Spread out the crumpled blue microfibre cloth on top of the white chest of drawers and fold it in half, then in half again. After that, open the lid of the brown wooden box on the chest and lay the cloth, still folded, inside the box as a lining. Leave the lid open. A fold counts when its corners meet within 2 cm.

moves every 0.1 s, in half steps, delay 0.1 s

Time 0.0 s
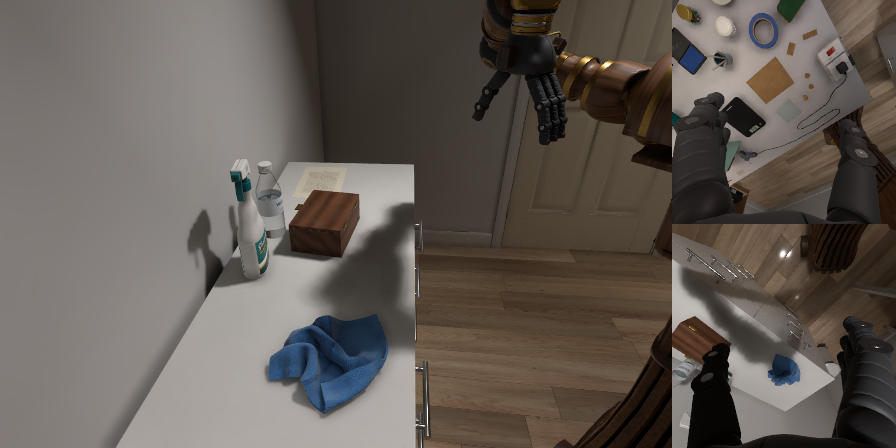C531 R573562436500600500560500420126t500425645i523574647m500574647r477574647e589544510 L688563186500600500440500580126t500576645i523426647m500426647r477426647e718512266

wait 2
R500500498498498500500
R501502494498496498500
R499502490496494498500
R499502488492492497500 L502498500
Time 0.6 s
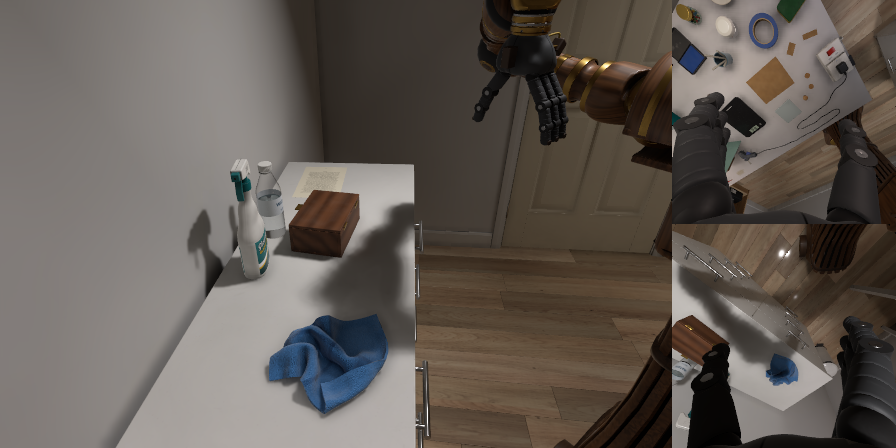C531 R573563435501600499561499421126t500425645i523574647m500574647r477574647e590542510 L688563186500600500440500580126t500576645i523426647m500426647r477426647e718512266

R498504482490490495500e479526492
R494506477489488493500e498498498
R496506476487486493500e492502497
R499506470484482495500e485518493
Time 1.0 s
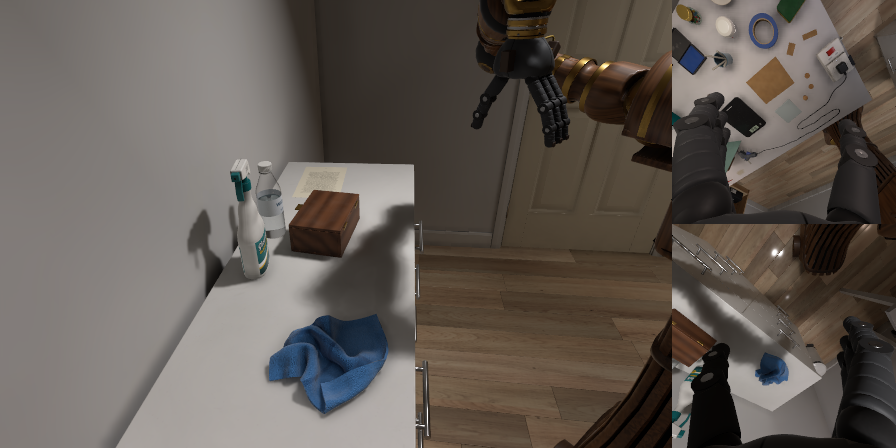C531 R572564430505599492567490427126t500425645i523574647m500574647r477574647e586547509 L688563186500600500440500580126t500576645i523426647m500426647r477426647e718512266

R499506466483480492500e485520491
R497506464481480492500e483522490
R496506459477478492500e481524490
R496504457475476492500e481528488
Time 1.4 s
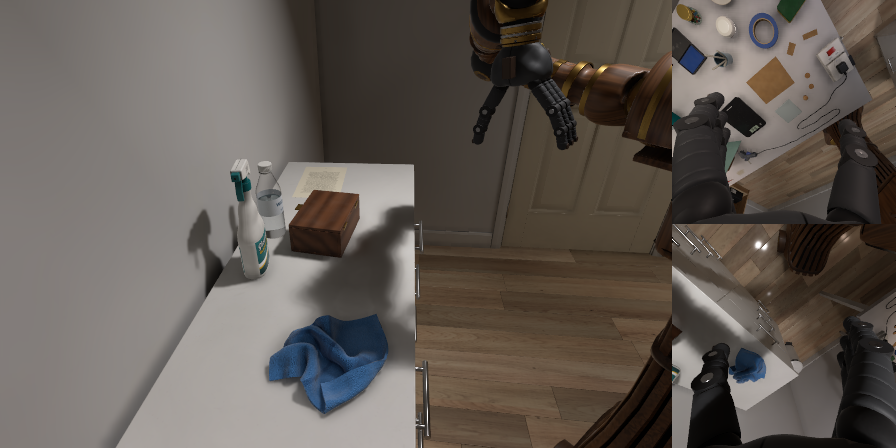C531 R572565424512598481575479438126t500425645i523574647m500574647r477574647e584550507 L688563186500600500440500580126t500576645i523426647m500426647r477426647e718512266

R496502453473476491500e481532486
R494502451469476491500e479530486
R493500449467476493500e479532486
R493500447465476493500e481538484
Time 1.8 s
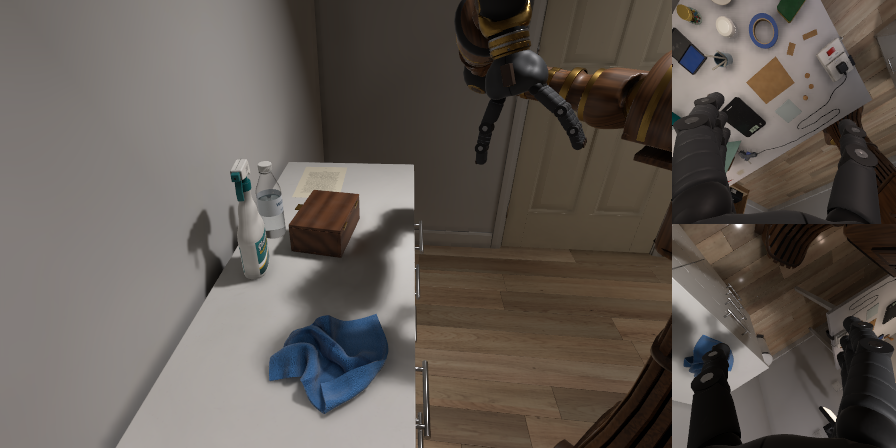C531 R572566413524591465583462459126t500425645i523574647m500574647r477574647e580556505 L688563186500600500440500580126t500576645i523426647m500426647r477426647e718512266

R491496443461476492500e482540482
R491496443458478494500
R487492443456480496500
R485490444454482496500
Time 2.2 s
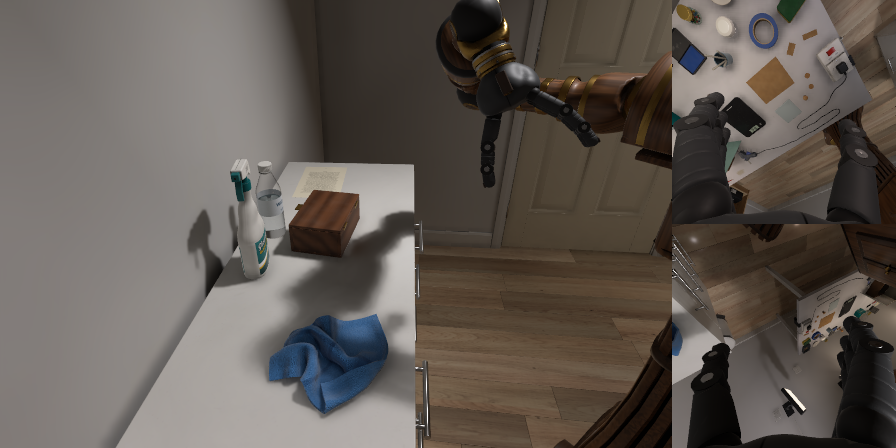C531 R570565401536576446586450487126t500425645i523574647m500574647r477574647e576564501 L688562186500600500440500580126t500576645i523426647m500426647r477426647e718512266

R479490444452484498500
R475490443450488499500
R471490445448492499500
R465490449448496499500
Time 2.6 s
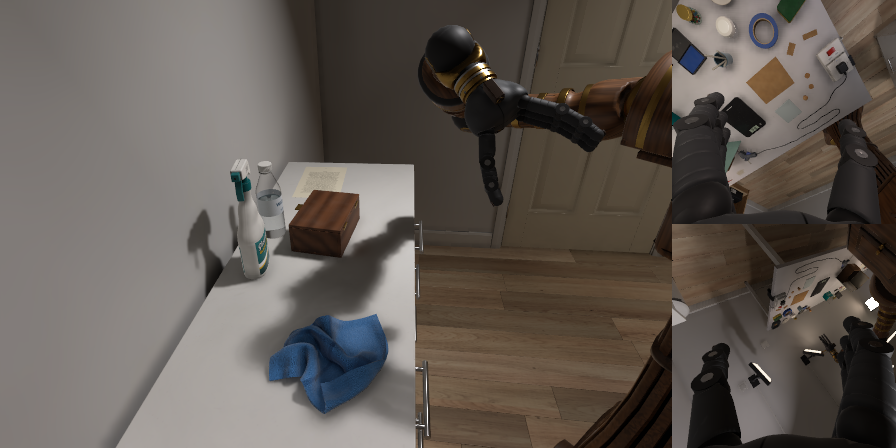C531 R566563388546552428584449516126t500425645i523574647m500574647r477574647e573577495 L688563186500600500440500580126t500576645i523426647m500426647r477426647e718512266

R458492452448502501500
R450494455446508501500
R444500459448514501500
R437504464449520503500
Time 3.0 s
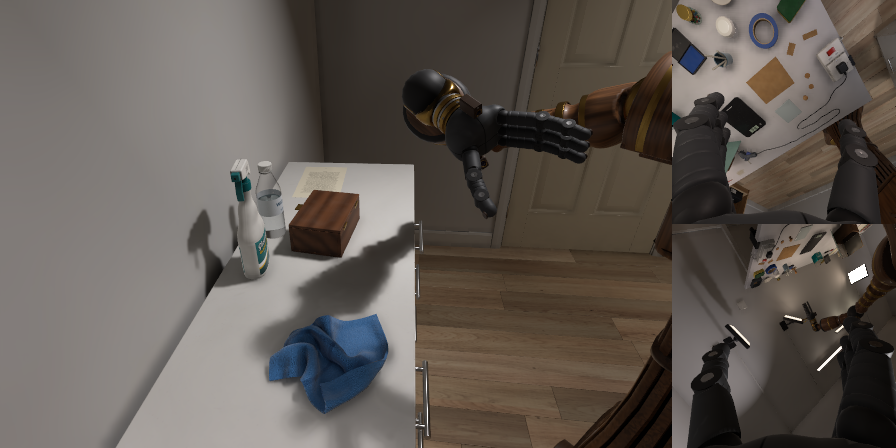C531 R556561376545516412585461536126t500425645i523574647m500574647r477574647e573594488 L688563186500600500440500580126t500576645i523426647m500426647r477426647e718512266

R431510468451526504500
R424518473455532504500
R416526478459540504500
R413532484466548503500
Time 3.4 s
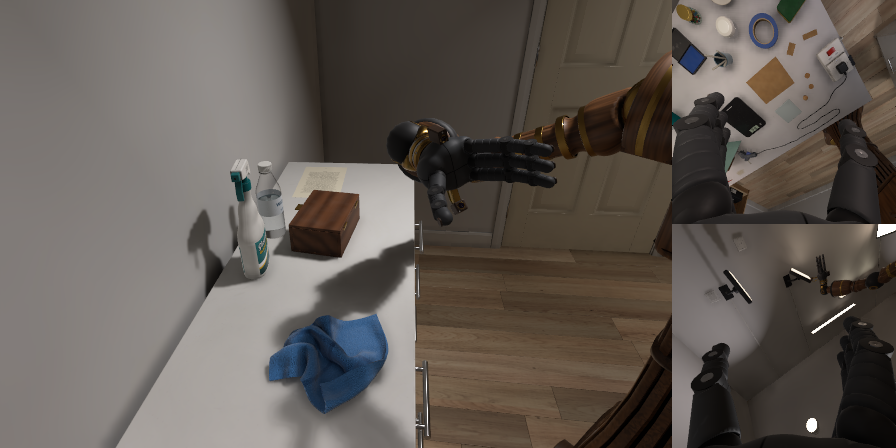C531 R539563369525484405593475529126t500425645i523574647m500574647r477574647e578608483 L688563186500600500440500580126t500576645i523426647m500426647r477426647e718512266

R414534492474552502500
R419532503482550500500
R429528510490550499500
R436522516494548497500
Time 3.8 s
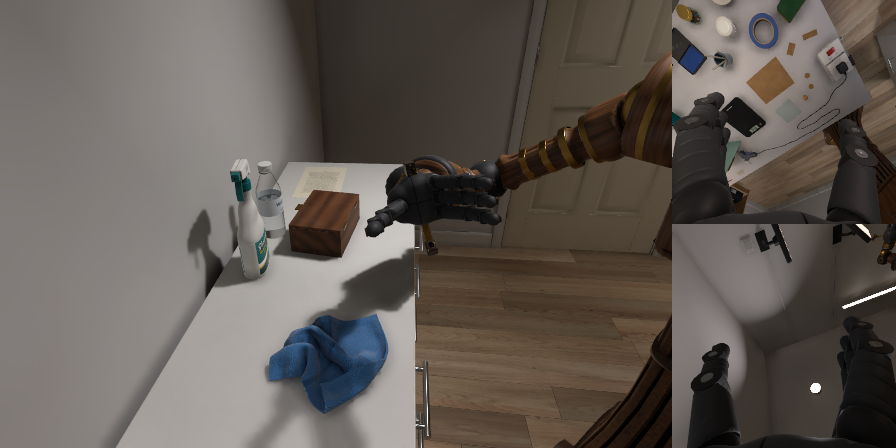C531 R522569368495468405598479501126t500425645i523574647m500574647r477574647e583614481 L688563186500600500440500580126t500576645i523426647m500426647r477426647e718512266

R442516521498546496500
R447512525500544496500
R455508530502542496500
R461506535504542496500
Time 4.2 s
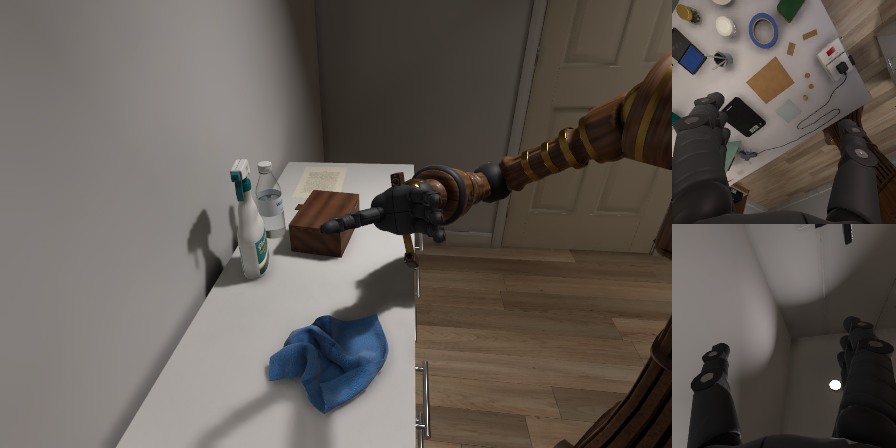C531 R507574373459467415591477465126t500425645i523574647m500574647r477574647e586615485 L688563186500600500440500580126t500576645i523426647m500426647r477426647e718512266

R464502537506540497500
R468504539507538495500
R474506542507538493500
R478510546509538493500
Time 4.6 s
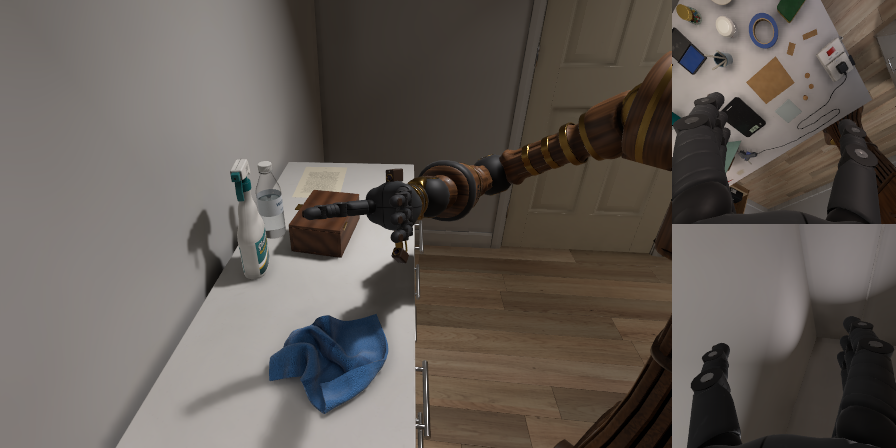C531 R498575382434473430575476439126t500425645i523574647m500574647r477574647e587611489 L688563186500600500440500580126t500576645i523426647m500426647r477426647e718512266

R482510549509538493500
R485512551509538493500
R489514551509538491500
R493518554507536489500
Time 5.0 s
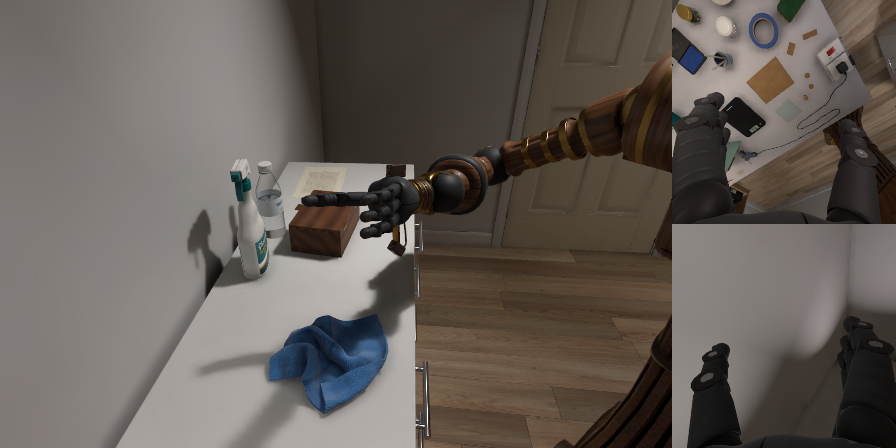C531 R494577391418480447557477421126t500425645i523574647m500574647r477574647e587608492 L688563186500600500440500580126t500576645i523426647m500426647r477426647e718512266

R495520556503534484500
R495522558500534480500
R495528560490534475500
R490534561477536470500
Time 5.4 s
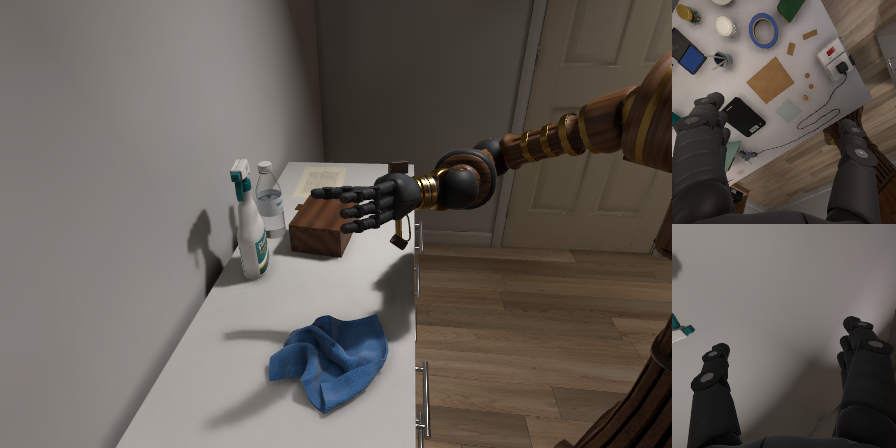C531 R492583405404494473528474408126t500425645i523574647m500574647r477574647e587604496 L688563186500600500440500580126t500576645i523426647m500426647r477426647e718512266

R487542559459536464500
R485552551442536459500
R485552535433534460500
R486548519433530464500
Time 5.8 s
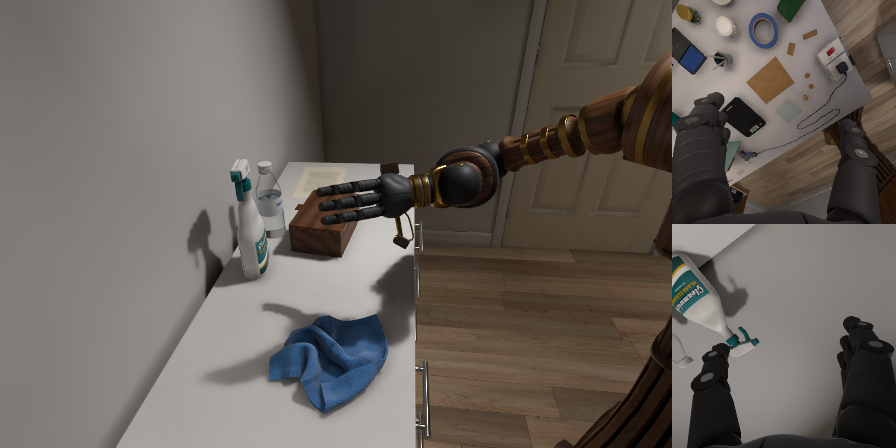C531 R490592417401514494497445416126t500425645i523574647m500574647r477574647e587607493 L688563186500600500440500580126t500576645i523426647m500426647r477426647e718512266

R489544505433526468500
R492540495434524470500
R493536487438522472500
R496532482442522473500
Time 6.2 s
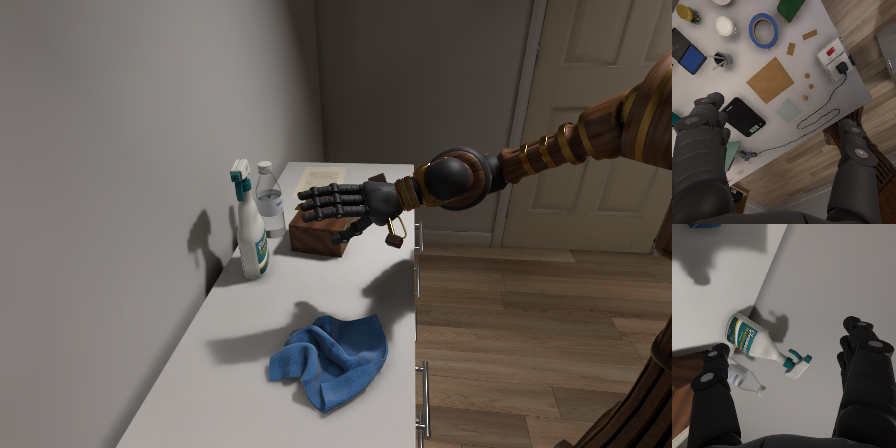C531 R487603419408538501465417457126t500425645i523574647m500574647r477574647e584612485 L688563186500600500440500580126t500576645i523426647m500426647r477426647e718512266

R498528476444522473500
R501526470446522475500
R501522468448520475500
R503518466452520476500
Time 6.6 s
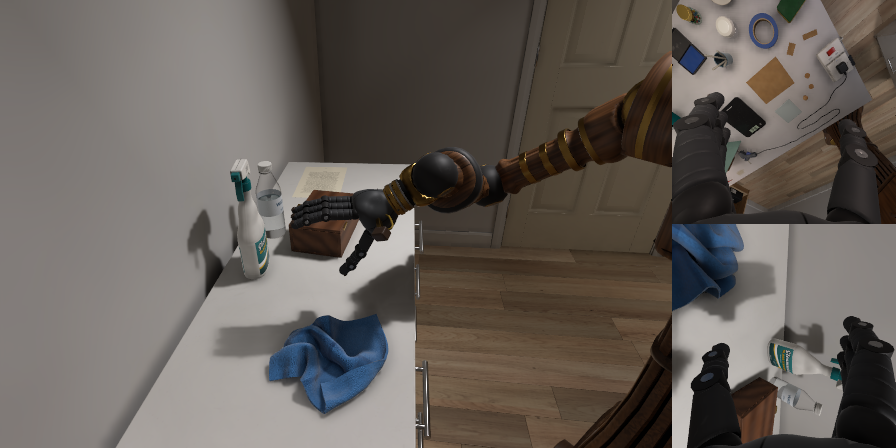C531 R487611412418557494443418506126t500425645i523574647m500574647r477574647e581616476 L688563186500600500440500580126t500576645i523426647m500426647r477426647e718512266

R505514464456518476500
R507512463458518476500
R507510463460518476500
R507506463464516477500
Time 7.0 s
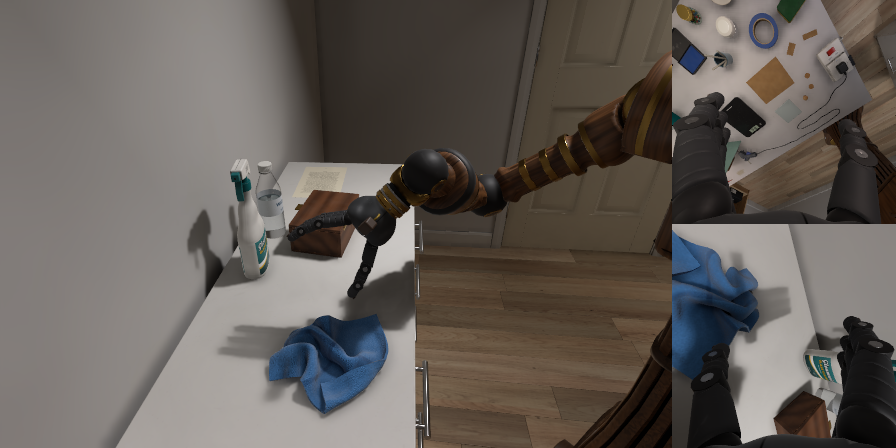C531 R488614404428568484432438540126t500425645i523574647m500574647r477574647e578618468 L688563186500600500440500580126t500576645i523426647m500426647r477426647e718512266

R509504465468514477500
R509502465470512479500
R511500467472512479500
R511498469476512482500
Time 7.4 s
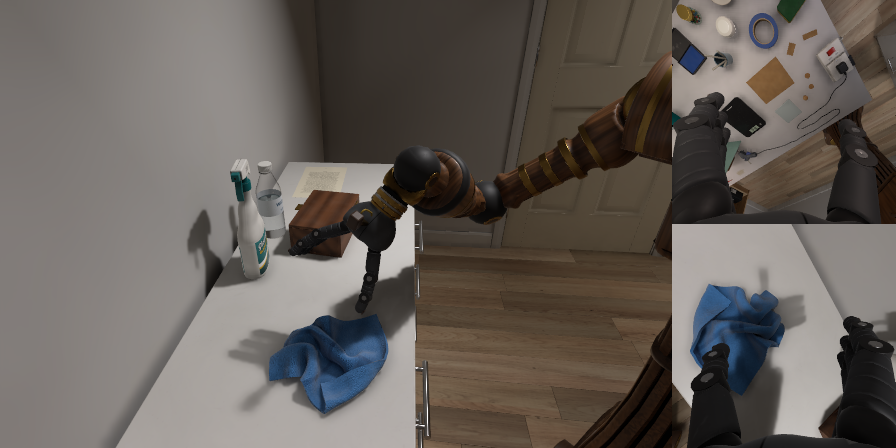C531 R491615396439575474429462560126t500425645i523574647m500574647r477574647e576619462 L688563186500600500440500580126t500576645i523426647m500426647r477426647e718512266

R509498471478510482500
R509498473480508482500
R510496475481508484500
R510496479485508487500
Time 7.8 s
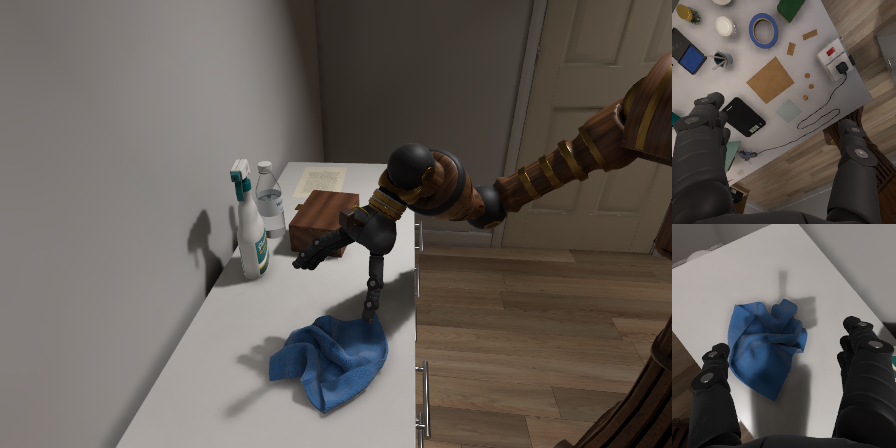C531 R493615389447578466431483570126t500425645i523574647m500574647r477574647e574619458 L688563186500600500440500580126t500576645i523426647m500426647r477426647e718512266

R508496481487506489500
R506496482489504491500
R505496486491504491500
R505496490493504493500
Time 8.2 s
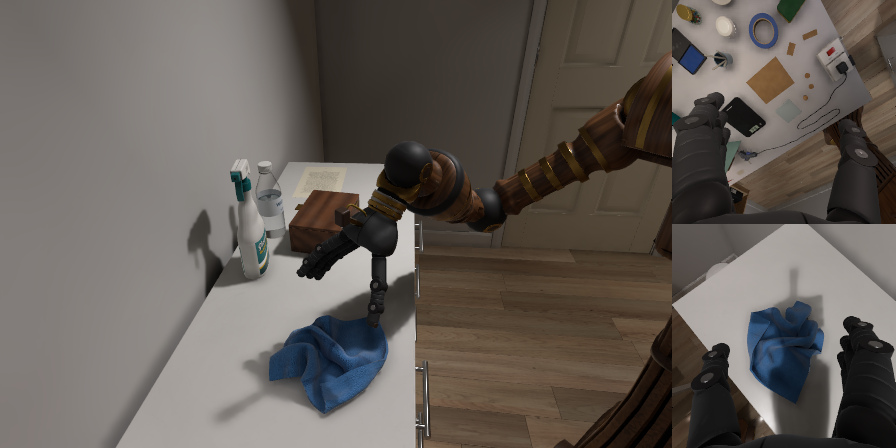C531 R494615385451578461433494574126t500425645i523574647m500574647r477574647e574619456 L688563186500600500440500580126t500576645i523426647m500426647r477426647e718512266

R505498492496502496500
R502498496498500498500
hold
hold
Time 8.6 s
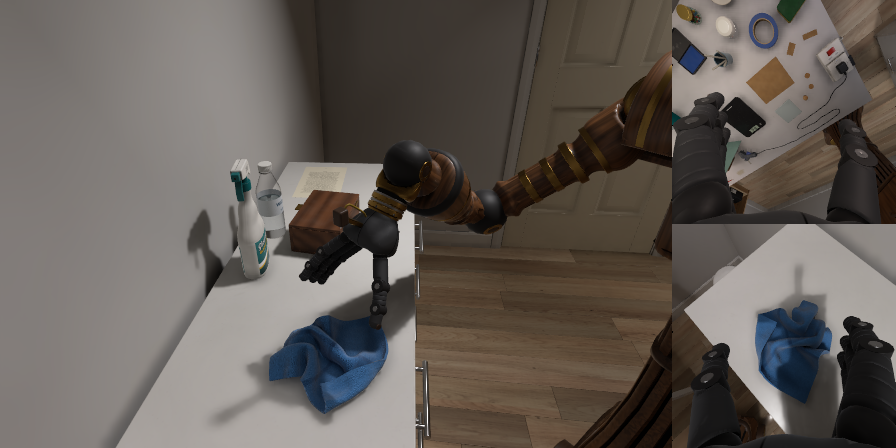C531 R495614383454579460434500575126t500425645i523574647m500574647r477574647e573619454 L688563186500600500440500580126t500576645i523426647m500426647r477426647e718512266

Rt500502500i500503499m500497500r500503499
Rt500498498i500515492m500496500r500515492
Rt500512504i500517491m500482505r500517491
Rt500527508i500516491m500482505r500516491
Rt500527508i500516490m500482504r500516490
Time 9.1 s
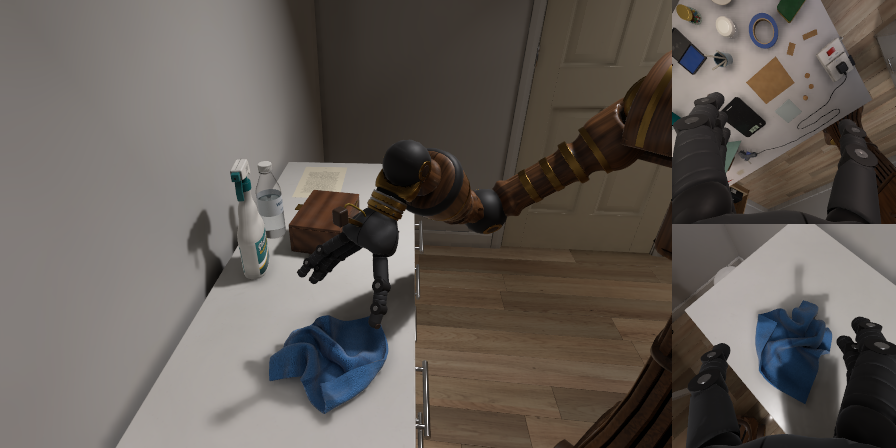C531 R495614383454579459434500575118t500429646i523587640m500564649r477587640e573619454 L688563186500600500440500580126t500576645i523426647m500426647r477426647e718512266

Rt500522505i500513490m500482502r500513490
Ri500510492m500484501r500510492
Rt500507500m500486500
Rt500506500i500506495m500489500r500506495
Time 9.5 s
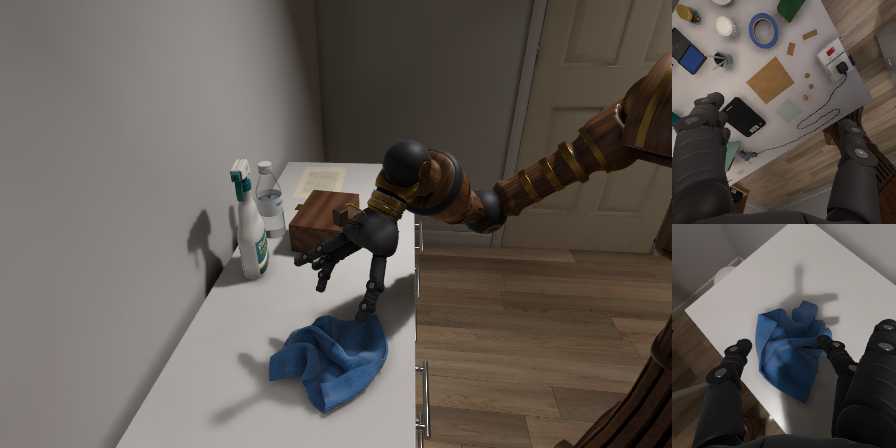C531 R495614383454579459434500575076t500452653i523600632m500545652r477600632e573619454 L688563186500600500440500580126t500576645i523426647m500426647r477426647e718512266

Rt500507499i500504496m500492499r500504496
Rt500510498i500502498m500494498r500502498
Rt500510498m500495498r500499500
Rt500500497m500499498r500499501
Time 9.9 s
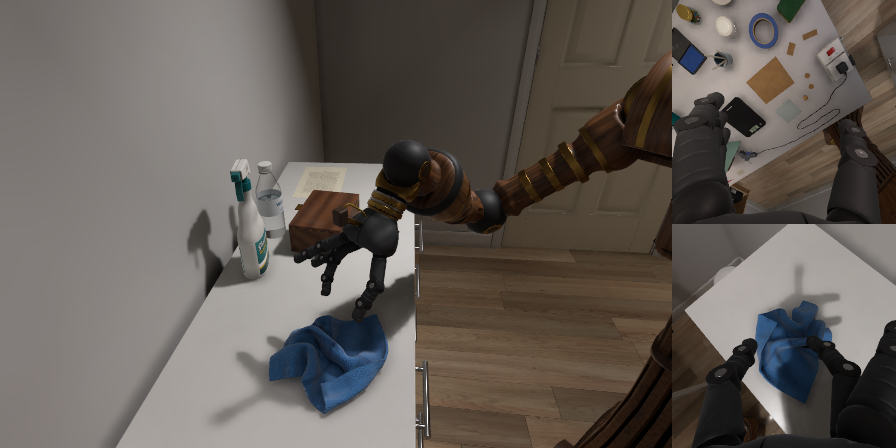C531 R495614383454579459434500575054t500461652i523604628m500533651r477604627e573619454 L688563186500600500440500580126t500576645i523426647m500426647r477426647e718512266

Rt500492495i500499501m500495498
Rt500473497m500495498
Rt500476497m500494497
Rt500477496m500496498
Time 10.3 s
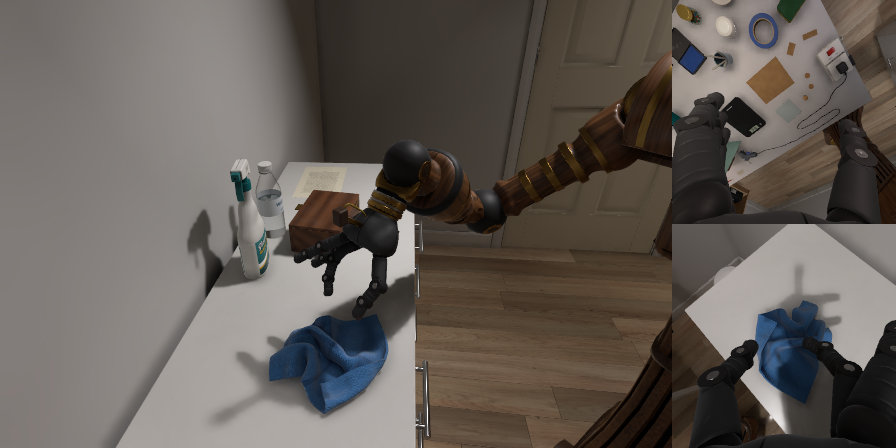C531 R495614383454579459434500575060t500451649i523604628m500528648r477604628e573619454 L688563186500600500440500580126t500576645i523426647m500426647r477426647e718512266

Rt500478494
Rt500483495
Rt500487496
Rt500490497
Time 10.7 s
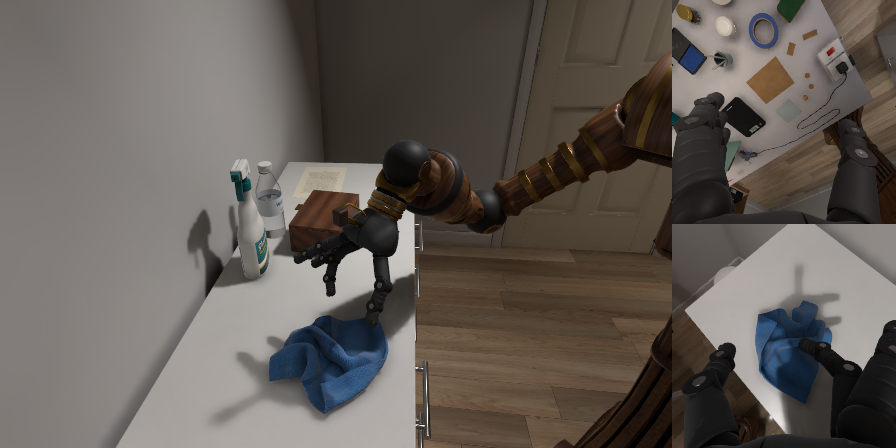C531 R495614383454579459434500575080t500427644i523603628m500525647r477603628e573619454 L688563186500600500440500580126t500576645i523426647m500426647r477426647e718512266

Rt500491497
Rt500492497
Rt500492497
Rt500493497
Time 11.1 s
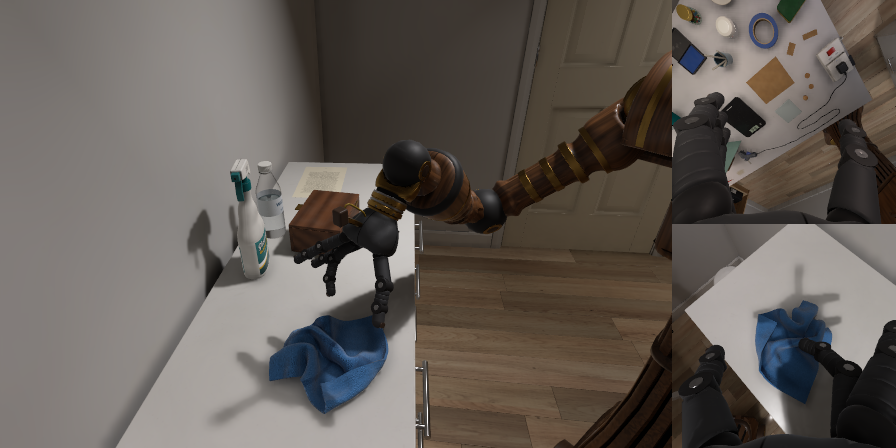C531 R495614383454579459434500575090t500418641i523603628m500525647r477603628e573619454 L688563186500600500440500580126t500576645i523426647m500426647r477426647e718512266

R498502498502502498500t500493497
R493518483513502489500t500492495
R487536465528502478500t500492495
R484548452537504471500t500495496
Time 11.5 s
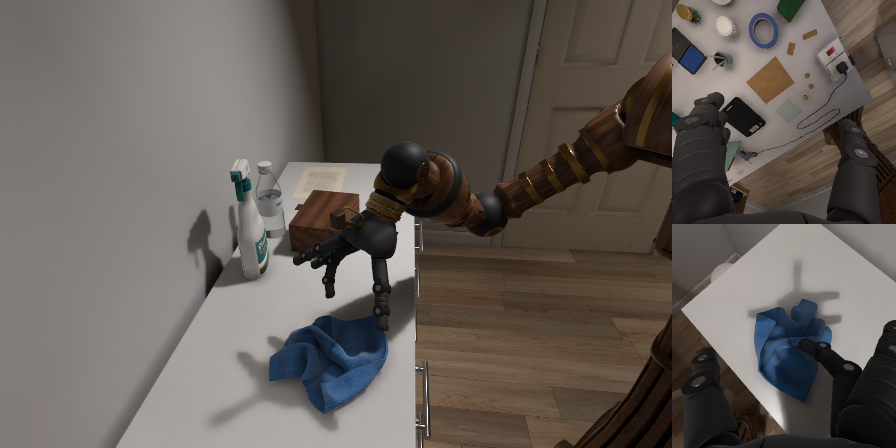C531 R494617382458584465434498576098t500409637i523603628m500525647r477603628e572619440 L689562186500600500440500580126t500576645i523426647m500426647r477426647e718512266

R487554449541504468500
R490550455541504468500
R493542465535502471500
R494538475530502477500
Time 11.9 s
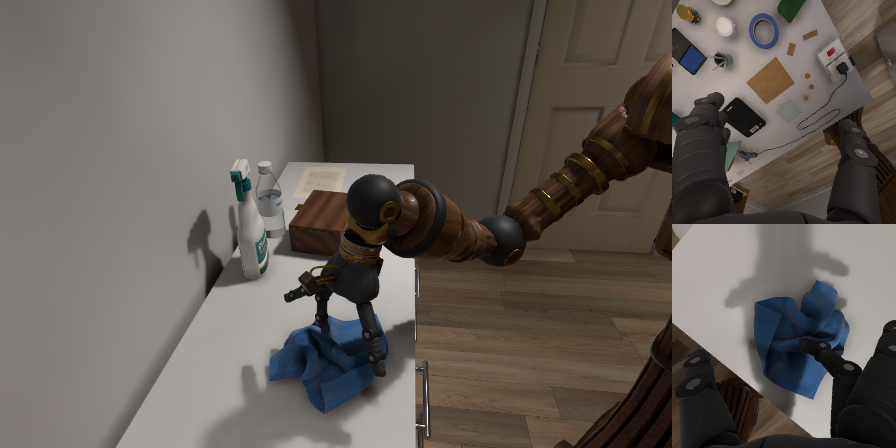C531 R492627372477597490435492576102t500406634i523603628m500525647r477603628e569614417 L688563185500600500440500580126t500576645i523426647m500426647r477426647e718512266

R495536484528502478500
R497536484517502488500
R499538484506500497500 L504500500
R499542490 L500500498
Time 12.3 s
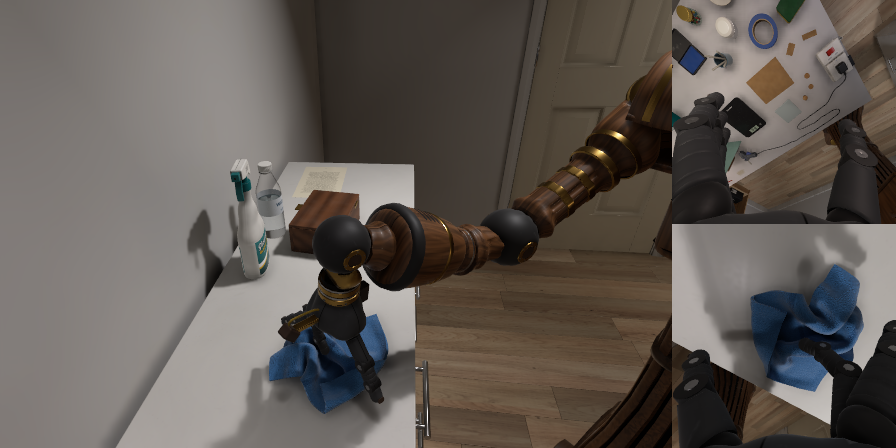C531 R491636369492599508435488575102t500406634i523603628m500525647r477603628e567603405 L688562186500600500441500580126t500576645i523426647m500426647r477426647e718512266

R496542496
R498534502
R502520504
R501510506 L500500502
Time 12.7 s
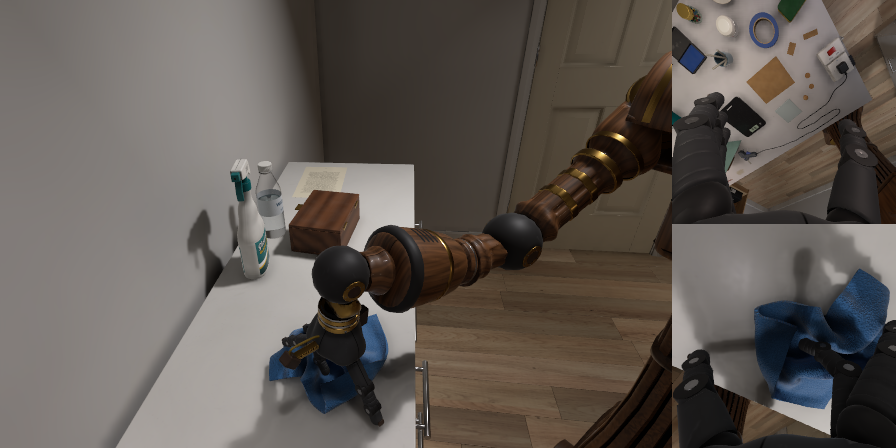C531 R491645367492599509434488574102t500406634i523603628m500525647r477603628e568605404 L689562186500600500440500580126t500576645i523426647m500426647r477426647e718512266

L500500500
L498500500
hold
R500500502
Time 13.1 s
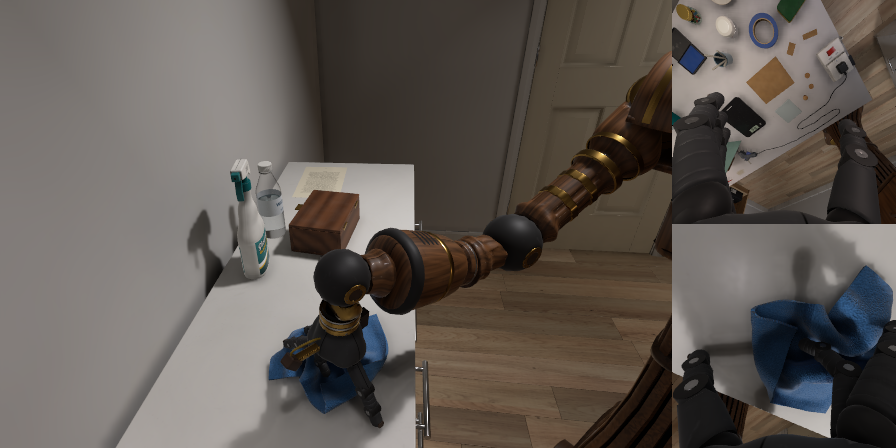C531 R491646367492599509434488575102t500406634i523603628m500525647r477603628e569605404 L688563186500600500440500580126t500576645i523426647m500426647r477426647e718512266

hold
hold
R500500500
hold
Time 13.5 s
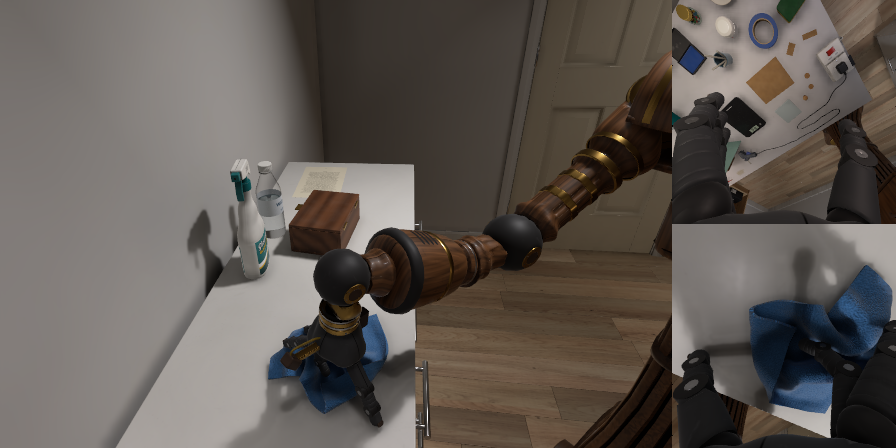C531 R491646368492599509435488575102t500406634i523603628m500525647r477603628e569605404 L688563186500600500441500580126t500576645i523426647m500426647r477426647e718512266

R502502500
hold
hold
R500500500
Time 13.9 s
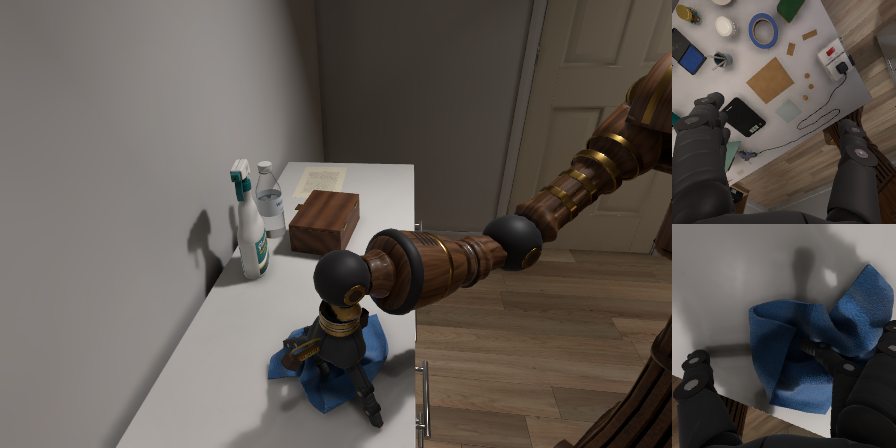C531 R491647368492599509435488575102t500406634i523603628m500525647r477603628e569606404 L688563186500600500441500580126t500576645i523426647m500426647r477426647e718512266

L500498500
R500498500 L502498500
hold
hold
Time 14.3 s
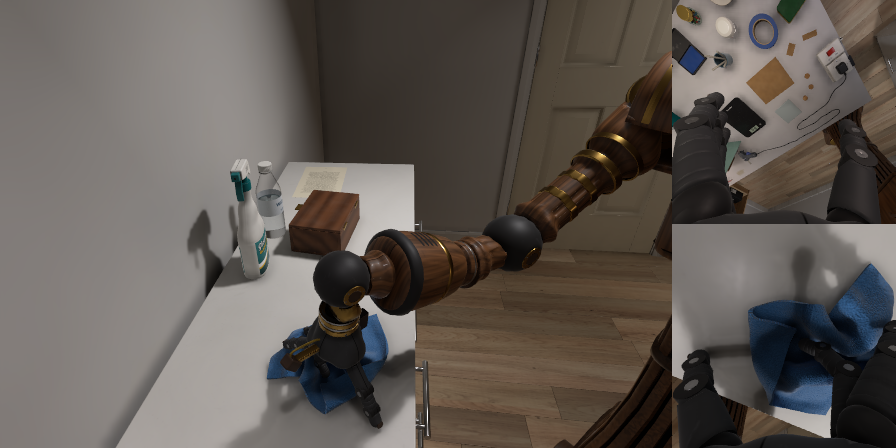C531 R490647368492599509434488575102t500406634i523603628m500525647r477603628e568605404 L688563186500600500440500580126t500576645i523426647m500426647r477426647e717512266

R502500500 L502500502
L506498505
R506496505 L504498504
R499498506 L494498501
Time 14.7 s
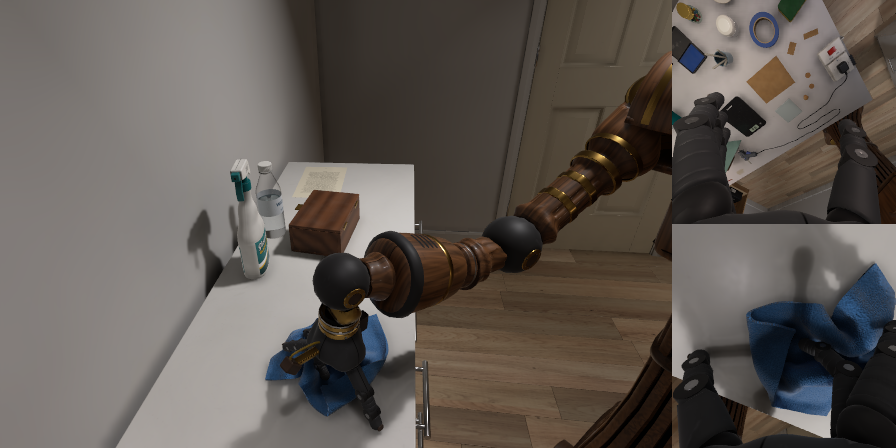C531 R491647367492599509434488574102t500406634i523603628m500525647r477603628e569606404 L689563186500600500440500580126t500576645i523426647m500426647r477426647e719512266

L490500499
hold
R500500498
R500498498
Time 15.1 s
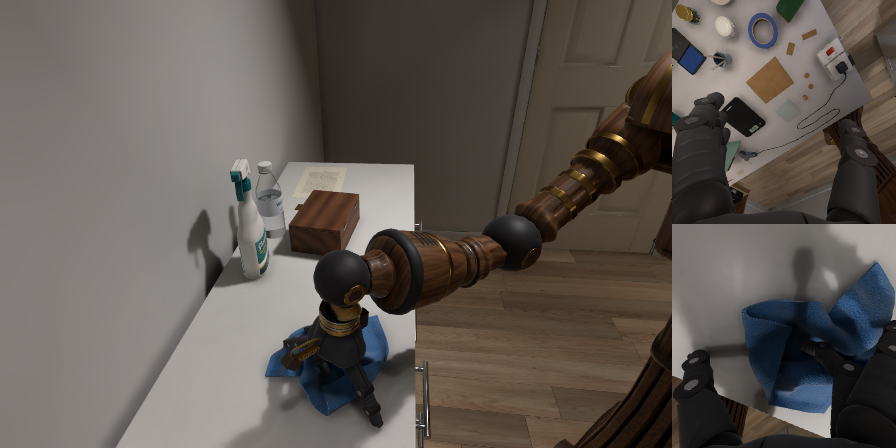C531 R491647368492599509435488575102t500406634i523603628m500525647r477603628e569606404 L688563186500600500441500580126t500576645i523426647m500426647r477426647e718512266

R500498498
R504502498
R508506497
R515504491
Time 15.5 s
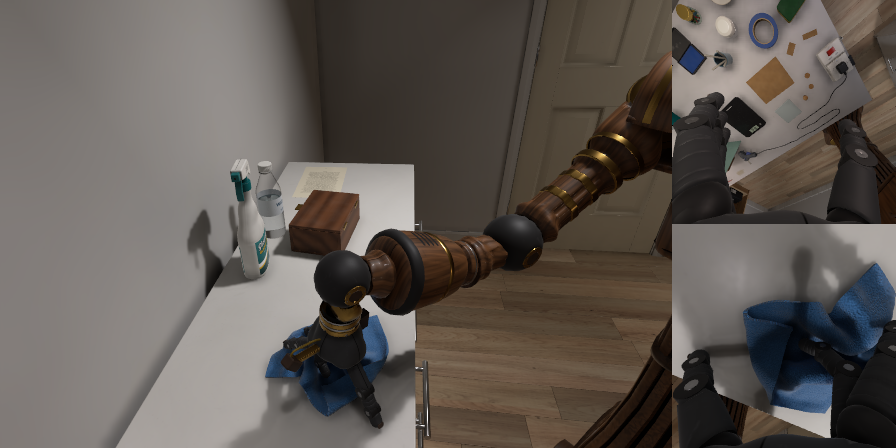C531 R491647367492599509434488575102t500406634i523603628m500525647r477603628e569606404 L688563186500600500440500580126t500576645i523426647m500426647r477426647e718512266

R521502488 L504498500
R526502484
R524500482
R518494480
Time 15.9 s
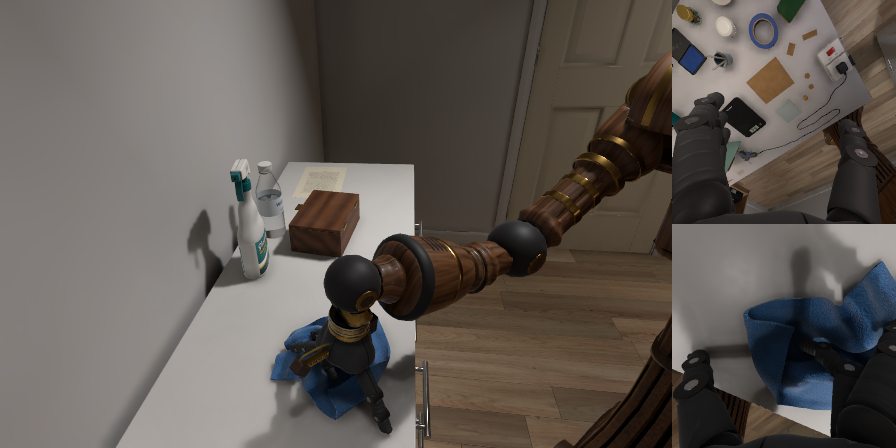C531 R495648365492599509434488575102t500406634i523603628m500526647r477603628e572609403 L688563186500600500440500580126t500576645i523426647m500426647r477426647e718512266

R514490477
R512484475
R513482473
R513484469
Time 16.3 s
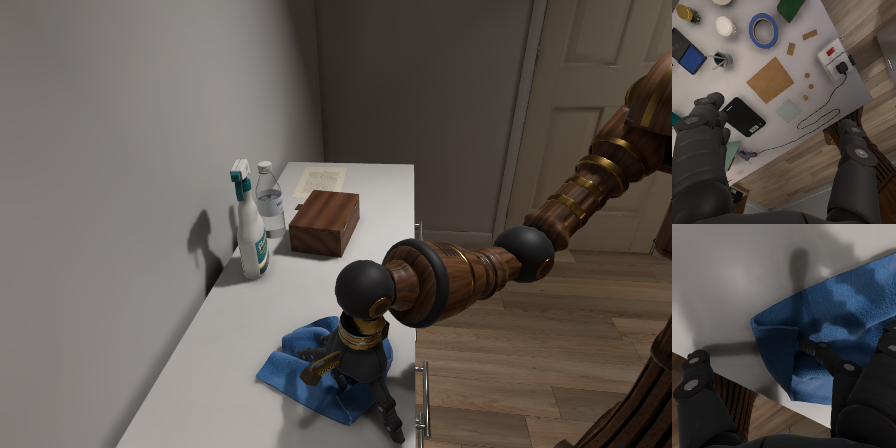C531 R498646360492599509434488575102t500406634i523603628m500525647r477603628e573609400 L688563186500600500440500580126t500576645i523426647m500426647r477426647e718512266

R513488465
R513496463
R516500461
R518504459
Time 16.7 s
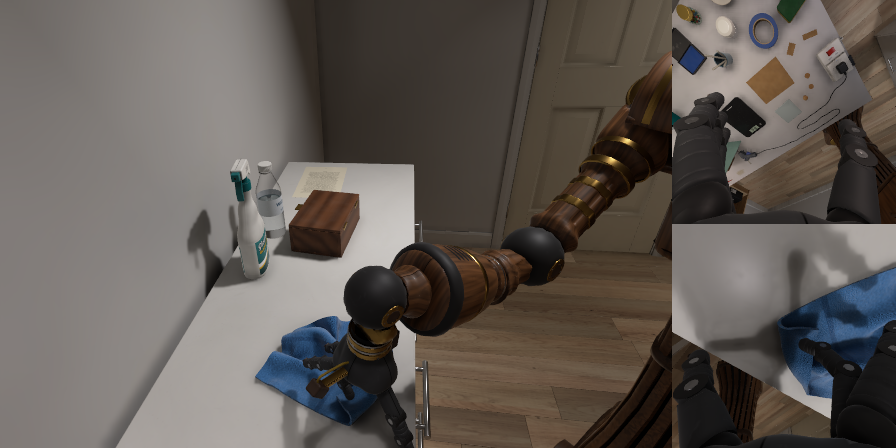C531 R502644352492599509435488575102t500406634i523603628m500525647r477603628e575606393 L688563186500600500440500580126t500576645i523426647m500426647r477426647e718512266

R518502461
R519492464
R517476471498500502500
R511454495493502505500
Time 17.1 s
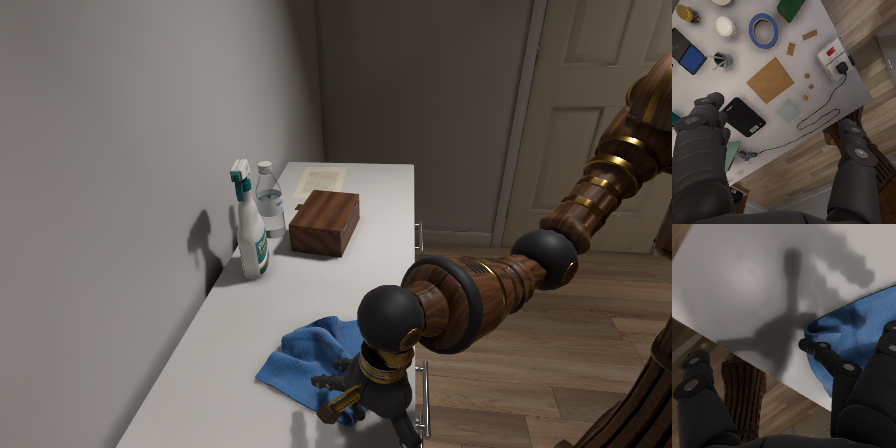C531 R506643343492599509434488575102t500406634i523603628m500525647r477603628e577604389 L688563186500600500440500580126t500576645i523426647m500426647r477426647e717512266

R502440522489504513500
R496448548480508518500
R490464565476510522500
R487468577474510526500
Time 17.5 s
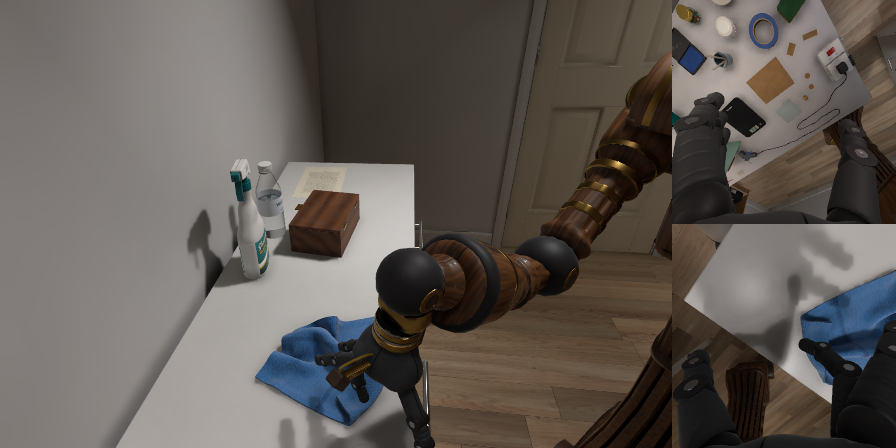C531 R506633347483599500438489578102t500406634i523603628m500525647r477603628e578611394 L688563186500600500440500580126t500576645i523426647m500426647r477426647e717512266

R484462587469512529500
R483458597469514531500
R481456601471516531500
R483458593475514528500
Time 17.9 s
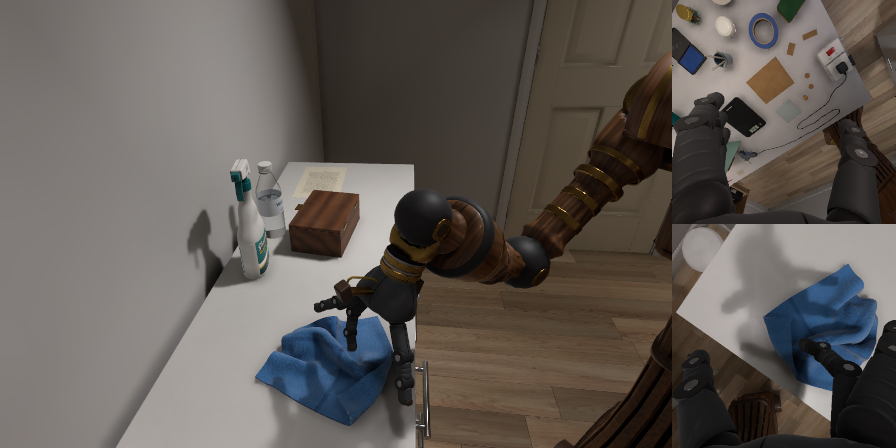C531 R502624366461590482448495585102t500406634i523603628m500525647r477603628e579624417 L688563186500600500440500580126t500576645i523426647m500426647r477426647e717512266

R487468571482510520500
R492478545489506513500
R496490520493502505500
hold
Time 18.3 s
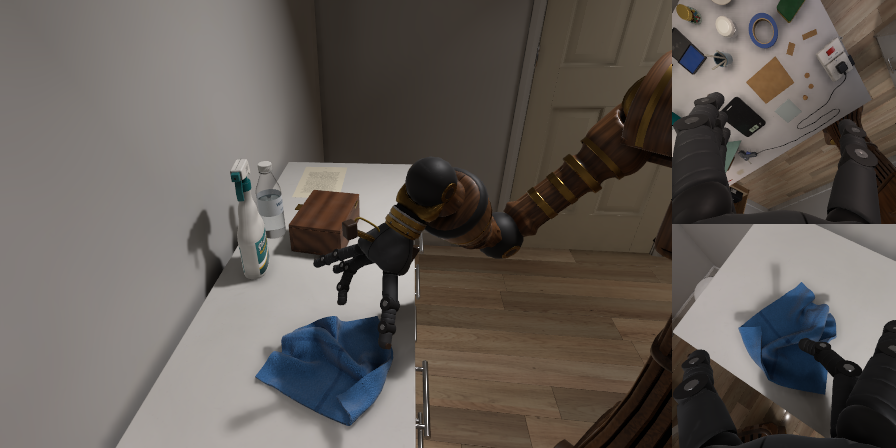C531 R498617382445579473455500589102t500406634i523603628m500525647r477603628e578625444 L688562186500600500440500580126t500576645i523426647m500426647r477426647e717512266

R500500500
hold
hold
Rt500507505
Rt500517510
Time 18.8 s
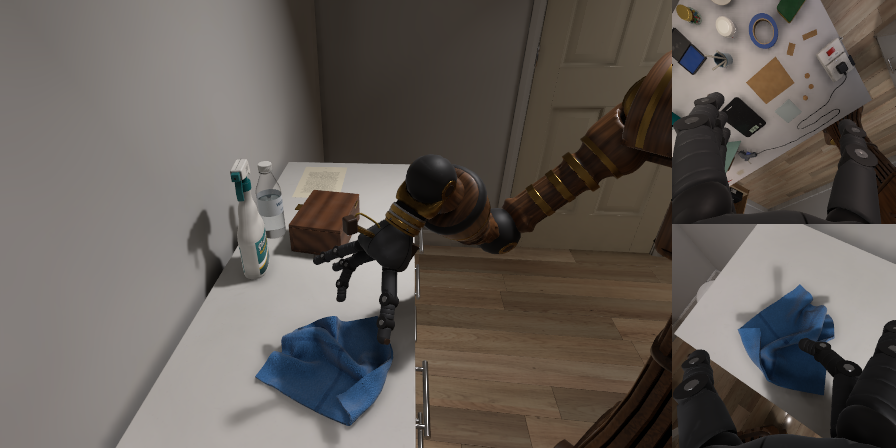C531 R498617382445579472455500589102t500406634i523603628m500525647r477603628e578625444 L688563186500600500440500580126t500576645i523426647m500426647r477426647e717512266

Rt500526514
Rt500527512
Rt500527510
Rt500528507
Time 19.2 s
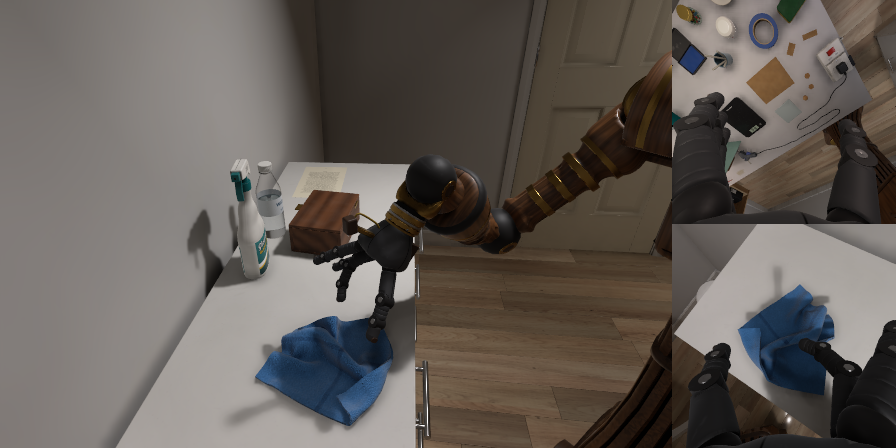C531 R498617382445579472455500589075t500433648i523603628m500525647r477603628e578625444 L688563186500600500440500580126t500576645i523426647m500426647r477426647e717512266

Rt500524505
Rt500520502
Rt500516500
Rt500513499
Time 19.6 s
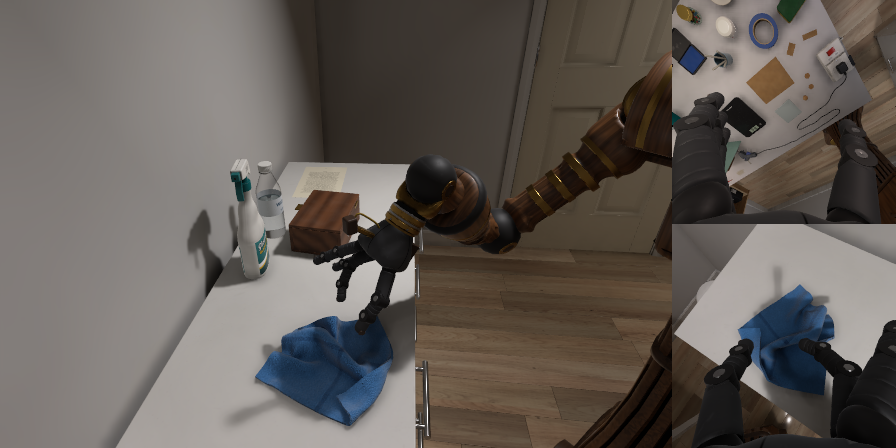C531 R498617382445579472455500589052t500455652i523603628m500525647r477603628e578625444 L688563186500600500440500580126t500576645i523426647m500426647r477426647e717512266

Rt500511498
Rt500511497
R498500504502504500500t500510496
R486504517507518495500t500510496
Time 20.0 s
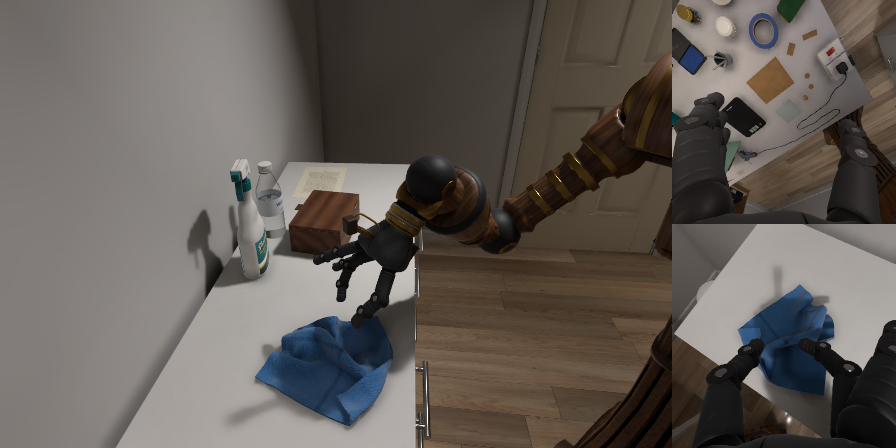C531 R498617382445579473456500590039t500468650i523603628m500525647r477603628e578625444 L688563186500600500440500580126t500576645i523426647m500426647r477426647e717512266

R473508530511536489500t500509496
R460514543517552488500t500506497
R453522552522562484500 L500500500
R451540554520564480500
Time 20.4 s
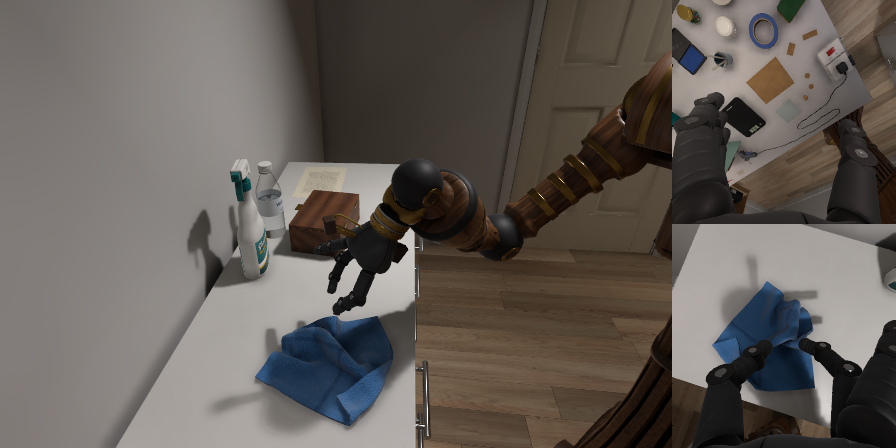C531 R490620391449586502490492599029t500478646i523603628m500525647r477603628e574622432 L688563186500600500440500580126t500576645i523426647m500426647r477426647e718512266

R451556554516562477500
R455566550514556479500
R464566541511544485500
R482562522507526493500
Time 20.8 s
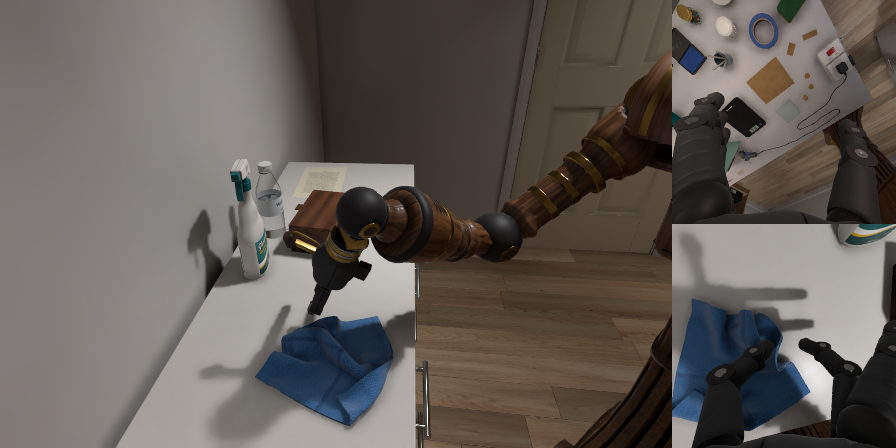C531 R482632401467591526525481595029t500479645i523603628m500525647r477603628e570616425 L688563186500600500440500580126t500576645i523426647m500426647r477426647e718512266

R495556508
R502546502
R502536500
R500526500
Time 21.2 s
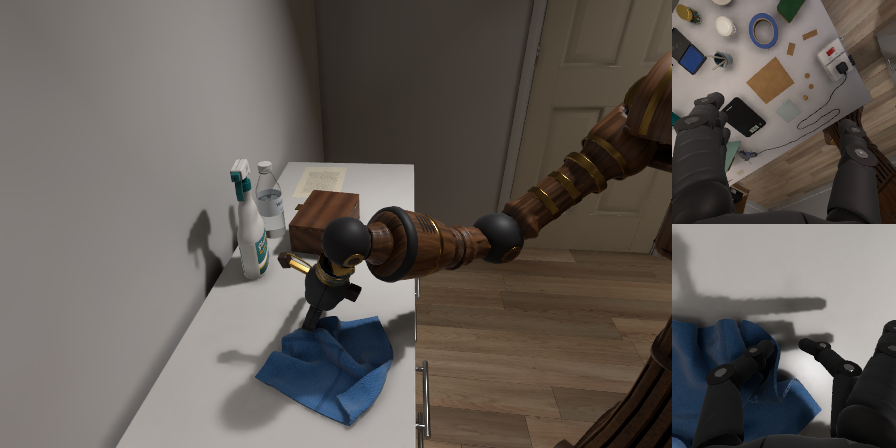C531 R480643403471591531531479593029t500479645i523603628m500525647r477603628e570616423 L688563186500600500440500580126t500576645i523426647m500426647r477426647e718512266

R500518500
R500512500
R500512502t500499500
hold
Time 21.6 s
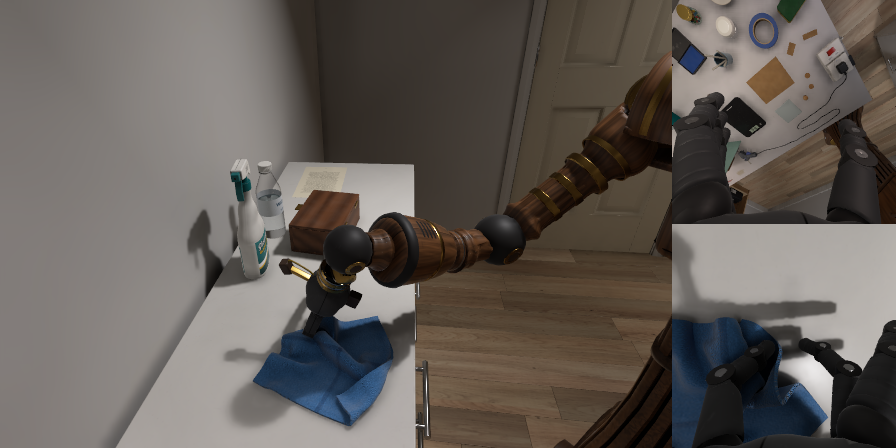C531 R480646403470590530531480593027t500481644i523603628m500525647r477603628e571617423 L689563186500600500440500580126t500576645i523426647m500426647r477426647e718512266

hold
hold
R502512502
R502514502
R502516504
hold
R502514504
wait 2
R502518504
R502520504
hold
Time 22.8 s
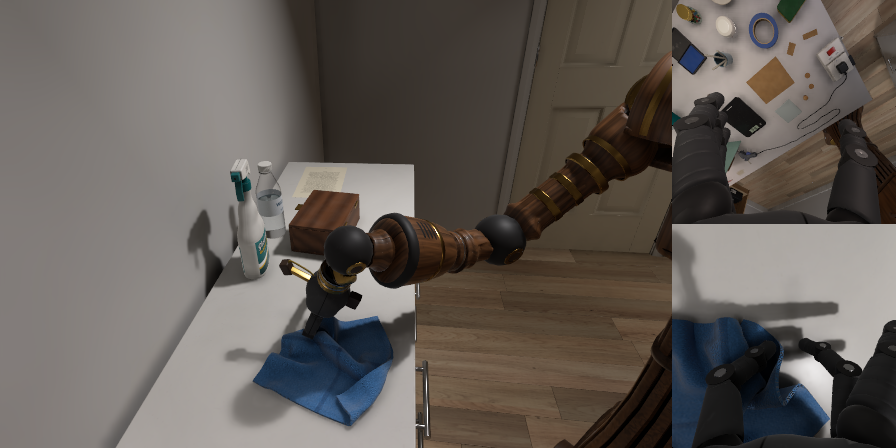C531 R480646403469590530531480593026t500482643i523603628m500525647r477603628e571617424 L689563186500600500440500580126t500576645i523426647m500426647r477426647e718512266

hold
R502522504
R502524504
hold
R503524506
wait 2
R495522514
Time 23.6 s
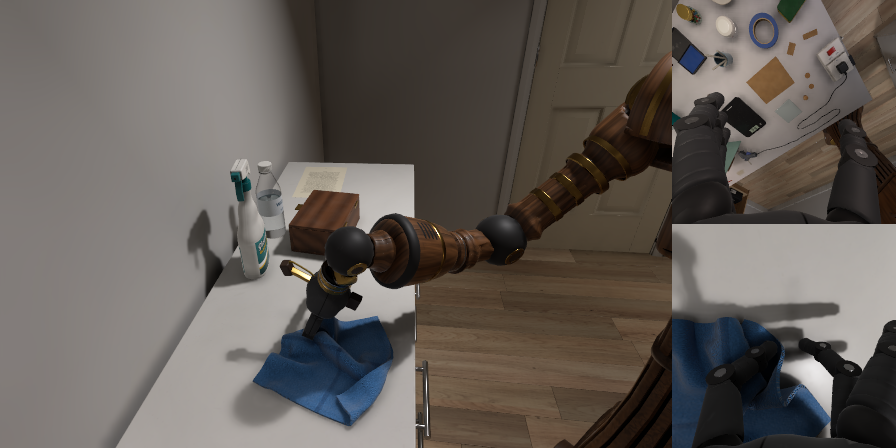C531 R480647402469590529532481593024t500483643i523603628m500525647r477603628e571617424 L689563186500600500440500580126t500576645i523426647m500426647r477426647e718512266

R484522523
R471520533
R460520541
R456520544
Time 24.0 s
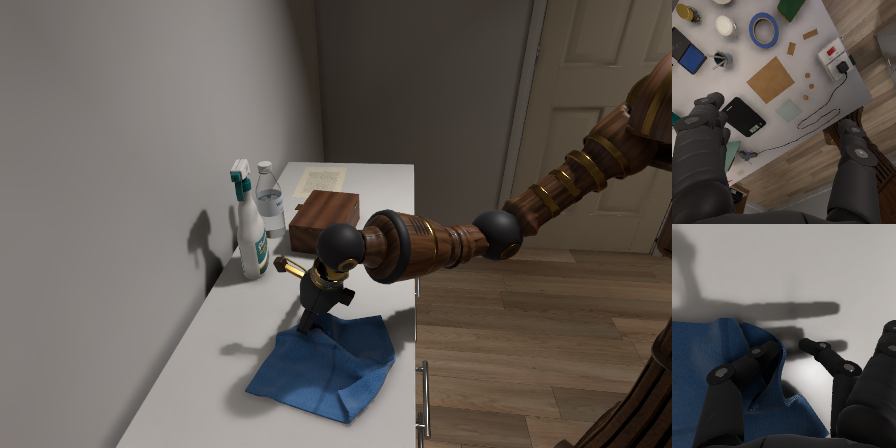C531 R476647406469591529531480593023t500485642i523603628m500525647r477603628e569615425 L689563186500600500440500580126t500576645i523426647m500426647r477426647e718512266

R456518544
R454518546
R456516544
R462502539
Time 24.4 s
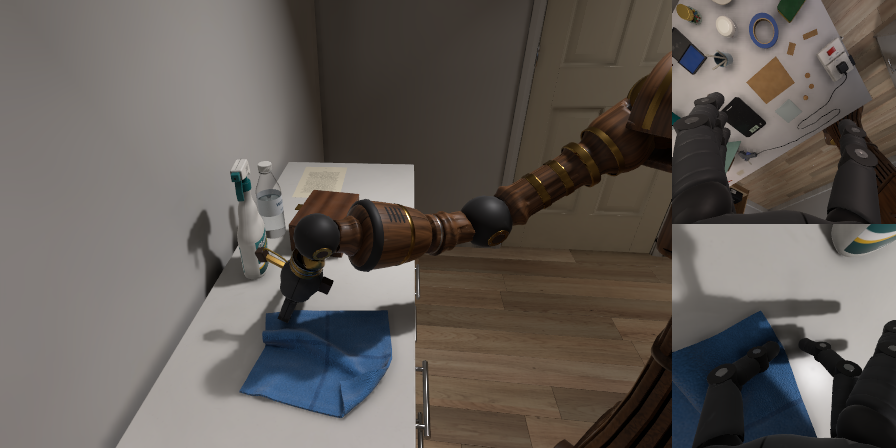C531 R465647416470591530531480593022t500485642i523603628m500525647r477603628e562606427 L689563186500600500440500580126t500576645i523426647m500426647r477426647e718512266

R471482531
R482450518
R496424504500498500500
R517432488497490506500
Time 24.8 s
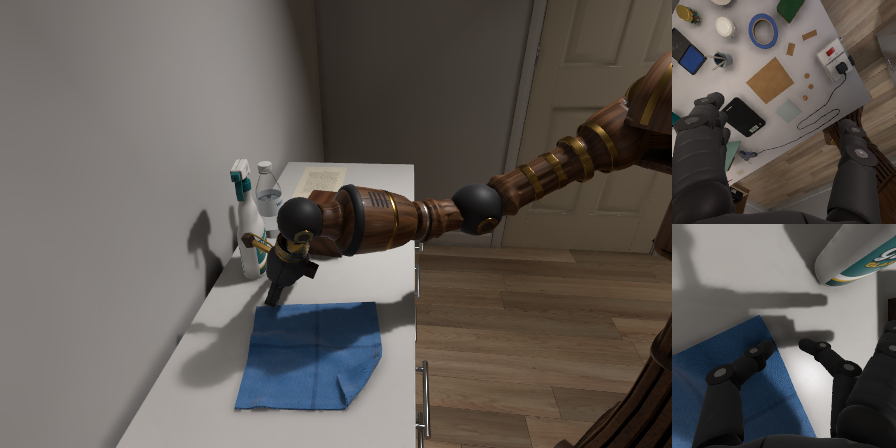C531 R461638420471591530531479593028t500479645i523603628m500525647r477603628e559601428 L688562186500600500441500580126t500576645i523426647m500426647r477426647e718512266

R536458477495480510500
R545478474495474510500
R545478472495472512500
R554474463493466513500
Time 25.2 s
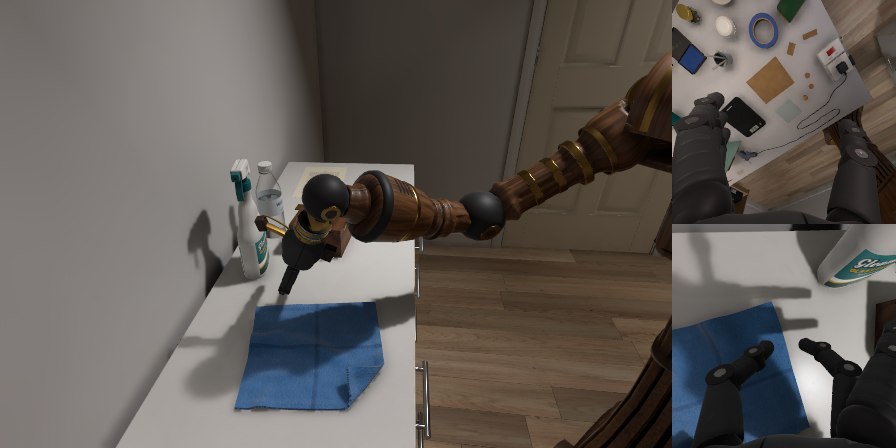C531 R468631415460589522518484597028t500479645i523603628m500525647r477603628e563609433 L688562186500600500440500580126t500576645i523426647m500426647r477426647e718512266

R566470456491458515500
R575466451487454515500
R583462445483448514500
R577466449483452514500
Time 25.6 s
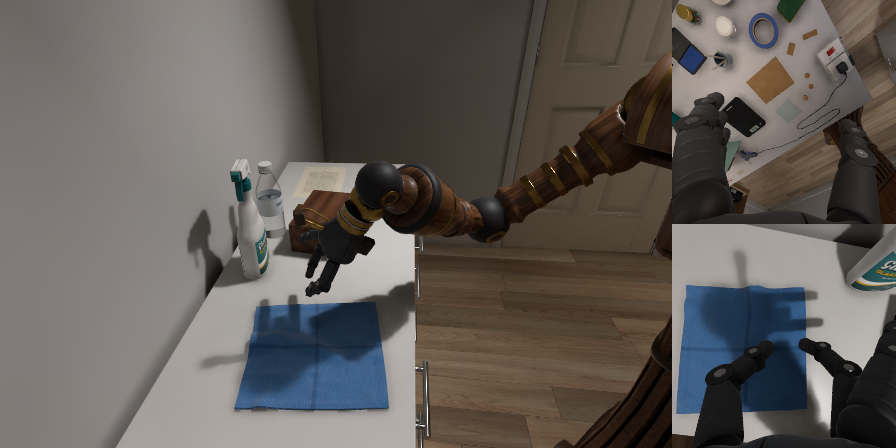C531 R485622403445583496483494598028t500479645i523603628m500525647r477603628e573620450 L688563186500600500440500580126t500576645i523426647m500426647r477426647e718512266

R558474461487462511500
R534484475491476505500
R515494487
hold
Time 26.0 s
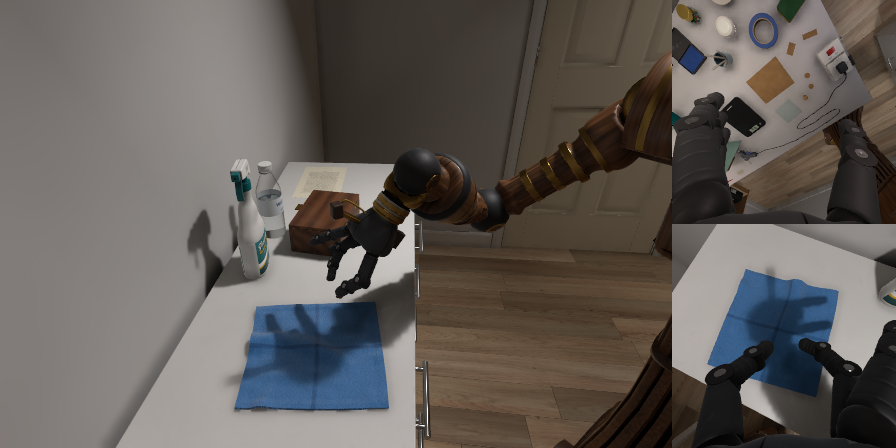C531 R493618397442579480465498594028t500479645i523603628m500525647r477603628e576621459 L688562186500600500440500580126t500576645i523426647m500426647r477426647e718512266

hold
hold
R518504524506514501500
R536514547512532501500
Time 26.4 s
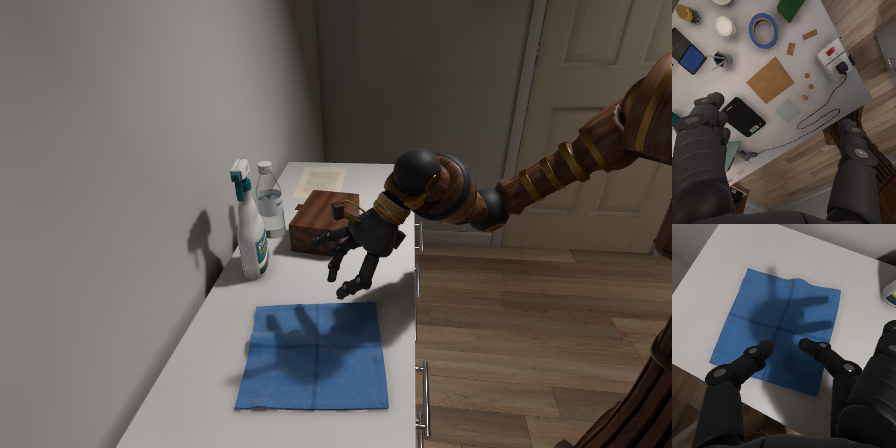C531 R495619399442580484469497595028t500479645i523603628m500525647r477603628e577621460 L688562186500600500440500580126t500576645i523426647m500426647r477426647e718512266

R545528560516544501500
R548544567518550500500
R548560567518550498500
R543570558516544497500
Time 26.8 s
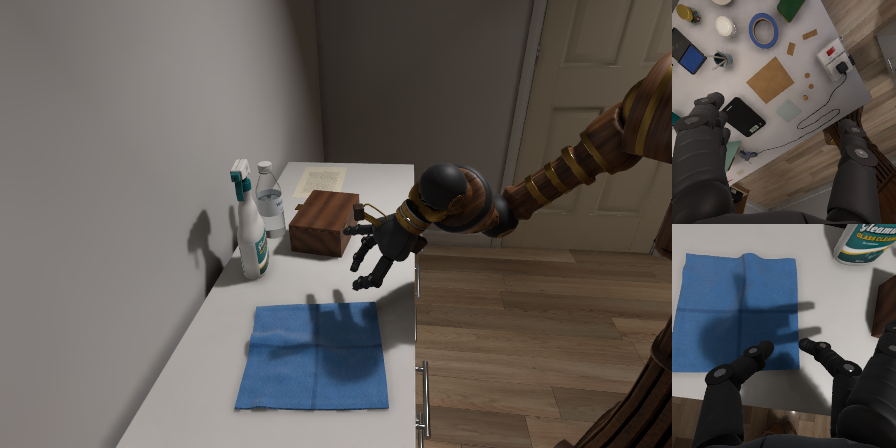C531 R505628413442580514503485599028t500479645i523603628m500525647r477603628e585628460 L688563186500600500440500580126t500576645i523426647m500426647r477426647e718512266

R527568537512528499500
R512562517506512499500
R503554506
R502544502
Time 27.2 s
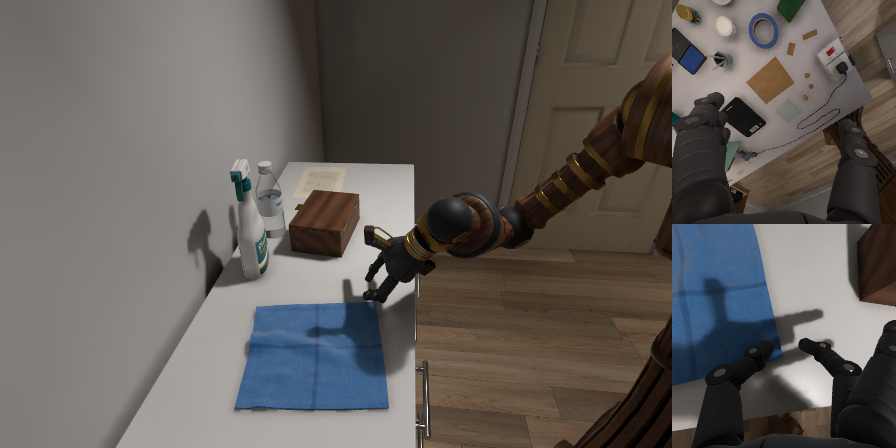C531 R508640418445579525515480597028t500479645i523603628m500525647r477603628e592633459 L688563186500600500440500580126t500576645i523426647m500426647r477426647e718512266

R500530500
R500520500
R500510500
R500508500
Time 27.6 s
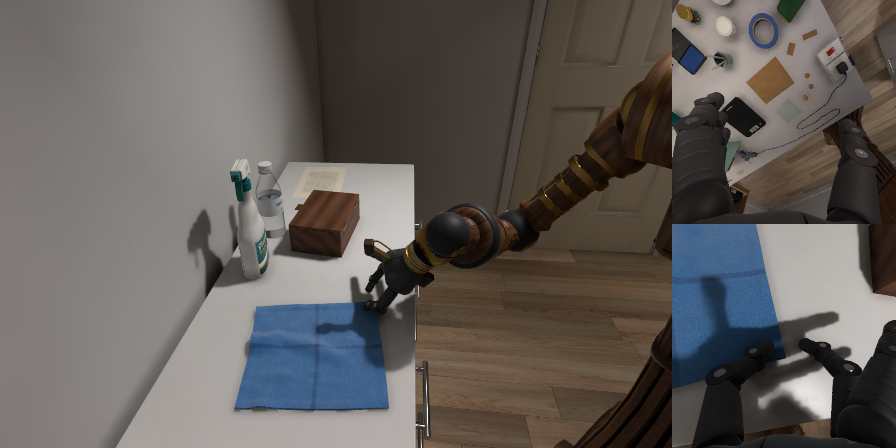C531 R508646418445579525515480597028t500479645i523603628m500525647r477603628e595635459 L688563186500600500440500580126t500576645i523426647m500426647r477426647e718512266

R500508502
hold
Rt500497502
Rt500496502
R500506504t500495503
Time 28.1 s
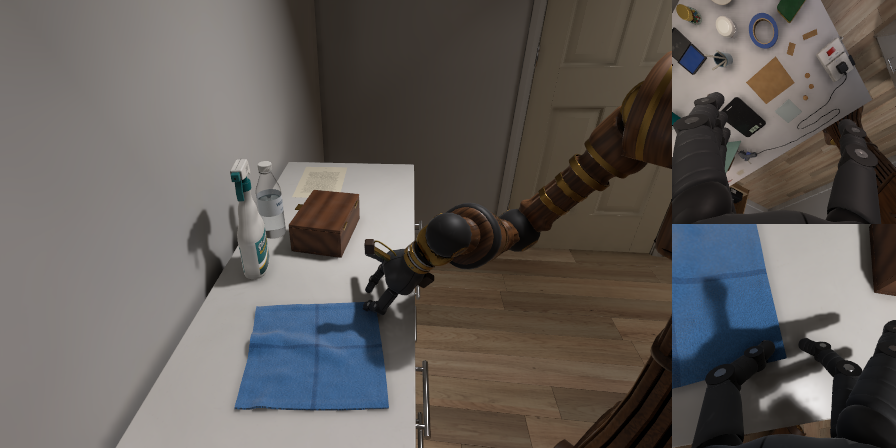C531 R508646418444579525515480597027t500480645i523603628m500525647r477603628e596635460 L689563186500600500440500580126t500576645i523426647m500426647r477426647e718512266

R501506516501498492500t500494503
R499504530499494486500t500494502
R496506544500492480500
R495504552500490476500t500499499
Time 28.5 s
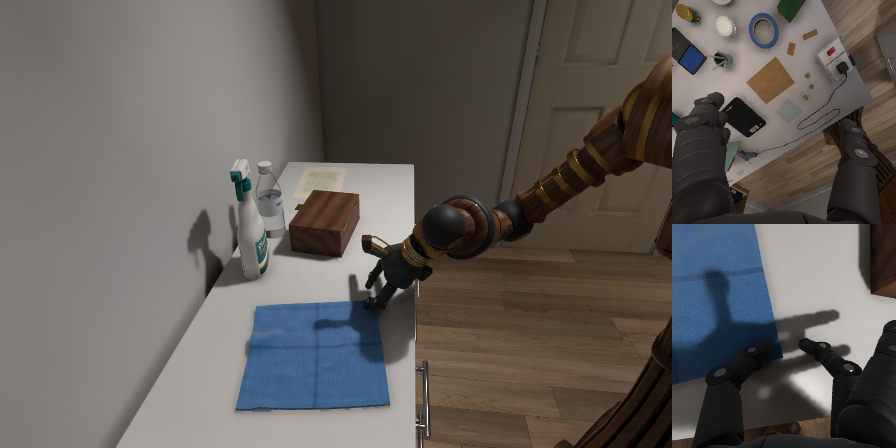C531 R508646422448582522511481597032t500476646i523603628m500525647r477603628e593632465 L689563186500600500440500580126t500576645i523426647m500426647r477426647e718512266

R498490548498490478500t500503498
R497470536497492484500t500506497
R498438518496496496500t500504499
R496420498495498506500t500502500
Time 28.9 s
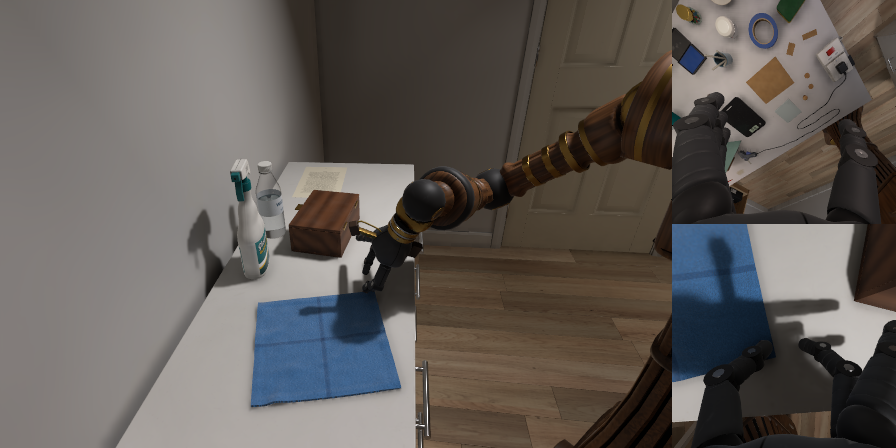C531 R508639430457589518503482598029t500479644i523603628m500525647r477603628e585615482 L688562186500600500440500580126t500576645i523426647m500426647r477426647e718512266

R477426464491492509500
R452440433487484513500
R441450420487480515500
R439452418487480515500
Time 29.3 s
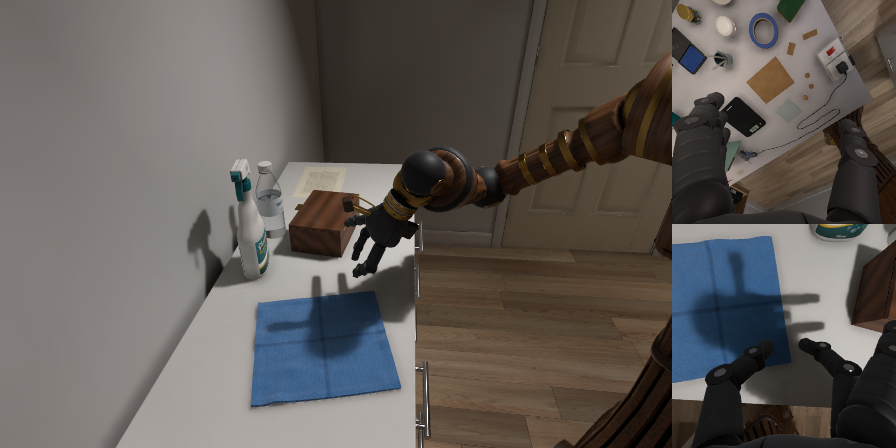C531 R501626420450586507496489599028t500479645i523603628m500525647r477603628e580615476 L689562186500600500440500580126t500576645i523426647m500426647r477426647e718512266

R441450418485482515500
R445448423485482515500
R457458438489486513500
R470474457491490509500
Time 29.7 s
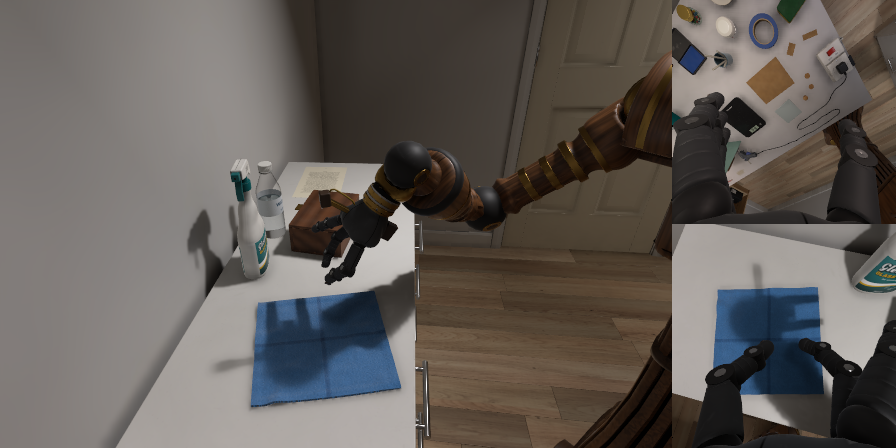C531 R488615403442581491483498598028t500479645i523603628m500525647r477603628e574619457 L688563186500600500440500580126t500576645i523426647m500426647r477426647e718512266

R484488480
R494496495
hold
hold
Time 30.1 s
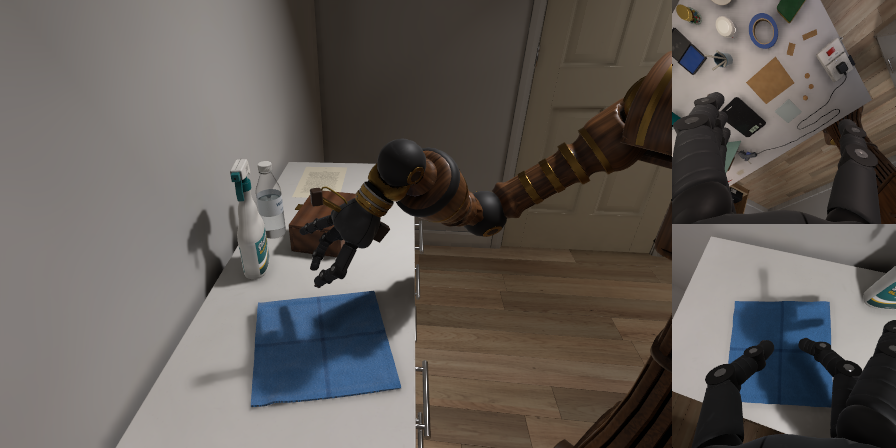C531 R485613398440579487480501598028t500479645i523603628m500525647r477603628e572618451 L688562186500600500440500580126t500576645i523426647m500426647r477426647e718512266

R477510512500502502500
R450522524502506502500
R429530534502510502500
R418540539502510502500
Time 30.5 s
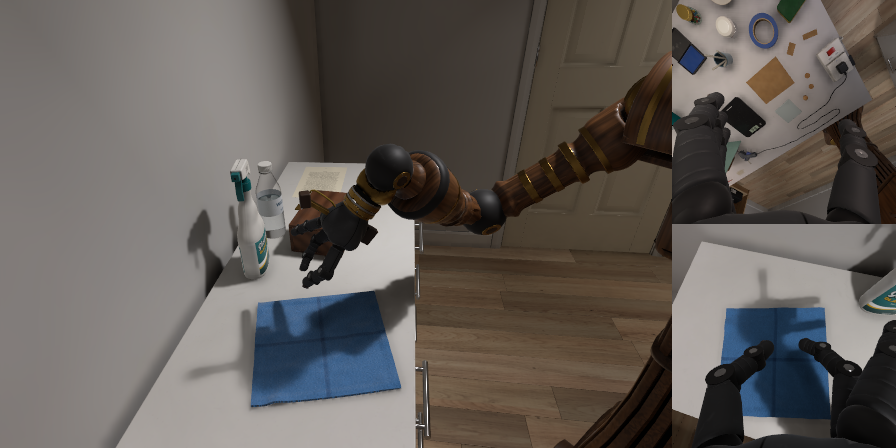C531 R475617403439578490484500599028t500479645i523603628m500525647r477603628e571617451 L688563186500600500440500580126t500576645i523426647m500426647r477426647e718512266

R420554539502510504500
R429564534502510504500
R435572530502510504500
R441574527502508504500
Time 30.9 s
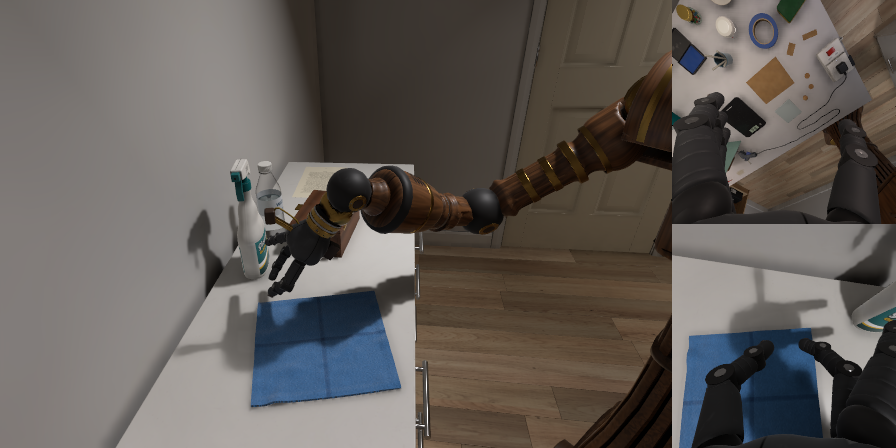C531 R459631410437577496491498600028t500479645i523603628m500525647r477603628e569615447 L688563186500600500440500580126t500576645i523426647m500426647r477426647e718512266

R464568517
R485558507500502502500
R498544504
R502530500
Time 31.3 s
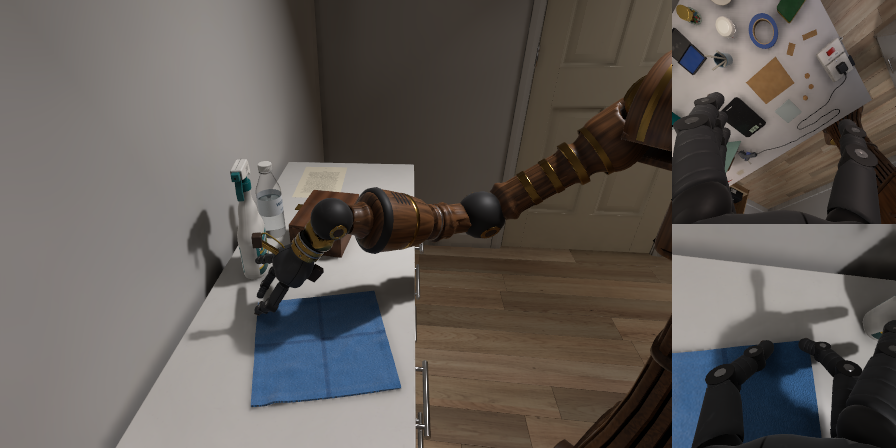C531 R454643412436577497493498600028t500479645i523603628m500525647r477603628e569616445 L688563186500600500440500580126t500576645i523426647m500426647r477426647e718512266

R502522500
R500516500
R500510500
R502506500
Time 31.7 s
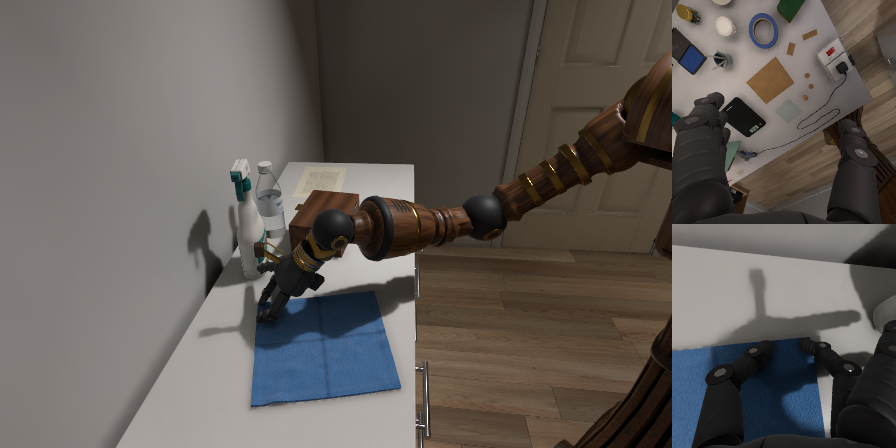C531 R454647412436577497493498600028t500479645i523603628m500525647r477603628e570617445 L688563186500600500440500580126t500576645i523426647m500426647r477426647e718512266

hold
R500504500
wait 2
Rt500508500m500491500
Rt500520495m500484495
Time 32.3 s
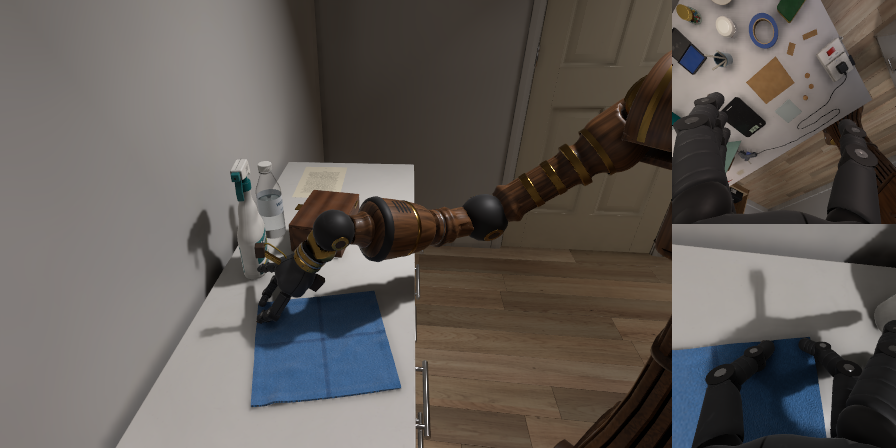C531 R454647412436576497493498600028t500480645i523603628m500525647r477603628e570617445 L688563186500600500440500580126t500576645i523426647m500426647r477426647e718512266

Rt500520495m500484495
Rm500484494
Rt500510496m500485493
hold
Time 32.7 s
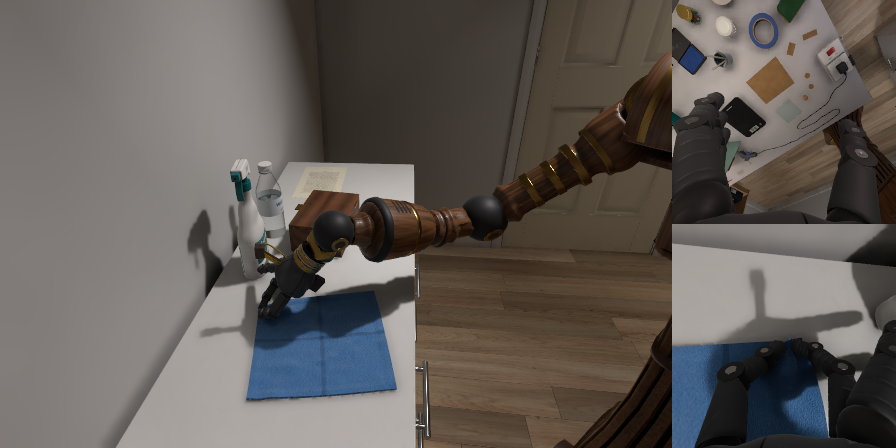C531 R454648412436577497493498600002t500494642i523603628m500514644r477603628e570617445 L688563186500600500440500580126t500576645i523426647m500426647r477426647e718512266

Rm500485493
hold
hold
R500482496508500501500
R499464490518500502500
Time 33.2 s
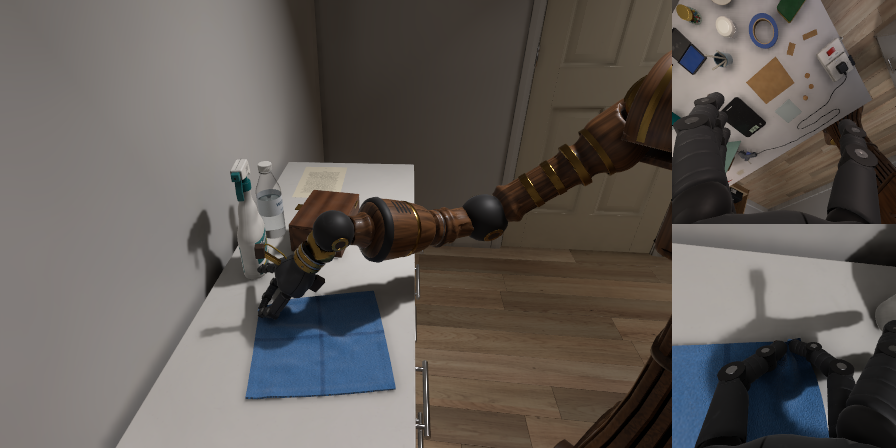C531 R454646412436577499493496600002t500494642i523603628m500513644r477603628e570617444 L688562186500600500440500580126t500576645i523426647m500426647r477426647e718512266

R500450478526500502500
R505446466528500503500
R508450453530500505500
R507458444528500505500
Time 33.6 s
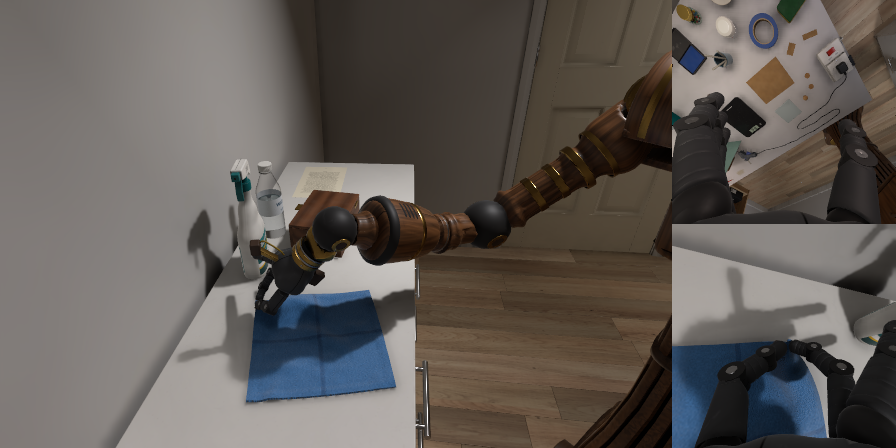C531 R455636405434574514493475597001t500494642i523603628m500513644r477603628e568616432 L688563186500600500440500580126t500576645i523426647m500426647r477426647e718512266

R508470438524502502500
R510478437522502502500
R510488435520500502500
R508494432516500501500m500485493
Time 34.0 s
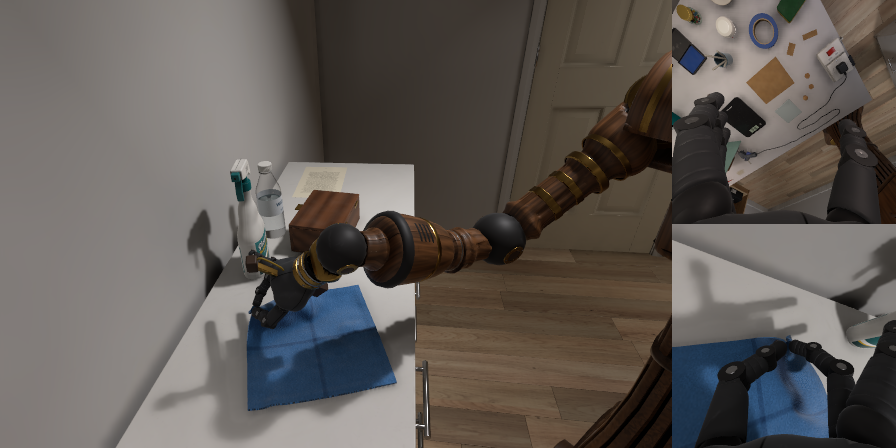C531 R456631394433570525494461592001t500494642i523603628m500513644r477603628e569614419 L688563186500600500440500580126t500576645i523426647m500426647r477426647e718512266

R506502432510500503500
R506508434
R506518436
R503522440
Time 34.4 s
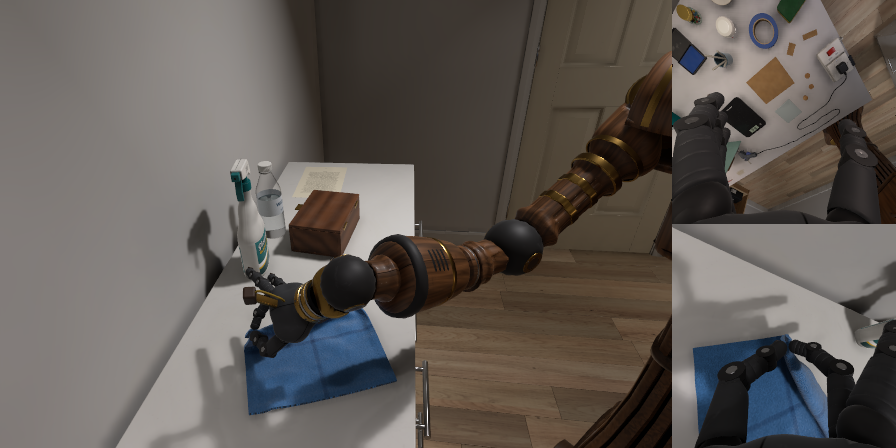C531 R458633377432567529494455589001t500494642i523603628m500513644r477603628e571608403 L688563186500600500440500580126t500576645i523426647m500426647r477426647e718512266

R502522454
R503516470
R501508486
hold
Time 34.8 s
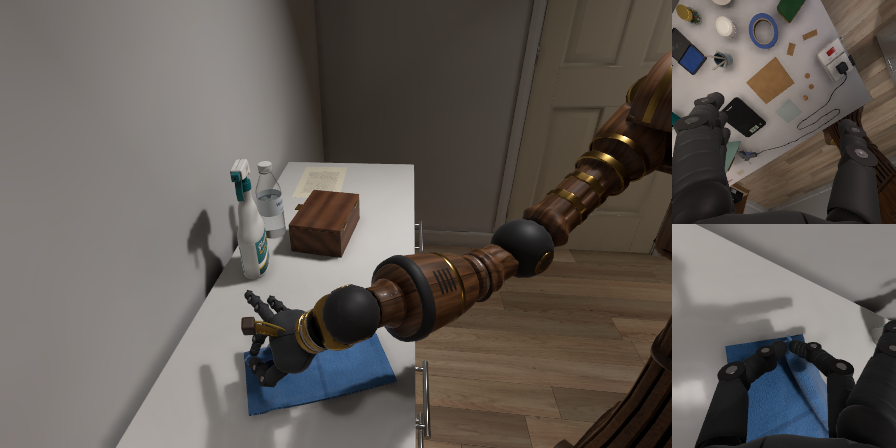C531 R459636370432567529494455589001t500494642i523603628m500513644r477603628e571604398 L688563186500600500440500580126t500576645i523426647m500426647r477426647e718512266

hold
R500500500
hold
hold
hold
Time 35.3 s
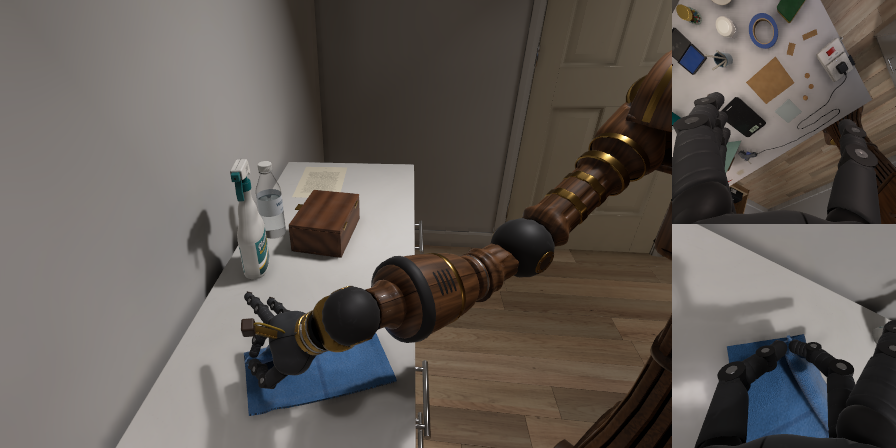C531 R458636370432567529494456589001t500494642i523603628m500513644r477603628e571604398 L688563186500600500440500580126t500576645i523426647m500426647r477426647e718512266

R501510490500494500500
R500520478500488502500
R500526474500486502500
R500522476498486502500
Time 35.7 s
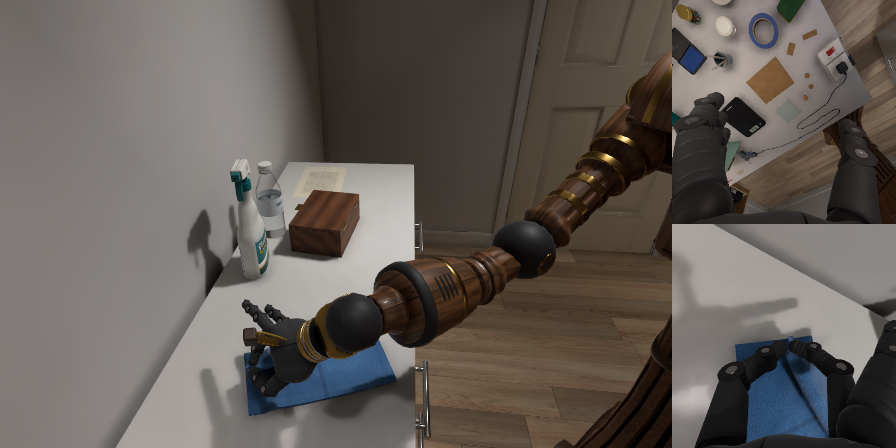C531 R458640366429567524488456589001t500494642i523603628m500513644r477603628e572605398 L688563186500600500440500580126t500576645i523426647m500426647r477426647e718512266

R501514484
hold
R500498500500498500500
hold
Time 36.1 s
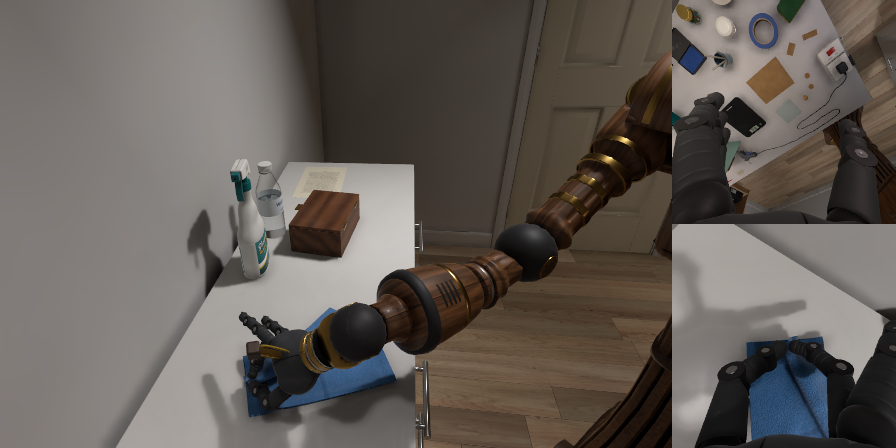C531 R458642364428567521485456589001t500494642i523603628m500513644r477603628e572606398 L688563186500600500440500580126t500576645i523426647m500426647r477426647e718512266

hold
hold
Rt500494503m500501502
Rt500484503m500511503
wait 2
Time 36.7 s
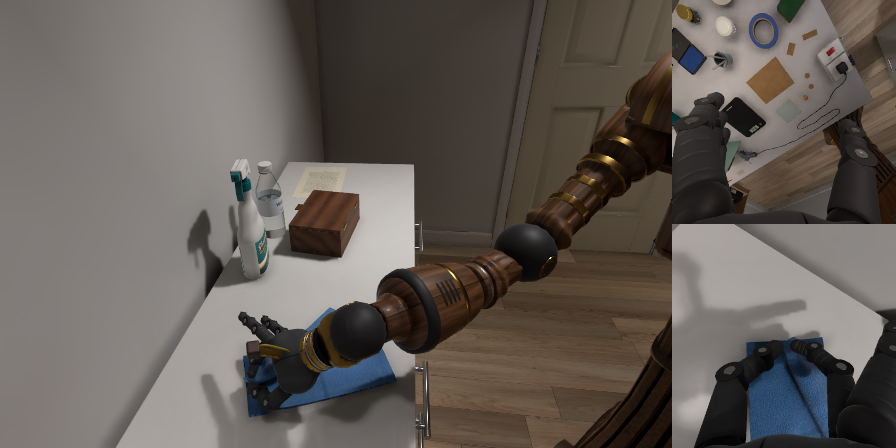C531 R458642364428567521485456589013t500487644i523603628m500517646r477603628e572607398 L688563186500600500440500580126t500576645i523426647m500426647r477426647e718512266

hold
Rt500498500m500502500
hold
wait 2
R502484500485508489500
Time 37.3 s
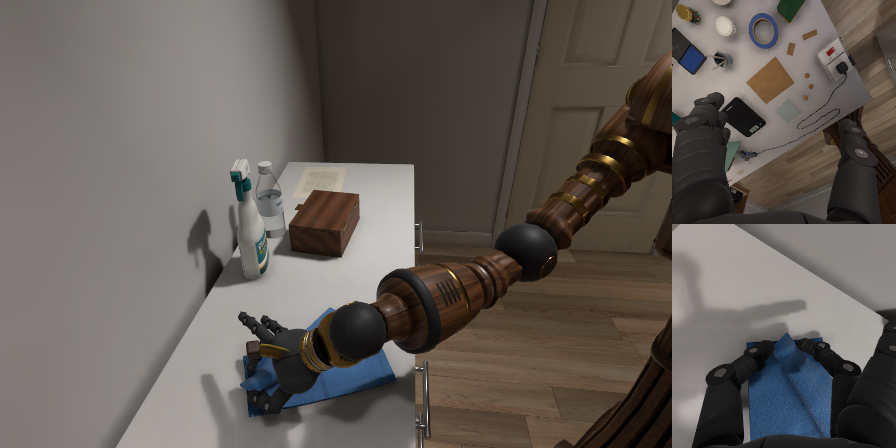C531 R458642364428567521485456589028t500479645i523603628m500524647r477603628e572607398 L688563186500600500440500580126t500576645i523426647m500426647r477426647e718512266

R502470500468514477500
R500456502455518468500
R501452506447522461500
R505448511442524457500
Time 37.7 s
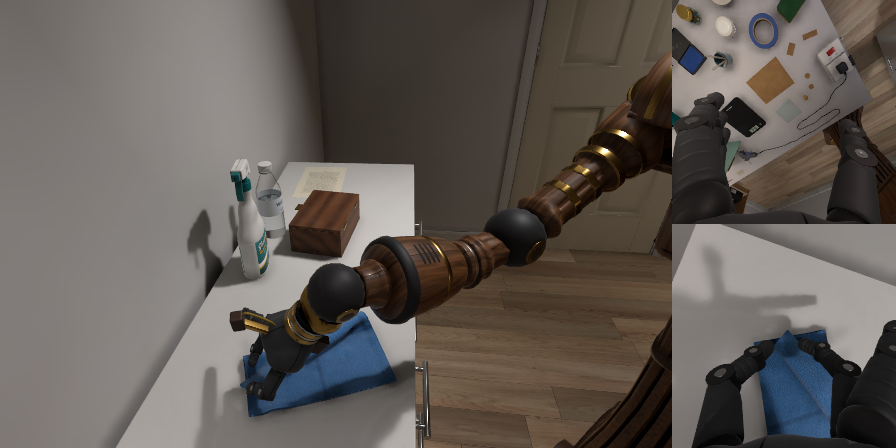C531 R459634364447585506491488599028t500479645i523603628m500524647r477603628e564596401 L688563186500600500440500580126t500576645i523426647m500426647r477426647e718512266

R509452515446520459500
R518456526464510477500
R527458535484498495500
R535462539496492502500
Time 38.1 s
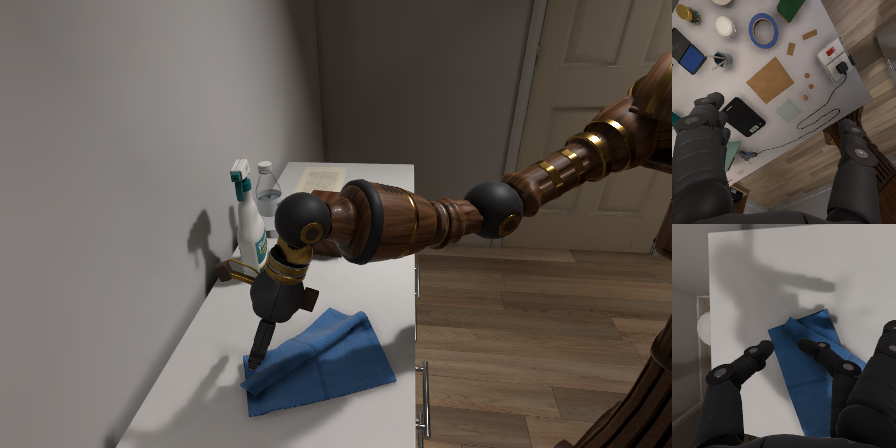C531 R462626367463592486501516599028t500479645i523603628m500524647r477603628e559591408 L688563186500600500440500580126t500576645i523426647m500426647r477426647e718512266

R540462548501488508500
R545466556507486513500
R550470565509484517500
R558474574508480519500
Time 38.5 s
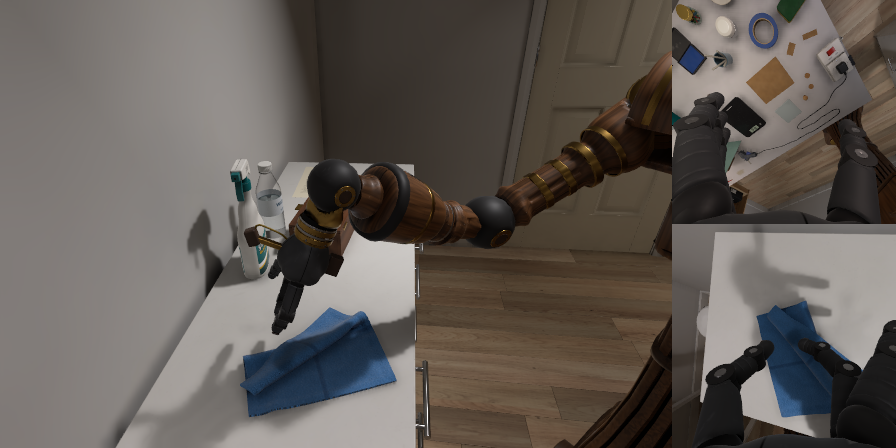C531 R471617378457589484491514599028t500479645i523603628m500524647r477603628e562604420 L688563186500600500440500580126t500576645i523426647m500426647r477426647e718512266

R565482580510478521500
R566488586510478523500
R561494578508480521500
R547496559505484514500
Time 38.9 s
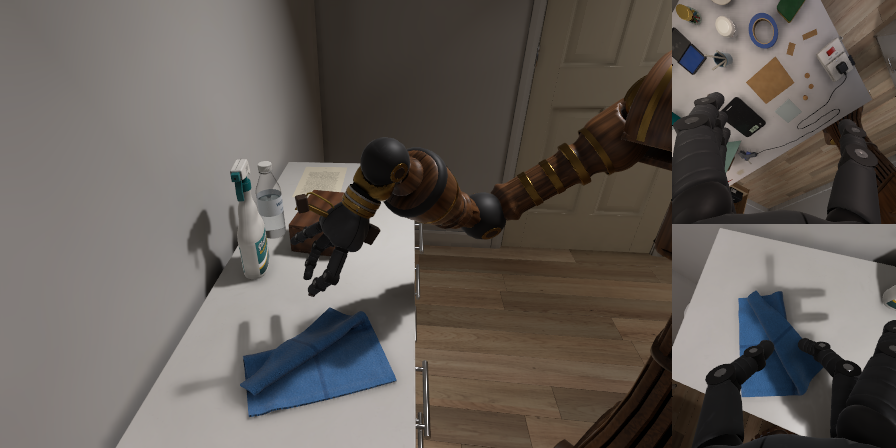C531 R484614395446582482474504596028t500479645i523603628m500524647r477603628e569616445 L688563186500600500440500580126t500576645i523426647m500426647r477426647e717512266

R531498535503490508500
hold
R502500502
R498500500500500500500
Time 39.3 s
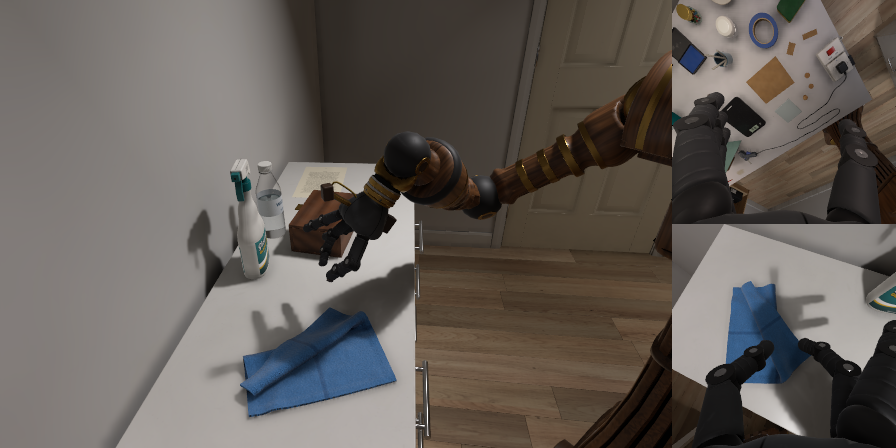C531 R489613402442579480468501595028t500479645i523603628m500524647r477603628e573615464 L688562186500600500440500580126t500576645i523426647m500426647r477426647e718512266

hold
hold
R502498502
R502500502500498500500
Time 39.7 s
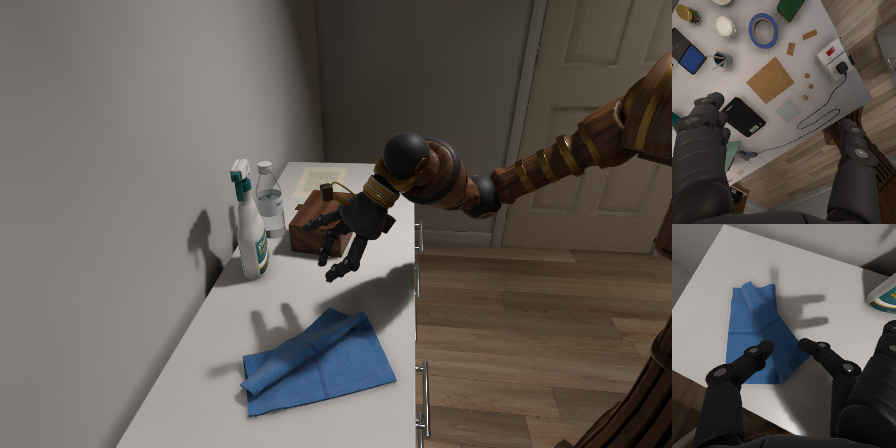C531 R489613402442579480468501595028t500479645i523603628m500524647r477603628e573615464 L688562186500600500440500580126t500576645i523426647m500426647r477426647e718512266

R503512508502482496500
R507528517507464493500
R510550523509450491500
R512570525509442491500
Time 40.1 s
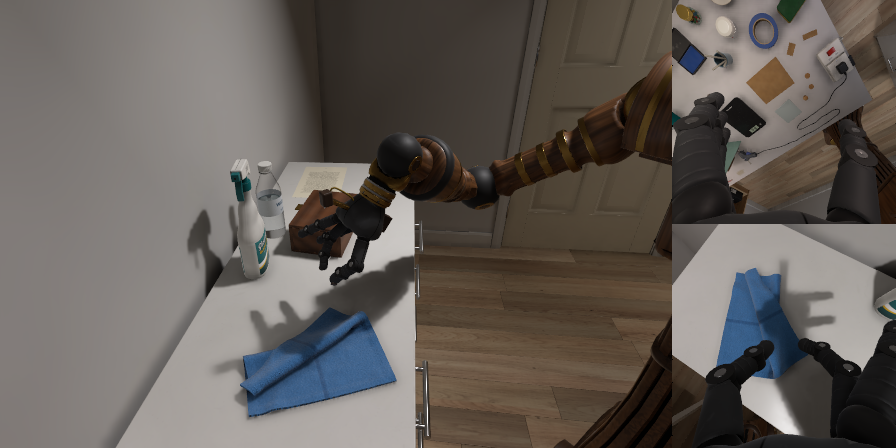C531 R490618404449582473451499587028t500479645i523603628m500524647r477603628e574612470 L688563186500600500440500580126t500576645i523426647m500426647r477426647e718512266

R510584525509446491500
R508590519507454493500
R505580511505472494500
R504564504502490498500
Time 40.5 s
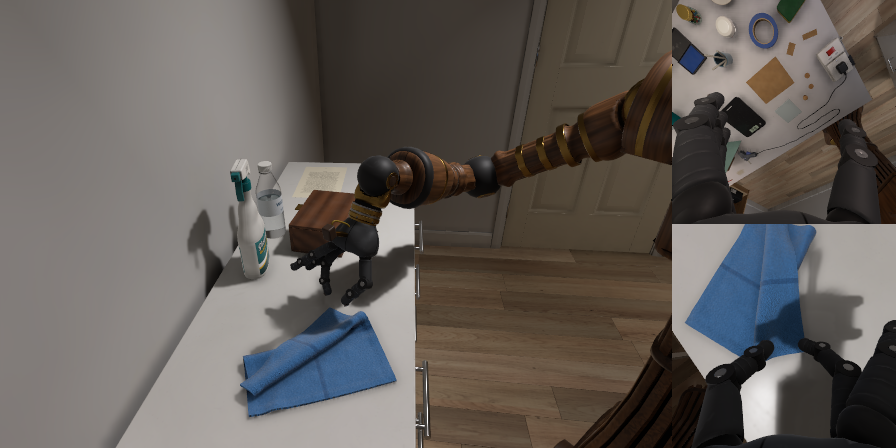C531 R493638408468587462422498562028t500479645i523603628m500524647r477603628e578611479 L688563186500600500440500580126t500576645i523426647m500426647r477426647e718512266

R502544502
R502530500
R500520500
R500516500
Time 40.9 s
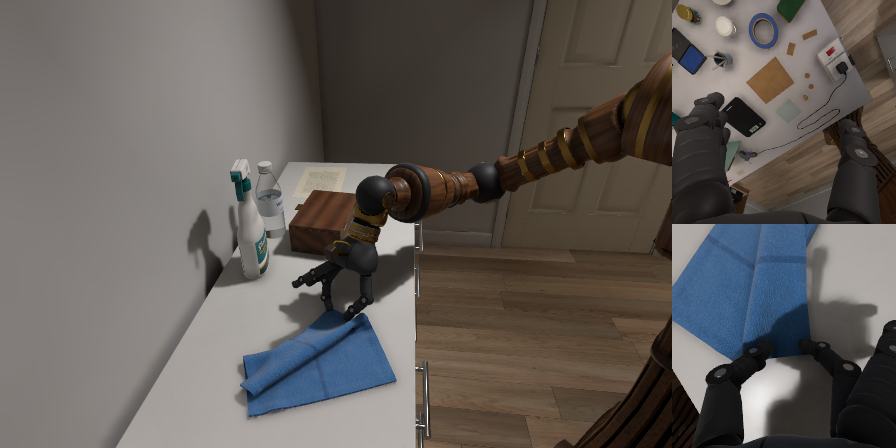C531 R493646408468587462421498562028t500479645i523603628m500524647r477603628e581614478 L688563186500600500440500580126t500576645i523426647m500426647r477426647e718512266

R500510500
R500506500
hold
R500504502
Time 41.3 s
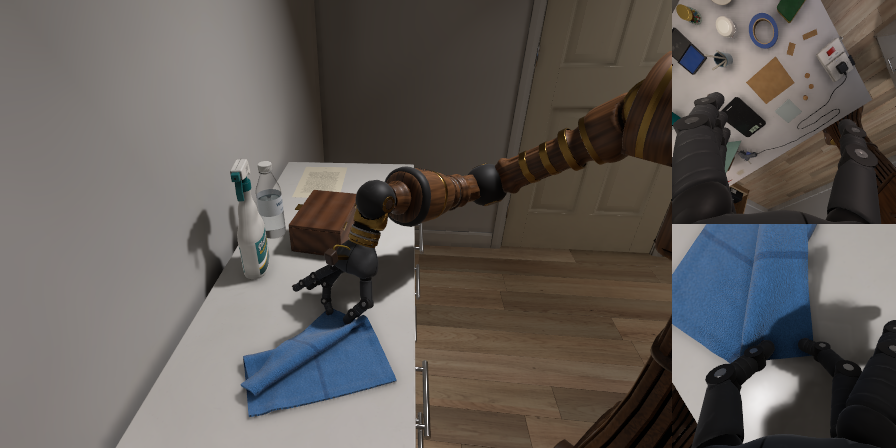C531 R493647408468587462421498562027t500480645i523603628m500524647r477603628e581615478 L689563186500600500440500580126t500576645i523426647m500426647r477426647e718512266

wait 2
Rt500516498m500493502
Rt500520495m500484495
Rt500520495m500484495
R500504500m500484494
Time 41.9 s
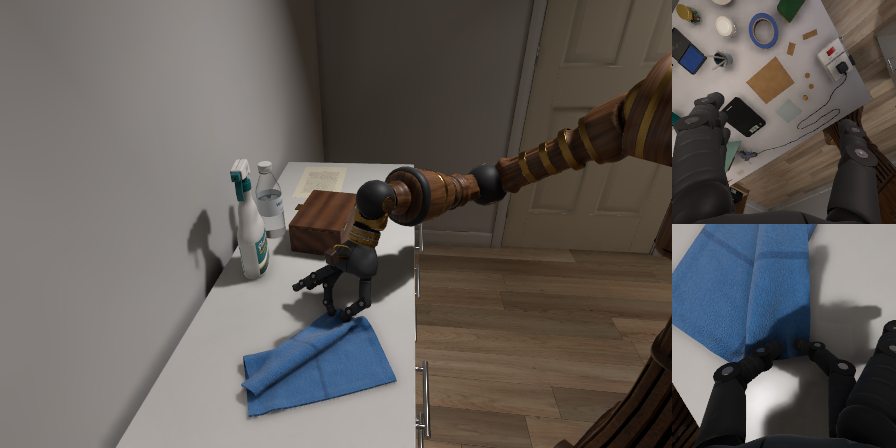C531 R493647409468587462421498562006t500492643i523603628m500515646r477603628e581615478 L688563186500600500440500580126t500576645i523426647m500426647r477426647e718512266

Rt500507497m500485493
hold
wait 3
R505486490489516511500
R512470481480530522500
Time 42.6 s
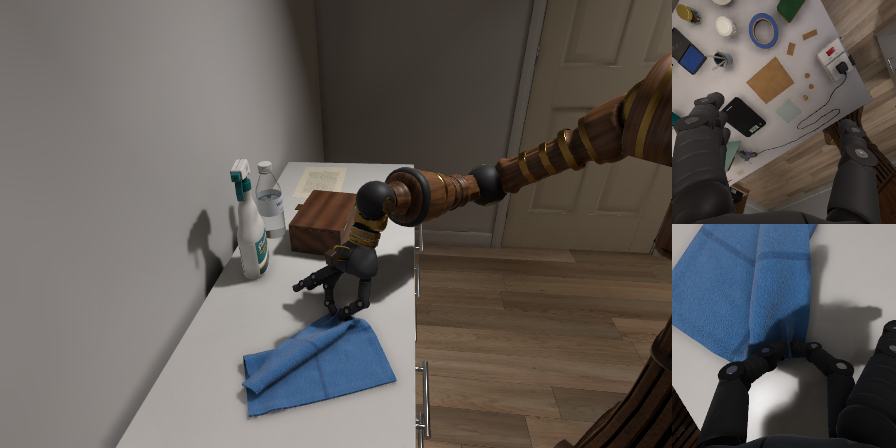C531 R493647409468587462421498562002t500495642i523603628m500514644r477603628e581615478 L688563186500600500440500580126t500576645i523426647m500426647r477426647e718512266

R519462472483530531500
R521460466493524537500m500485493
R519466466516504544500
R515474469542484548500
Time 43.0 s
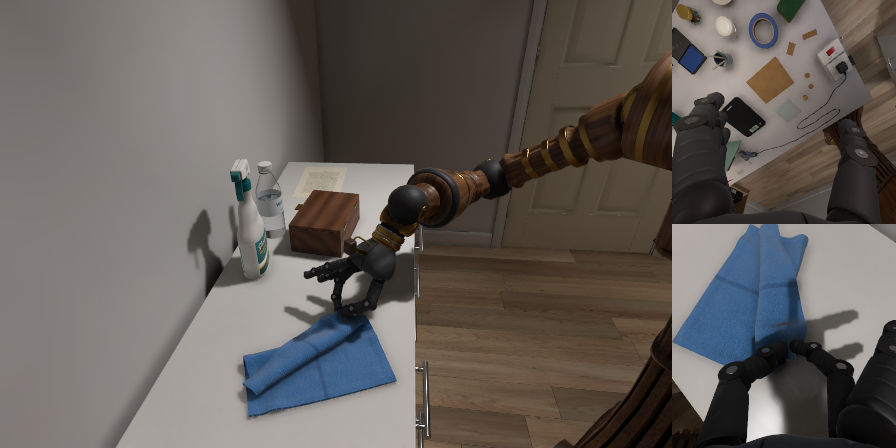C531 R496640403442573462437490577001t500495642i523603628m500514644r477603628e588616485 L688562186500600500440500580126t500576645i523426647m500426647r477426647e718512266

R513480471554476547500
R515482471558474545500
R517486469563476540500
R519488466565478532500
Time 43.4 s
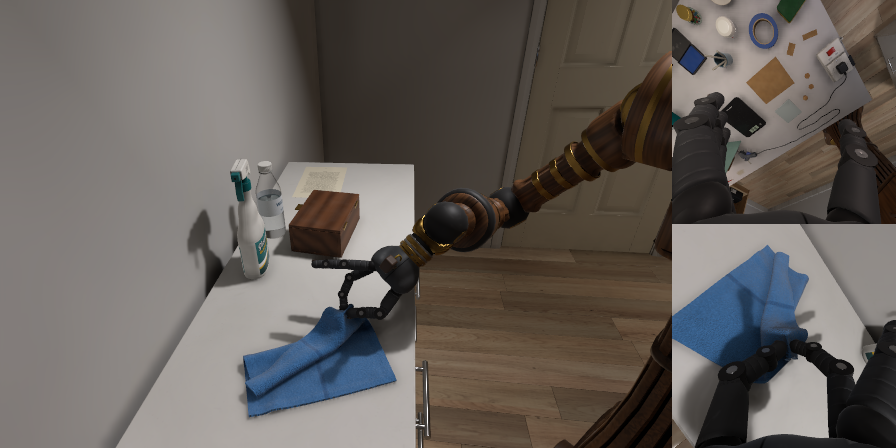C531 R499635397424560475438443554001t500495642i523603628m500514644r477603628e595630472 L688563186500600500440500580126t500576645i523426647m500426647r477426647e718512266

R522492460570482524500
R522498456573484519500
R522502454573482515500
R522504458575480511500
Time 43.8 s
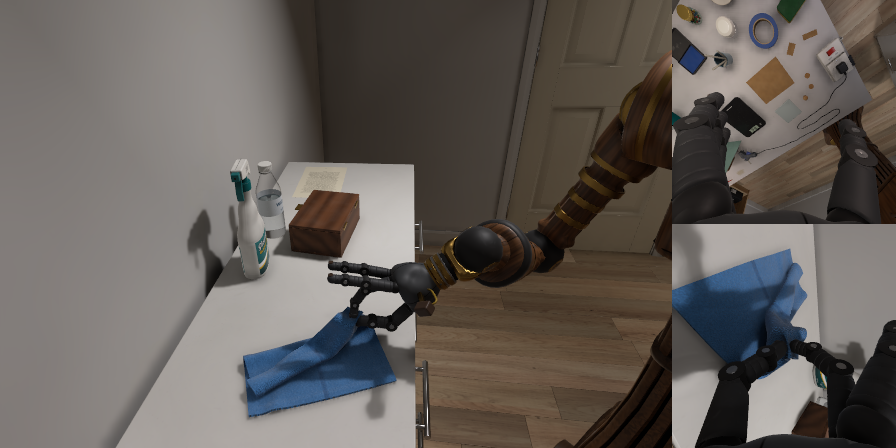C531 R503633388415552492448415508001t500495642i523603628m500514644r477603628e608644445 L688563186500600500440500580126t500576645i523426647m500426647r477426647e718512266

R522508462574476505500
R519514464571472496500
R519518468569470492500
R517520469563470490500
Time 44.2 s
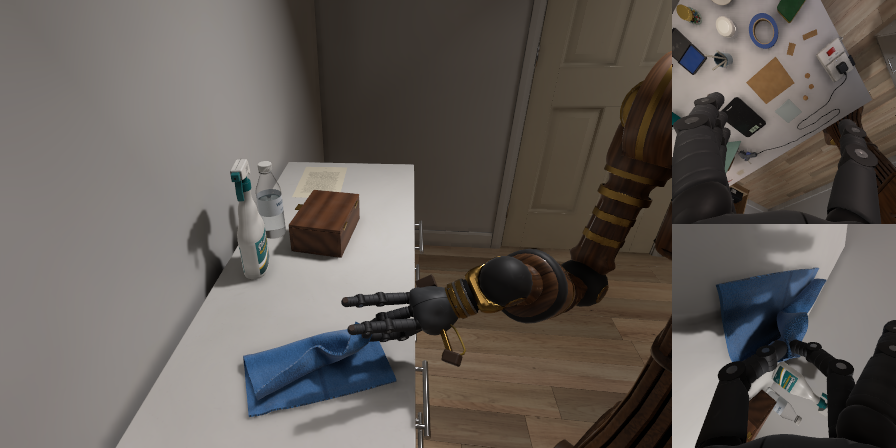C531 R508636379414550505456428447001t500495642i523603628m500513644r477603628e621646420 L688563186500600500440500580126t500576645i523426647m500426647r477426647e718512266

R515520473547474488500m500485493
R512520481529482487500
R505512490513490489500
R500504496504496496500
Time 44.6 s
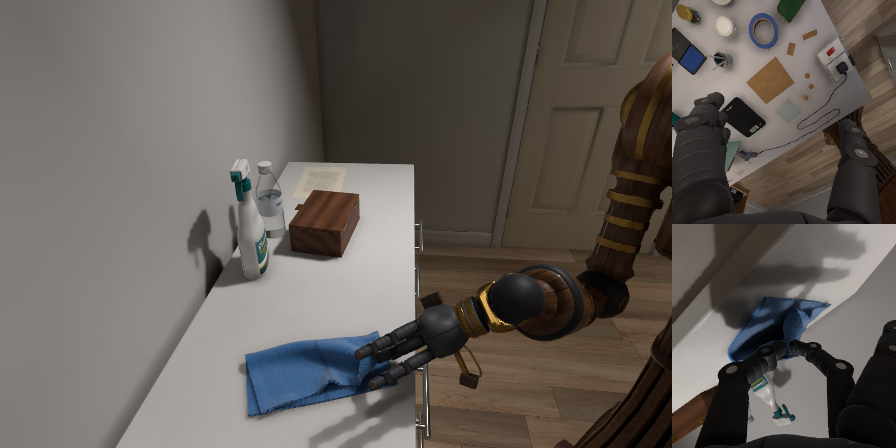C531 R511640374417556507462453421001t500494642i523603628m500513644r477603628e622645414 L688563186500600500440500580126t500576645i523426647m500426647r477426647e718512266

hold
hold
hold
Rt500488503m500508503
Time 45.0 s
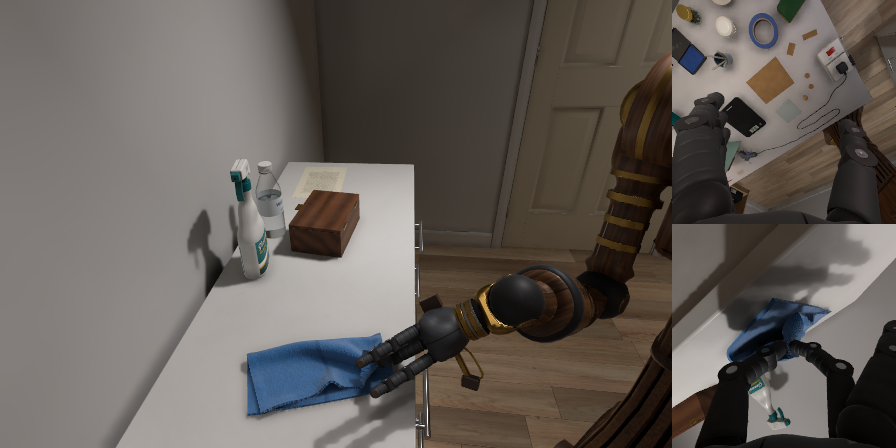C531 R511640373417556506462454420001t500494642i523603628m500513644r477603628e622645414 L688563186500600500440500580126t500576645i523426647m500426647r477426647e718512266

Rt500484503m500511503
hold
hold
Rt500496500m500503500
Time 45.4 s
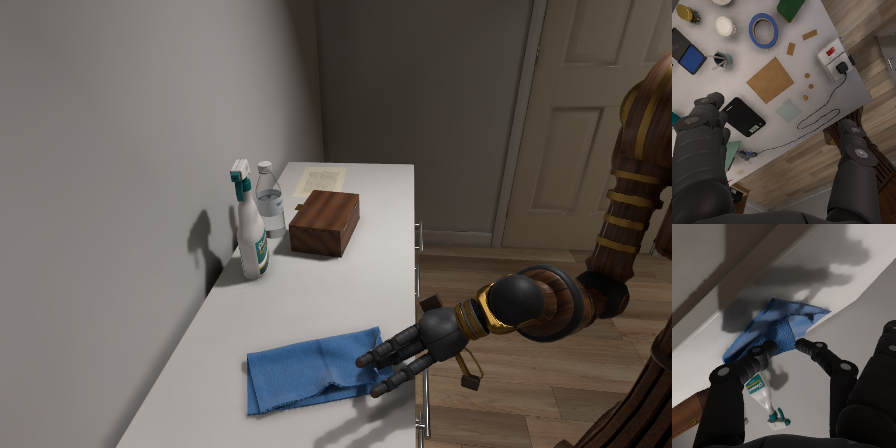C531 R511640374417556506462454420023t500481645i523603628m500522647r477603628e622645414 L688563186500600500440500580126t500576645i523426647m500426647r477426647e718512266

hold
hold
hold
hold
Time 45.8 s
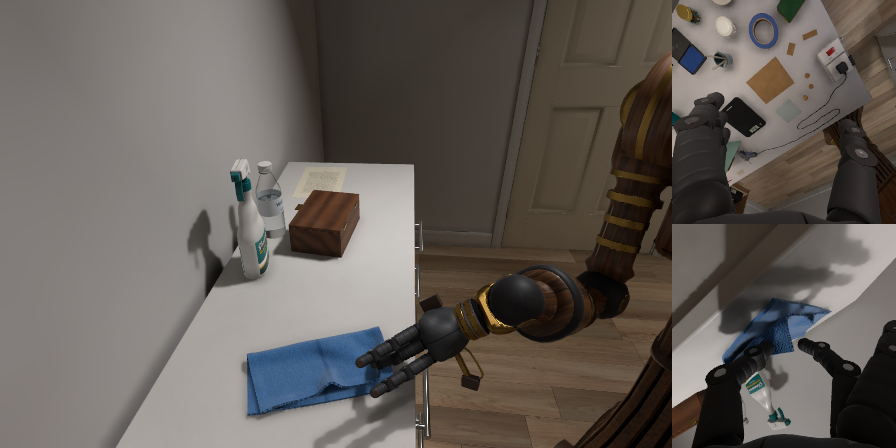C531 R511640374417556506462454420027t500479645i523603628m500524647r477603628e622645414 L688563186500600500440500580126t500576645i523426647m500426647r477426647e718512266

hold
R514492505494500495500
R525482508489500489500
R527472509480504480500
R521466508473506467500
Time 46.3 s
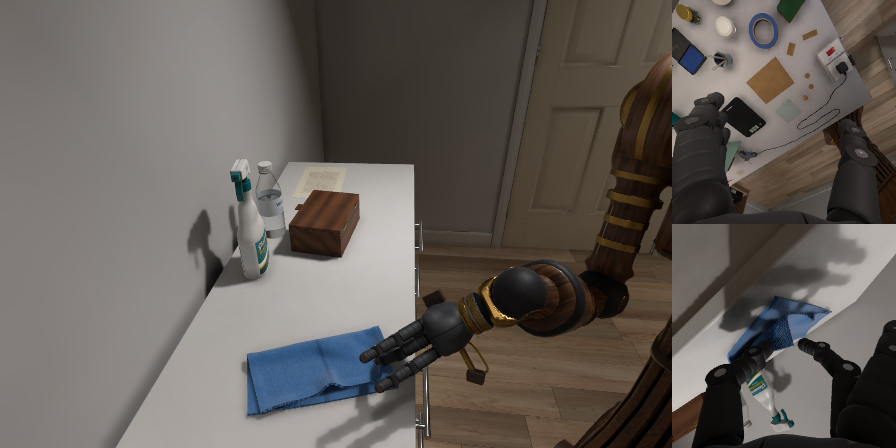C531 R514639374420559504460452422027t500479645i523603628m500524647r477603628e622646415 L688563186500600500440500580126t500576645i523426647m500426647r477426647e718512266

R510464505466508457500
R500464504462510450500
R496466504462510450500
R496466504464510451500
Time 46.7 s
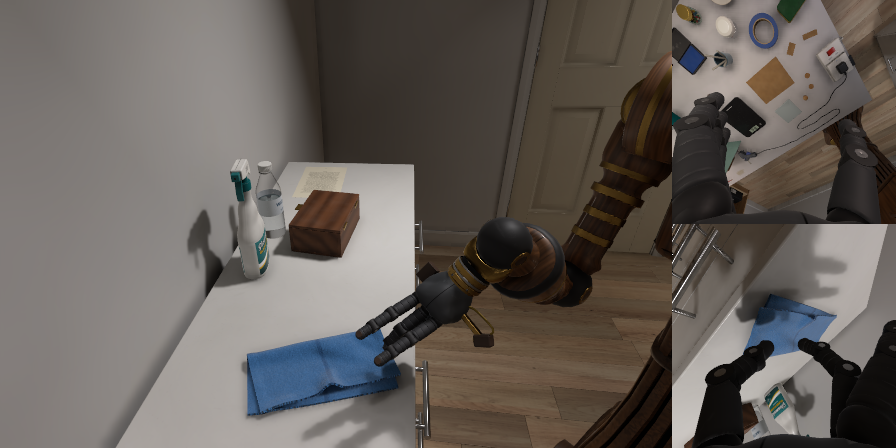C531 R517631375443582489439450439027t500479645i523603628m500524647r477603628e597638425 L688563186500600500440500580126t500576645i523426647m500426647r477426647e718512266

R497466506464510451500
R495466506464510451500
R493470505462510450500
R485468507464522457500
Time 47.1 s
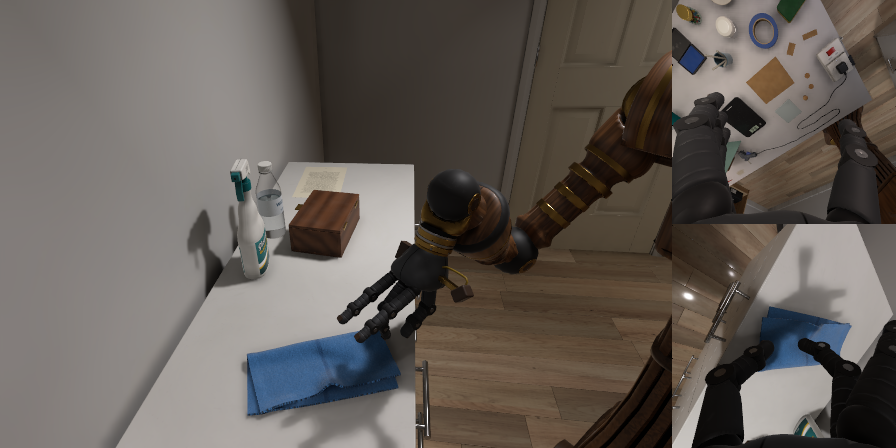C531 R517625375473592470419462456027t500479645i523603628m500524647r477603628e578626439 L688563186500600500440500580126t500576645i523426647m500426647r477426647e718512266

R471466507471542463500
R459466506479560468500
R451466506484568472500
R449468505486570477500
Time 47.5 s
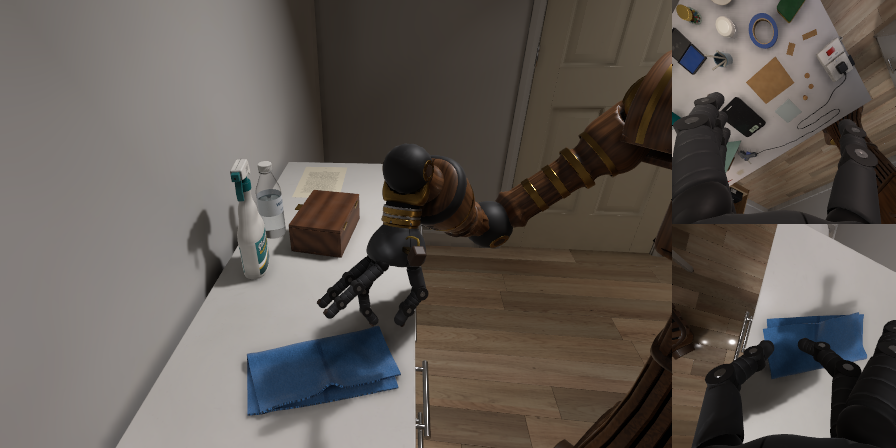C531 R512619376485590459403478488027t500479645i523603628m500524647r477603628e572620443 L688562186500600500440500580126t500576645i523426647m500426647r477426647e718512266

R449472507486572479500
R449480507485572487500
R449492507482572500500
R451500506481574508500
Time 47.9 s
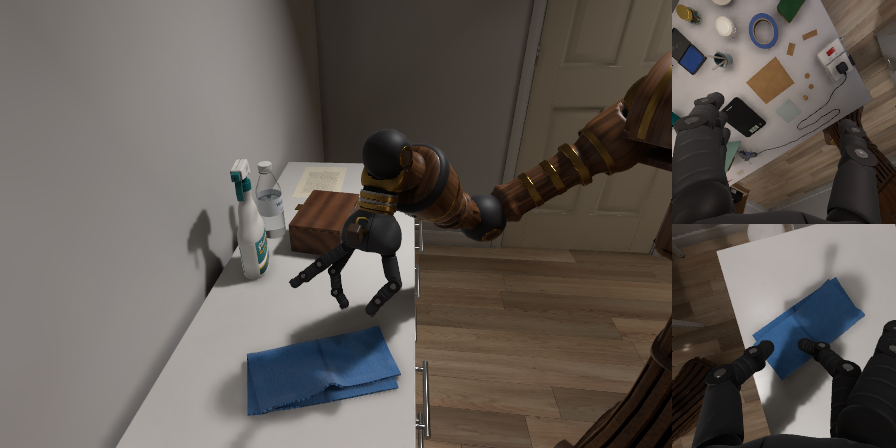C531 R499613378474588460412496547027t500479645i523603628m500524647r477603628e568615441 L688563186500600500440500580126t500576645i523426647m500426647r477426647e718512266

R451502506483574510500
R455502504485566511500
R466502503489550509500
R480502502493532507500
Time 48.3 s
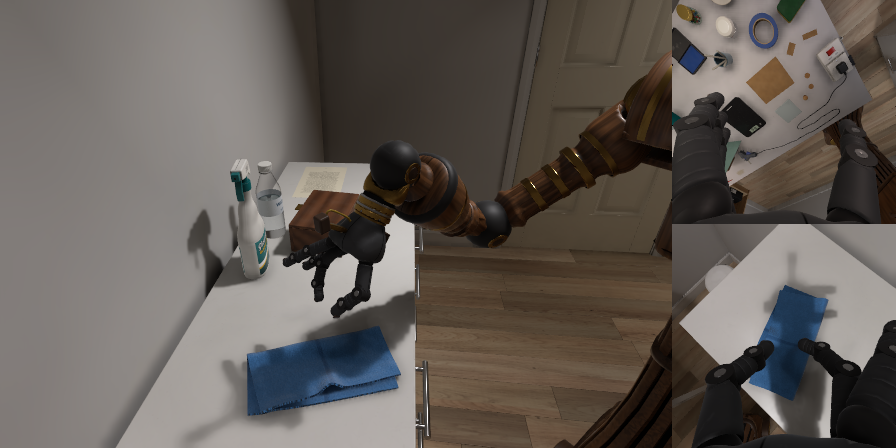C531 R488613379450581469447500585027t500479645i523603628m500524647r477603628e571619438 L688563186500600500440500580126t500576645i523426647m500426647r477426647e718512266

R492500501
R500500500498504502500
hold
hold
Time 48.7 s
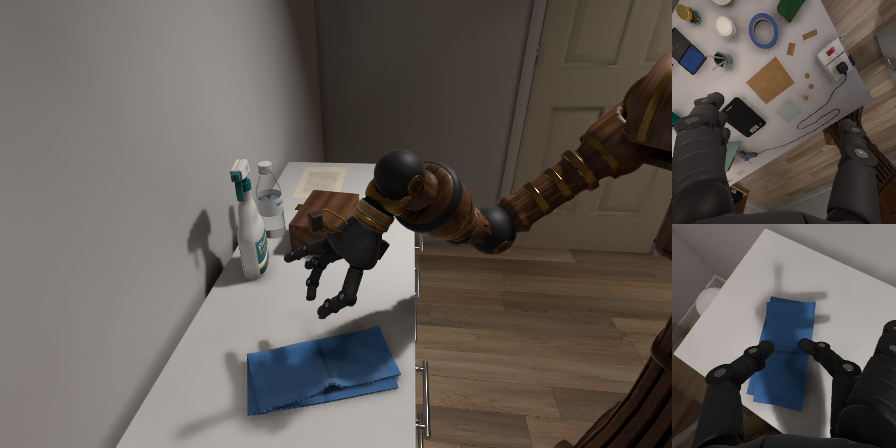C531 R486613379445579472456501590027t500479645i523603628m500524647r477603628e572620437 L688563186500600500440500580126t500576645i523426647m500426647r477426647e718512266

R500498502t500482500m500512500
Rt500473502
Rt500473502
Rt500476500
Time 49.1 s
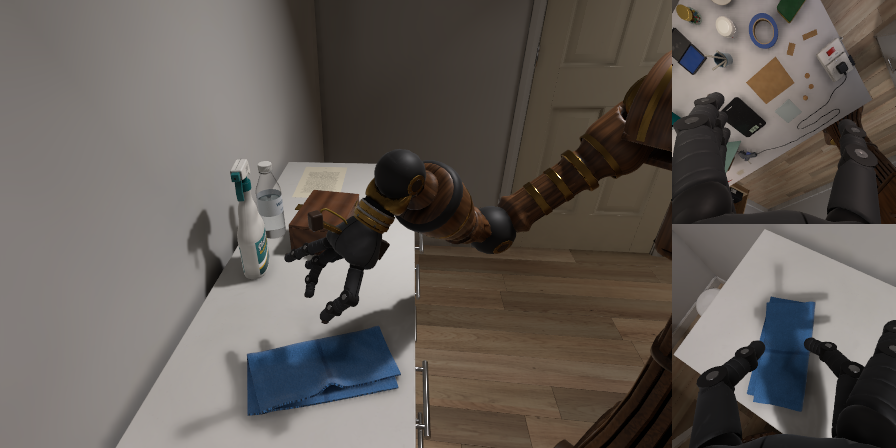C531 R486613379445579472456501590057t500459647i523603628m500534647r477603628e572620437 L688563186500600500440500580126t500576645i523426647m500426647r477426647e718512266

Rt500481499
Rt500484499
Rt500488499
Rt500490499
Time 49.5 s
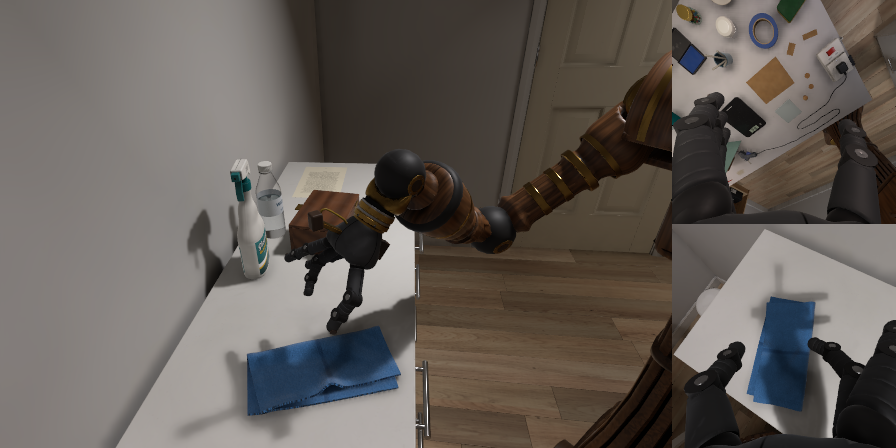C531 R486613379445579472456501590078t500440646i523603628m500536647r477603628e572620437 L688563186500600500440500580126t500576645i523426647m500426647r477426647e718512266

Rt500491499
Rt500492499
hold
hold
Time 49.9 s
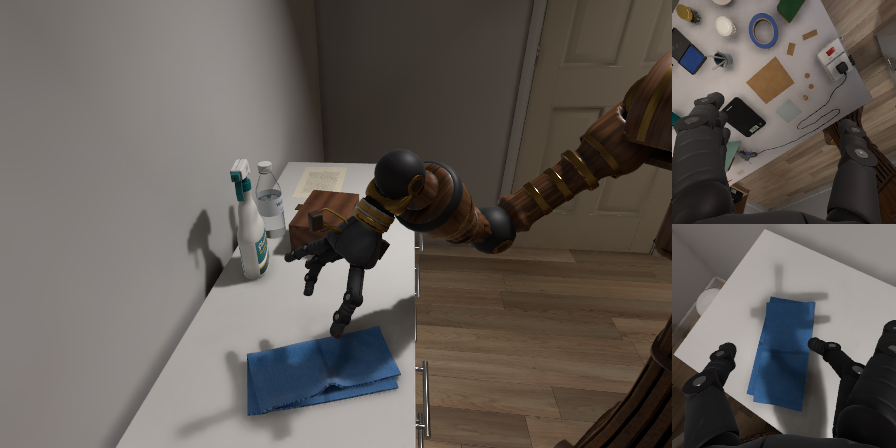C531 R486613379445579472456501590087t500431645i523603628m500536647r477603628e572620437 L688563186500600500440500580126t500576645i523426647m500426647r477426647e718512266

R497506494511486487500
R493514485522472474500
R490518479529464467500
R490520477534462463500t500501500
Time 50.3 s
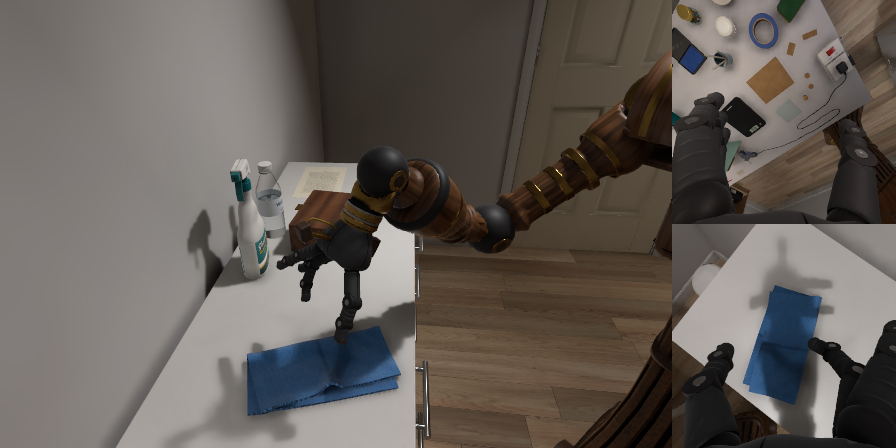C531 R485616377463590476441497580088t500430645i523603628m500536647r477603628e567613427 L688562186500600500440500580126t500576645i523426647m500426647r477426647e718512266

R492516479531464465500
R496514482527468470500
R495514484522470474500
R495516484522470478500
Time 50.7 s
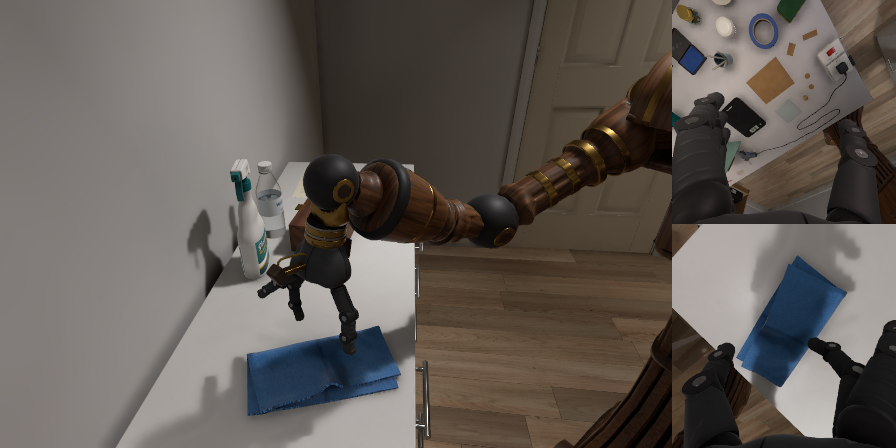C531 R484620373488599489423498564087t500431645i523603628m500536647r477603628e562601415 L688563186500600500440500580126t500576645i523426647m500426647r477426647e718512266

R496520482520466484500
R494524479515460487500
R494530475511452493500
R495542469504438502500t500499500
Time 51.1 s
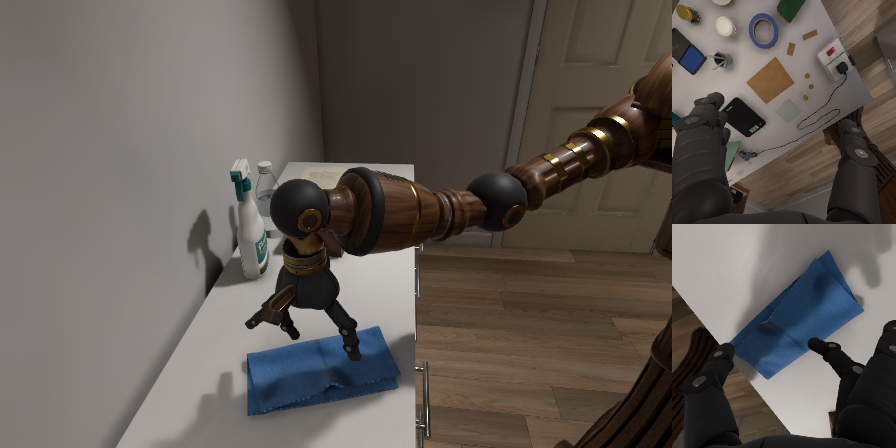C531 R483625369502600501408501540087t500431645i523603628m500536647r477603628e559585405 L688563186500600500440500580126t500576645i523426647m500426647r477426647e718512266

R495550469499434508500
R494552473497444510500
R496550482497460508500
R499548492
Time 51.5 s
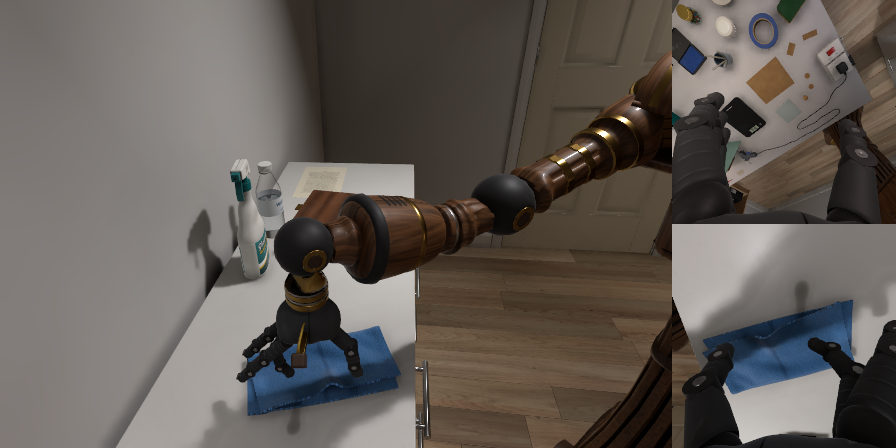C531 R482637362496600500400496494088t500430645i523603628m500536647r477603628e561586401 L688563186500600500440500580126t500576645i523426647m500426647r477426647e718512266

R500542498
R500530500498500500500
R500518500
R500506500
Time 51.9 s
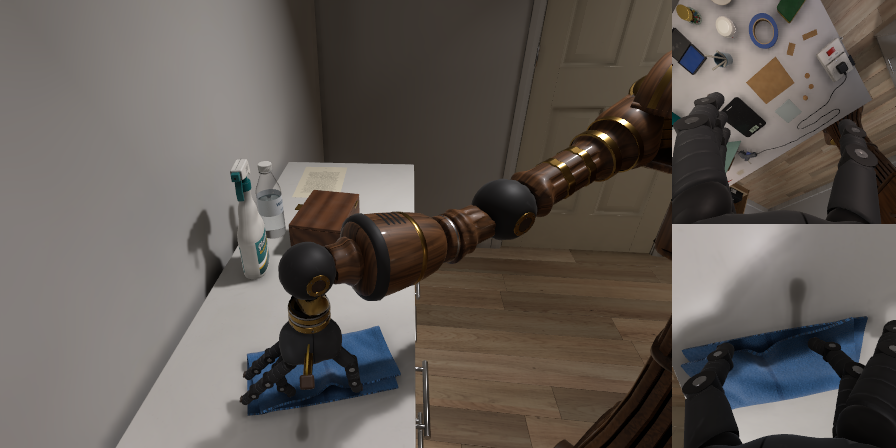C531 R482644362496600500400496492088t500430645i523603628m500536647r477603628e561587401 L688563186500600500440500580126t500576645i523426647m500426647r477426647e718512266

hold
hold
R500504500
R500510500
R500512500
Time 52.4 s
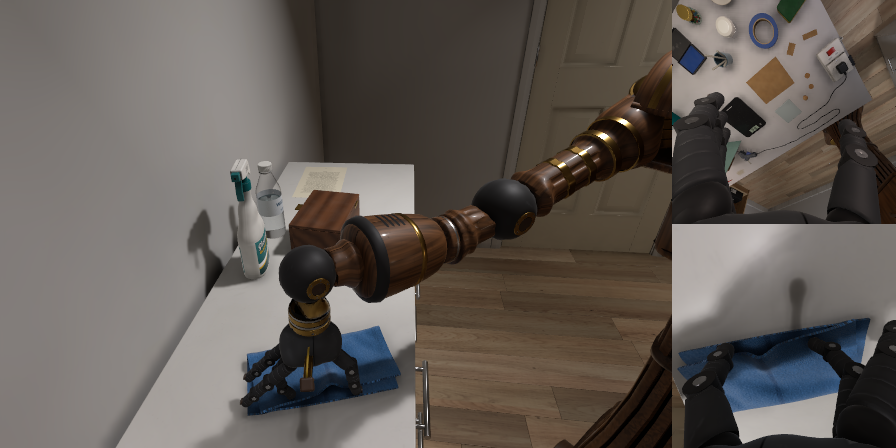C531 R482645362496600499400496492088t500430645i523603628m500536647r477603628e561586400 L688563186500600500440500580126t500576645i523426647m500426647r477426647e718512266

R500510500
R500506500
Rt500501500
hold
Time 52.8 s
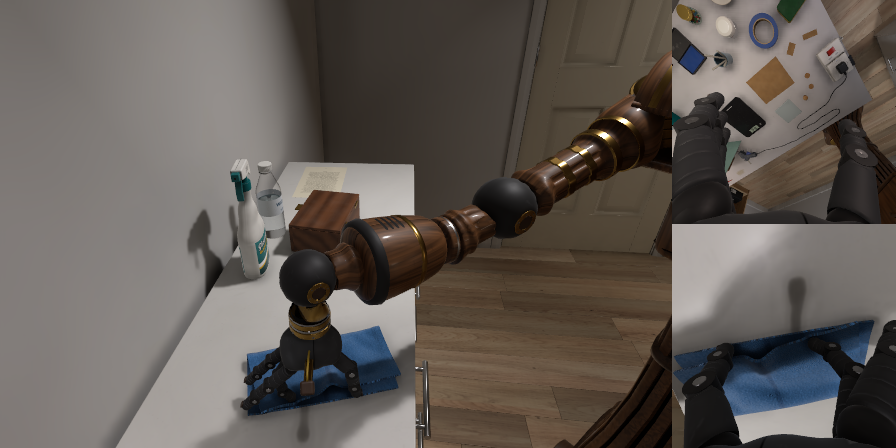C531 R482646362496600499400496492088t500430645i523603628m500536647r477603628e561586400 L689562186500600500440500580126t500576645i523426647m500426647r477426647e718512266

hold
Rm500508500
hold
Rm500508500
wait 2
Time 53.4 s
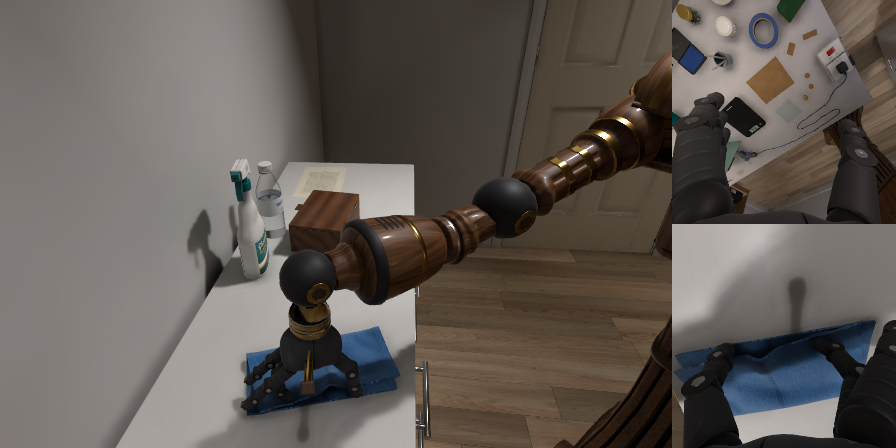C531 R482646362496600499400496492093t500430645i523603628m500541646r477603628e561586400 L688563186500600500440500580126t500576645i523426647m500426647r477426647e718512266

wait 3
Rt500501500
hold
hold
R500506502500500504500
R500508502
R500508500500500504500
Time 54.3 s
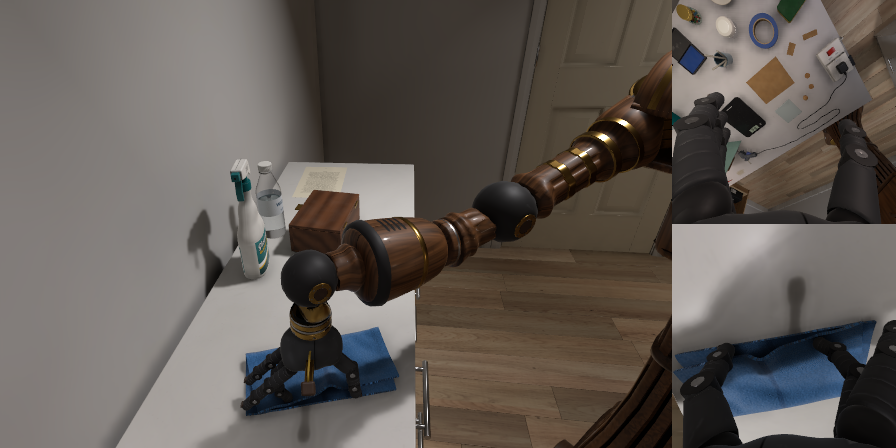C531 R482647362495600499400495492093t500431645i523603628m500542646r477603628e561588401 L688563186500600500440500580126t500576645i523426647m500426647r477426647e718512266

R500508502
hold
hold
Rm500510500
Rm500511500
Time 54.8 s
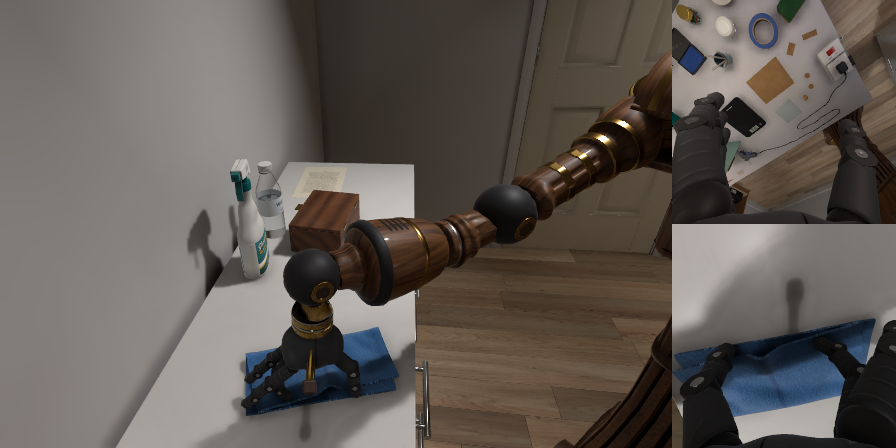C531 R482646362494600499400494492094t500431644i523603628m500543646r477603628e562589401 L688563186500600500441500580126t500576645i523426647m500426647r477426647e718512266

hold
Rm500506500
hold
L498500500
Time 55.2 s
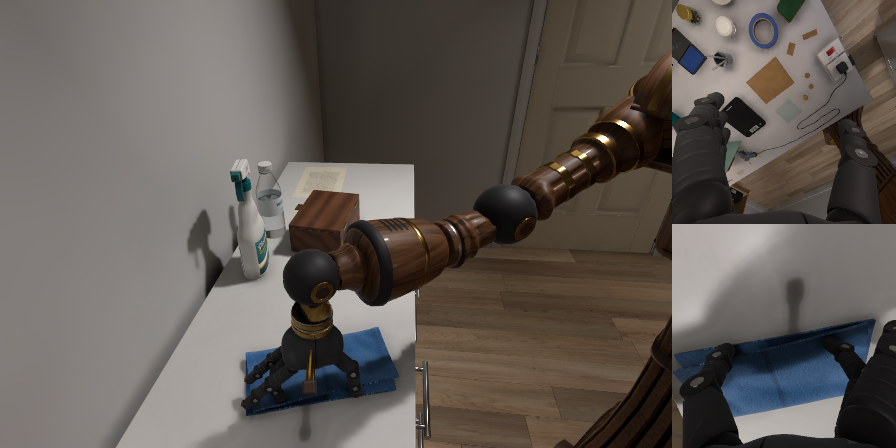C531 R482647362494600499400494492105t500431644i523603628m500553647r477603628e562589401 L689563186500600500440500580126t500576645i523426647m500426647r477426647e718512266

Rt500502501
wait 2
R500508500m500508500
hold
Rm500508500
Rm500507500
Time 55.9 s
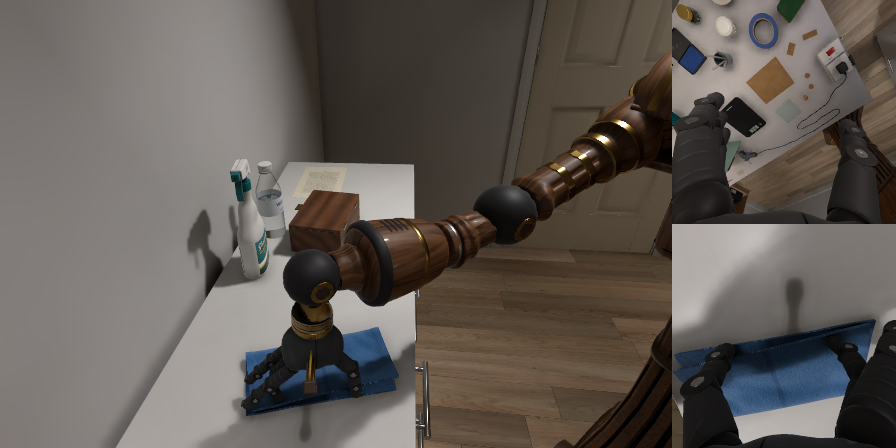C531 R482646362494600499400494492110t500431645i523603628m500559647r477603628e562589401 L688563186500600500440500580126t500576645i523426647m500426647r477426647e718512266

Rm500506500
hold
hold
hold
hold
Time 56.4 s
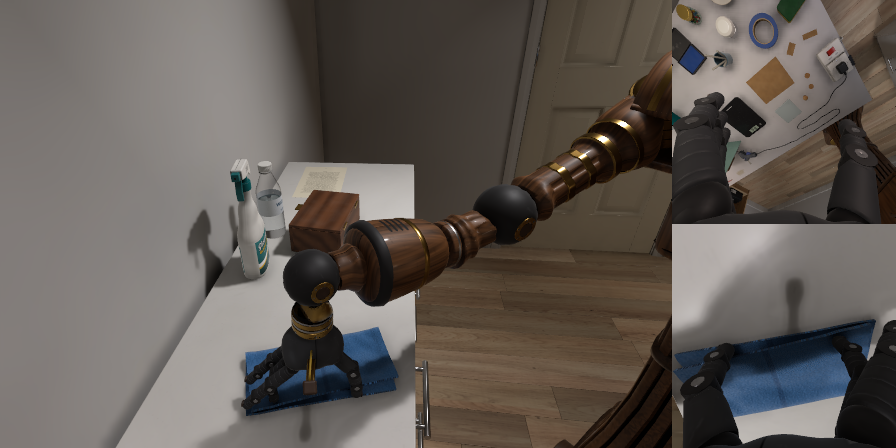C531 R482646362495600499400494492117t500431644i523603628m500565647r477603628e562589401 L688563186500600500440500580126t500576645i523426647m500426647r477426647e718512266

R500498500
R500488502502504502500
R510480503500522504500
R520476506497544506500t500501500
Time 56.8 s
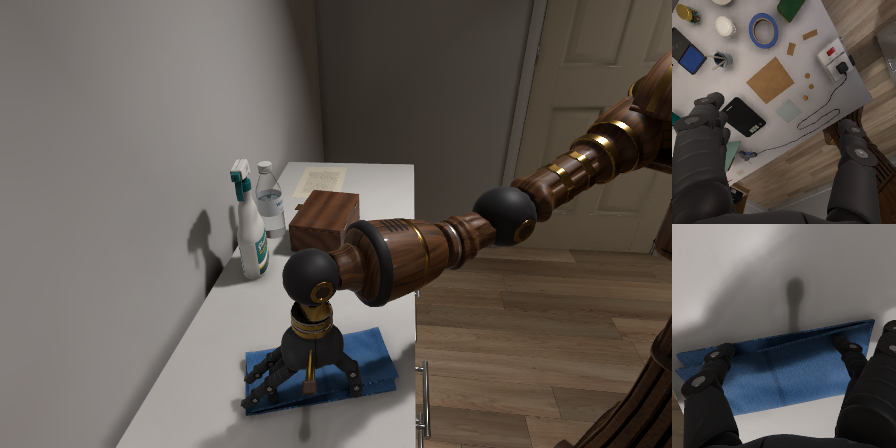C531 R482645362494600500400494495116t500432645i523603628m500565647r477603628e563592401 L689563186500600500440500580126t500576645i523426647m500426647r477426647e718512266

R525484510497562508500 L498498500
R527492511497572508500
R525496508497562506500
R514496503500532502500
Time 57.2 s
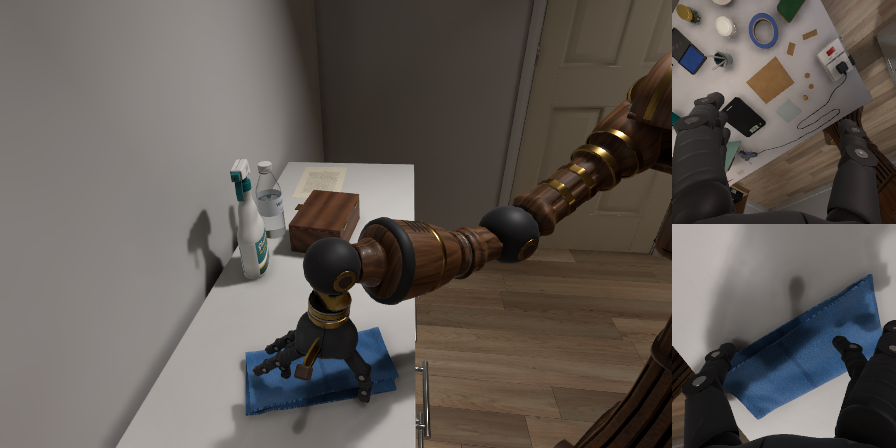C531 R487642364489599501407489535115t500433645i523603628m500565647r477603628e567602404 L688562186500600500441500580126t500576645i523426647m500426647r477426647e717512266

R504498500500508500500
hold
R500500500
hold
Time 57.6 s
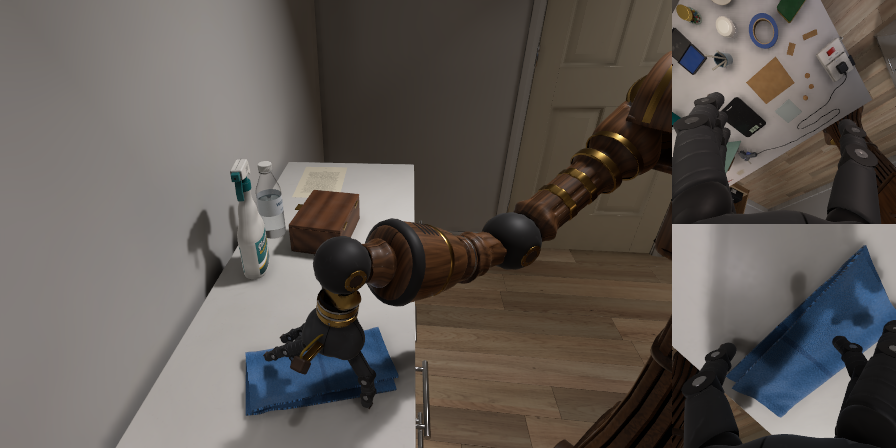C531 R489642364488599502413488548115t500433645i523603628m500565647r477603628e568605404 L688563186500600500441500580126t500576645i523426647m500426647r477426647e718512266

R500498500500500500500
R508498503500516502500
R518496506500538504500
R526496506497556508500
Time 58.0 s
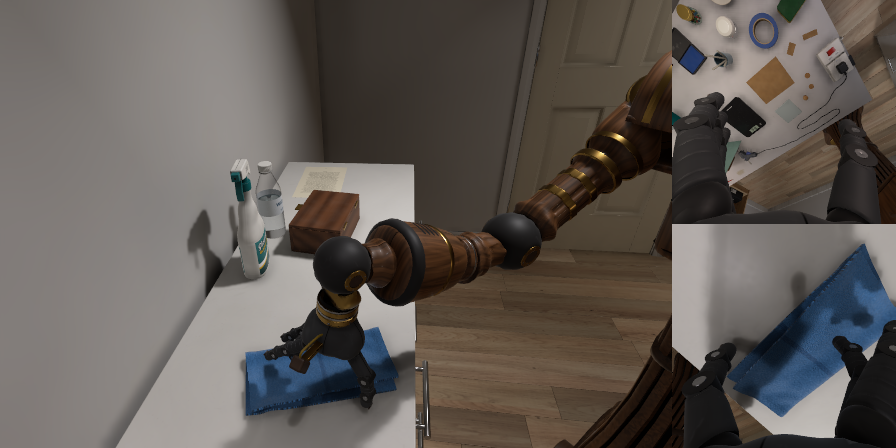C531 R490641364487599503418488556115t500433645i523603628m500565647r477603628e569607404 L688563186500600500440500580126t500576645i523426647m500426647r477426647e718512266

R530496507497570510500
R533500509497578508500
R533500509497580508500
R533500509497578508500 L500498502
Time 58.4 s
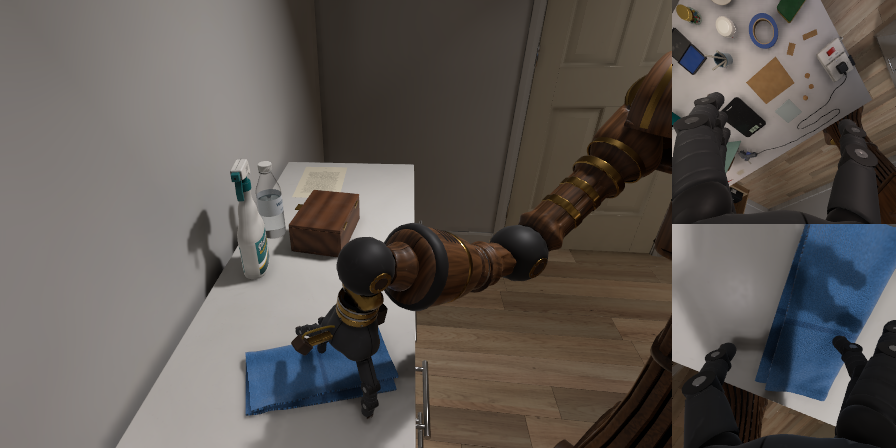C531 R496641367484598509459485590115t500433645i523603628m500565647r477603628e574613405 L688563186500600500441500580126t500576645i523426647m500426647r477426647e718512266

R531502509495578508500
R526502504497566506500 L502500498
R518500504500548504500
R510498501500526502500
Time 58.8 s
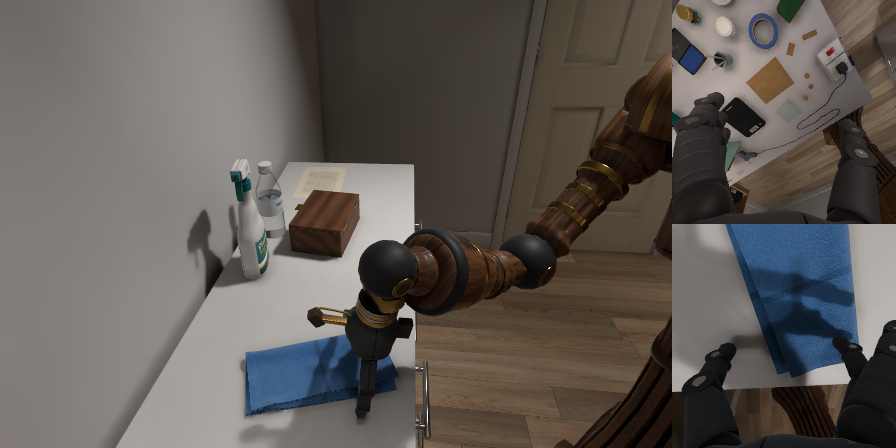C531 R502641368485598514507487599115t500433645i523603628m500565647r477603628e577616404 L688562186500600500440500580126t500576645i523426647m500426647r477426647e718512266

R504500502500510500500
R502500502
hold
R500500502t500502500m500497500 L498498502
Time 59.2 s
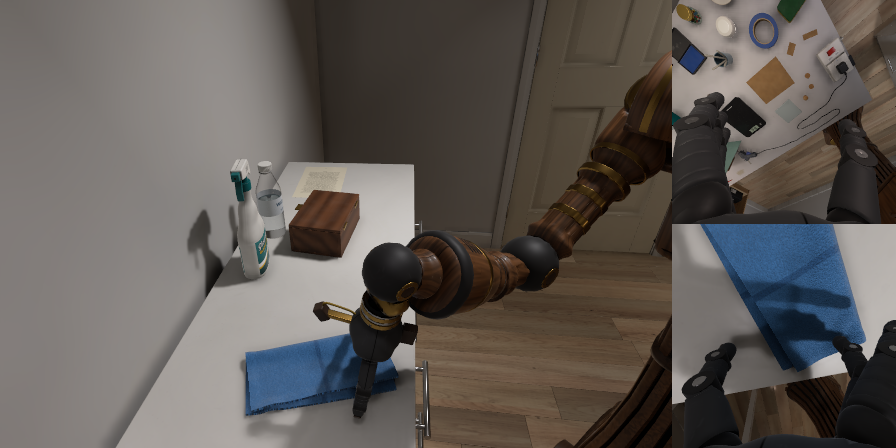C531 R503641368486598516519487597115t500433645i523603628m500565647r477603628e578617403 L688563186500600500440500580126t500576645i523426647m500426647r477426647e718512266

Rt500512502m500487502
Rt500527505m500482503
Rt500527504m500483502
Rt500523502m500487501
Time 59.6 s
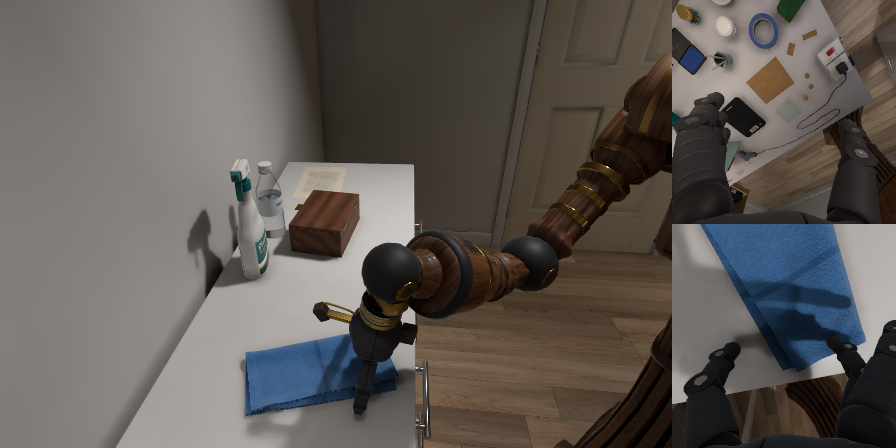C531 R503641368486598516519487597096t500442647i523603628m500555649r477603628e577617403 L688562186500600500440500580126t500576645i523426647m500426647r477426647e718512266

Rt500515499m500492499
Rt500511499m500494499
Rt500509497m500495498
Rt500510496m500495498
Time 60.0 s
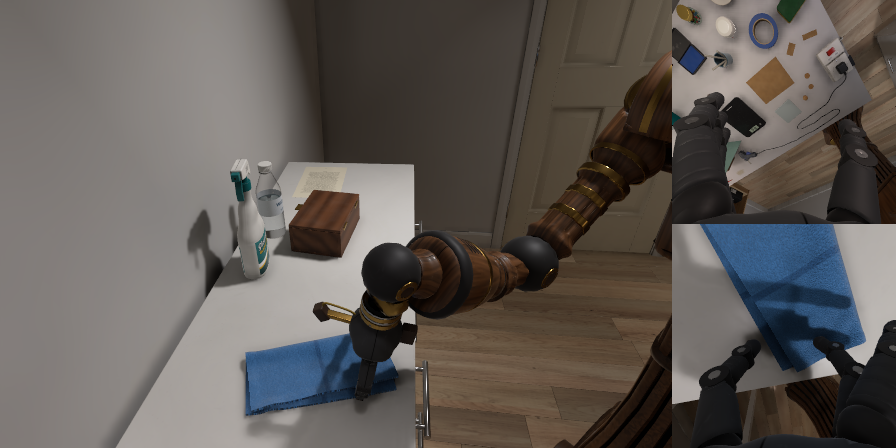C531 R503641368486598516519487597061t500464649i523603628m500542649r477603628e577617403 L688562186500600500440500580126t500576645i523426647m500426647r477426647e718512266

Rm500496499 L500500500
Rm500497499
hold
hold
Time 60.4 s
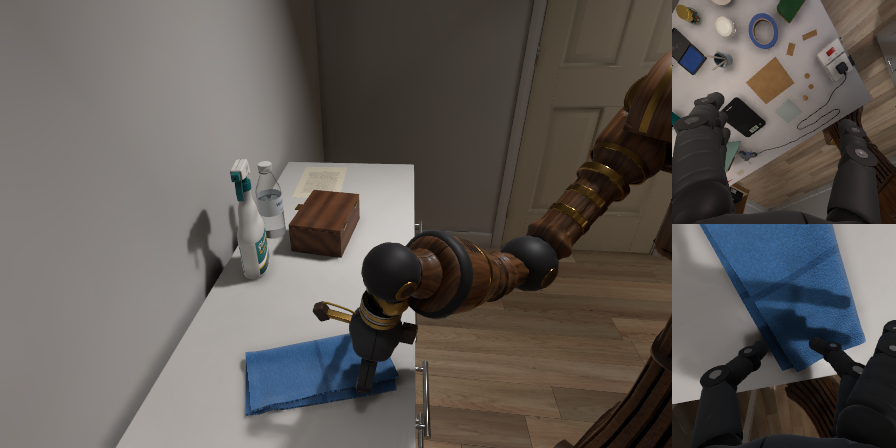C531 R503641368486598516519487597046t500473645i523603628m500537647r477603628e577617404 L688563186500600500440500580126t500576645i523426647m500426647r477426647e717512266

R502506500
R502512500
R502516502
R500516502 L500498500
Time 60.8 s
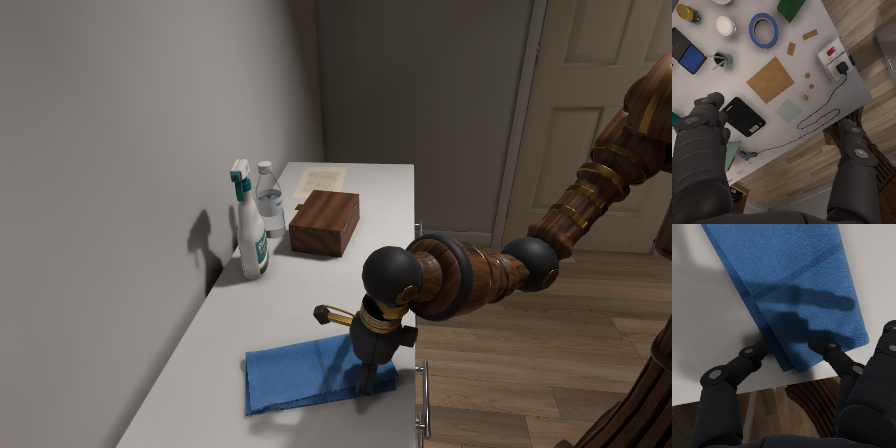C531 R503643368485598516518487597045t500474645i523603628m500536647r477603628e578617404 L689563186500600500440500580126t500576645i523426647m500426647r477426647e718512266

R498510502 L498500500
R498502502 L498500500
hold
hold
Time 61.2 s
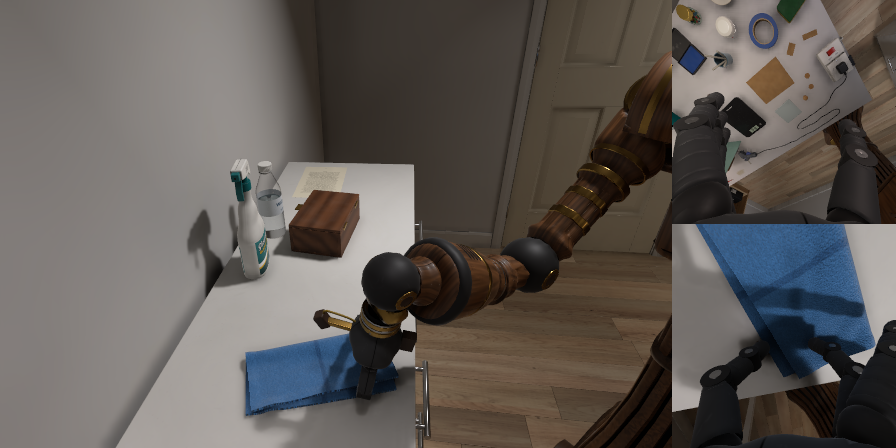C531 R503645368486598516519487597045t500474645i523603628m500536647r477603628e578618404 L688563186500600500441500580126t500576645i523426647m500426647r477426647e717512266

hold
R502500498
R500502496
R501506494
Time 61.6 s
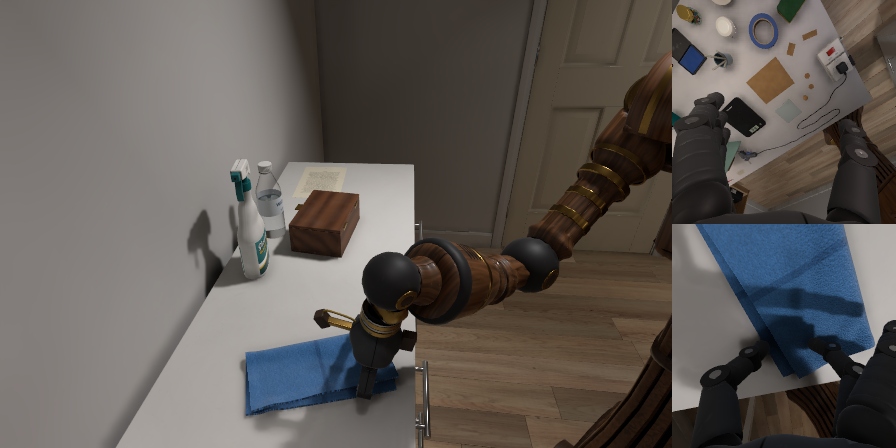C531 R503645368486598516519487597045t500474645i523603628m500536647r477603628e578618404 L688563186500600500440500580126t500576645i523426647m500426647r477426647e717512266

R501508494
R500510498
R500508500
R500508502
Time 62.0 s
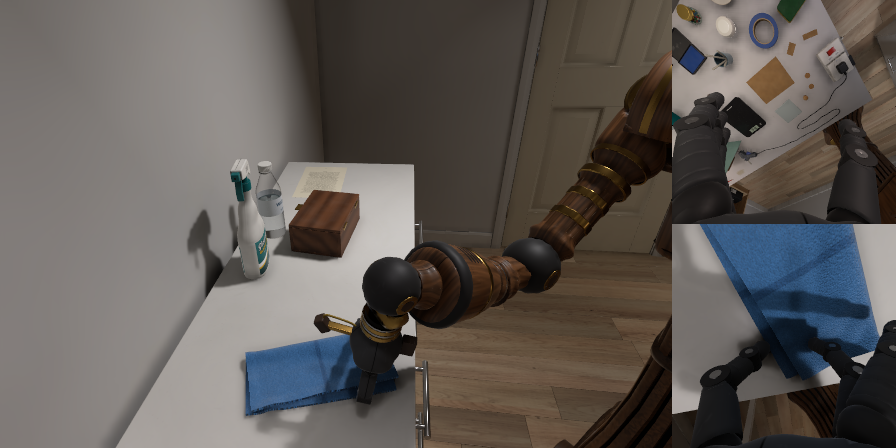C531 R503646367485598515519487597044t500475644i523603628m500536647r477603628e579618404 L689563186500600500440500580126t500576645i523426647m500426647r477426647e718512266

Rt500498501
Rt500498502
Rt500497502
R500508502500500500500t500496503
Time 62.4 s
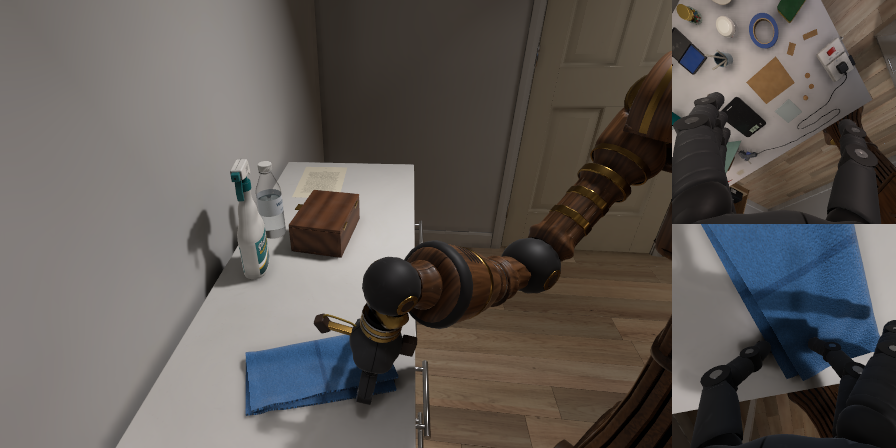C531 R503646367485598515519488597044t500475645i523603628m500536647r477603628e579618404 L688563186500600500441500580126t500576645i523426647m500426647r477426647e718512266

R500510504498500500500t500495502 L498498502
R500510504498500500500
R500510500
Rt500497500
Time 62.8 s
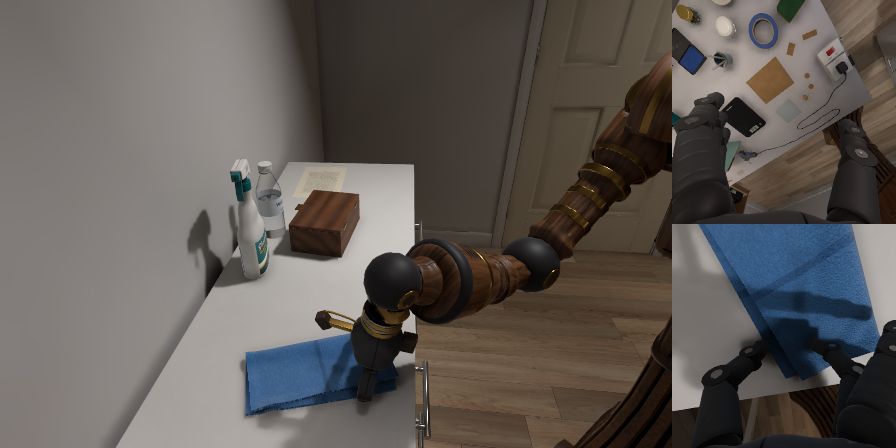C531 R503646368485598513519490598045t500474646i523603628m500536647r477603628e579619405 L688562186500600500440500580126t500576645i523426647m500426647r477426647e717512266

Rt500498499
Rt500497498
Rt500497498m500490500
hold
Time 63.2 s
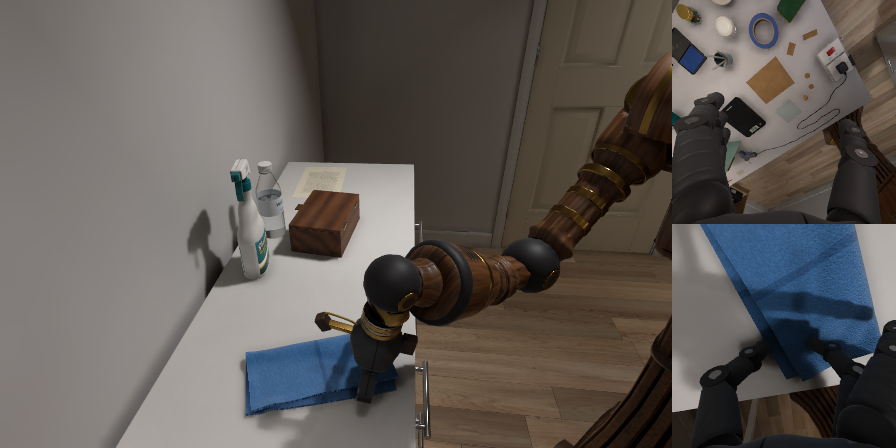C531 R503647367485598513519490598044t500474644i523603628m500536647r477603628e579619405 L688563186500600500440500580126t500576645i523426647m500426647r477426647e718512266

R500506502t500496501
Rt500497503
Rt500497505
Rt500498505
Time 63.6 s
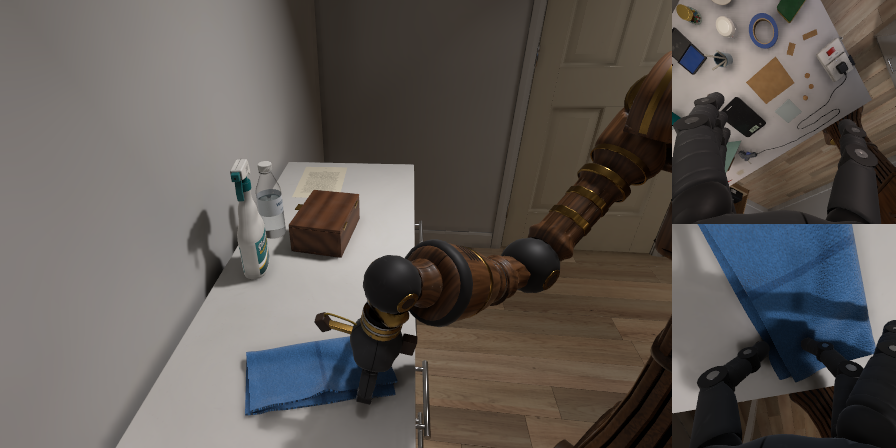C531 R503647367485598514519489598036t500474644i523603628m500528647r477603628e579619405 L688562186500600500440500580126t500576645i523426647m500426647r477426647e718512266

Rt500498505 L498500500
hold
Rt500497502
Rt500495499
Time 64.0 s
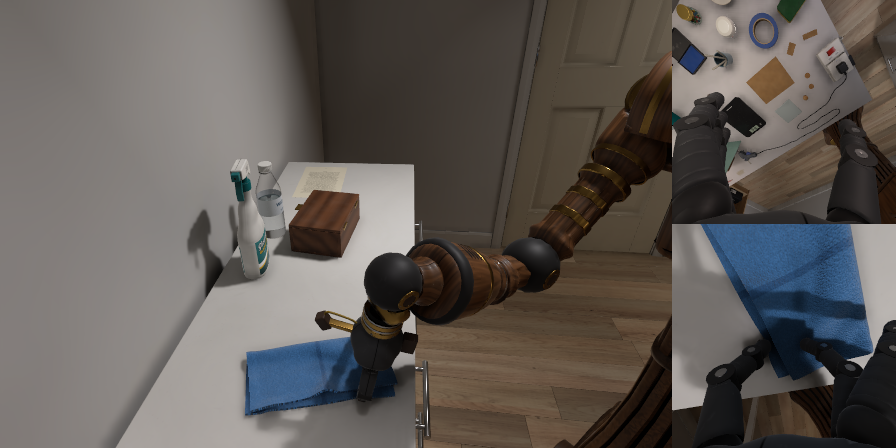C531 R503646367484598513519490598033t500475648i523603628m500526647r477603628e579619405 L689563186500600500440500580126t500576645i523426647m500426647r477426647e718512266

Rt500494496
Rt500491496
Rt500491495
Rt500492496
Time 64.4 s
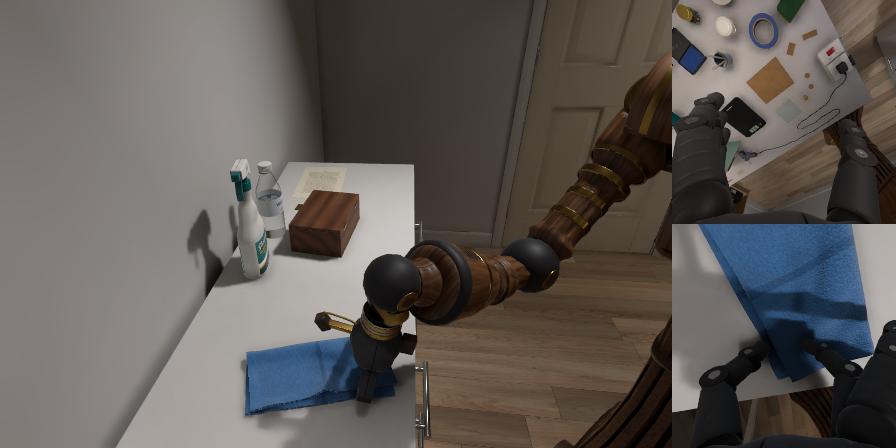C531 R503647368485598513519490598035t500473643i523603628m500526647r477603628e579619405 L688563186500600500440500580126t500576645i523426647m500426647r477426647e718512266

R500500500t500495498
R500488500t500501502
R500478500500490500500
R498474498500472498500
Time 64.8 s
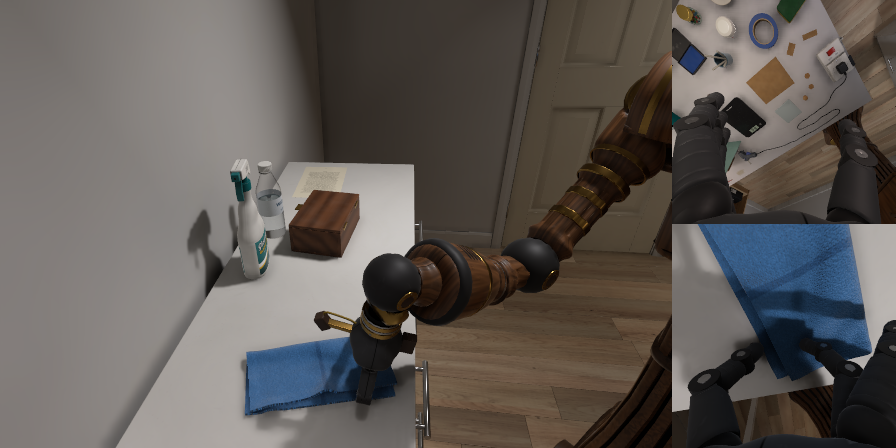C531 R503645367485598513516489598040t500468643i523603628m500526647r477603628e578618405 L688563186500600500440500580126t500576645i523426647m500426647r477426647e718512266

R496480498503452494500t500502501
R496488498503452494500
R498496500502474496500
hold
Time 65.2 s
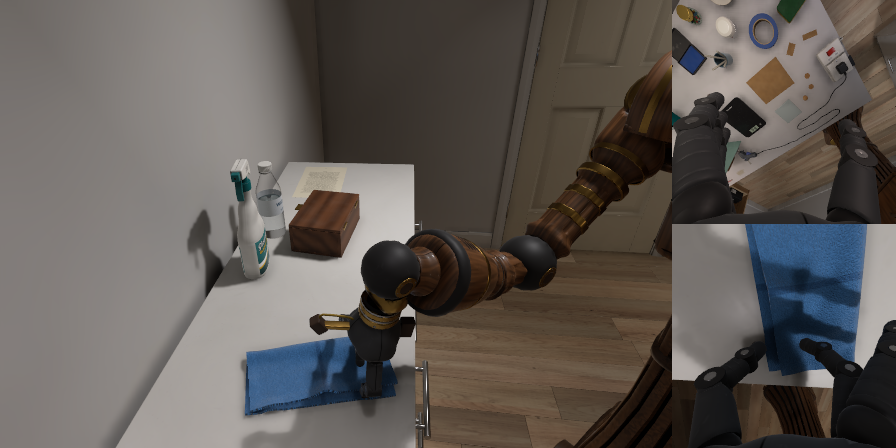C531 R502642367485598510488488598038t500470643i523603628m500526647r477603628e577617405 L688563186500600500441500580126t500576645i523426647m500426647r477426647e717512266

hold
L504498502
R500498500
R498500502 L496500500
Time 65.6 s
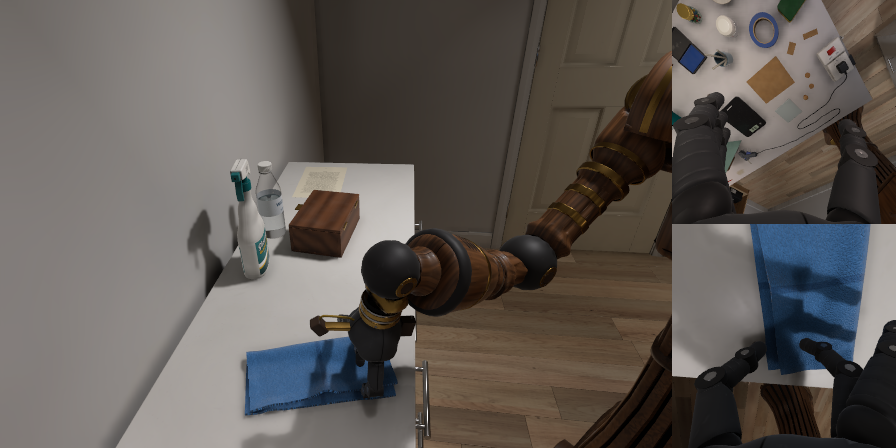C531 R502642367485598511487487598038t500470643i523603628m500526647r477603628e577617405 L689562186500600500440500580126t500576645i523426647m500426647r477426647e718512266

hold
hold
hold
R504500502498520502500 L502498500
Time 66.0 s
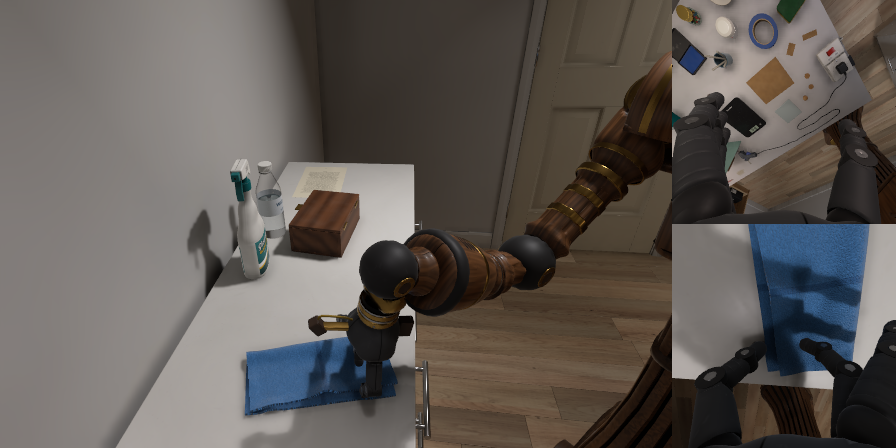C531 R502642367485598511487487598038t500470643i523603628m500526647r477603628e577617405 L688563186500600500441500580126t500576645i523426647m500426647r477426647e717512266

R506502501498536504500 L504500500
R504502498500526504500 L502500500
R500498496500502502500
R498496498500468496500
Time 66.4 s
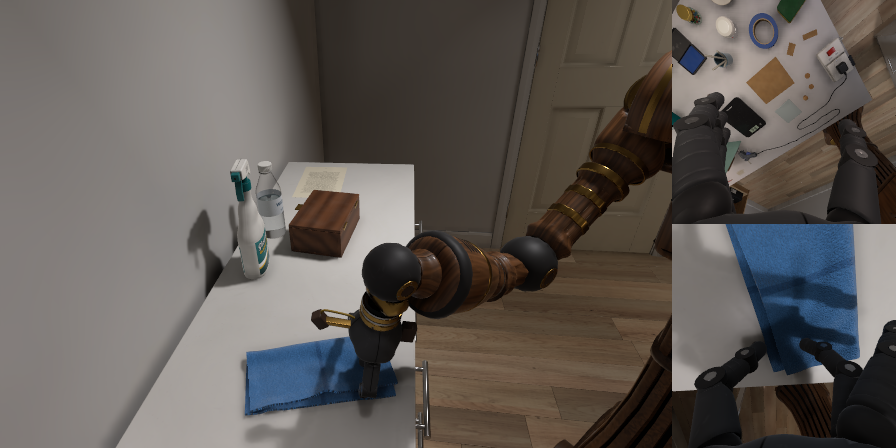C531 R503642367484598512503488599038t500470643i523603628m500526647r477603628e578617404 L688563186500600500440500580126t500576645i523426647m500426647r477426647e717512266

R496494498503440492500
R494494497505428492500
R492494497503424492500
R494496497503424492500
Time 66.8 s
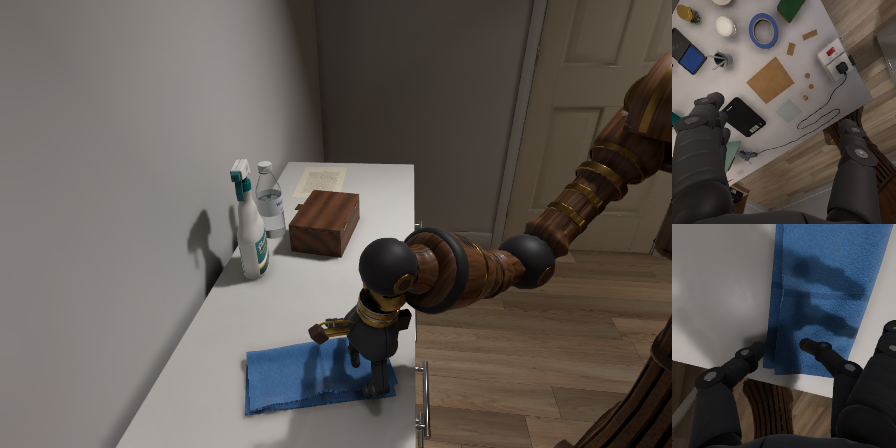C531 R502641366485599508460487591038t500470643i523603628m500526647r477603628e577617405 L688562186500600500440500580126t500576645i523426647m500426647r477426647e717512266

R494498497503426492500
R494500495503426492500
R492500495503426492500
R492502495505426492500
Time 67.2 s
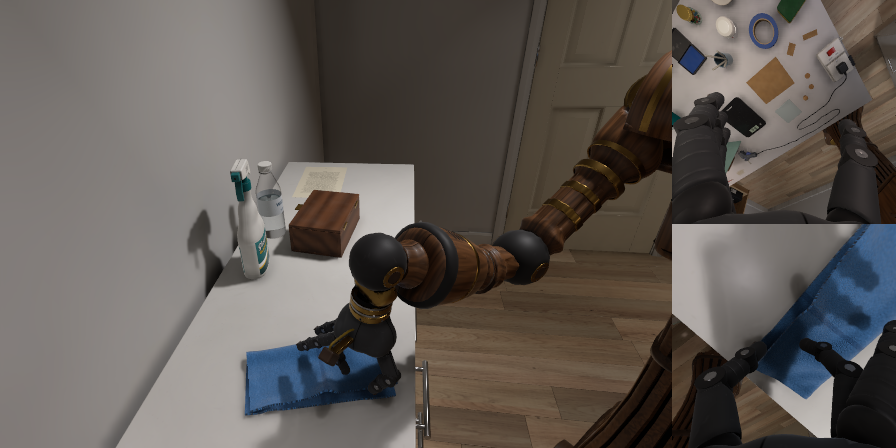C531 R500641365489599502413490549038t500470643i523603628m500526647r477603628e574614407 L688563186500600500441500580126t500576645i523426647m500426647r477426647e717512266

R494502497503430492500
R496502498503444494500 L502498502
R496502496502460496500 L500500500
R498502496500480498500
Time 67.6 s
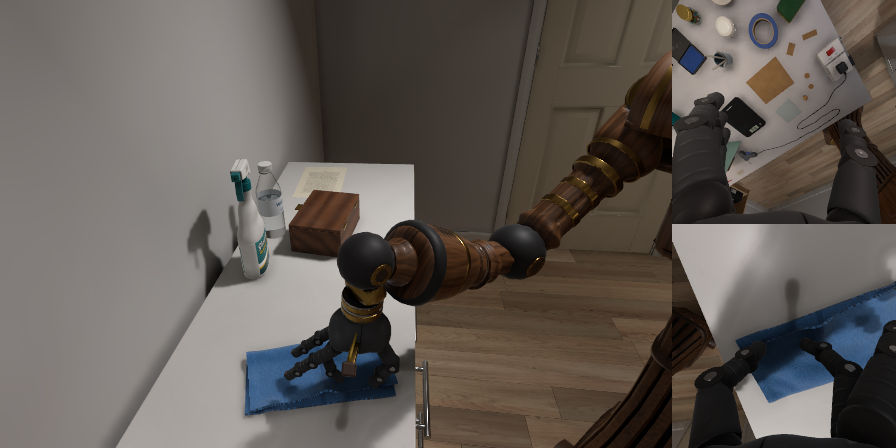C531 R499642365493600501401493511038t500470643i523603628m500526647r477603628e572612407 L688562186500600500440500580126t500576645i523426647m500426647r477426647e718512266

R500500498500494500500
hold
hold
R500498504
hold
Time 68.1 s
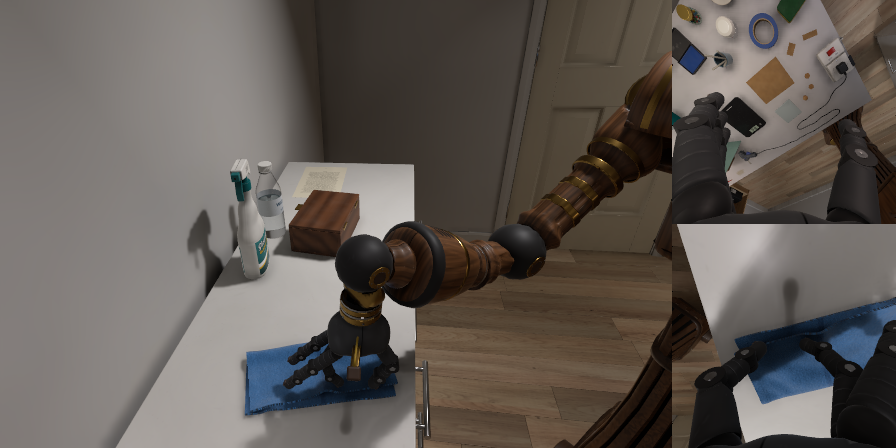C531 R499642364493600500400493505038t500470643i523603628m500526647r477603628e572612406 L688563186500600500440500580126t500576645i523426647m500426647r477426647e718512266

Rt500474501m500512500
Rt500475501
hold
hold
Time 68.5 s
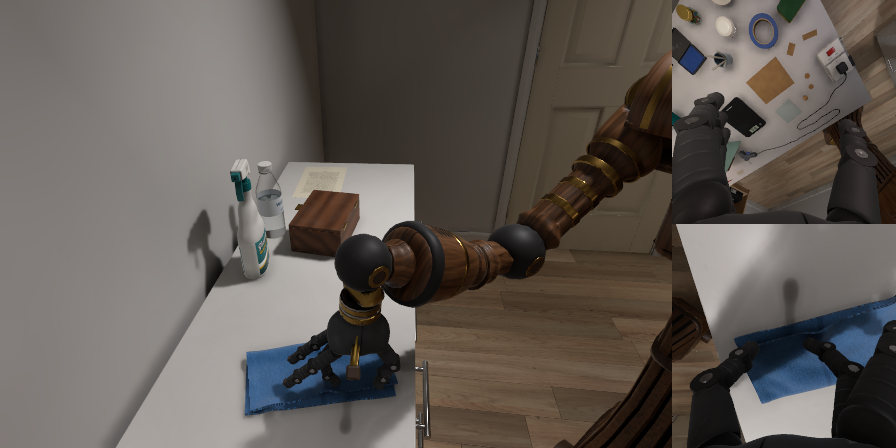C531 R499642364493600501400493505065t500452645i523603628m500535647r477603628e572612406 L688563186500600500440500580126t500576645i523426647m500426647r477426647e718512266

Rt500496500
hold
hold
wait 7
R504506502500502498500
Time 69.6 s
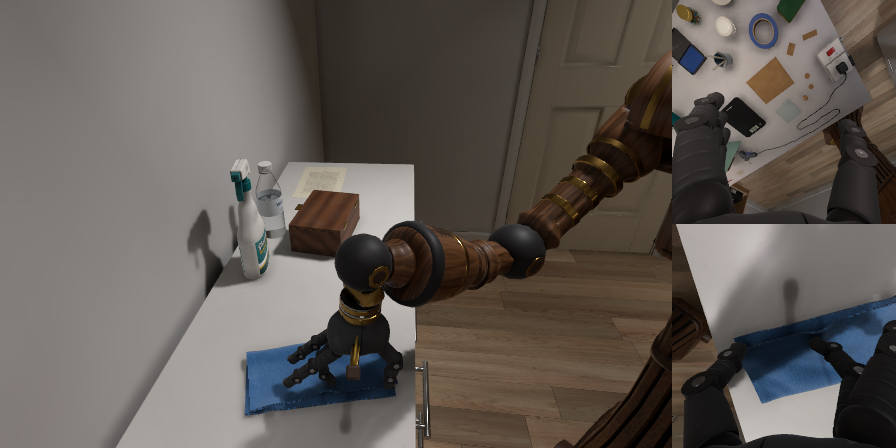C531 R499642364493600501400493505074t500446645i523603628m500538647r477603628e572612406 L688563186500600500440500580126t500576645i523426647m500426647r477426647e718512266

R508516503500504498500
R506520501
R504518498498502498500
R502512500
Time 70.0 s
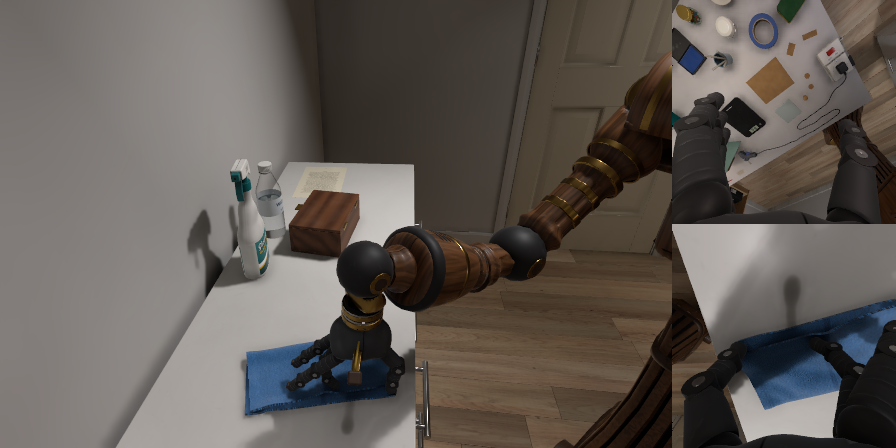C531 R500645364494600501400494507074t500446645i523603628m500538647r477603628e573613407 L688563186500600500440500580126t500576645i523426647m500426647r477426647e718512266

R502508500
R500504500
hold
hold
Rm500511500
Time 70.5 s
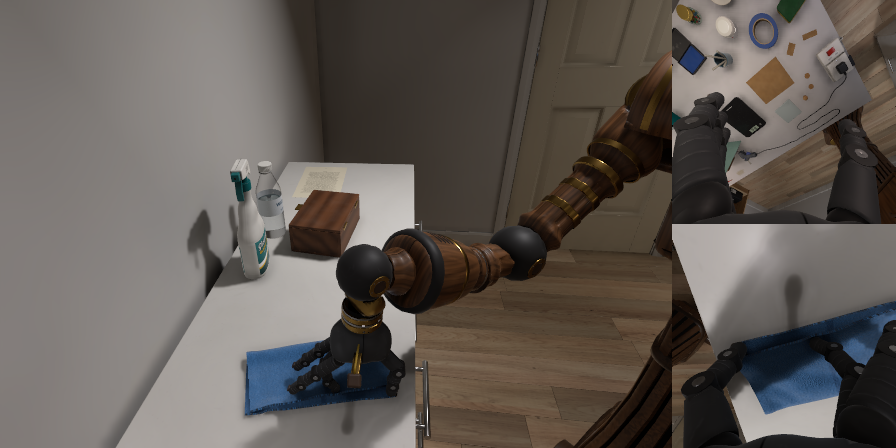C531 R500646364495600500400495508075t500446645i523603628m500538647r477603628e573613407 L688563186500600500440500580126t500576645i523426647m500426647r477426647e718512266

Rm500513500
hold
hold
hold
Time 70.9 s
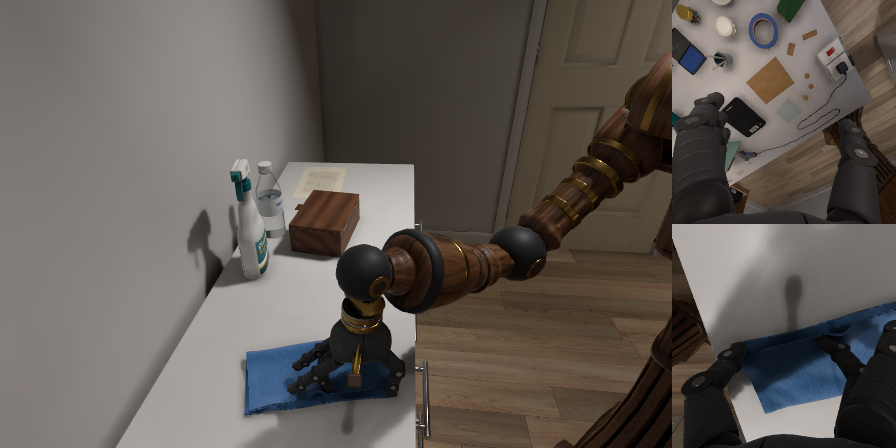C531 R500646364495600500400495508084t500446645i523603628m500548647r477603628e573613407 L688563186500600500440500580126t500576645i523426647m500426647r477426647e718512266

hold
hold
hold
hold
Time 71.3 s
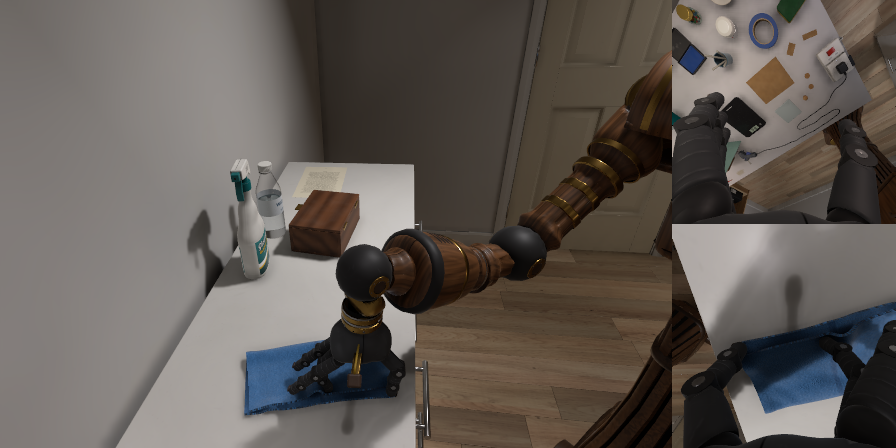C531 R500646364495600500400495508085t500446645i523603628m500549647r477603628e573613407 L688563186500600500440500580126t500576645i523426647m500426647r477426647e718512266

hold
R502486502495500508500
R502470502489502515500
R495456506484512517500
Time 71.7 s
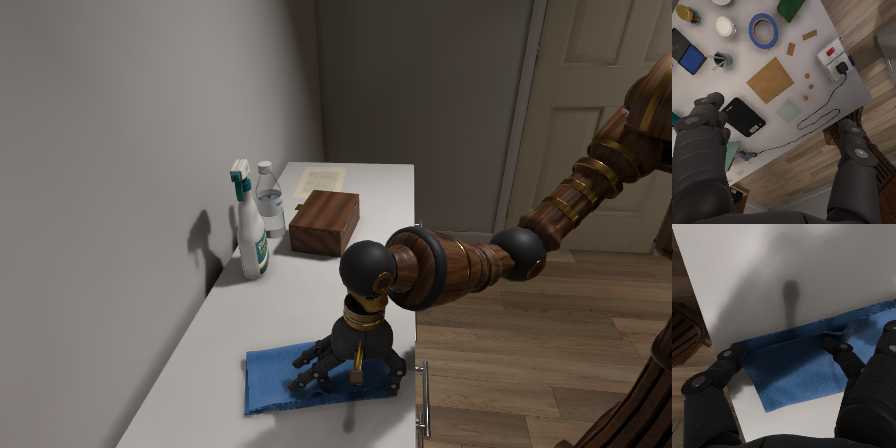C531 R500644364490599496401490508087t500446645i523603628m500550647r477603628e574616409 L688563186500600500440500580126t500576645i523426647m500426647r477426647e717512266

R489446511479526510500
R482446516476544500500
R485466513484536495500
R492488503494514497500
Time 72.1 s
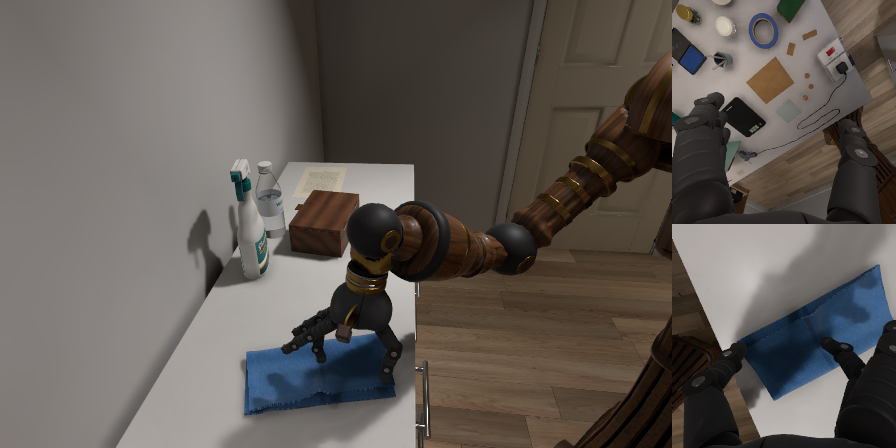C531 R497633367485598485406490534087t500446645i523603628m500551647r477603628e571615415 L688562186500600500441500580126t500576645i523426647m500426647r477426647e717512266

hold
R502498500500500500500 L504500500
hold
R500500504
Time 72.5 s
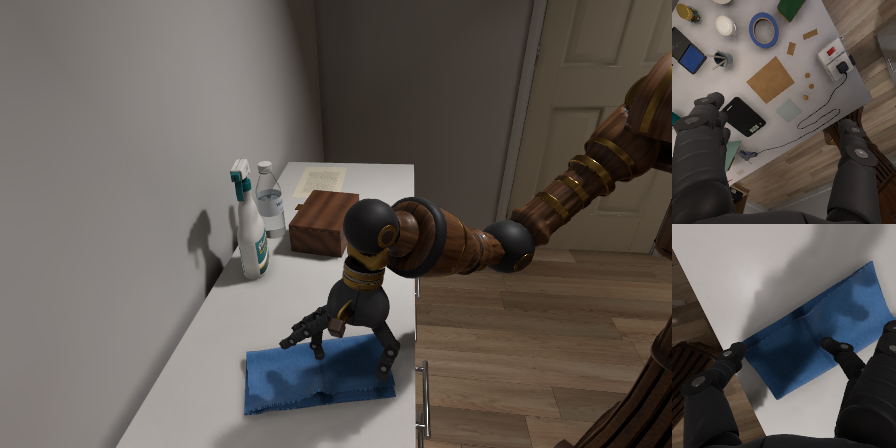C531 R497633366485598485407491535087t500446645i523603628m500551647r477603628e571615415 L689563186500600500440500580126t500576645i523426647m500426647r477426647e718512266

hold
hold
L500498500
L502498500
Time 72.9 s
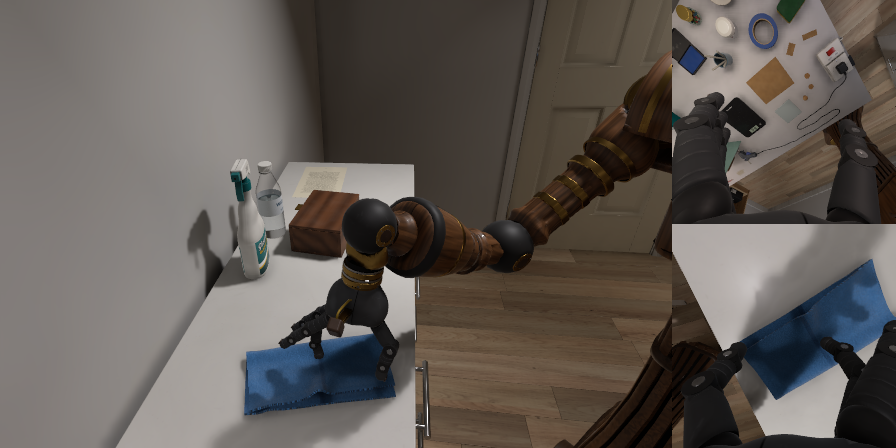C531 R497634367485598485407491535087t500446645i523603628m500551647r477603628e571615415 L688563186500600500441500580126t500576645i523426647m500426647r477426647e717512266

hold
R504508496504490502500
R511520491510474505500
R511518491510478505500
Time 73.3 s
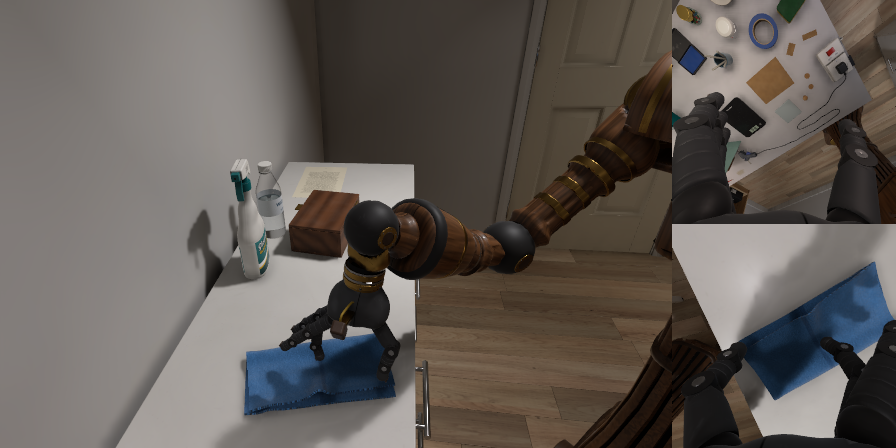C531 R497635366485598486405489529087t500446645i523603628m500551647r477603628e572615415 L688562186500600500440500580126t500576645i523426647m500426647r477426647e717512266

R504504496504494502500
R489480507490522495500
R476458518479550490500
R470446523473566489500
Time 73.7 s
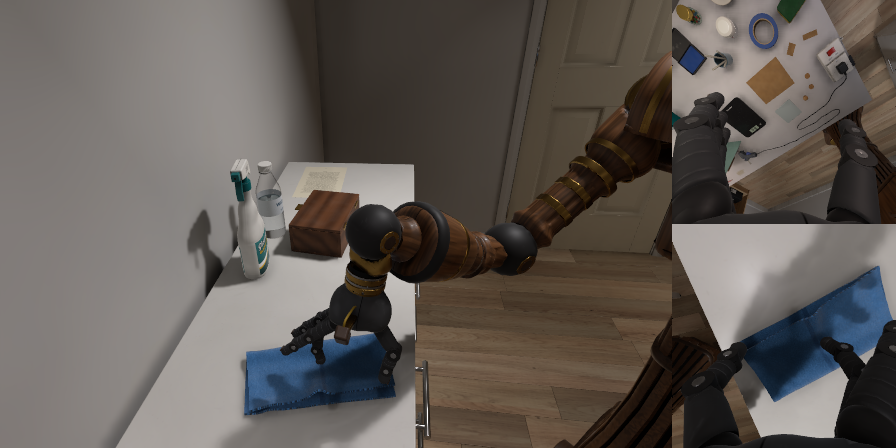C531 R496632367485598484409493540087t500446645i523603628m500551647r477603628e570614416 L688563186500600500440500580126t500576645i523426647m500426647r477426647e717512266

R470446523473570491500
R474452522475568506500
R478462518480566524500
R478468516485566535500
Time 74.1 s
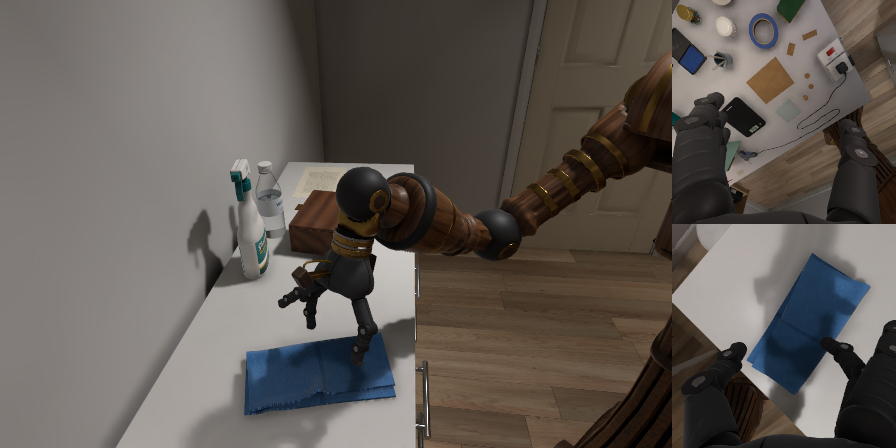C531 R489622371470592477441501581087t500446645i523603628m500551647r477603628e569615423 L688563186500600500440500580126t500576645i523426647m500426647r477426647e717512266

R478468518485566537500
R483472514487554533500
R487482509492540523500 L500500500
R490490501497522514500
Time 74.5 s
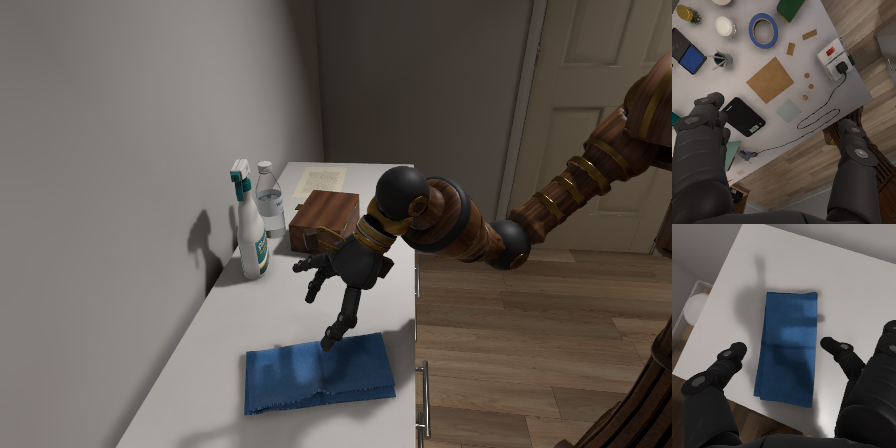C531 R485616375443581486475500597087t500446645i523603628m500551647r477603628e574620423 L688562186500600500441500580126t500576645i523426647m500426647r477426647e717512266

R494496499499508506500
hold
R502500502
R504500502
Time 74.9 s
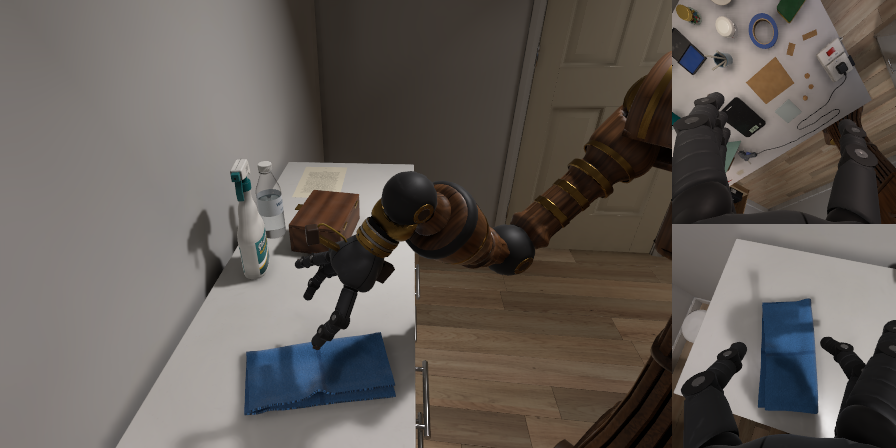C531 R484615375439578489482500598087t500446645i523603628m500551647r477603628e575621421 L688562186500600500440500580126t500576645i523426647m500426647r477426647e718512266

R502500502
Rt500515500m500487500
Rt500526500m500484500
Rt500525500m500485500
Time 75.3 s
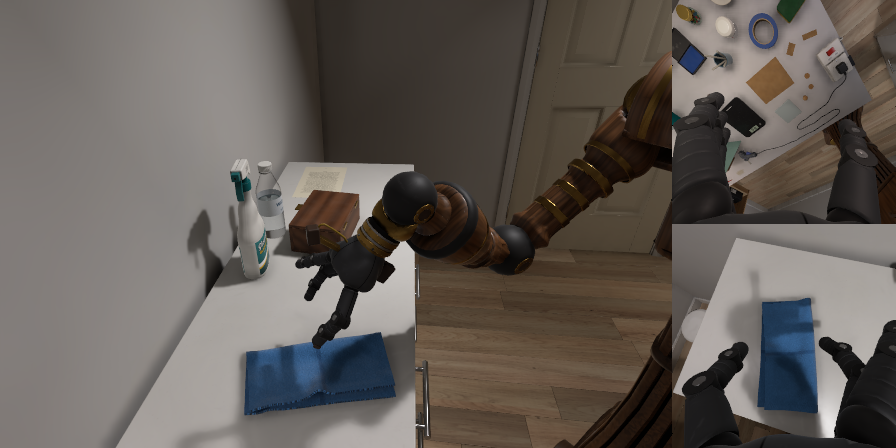C531 R484616375439579489481500598068t500456645i523603628m500542647r477603628e575622421 L688563186500600500440500580126t500576645i523426647m500426647r477426647e718512266

Rt500521500m500487500
Rt500514500m500488500
Rm500490500
hold
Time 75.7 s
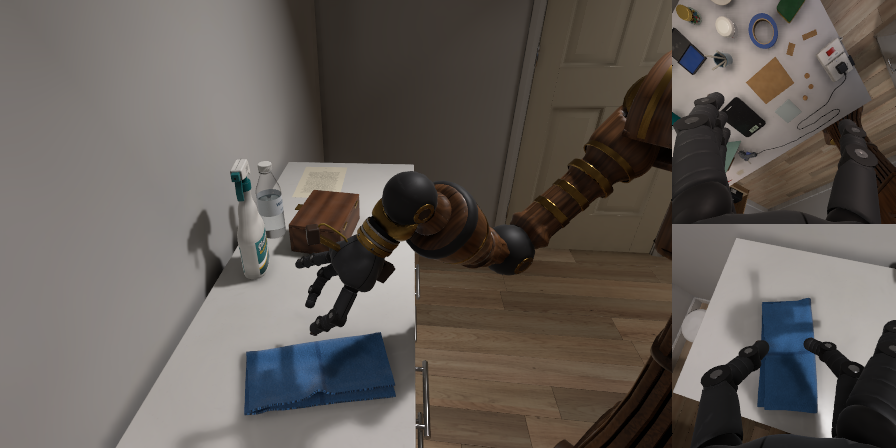C531 R484616375439579489481500598037t500475646i523603628m500529647r477603628e575622421 L688563186500600500440500580126t500576645i523426647m500426647r477426647e718512266

hold
hold
hold
R470510495501502494500
R441520491503504486500
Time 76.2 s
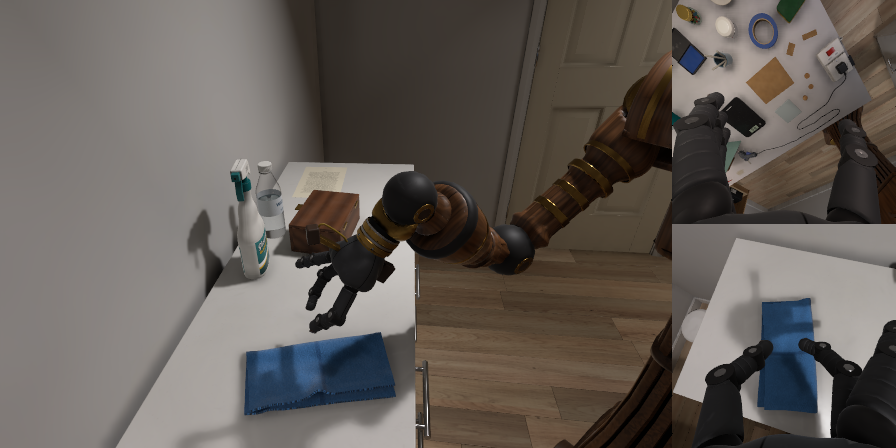C531 R484616375440579489482500598029t500478645i523603628m500525647r477603628e574620420 L688563186500600500440500580126t500576645i523426647m500426647r477426647e718512266

R429532487503506484500
R429540487503506486500 L500500498
R435542490503504488500
R445542491503504490500
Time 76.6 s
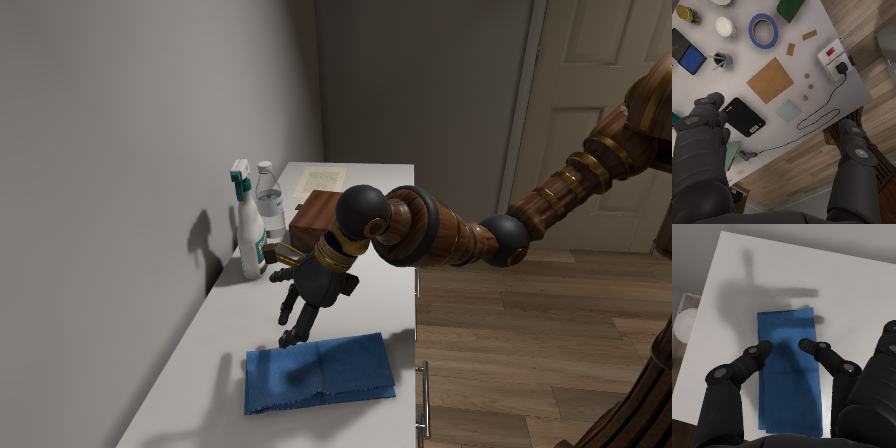C531 R468624372449586494486499599029t500478645i523603628m500525647r477603628e566607413 L688563186500600500440500580126t500576645i523426647m500426647r477426647e718512266

R454544494503504490500
R456544494503504492500
R466550495503502494500
R480560496
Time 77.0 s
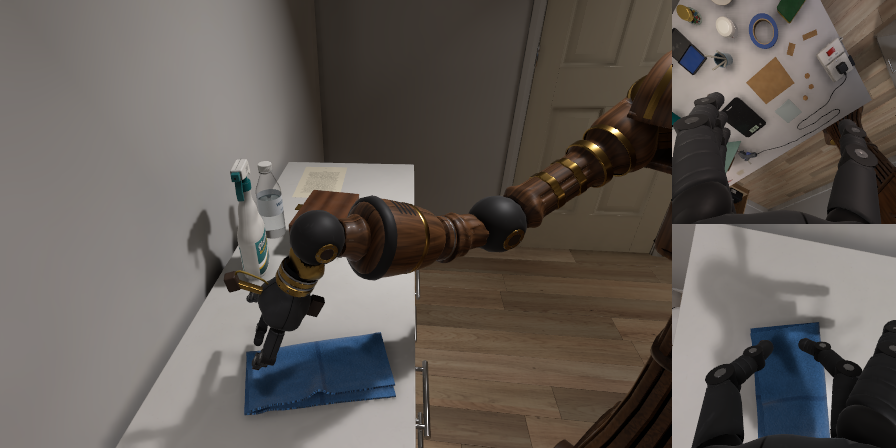C531 R459632371455589497488498599029t500478645i523603628m500525647r477603628e562597409 L688562186500600500440500580126t500576645i523426647m500426647r477426647e718512266

R490556499500500500500
R496542500 L500498502
R500530500
R500522500
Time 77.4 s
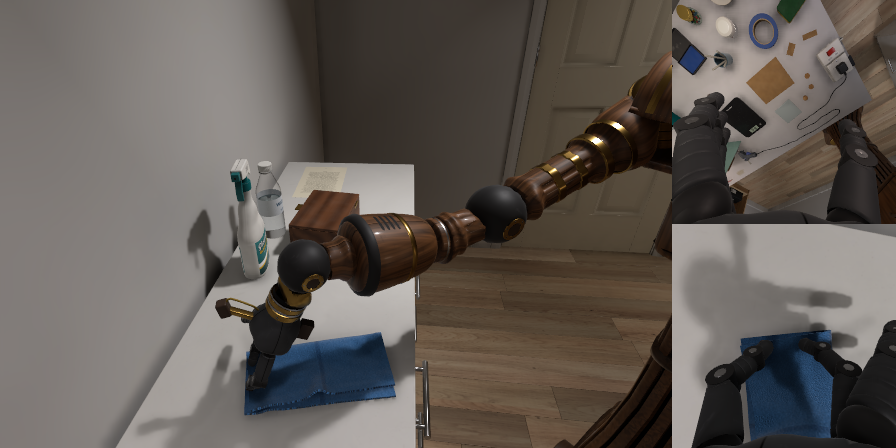C531 R456644370456590497488497599029t500478645i523603628m500525647r477603628e561592407 L688562186500600500440500580126t500576645i523426647m500426647r477426647e717512266

R500512500
R502510500
hold
R500508500500500498500
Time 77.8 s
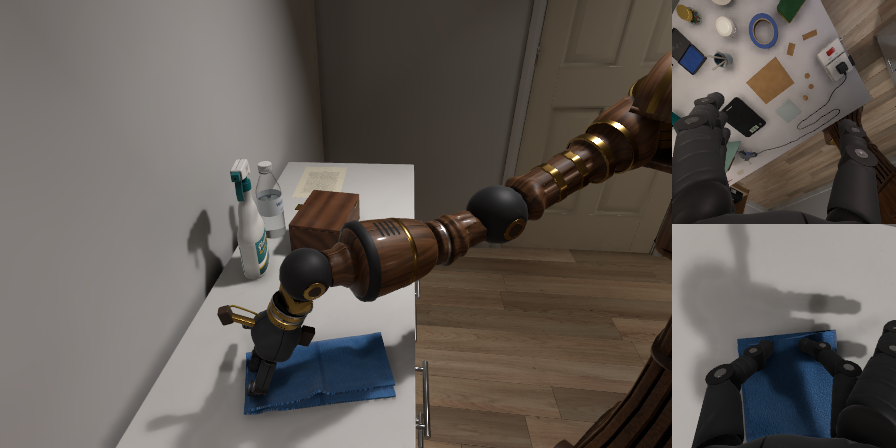C531 R456646370455589497488497599028t500479645i523603628m500525647r477603628e561592406 L688562186500600500440500580126t500576645i523426647m500426647r477426647e717512266

hold
R502508502
hold
hold
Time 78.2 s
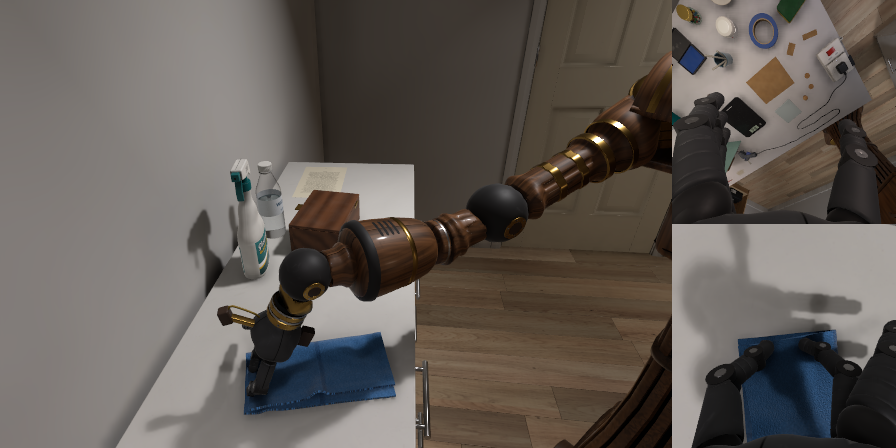C531 R456646370456590497488498599028t500479645i523603628m500525647r477603628e561592406 L688563186500600500440500580126t500576645i523426647m500426647r477426647e717512266

Rt500503500m500496500
Rt500521495m500488498
Rm500484495
Rt500518495m500484495
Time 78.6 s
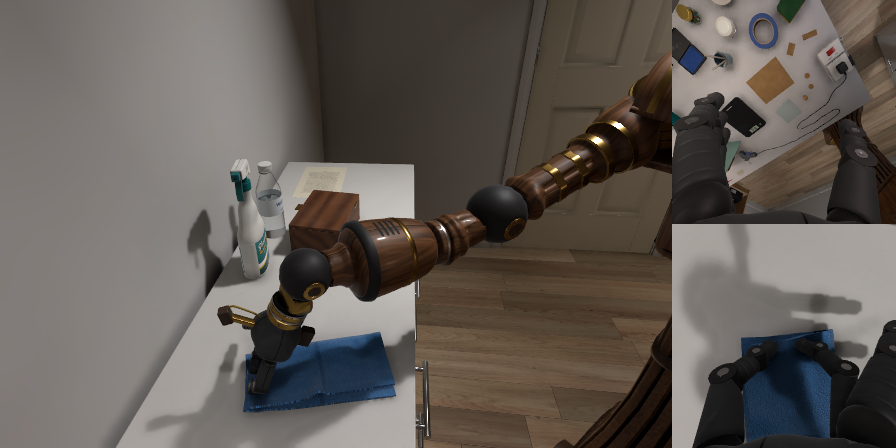C531 R456647370456590497488498599008t500491643i523603628m500517645r477603628e561592406 L688563186500600500440500580126t500576645i523426647m500426647r477426647e717512266

Rm500485494
Rm500485494
hold
Rm500485493
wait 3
R506490503498498502500m500485493
R510472505497498506500
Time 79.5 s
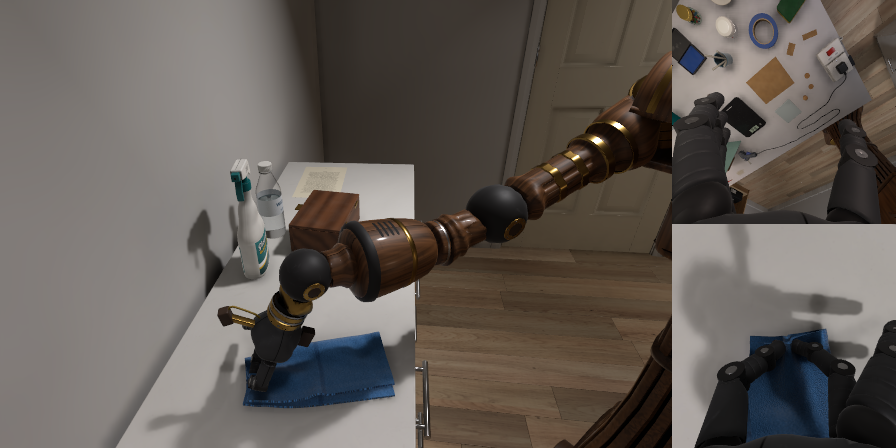C531 R456646370456590497488498599004t500493643i523603628m500515644r477603628e561594407 L688562186500600500440500580126t500576645i523426647m500426647r477426647e717512266

R518456506495496512500
R526448506495496516500
R535450507496498518500
R541452508496498520500
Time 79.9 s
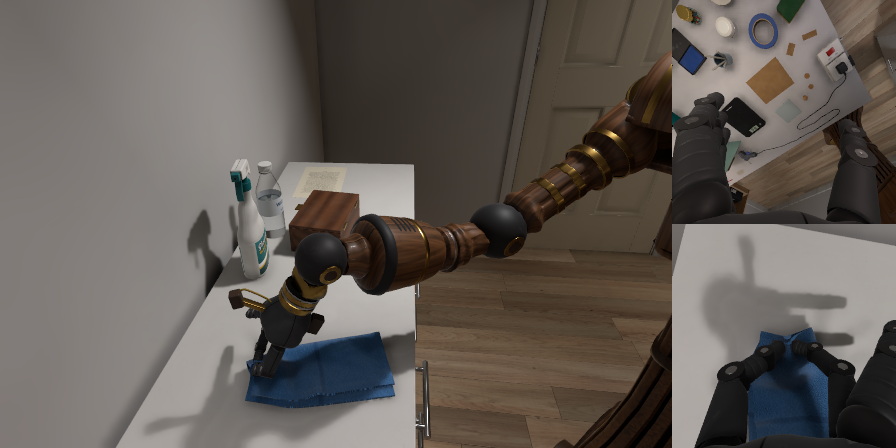C531 R460639371449586493486500599004t500493643i523603628m500514644r477603628e565605412 L688562186500600500440500580126t500576645i523426647m500426647r477426647e717512266

R545460508496500524500
R548468506495500528500
R546480506497500530500
R544488506497500534500m500485493
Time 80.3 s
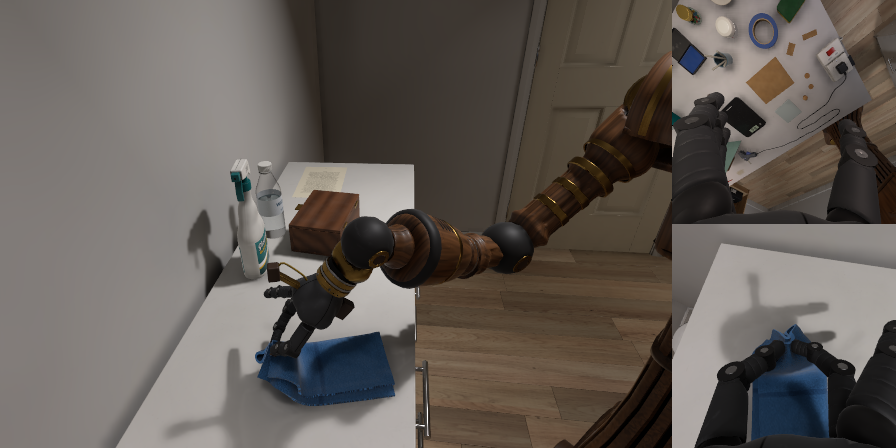C531 R470629373432573490485500599004t500493643i523603628m500514644r477603628e577624421 L688562186500600500440500580126t500576645i523426647m500426647r477426647e717512266

R542492506495500536500
R542494506495500536500
R542498506495500536500
R544502506495500536500
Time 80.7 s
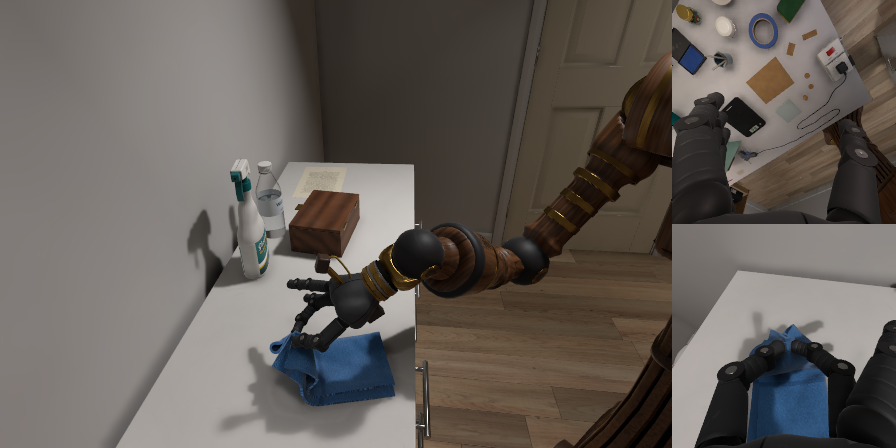C531 R478627374418555488485500599004t500493643i523603628m500514644r477603628e588633426 L688562186500600500440500580126t500576645i523426647m500426647r477426647e717512266

R549506509495500536500
R557512509495500536500
R561518510495500536500
R561522510495500536500
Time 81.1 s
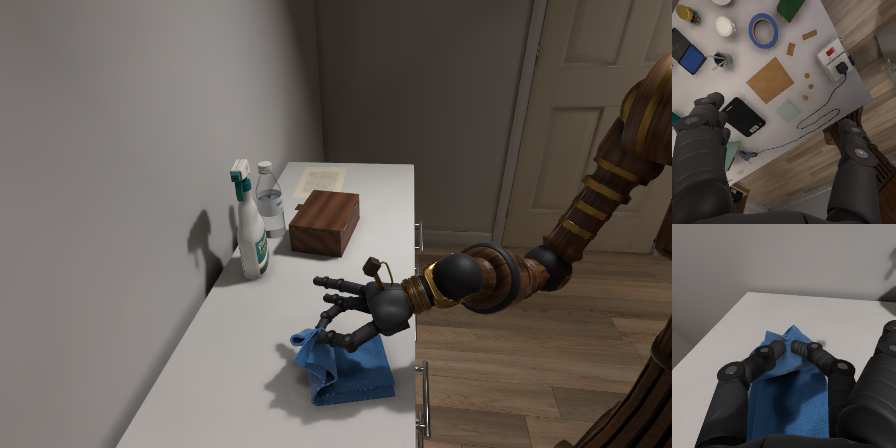C531 R490628376405528486485500599004t500493643i523603628m500514643r477603628e610645434 L688562186500600500440500580126t500576645i523426647m500426647r477426647e717512266

R559526509495502534500
R560530507495500530500
R556530507496500526500
R552528507496500526500
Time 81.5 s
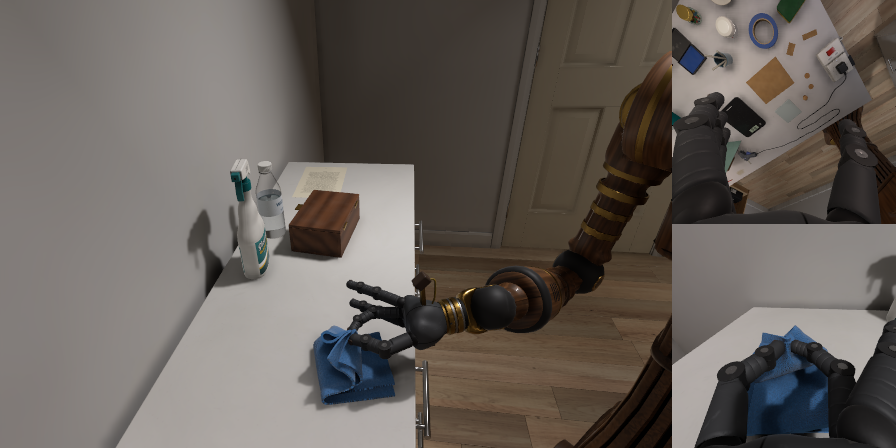C531 R502632378401507485485500599004t500492643i523603628m500514643r477603628e625649437 L688562186500600500440500580126t500576645i523426647m500426647r477426647e717512266

R546526506498500522500
R536520505499500516500
R522510504499500510500m500485493
R508504501
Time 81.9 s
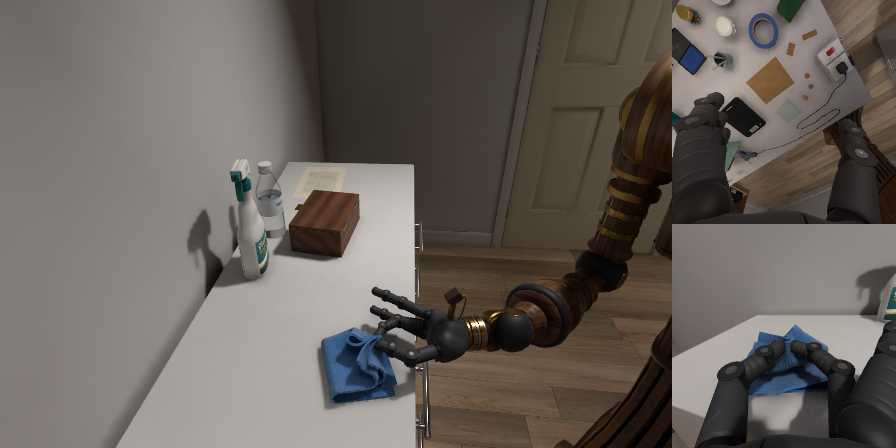C531 R512637379402491485485500599004t500492643i523603628m500514643r477603628e639650439 L688562186500600500440500580126t500576645i523426647m500426647r477426647e717512266

R500502500500500502500
hold
R500498502
hold
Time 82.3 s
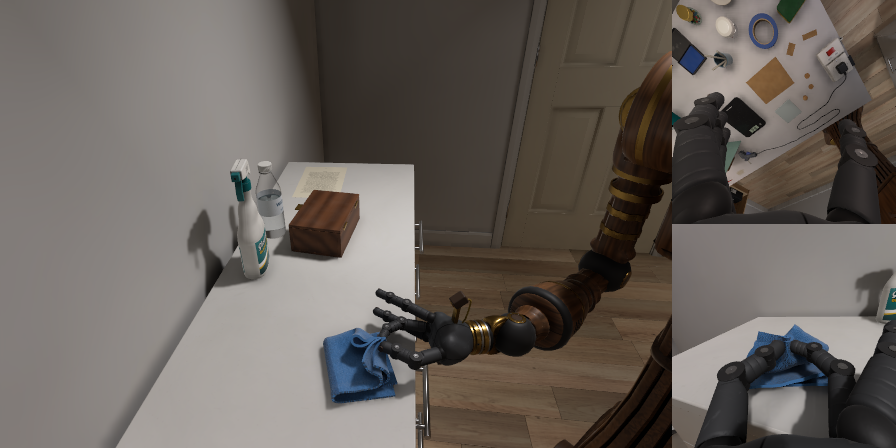C531 R513638379402490485485500599004t500492643i523603628m500514643r477603628e639650439 L688562186500600500440500580126t500576645i523426647m500426647r477426647e717512266

hold
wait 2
R506502497500500498500
R513504493
R511502495500500498500
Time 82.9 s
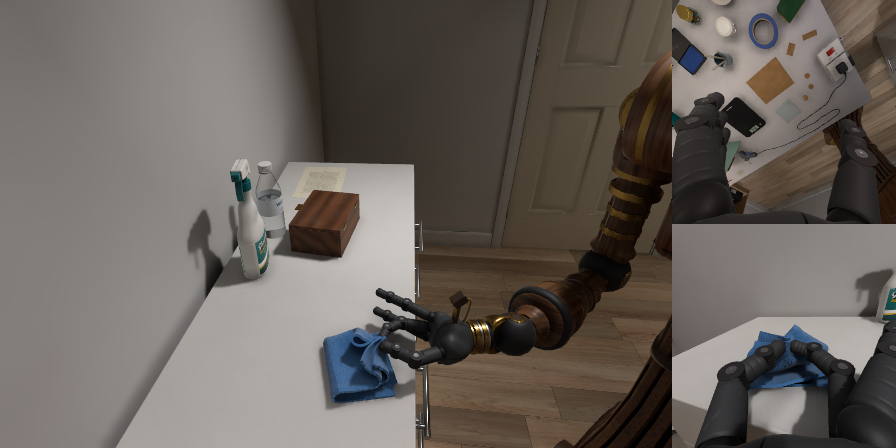C531 R514638378402490485485500599004t500492643i523603628m500514643r477603628e640650438 L688562186500600500440500580126t500576645i523426647m500426647r477426647e717512266

hold
hold
hold
hold
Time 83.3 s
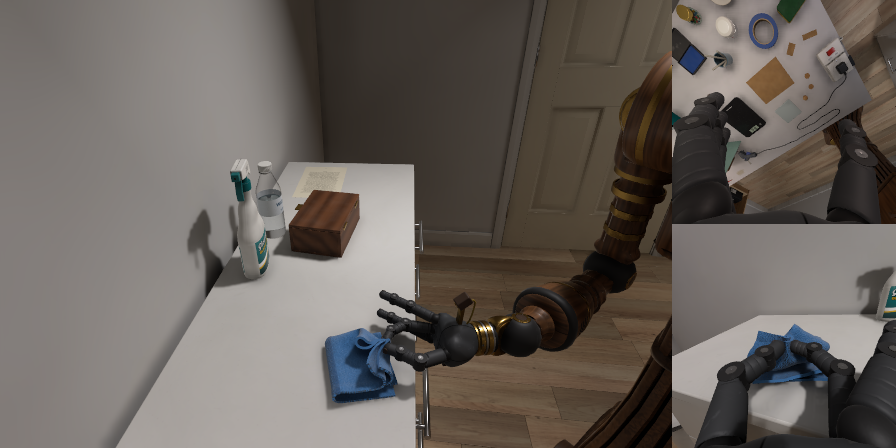C531 R515638378402491485485500599004t500492643i523603628m500514643r477603628e641650438 L688563186500600500440500580126t500576645i523426647m500426647r477426647e717512266

hold
Rt500490501m500509503
Rt500486502m500511504
Rm500510503
Rm500506501
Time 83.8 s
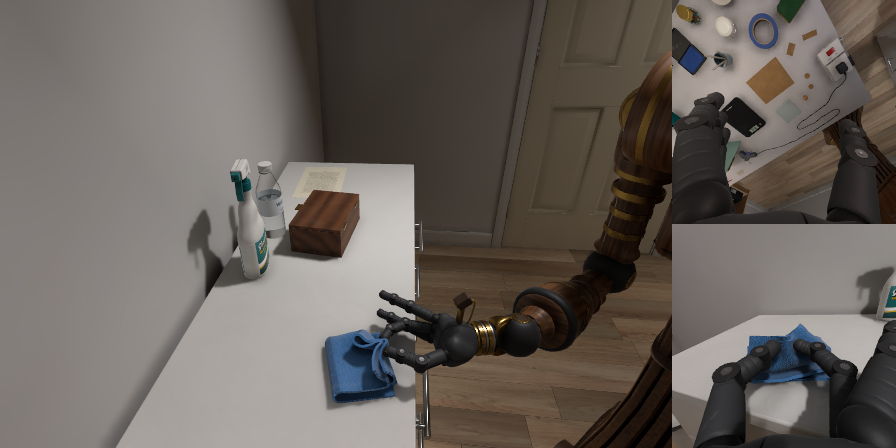C531 R515638378402491485485500599022t500483645i523603628m500522647r477603628e641650438 L688562186500600500440500580126t500576645i523426647m500426647r477426647e717512266

hold
hold
hold
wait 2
R510498503500500496500
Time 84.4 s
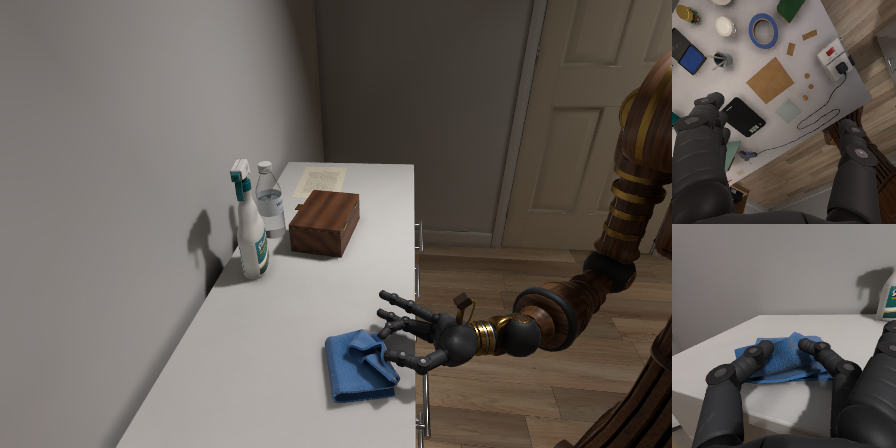C531 R515638378402491485485500599028t500479645i523603628m500524646r477603628e641650438 L688562186500600500440500580126t500576645i523426647m500426647r477426647e717512266

R524496504501500490500
R534490505501500486500
R536486505501500484500
R528480507504502478500
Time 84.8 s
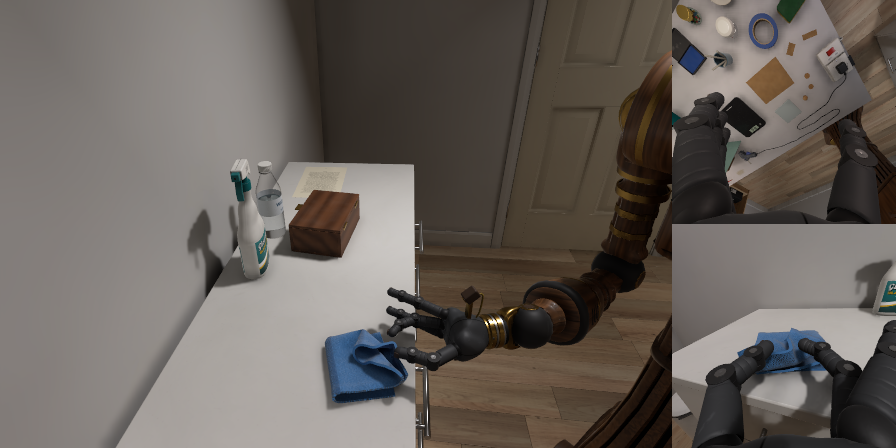C531 R521637379401501485485500599028t500479645i523603628m500524646r477603628e647649437 L688562186500600500440500580126t500576645i523426647m500426647r477426647e717512266

R516476505505502472500
R512472501505500468500
R510470499505498464500
R508464501506498458500
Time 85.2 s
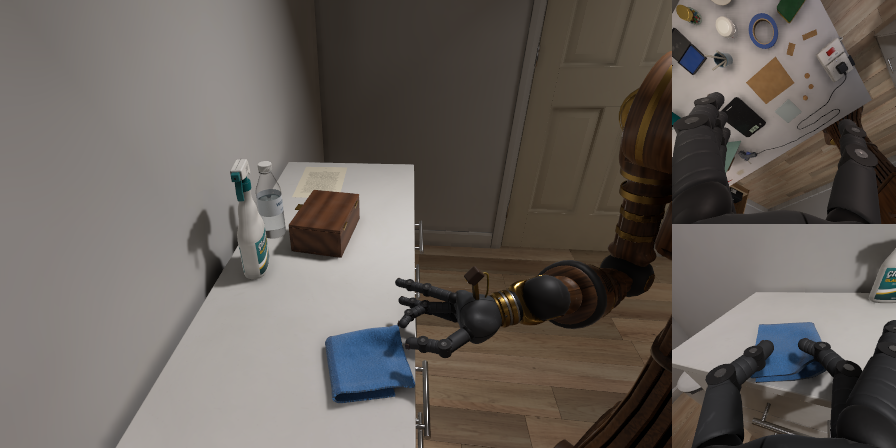C531 R524632380404524486486500599028t500479645i523603628m500524646r477603628e646649433 L688562186500600500440500580126t500576645i523426647m500426647r477426647e717512266

R506458501506500454500
R498458498508500455500
R476460496508496455500
R456460496508496455500
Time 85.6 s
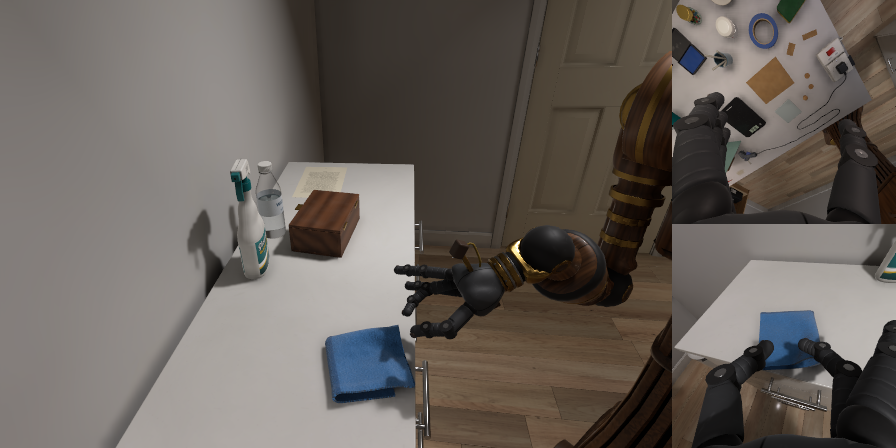C531 R523624379417555486484500599028t500479645i523603628m500524646r477603628e623648426 L688563186500600500440500580126t500576645i523426647m500426647r477426647e717512266

R434462498508494457500
R420464497507492463500
R430472498505494470500
R452480498502496480500
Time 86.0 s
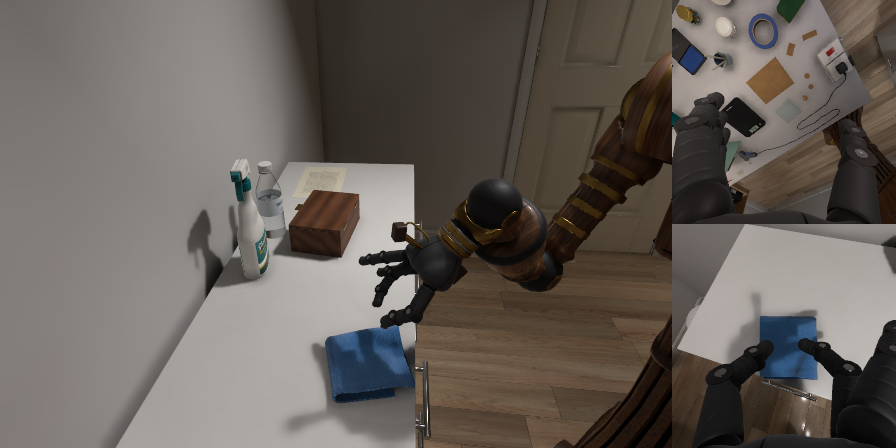C531 R508617378436576486479500598028t500479645i523603628m500524646r477603628e589634427 L688562186500600500440500580126t500576645i523426647m500426647r477426647e718512266

R476488500501498490500
hold
hold
R500500500500500500500
hold
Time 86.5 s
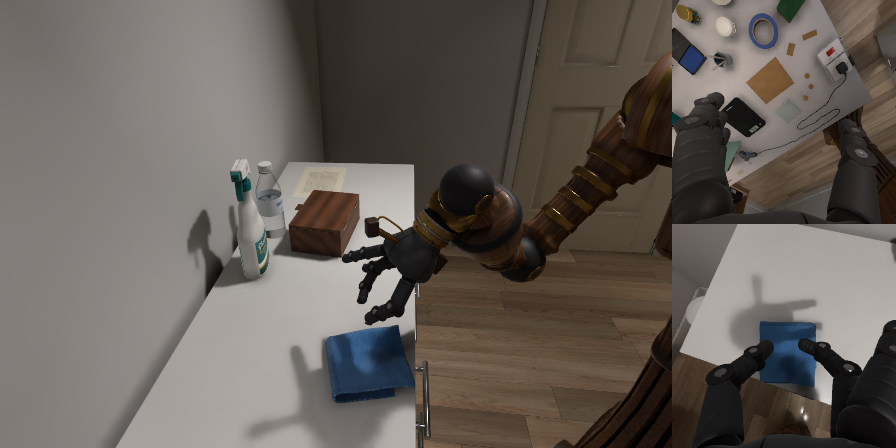C531 R505616378440579486478500598028t500479645i523603628m500524646r477603628e584631427 L688562186500600500440500580126t500576645i523426647m500426647r477426647e717512266

R502500500
R522512498502504504500
R545530496501508508500
R557554495501510512500
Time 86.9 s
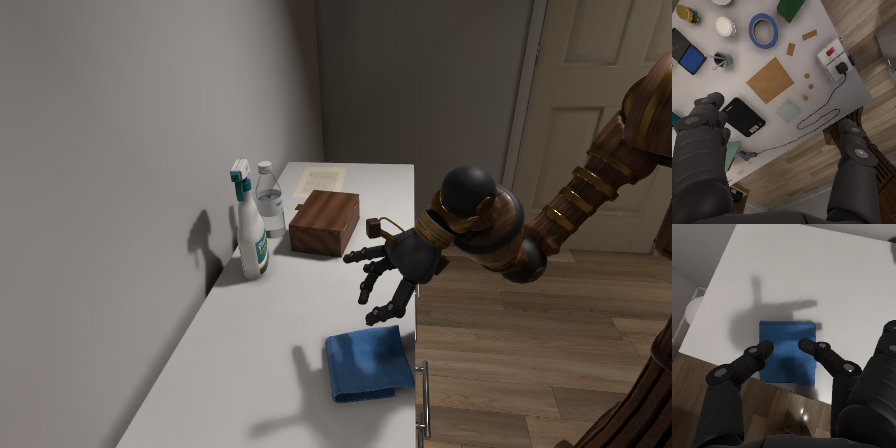C531 R507617378439578487479500598028t500479645i523603628m500524646r477603628e587632426 L688562186500600500440500580126t500576645i523426647m500426647r477426647e717512266

R557572495501510512500
R549580496501510510500
R538580499501508506500
R522572500500504504500
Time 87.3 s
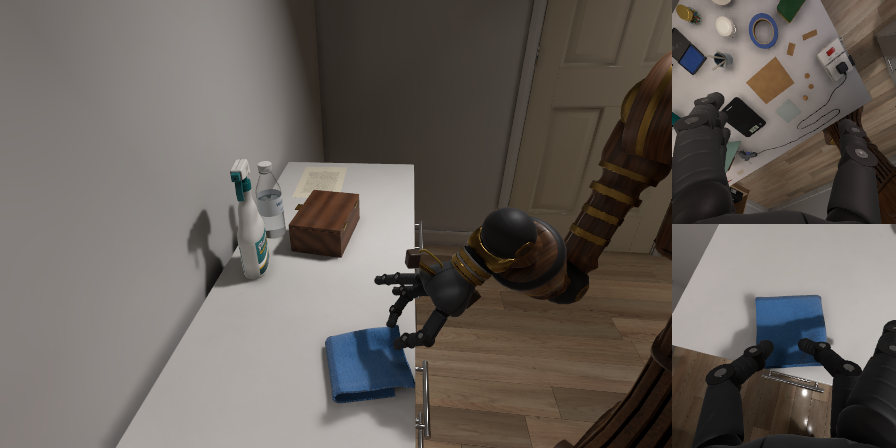C531 R520633377432573493487498599028t500479645i523603628m500524646r477603628e614645422 L688563186500600500440500580126t500576645i523426647m500426647r477426647e717512266

R508560501
R502542500
R500528500
R500518500
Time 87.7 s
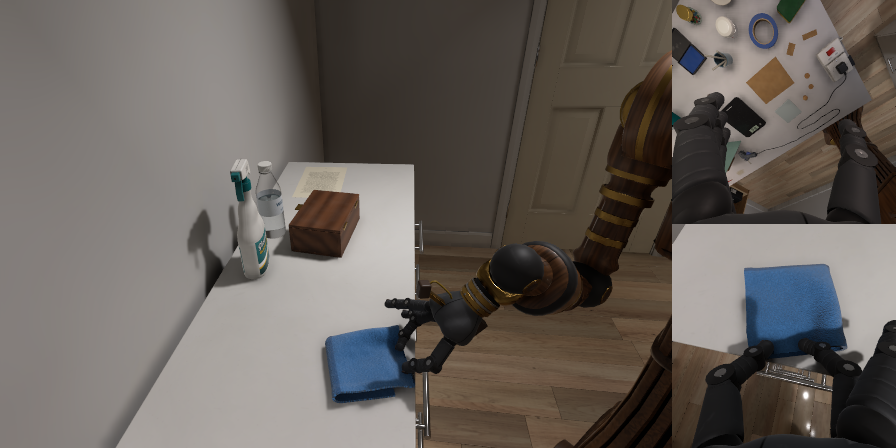C531 R521645377431572494488498599028t500479645i523603628m500524646r477603628e621647425 L688562186500600500440500580126t500576645i523426647m500426647r477426647e717512266

R500512500
R500510500
R502510502
hold
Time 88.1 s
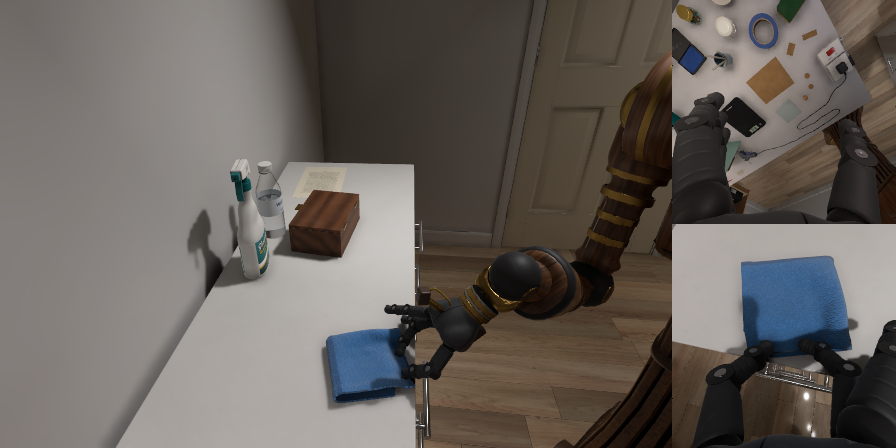C531 R521647377430571493488498599028t500479645i523603628m500524646r477603628e622647425 L688562186500600500440500580126t500576645i523426647m500426647r477426647e717512266

R500508500
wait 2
Rt500506500m500494500
Rt500520495m500486497
Rt500521495m500484495
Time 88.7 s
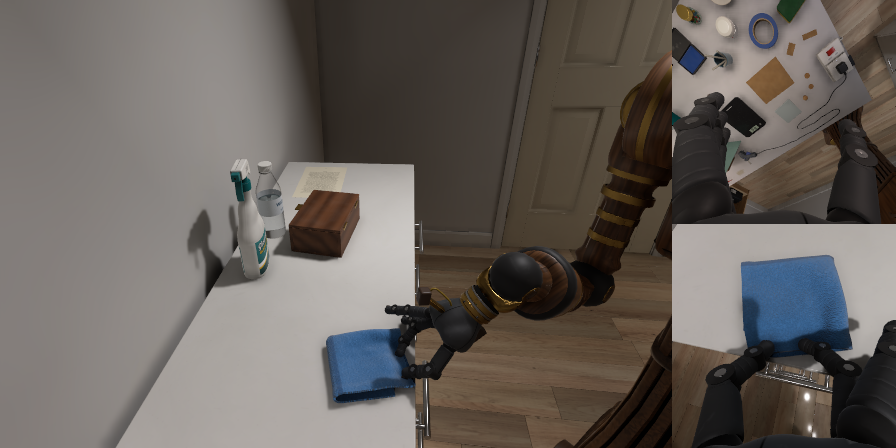C531 R521647377430571493488498599027t500480645i523603628m500524646r477603628e622647425 L688562186500600500440500580126t500576645i523426647m500426647r477426647e717512266

Rt500517495m500484495
Rm500485494
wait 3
Rm500485494
Rm500485493
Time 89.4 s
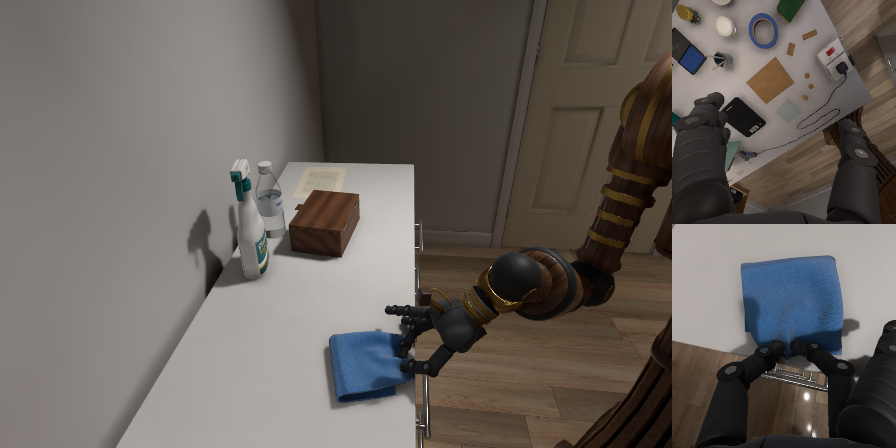C531 R522647377430571493488498599004t500492643i523603628m500514644r477603628e622647425 L688562186500600500440500580126t500576645i523426647m500426647r477426647e717512266

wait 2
R498492502503500492500m500485493
R494476501503500486500
R488462499502500482500
R486452499500500478500m500485493
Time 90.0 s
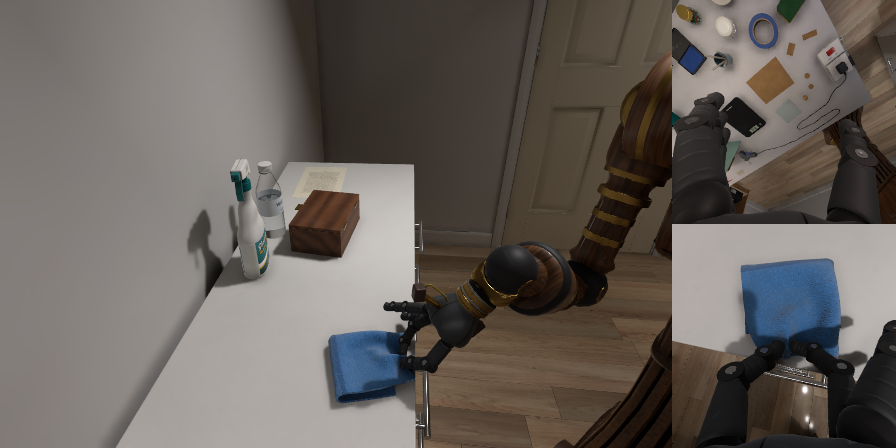C531 R520643377437577494488498599003t500492643i523603628m500513643r477603628e614645424 L688563186500600500440500580126t500576645i523426647m500426647r477426647e717512266

R480446500498500478500
R474446500494500481500
R466450499491500483500
R462454497489500485500
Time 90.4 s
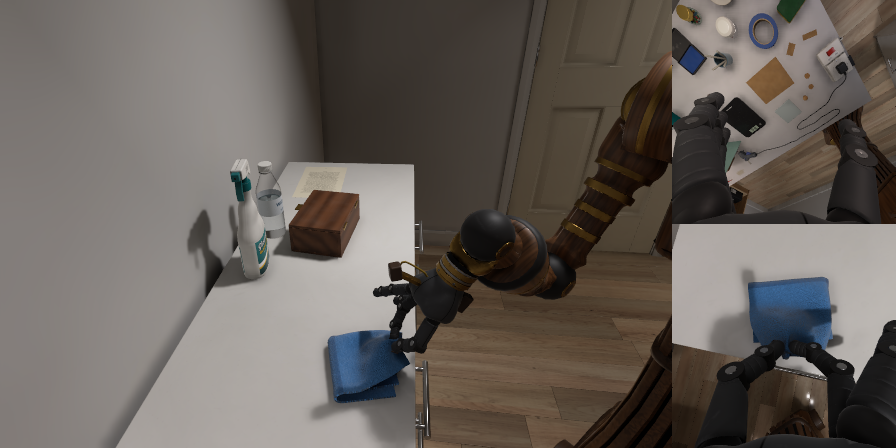C531 R515632376448585491488503599003t500492643i523603628m500513643r477603628e595637424 L688562186500600500440500580126t500576645i523426647m500426647r477426647e717512266

R456460496489498487500
R452468498491498489500
R452480498495498489500
R458492496499498490500
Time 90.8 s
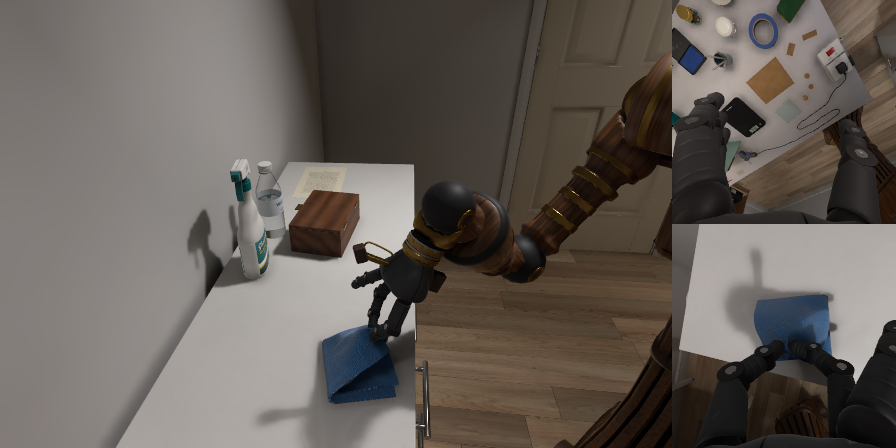C531 R505625375457589486488510599003t500492644i523603628m500513643r477603628e581628425 L688562186500600500440500580126t500576645i523426647m500426647r477426647e717512266

R478510496505500492500
R498524498510500497500
R510530499512500501500
R516530501510502503500
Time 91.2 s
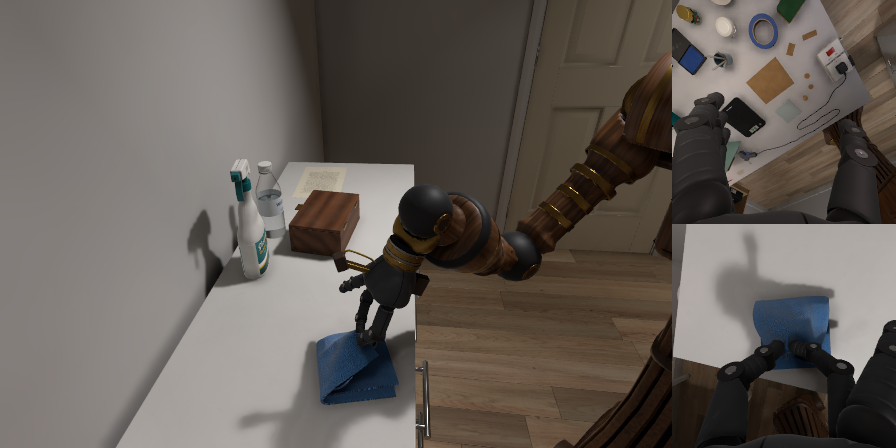C531 R503629375460591490488506599003t500492644i523603628m500513643r477603628e580626423 L688562186500600500440500580126t500576645i523426647m500426647r477426647e717512266

R514524501508502503500
R510516501506500503500
hold
R502502500
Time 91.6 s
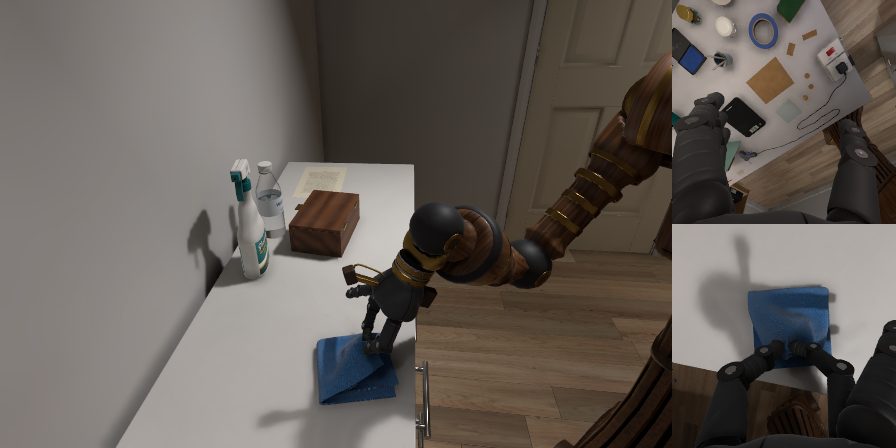C531 R505633375458591495488500599003t500492644i523603628m500513643r477603628e585630421 L688562186500600500440500580126t500576645i523426647m500426647r477426647e717512266

hold
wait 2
R506504499494500501500
R512508497488500505500
R518512498483500507500
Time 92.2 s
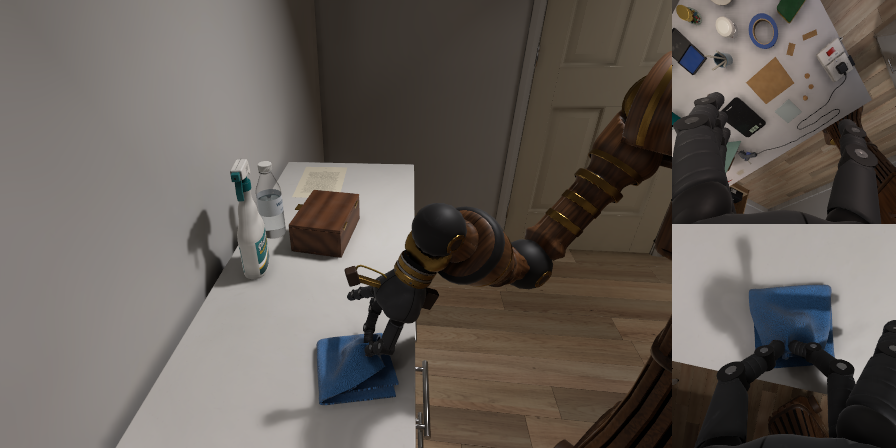C531 R506634374457590492488503599003t500492644i523603628m500513643r477603628e586631421 L688563186500600500440500580126t500576645i523426647m500426647r477426647e717512266

R520516500483500509500
R518520504491502511500m500485493
R516520505499502512500
R512516505503500510500
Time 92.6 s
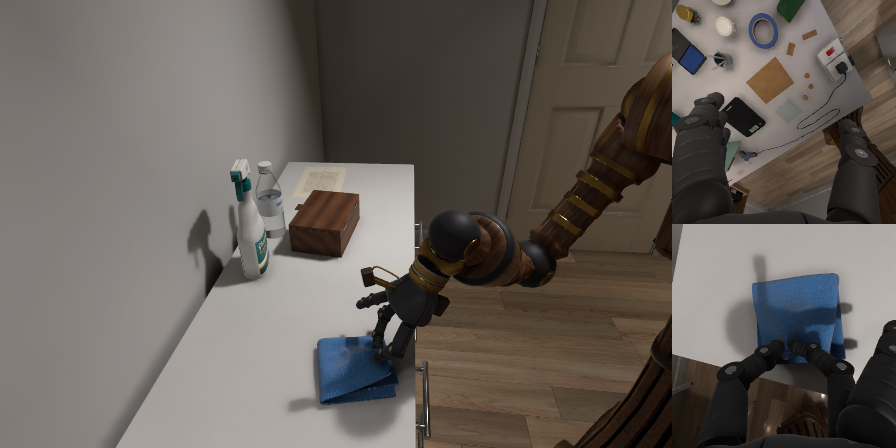C531 R510638375450585485488511599003t500492644i523603628m500512643r477603628e594637429 L688562186500600500440500580126t500576645i523426647m500426647r477426647e717512266

R508510505503500508500
R504506504
hold
hold
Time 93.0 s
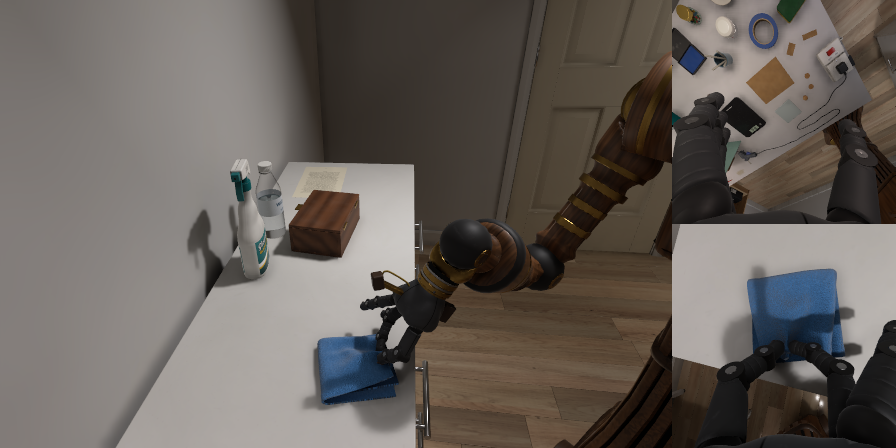C531 R511640376447584486488509599003t500492644i523603628m500512643r477603628e597639430 L688562186500600500440500580126t500576645i523426647m500426647r477426647e717512266

hold
R499498508494500499500
R499498516490500501500
R500504520492500503500
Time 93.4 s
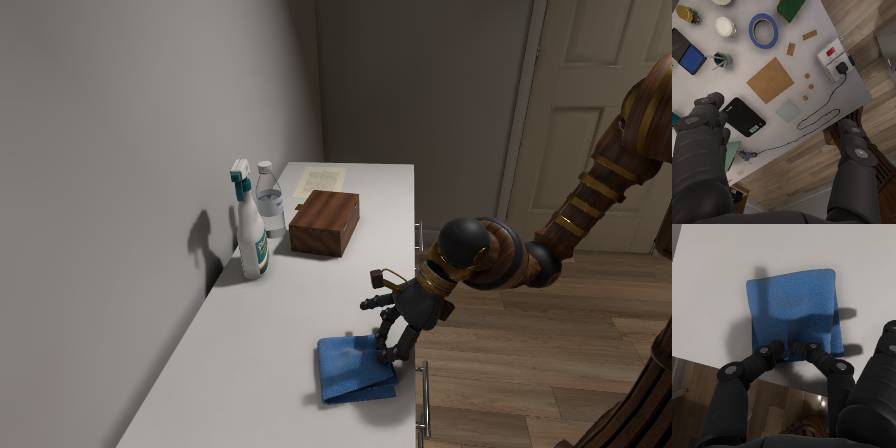C531 R511640376447583484488511599003t500492644i523603628m500512643r477603628e596639431 L688563186500600500440500580126t500576645i523426647m500426647r477426647e717512266

R503508516495502506500
R503506508
R502502502500500502500
hold
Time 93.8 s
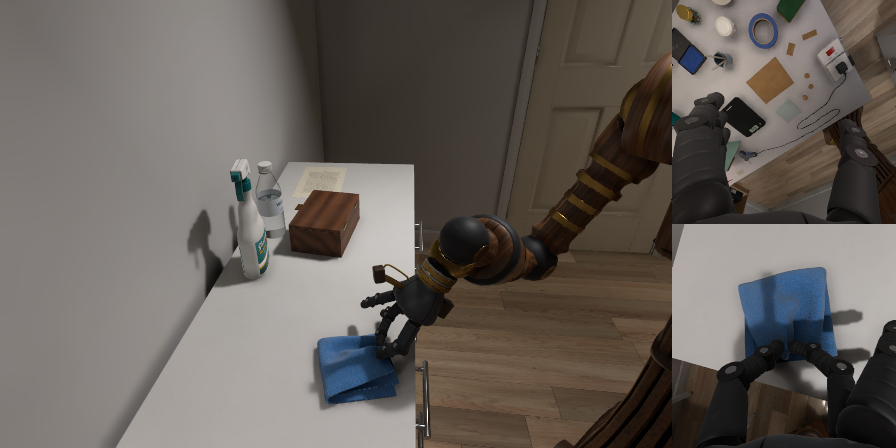C531 R511641379444581482489514598003t500492644i523603628m500512643r477603628e597640438 L688562186500600500440500580126t500576645i523426647m500426647r477426647e717512266

hold
R502502500506500505500
R502506496511500507500
R505508490513502509500
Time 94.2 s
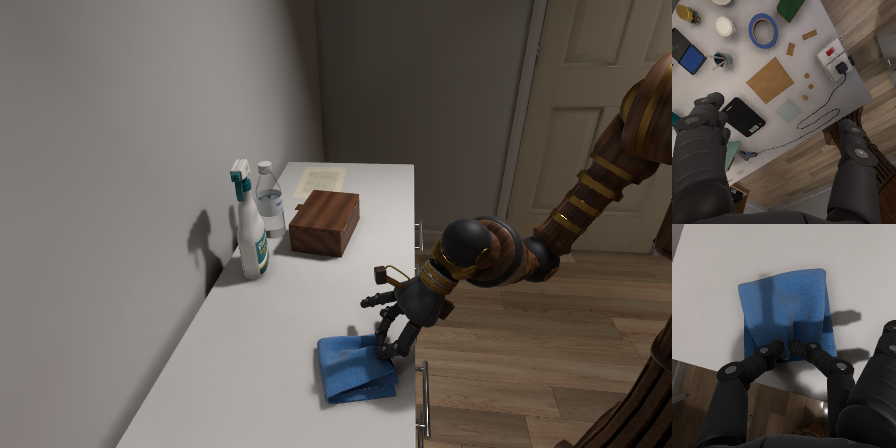C531 R511642379442580485488510599003t500492644i523603628m500512643r477603628e599641435 L688562186500600500440500580126t500576645i523426647m500426647r477426647e717512266

R505508486513502511500
R505508486511500513500
R505506488509500511500
R505502490507500509500
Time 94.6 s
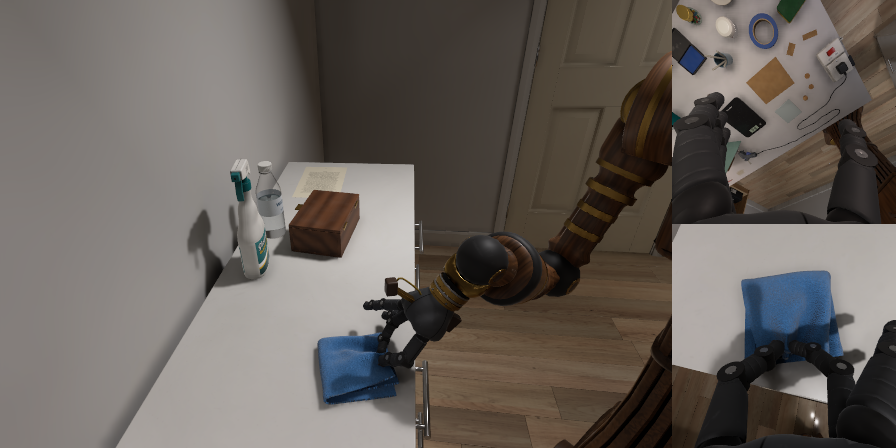C531 R512643376436576491488501599003t500492644i523603628m500512643r477603628e605643429 L688563186500600500440500580126t500576645i523426647m500426647r477426647e717512266

R503502492503500506500
hold
hold
hold
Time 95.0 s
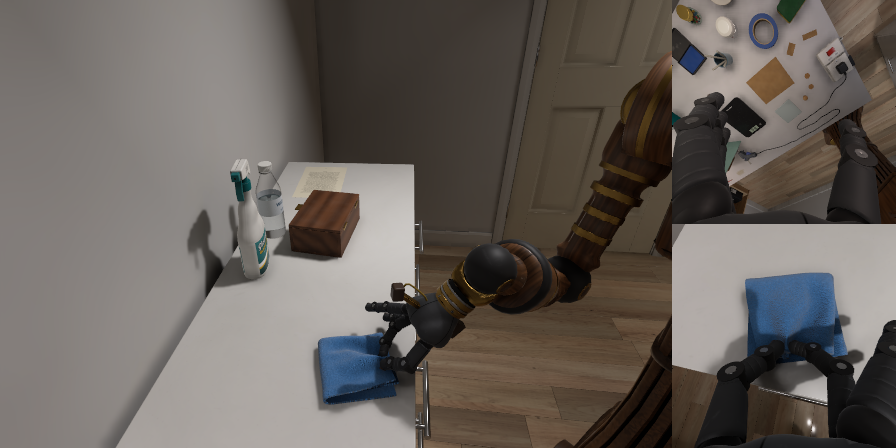C531 R512643375433574493488499599003t500492644i523603628m500512643r477603628e609644425 L688563186500600500440500580126t500576645i523426647m500426647r477426647e717512266

R502500504
R503500506
R501500506
hold
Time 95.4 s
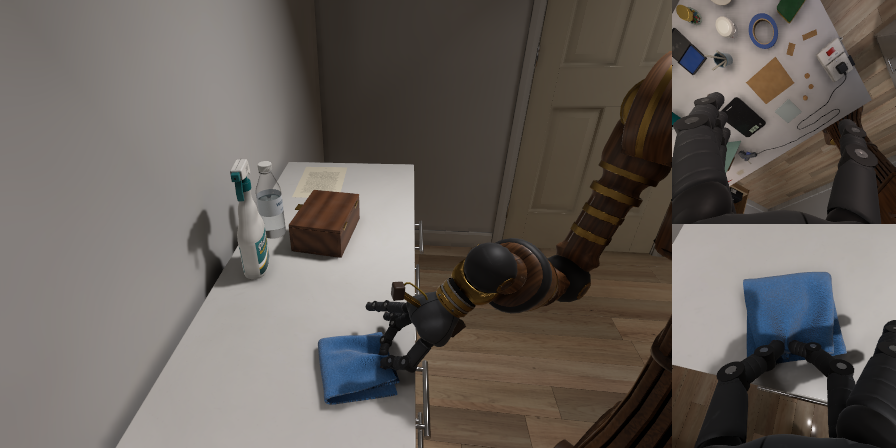C531 R513643376433574493488499599003t500492644i523603628m500512643r477603628e609644426 L688562186500600500440500580126t500576645i523426647m500426647r477426647e717512266

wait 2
Rt500487502m500512504
hold
Rt500488501
hold
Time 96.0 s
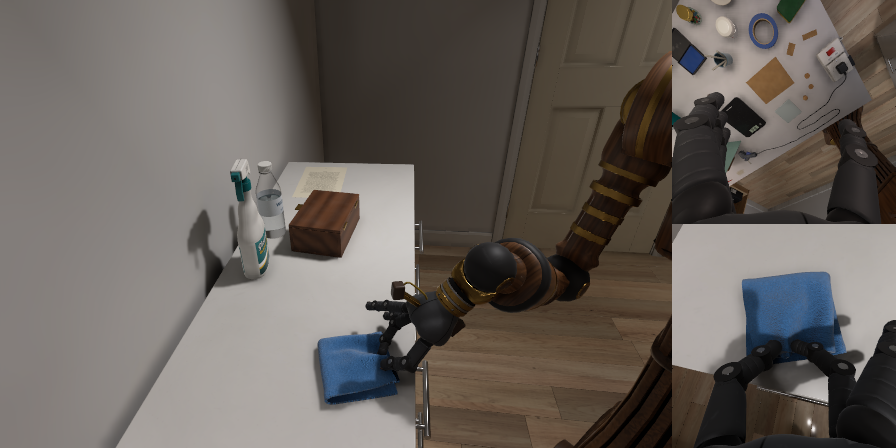C531 R513643376433574493488499599015t500485645i523603628m500518645r477603628e609644426 L688562186500600500440500580126t500576645i523426647m500426647r477426647e717512266

hold
hold
hold
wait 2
R502486500
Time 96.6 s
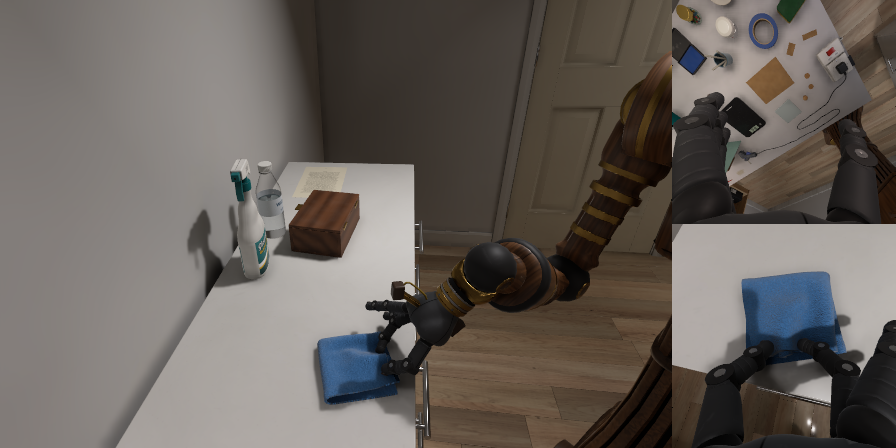C531 R513643376433574493488499599027t500479645i523603628m500523647r477603628e609644426 L688562186500600500440500580126t500576645i523426647m500426647r477426647e717512266

R504470500
R502458500
R496448502
R484432505501500494500
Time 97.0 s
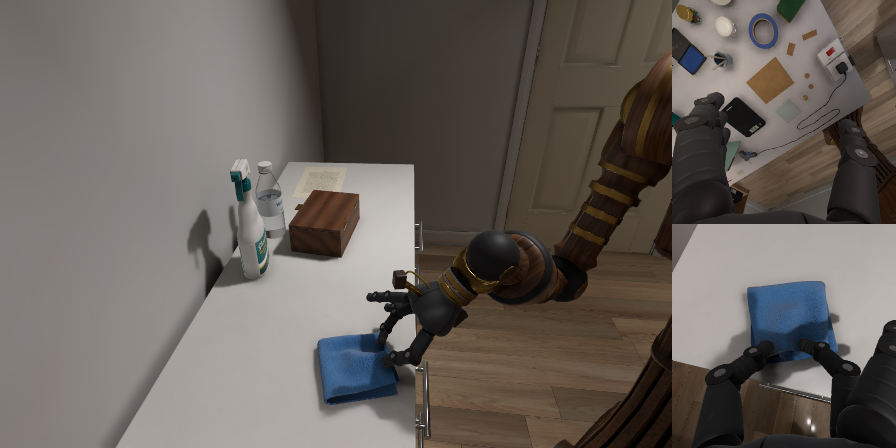C531 R513637376433574493488499599027t500479645i523603628m500524647r477603628e607643425 L688562186500600500440500580126t500576645i523426647m500426647r477426647e717512266

R480436504499500492500
R488466503
R496492502500500498500
hold
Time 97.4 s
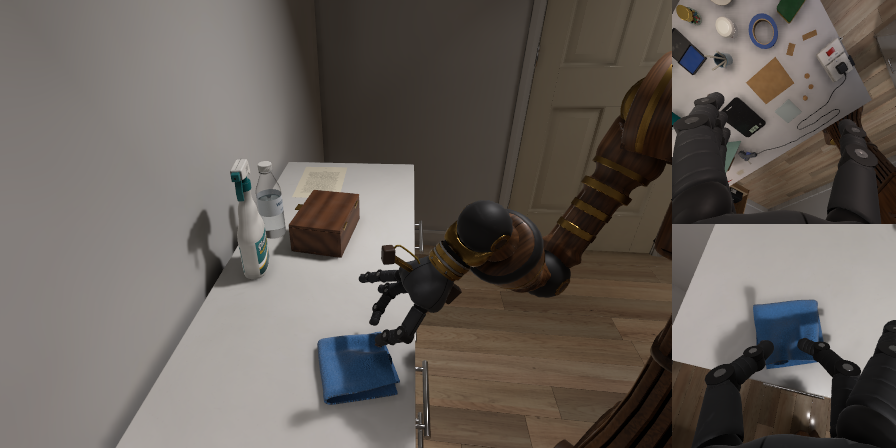C531 R510627377436577493488500599028t500479645i523603628m500524647r477603628e597638423 L688562186500600500440500580126t500576645i523426647m500426647r477426647e717512266

hold
hold
R490476503500500496500
R482456504499500494500
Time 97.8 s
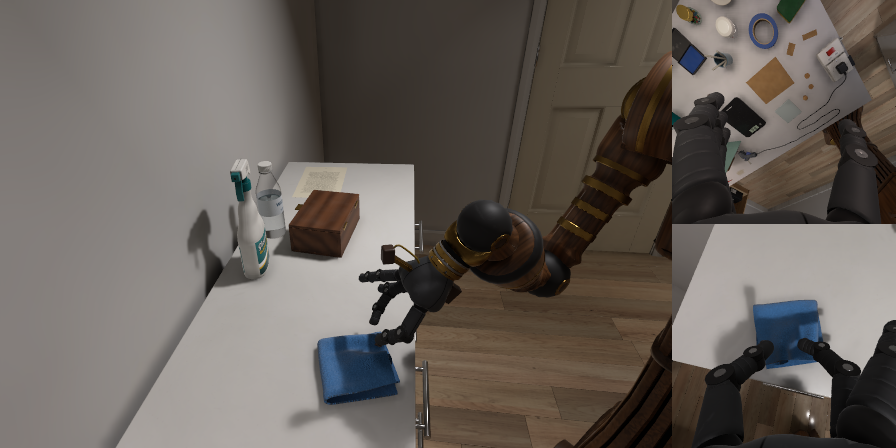C531 R509625377437577493488500599028t500479645i523603628m500524647r477603628e594637423 L688562186500600500440500580126t500576645i523426647m500426647r477426647e717512266

R486466503
R496488502500500498500
hold
hold
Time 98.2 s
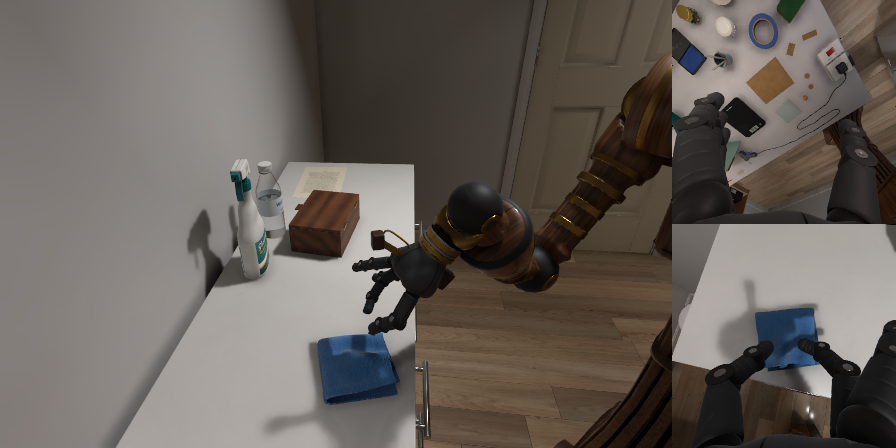C531 R507621377439579492488500599028t500479645i523603628m500524647r477603628e590634422 L688562186500600500440500580126t500576645i523426647m500426647r477426647e717512266

R516520501503492512500
R534540501506484527500
R548554502509478537500
R554560505510476543500
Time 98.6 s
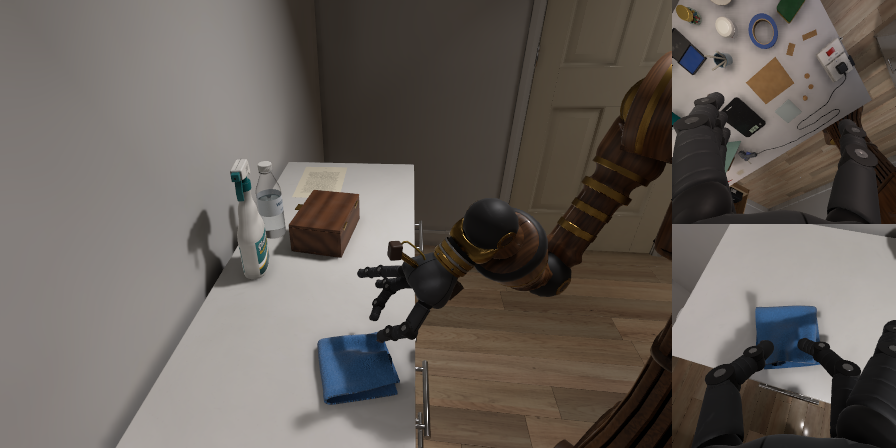C531 R513628377428568488478493597028t500479645i523603628m500524647r477603628e606643427 L688562186500600500440500580126t500576645i523426647m500426647r477426647e717512266

R542558506507480533500
R522550504504488518500
R504546500501496508500
R496544498
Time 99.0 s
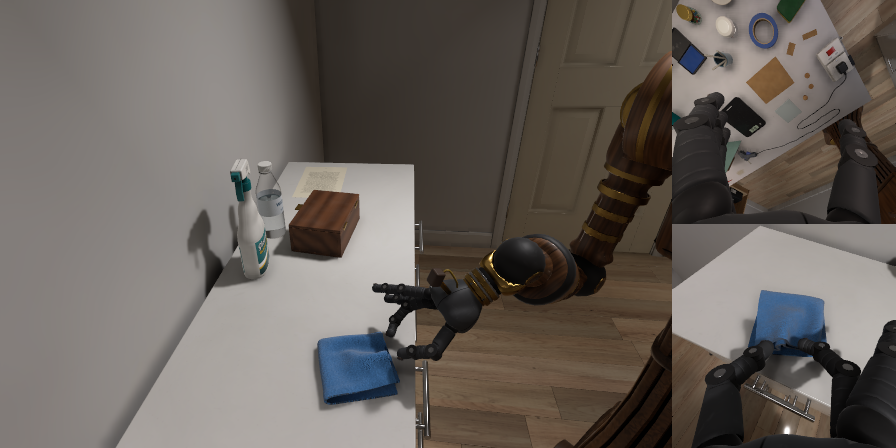C531 R519638378419556483470485594028t500479645i523603628m500524647r477603628e622648434 L688562186500600500440500580126t500576645i523426647m500426647r477426647e717512266

R494532499
R498520500
R500510500
R500504502
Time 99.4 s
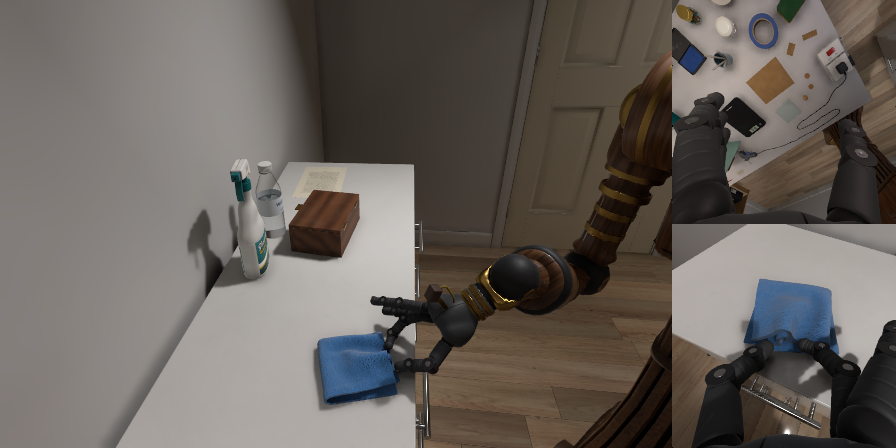C531 R518644378418555483471486594028t500479645i523603628m500524647r477603628e626649436 L688562186500600500440500580126t500576645i523426647m500426647r477426647e717512266

hold
hold
R496498500
R492500499
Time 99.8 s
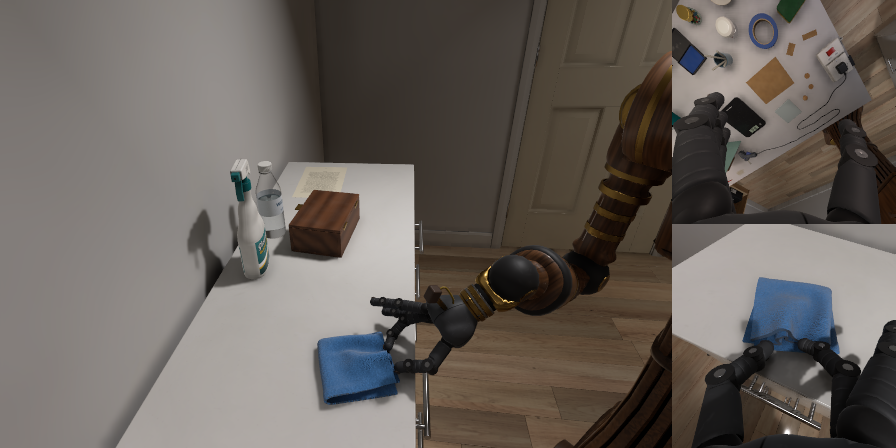C531 R517644378418555483471485594028t500479645i523603628m500524647r477603628e625649436 L688562186500600500440500580126t500576645i523426647m500426647r477426647e717512266

R488500501
R486500501
R488502499
R490502499
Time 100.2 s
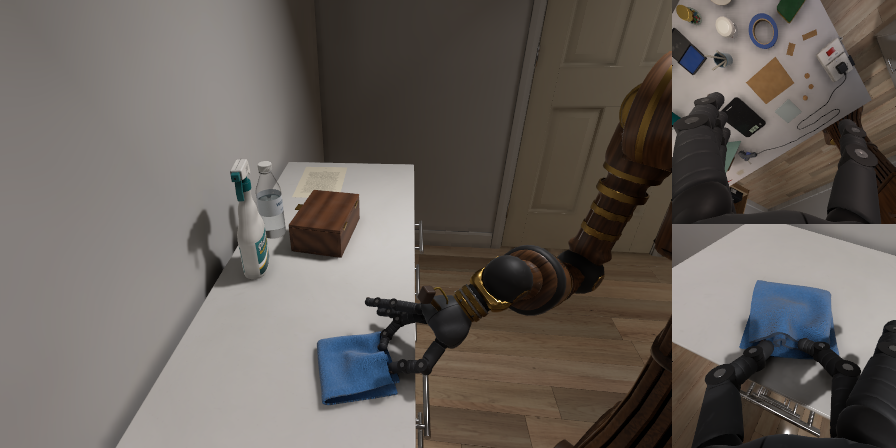C531 R515645378419556483471485594028t500479645i523603628m500524647r477603628e623648437 L688562186500600500440500580126t500576645i523426647m500426647r477426647e717512266

R494504499
R498506500
R500504500498500500500
R500502502
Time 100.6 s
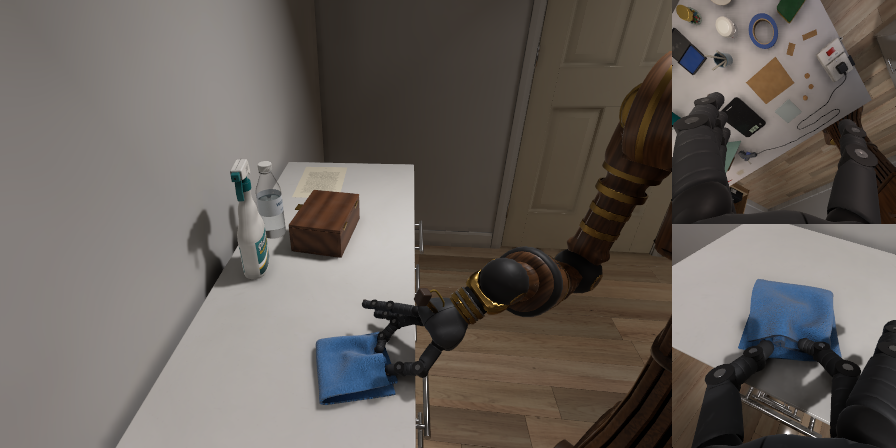C531 R514646378419555483471486595027t500479645i523603628m500524647r477603628e622648437 L688562186500600500440500580126t500576645i523426647m500426647r477426647e717512266

R500502502
hold
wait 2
R500502500498500500500
R500504500496500496500
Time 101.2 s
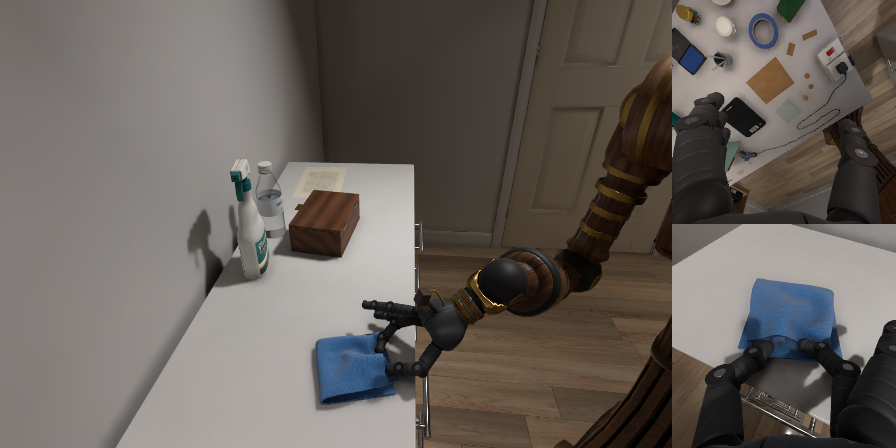C531 R514646378419555483471486595027t500479645i523603628m500524647r477603628e622648438 L688563186500600500440500580126t500576645i523426647m500426647r477426647e717512266

R498502500501502486500
R496498500508502477500
R494498497511504473500
R494498497511504471500
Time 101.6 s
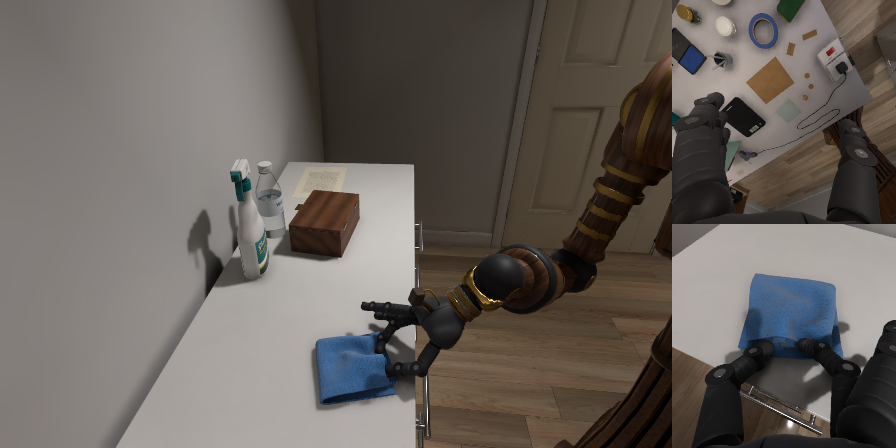C531 R514646378424563484470488595027t500479645i523603628m500524647r477603628e617647436 L688562186500600500440500580126t500576645i523426647m500426647r477426647e717512266

R494498497511502471500
R494498499511502471500
R494498499508502477500
R496500500505500484500
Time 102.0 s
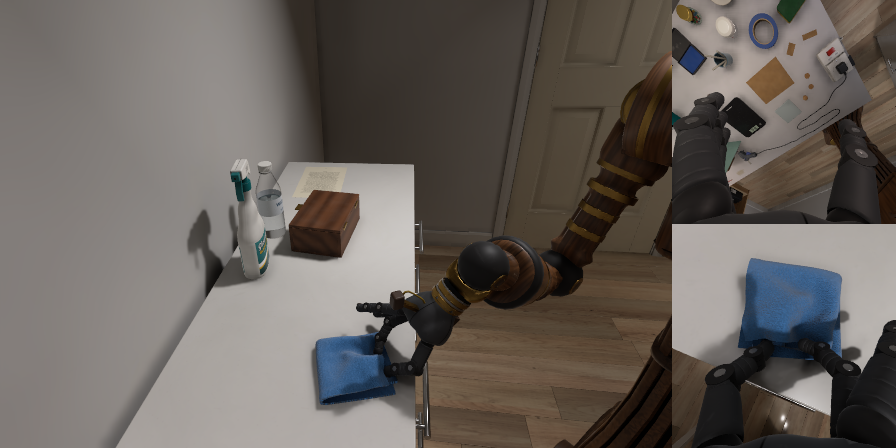C531 R513646377439578492470487594027t500479645i523603628m500524647r477603628e606643429 L688562186500600500440500580126t500576645i523426647m500426647r477426647e717512266

R498500500503500492500
hold
hold
Rt500488501m500507500
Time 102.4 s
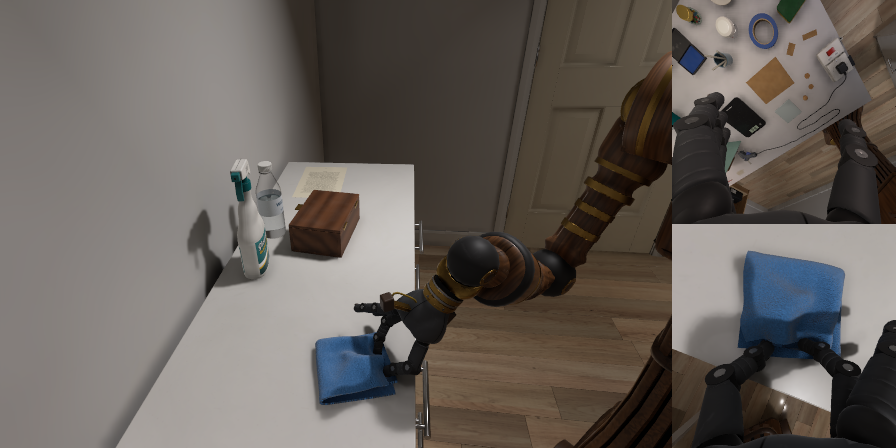C531 R512646377445583494469487594027t500479645i523603628m500524647r477603628e602641427 L688562186500600500440500580126t500576645i523426647m500426647r477426647e717512266

hold
hold
Rt500493500
hold
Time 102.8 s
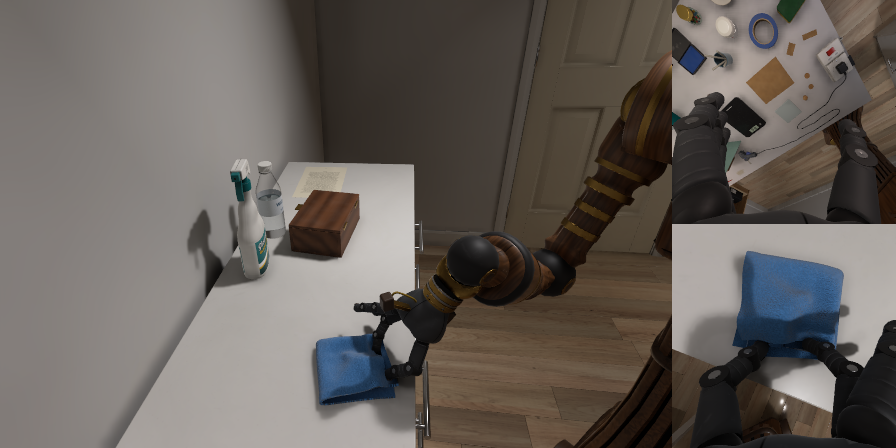C531 R512645377444583494469487594041t500471645i523603628m500530647r477603628e602641427 L688562186500600500440500580126t500576645i523426647m500426647r477426647e717512266

hold
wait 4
R498502500497500490500
R496504500492500481500
R494504501488500477500
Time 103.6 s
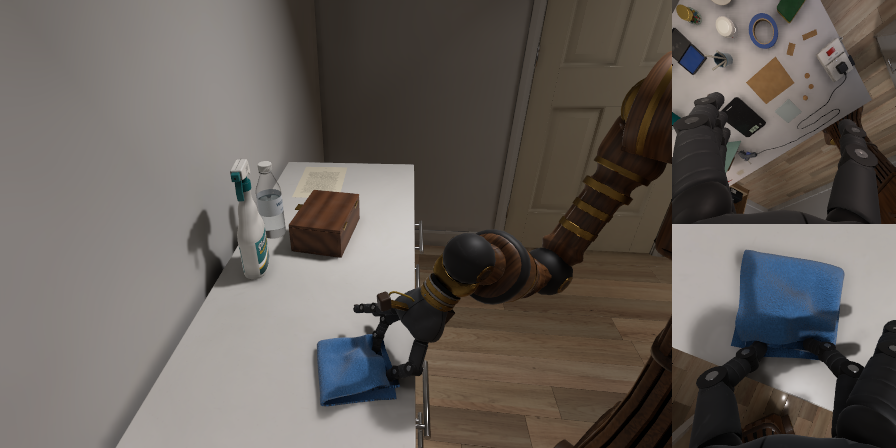C531 R512646377450586492469491595042t500470644i523603628m500530647r477603628e598640429 L688563186500600500440500580126t500576645i523426647m500426647r477426647e717512266

R496502502488500479500
R496502502493500485500
hold
hold
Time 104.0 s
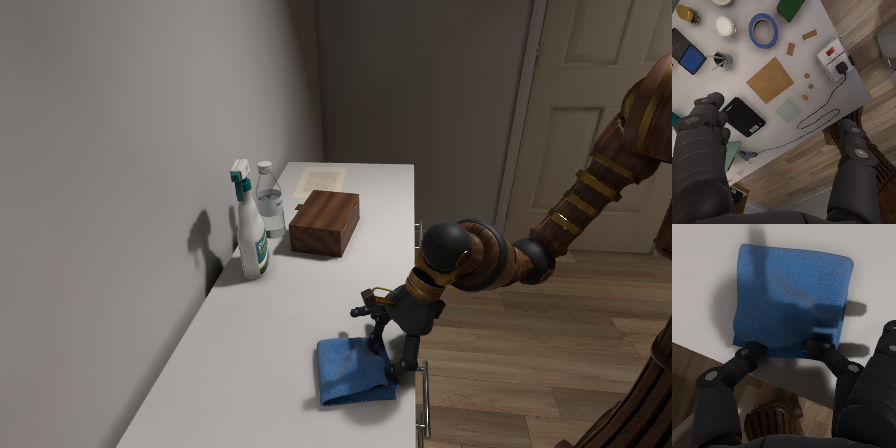C531 R512646377460591487468499595043t500469645i523603628m500530646r477603628e592637432 L688562186500600500440500580126t500576645i523426647m500426647r477426647e717512266

Rt500488500
Rt500485500
hold
hold
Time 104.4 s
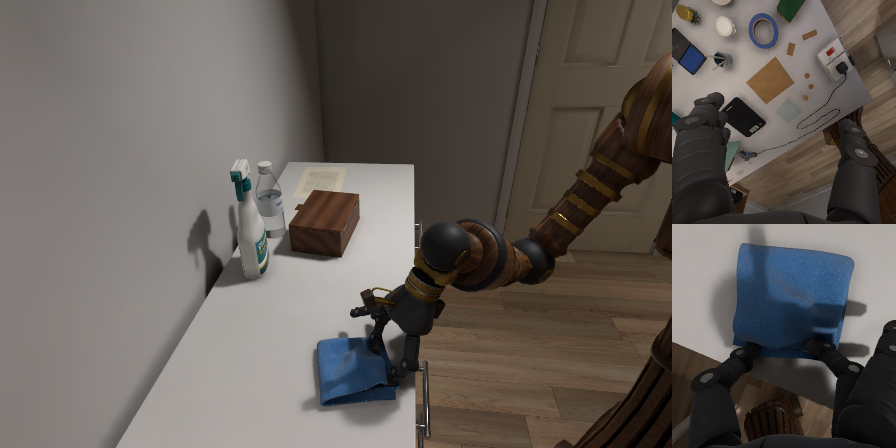C531 R512646377460591487468499595054t500458645i523603628m500530646r477603628e592637432 L688562186500600500440500580126t500576645i523426647m500426647r477426647e717512266

hold
hold
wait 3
R500502500492500499500
R500500502486500497500
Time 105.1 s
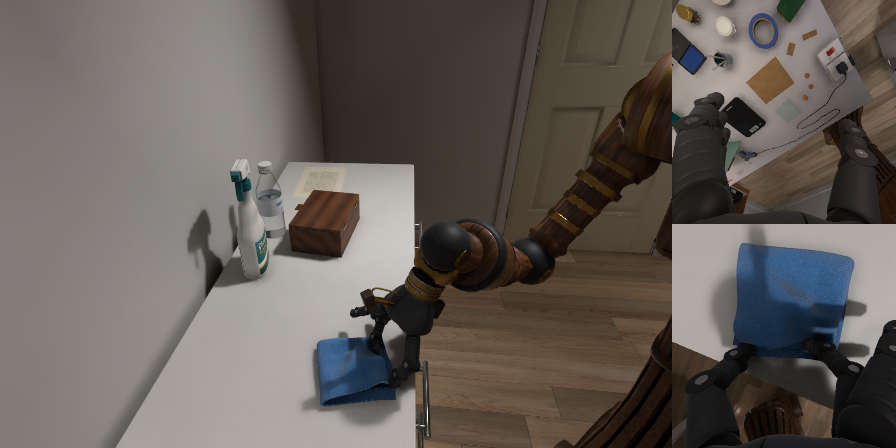C531 R512646377460591487468500595058t500455645i523603628m500530646r477603628e592637433 L688562186500600500440500580126t500576645i523426647m500426647r477426647e717512266

hold
hold
hold
hold
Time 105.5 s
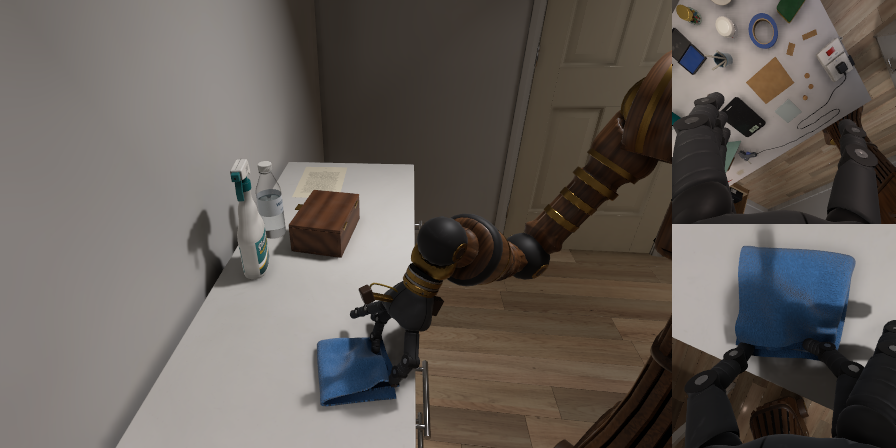C531 R512645378461590482468505595058t500454645i523603628m500530646r477603628e591636435 L688562186500600500440500580126t500576645i523426647m500426647r477426647e717512266

Rt500513500
hold
hold
hold
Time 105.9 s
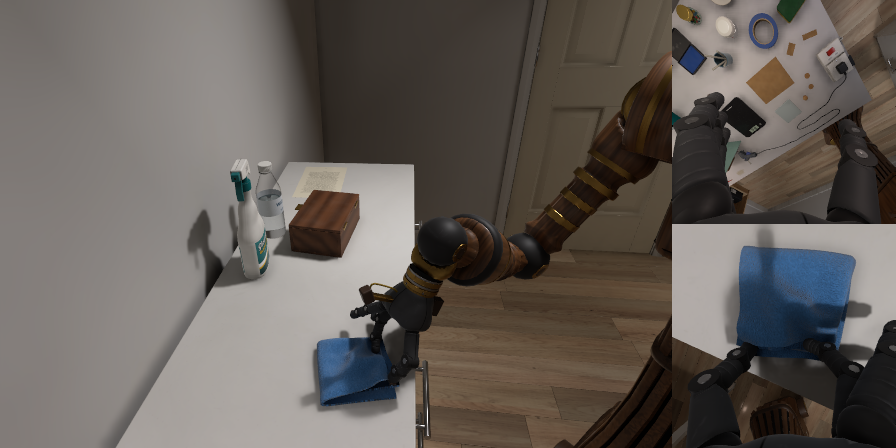C531 R512645378461590482468505595049t500463645i523603628m500530646r477603628e591636435 L688562186500600500440500580126t500576645i523426647m500426647r477426647e717512266

R500504500498502500500
hold
hold
hold
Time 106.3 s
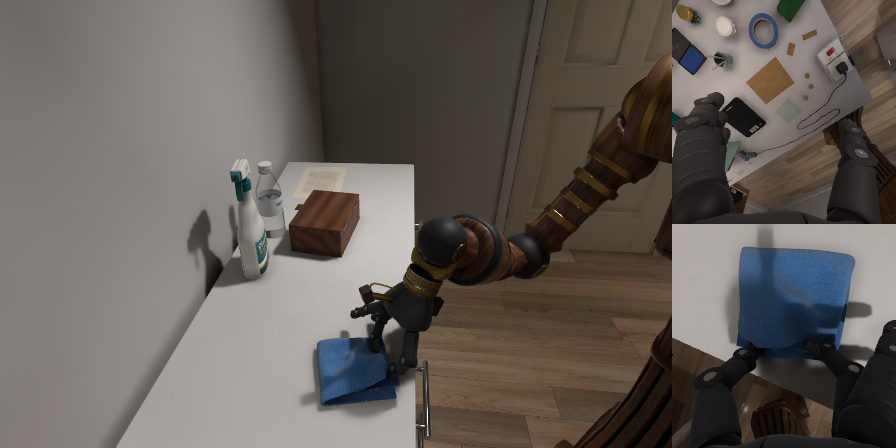C531 R512645378461590482469506595045t500467645i523603628m500530646r477603628e591636436 L688562186500600500440500580126t500576645i523426647m500426647r477426647e717512266

hold
R500502500496500498500
R500502500492500497500
R498502500492504497500
R498502500494508499500
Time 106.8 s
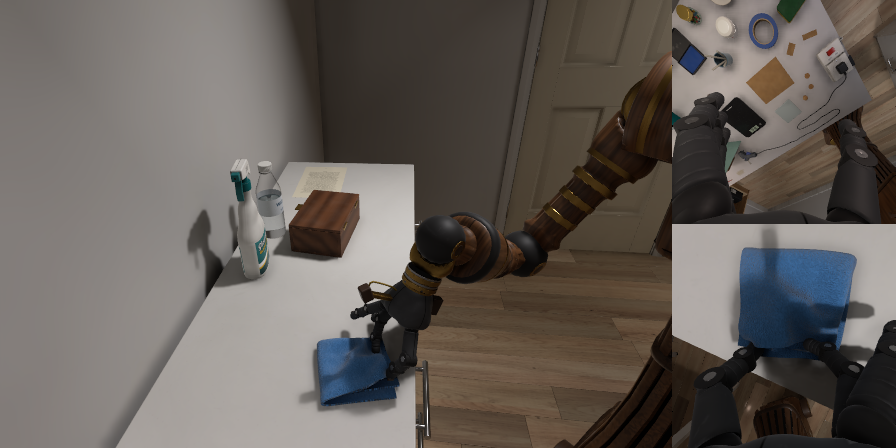C531 R512645378462590479469509595046t500467645i523603628m500530646r477603628e591636437 L688562186500600500440500580126t500576645i523426647m500426647r477426647e717512266

R496502498498510500500
R496504498498512500500
R498504498498510500500
R498504500500508500500
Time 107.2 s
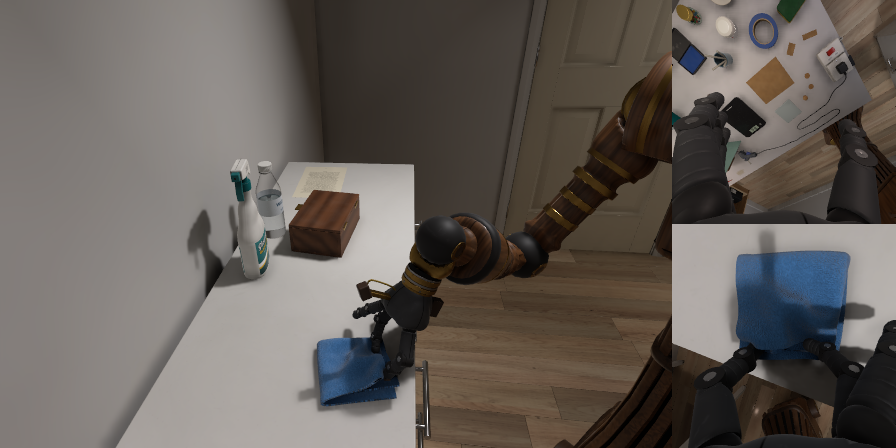C531 R511645377461590481477510597045t500467645i523603628m500530646r477603628e591636436 L688563186500600500440500580126t500576645i523426647m500426647r477426647e717512266

hold
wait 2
Rt500505500
hold
hold
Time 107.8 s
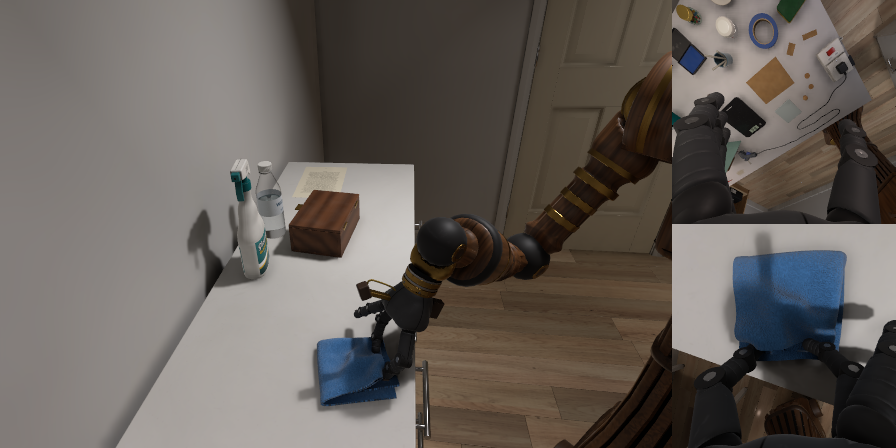C531 R511645377460590483479510597044t500468645i523603628m500529646r477603628e591636435 L688562186500600500440500580126t500576645i523426647m500426647r477426647e717512266

hold
hold
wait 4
R500502500490498497500
R500500502484496497500
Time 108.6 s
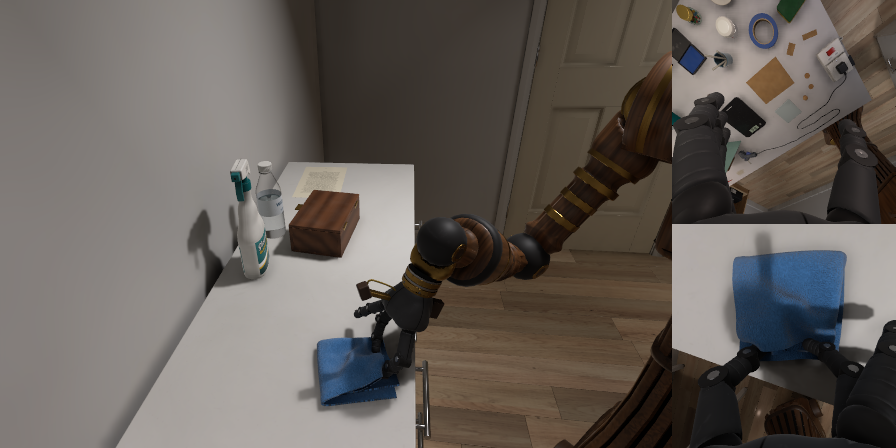C531 R511645377461590482479511597041t500472645i523603628m500530646r477603628e590636437 L688562186500600500440500580126t500576645i523426647m500426647r477426647e717512266

hold
R500502500496498500500
hold
hold
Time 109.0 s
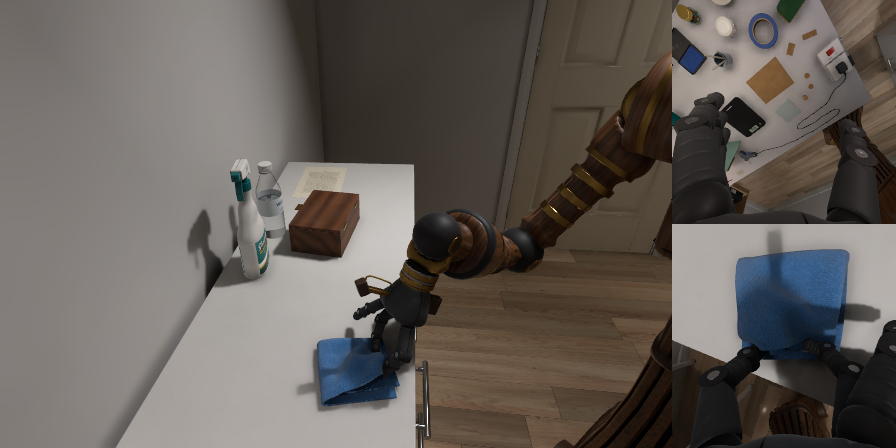C531 R511645378462589476477516596041t500472645i523603628m500530646r477603628e590635440 L688562186500600500440500580126t500576645i523426647m500426647r477426647e717512266

Rt500508500
Rt500509500
hold
hold
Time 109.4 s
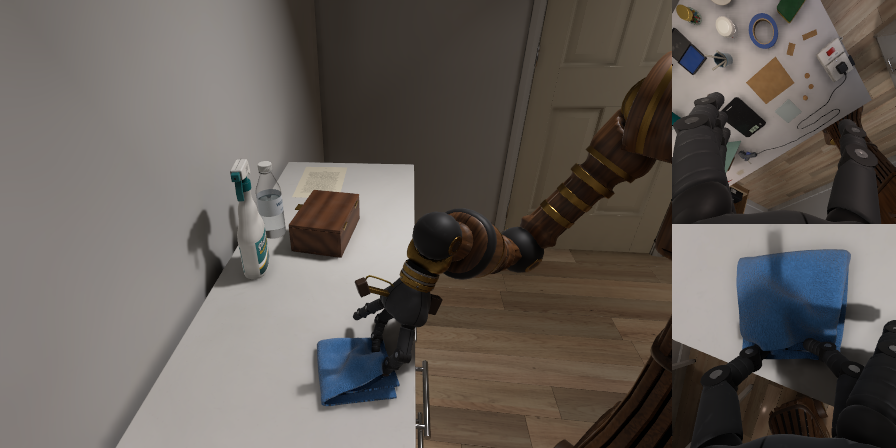C531 R511645378462589476477516596037t500476645i523603628m500530646r477603628e590635440 L688562186500600500440500580126t500576645i523426647m500426647r477426647e717512266

hold
hold
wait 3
R500506498510500503500
R500510496522500506500
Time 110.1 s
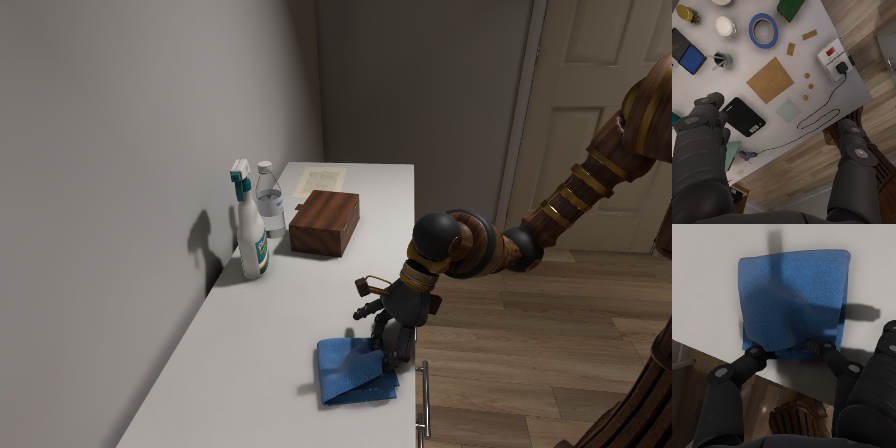C531 R511645378462589476477516596032t500480645i523603628m500530646r477603628e590635440 L688562186500600500440500580126t500576645i523426647m500426647r477426647e717512266

R501512494528500507500
R501512494526500506500
R500508498516500503500
hold
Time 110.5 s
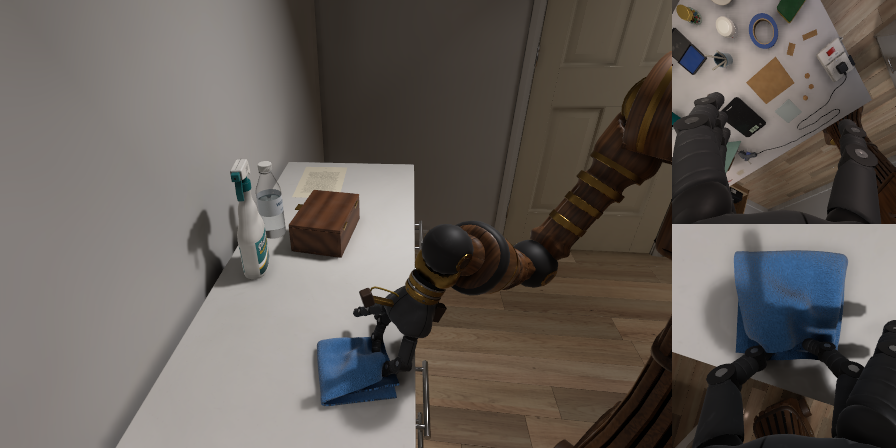C531 R511646377458590491477498597031t500481645i523603628m500530646r477603628e593637428 L688563186500600500440500580126t500576645i523426647m500426647r477426647e717512266

hold
hold
Rt500488500
Rt500483500
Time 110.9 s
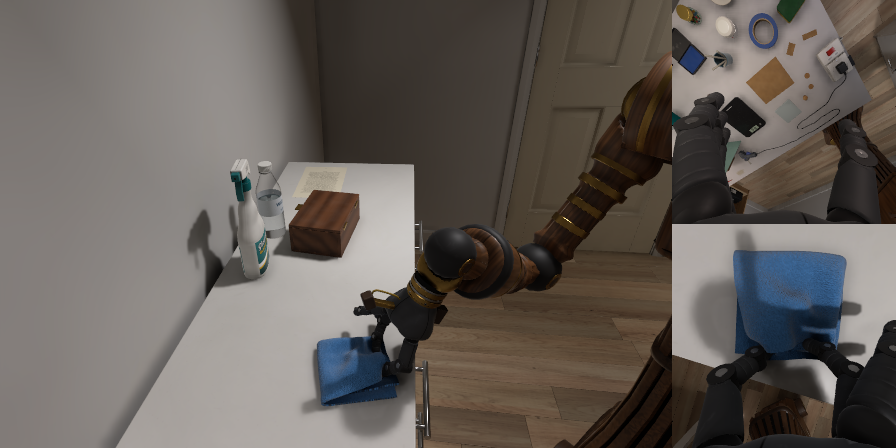C531 R511646377458590493477496597031t500481645i523603628m500530646r477603628e594637427 L688562186500600500440500580126t500576645i523426647m500426647r477426647e717512266

hold
hold
hold
hold
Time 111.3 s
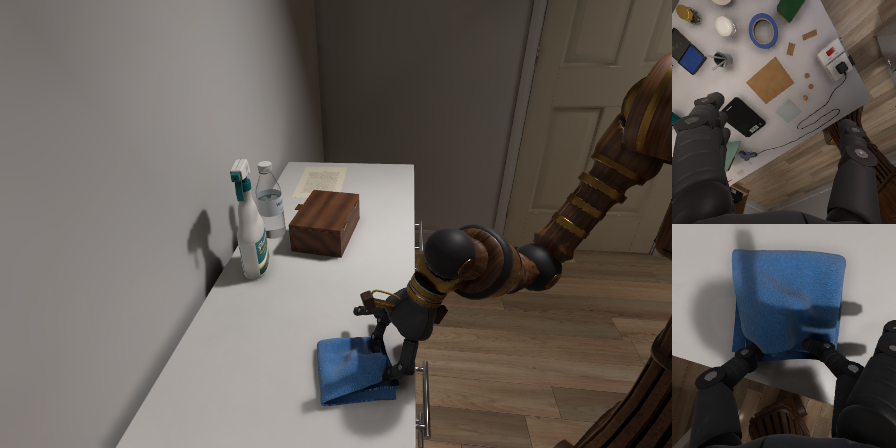C531 R511646377458590494477496597043t500468644i523603628m500529646r477603628e594637427 L688562186500600500440500580126t500576645i523426647m500426647r477426647e717512266

hold
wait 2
R498502500490500497500
R498500502478500494500
R498498504472500493500
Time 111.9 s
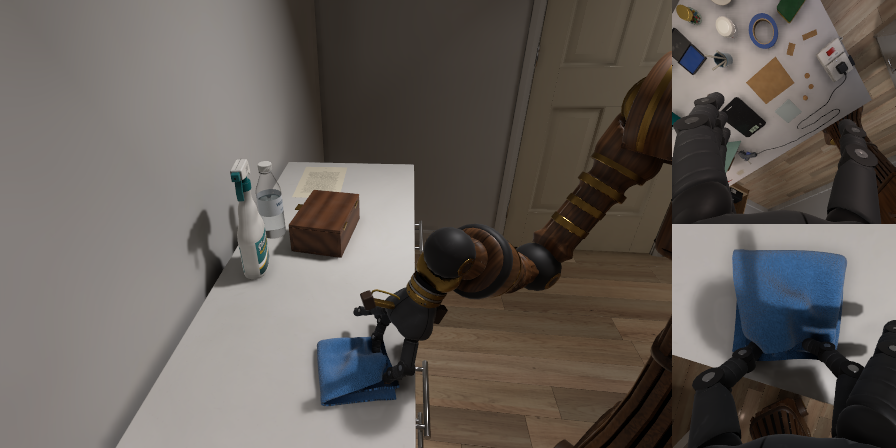C531 R511646377459591491477498597045t500466644i523603628m500529646r477603628e593637428 L688563186500600500440500580126t500576645i523426647m500426647r477426647e717512266

R499498506474500496500
R500500502484500497500
R500502500
hold
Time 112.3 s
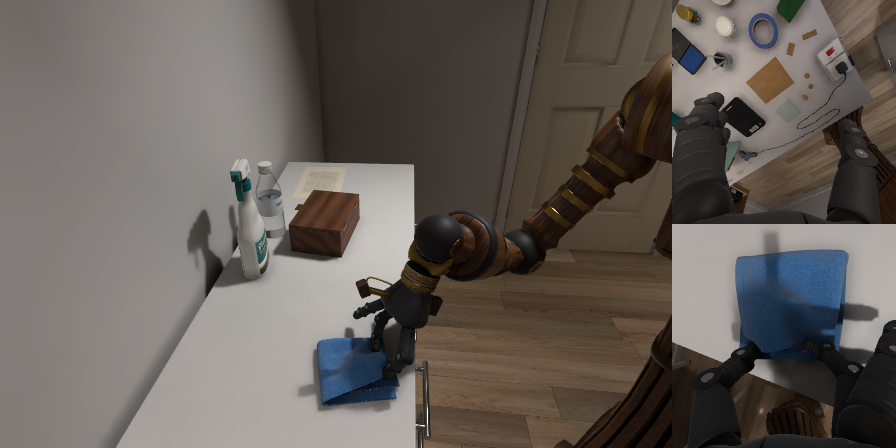C531 R511645378462590478477514596047t500464644i523603628m500529646r477603628e590635439 L688562186500600500440500580126t500576645i523426647m500426647r477426647e717512266

hold
Rt500509501
Rt500514501
R500504500498500500500
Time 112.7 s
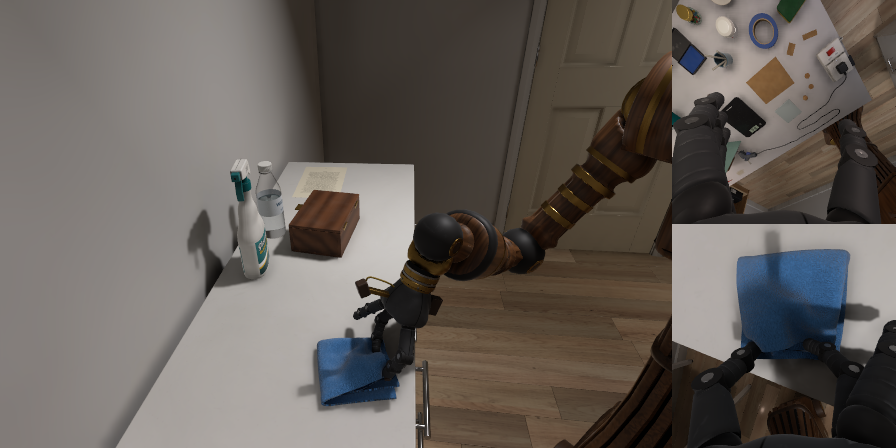C531 R511645378462590477477515596045t500467645i523603628m500530646r477603628e590635439 L688562186500600500440500580126t500576645i523426647m500426647r477426647e717512266

Rt500509500
hold
hold
hold
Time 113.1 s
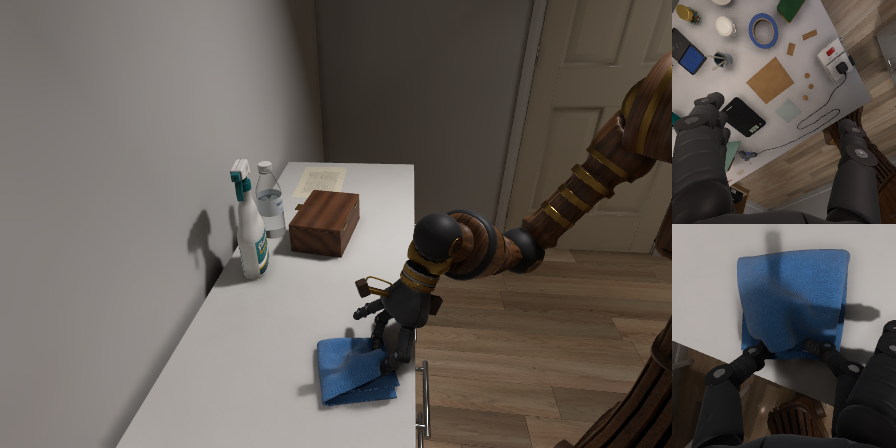C531 R511645378462590477477515596034t500478645i523603628m500530646r477603628e590635439 L688562186500600500440500580126t500576645i523426647m500426647r477426647e717512266

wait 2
R500506498508500503500
R500508496516500503500
hold
R500504498504500500500
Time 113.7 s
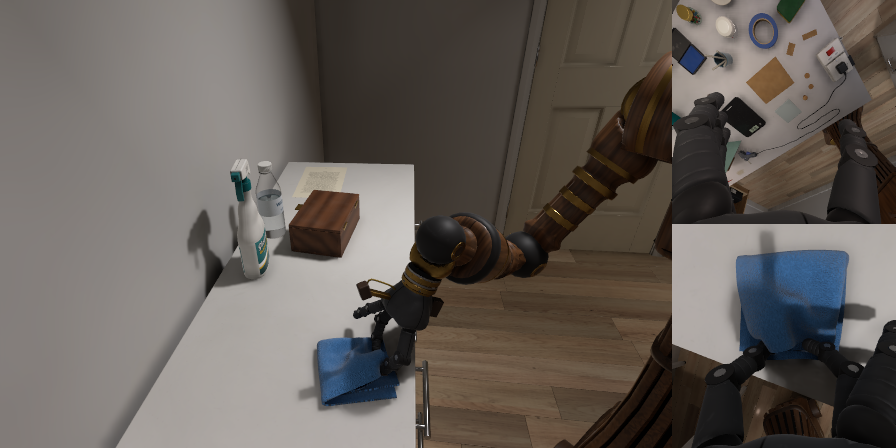C531 R511645378461590482477509597033t500478645i523603628m500529646r477603628e591636435 L688562186500600500440500580126t500576645i523426647m500426647r477426647e717512266

hold
hold
Rt500489500
hold
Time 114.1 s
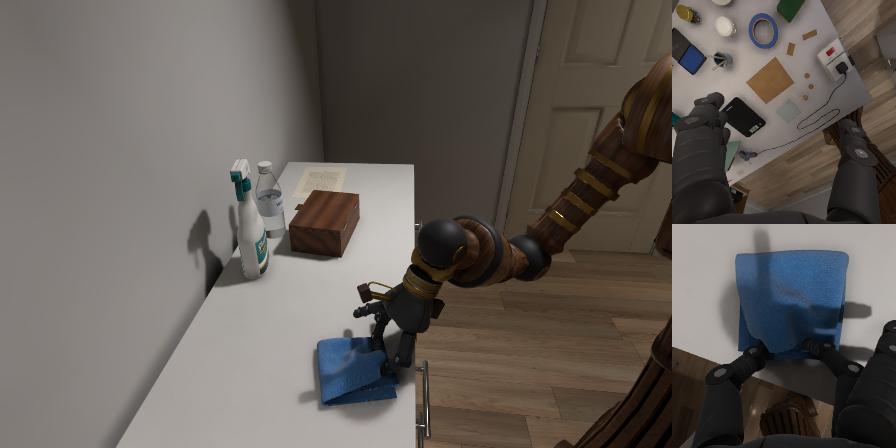C531 R511645377461590484477507597034t500478645i523603628m500529646r477603628e591636434 L688562186500600500440500580126t500576645i523426647m500426647r477426647e717512266

hold
hold
hold
hold
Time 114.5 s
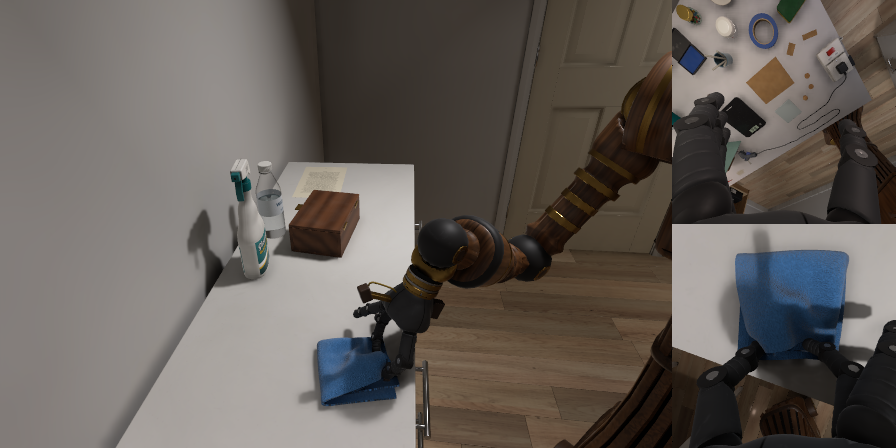C531 R511645377461591484477507597044t500468645i523603628m500529646r477603628e591636434 L688562186500600500440500580126t500576645i523426647m500426647r477426647e717512266

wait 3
R502498498503502512500
R504494496508504525500
R506492497507508537500
R508494497502510546500
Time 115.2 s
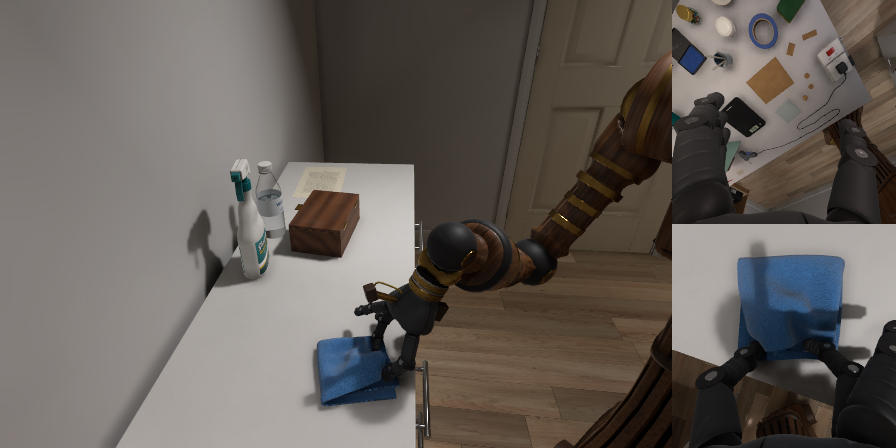C531 R511645377453587487478502597045t500467645i523603628m500530647r477603628e595638431 L688562186500600500440500580126t500576645i523426647m500426647r477426647e717512266

R508498497499512552500
R508500497497510554500
R508502497497506554500
R506504499499502554500
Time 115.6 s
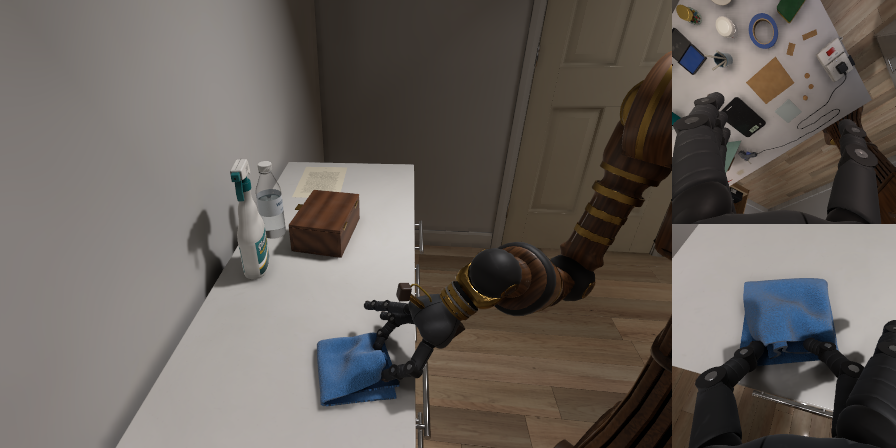C531 R513644376421561492486495599046t500467645i523603628m500531647r477603628e622648428 L688562186500600500440500580126t500576645i523426647m500426647r477426647e717512266

R504504498499500556500
R504506498499498554500
R506506499500496544500
R504504498501496530500
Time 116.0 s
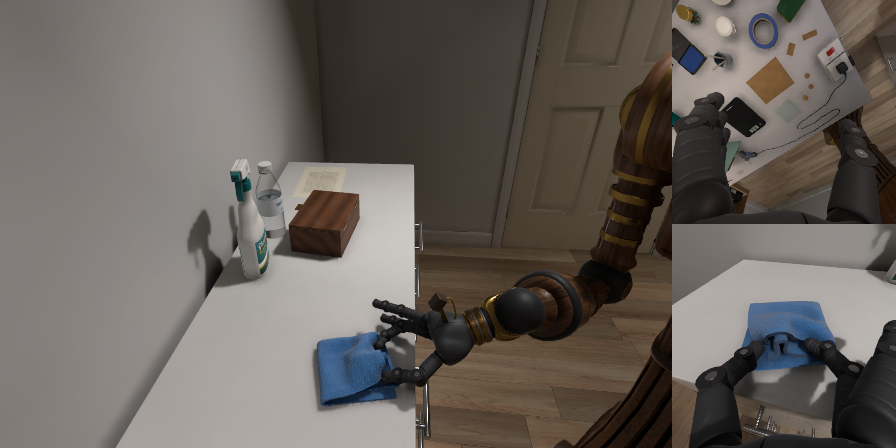C531 R513644376404527492489491599046t500467645i523603628m500531647r477603628e637650430 L688562186500600500440500580126t500576645i523426647m500426647r477426647e717512266

R502502498501498516500
hold
hold
hold
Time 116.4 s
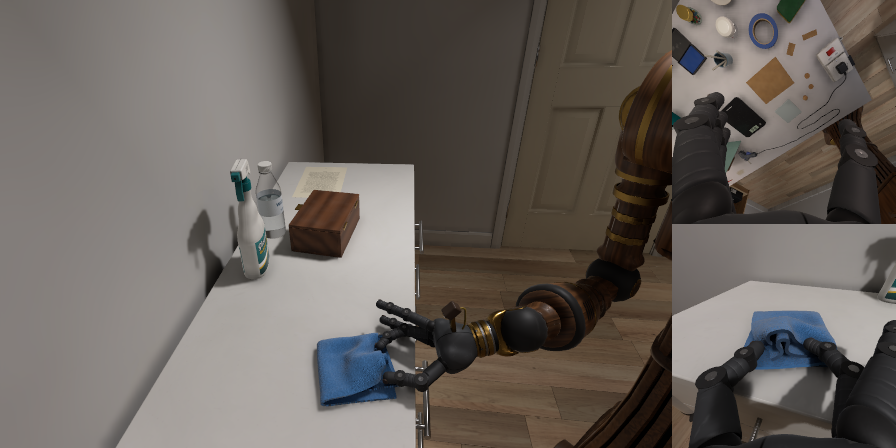C531 R513645376402517490488489599046t500467645i523603628m500531647r477603628e639650431 L688562186500600500440500580126t500576645i523426647m500426647r477426647e717512266

hold
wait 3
R492500497498500500500
R486502495496500500500
hold
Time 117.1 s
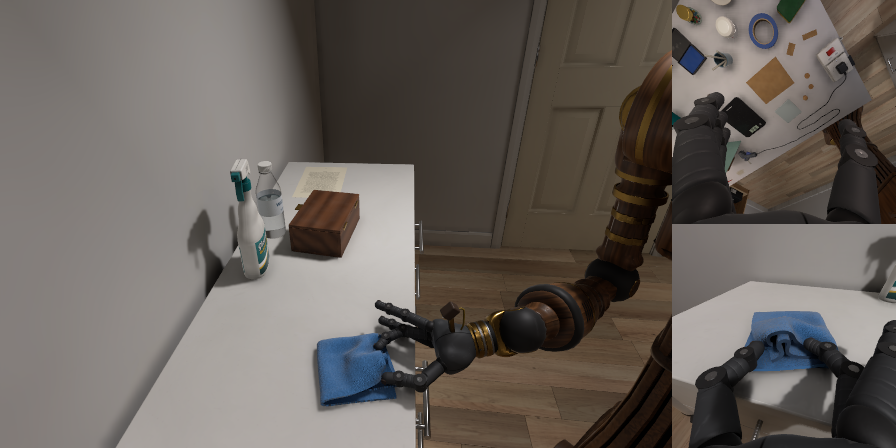C531 R512645375402517490488491599046t500467645i523603628m500531647r477603628e637650431 L688562186500600500440500580126t500576645i523426647m500426647r477426647e717512266

R498502500
hold
hold
Rt500511500m500490500
R500500500t500520498m500487499
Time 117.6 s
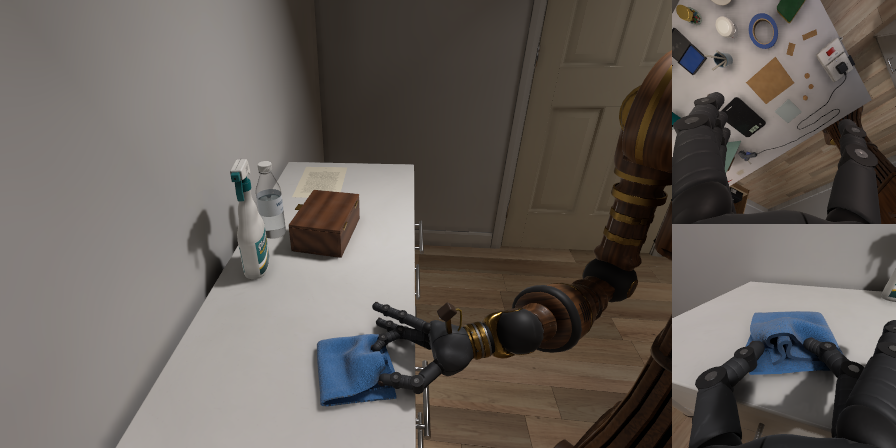C531 R512645375402517490488491599046t500467645i523603628m500531647r477603628e637650431 L688562186500600500440500580126t500576645i523426647m500426647r477426647e717512266

Rt500521497m500484496
Rt500521496m500484495
Rt500519495m500484494
Rm500485494
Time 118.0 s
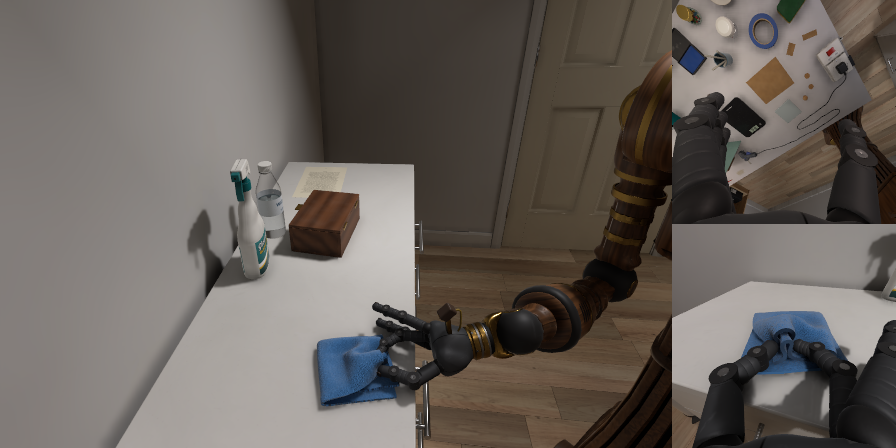C531 R512645375402517490488491599011t500486643i523603628m500515644r477603628e637650431 L688562186500600500440500580126t500576645i523426647m500426647r477426647e717512266

Rm500485493
hold
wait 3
R496490500498500498500
R494482501499500494500
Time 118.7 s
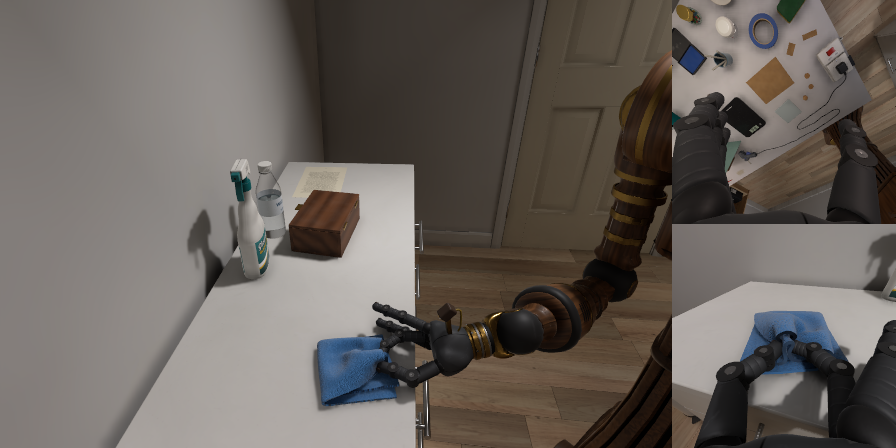C531 R512645375402518490488491599004t500492643i523603628m500513643r477603628e637650430 L688562186500600500440500580126t500576645i523426647m500426647r477426647e717512266

R492474501499502490500
R488470501499502488500
R486468501499500488500
R486472501499500488500
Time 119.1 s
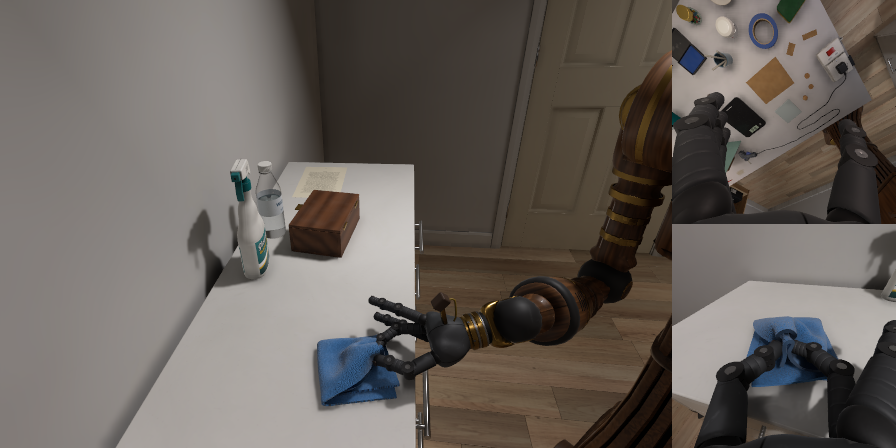C531 R509640375404525491489493599004t500492643i523603628m500513643r477603628e631649429 L688562186500600500440500580126t500576645i523426647m500426647r477426647e717512266

R490476501499500490500
R494484499499500494500
R496492500
hold
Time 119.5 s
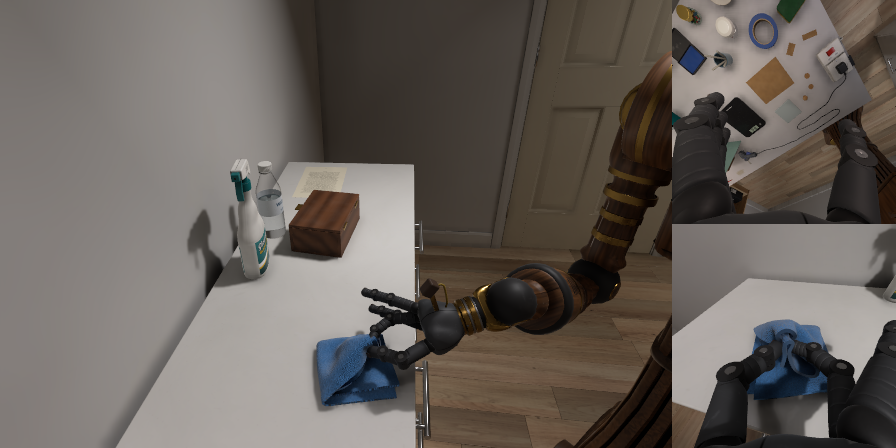C531 R507636375405530490488495599004t500492643i523603628m500513643r477603628e627649429 L688562186500600500440500580126t500576645i523426647m500426647r477426647e717512266

hold
hold
hold
hold
R488488499501502492500
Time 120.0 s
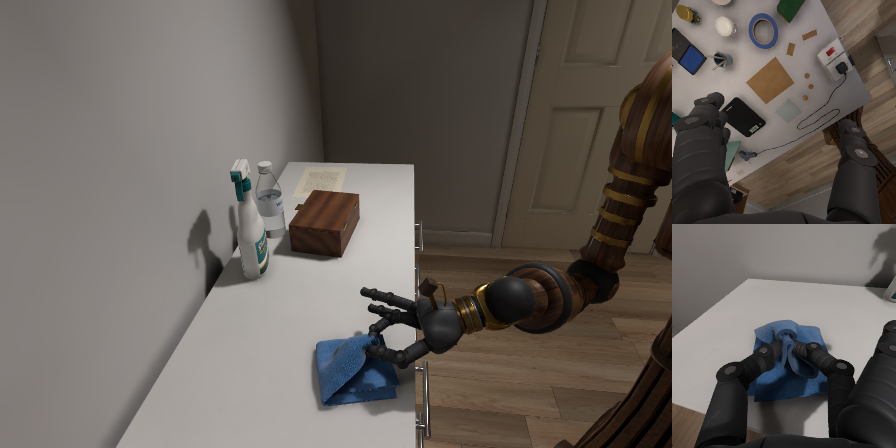C531 R507635375405530490488495599004t500492643i523603628m500513643r477603628e626649429 L688562186500600500440500580126t500576645i523426647m500426647r477426647e717512266

R474476500499502484500
R462466499500500480500
R456466496500500476500
R452468496500502474500
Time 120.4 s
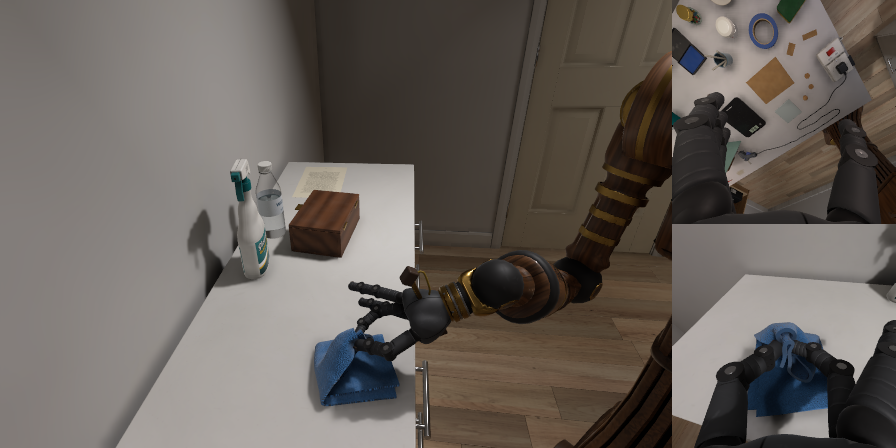C531 R501630375409541491488496599004t500492643i523603628m500513643r477603628e616646427 L688563186500600500440500580126t500576645i523426647m500426647r477426647e717512266

R448472495500502474500
R444478495502500474500
R442484497502500474500
R442490497502500474500
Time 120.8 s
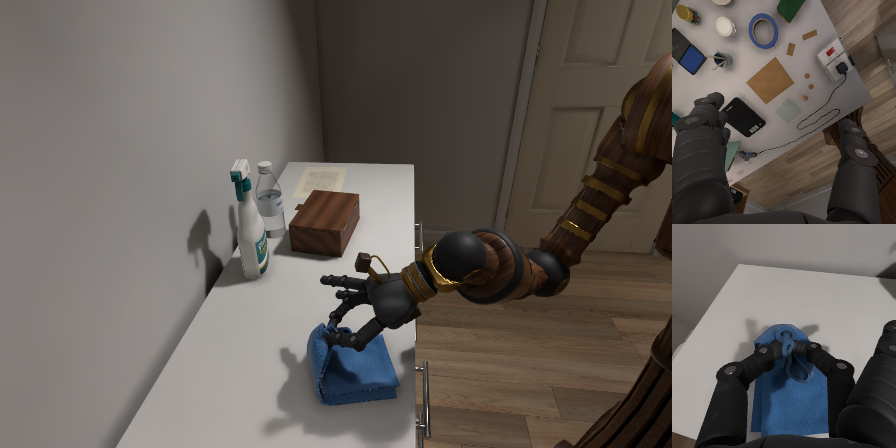C531 R489626373419558492488497599004t500492643i523603628m500513643r477603628e596638423 L688563186500600500440500580126t500576645i523426647m500426647r477426647e717512266

R442498495502500474500
R444504493502500474500
R444510493502500474500
R446516495502500474500
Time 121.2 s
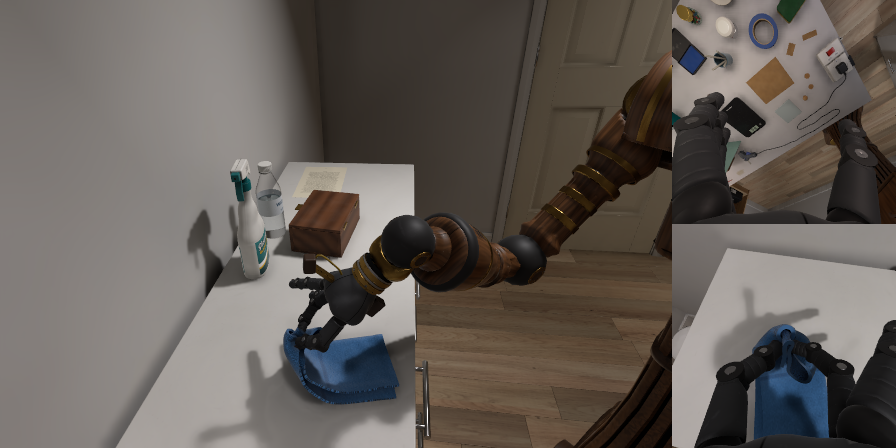C531 R477626372432573494488497599004t500492643i523603628m500513643r477603628e581626419 L688562186500600500440500580126t500576645i523426647m500426647r477426647e718512266

R446520495502502474500
R450526495502502474500
R454528496502500474500
R464524497502500480500
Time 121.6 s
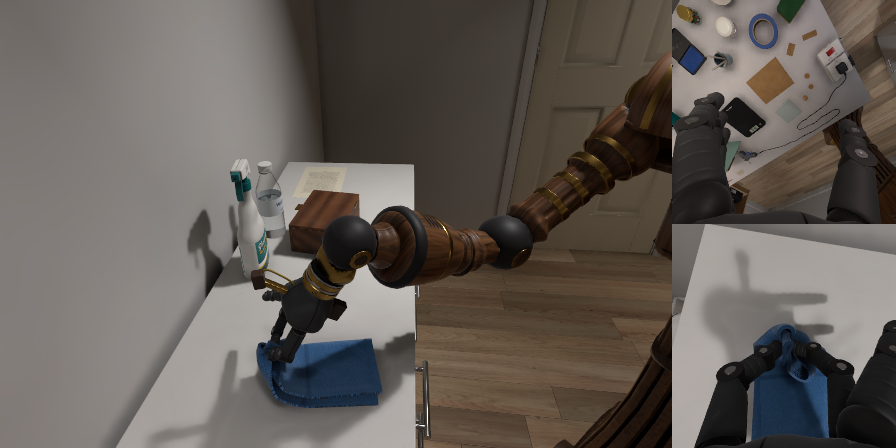C531 R465633371451587496489498599003t500492643i523603628m500513643r477603628e566606411 L688562186500600500440500580126t500576645i523426647m500426647r477426647e718512266

R476516498501500486500
R490508499
R498500500
hold
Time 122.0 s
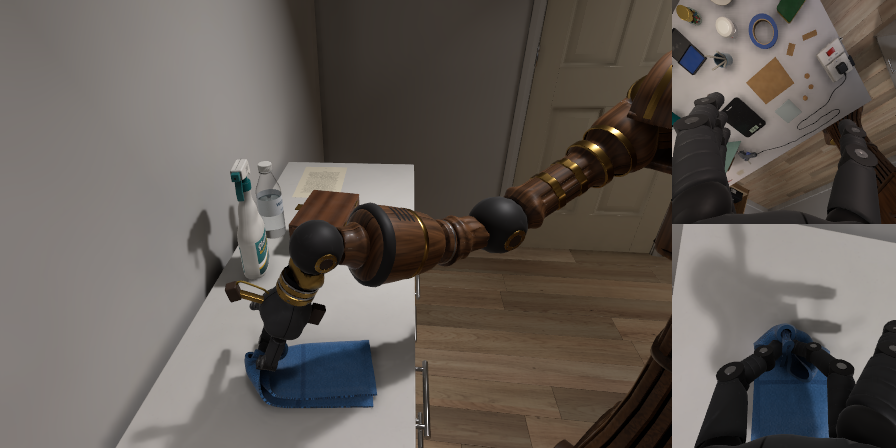C531 R461635370456590497488498599003t500492643i523603628m500513643r477603628e563599409 L688563186500600500440500580126t500576645i523426647m500426647r477426647e717512266

hold
R500500500
R496504500
R490508499
R486512499
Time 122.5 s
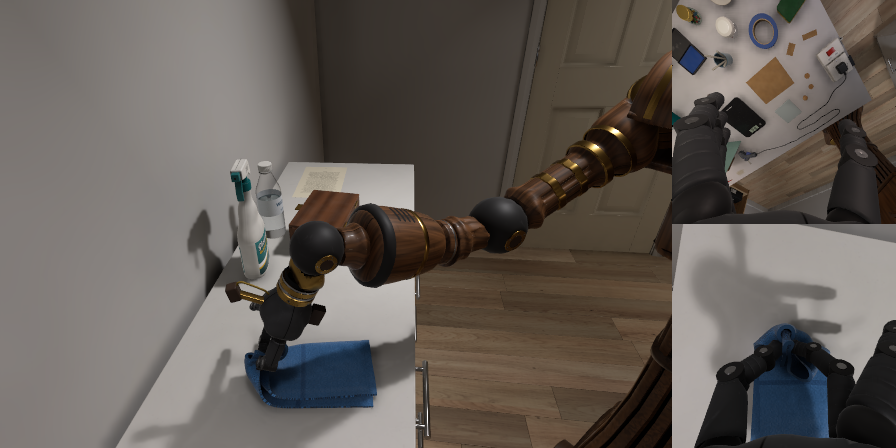C531 R461636370456590497488498599003t500492643i523603628m500513643r477603628e563598408 L688562186500600500440500580126t500576645i523426647m500426647r477426647e717512266

R486514499
R488512499
hold
hold
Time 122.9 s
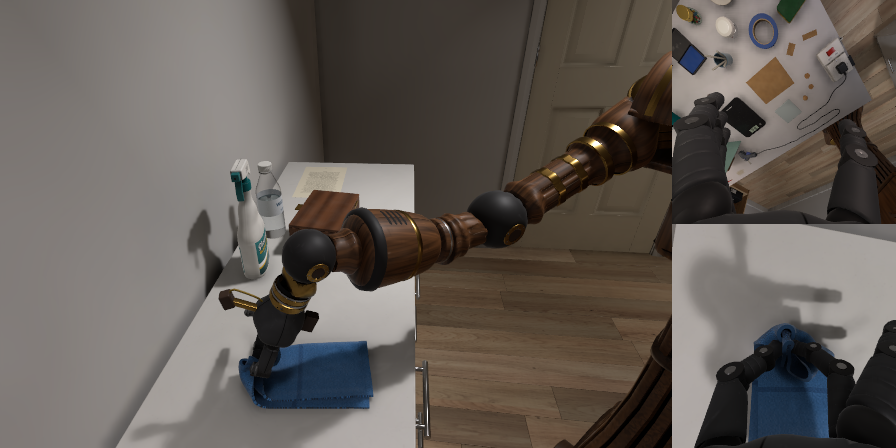C531 R458639370456590497488498599003t500492643i523603628m500513643r477603628e561595407 L688562186500600500440500580126t500576645i523426647m500426647r477426647e717512266

hold
hold
Rt500495501m500504503
R500500500t500483502m500514504
Rm500514503
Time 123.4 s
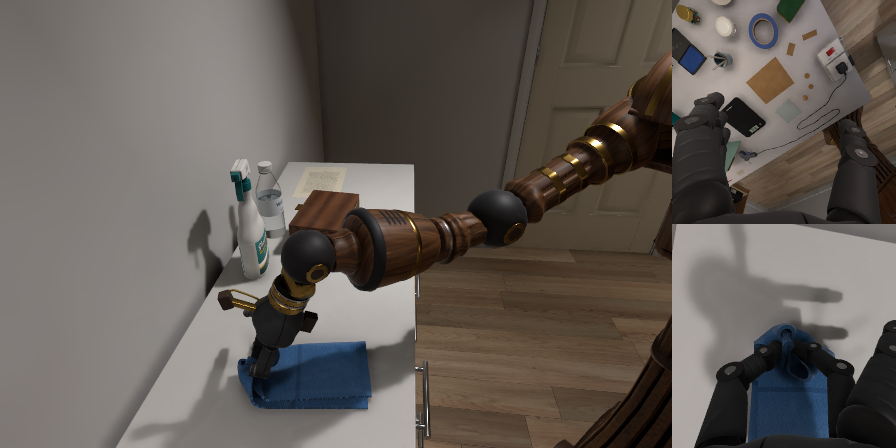C531 R458639370456590497488498599005t500491643i523603628m500513644r477603628e561595407 L688562186500600500440500580126t500576645i523426647m500426647r477426647e717512266

Rt500486501m500512501
Rm500507500
hold
hold
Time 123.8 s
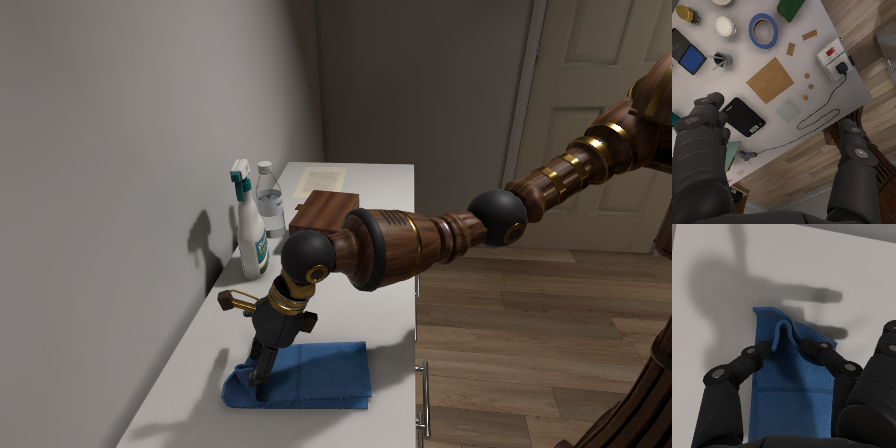C531 R458639370456590497488498599036t500475645i523603628m500528647r477603628e561595407 L688562186500600500440500580126t500576645i523426647m500426647r477426647e717512266

hold
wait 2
R492490499500500504500
R484478499499500510500
R484462499499500516500
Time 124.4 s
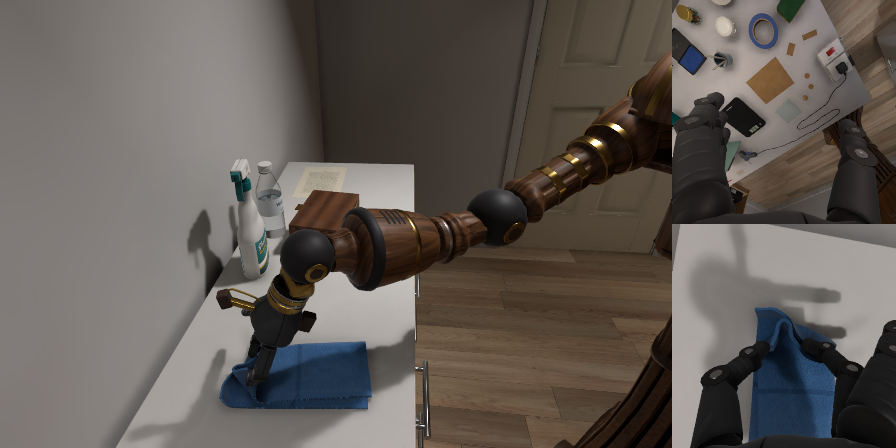C531 R456636369453588497488498599038t500474645i523603628m500529647r477603628e561594407 L688562186500600500440500580126t500576645i523426647m500426647r477426647e717512266

R490448501498500522500
R508440503498500522500
R528438505498500518500
R538452505497500512500
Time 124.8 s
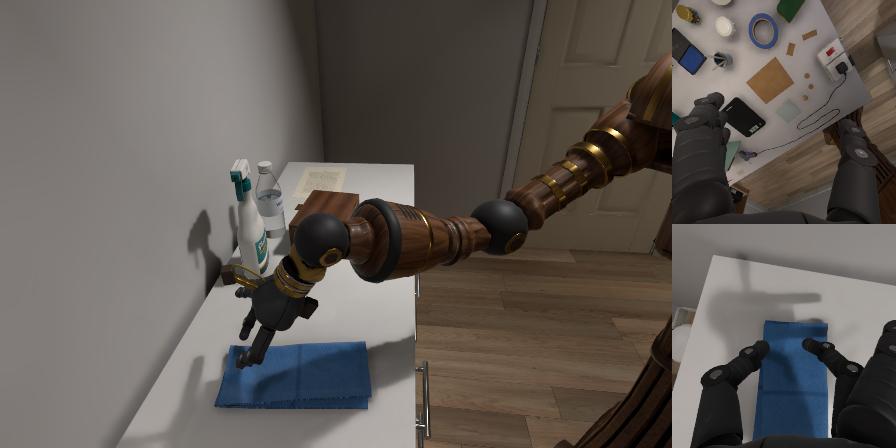C531 R457624370440580495489497599038t500474645i523603628m500529647r477603628e565603410 L688562186500600500440500580126t500576645i523426647m500426647r477426647e717512266

R524476502
hold
hold
R482512498
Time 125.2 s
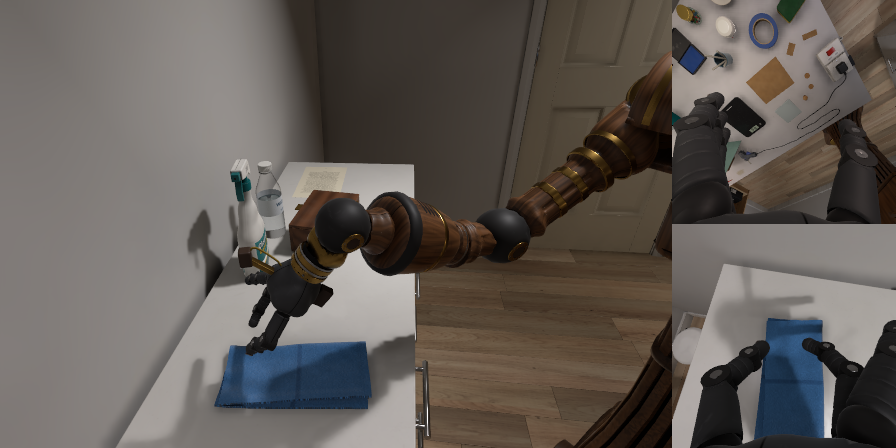C531 R460621370439579495489498599038t500474645i523603628m500529647r477603628e566607411 L688562186500600500440500580126t500576645i523426647m500426647r477426647e717512266

R476514498
R514490503
R560462507
R585448510498498500500
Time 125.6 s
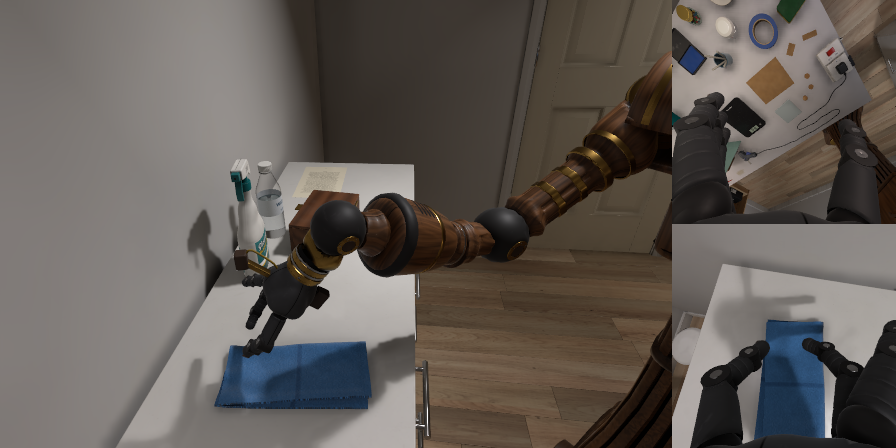C531 R463619370439579495489498599038t500474645i523603628m500529647r477603628e567609412 L688563186500600500440500580126t500576645i523426647m500426647r477426647e717512266

R587446510
R567458510498500498500
R546472506
R524486502
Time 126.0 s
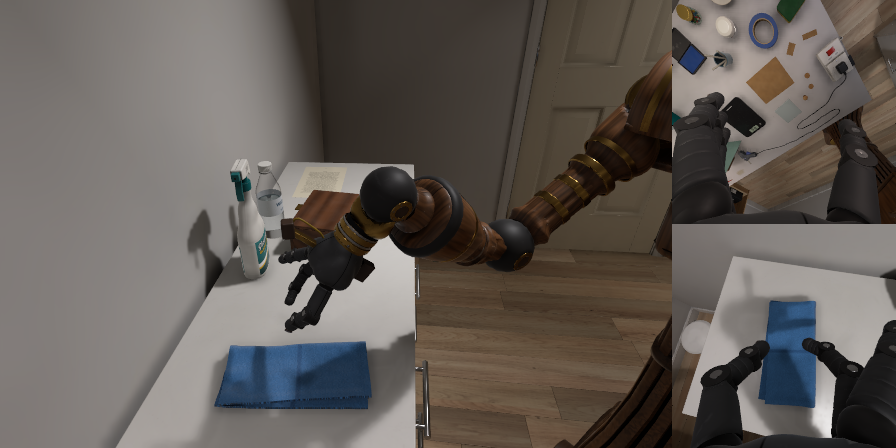C531 R478610372439579493488500599038t500474645i523603628m500529647r477603628e571615415 L688562186500600500440500580126t500576645i523426647m500426647r477426647e717512266

R508496501
hold
hold
Rt500489500m500510500
Rt500484500m500514500
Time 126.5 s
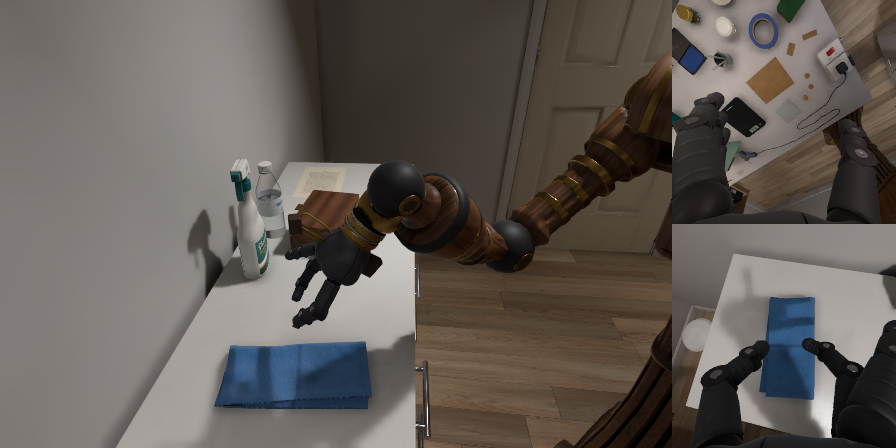C531 R479610372439579493488500599041t500472645i523603628m500530647r477603628e571615415 L688562186500600500440500580126t500576645i523426647m500426647r477426647e717512266

Rm500514500
hold
hold
hold
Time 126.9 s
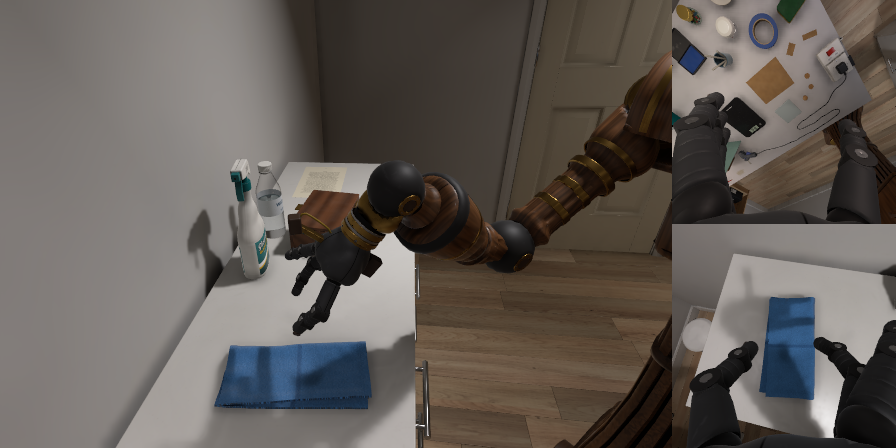C531 R479610372439579493488500599068t500458645i523603628m500544647r477603628e571615415 L688562186500600500440500580126t500576645i523426647m500426647r477426647e717512266

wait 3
R504506496505488488500
R507516493510476475500
R509522489515468463500
R511526487520462456500
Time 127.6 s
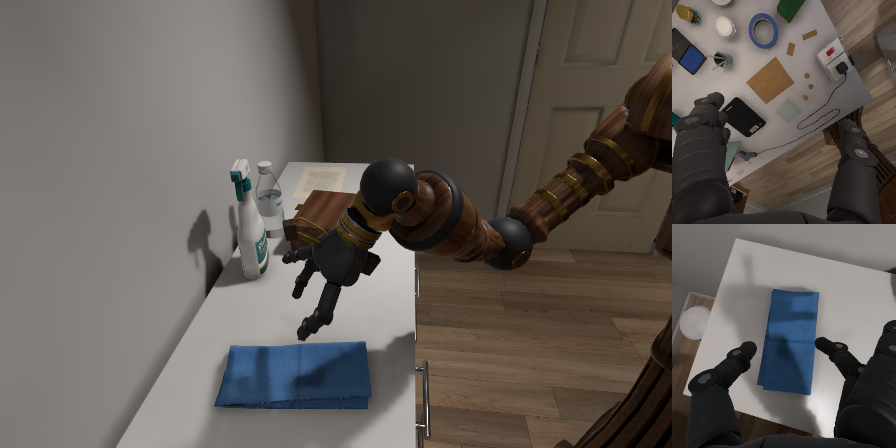C531 R480611371447584491479497598068t500458645i523603628m500544647r477603628e569612414 L688562186500600500440500580126t500576645i523426647m500426647r477426647e717512266

R511526485520460456500
R511526485518462455500
R511524487516468461500
R511520489513472469500
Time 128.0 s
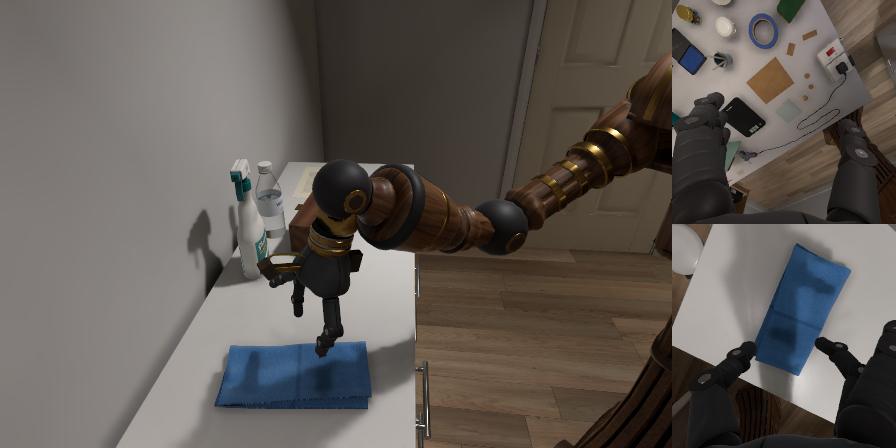C531 R483618368480598495451495587068t500458645i523603628m500544647r477603628e563598408 L688563186500600500440500580126t500576645i523426647m500426647r477426647e718512266

R509518491513474473500
R513522489505468484500
R519532486494456499500
R524542484485446511500
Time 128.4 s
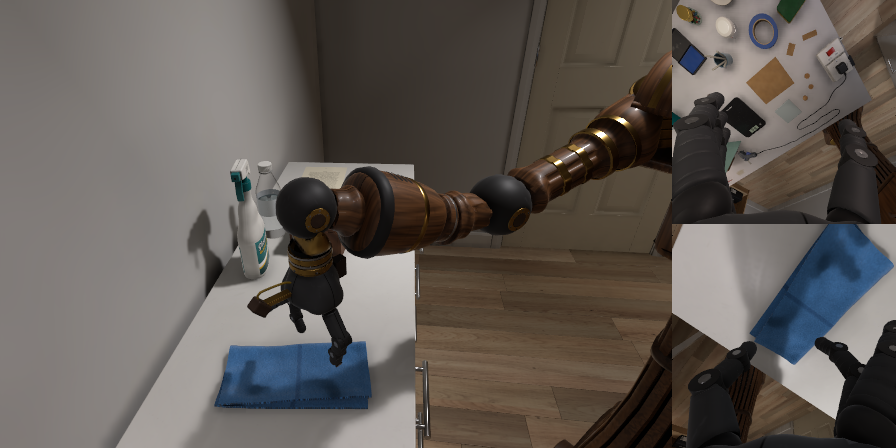C531 R486623366500600501432500573068t500458645i523603628m500544647r477603628e560586403 L688563186500600500440500580126t500576645i523426647m500426647r477426647e718512266

R524542484480444518500
R524542484478444520500
R521544486478444520500
R515546489483458514500
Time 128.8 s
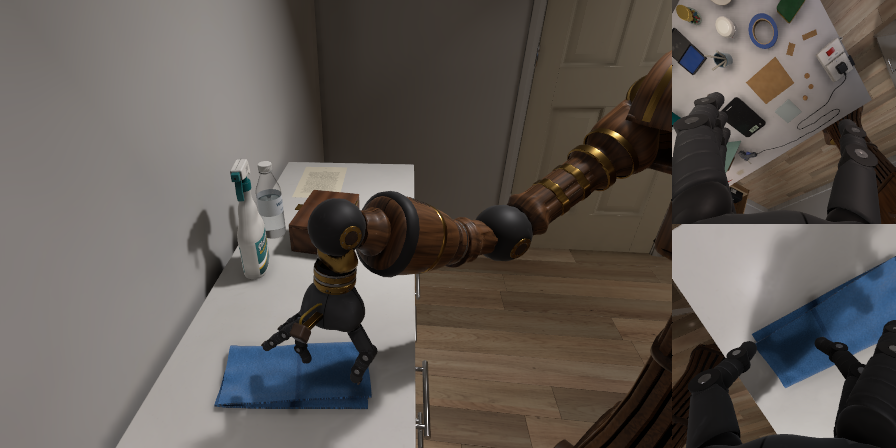C531 R491633361490598483406497534068t500458645i523603628m500544647r477603628e568609411 L688562186500600500440500580126t500576645i523426647m500426647r477426647e717512266

R509548495491482505500
R504540498
R502530498
R502518500
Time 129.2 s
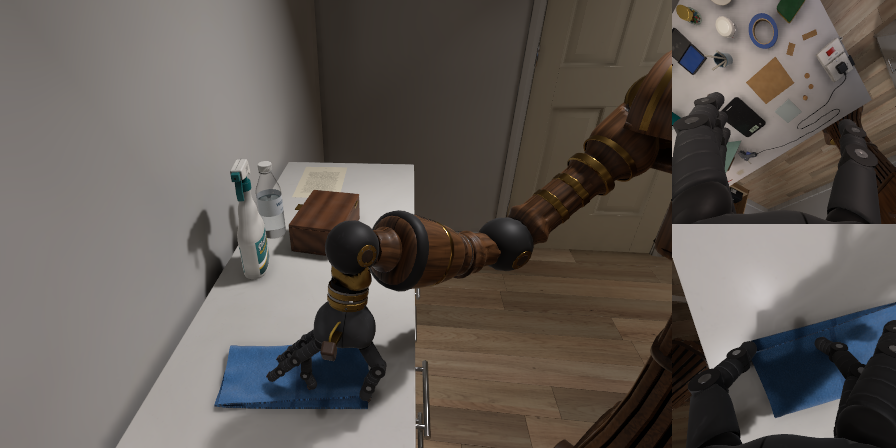C531 R493642360489596476403494522068t500458645i523603628m500544647r477603628e570614414 L688562186500600500440500580126t500576645i523426647m500426647r477426647e717512266

hold
hold
hold
R500502500
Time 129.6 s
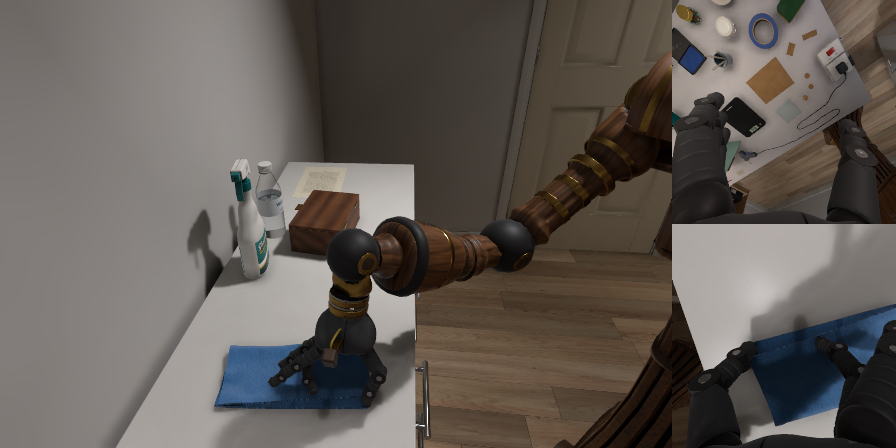C531 R493644360489596476403494522068t500458645i523603628m500544647r477603628e571614414 L688562186500600500440500580126t500576645i523426647m500426647r477426647e717512266

R500504500
R500506500
R500508500
R500508500
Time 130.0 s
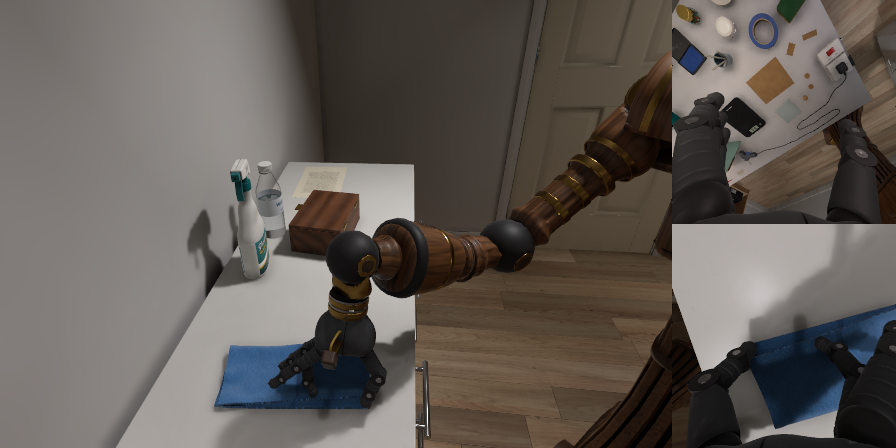C531 R493645360489596476403494522068t500458645i523603628m500544647r477603628e571614414 L688562186500600500440500580126t500576645i523426647m500426647r477426647e717512266

R500508500
R500506500
hold
R500504500
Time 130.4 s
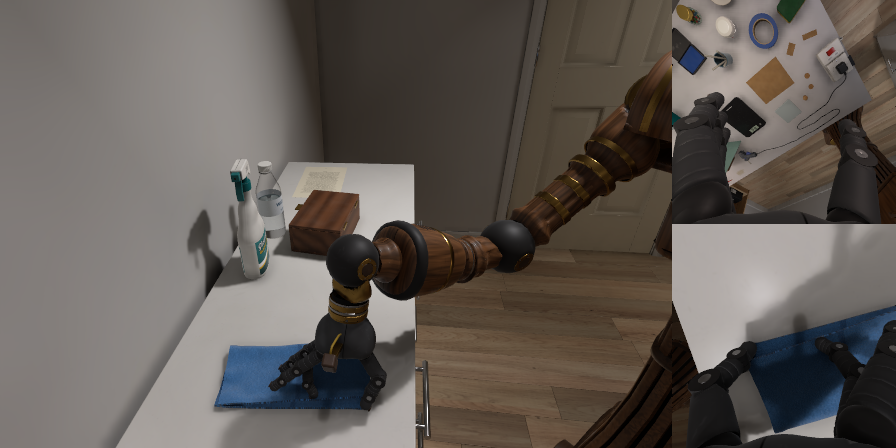C531 R493647360489596476403494522069t500458645i523603628m500544647r477603628e571614414 L688562186500600500440500580126t500576645i523426647m500426647r477426647e717512266

hold
Rt500499500
hold
Rm500508500
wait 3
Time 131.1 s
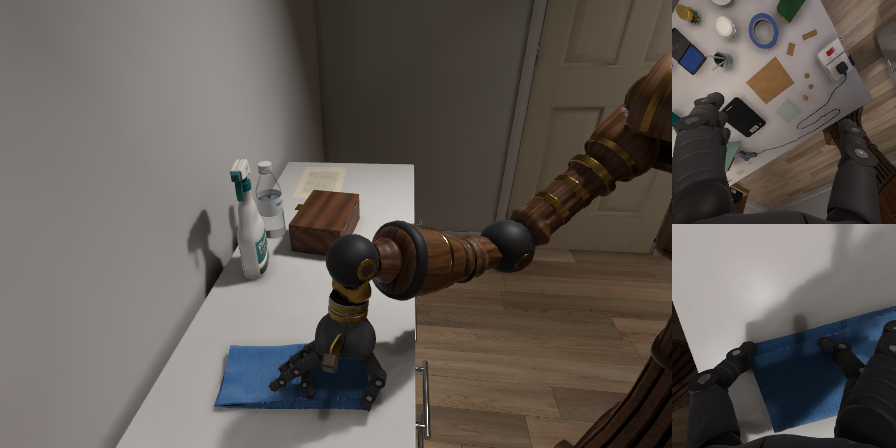C531 R493647360489596476403494522075t500458645i523603628m500550647r477603628e571614414 L688562186500600500440500580126t500576645i523426647m500426647r477426647e717512266

hold
hold
Rt500498500
hold
hold
Rt500499500
hold
hold
Rm500506500
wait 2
Rt500501500
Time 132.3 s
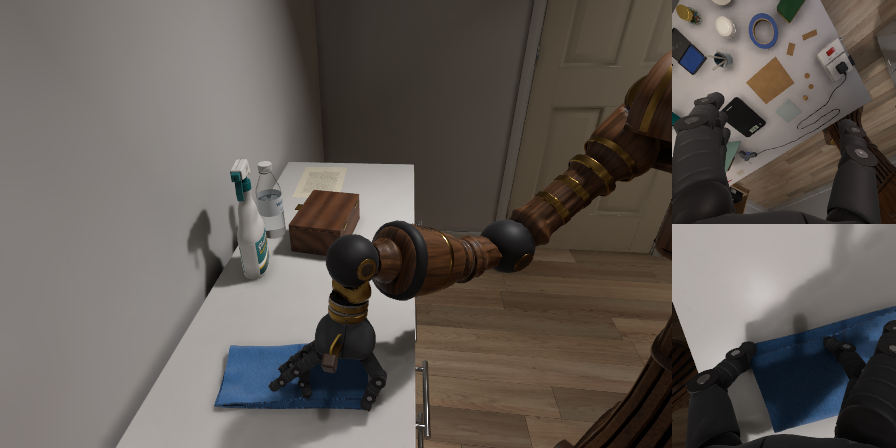C531 R493647360489596476403494522080t500458645i523603628m500556647r477603628e571614414 L688562186500600500440500580126t500576645i523426647m500426647r477426647e717512266

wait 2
Rt500500501
hold
Rt500499500
hold
Rt500500499
hold
R500500500
R500486500
R500466500t500499501
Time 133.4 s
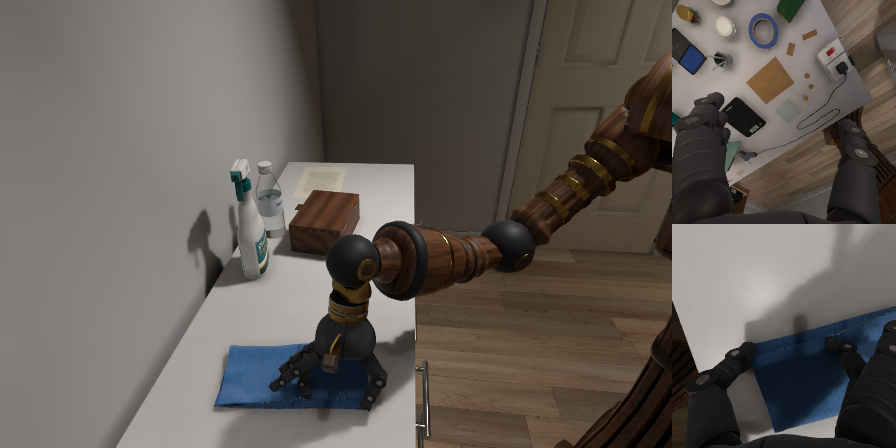C531 R493646360489597476403494522080t500458644i523603628m500556647r477603628e571614414 L688562186500600500440500580126t500576645i523426647m500426647r477426647e717512266

R498448502
R496442504502504498500m500501500
R489446509509524491500
R491466507509526491500
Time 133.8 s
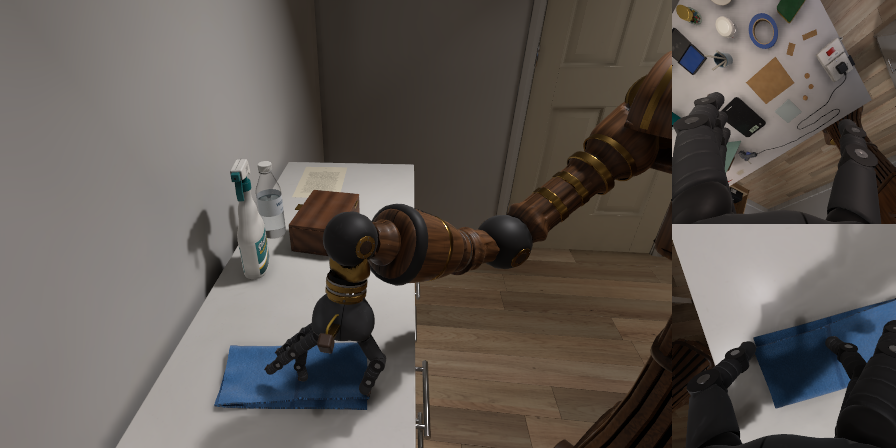C531 R492636361489597478403495525082t500457645i523603628m500557647r477603628e569611413 L688562186500600500440500580126t500576645i523426647m500426647r477426647e717512266

R496490502504512496500
hold
hold
R506502499496488504500
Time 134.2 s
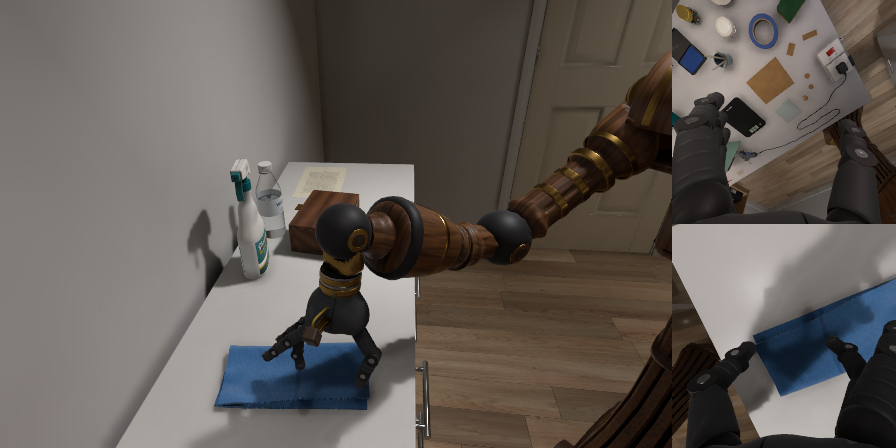C531 R491633361490598482406497534083t500457645i523603628m500557647r477603628e567607410 L688562186500600500440500580126t500576645i523426647m500426647r477426647e717512266

R508502499493482505500
R497490506502510496500
R485470511515546485500
R477460514522562482500
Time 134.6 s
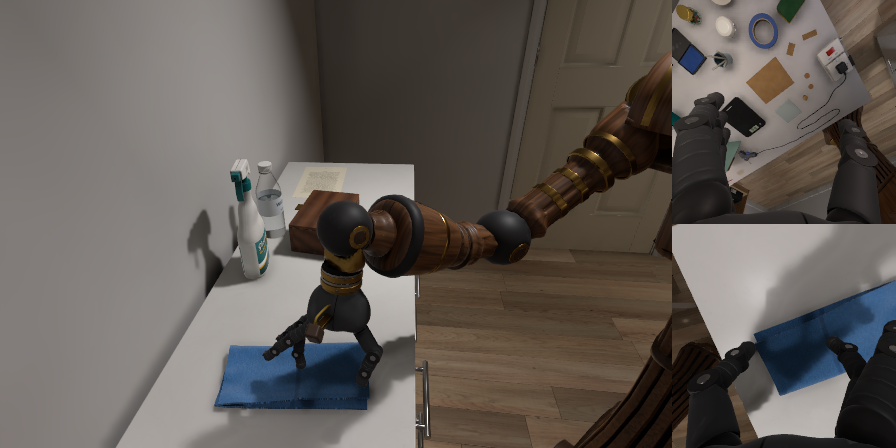C531 R490631362492599485410499543083t500457645i523603628m500557647r477603628e565604409 L688562186500600500440500580126t500576645i523426647m500426647r477426647e717512266

R476456518522564482500
R476456520517562486500
R478460520511558495500
R482472518501548512500
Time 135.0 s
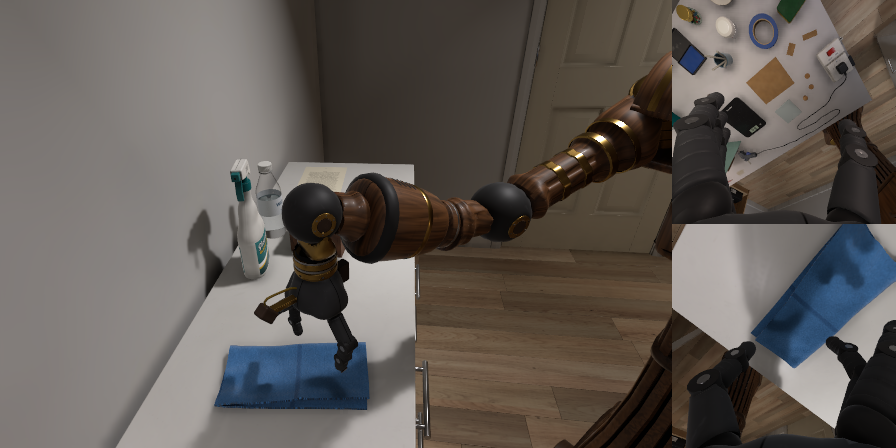C531 R485622367499600500439499579083t500457645i523603628m500557647r477603628e560587403 L688563186500600500440500580126t500576645i523426647m500426647r477426647e717512266

R489482515494536526500
R491486513491532533500
R489482513488538541500
R489480515486544547500
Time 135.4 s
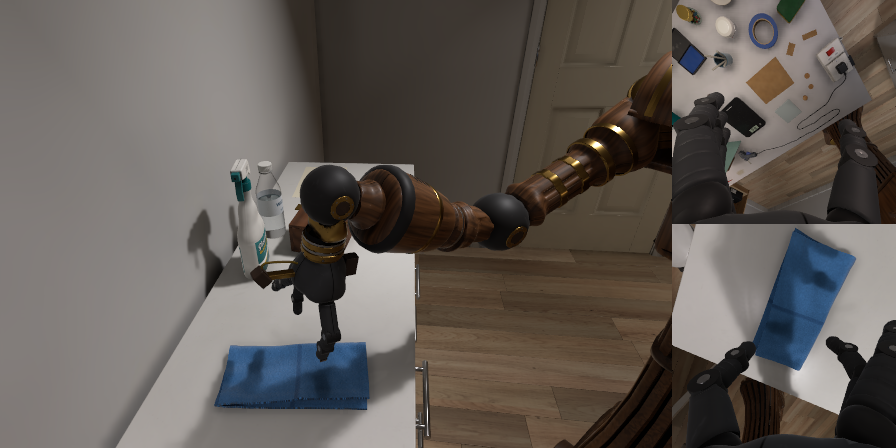C531 R482618369474597497465494593083t500457645i523603628m500557647r477603628e564600408 L688562186500600500440500580126t500576645i523426647m500426647r477426647e717512266

R488480517485546549500
R489482515486544547500
R491486511488536539500
R493490507491524527500
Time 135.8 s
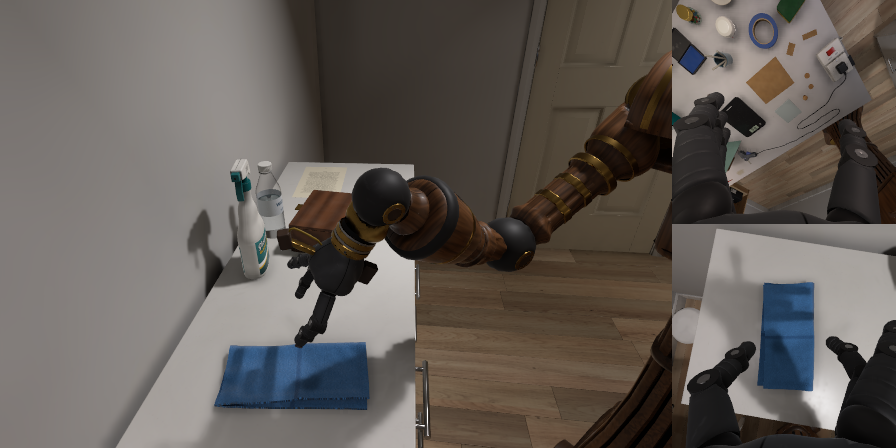C531 R479614372446584499495497600083t500457645i523603628m500557647r477603628e570611411 L688562186500600500440500580126t500576645i523426647m500426647r477426647e717512266

R496496504497512514500
R498498502500504504500
R500500500
hold
hold
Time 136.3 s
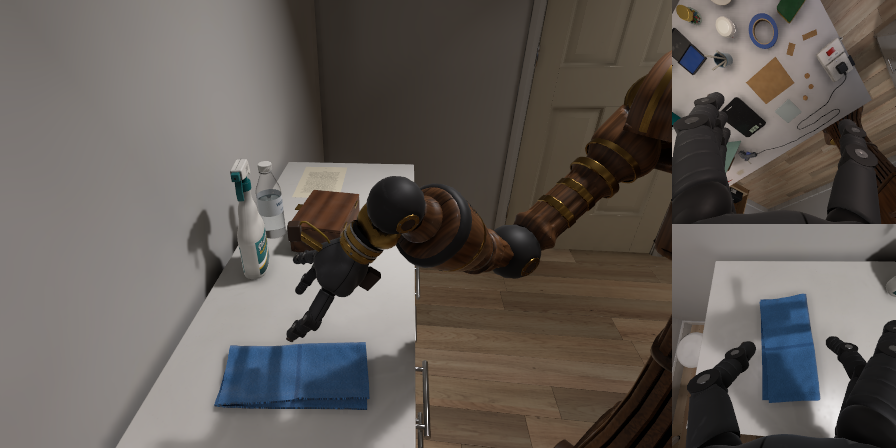C531 R478613373438579502504500600083t500457645i523603628m500557647r477603628e573615411 L688562186500600500440500580126t500576645i523426647m500426647r477426647e717512266

hold
Rt500515500m500484501
Rt500521500m500483501
Rt500520500m500483501
Rm500483499
Rm500484499
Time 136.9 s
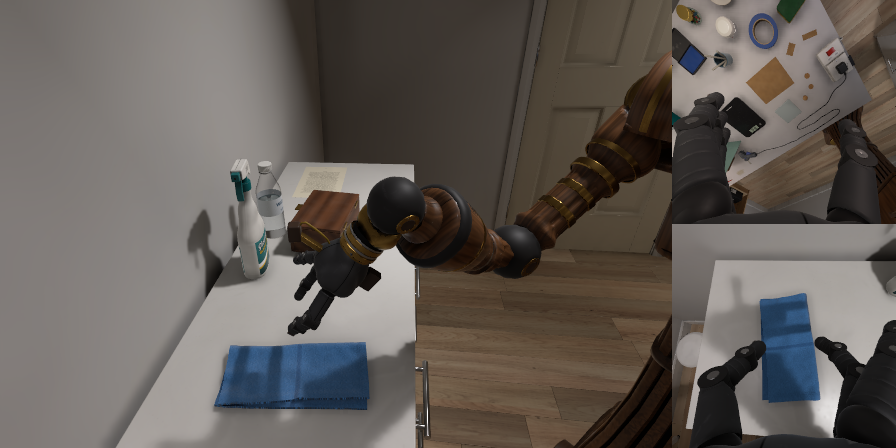C531 R478613373438579502503500600053t500472646i523603628m500542648r477603628e573615411 L688562186500600500440500580126t500576645i523426647m500426647r477426647e717512266

Rm500486499
hold
hold
hold
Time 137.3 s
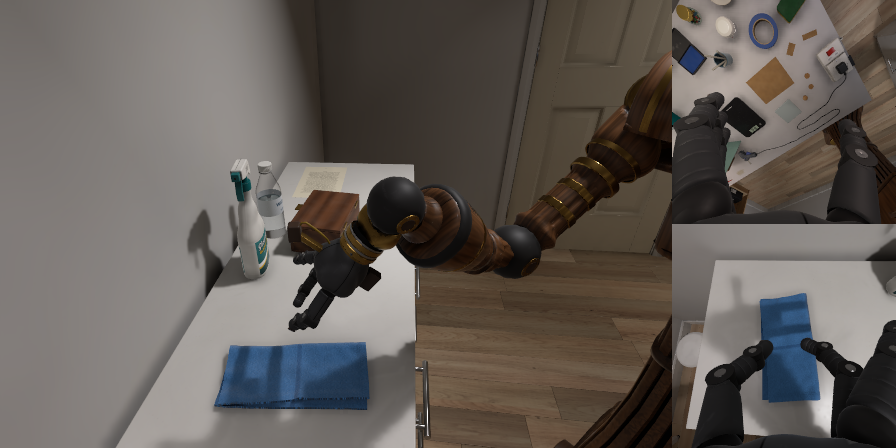C531 R478613373438579502503500600030t500478645i523603628m500526647r477603628e573615411 L688562186500600500440500580126t500576645i523426647m500426647r477426647e717512266

R474510502500500502500
R444522501502500504500
R424532501502500504500
R413542502501500506500
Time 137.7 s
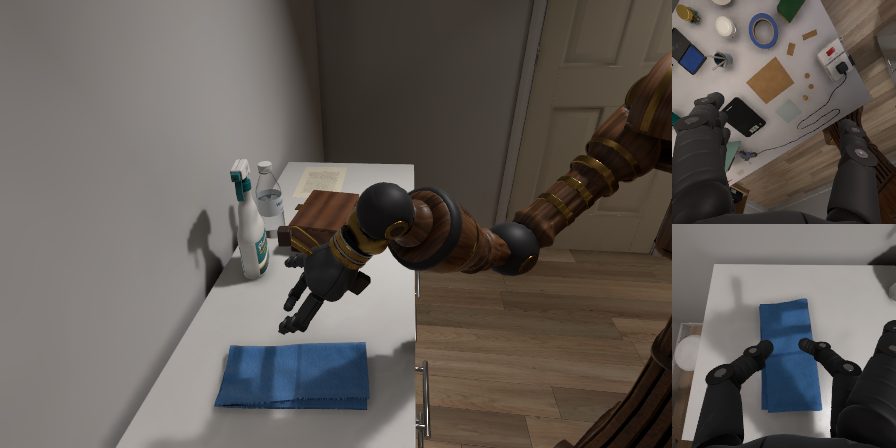C531 R472615373437578503503499600029t500478645i523603628m500525647r477603628e571613411 L688562186500600500440500580126t500576645i523426647m500426647r477426647e717512266

R415554504501500506500
R423566503501500506500
R436566502501500506500
R446562501501500506500
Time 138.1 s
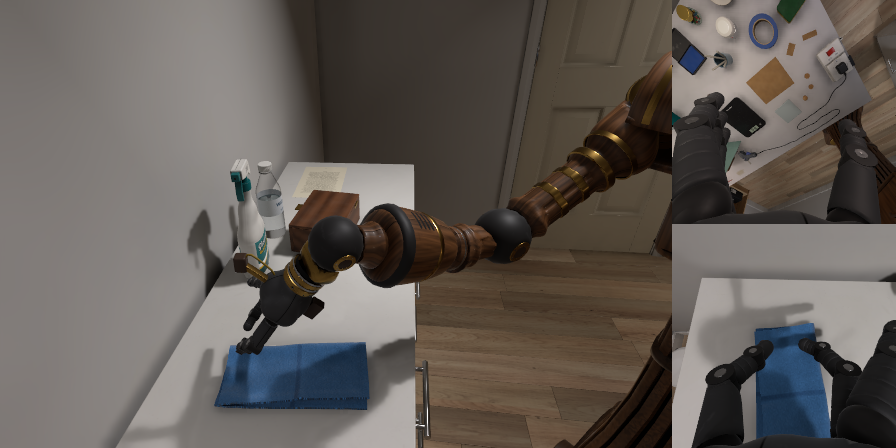C531 R452629374435576504504498600029t500478645i523603628m500525647r477603628e565602409 L688562186500600500440500580126t500576645i523426647m500426647r477426647e718512266

R464560501
R484558501
R496546500
R500532500
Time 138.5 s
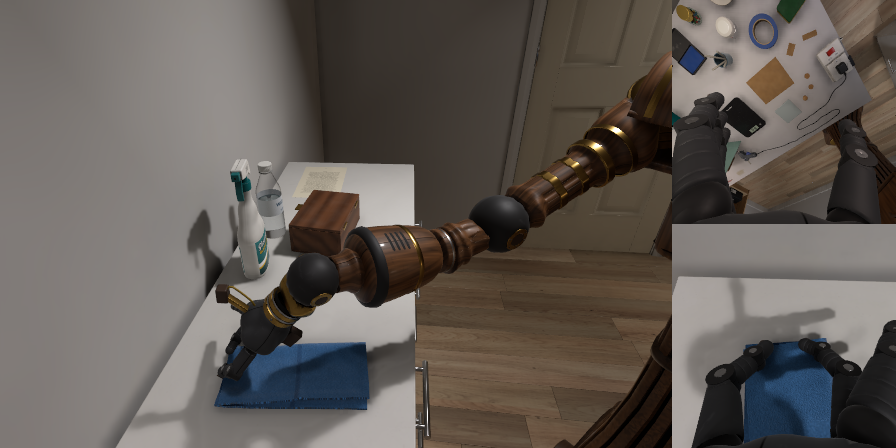C531 R446641374434575505504497600029t500478645i523603628m500525647r477603628e563597407 L688563186500600500440500580126t500576645i523426647m500426647r477426647e718512266

R500522500
R500518502
R500512500
R500510502
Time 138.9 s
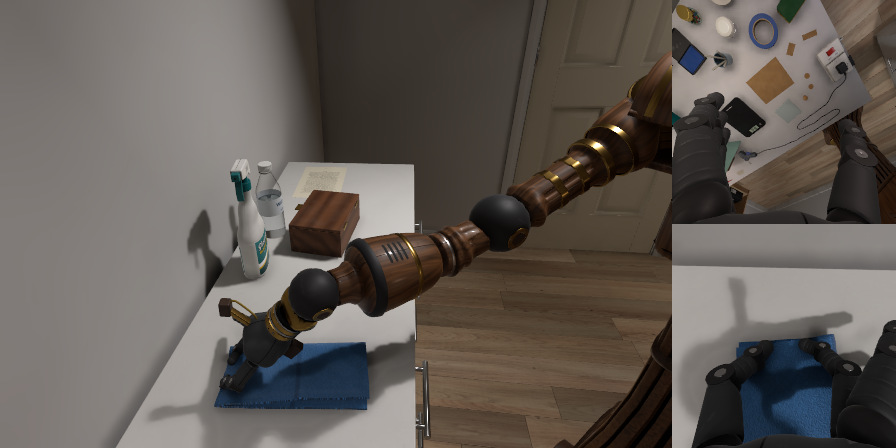C531 R446646374433574504504497600029t500479645i523603628m500525647r477603628e563597406 L688562186500600500440500580126t500576645i523426647m500426647r477426647e717512266

hold
R500508502
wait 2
Rt500511500m500490500
Rt500521495m500484495
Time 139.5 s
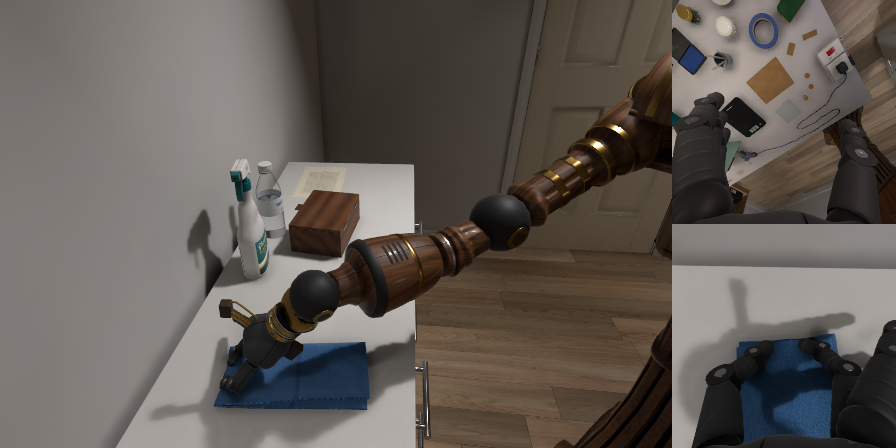C531 R446647373433574504504498600028t500479645i523603628m500525647r477603628e562596406 L688562186500600500440500580126t500576645i523426647m500426647r477426647e717512266

Rt500520494m500484495
Rm500484494
Rt500509496m500485493
hold
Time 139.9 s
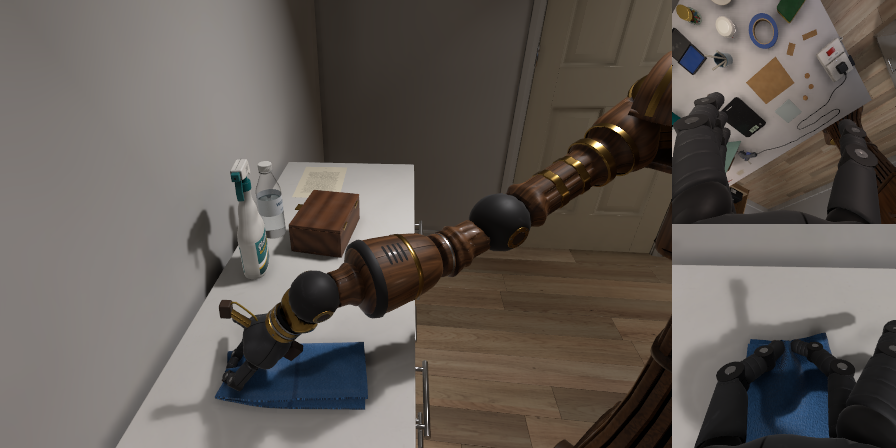C531 R446647373433574504504498600005t500492643i523603628m500515645r477603628e562596406 L688563186500600500440500580126t500576645i523426647m500426647r477426647e717512266

Rm500485493
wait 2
R506490503500500502500
R514472503497500506500
R520456502497500510500m500485493
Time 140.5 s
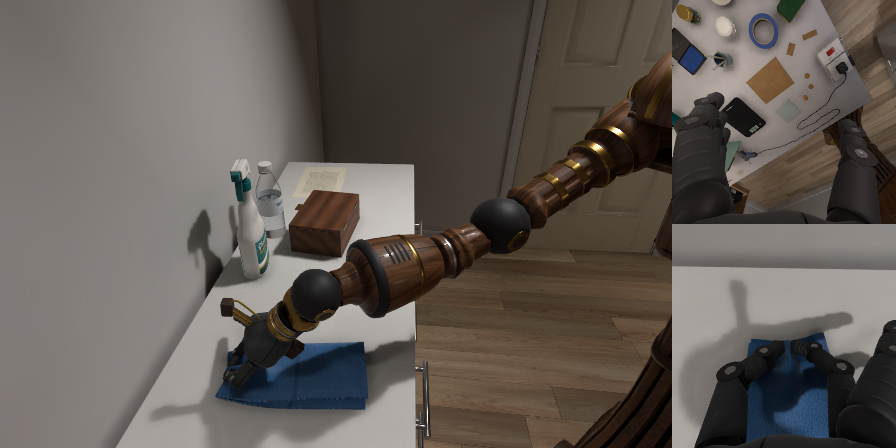C531 R447644374431573504504499600004t500492643i523603628m500514644r477603628e565602408 L688563186500600500440500580126t500576645i523426647m500426647r477426647e717512266

R526446500497500514500
R536448499498500518500
R544454500500500520500
R546460500502500522500
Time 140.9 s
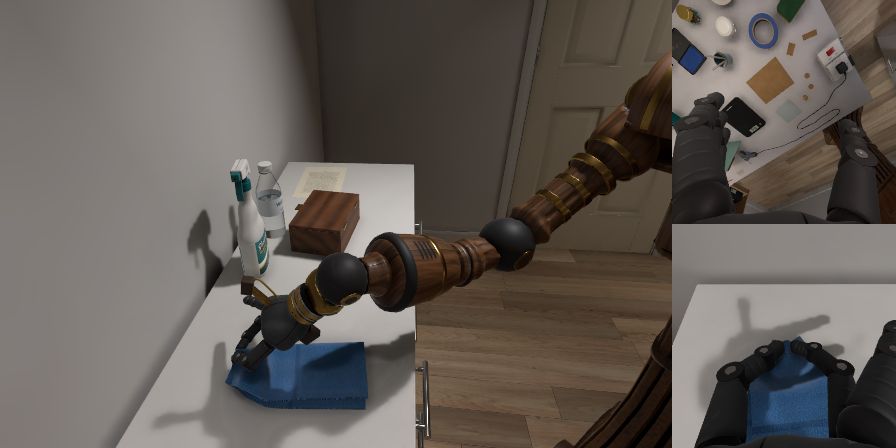C531 R454633374423564502504500600004t500492643i523603628m500514644r477603628e572615413 L688562186500600500440500580126t500576645i523426647m500426647r477426647e717512266

R548466500502500522500
R554474499502500522500
R560482497500500522500
R562488498500500522500
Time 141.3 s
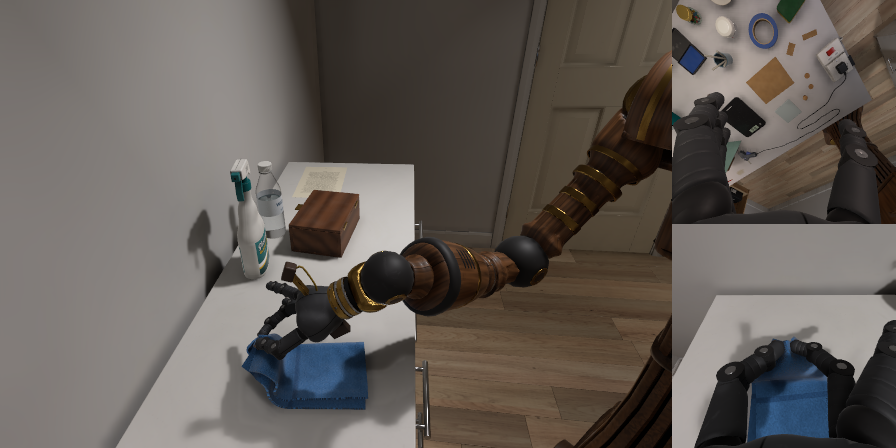C531 R466627374413550503503500600004t500492643i523603628m500514644r477603628e583628417 L688562186500600500440500580126t500576645i523426647m500426647r477426647e717512266

R560494499502502522500
R556504499502502526500
R552514499501500530500
R548520500501500534500
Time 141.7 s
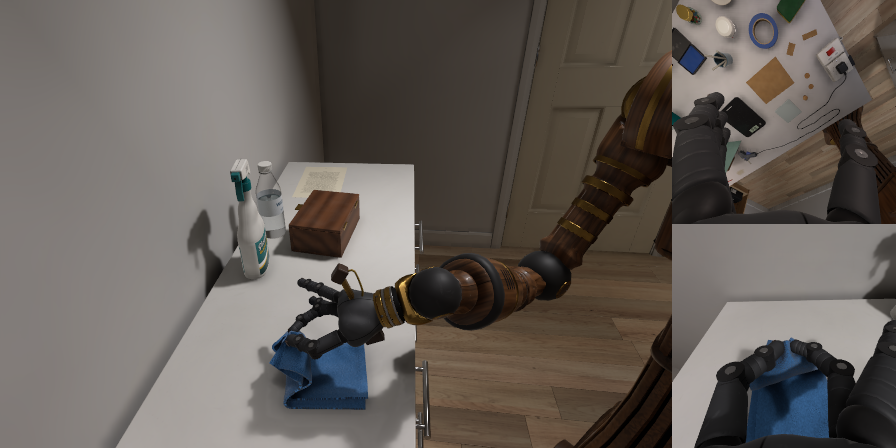C531 R478627373405532503504500600004t500492643i523603628m500514644r477603628e598638419 L688563186500600500440500580126t500576645i523426647m500426647r477426647e717512266

R544524500503500536500
R542532500503500536500
R538538499501500534500
R530534499500500526500
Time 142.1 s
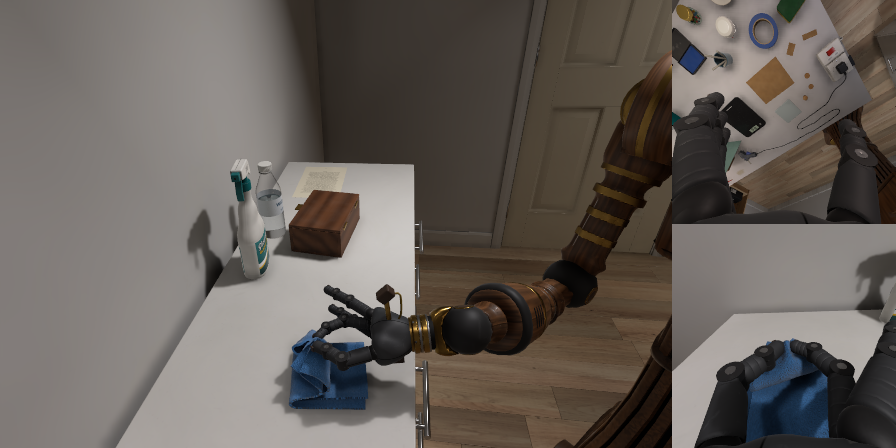C531 R487632374401510504504500600004t500492643i523603628m500514644r477603628e610644421 L688562186500600500440500580126t500576645i523426647m500426647r477426647e717512266

R520524498500500518500
R508512499501500510500
R502504500
hold
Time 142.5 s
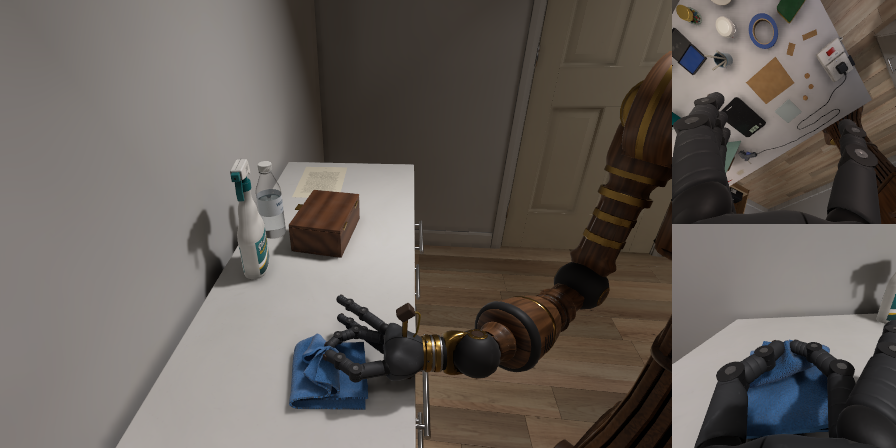C531 R490636373400498504504500600004t500492643i523603628m500514644r477603628e617646422 L688562186500600500440500580126t500576645i523426647m500426647r477426647e717512266

hold
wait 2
R508504499500500504500
R516508497501500508500
R522508496501500508500
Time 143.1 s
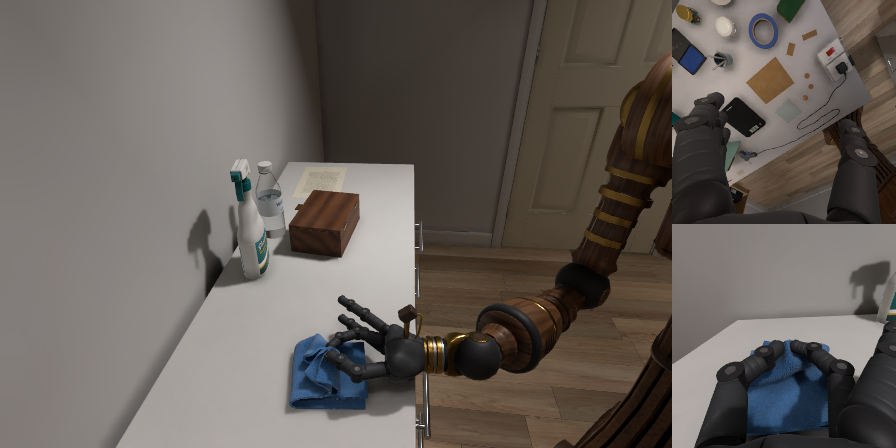C531 R491637373400496504504500600004t500492643i523603628m500514644r477603628e618646422 L688562186500600500440500580126t500576645i523426647m500426647r477426647e717512266

R520504496501500508500
R512502499
R504500500
hold
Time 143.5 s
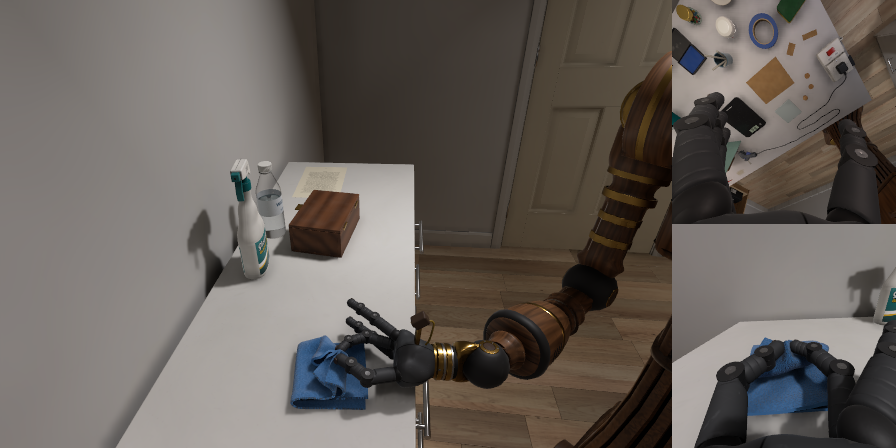C531 R495638372400492504504499600004t500492643i523603628m500514644r477603628e621647422 L688562186500600500440500580126t500576645i523426647m500426647r477426647e717512266

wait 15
Rt500482502m500514503
hold
hold
Rm500509501
hold
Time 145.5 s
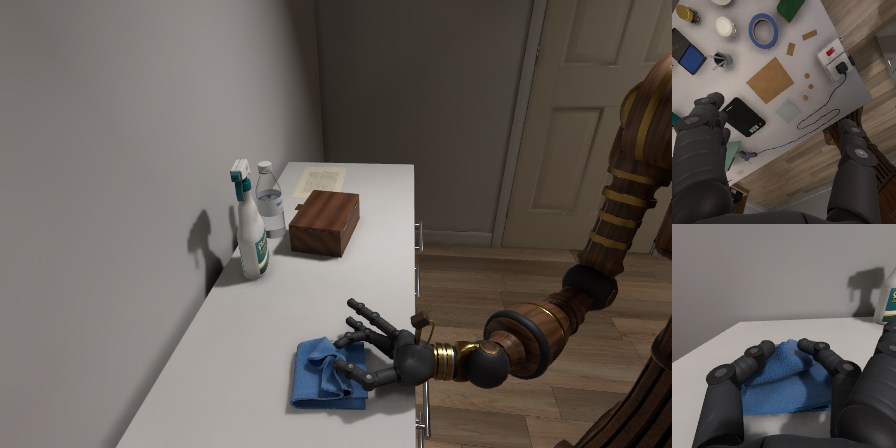C531 R495638372400492504504499600029t500478645i523603628m500525647r477603628e621647422 L688562186500600500440500580126t500576645i523426647m500426647r477426647e717512266

hold
Rm500501500
hold
hold
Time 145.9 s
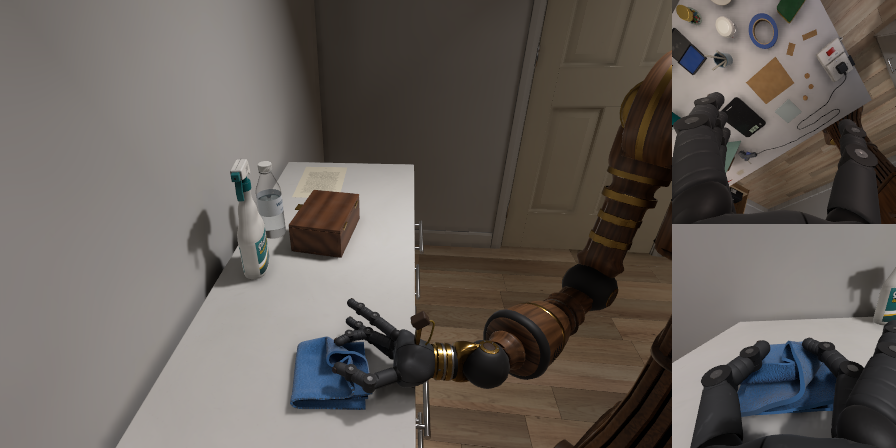C531 R495638372400492504504499600037t500474645i523603628m500529647r477603628e621647422 L688562186500600500440500580126t500576645i523426647m500426647r477426647e717512266

hold
R514494499499500492500
R528486501498500480500
R532476501497500470500
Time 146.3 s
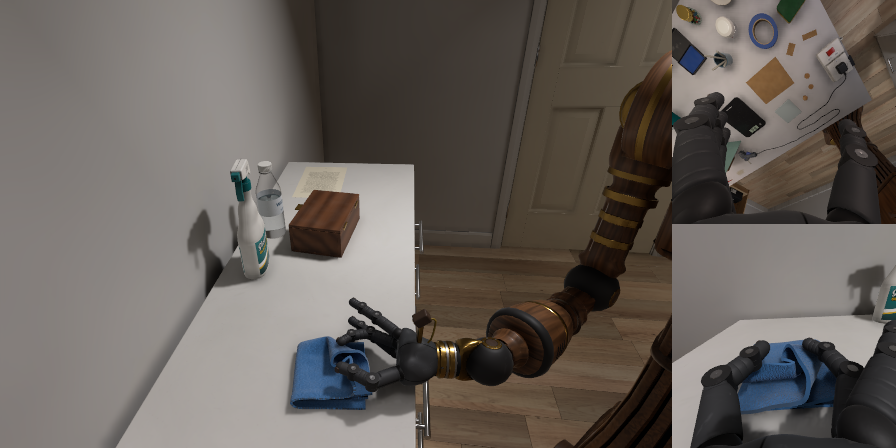C531 R496637372400496504504500600038t500474645i523603628m500529647r477603628e622647421 L688562186500600500440500580126t500576645i523426647m500426647r477426647e717512266

R530468499497500464500
R524462498498500458500
R514466497500500460500
R504482498500500478500
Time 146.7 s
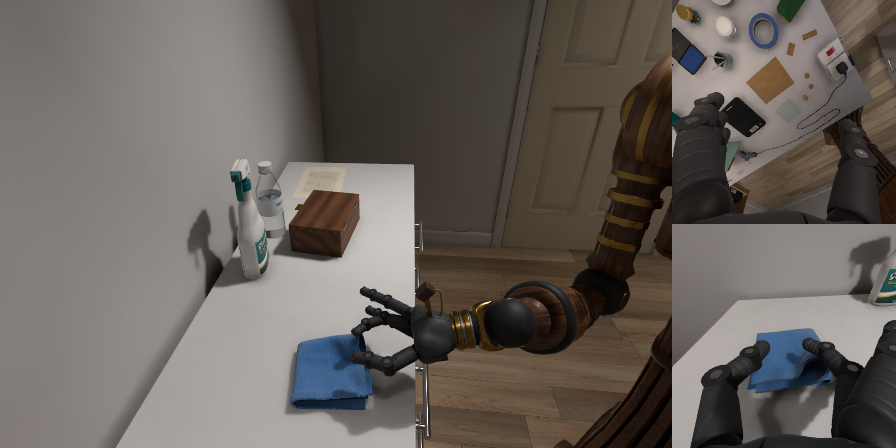C531 R502630372403524504504501600038t500474645i523603628m500529647r477603628e625647418 L688562186500600500440500580126t500576645i523426647m500426647r477426647e717512266

hold
hold
hold
R498512502501500516500
R498522500501500528500
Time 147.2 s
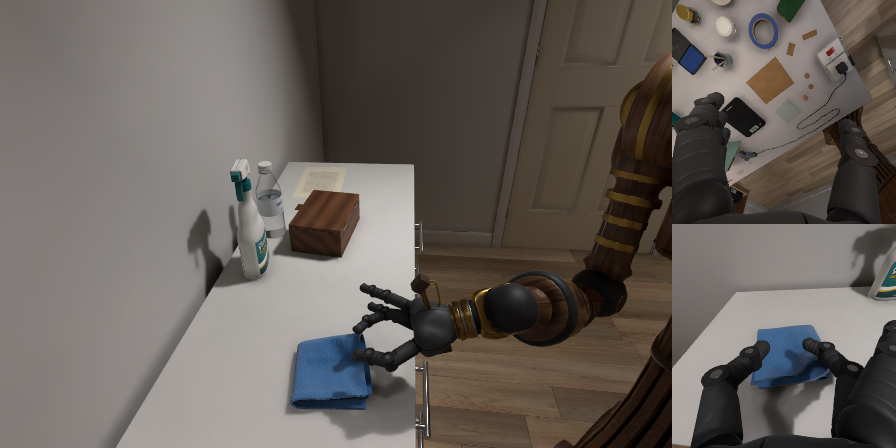C531 R502629372404528504504501600038t500474645i523603628m500529647r477603628e624646417 L688562186500600500440500580126t500576645i523426647m500426647r477426647e717512266

R502508498501500506500
R504482500500500478500
R504462500498500458500
R502452498497498444500
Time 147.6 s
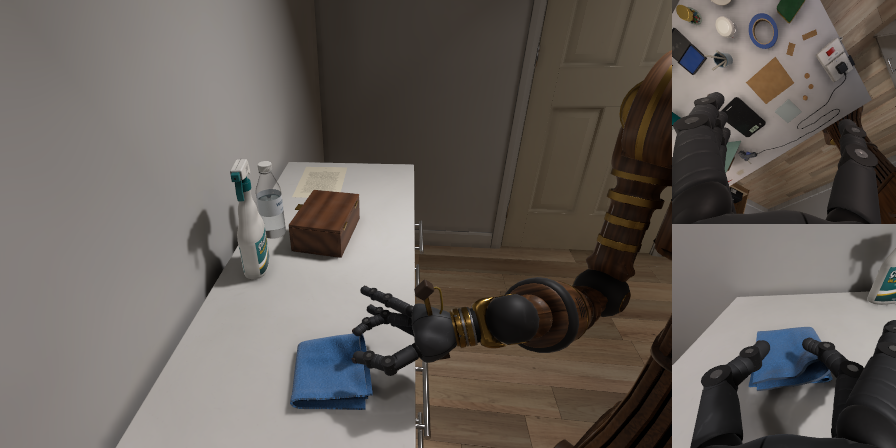C531 R503630372405531504505500600038t500474645i523603628m500529647r477603628e620645415 L688562186500600500440500580126t500576645i523426647m500426647r477426647e717512266

R490454497498498438500
R476462500498500436500
R468474503497500444500
R467486505498500460500
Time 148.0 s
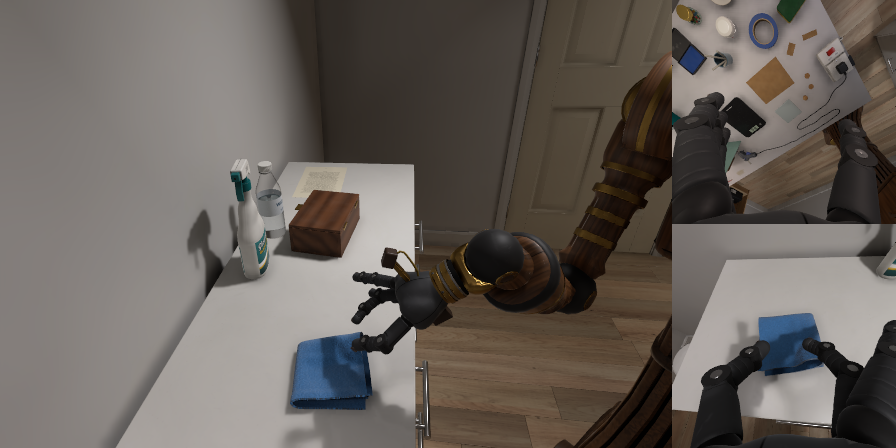C531 R500621372428569503504500600038t500474645i523603628m500529647r477603628e593633411 L688563186500600500440500580126t500576645i523426647m500426647r477426647e718512266

R480494504500500478500
hold
hold
hold
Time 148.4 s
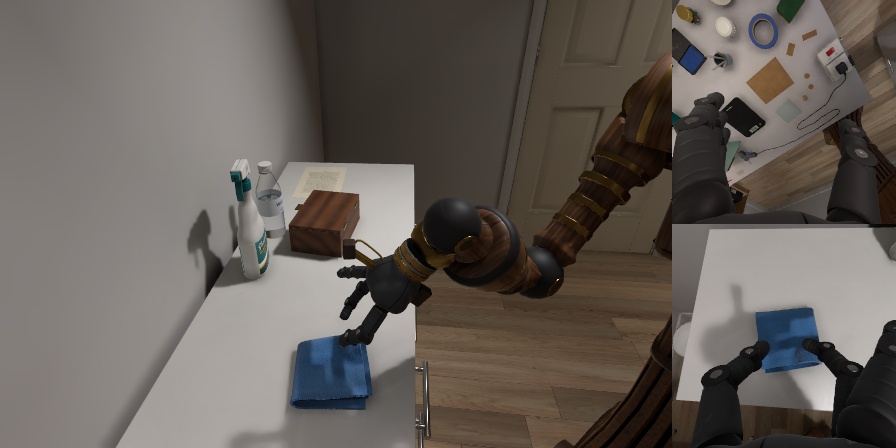C531 R497621372438579503504500600038t500474645i523603628m500529647r477603628e586628412 L688562186500600500440500580126t500576645i523426647m500426647r477426647e717512266

R516520499502502500500
R534544497506504503500
R551560493509506507500
R557566491511506507500
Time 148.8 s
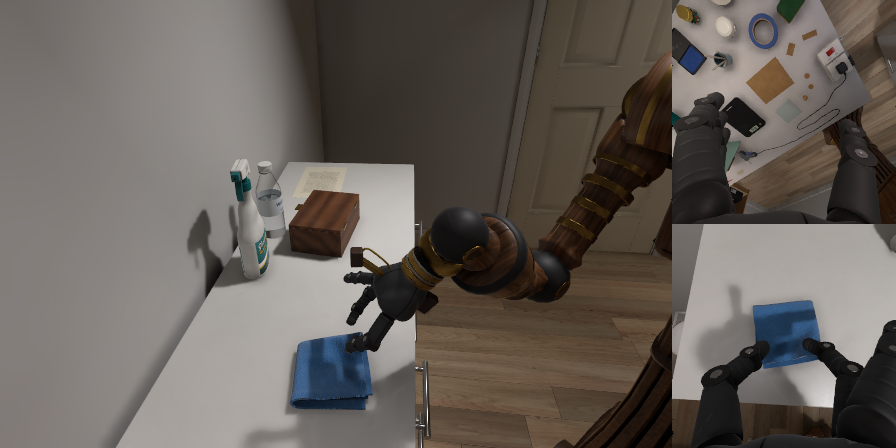C531 R502627372437578506506497600038t500474645i523603628m500529647r477603628e596634409 L688562186500600500440500580126t500576645i523426647m500426647r477426647e717512266

R553568493511506507500
R541564494508506505500
R520554498504504502500
R502544500
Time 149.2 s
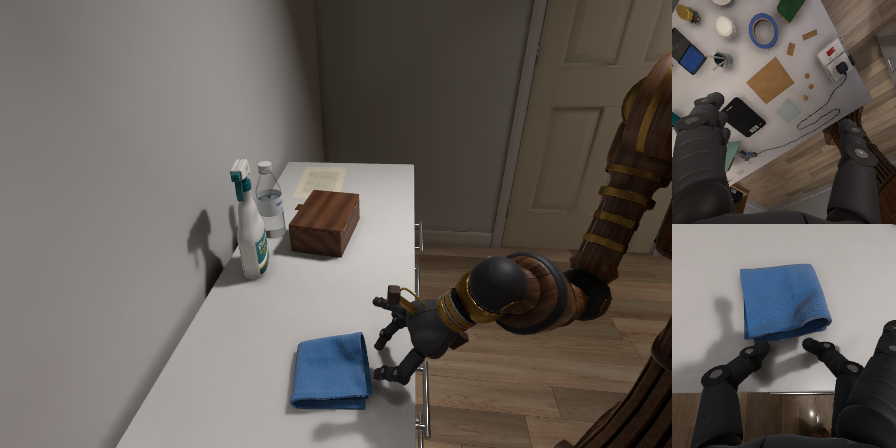C531 R512641370435574514510491599038t500474645i523603628m500529647r477603628e611640407 L688563186500600500440500580126t500576645i523426647m500426647r477426647e717512266

R494528499
R490512497
R490502495
R493500493
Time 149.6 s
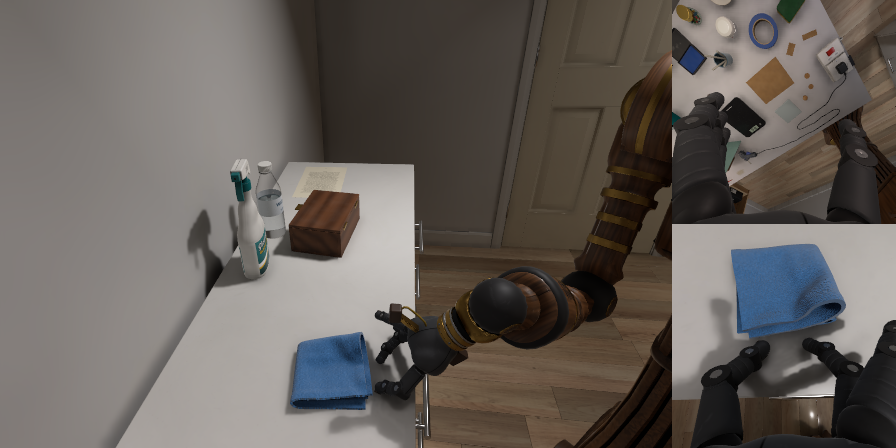C531 R511646370434574514510490599038t500474645i523603628m500529647r477603628e611640408 L688562186500600500440500580126t500576645i523426647m500426647r477426647e717512266

R493500491
R495500491
R501496494
R506490497
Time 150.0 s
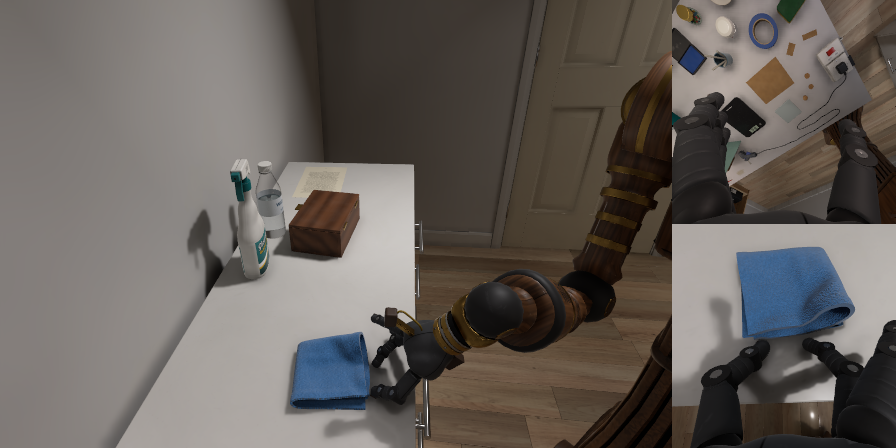C531 R509647369434574514510490599038t500474645i523603628m500529647r477603628e610639406 L688562186500600500440500580126t500576645i523426647m500426647r477426647e717512266

R508472501
R506456505
R491440511498498500500
R474432518494496495500
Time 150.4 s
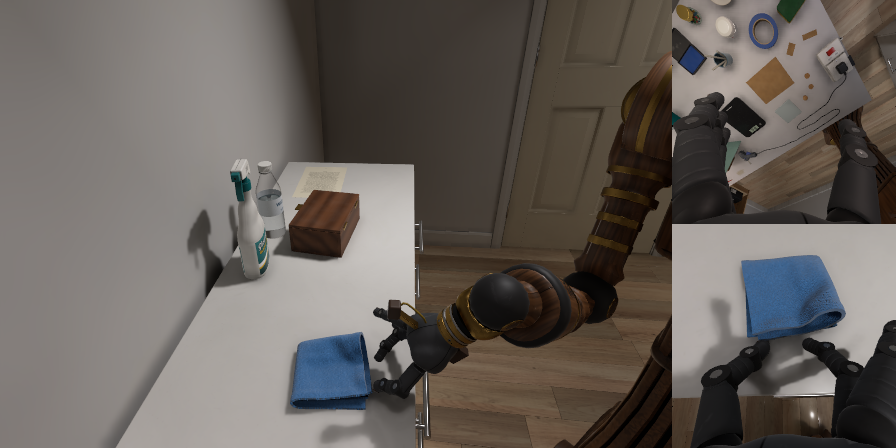C531 R510641368434574514510490599038t500474645i523603628m500529647r477603628e609639405 L688562186500600500440500580126t500576645i523426647m500426647r477426647e717512266

R459428526489494493500
R451430530487492493500
R459442526491494493500
R472458520492496495500
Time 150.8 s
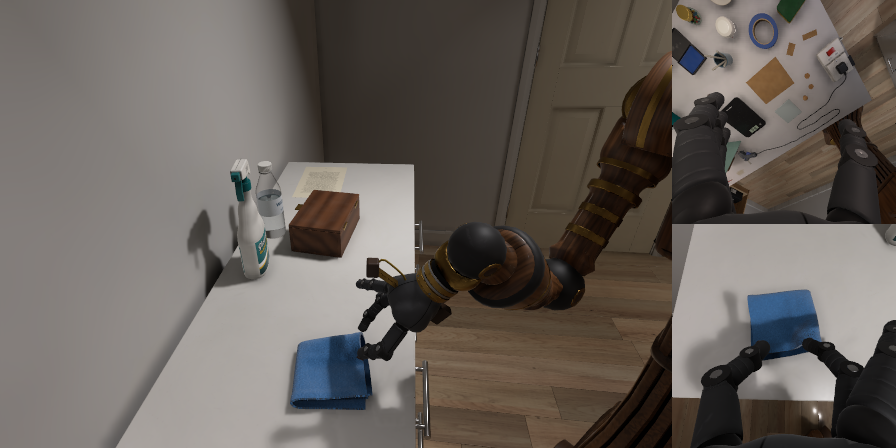C531 R501624374437578505505498600038t500474645i523603628m500529647r477603628e590631413 L688562186500600500440500580126t500576645i523426647m500426647r477426647e717512266

R487478509
hold
hold
hold
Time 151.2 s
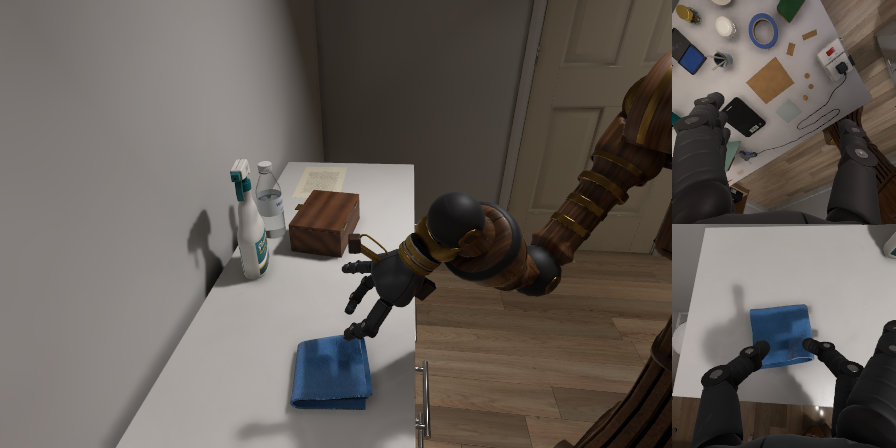C531 R499621375438579502504500600038t500474645i523603628m500529647r477603628e587630415 L688563186500600500440500580126t500576645i523426647m500426647r477426647e717512266

hold
hold
R507510511500482496500
R514524523503464492500
R519534538503450490500
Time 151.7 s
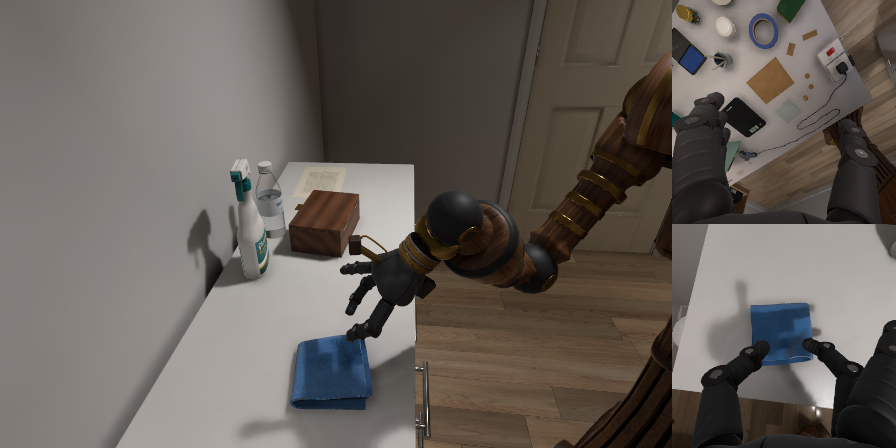C531 R500623377441580495491499600038t500474645i523603628m500529647r477603628e586631422 L688563185500600500440500580126t500576645i523426647m500426647r477426647e717512266

R522540544503442488500
R526542545503438486500
R525540538503442486500
R518542526501460490500
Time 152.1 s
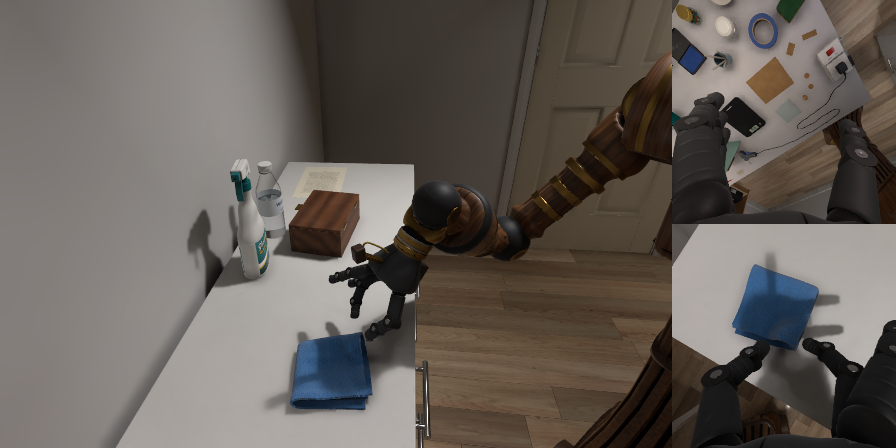C531 R505631385453585477454498589038t500474645i523603628m500529647r477603628e584631444 L688562186500600500440500580126t500576645i523426647m500426647r477426647e717512266

R509546511501478494500
R502546500
R500542496
R501528492
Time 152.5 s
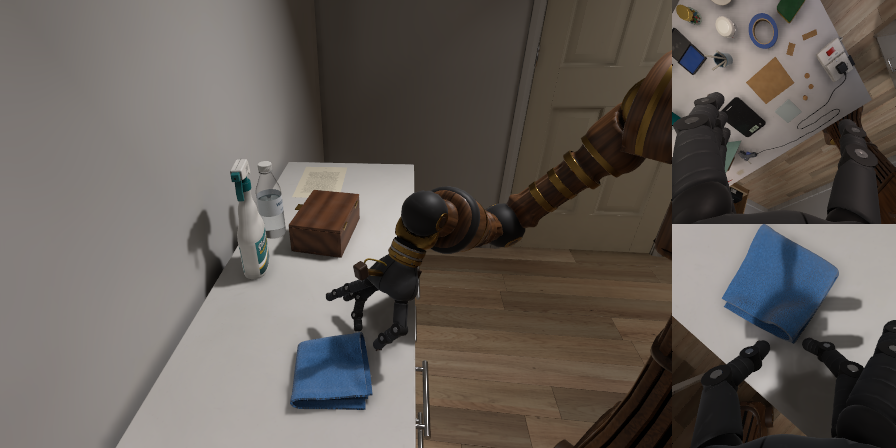C531 R506642387460587471441500581038t500474645i523603628m500529647r477603628e586630456 L688563186500600500440500580126t500576645i523426647m500426647r477426647e717512266

R499510490
R499500488
R499500488
R499500492
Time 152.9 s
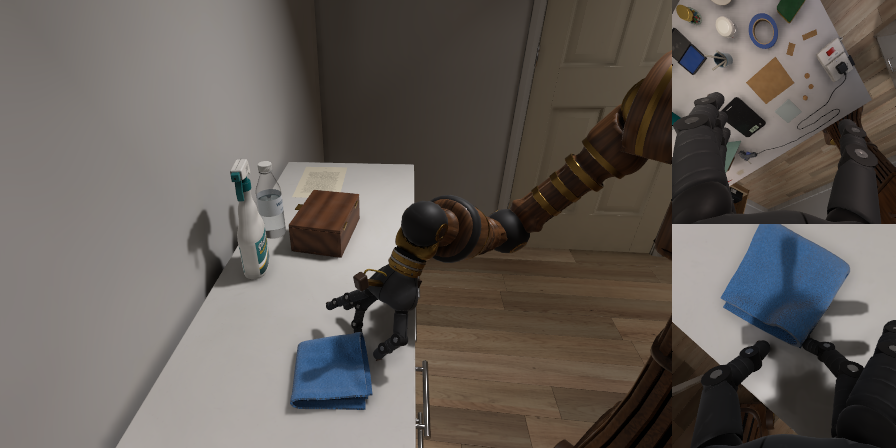C531 R506644384460587471442500581038t500474645i523603628m500529647r477603628e587632452 L688562186500600500440500580126t500576645i523426647m500426647r477426647e717512266

R500498496
R500498498
hold
hold
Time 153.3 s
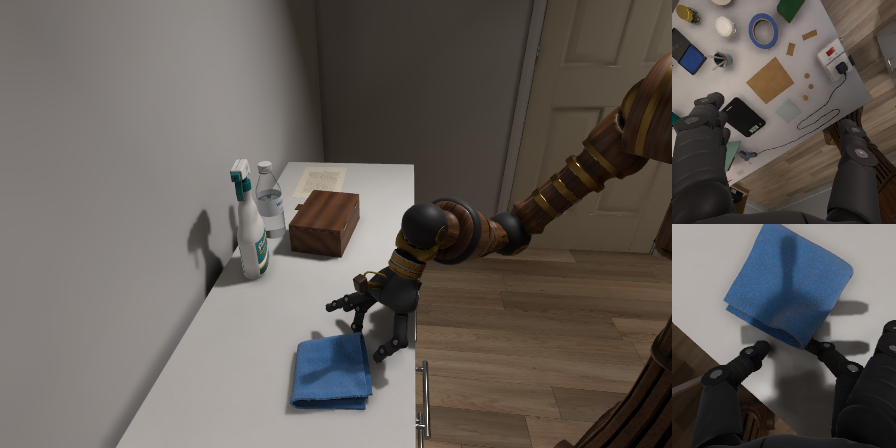C531 R506644384460587471442500581038t500474645i523603628m500529647r477603628e587632451 L688562186500600500440500580126t500576645i523426647m500426647r477426647e717512266

R503498508
R507498517
R521498514498508502500
R534498505498518504500
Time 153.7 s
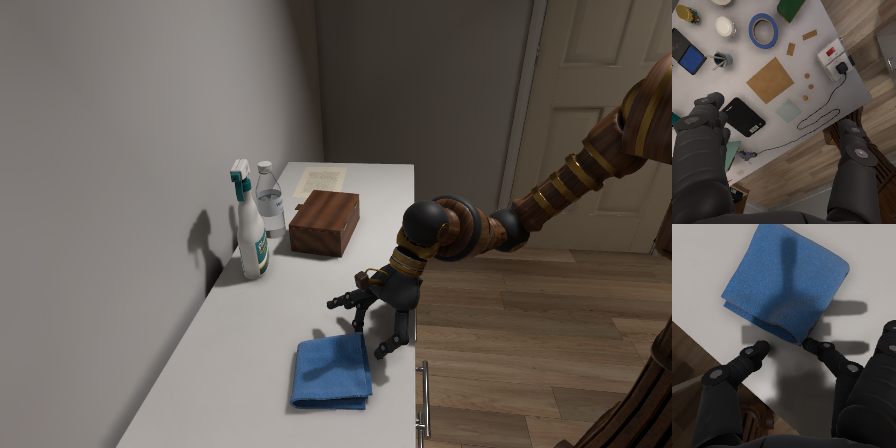C531 R508643386458586471444500583038t500474645i523603628m500529647r477603628e588632455 L688562186500600500440500580126t500576645i523426647m500426647r477426647e717512266

R540498484497528506500
R536500461497534506500
R518504439497534506500
R499506422499532506500
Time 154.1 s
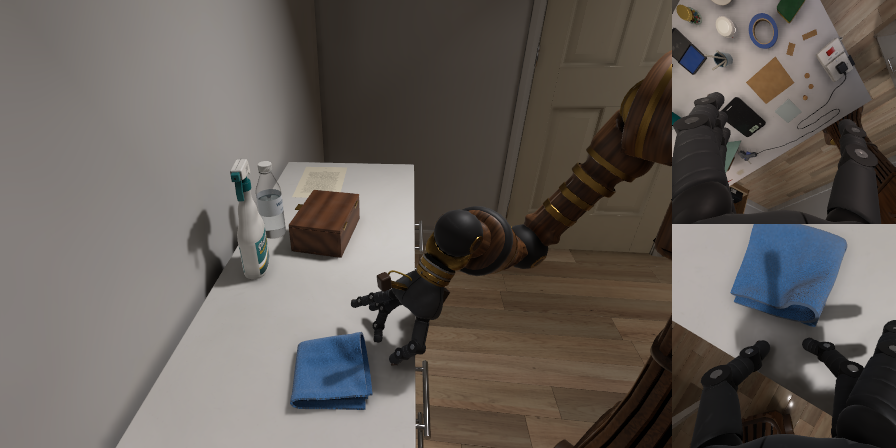C531 R515644379449584480464500593038t500474645i523603628m500529647r477603628e598640439 L688562186500600500440500580126t500576645i523426647m500426647r477426647e717512266

R490508415499532506500
R490508417499530506500
R490506429499526506500
R489504445499520506500
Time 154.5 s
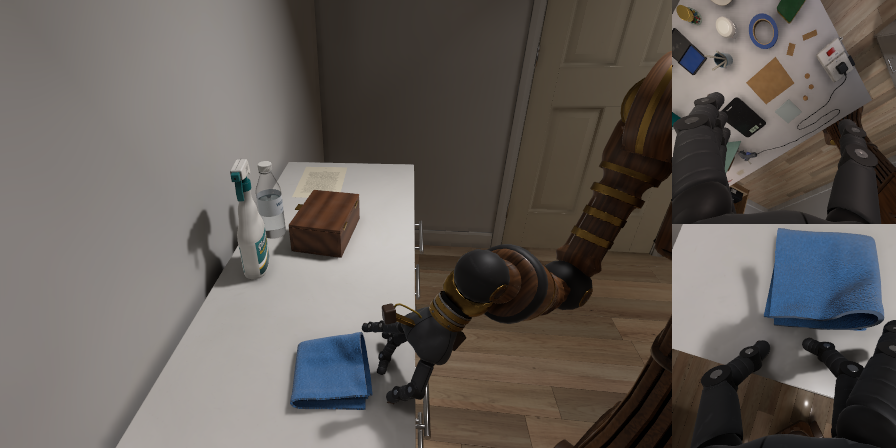C531 R513645363444582490483500599038t500474645i523603628m500529647r477603628e605640416 L688563186500600500440500580126t500576645i523426647m500426647r477426647e718512266

R487502467
R487500487
R488500497
R490500497
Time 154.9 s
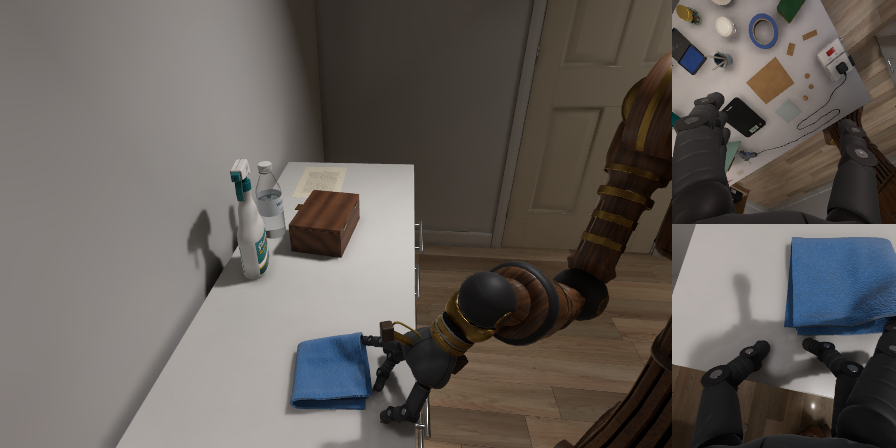C531 R510646357442581494489500599038t500474645i523603628m500529647r477603628e606638406 L688563186500600500440500580126t500576645i523426647m500426647r477426647e718512266

R492498497
R492498497
R492500497
R494500497
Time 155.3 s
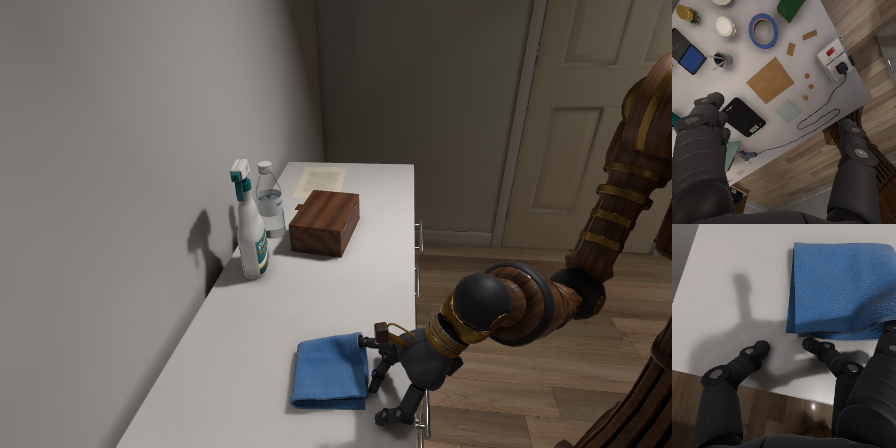C531 R508646356441581494489500599038t500474645i523603628m500529647r477603628e604637406 L688563186500600500440500580126t500576645i523426647m500426647r477426647e717512266

hold
hold
hold
R510498501
R520498500
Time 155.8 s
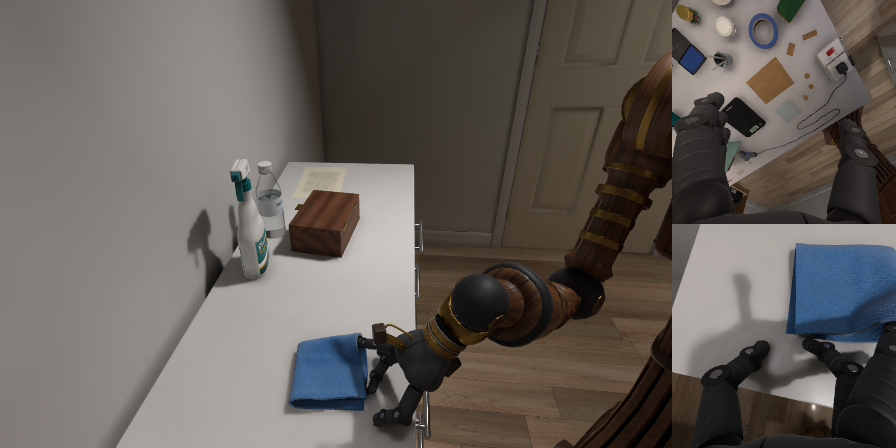C531 R508646356441581494489500599038t500474645i523603628m500529647r477603628e604637405 L688563186500600500440500580126t500576645i523426647m500426647r477426647e717512266

R528498499
R534494499
R532476499
R526458500
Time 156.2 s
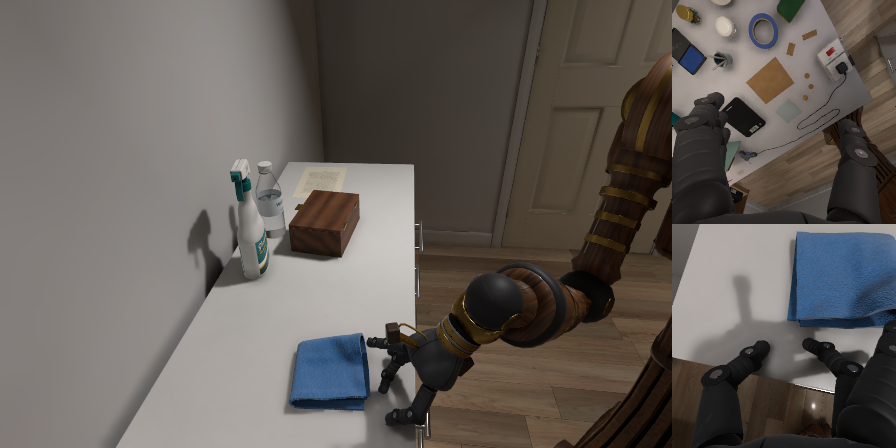C531 R514645356441581494489500599038t500474645i523603628m500529647r477603628e610638403 L688562186500600500440500580126t500576645i523426647m500426647r477426647e717512266

R516444505
R503436516
R487436533
R474442548
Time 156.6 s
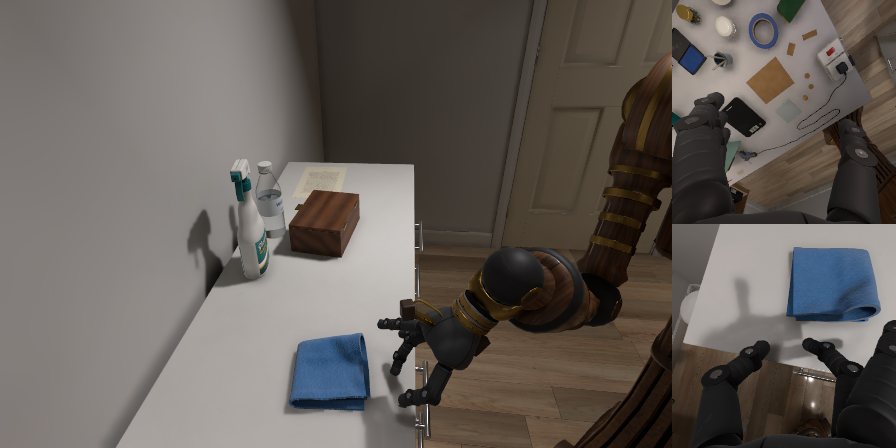C531 R516632358441581494489500599038t500474645i523603628m500529647r477603628e605636403 L688563186500600500440500580126t500576645i523426647m500426647r477426647e717512266

R474454544
R481468530
R491482515
hold
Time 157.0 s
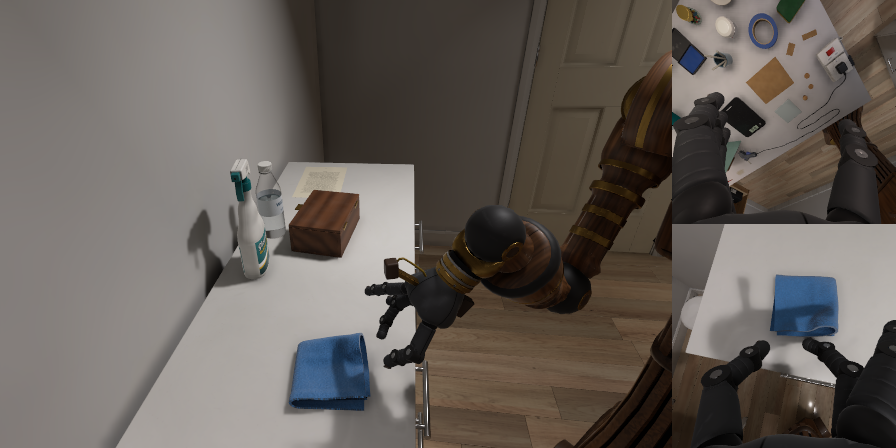C531 R512623366441581494489500599038t500474645i523603628m500529647r477603628e596634408 L688562186500600500440500580126t500576645i523426647m500426647r477426647e717512266

hold
hold
hold
R500492500e500492500 L500492502e500492500
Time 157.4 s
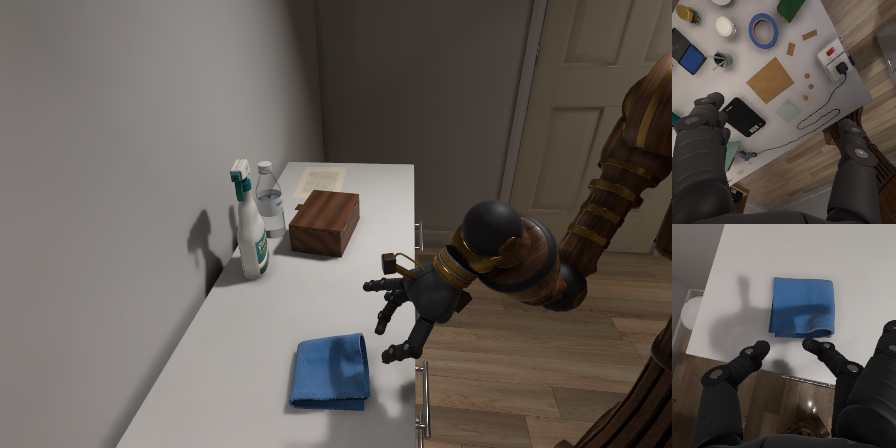C531 R511623366441581494489500599038t500474645i523603628m500529647r477603628e596634408 L688562186500600500440500580126t500576645i523426647m500426647r477426647e717512266

R500480500e500480500 L500480500e500480500
R502466500e500466500 L502466500e500466500
R502454502e498458498 L502454502e498458500
R500446502e494452495 L502444502e494456501
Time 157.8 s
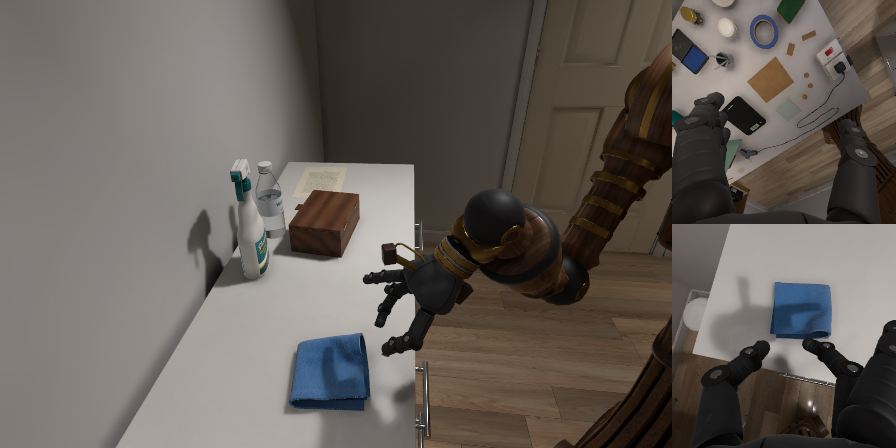C531 R512616366441581494489500599038t500474645i523603628m500529647r477603628e596627408 L688556186500600500440500580126t500576645i523426647m500426647r477426647e717505266

R500450500e496456498 L500450500e496458500
R500458500e500458500 L500458500e498460500
R500462500e500460500 L500462500e500460500
R500460500e500460500 L500460500e500460500
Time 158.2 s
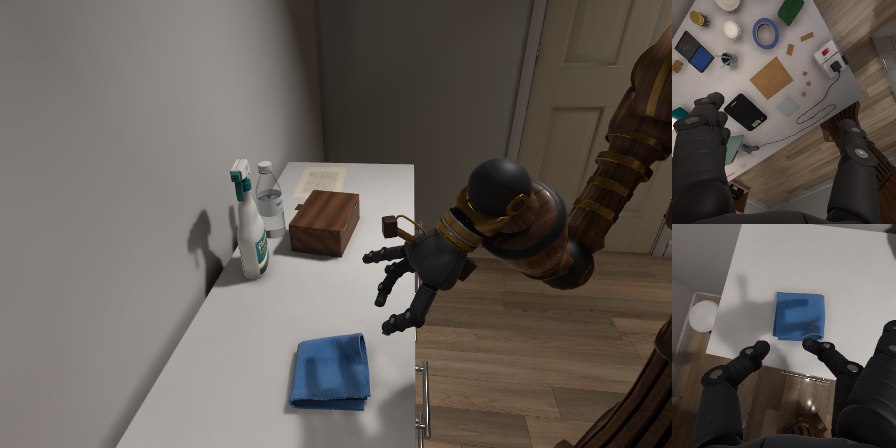C531 R511606366441581494489500599038t500474645i523603628m500529647r477603628e595618408 L688545186500600500440500580126t500576645i523426647m500426647r477426647e717496266

R502458500e500458500 L500458502e500460500
R502458502e500460500 L500458502e500460500
R500460502e500460500 L502460500e500460500
R500460500e500460500 L502460500e500460500
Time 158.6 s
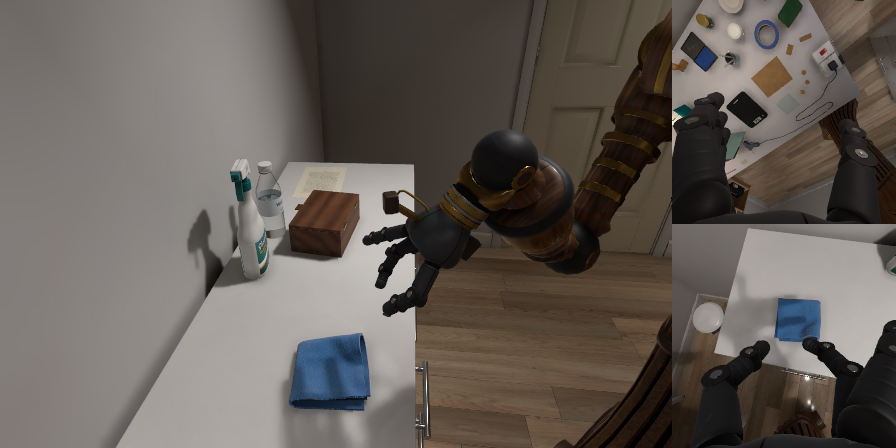C531 R511597366441581494489500599038t500474645i523603628m500529647r477603628e595609408 L688536186500600500440500580126t500576645i523426647m500426647r477426647e717487266

R500460500e500460500 L500460500e500460500
R500464500e502462502 L500464500e502460500
R500474500e506466505 L500474500e506464499
hold
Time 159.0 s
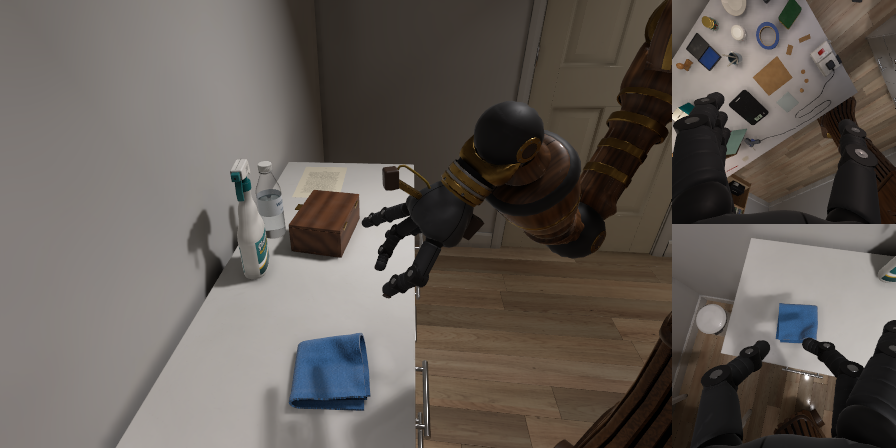C531 R511590366441581494489500599038t500474645i523603628m500529647r477603628e595602408 L688530186500600500440500580126t500576645i523426647m500426647r477426647e717481266

hold
hold
R500496500 L500496500
hold
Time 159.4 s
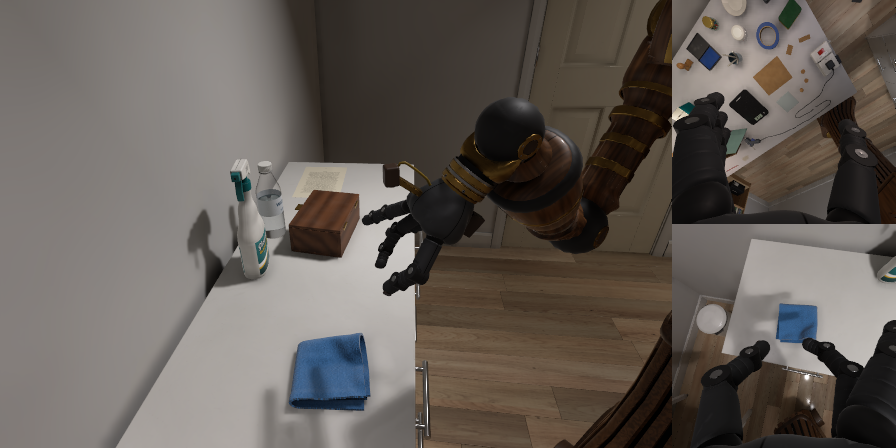C531 R511590366441581494489500599038t500474645i523603628m500529647r477603628e596600408 L688529186500600500440500580126t500576645i523426647m500426647r477426647e717478266

Rt500508500m500493500
Rt500515500m500490501
Rm500490500
Rm500491500
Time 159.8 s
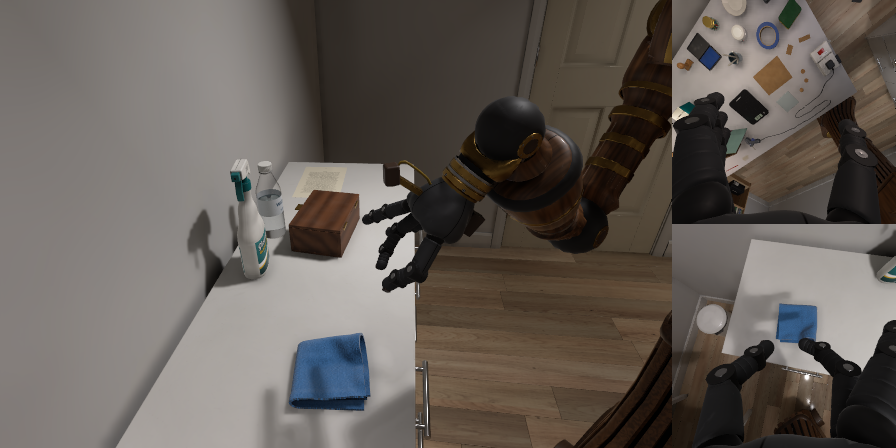C531 R512589366441581494489500599020t500484645i523603628m500522647r477603628e596600408 L688529186500600500440500580126t500576645i523426647m500426647r477426647e717478266

hold
hold
hold
hold
hold
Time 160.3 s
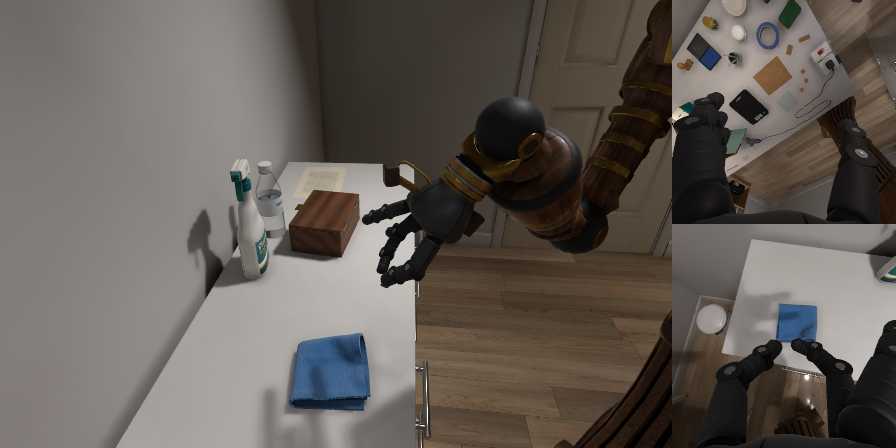C531 R512589366441581494489500599009t500489645i523603628m500516647r477603628e596600408 L688529186500600500440500580126t500576645i523426647m500426647r477426647e717478266

hold
R493502532503484494500
R486504563507468489500
R482506583511458485500
R482508591512454481500
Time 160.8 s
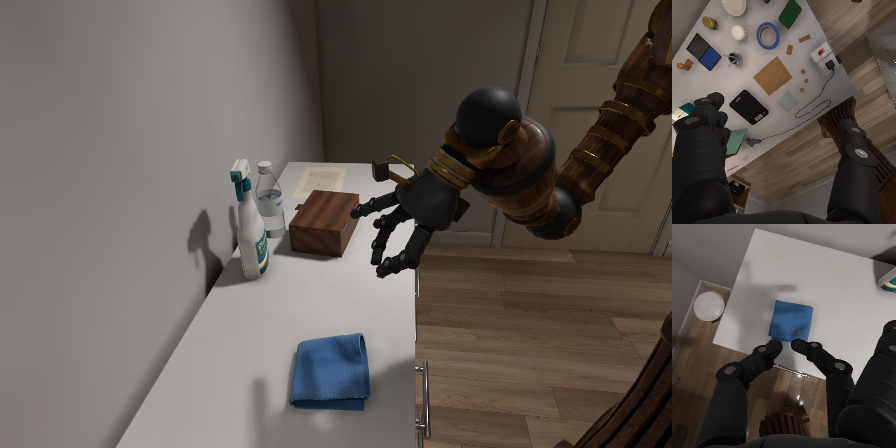C531 R509591377449585488470496595009t500489645i523603628m500516647r477603628e586599426 L688529186500600500441500580126t500576645i523426647m500426647r477426647e717478266

R481506593514452481500 L500498502
R481506593514450481500 L500500498
R481508595514448479500
R479508602514446479500
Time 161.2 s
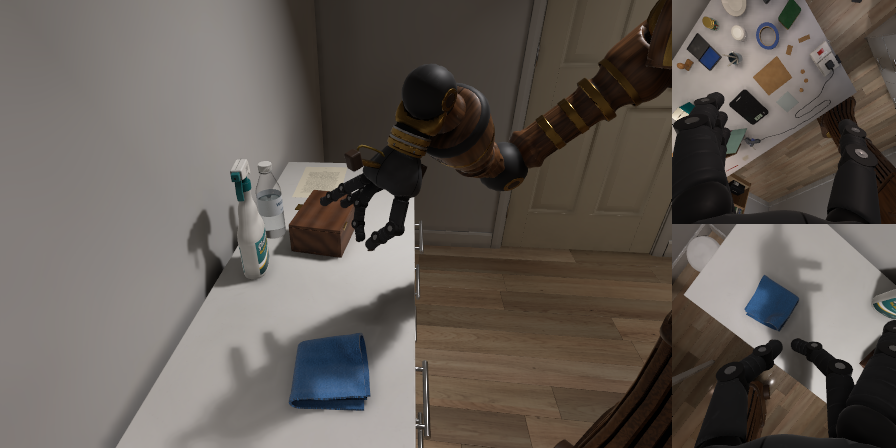C531 R506592394465592482440493580009t500489645i523603628m500516647r477603628e577591450 L688529186500600500440500580126t500576645i523426647m500426647r477426647e717478266

R478508610514442479500
R476508610514440481500
R476510608515438487500
R474514604515434493500
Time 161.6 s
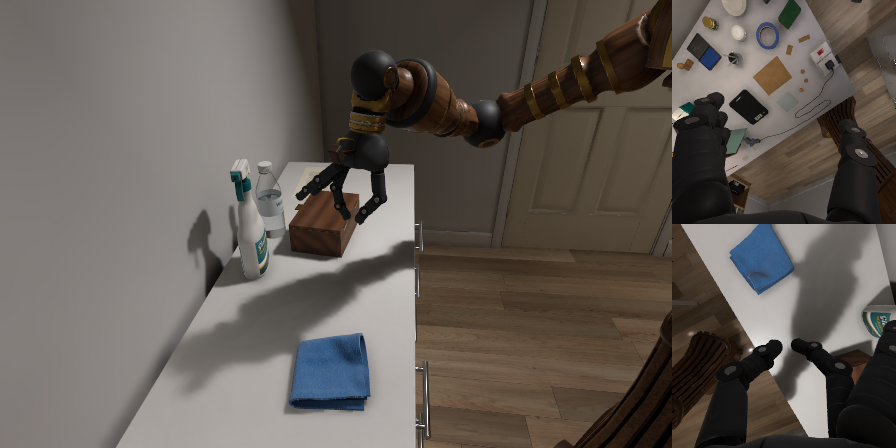C531 R501595418487597482411497546009t500489645i523603628m500516647r477603628e572575472 L688529186500600500440500580126t500576645i523426647m500426647r477426647e717478266

R474518604514432497500 L502502498
R476518604516432499500
R476516606516430501500
R474516606516430501500
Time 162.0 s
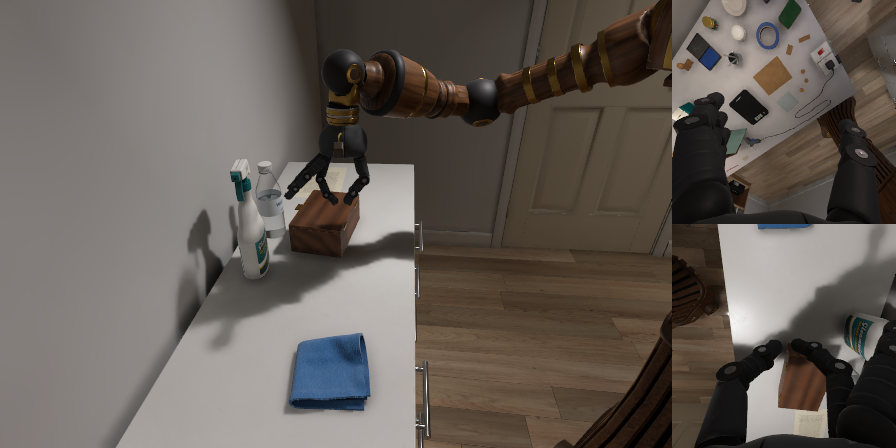C531 R495599444497599490401496489009t500489645i523603628m500516647r477603628e572565483 L688529186500600500440500580126t500576645i523426647m500426647r477426647e717478266

R472518604516432501500
R471520600514430501500
R467522597514430505500
R462526589513432515500
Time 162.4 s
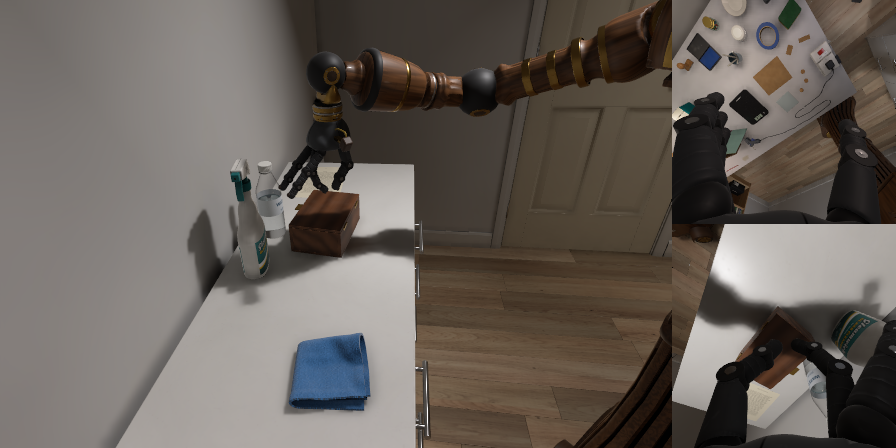C531 R489603464499600498416498446009t500489645i523603628m500516647r477603628e571562484 L688529186500600500440500580126t500576645i523426647m500426647r477426647e717478266

R456530580508432523500
R453532574506432527500
R452532568506438527500
R453530556506454523500 L502498502
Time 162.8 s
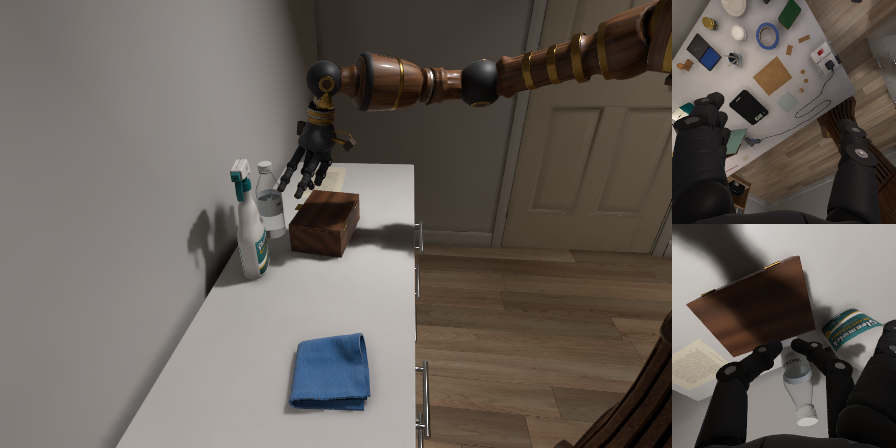C531 R479610481484599499454491412009t500489645i523603628m500516647r477603628e573559489 L688529186500600500441500580126t500576645i523426647m500426647r477426647e717478266

R456528544504470520500
R457528534504482522500 L502498500
R457530528502488520500 L496500498
R464524521503492514500
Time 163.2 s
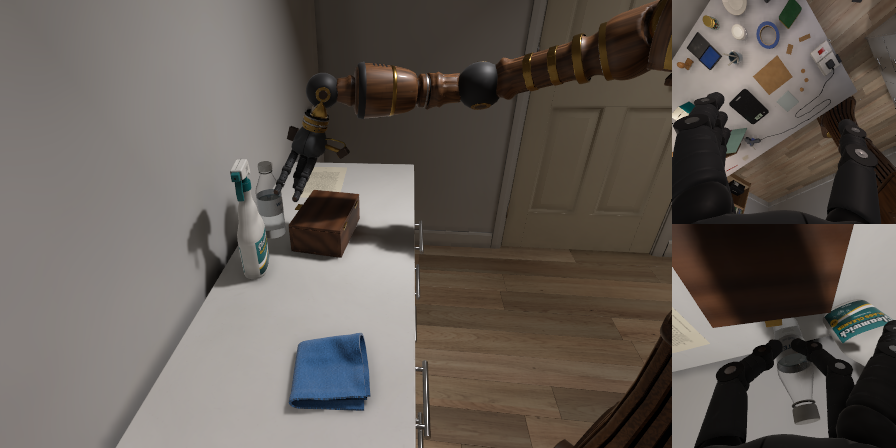C531 R468617491468595497476488404009t500489645i523603628m500516647r477603628e572560486 L689529186500600500440500580126t500576645i523426647m500426647r477426647e718478266

R475516512501496510500 L496500500
R490506503
R498498498
hold
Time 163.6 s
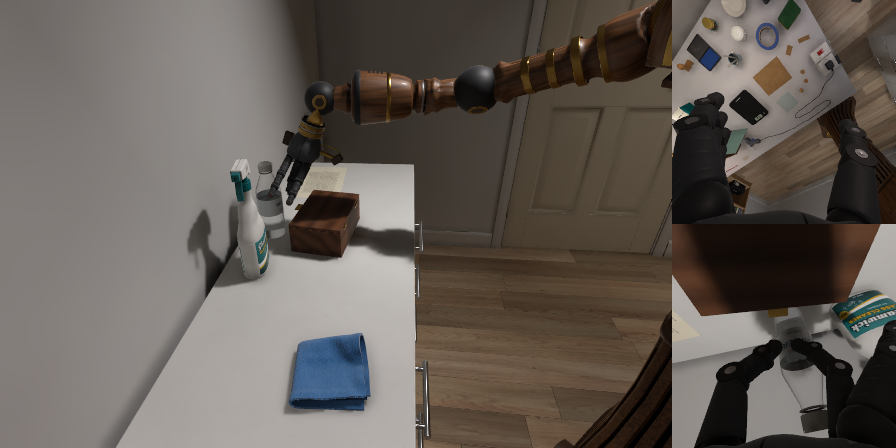C531 R464619493464593496478488403009t500489645i523603628m500516647r477603628e571561484 L688529186500600500441500580126t500576645i523426647m500426647r477426647e717478266

hold
R496502496
hold
R498510504498500502500
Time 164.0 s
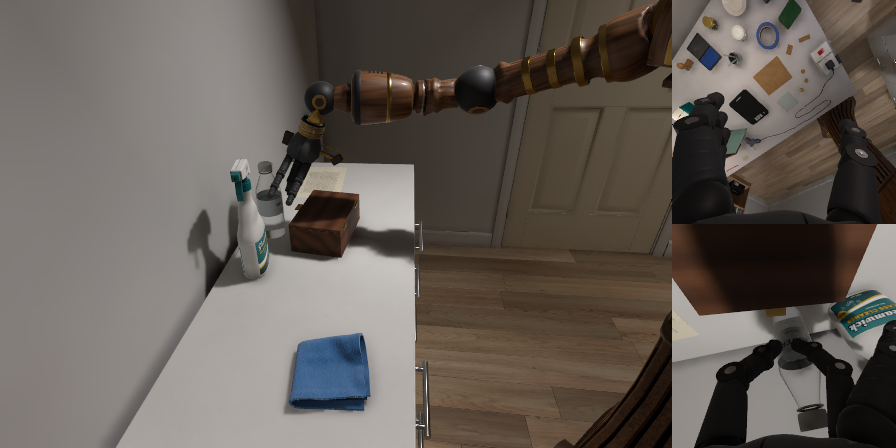C531 R464619492464593496479488403009t500489645i523603628m500516647r477603628e570561484 L688529186500600500440500580126t500576645i523426647m500426647r477426647e717478266

R497524512495500506500
R497540514493500509500
R495550514493498509500
R497550514495498508500
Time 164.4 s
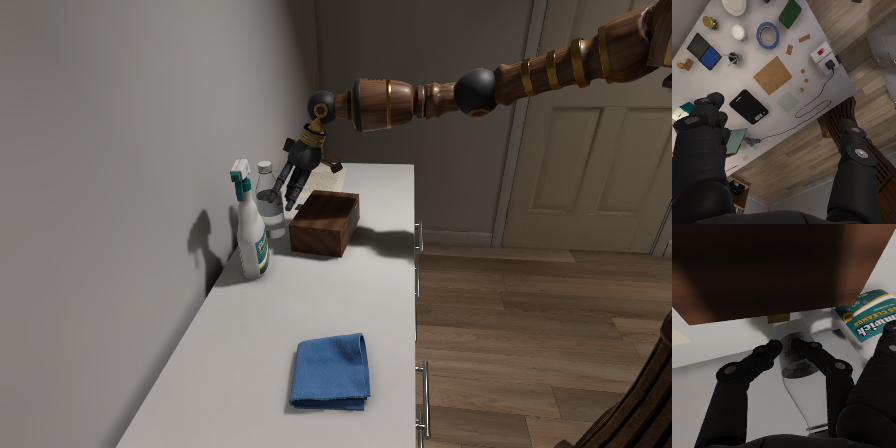C531 R463626494460591493480483404009t500489645i523603628m500516647r477603628e570562483 L688529186500600500440500580126t500576645i523426647m500426647r477426647e717478266

R497544508496500504500
R502534502
R504522498498498500500 L502500500
R508512499500498496500
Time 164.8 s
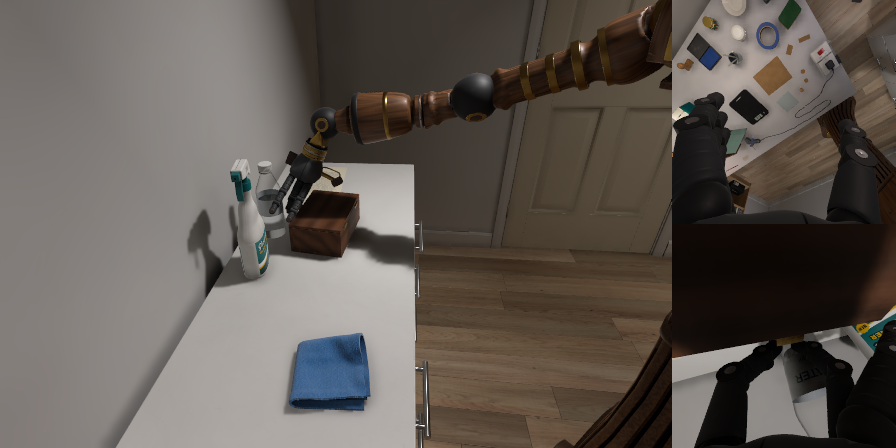C531 R463635495458590490481480404009t500489645i523603628m500516647r477603628e568563478 L688529186500600500440500580126t500576645i523426647m500426647r477426647e717478266

R510502497503498494500
R510494497503498492500
R508488499503500490500
R506478499501500490500m500500499
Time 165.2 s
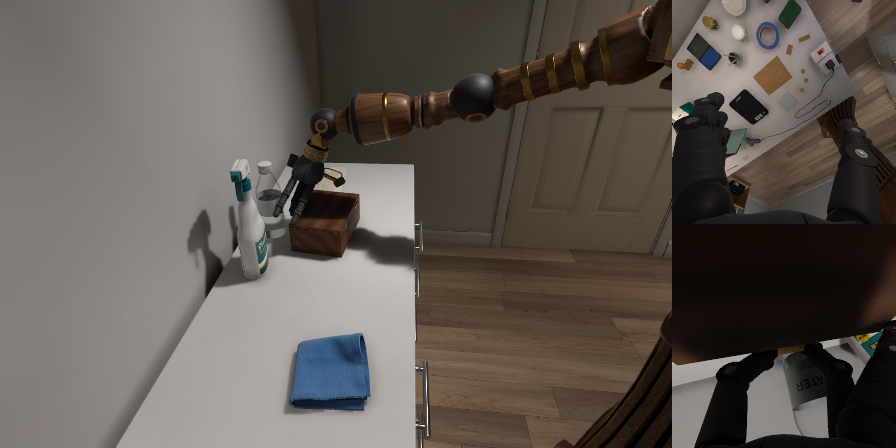C531 R465635495463593491481483403010t500489645i523603628m500517647r477603628e567562477 L688529186500600500440500580126t500576645i523426647m500426647r477426647e718478266

R504472498501498492500
R504466498503500492500m500499498
R506464499503500492500m500498498
R510460499503500490500m500497498
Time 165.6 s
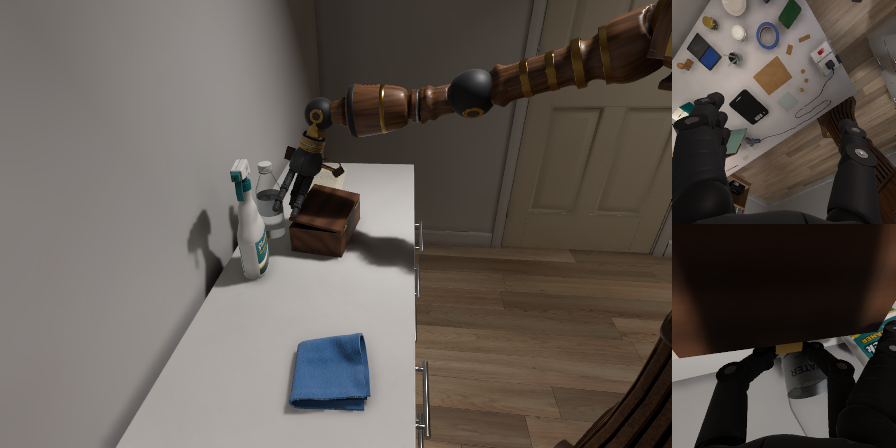C531 R466629494468594492480485403010t500489645i523603628m500517646r477603628e566560477 L688529186500600500440500580126t500576645i523426647m500426647r477426647e718478266

R512454497505502488500m500497499
R516450495507502487500m500497500
R521446494505502484500m500497502 L500500500
R525446492506502482500m500497502
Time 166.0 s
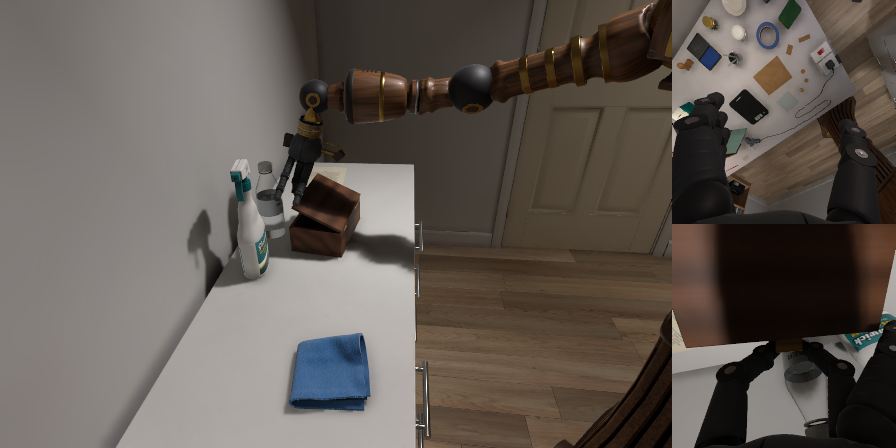C531 R469619494477597496478491403010t500489645i523603628m500516646r477603628e566559479 L688529186500600500440500580126t500576645i523426647m500426647r477426647e718478266

R529446491506502480500m500497502
R535450489504500482500
R539452488501500484500t500499499m500500499
R543458486501500484500m500502498
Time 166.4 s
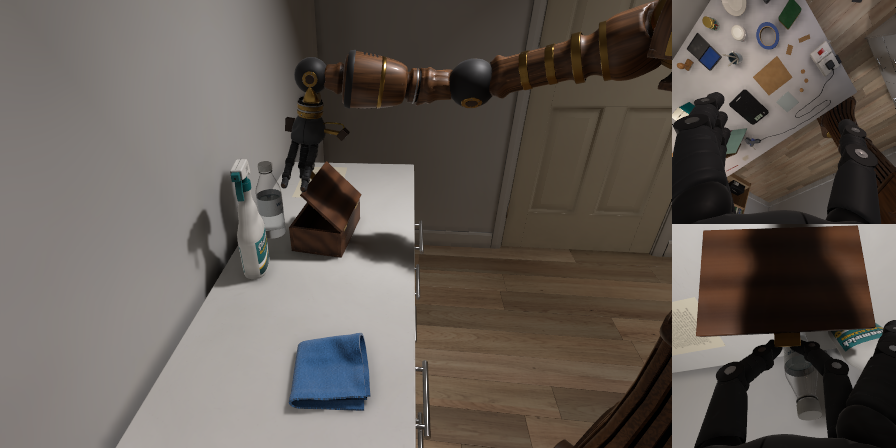C531 R477607491491600500476498403008t500489645i523603628m500514648r477603628e567556482 L688529186500600500440500580126t500576645i523426647m500426647r477426647e717478266

R545462486501500486500
R549468486501500486500
R551470487499500486500
R552476485499500486500t500501501
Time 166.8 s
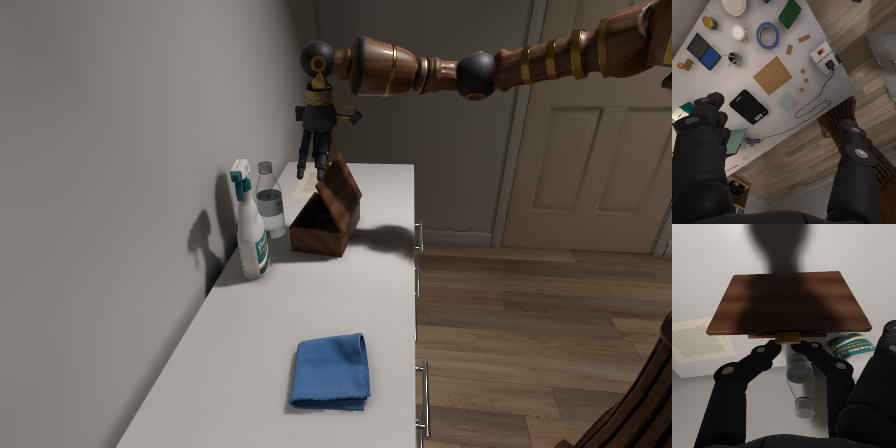C531 R486600489500600502476502403010t500488644i523603628m500516646r477603628e570554488 L688529186500600500440500580126t500576645i523426647m500426647r477426647e717478266

R554484485497500484500
R551490487494500479500
R547494488492500479500
R535496489491502483500
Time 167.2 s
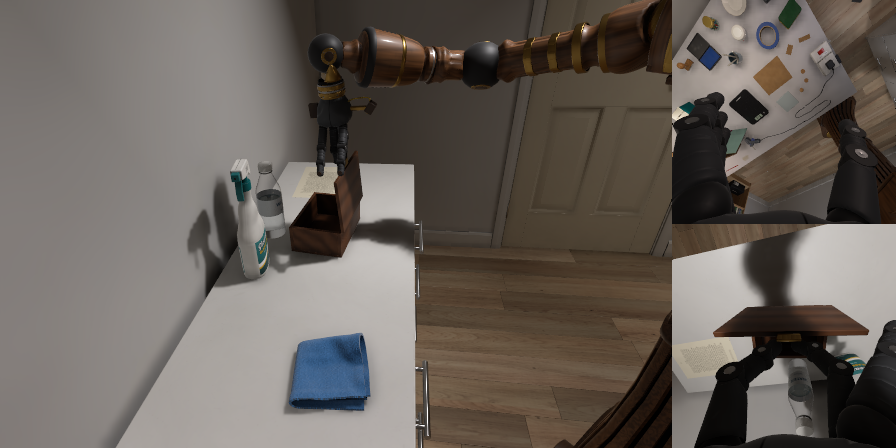C531 R498597485514599499477502403010t500489645i523603628m500516646r477603628e575550495 L688529186500600500440500580126t500576645i523426647m500426647r477426647e717478266

R523496494491502487500
R494492503494500499500
R461488512501500514500
R451488514504500518500
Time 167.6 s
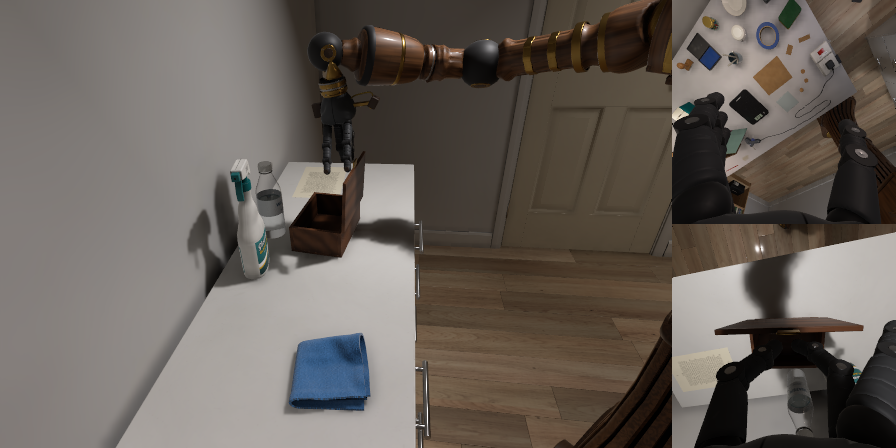C531 R497595486514599496476499403010t500489645i523603628m500516646r477603628e574550494 L688529186500600500440500580126t500576645i523426647m500426647r477426647e718478266

R461490510505500516500
R477494506505500511500
R492498503
hold
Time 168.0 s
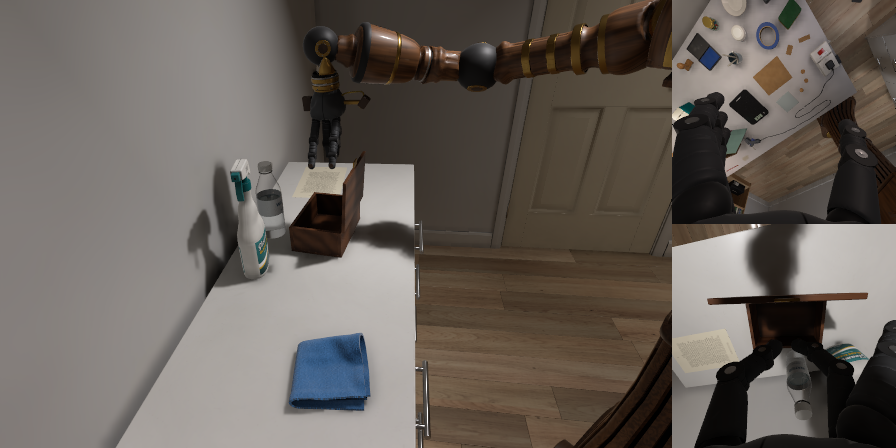C531 R491594487507600498476500403010t500489645i523603628m500516646r477603628e572551492 L688529186500600500440500580126t500576645i523426647m500426647r477426647e718478266

hold
Rt500497500m500505501
Rt500485500m500510501
Rm500510500
Rm500510500
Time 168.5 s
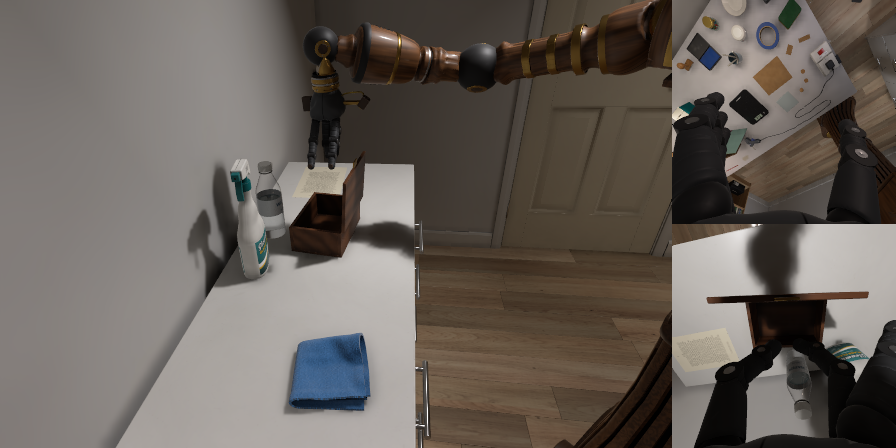C531 R491594487507600499476500403016t500486645i523603628m500520647r477603628e572551492 L688529186500600500440500580126t500576645i523426647m500426647r477426647e718478266

Rm500508500
Rm500505500
hold
hold
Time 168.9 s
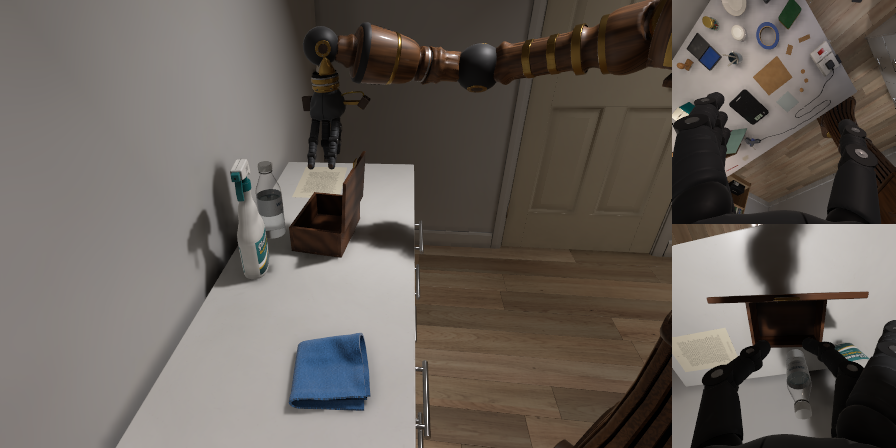C531 R491594487506600499476500403038t500474645i523603628m500530647r477603628e572551492 L688529186500600500440500580126t500576645i523426647m500426647r477426647e718478266

hold
R494498475500520502500
R487496447500542504500
R481496422499560506500
R478496410499570508500
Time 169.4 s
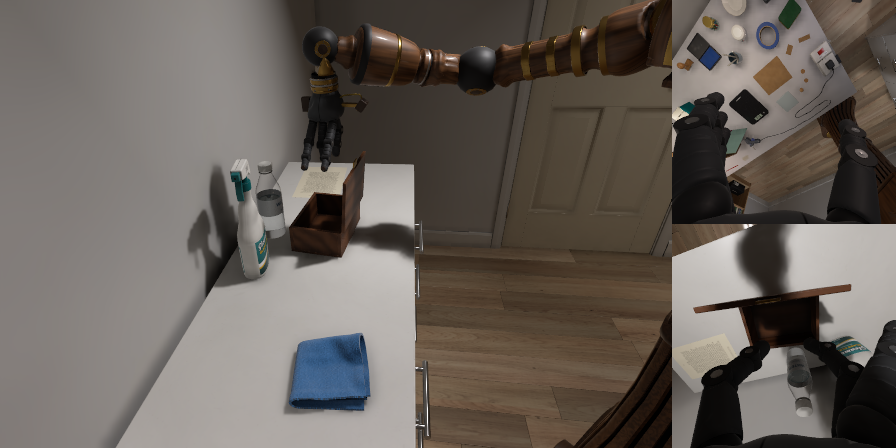C531 R490594481505600498462500408039t500474645i523603628m500531647r477603628e571553489 L688529186500600500440500580126t500576645i523426647m500426647r477426647e718478266

R481498404499574508500
R485500404499574508500
R491508405498574502500
R499516405494574497500
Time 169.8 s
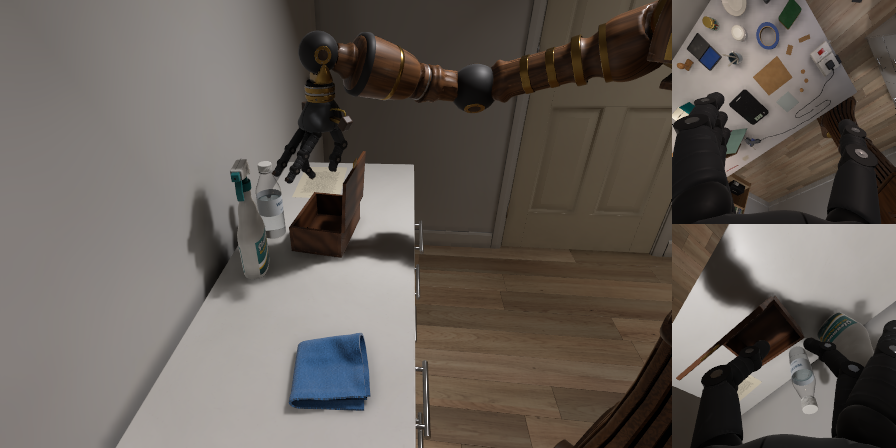C531 R485594458497600497415496447039t500474645i523603628m500531647r477603628e566562476 L688529186500600500440500580126t500576645i523426647m500426647r477426647e718478266

R507524404490574495500
R513528403491574493500
R515530403491576491500
R515530405491576493500
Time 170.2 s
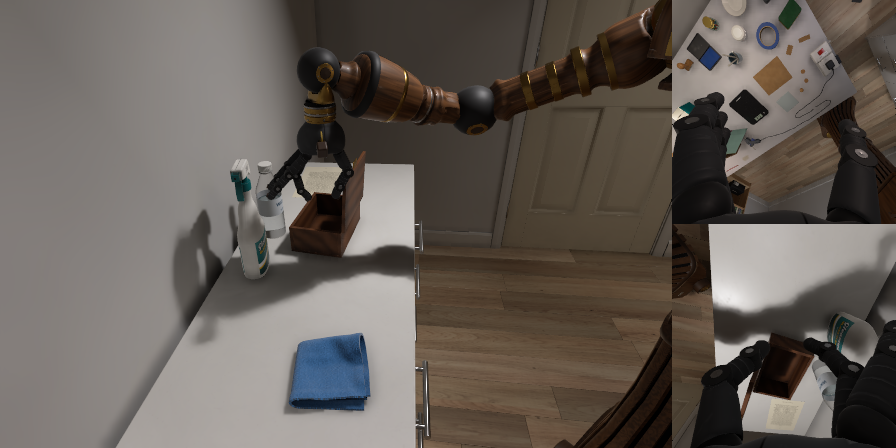C531 R487599437499600492400499501039t500474645i523603628m500531647r477603628e565570464 L688529186500600500440500580126t500576645i523426647m500426647r477426647e718478266

R515530405491574493500
R515530405493574493500
R513534405495572493500
R513538405499568494500
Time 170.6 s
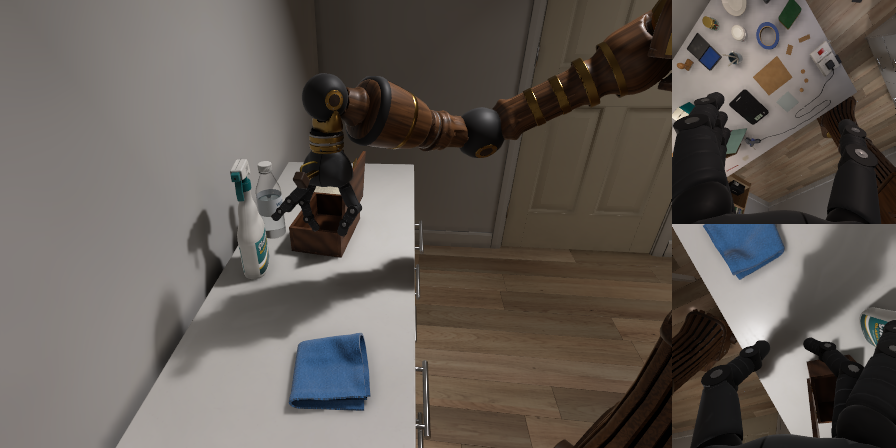C531 R490606416498599488416505554039t500474645i523603628m500531647r477603628e567578452 L688529186500600500440500580126t500576645i523426647m500426647r477426647e718478266

R515542405505564494500
R515546407509562495500
R513548407511560495500
R513548407510560497500
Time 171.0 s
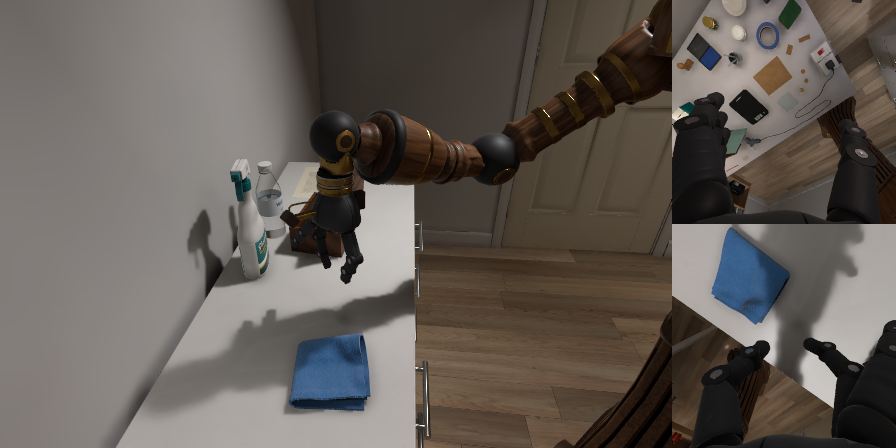C531 R493616395498600493451505587039t500474645i523603628m500531647r477603628e569583432 L688529186500600500440500580126t500576645i523426647m500426647r477426647e718478266

R513548407510560497500
R512546411508558497500
R511534429506546497500
R508524453506532499500
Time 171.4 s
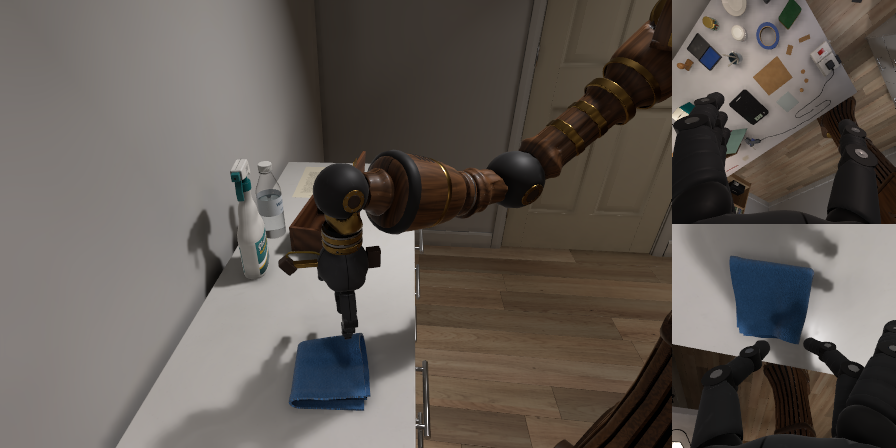C531 R496626376500600501493499600039t500474645i523603628m500531647r477603628e571581414 L688529186500600500440500580126t500576645i523426647m500426647r477426647e718478266

R504512476504516500500
R501504494500506500500
hold
R500498502
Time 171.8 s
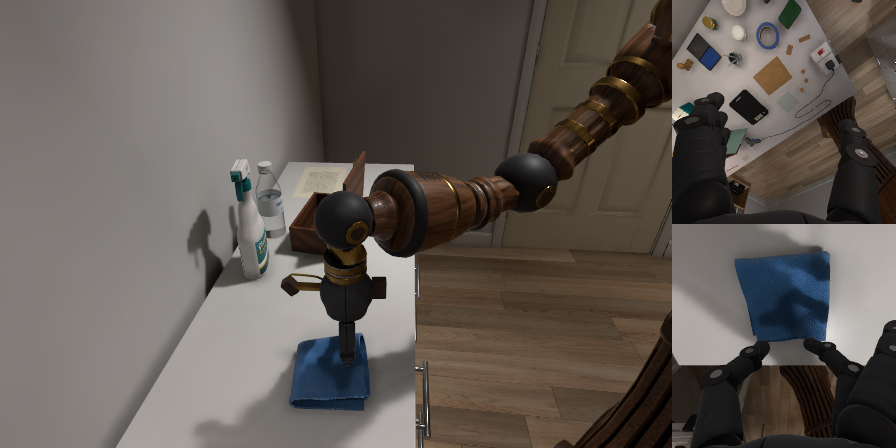C531 R497629371501600503505497600039t500474645i523603628m500531647r477603628e571580410 L688529186500600500440500580126t500576645i523426647m500426647r477426647e718478266

R502502500
R502516500
R500532500
R500546500
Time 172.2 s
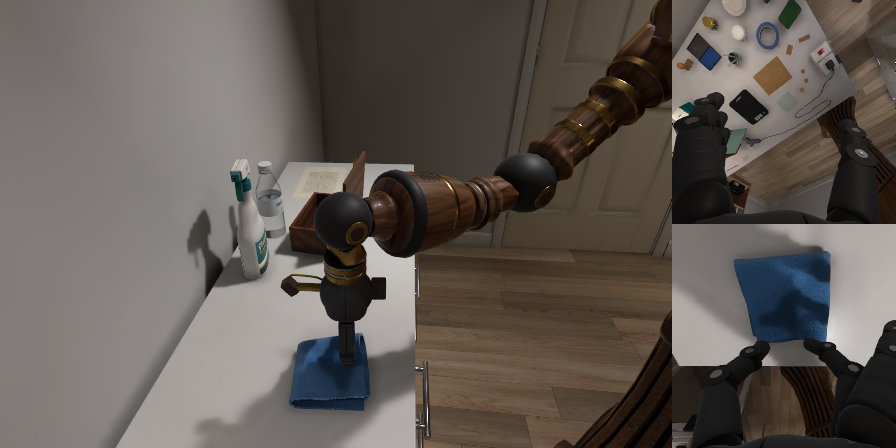C531 R497631371501600503504497600039t500474645i523603628m500531647r477603628e572580410 L688529186500600500440500580126t500576645i523426647m500426647r477426647e718478266

R500552500
R500546500
R500534500
R500520500
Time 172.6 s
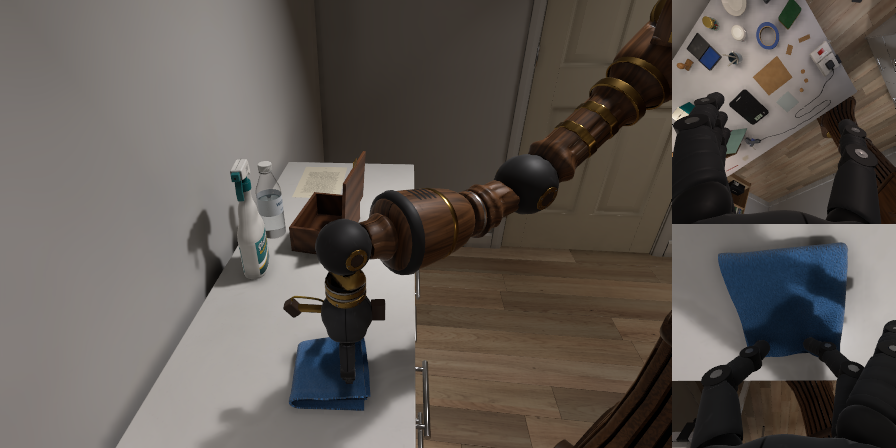C531 R497640371501600503504497600039t500474645i523603628m500531647r477603628e572580410 L688529186500600500440500580126t500576645i523426647m500426647r477426647e718478266

R500512500
hold
hold
hold
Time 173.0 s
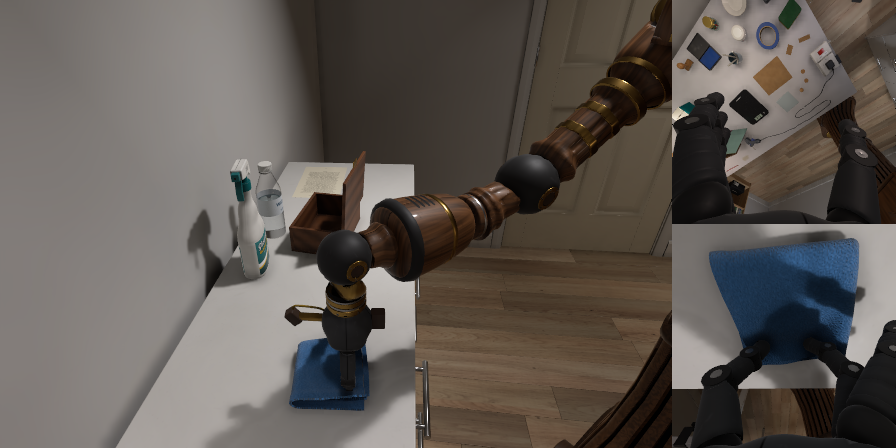C531 R497644371500600502504498600039t500474645i523603628m500531647r477603628e572580409 L688529186500600500440500580126t500576645i523426647m500426647r477426647e718478266

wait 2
R502502502
R502504502
hold
R500502500
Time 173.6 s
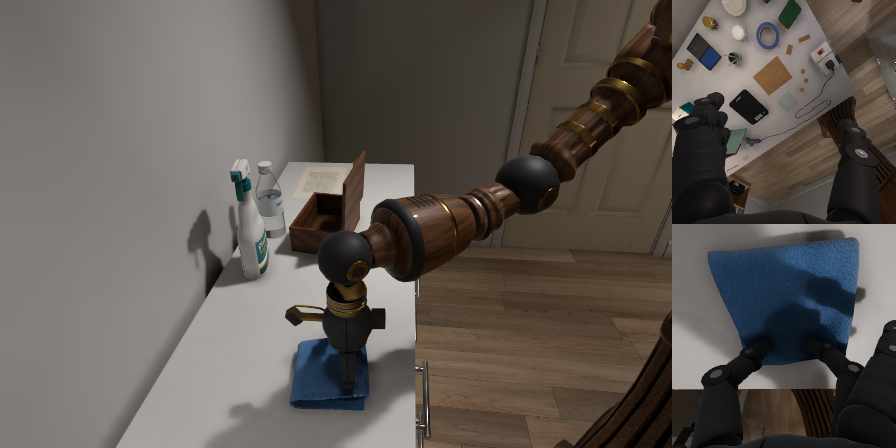C531 R497644371500600502504498600039t500474645i523603628m500531647r477603628e572580410 L688529186500600500440500580126t500576645i523426647m500426647r477426647e718478266

R500502500
R500502500
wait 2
Rt500518498m500491502
Rt500521496m500484496
Rt500521496m500484496
Rt500517495m500484495
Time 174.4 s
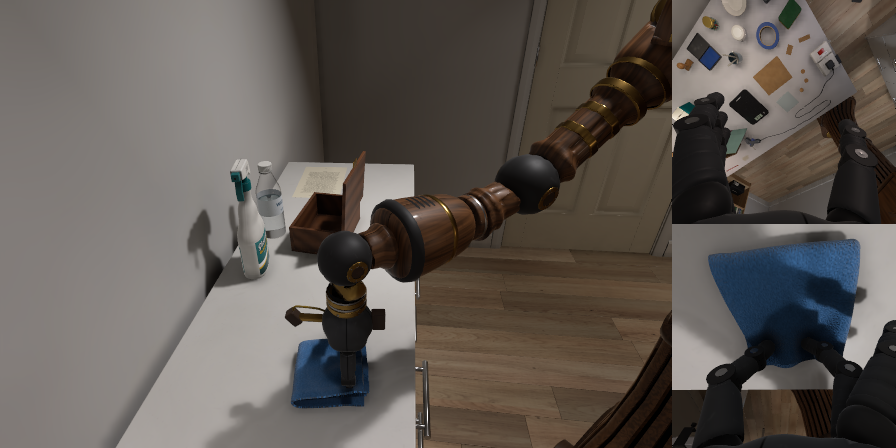C531 R497644371500600502504498600024t500484644i523603628m500525648r477603628e572580409 L688529186500600500440500580126t500576645i523426647m500426647r477426647e718478266

Rm500484494
hold
hold
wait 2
R500486500
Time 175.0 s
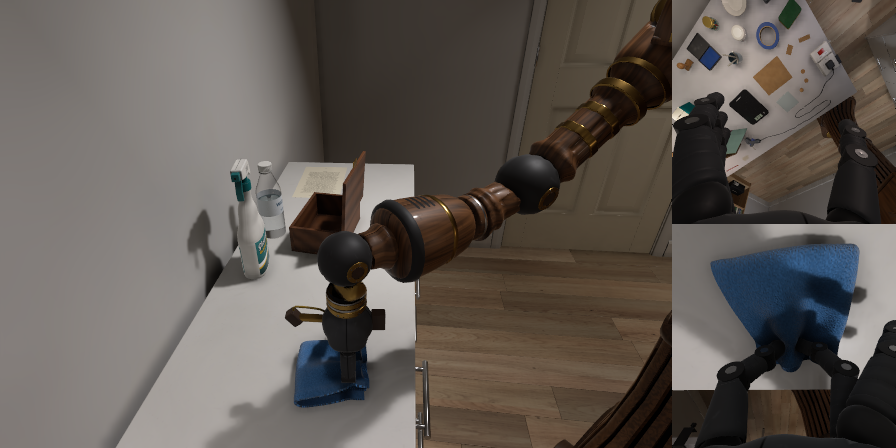C531 R497644371500600503504497600010t500492643i523603628m500520645r477603628e572580409 L688529186500600500440500580126t500576645i523426647m500426647r477426647e718478266

R500468502
R500454504500498500500
R499442508500496500500
R497428514498490500500
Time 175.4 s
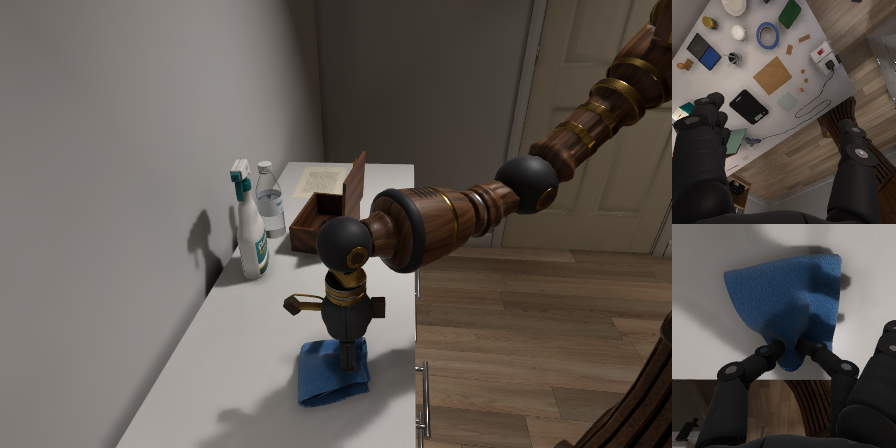C531 R497635372500600502503498600010t500492643i523603628m500520645r477603628e572581411 L688529186500600500440500580126t500576645i523426647m500426647r477426647e717478266

R496422518496486500500
R497436516496486500500
R499456512498490500500
R500476504
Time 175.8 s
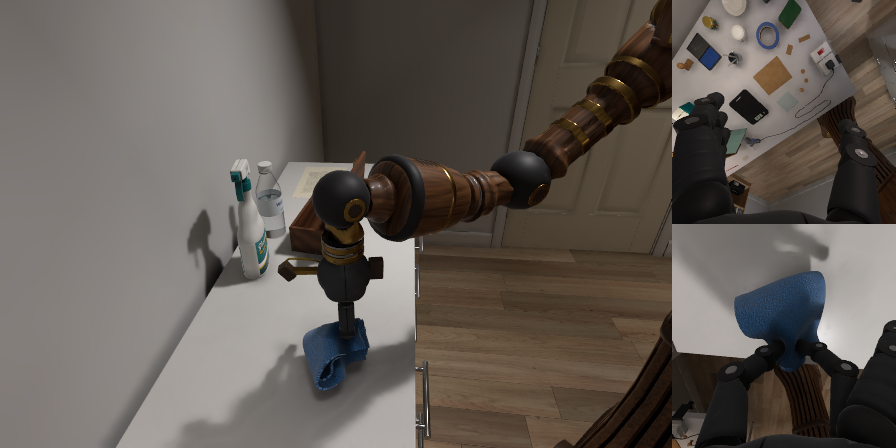C531 R496622375500600500494500600010t500492643i523603628m500520645r477603628e570580414 L688529186500600500440500580126t500576645i523426647m500426647r477426647e717478266

hold
hold
hold
hold
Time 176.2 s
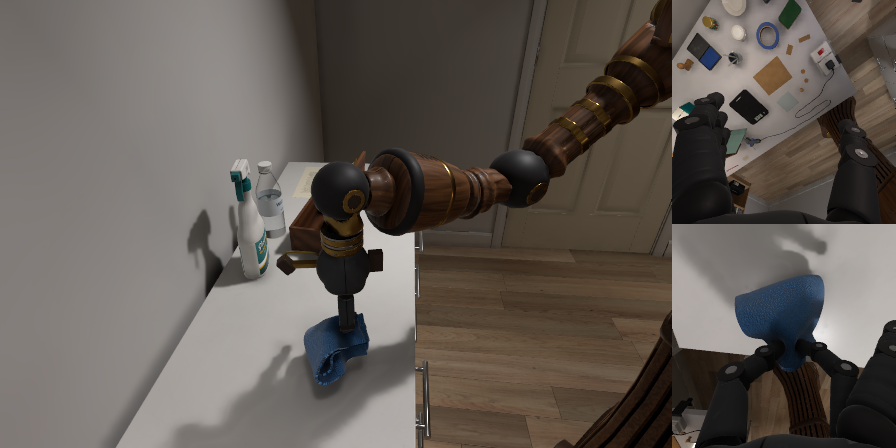C531 R496621375500600500493500600010t500492643i523603628m500520645r477603628e570580414 L688529186500600500440500580126t500576645i523426647m500426647r477426647e718478266

hold
hold
hold
hold
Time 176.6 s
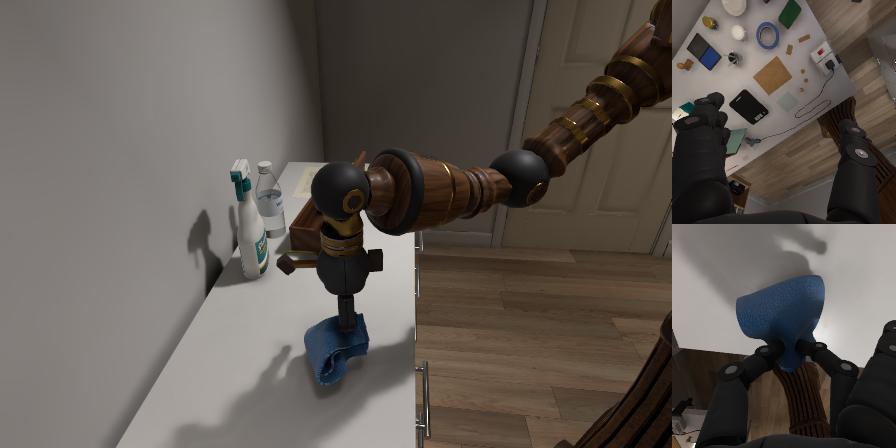C531 R496621375500600500493500600010t500492643i523603628m500520645r477603628e570580414 L688529186500600500440500580126t500576645i523426647m500426647r477426647e718478266

hold
hold
hold
hold
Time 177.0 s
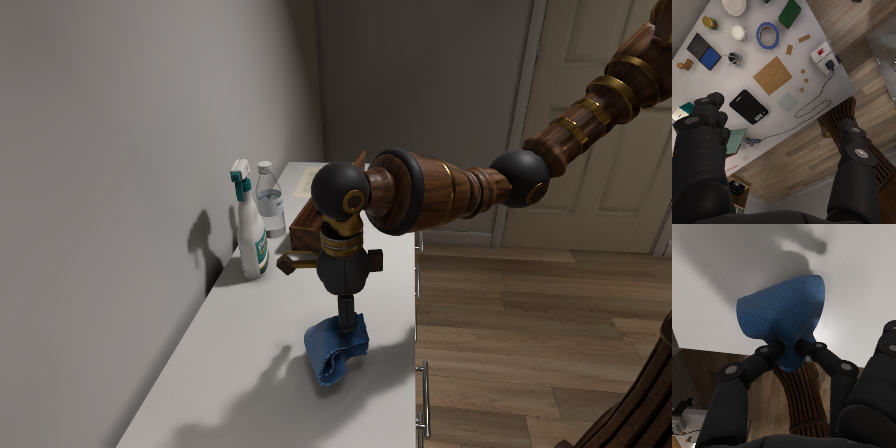C531 R496621375500600500493500600010t500492643i523603628m500520645r477603628e570580414 L688529186500600500440500580126t500576645i523426647m500426647r477426647e718478266

hold
hold
R495490528500490502500
R491480555498480504500
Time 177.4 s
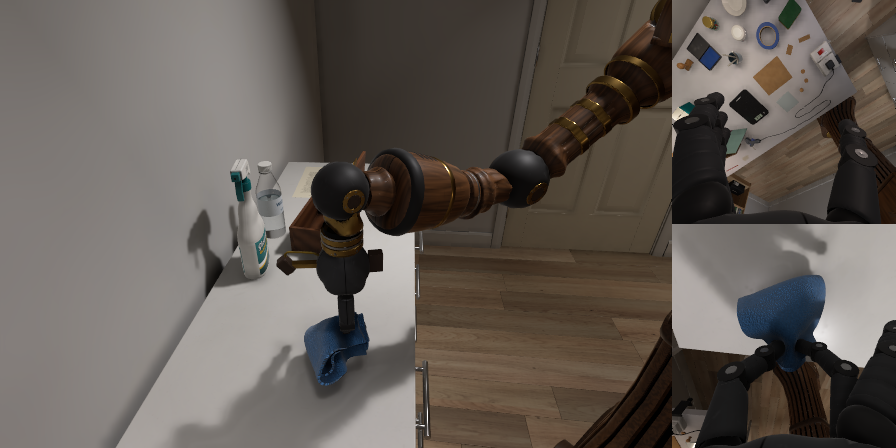C531 R496620375500600500492500600010t500492643i523603628m500520645r477603628e570580414 L688529186500600500440500580126t500576645i523426647m500426647r477426647e718478266

R489472577497472506500m500485494
R488468589497468506500
R487468595497466506500m500485494
R487468595497466506500
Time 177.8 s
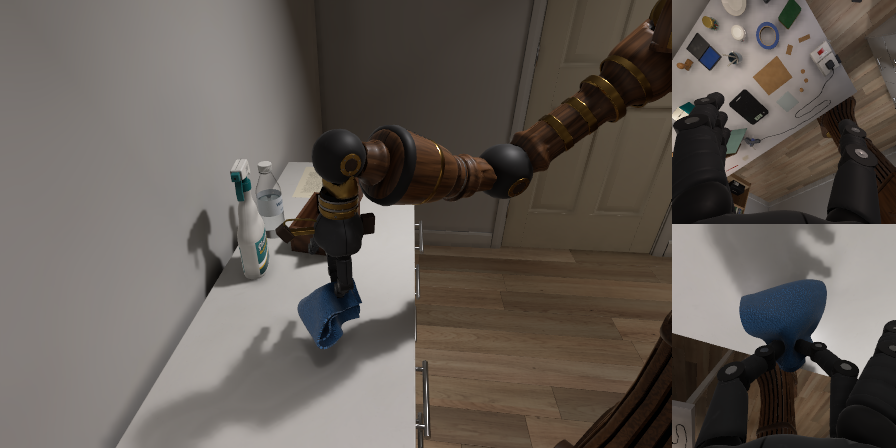C531 R492614395495600498468501595009t500492643i523603628m500519645r477603628e569582432 L688529186500600500440500580126t500576645i523426647m500426647r477426647e717478266

R485466593497466506500m500485494
R485466593497466506500
R483472595500466502500m500485494
R483476599502466498500
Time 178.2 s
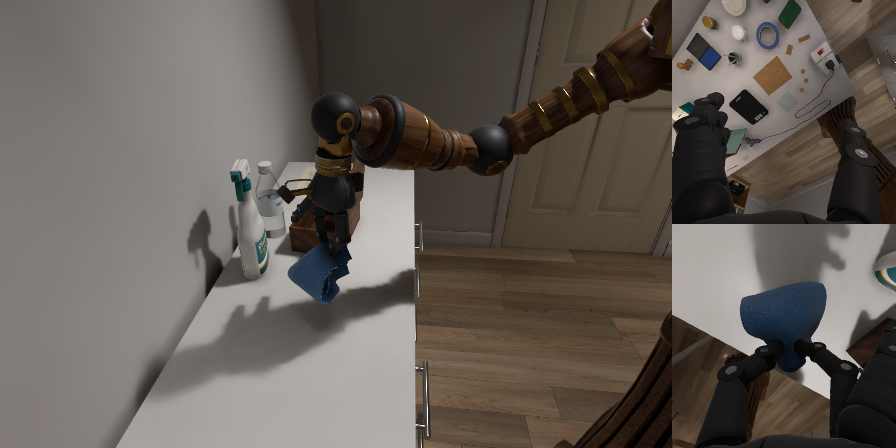C531 R489607416492600495445500583008t500492644i523603628m500518644r477603628e567579451 L688529186500600500440500580126t500576645i523426647m500426647r477426647e717478266

R481478601504466496500m500485494
R481482601507468495500
R479484600507468495500m500485494
R479482600507468495500
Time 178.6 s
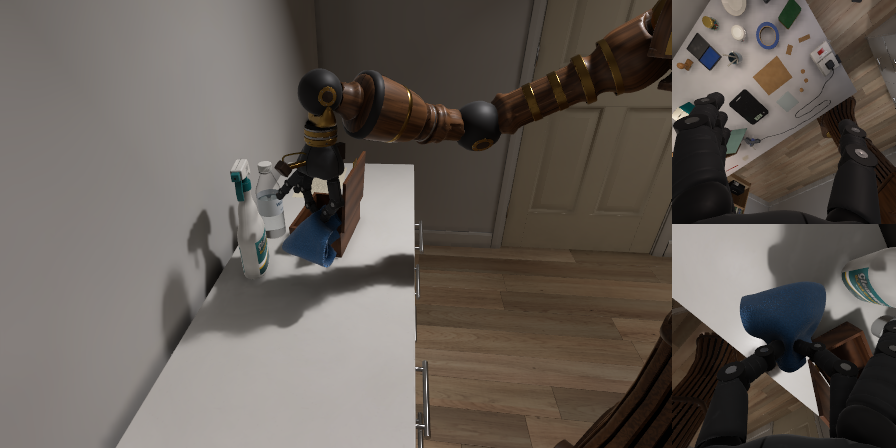C531 R485603435496600497428500569008t500492644i523603628m500517644r477603628e565572461 L688529186500600500440500580126t500576645i523426647m500426647r477426647e717478266

R483484601506468497500
R489488599504468496500
R495492598502472498500m500485494
R501496597502476500500
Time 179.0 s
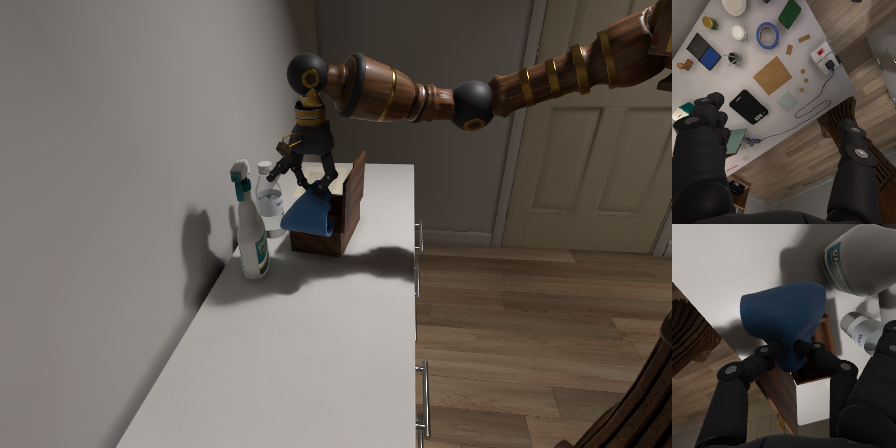C531 R481601459500600499412500548007t500492644i523603628m500517644r477603628e564563471 L688529186500600500440500580126t500576645i523426647m500426647r477426647e718478266

R505500595502478500500
R507500595500480500500
R508504591500480500500
R510508587502482500500
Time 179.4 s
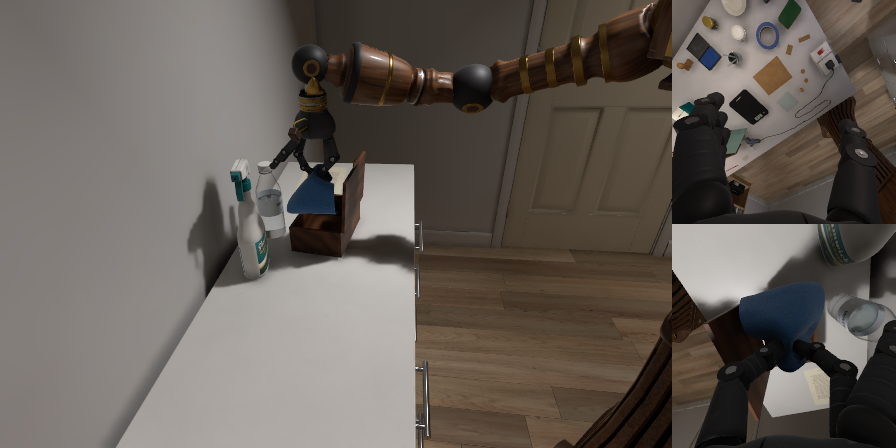C531 R483601480500600500406500533007t500492644i523603628m500517644r477603628e567557481 L688529186500600500440500580126t500576645i523426647m500426647r477426647e717478266

R513516579502488502500
R514524572500492502500
R513536553
R509544533500498500500
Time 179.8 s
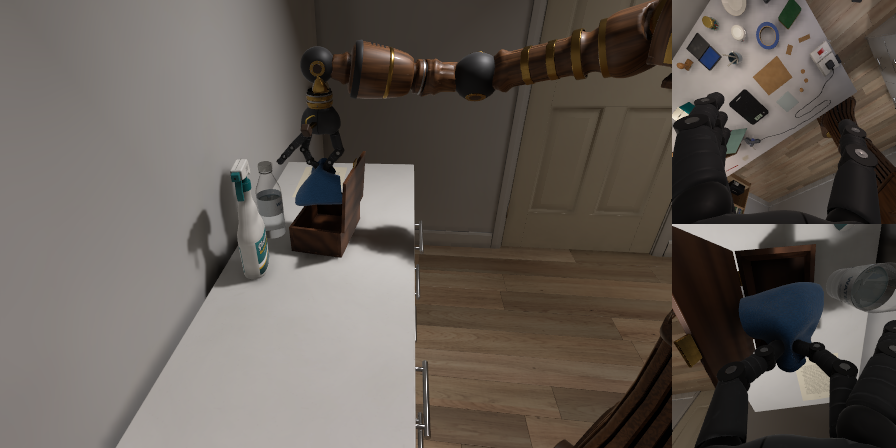C531 R485607495500600500404500527007t500492644i523603628m500516644r477603628e571554489 L688529186500600500440500580126t500576645i523426647m500426647r477426647e717478266

R505540514
R502530504
R500514500
R500502500
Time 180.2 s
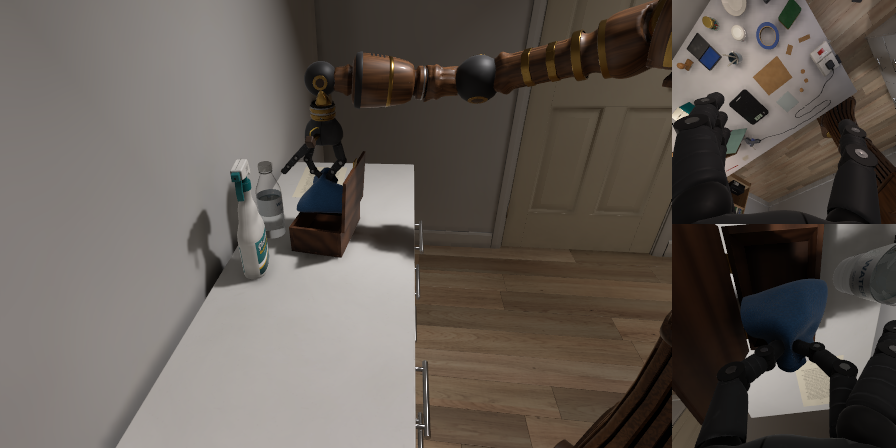C531 R486613497500600500404500526007t500492644i523603628m500516644r477603628e571556488 L688529186500600500440500580126t500576645i523426647m500426647r477426647e718478266

hold
hold
hold
hold
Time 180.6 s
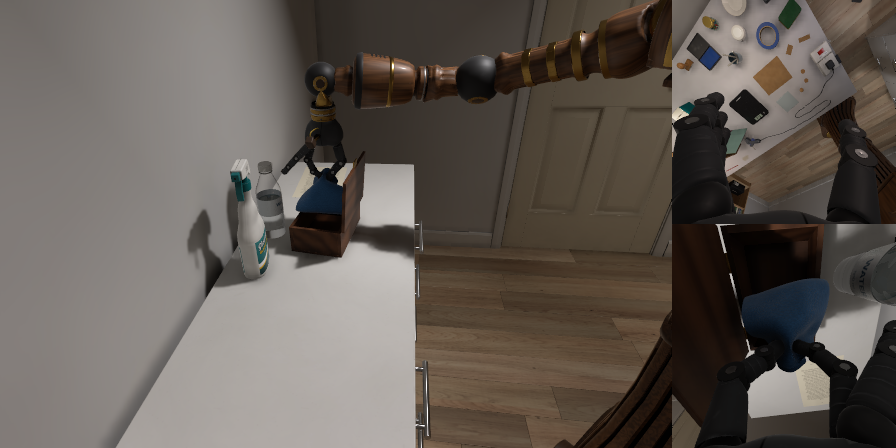C531 R486613497500600500404500526007t500492644i523603628m500516644r477603628e571556488 L688529186500600500440500580126t500576645i523426647m500426647r477426647e718478266

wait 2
R506512499
R510528497
R508540499
R504546500
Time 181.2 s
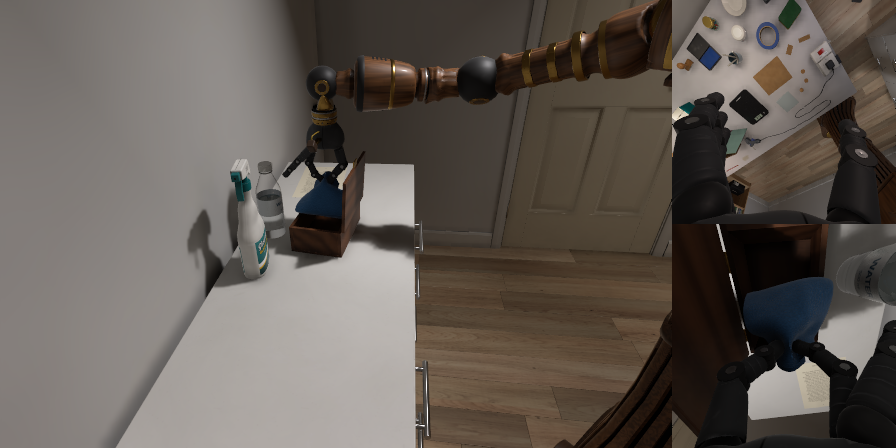C531 R487617497500600500404500526007t500492644i523603628m500516644r477603628e573558489 L688529186500600500440500580126t500576645i523426647m500426647r477426647e718478266

R502548500m500485494
R500544498
R498536500
R498532500
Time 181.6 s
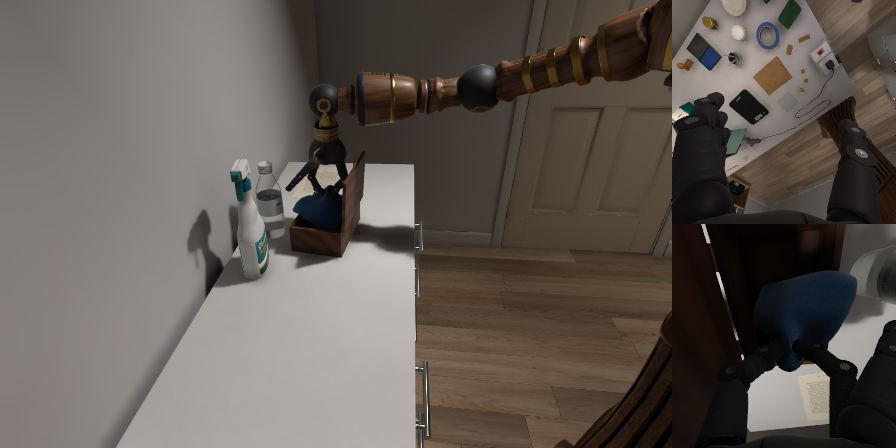C531 R487626497500600500404500527007t500492644i523603628m500516644r477603628e572561487 L688529186500600500440500580126t500576645i523426647m500426647r477426647e718478266

R502524500
R504520500
R502518502
R498516502
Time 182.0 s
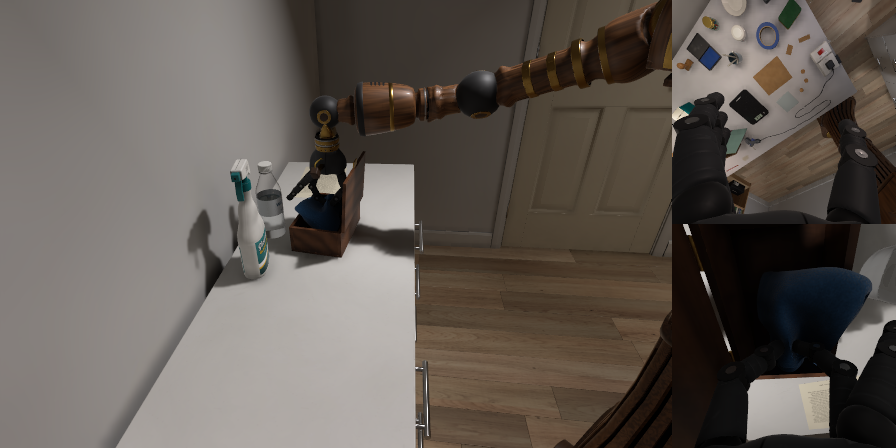C531 R488633497500600500404500526007t500492644i523603628m500516644r477603628e572564484 L688529186500600500440500580126t500576645i523426647m500426647r477426647e718478266

R496512500
R496508500
hold
hold
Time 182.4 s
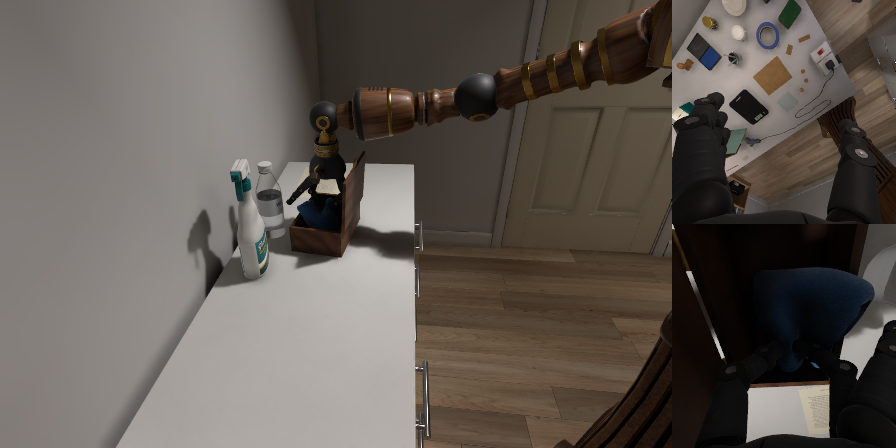C531 R487635497500600500404500526007t500492644i523603628m500516644r477603628e570564481 L688529186500600500440500580126t500576645i523426647m500426647r477426647e718478266

hold
R504496502500492500500
R506494505500486500500
R505494507500480500500
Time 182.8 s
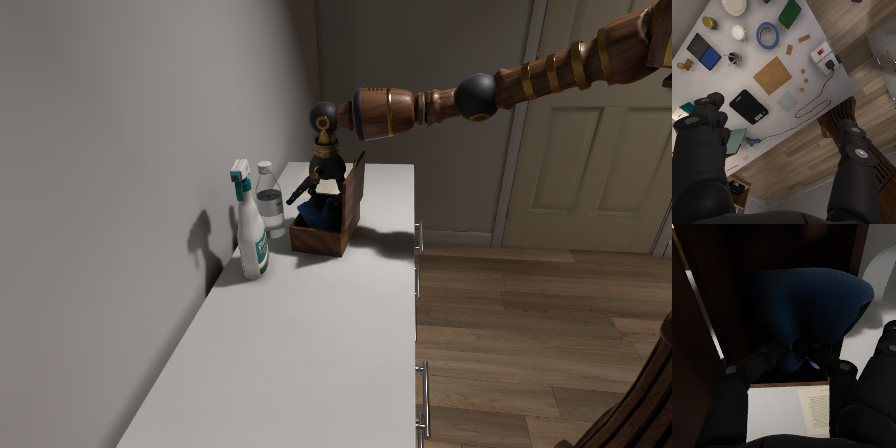C531 R487635497500600500403500523007t500492644i523603628m500516644r477603628e571564483 L688529186500600500440500580126t500576645i523426647m500426647r477426647e718478266

R506492505500476500500
R506494505500476500500
R504494502500476500500
R504494502500476500500
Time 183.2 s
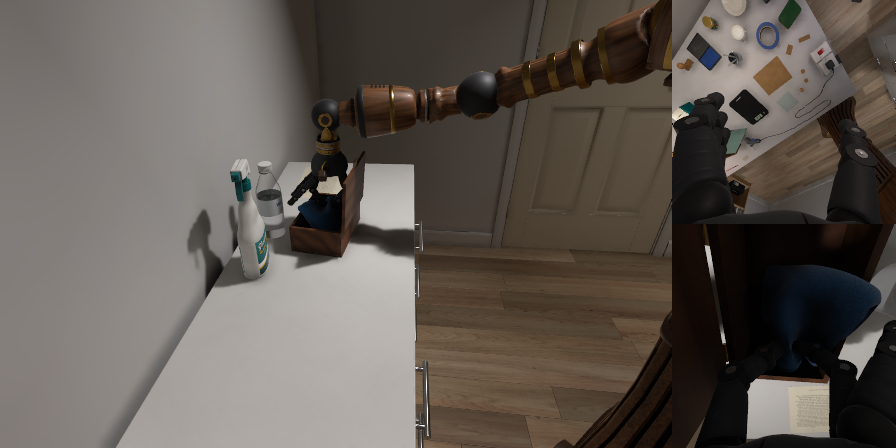C531 R488634498500600500400500508007t500492644i523603628m500516644r477603628e572564484 L688529186500600500440500580126t500576645i523426647m500426647r477426647e717478266

R504496502500476498500
R502496500500480500500
R502498500500488500500
R502498502500494500500
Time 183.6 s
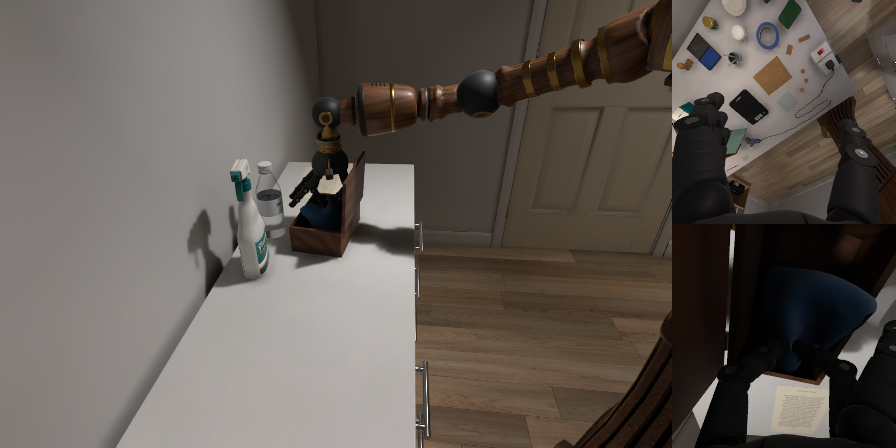C531 R489633498500600500401500490006t500492644i523603628m500516644r477603628e573563486 L688529186500600500440500580126t500576645i523426647m500426647r477426647e718478266

hold
hold
hold
hold
R500500498500506500500
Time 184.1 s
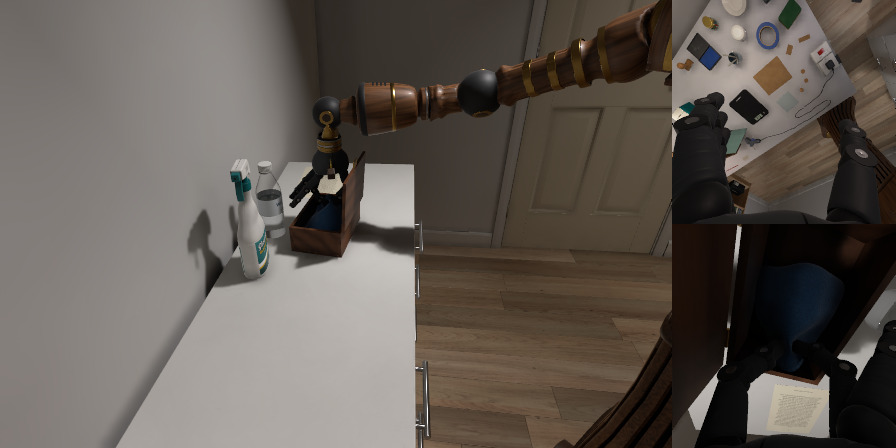C531 R489633499500600500401500488006t500492644i523603628m500516644r477603628e573563486 L688529186500600500440500580126t500576645i523426647m500426647r477426647e718478266

R498502498500512500500
R498504500500518500500
R496504500500520500500
R496506500500522500500
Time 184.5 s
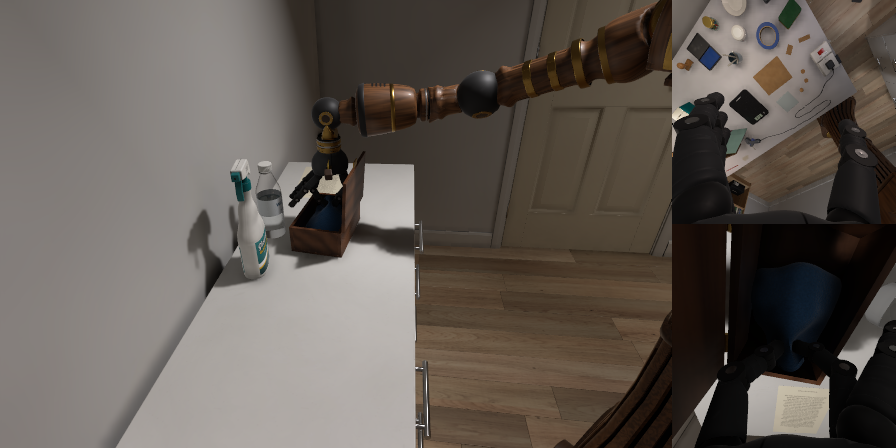C531 R488633498500600500400500499006t500492644i523603628m500516644r477603628e572563484 L688529186500600500440500580126t500576645i523426647m500426647r477426647e718478266

R498506498500522500500
R498508498500522500500
R498508500500522500500
R498506498500518500500
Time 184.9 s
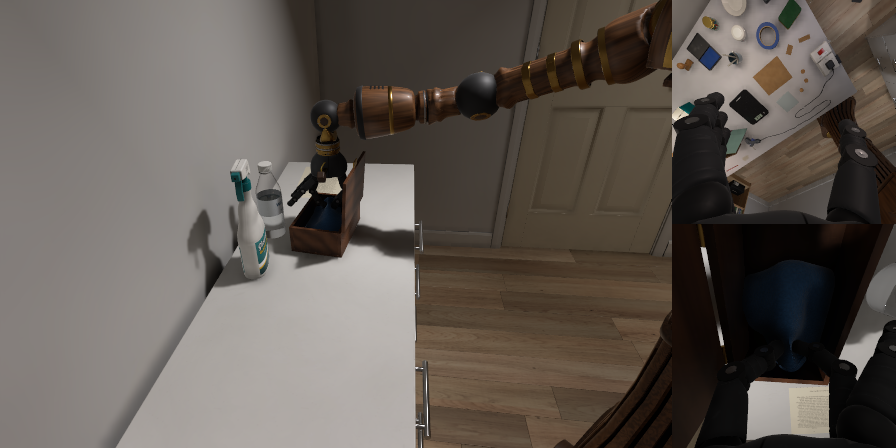C531 R488635498500600500401500513006t500492644i523603628m500516644r477603628e571564483 L688529186500600500440500580126t500576645i523426647m500426647r477426647e718478266

R498504498500512500500
hold
hold
Rm500485494
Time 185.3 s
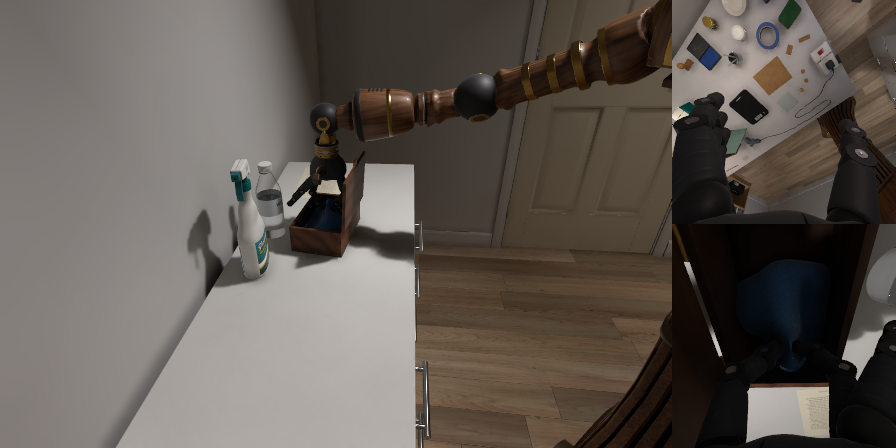C531 R487636498500600500403500523006t500492644i523603628m500515643r477603628e570564481 L688529186500600500440500580126t500576645i523426647m500426647r477426647e718478266

hold
Rt500491501m500509503
R500500500t500487501
hold
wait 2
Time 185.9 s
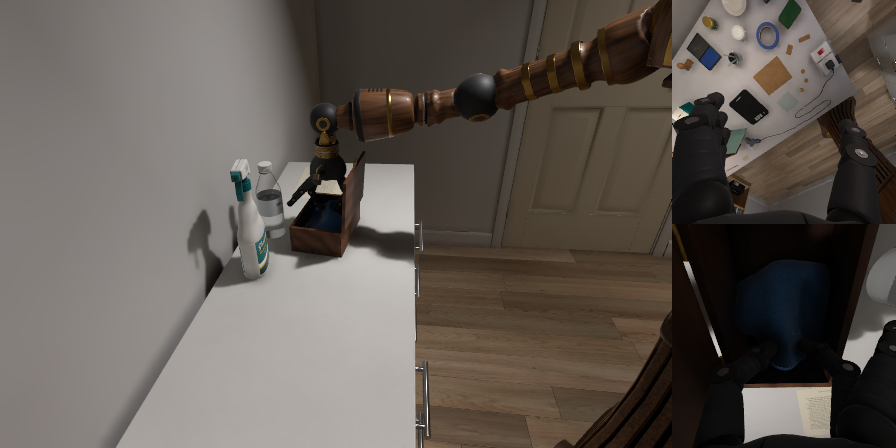C531 R487636498500600500403500523024t500481645i523603628m500523646r477603628e570564481 L688529186500600500440500580126t500576645i523426647m500426647r477426647e718478266

hold
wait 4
R500484502500502500500
R500470502500504500500
R501458506500506500500
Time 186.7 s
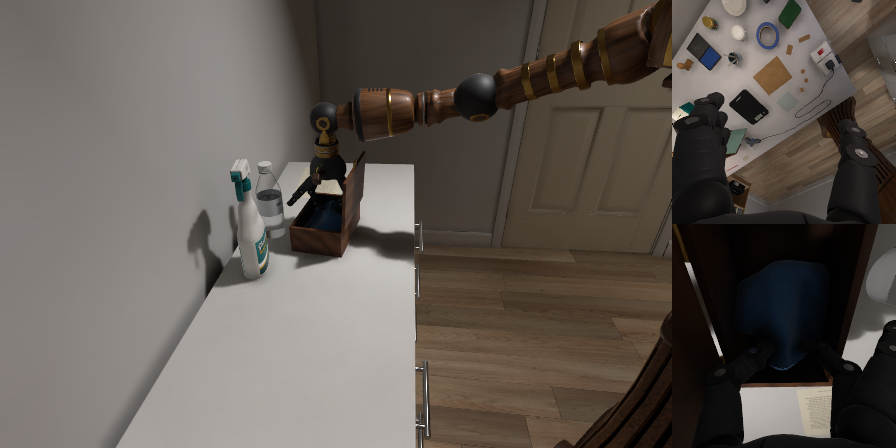C531 R487635498500600500403500523028t500479645i523603628m500524646r477603628e571564482 L688529186500600500440500580126t500576645i523426647m500426647r477426647e718478266

R503450508
R502438518500502500500
R505432529
R508432539
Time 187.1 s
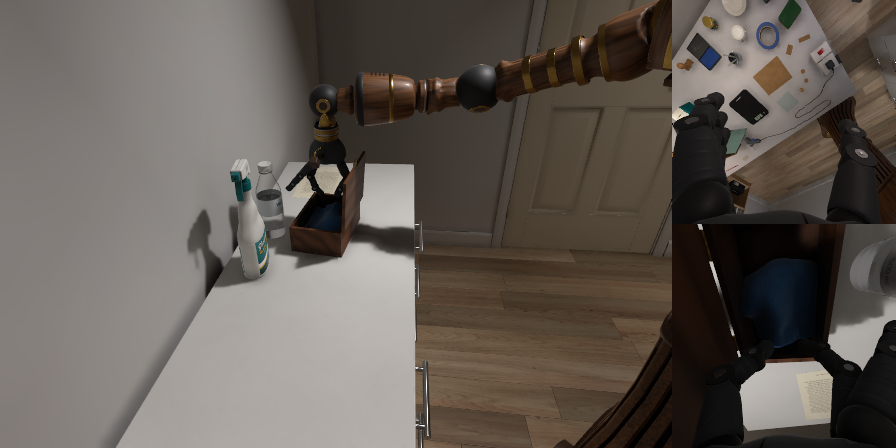C531 R487622501500600500403500526028t500479645i523603628m500524646r477603628e572558489 L688529186500600500440500580126t500576645i523426647m500426647r477426647e717478266

R512438547500500498500
R515450558502500496500
R516460562503500494500
R515472552503500494500
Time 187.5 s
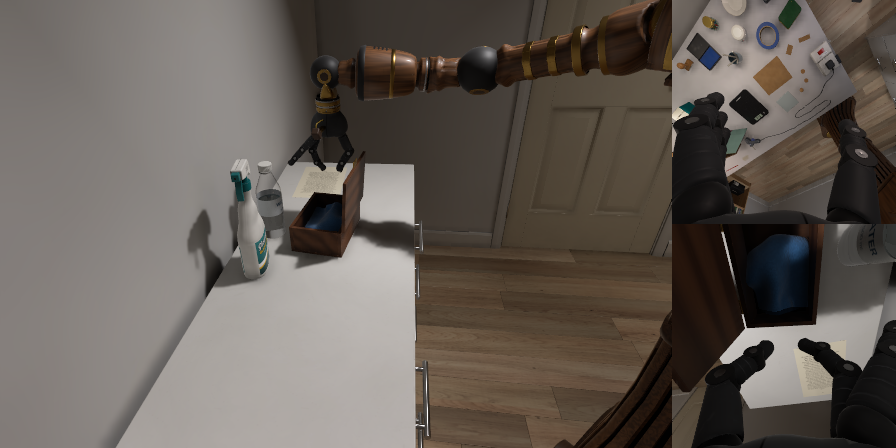C531 R490611510501600501403501526028t500479645i523603628m500524646r477603628e573552493 L688529186500600500440500580126t500576645i523426647m500426647r477426647e717478266

R511482535502500496500
R506492519
hold
hold
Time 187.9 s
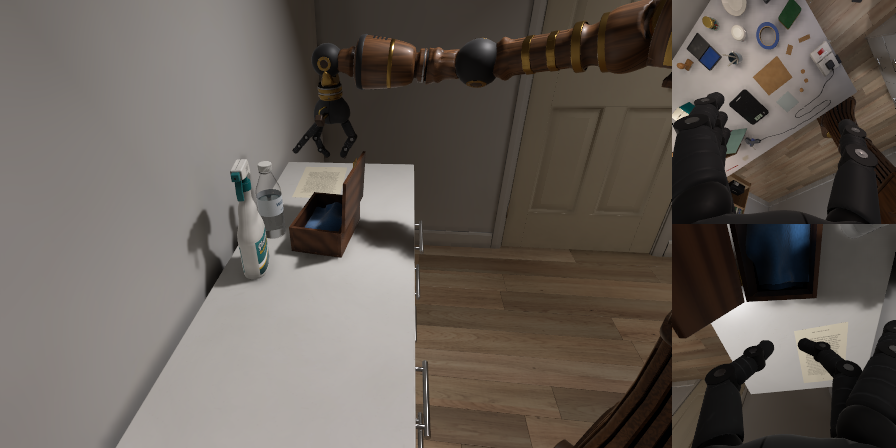C531 R492607518504600503404503526028t500479645i523603628m500524646r477603628e572548493 L688529186500600500440500580126t500576645i523426647m500426647r477426647e718478266

hold
R498496500500482500500
R496494500498462502500
R496492498498446502500
R496490498498438502500
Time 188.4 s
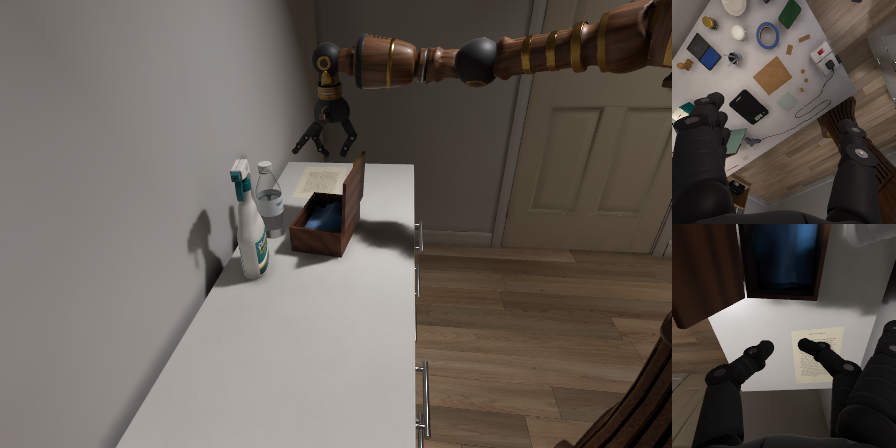C531 R491606518503600502400503507028t500479645i523603628m500524646r477603628e572548493 L688529186500600500440500580126t500576645i523426647m500426647r477426647e718478266

R496490498496434504500
R496490498496432504500
R496492498496432502500
R496492498498434500500
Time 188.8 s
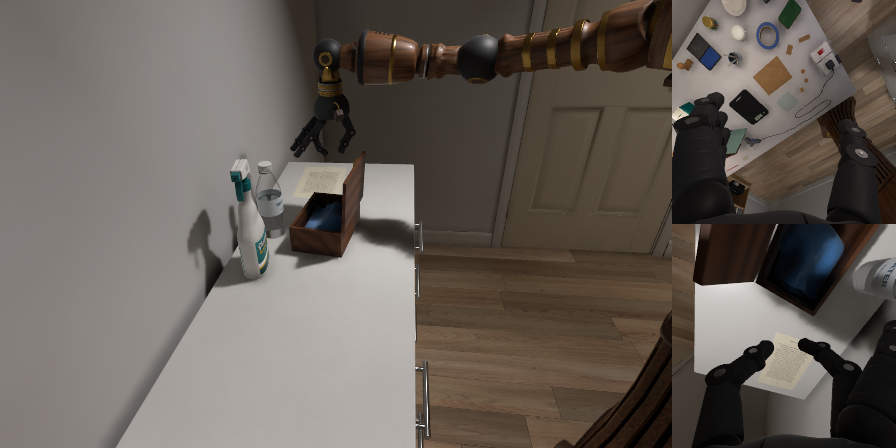C531 R491604518500600501407501464028t500479645i523603628m500524646r477603628e573547495 L688529186500600500440500580126t500576645i523426647m500426647r477426647e718478266

R498494498500434500500
R500496500500432500500
R502496500500432500500
R500496500500434500500
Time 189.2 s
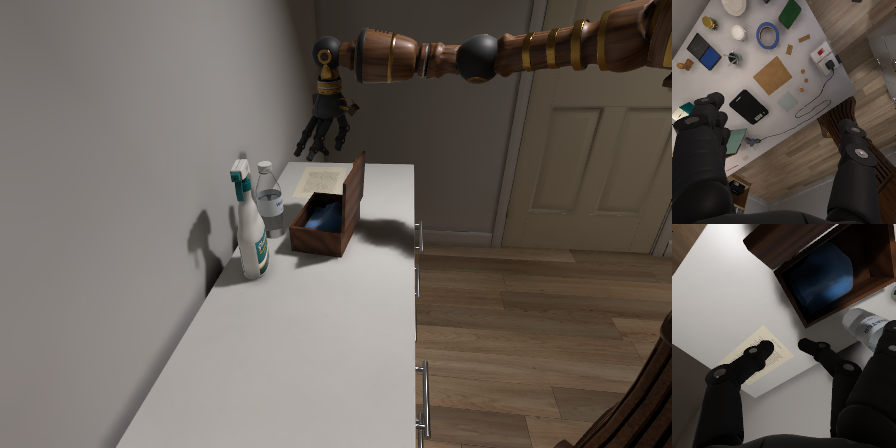C531 R490603517500600500442500419028t500479645i523603628m500524646r477603628e573547494 L688529186500600500440500580126t500576645i523426647m500426647r477426647e718478266

R500496502500448500500
R500498500500464500500
R502500500500482500500
hold
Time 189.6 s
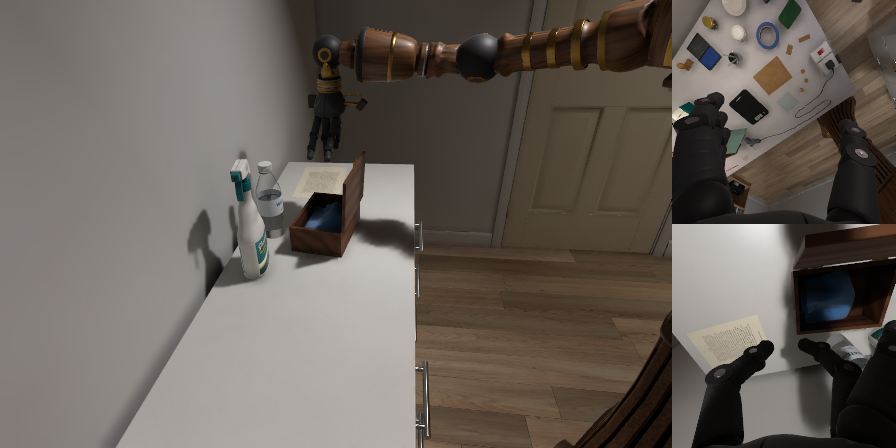C531 R490602517500600500473500404028t500479645i523603628m500524646r477603628e573547494 L688529186500600500440500580126t500576645i523426647m500426647r477426647e718478266

R500498500
hold
hold
Rt500488500i500495504m500492500r500495504
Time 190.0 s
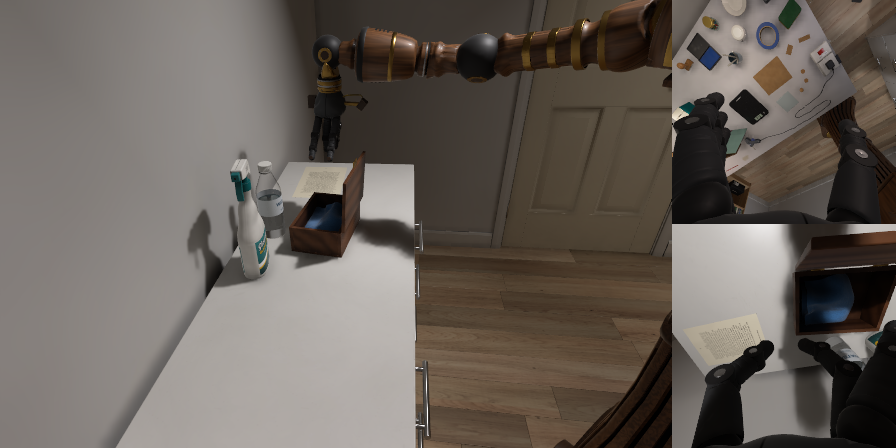C531 R490602517500600500473500404028t500479645i523603628m500524646r477603628e573547494 L688529186500600500440500580126t500576645i523426647m500426647r477426647e718478266

Rt500477501i500487510r500487510
Rt500477501i500485511r500485511
Rt500480500i500484511r500484511
Ri500486508r500486508
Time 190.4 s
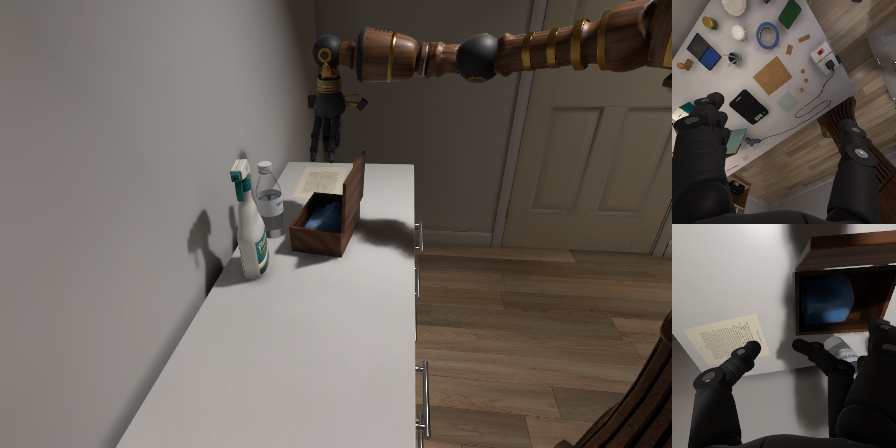C531 R490602517500600500473500404039t500460646i523591638m500517646r477591638e573547494 L688529186500600500440500580126t500576645i523426647m500426647r477426647e718478266

hold
hold
hold
hold
R500502498500518500500
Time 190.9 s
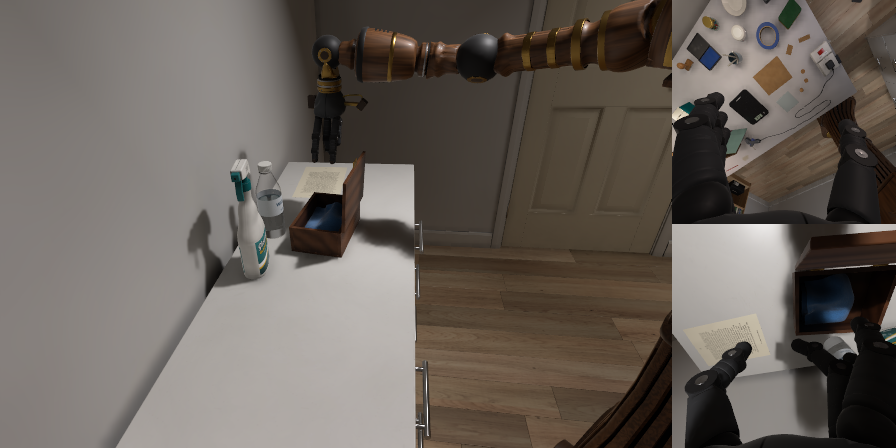C531 R490602517500600500473500404047t500452645i523580644m500516646r477580644e573547494 L688529186500600500440500580126t500576645i523426647m500426647r477426647e718478266

R497506492500536500500
R495508488500550500500
R495510488500560500500
R495512486500564500500
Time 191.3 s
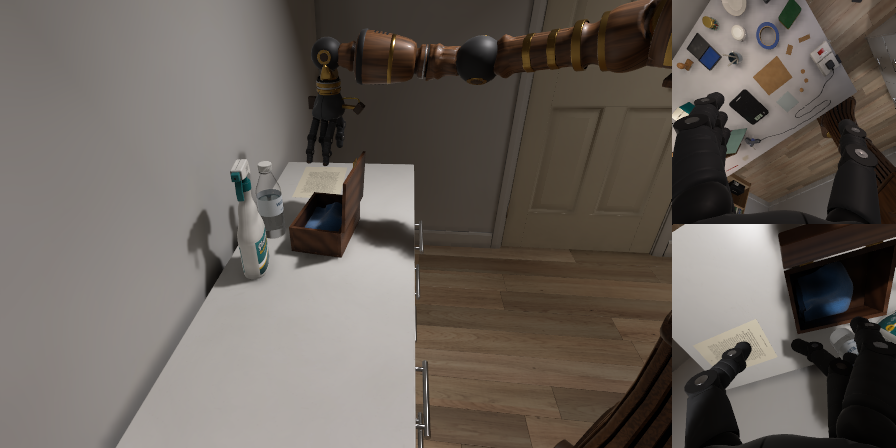C531 R489604515500600500446500416047t500452645i523580644m500516646r477580644e572548493 L688529186500600500440500580126t500576645i523426647m500426647r477426647e718478266

R495512486500564500500
R495512486500564500500
R496516482500564500500
R492526473500564500500
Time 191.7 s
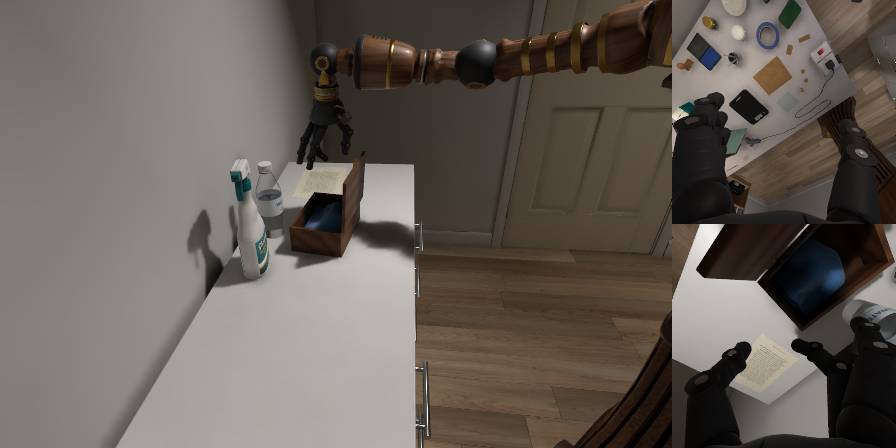C531 R488607512500600500413500451047t500451645i523580644m500516646r477580644e571550491 L688529186500600500440500580126t500576645i523426647m500426647r477426647e718478266

R493534469500564500500
R491536467500564500500
R493538469500562500500
R495540471500558502500
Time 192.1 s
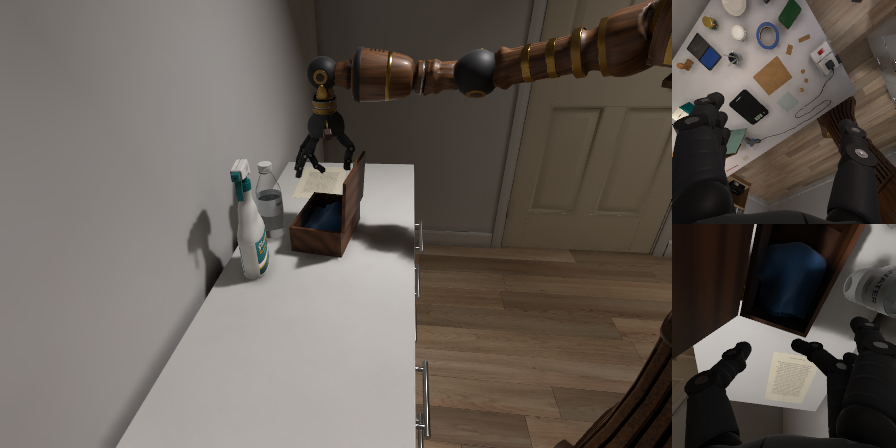C531 R486614505500600500400500497047t500451645i523580644m500516646r477580644e570555487 L688529186500600500440500580126t500576645i523426647m500426647r477426647e718478266

R496542476500550502500
R498550482500528500500
R499554488500510500500
R501550494
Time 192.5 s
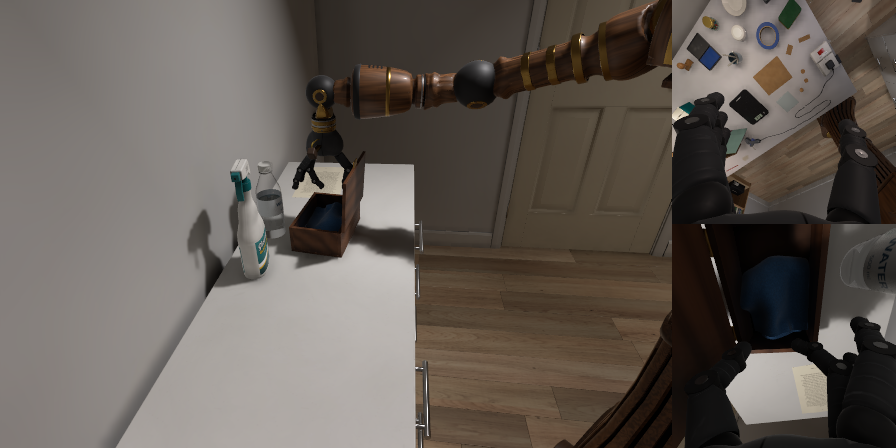C531 R486624500500600500404500526047t500451645i523580644m500516646r477580644e569560483 L688529186500600500440500580126t500576645i523426647m500426647r477426647e718478266

R500540498
R500534500
R500528500
R500522500
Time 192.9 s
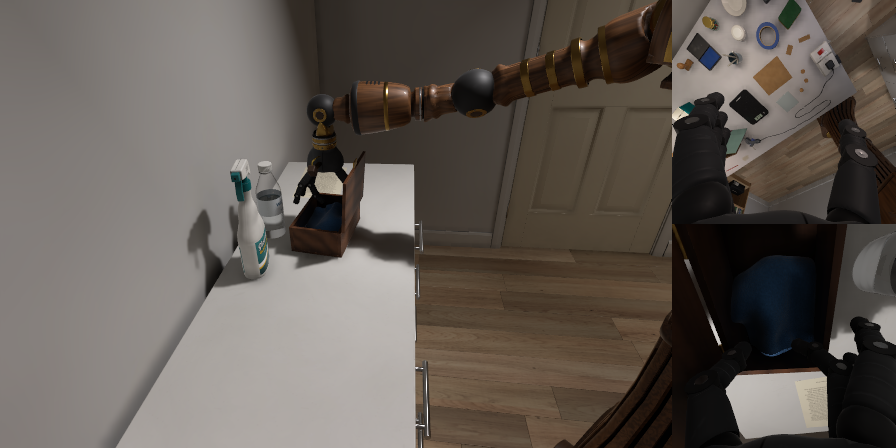C531 R486632500500600500404500527047t500451645i523580644m500516646r477580644e568562480 L688529186500600500440500580126t500576645i523426647m500426647r477426647e718478266

R500514500
hold
hold
R500500502
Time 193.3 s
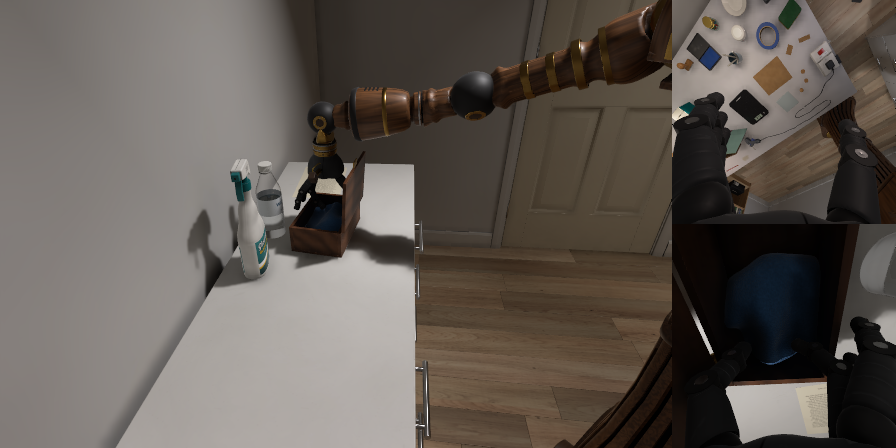C531 R486636500500600500404500527047t500451645i523580644m500516646r477580644e568562478 L688529186500600500440500580126t500576645i523426647m500426647r477426647e718478266

hold
hold
hold
hold
Rt500521499m500484493
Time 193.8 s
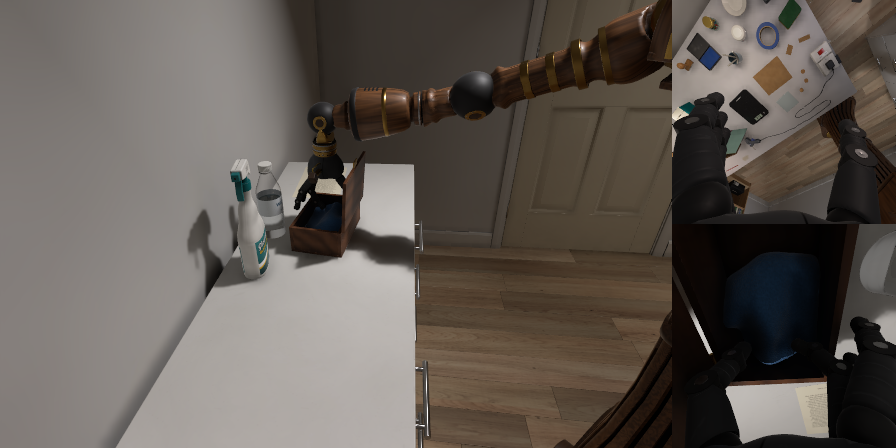C531 R486636500500600500404500527047t500451645i523580644m500516646r477580644e567562478 L688529186500600500440500580126t500576645i523426647m500426647r477426647e718478266

Rt500521501
Rt500524499m500485493
Rt500522498m500486492
Rt500522496m500489492
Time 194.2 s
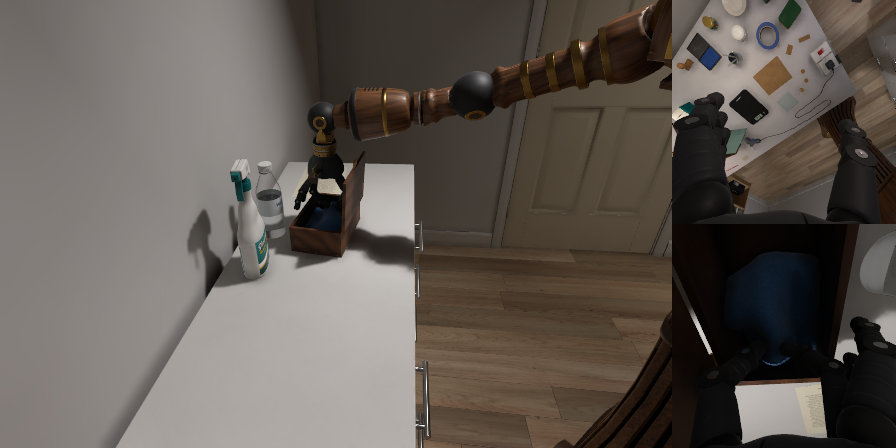C531 R486636500500600500404500527008t500474645i523580644m500499639r477580644e567562478 L688529186500600500440500580126t500576645i523426647m500426647r477426647e718478266

Rt500521496m500491493
Rt500521495m500492493
Rt500521494
Rm500489492
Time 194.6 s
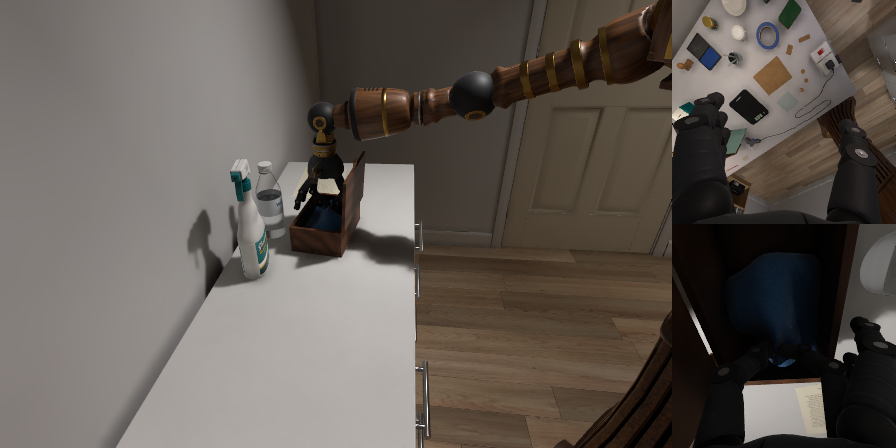C531 R486636500500600500404500527001t500482646i523580644m500501638r477580644e567562478 L688529186500600500440500580126t500576645i523426647m500426647r477426647e718478266

hold
hold
R498496500500496502500m500487492
R496494502502492502500
R494492503506492503500
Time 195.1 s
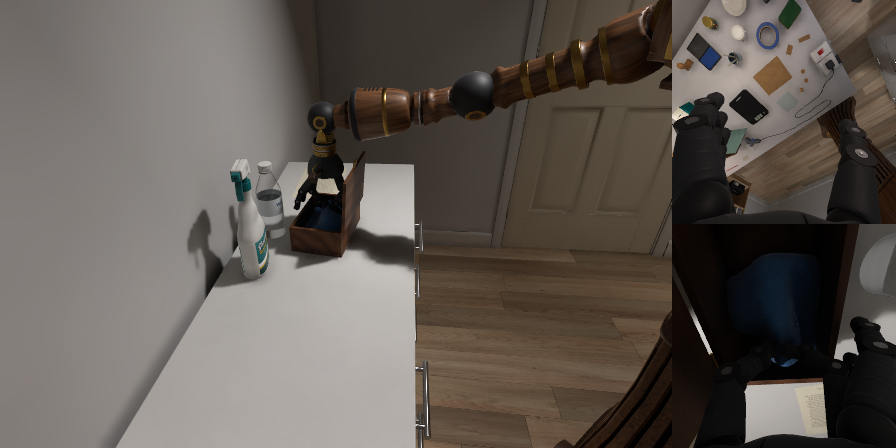C531 R485636500499600500403499525001t500485646i523580644m500503638r477580644e568562478 L688529186500600500440500580126t500576645i523426647m500426647r477426647e718478266

R490492503506490503500
R490490503504488504500m500487492
R490490503502488504500
R491490505499488506500
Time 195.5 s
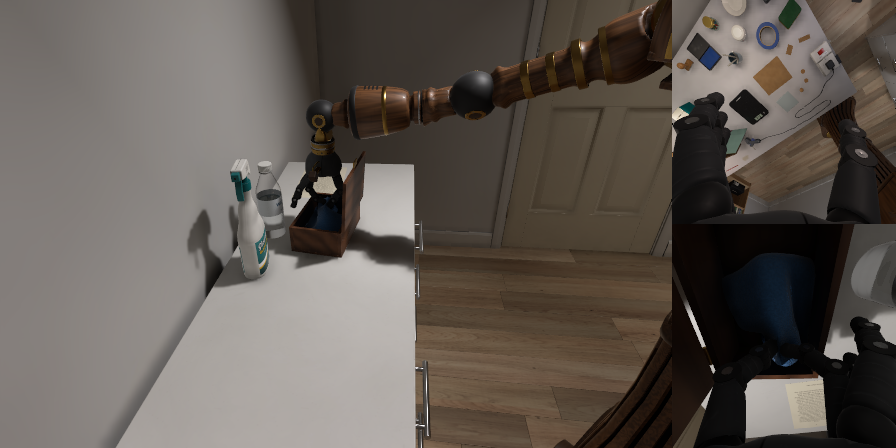C531 R483634500497600503402496518001t500485646i523580644m500503638r477580644e568562478 L688529186500600500440500580126t500576645i523426647m500426647r477426647e718478266

R492492503497488506500
R494492503498488504500
R494494503498492502500
hold
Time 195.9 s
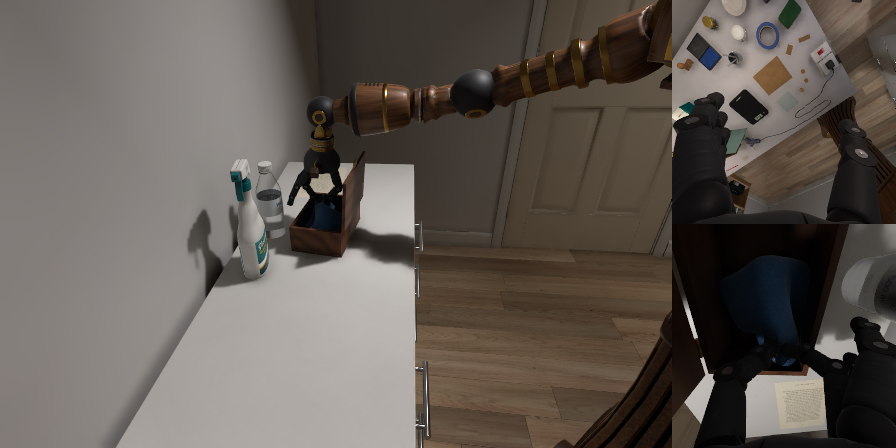C531 R481632501493600501401493508000t500485646i523580644m500503638r477580644e567561479 L688529186500600500440500580126t500576645i523426647m500426647r477426647e718478266

hold
hold
hold
R502502496500502502500
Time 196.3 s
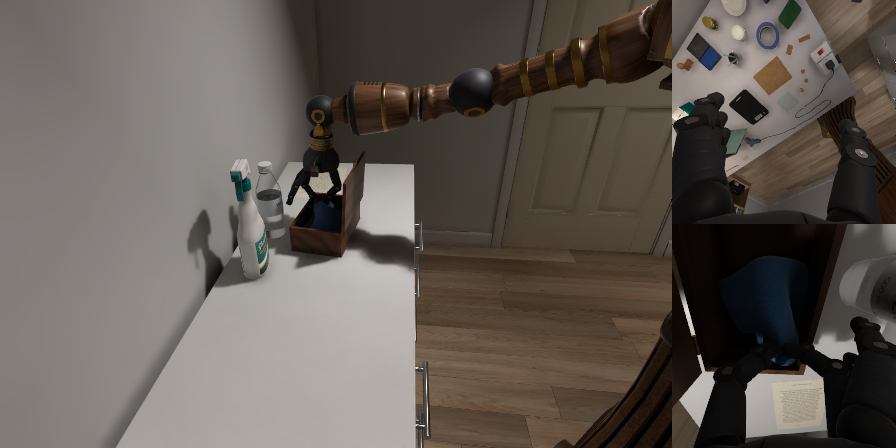C531 R481632501493600501401493508000t500485646i523580644m500503638r477580644e567561479 L688529186500600500440500580126t500576645i523426647m500426647r477426647e718478266

R503506494500504502500
R503510492498506500500
R503510488498506500500
R505510486500508498500
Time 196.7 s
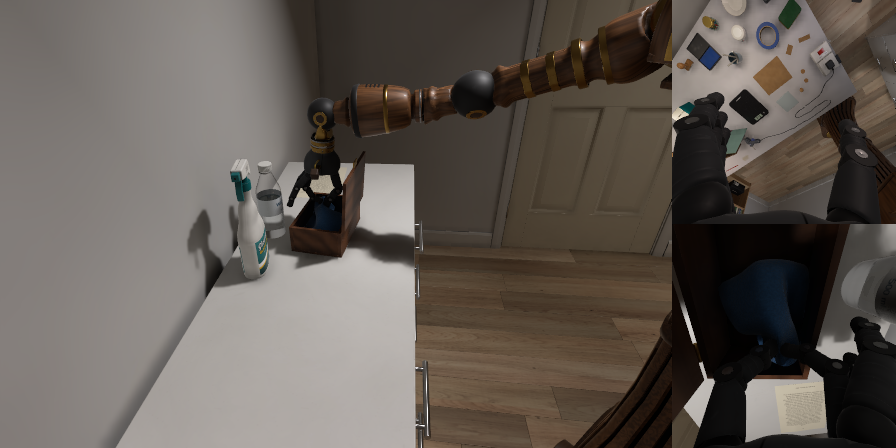C531 R482634499492600501401492512000t500485646i523580644m500503638r477580644e569562480 L688529186500600500440500580126t500576645i523426647m500426647r477426647e718478266

R505510486502508496500
R505508486502508496500
R507506485502508496500
R507508485503508494500
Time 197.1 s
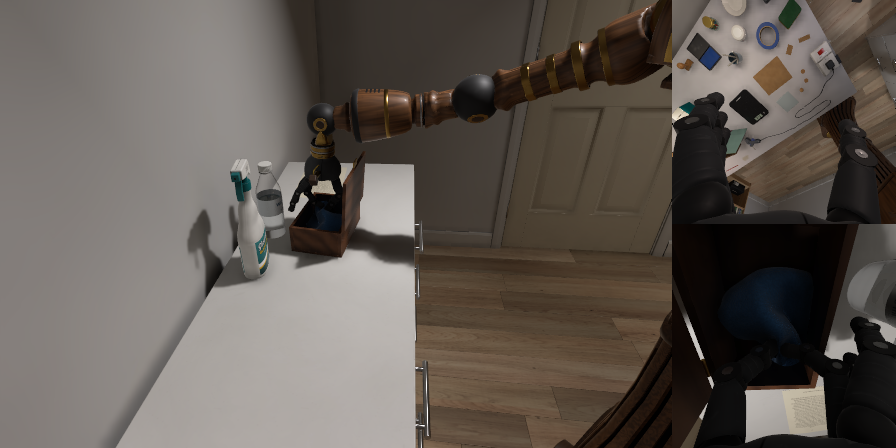C531 R483636496495600503402495518000t500485646i523580644m500503638r477580644e569564479 L688529186500600500440500580126t500576645i523426647m500426647r477426647e718478266

R507508485499510494500
R505504484496510496500
R505504486496508498500
R505504490496506498500
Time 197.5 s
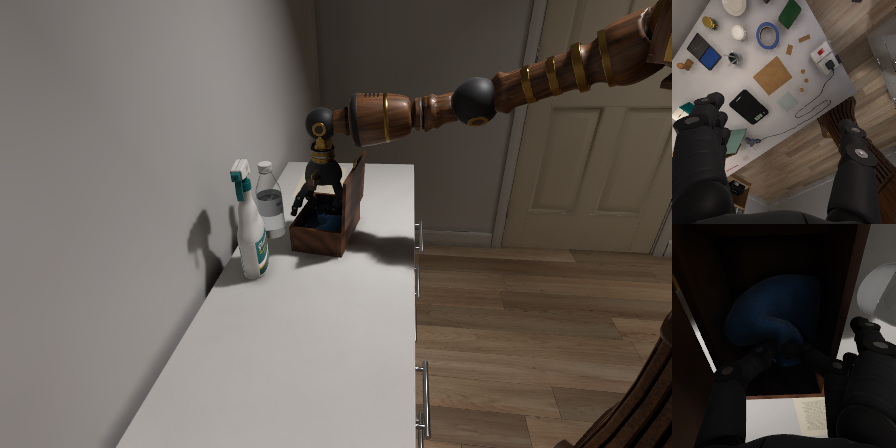C531 R484637493499600502403499525000t500486646i523580644m500503638r477580644e568565477 L688529186500600500440500580126t500576645i523426647m500426647r477426647e718478266

R505502492496504498500
hold
hold
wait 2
R502500504
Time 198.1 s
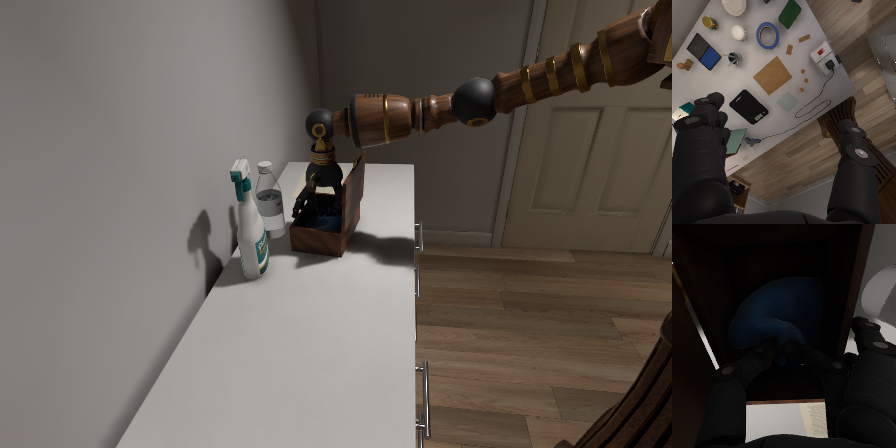C531 R485638492500600500403500526000t500486646i523580644m500503638r477580644e568565477 L688529186500600500440500580126t500576645i523426647m500426647r477426647e718478266

R503498508
R505498512
R507498515
R507498517
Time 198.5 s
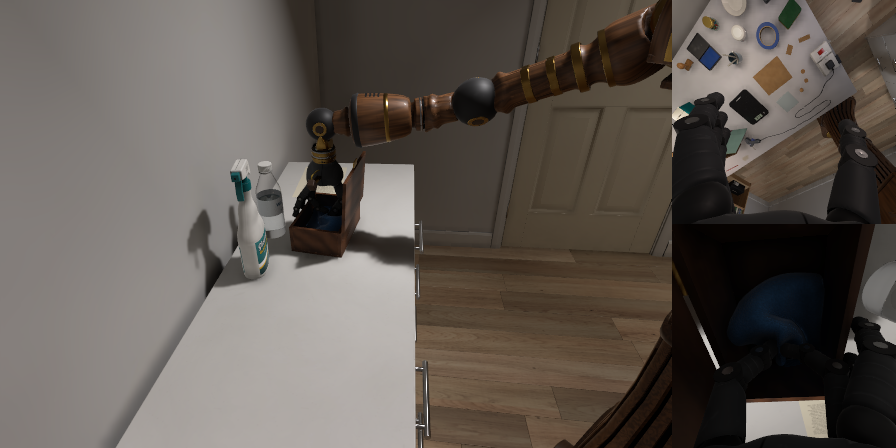C531 R486638494500600500404500526000t500486646i523580644m500503638r477580644e569565478 L688529186500600500440500580126t500576645i523426647m500426647r477426647e718478266

R507498517
R505498514
R505500514
R505500512
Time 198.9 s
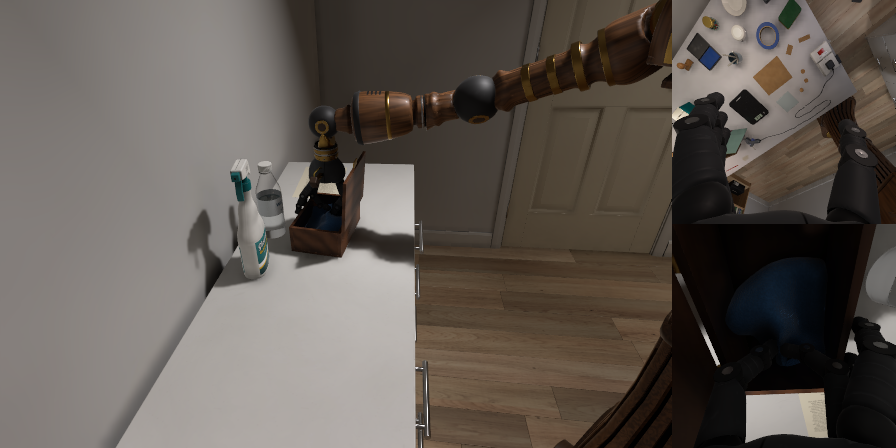C531 R487637497500600500403500526000t500486646i523580644m500503638r477580644e569564480 L688529186500600500440500580126t500576645i523426647m500426647r477426647e718478266

R503500508
R502500504
hold
hold
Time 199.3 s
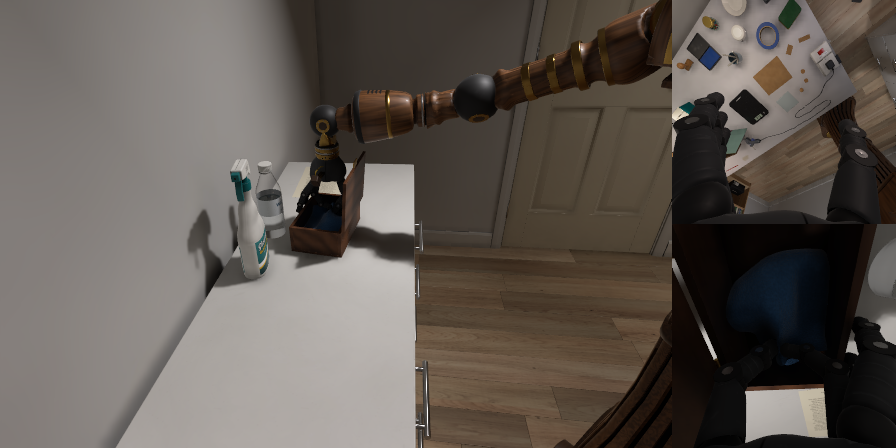C531 R487638499500600500403500526000t500486646i523580644m500503638r477580644e570564480 L688529186500600500440500580126t500576645i523426647m500426647r477426647e718478266

hold
Rt500488499m500514506
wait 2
Rm500510504
Rm500506503
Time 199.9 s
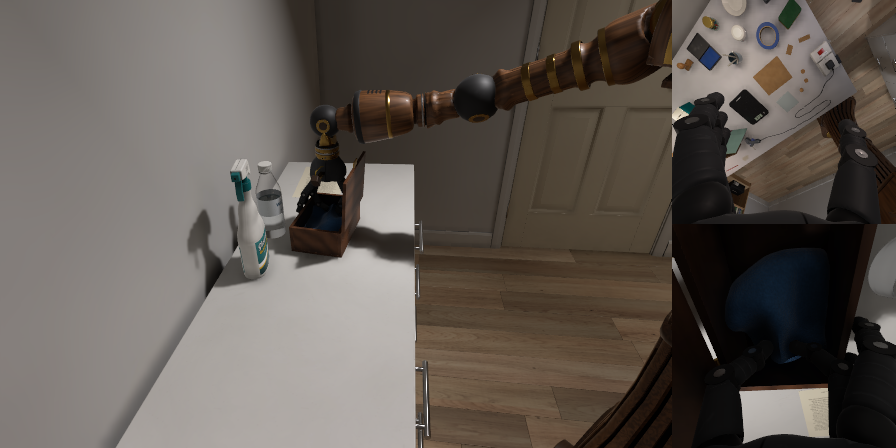C531 R487638499500600500404500526020t500477645i523580644m500515643r477580644e570564480 L688529186500600500440500580126t500576645i523426647m500426647r477426647e718478266

hold
hold
Rm500501501
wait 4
R500484500
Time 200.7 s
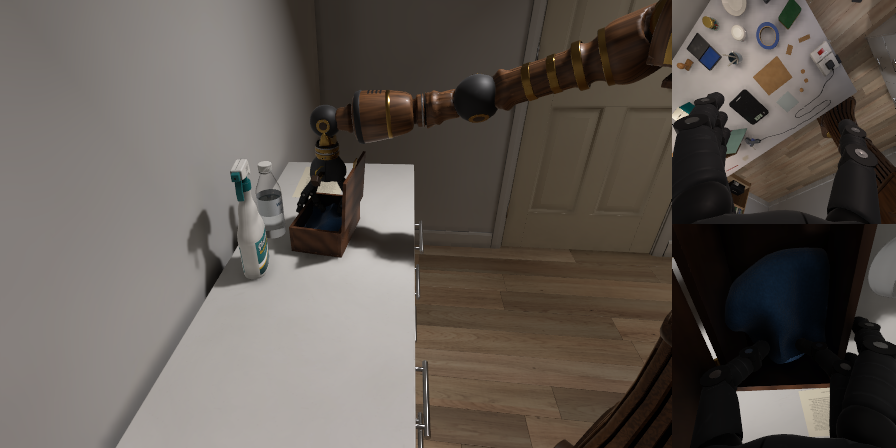C531 R487638499500600500404500526030t500474645i523580644m500521647r477580644e570564480 L688529186500600500440500580126t500576645i523426647m500426647r477426647e718478266

R500468500
R500456502
R499448506500496500500
R501436516500478500500
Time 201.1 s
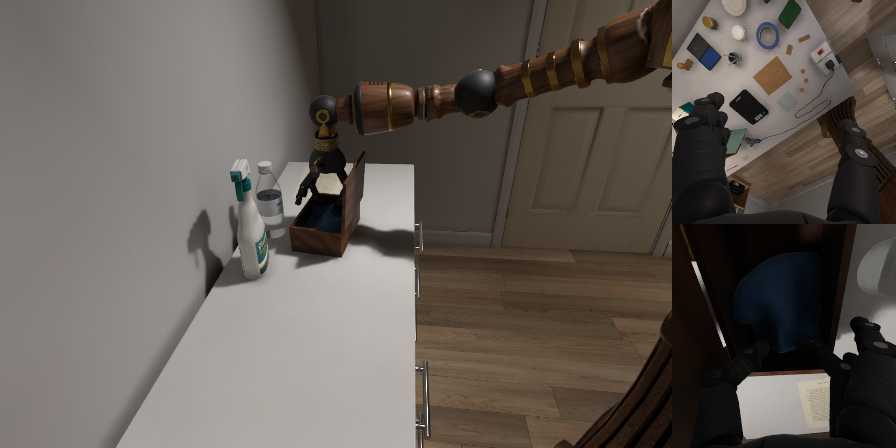C531 R487629499500600500403500525030t500474645i523580644m500521647r477580644e571561484 L688529186500600500440500580126t500576645i523426647m500426647r477426647e717478266

R502428526498458500500
R503428536498444500500
R504432541500438500500
R505450535500436500500
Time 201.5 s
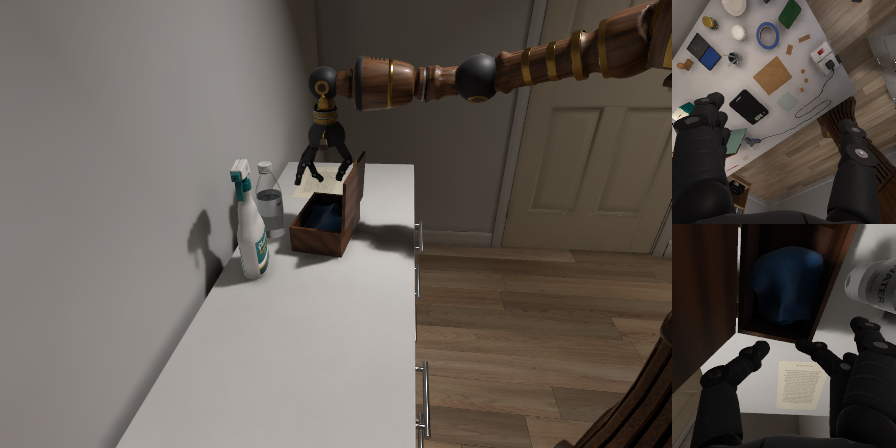C531 R487615505500600500400500493030t500474645i523580644m500521647r477580644e572556489 L688529186500600500440500580126t500576645i523426647m500426647r477426647e717478266

R506468525500434500500
R506480521500434500500
R506482523500434498500
R506482525500434498500
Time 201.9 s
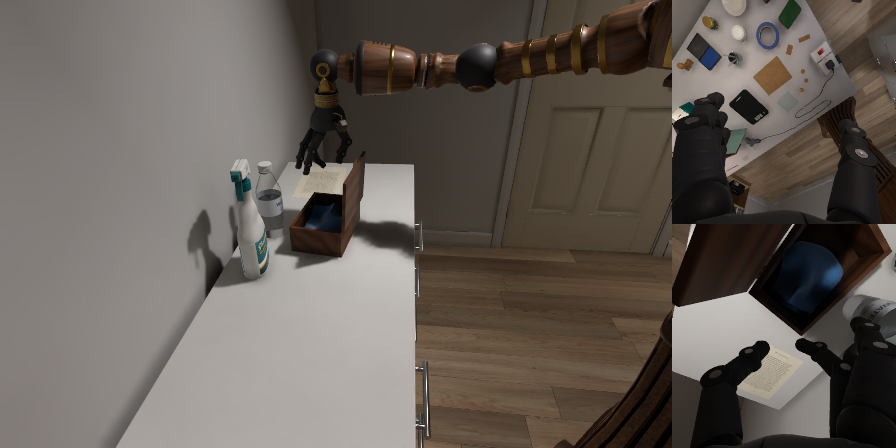C531 R488609511500600500416500446030t500474645i523580644m500521647r477580644e572551492 L688529186500600500440500580126t500576645i523426647m500426647r477426647e717478266

R508484523500434500500
R508484523500434502500
R508484523500436500500
R506486519502448500500
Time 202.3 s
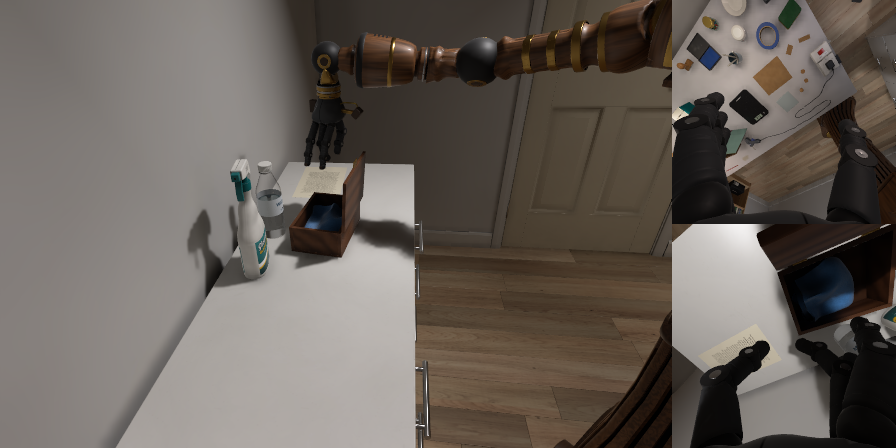C531 R490604517500600499458500409030t500474645i523580644m500521647r477580644e572548493 L688529186500600500440500580126t500576645i523426647m500426647r477426647e718478266

R503490512502464500500
R501496506500482500500
hold
hold
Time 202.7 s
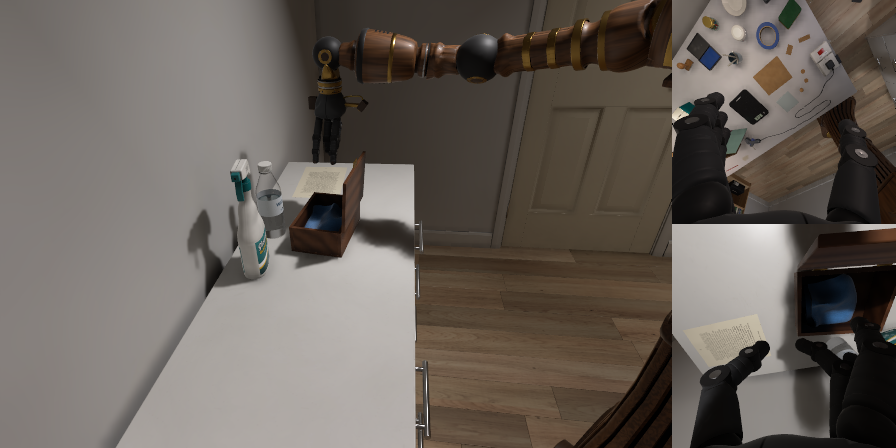C531 R490603518500600500474500404030t500474645i523580644m500521647r477580644e573547494 L688529186500600500440500580126t500576645i523426647m500426647r477426647e718478266

hold
Rt500479500i500495501m500511500r500495501
R500498500t500474500i500488504r500488504
Rt500481501i500482506m500510500r500482506
Rt500482500i500482505r500482505
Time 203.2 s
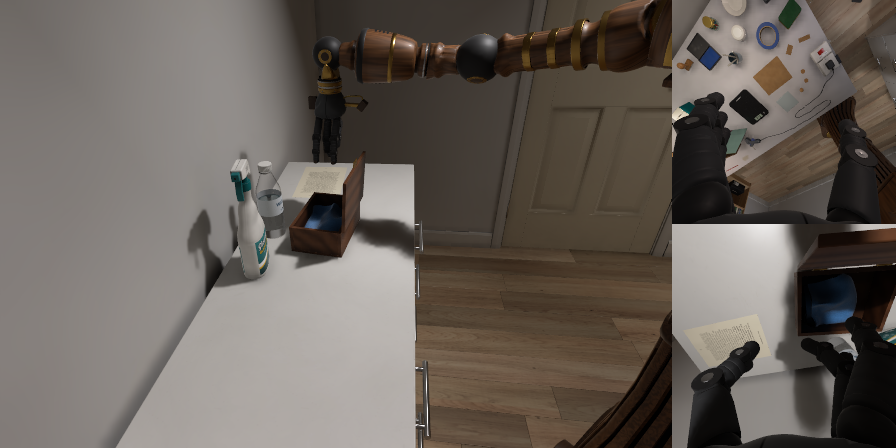C531 R490603518500600500473500404058t500455646i523570647m500531647r477570647e572547494 L688529186500600500440500580126t500576645i523426647m500426647r477426647e718478266

Rt500481498i500482504r500482504
Rt500482497i500486502r500486502
Rt500484497i500489501r500489501
Rt500488498i500491500r500492500
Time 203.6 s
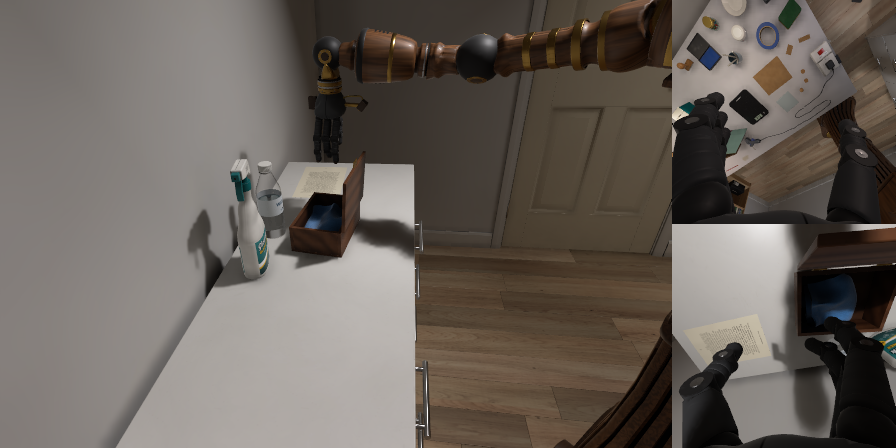C531 R490603518500600500473500404078t500437644i523551651m500532647r477551651e572547494 L688529186500600500440500580126t500576645i523426647m500426647r477426647e718478266

Rt500491499i500493500r500493500
Rt500492499i500494499r500494499
Rt500492499i500494499r500494499
Rt500492499i500495499r500495499
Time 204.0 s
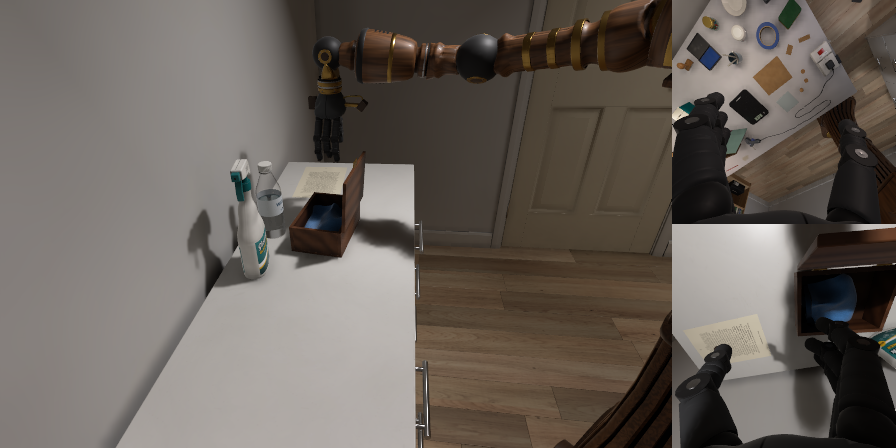C531 R490603518500600500473500404089t500426642i523543650m500532647r477543650e572547494 L688529186500600500440500580126t500576645i523426647m500426647r477426647e718478266

Rt500492498i500509497m500510500r500509497
Rt500491497i500518498m500517500r500518498
Rt500491496m500517500
Rt500491496i500518497m500517499r500518497
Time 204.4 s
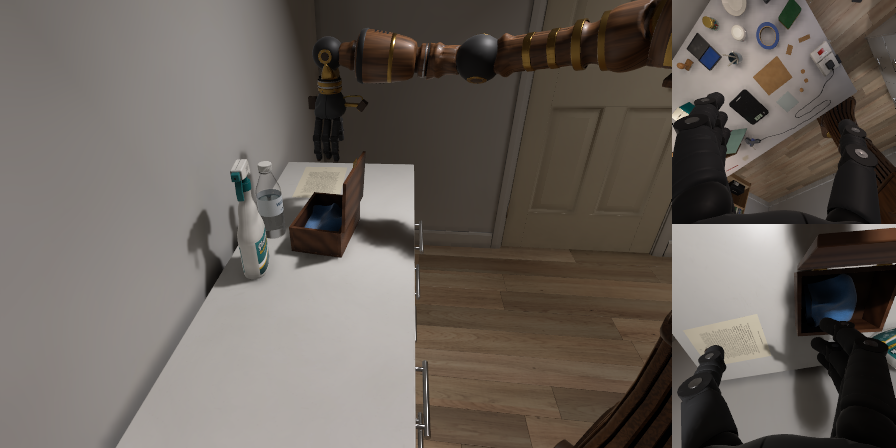C531 R490603518500600500473500404112t500417640i523555649m500546647r477556649e572547494 L688529186500600500440500580126t500576645i523426647m500426647r477426647e718478266

Rt500491496i500517496m500517498r500517496
Rt500492495i500517495m500517497r500517495
Rt500491494i500517494m500517496r500517494
Rt500494495i500517493m500517495r500517493
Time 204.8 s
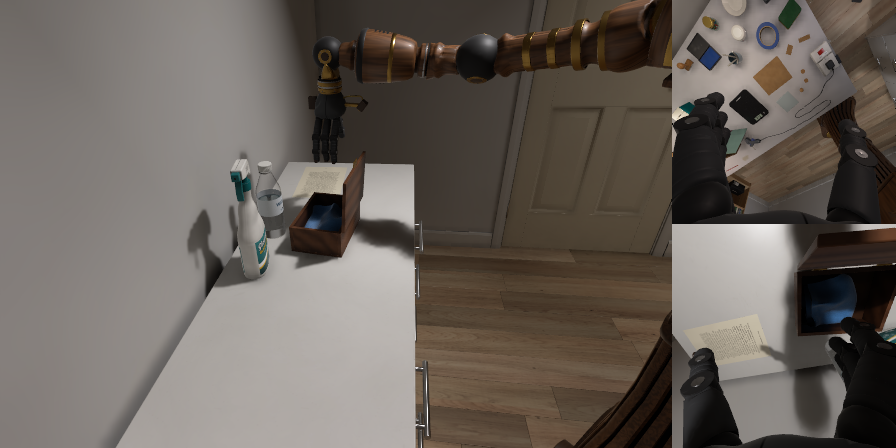C531 R490603518500600500473500404126t500407635i523575644m500565645r477575644e572547494 L688529186500600500440500580126t500576645i523426647m500426647r477426647e718478266

Rt500497497i500515493m500515495r500515493
Ri500511494m500512496r500512494
Rt500501500i500509495m500509497r500509495
Ri500507497m500507498r500507496
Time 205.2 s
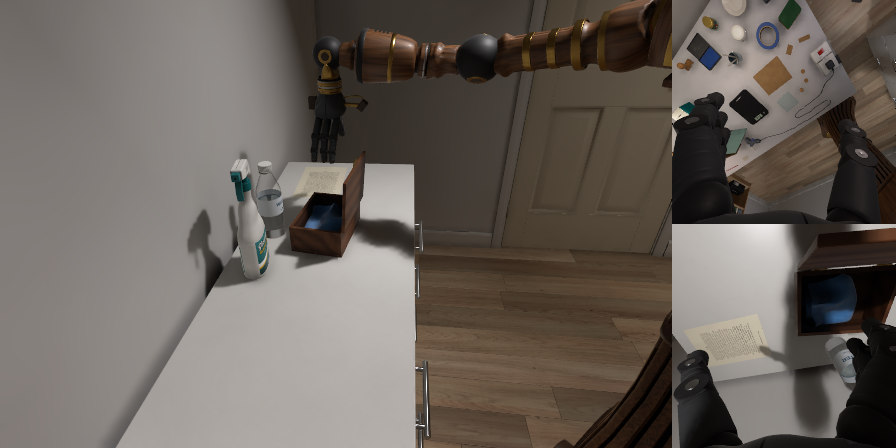C531 R490603518500600500473500404126t500405633i523589637m500580640r477590637e572547494 L688529186500600500440500580126t500576645i523426647m500426647r477426647e718478266

Ri500505498m500506498r500506497
R500498502500502500500i500505498m500506498r500505497
R498494502500522500500i500506496m500506497r500505496
R494490503502544502500i500507495m500506497r500506496
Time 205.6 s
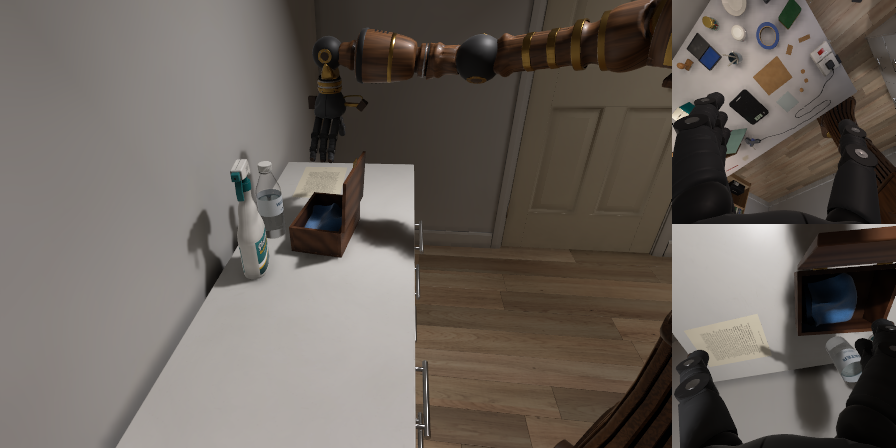C531 R490603519500600500467500406126t500405633i523598633m500588637r477598633e572547493 L688529186500600500440500580126t500576645i523426647m500426647r477426647e718478266

R489484505502562504500i500506495m500506497
R488482505502574504500r500504497
R486482505502580504500m500504498
R486484503502580504500m500504498
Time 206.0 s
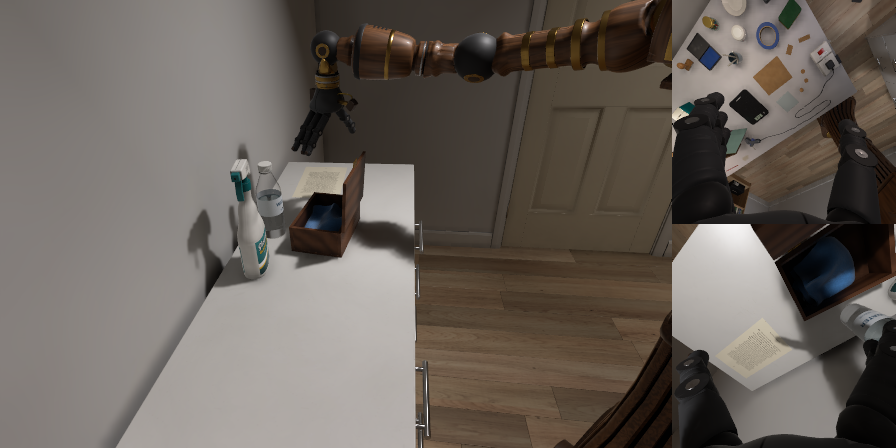C531 R488600519498600501429499430126t500405633i523603628m500594634r477603629e571546492 L688529186500600500440500580126t500576645i523426647m500426647r477426647e718478266

R488486501502580504500m500504498r500503497
R488490499500580504500m500504497
R490494497496580504500m500505496
R493496493494580503500m500505496
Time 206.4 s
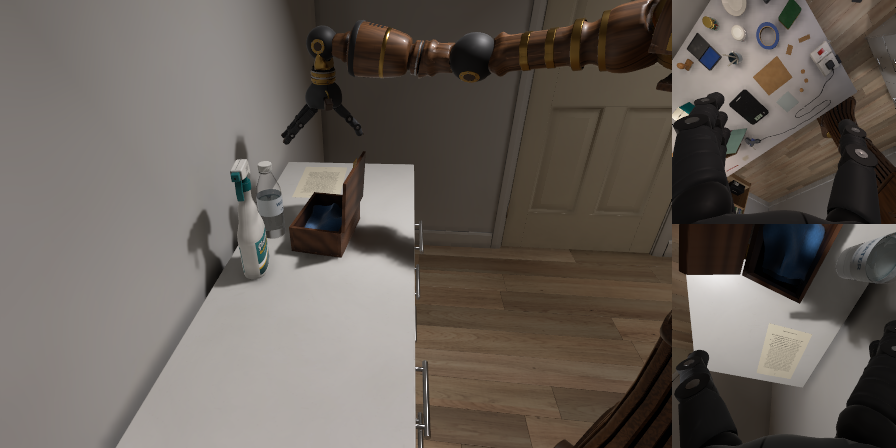C531 R485597519497600503401497484126t500405633i523604628m500599632r477603629e568545489 L688529186500600500440500580126t500576645i523426647m500426647r477426647e718478266

R493498493495580506500m500503498
R493500491495580506500m500502499
R495502491493580505500
R497504490493578505500
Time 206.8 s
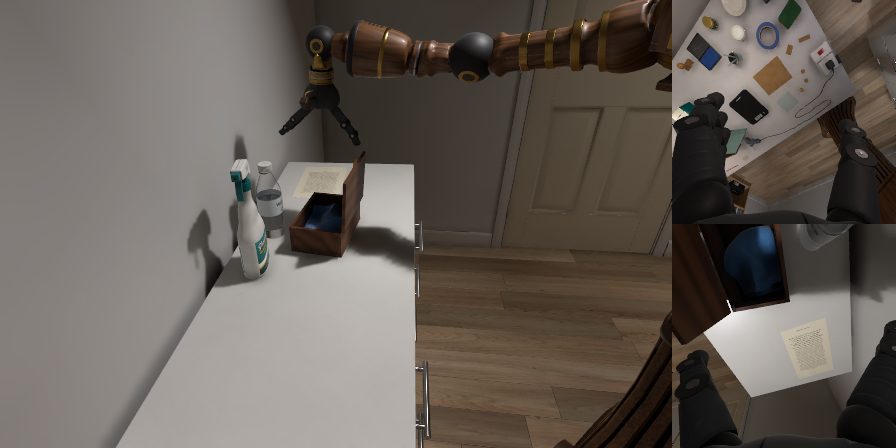C531 R483597517494600501414494550126t500405633i523604628m500604628r477603629e567545488 L688529186500600500440500580126t500576645i523426647m500426647r477426647e718478266

R501506488501572506500
R503510484508566505500
R508516481512562503500
R512520479516562503500
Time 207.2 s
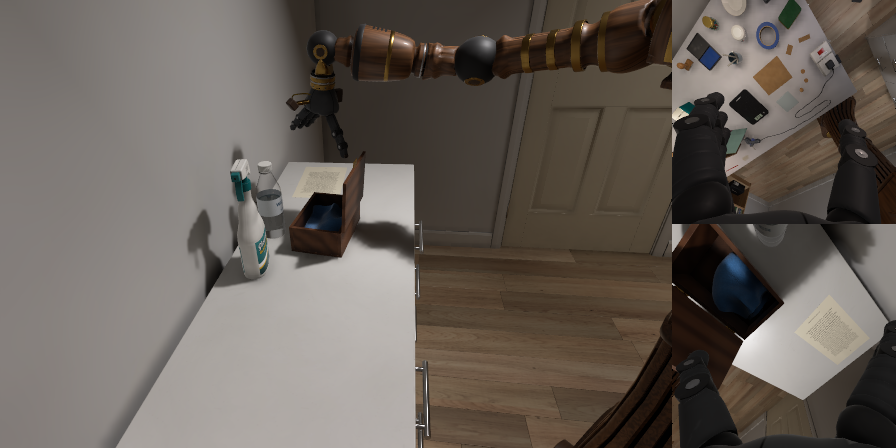C531 R483599515493599508445489583126t500405633i523604628m500604628r477603629e571547492 L688529186500600500440500580126t500576645i523426647m500426647r477426647e717478266

R516524475518566504500
R518528474520570504500
R518530474524572504500
R518536474526566502500
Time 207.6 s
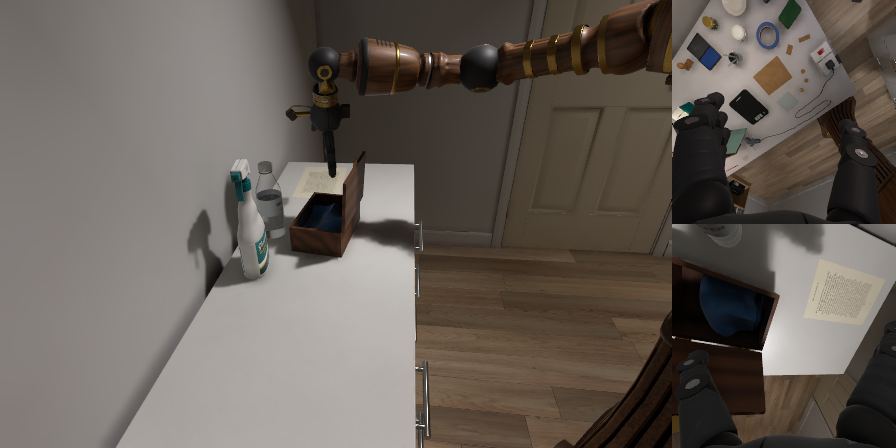C531 R488606509500596528499472596126t500405633i523604628m500604628r477603628e574554492 L688529186500600500440500580126t500576645i523426647m500426647r477426647e718478266

R517546471526552500500
R515560473529532495500m500500499
R512568475527514490500
R508562479523504492500m500501498
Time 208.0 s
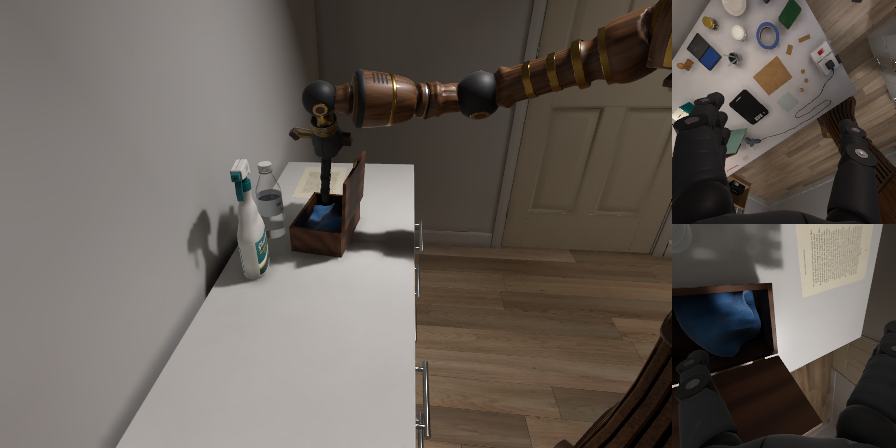C531 R491618504512588545523453585126t500405633i523604628m500602630r477603628e570566479 L688529186500600500440500580126t500576645i523426647m500426647r477426647e718478266

R505554486517502493500m500504496
R503544494510500497500
R500536498506500499500
R500526500504500498500
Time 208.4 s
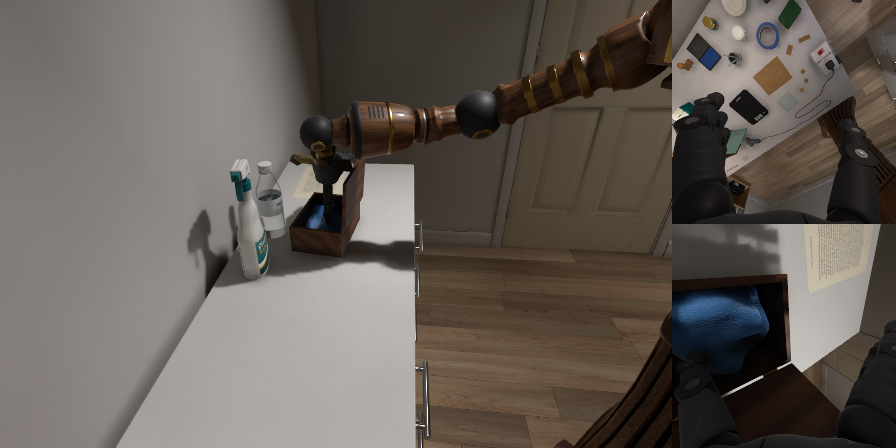C531 R492627502515584553522445581126t500405633i523604628m500602630r477603628e569571472 L688529186500600500440500580126t500576645i523426647m500426647r477426647e718478266

R500516500
R500508498
hold
hold
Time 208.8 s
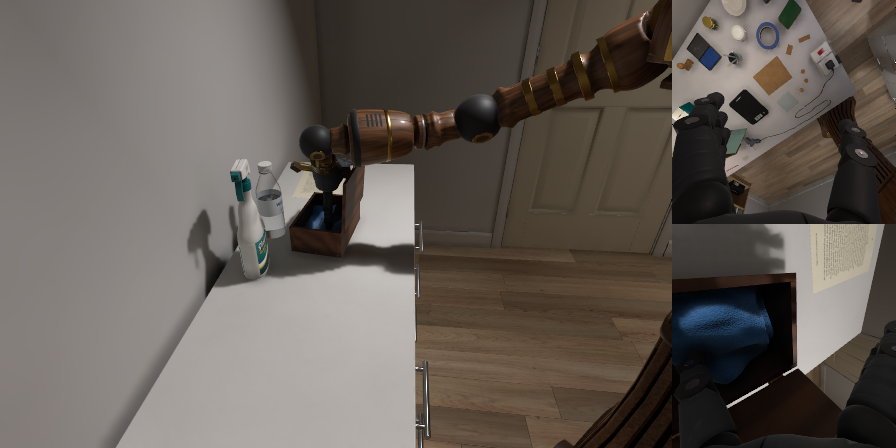C531 R492630502515583554522444580126t500406633i523604628m500603629r477603628e568572469 L688529186500600500440500580126t500576645i523426647m500426647r477426647e718478266

hold
hold
R500502502
R500504502
R500504500
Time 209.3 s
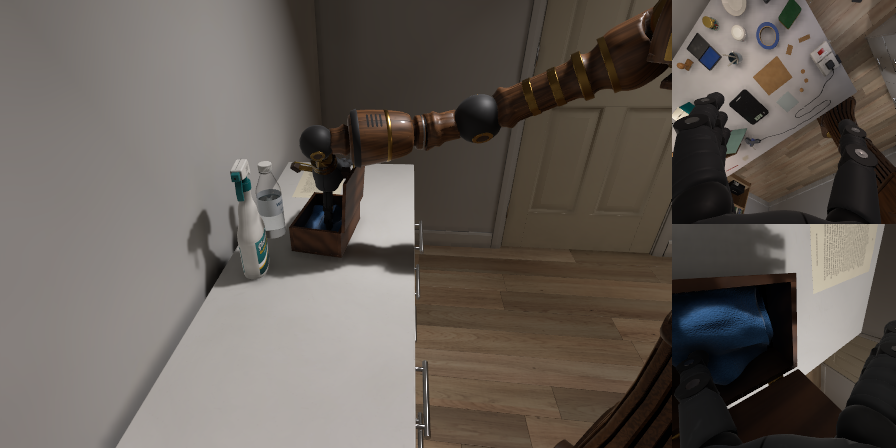C531 R492631502515583554522444580126t500406633i523604628m500603629r477603628e568572469 L688529186500600500440500580126t500576645i523426647m500426647r477426647e718478266

R500504500
R502504500
R502504500
R500504500
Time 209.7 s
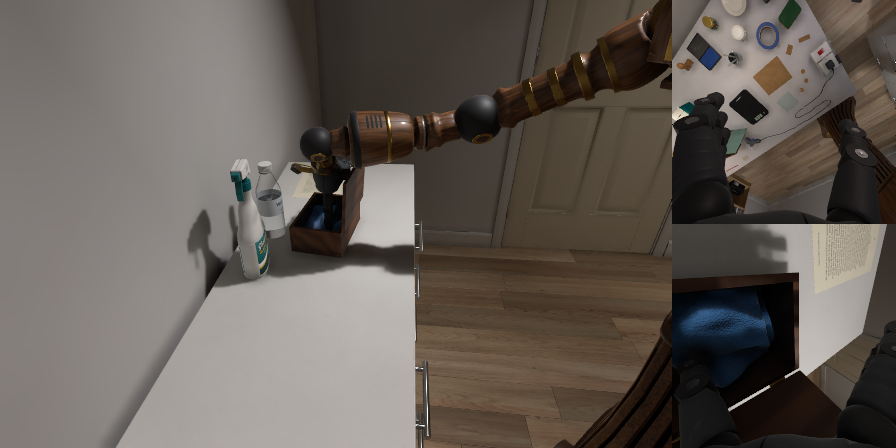C531 R492631502515583554522444580126t500406633i523604628m500603629r477604628e568572469 L688529186500600500440500580126t500576645i523426647m500426647r477426647e718478266

R500504500
R500504500
R502506500
hold
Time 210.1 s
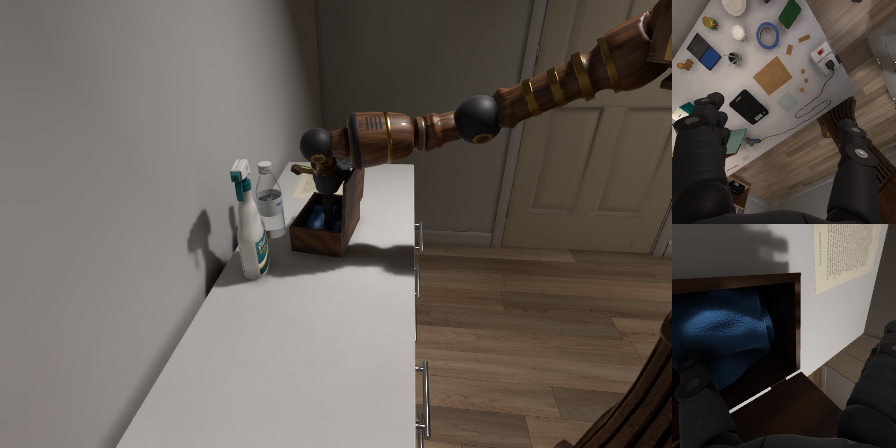C531 R492632502515583553522445580126t500406633i523604628m500603629r477604628e568572468 L688529186500600500440500580126t500576645i523426647m500426647r477426647e718478266

R500504500
R500506500502500500500
hold
hold
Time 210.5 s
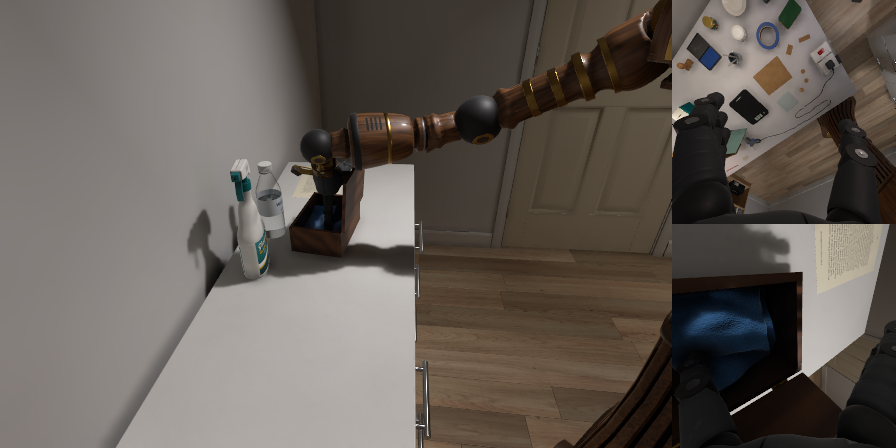C531 R492633502515583554522444580126t500406633i523604628m500603629r477604628e568572468 L688529186500600500440500580126t500576645i523426647m500426647r477426647e718478266

hold
R498504496
R497502490
R497502486
R497502486
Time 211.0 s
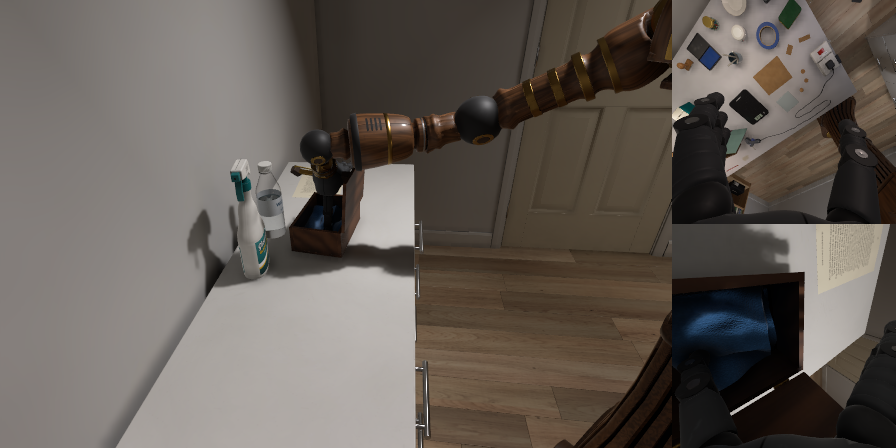C531 R491633501515583554522445580126t500407634i523604628m500603629r477604628e568572468 L688529186500600500440500580126t500576645i523426647m500426647r477426647e718478266

hold
hold
hold
R497502492
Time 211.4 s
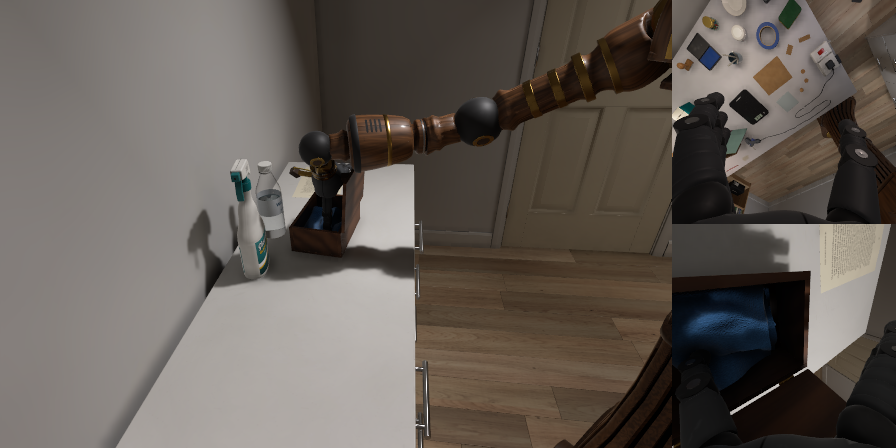C531 R491633499515583554522444580126t500407634i523604628m500603629r477604628e567572466 L688529186500600500440500580126t500576645i523426647m500426647r477426647e718478266

R495502484
R494502479
R494502479m500502498
R494502479
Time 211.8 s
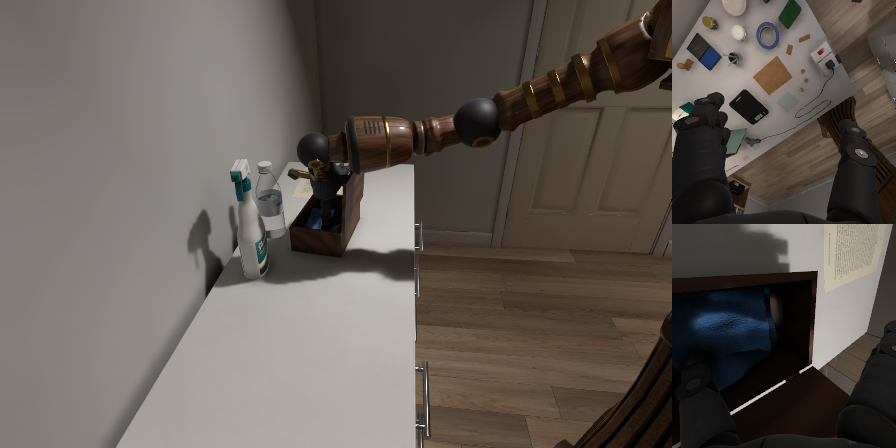C531 R490633496515583554522444580126t500407634i523604628m500603629r477604628e567572464 L688529186500600500440500580126t500576645i523426647m500426647r477426647e718478266

R496502480
R497502488
hold
hold
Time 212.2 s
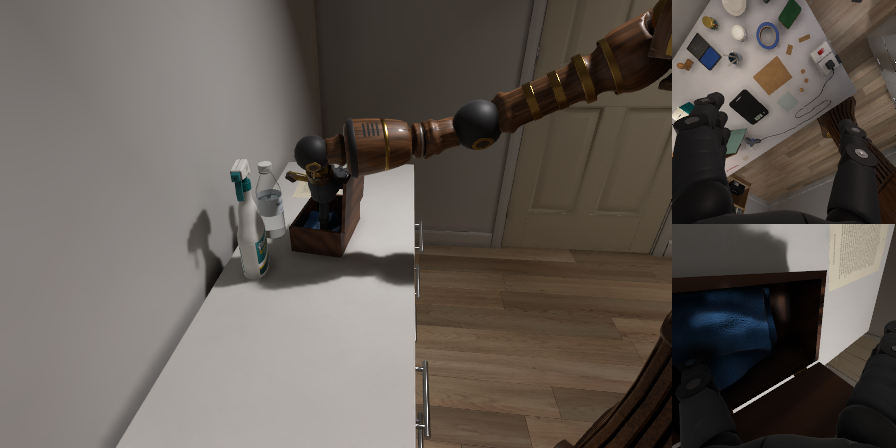C531 R489633493515583554522444580126t500407634i523604628m500603629r477604628e566572462 L688529186500600500440500580126t500576645i523426647m500426647r477426647e718478266

R502488500
R502472502500500500500
R501458506
R503448512498500500500
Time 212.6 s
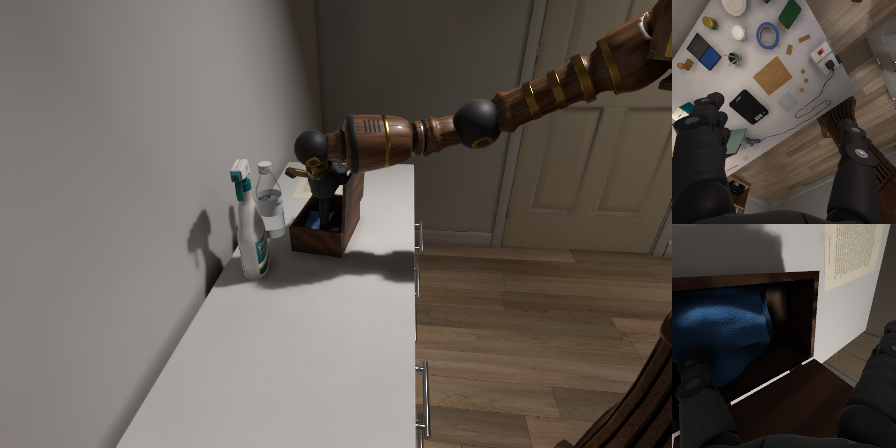C531 R489629493515583554522445580126t500406633i523604628m500603629r477604628e566572463 L688529186500600500440500580126t500576645i523426647m500426647r477426647e718478266

R509452529494500503500
R516462550489500507500
R518474564487498509500
R518482570485498511500
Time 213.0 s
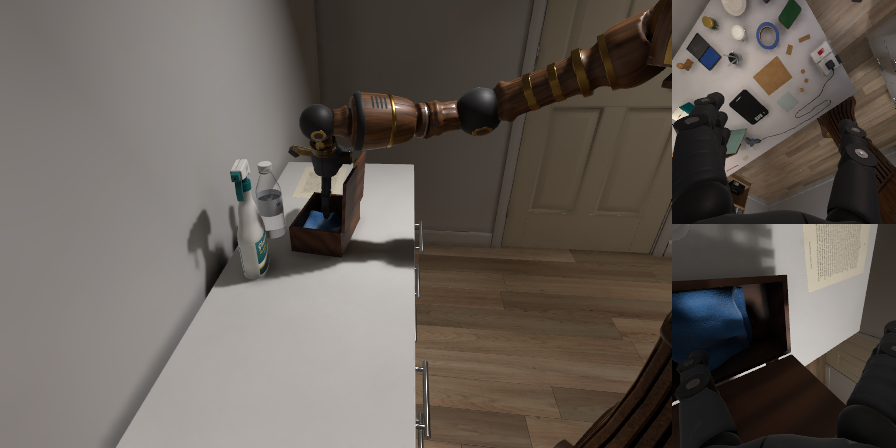C531 R491620501511586549524450583126t500406633i523604628m500603629r477604628e570570475 L688529186500600500440500580126t500576645i523426647m500426647r477426647e717478266

R518496566485498511500
R515510560485498509500
R513518553485498509500
R511520551485500509500
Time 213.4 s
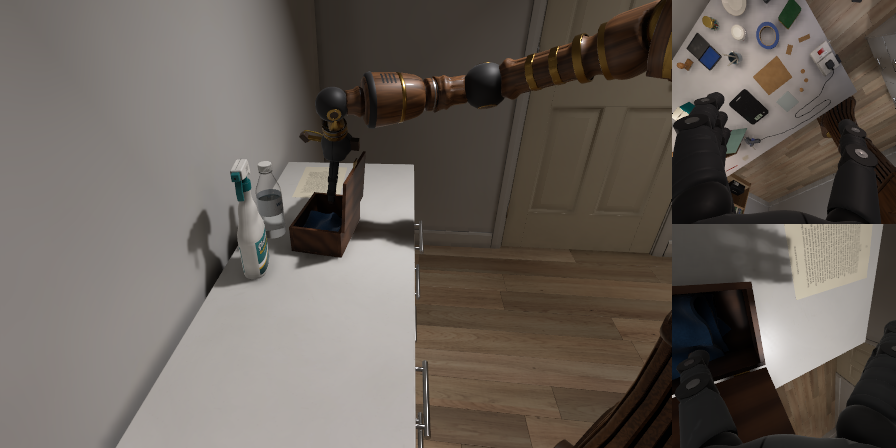C531 R495620514504592540525461588126t500406633i523604628m500603629r477604628e577561492 L688529186500600500440500580126t500576645i523426647m500426647r477426647e717478266

R510516541489500507500
R507510529491498505500
R503504514496498504500
hold
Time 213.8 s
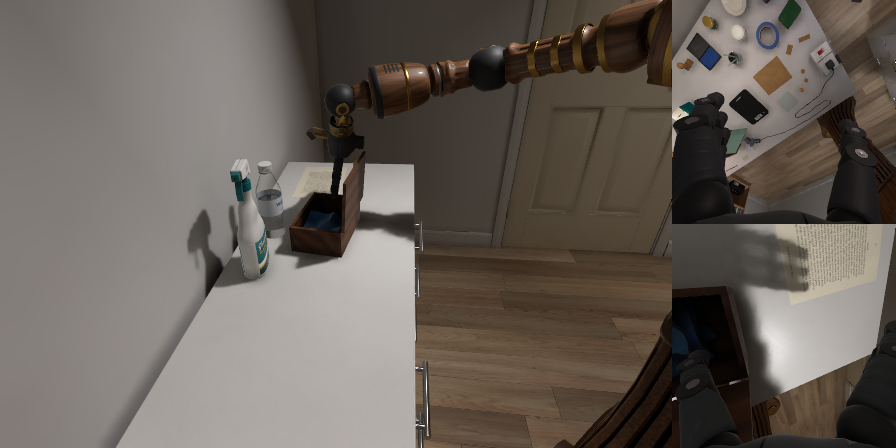C531 R496624522499595533526469591126t500406633i523604628m500603629r477604628e581553501 L688529186500600500440500580126t500576645i523426647m500426647r477426647e717478266

hold
hold
hold
R500510502
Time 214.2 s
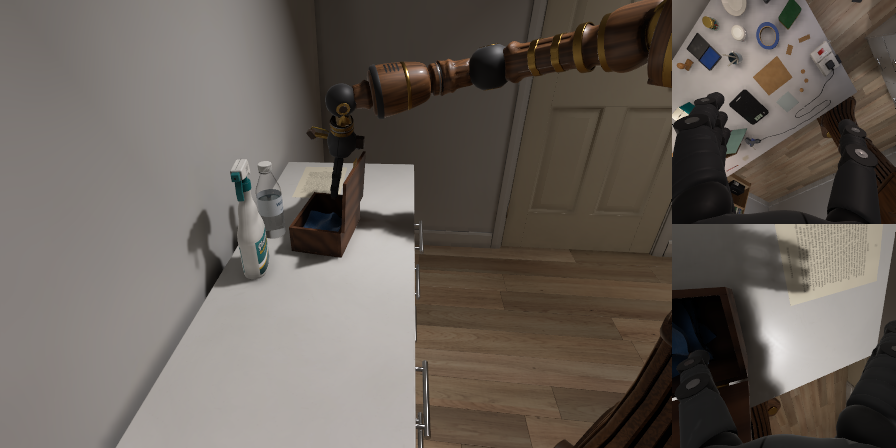C531 R496624522499594533526469591126t500406633i523604628m500603629r477604628e581553501 L688529186500600500440500580126t500576645i523426647m500426647r477426647e718478266

R500522502500498498500
R498532500
R496538498498496498500
R496540498498496498500
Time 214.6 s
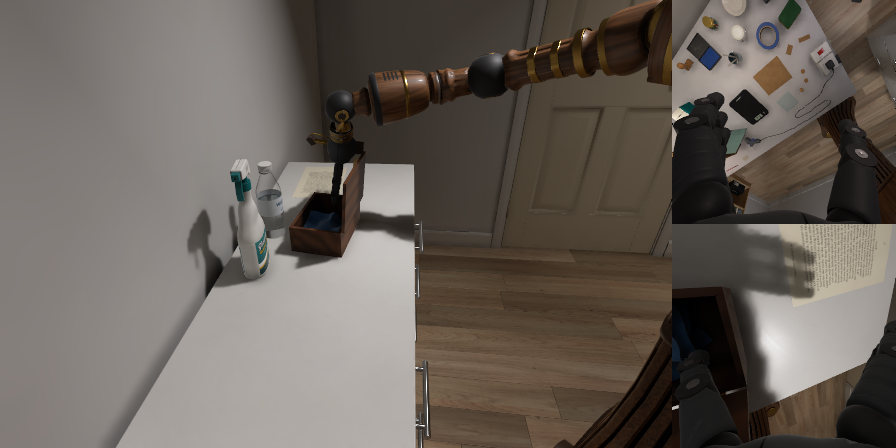C531 R496629522500595532525469592126t500406633i523604628m500603629r477604628e581557498 L688529186500600500440500580126t500576645i523426647m500426647r477426647e718478266

R496538498500496498500
R494538497498494498500
R494536497
R496530496500498500500
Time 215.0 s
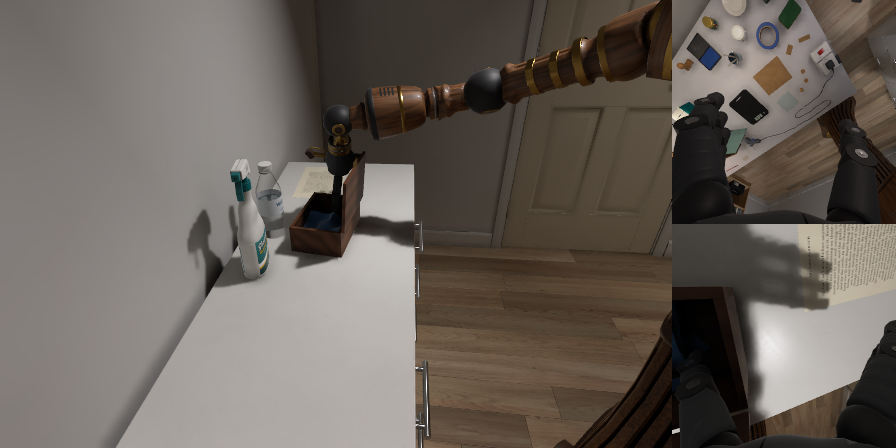C531 R495638522500595531520470593126t500406633i523604628m500603629r477604628e577565490 L688529186500600500440500580126t500576645i523426647m500426647r477426647e718478266

R499520494500498500500
R500508498
R500502500
hold
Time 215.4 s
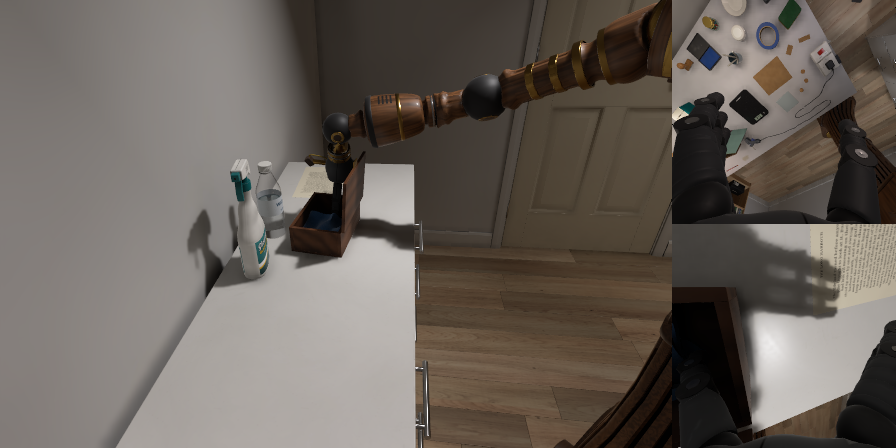C531 R494641521500595530520470593126t500406633i523604628m500603629r477604628e577566488 L688529186500600500440500580126t500576645i523426647m500426647r477426647e718478266

hold
R500502500
R500504500
hold
hold
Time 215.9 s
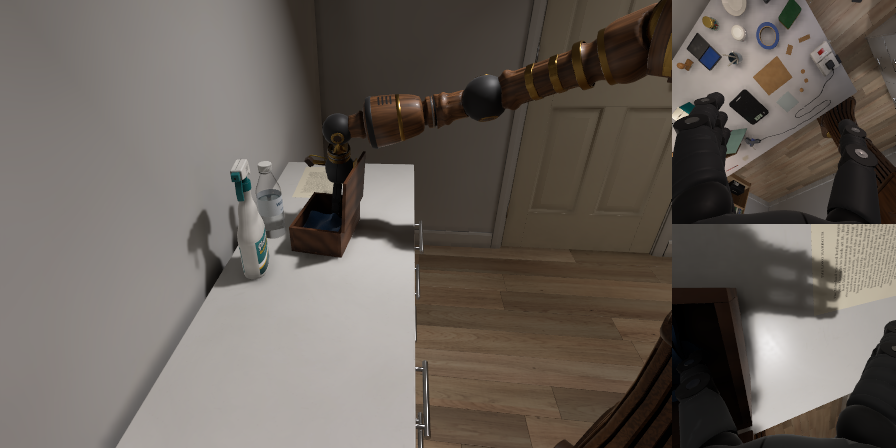C531 R494642521500595530520470593126t500406633i523604628m500603629r477604628e576566488 L688529186500600500440500580126t500576645i523426647m500426647r477426647e718478266

R502502500
R504504500500496498500
R506502501501492494500
R508502501501492494500
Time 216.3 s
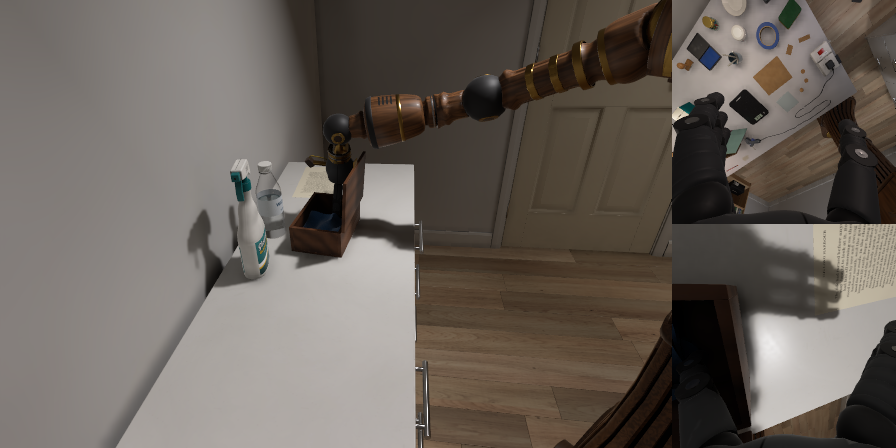C531 R495642521500595530518470594126t500405633i523604628m500603629r477604628e577566488 L688529186500600500440500580126t500576645i523426647m500426647r477426647e718478266

R508502499501492494500
R508502499499490492500
R506504499499490492500
R506504497499490494500
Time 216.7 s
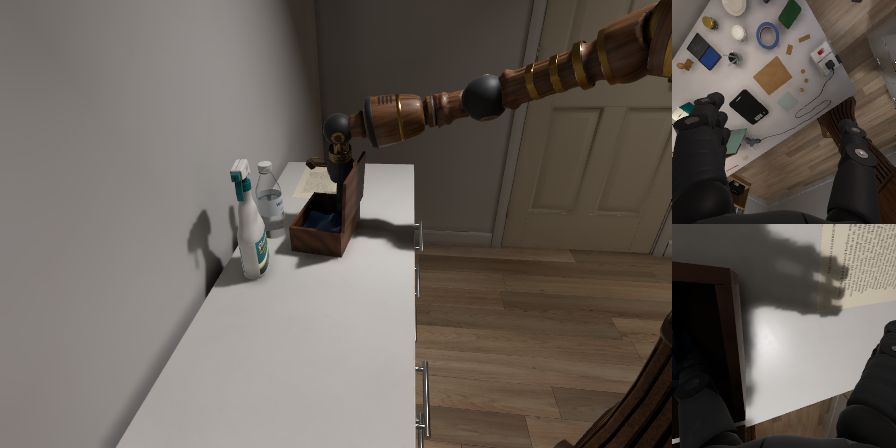C531 R496642520503596529509471595126t500405632i523604628m500603629r477604628e576566487 L688529186500600500440500580126t500576645i523426647m500426647r477426647e718478266

R506502497499492494500
R506502499
R504502500502498498500
hold
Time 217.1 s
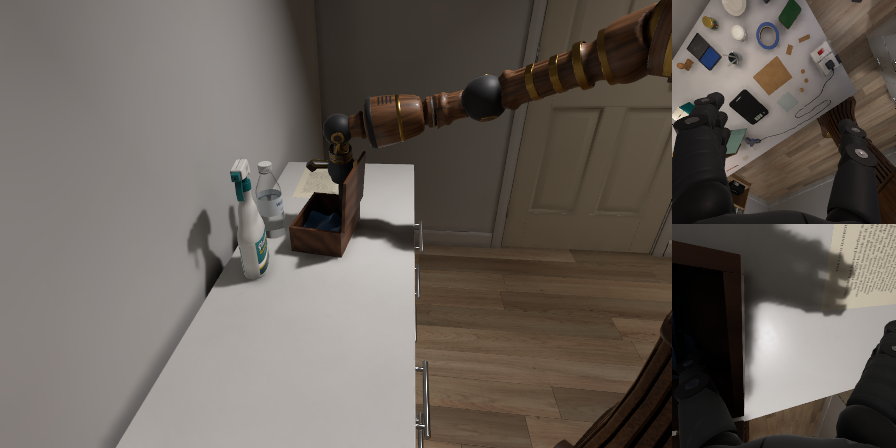C531 R497642520505596528505472596126t500405632i523604628m500603629r477604628e577566488 L688529186500600500440500580126t500576645i523426647m500426647r477426647e718478266

hold
R500502500500496498500
R500504498498494496500
R502506496496492496500
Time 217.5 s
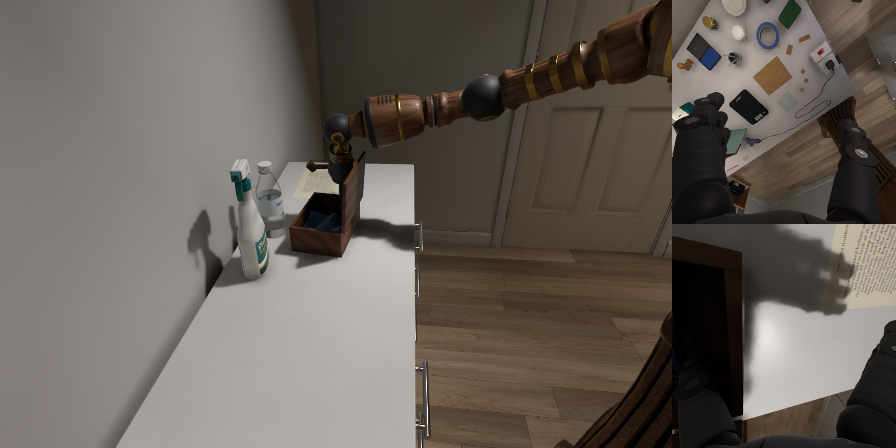C531 R498642520505596527503473596126t500405632i523604628m500603629r477604628e576566488 L688529186500600500440500580126t500576645i523426647m500426647r477426647e718478266

R501506494494492495500
R499506494494494497500
R499506494496496500500
R498504496496496502500
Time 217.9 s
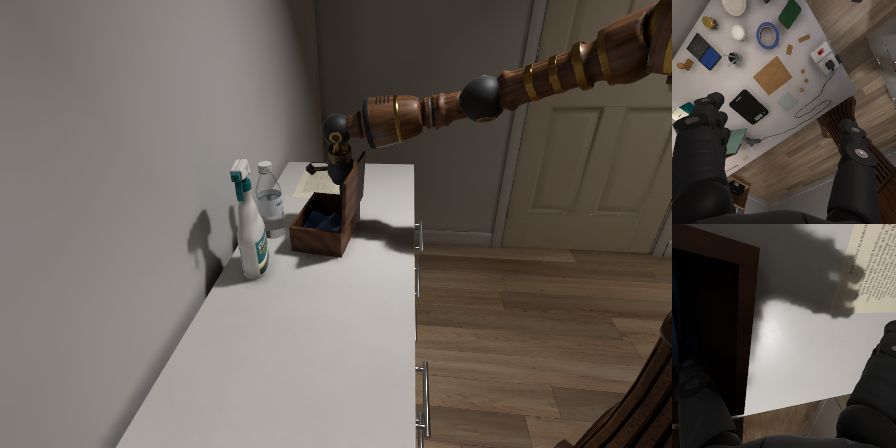C531 R498644518507597523498477597126t500405632i523604628m500603629r477604628e575566486 L688529186500600500440500580126t500576645i523426647m500426647r477426647e718478266

R498504496
hold
hold
hold
R500492504504500498500
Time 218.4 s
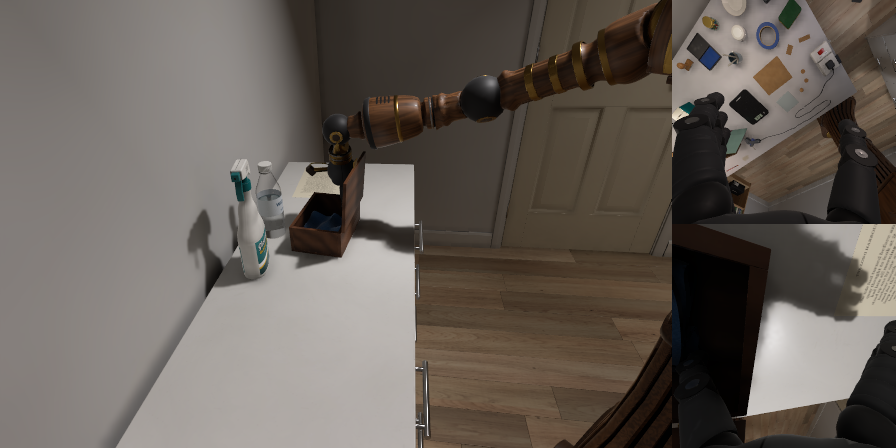C531 R497644517506598521497479598126t500405633i523604628m500603629r477604628e575566486 L688529186500600500440500580126t500576645i523426647m500426647r477426647e718478266

R501482506506502499500
R503474510510504501500
R507470515512508503500
R507468515510510503500
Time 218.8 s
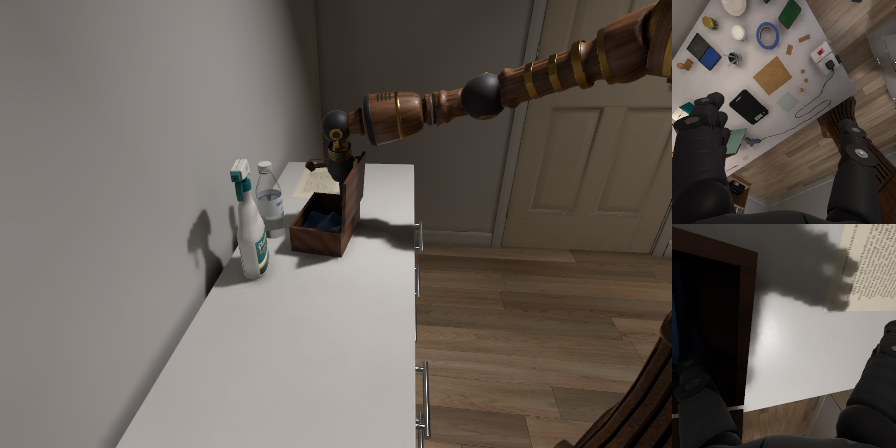C531 R498640519506596526499474597126t500405633i523604628m500603629r477604628e576565488 L688529186500600500440500580126t500576645i523426647m500426647r477426647e718478266

R505466514506508503500
R501466512502508504500
R501466512502510504500
R503466512501510506500
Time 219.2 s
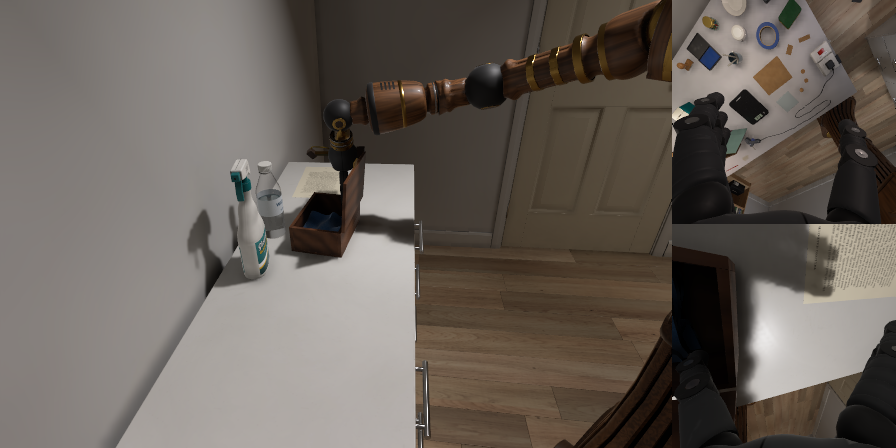C531 R498632522505595530507470595126t500405633i523604628m500603629r477604628e579560495 L688529186500600500440500580126t500576645i523426647m500426647r477426647e717478266

R503466514501510506500
R503466514503510506500
R503468514503510506500
R503476510502508504500
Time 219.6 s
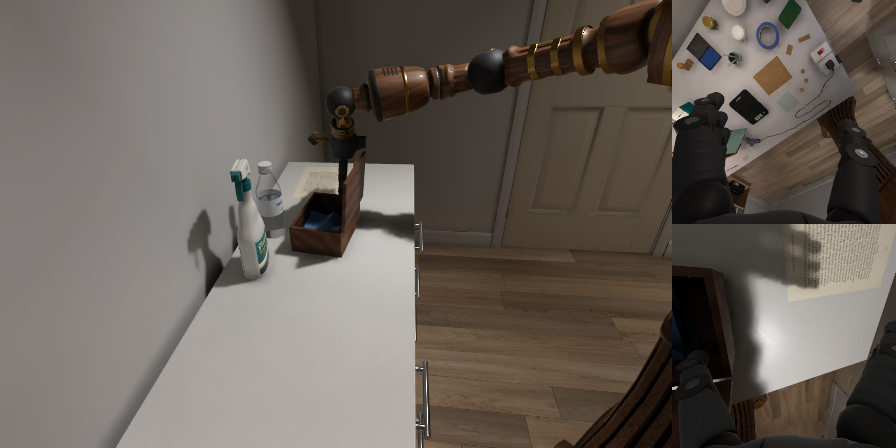C531 R499625526503595532516468593126t500405633i523604628m500603629r477604628e581553501 L688529186500600500440500580126t500576645i523426647m500426647r477426647e717478266

R501484508500506504500
R502490504500504502500
hold
hold
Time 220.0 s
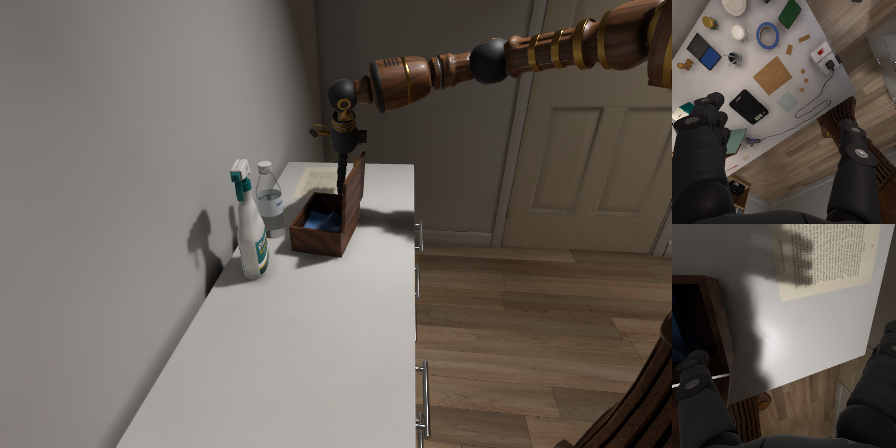C531 R499622527502595532519469593126t500405633i523604628m500603629r477604628e582550502 L688529186500600500440500580126t500576645i523426647m500426647r477426647e717478266

hold
R507490515500502500500
R513482529500504502500
R513482529
R510484521500502500500
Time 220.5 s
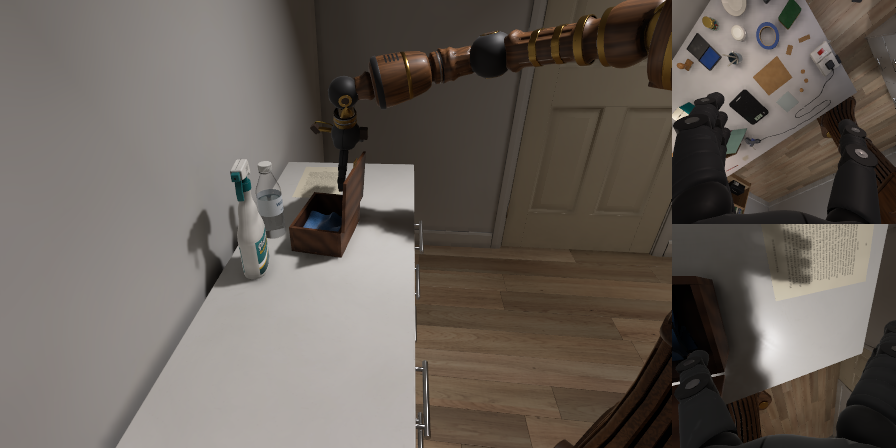C531 R501620531502595532521468592126t500405633i523604628m500603628r477604628e582542505 L688529186500600500440500580126t500576645i523426647m500426647r477426647e717478266

R510486519
R507488515500502500500e490436501
Re490456497
hold
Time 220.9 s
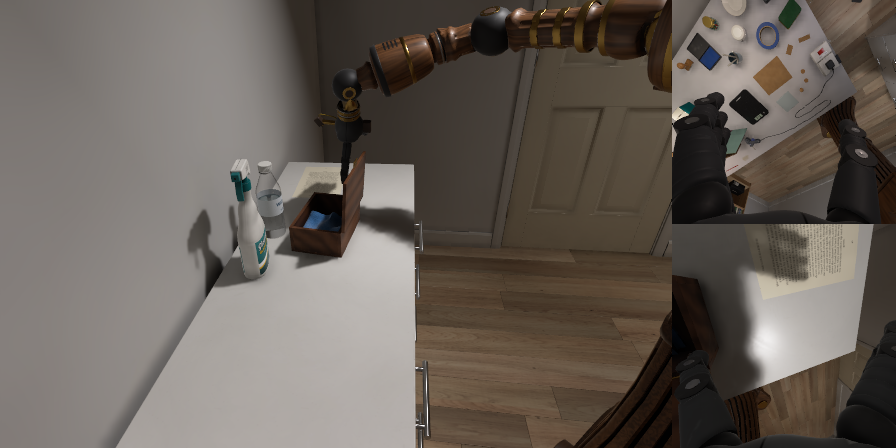C531 R502618534502595532523468592126t500405633i523604628m500603628r477604628e581532505 L688529186500600500440500580126t500576645i523426647m500426647r477426647e718478266

hold
hold
R498502496500498500500e506522503
R493506487498496498500e512552501
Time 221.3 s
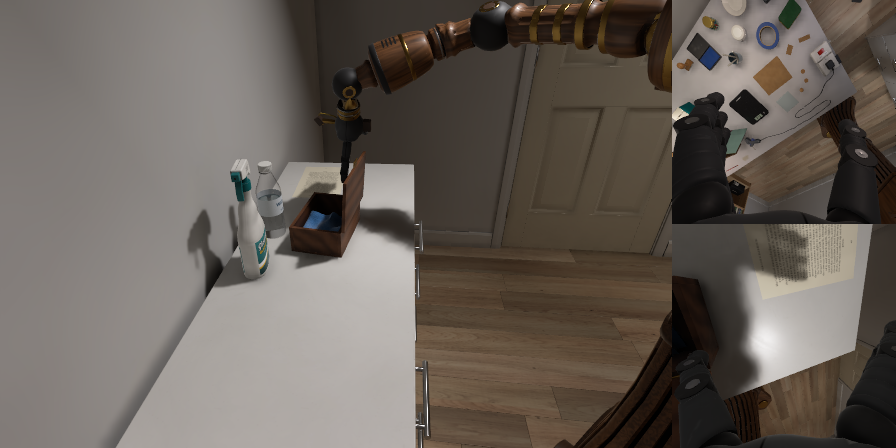C531 R502617534502595532522468592126t500405633i523604628m500603628r477604628e581534506 L688529186500600500440500580126t500576645i523426647m500426647r477426647e718478266

R490508481498494498500e509556495
R490508479498494498500
R487510471496492498500
R482518460494490495500
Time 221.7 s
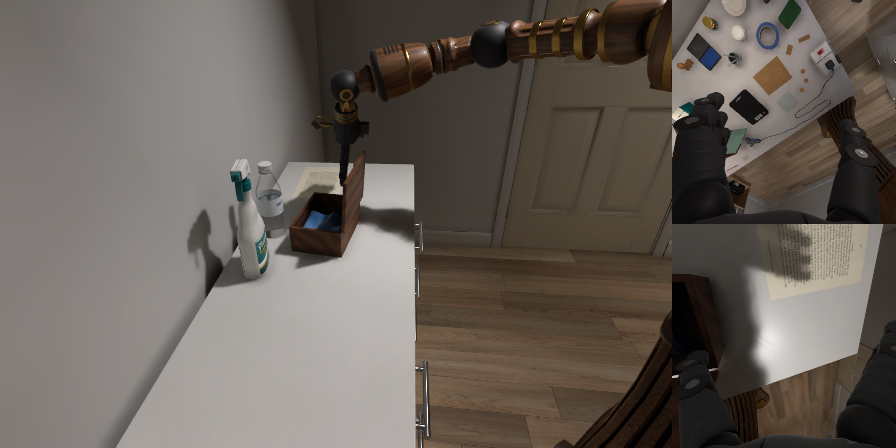C531 R500619530502595531519470593126t500405633i523604628m500603628r477604628e582543505 L688529186500600500440500580126t500576645i523426647m500426647r477426647e717478266

R476520454494486495500
R471526447495484493500
R471528447497484494500
R476524454496486496500
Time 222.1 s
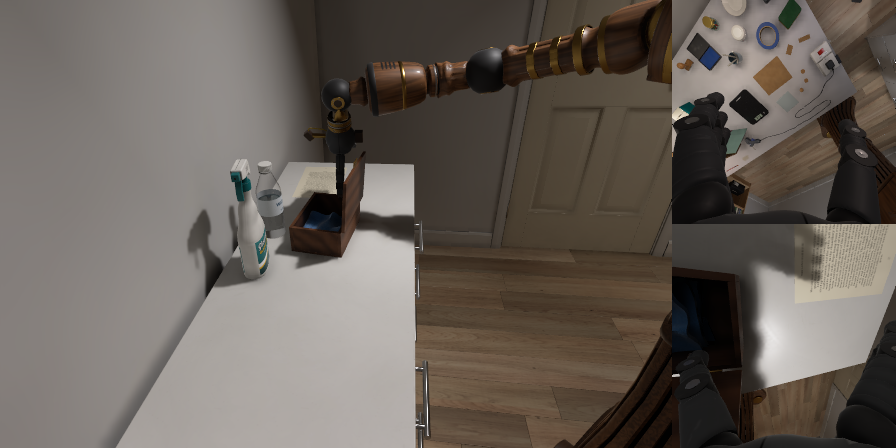C531 R496623520503596526508473596126t500405633i523604628m500603628r477604628e578556496 L688529186500600500440500580126t500576645i523426647m500426647r477426647e718478266

R485514470496490498500
R493506487
hold
hold
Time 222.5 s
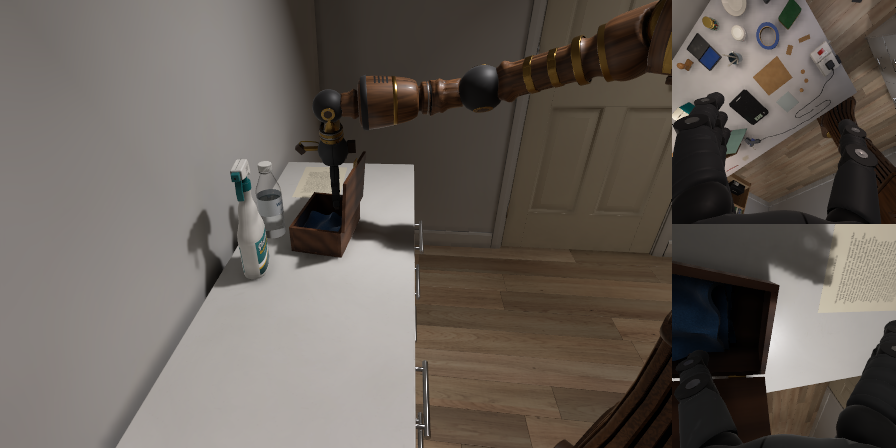C531 R492627513504597524500476597126t500405633i523604628m500603628r477604628e574561489 L688529186500600500440500580126t500576645i523426647m500426647r477426647e718478266

R500500500
hold
hold
R502504498500500498500
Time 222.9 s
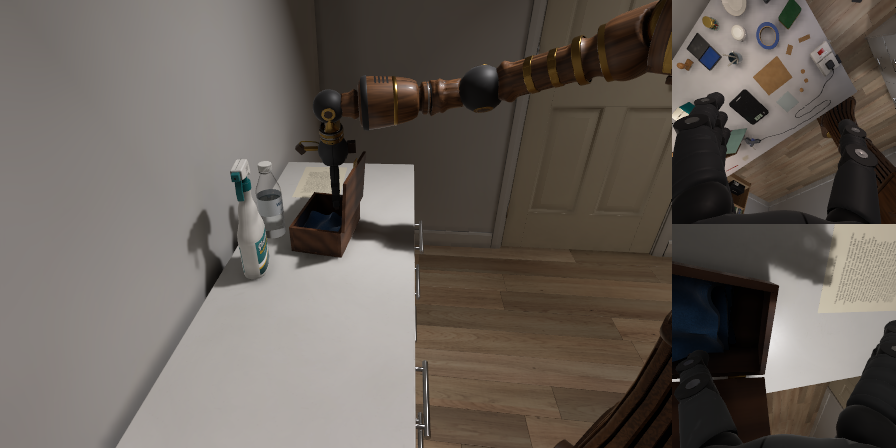C531 R492627513504597524500476597126t500405633i523604628m500603628r477604628e574561489 L688529186500600500440500580126t500576645i523426647m500426647r477426647e718478266

R506512499500498498500
R508518497500498498500
R510522497498496496500 L502498502
R508526497
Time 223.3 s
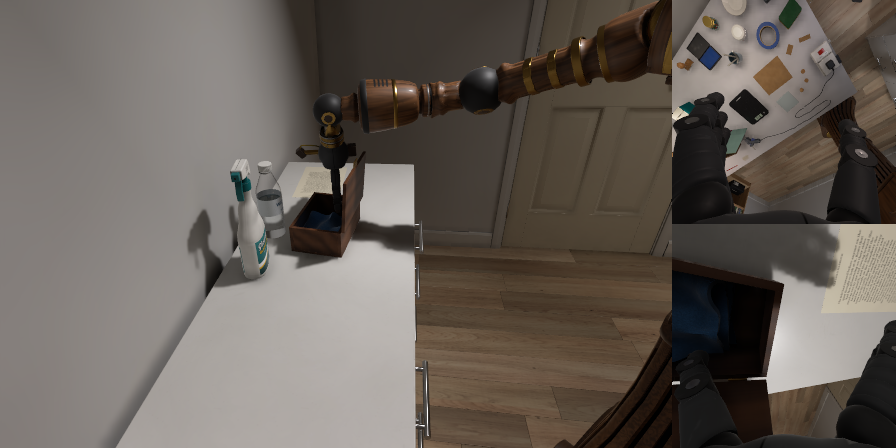C531 R492630512505597524499476597126t500405633i523604628m500603628r477604628e574563488 L688529186500600500440500580126t500576645i523426647m500426647r477426647e718478266

R508528499500498498500
R506528499
R504528498
R502524500
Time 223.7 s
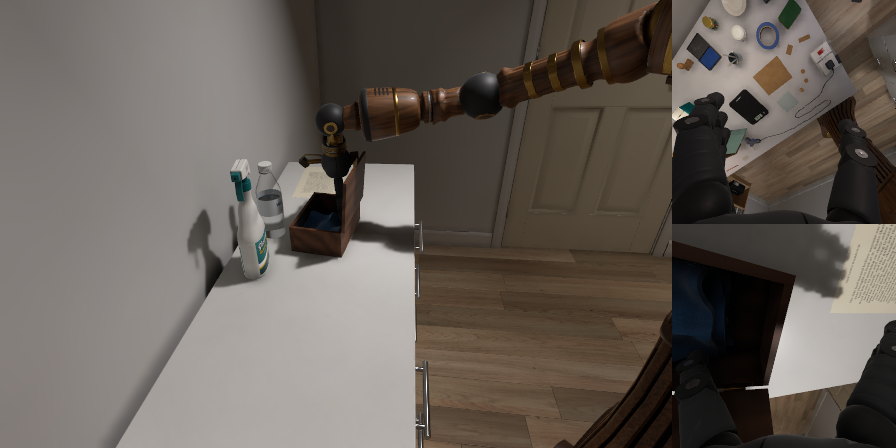C531 R494637512506597524496476597126t500405633i523604628m500603628r477604628e574566486 L688529186500600500441500580126t500576645i523426647m500426647r477426647e717478266

R502518500
R502510500
R500504498
hold
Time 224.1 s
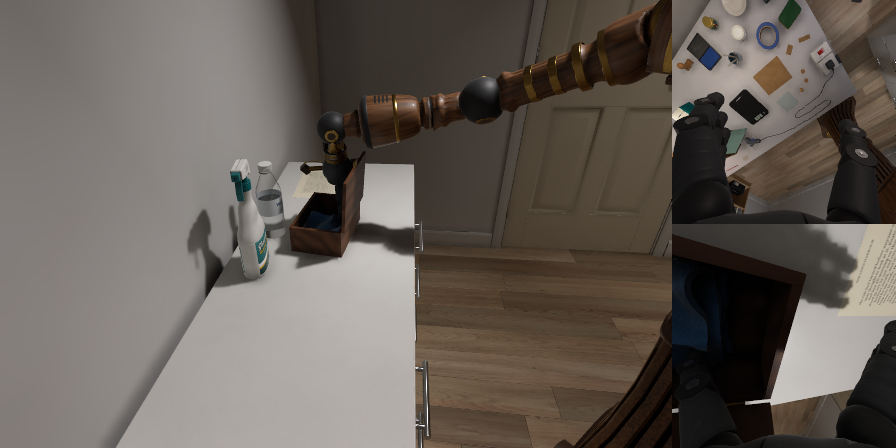C531 R495640512506597524497476597126t500405633i523604628m500603628r477604628e574567484 L688529186500600500440500580126t500576645i523426647m500426647r477426647e718478266

hold
hold
R500498502
R502498504
R501500506
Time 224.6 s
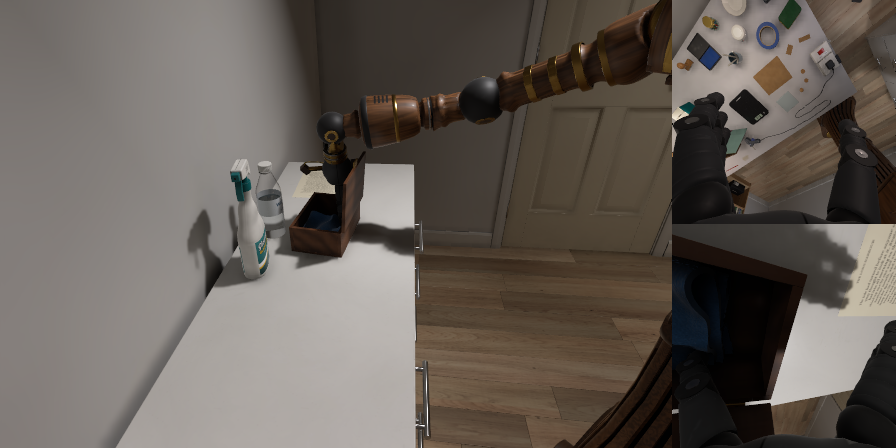C531 R494640512506597524496476597126t500405633i523604628m500603628r477604628e574567485 L688529186500600500440500580126t500576645i523426647m500426647r477426647e718478266

R501500508
R503498510
R503498510 L502498502
R501500508
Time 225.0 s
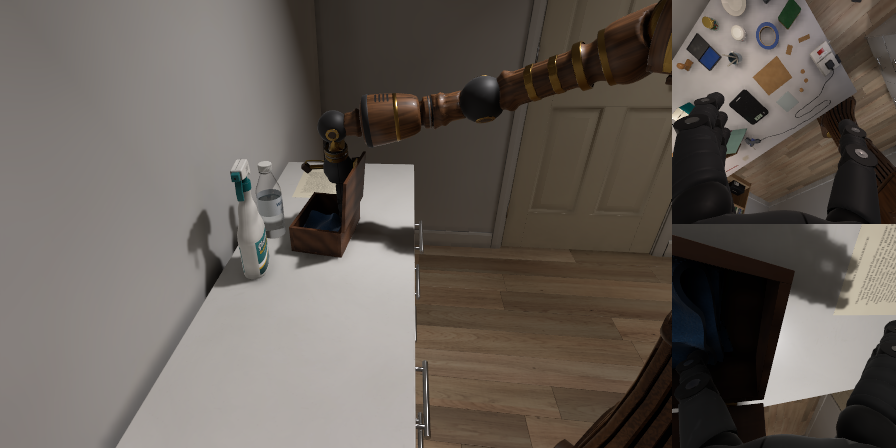C531 R495640514506597524497476597126t500405633i523604628m500603628r477604628e574566485 L688529186500600500441500580126t500576645i523426647m500426647r477426647e718478266

R498500502 L500500498
hold
hold
hold
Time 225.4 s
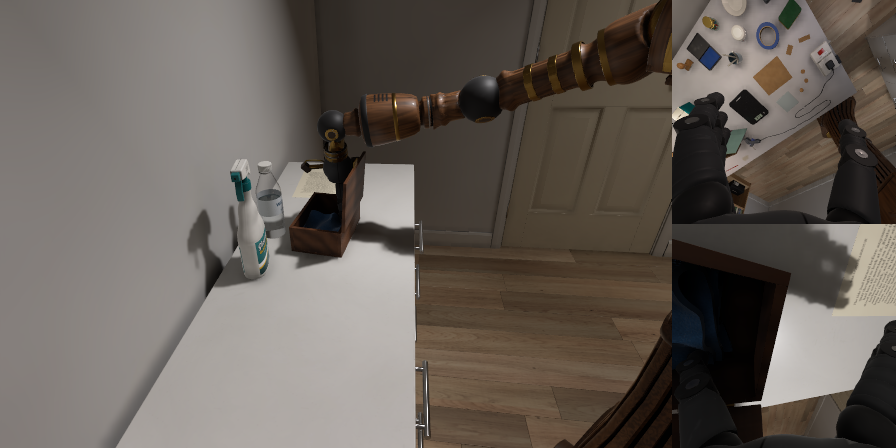C531 R495640514506597524496476597126t500405633i523604628m500603628r477604628e574566485 L688529186500600500440500580126t500576645i523426647m500426647r477426647e717478266

hold
R504488502
R504478502
R502468504
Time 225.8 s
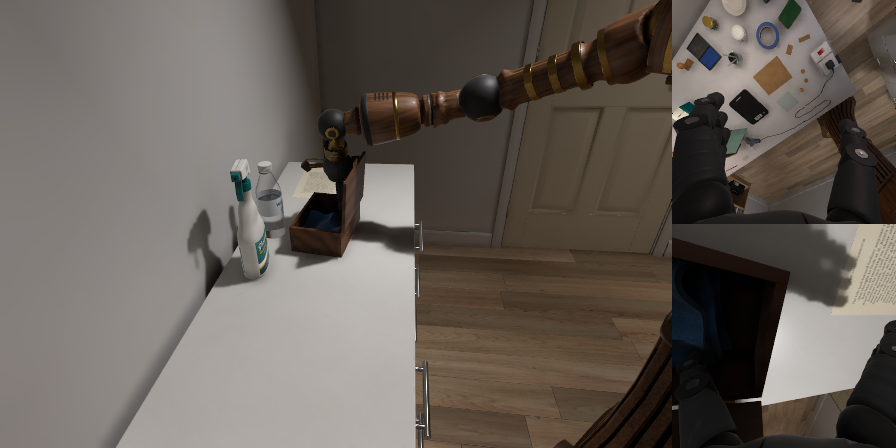C531 R495638514506597524496476597126t500405633i523604628m500603628r477604628e574566486 L688529186500600500440500580126t500576645i523426647m500426647r477426647e718478266

R501464506502502500500
R505464511504504500500
R505466516506506503500
R504474524508508503500
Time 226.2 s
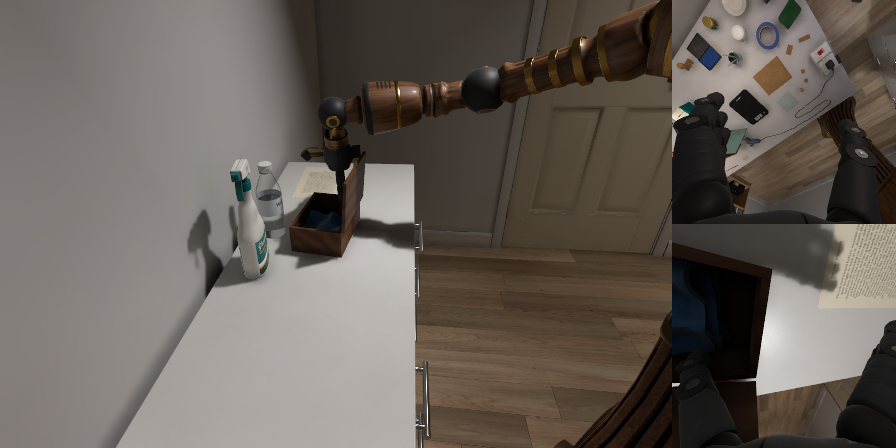C531 R496631516506596526498474596126t500405633i523604628m500603628r477604628e576563490 L688529186500600500440500580126t500576645i523426647m500426647r477426647e718478266

R505480531510508503500
R504488526508506503500
R502492518506504501500
R501496510504502500500
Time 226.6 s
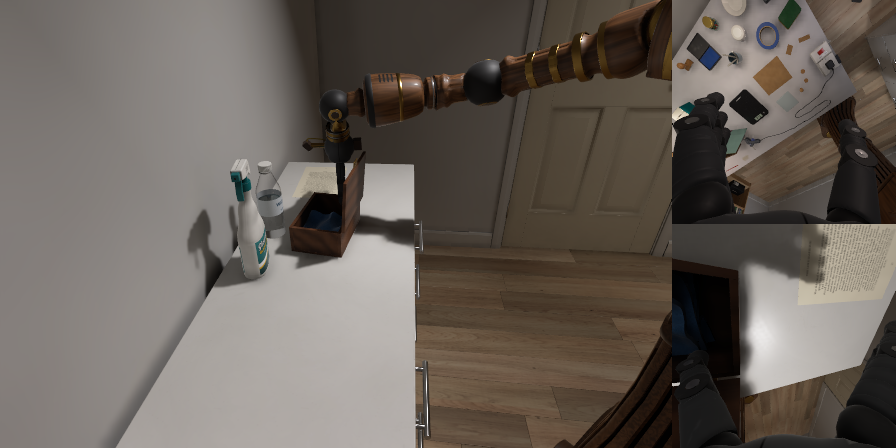C531 R496627522506595532504468595126t500405633i523604628m500603628r477604628e577560493 L688529186500600500440500580126t500576645i523426647m500426647r477426647e717478266

hold
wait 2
R502500500
hold
R500506500
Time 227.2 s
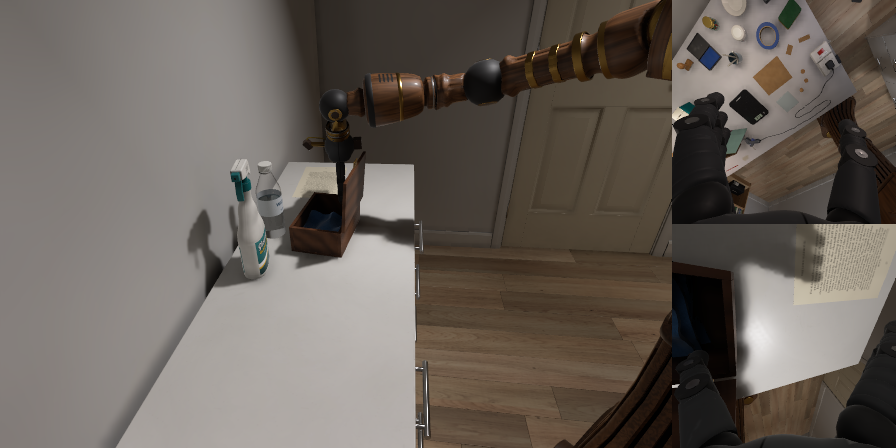C531 R496627523505594533505467594126t500405633i523604628m500603628r477604628e578559494 L688529186500600500440500580126t500576645i523426647m500426647r477426647e718478266

R500514500502502500500
R502522498504502498500
R502524500506502499500
R500526500506502501500
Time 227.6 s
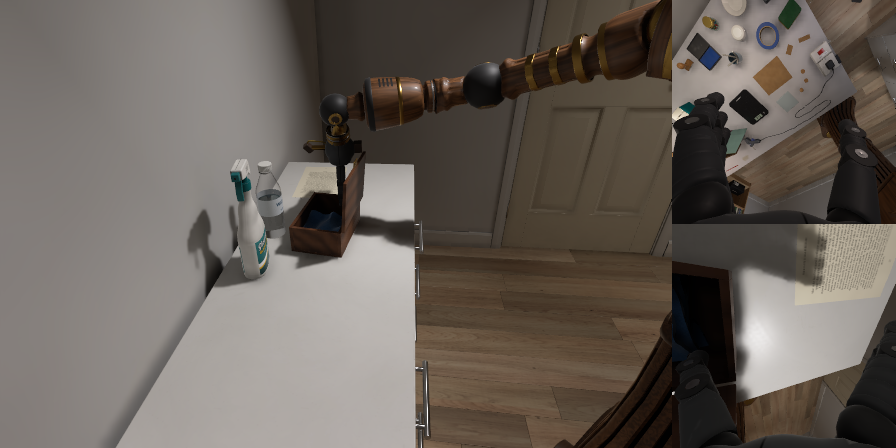C531 R497630522507594535505465594126t500405633i523604628m500603628r477604628e577562491 L688529186500600500440500580126t500576645i523426647m500426647r477426647e718478266

R500526498504502500500
R500524496
R501524494498500500500
R499524494496500502500
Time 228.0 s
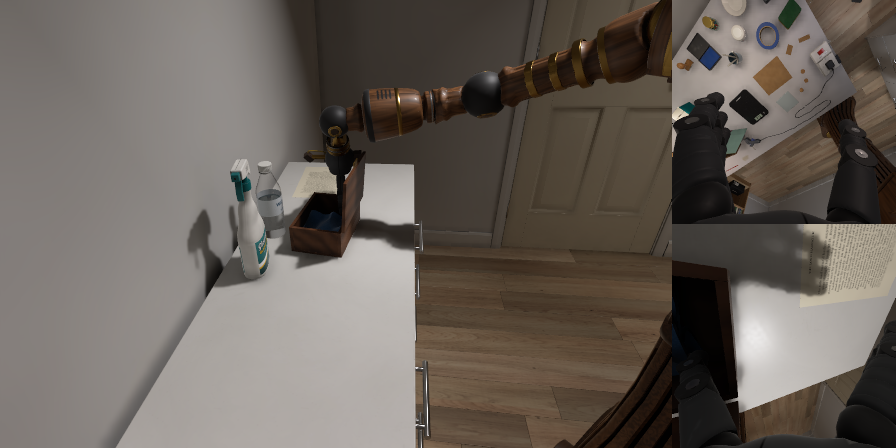C531 R497636522507593536506463593126t500405633i523604628m500603628r477604628e576566488 L688529186500600500440500580126t500576645i523426647m500426647r477426647e718478266

R499524494496500502500
R500520498
R500514500498500502500
hold
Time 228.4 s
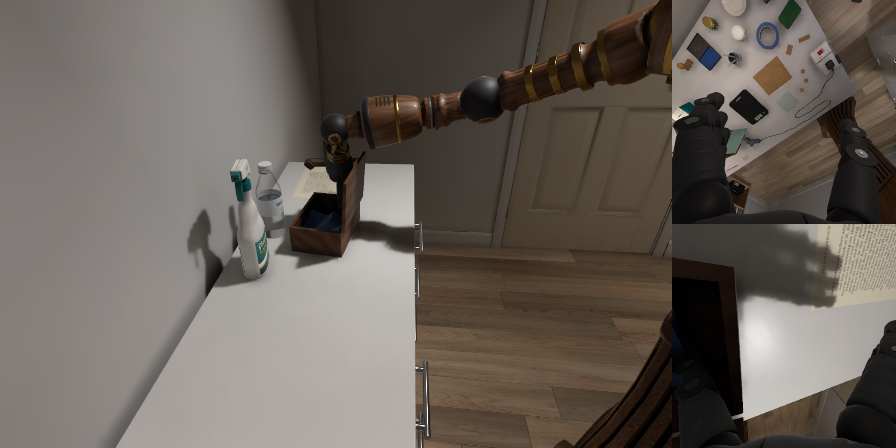C531 R496641521506594534507466594126t500405633i523604628m500603628r477604628e575567486 L688529186500600500440500580126t500576645i523426647m500426647r477426647e718478266

R500504500
hold
hold
R500504498498498500500
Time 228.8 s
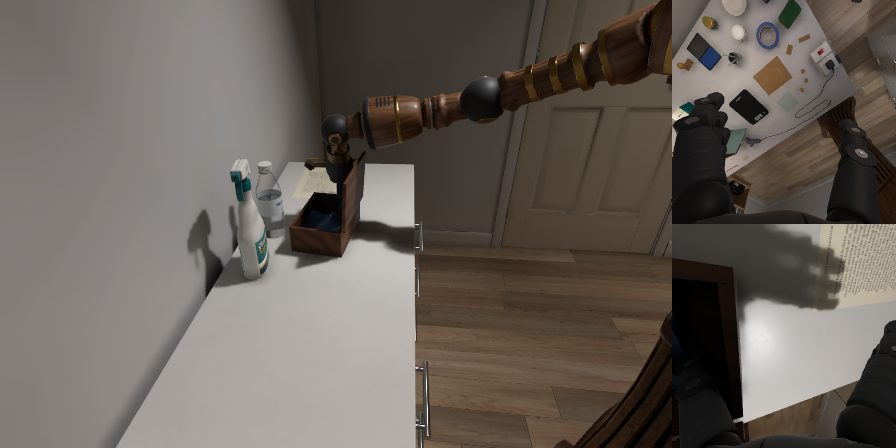C531 R496641521506594533507467594126t500405633i523604628m500603628r477604628e575567485 L688529186500600500440500580126t500576645i523426647m500426647r477426647e718478266

R500506498496496500500
R502508498494494497500
R502508496492494497500
R501510494492494499500
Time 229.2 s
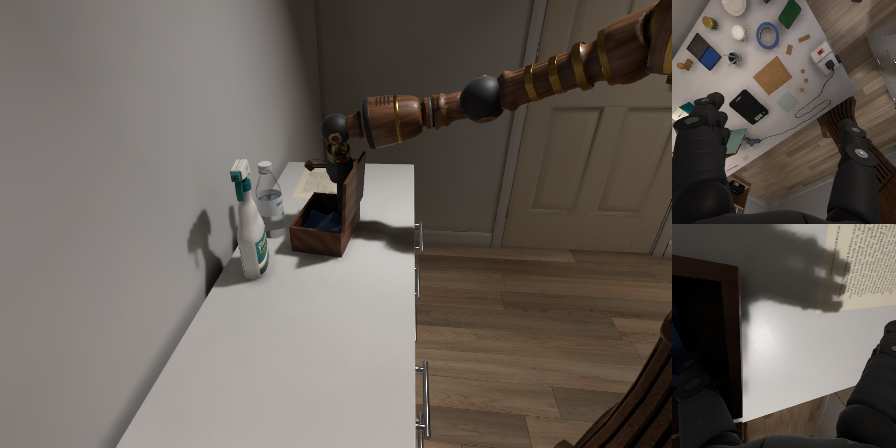C531 R496642520506596529504471596126t500405633i523604628m500603628r477604628e575566485 L688529186500600500440500580126t500576645i523426647m500426647r477426647e718478266

R500510496492496501500
R500510496492496501500
R500508496492496501500
R498508496494498501500
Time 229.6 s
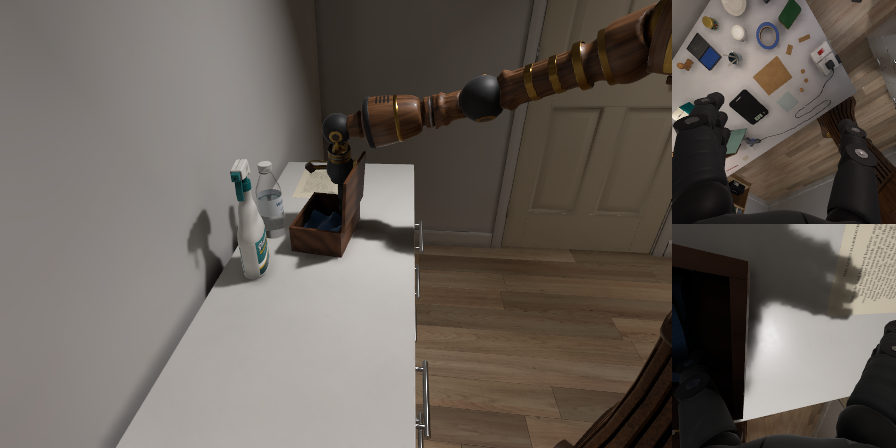C531 R496644519504597522501478597126t500405633i523604628m500603628r477604628e574566486 L688529186500600500440500580126t500576645i523426647m500426647r477426647e718478266

R498508496494498501500
R499510494492498501500
R501510494492498503500
R500508496494498501500
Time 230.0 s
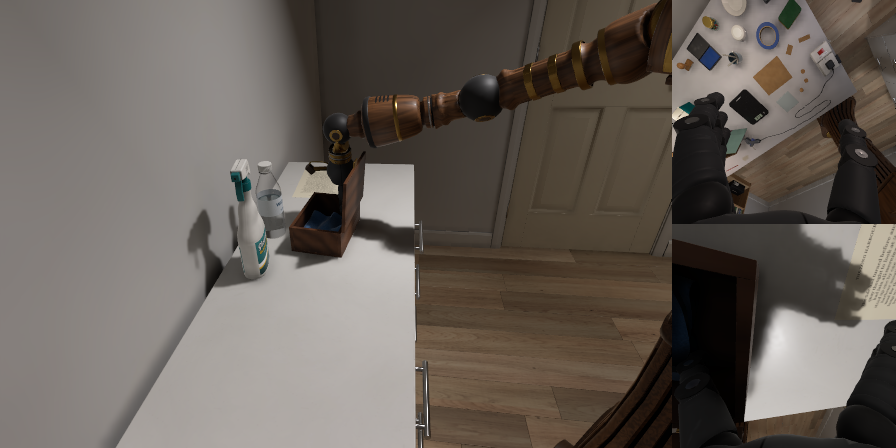C531 R496645518503599516500484599126t500405633i523604628m500603628r477604628e574565485 L688529186500600500440500580126t500576645i523426647m500426647r477426647e718478266

R500504500498498502500
hold
R500502500
R500502500
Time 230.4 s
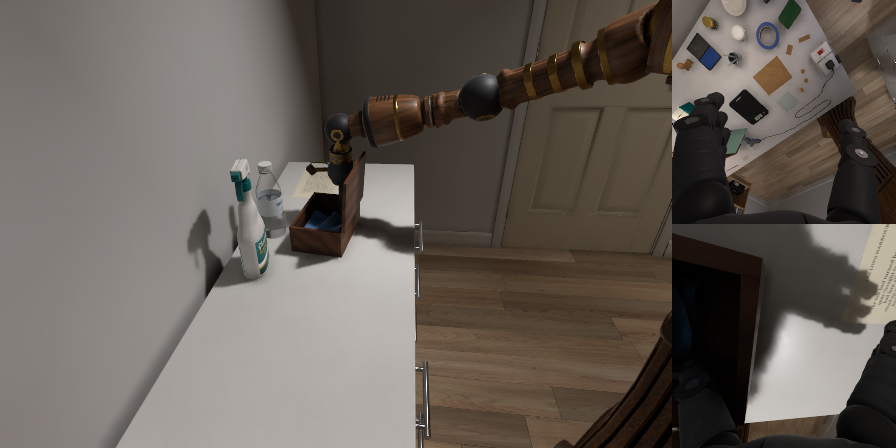C531 R496646517501599512499488599126t500405633i523604628m500603628r477604628e574565486 L688529186500600500440500580126t500576645i523426647m500426647r477426647e718478266

hold
R500500500502500498500
R502492504506500497500
R503482508512500497500
R503472514518502496500
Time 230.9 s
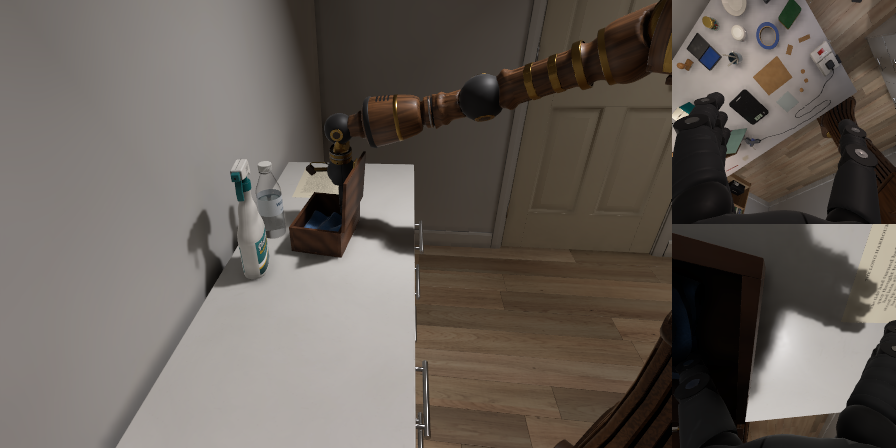C531 R496645517502599514499486599126t500405633i523604628m500603628r477604628e574565486 L688529186500600500440500580126t500576645i523426647m500426647r477426647e718478266

R505464514518504496500
R503460510514504497500
R501460506508502499500
R498460504504502500500
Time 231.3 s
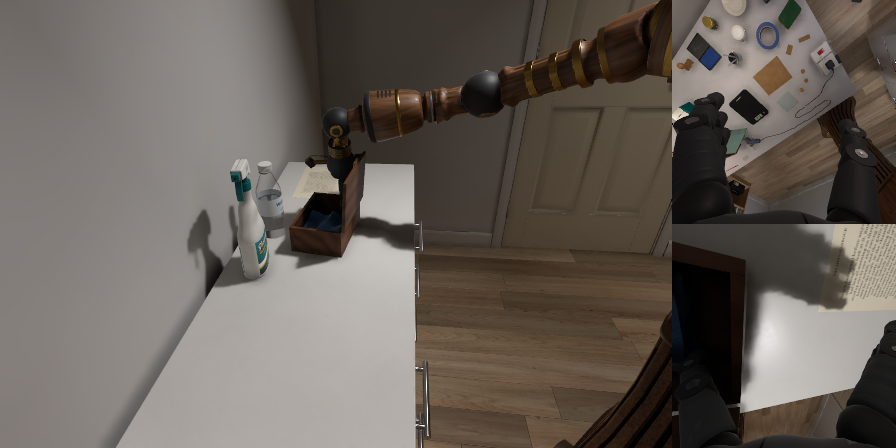C531 R497637520505596526500474596126t500405633i523604628m500603628r477604628e577563490 L688529186500600500440500580126t500576645i523426647m500426647r477426647e717478266

R494462499
R491462493498502502500
R487466485
R484478476496498500500
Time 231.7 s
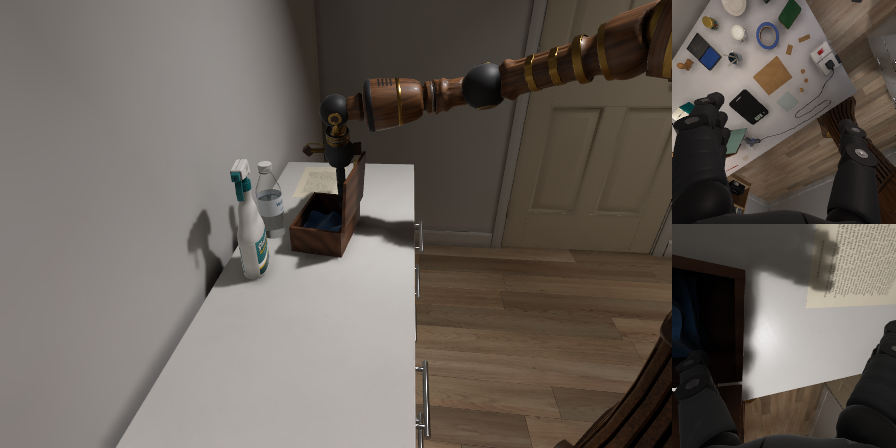C531 R495629520504596527502473596126t500405633i523604628m500603628r477604628e576560492 L688529186500600500440500580126t500576645i523426647m500426647r477426647e718478266

R483490470
R486496473498498500500
R492498481498498500500
R497498492
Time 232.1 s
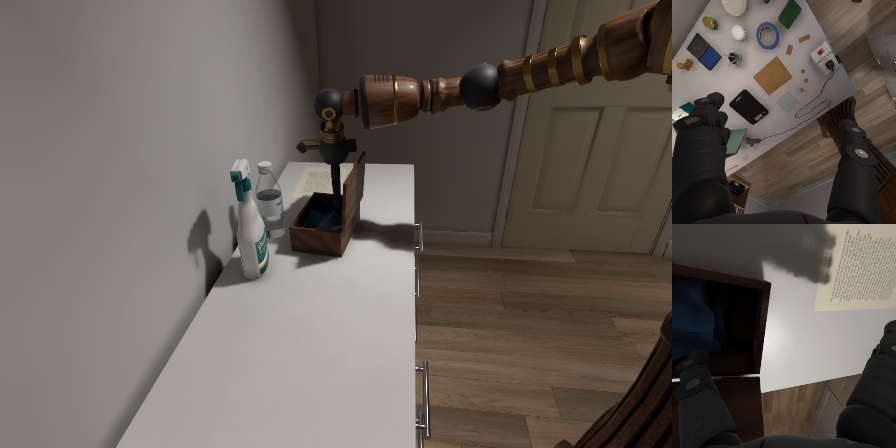C531 R492627514504597525501475597126t500405633i523604628m500603628r477604628e574561489 L688529186500600500440500580126t500576645i523426647m500426647r477426647e718478266

hold
hold
hold
R509492517502506502500
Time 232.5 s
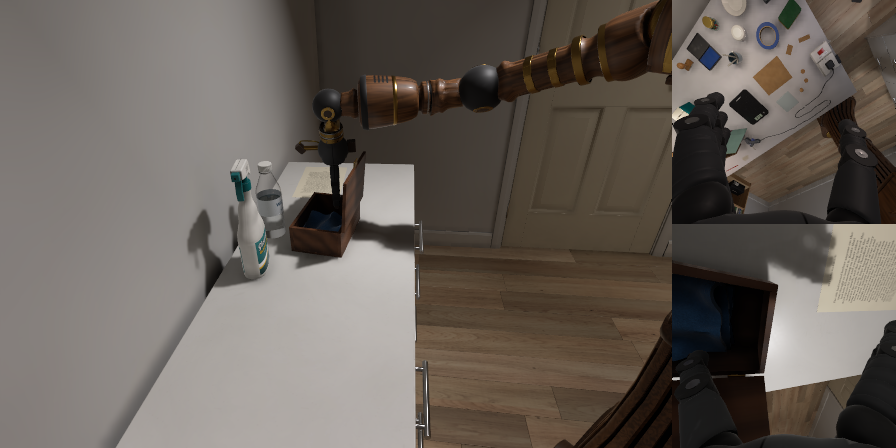C531 R492627513504597524500476597126t500405633i523604628m500603628r477604628e574561488 L688529186500600500440500580126t500576645i523426647m500426647r477426647e718478266

R519482534504510504500
R528474549505514507500
R531472557505516507500
R527474553505516507500
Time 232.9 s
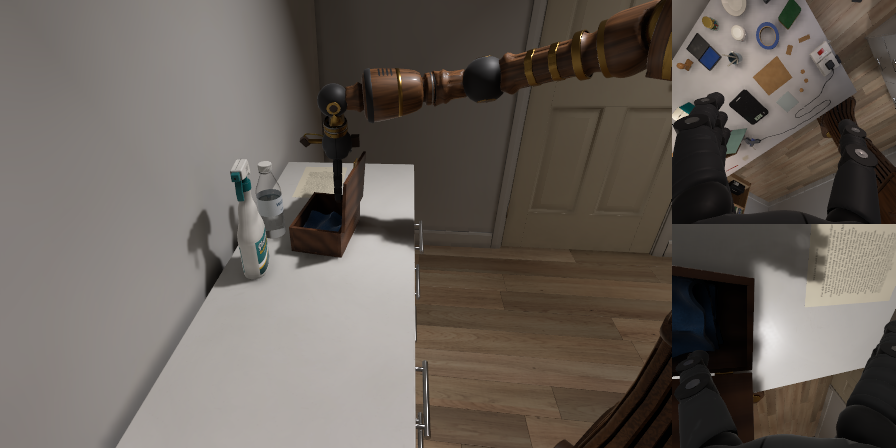C531 R496623521503596527509472596126t500405633i523604628m500603628r477604628e580553499 L688529186500600500440500580126t500576645i523426647m500426647r477426647e717478266

R524478544506514505500
R521484538504512504500
R515488532504508504500
R512490523502506502500
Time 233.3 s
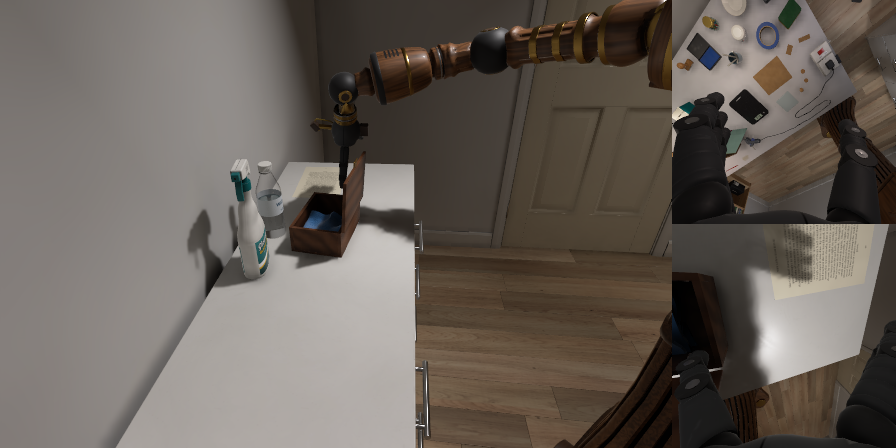C531 R501619530502595531519470593126t500405633i523604628m500603628r477604628e582543505 L688529186500600500440500580126t500576645i523426647m500426647r477426647e717478266

R509492517500506500500
R505494509e494472499 L502498500
hold
R502498502502500500500e494480495 L498500500
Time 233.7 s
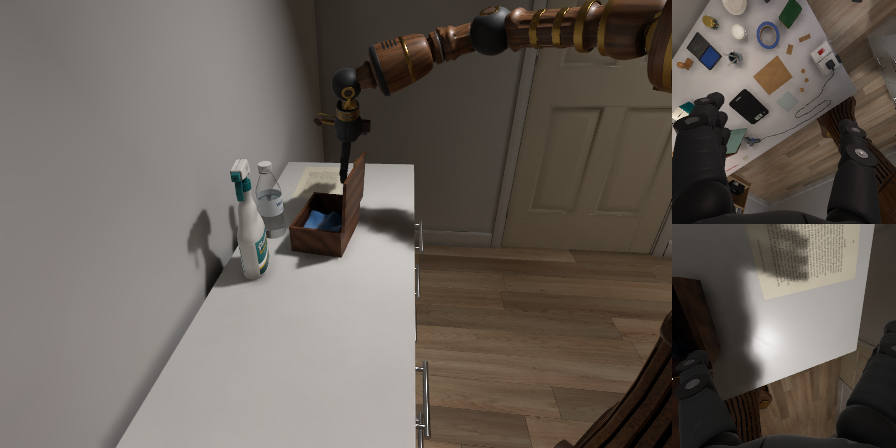C531 R502617534502595532523469592126t500405633i523604628m500603628r477604628e581532505 L689529186500600500440500580126t500576645i523426647m500426647r477426647e718478266

Re494484495 L494500499
R500500502 L496500500
hold
hold
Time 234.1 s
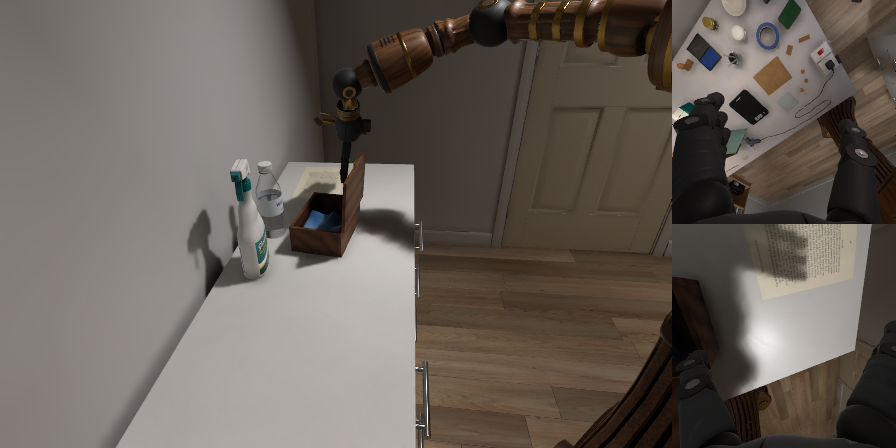C531 R502618534502595532523468592126t500405633i523604628m500603628r477604628e580530505 L688529186500600500441500580126t500576645i523426647m500426647r477426647e717478266

R501502494500496498500e513544507
R497508486500494496500e520570506
R494514475500492496500
R493518469503490494500
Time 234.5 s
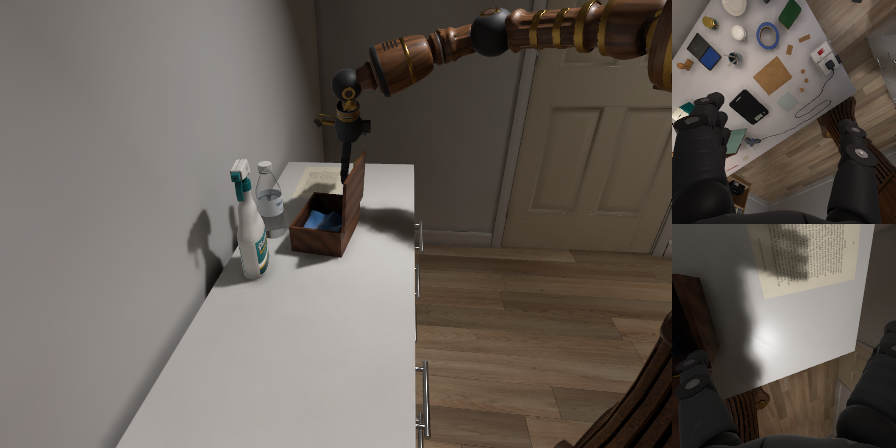C531 R502619532503595532520468593126t500405633i523604628m500603628r477604628e582541505 L688529186500600500441500580126t500576645i523426647m500426647r477426647e717478266

R489522463503488492500
R487530463501488492500 L502500500
R485536468501488492500 L500500498
R486544479499488492500
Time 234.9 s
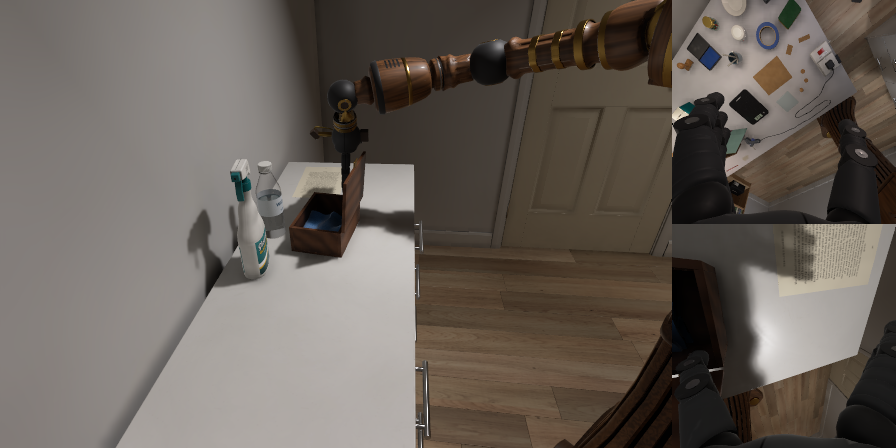C531 R500623526505594533511466594126t500405633i523604628m500603628r477604628e582552501 L688529186500600500440500580126t500576645i523426647m500426647r477426647e718478266

R489548485499490494500
R493548489498492496500
R495546491496492498500
R495544489492494501500
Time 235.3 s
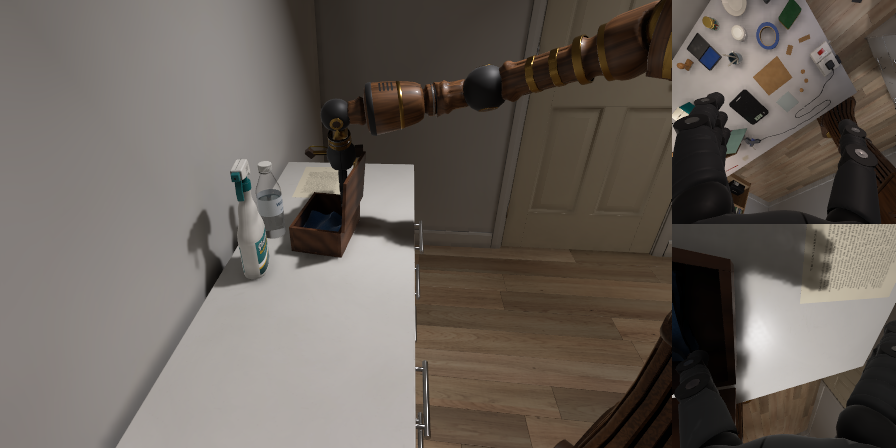C531 R497635521507594532501468595126t500405633i523604628m500603628r477604628e576564489 L688529186500600500440500580126t500576645i523426647m500426647r477426647e718478266

R497542490488498503500 L500500500
R499534492490500503500
R498522496492500503500
R498510498
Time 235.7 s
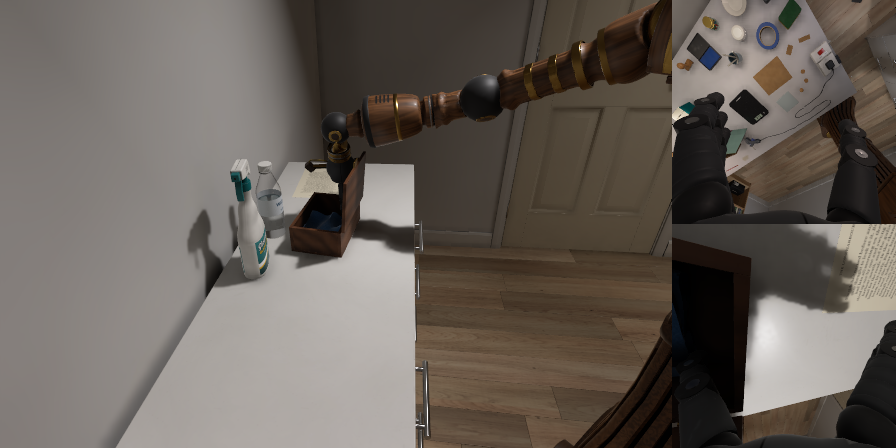C531 R497643519506597525500475597126t500405633i523604628m500603628r477604628e575566485 L688529186500600500440500580126t500576645i523426647m500426647r477426647e717478266

hold
hold
hold
R500504500498500502500
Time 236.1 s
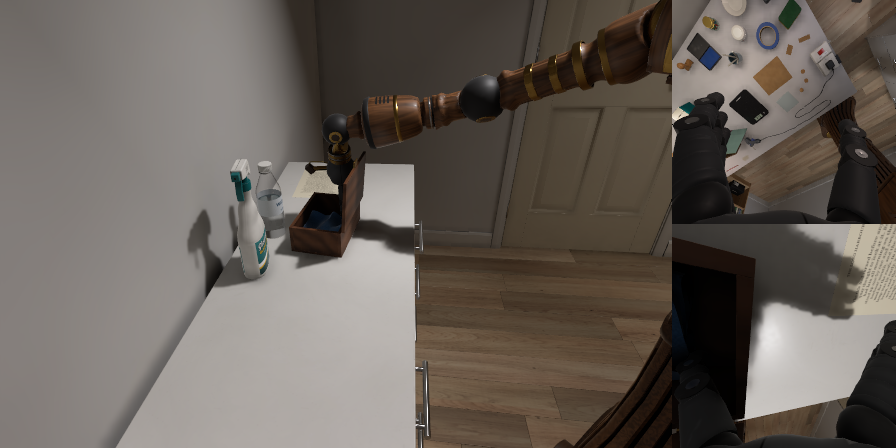C531 R497644519505597523500477597126t500405633i523604628m500603628r477604628e574566485 L688529186500600500440500580126t500576645i523426647m500426647r477426647e717478266

R500506498494498503500
R498508496490498503500
R496510496490498503500
R497510494490498503500
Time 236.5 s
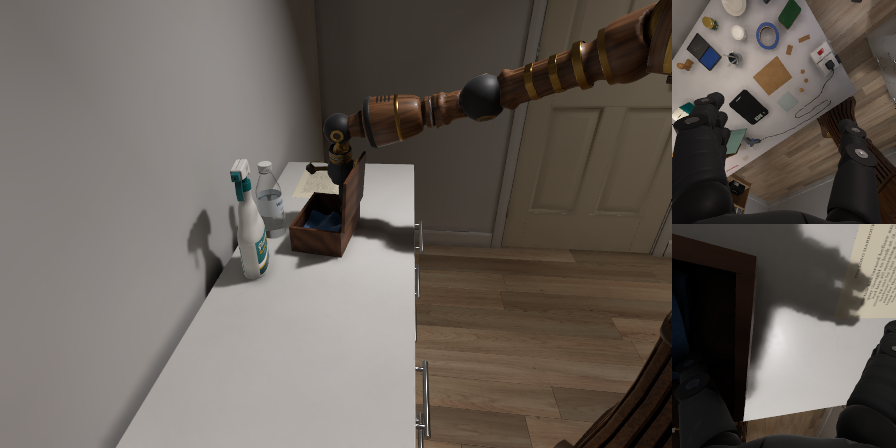C531 R496645518503599516499484599126t500405633i523604628m500603628r477604628e574566486 L688529186500600500440500580126t500576645i523426647m500426647r477426647e717478266

R497510494490498503500 L500500500
R499510494490498503500
R497508492489498505500 L500498500
R496508496494498503500 L498498500
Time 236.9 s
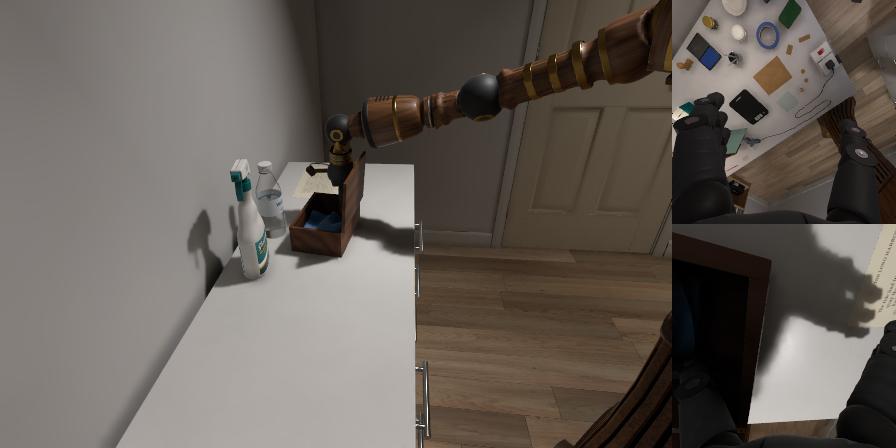C531 R495647516500600507498493600126t500405633i523604628m500603628r477604628e574565485 L688529186500600500440500580126t500576645i523426647m500426647r477426647e717478266

R498504498496498502500
hold
hold
hold
L504500500
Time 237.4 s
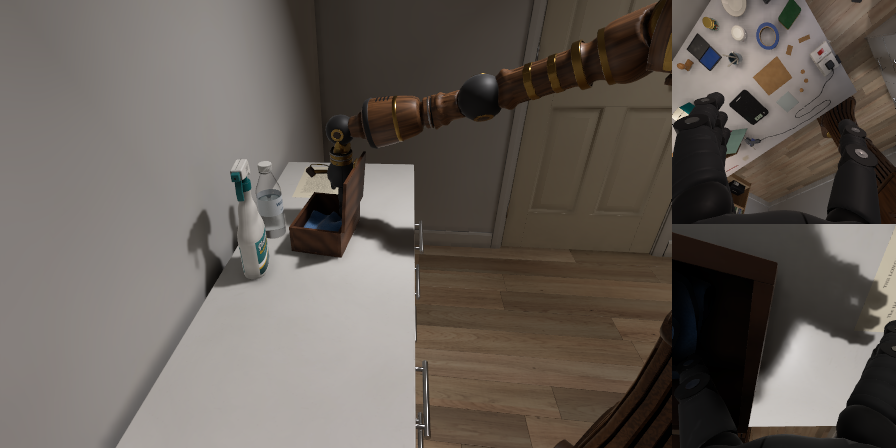C531 R495648515499600505497495600126t500405633i523604628m500603628r477604628e573565485 L688529186500600500441500580126t500576645i523426647m500426647r477426647e717478266

hold
R500494500502500500500
R502486504504500498500
R503482508510502497500
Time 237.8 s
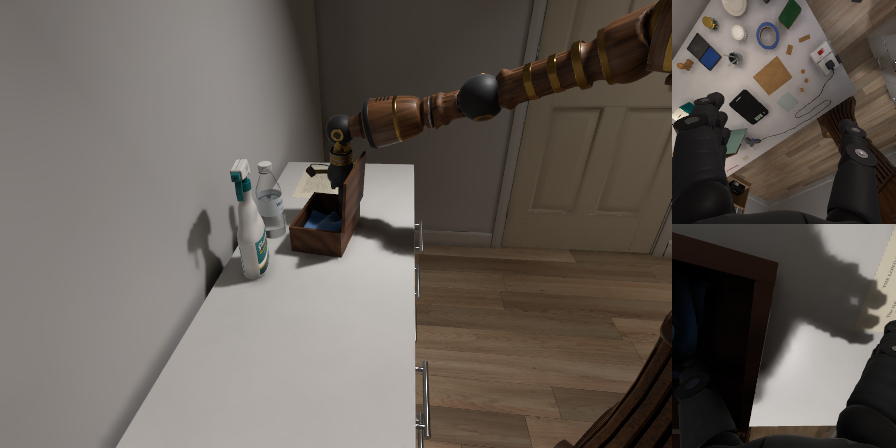C531 R495648515499600506497494600126t500405633i523604628m500603628r477604628e574565485 L688529186500600500440500580126t500576645i523426647m500426647r477426647e717478266

R503480510514504495500
R505480511514504495500
R505478511514502495500
R505478512514502495500
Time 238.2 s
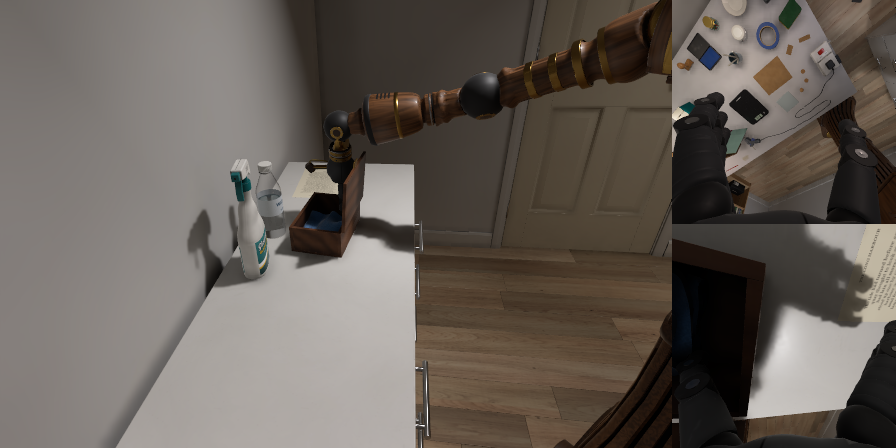C531 R496643517502599515499485599126t500405633i523604628m500603628r477604628e575565487 L688529186500600500440500580126t500576645i523426647m500426647r477426647e717478266

R503476510512502497500
R503474508510502499500
R502474504508502499500
R500474502504502498500
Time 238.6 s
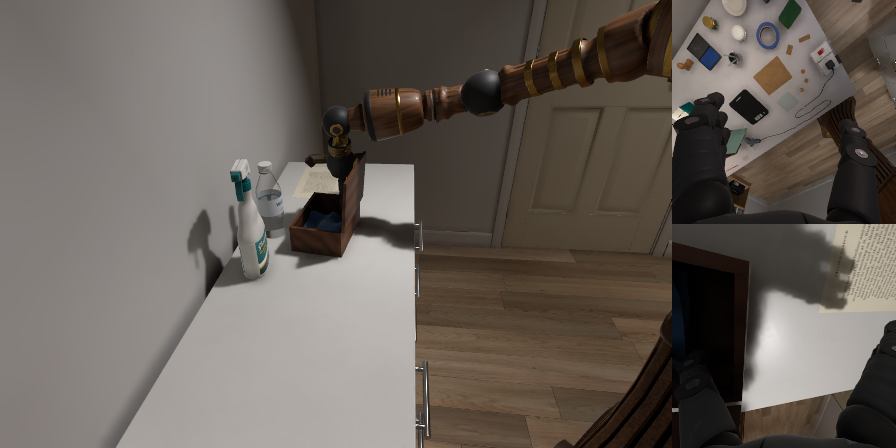C531 R497638520504597525500475597126t500405633i523604628m500603628r477604628e577563490 L688529186500600500440500580126t500576645i523426647m500426647r477426647e717478266

R498474502502502500500
R498474500502502500500
R496474498
R494474495
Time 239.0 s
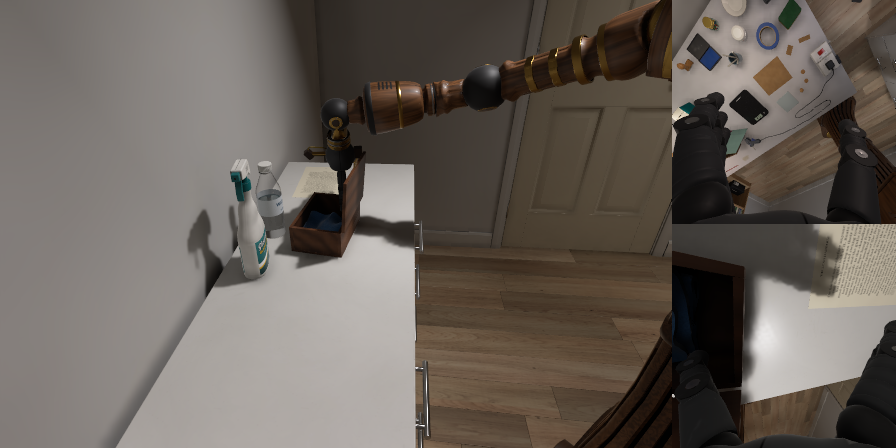C531 R497633520505596527501473596126t500405633i523604628m500603628r477604628e577562492 L688529186500600500441500580126t500576645i523426647m500426647r477426647e717478266

R491476491498500502500 L500500500
R487482485 L500500500
R486488481498500500500 L500500500
R486494477498498500500
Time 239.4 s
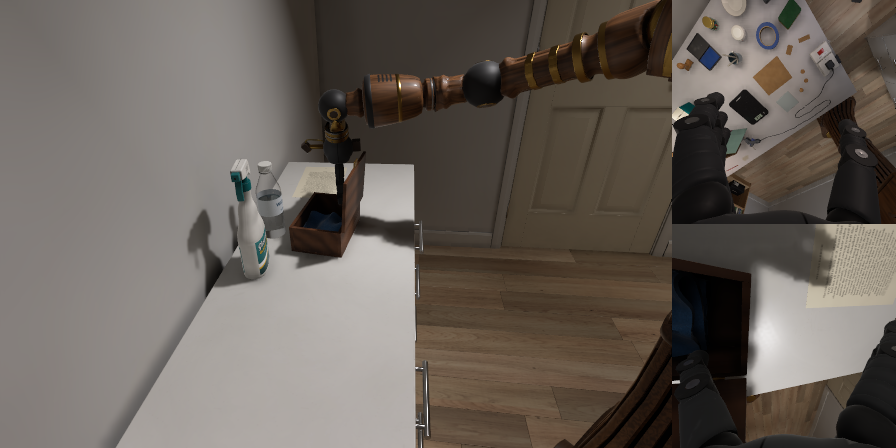C531 R495628519504596526502474596126t500405633i523604628m500603628r477604628e576560492 L688529186500600500440500580126t500576645i523426647m500426647r477426647e717478266

R490496477498498500500
R493496483498498500500
R497498492
R498500498
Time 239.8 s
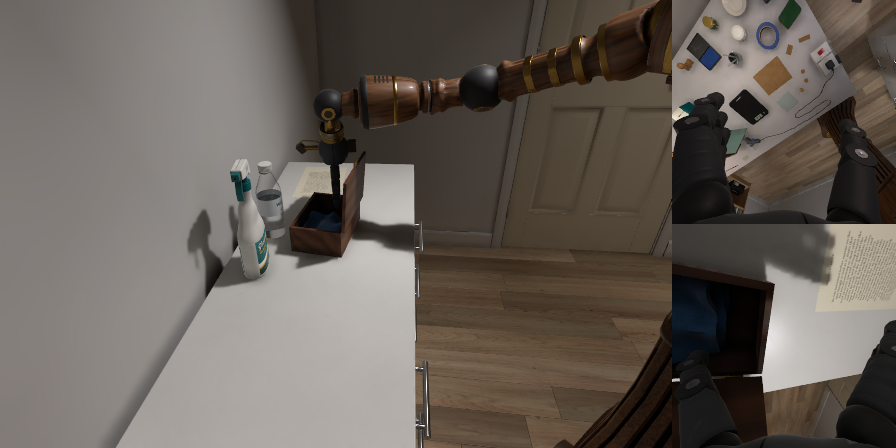C531 R492627514504597525500475597126t500405633i523604628m500603628r477604628e574561489 L688529186500600500440500580126t500576645i523426647m500426647r477426647e718478266

hold
hold
R502500500
hold
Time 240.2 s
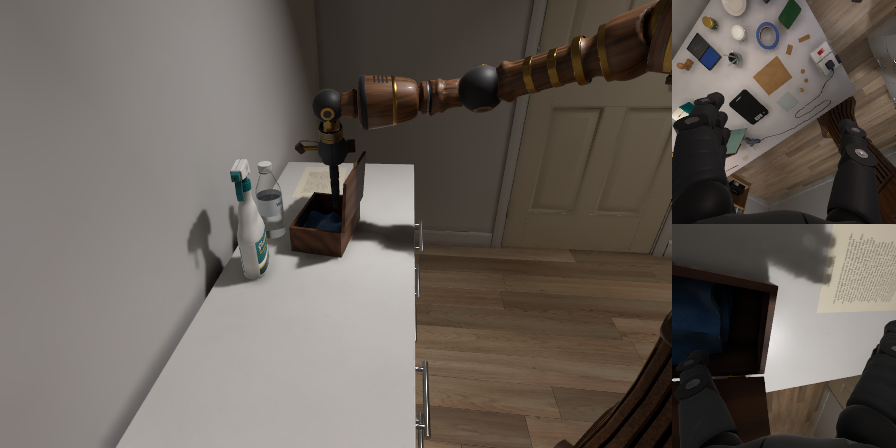C531 R492627513504597525500475597126t500405633i523604628m500603628r477604628e574561488 L688529186500600500440500580126t500576645i523426647m500426647r477426647e718478266

R500498500
hold
R502498502
R510492517502504502500
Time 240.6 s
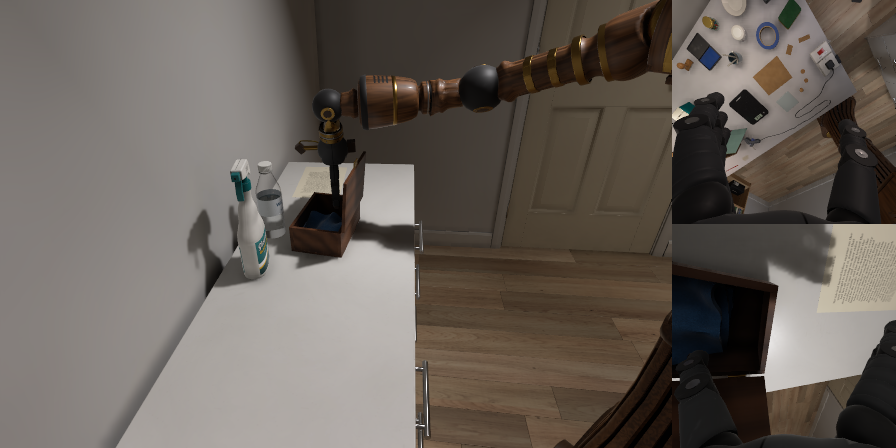C531 R492627513504597525500475597126t500405633i523604628m500603628r477604628e574561489 L688529186500600500440500580126t500576645i523426647m500426647r477426647e718478266

R519484534504510504500
R526474549505516507500
R531470555505518507500
R529474553505516507500
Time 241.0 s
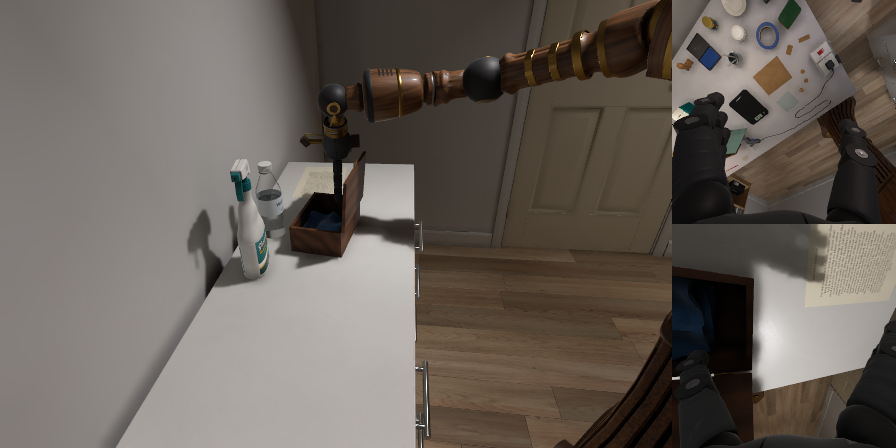C531 R496623521503596528510472596126t500405633i523604628m500603628r477604628e580553499 L688529186500600500440500580126t500576645i523426647m500426647r477426647e717478266

R524480546504512504500
R518484540504510504500
R515486530504510502500
R512490521502508502500
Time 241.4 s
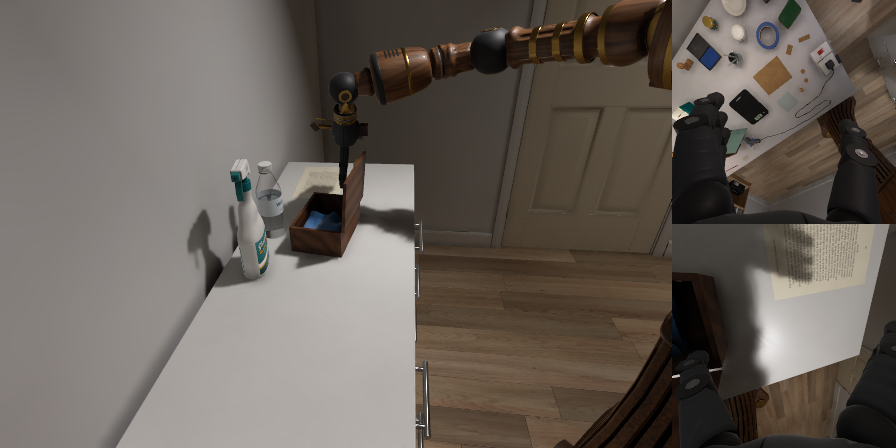C531 R501619531502595531520469593126t500405633i523604628m500603628r477604628e582540505 L688529186500600500440500580126t500576645i523426647m500426647r477426647e718478266

R509494517e492442501
R505496509500502500500e494462499
hold
R500498500500500500500
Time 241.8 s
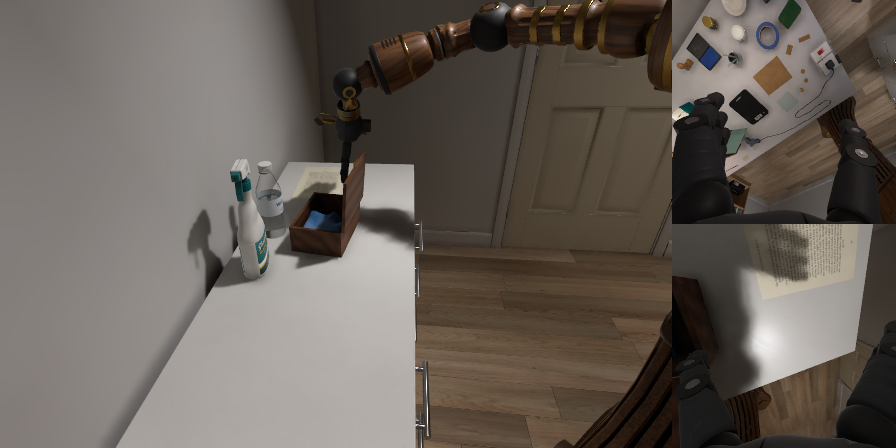C531 R502618534502595532523469592126t500405633i523604628m500603628r477604628e581532505 L688529186500600500440500580126t500576645i523426647m500426647r477426647e718478266

hold
hold
L502498500
R502490500e500490500 L502490500e500490500
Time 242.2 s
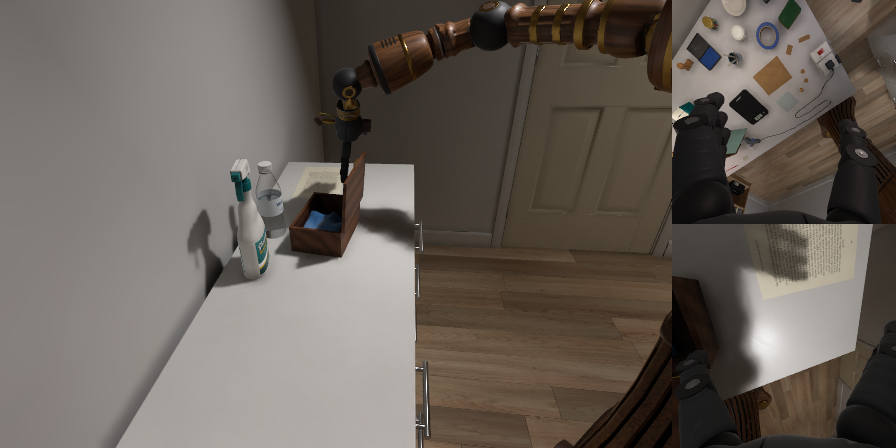C531 R502618534502595532523469592126t500405633i523604628m500603628r477604628e581532505 L688529186500600500440500580126t500576645i523426647m500426647r477426647e718478266

R500474500e500476500 L500476500e500476500
R500460500e498460500 L500460500e498464500
R502450500e496450498 L502450500e496458500
R502448500e496448498 L502448500e496456500
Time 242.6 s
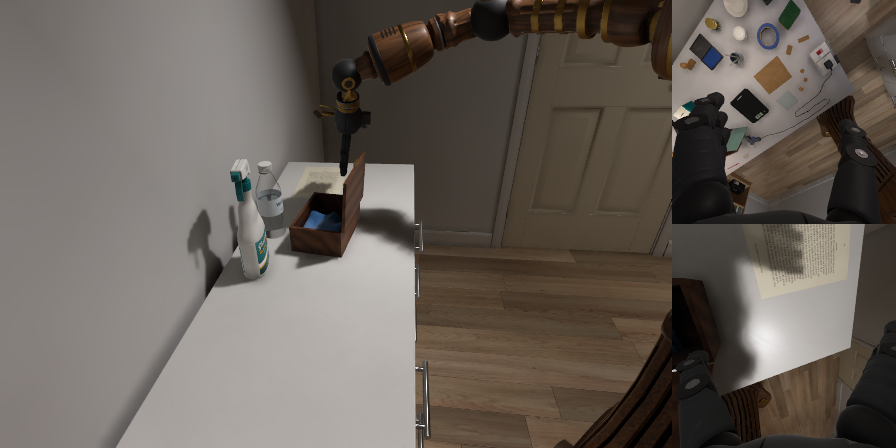C531 R502610534502595532523469592126t500405633i523604628m500603628r477604628e580524505 L688521186500600500440500580126t500576645i523426647m500426647r477426647e717471266

R502450500e498452498 L500450500e498456500
R502454500e500456500 L500456500e500456500
R502454500e500456500 L500458500e500456500
R502454500e500456500 L502456500e500456500
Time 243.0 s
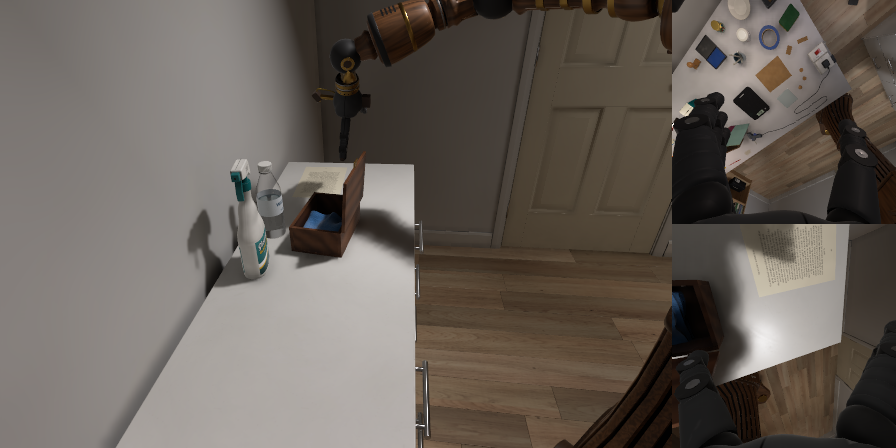C531 R502599534503595532523469592126t500405633i523604628m500603628r477604628e580514505 L688510186500600500440500580126t500576645i523426647m500426647r477426647e717461266

R502460500e502460500 L502460500e502456500
R502472500e504474502 L500472500e506464501
L500488502
hold
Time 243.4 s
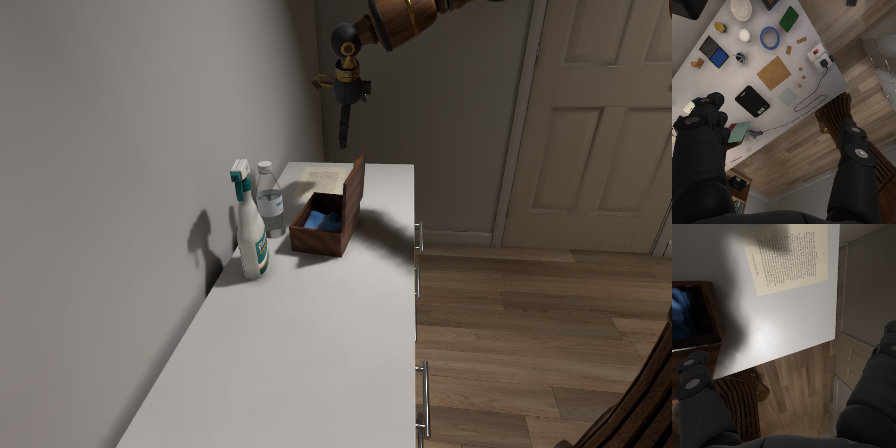C531 R502593534502595532523469592126t500405633i523604628m500603628r477604628e581508505 L688504186500600500440500580126t500576645i523426647m500426647r477426647e717454266

hold
hold
hold
L502498500
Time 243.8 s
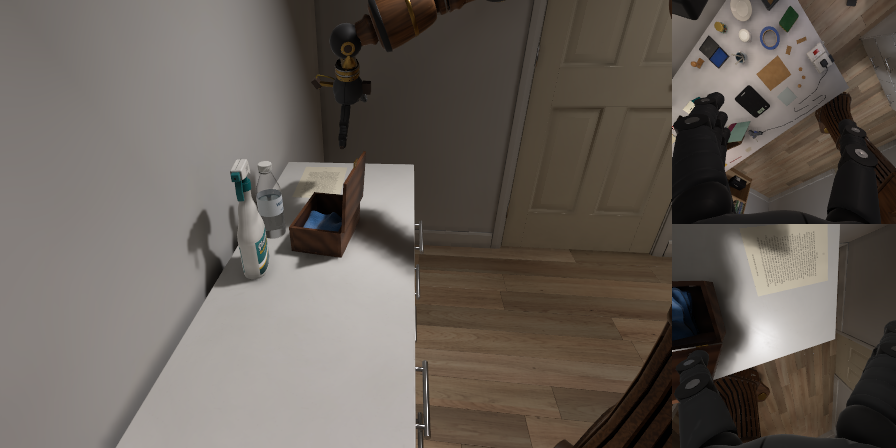C531 R502593534502595532523469592126t500405633i523604628m500603628r477604628e581508505 L688505186500600500440500580126t500576645i523426647m500426647r477426647e717454266

hold
hold
hold
hold
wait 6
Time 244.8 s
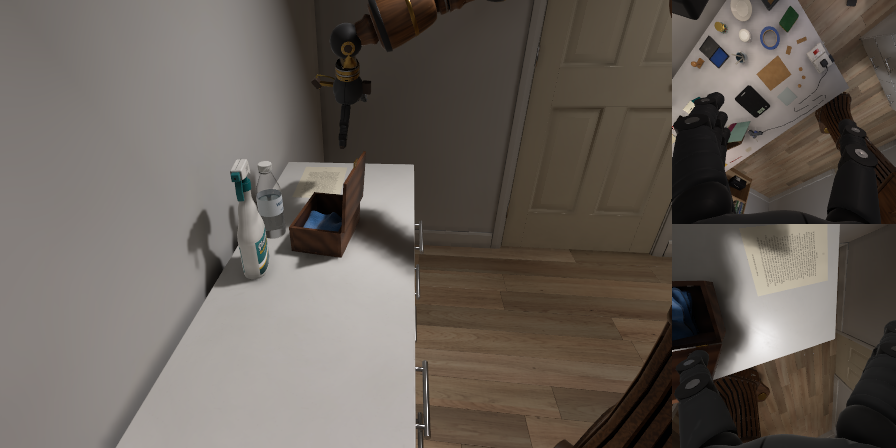C531 R502593534502595532523469592126t500405633i523604628m500603628r477604628e581508505 L688504186500600500440500580126t500576645i523426647m500426647r477426647e717454266

hold
hold
hold
hold
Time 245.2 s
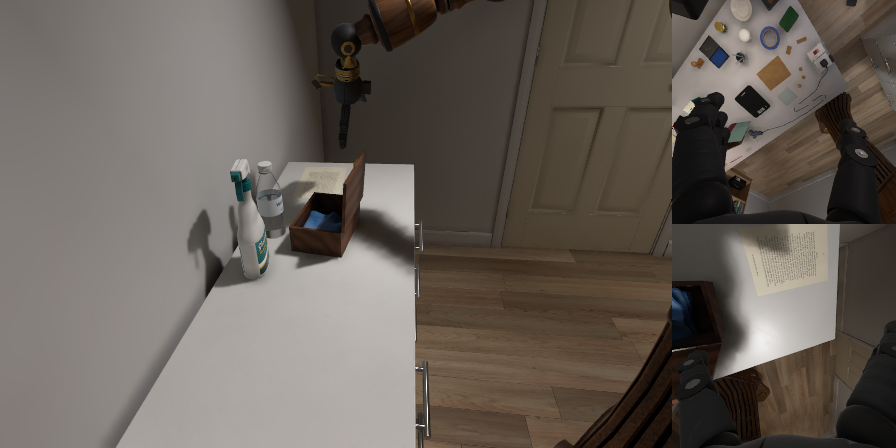C531 R502593534502595532523469592126t500405633i523604628m500603628r477604628e581508505 L688504186500600500440500580126t500576645i523426647m500426647r477426647e717454266

done
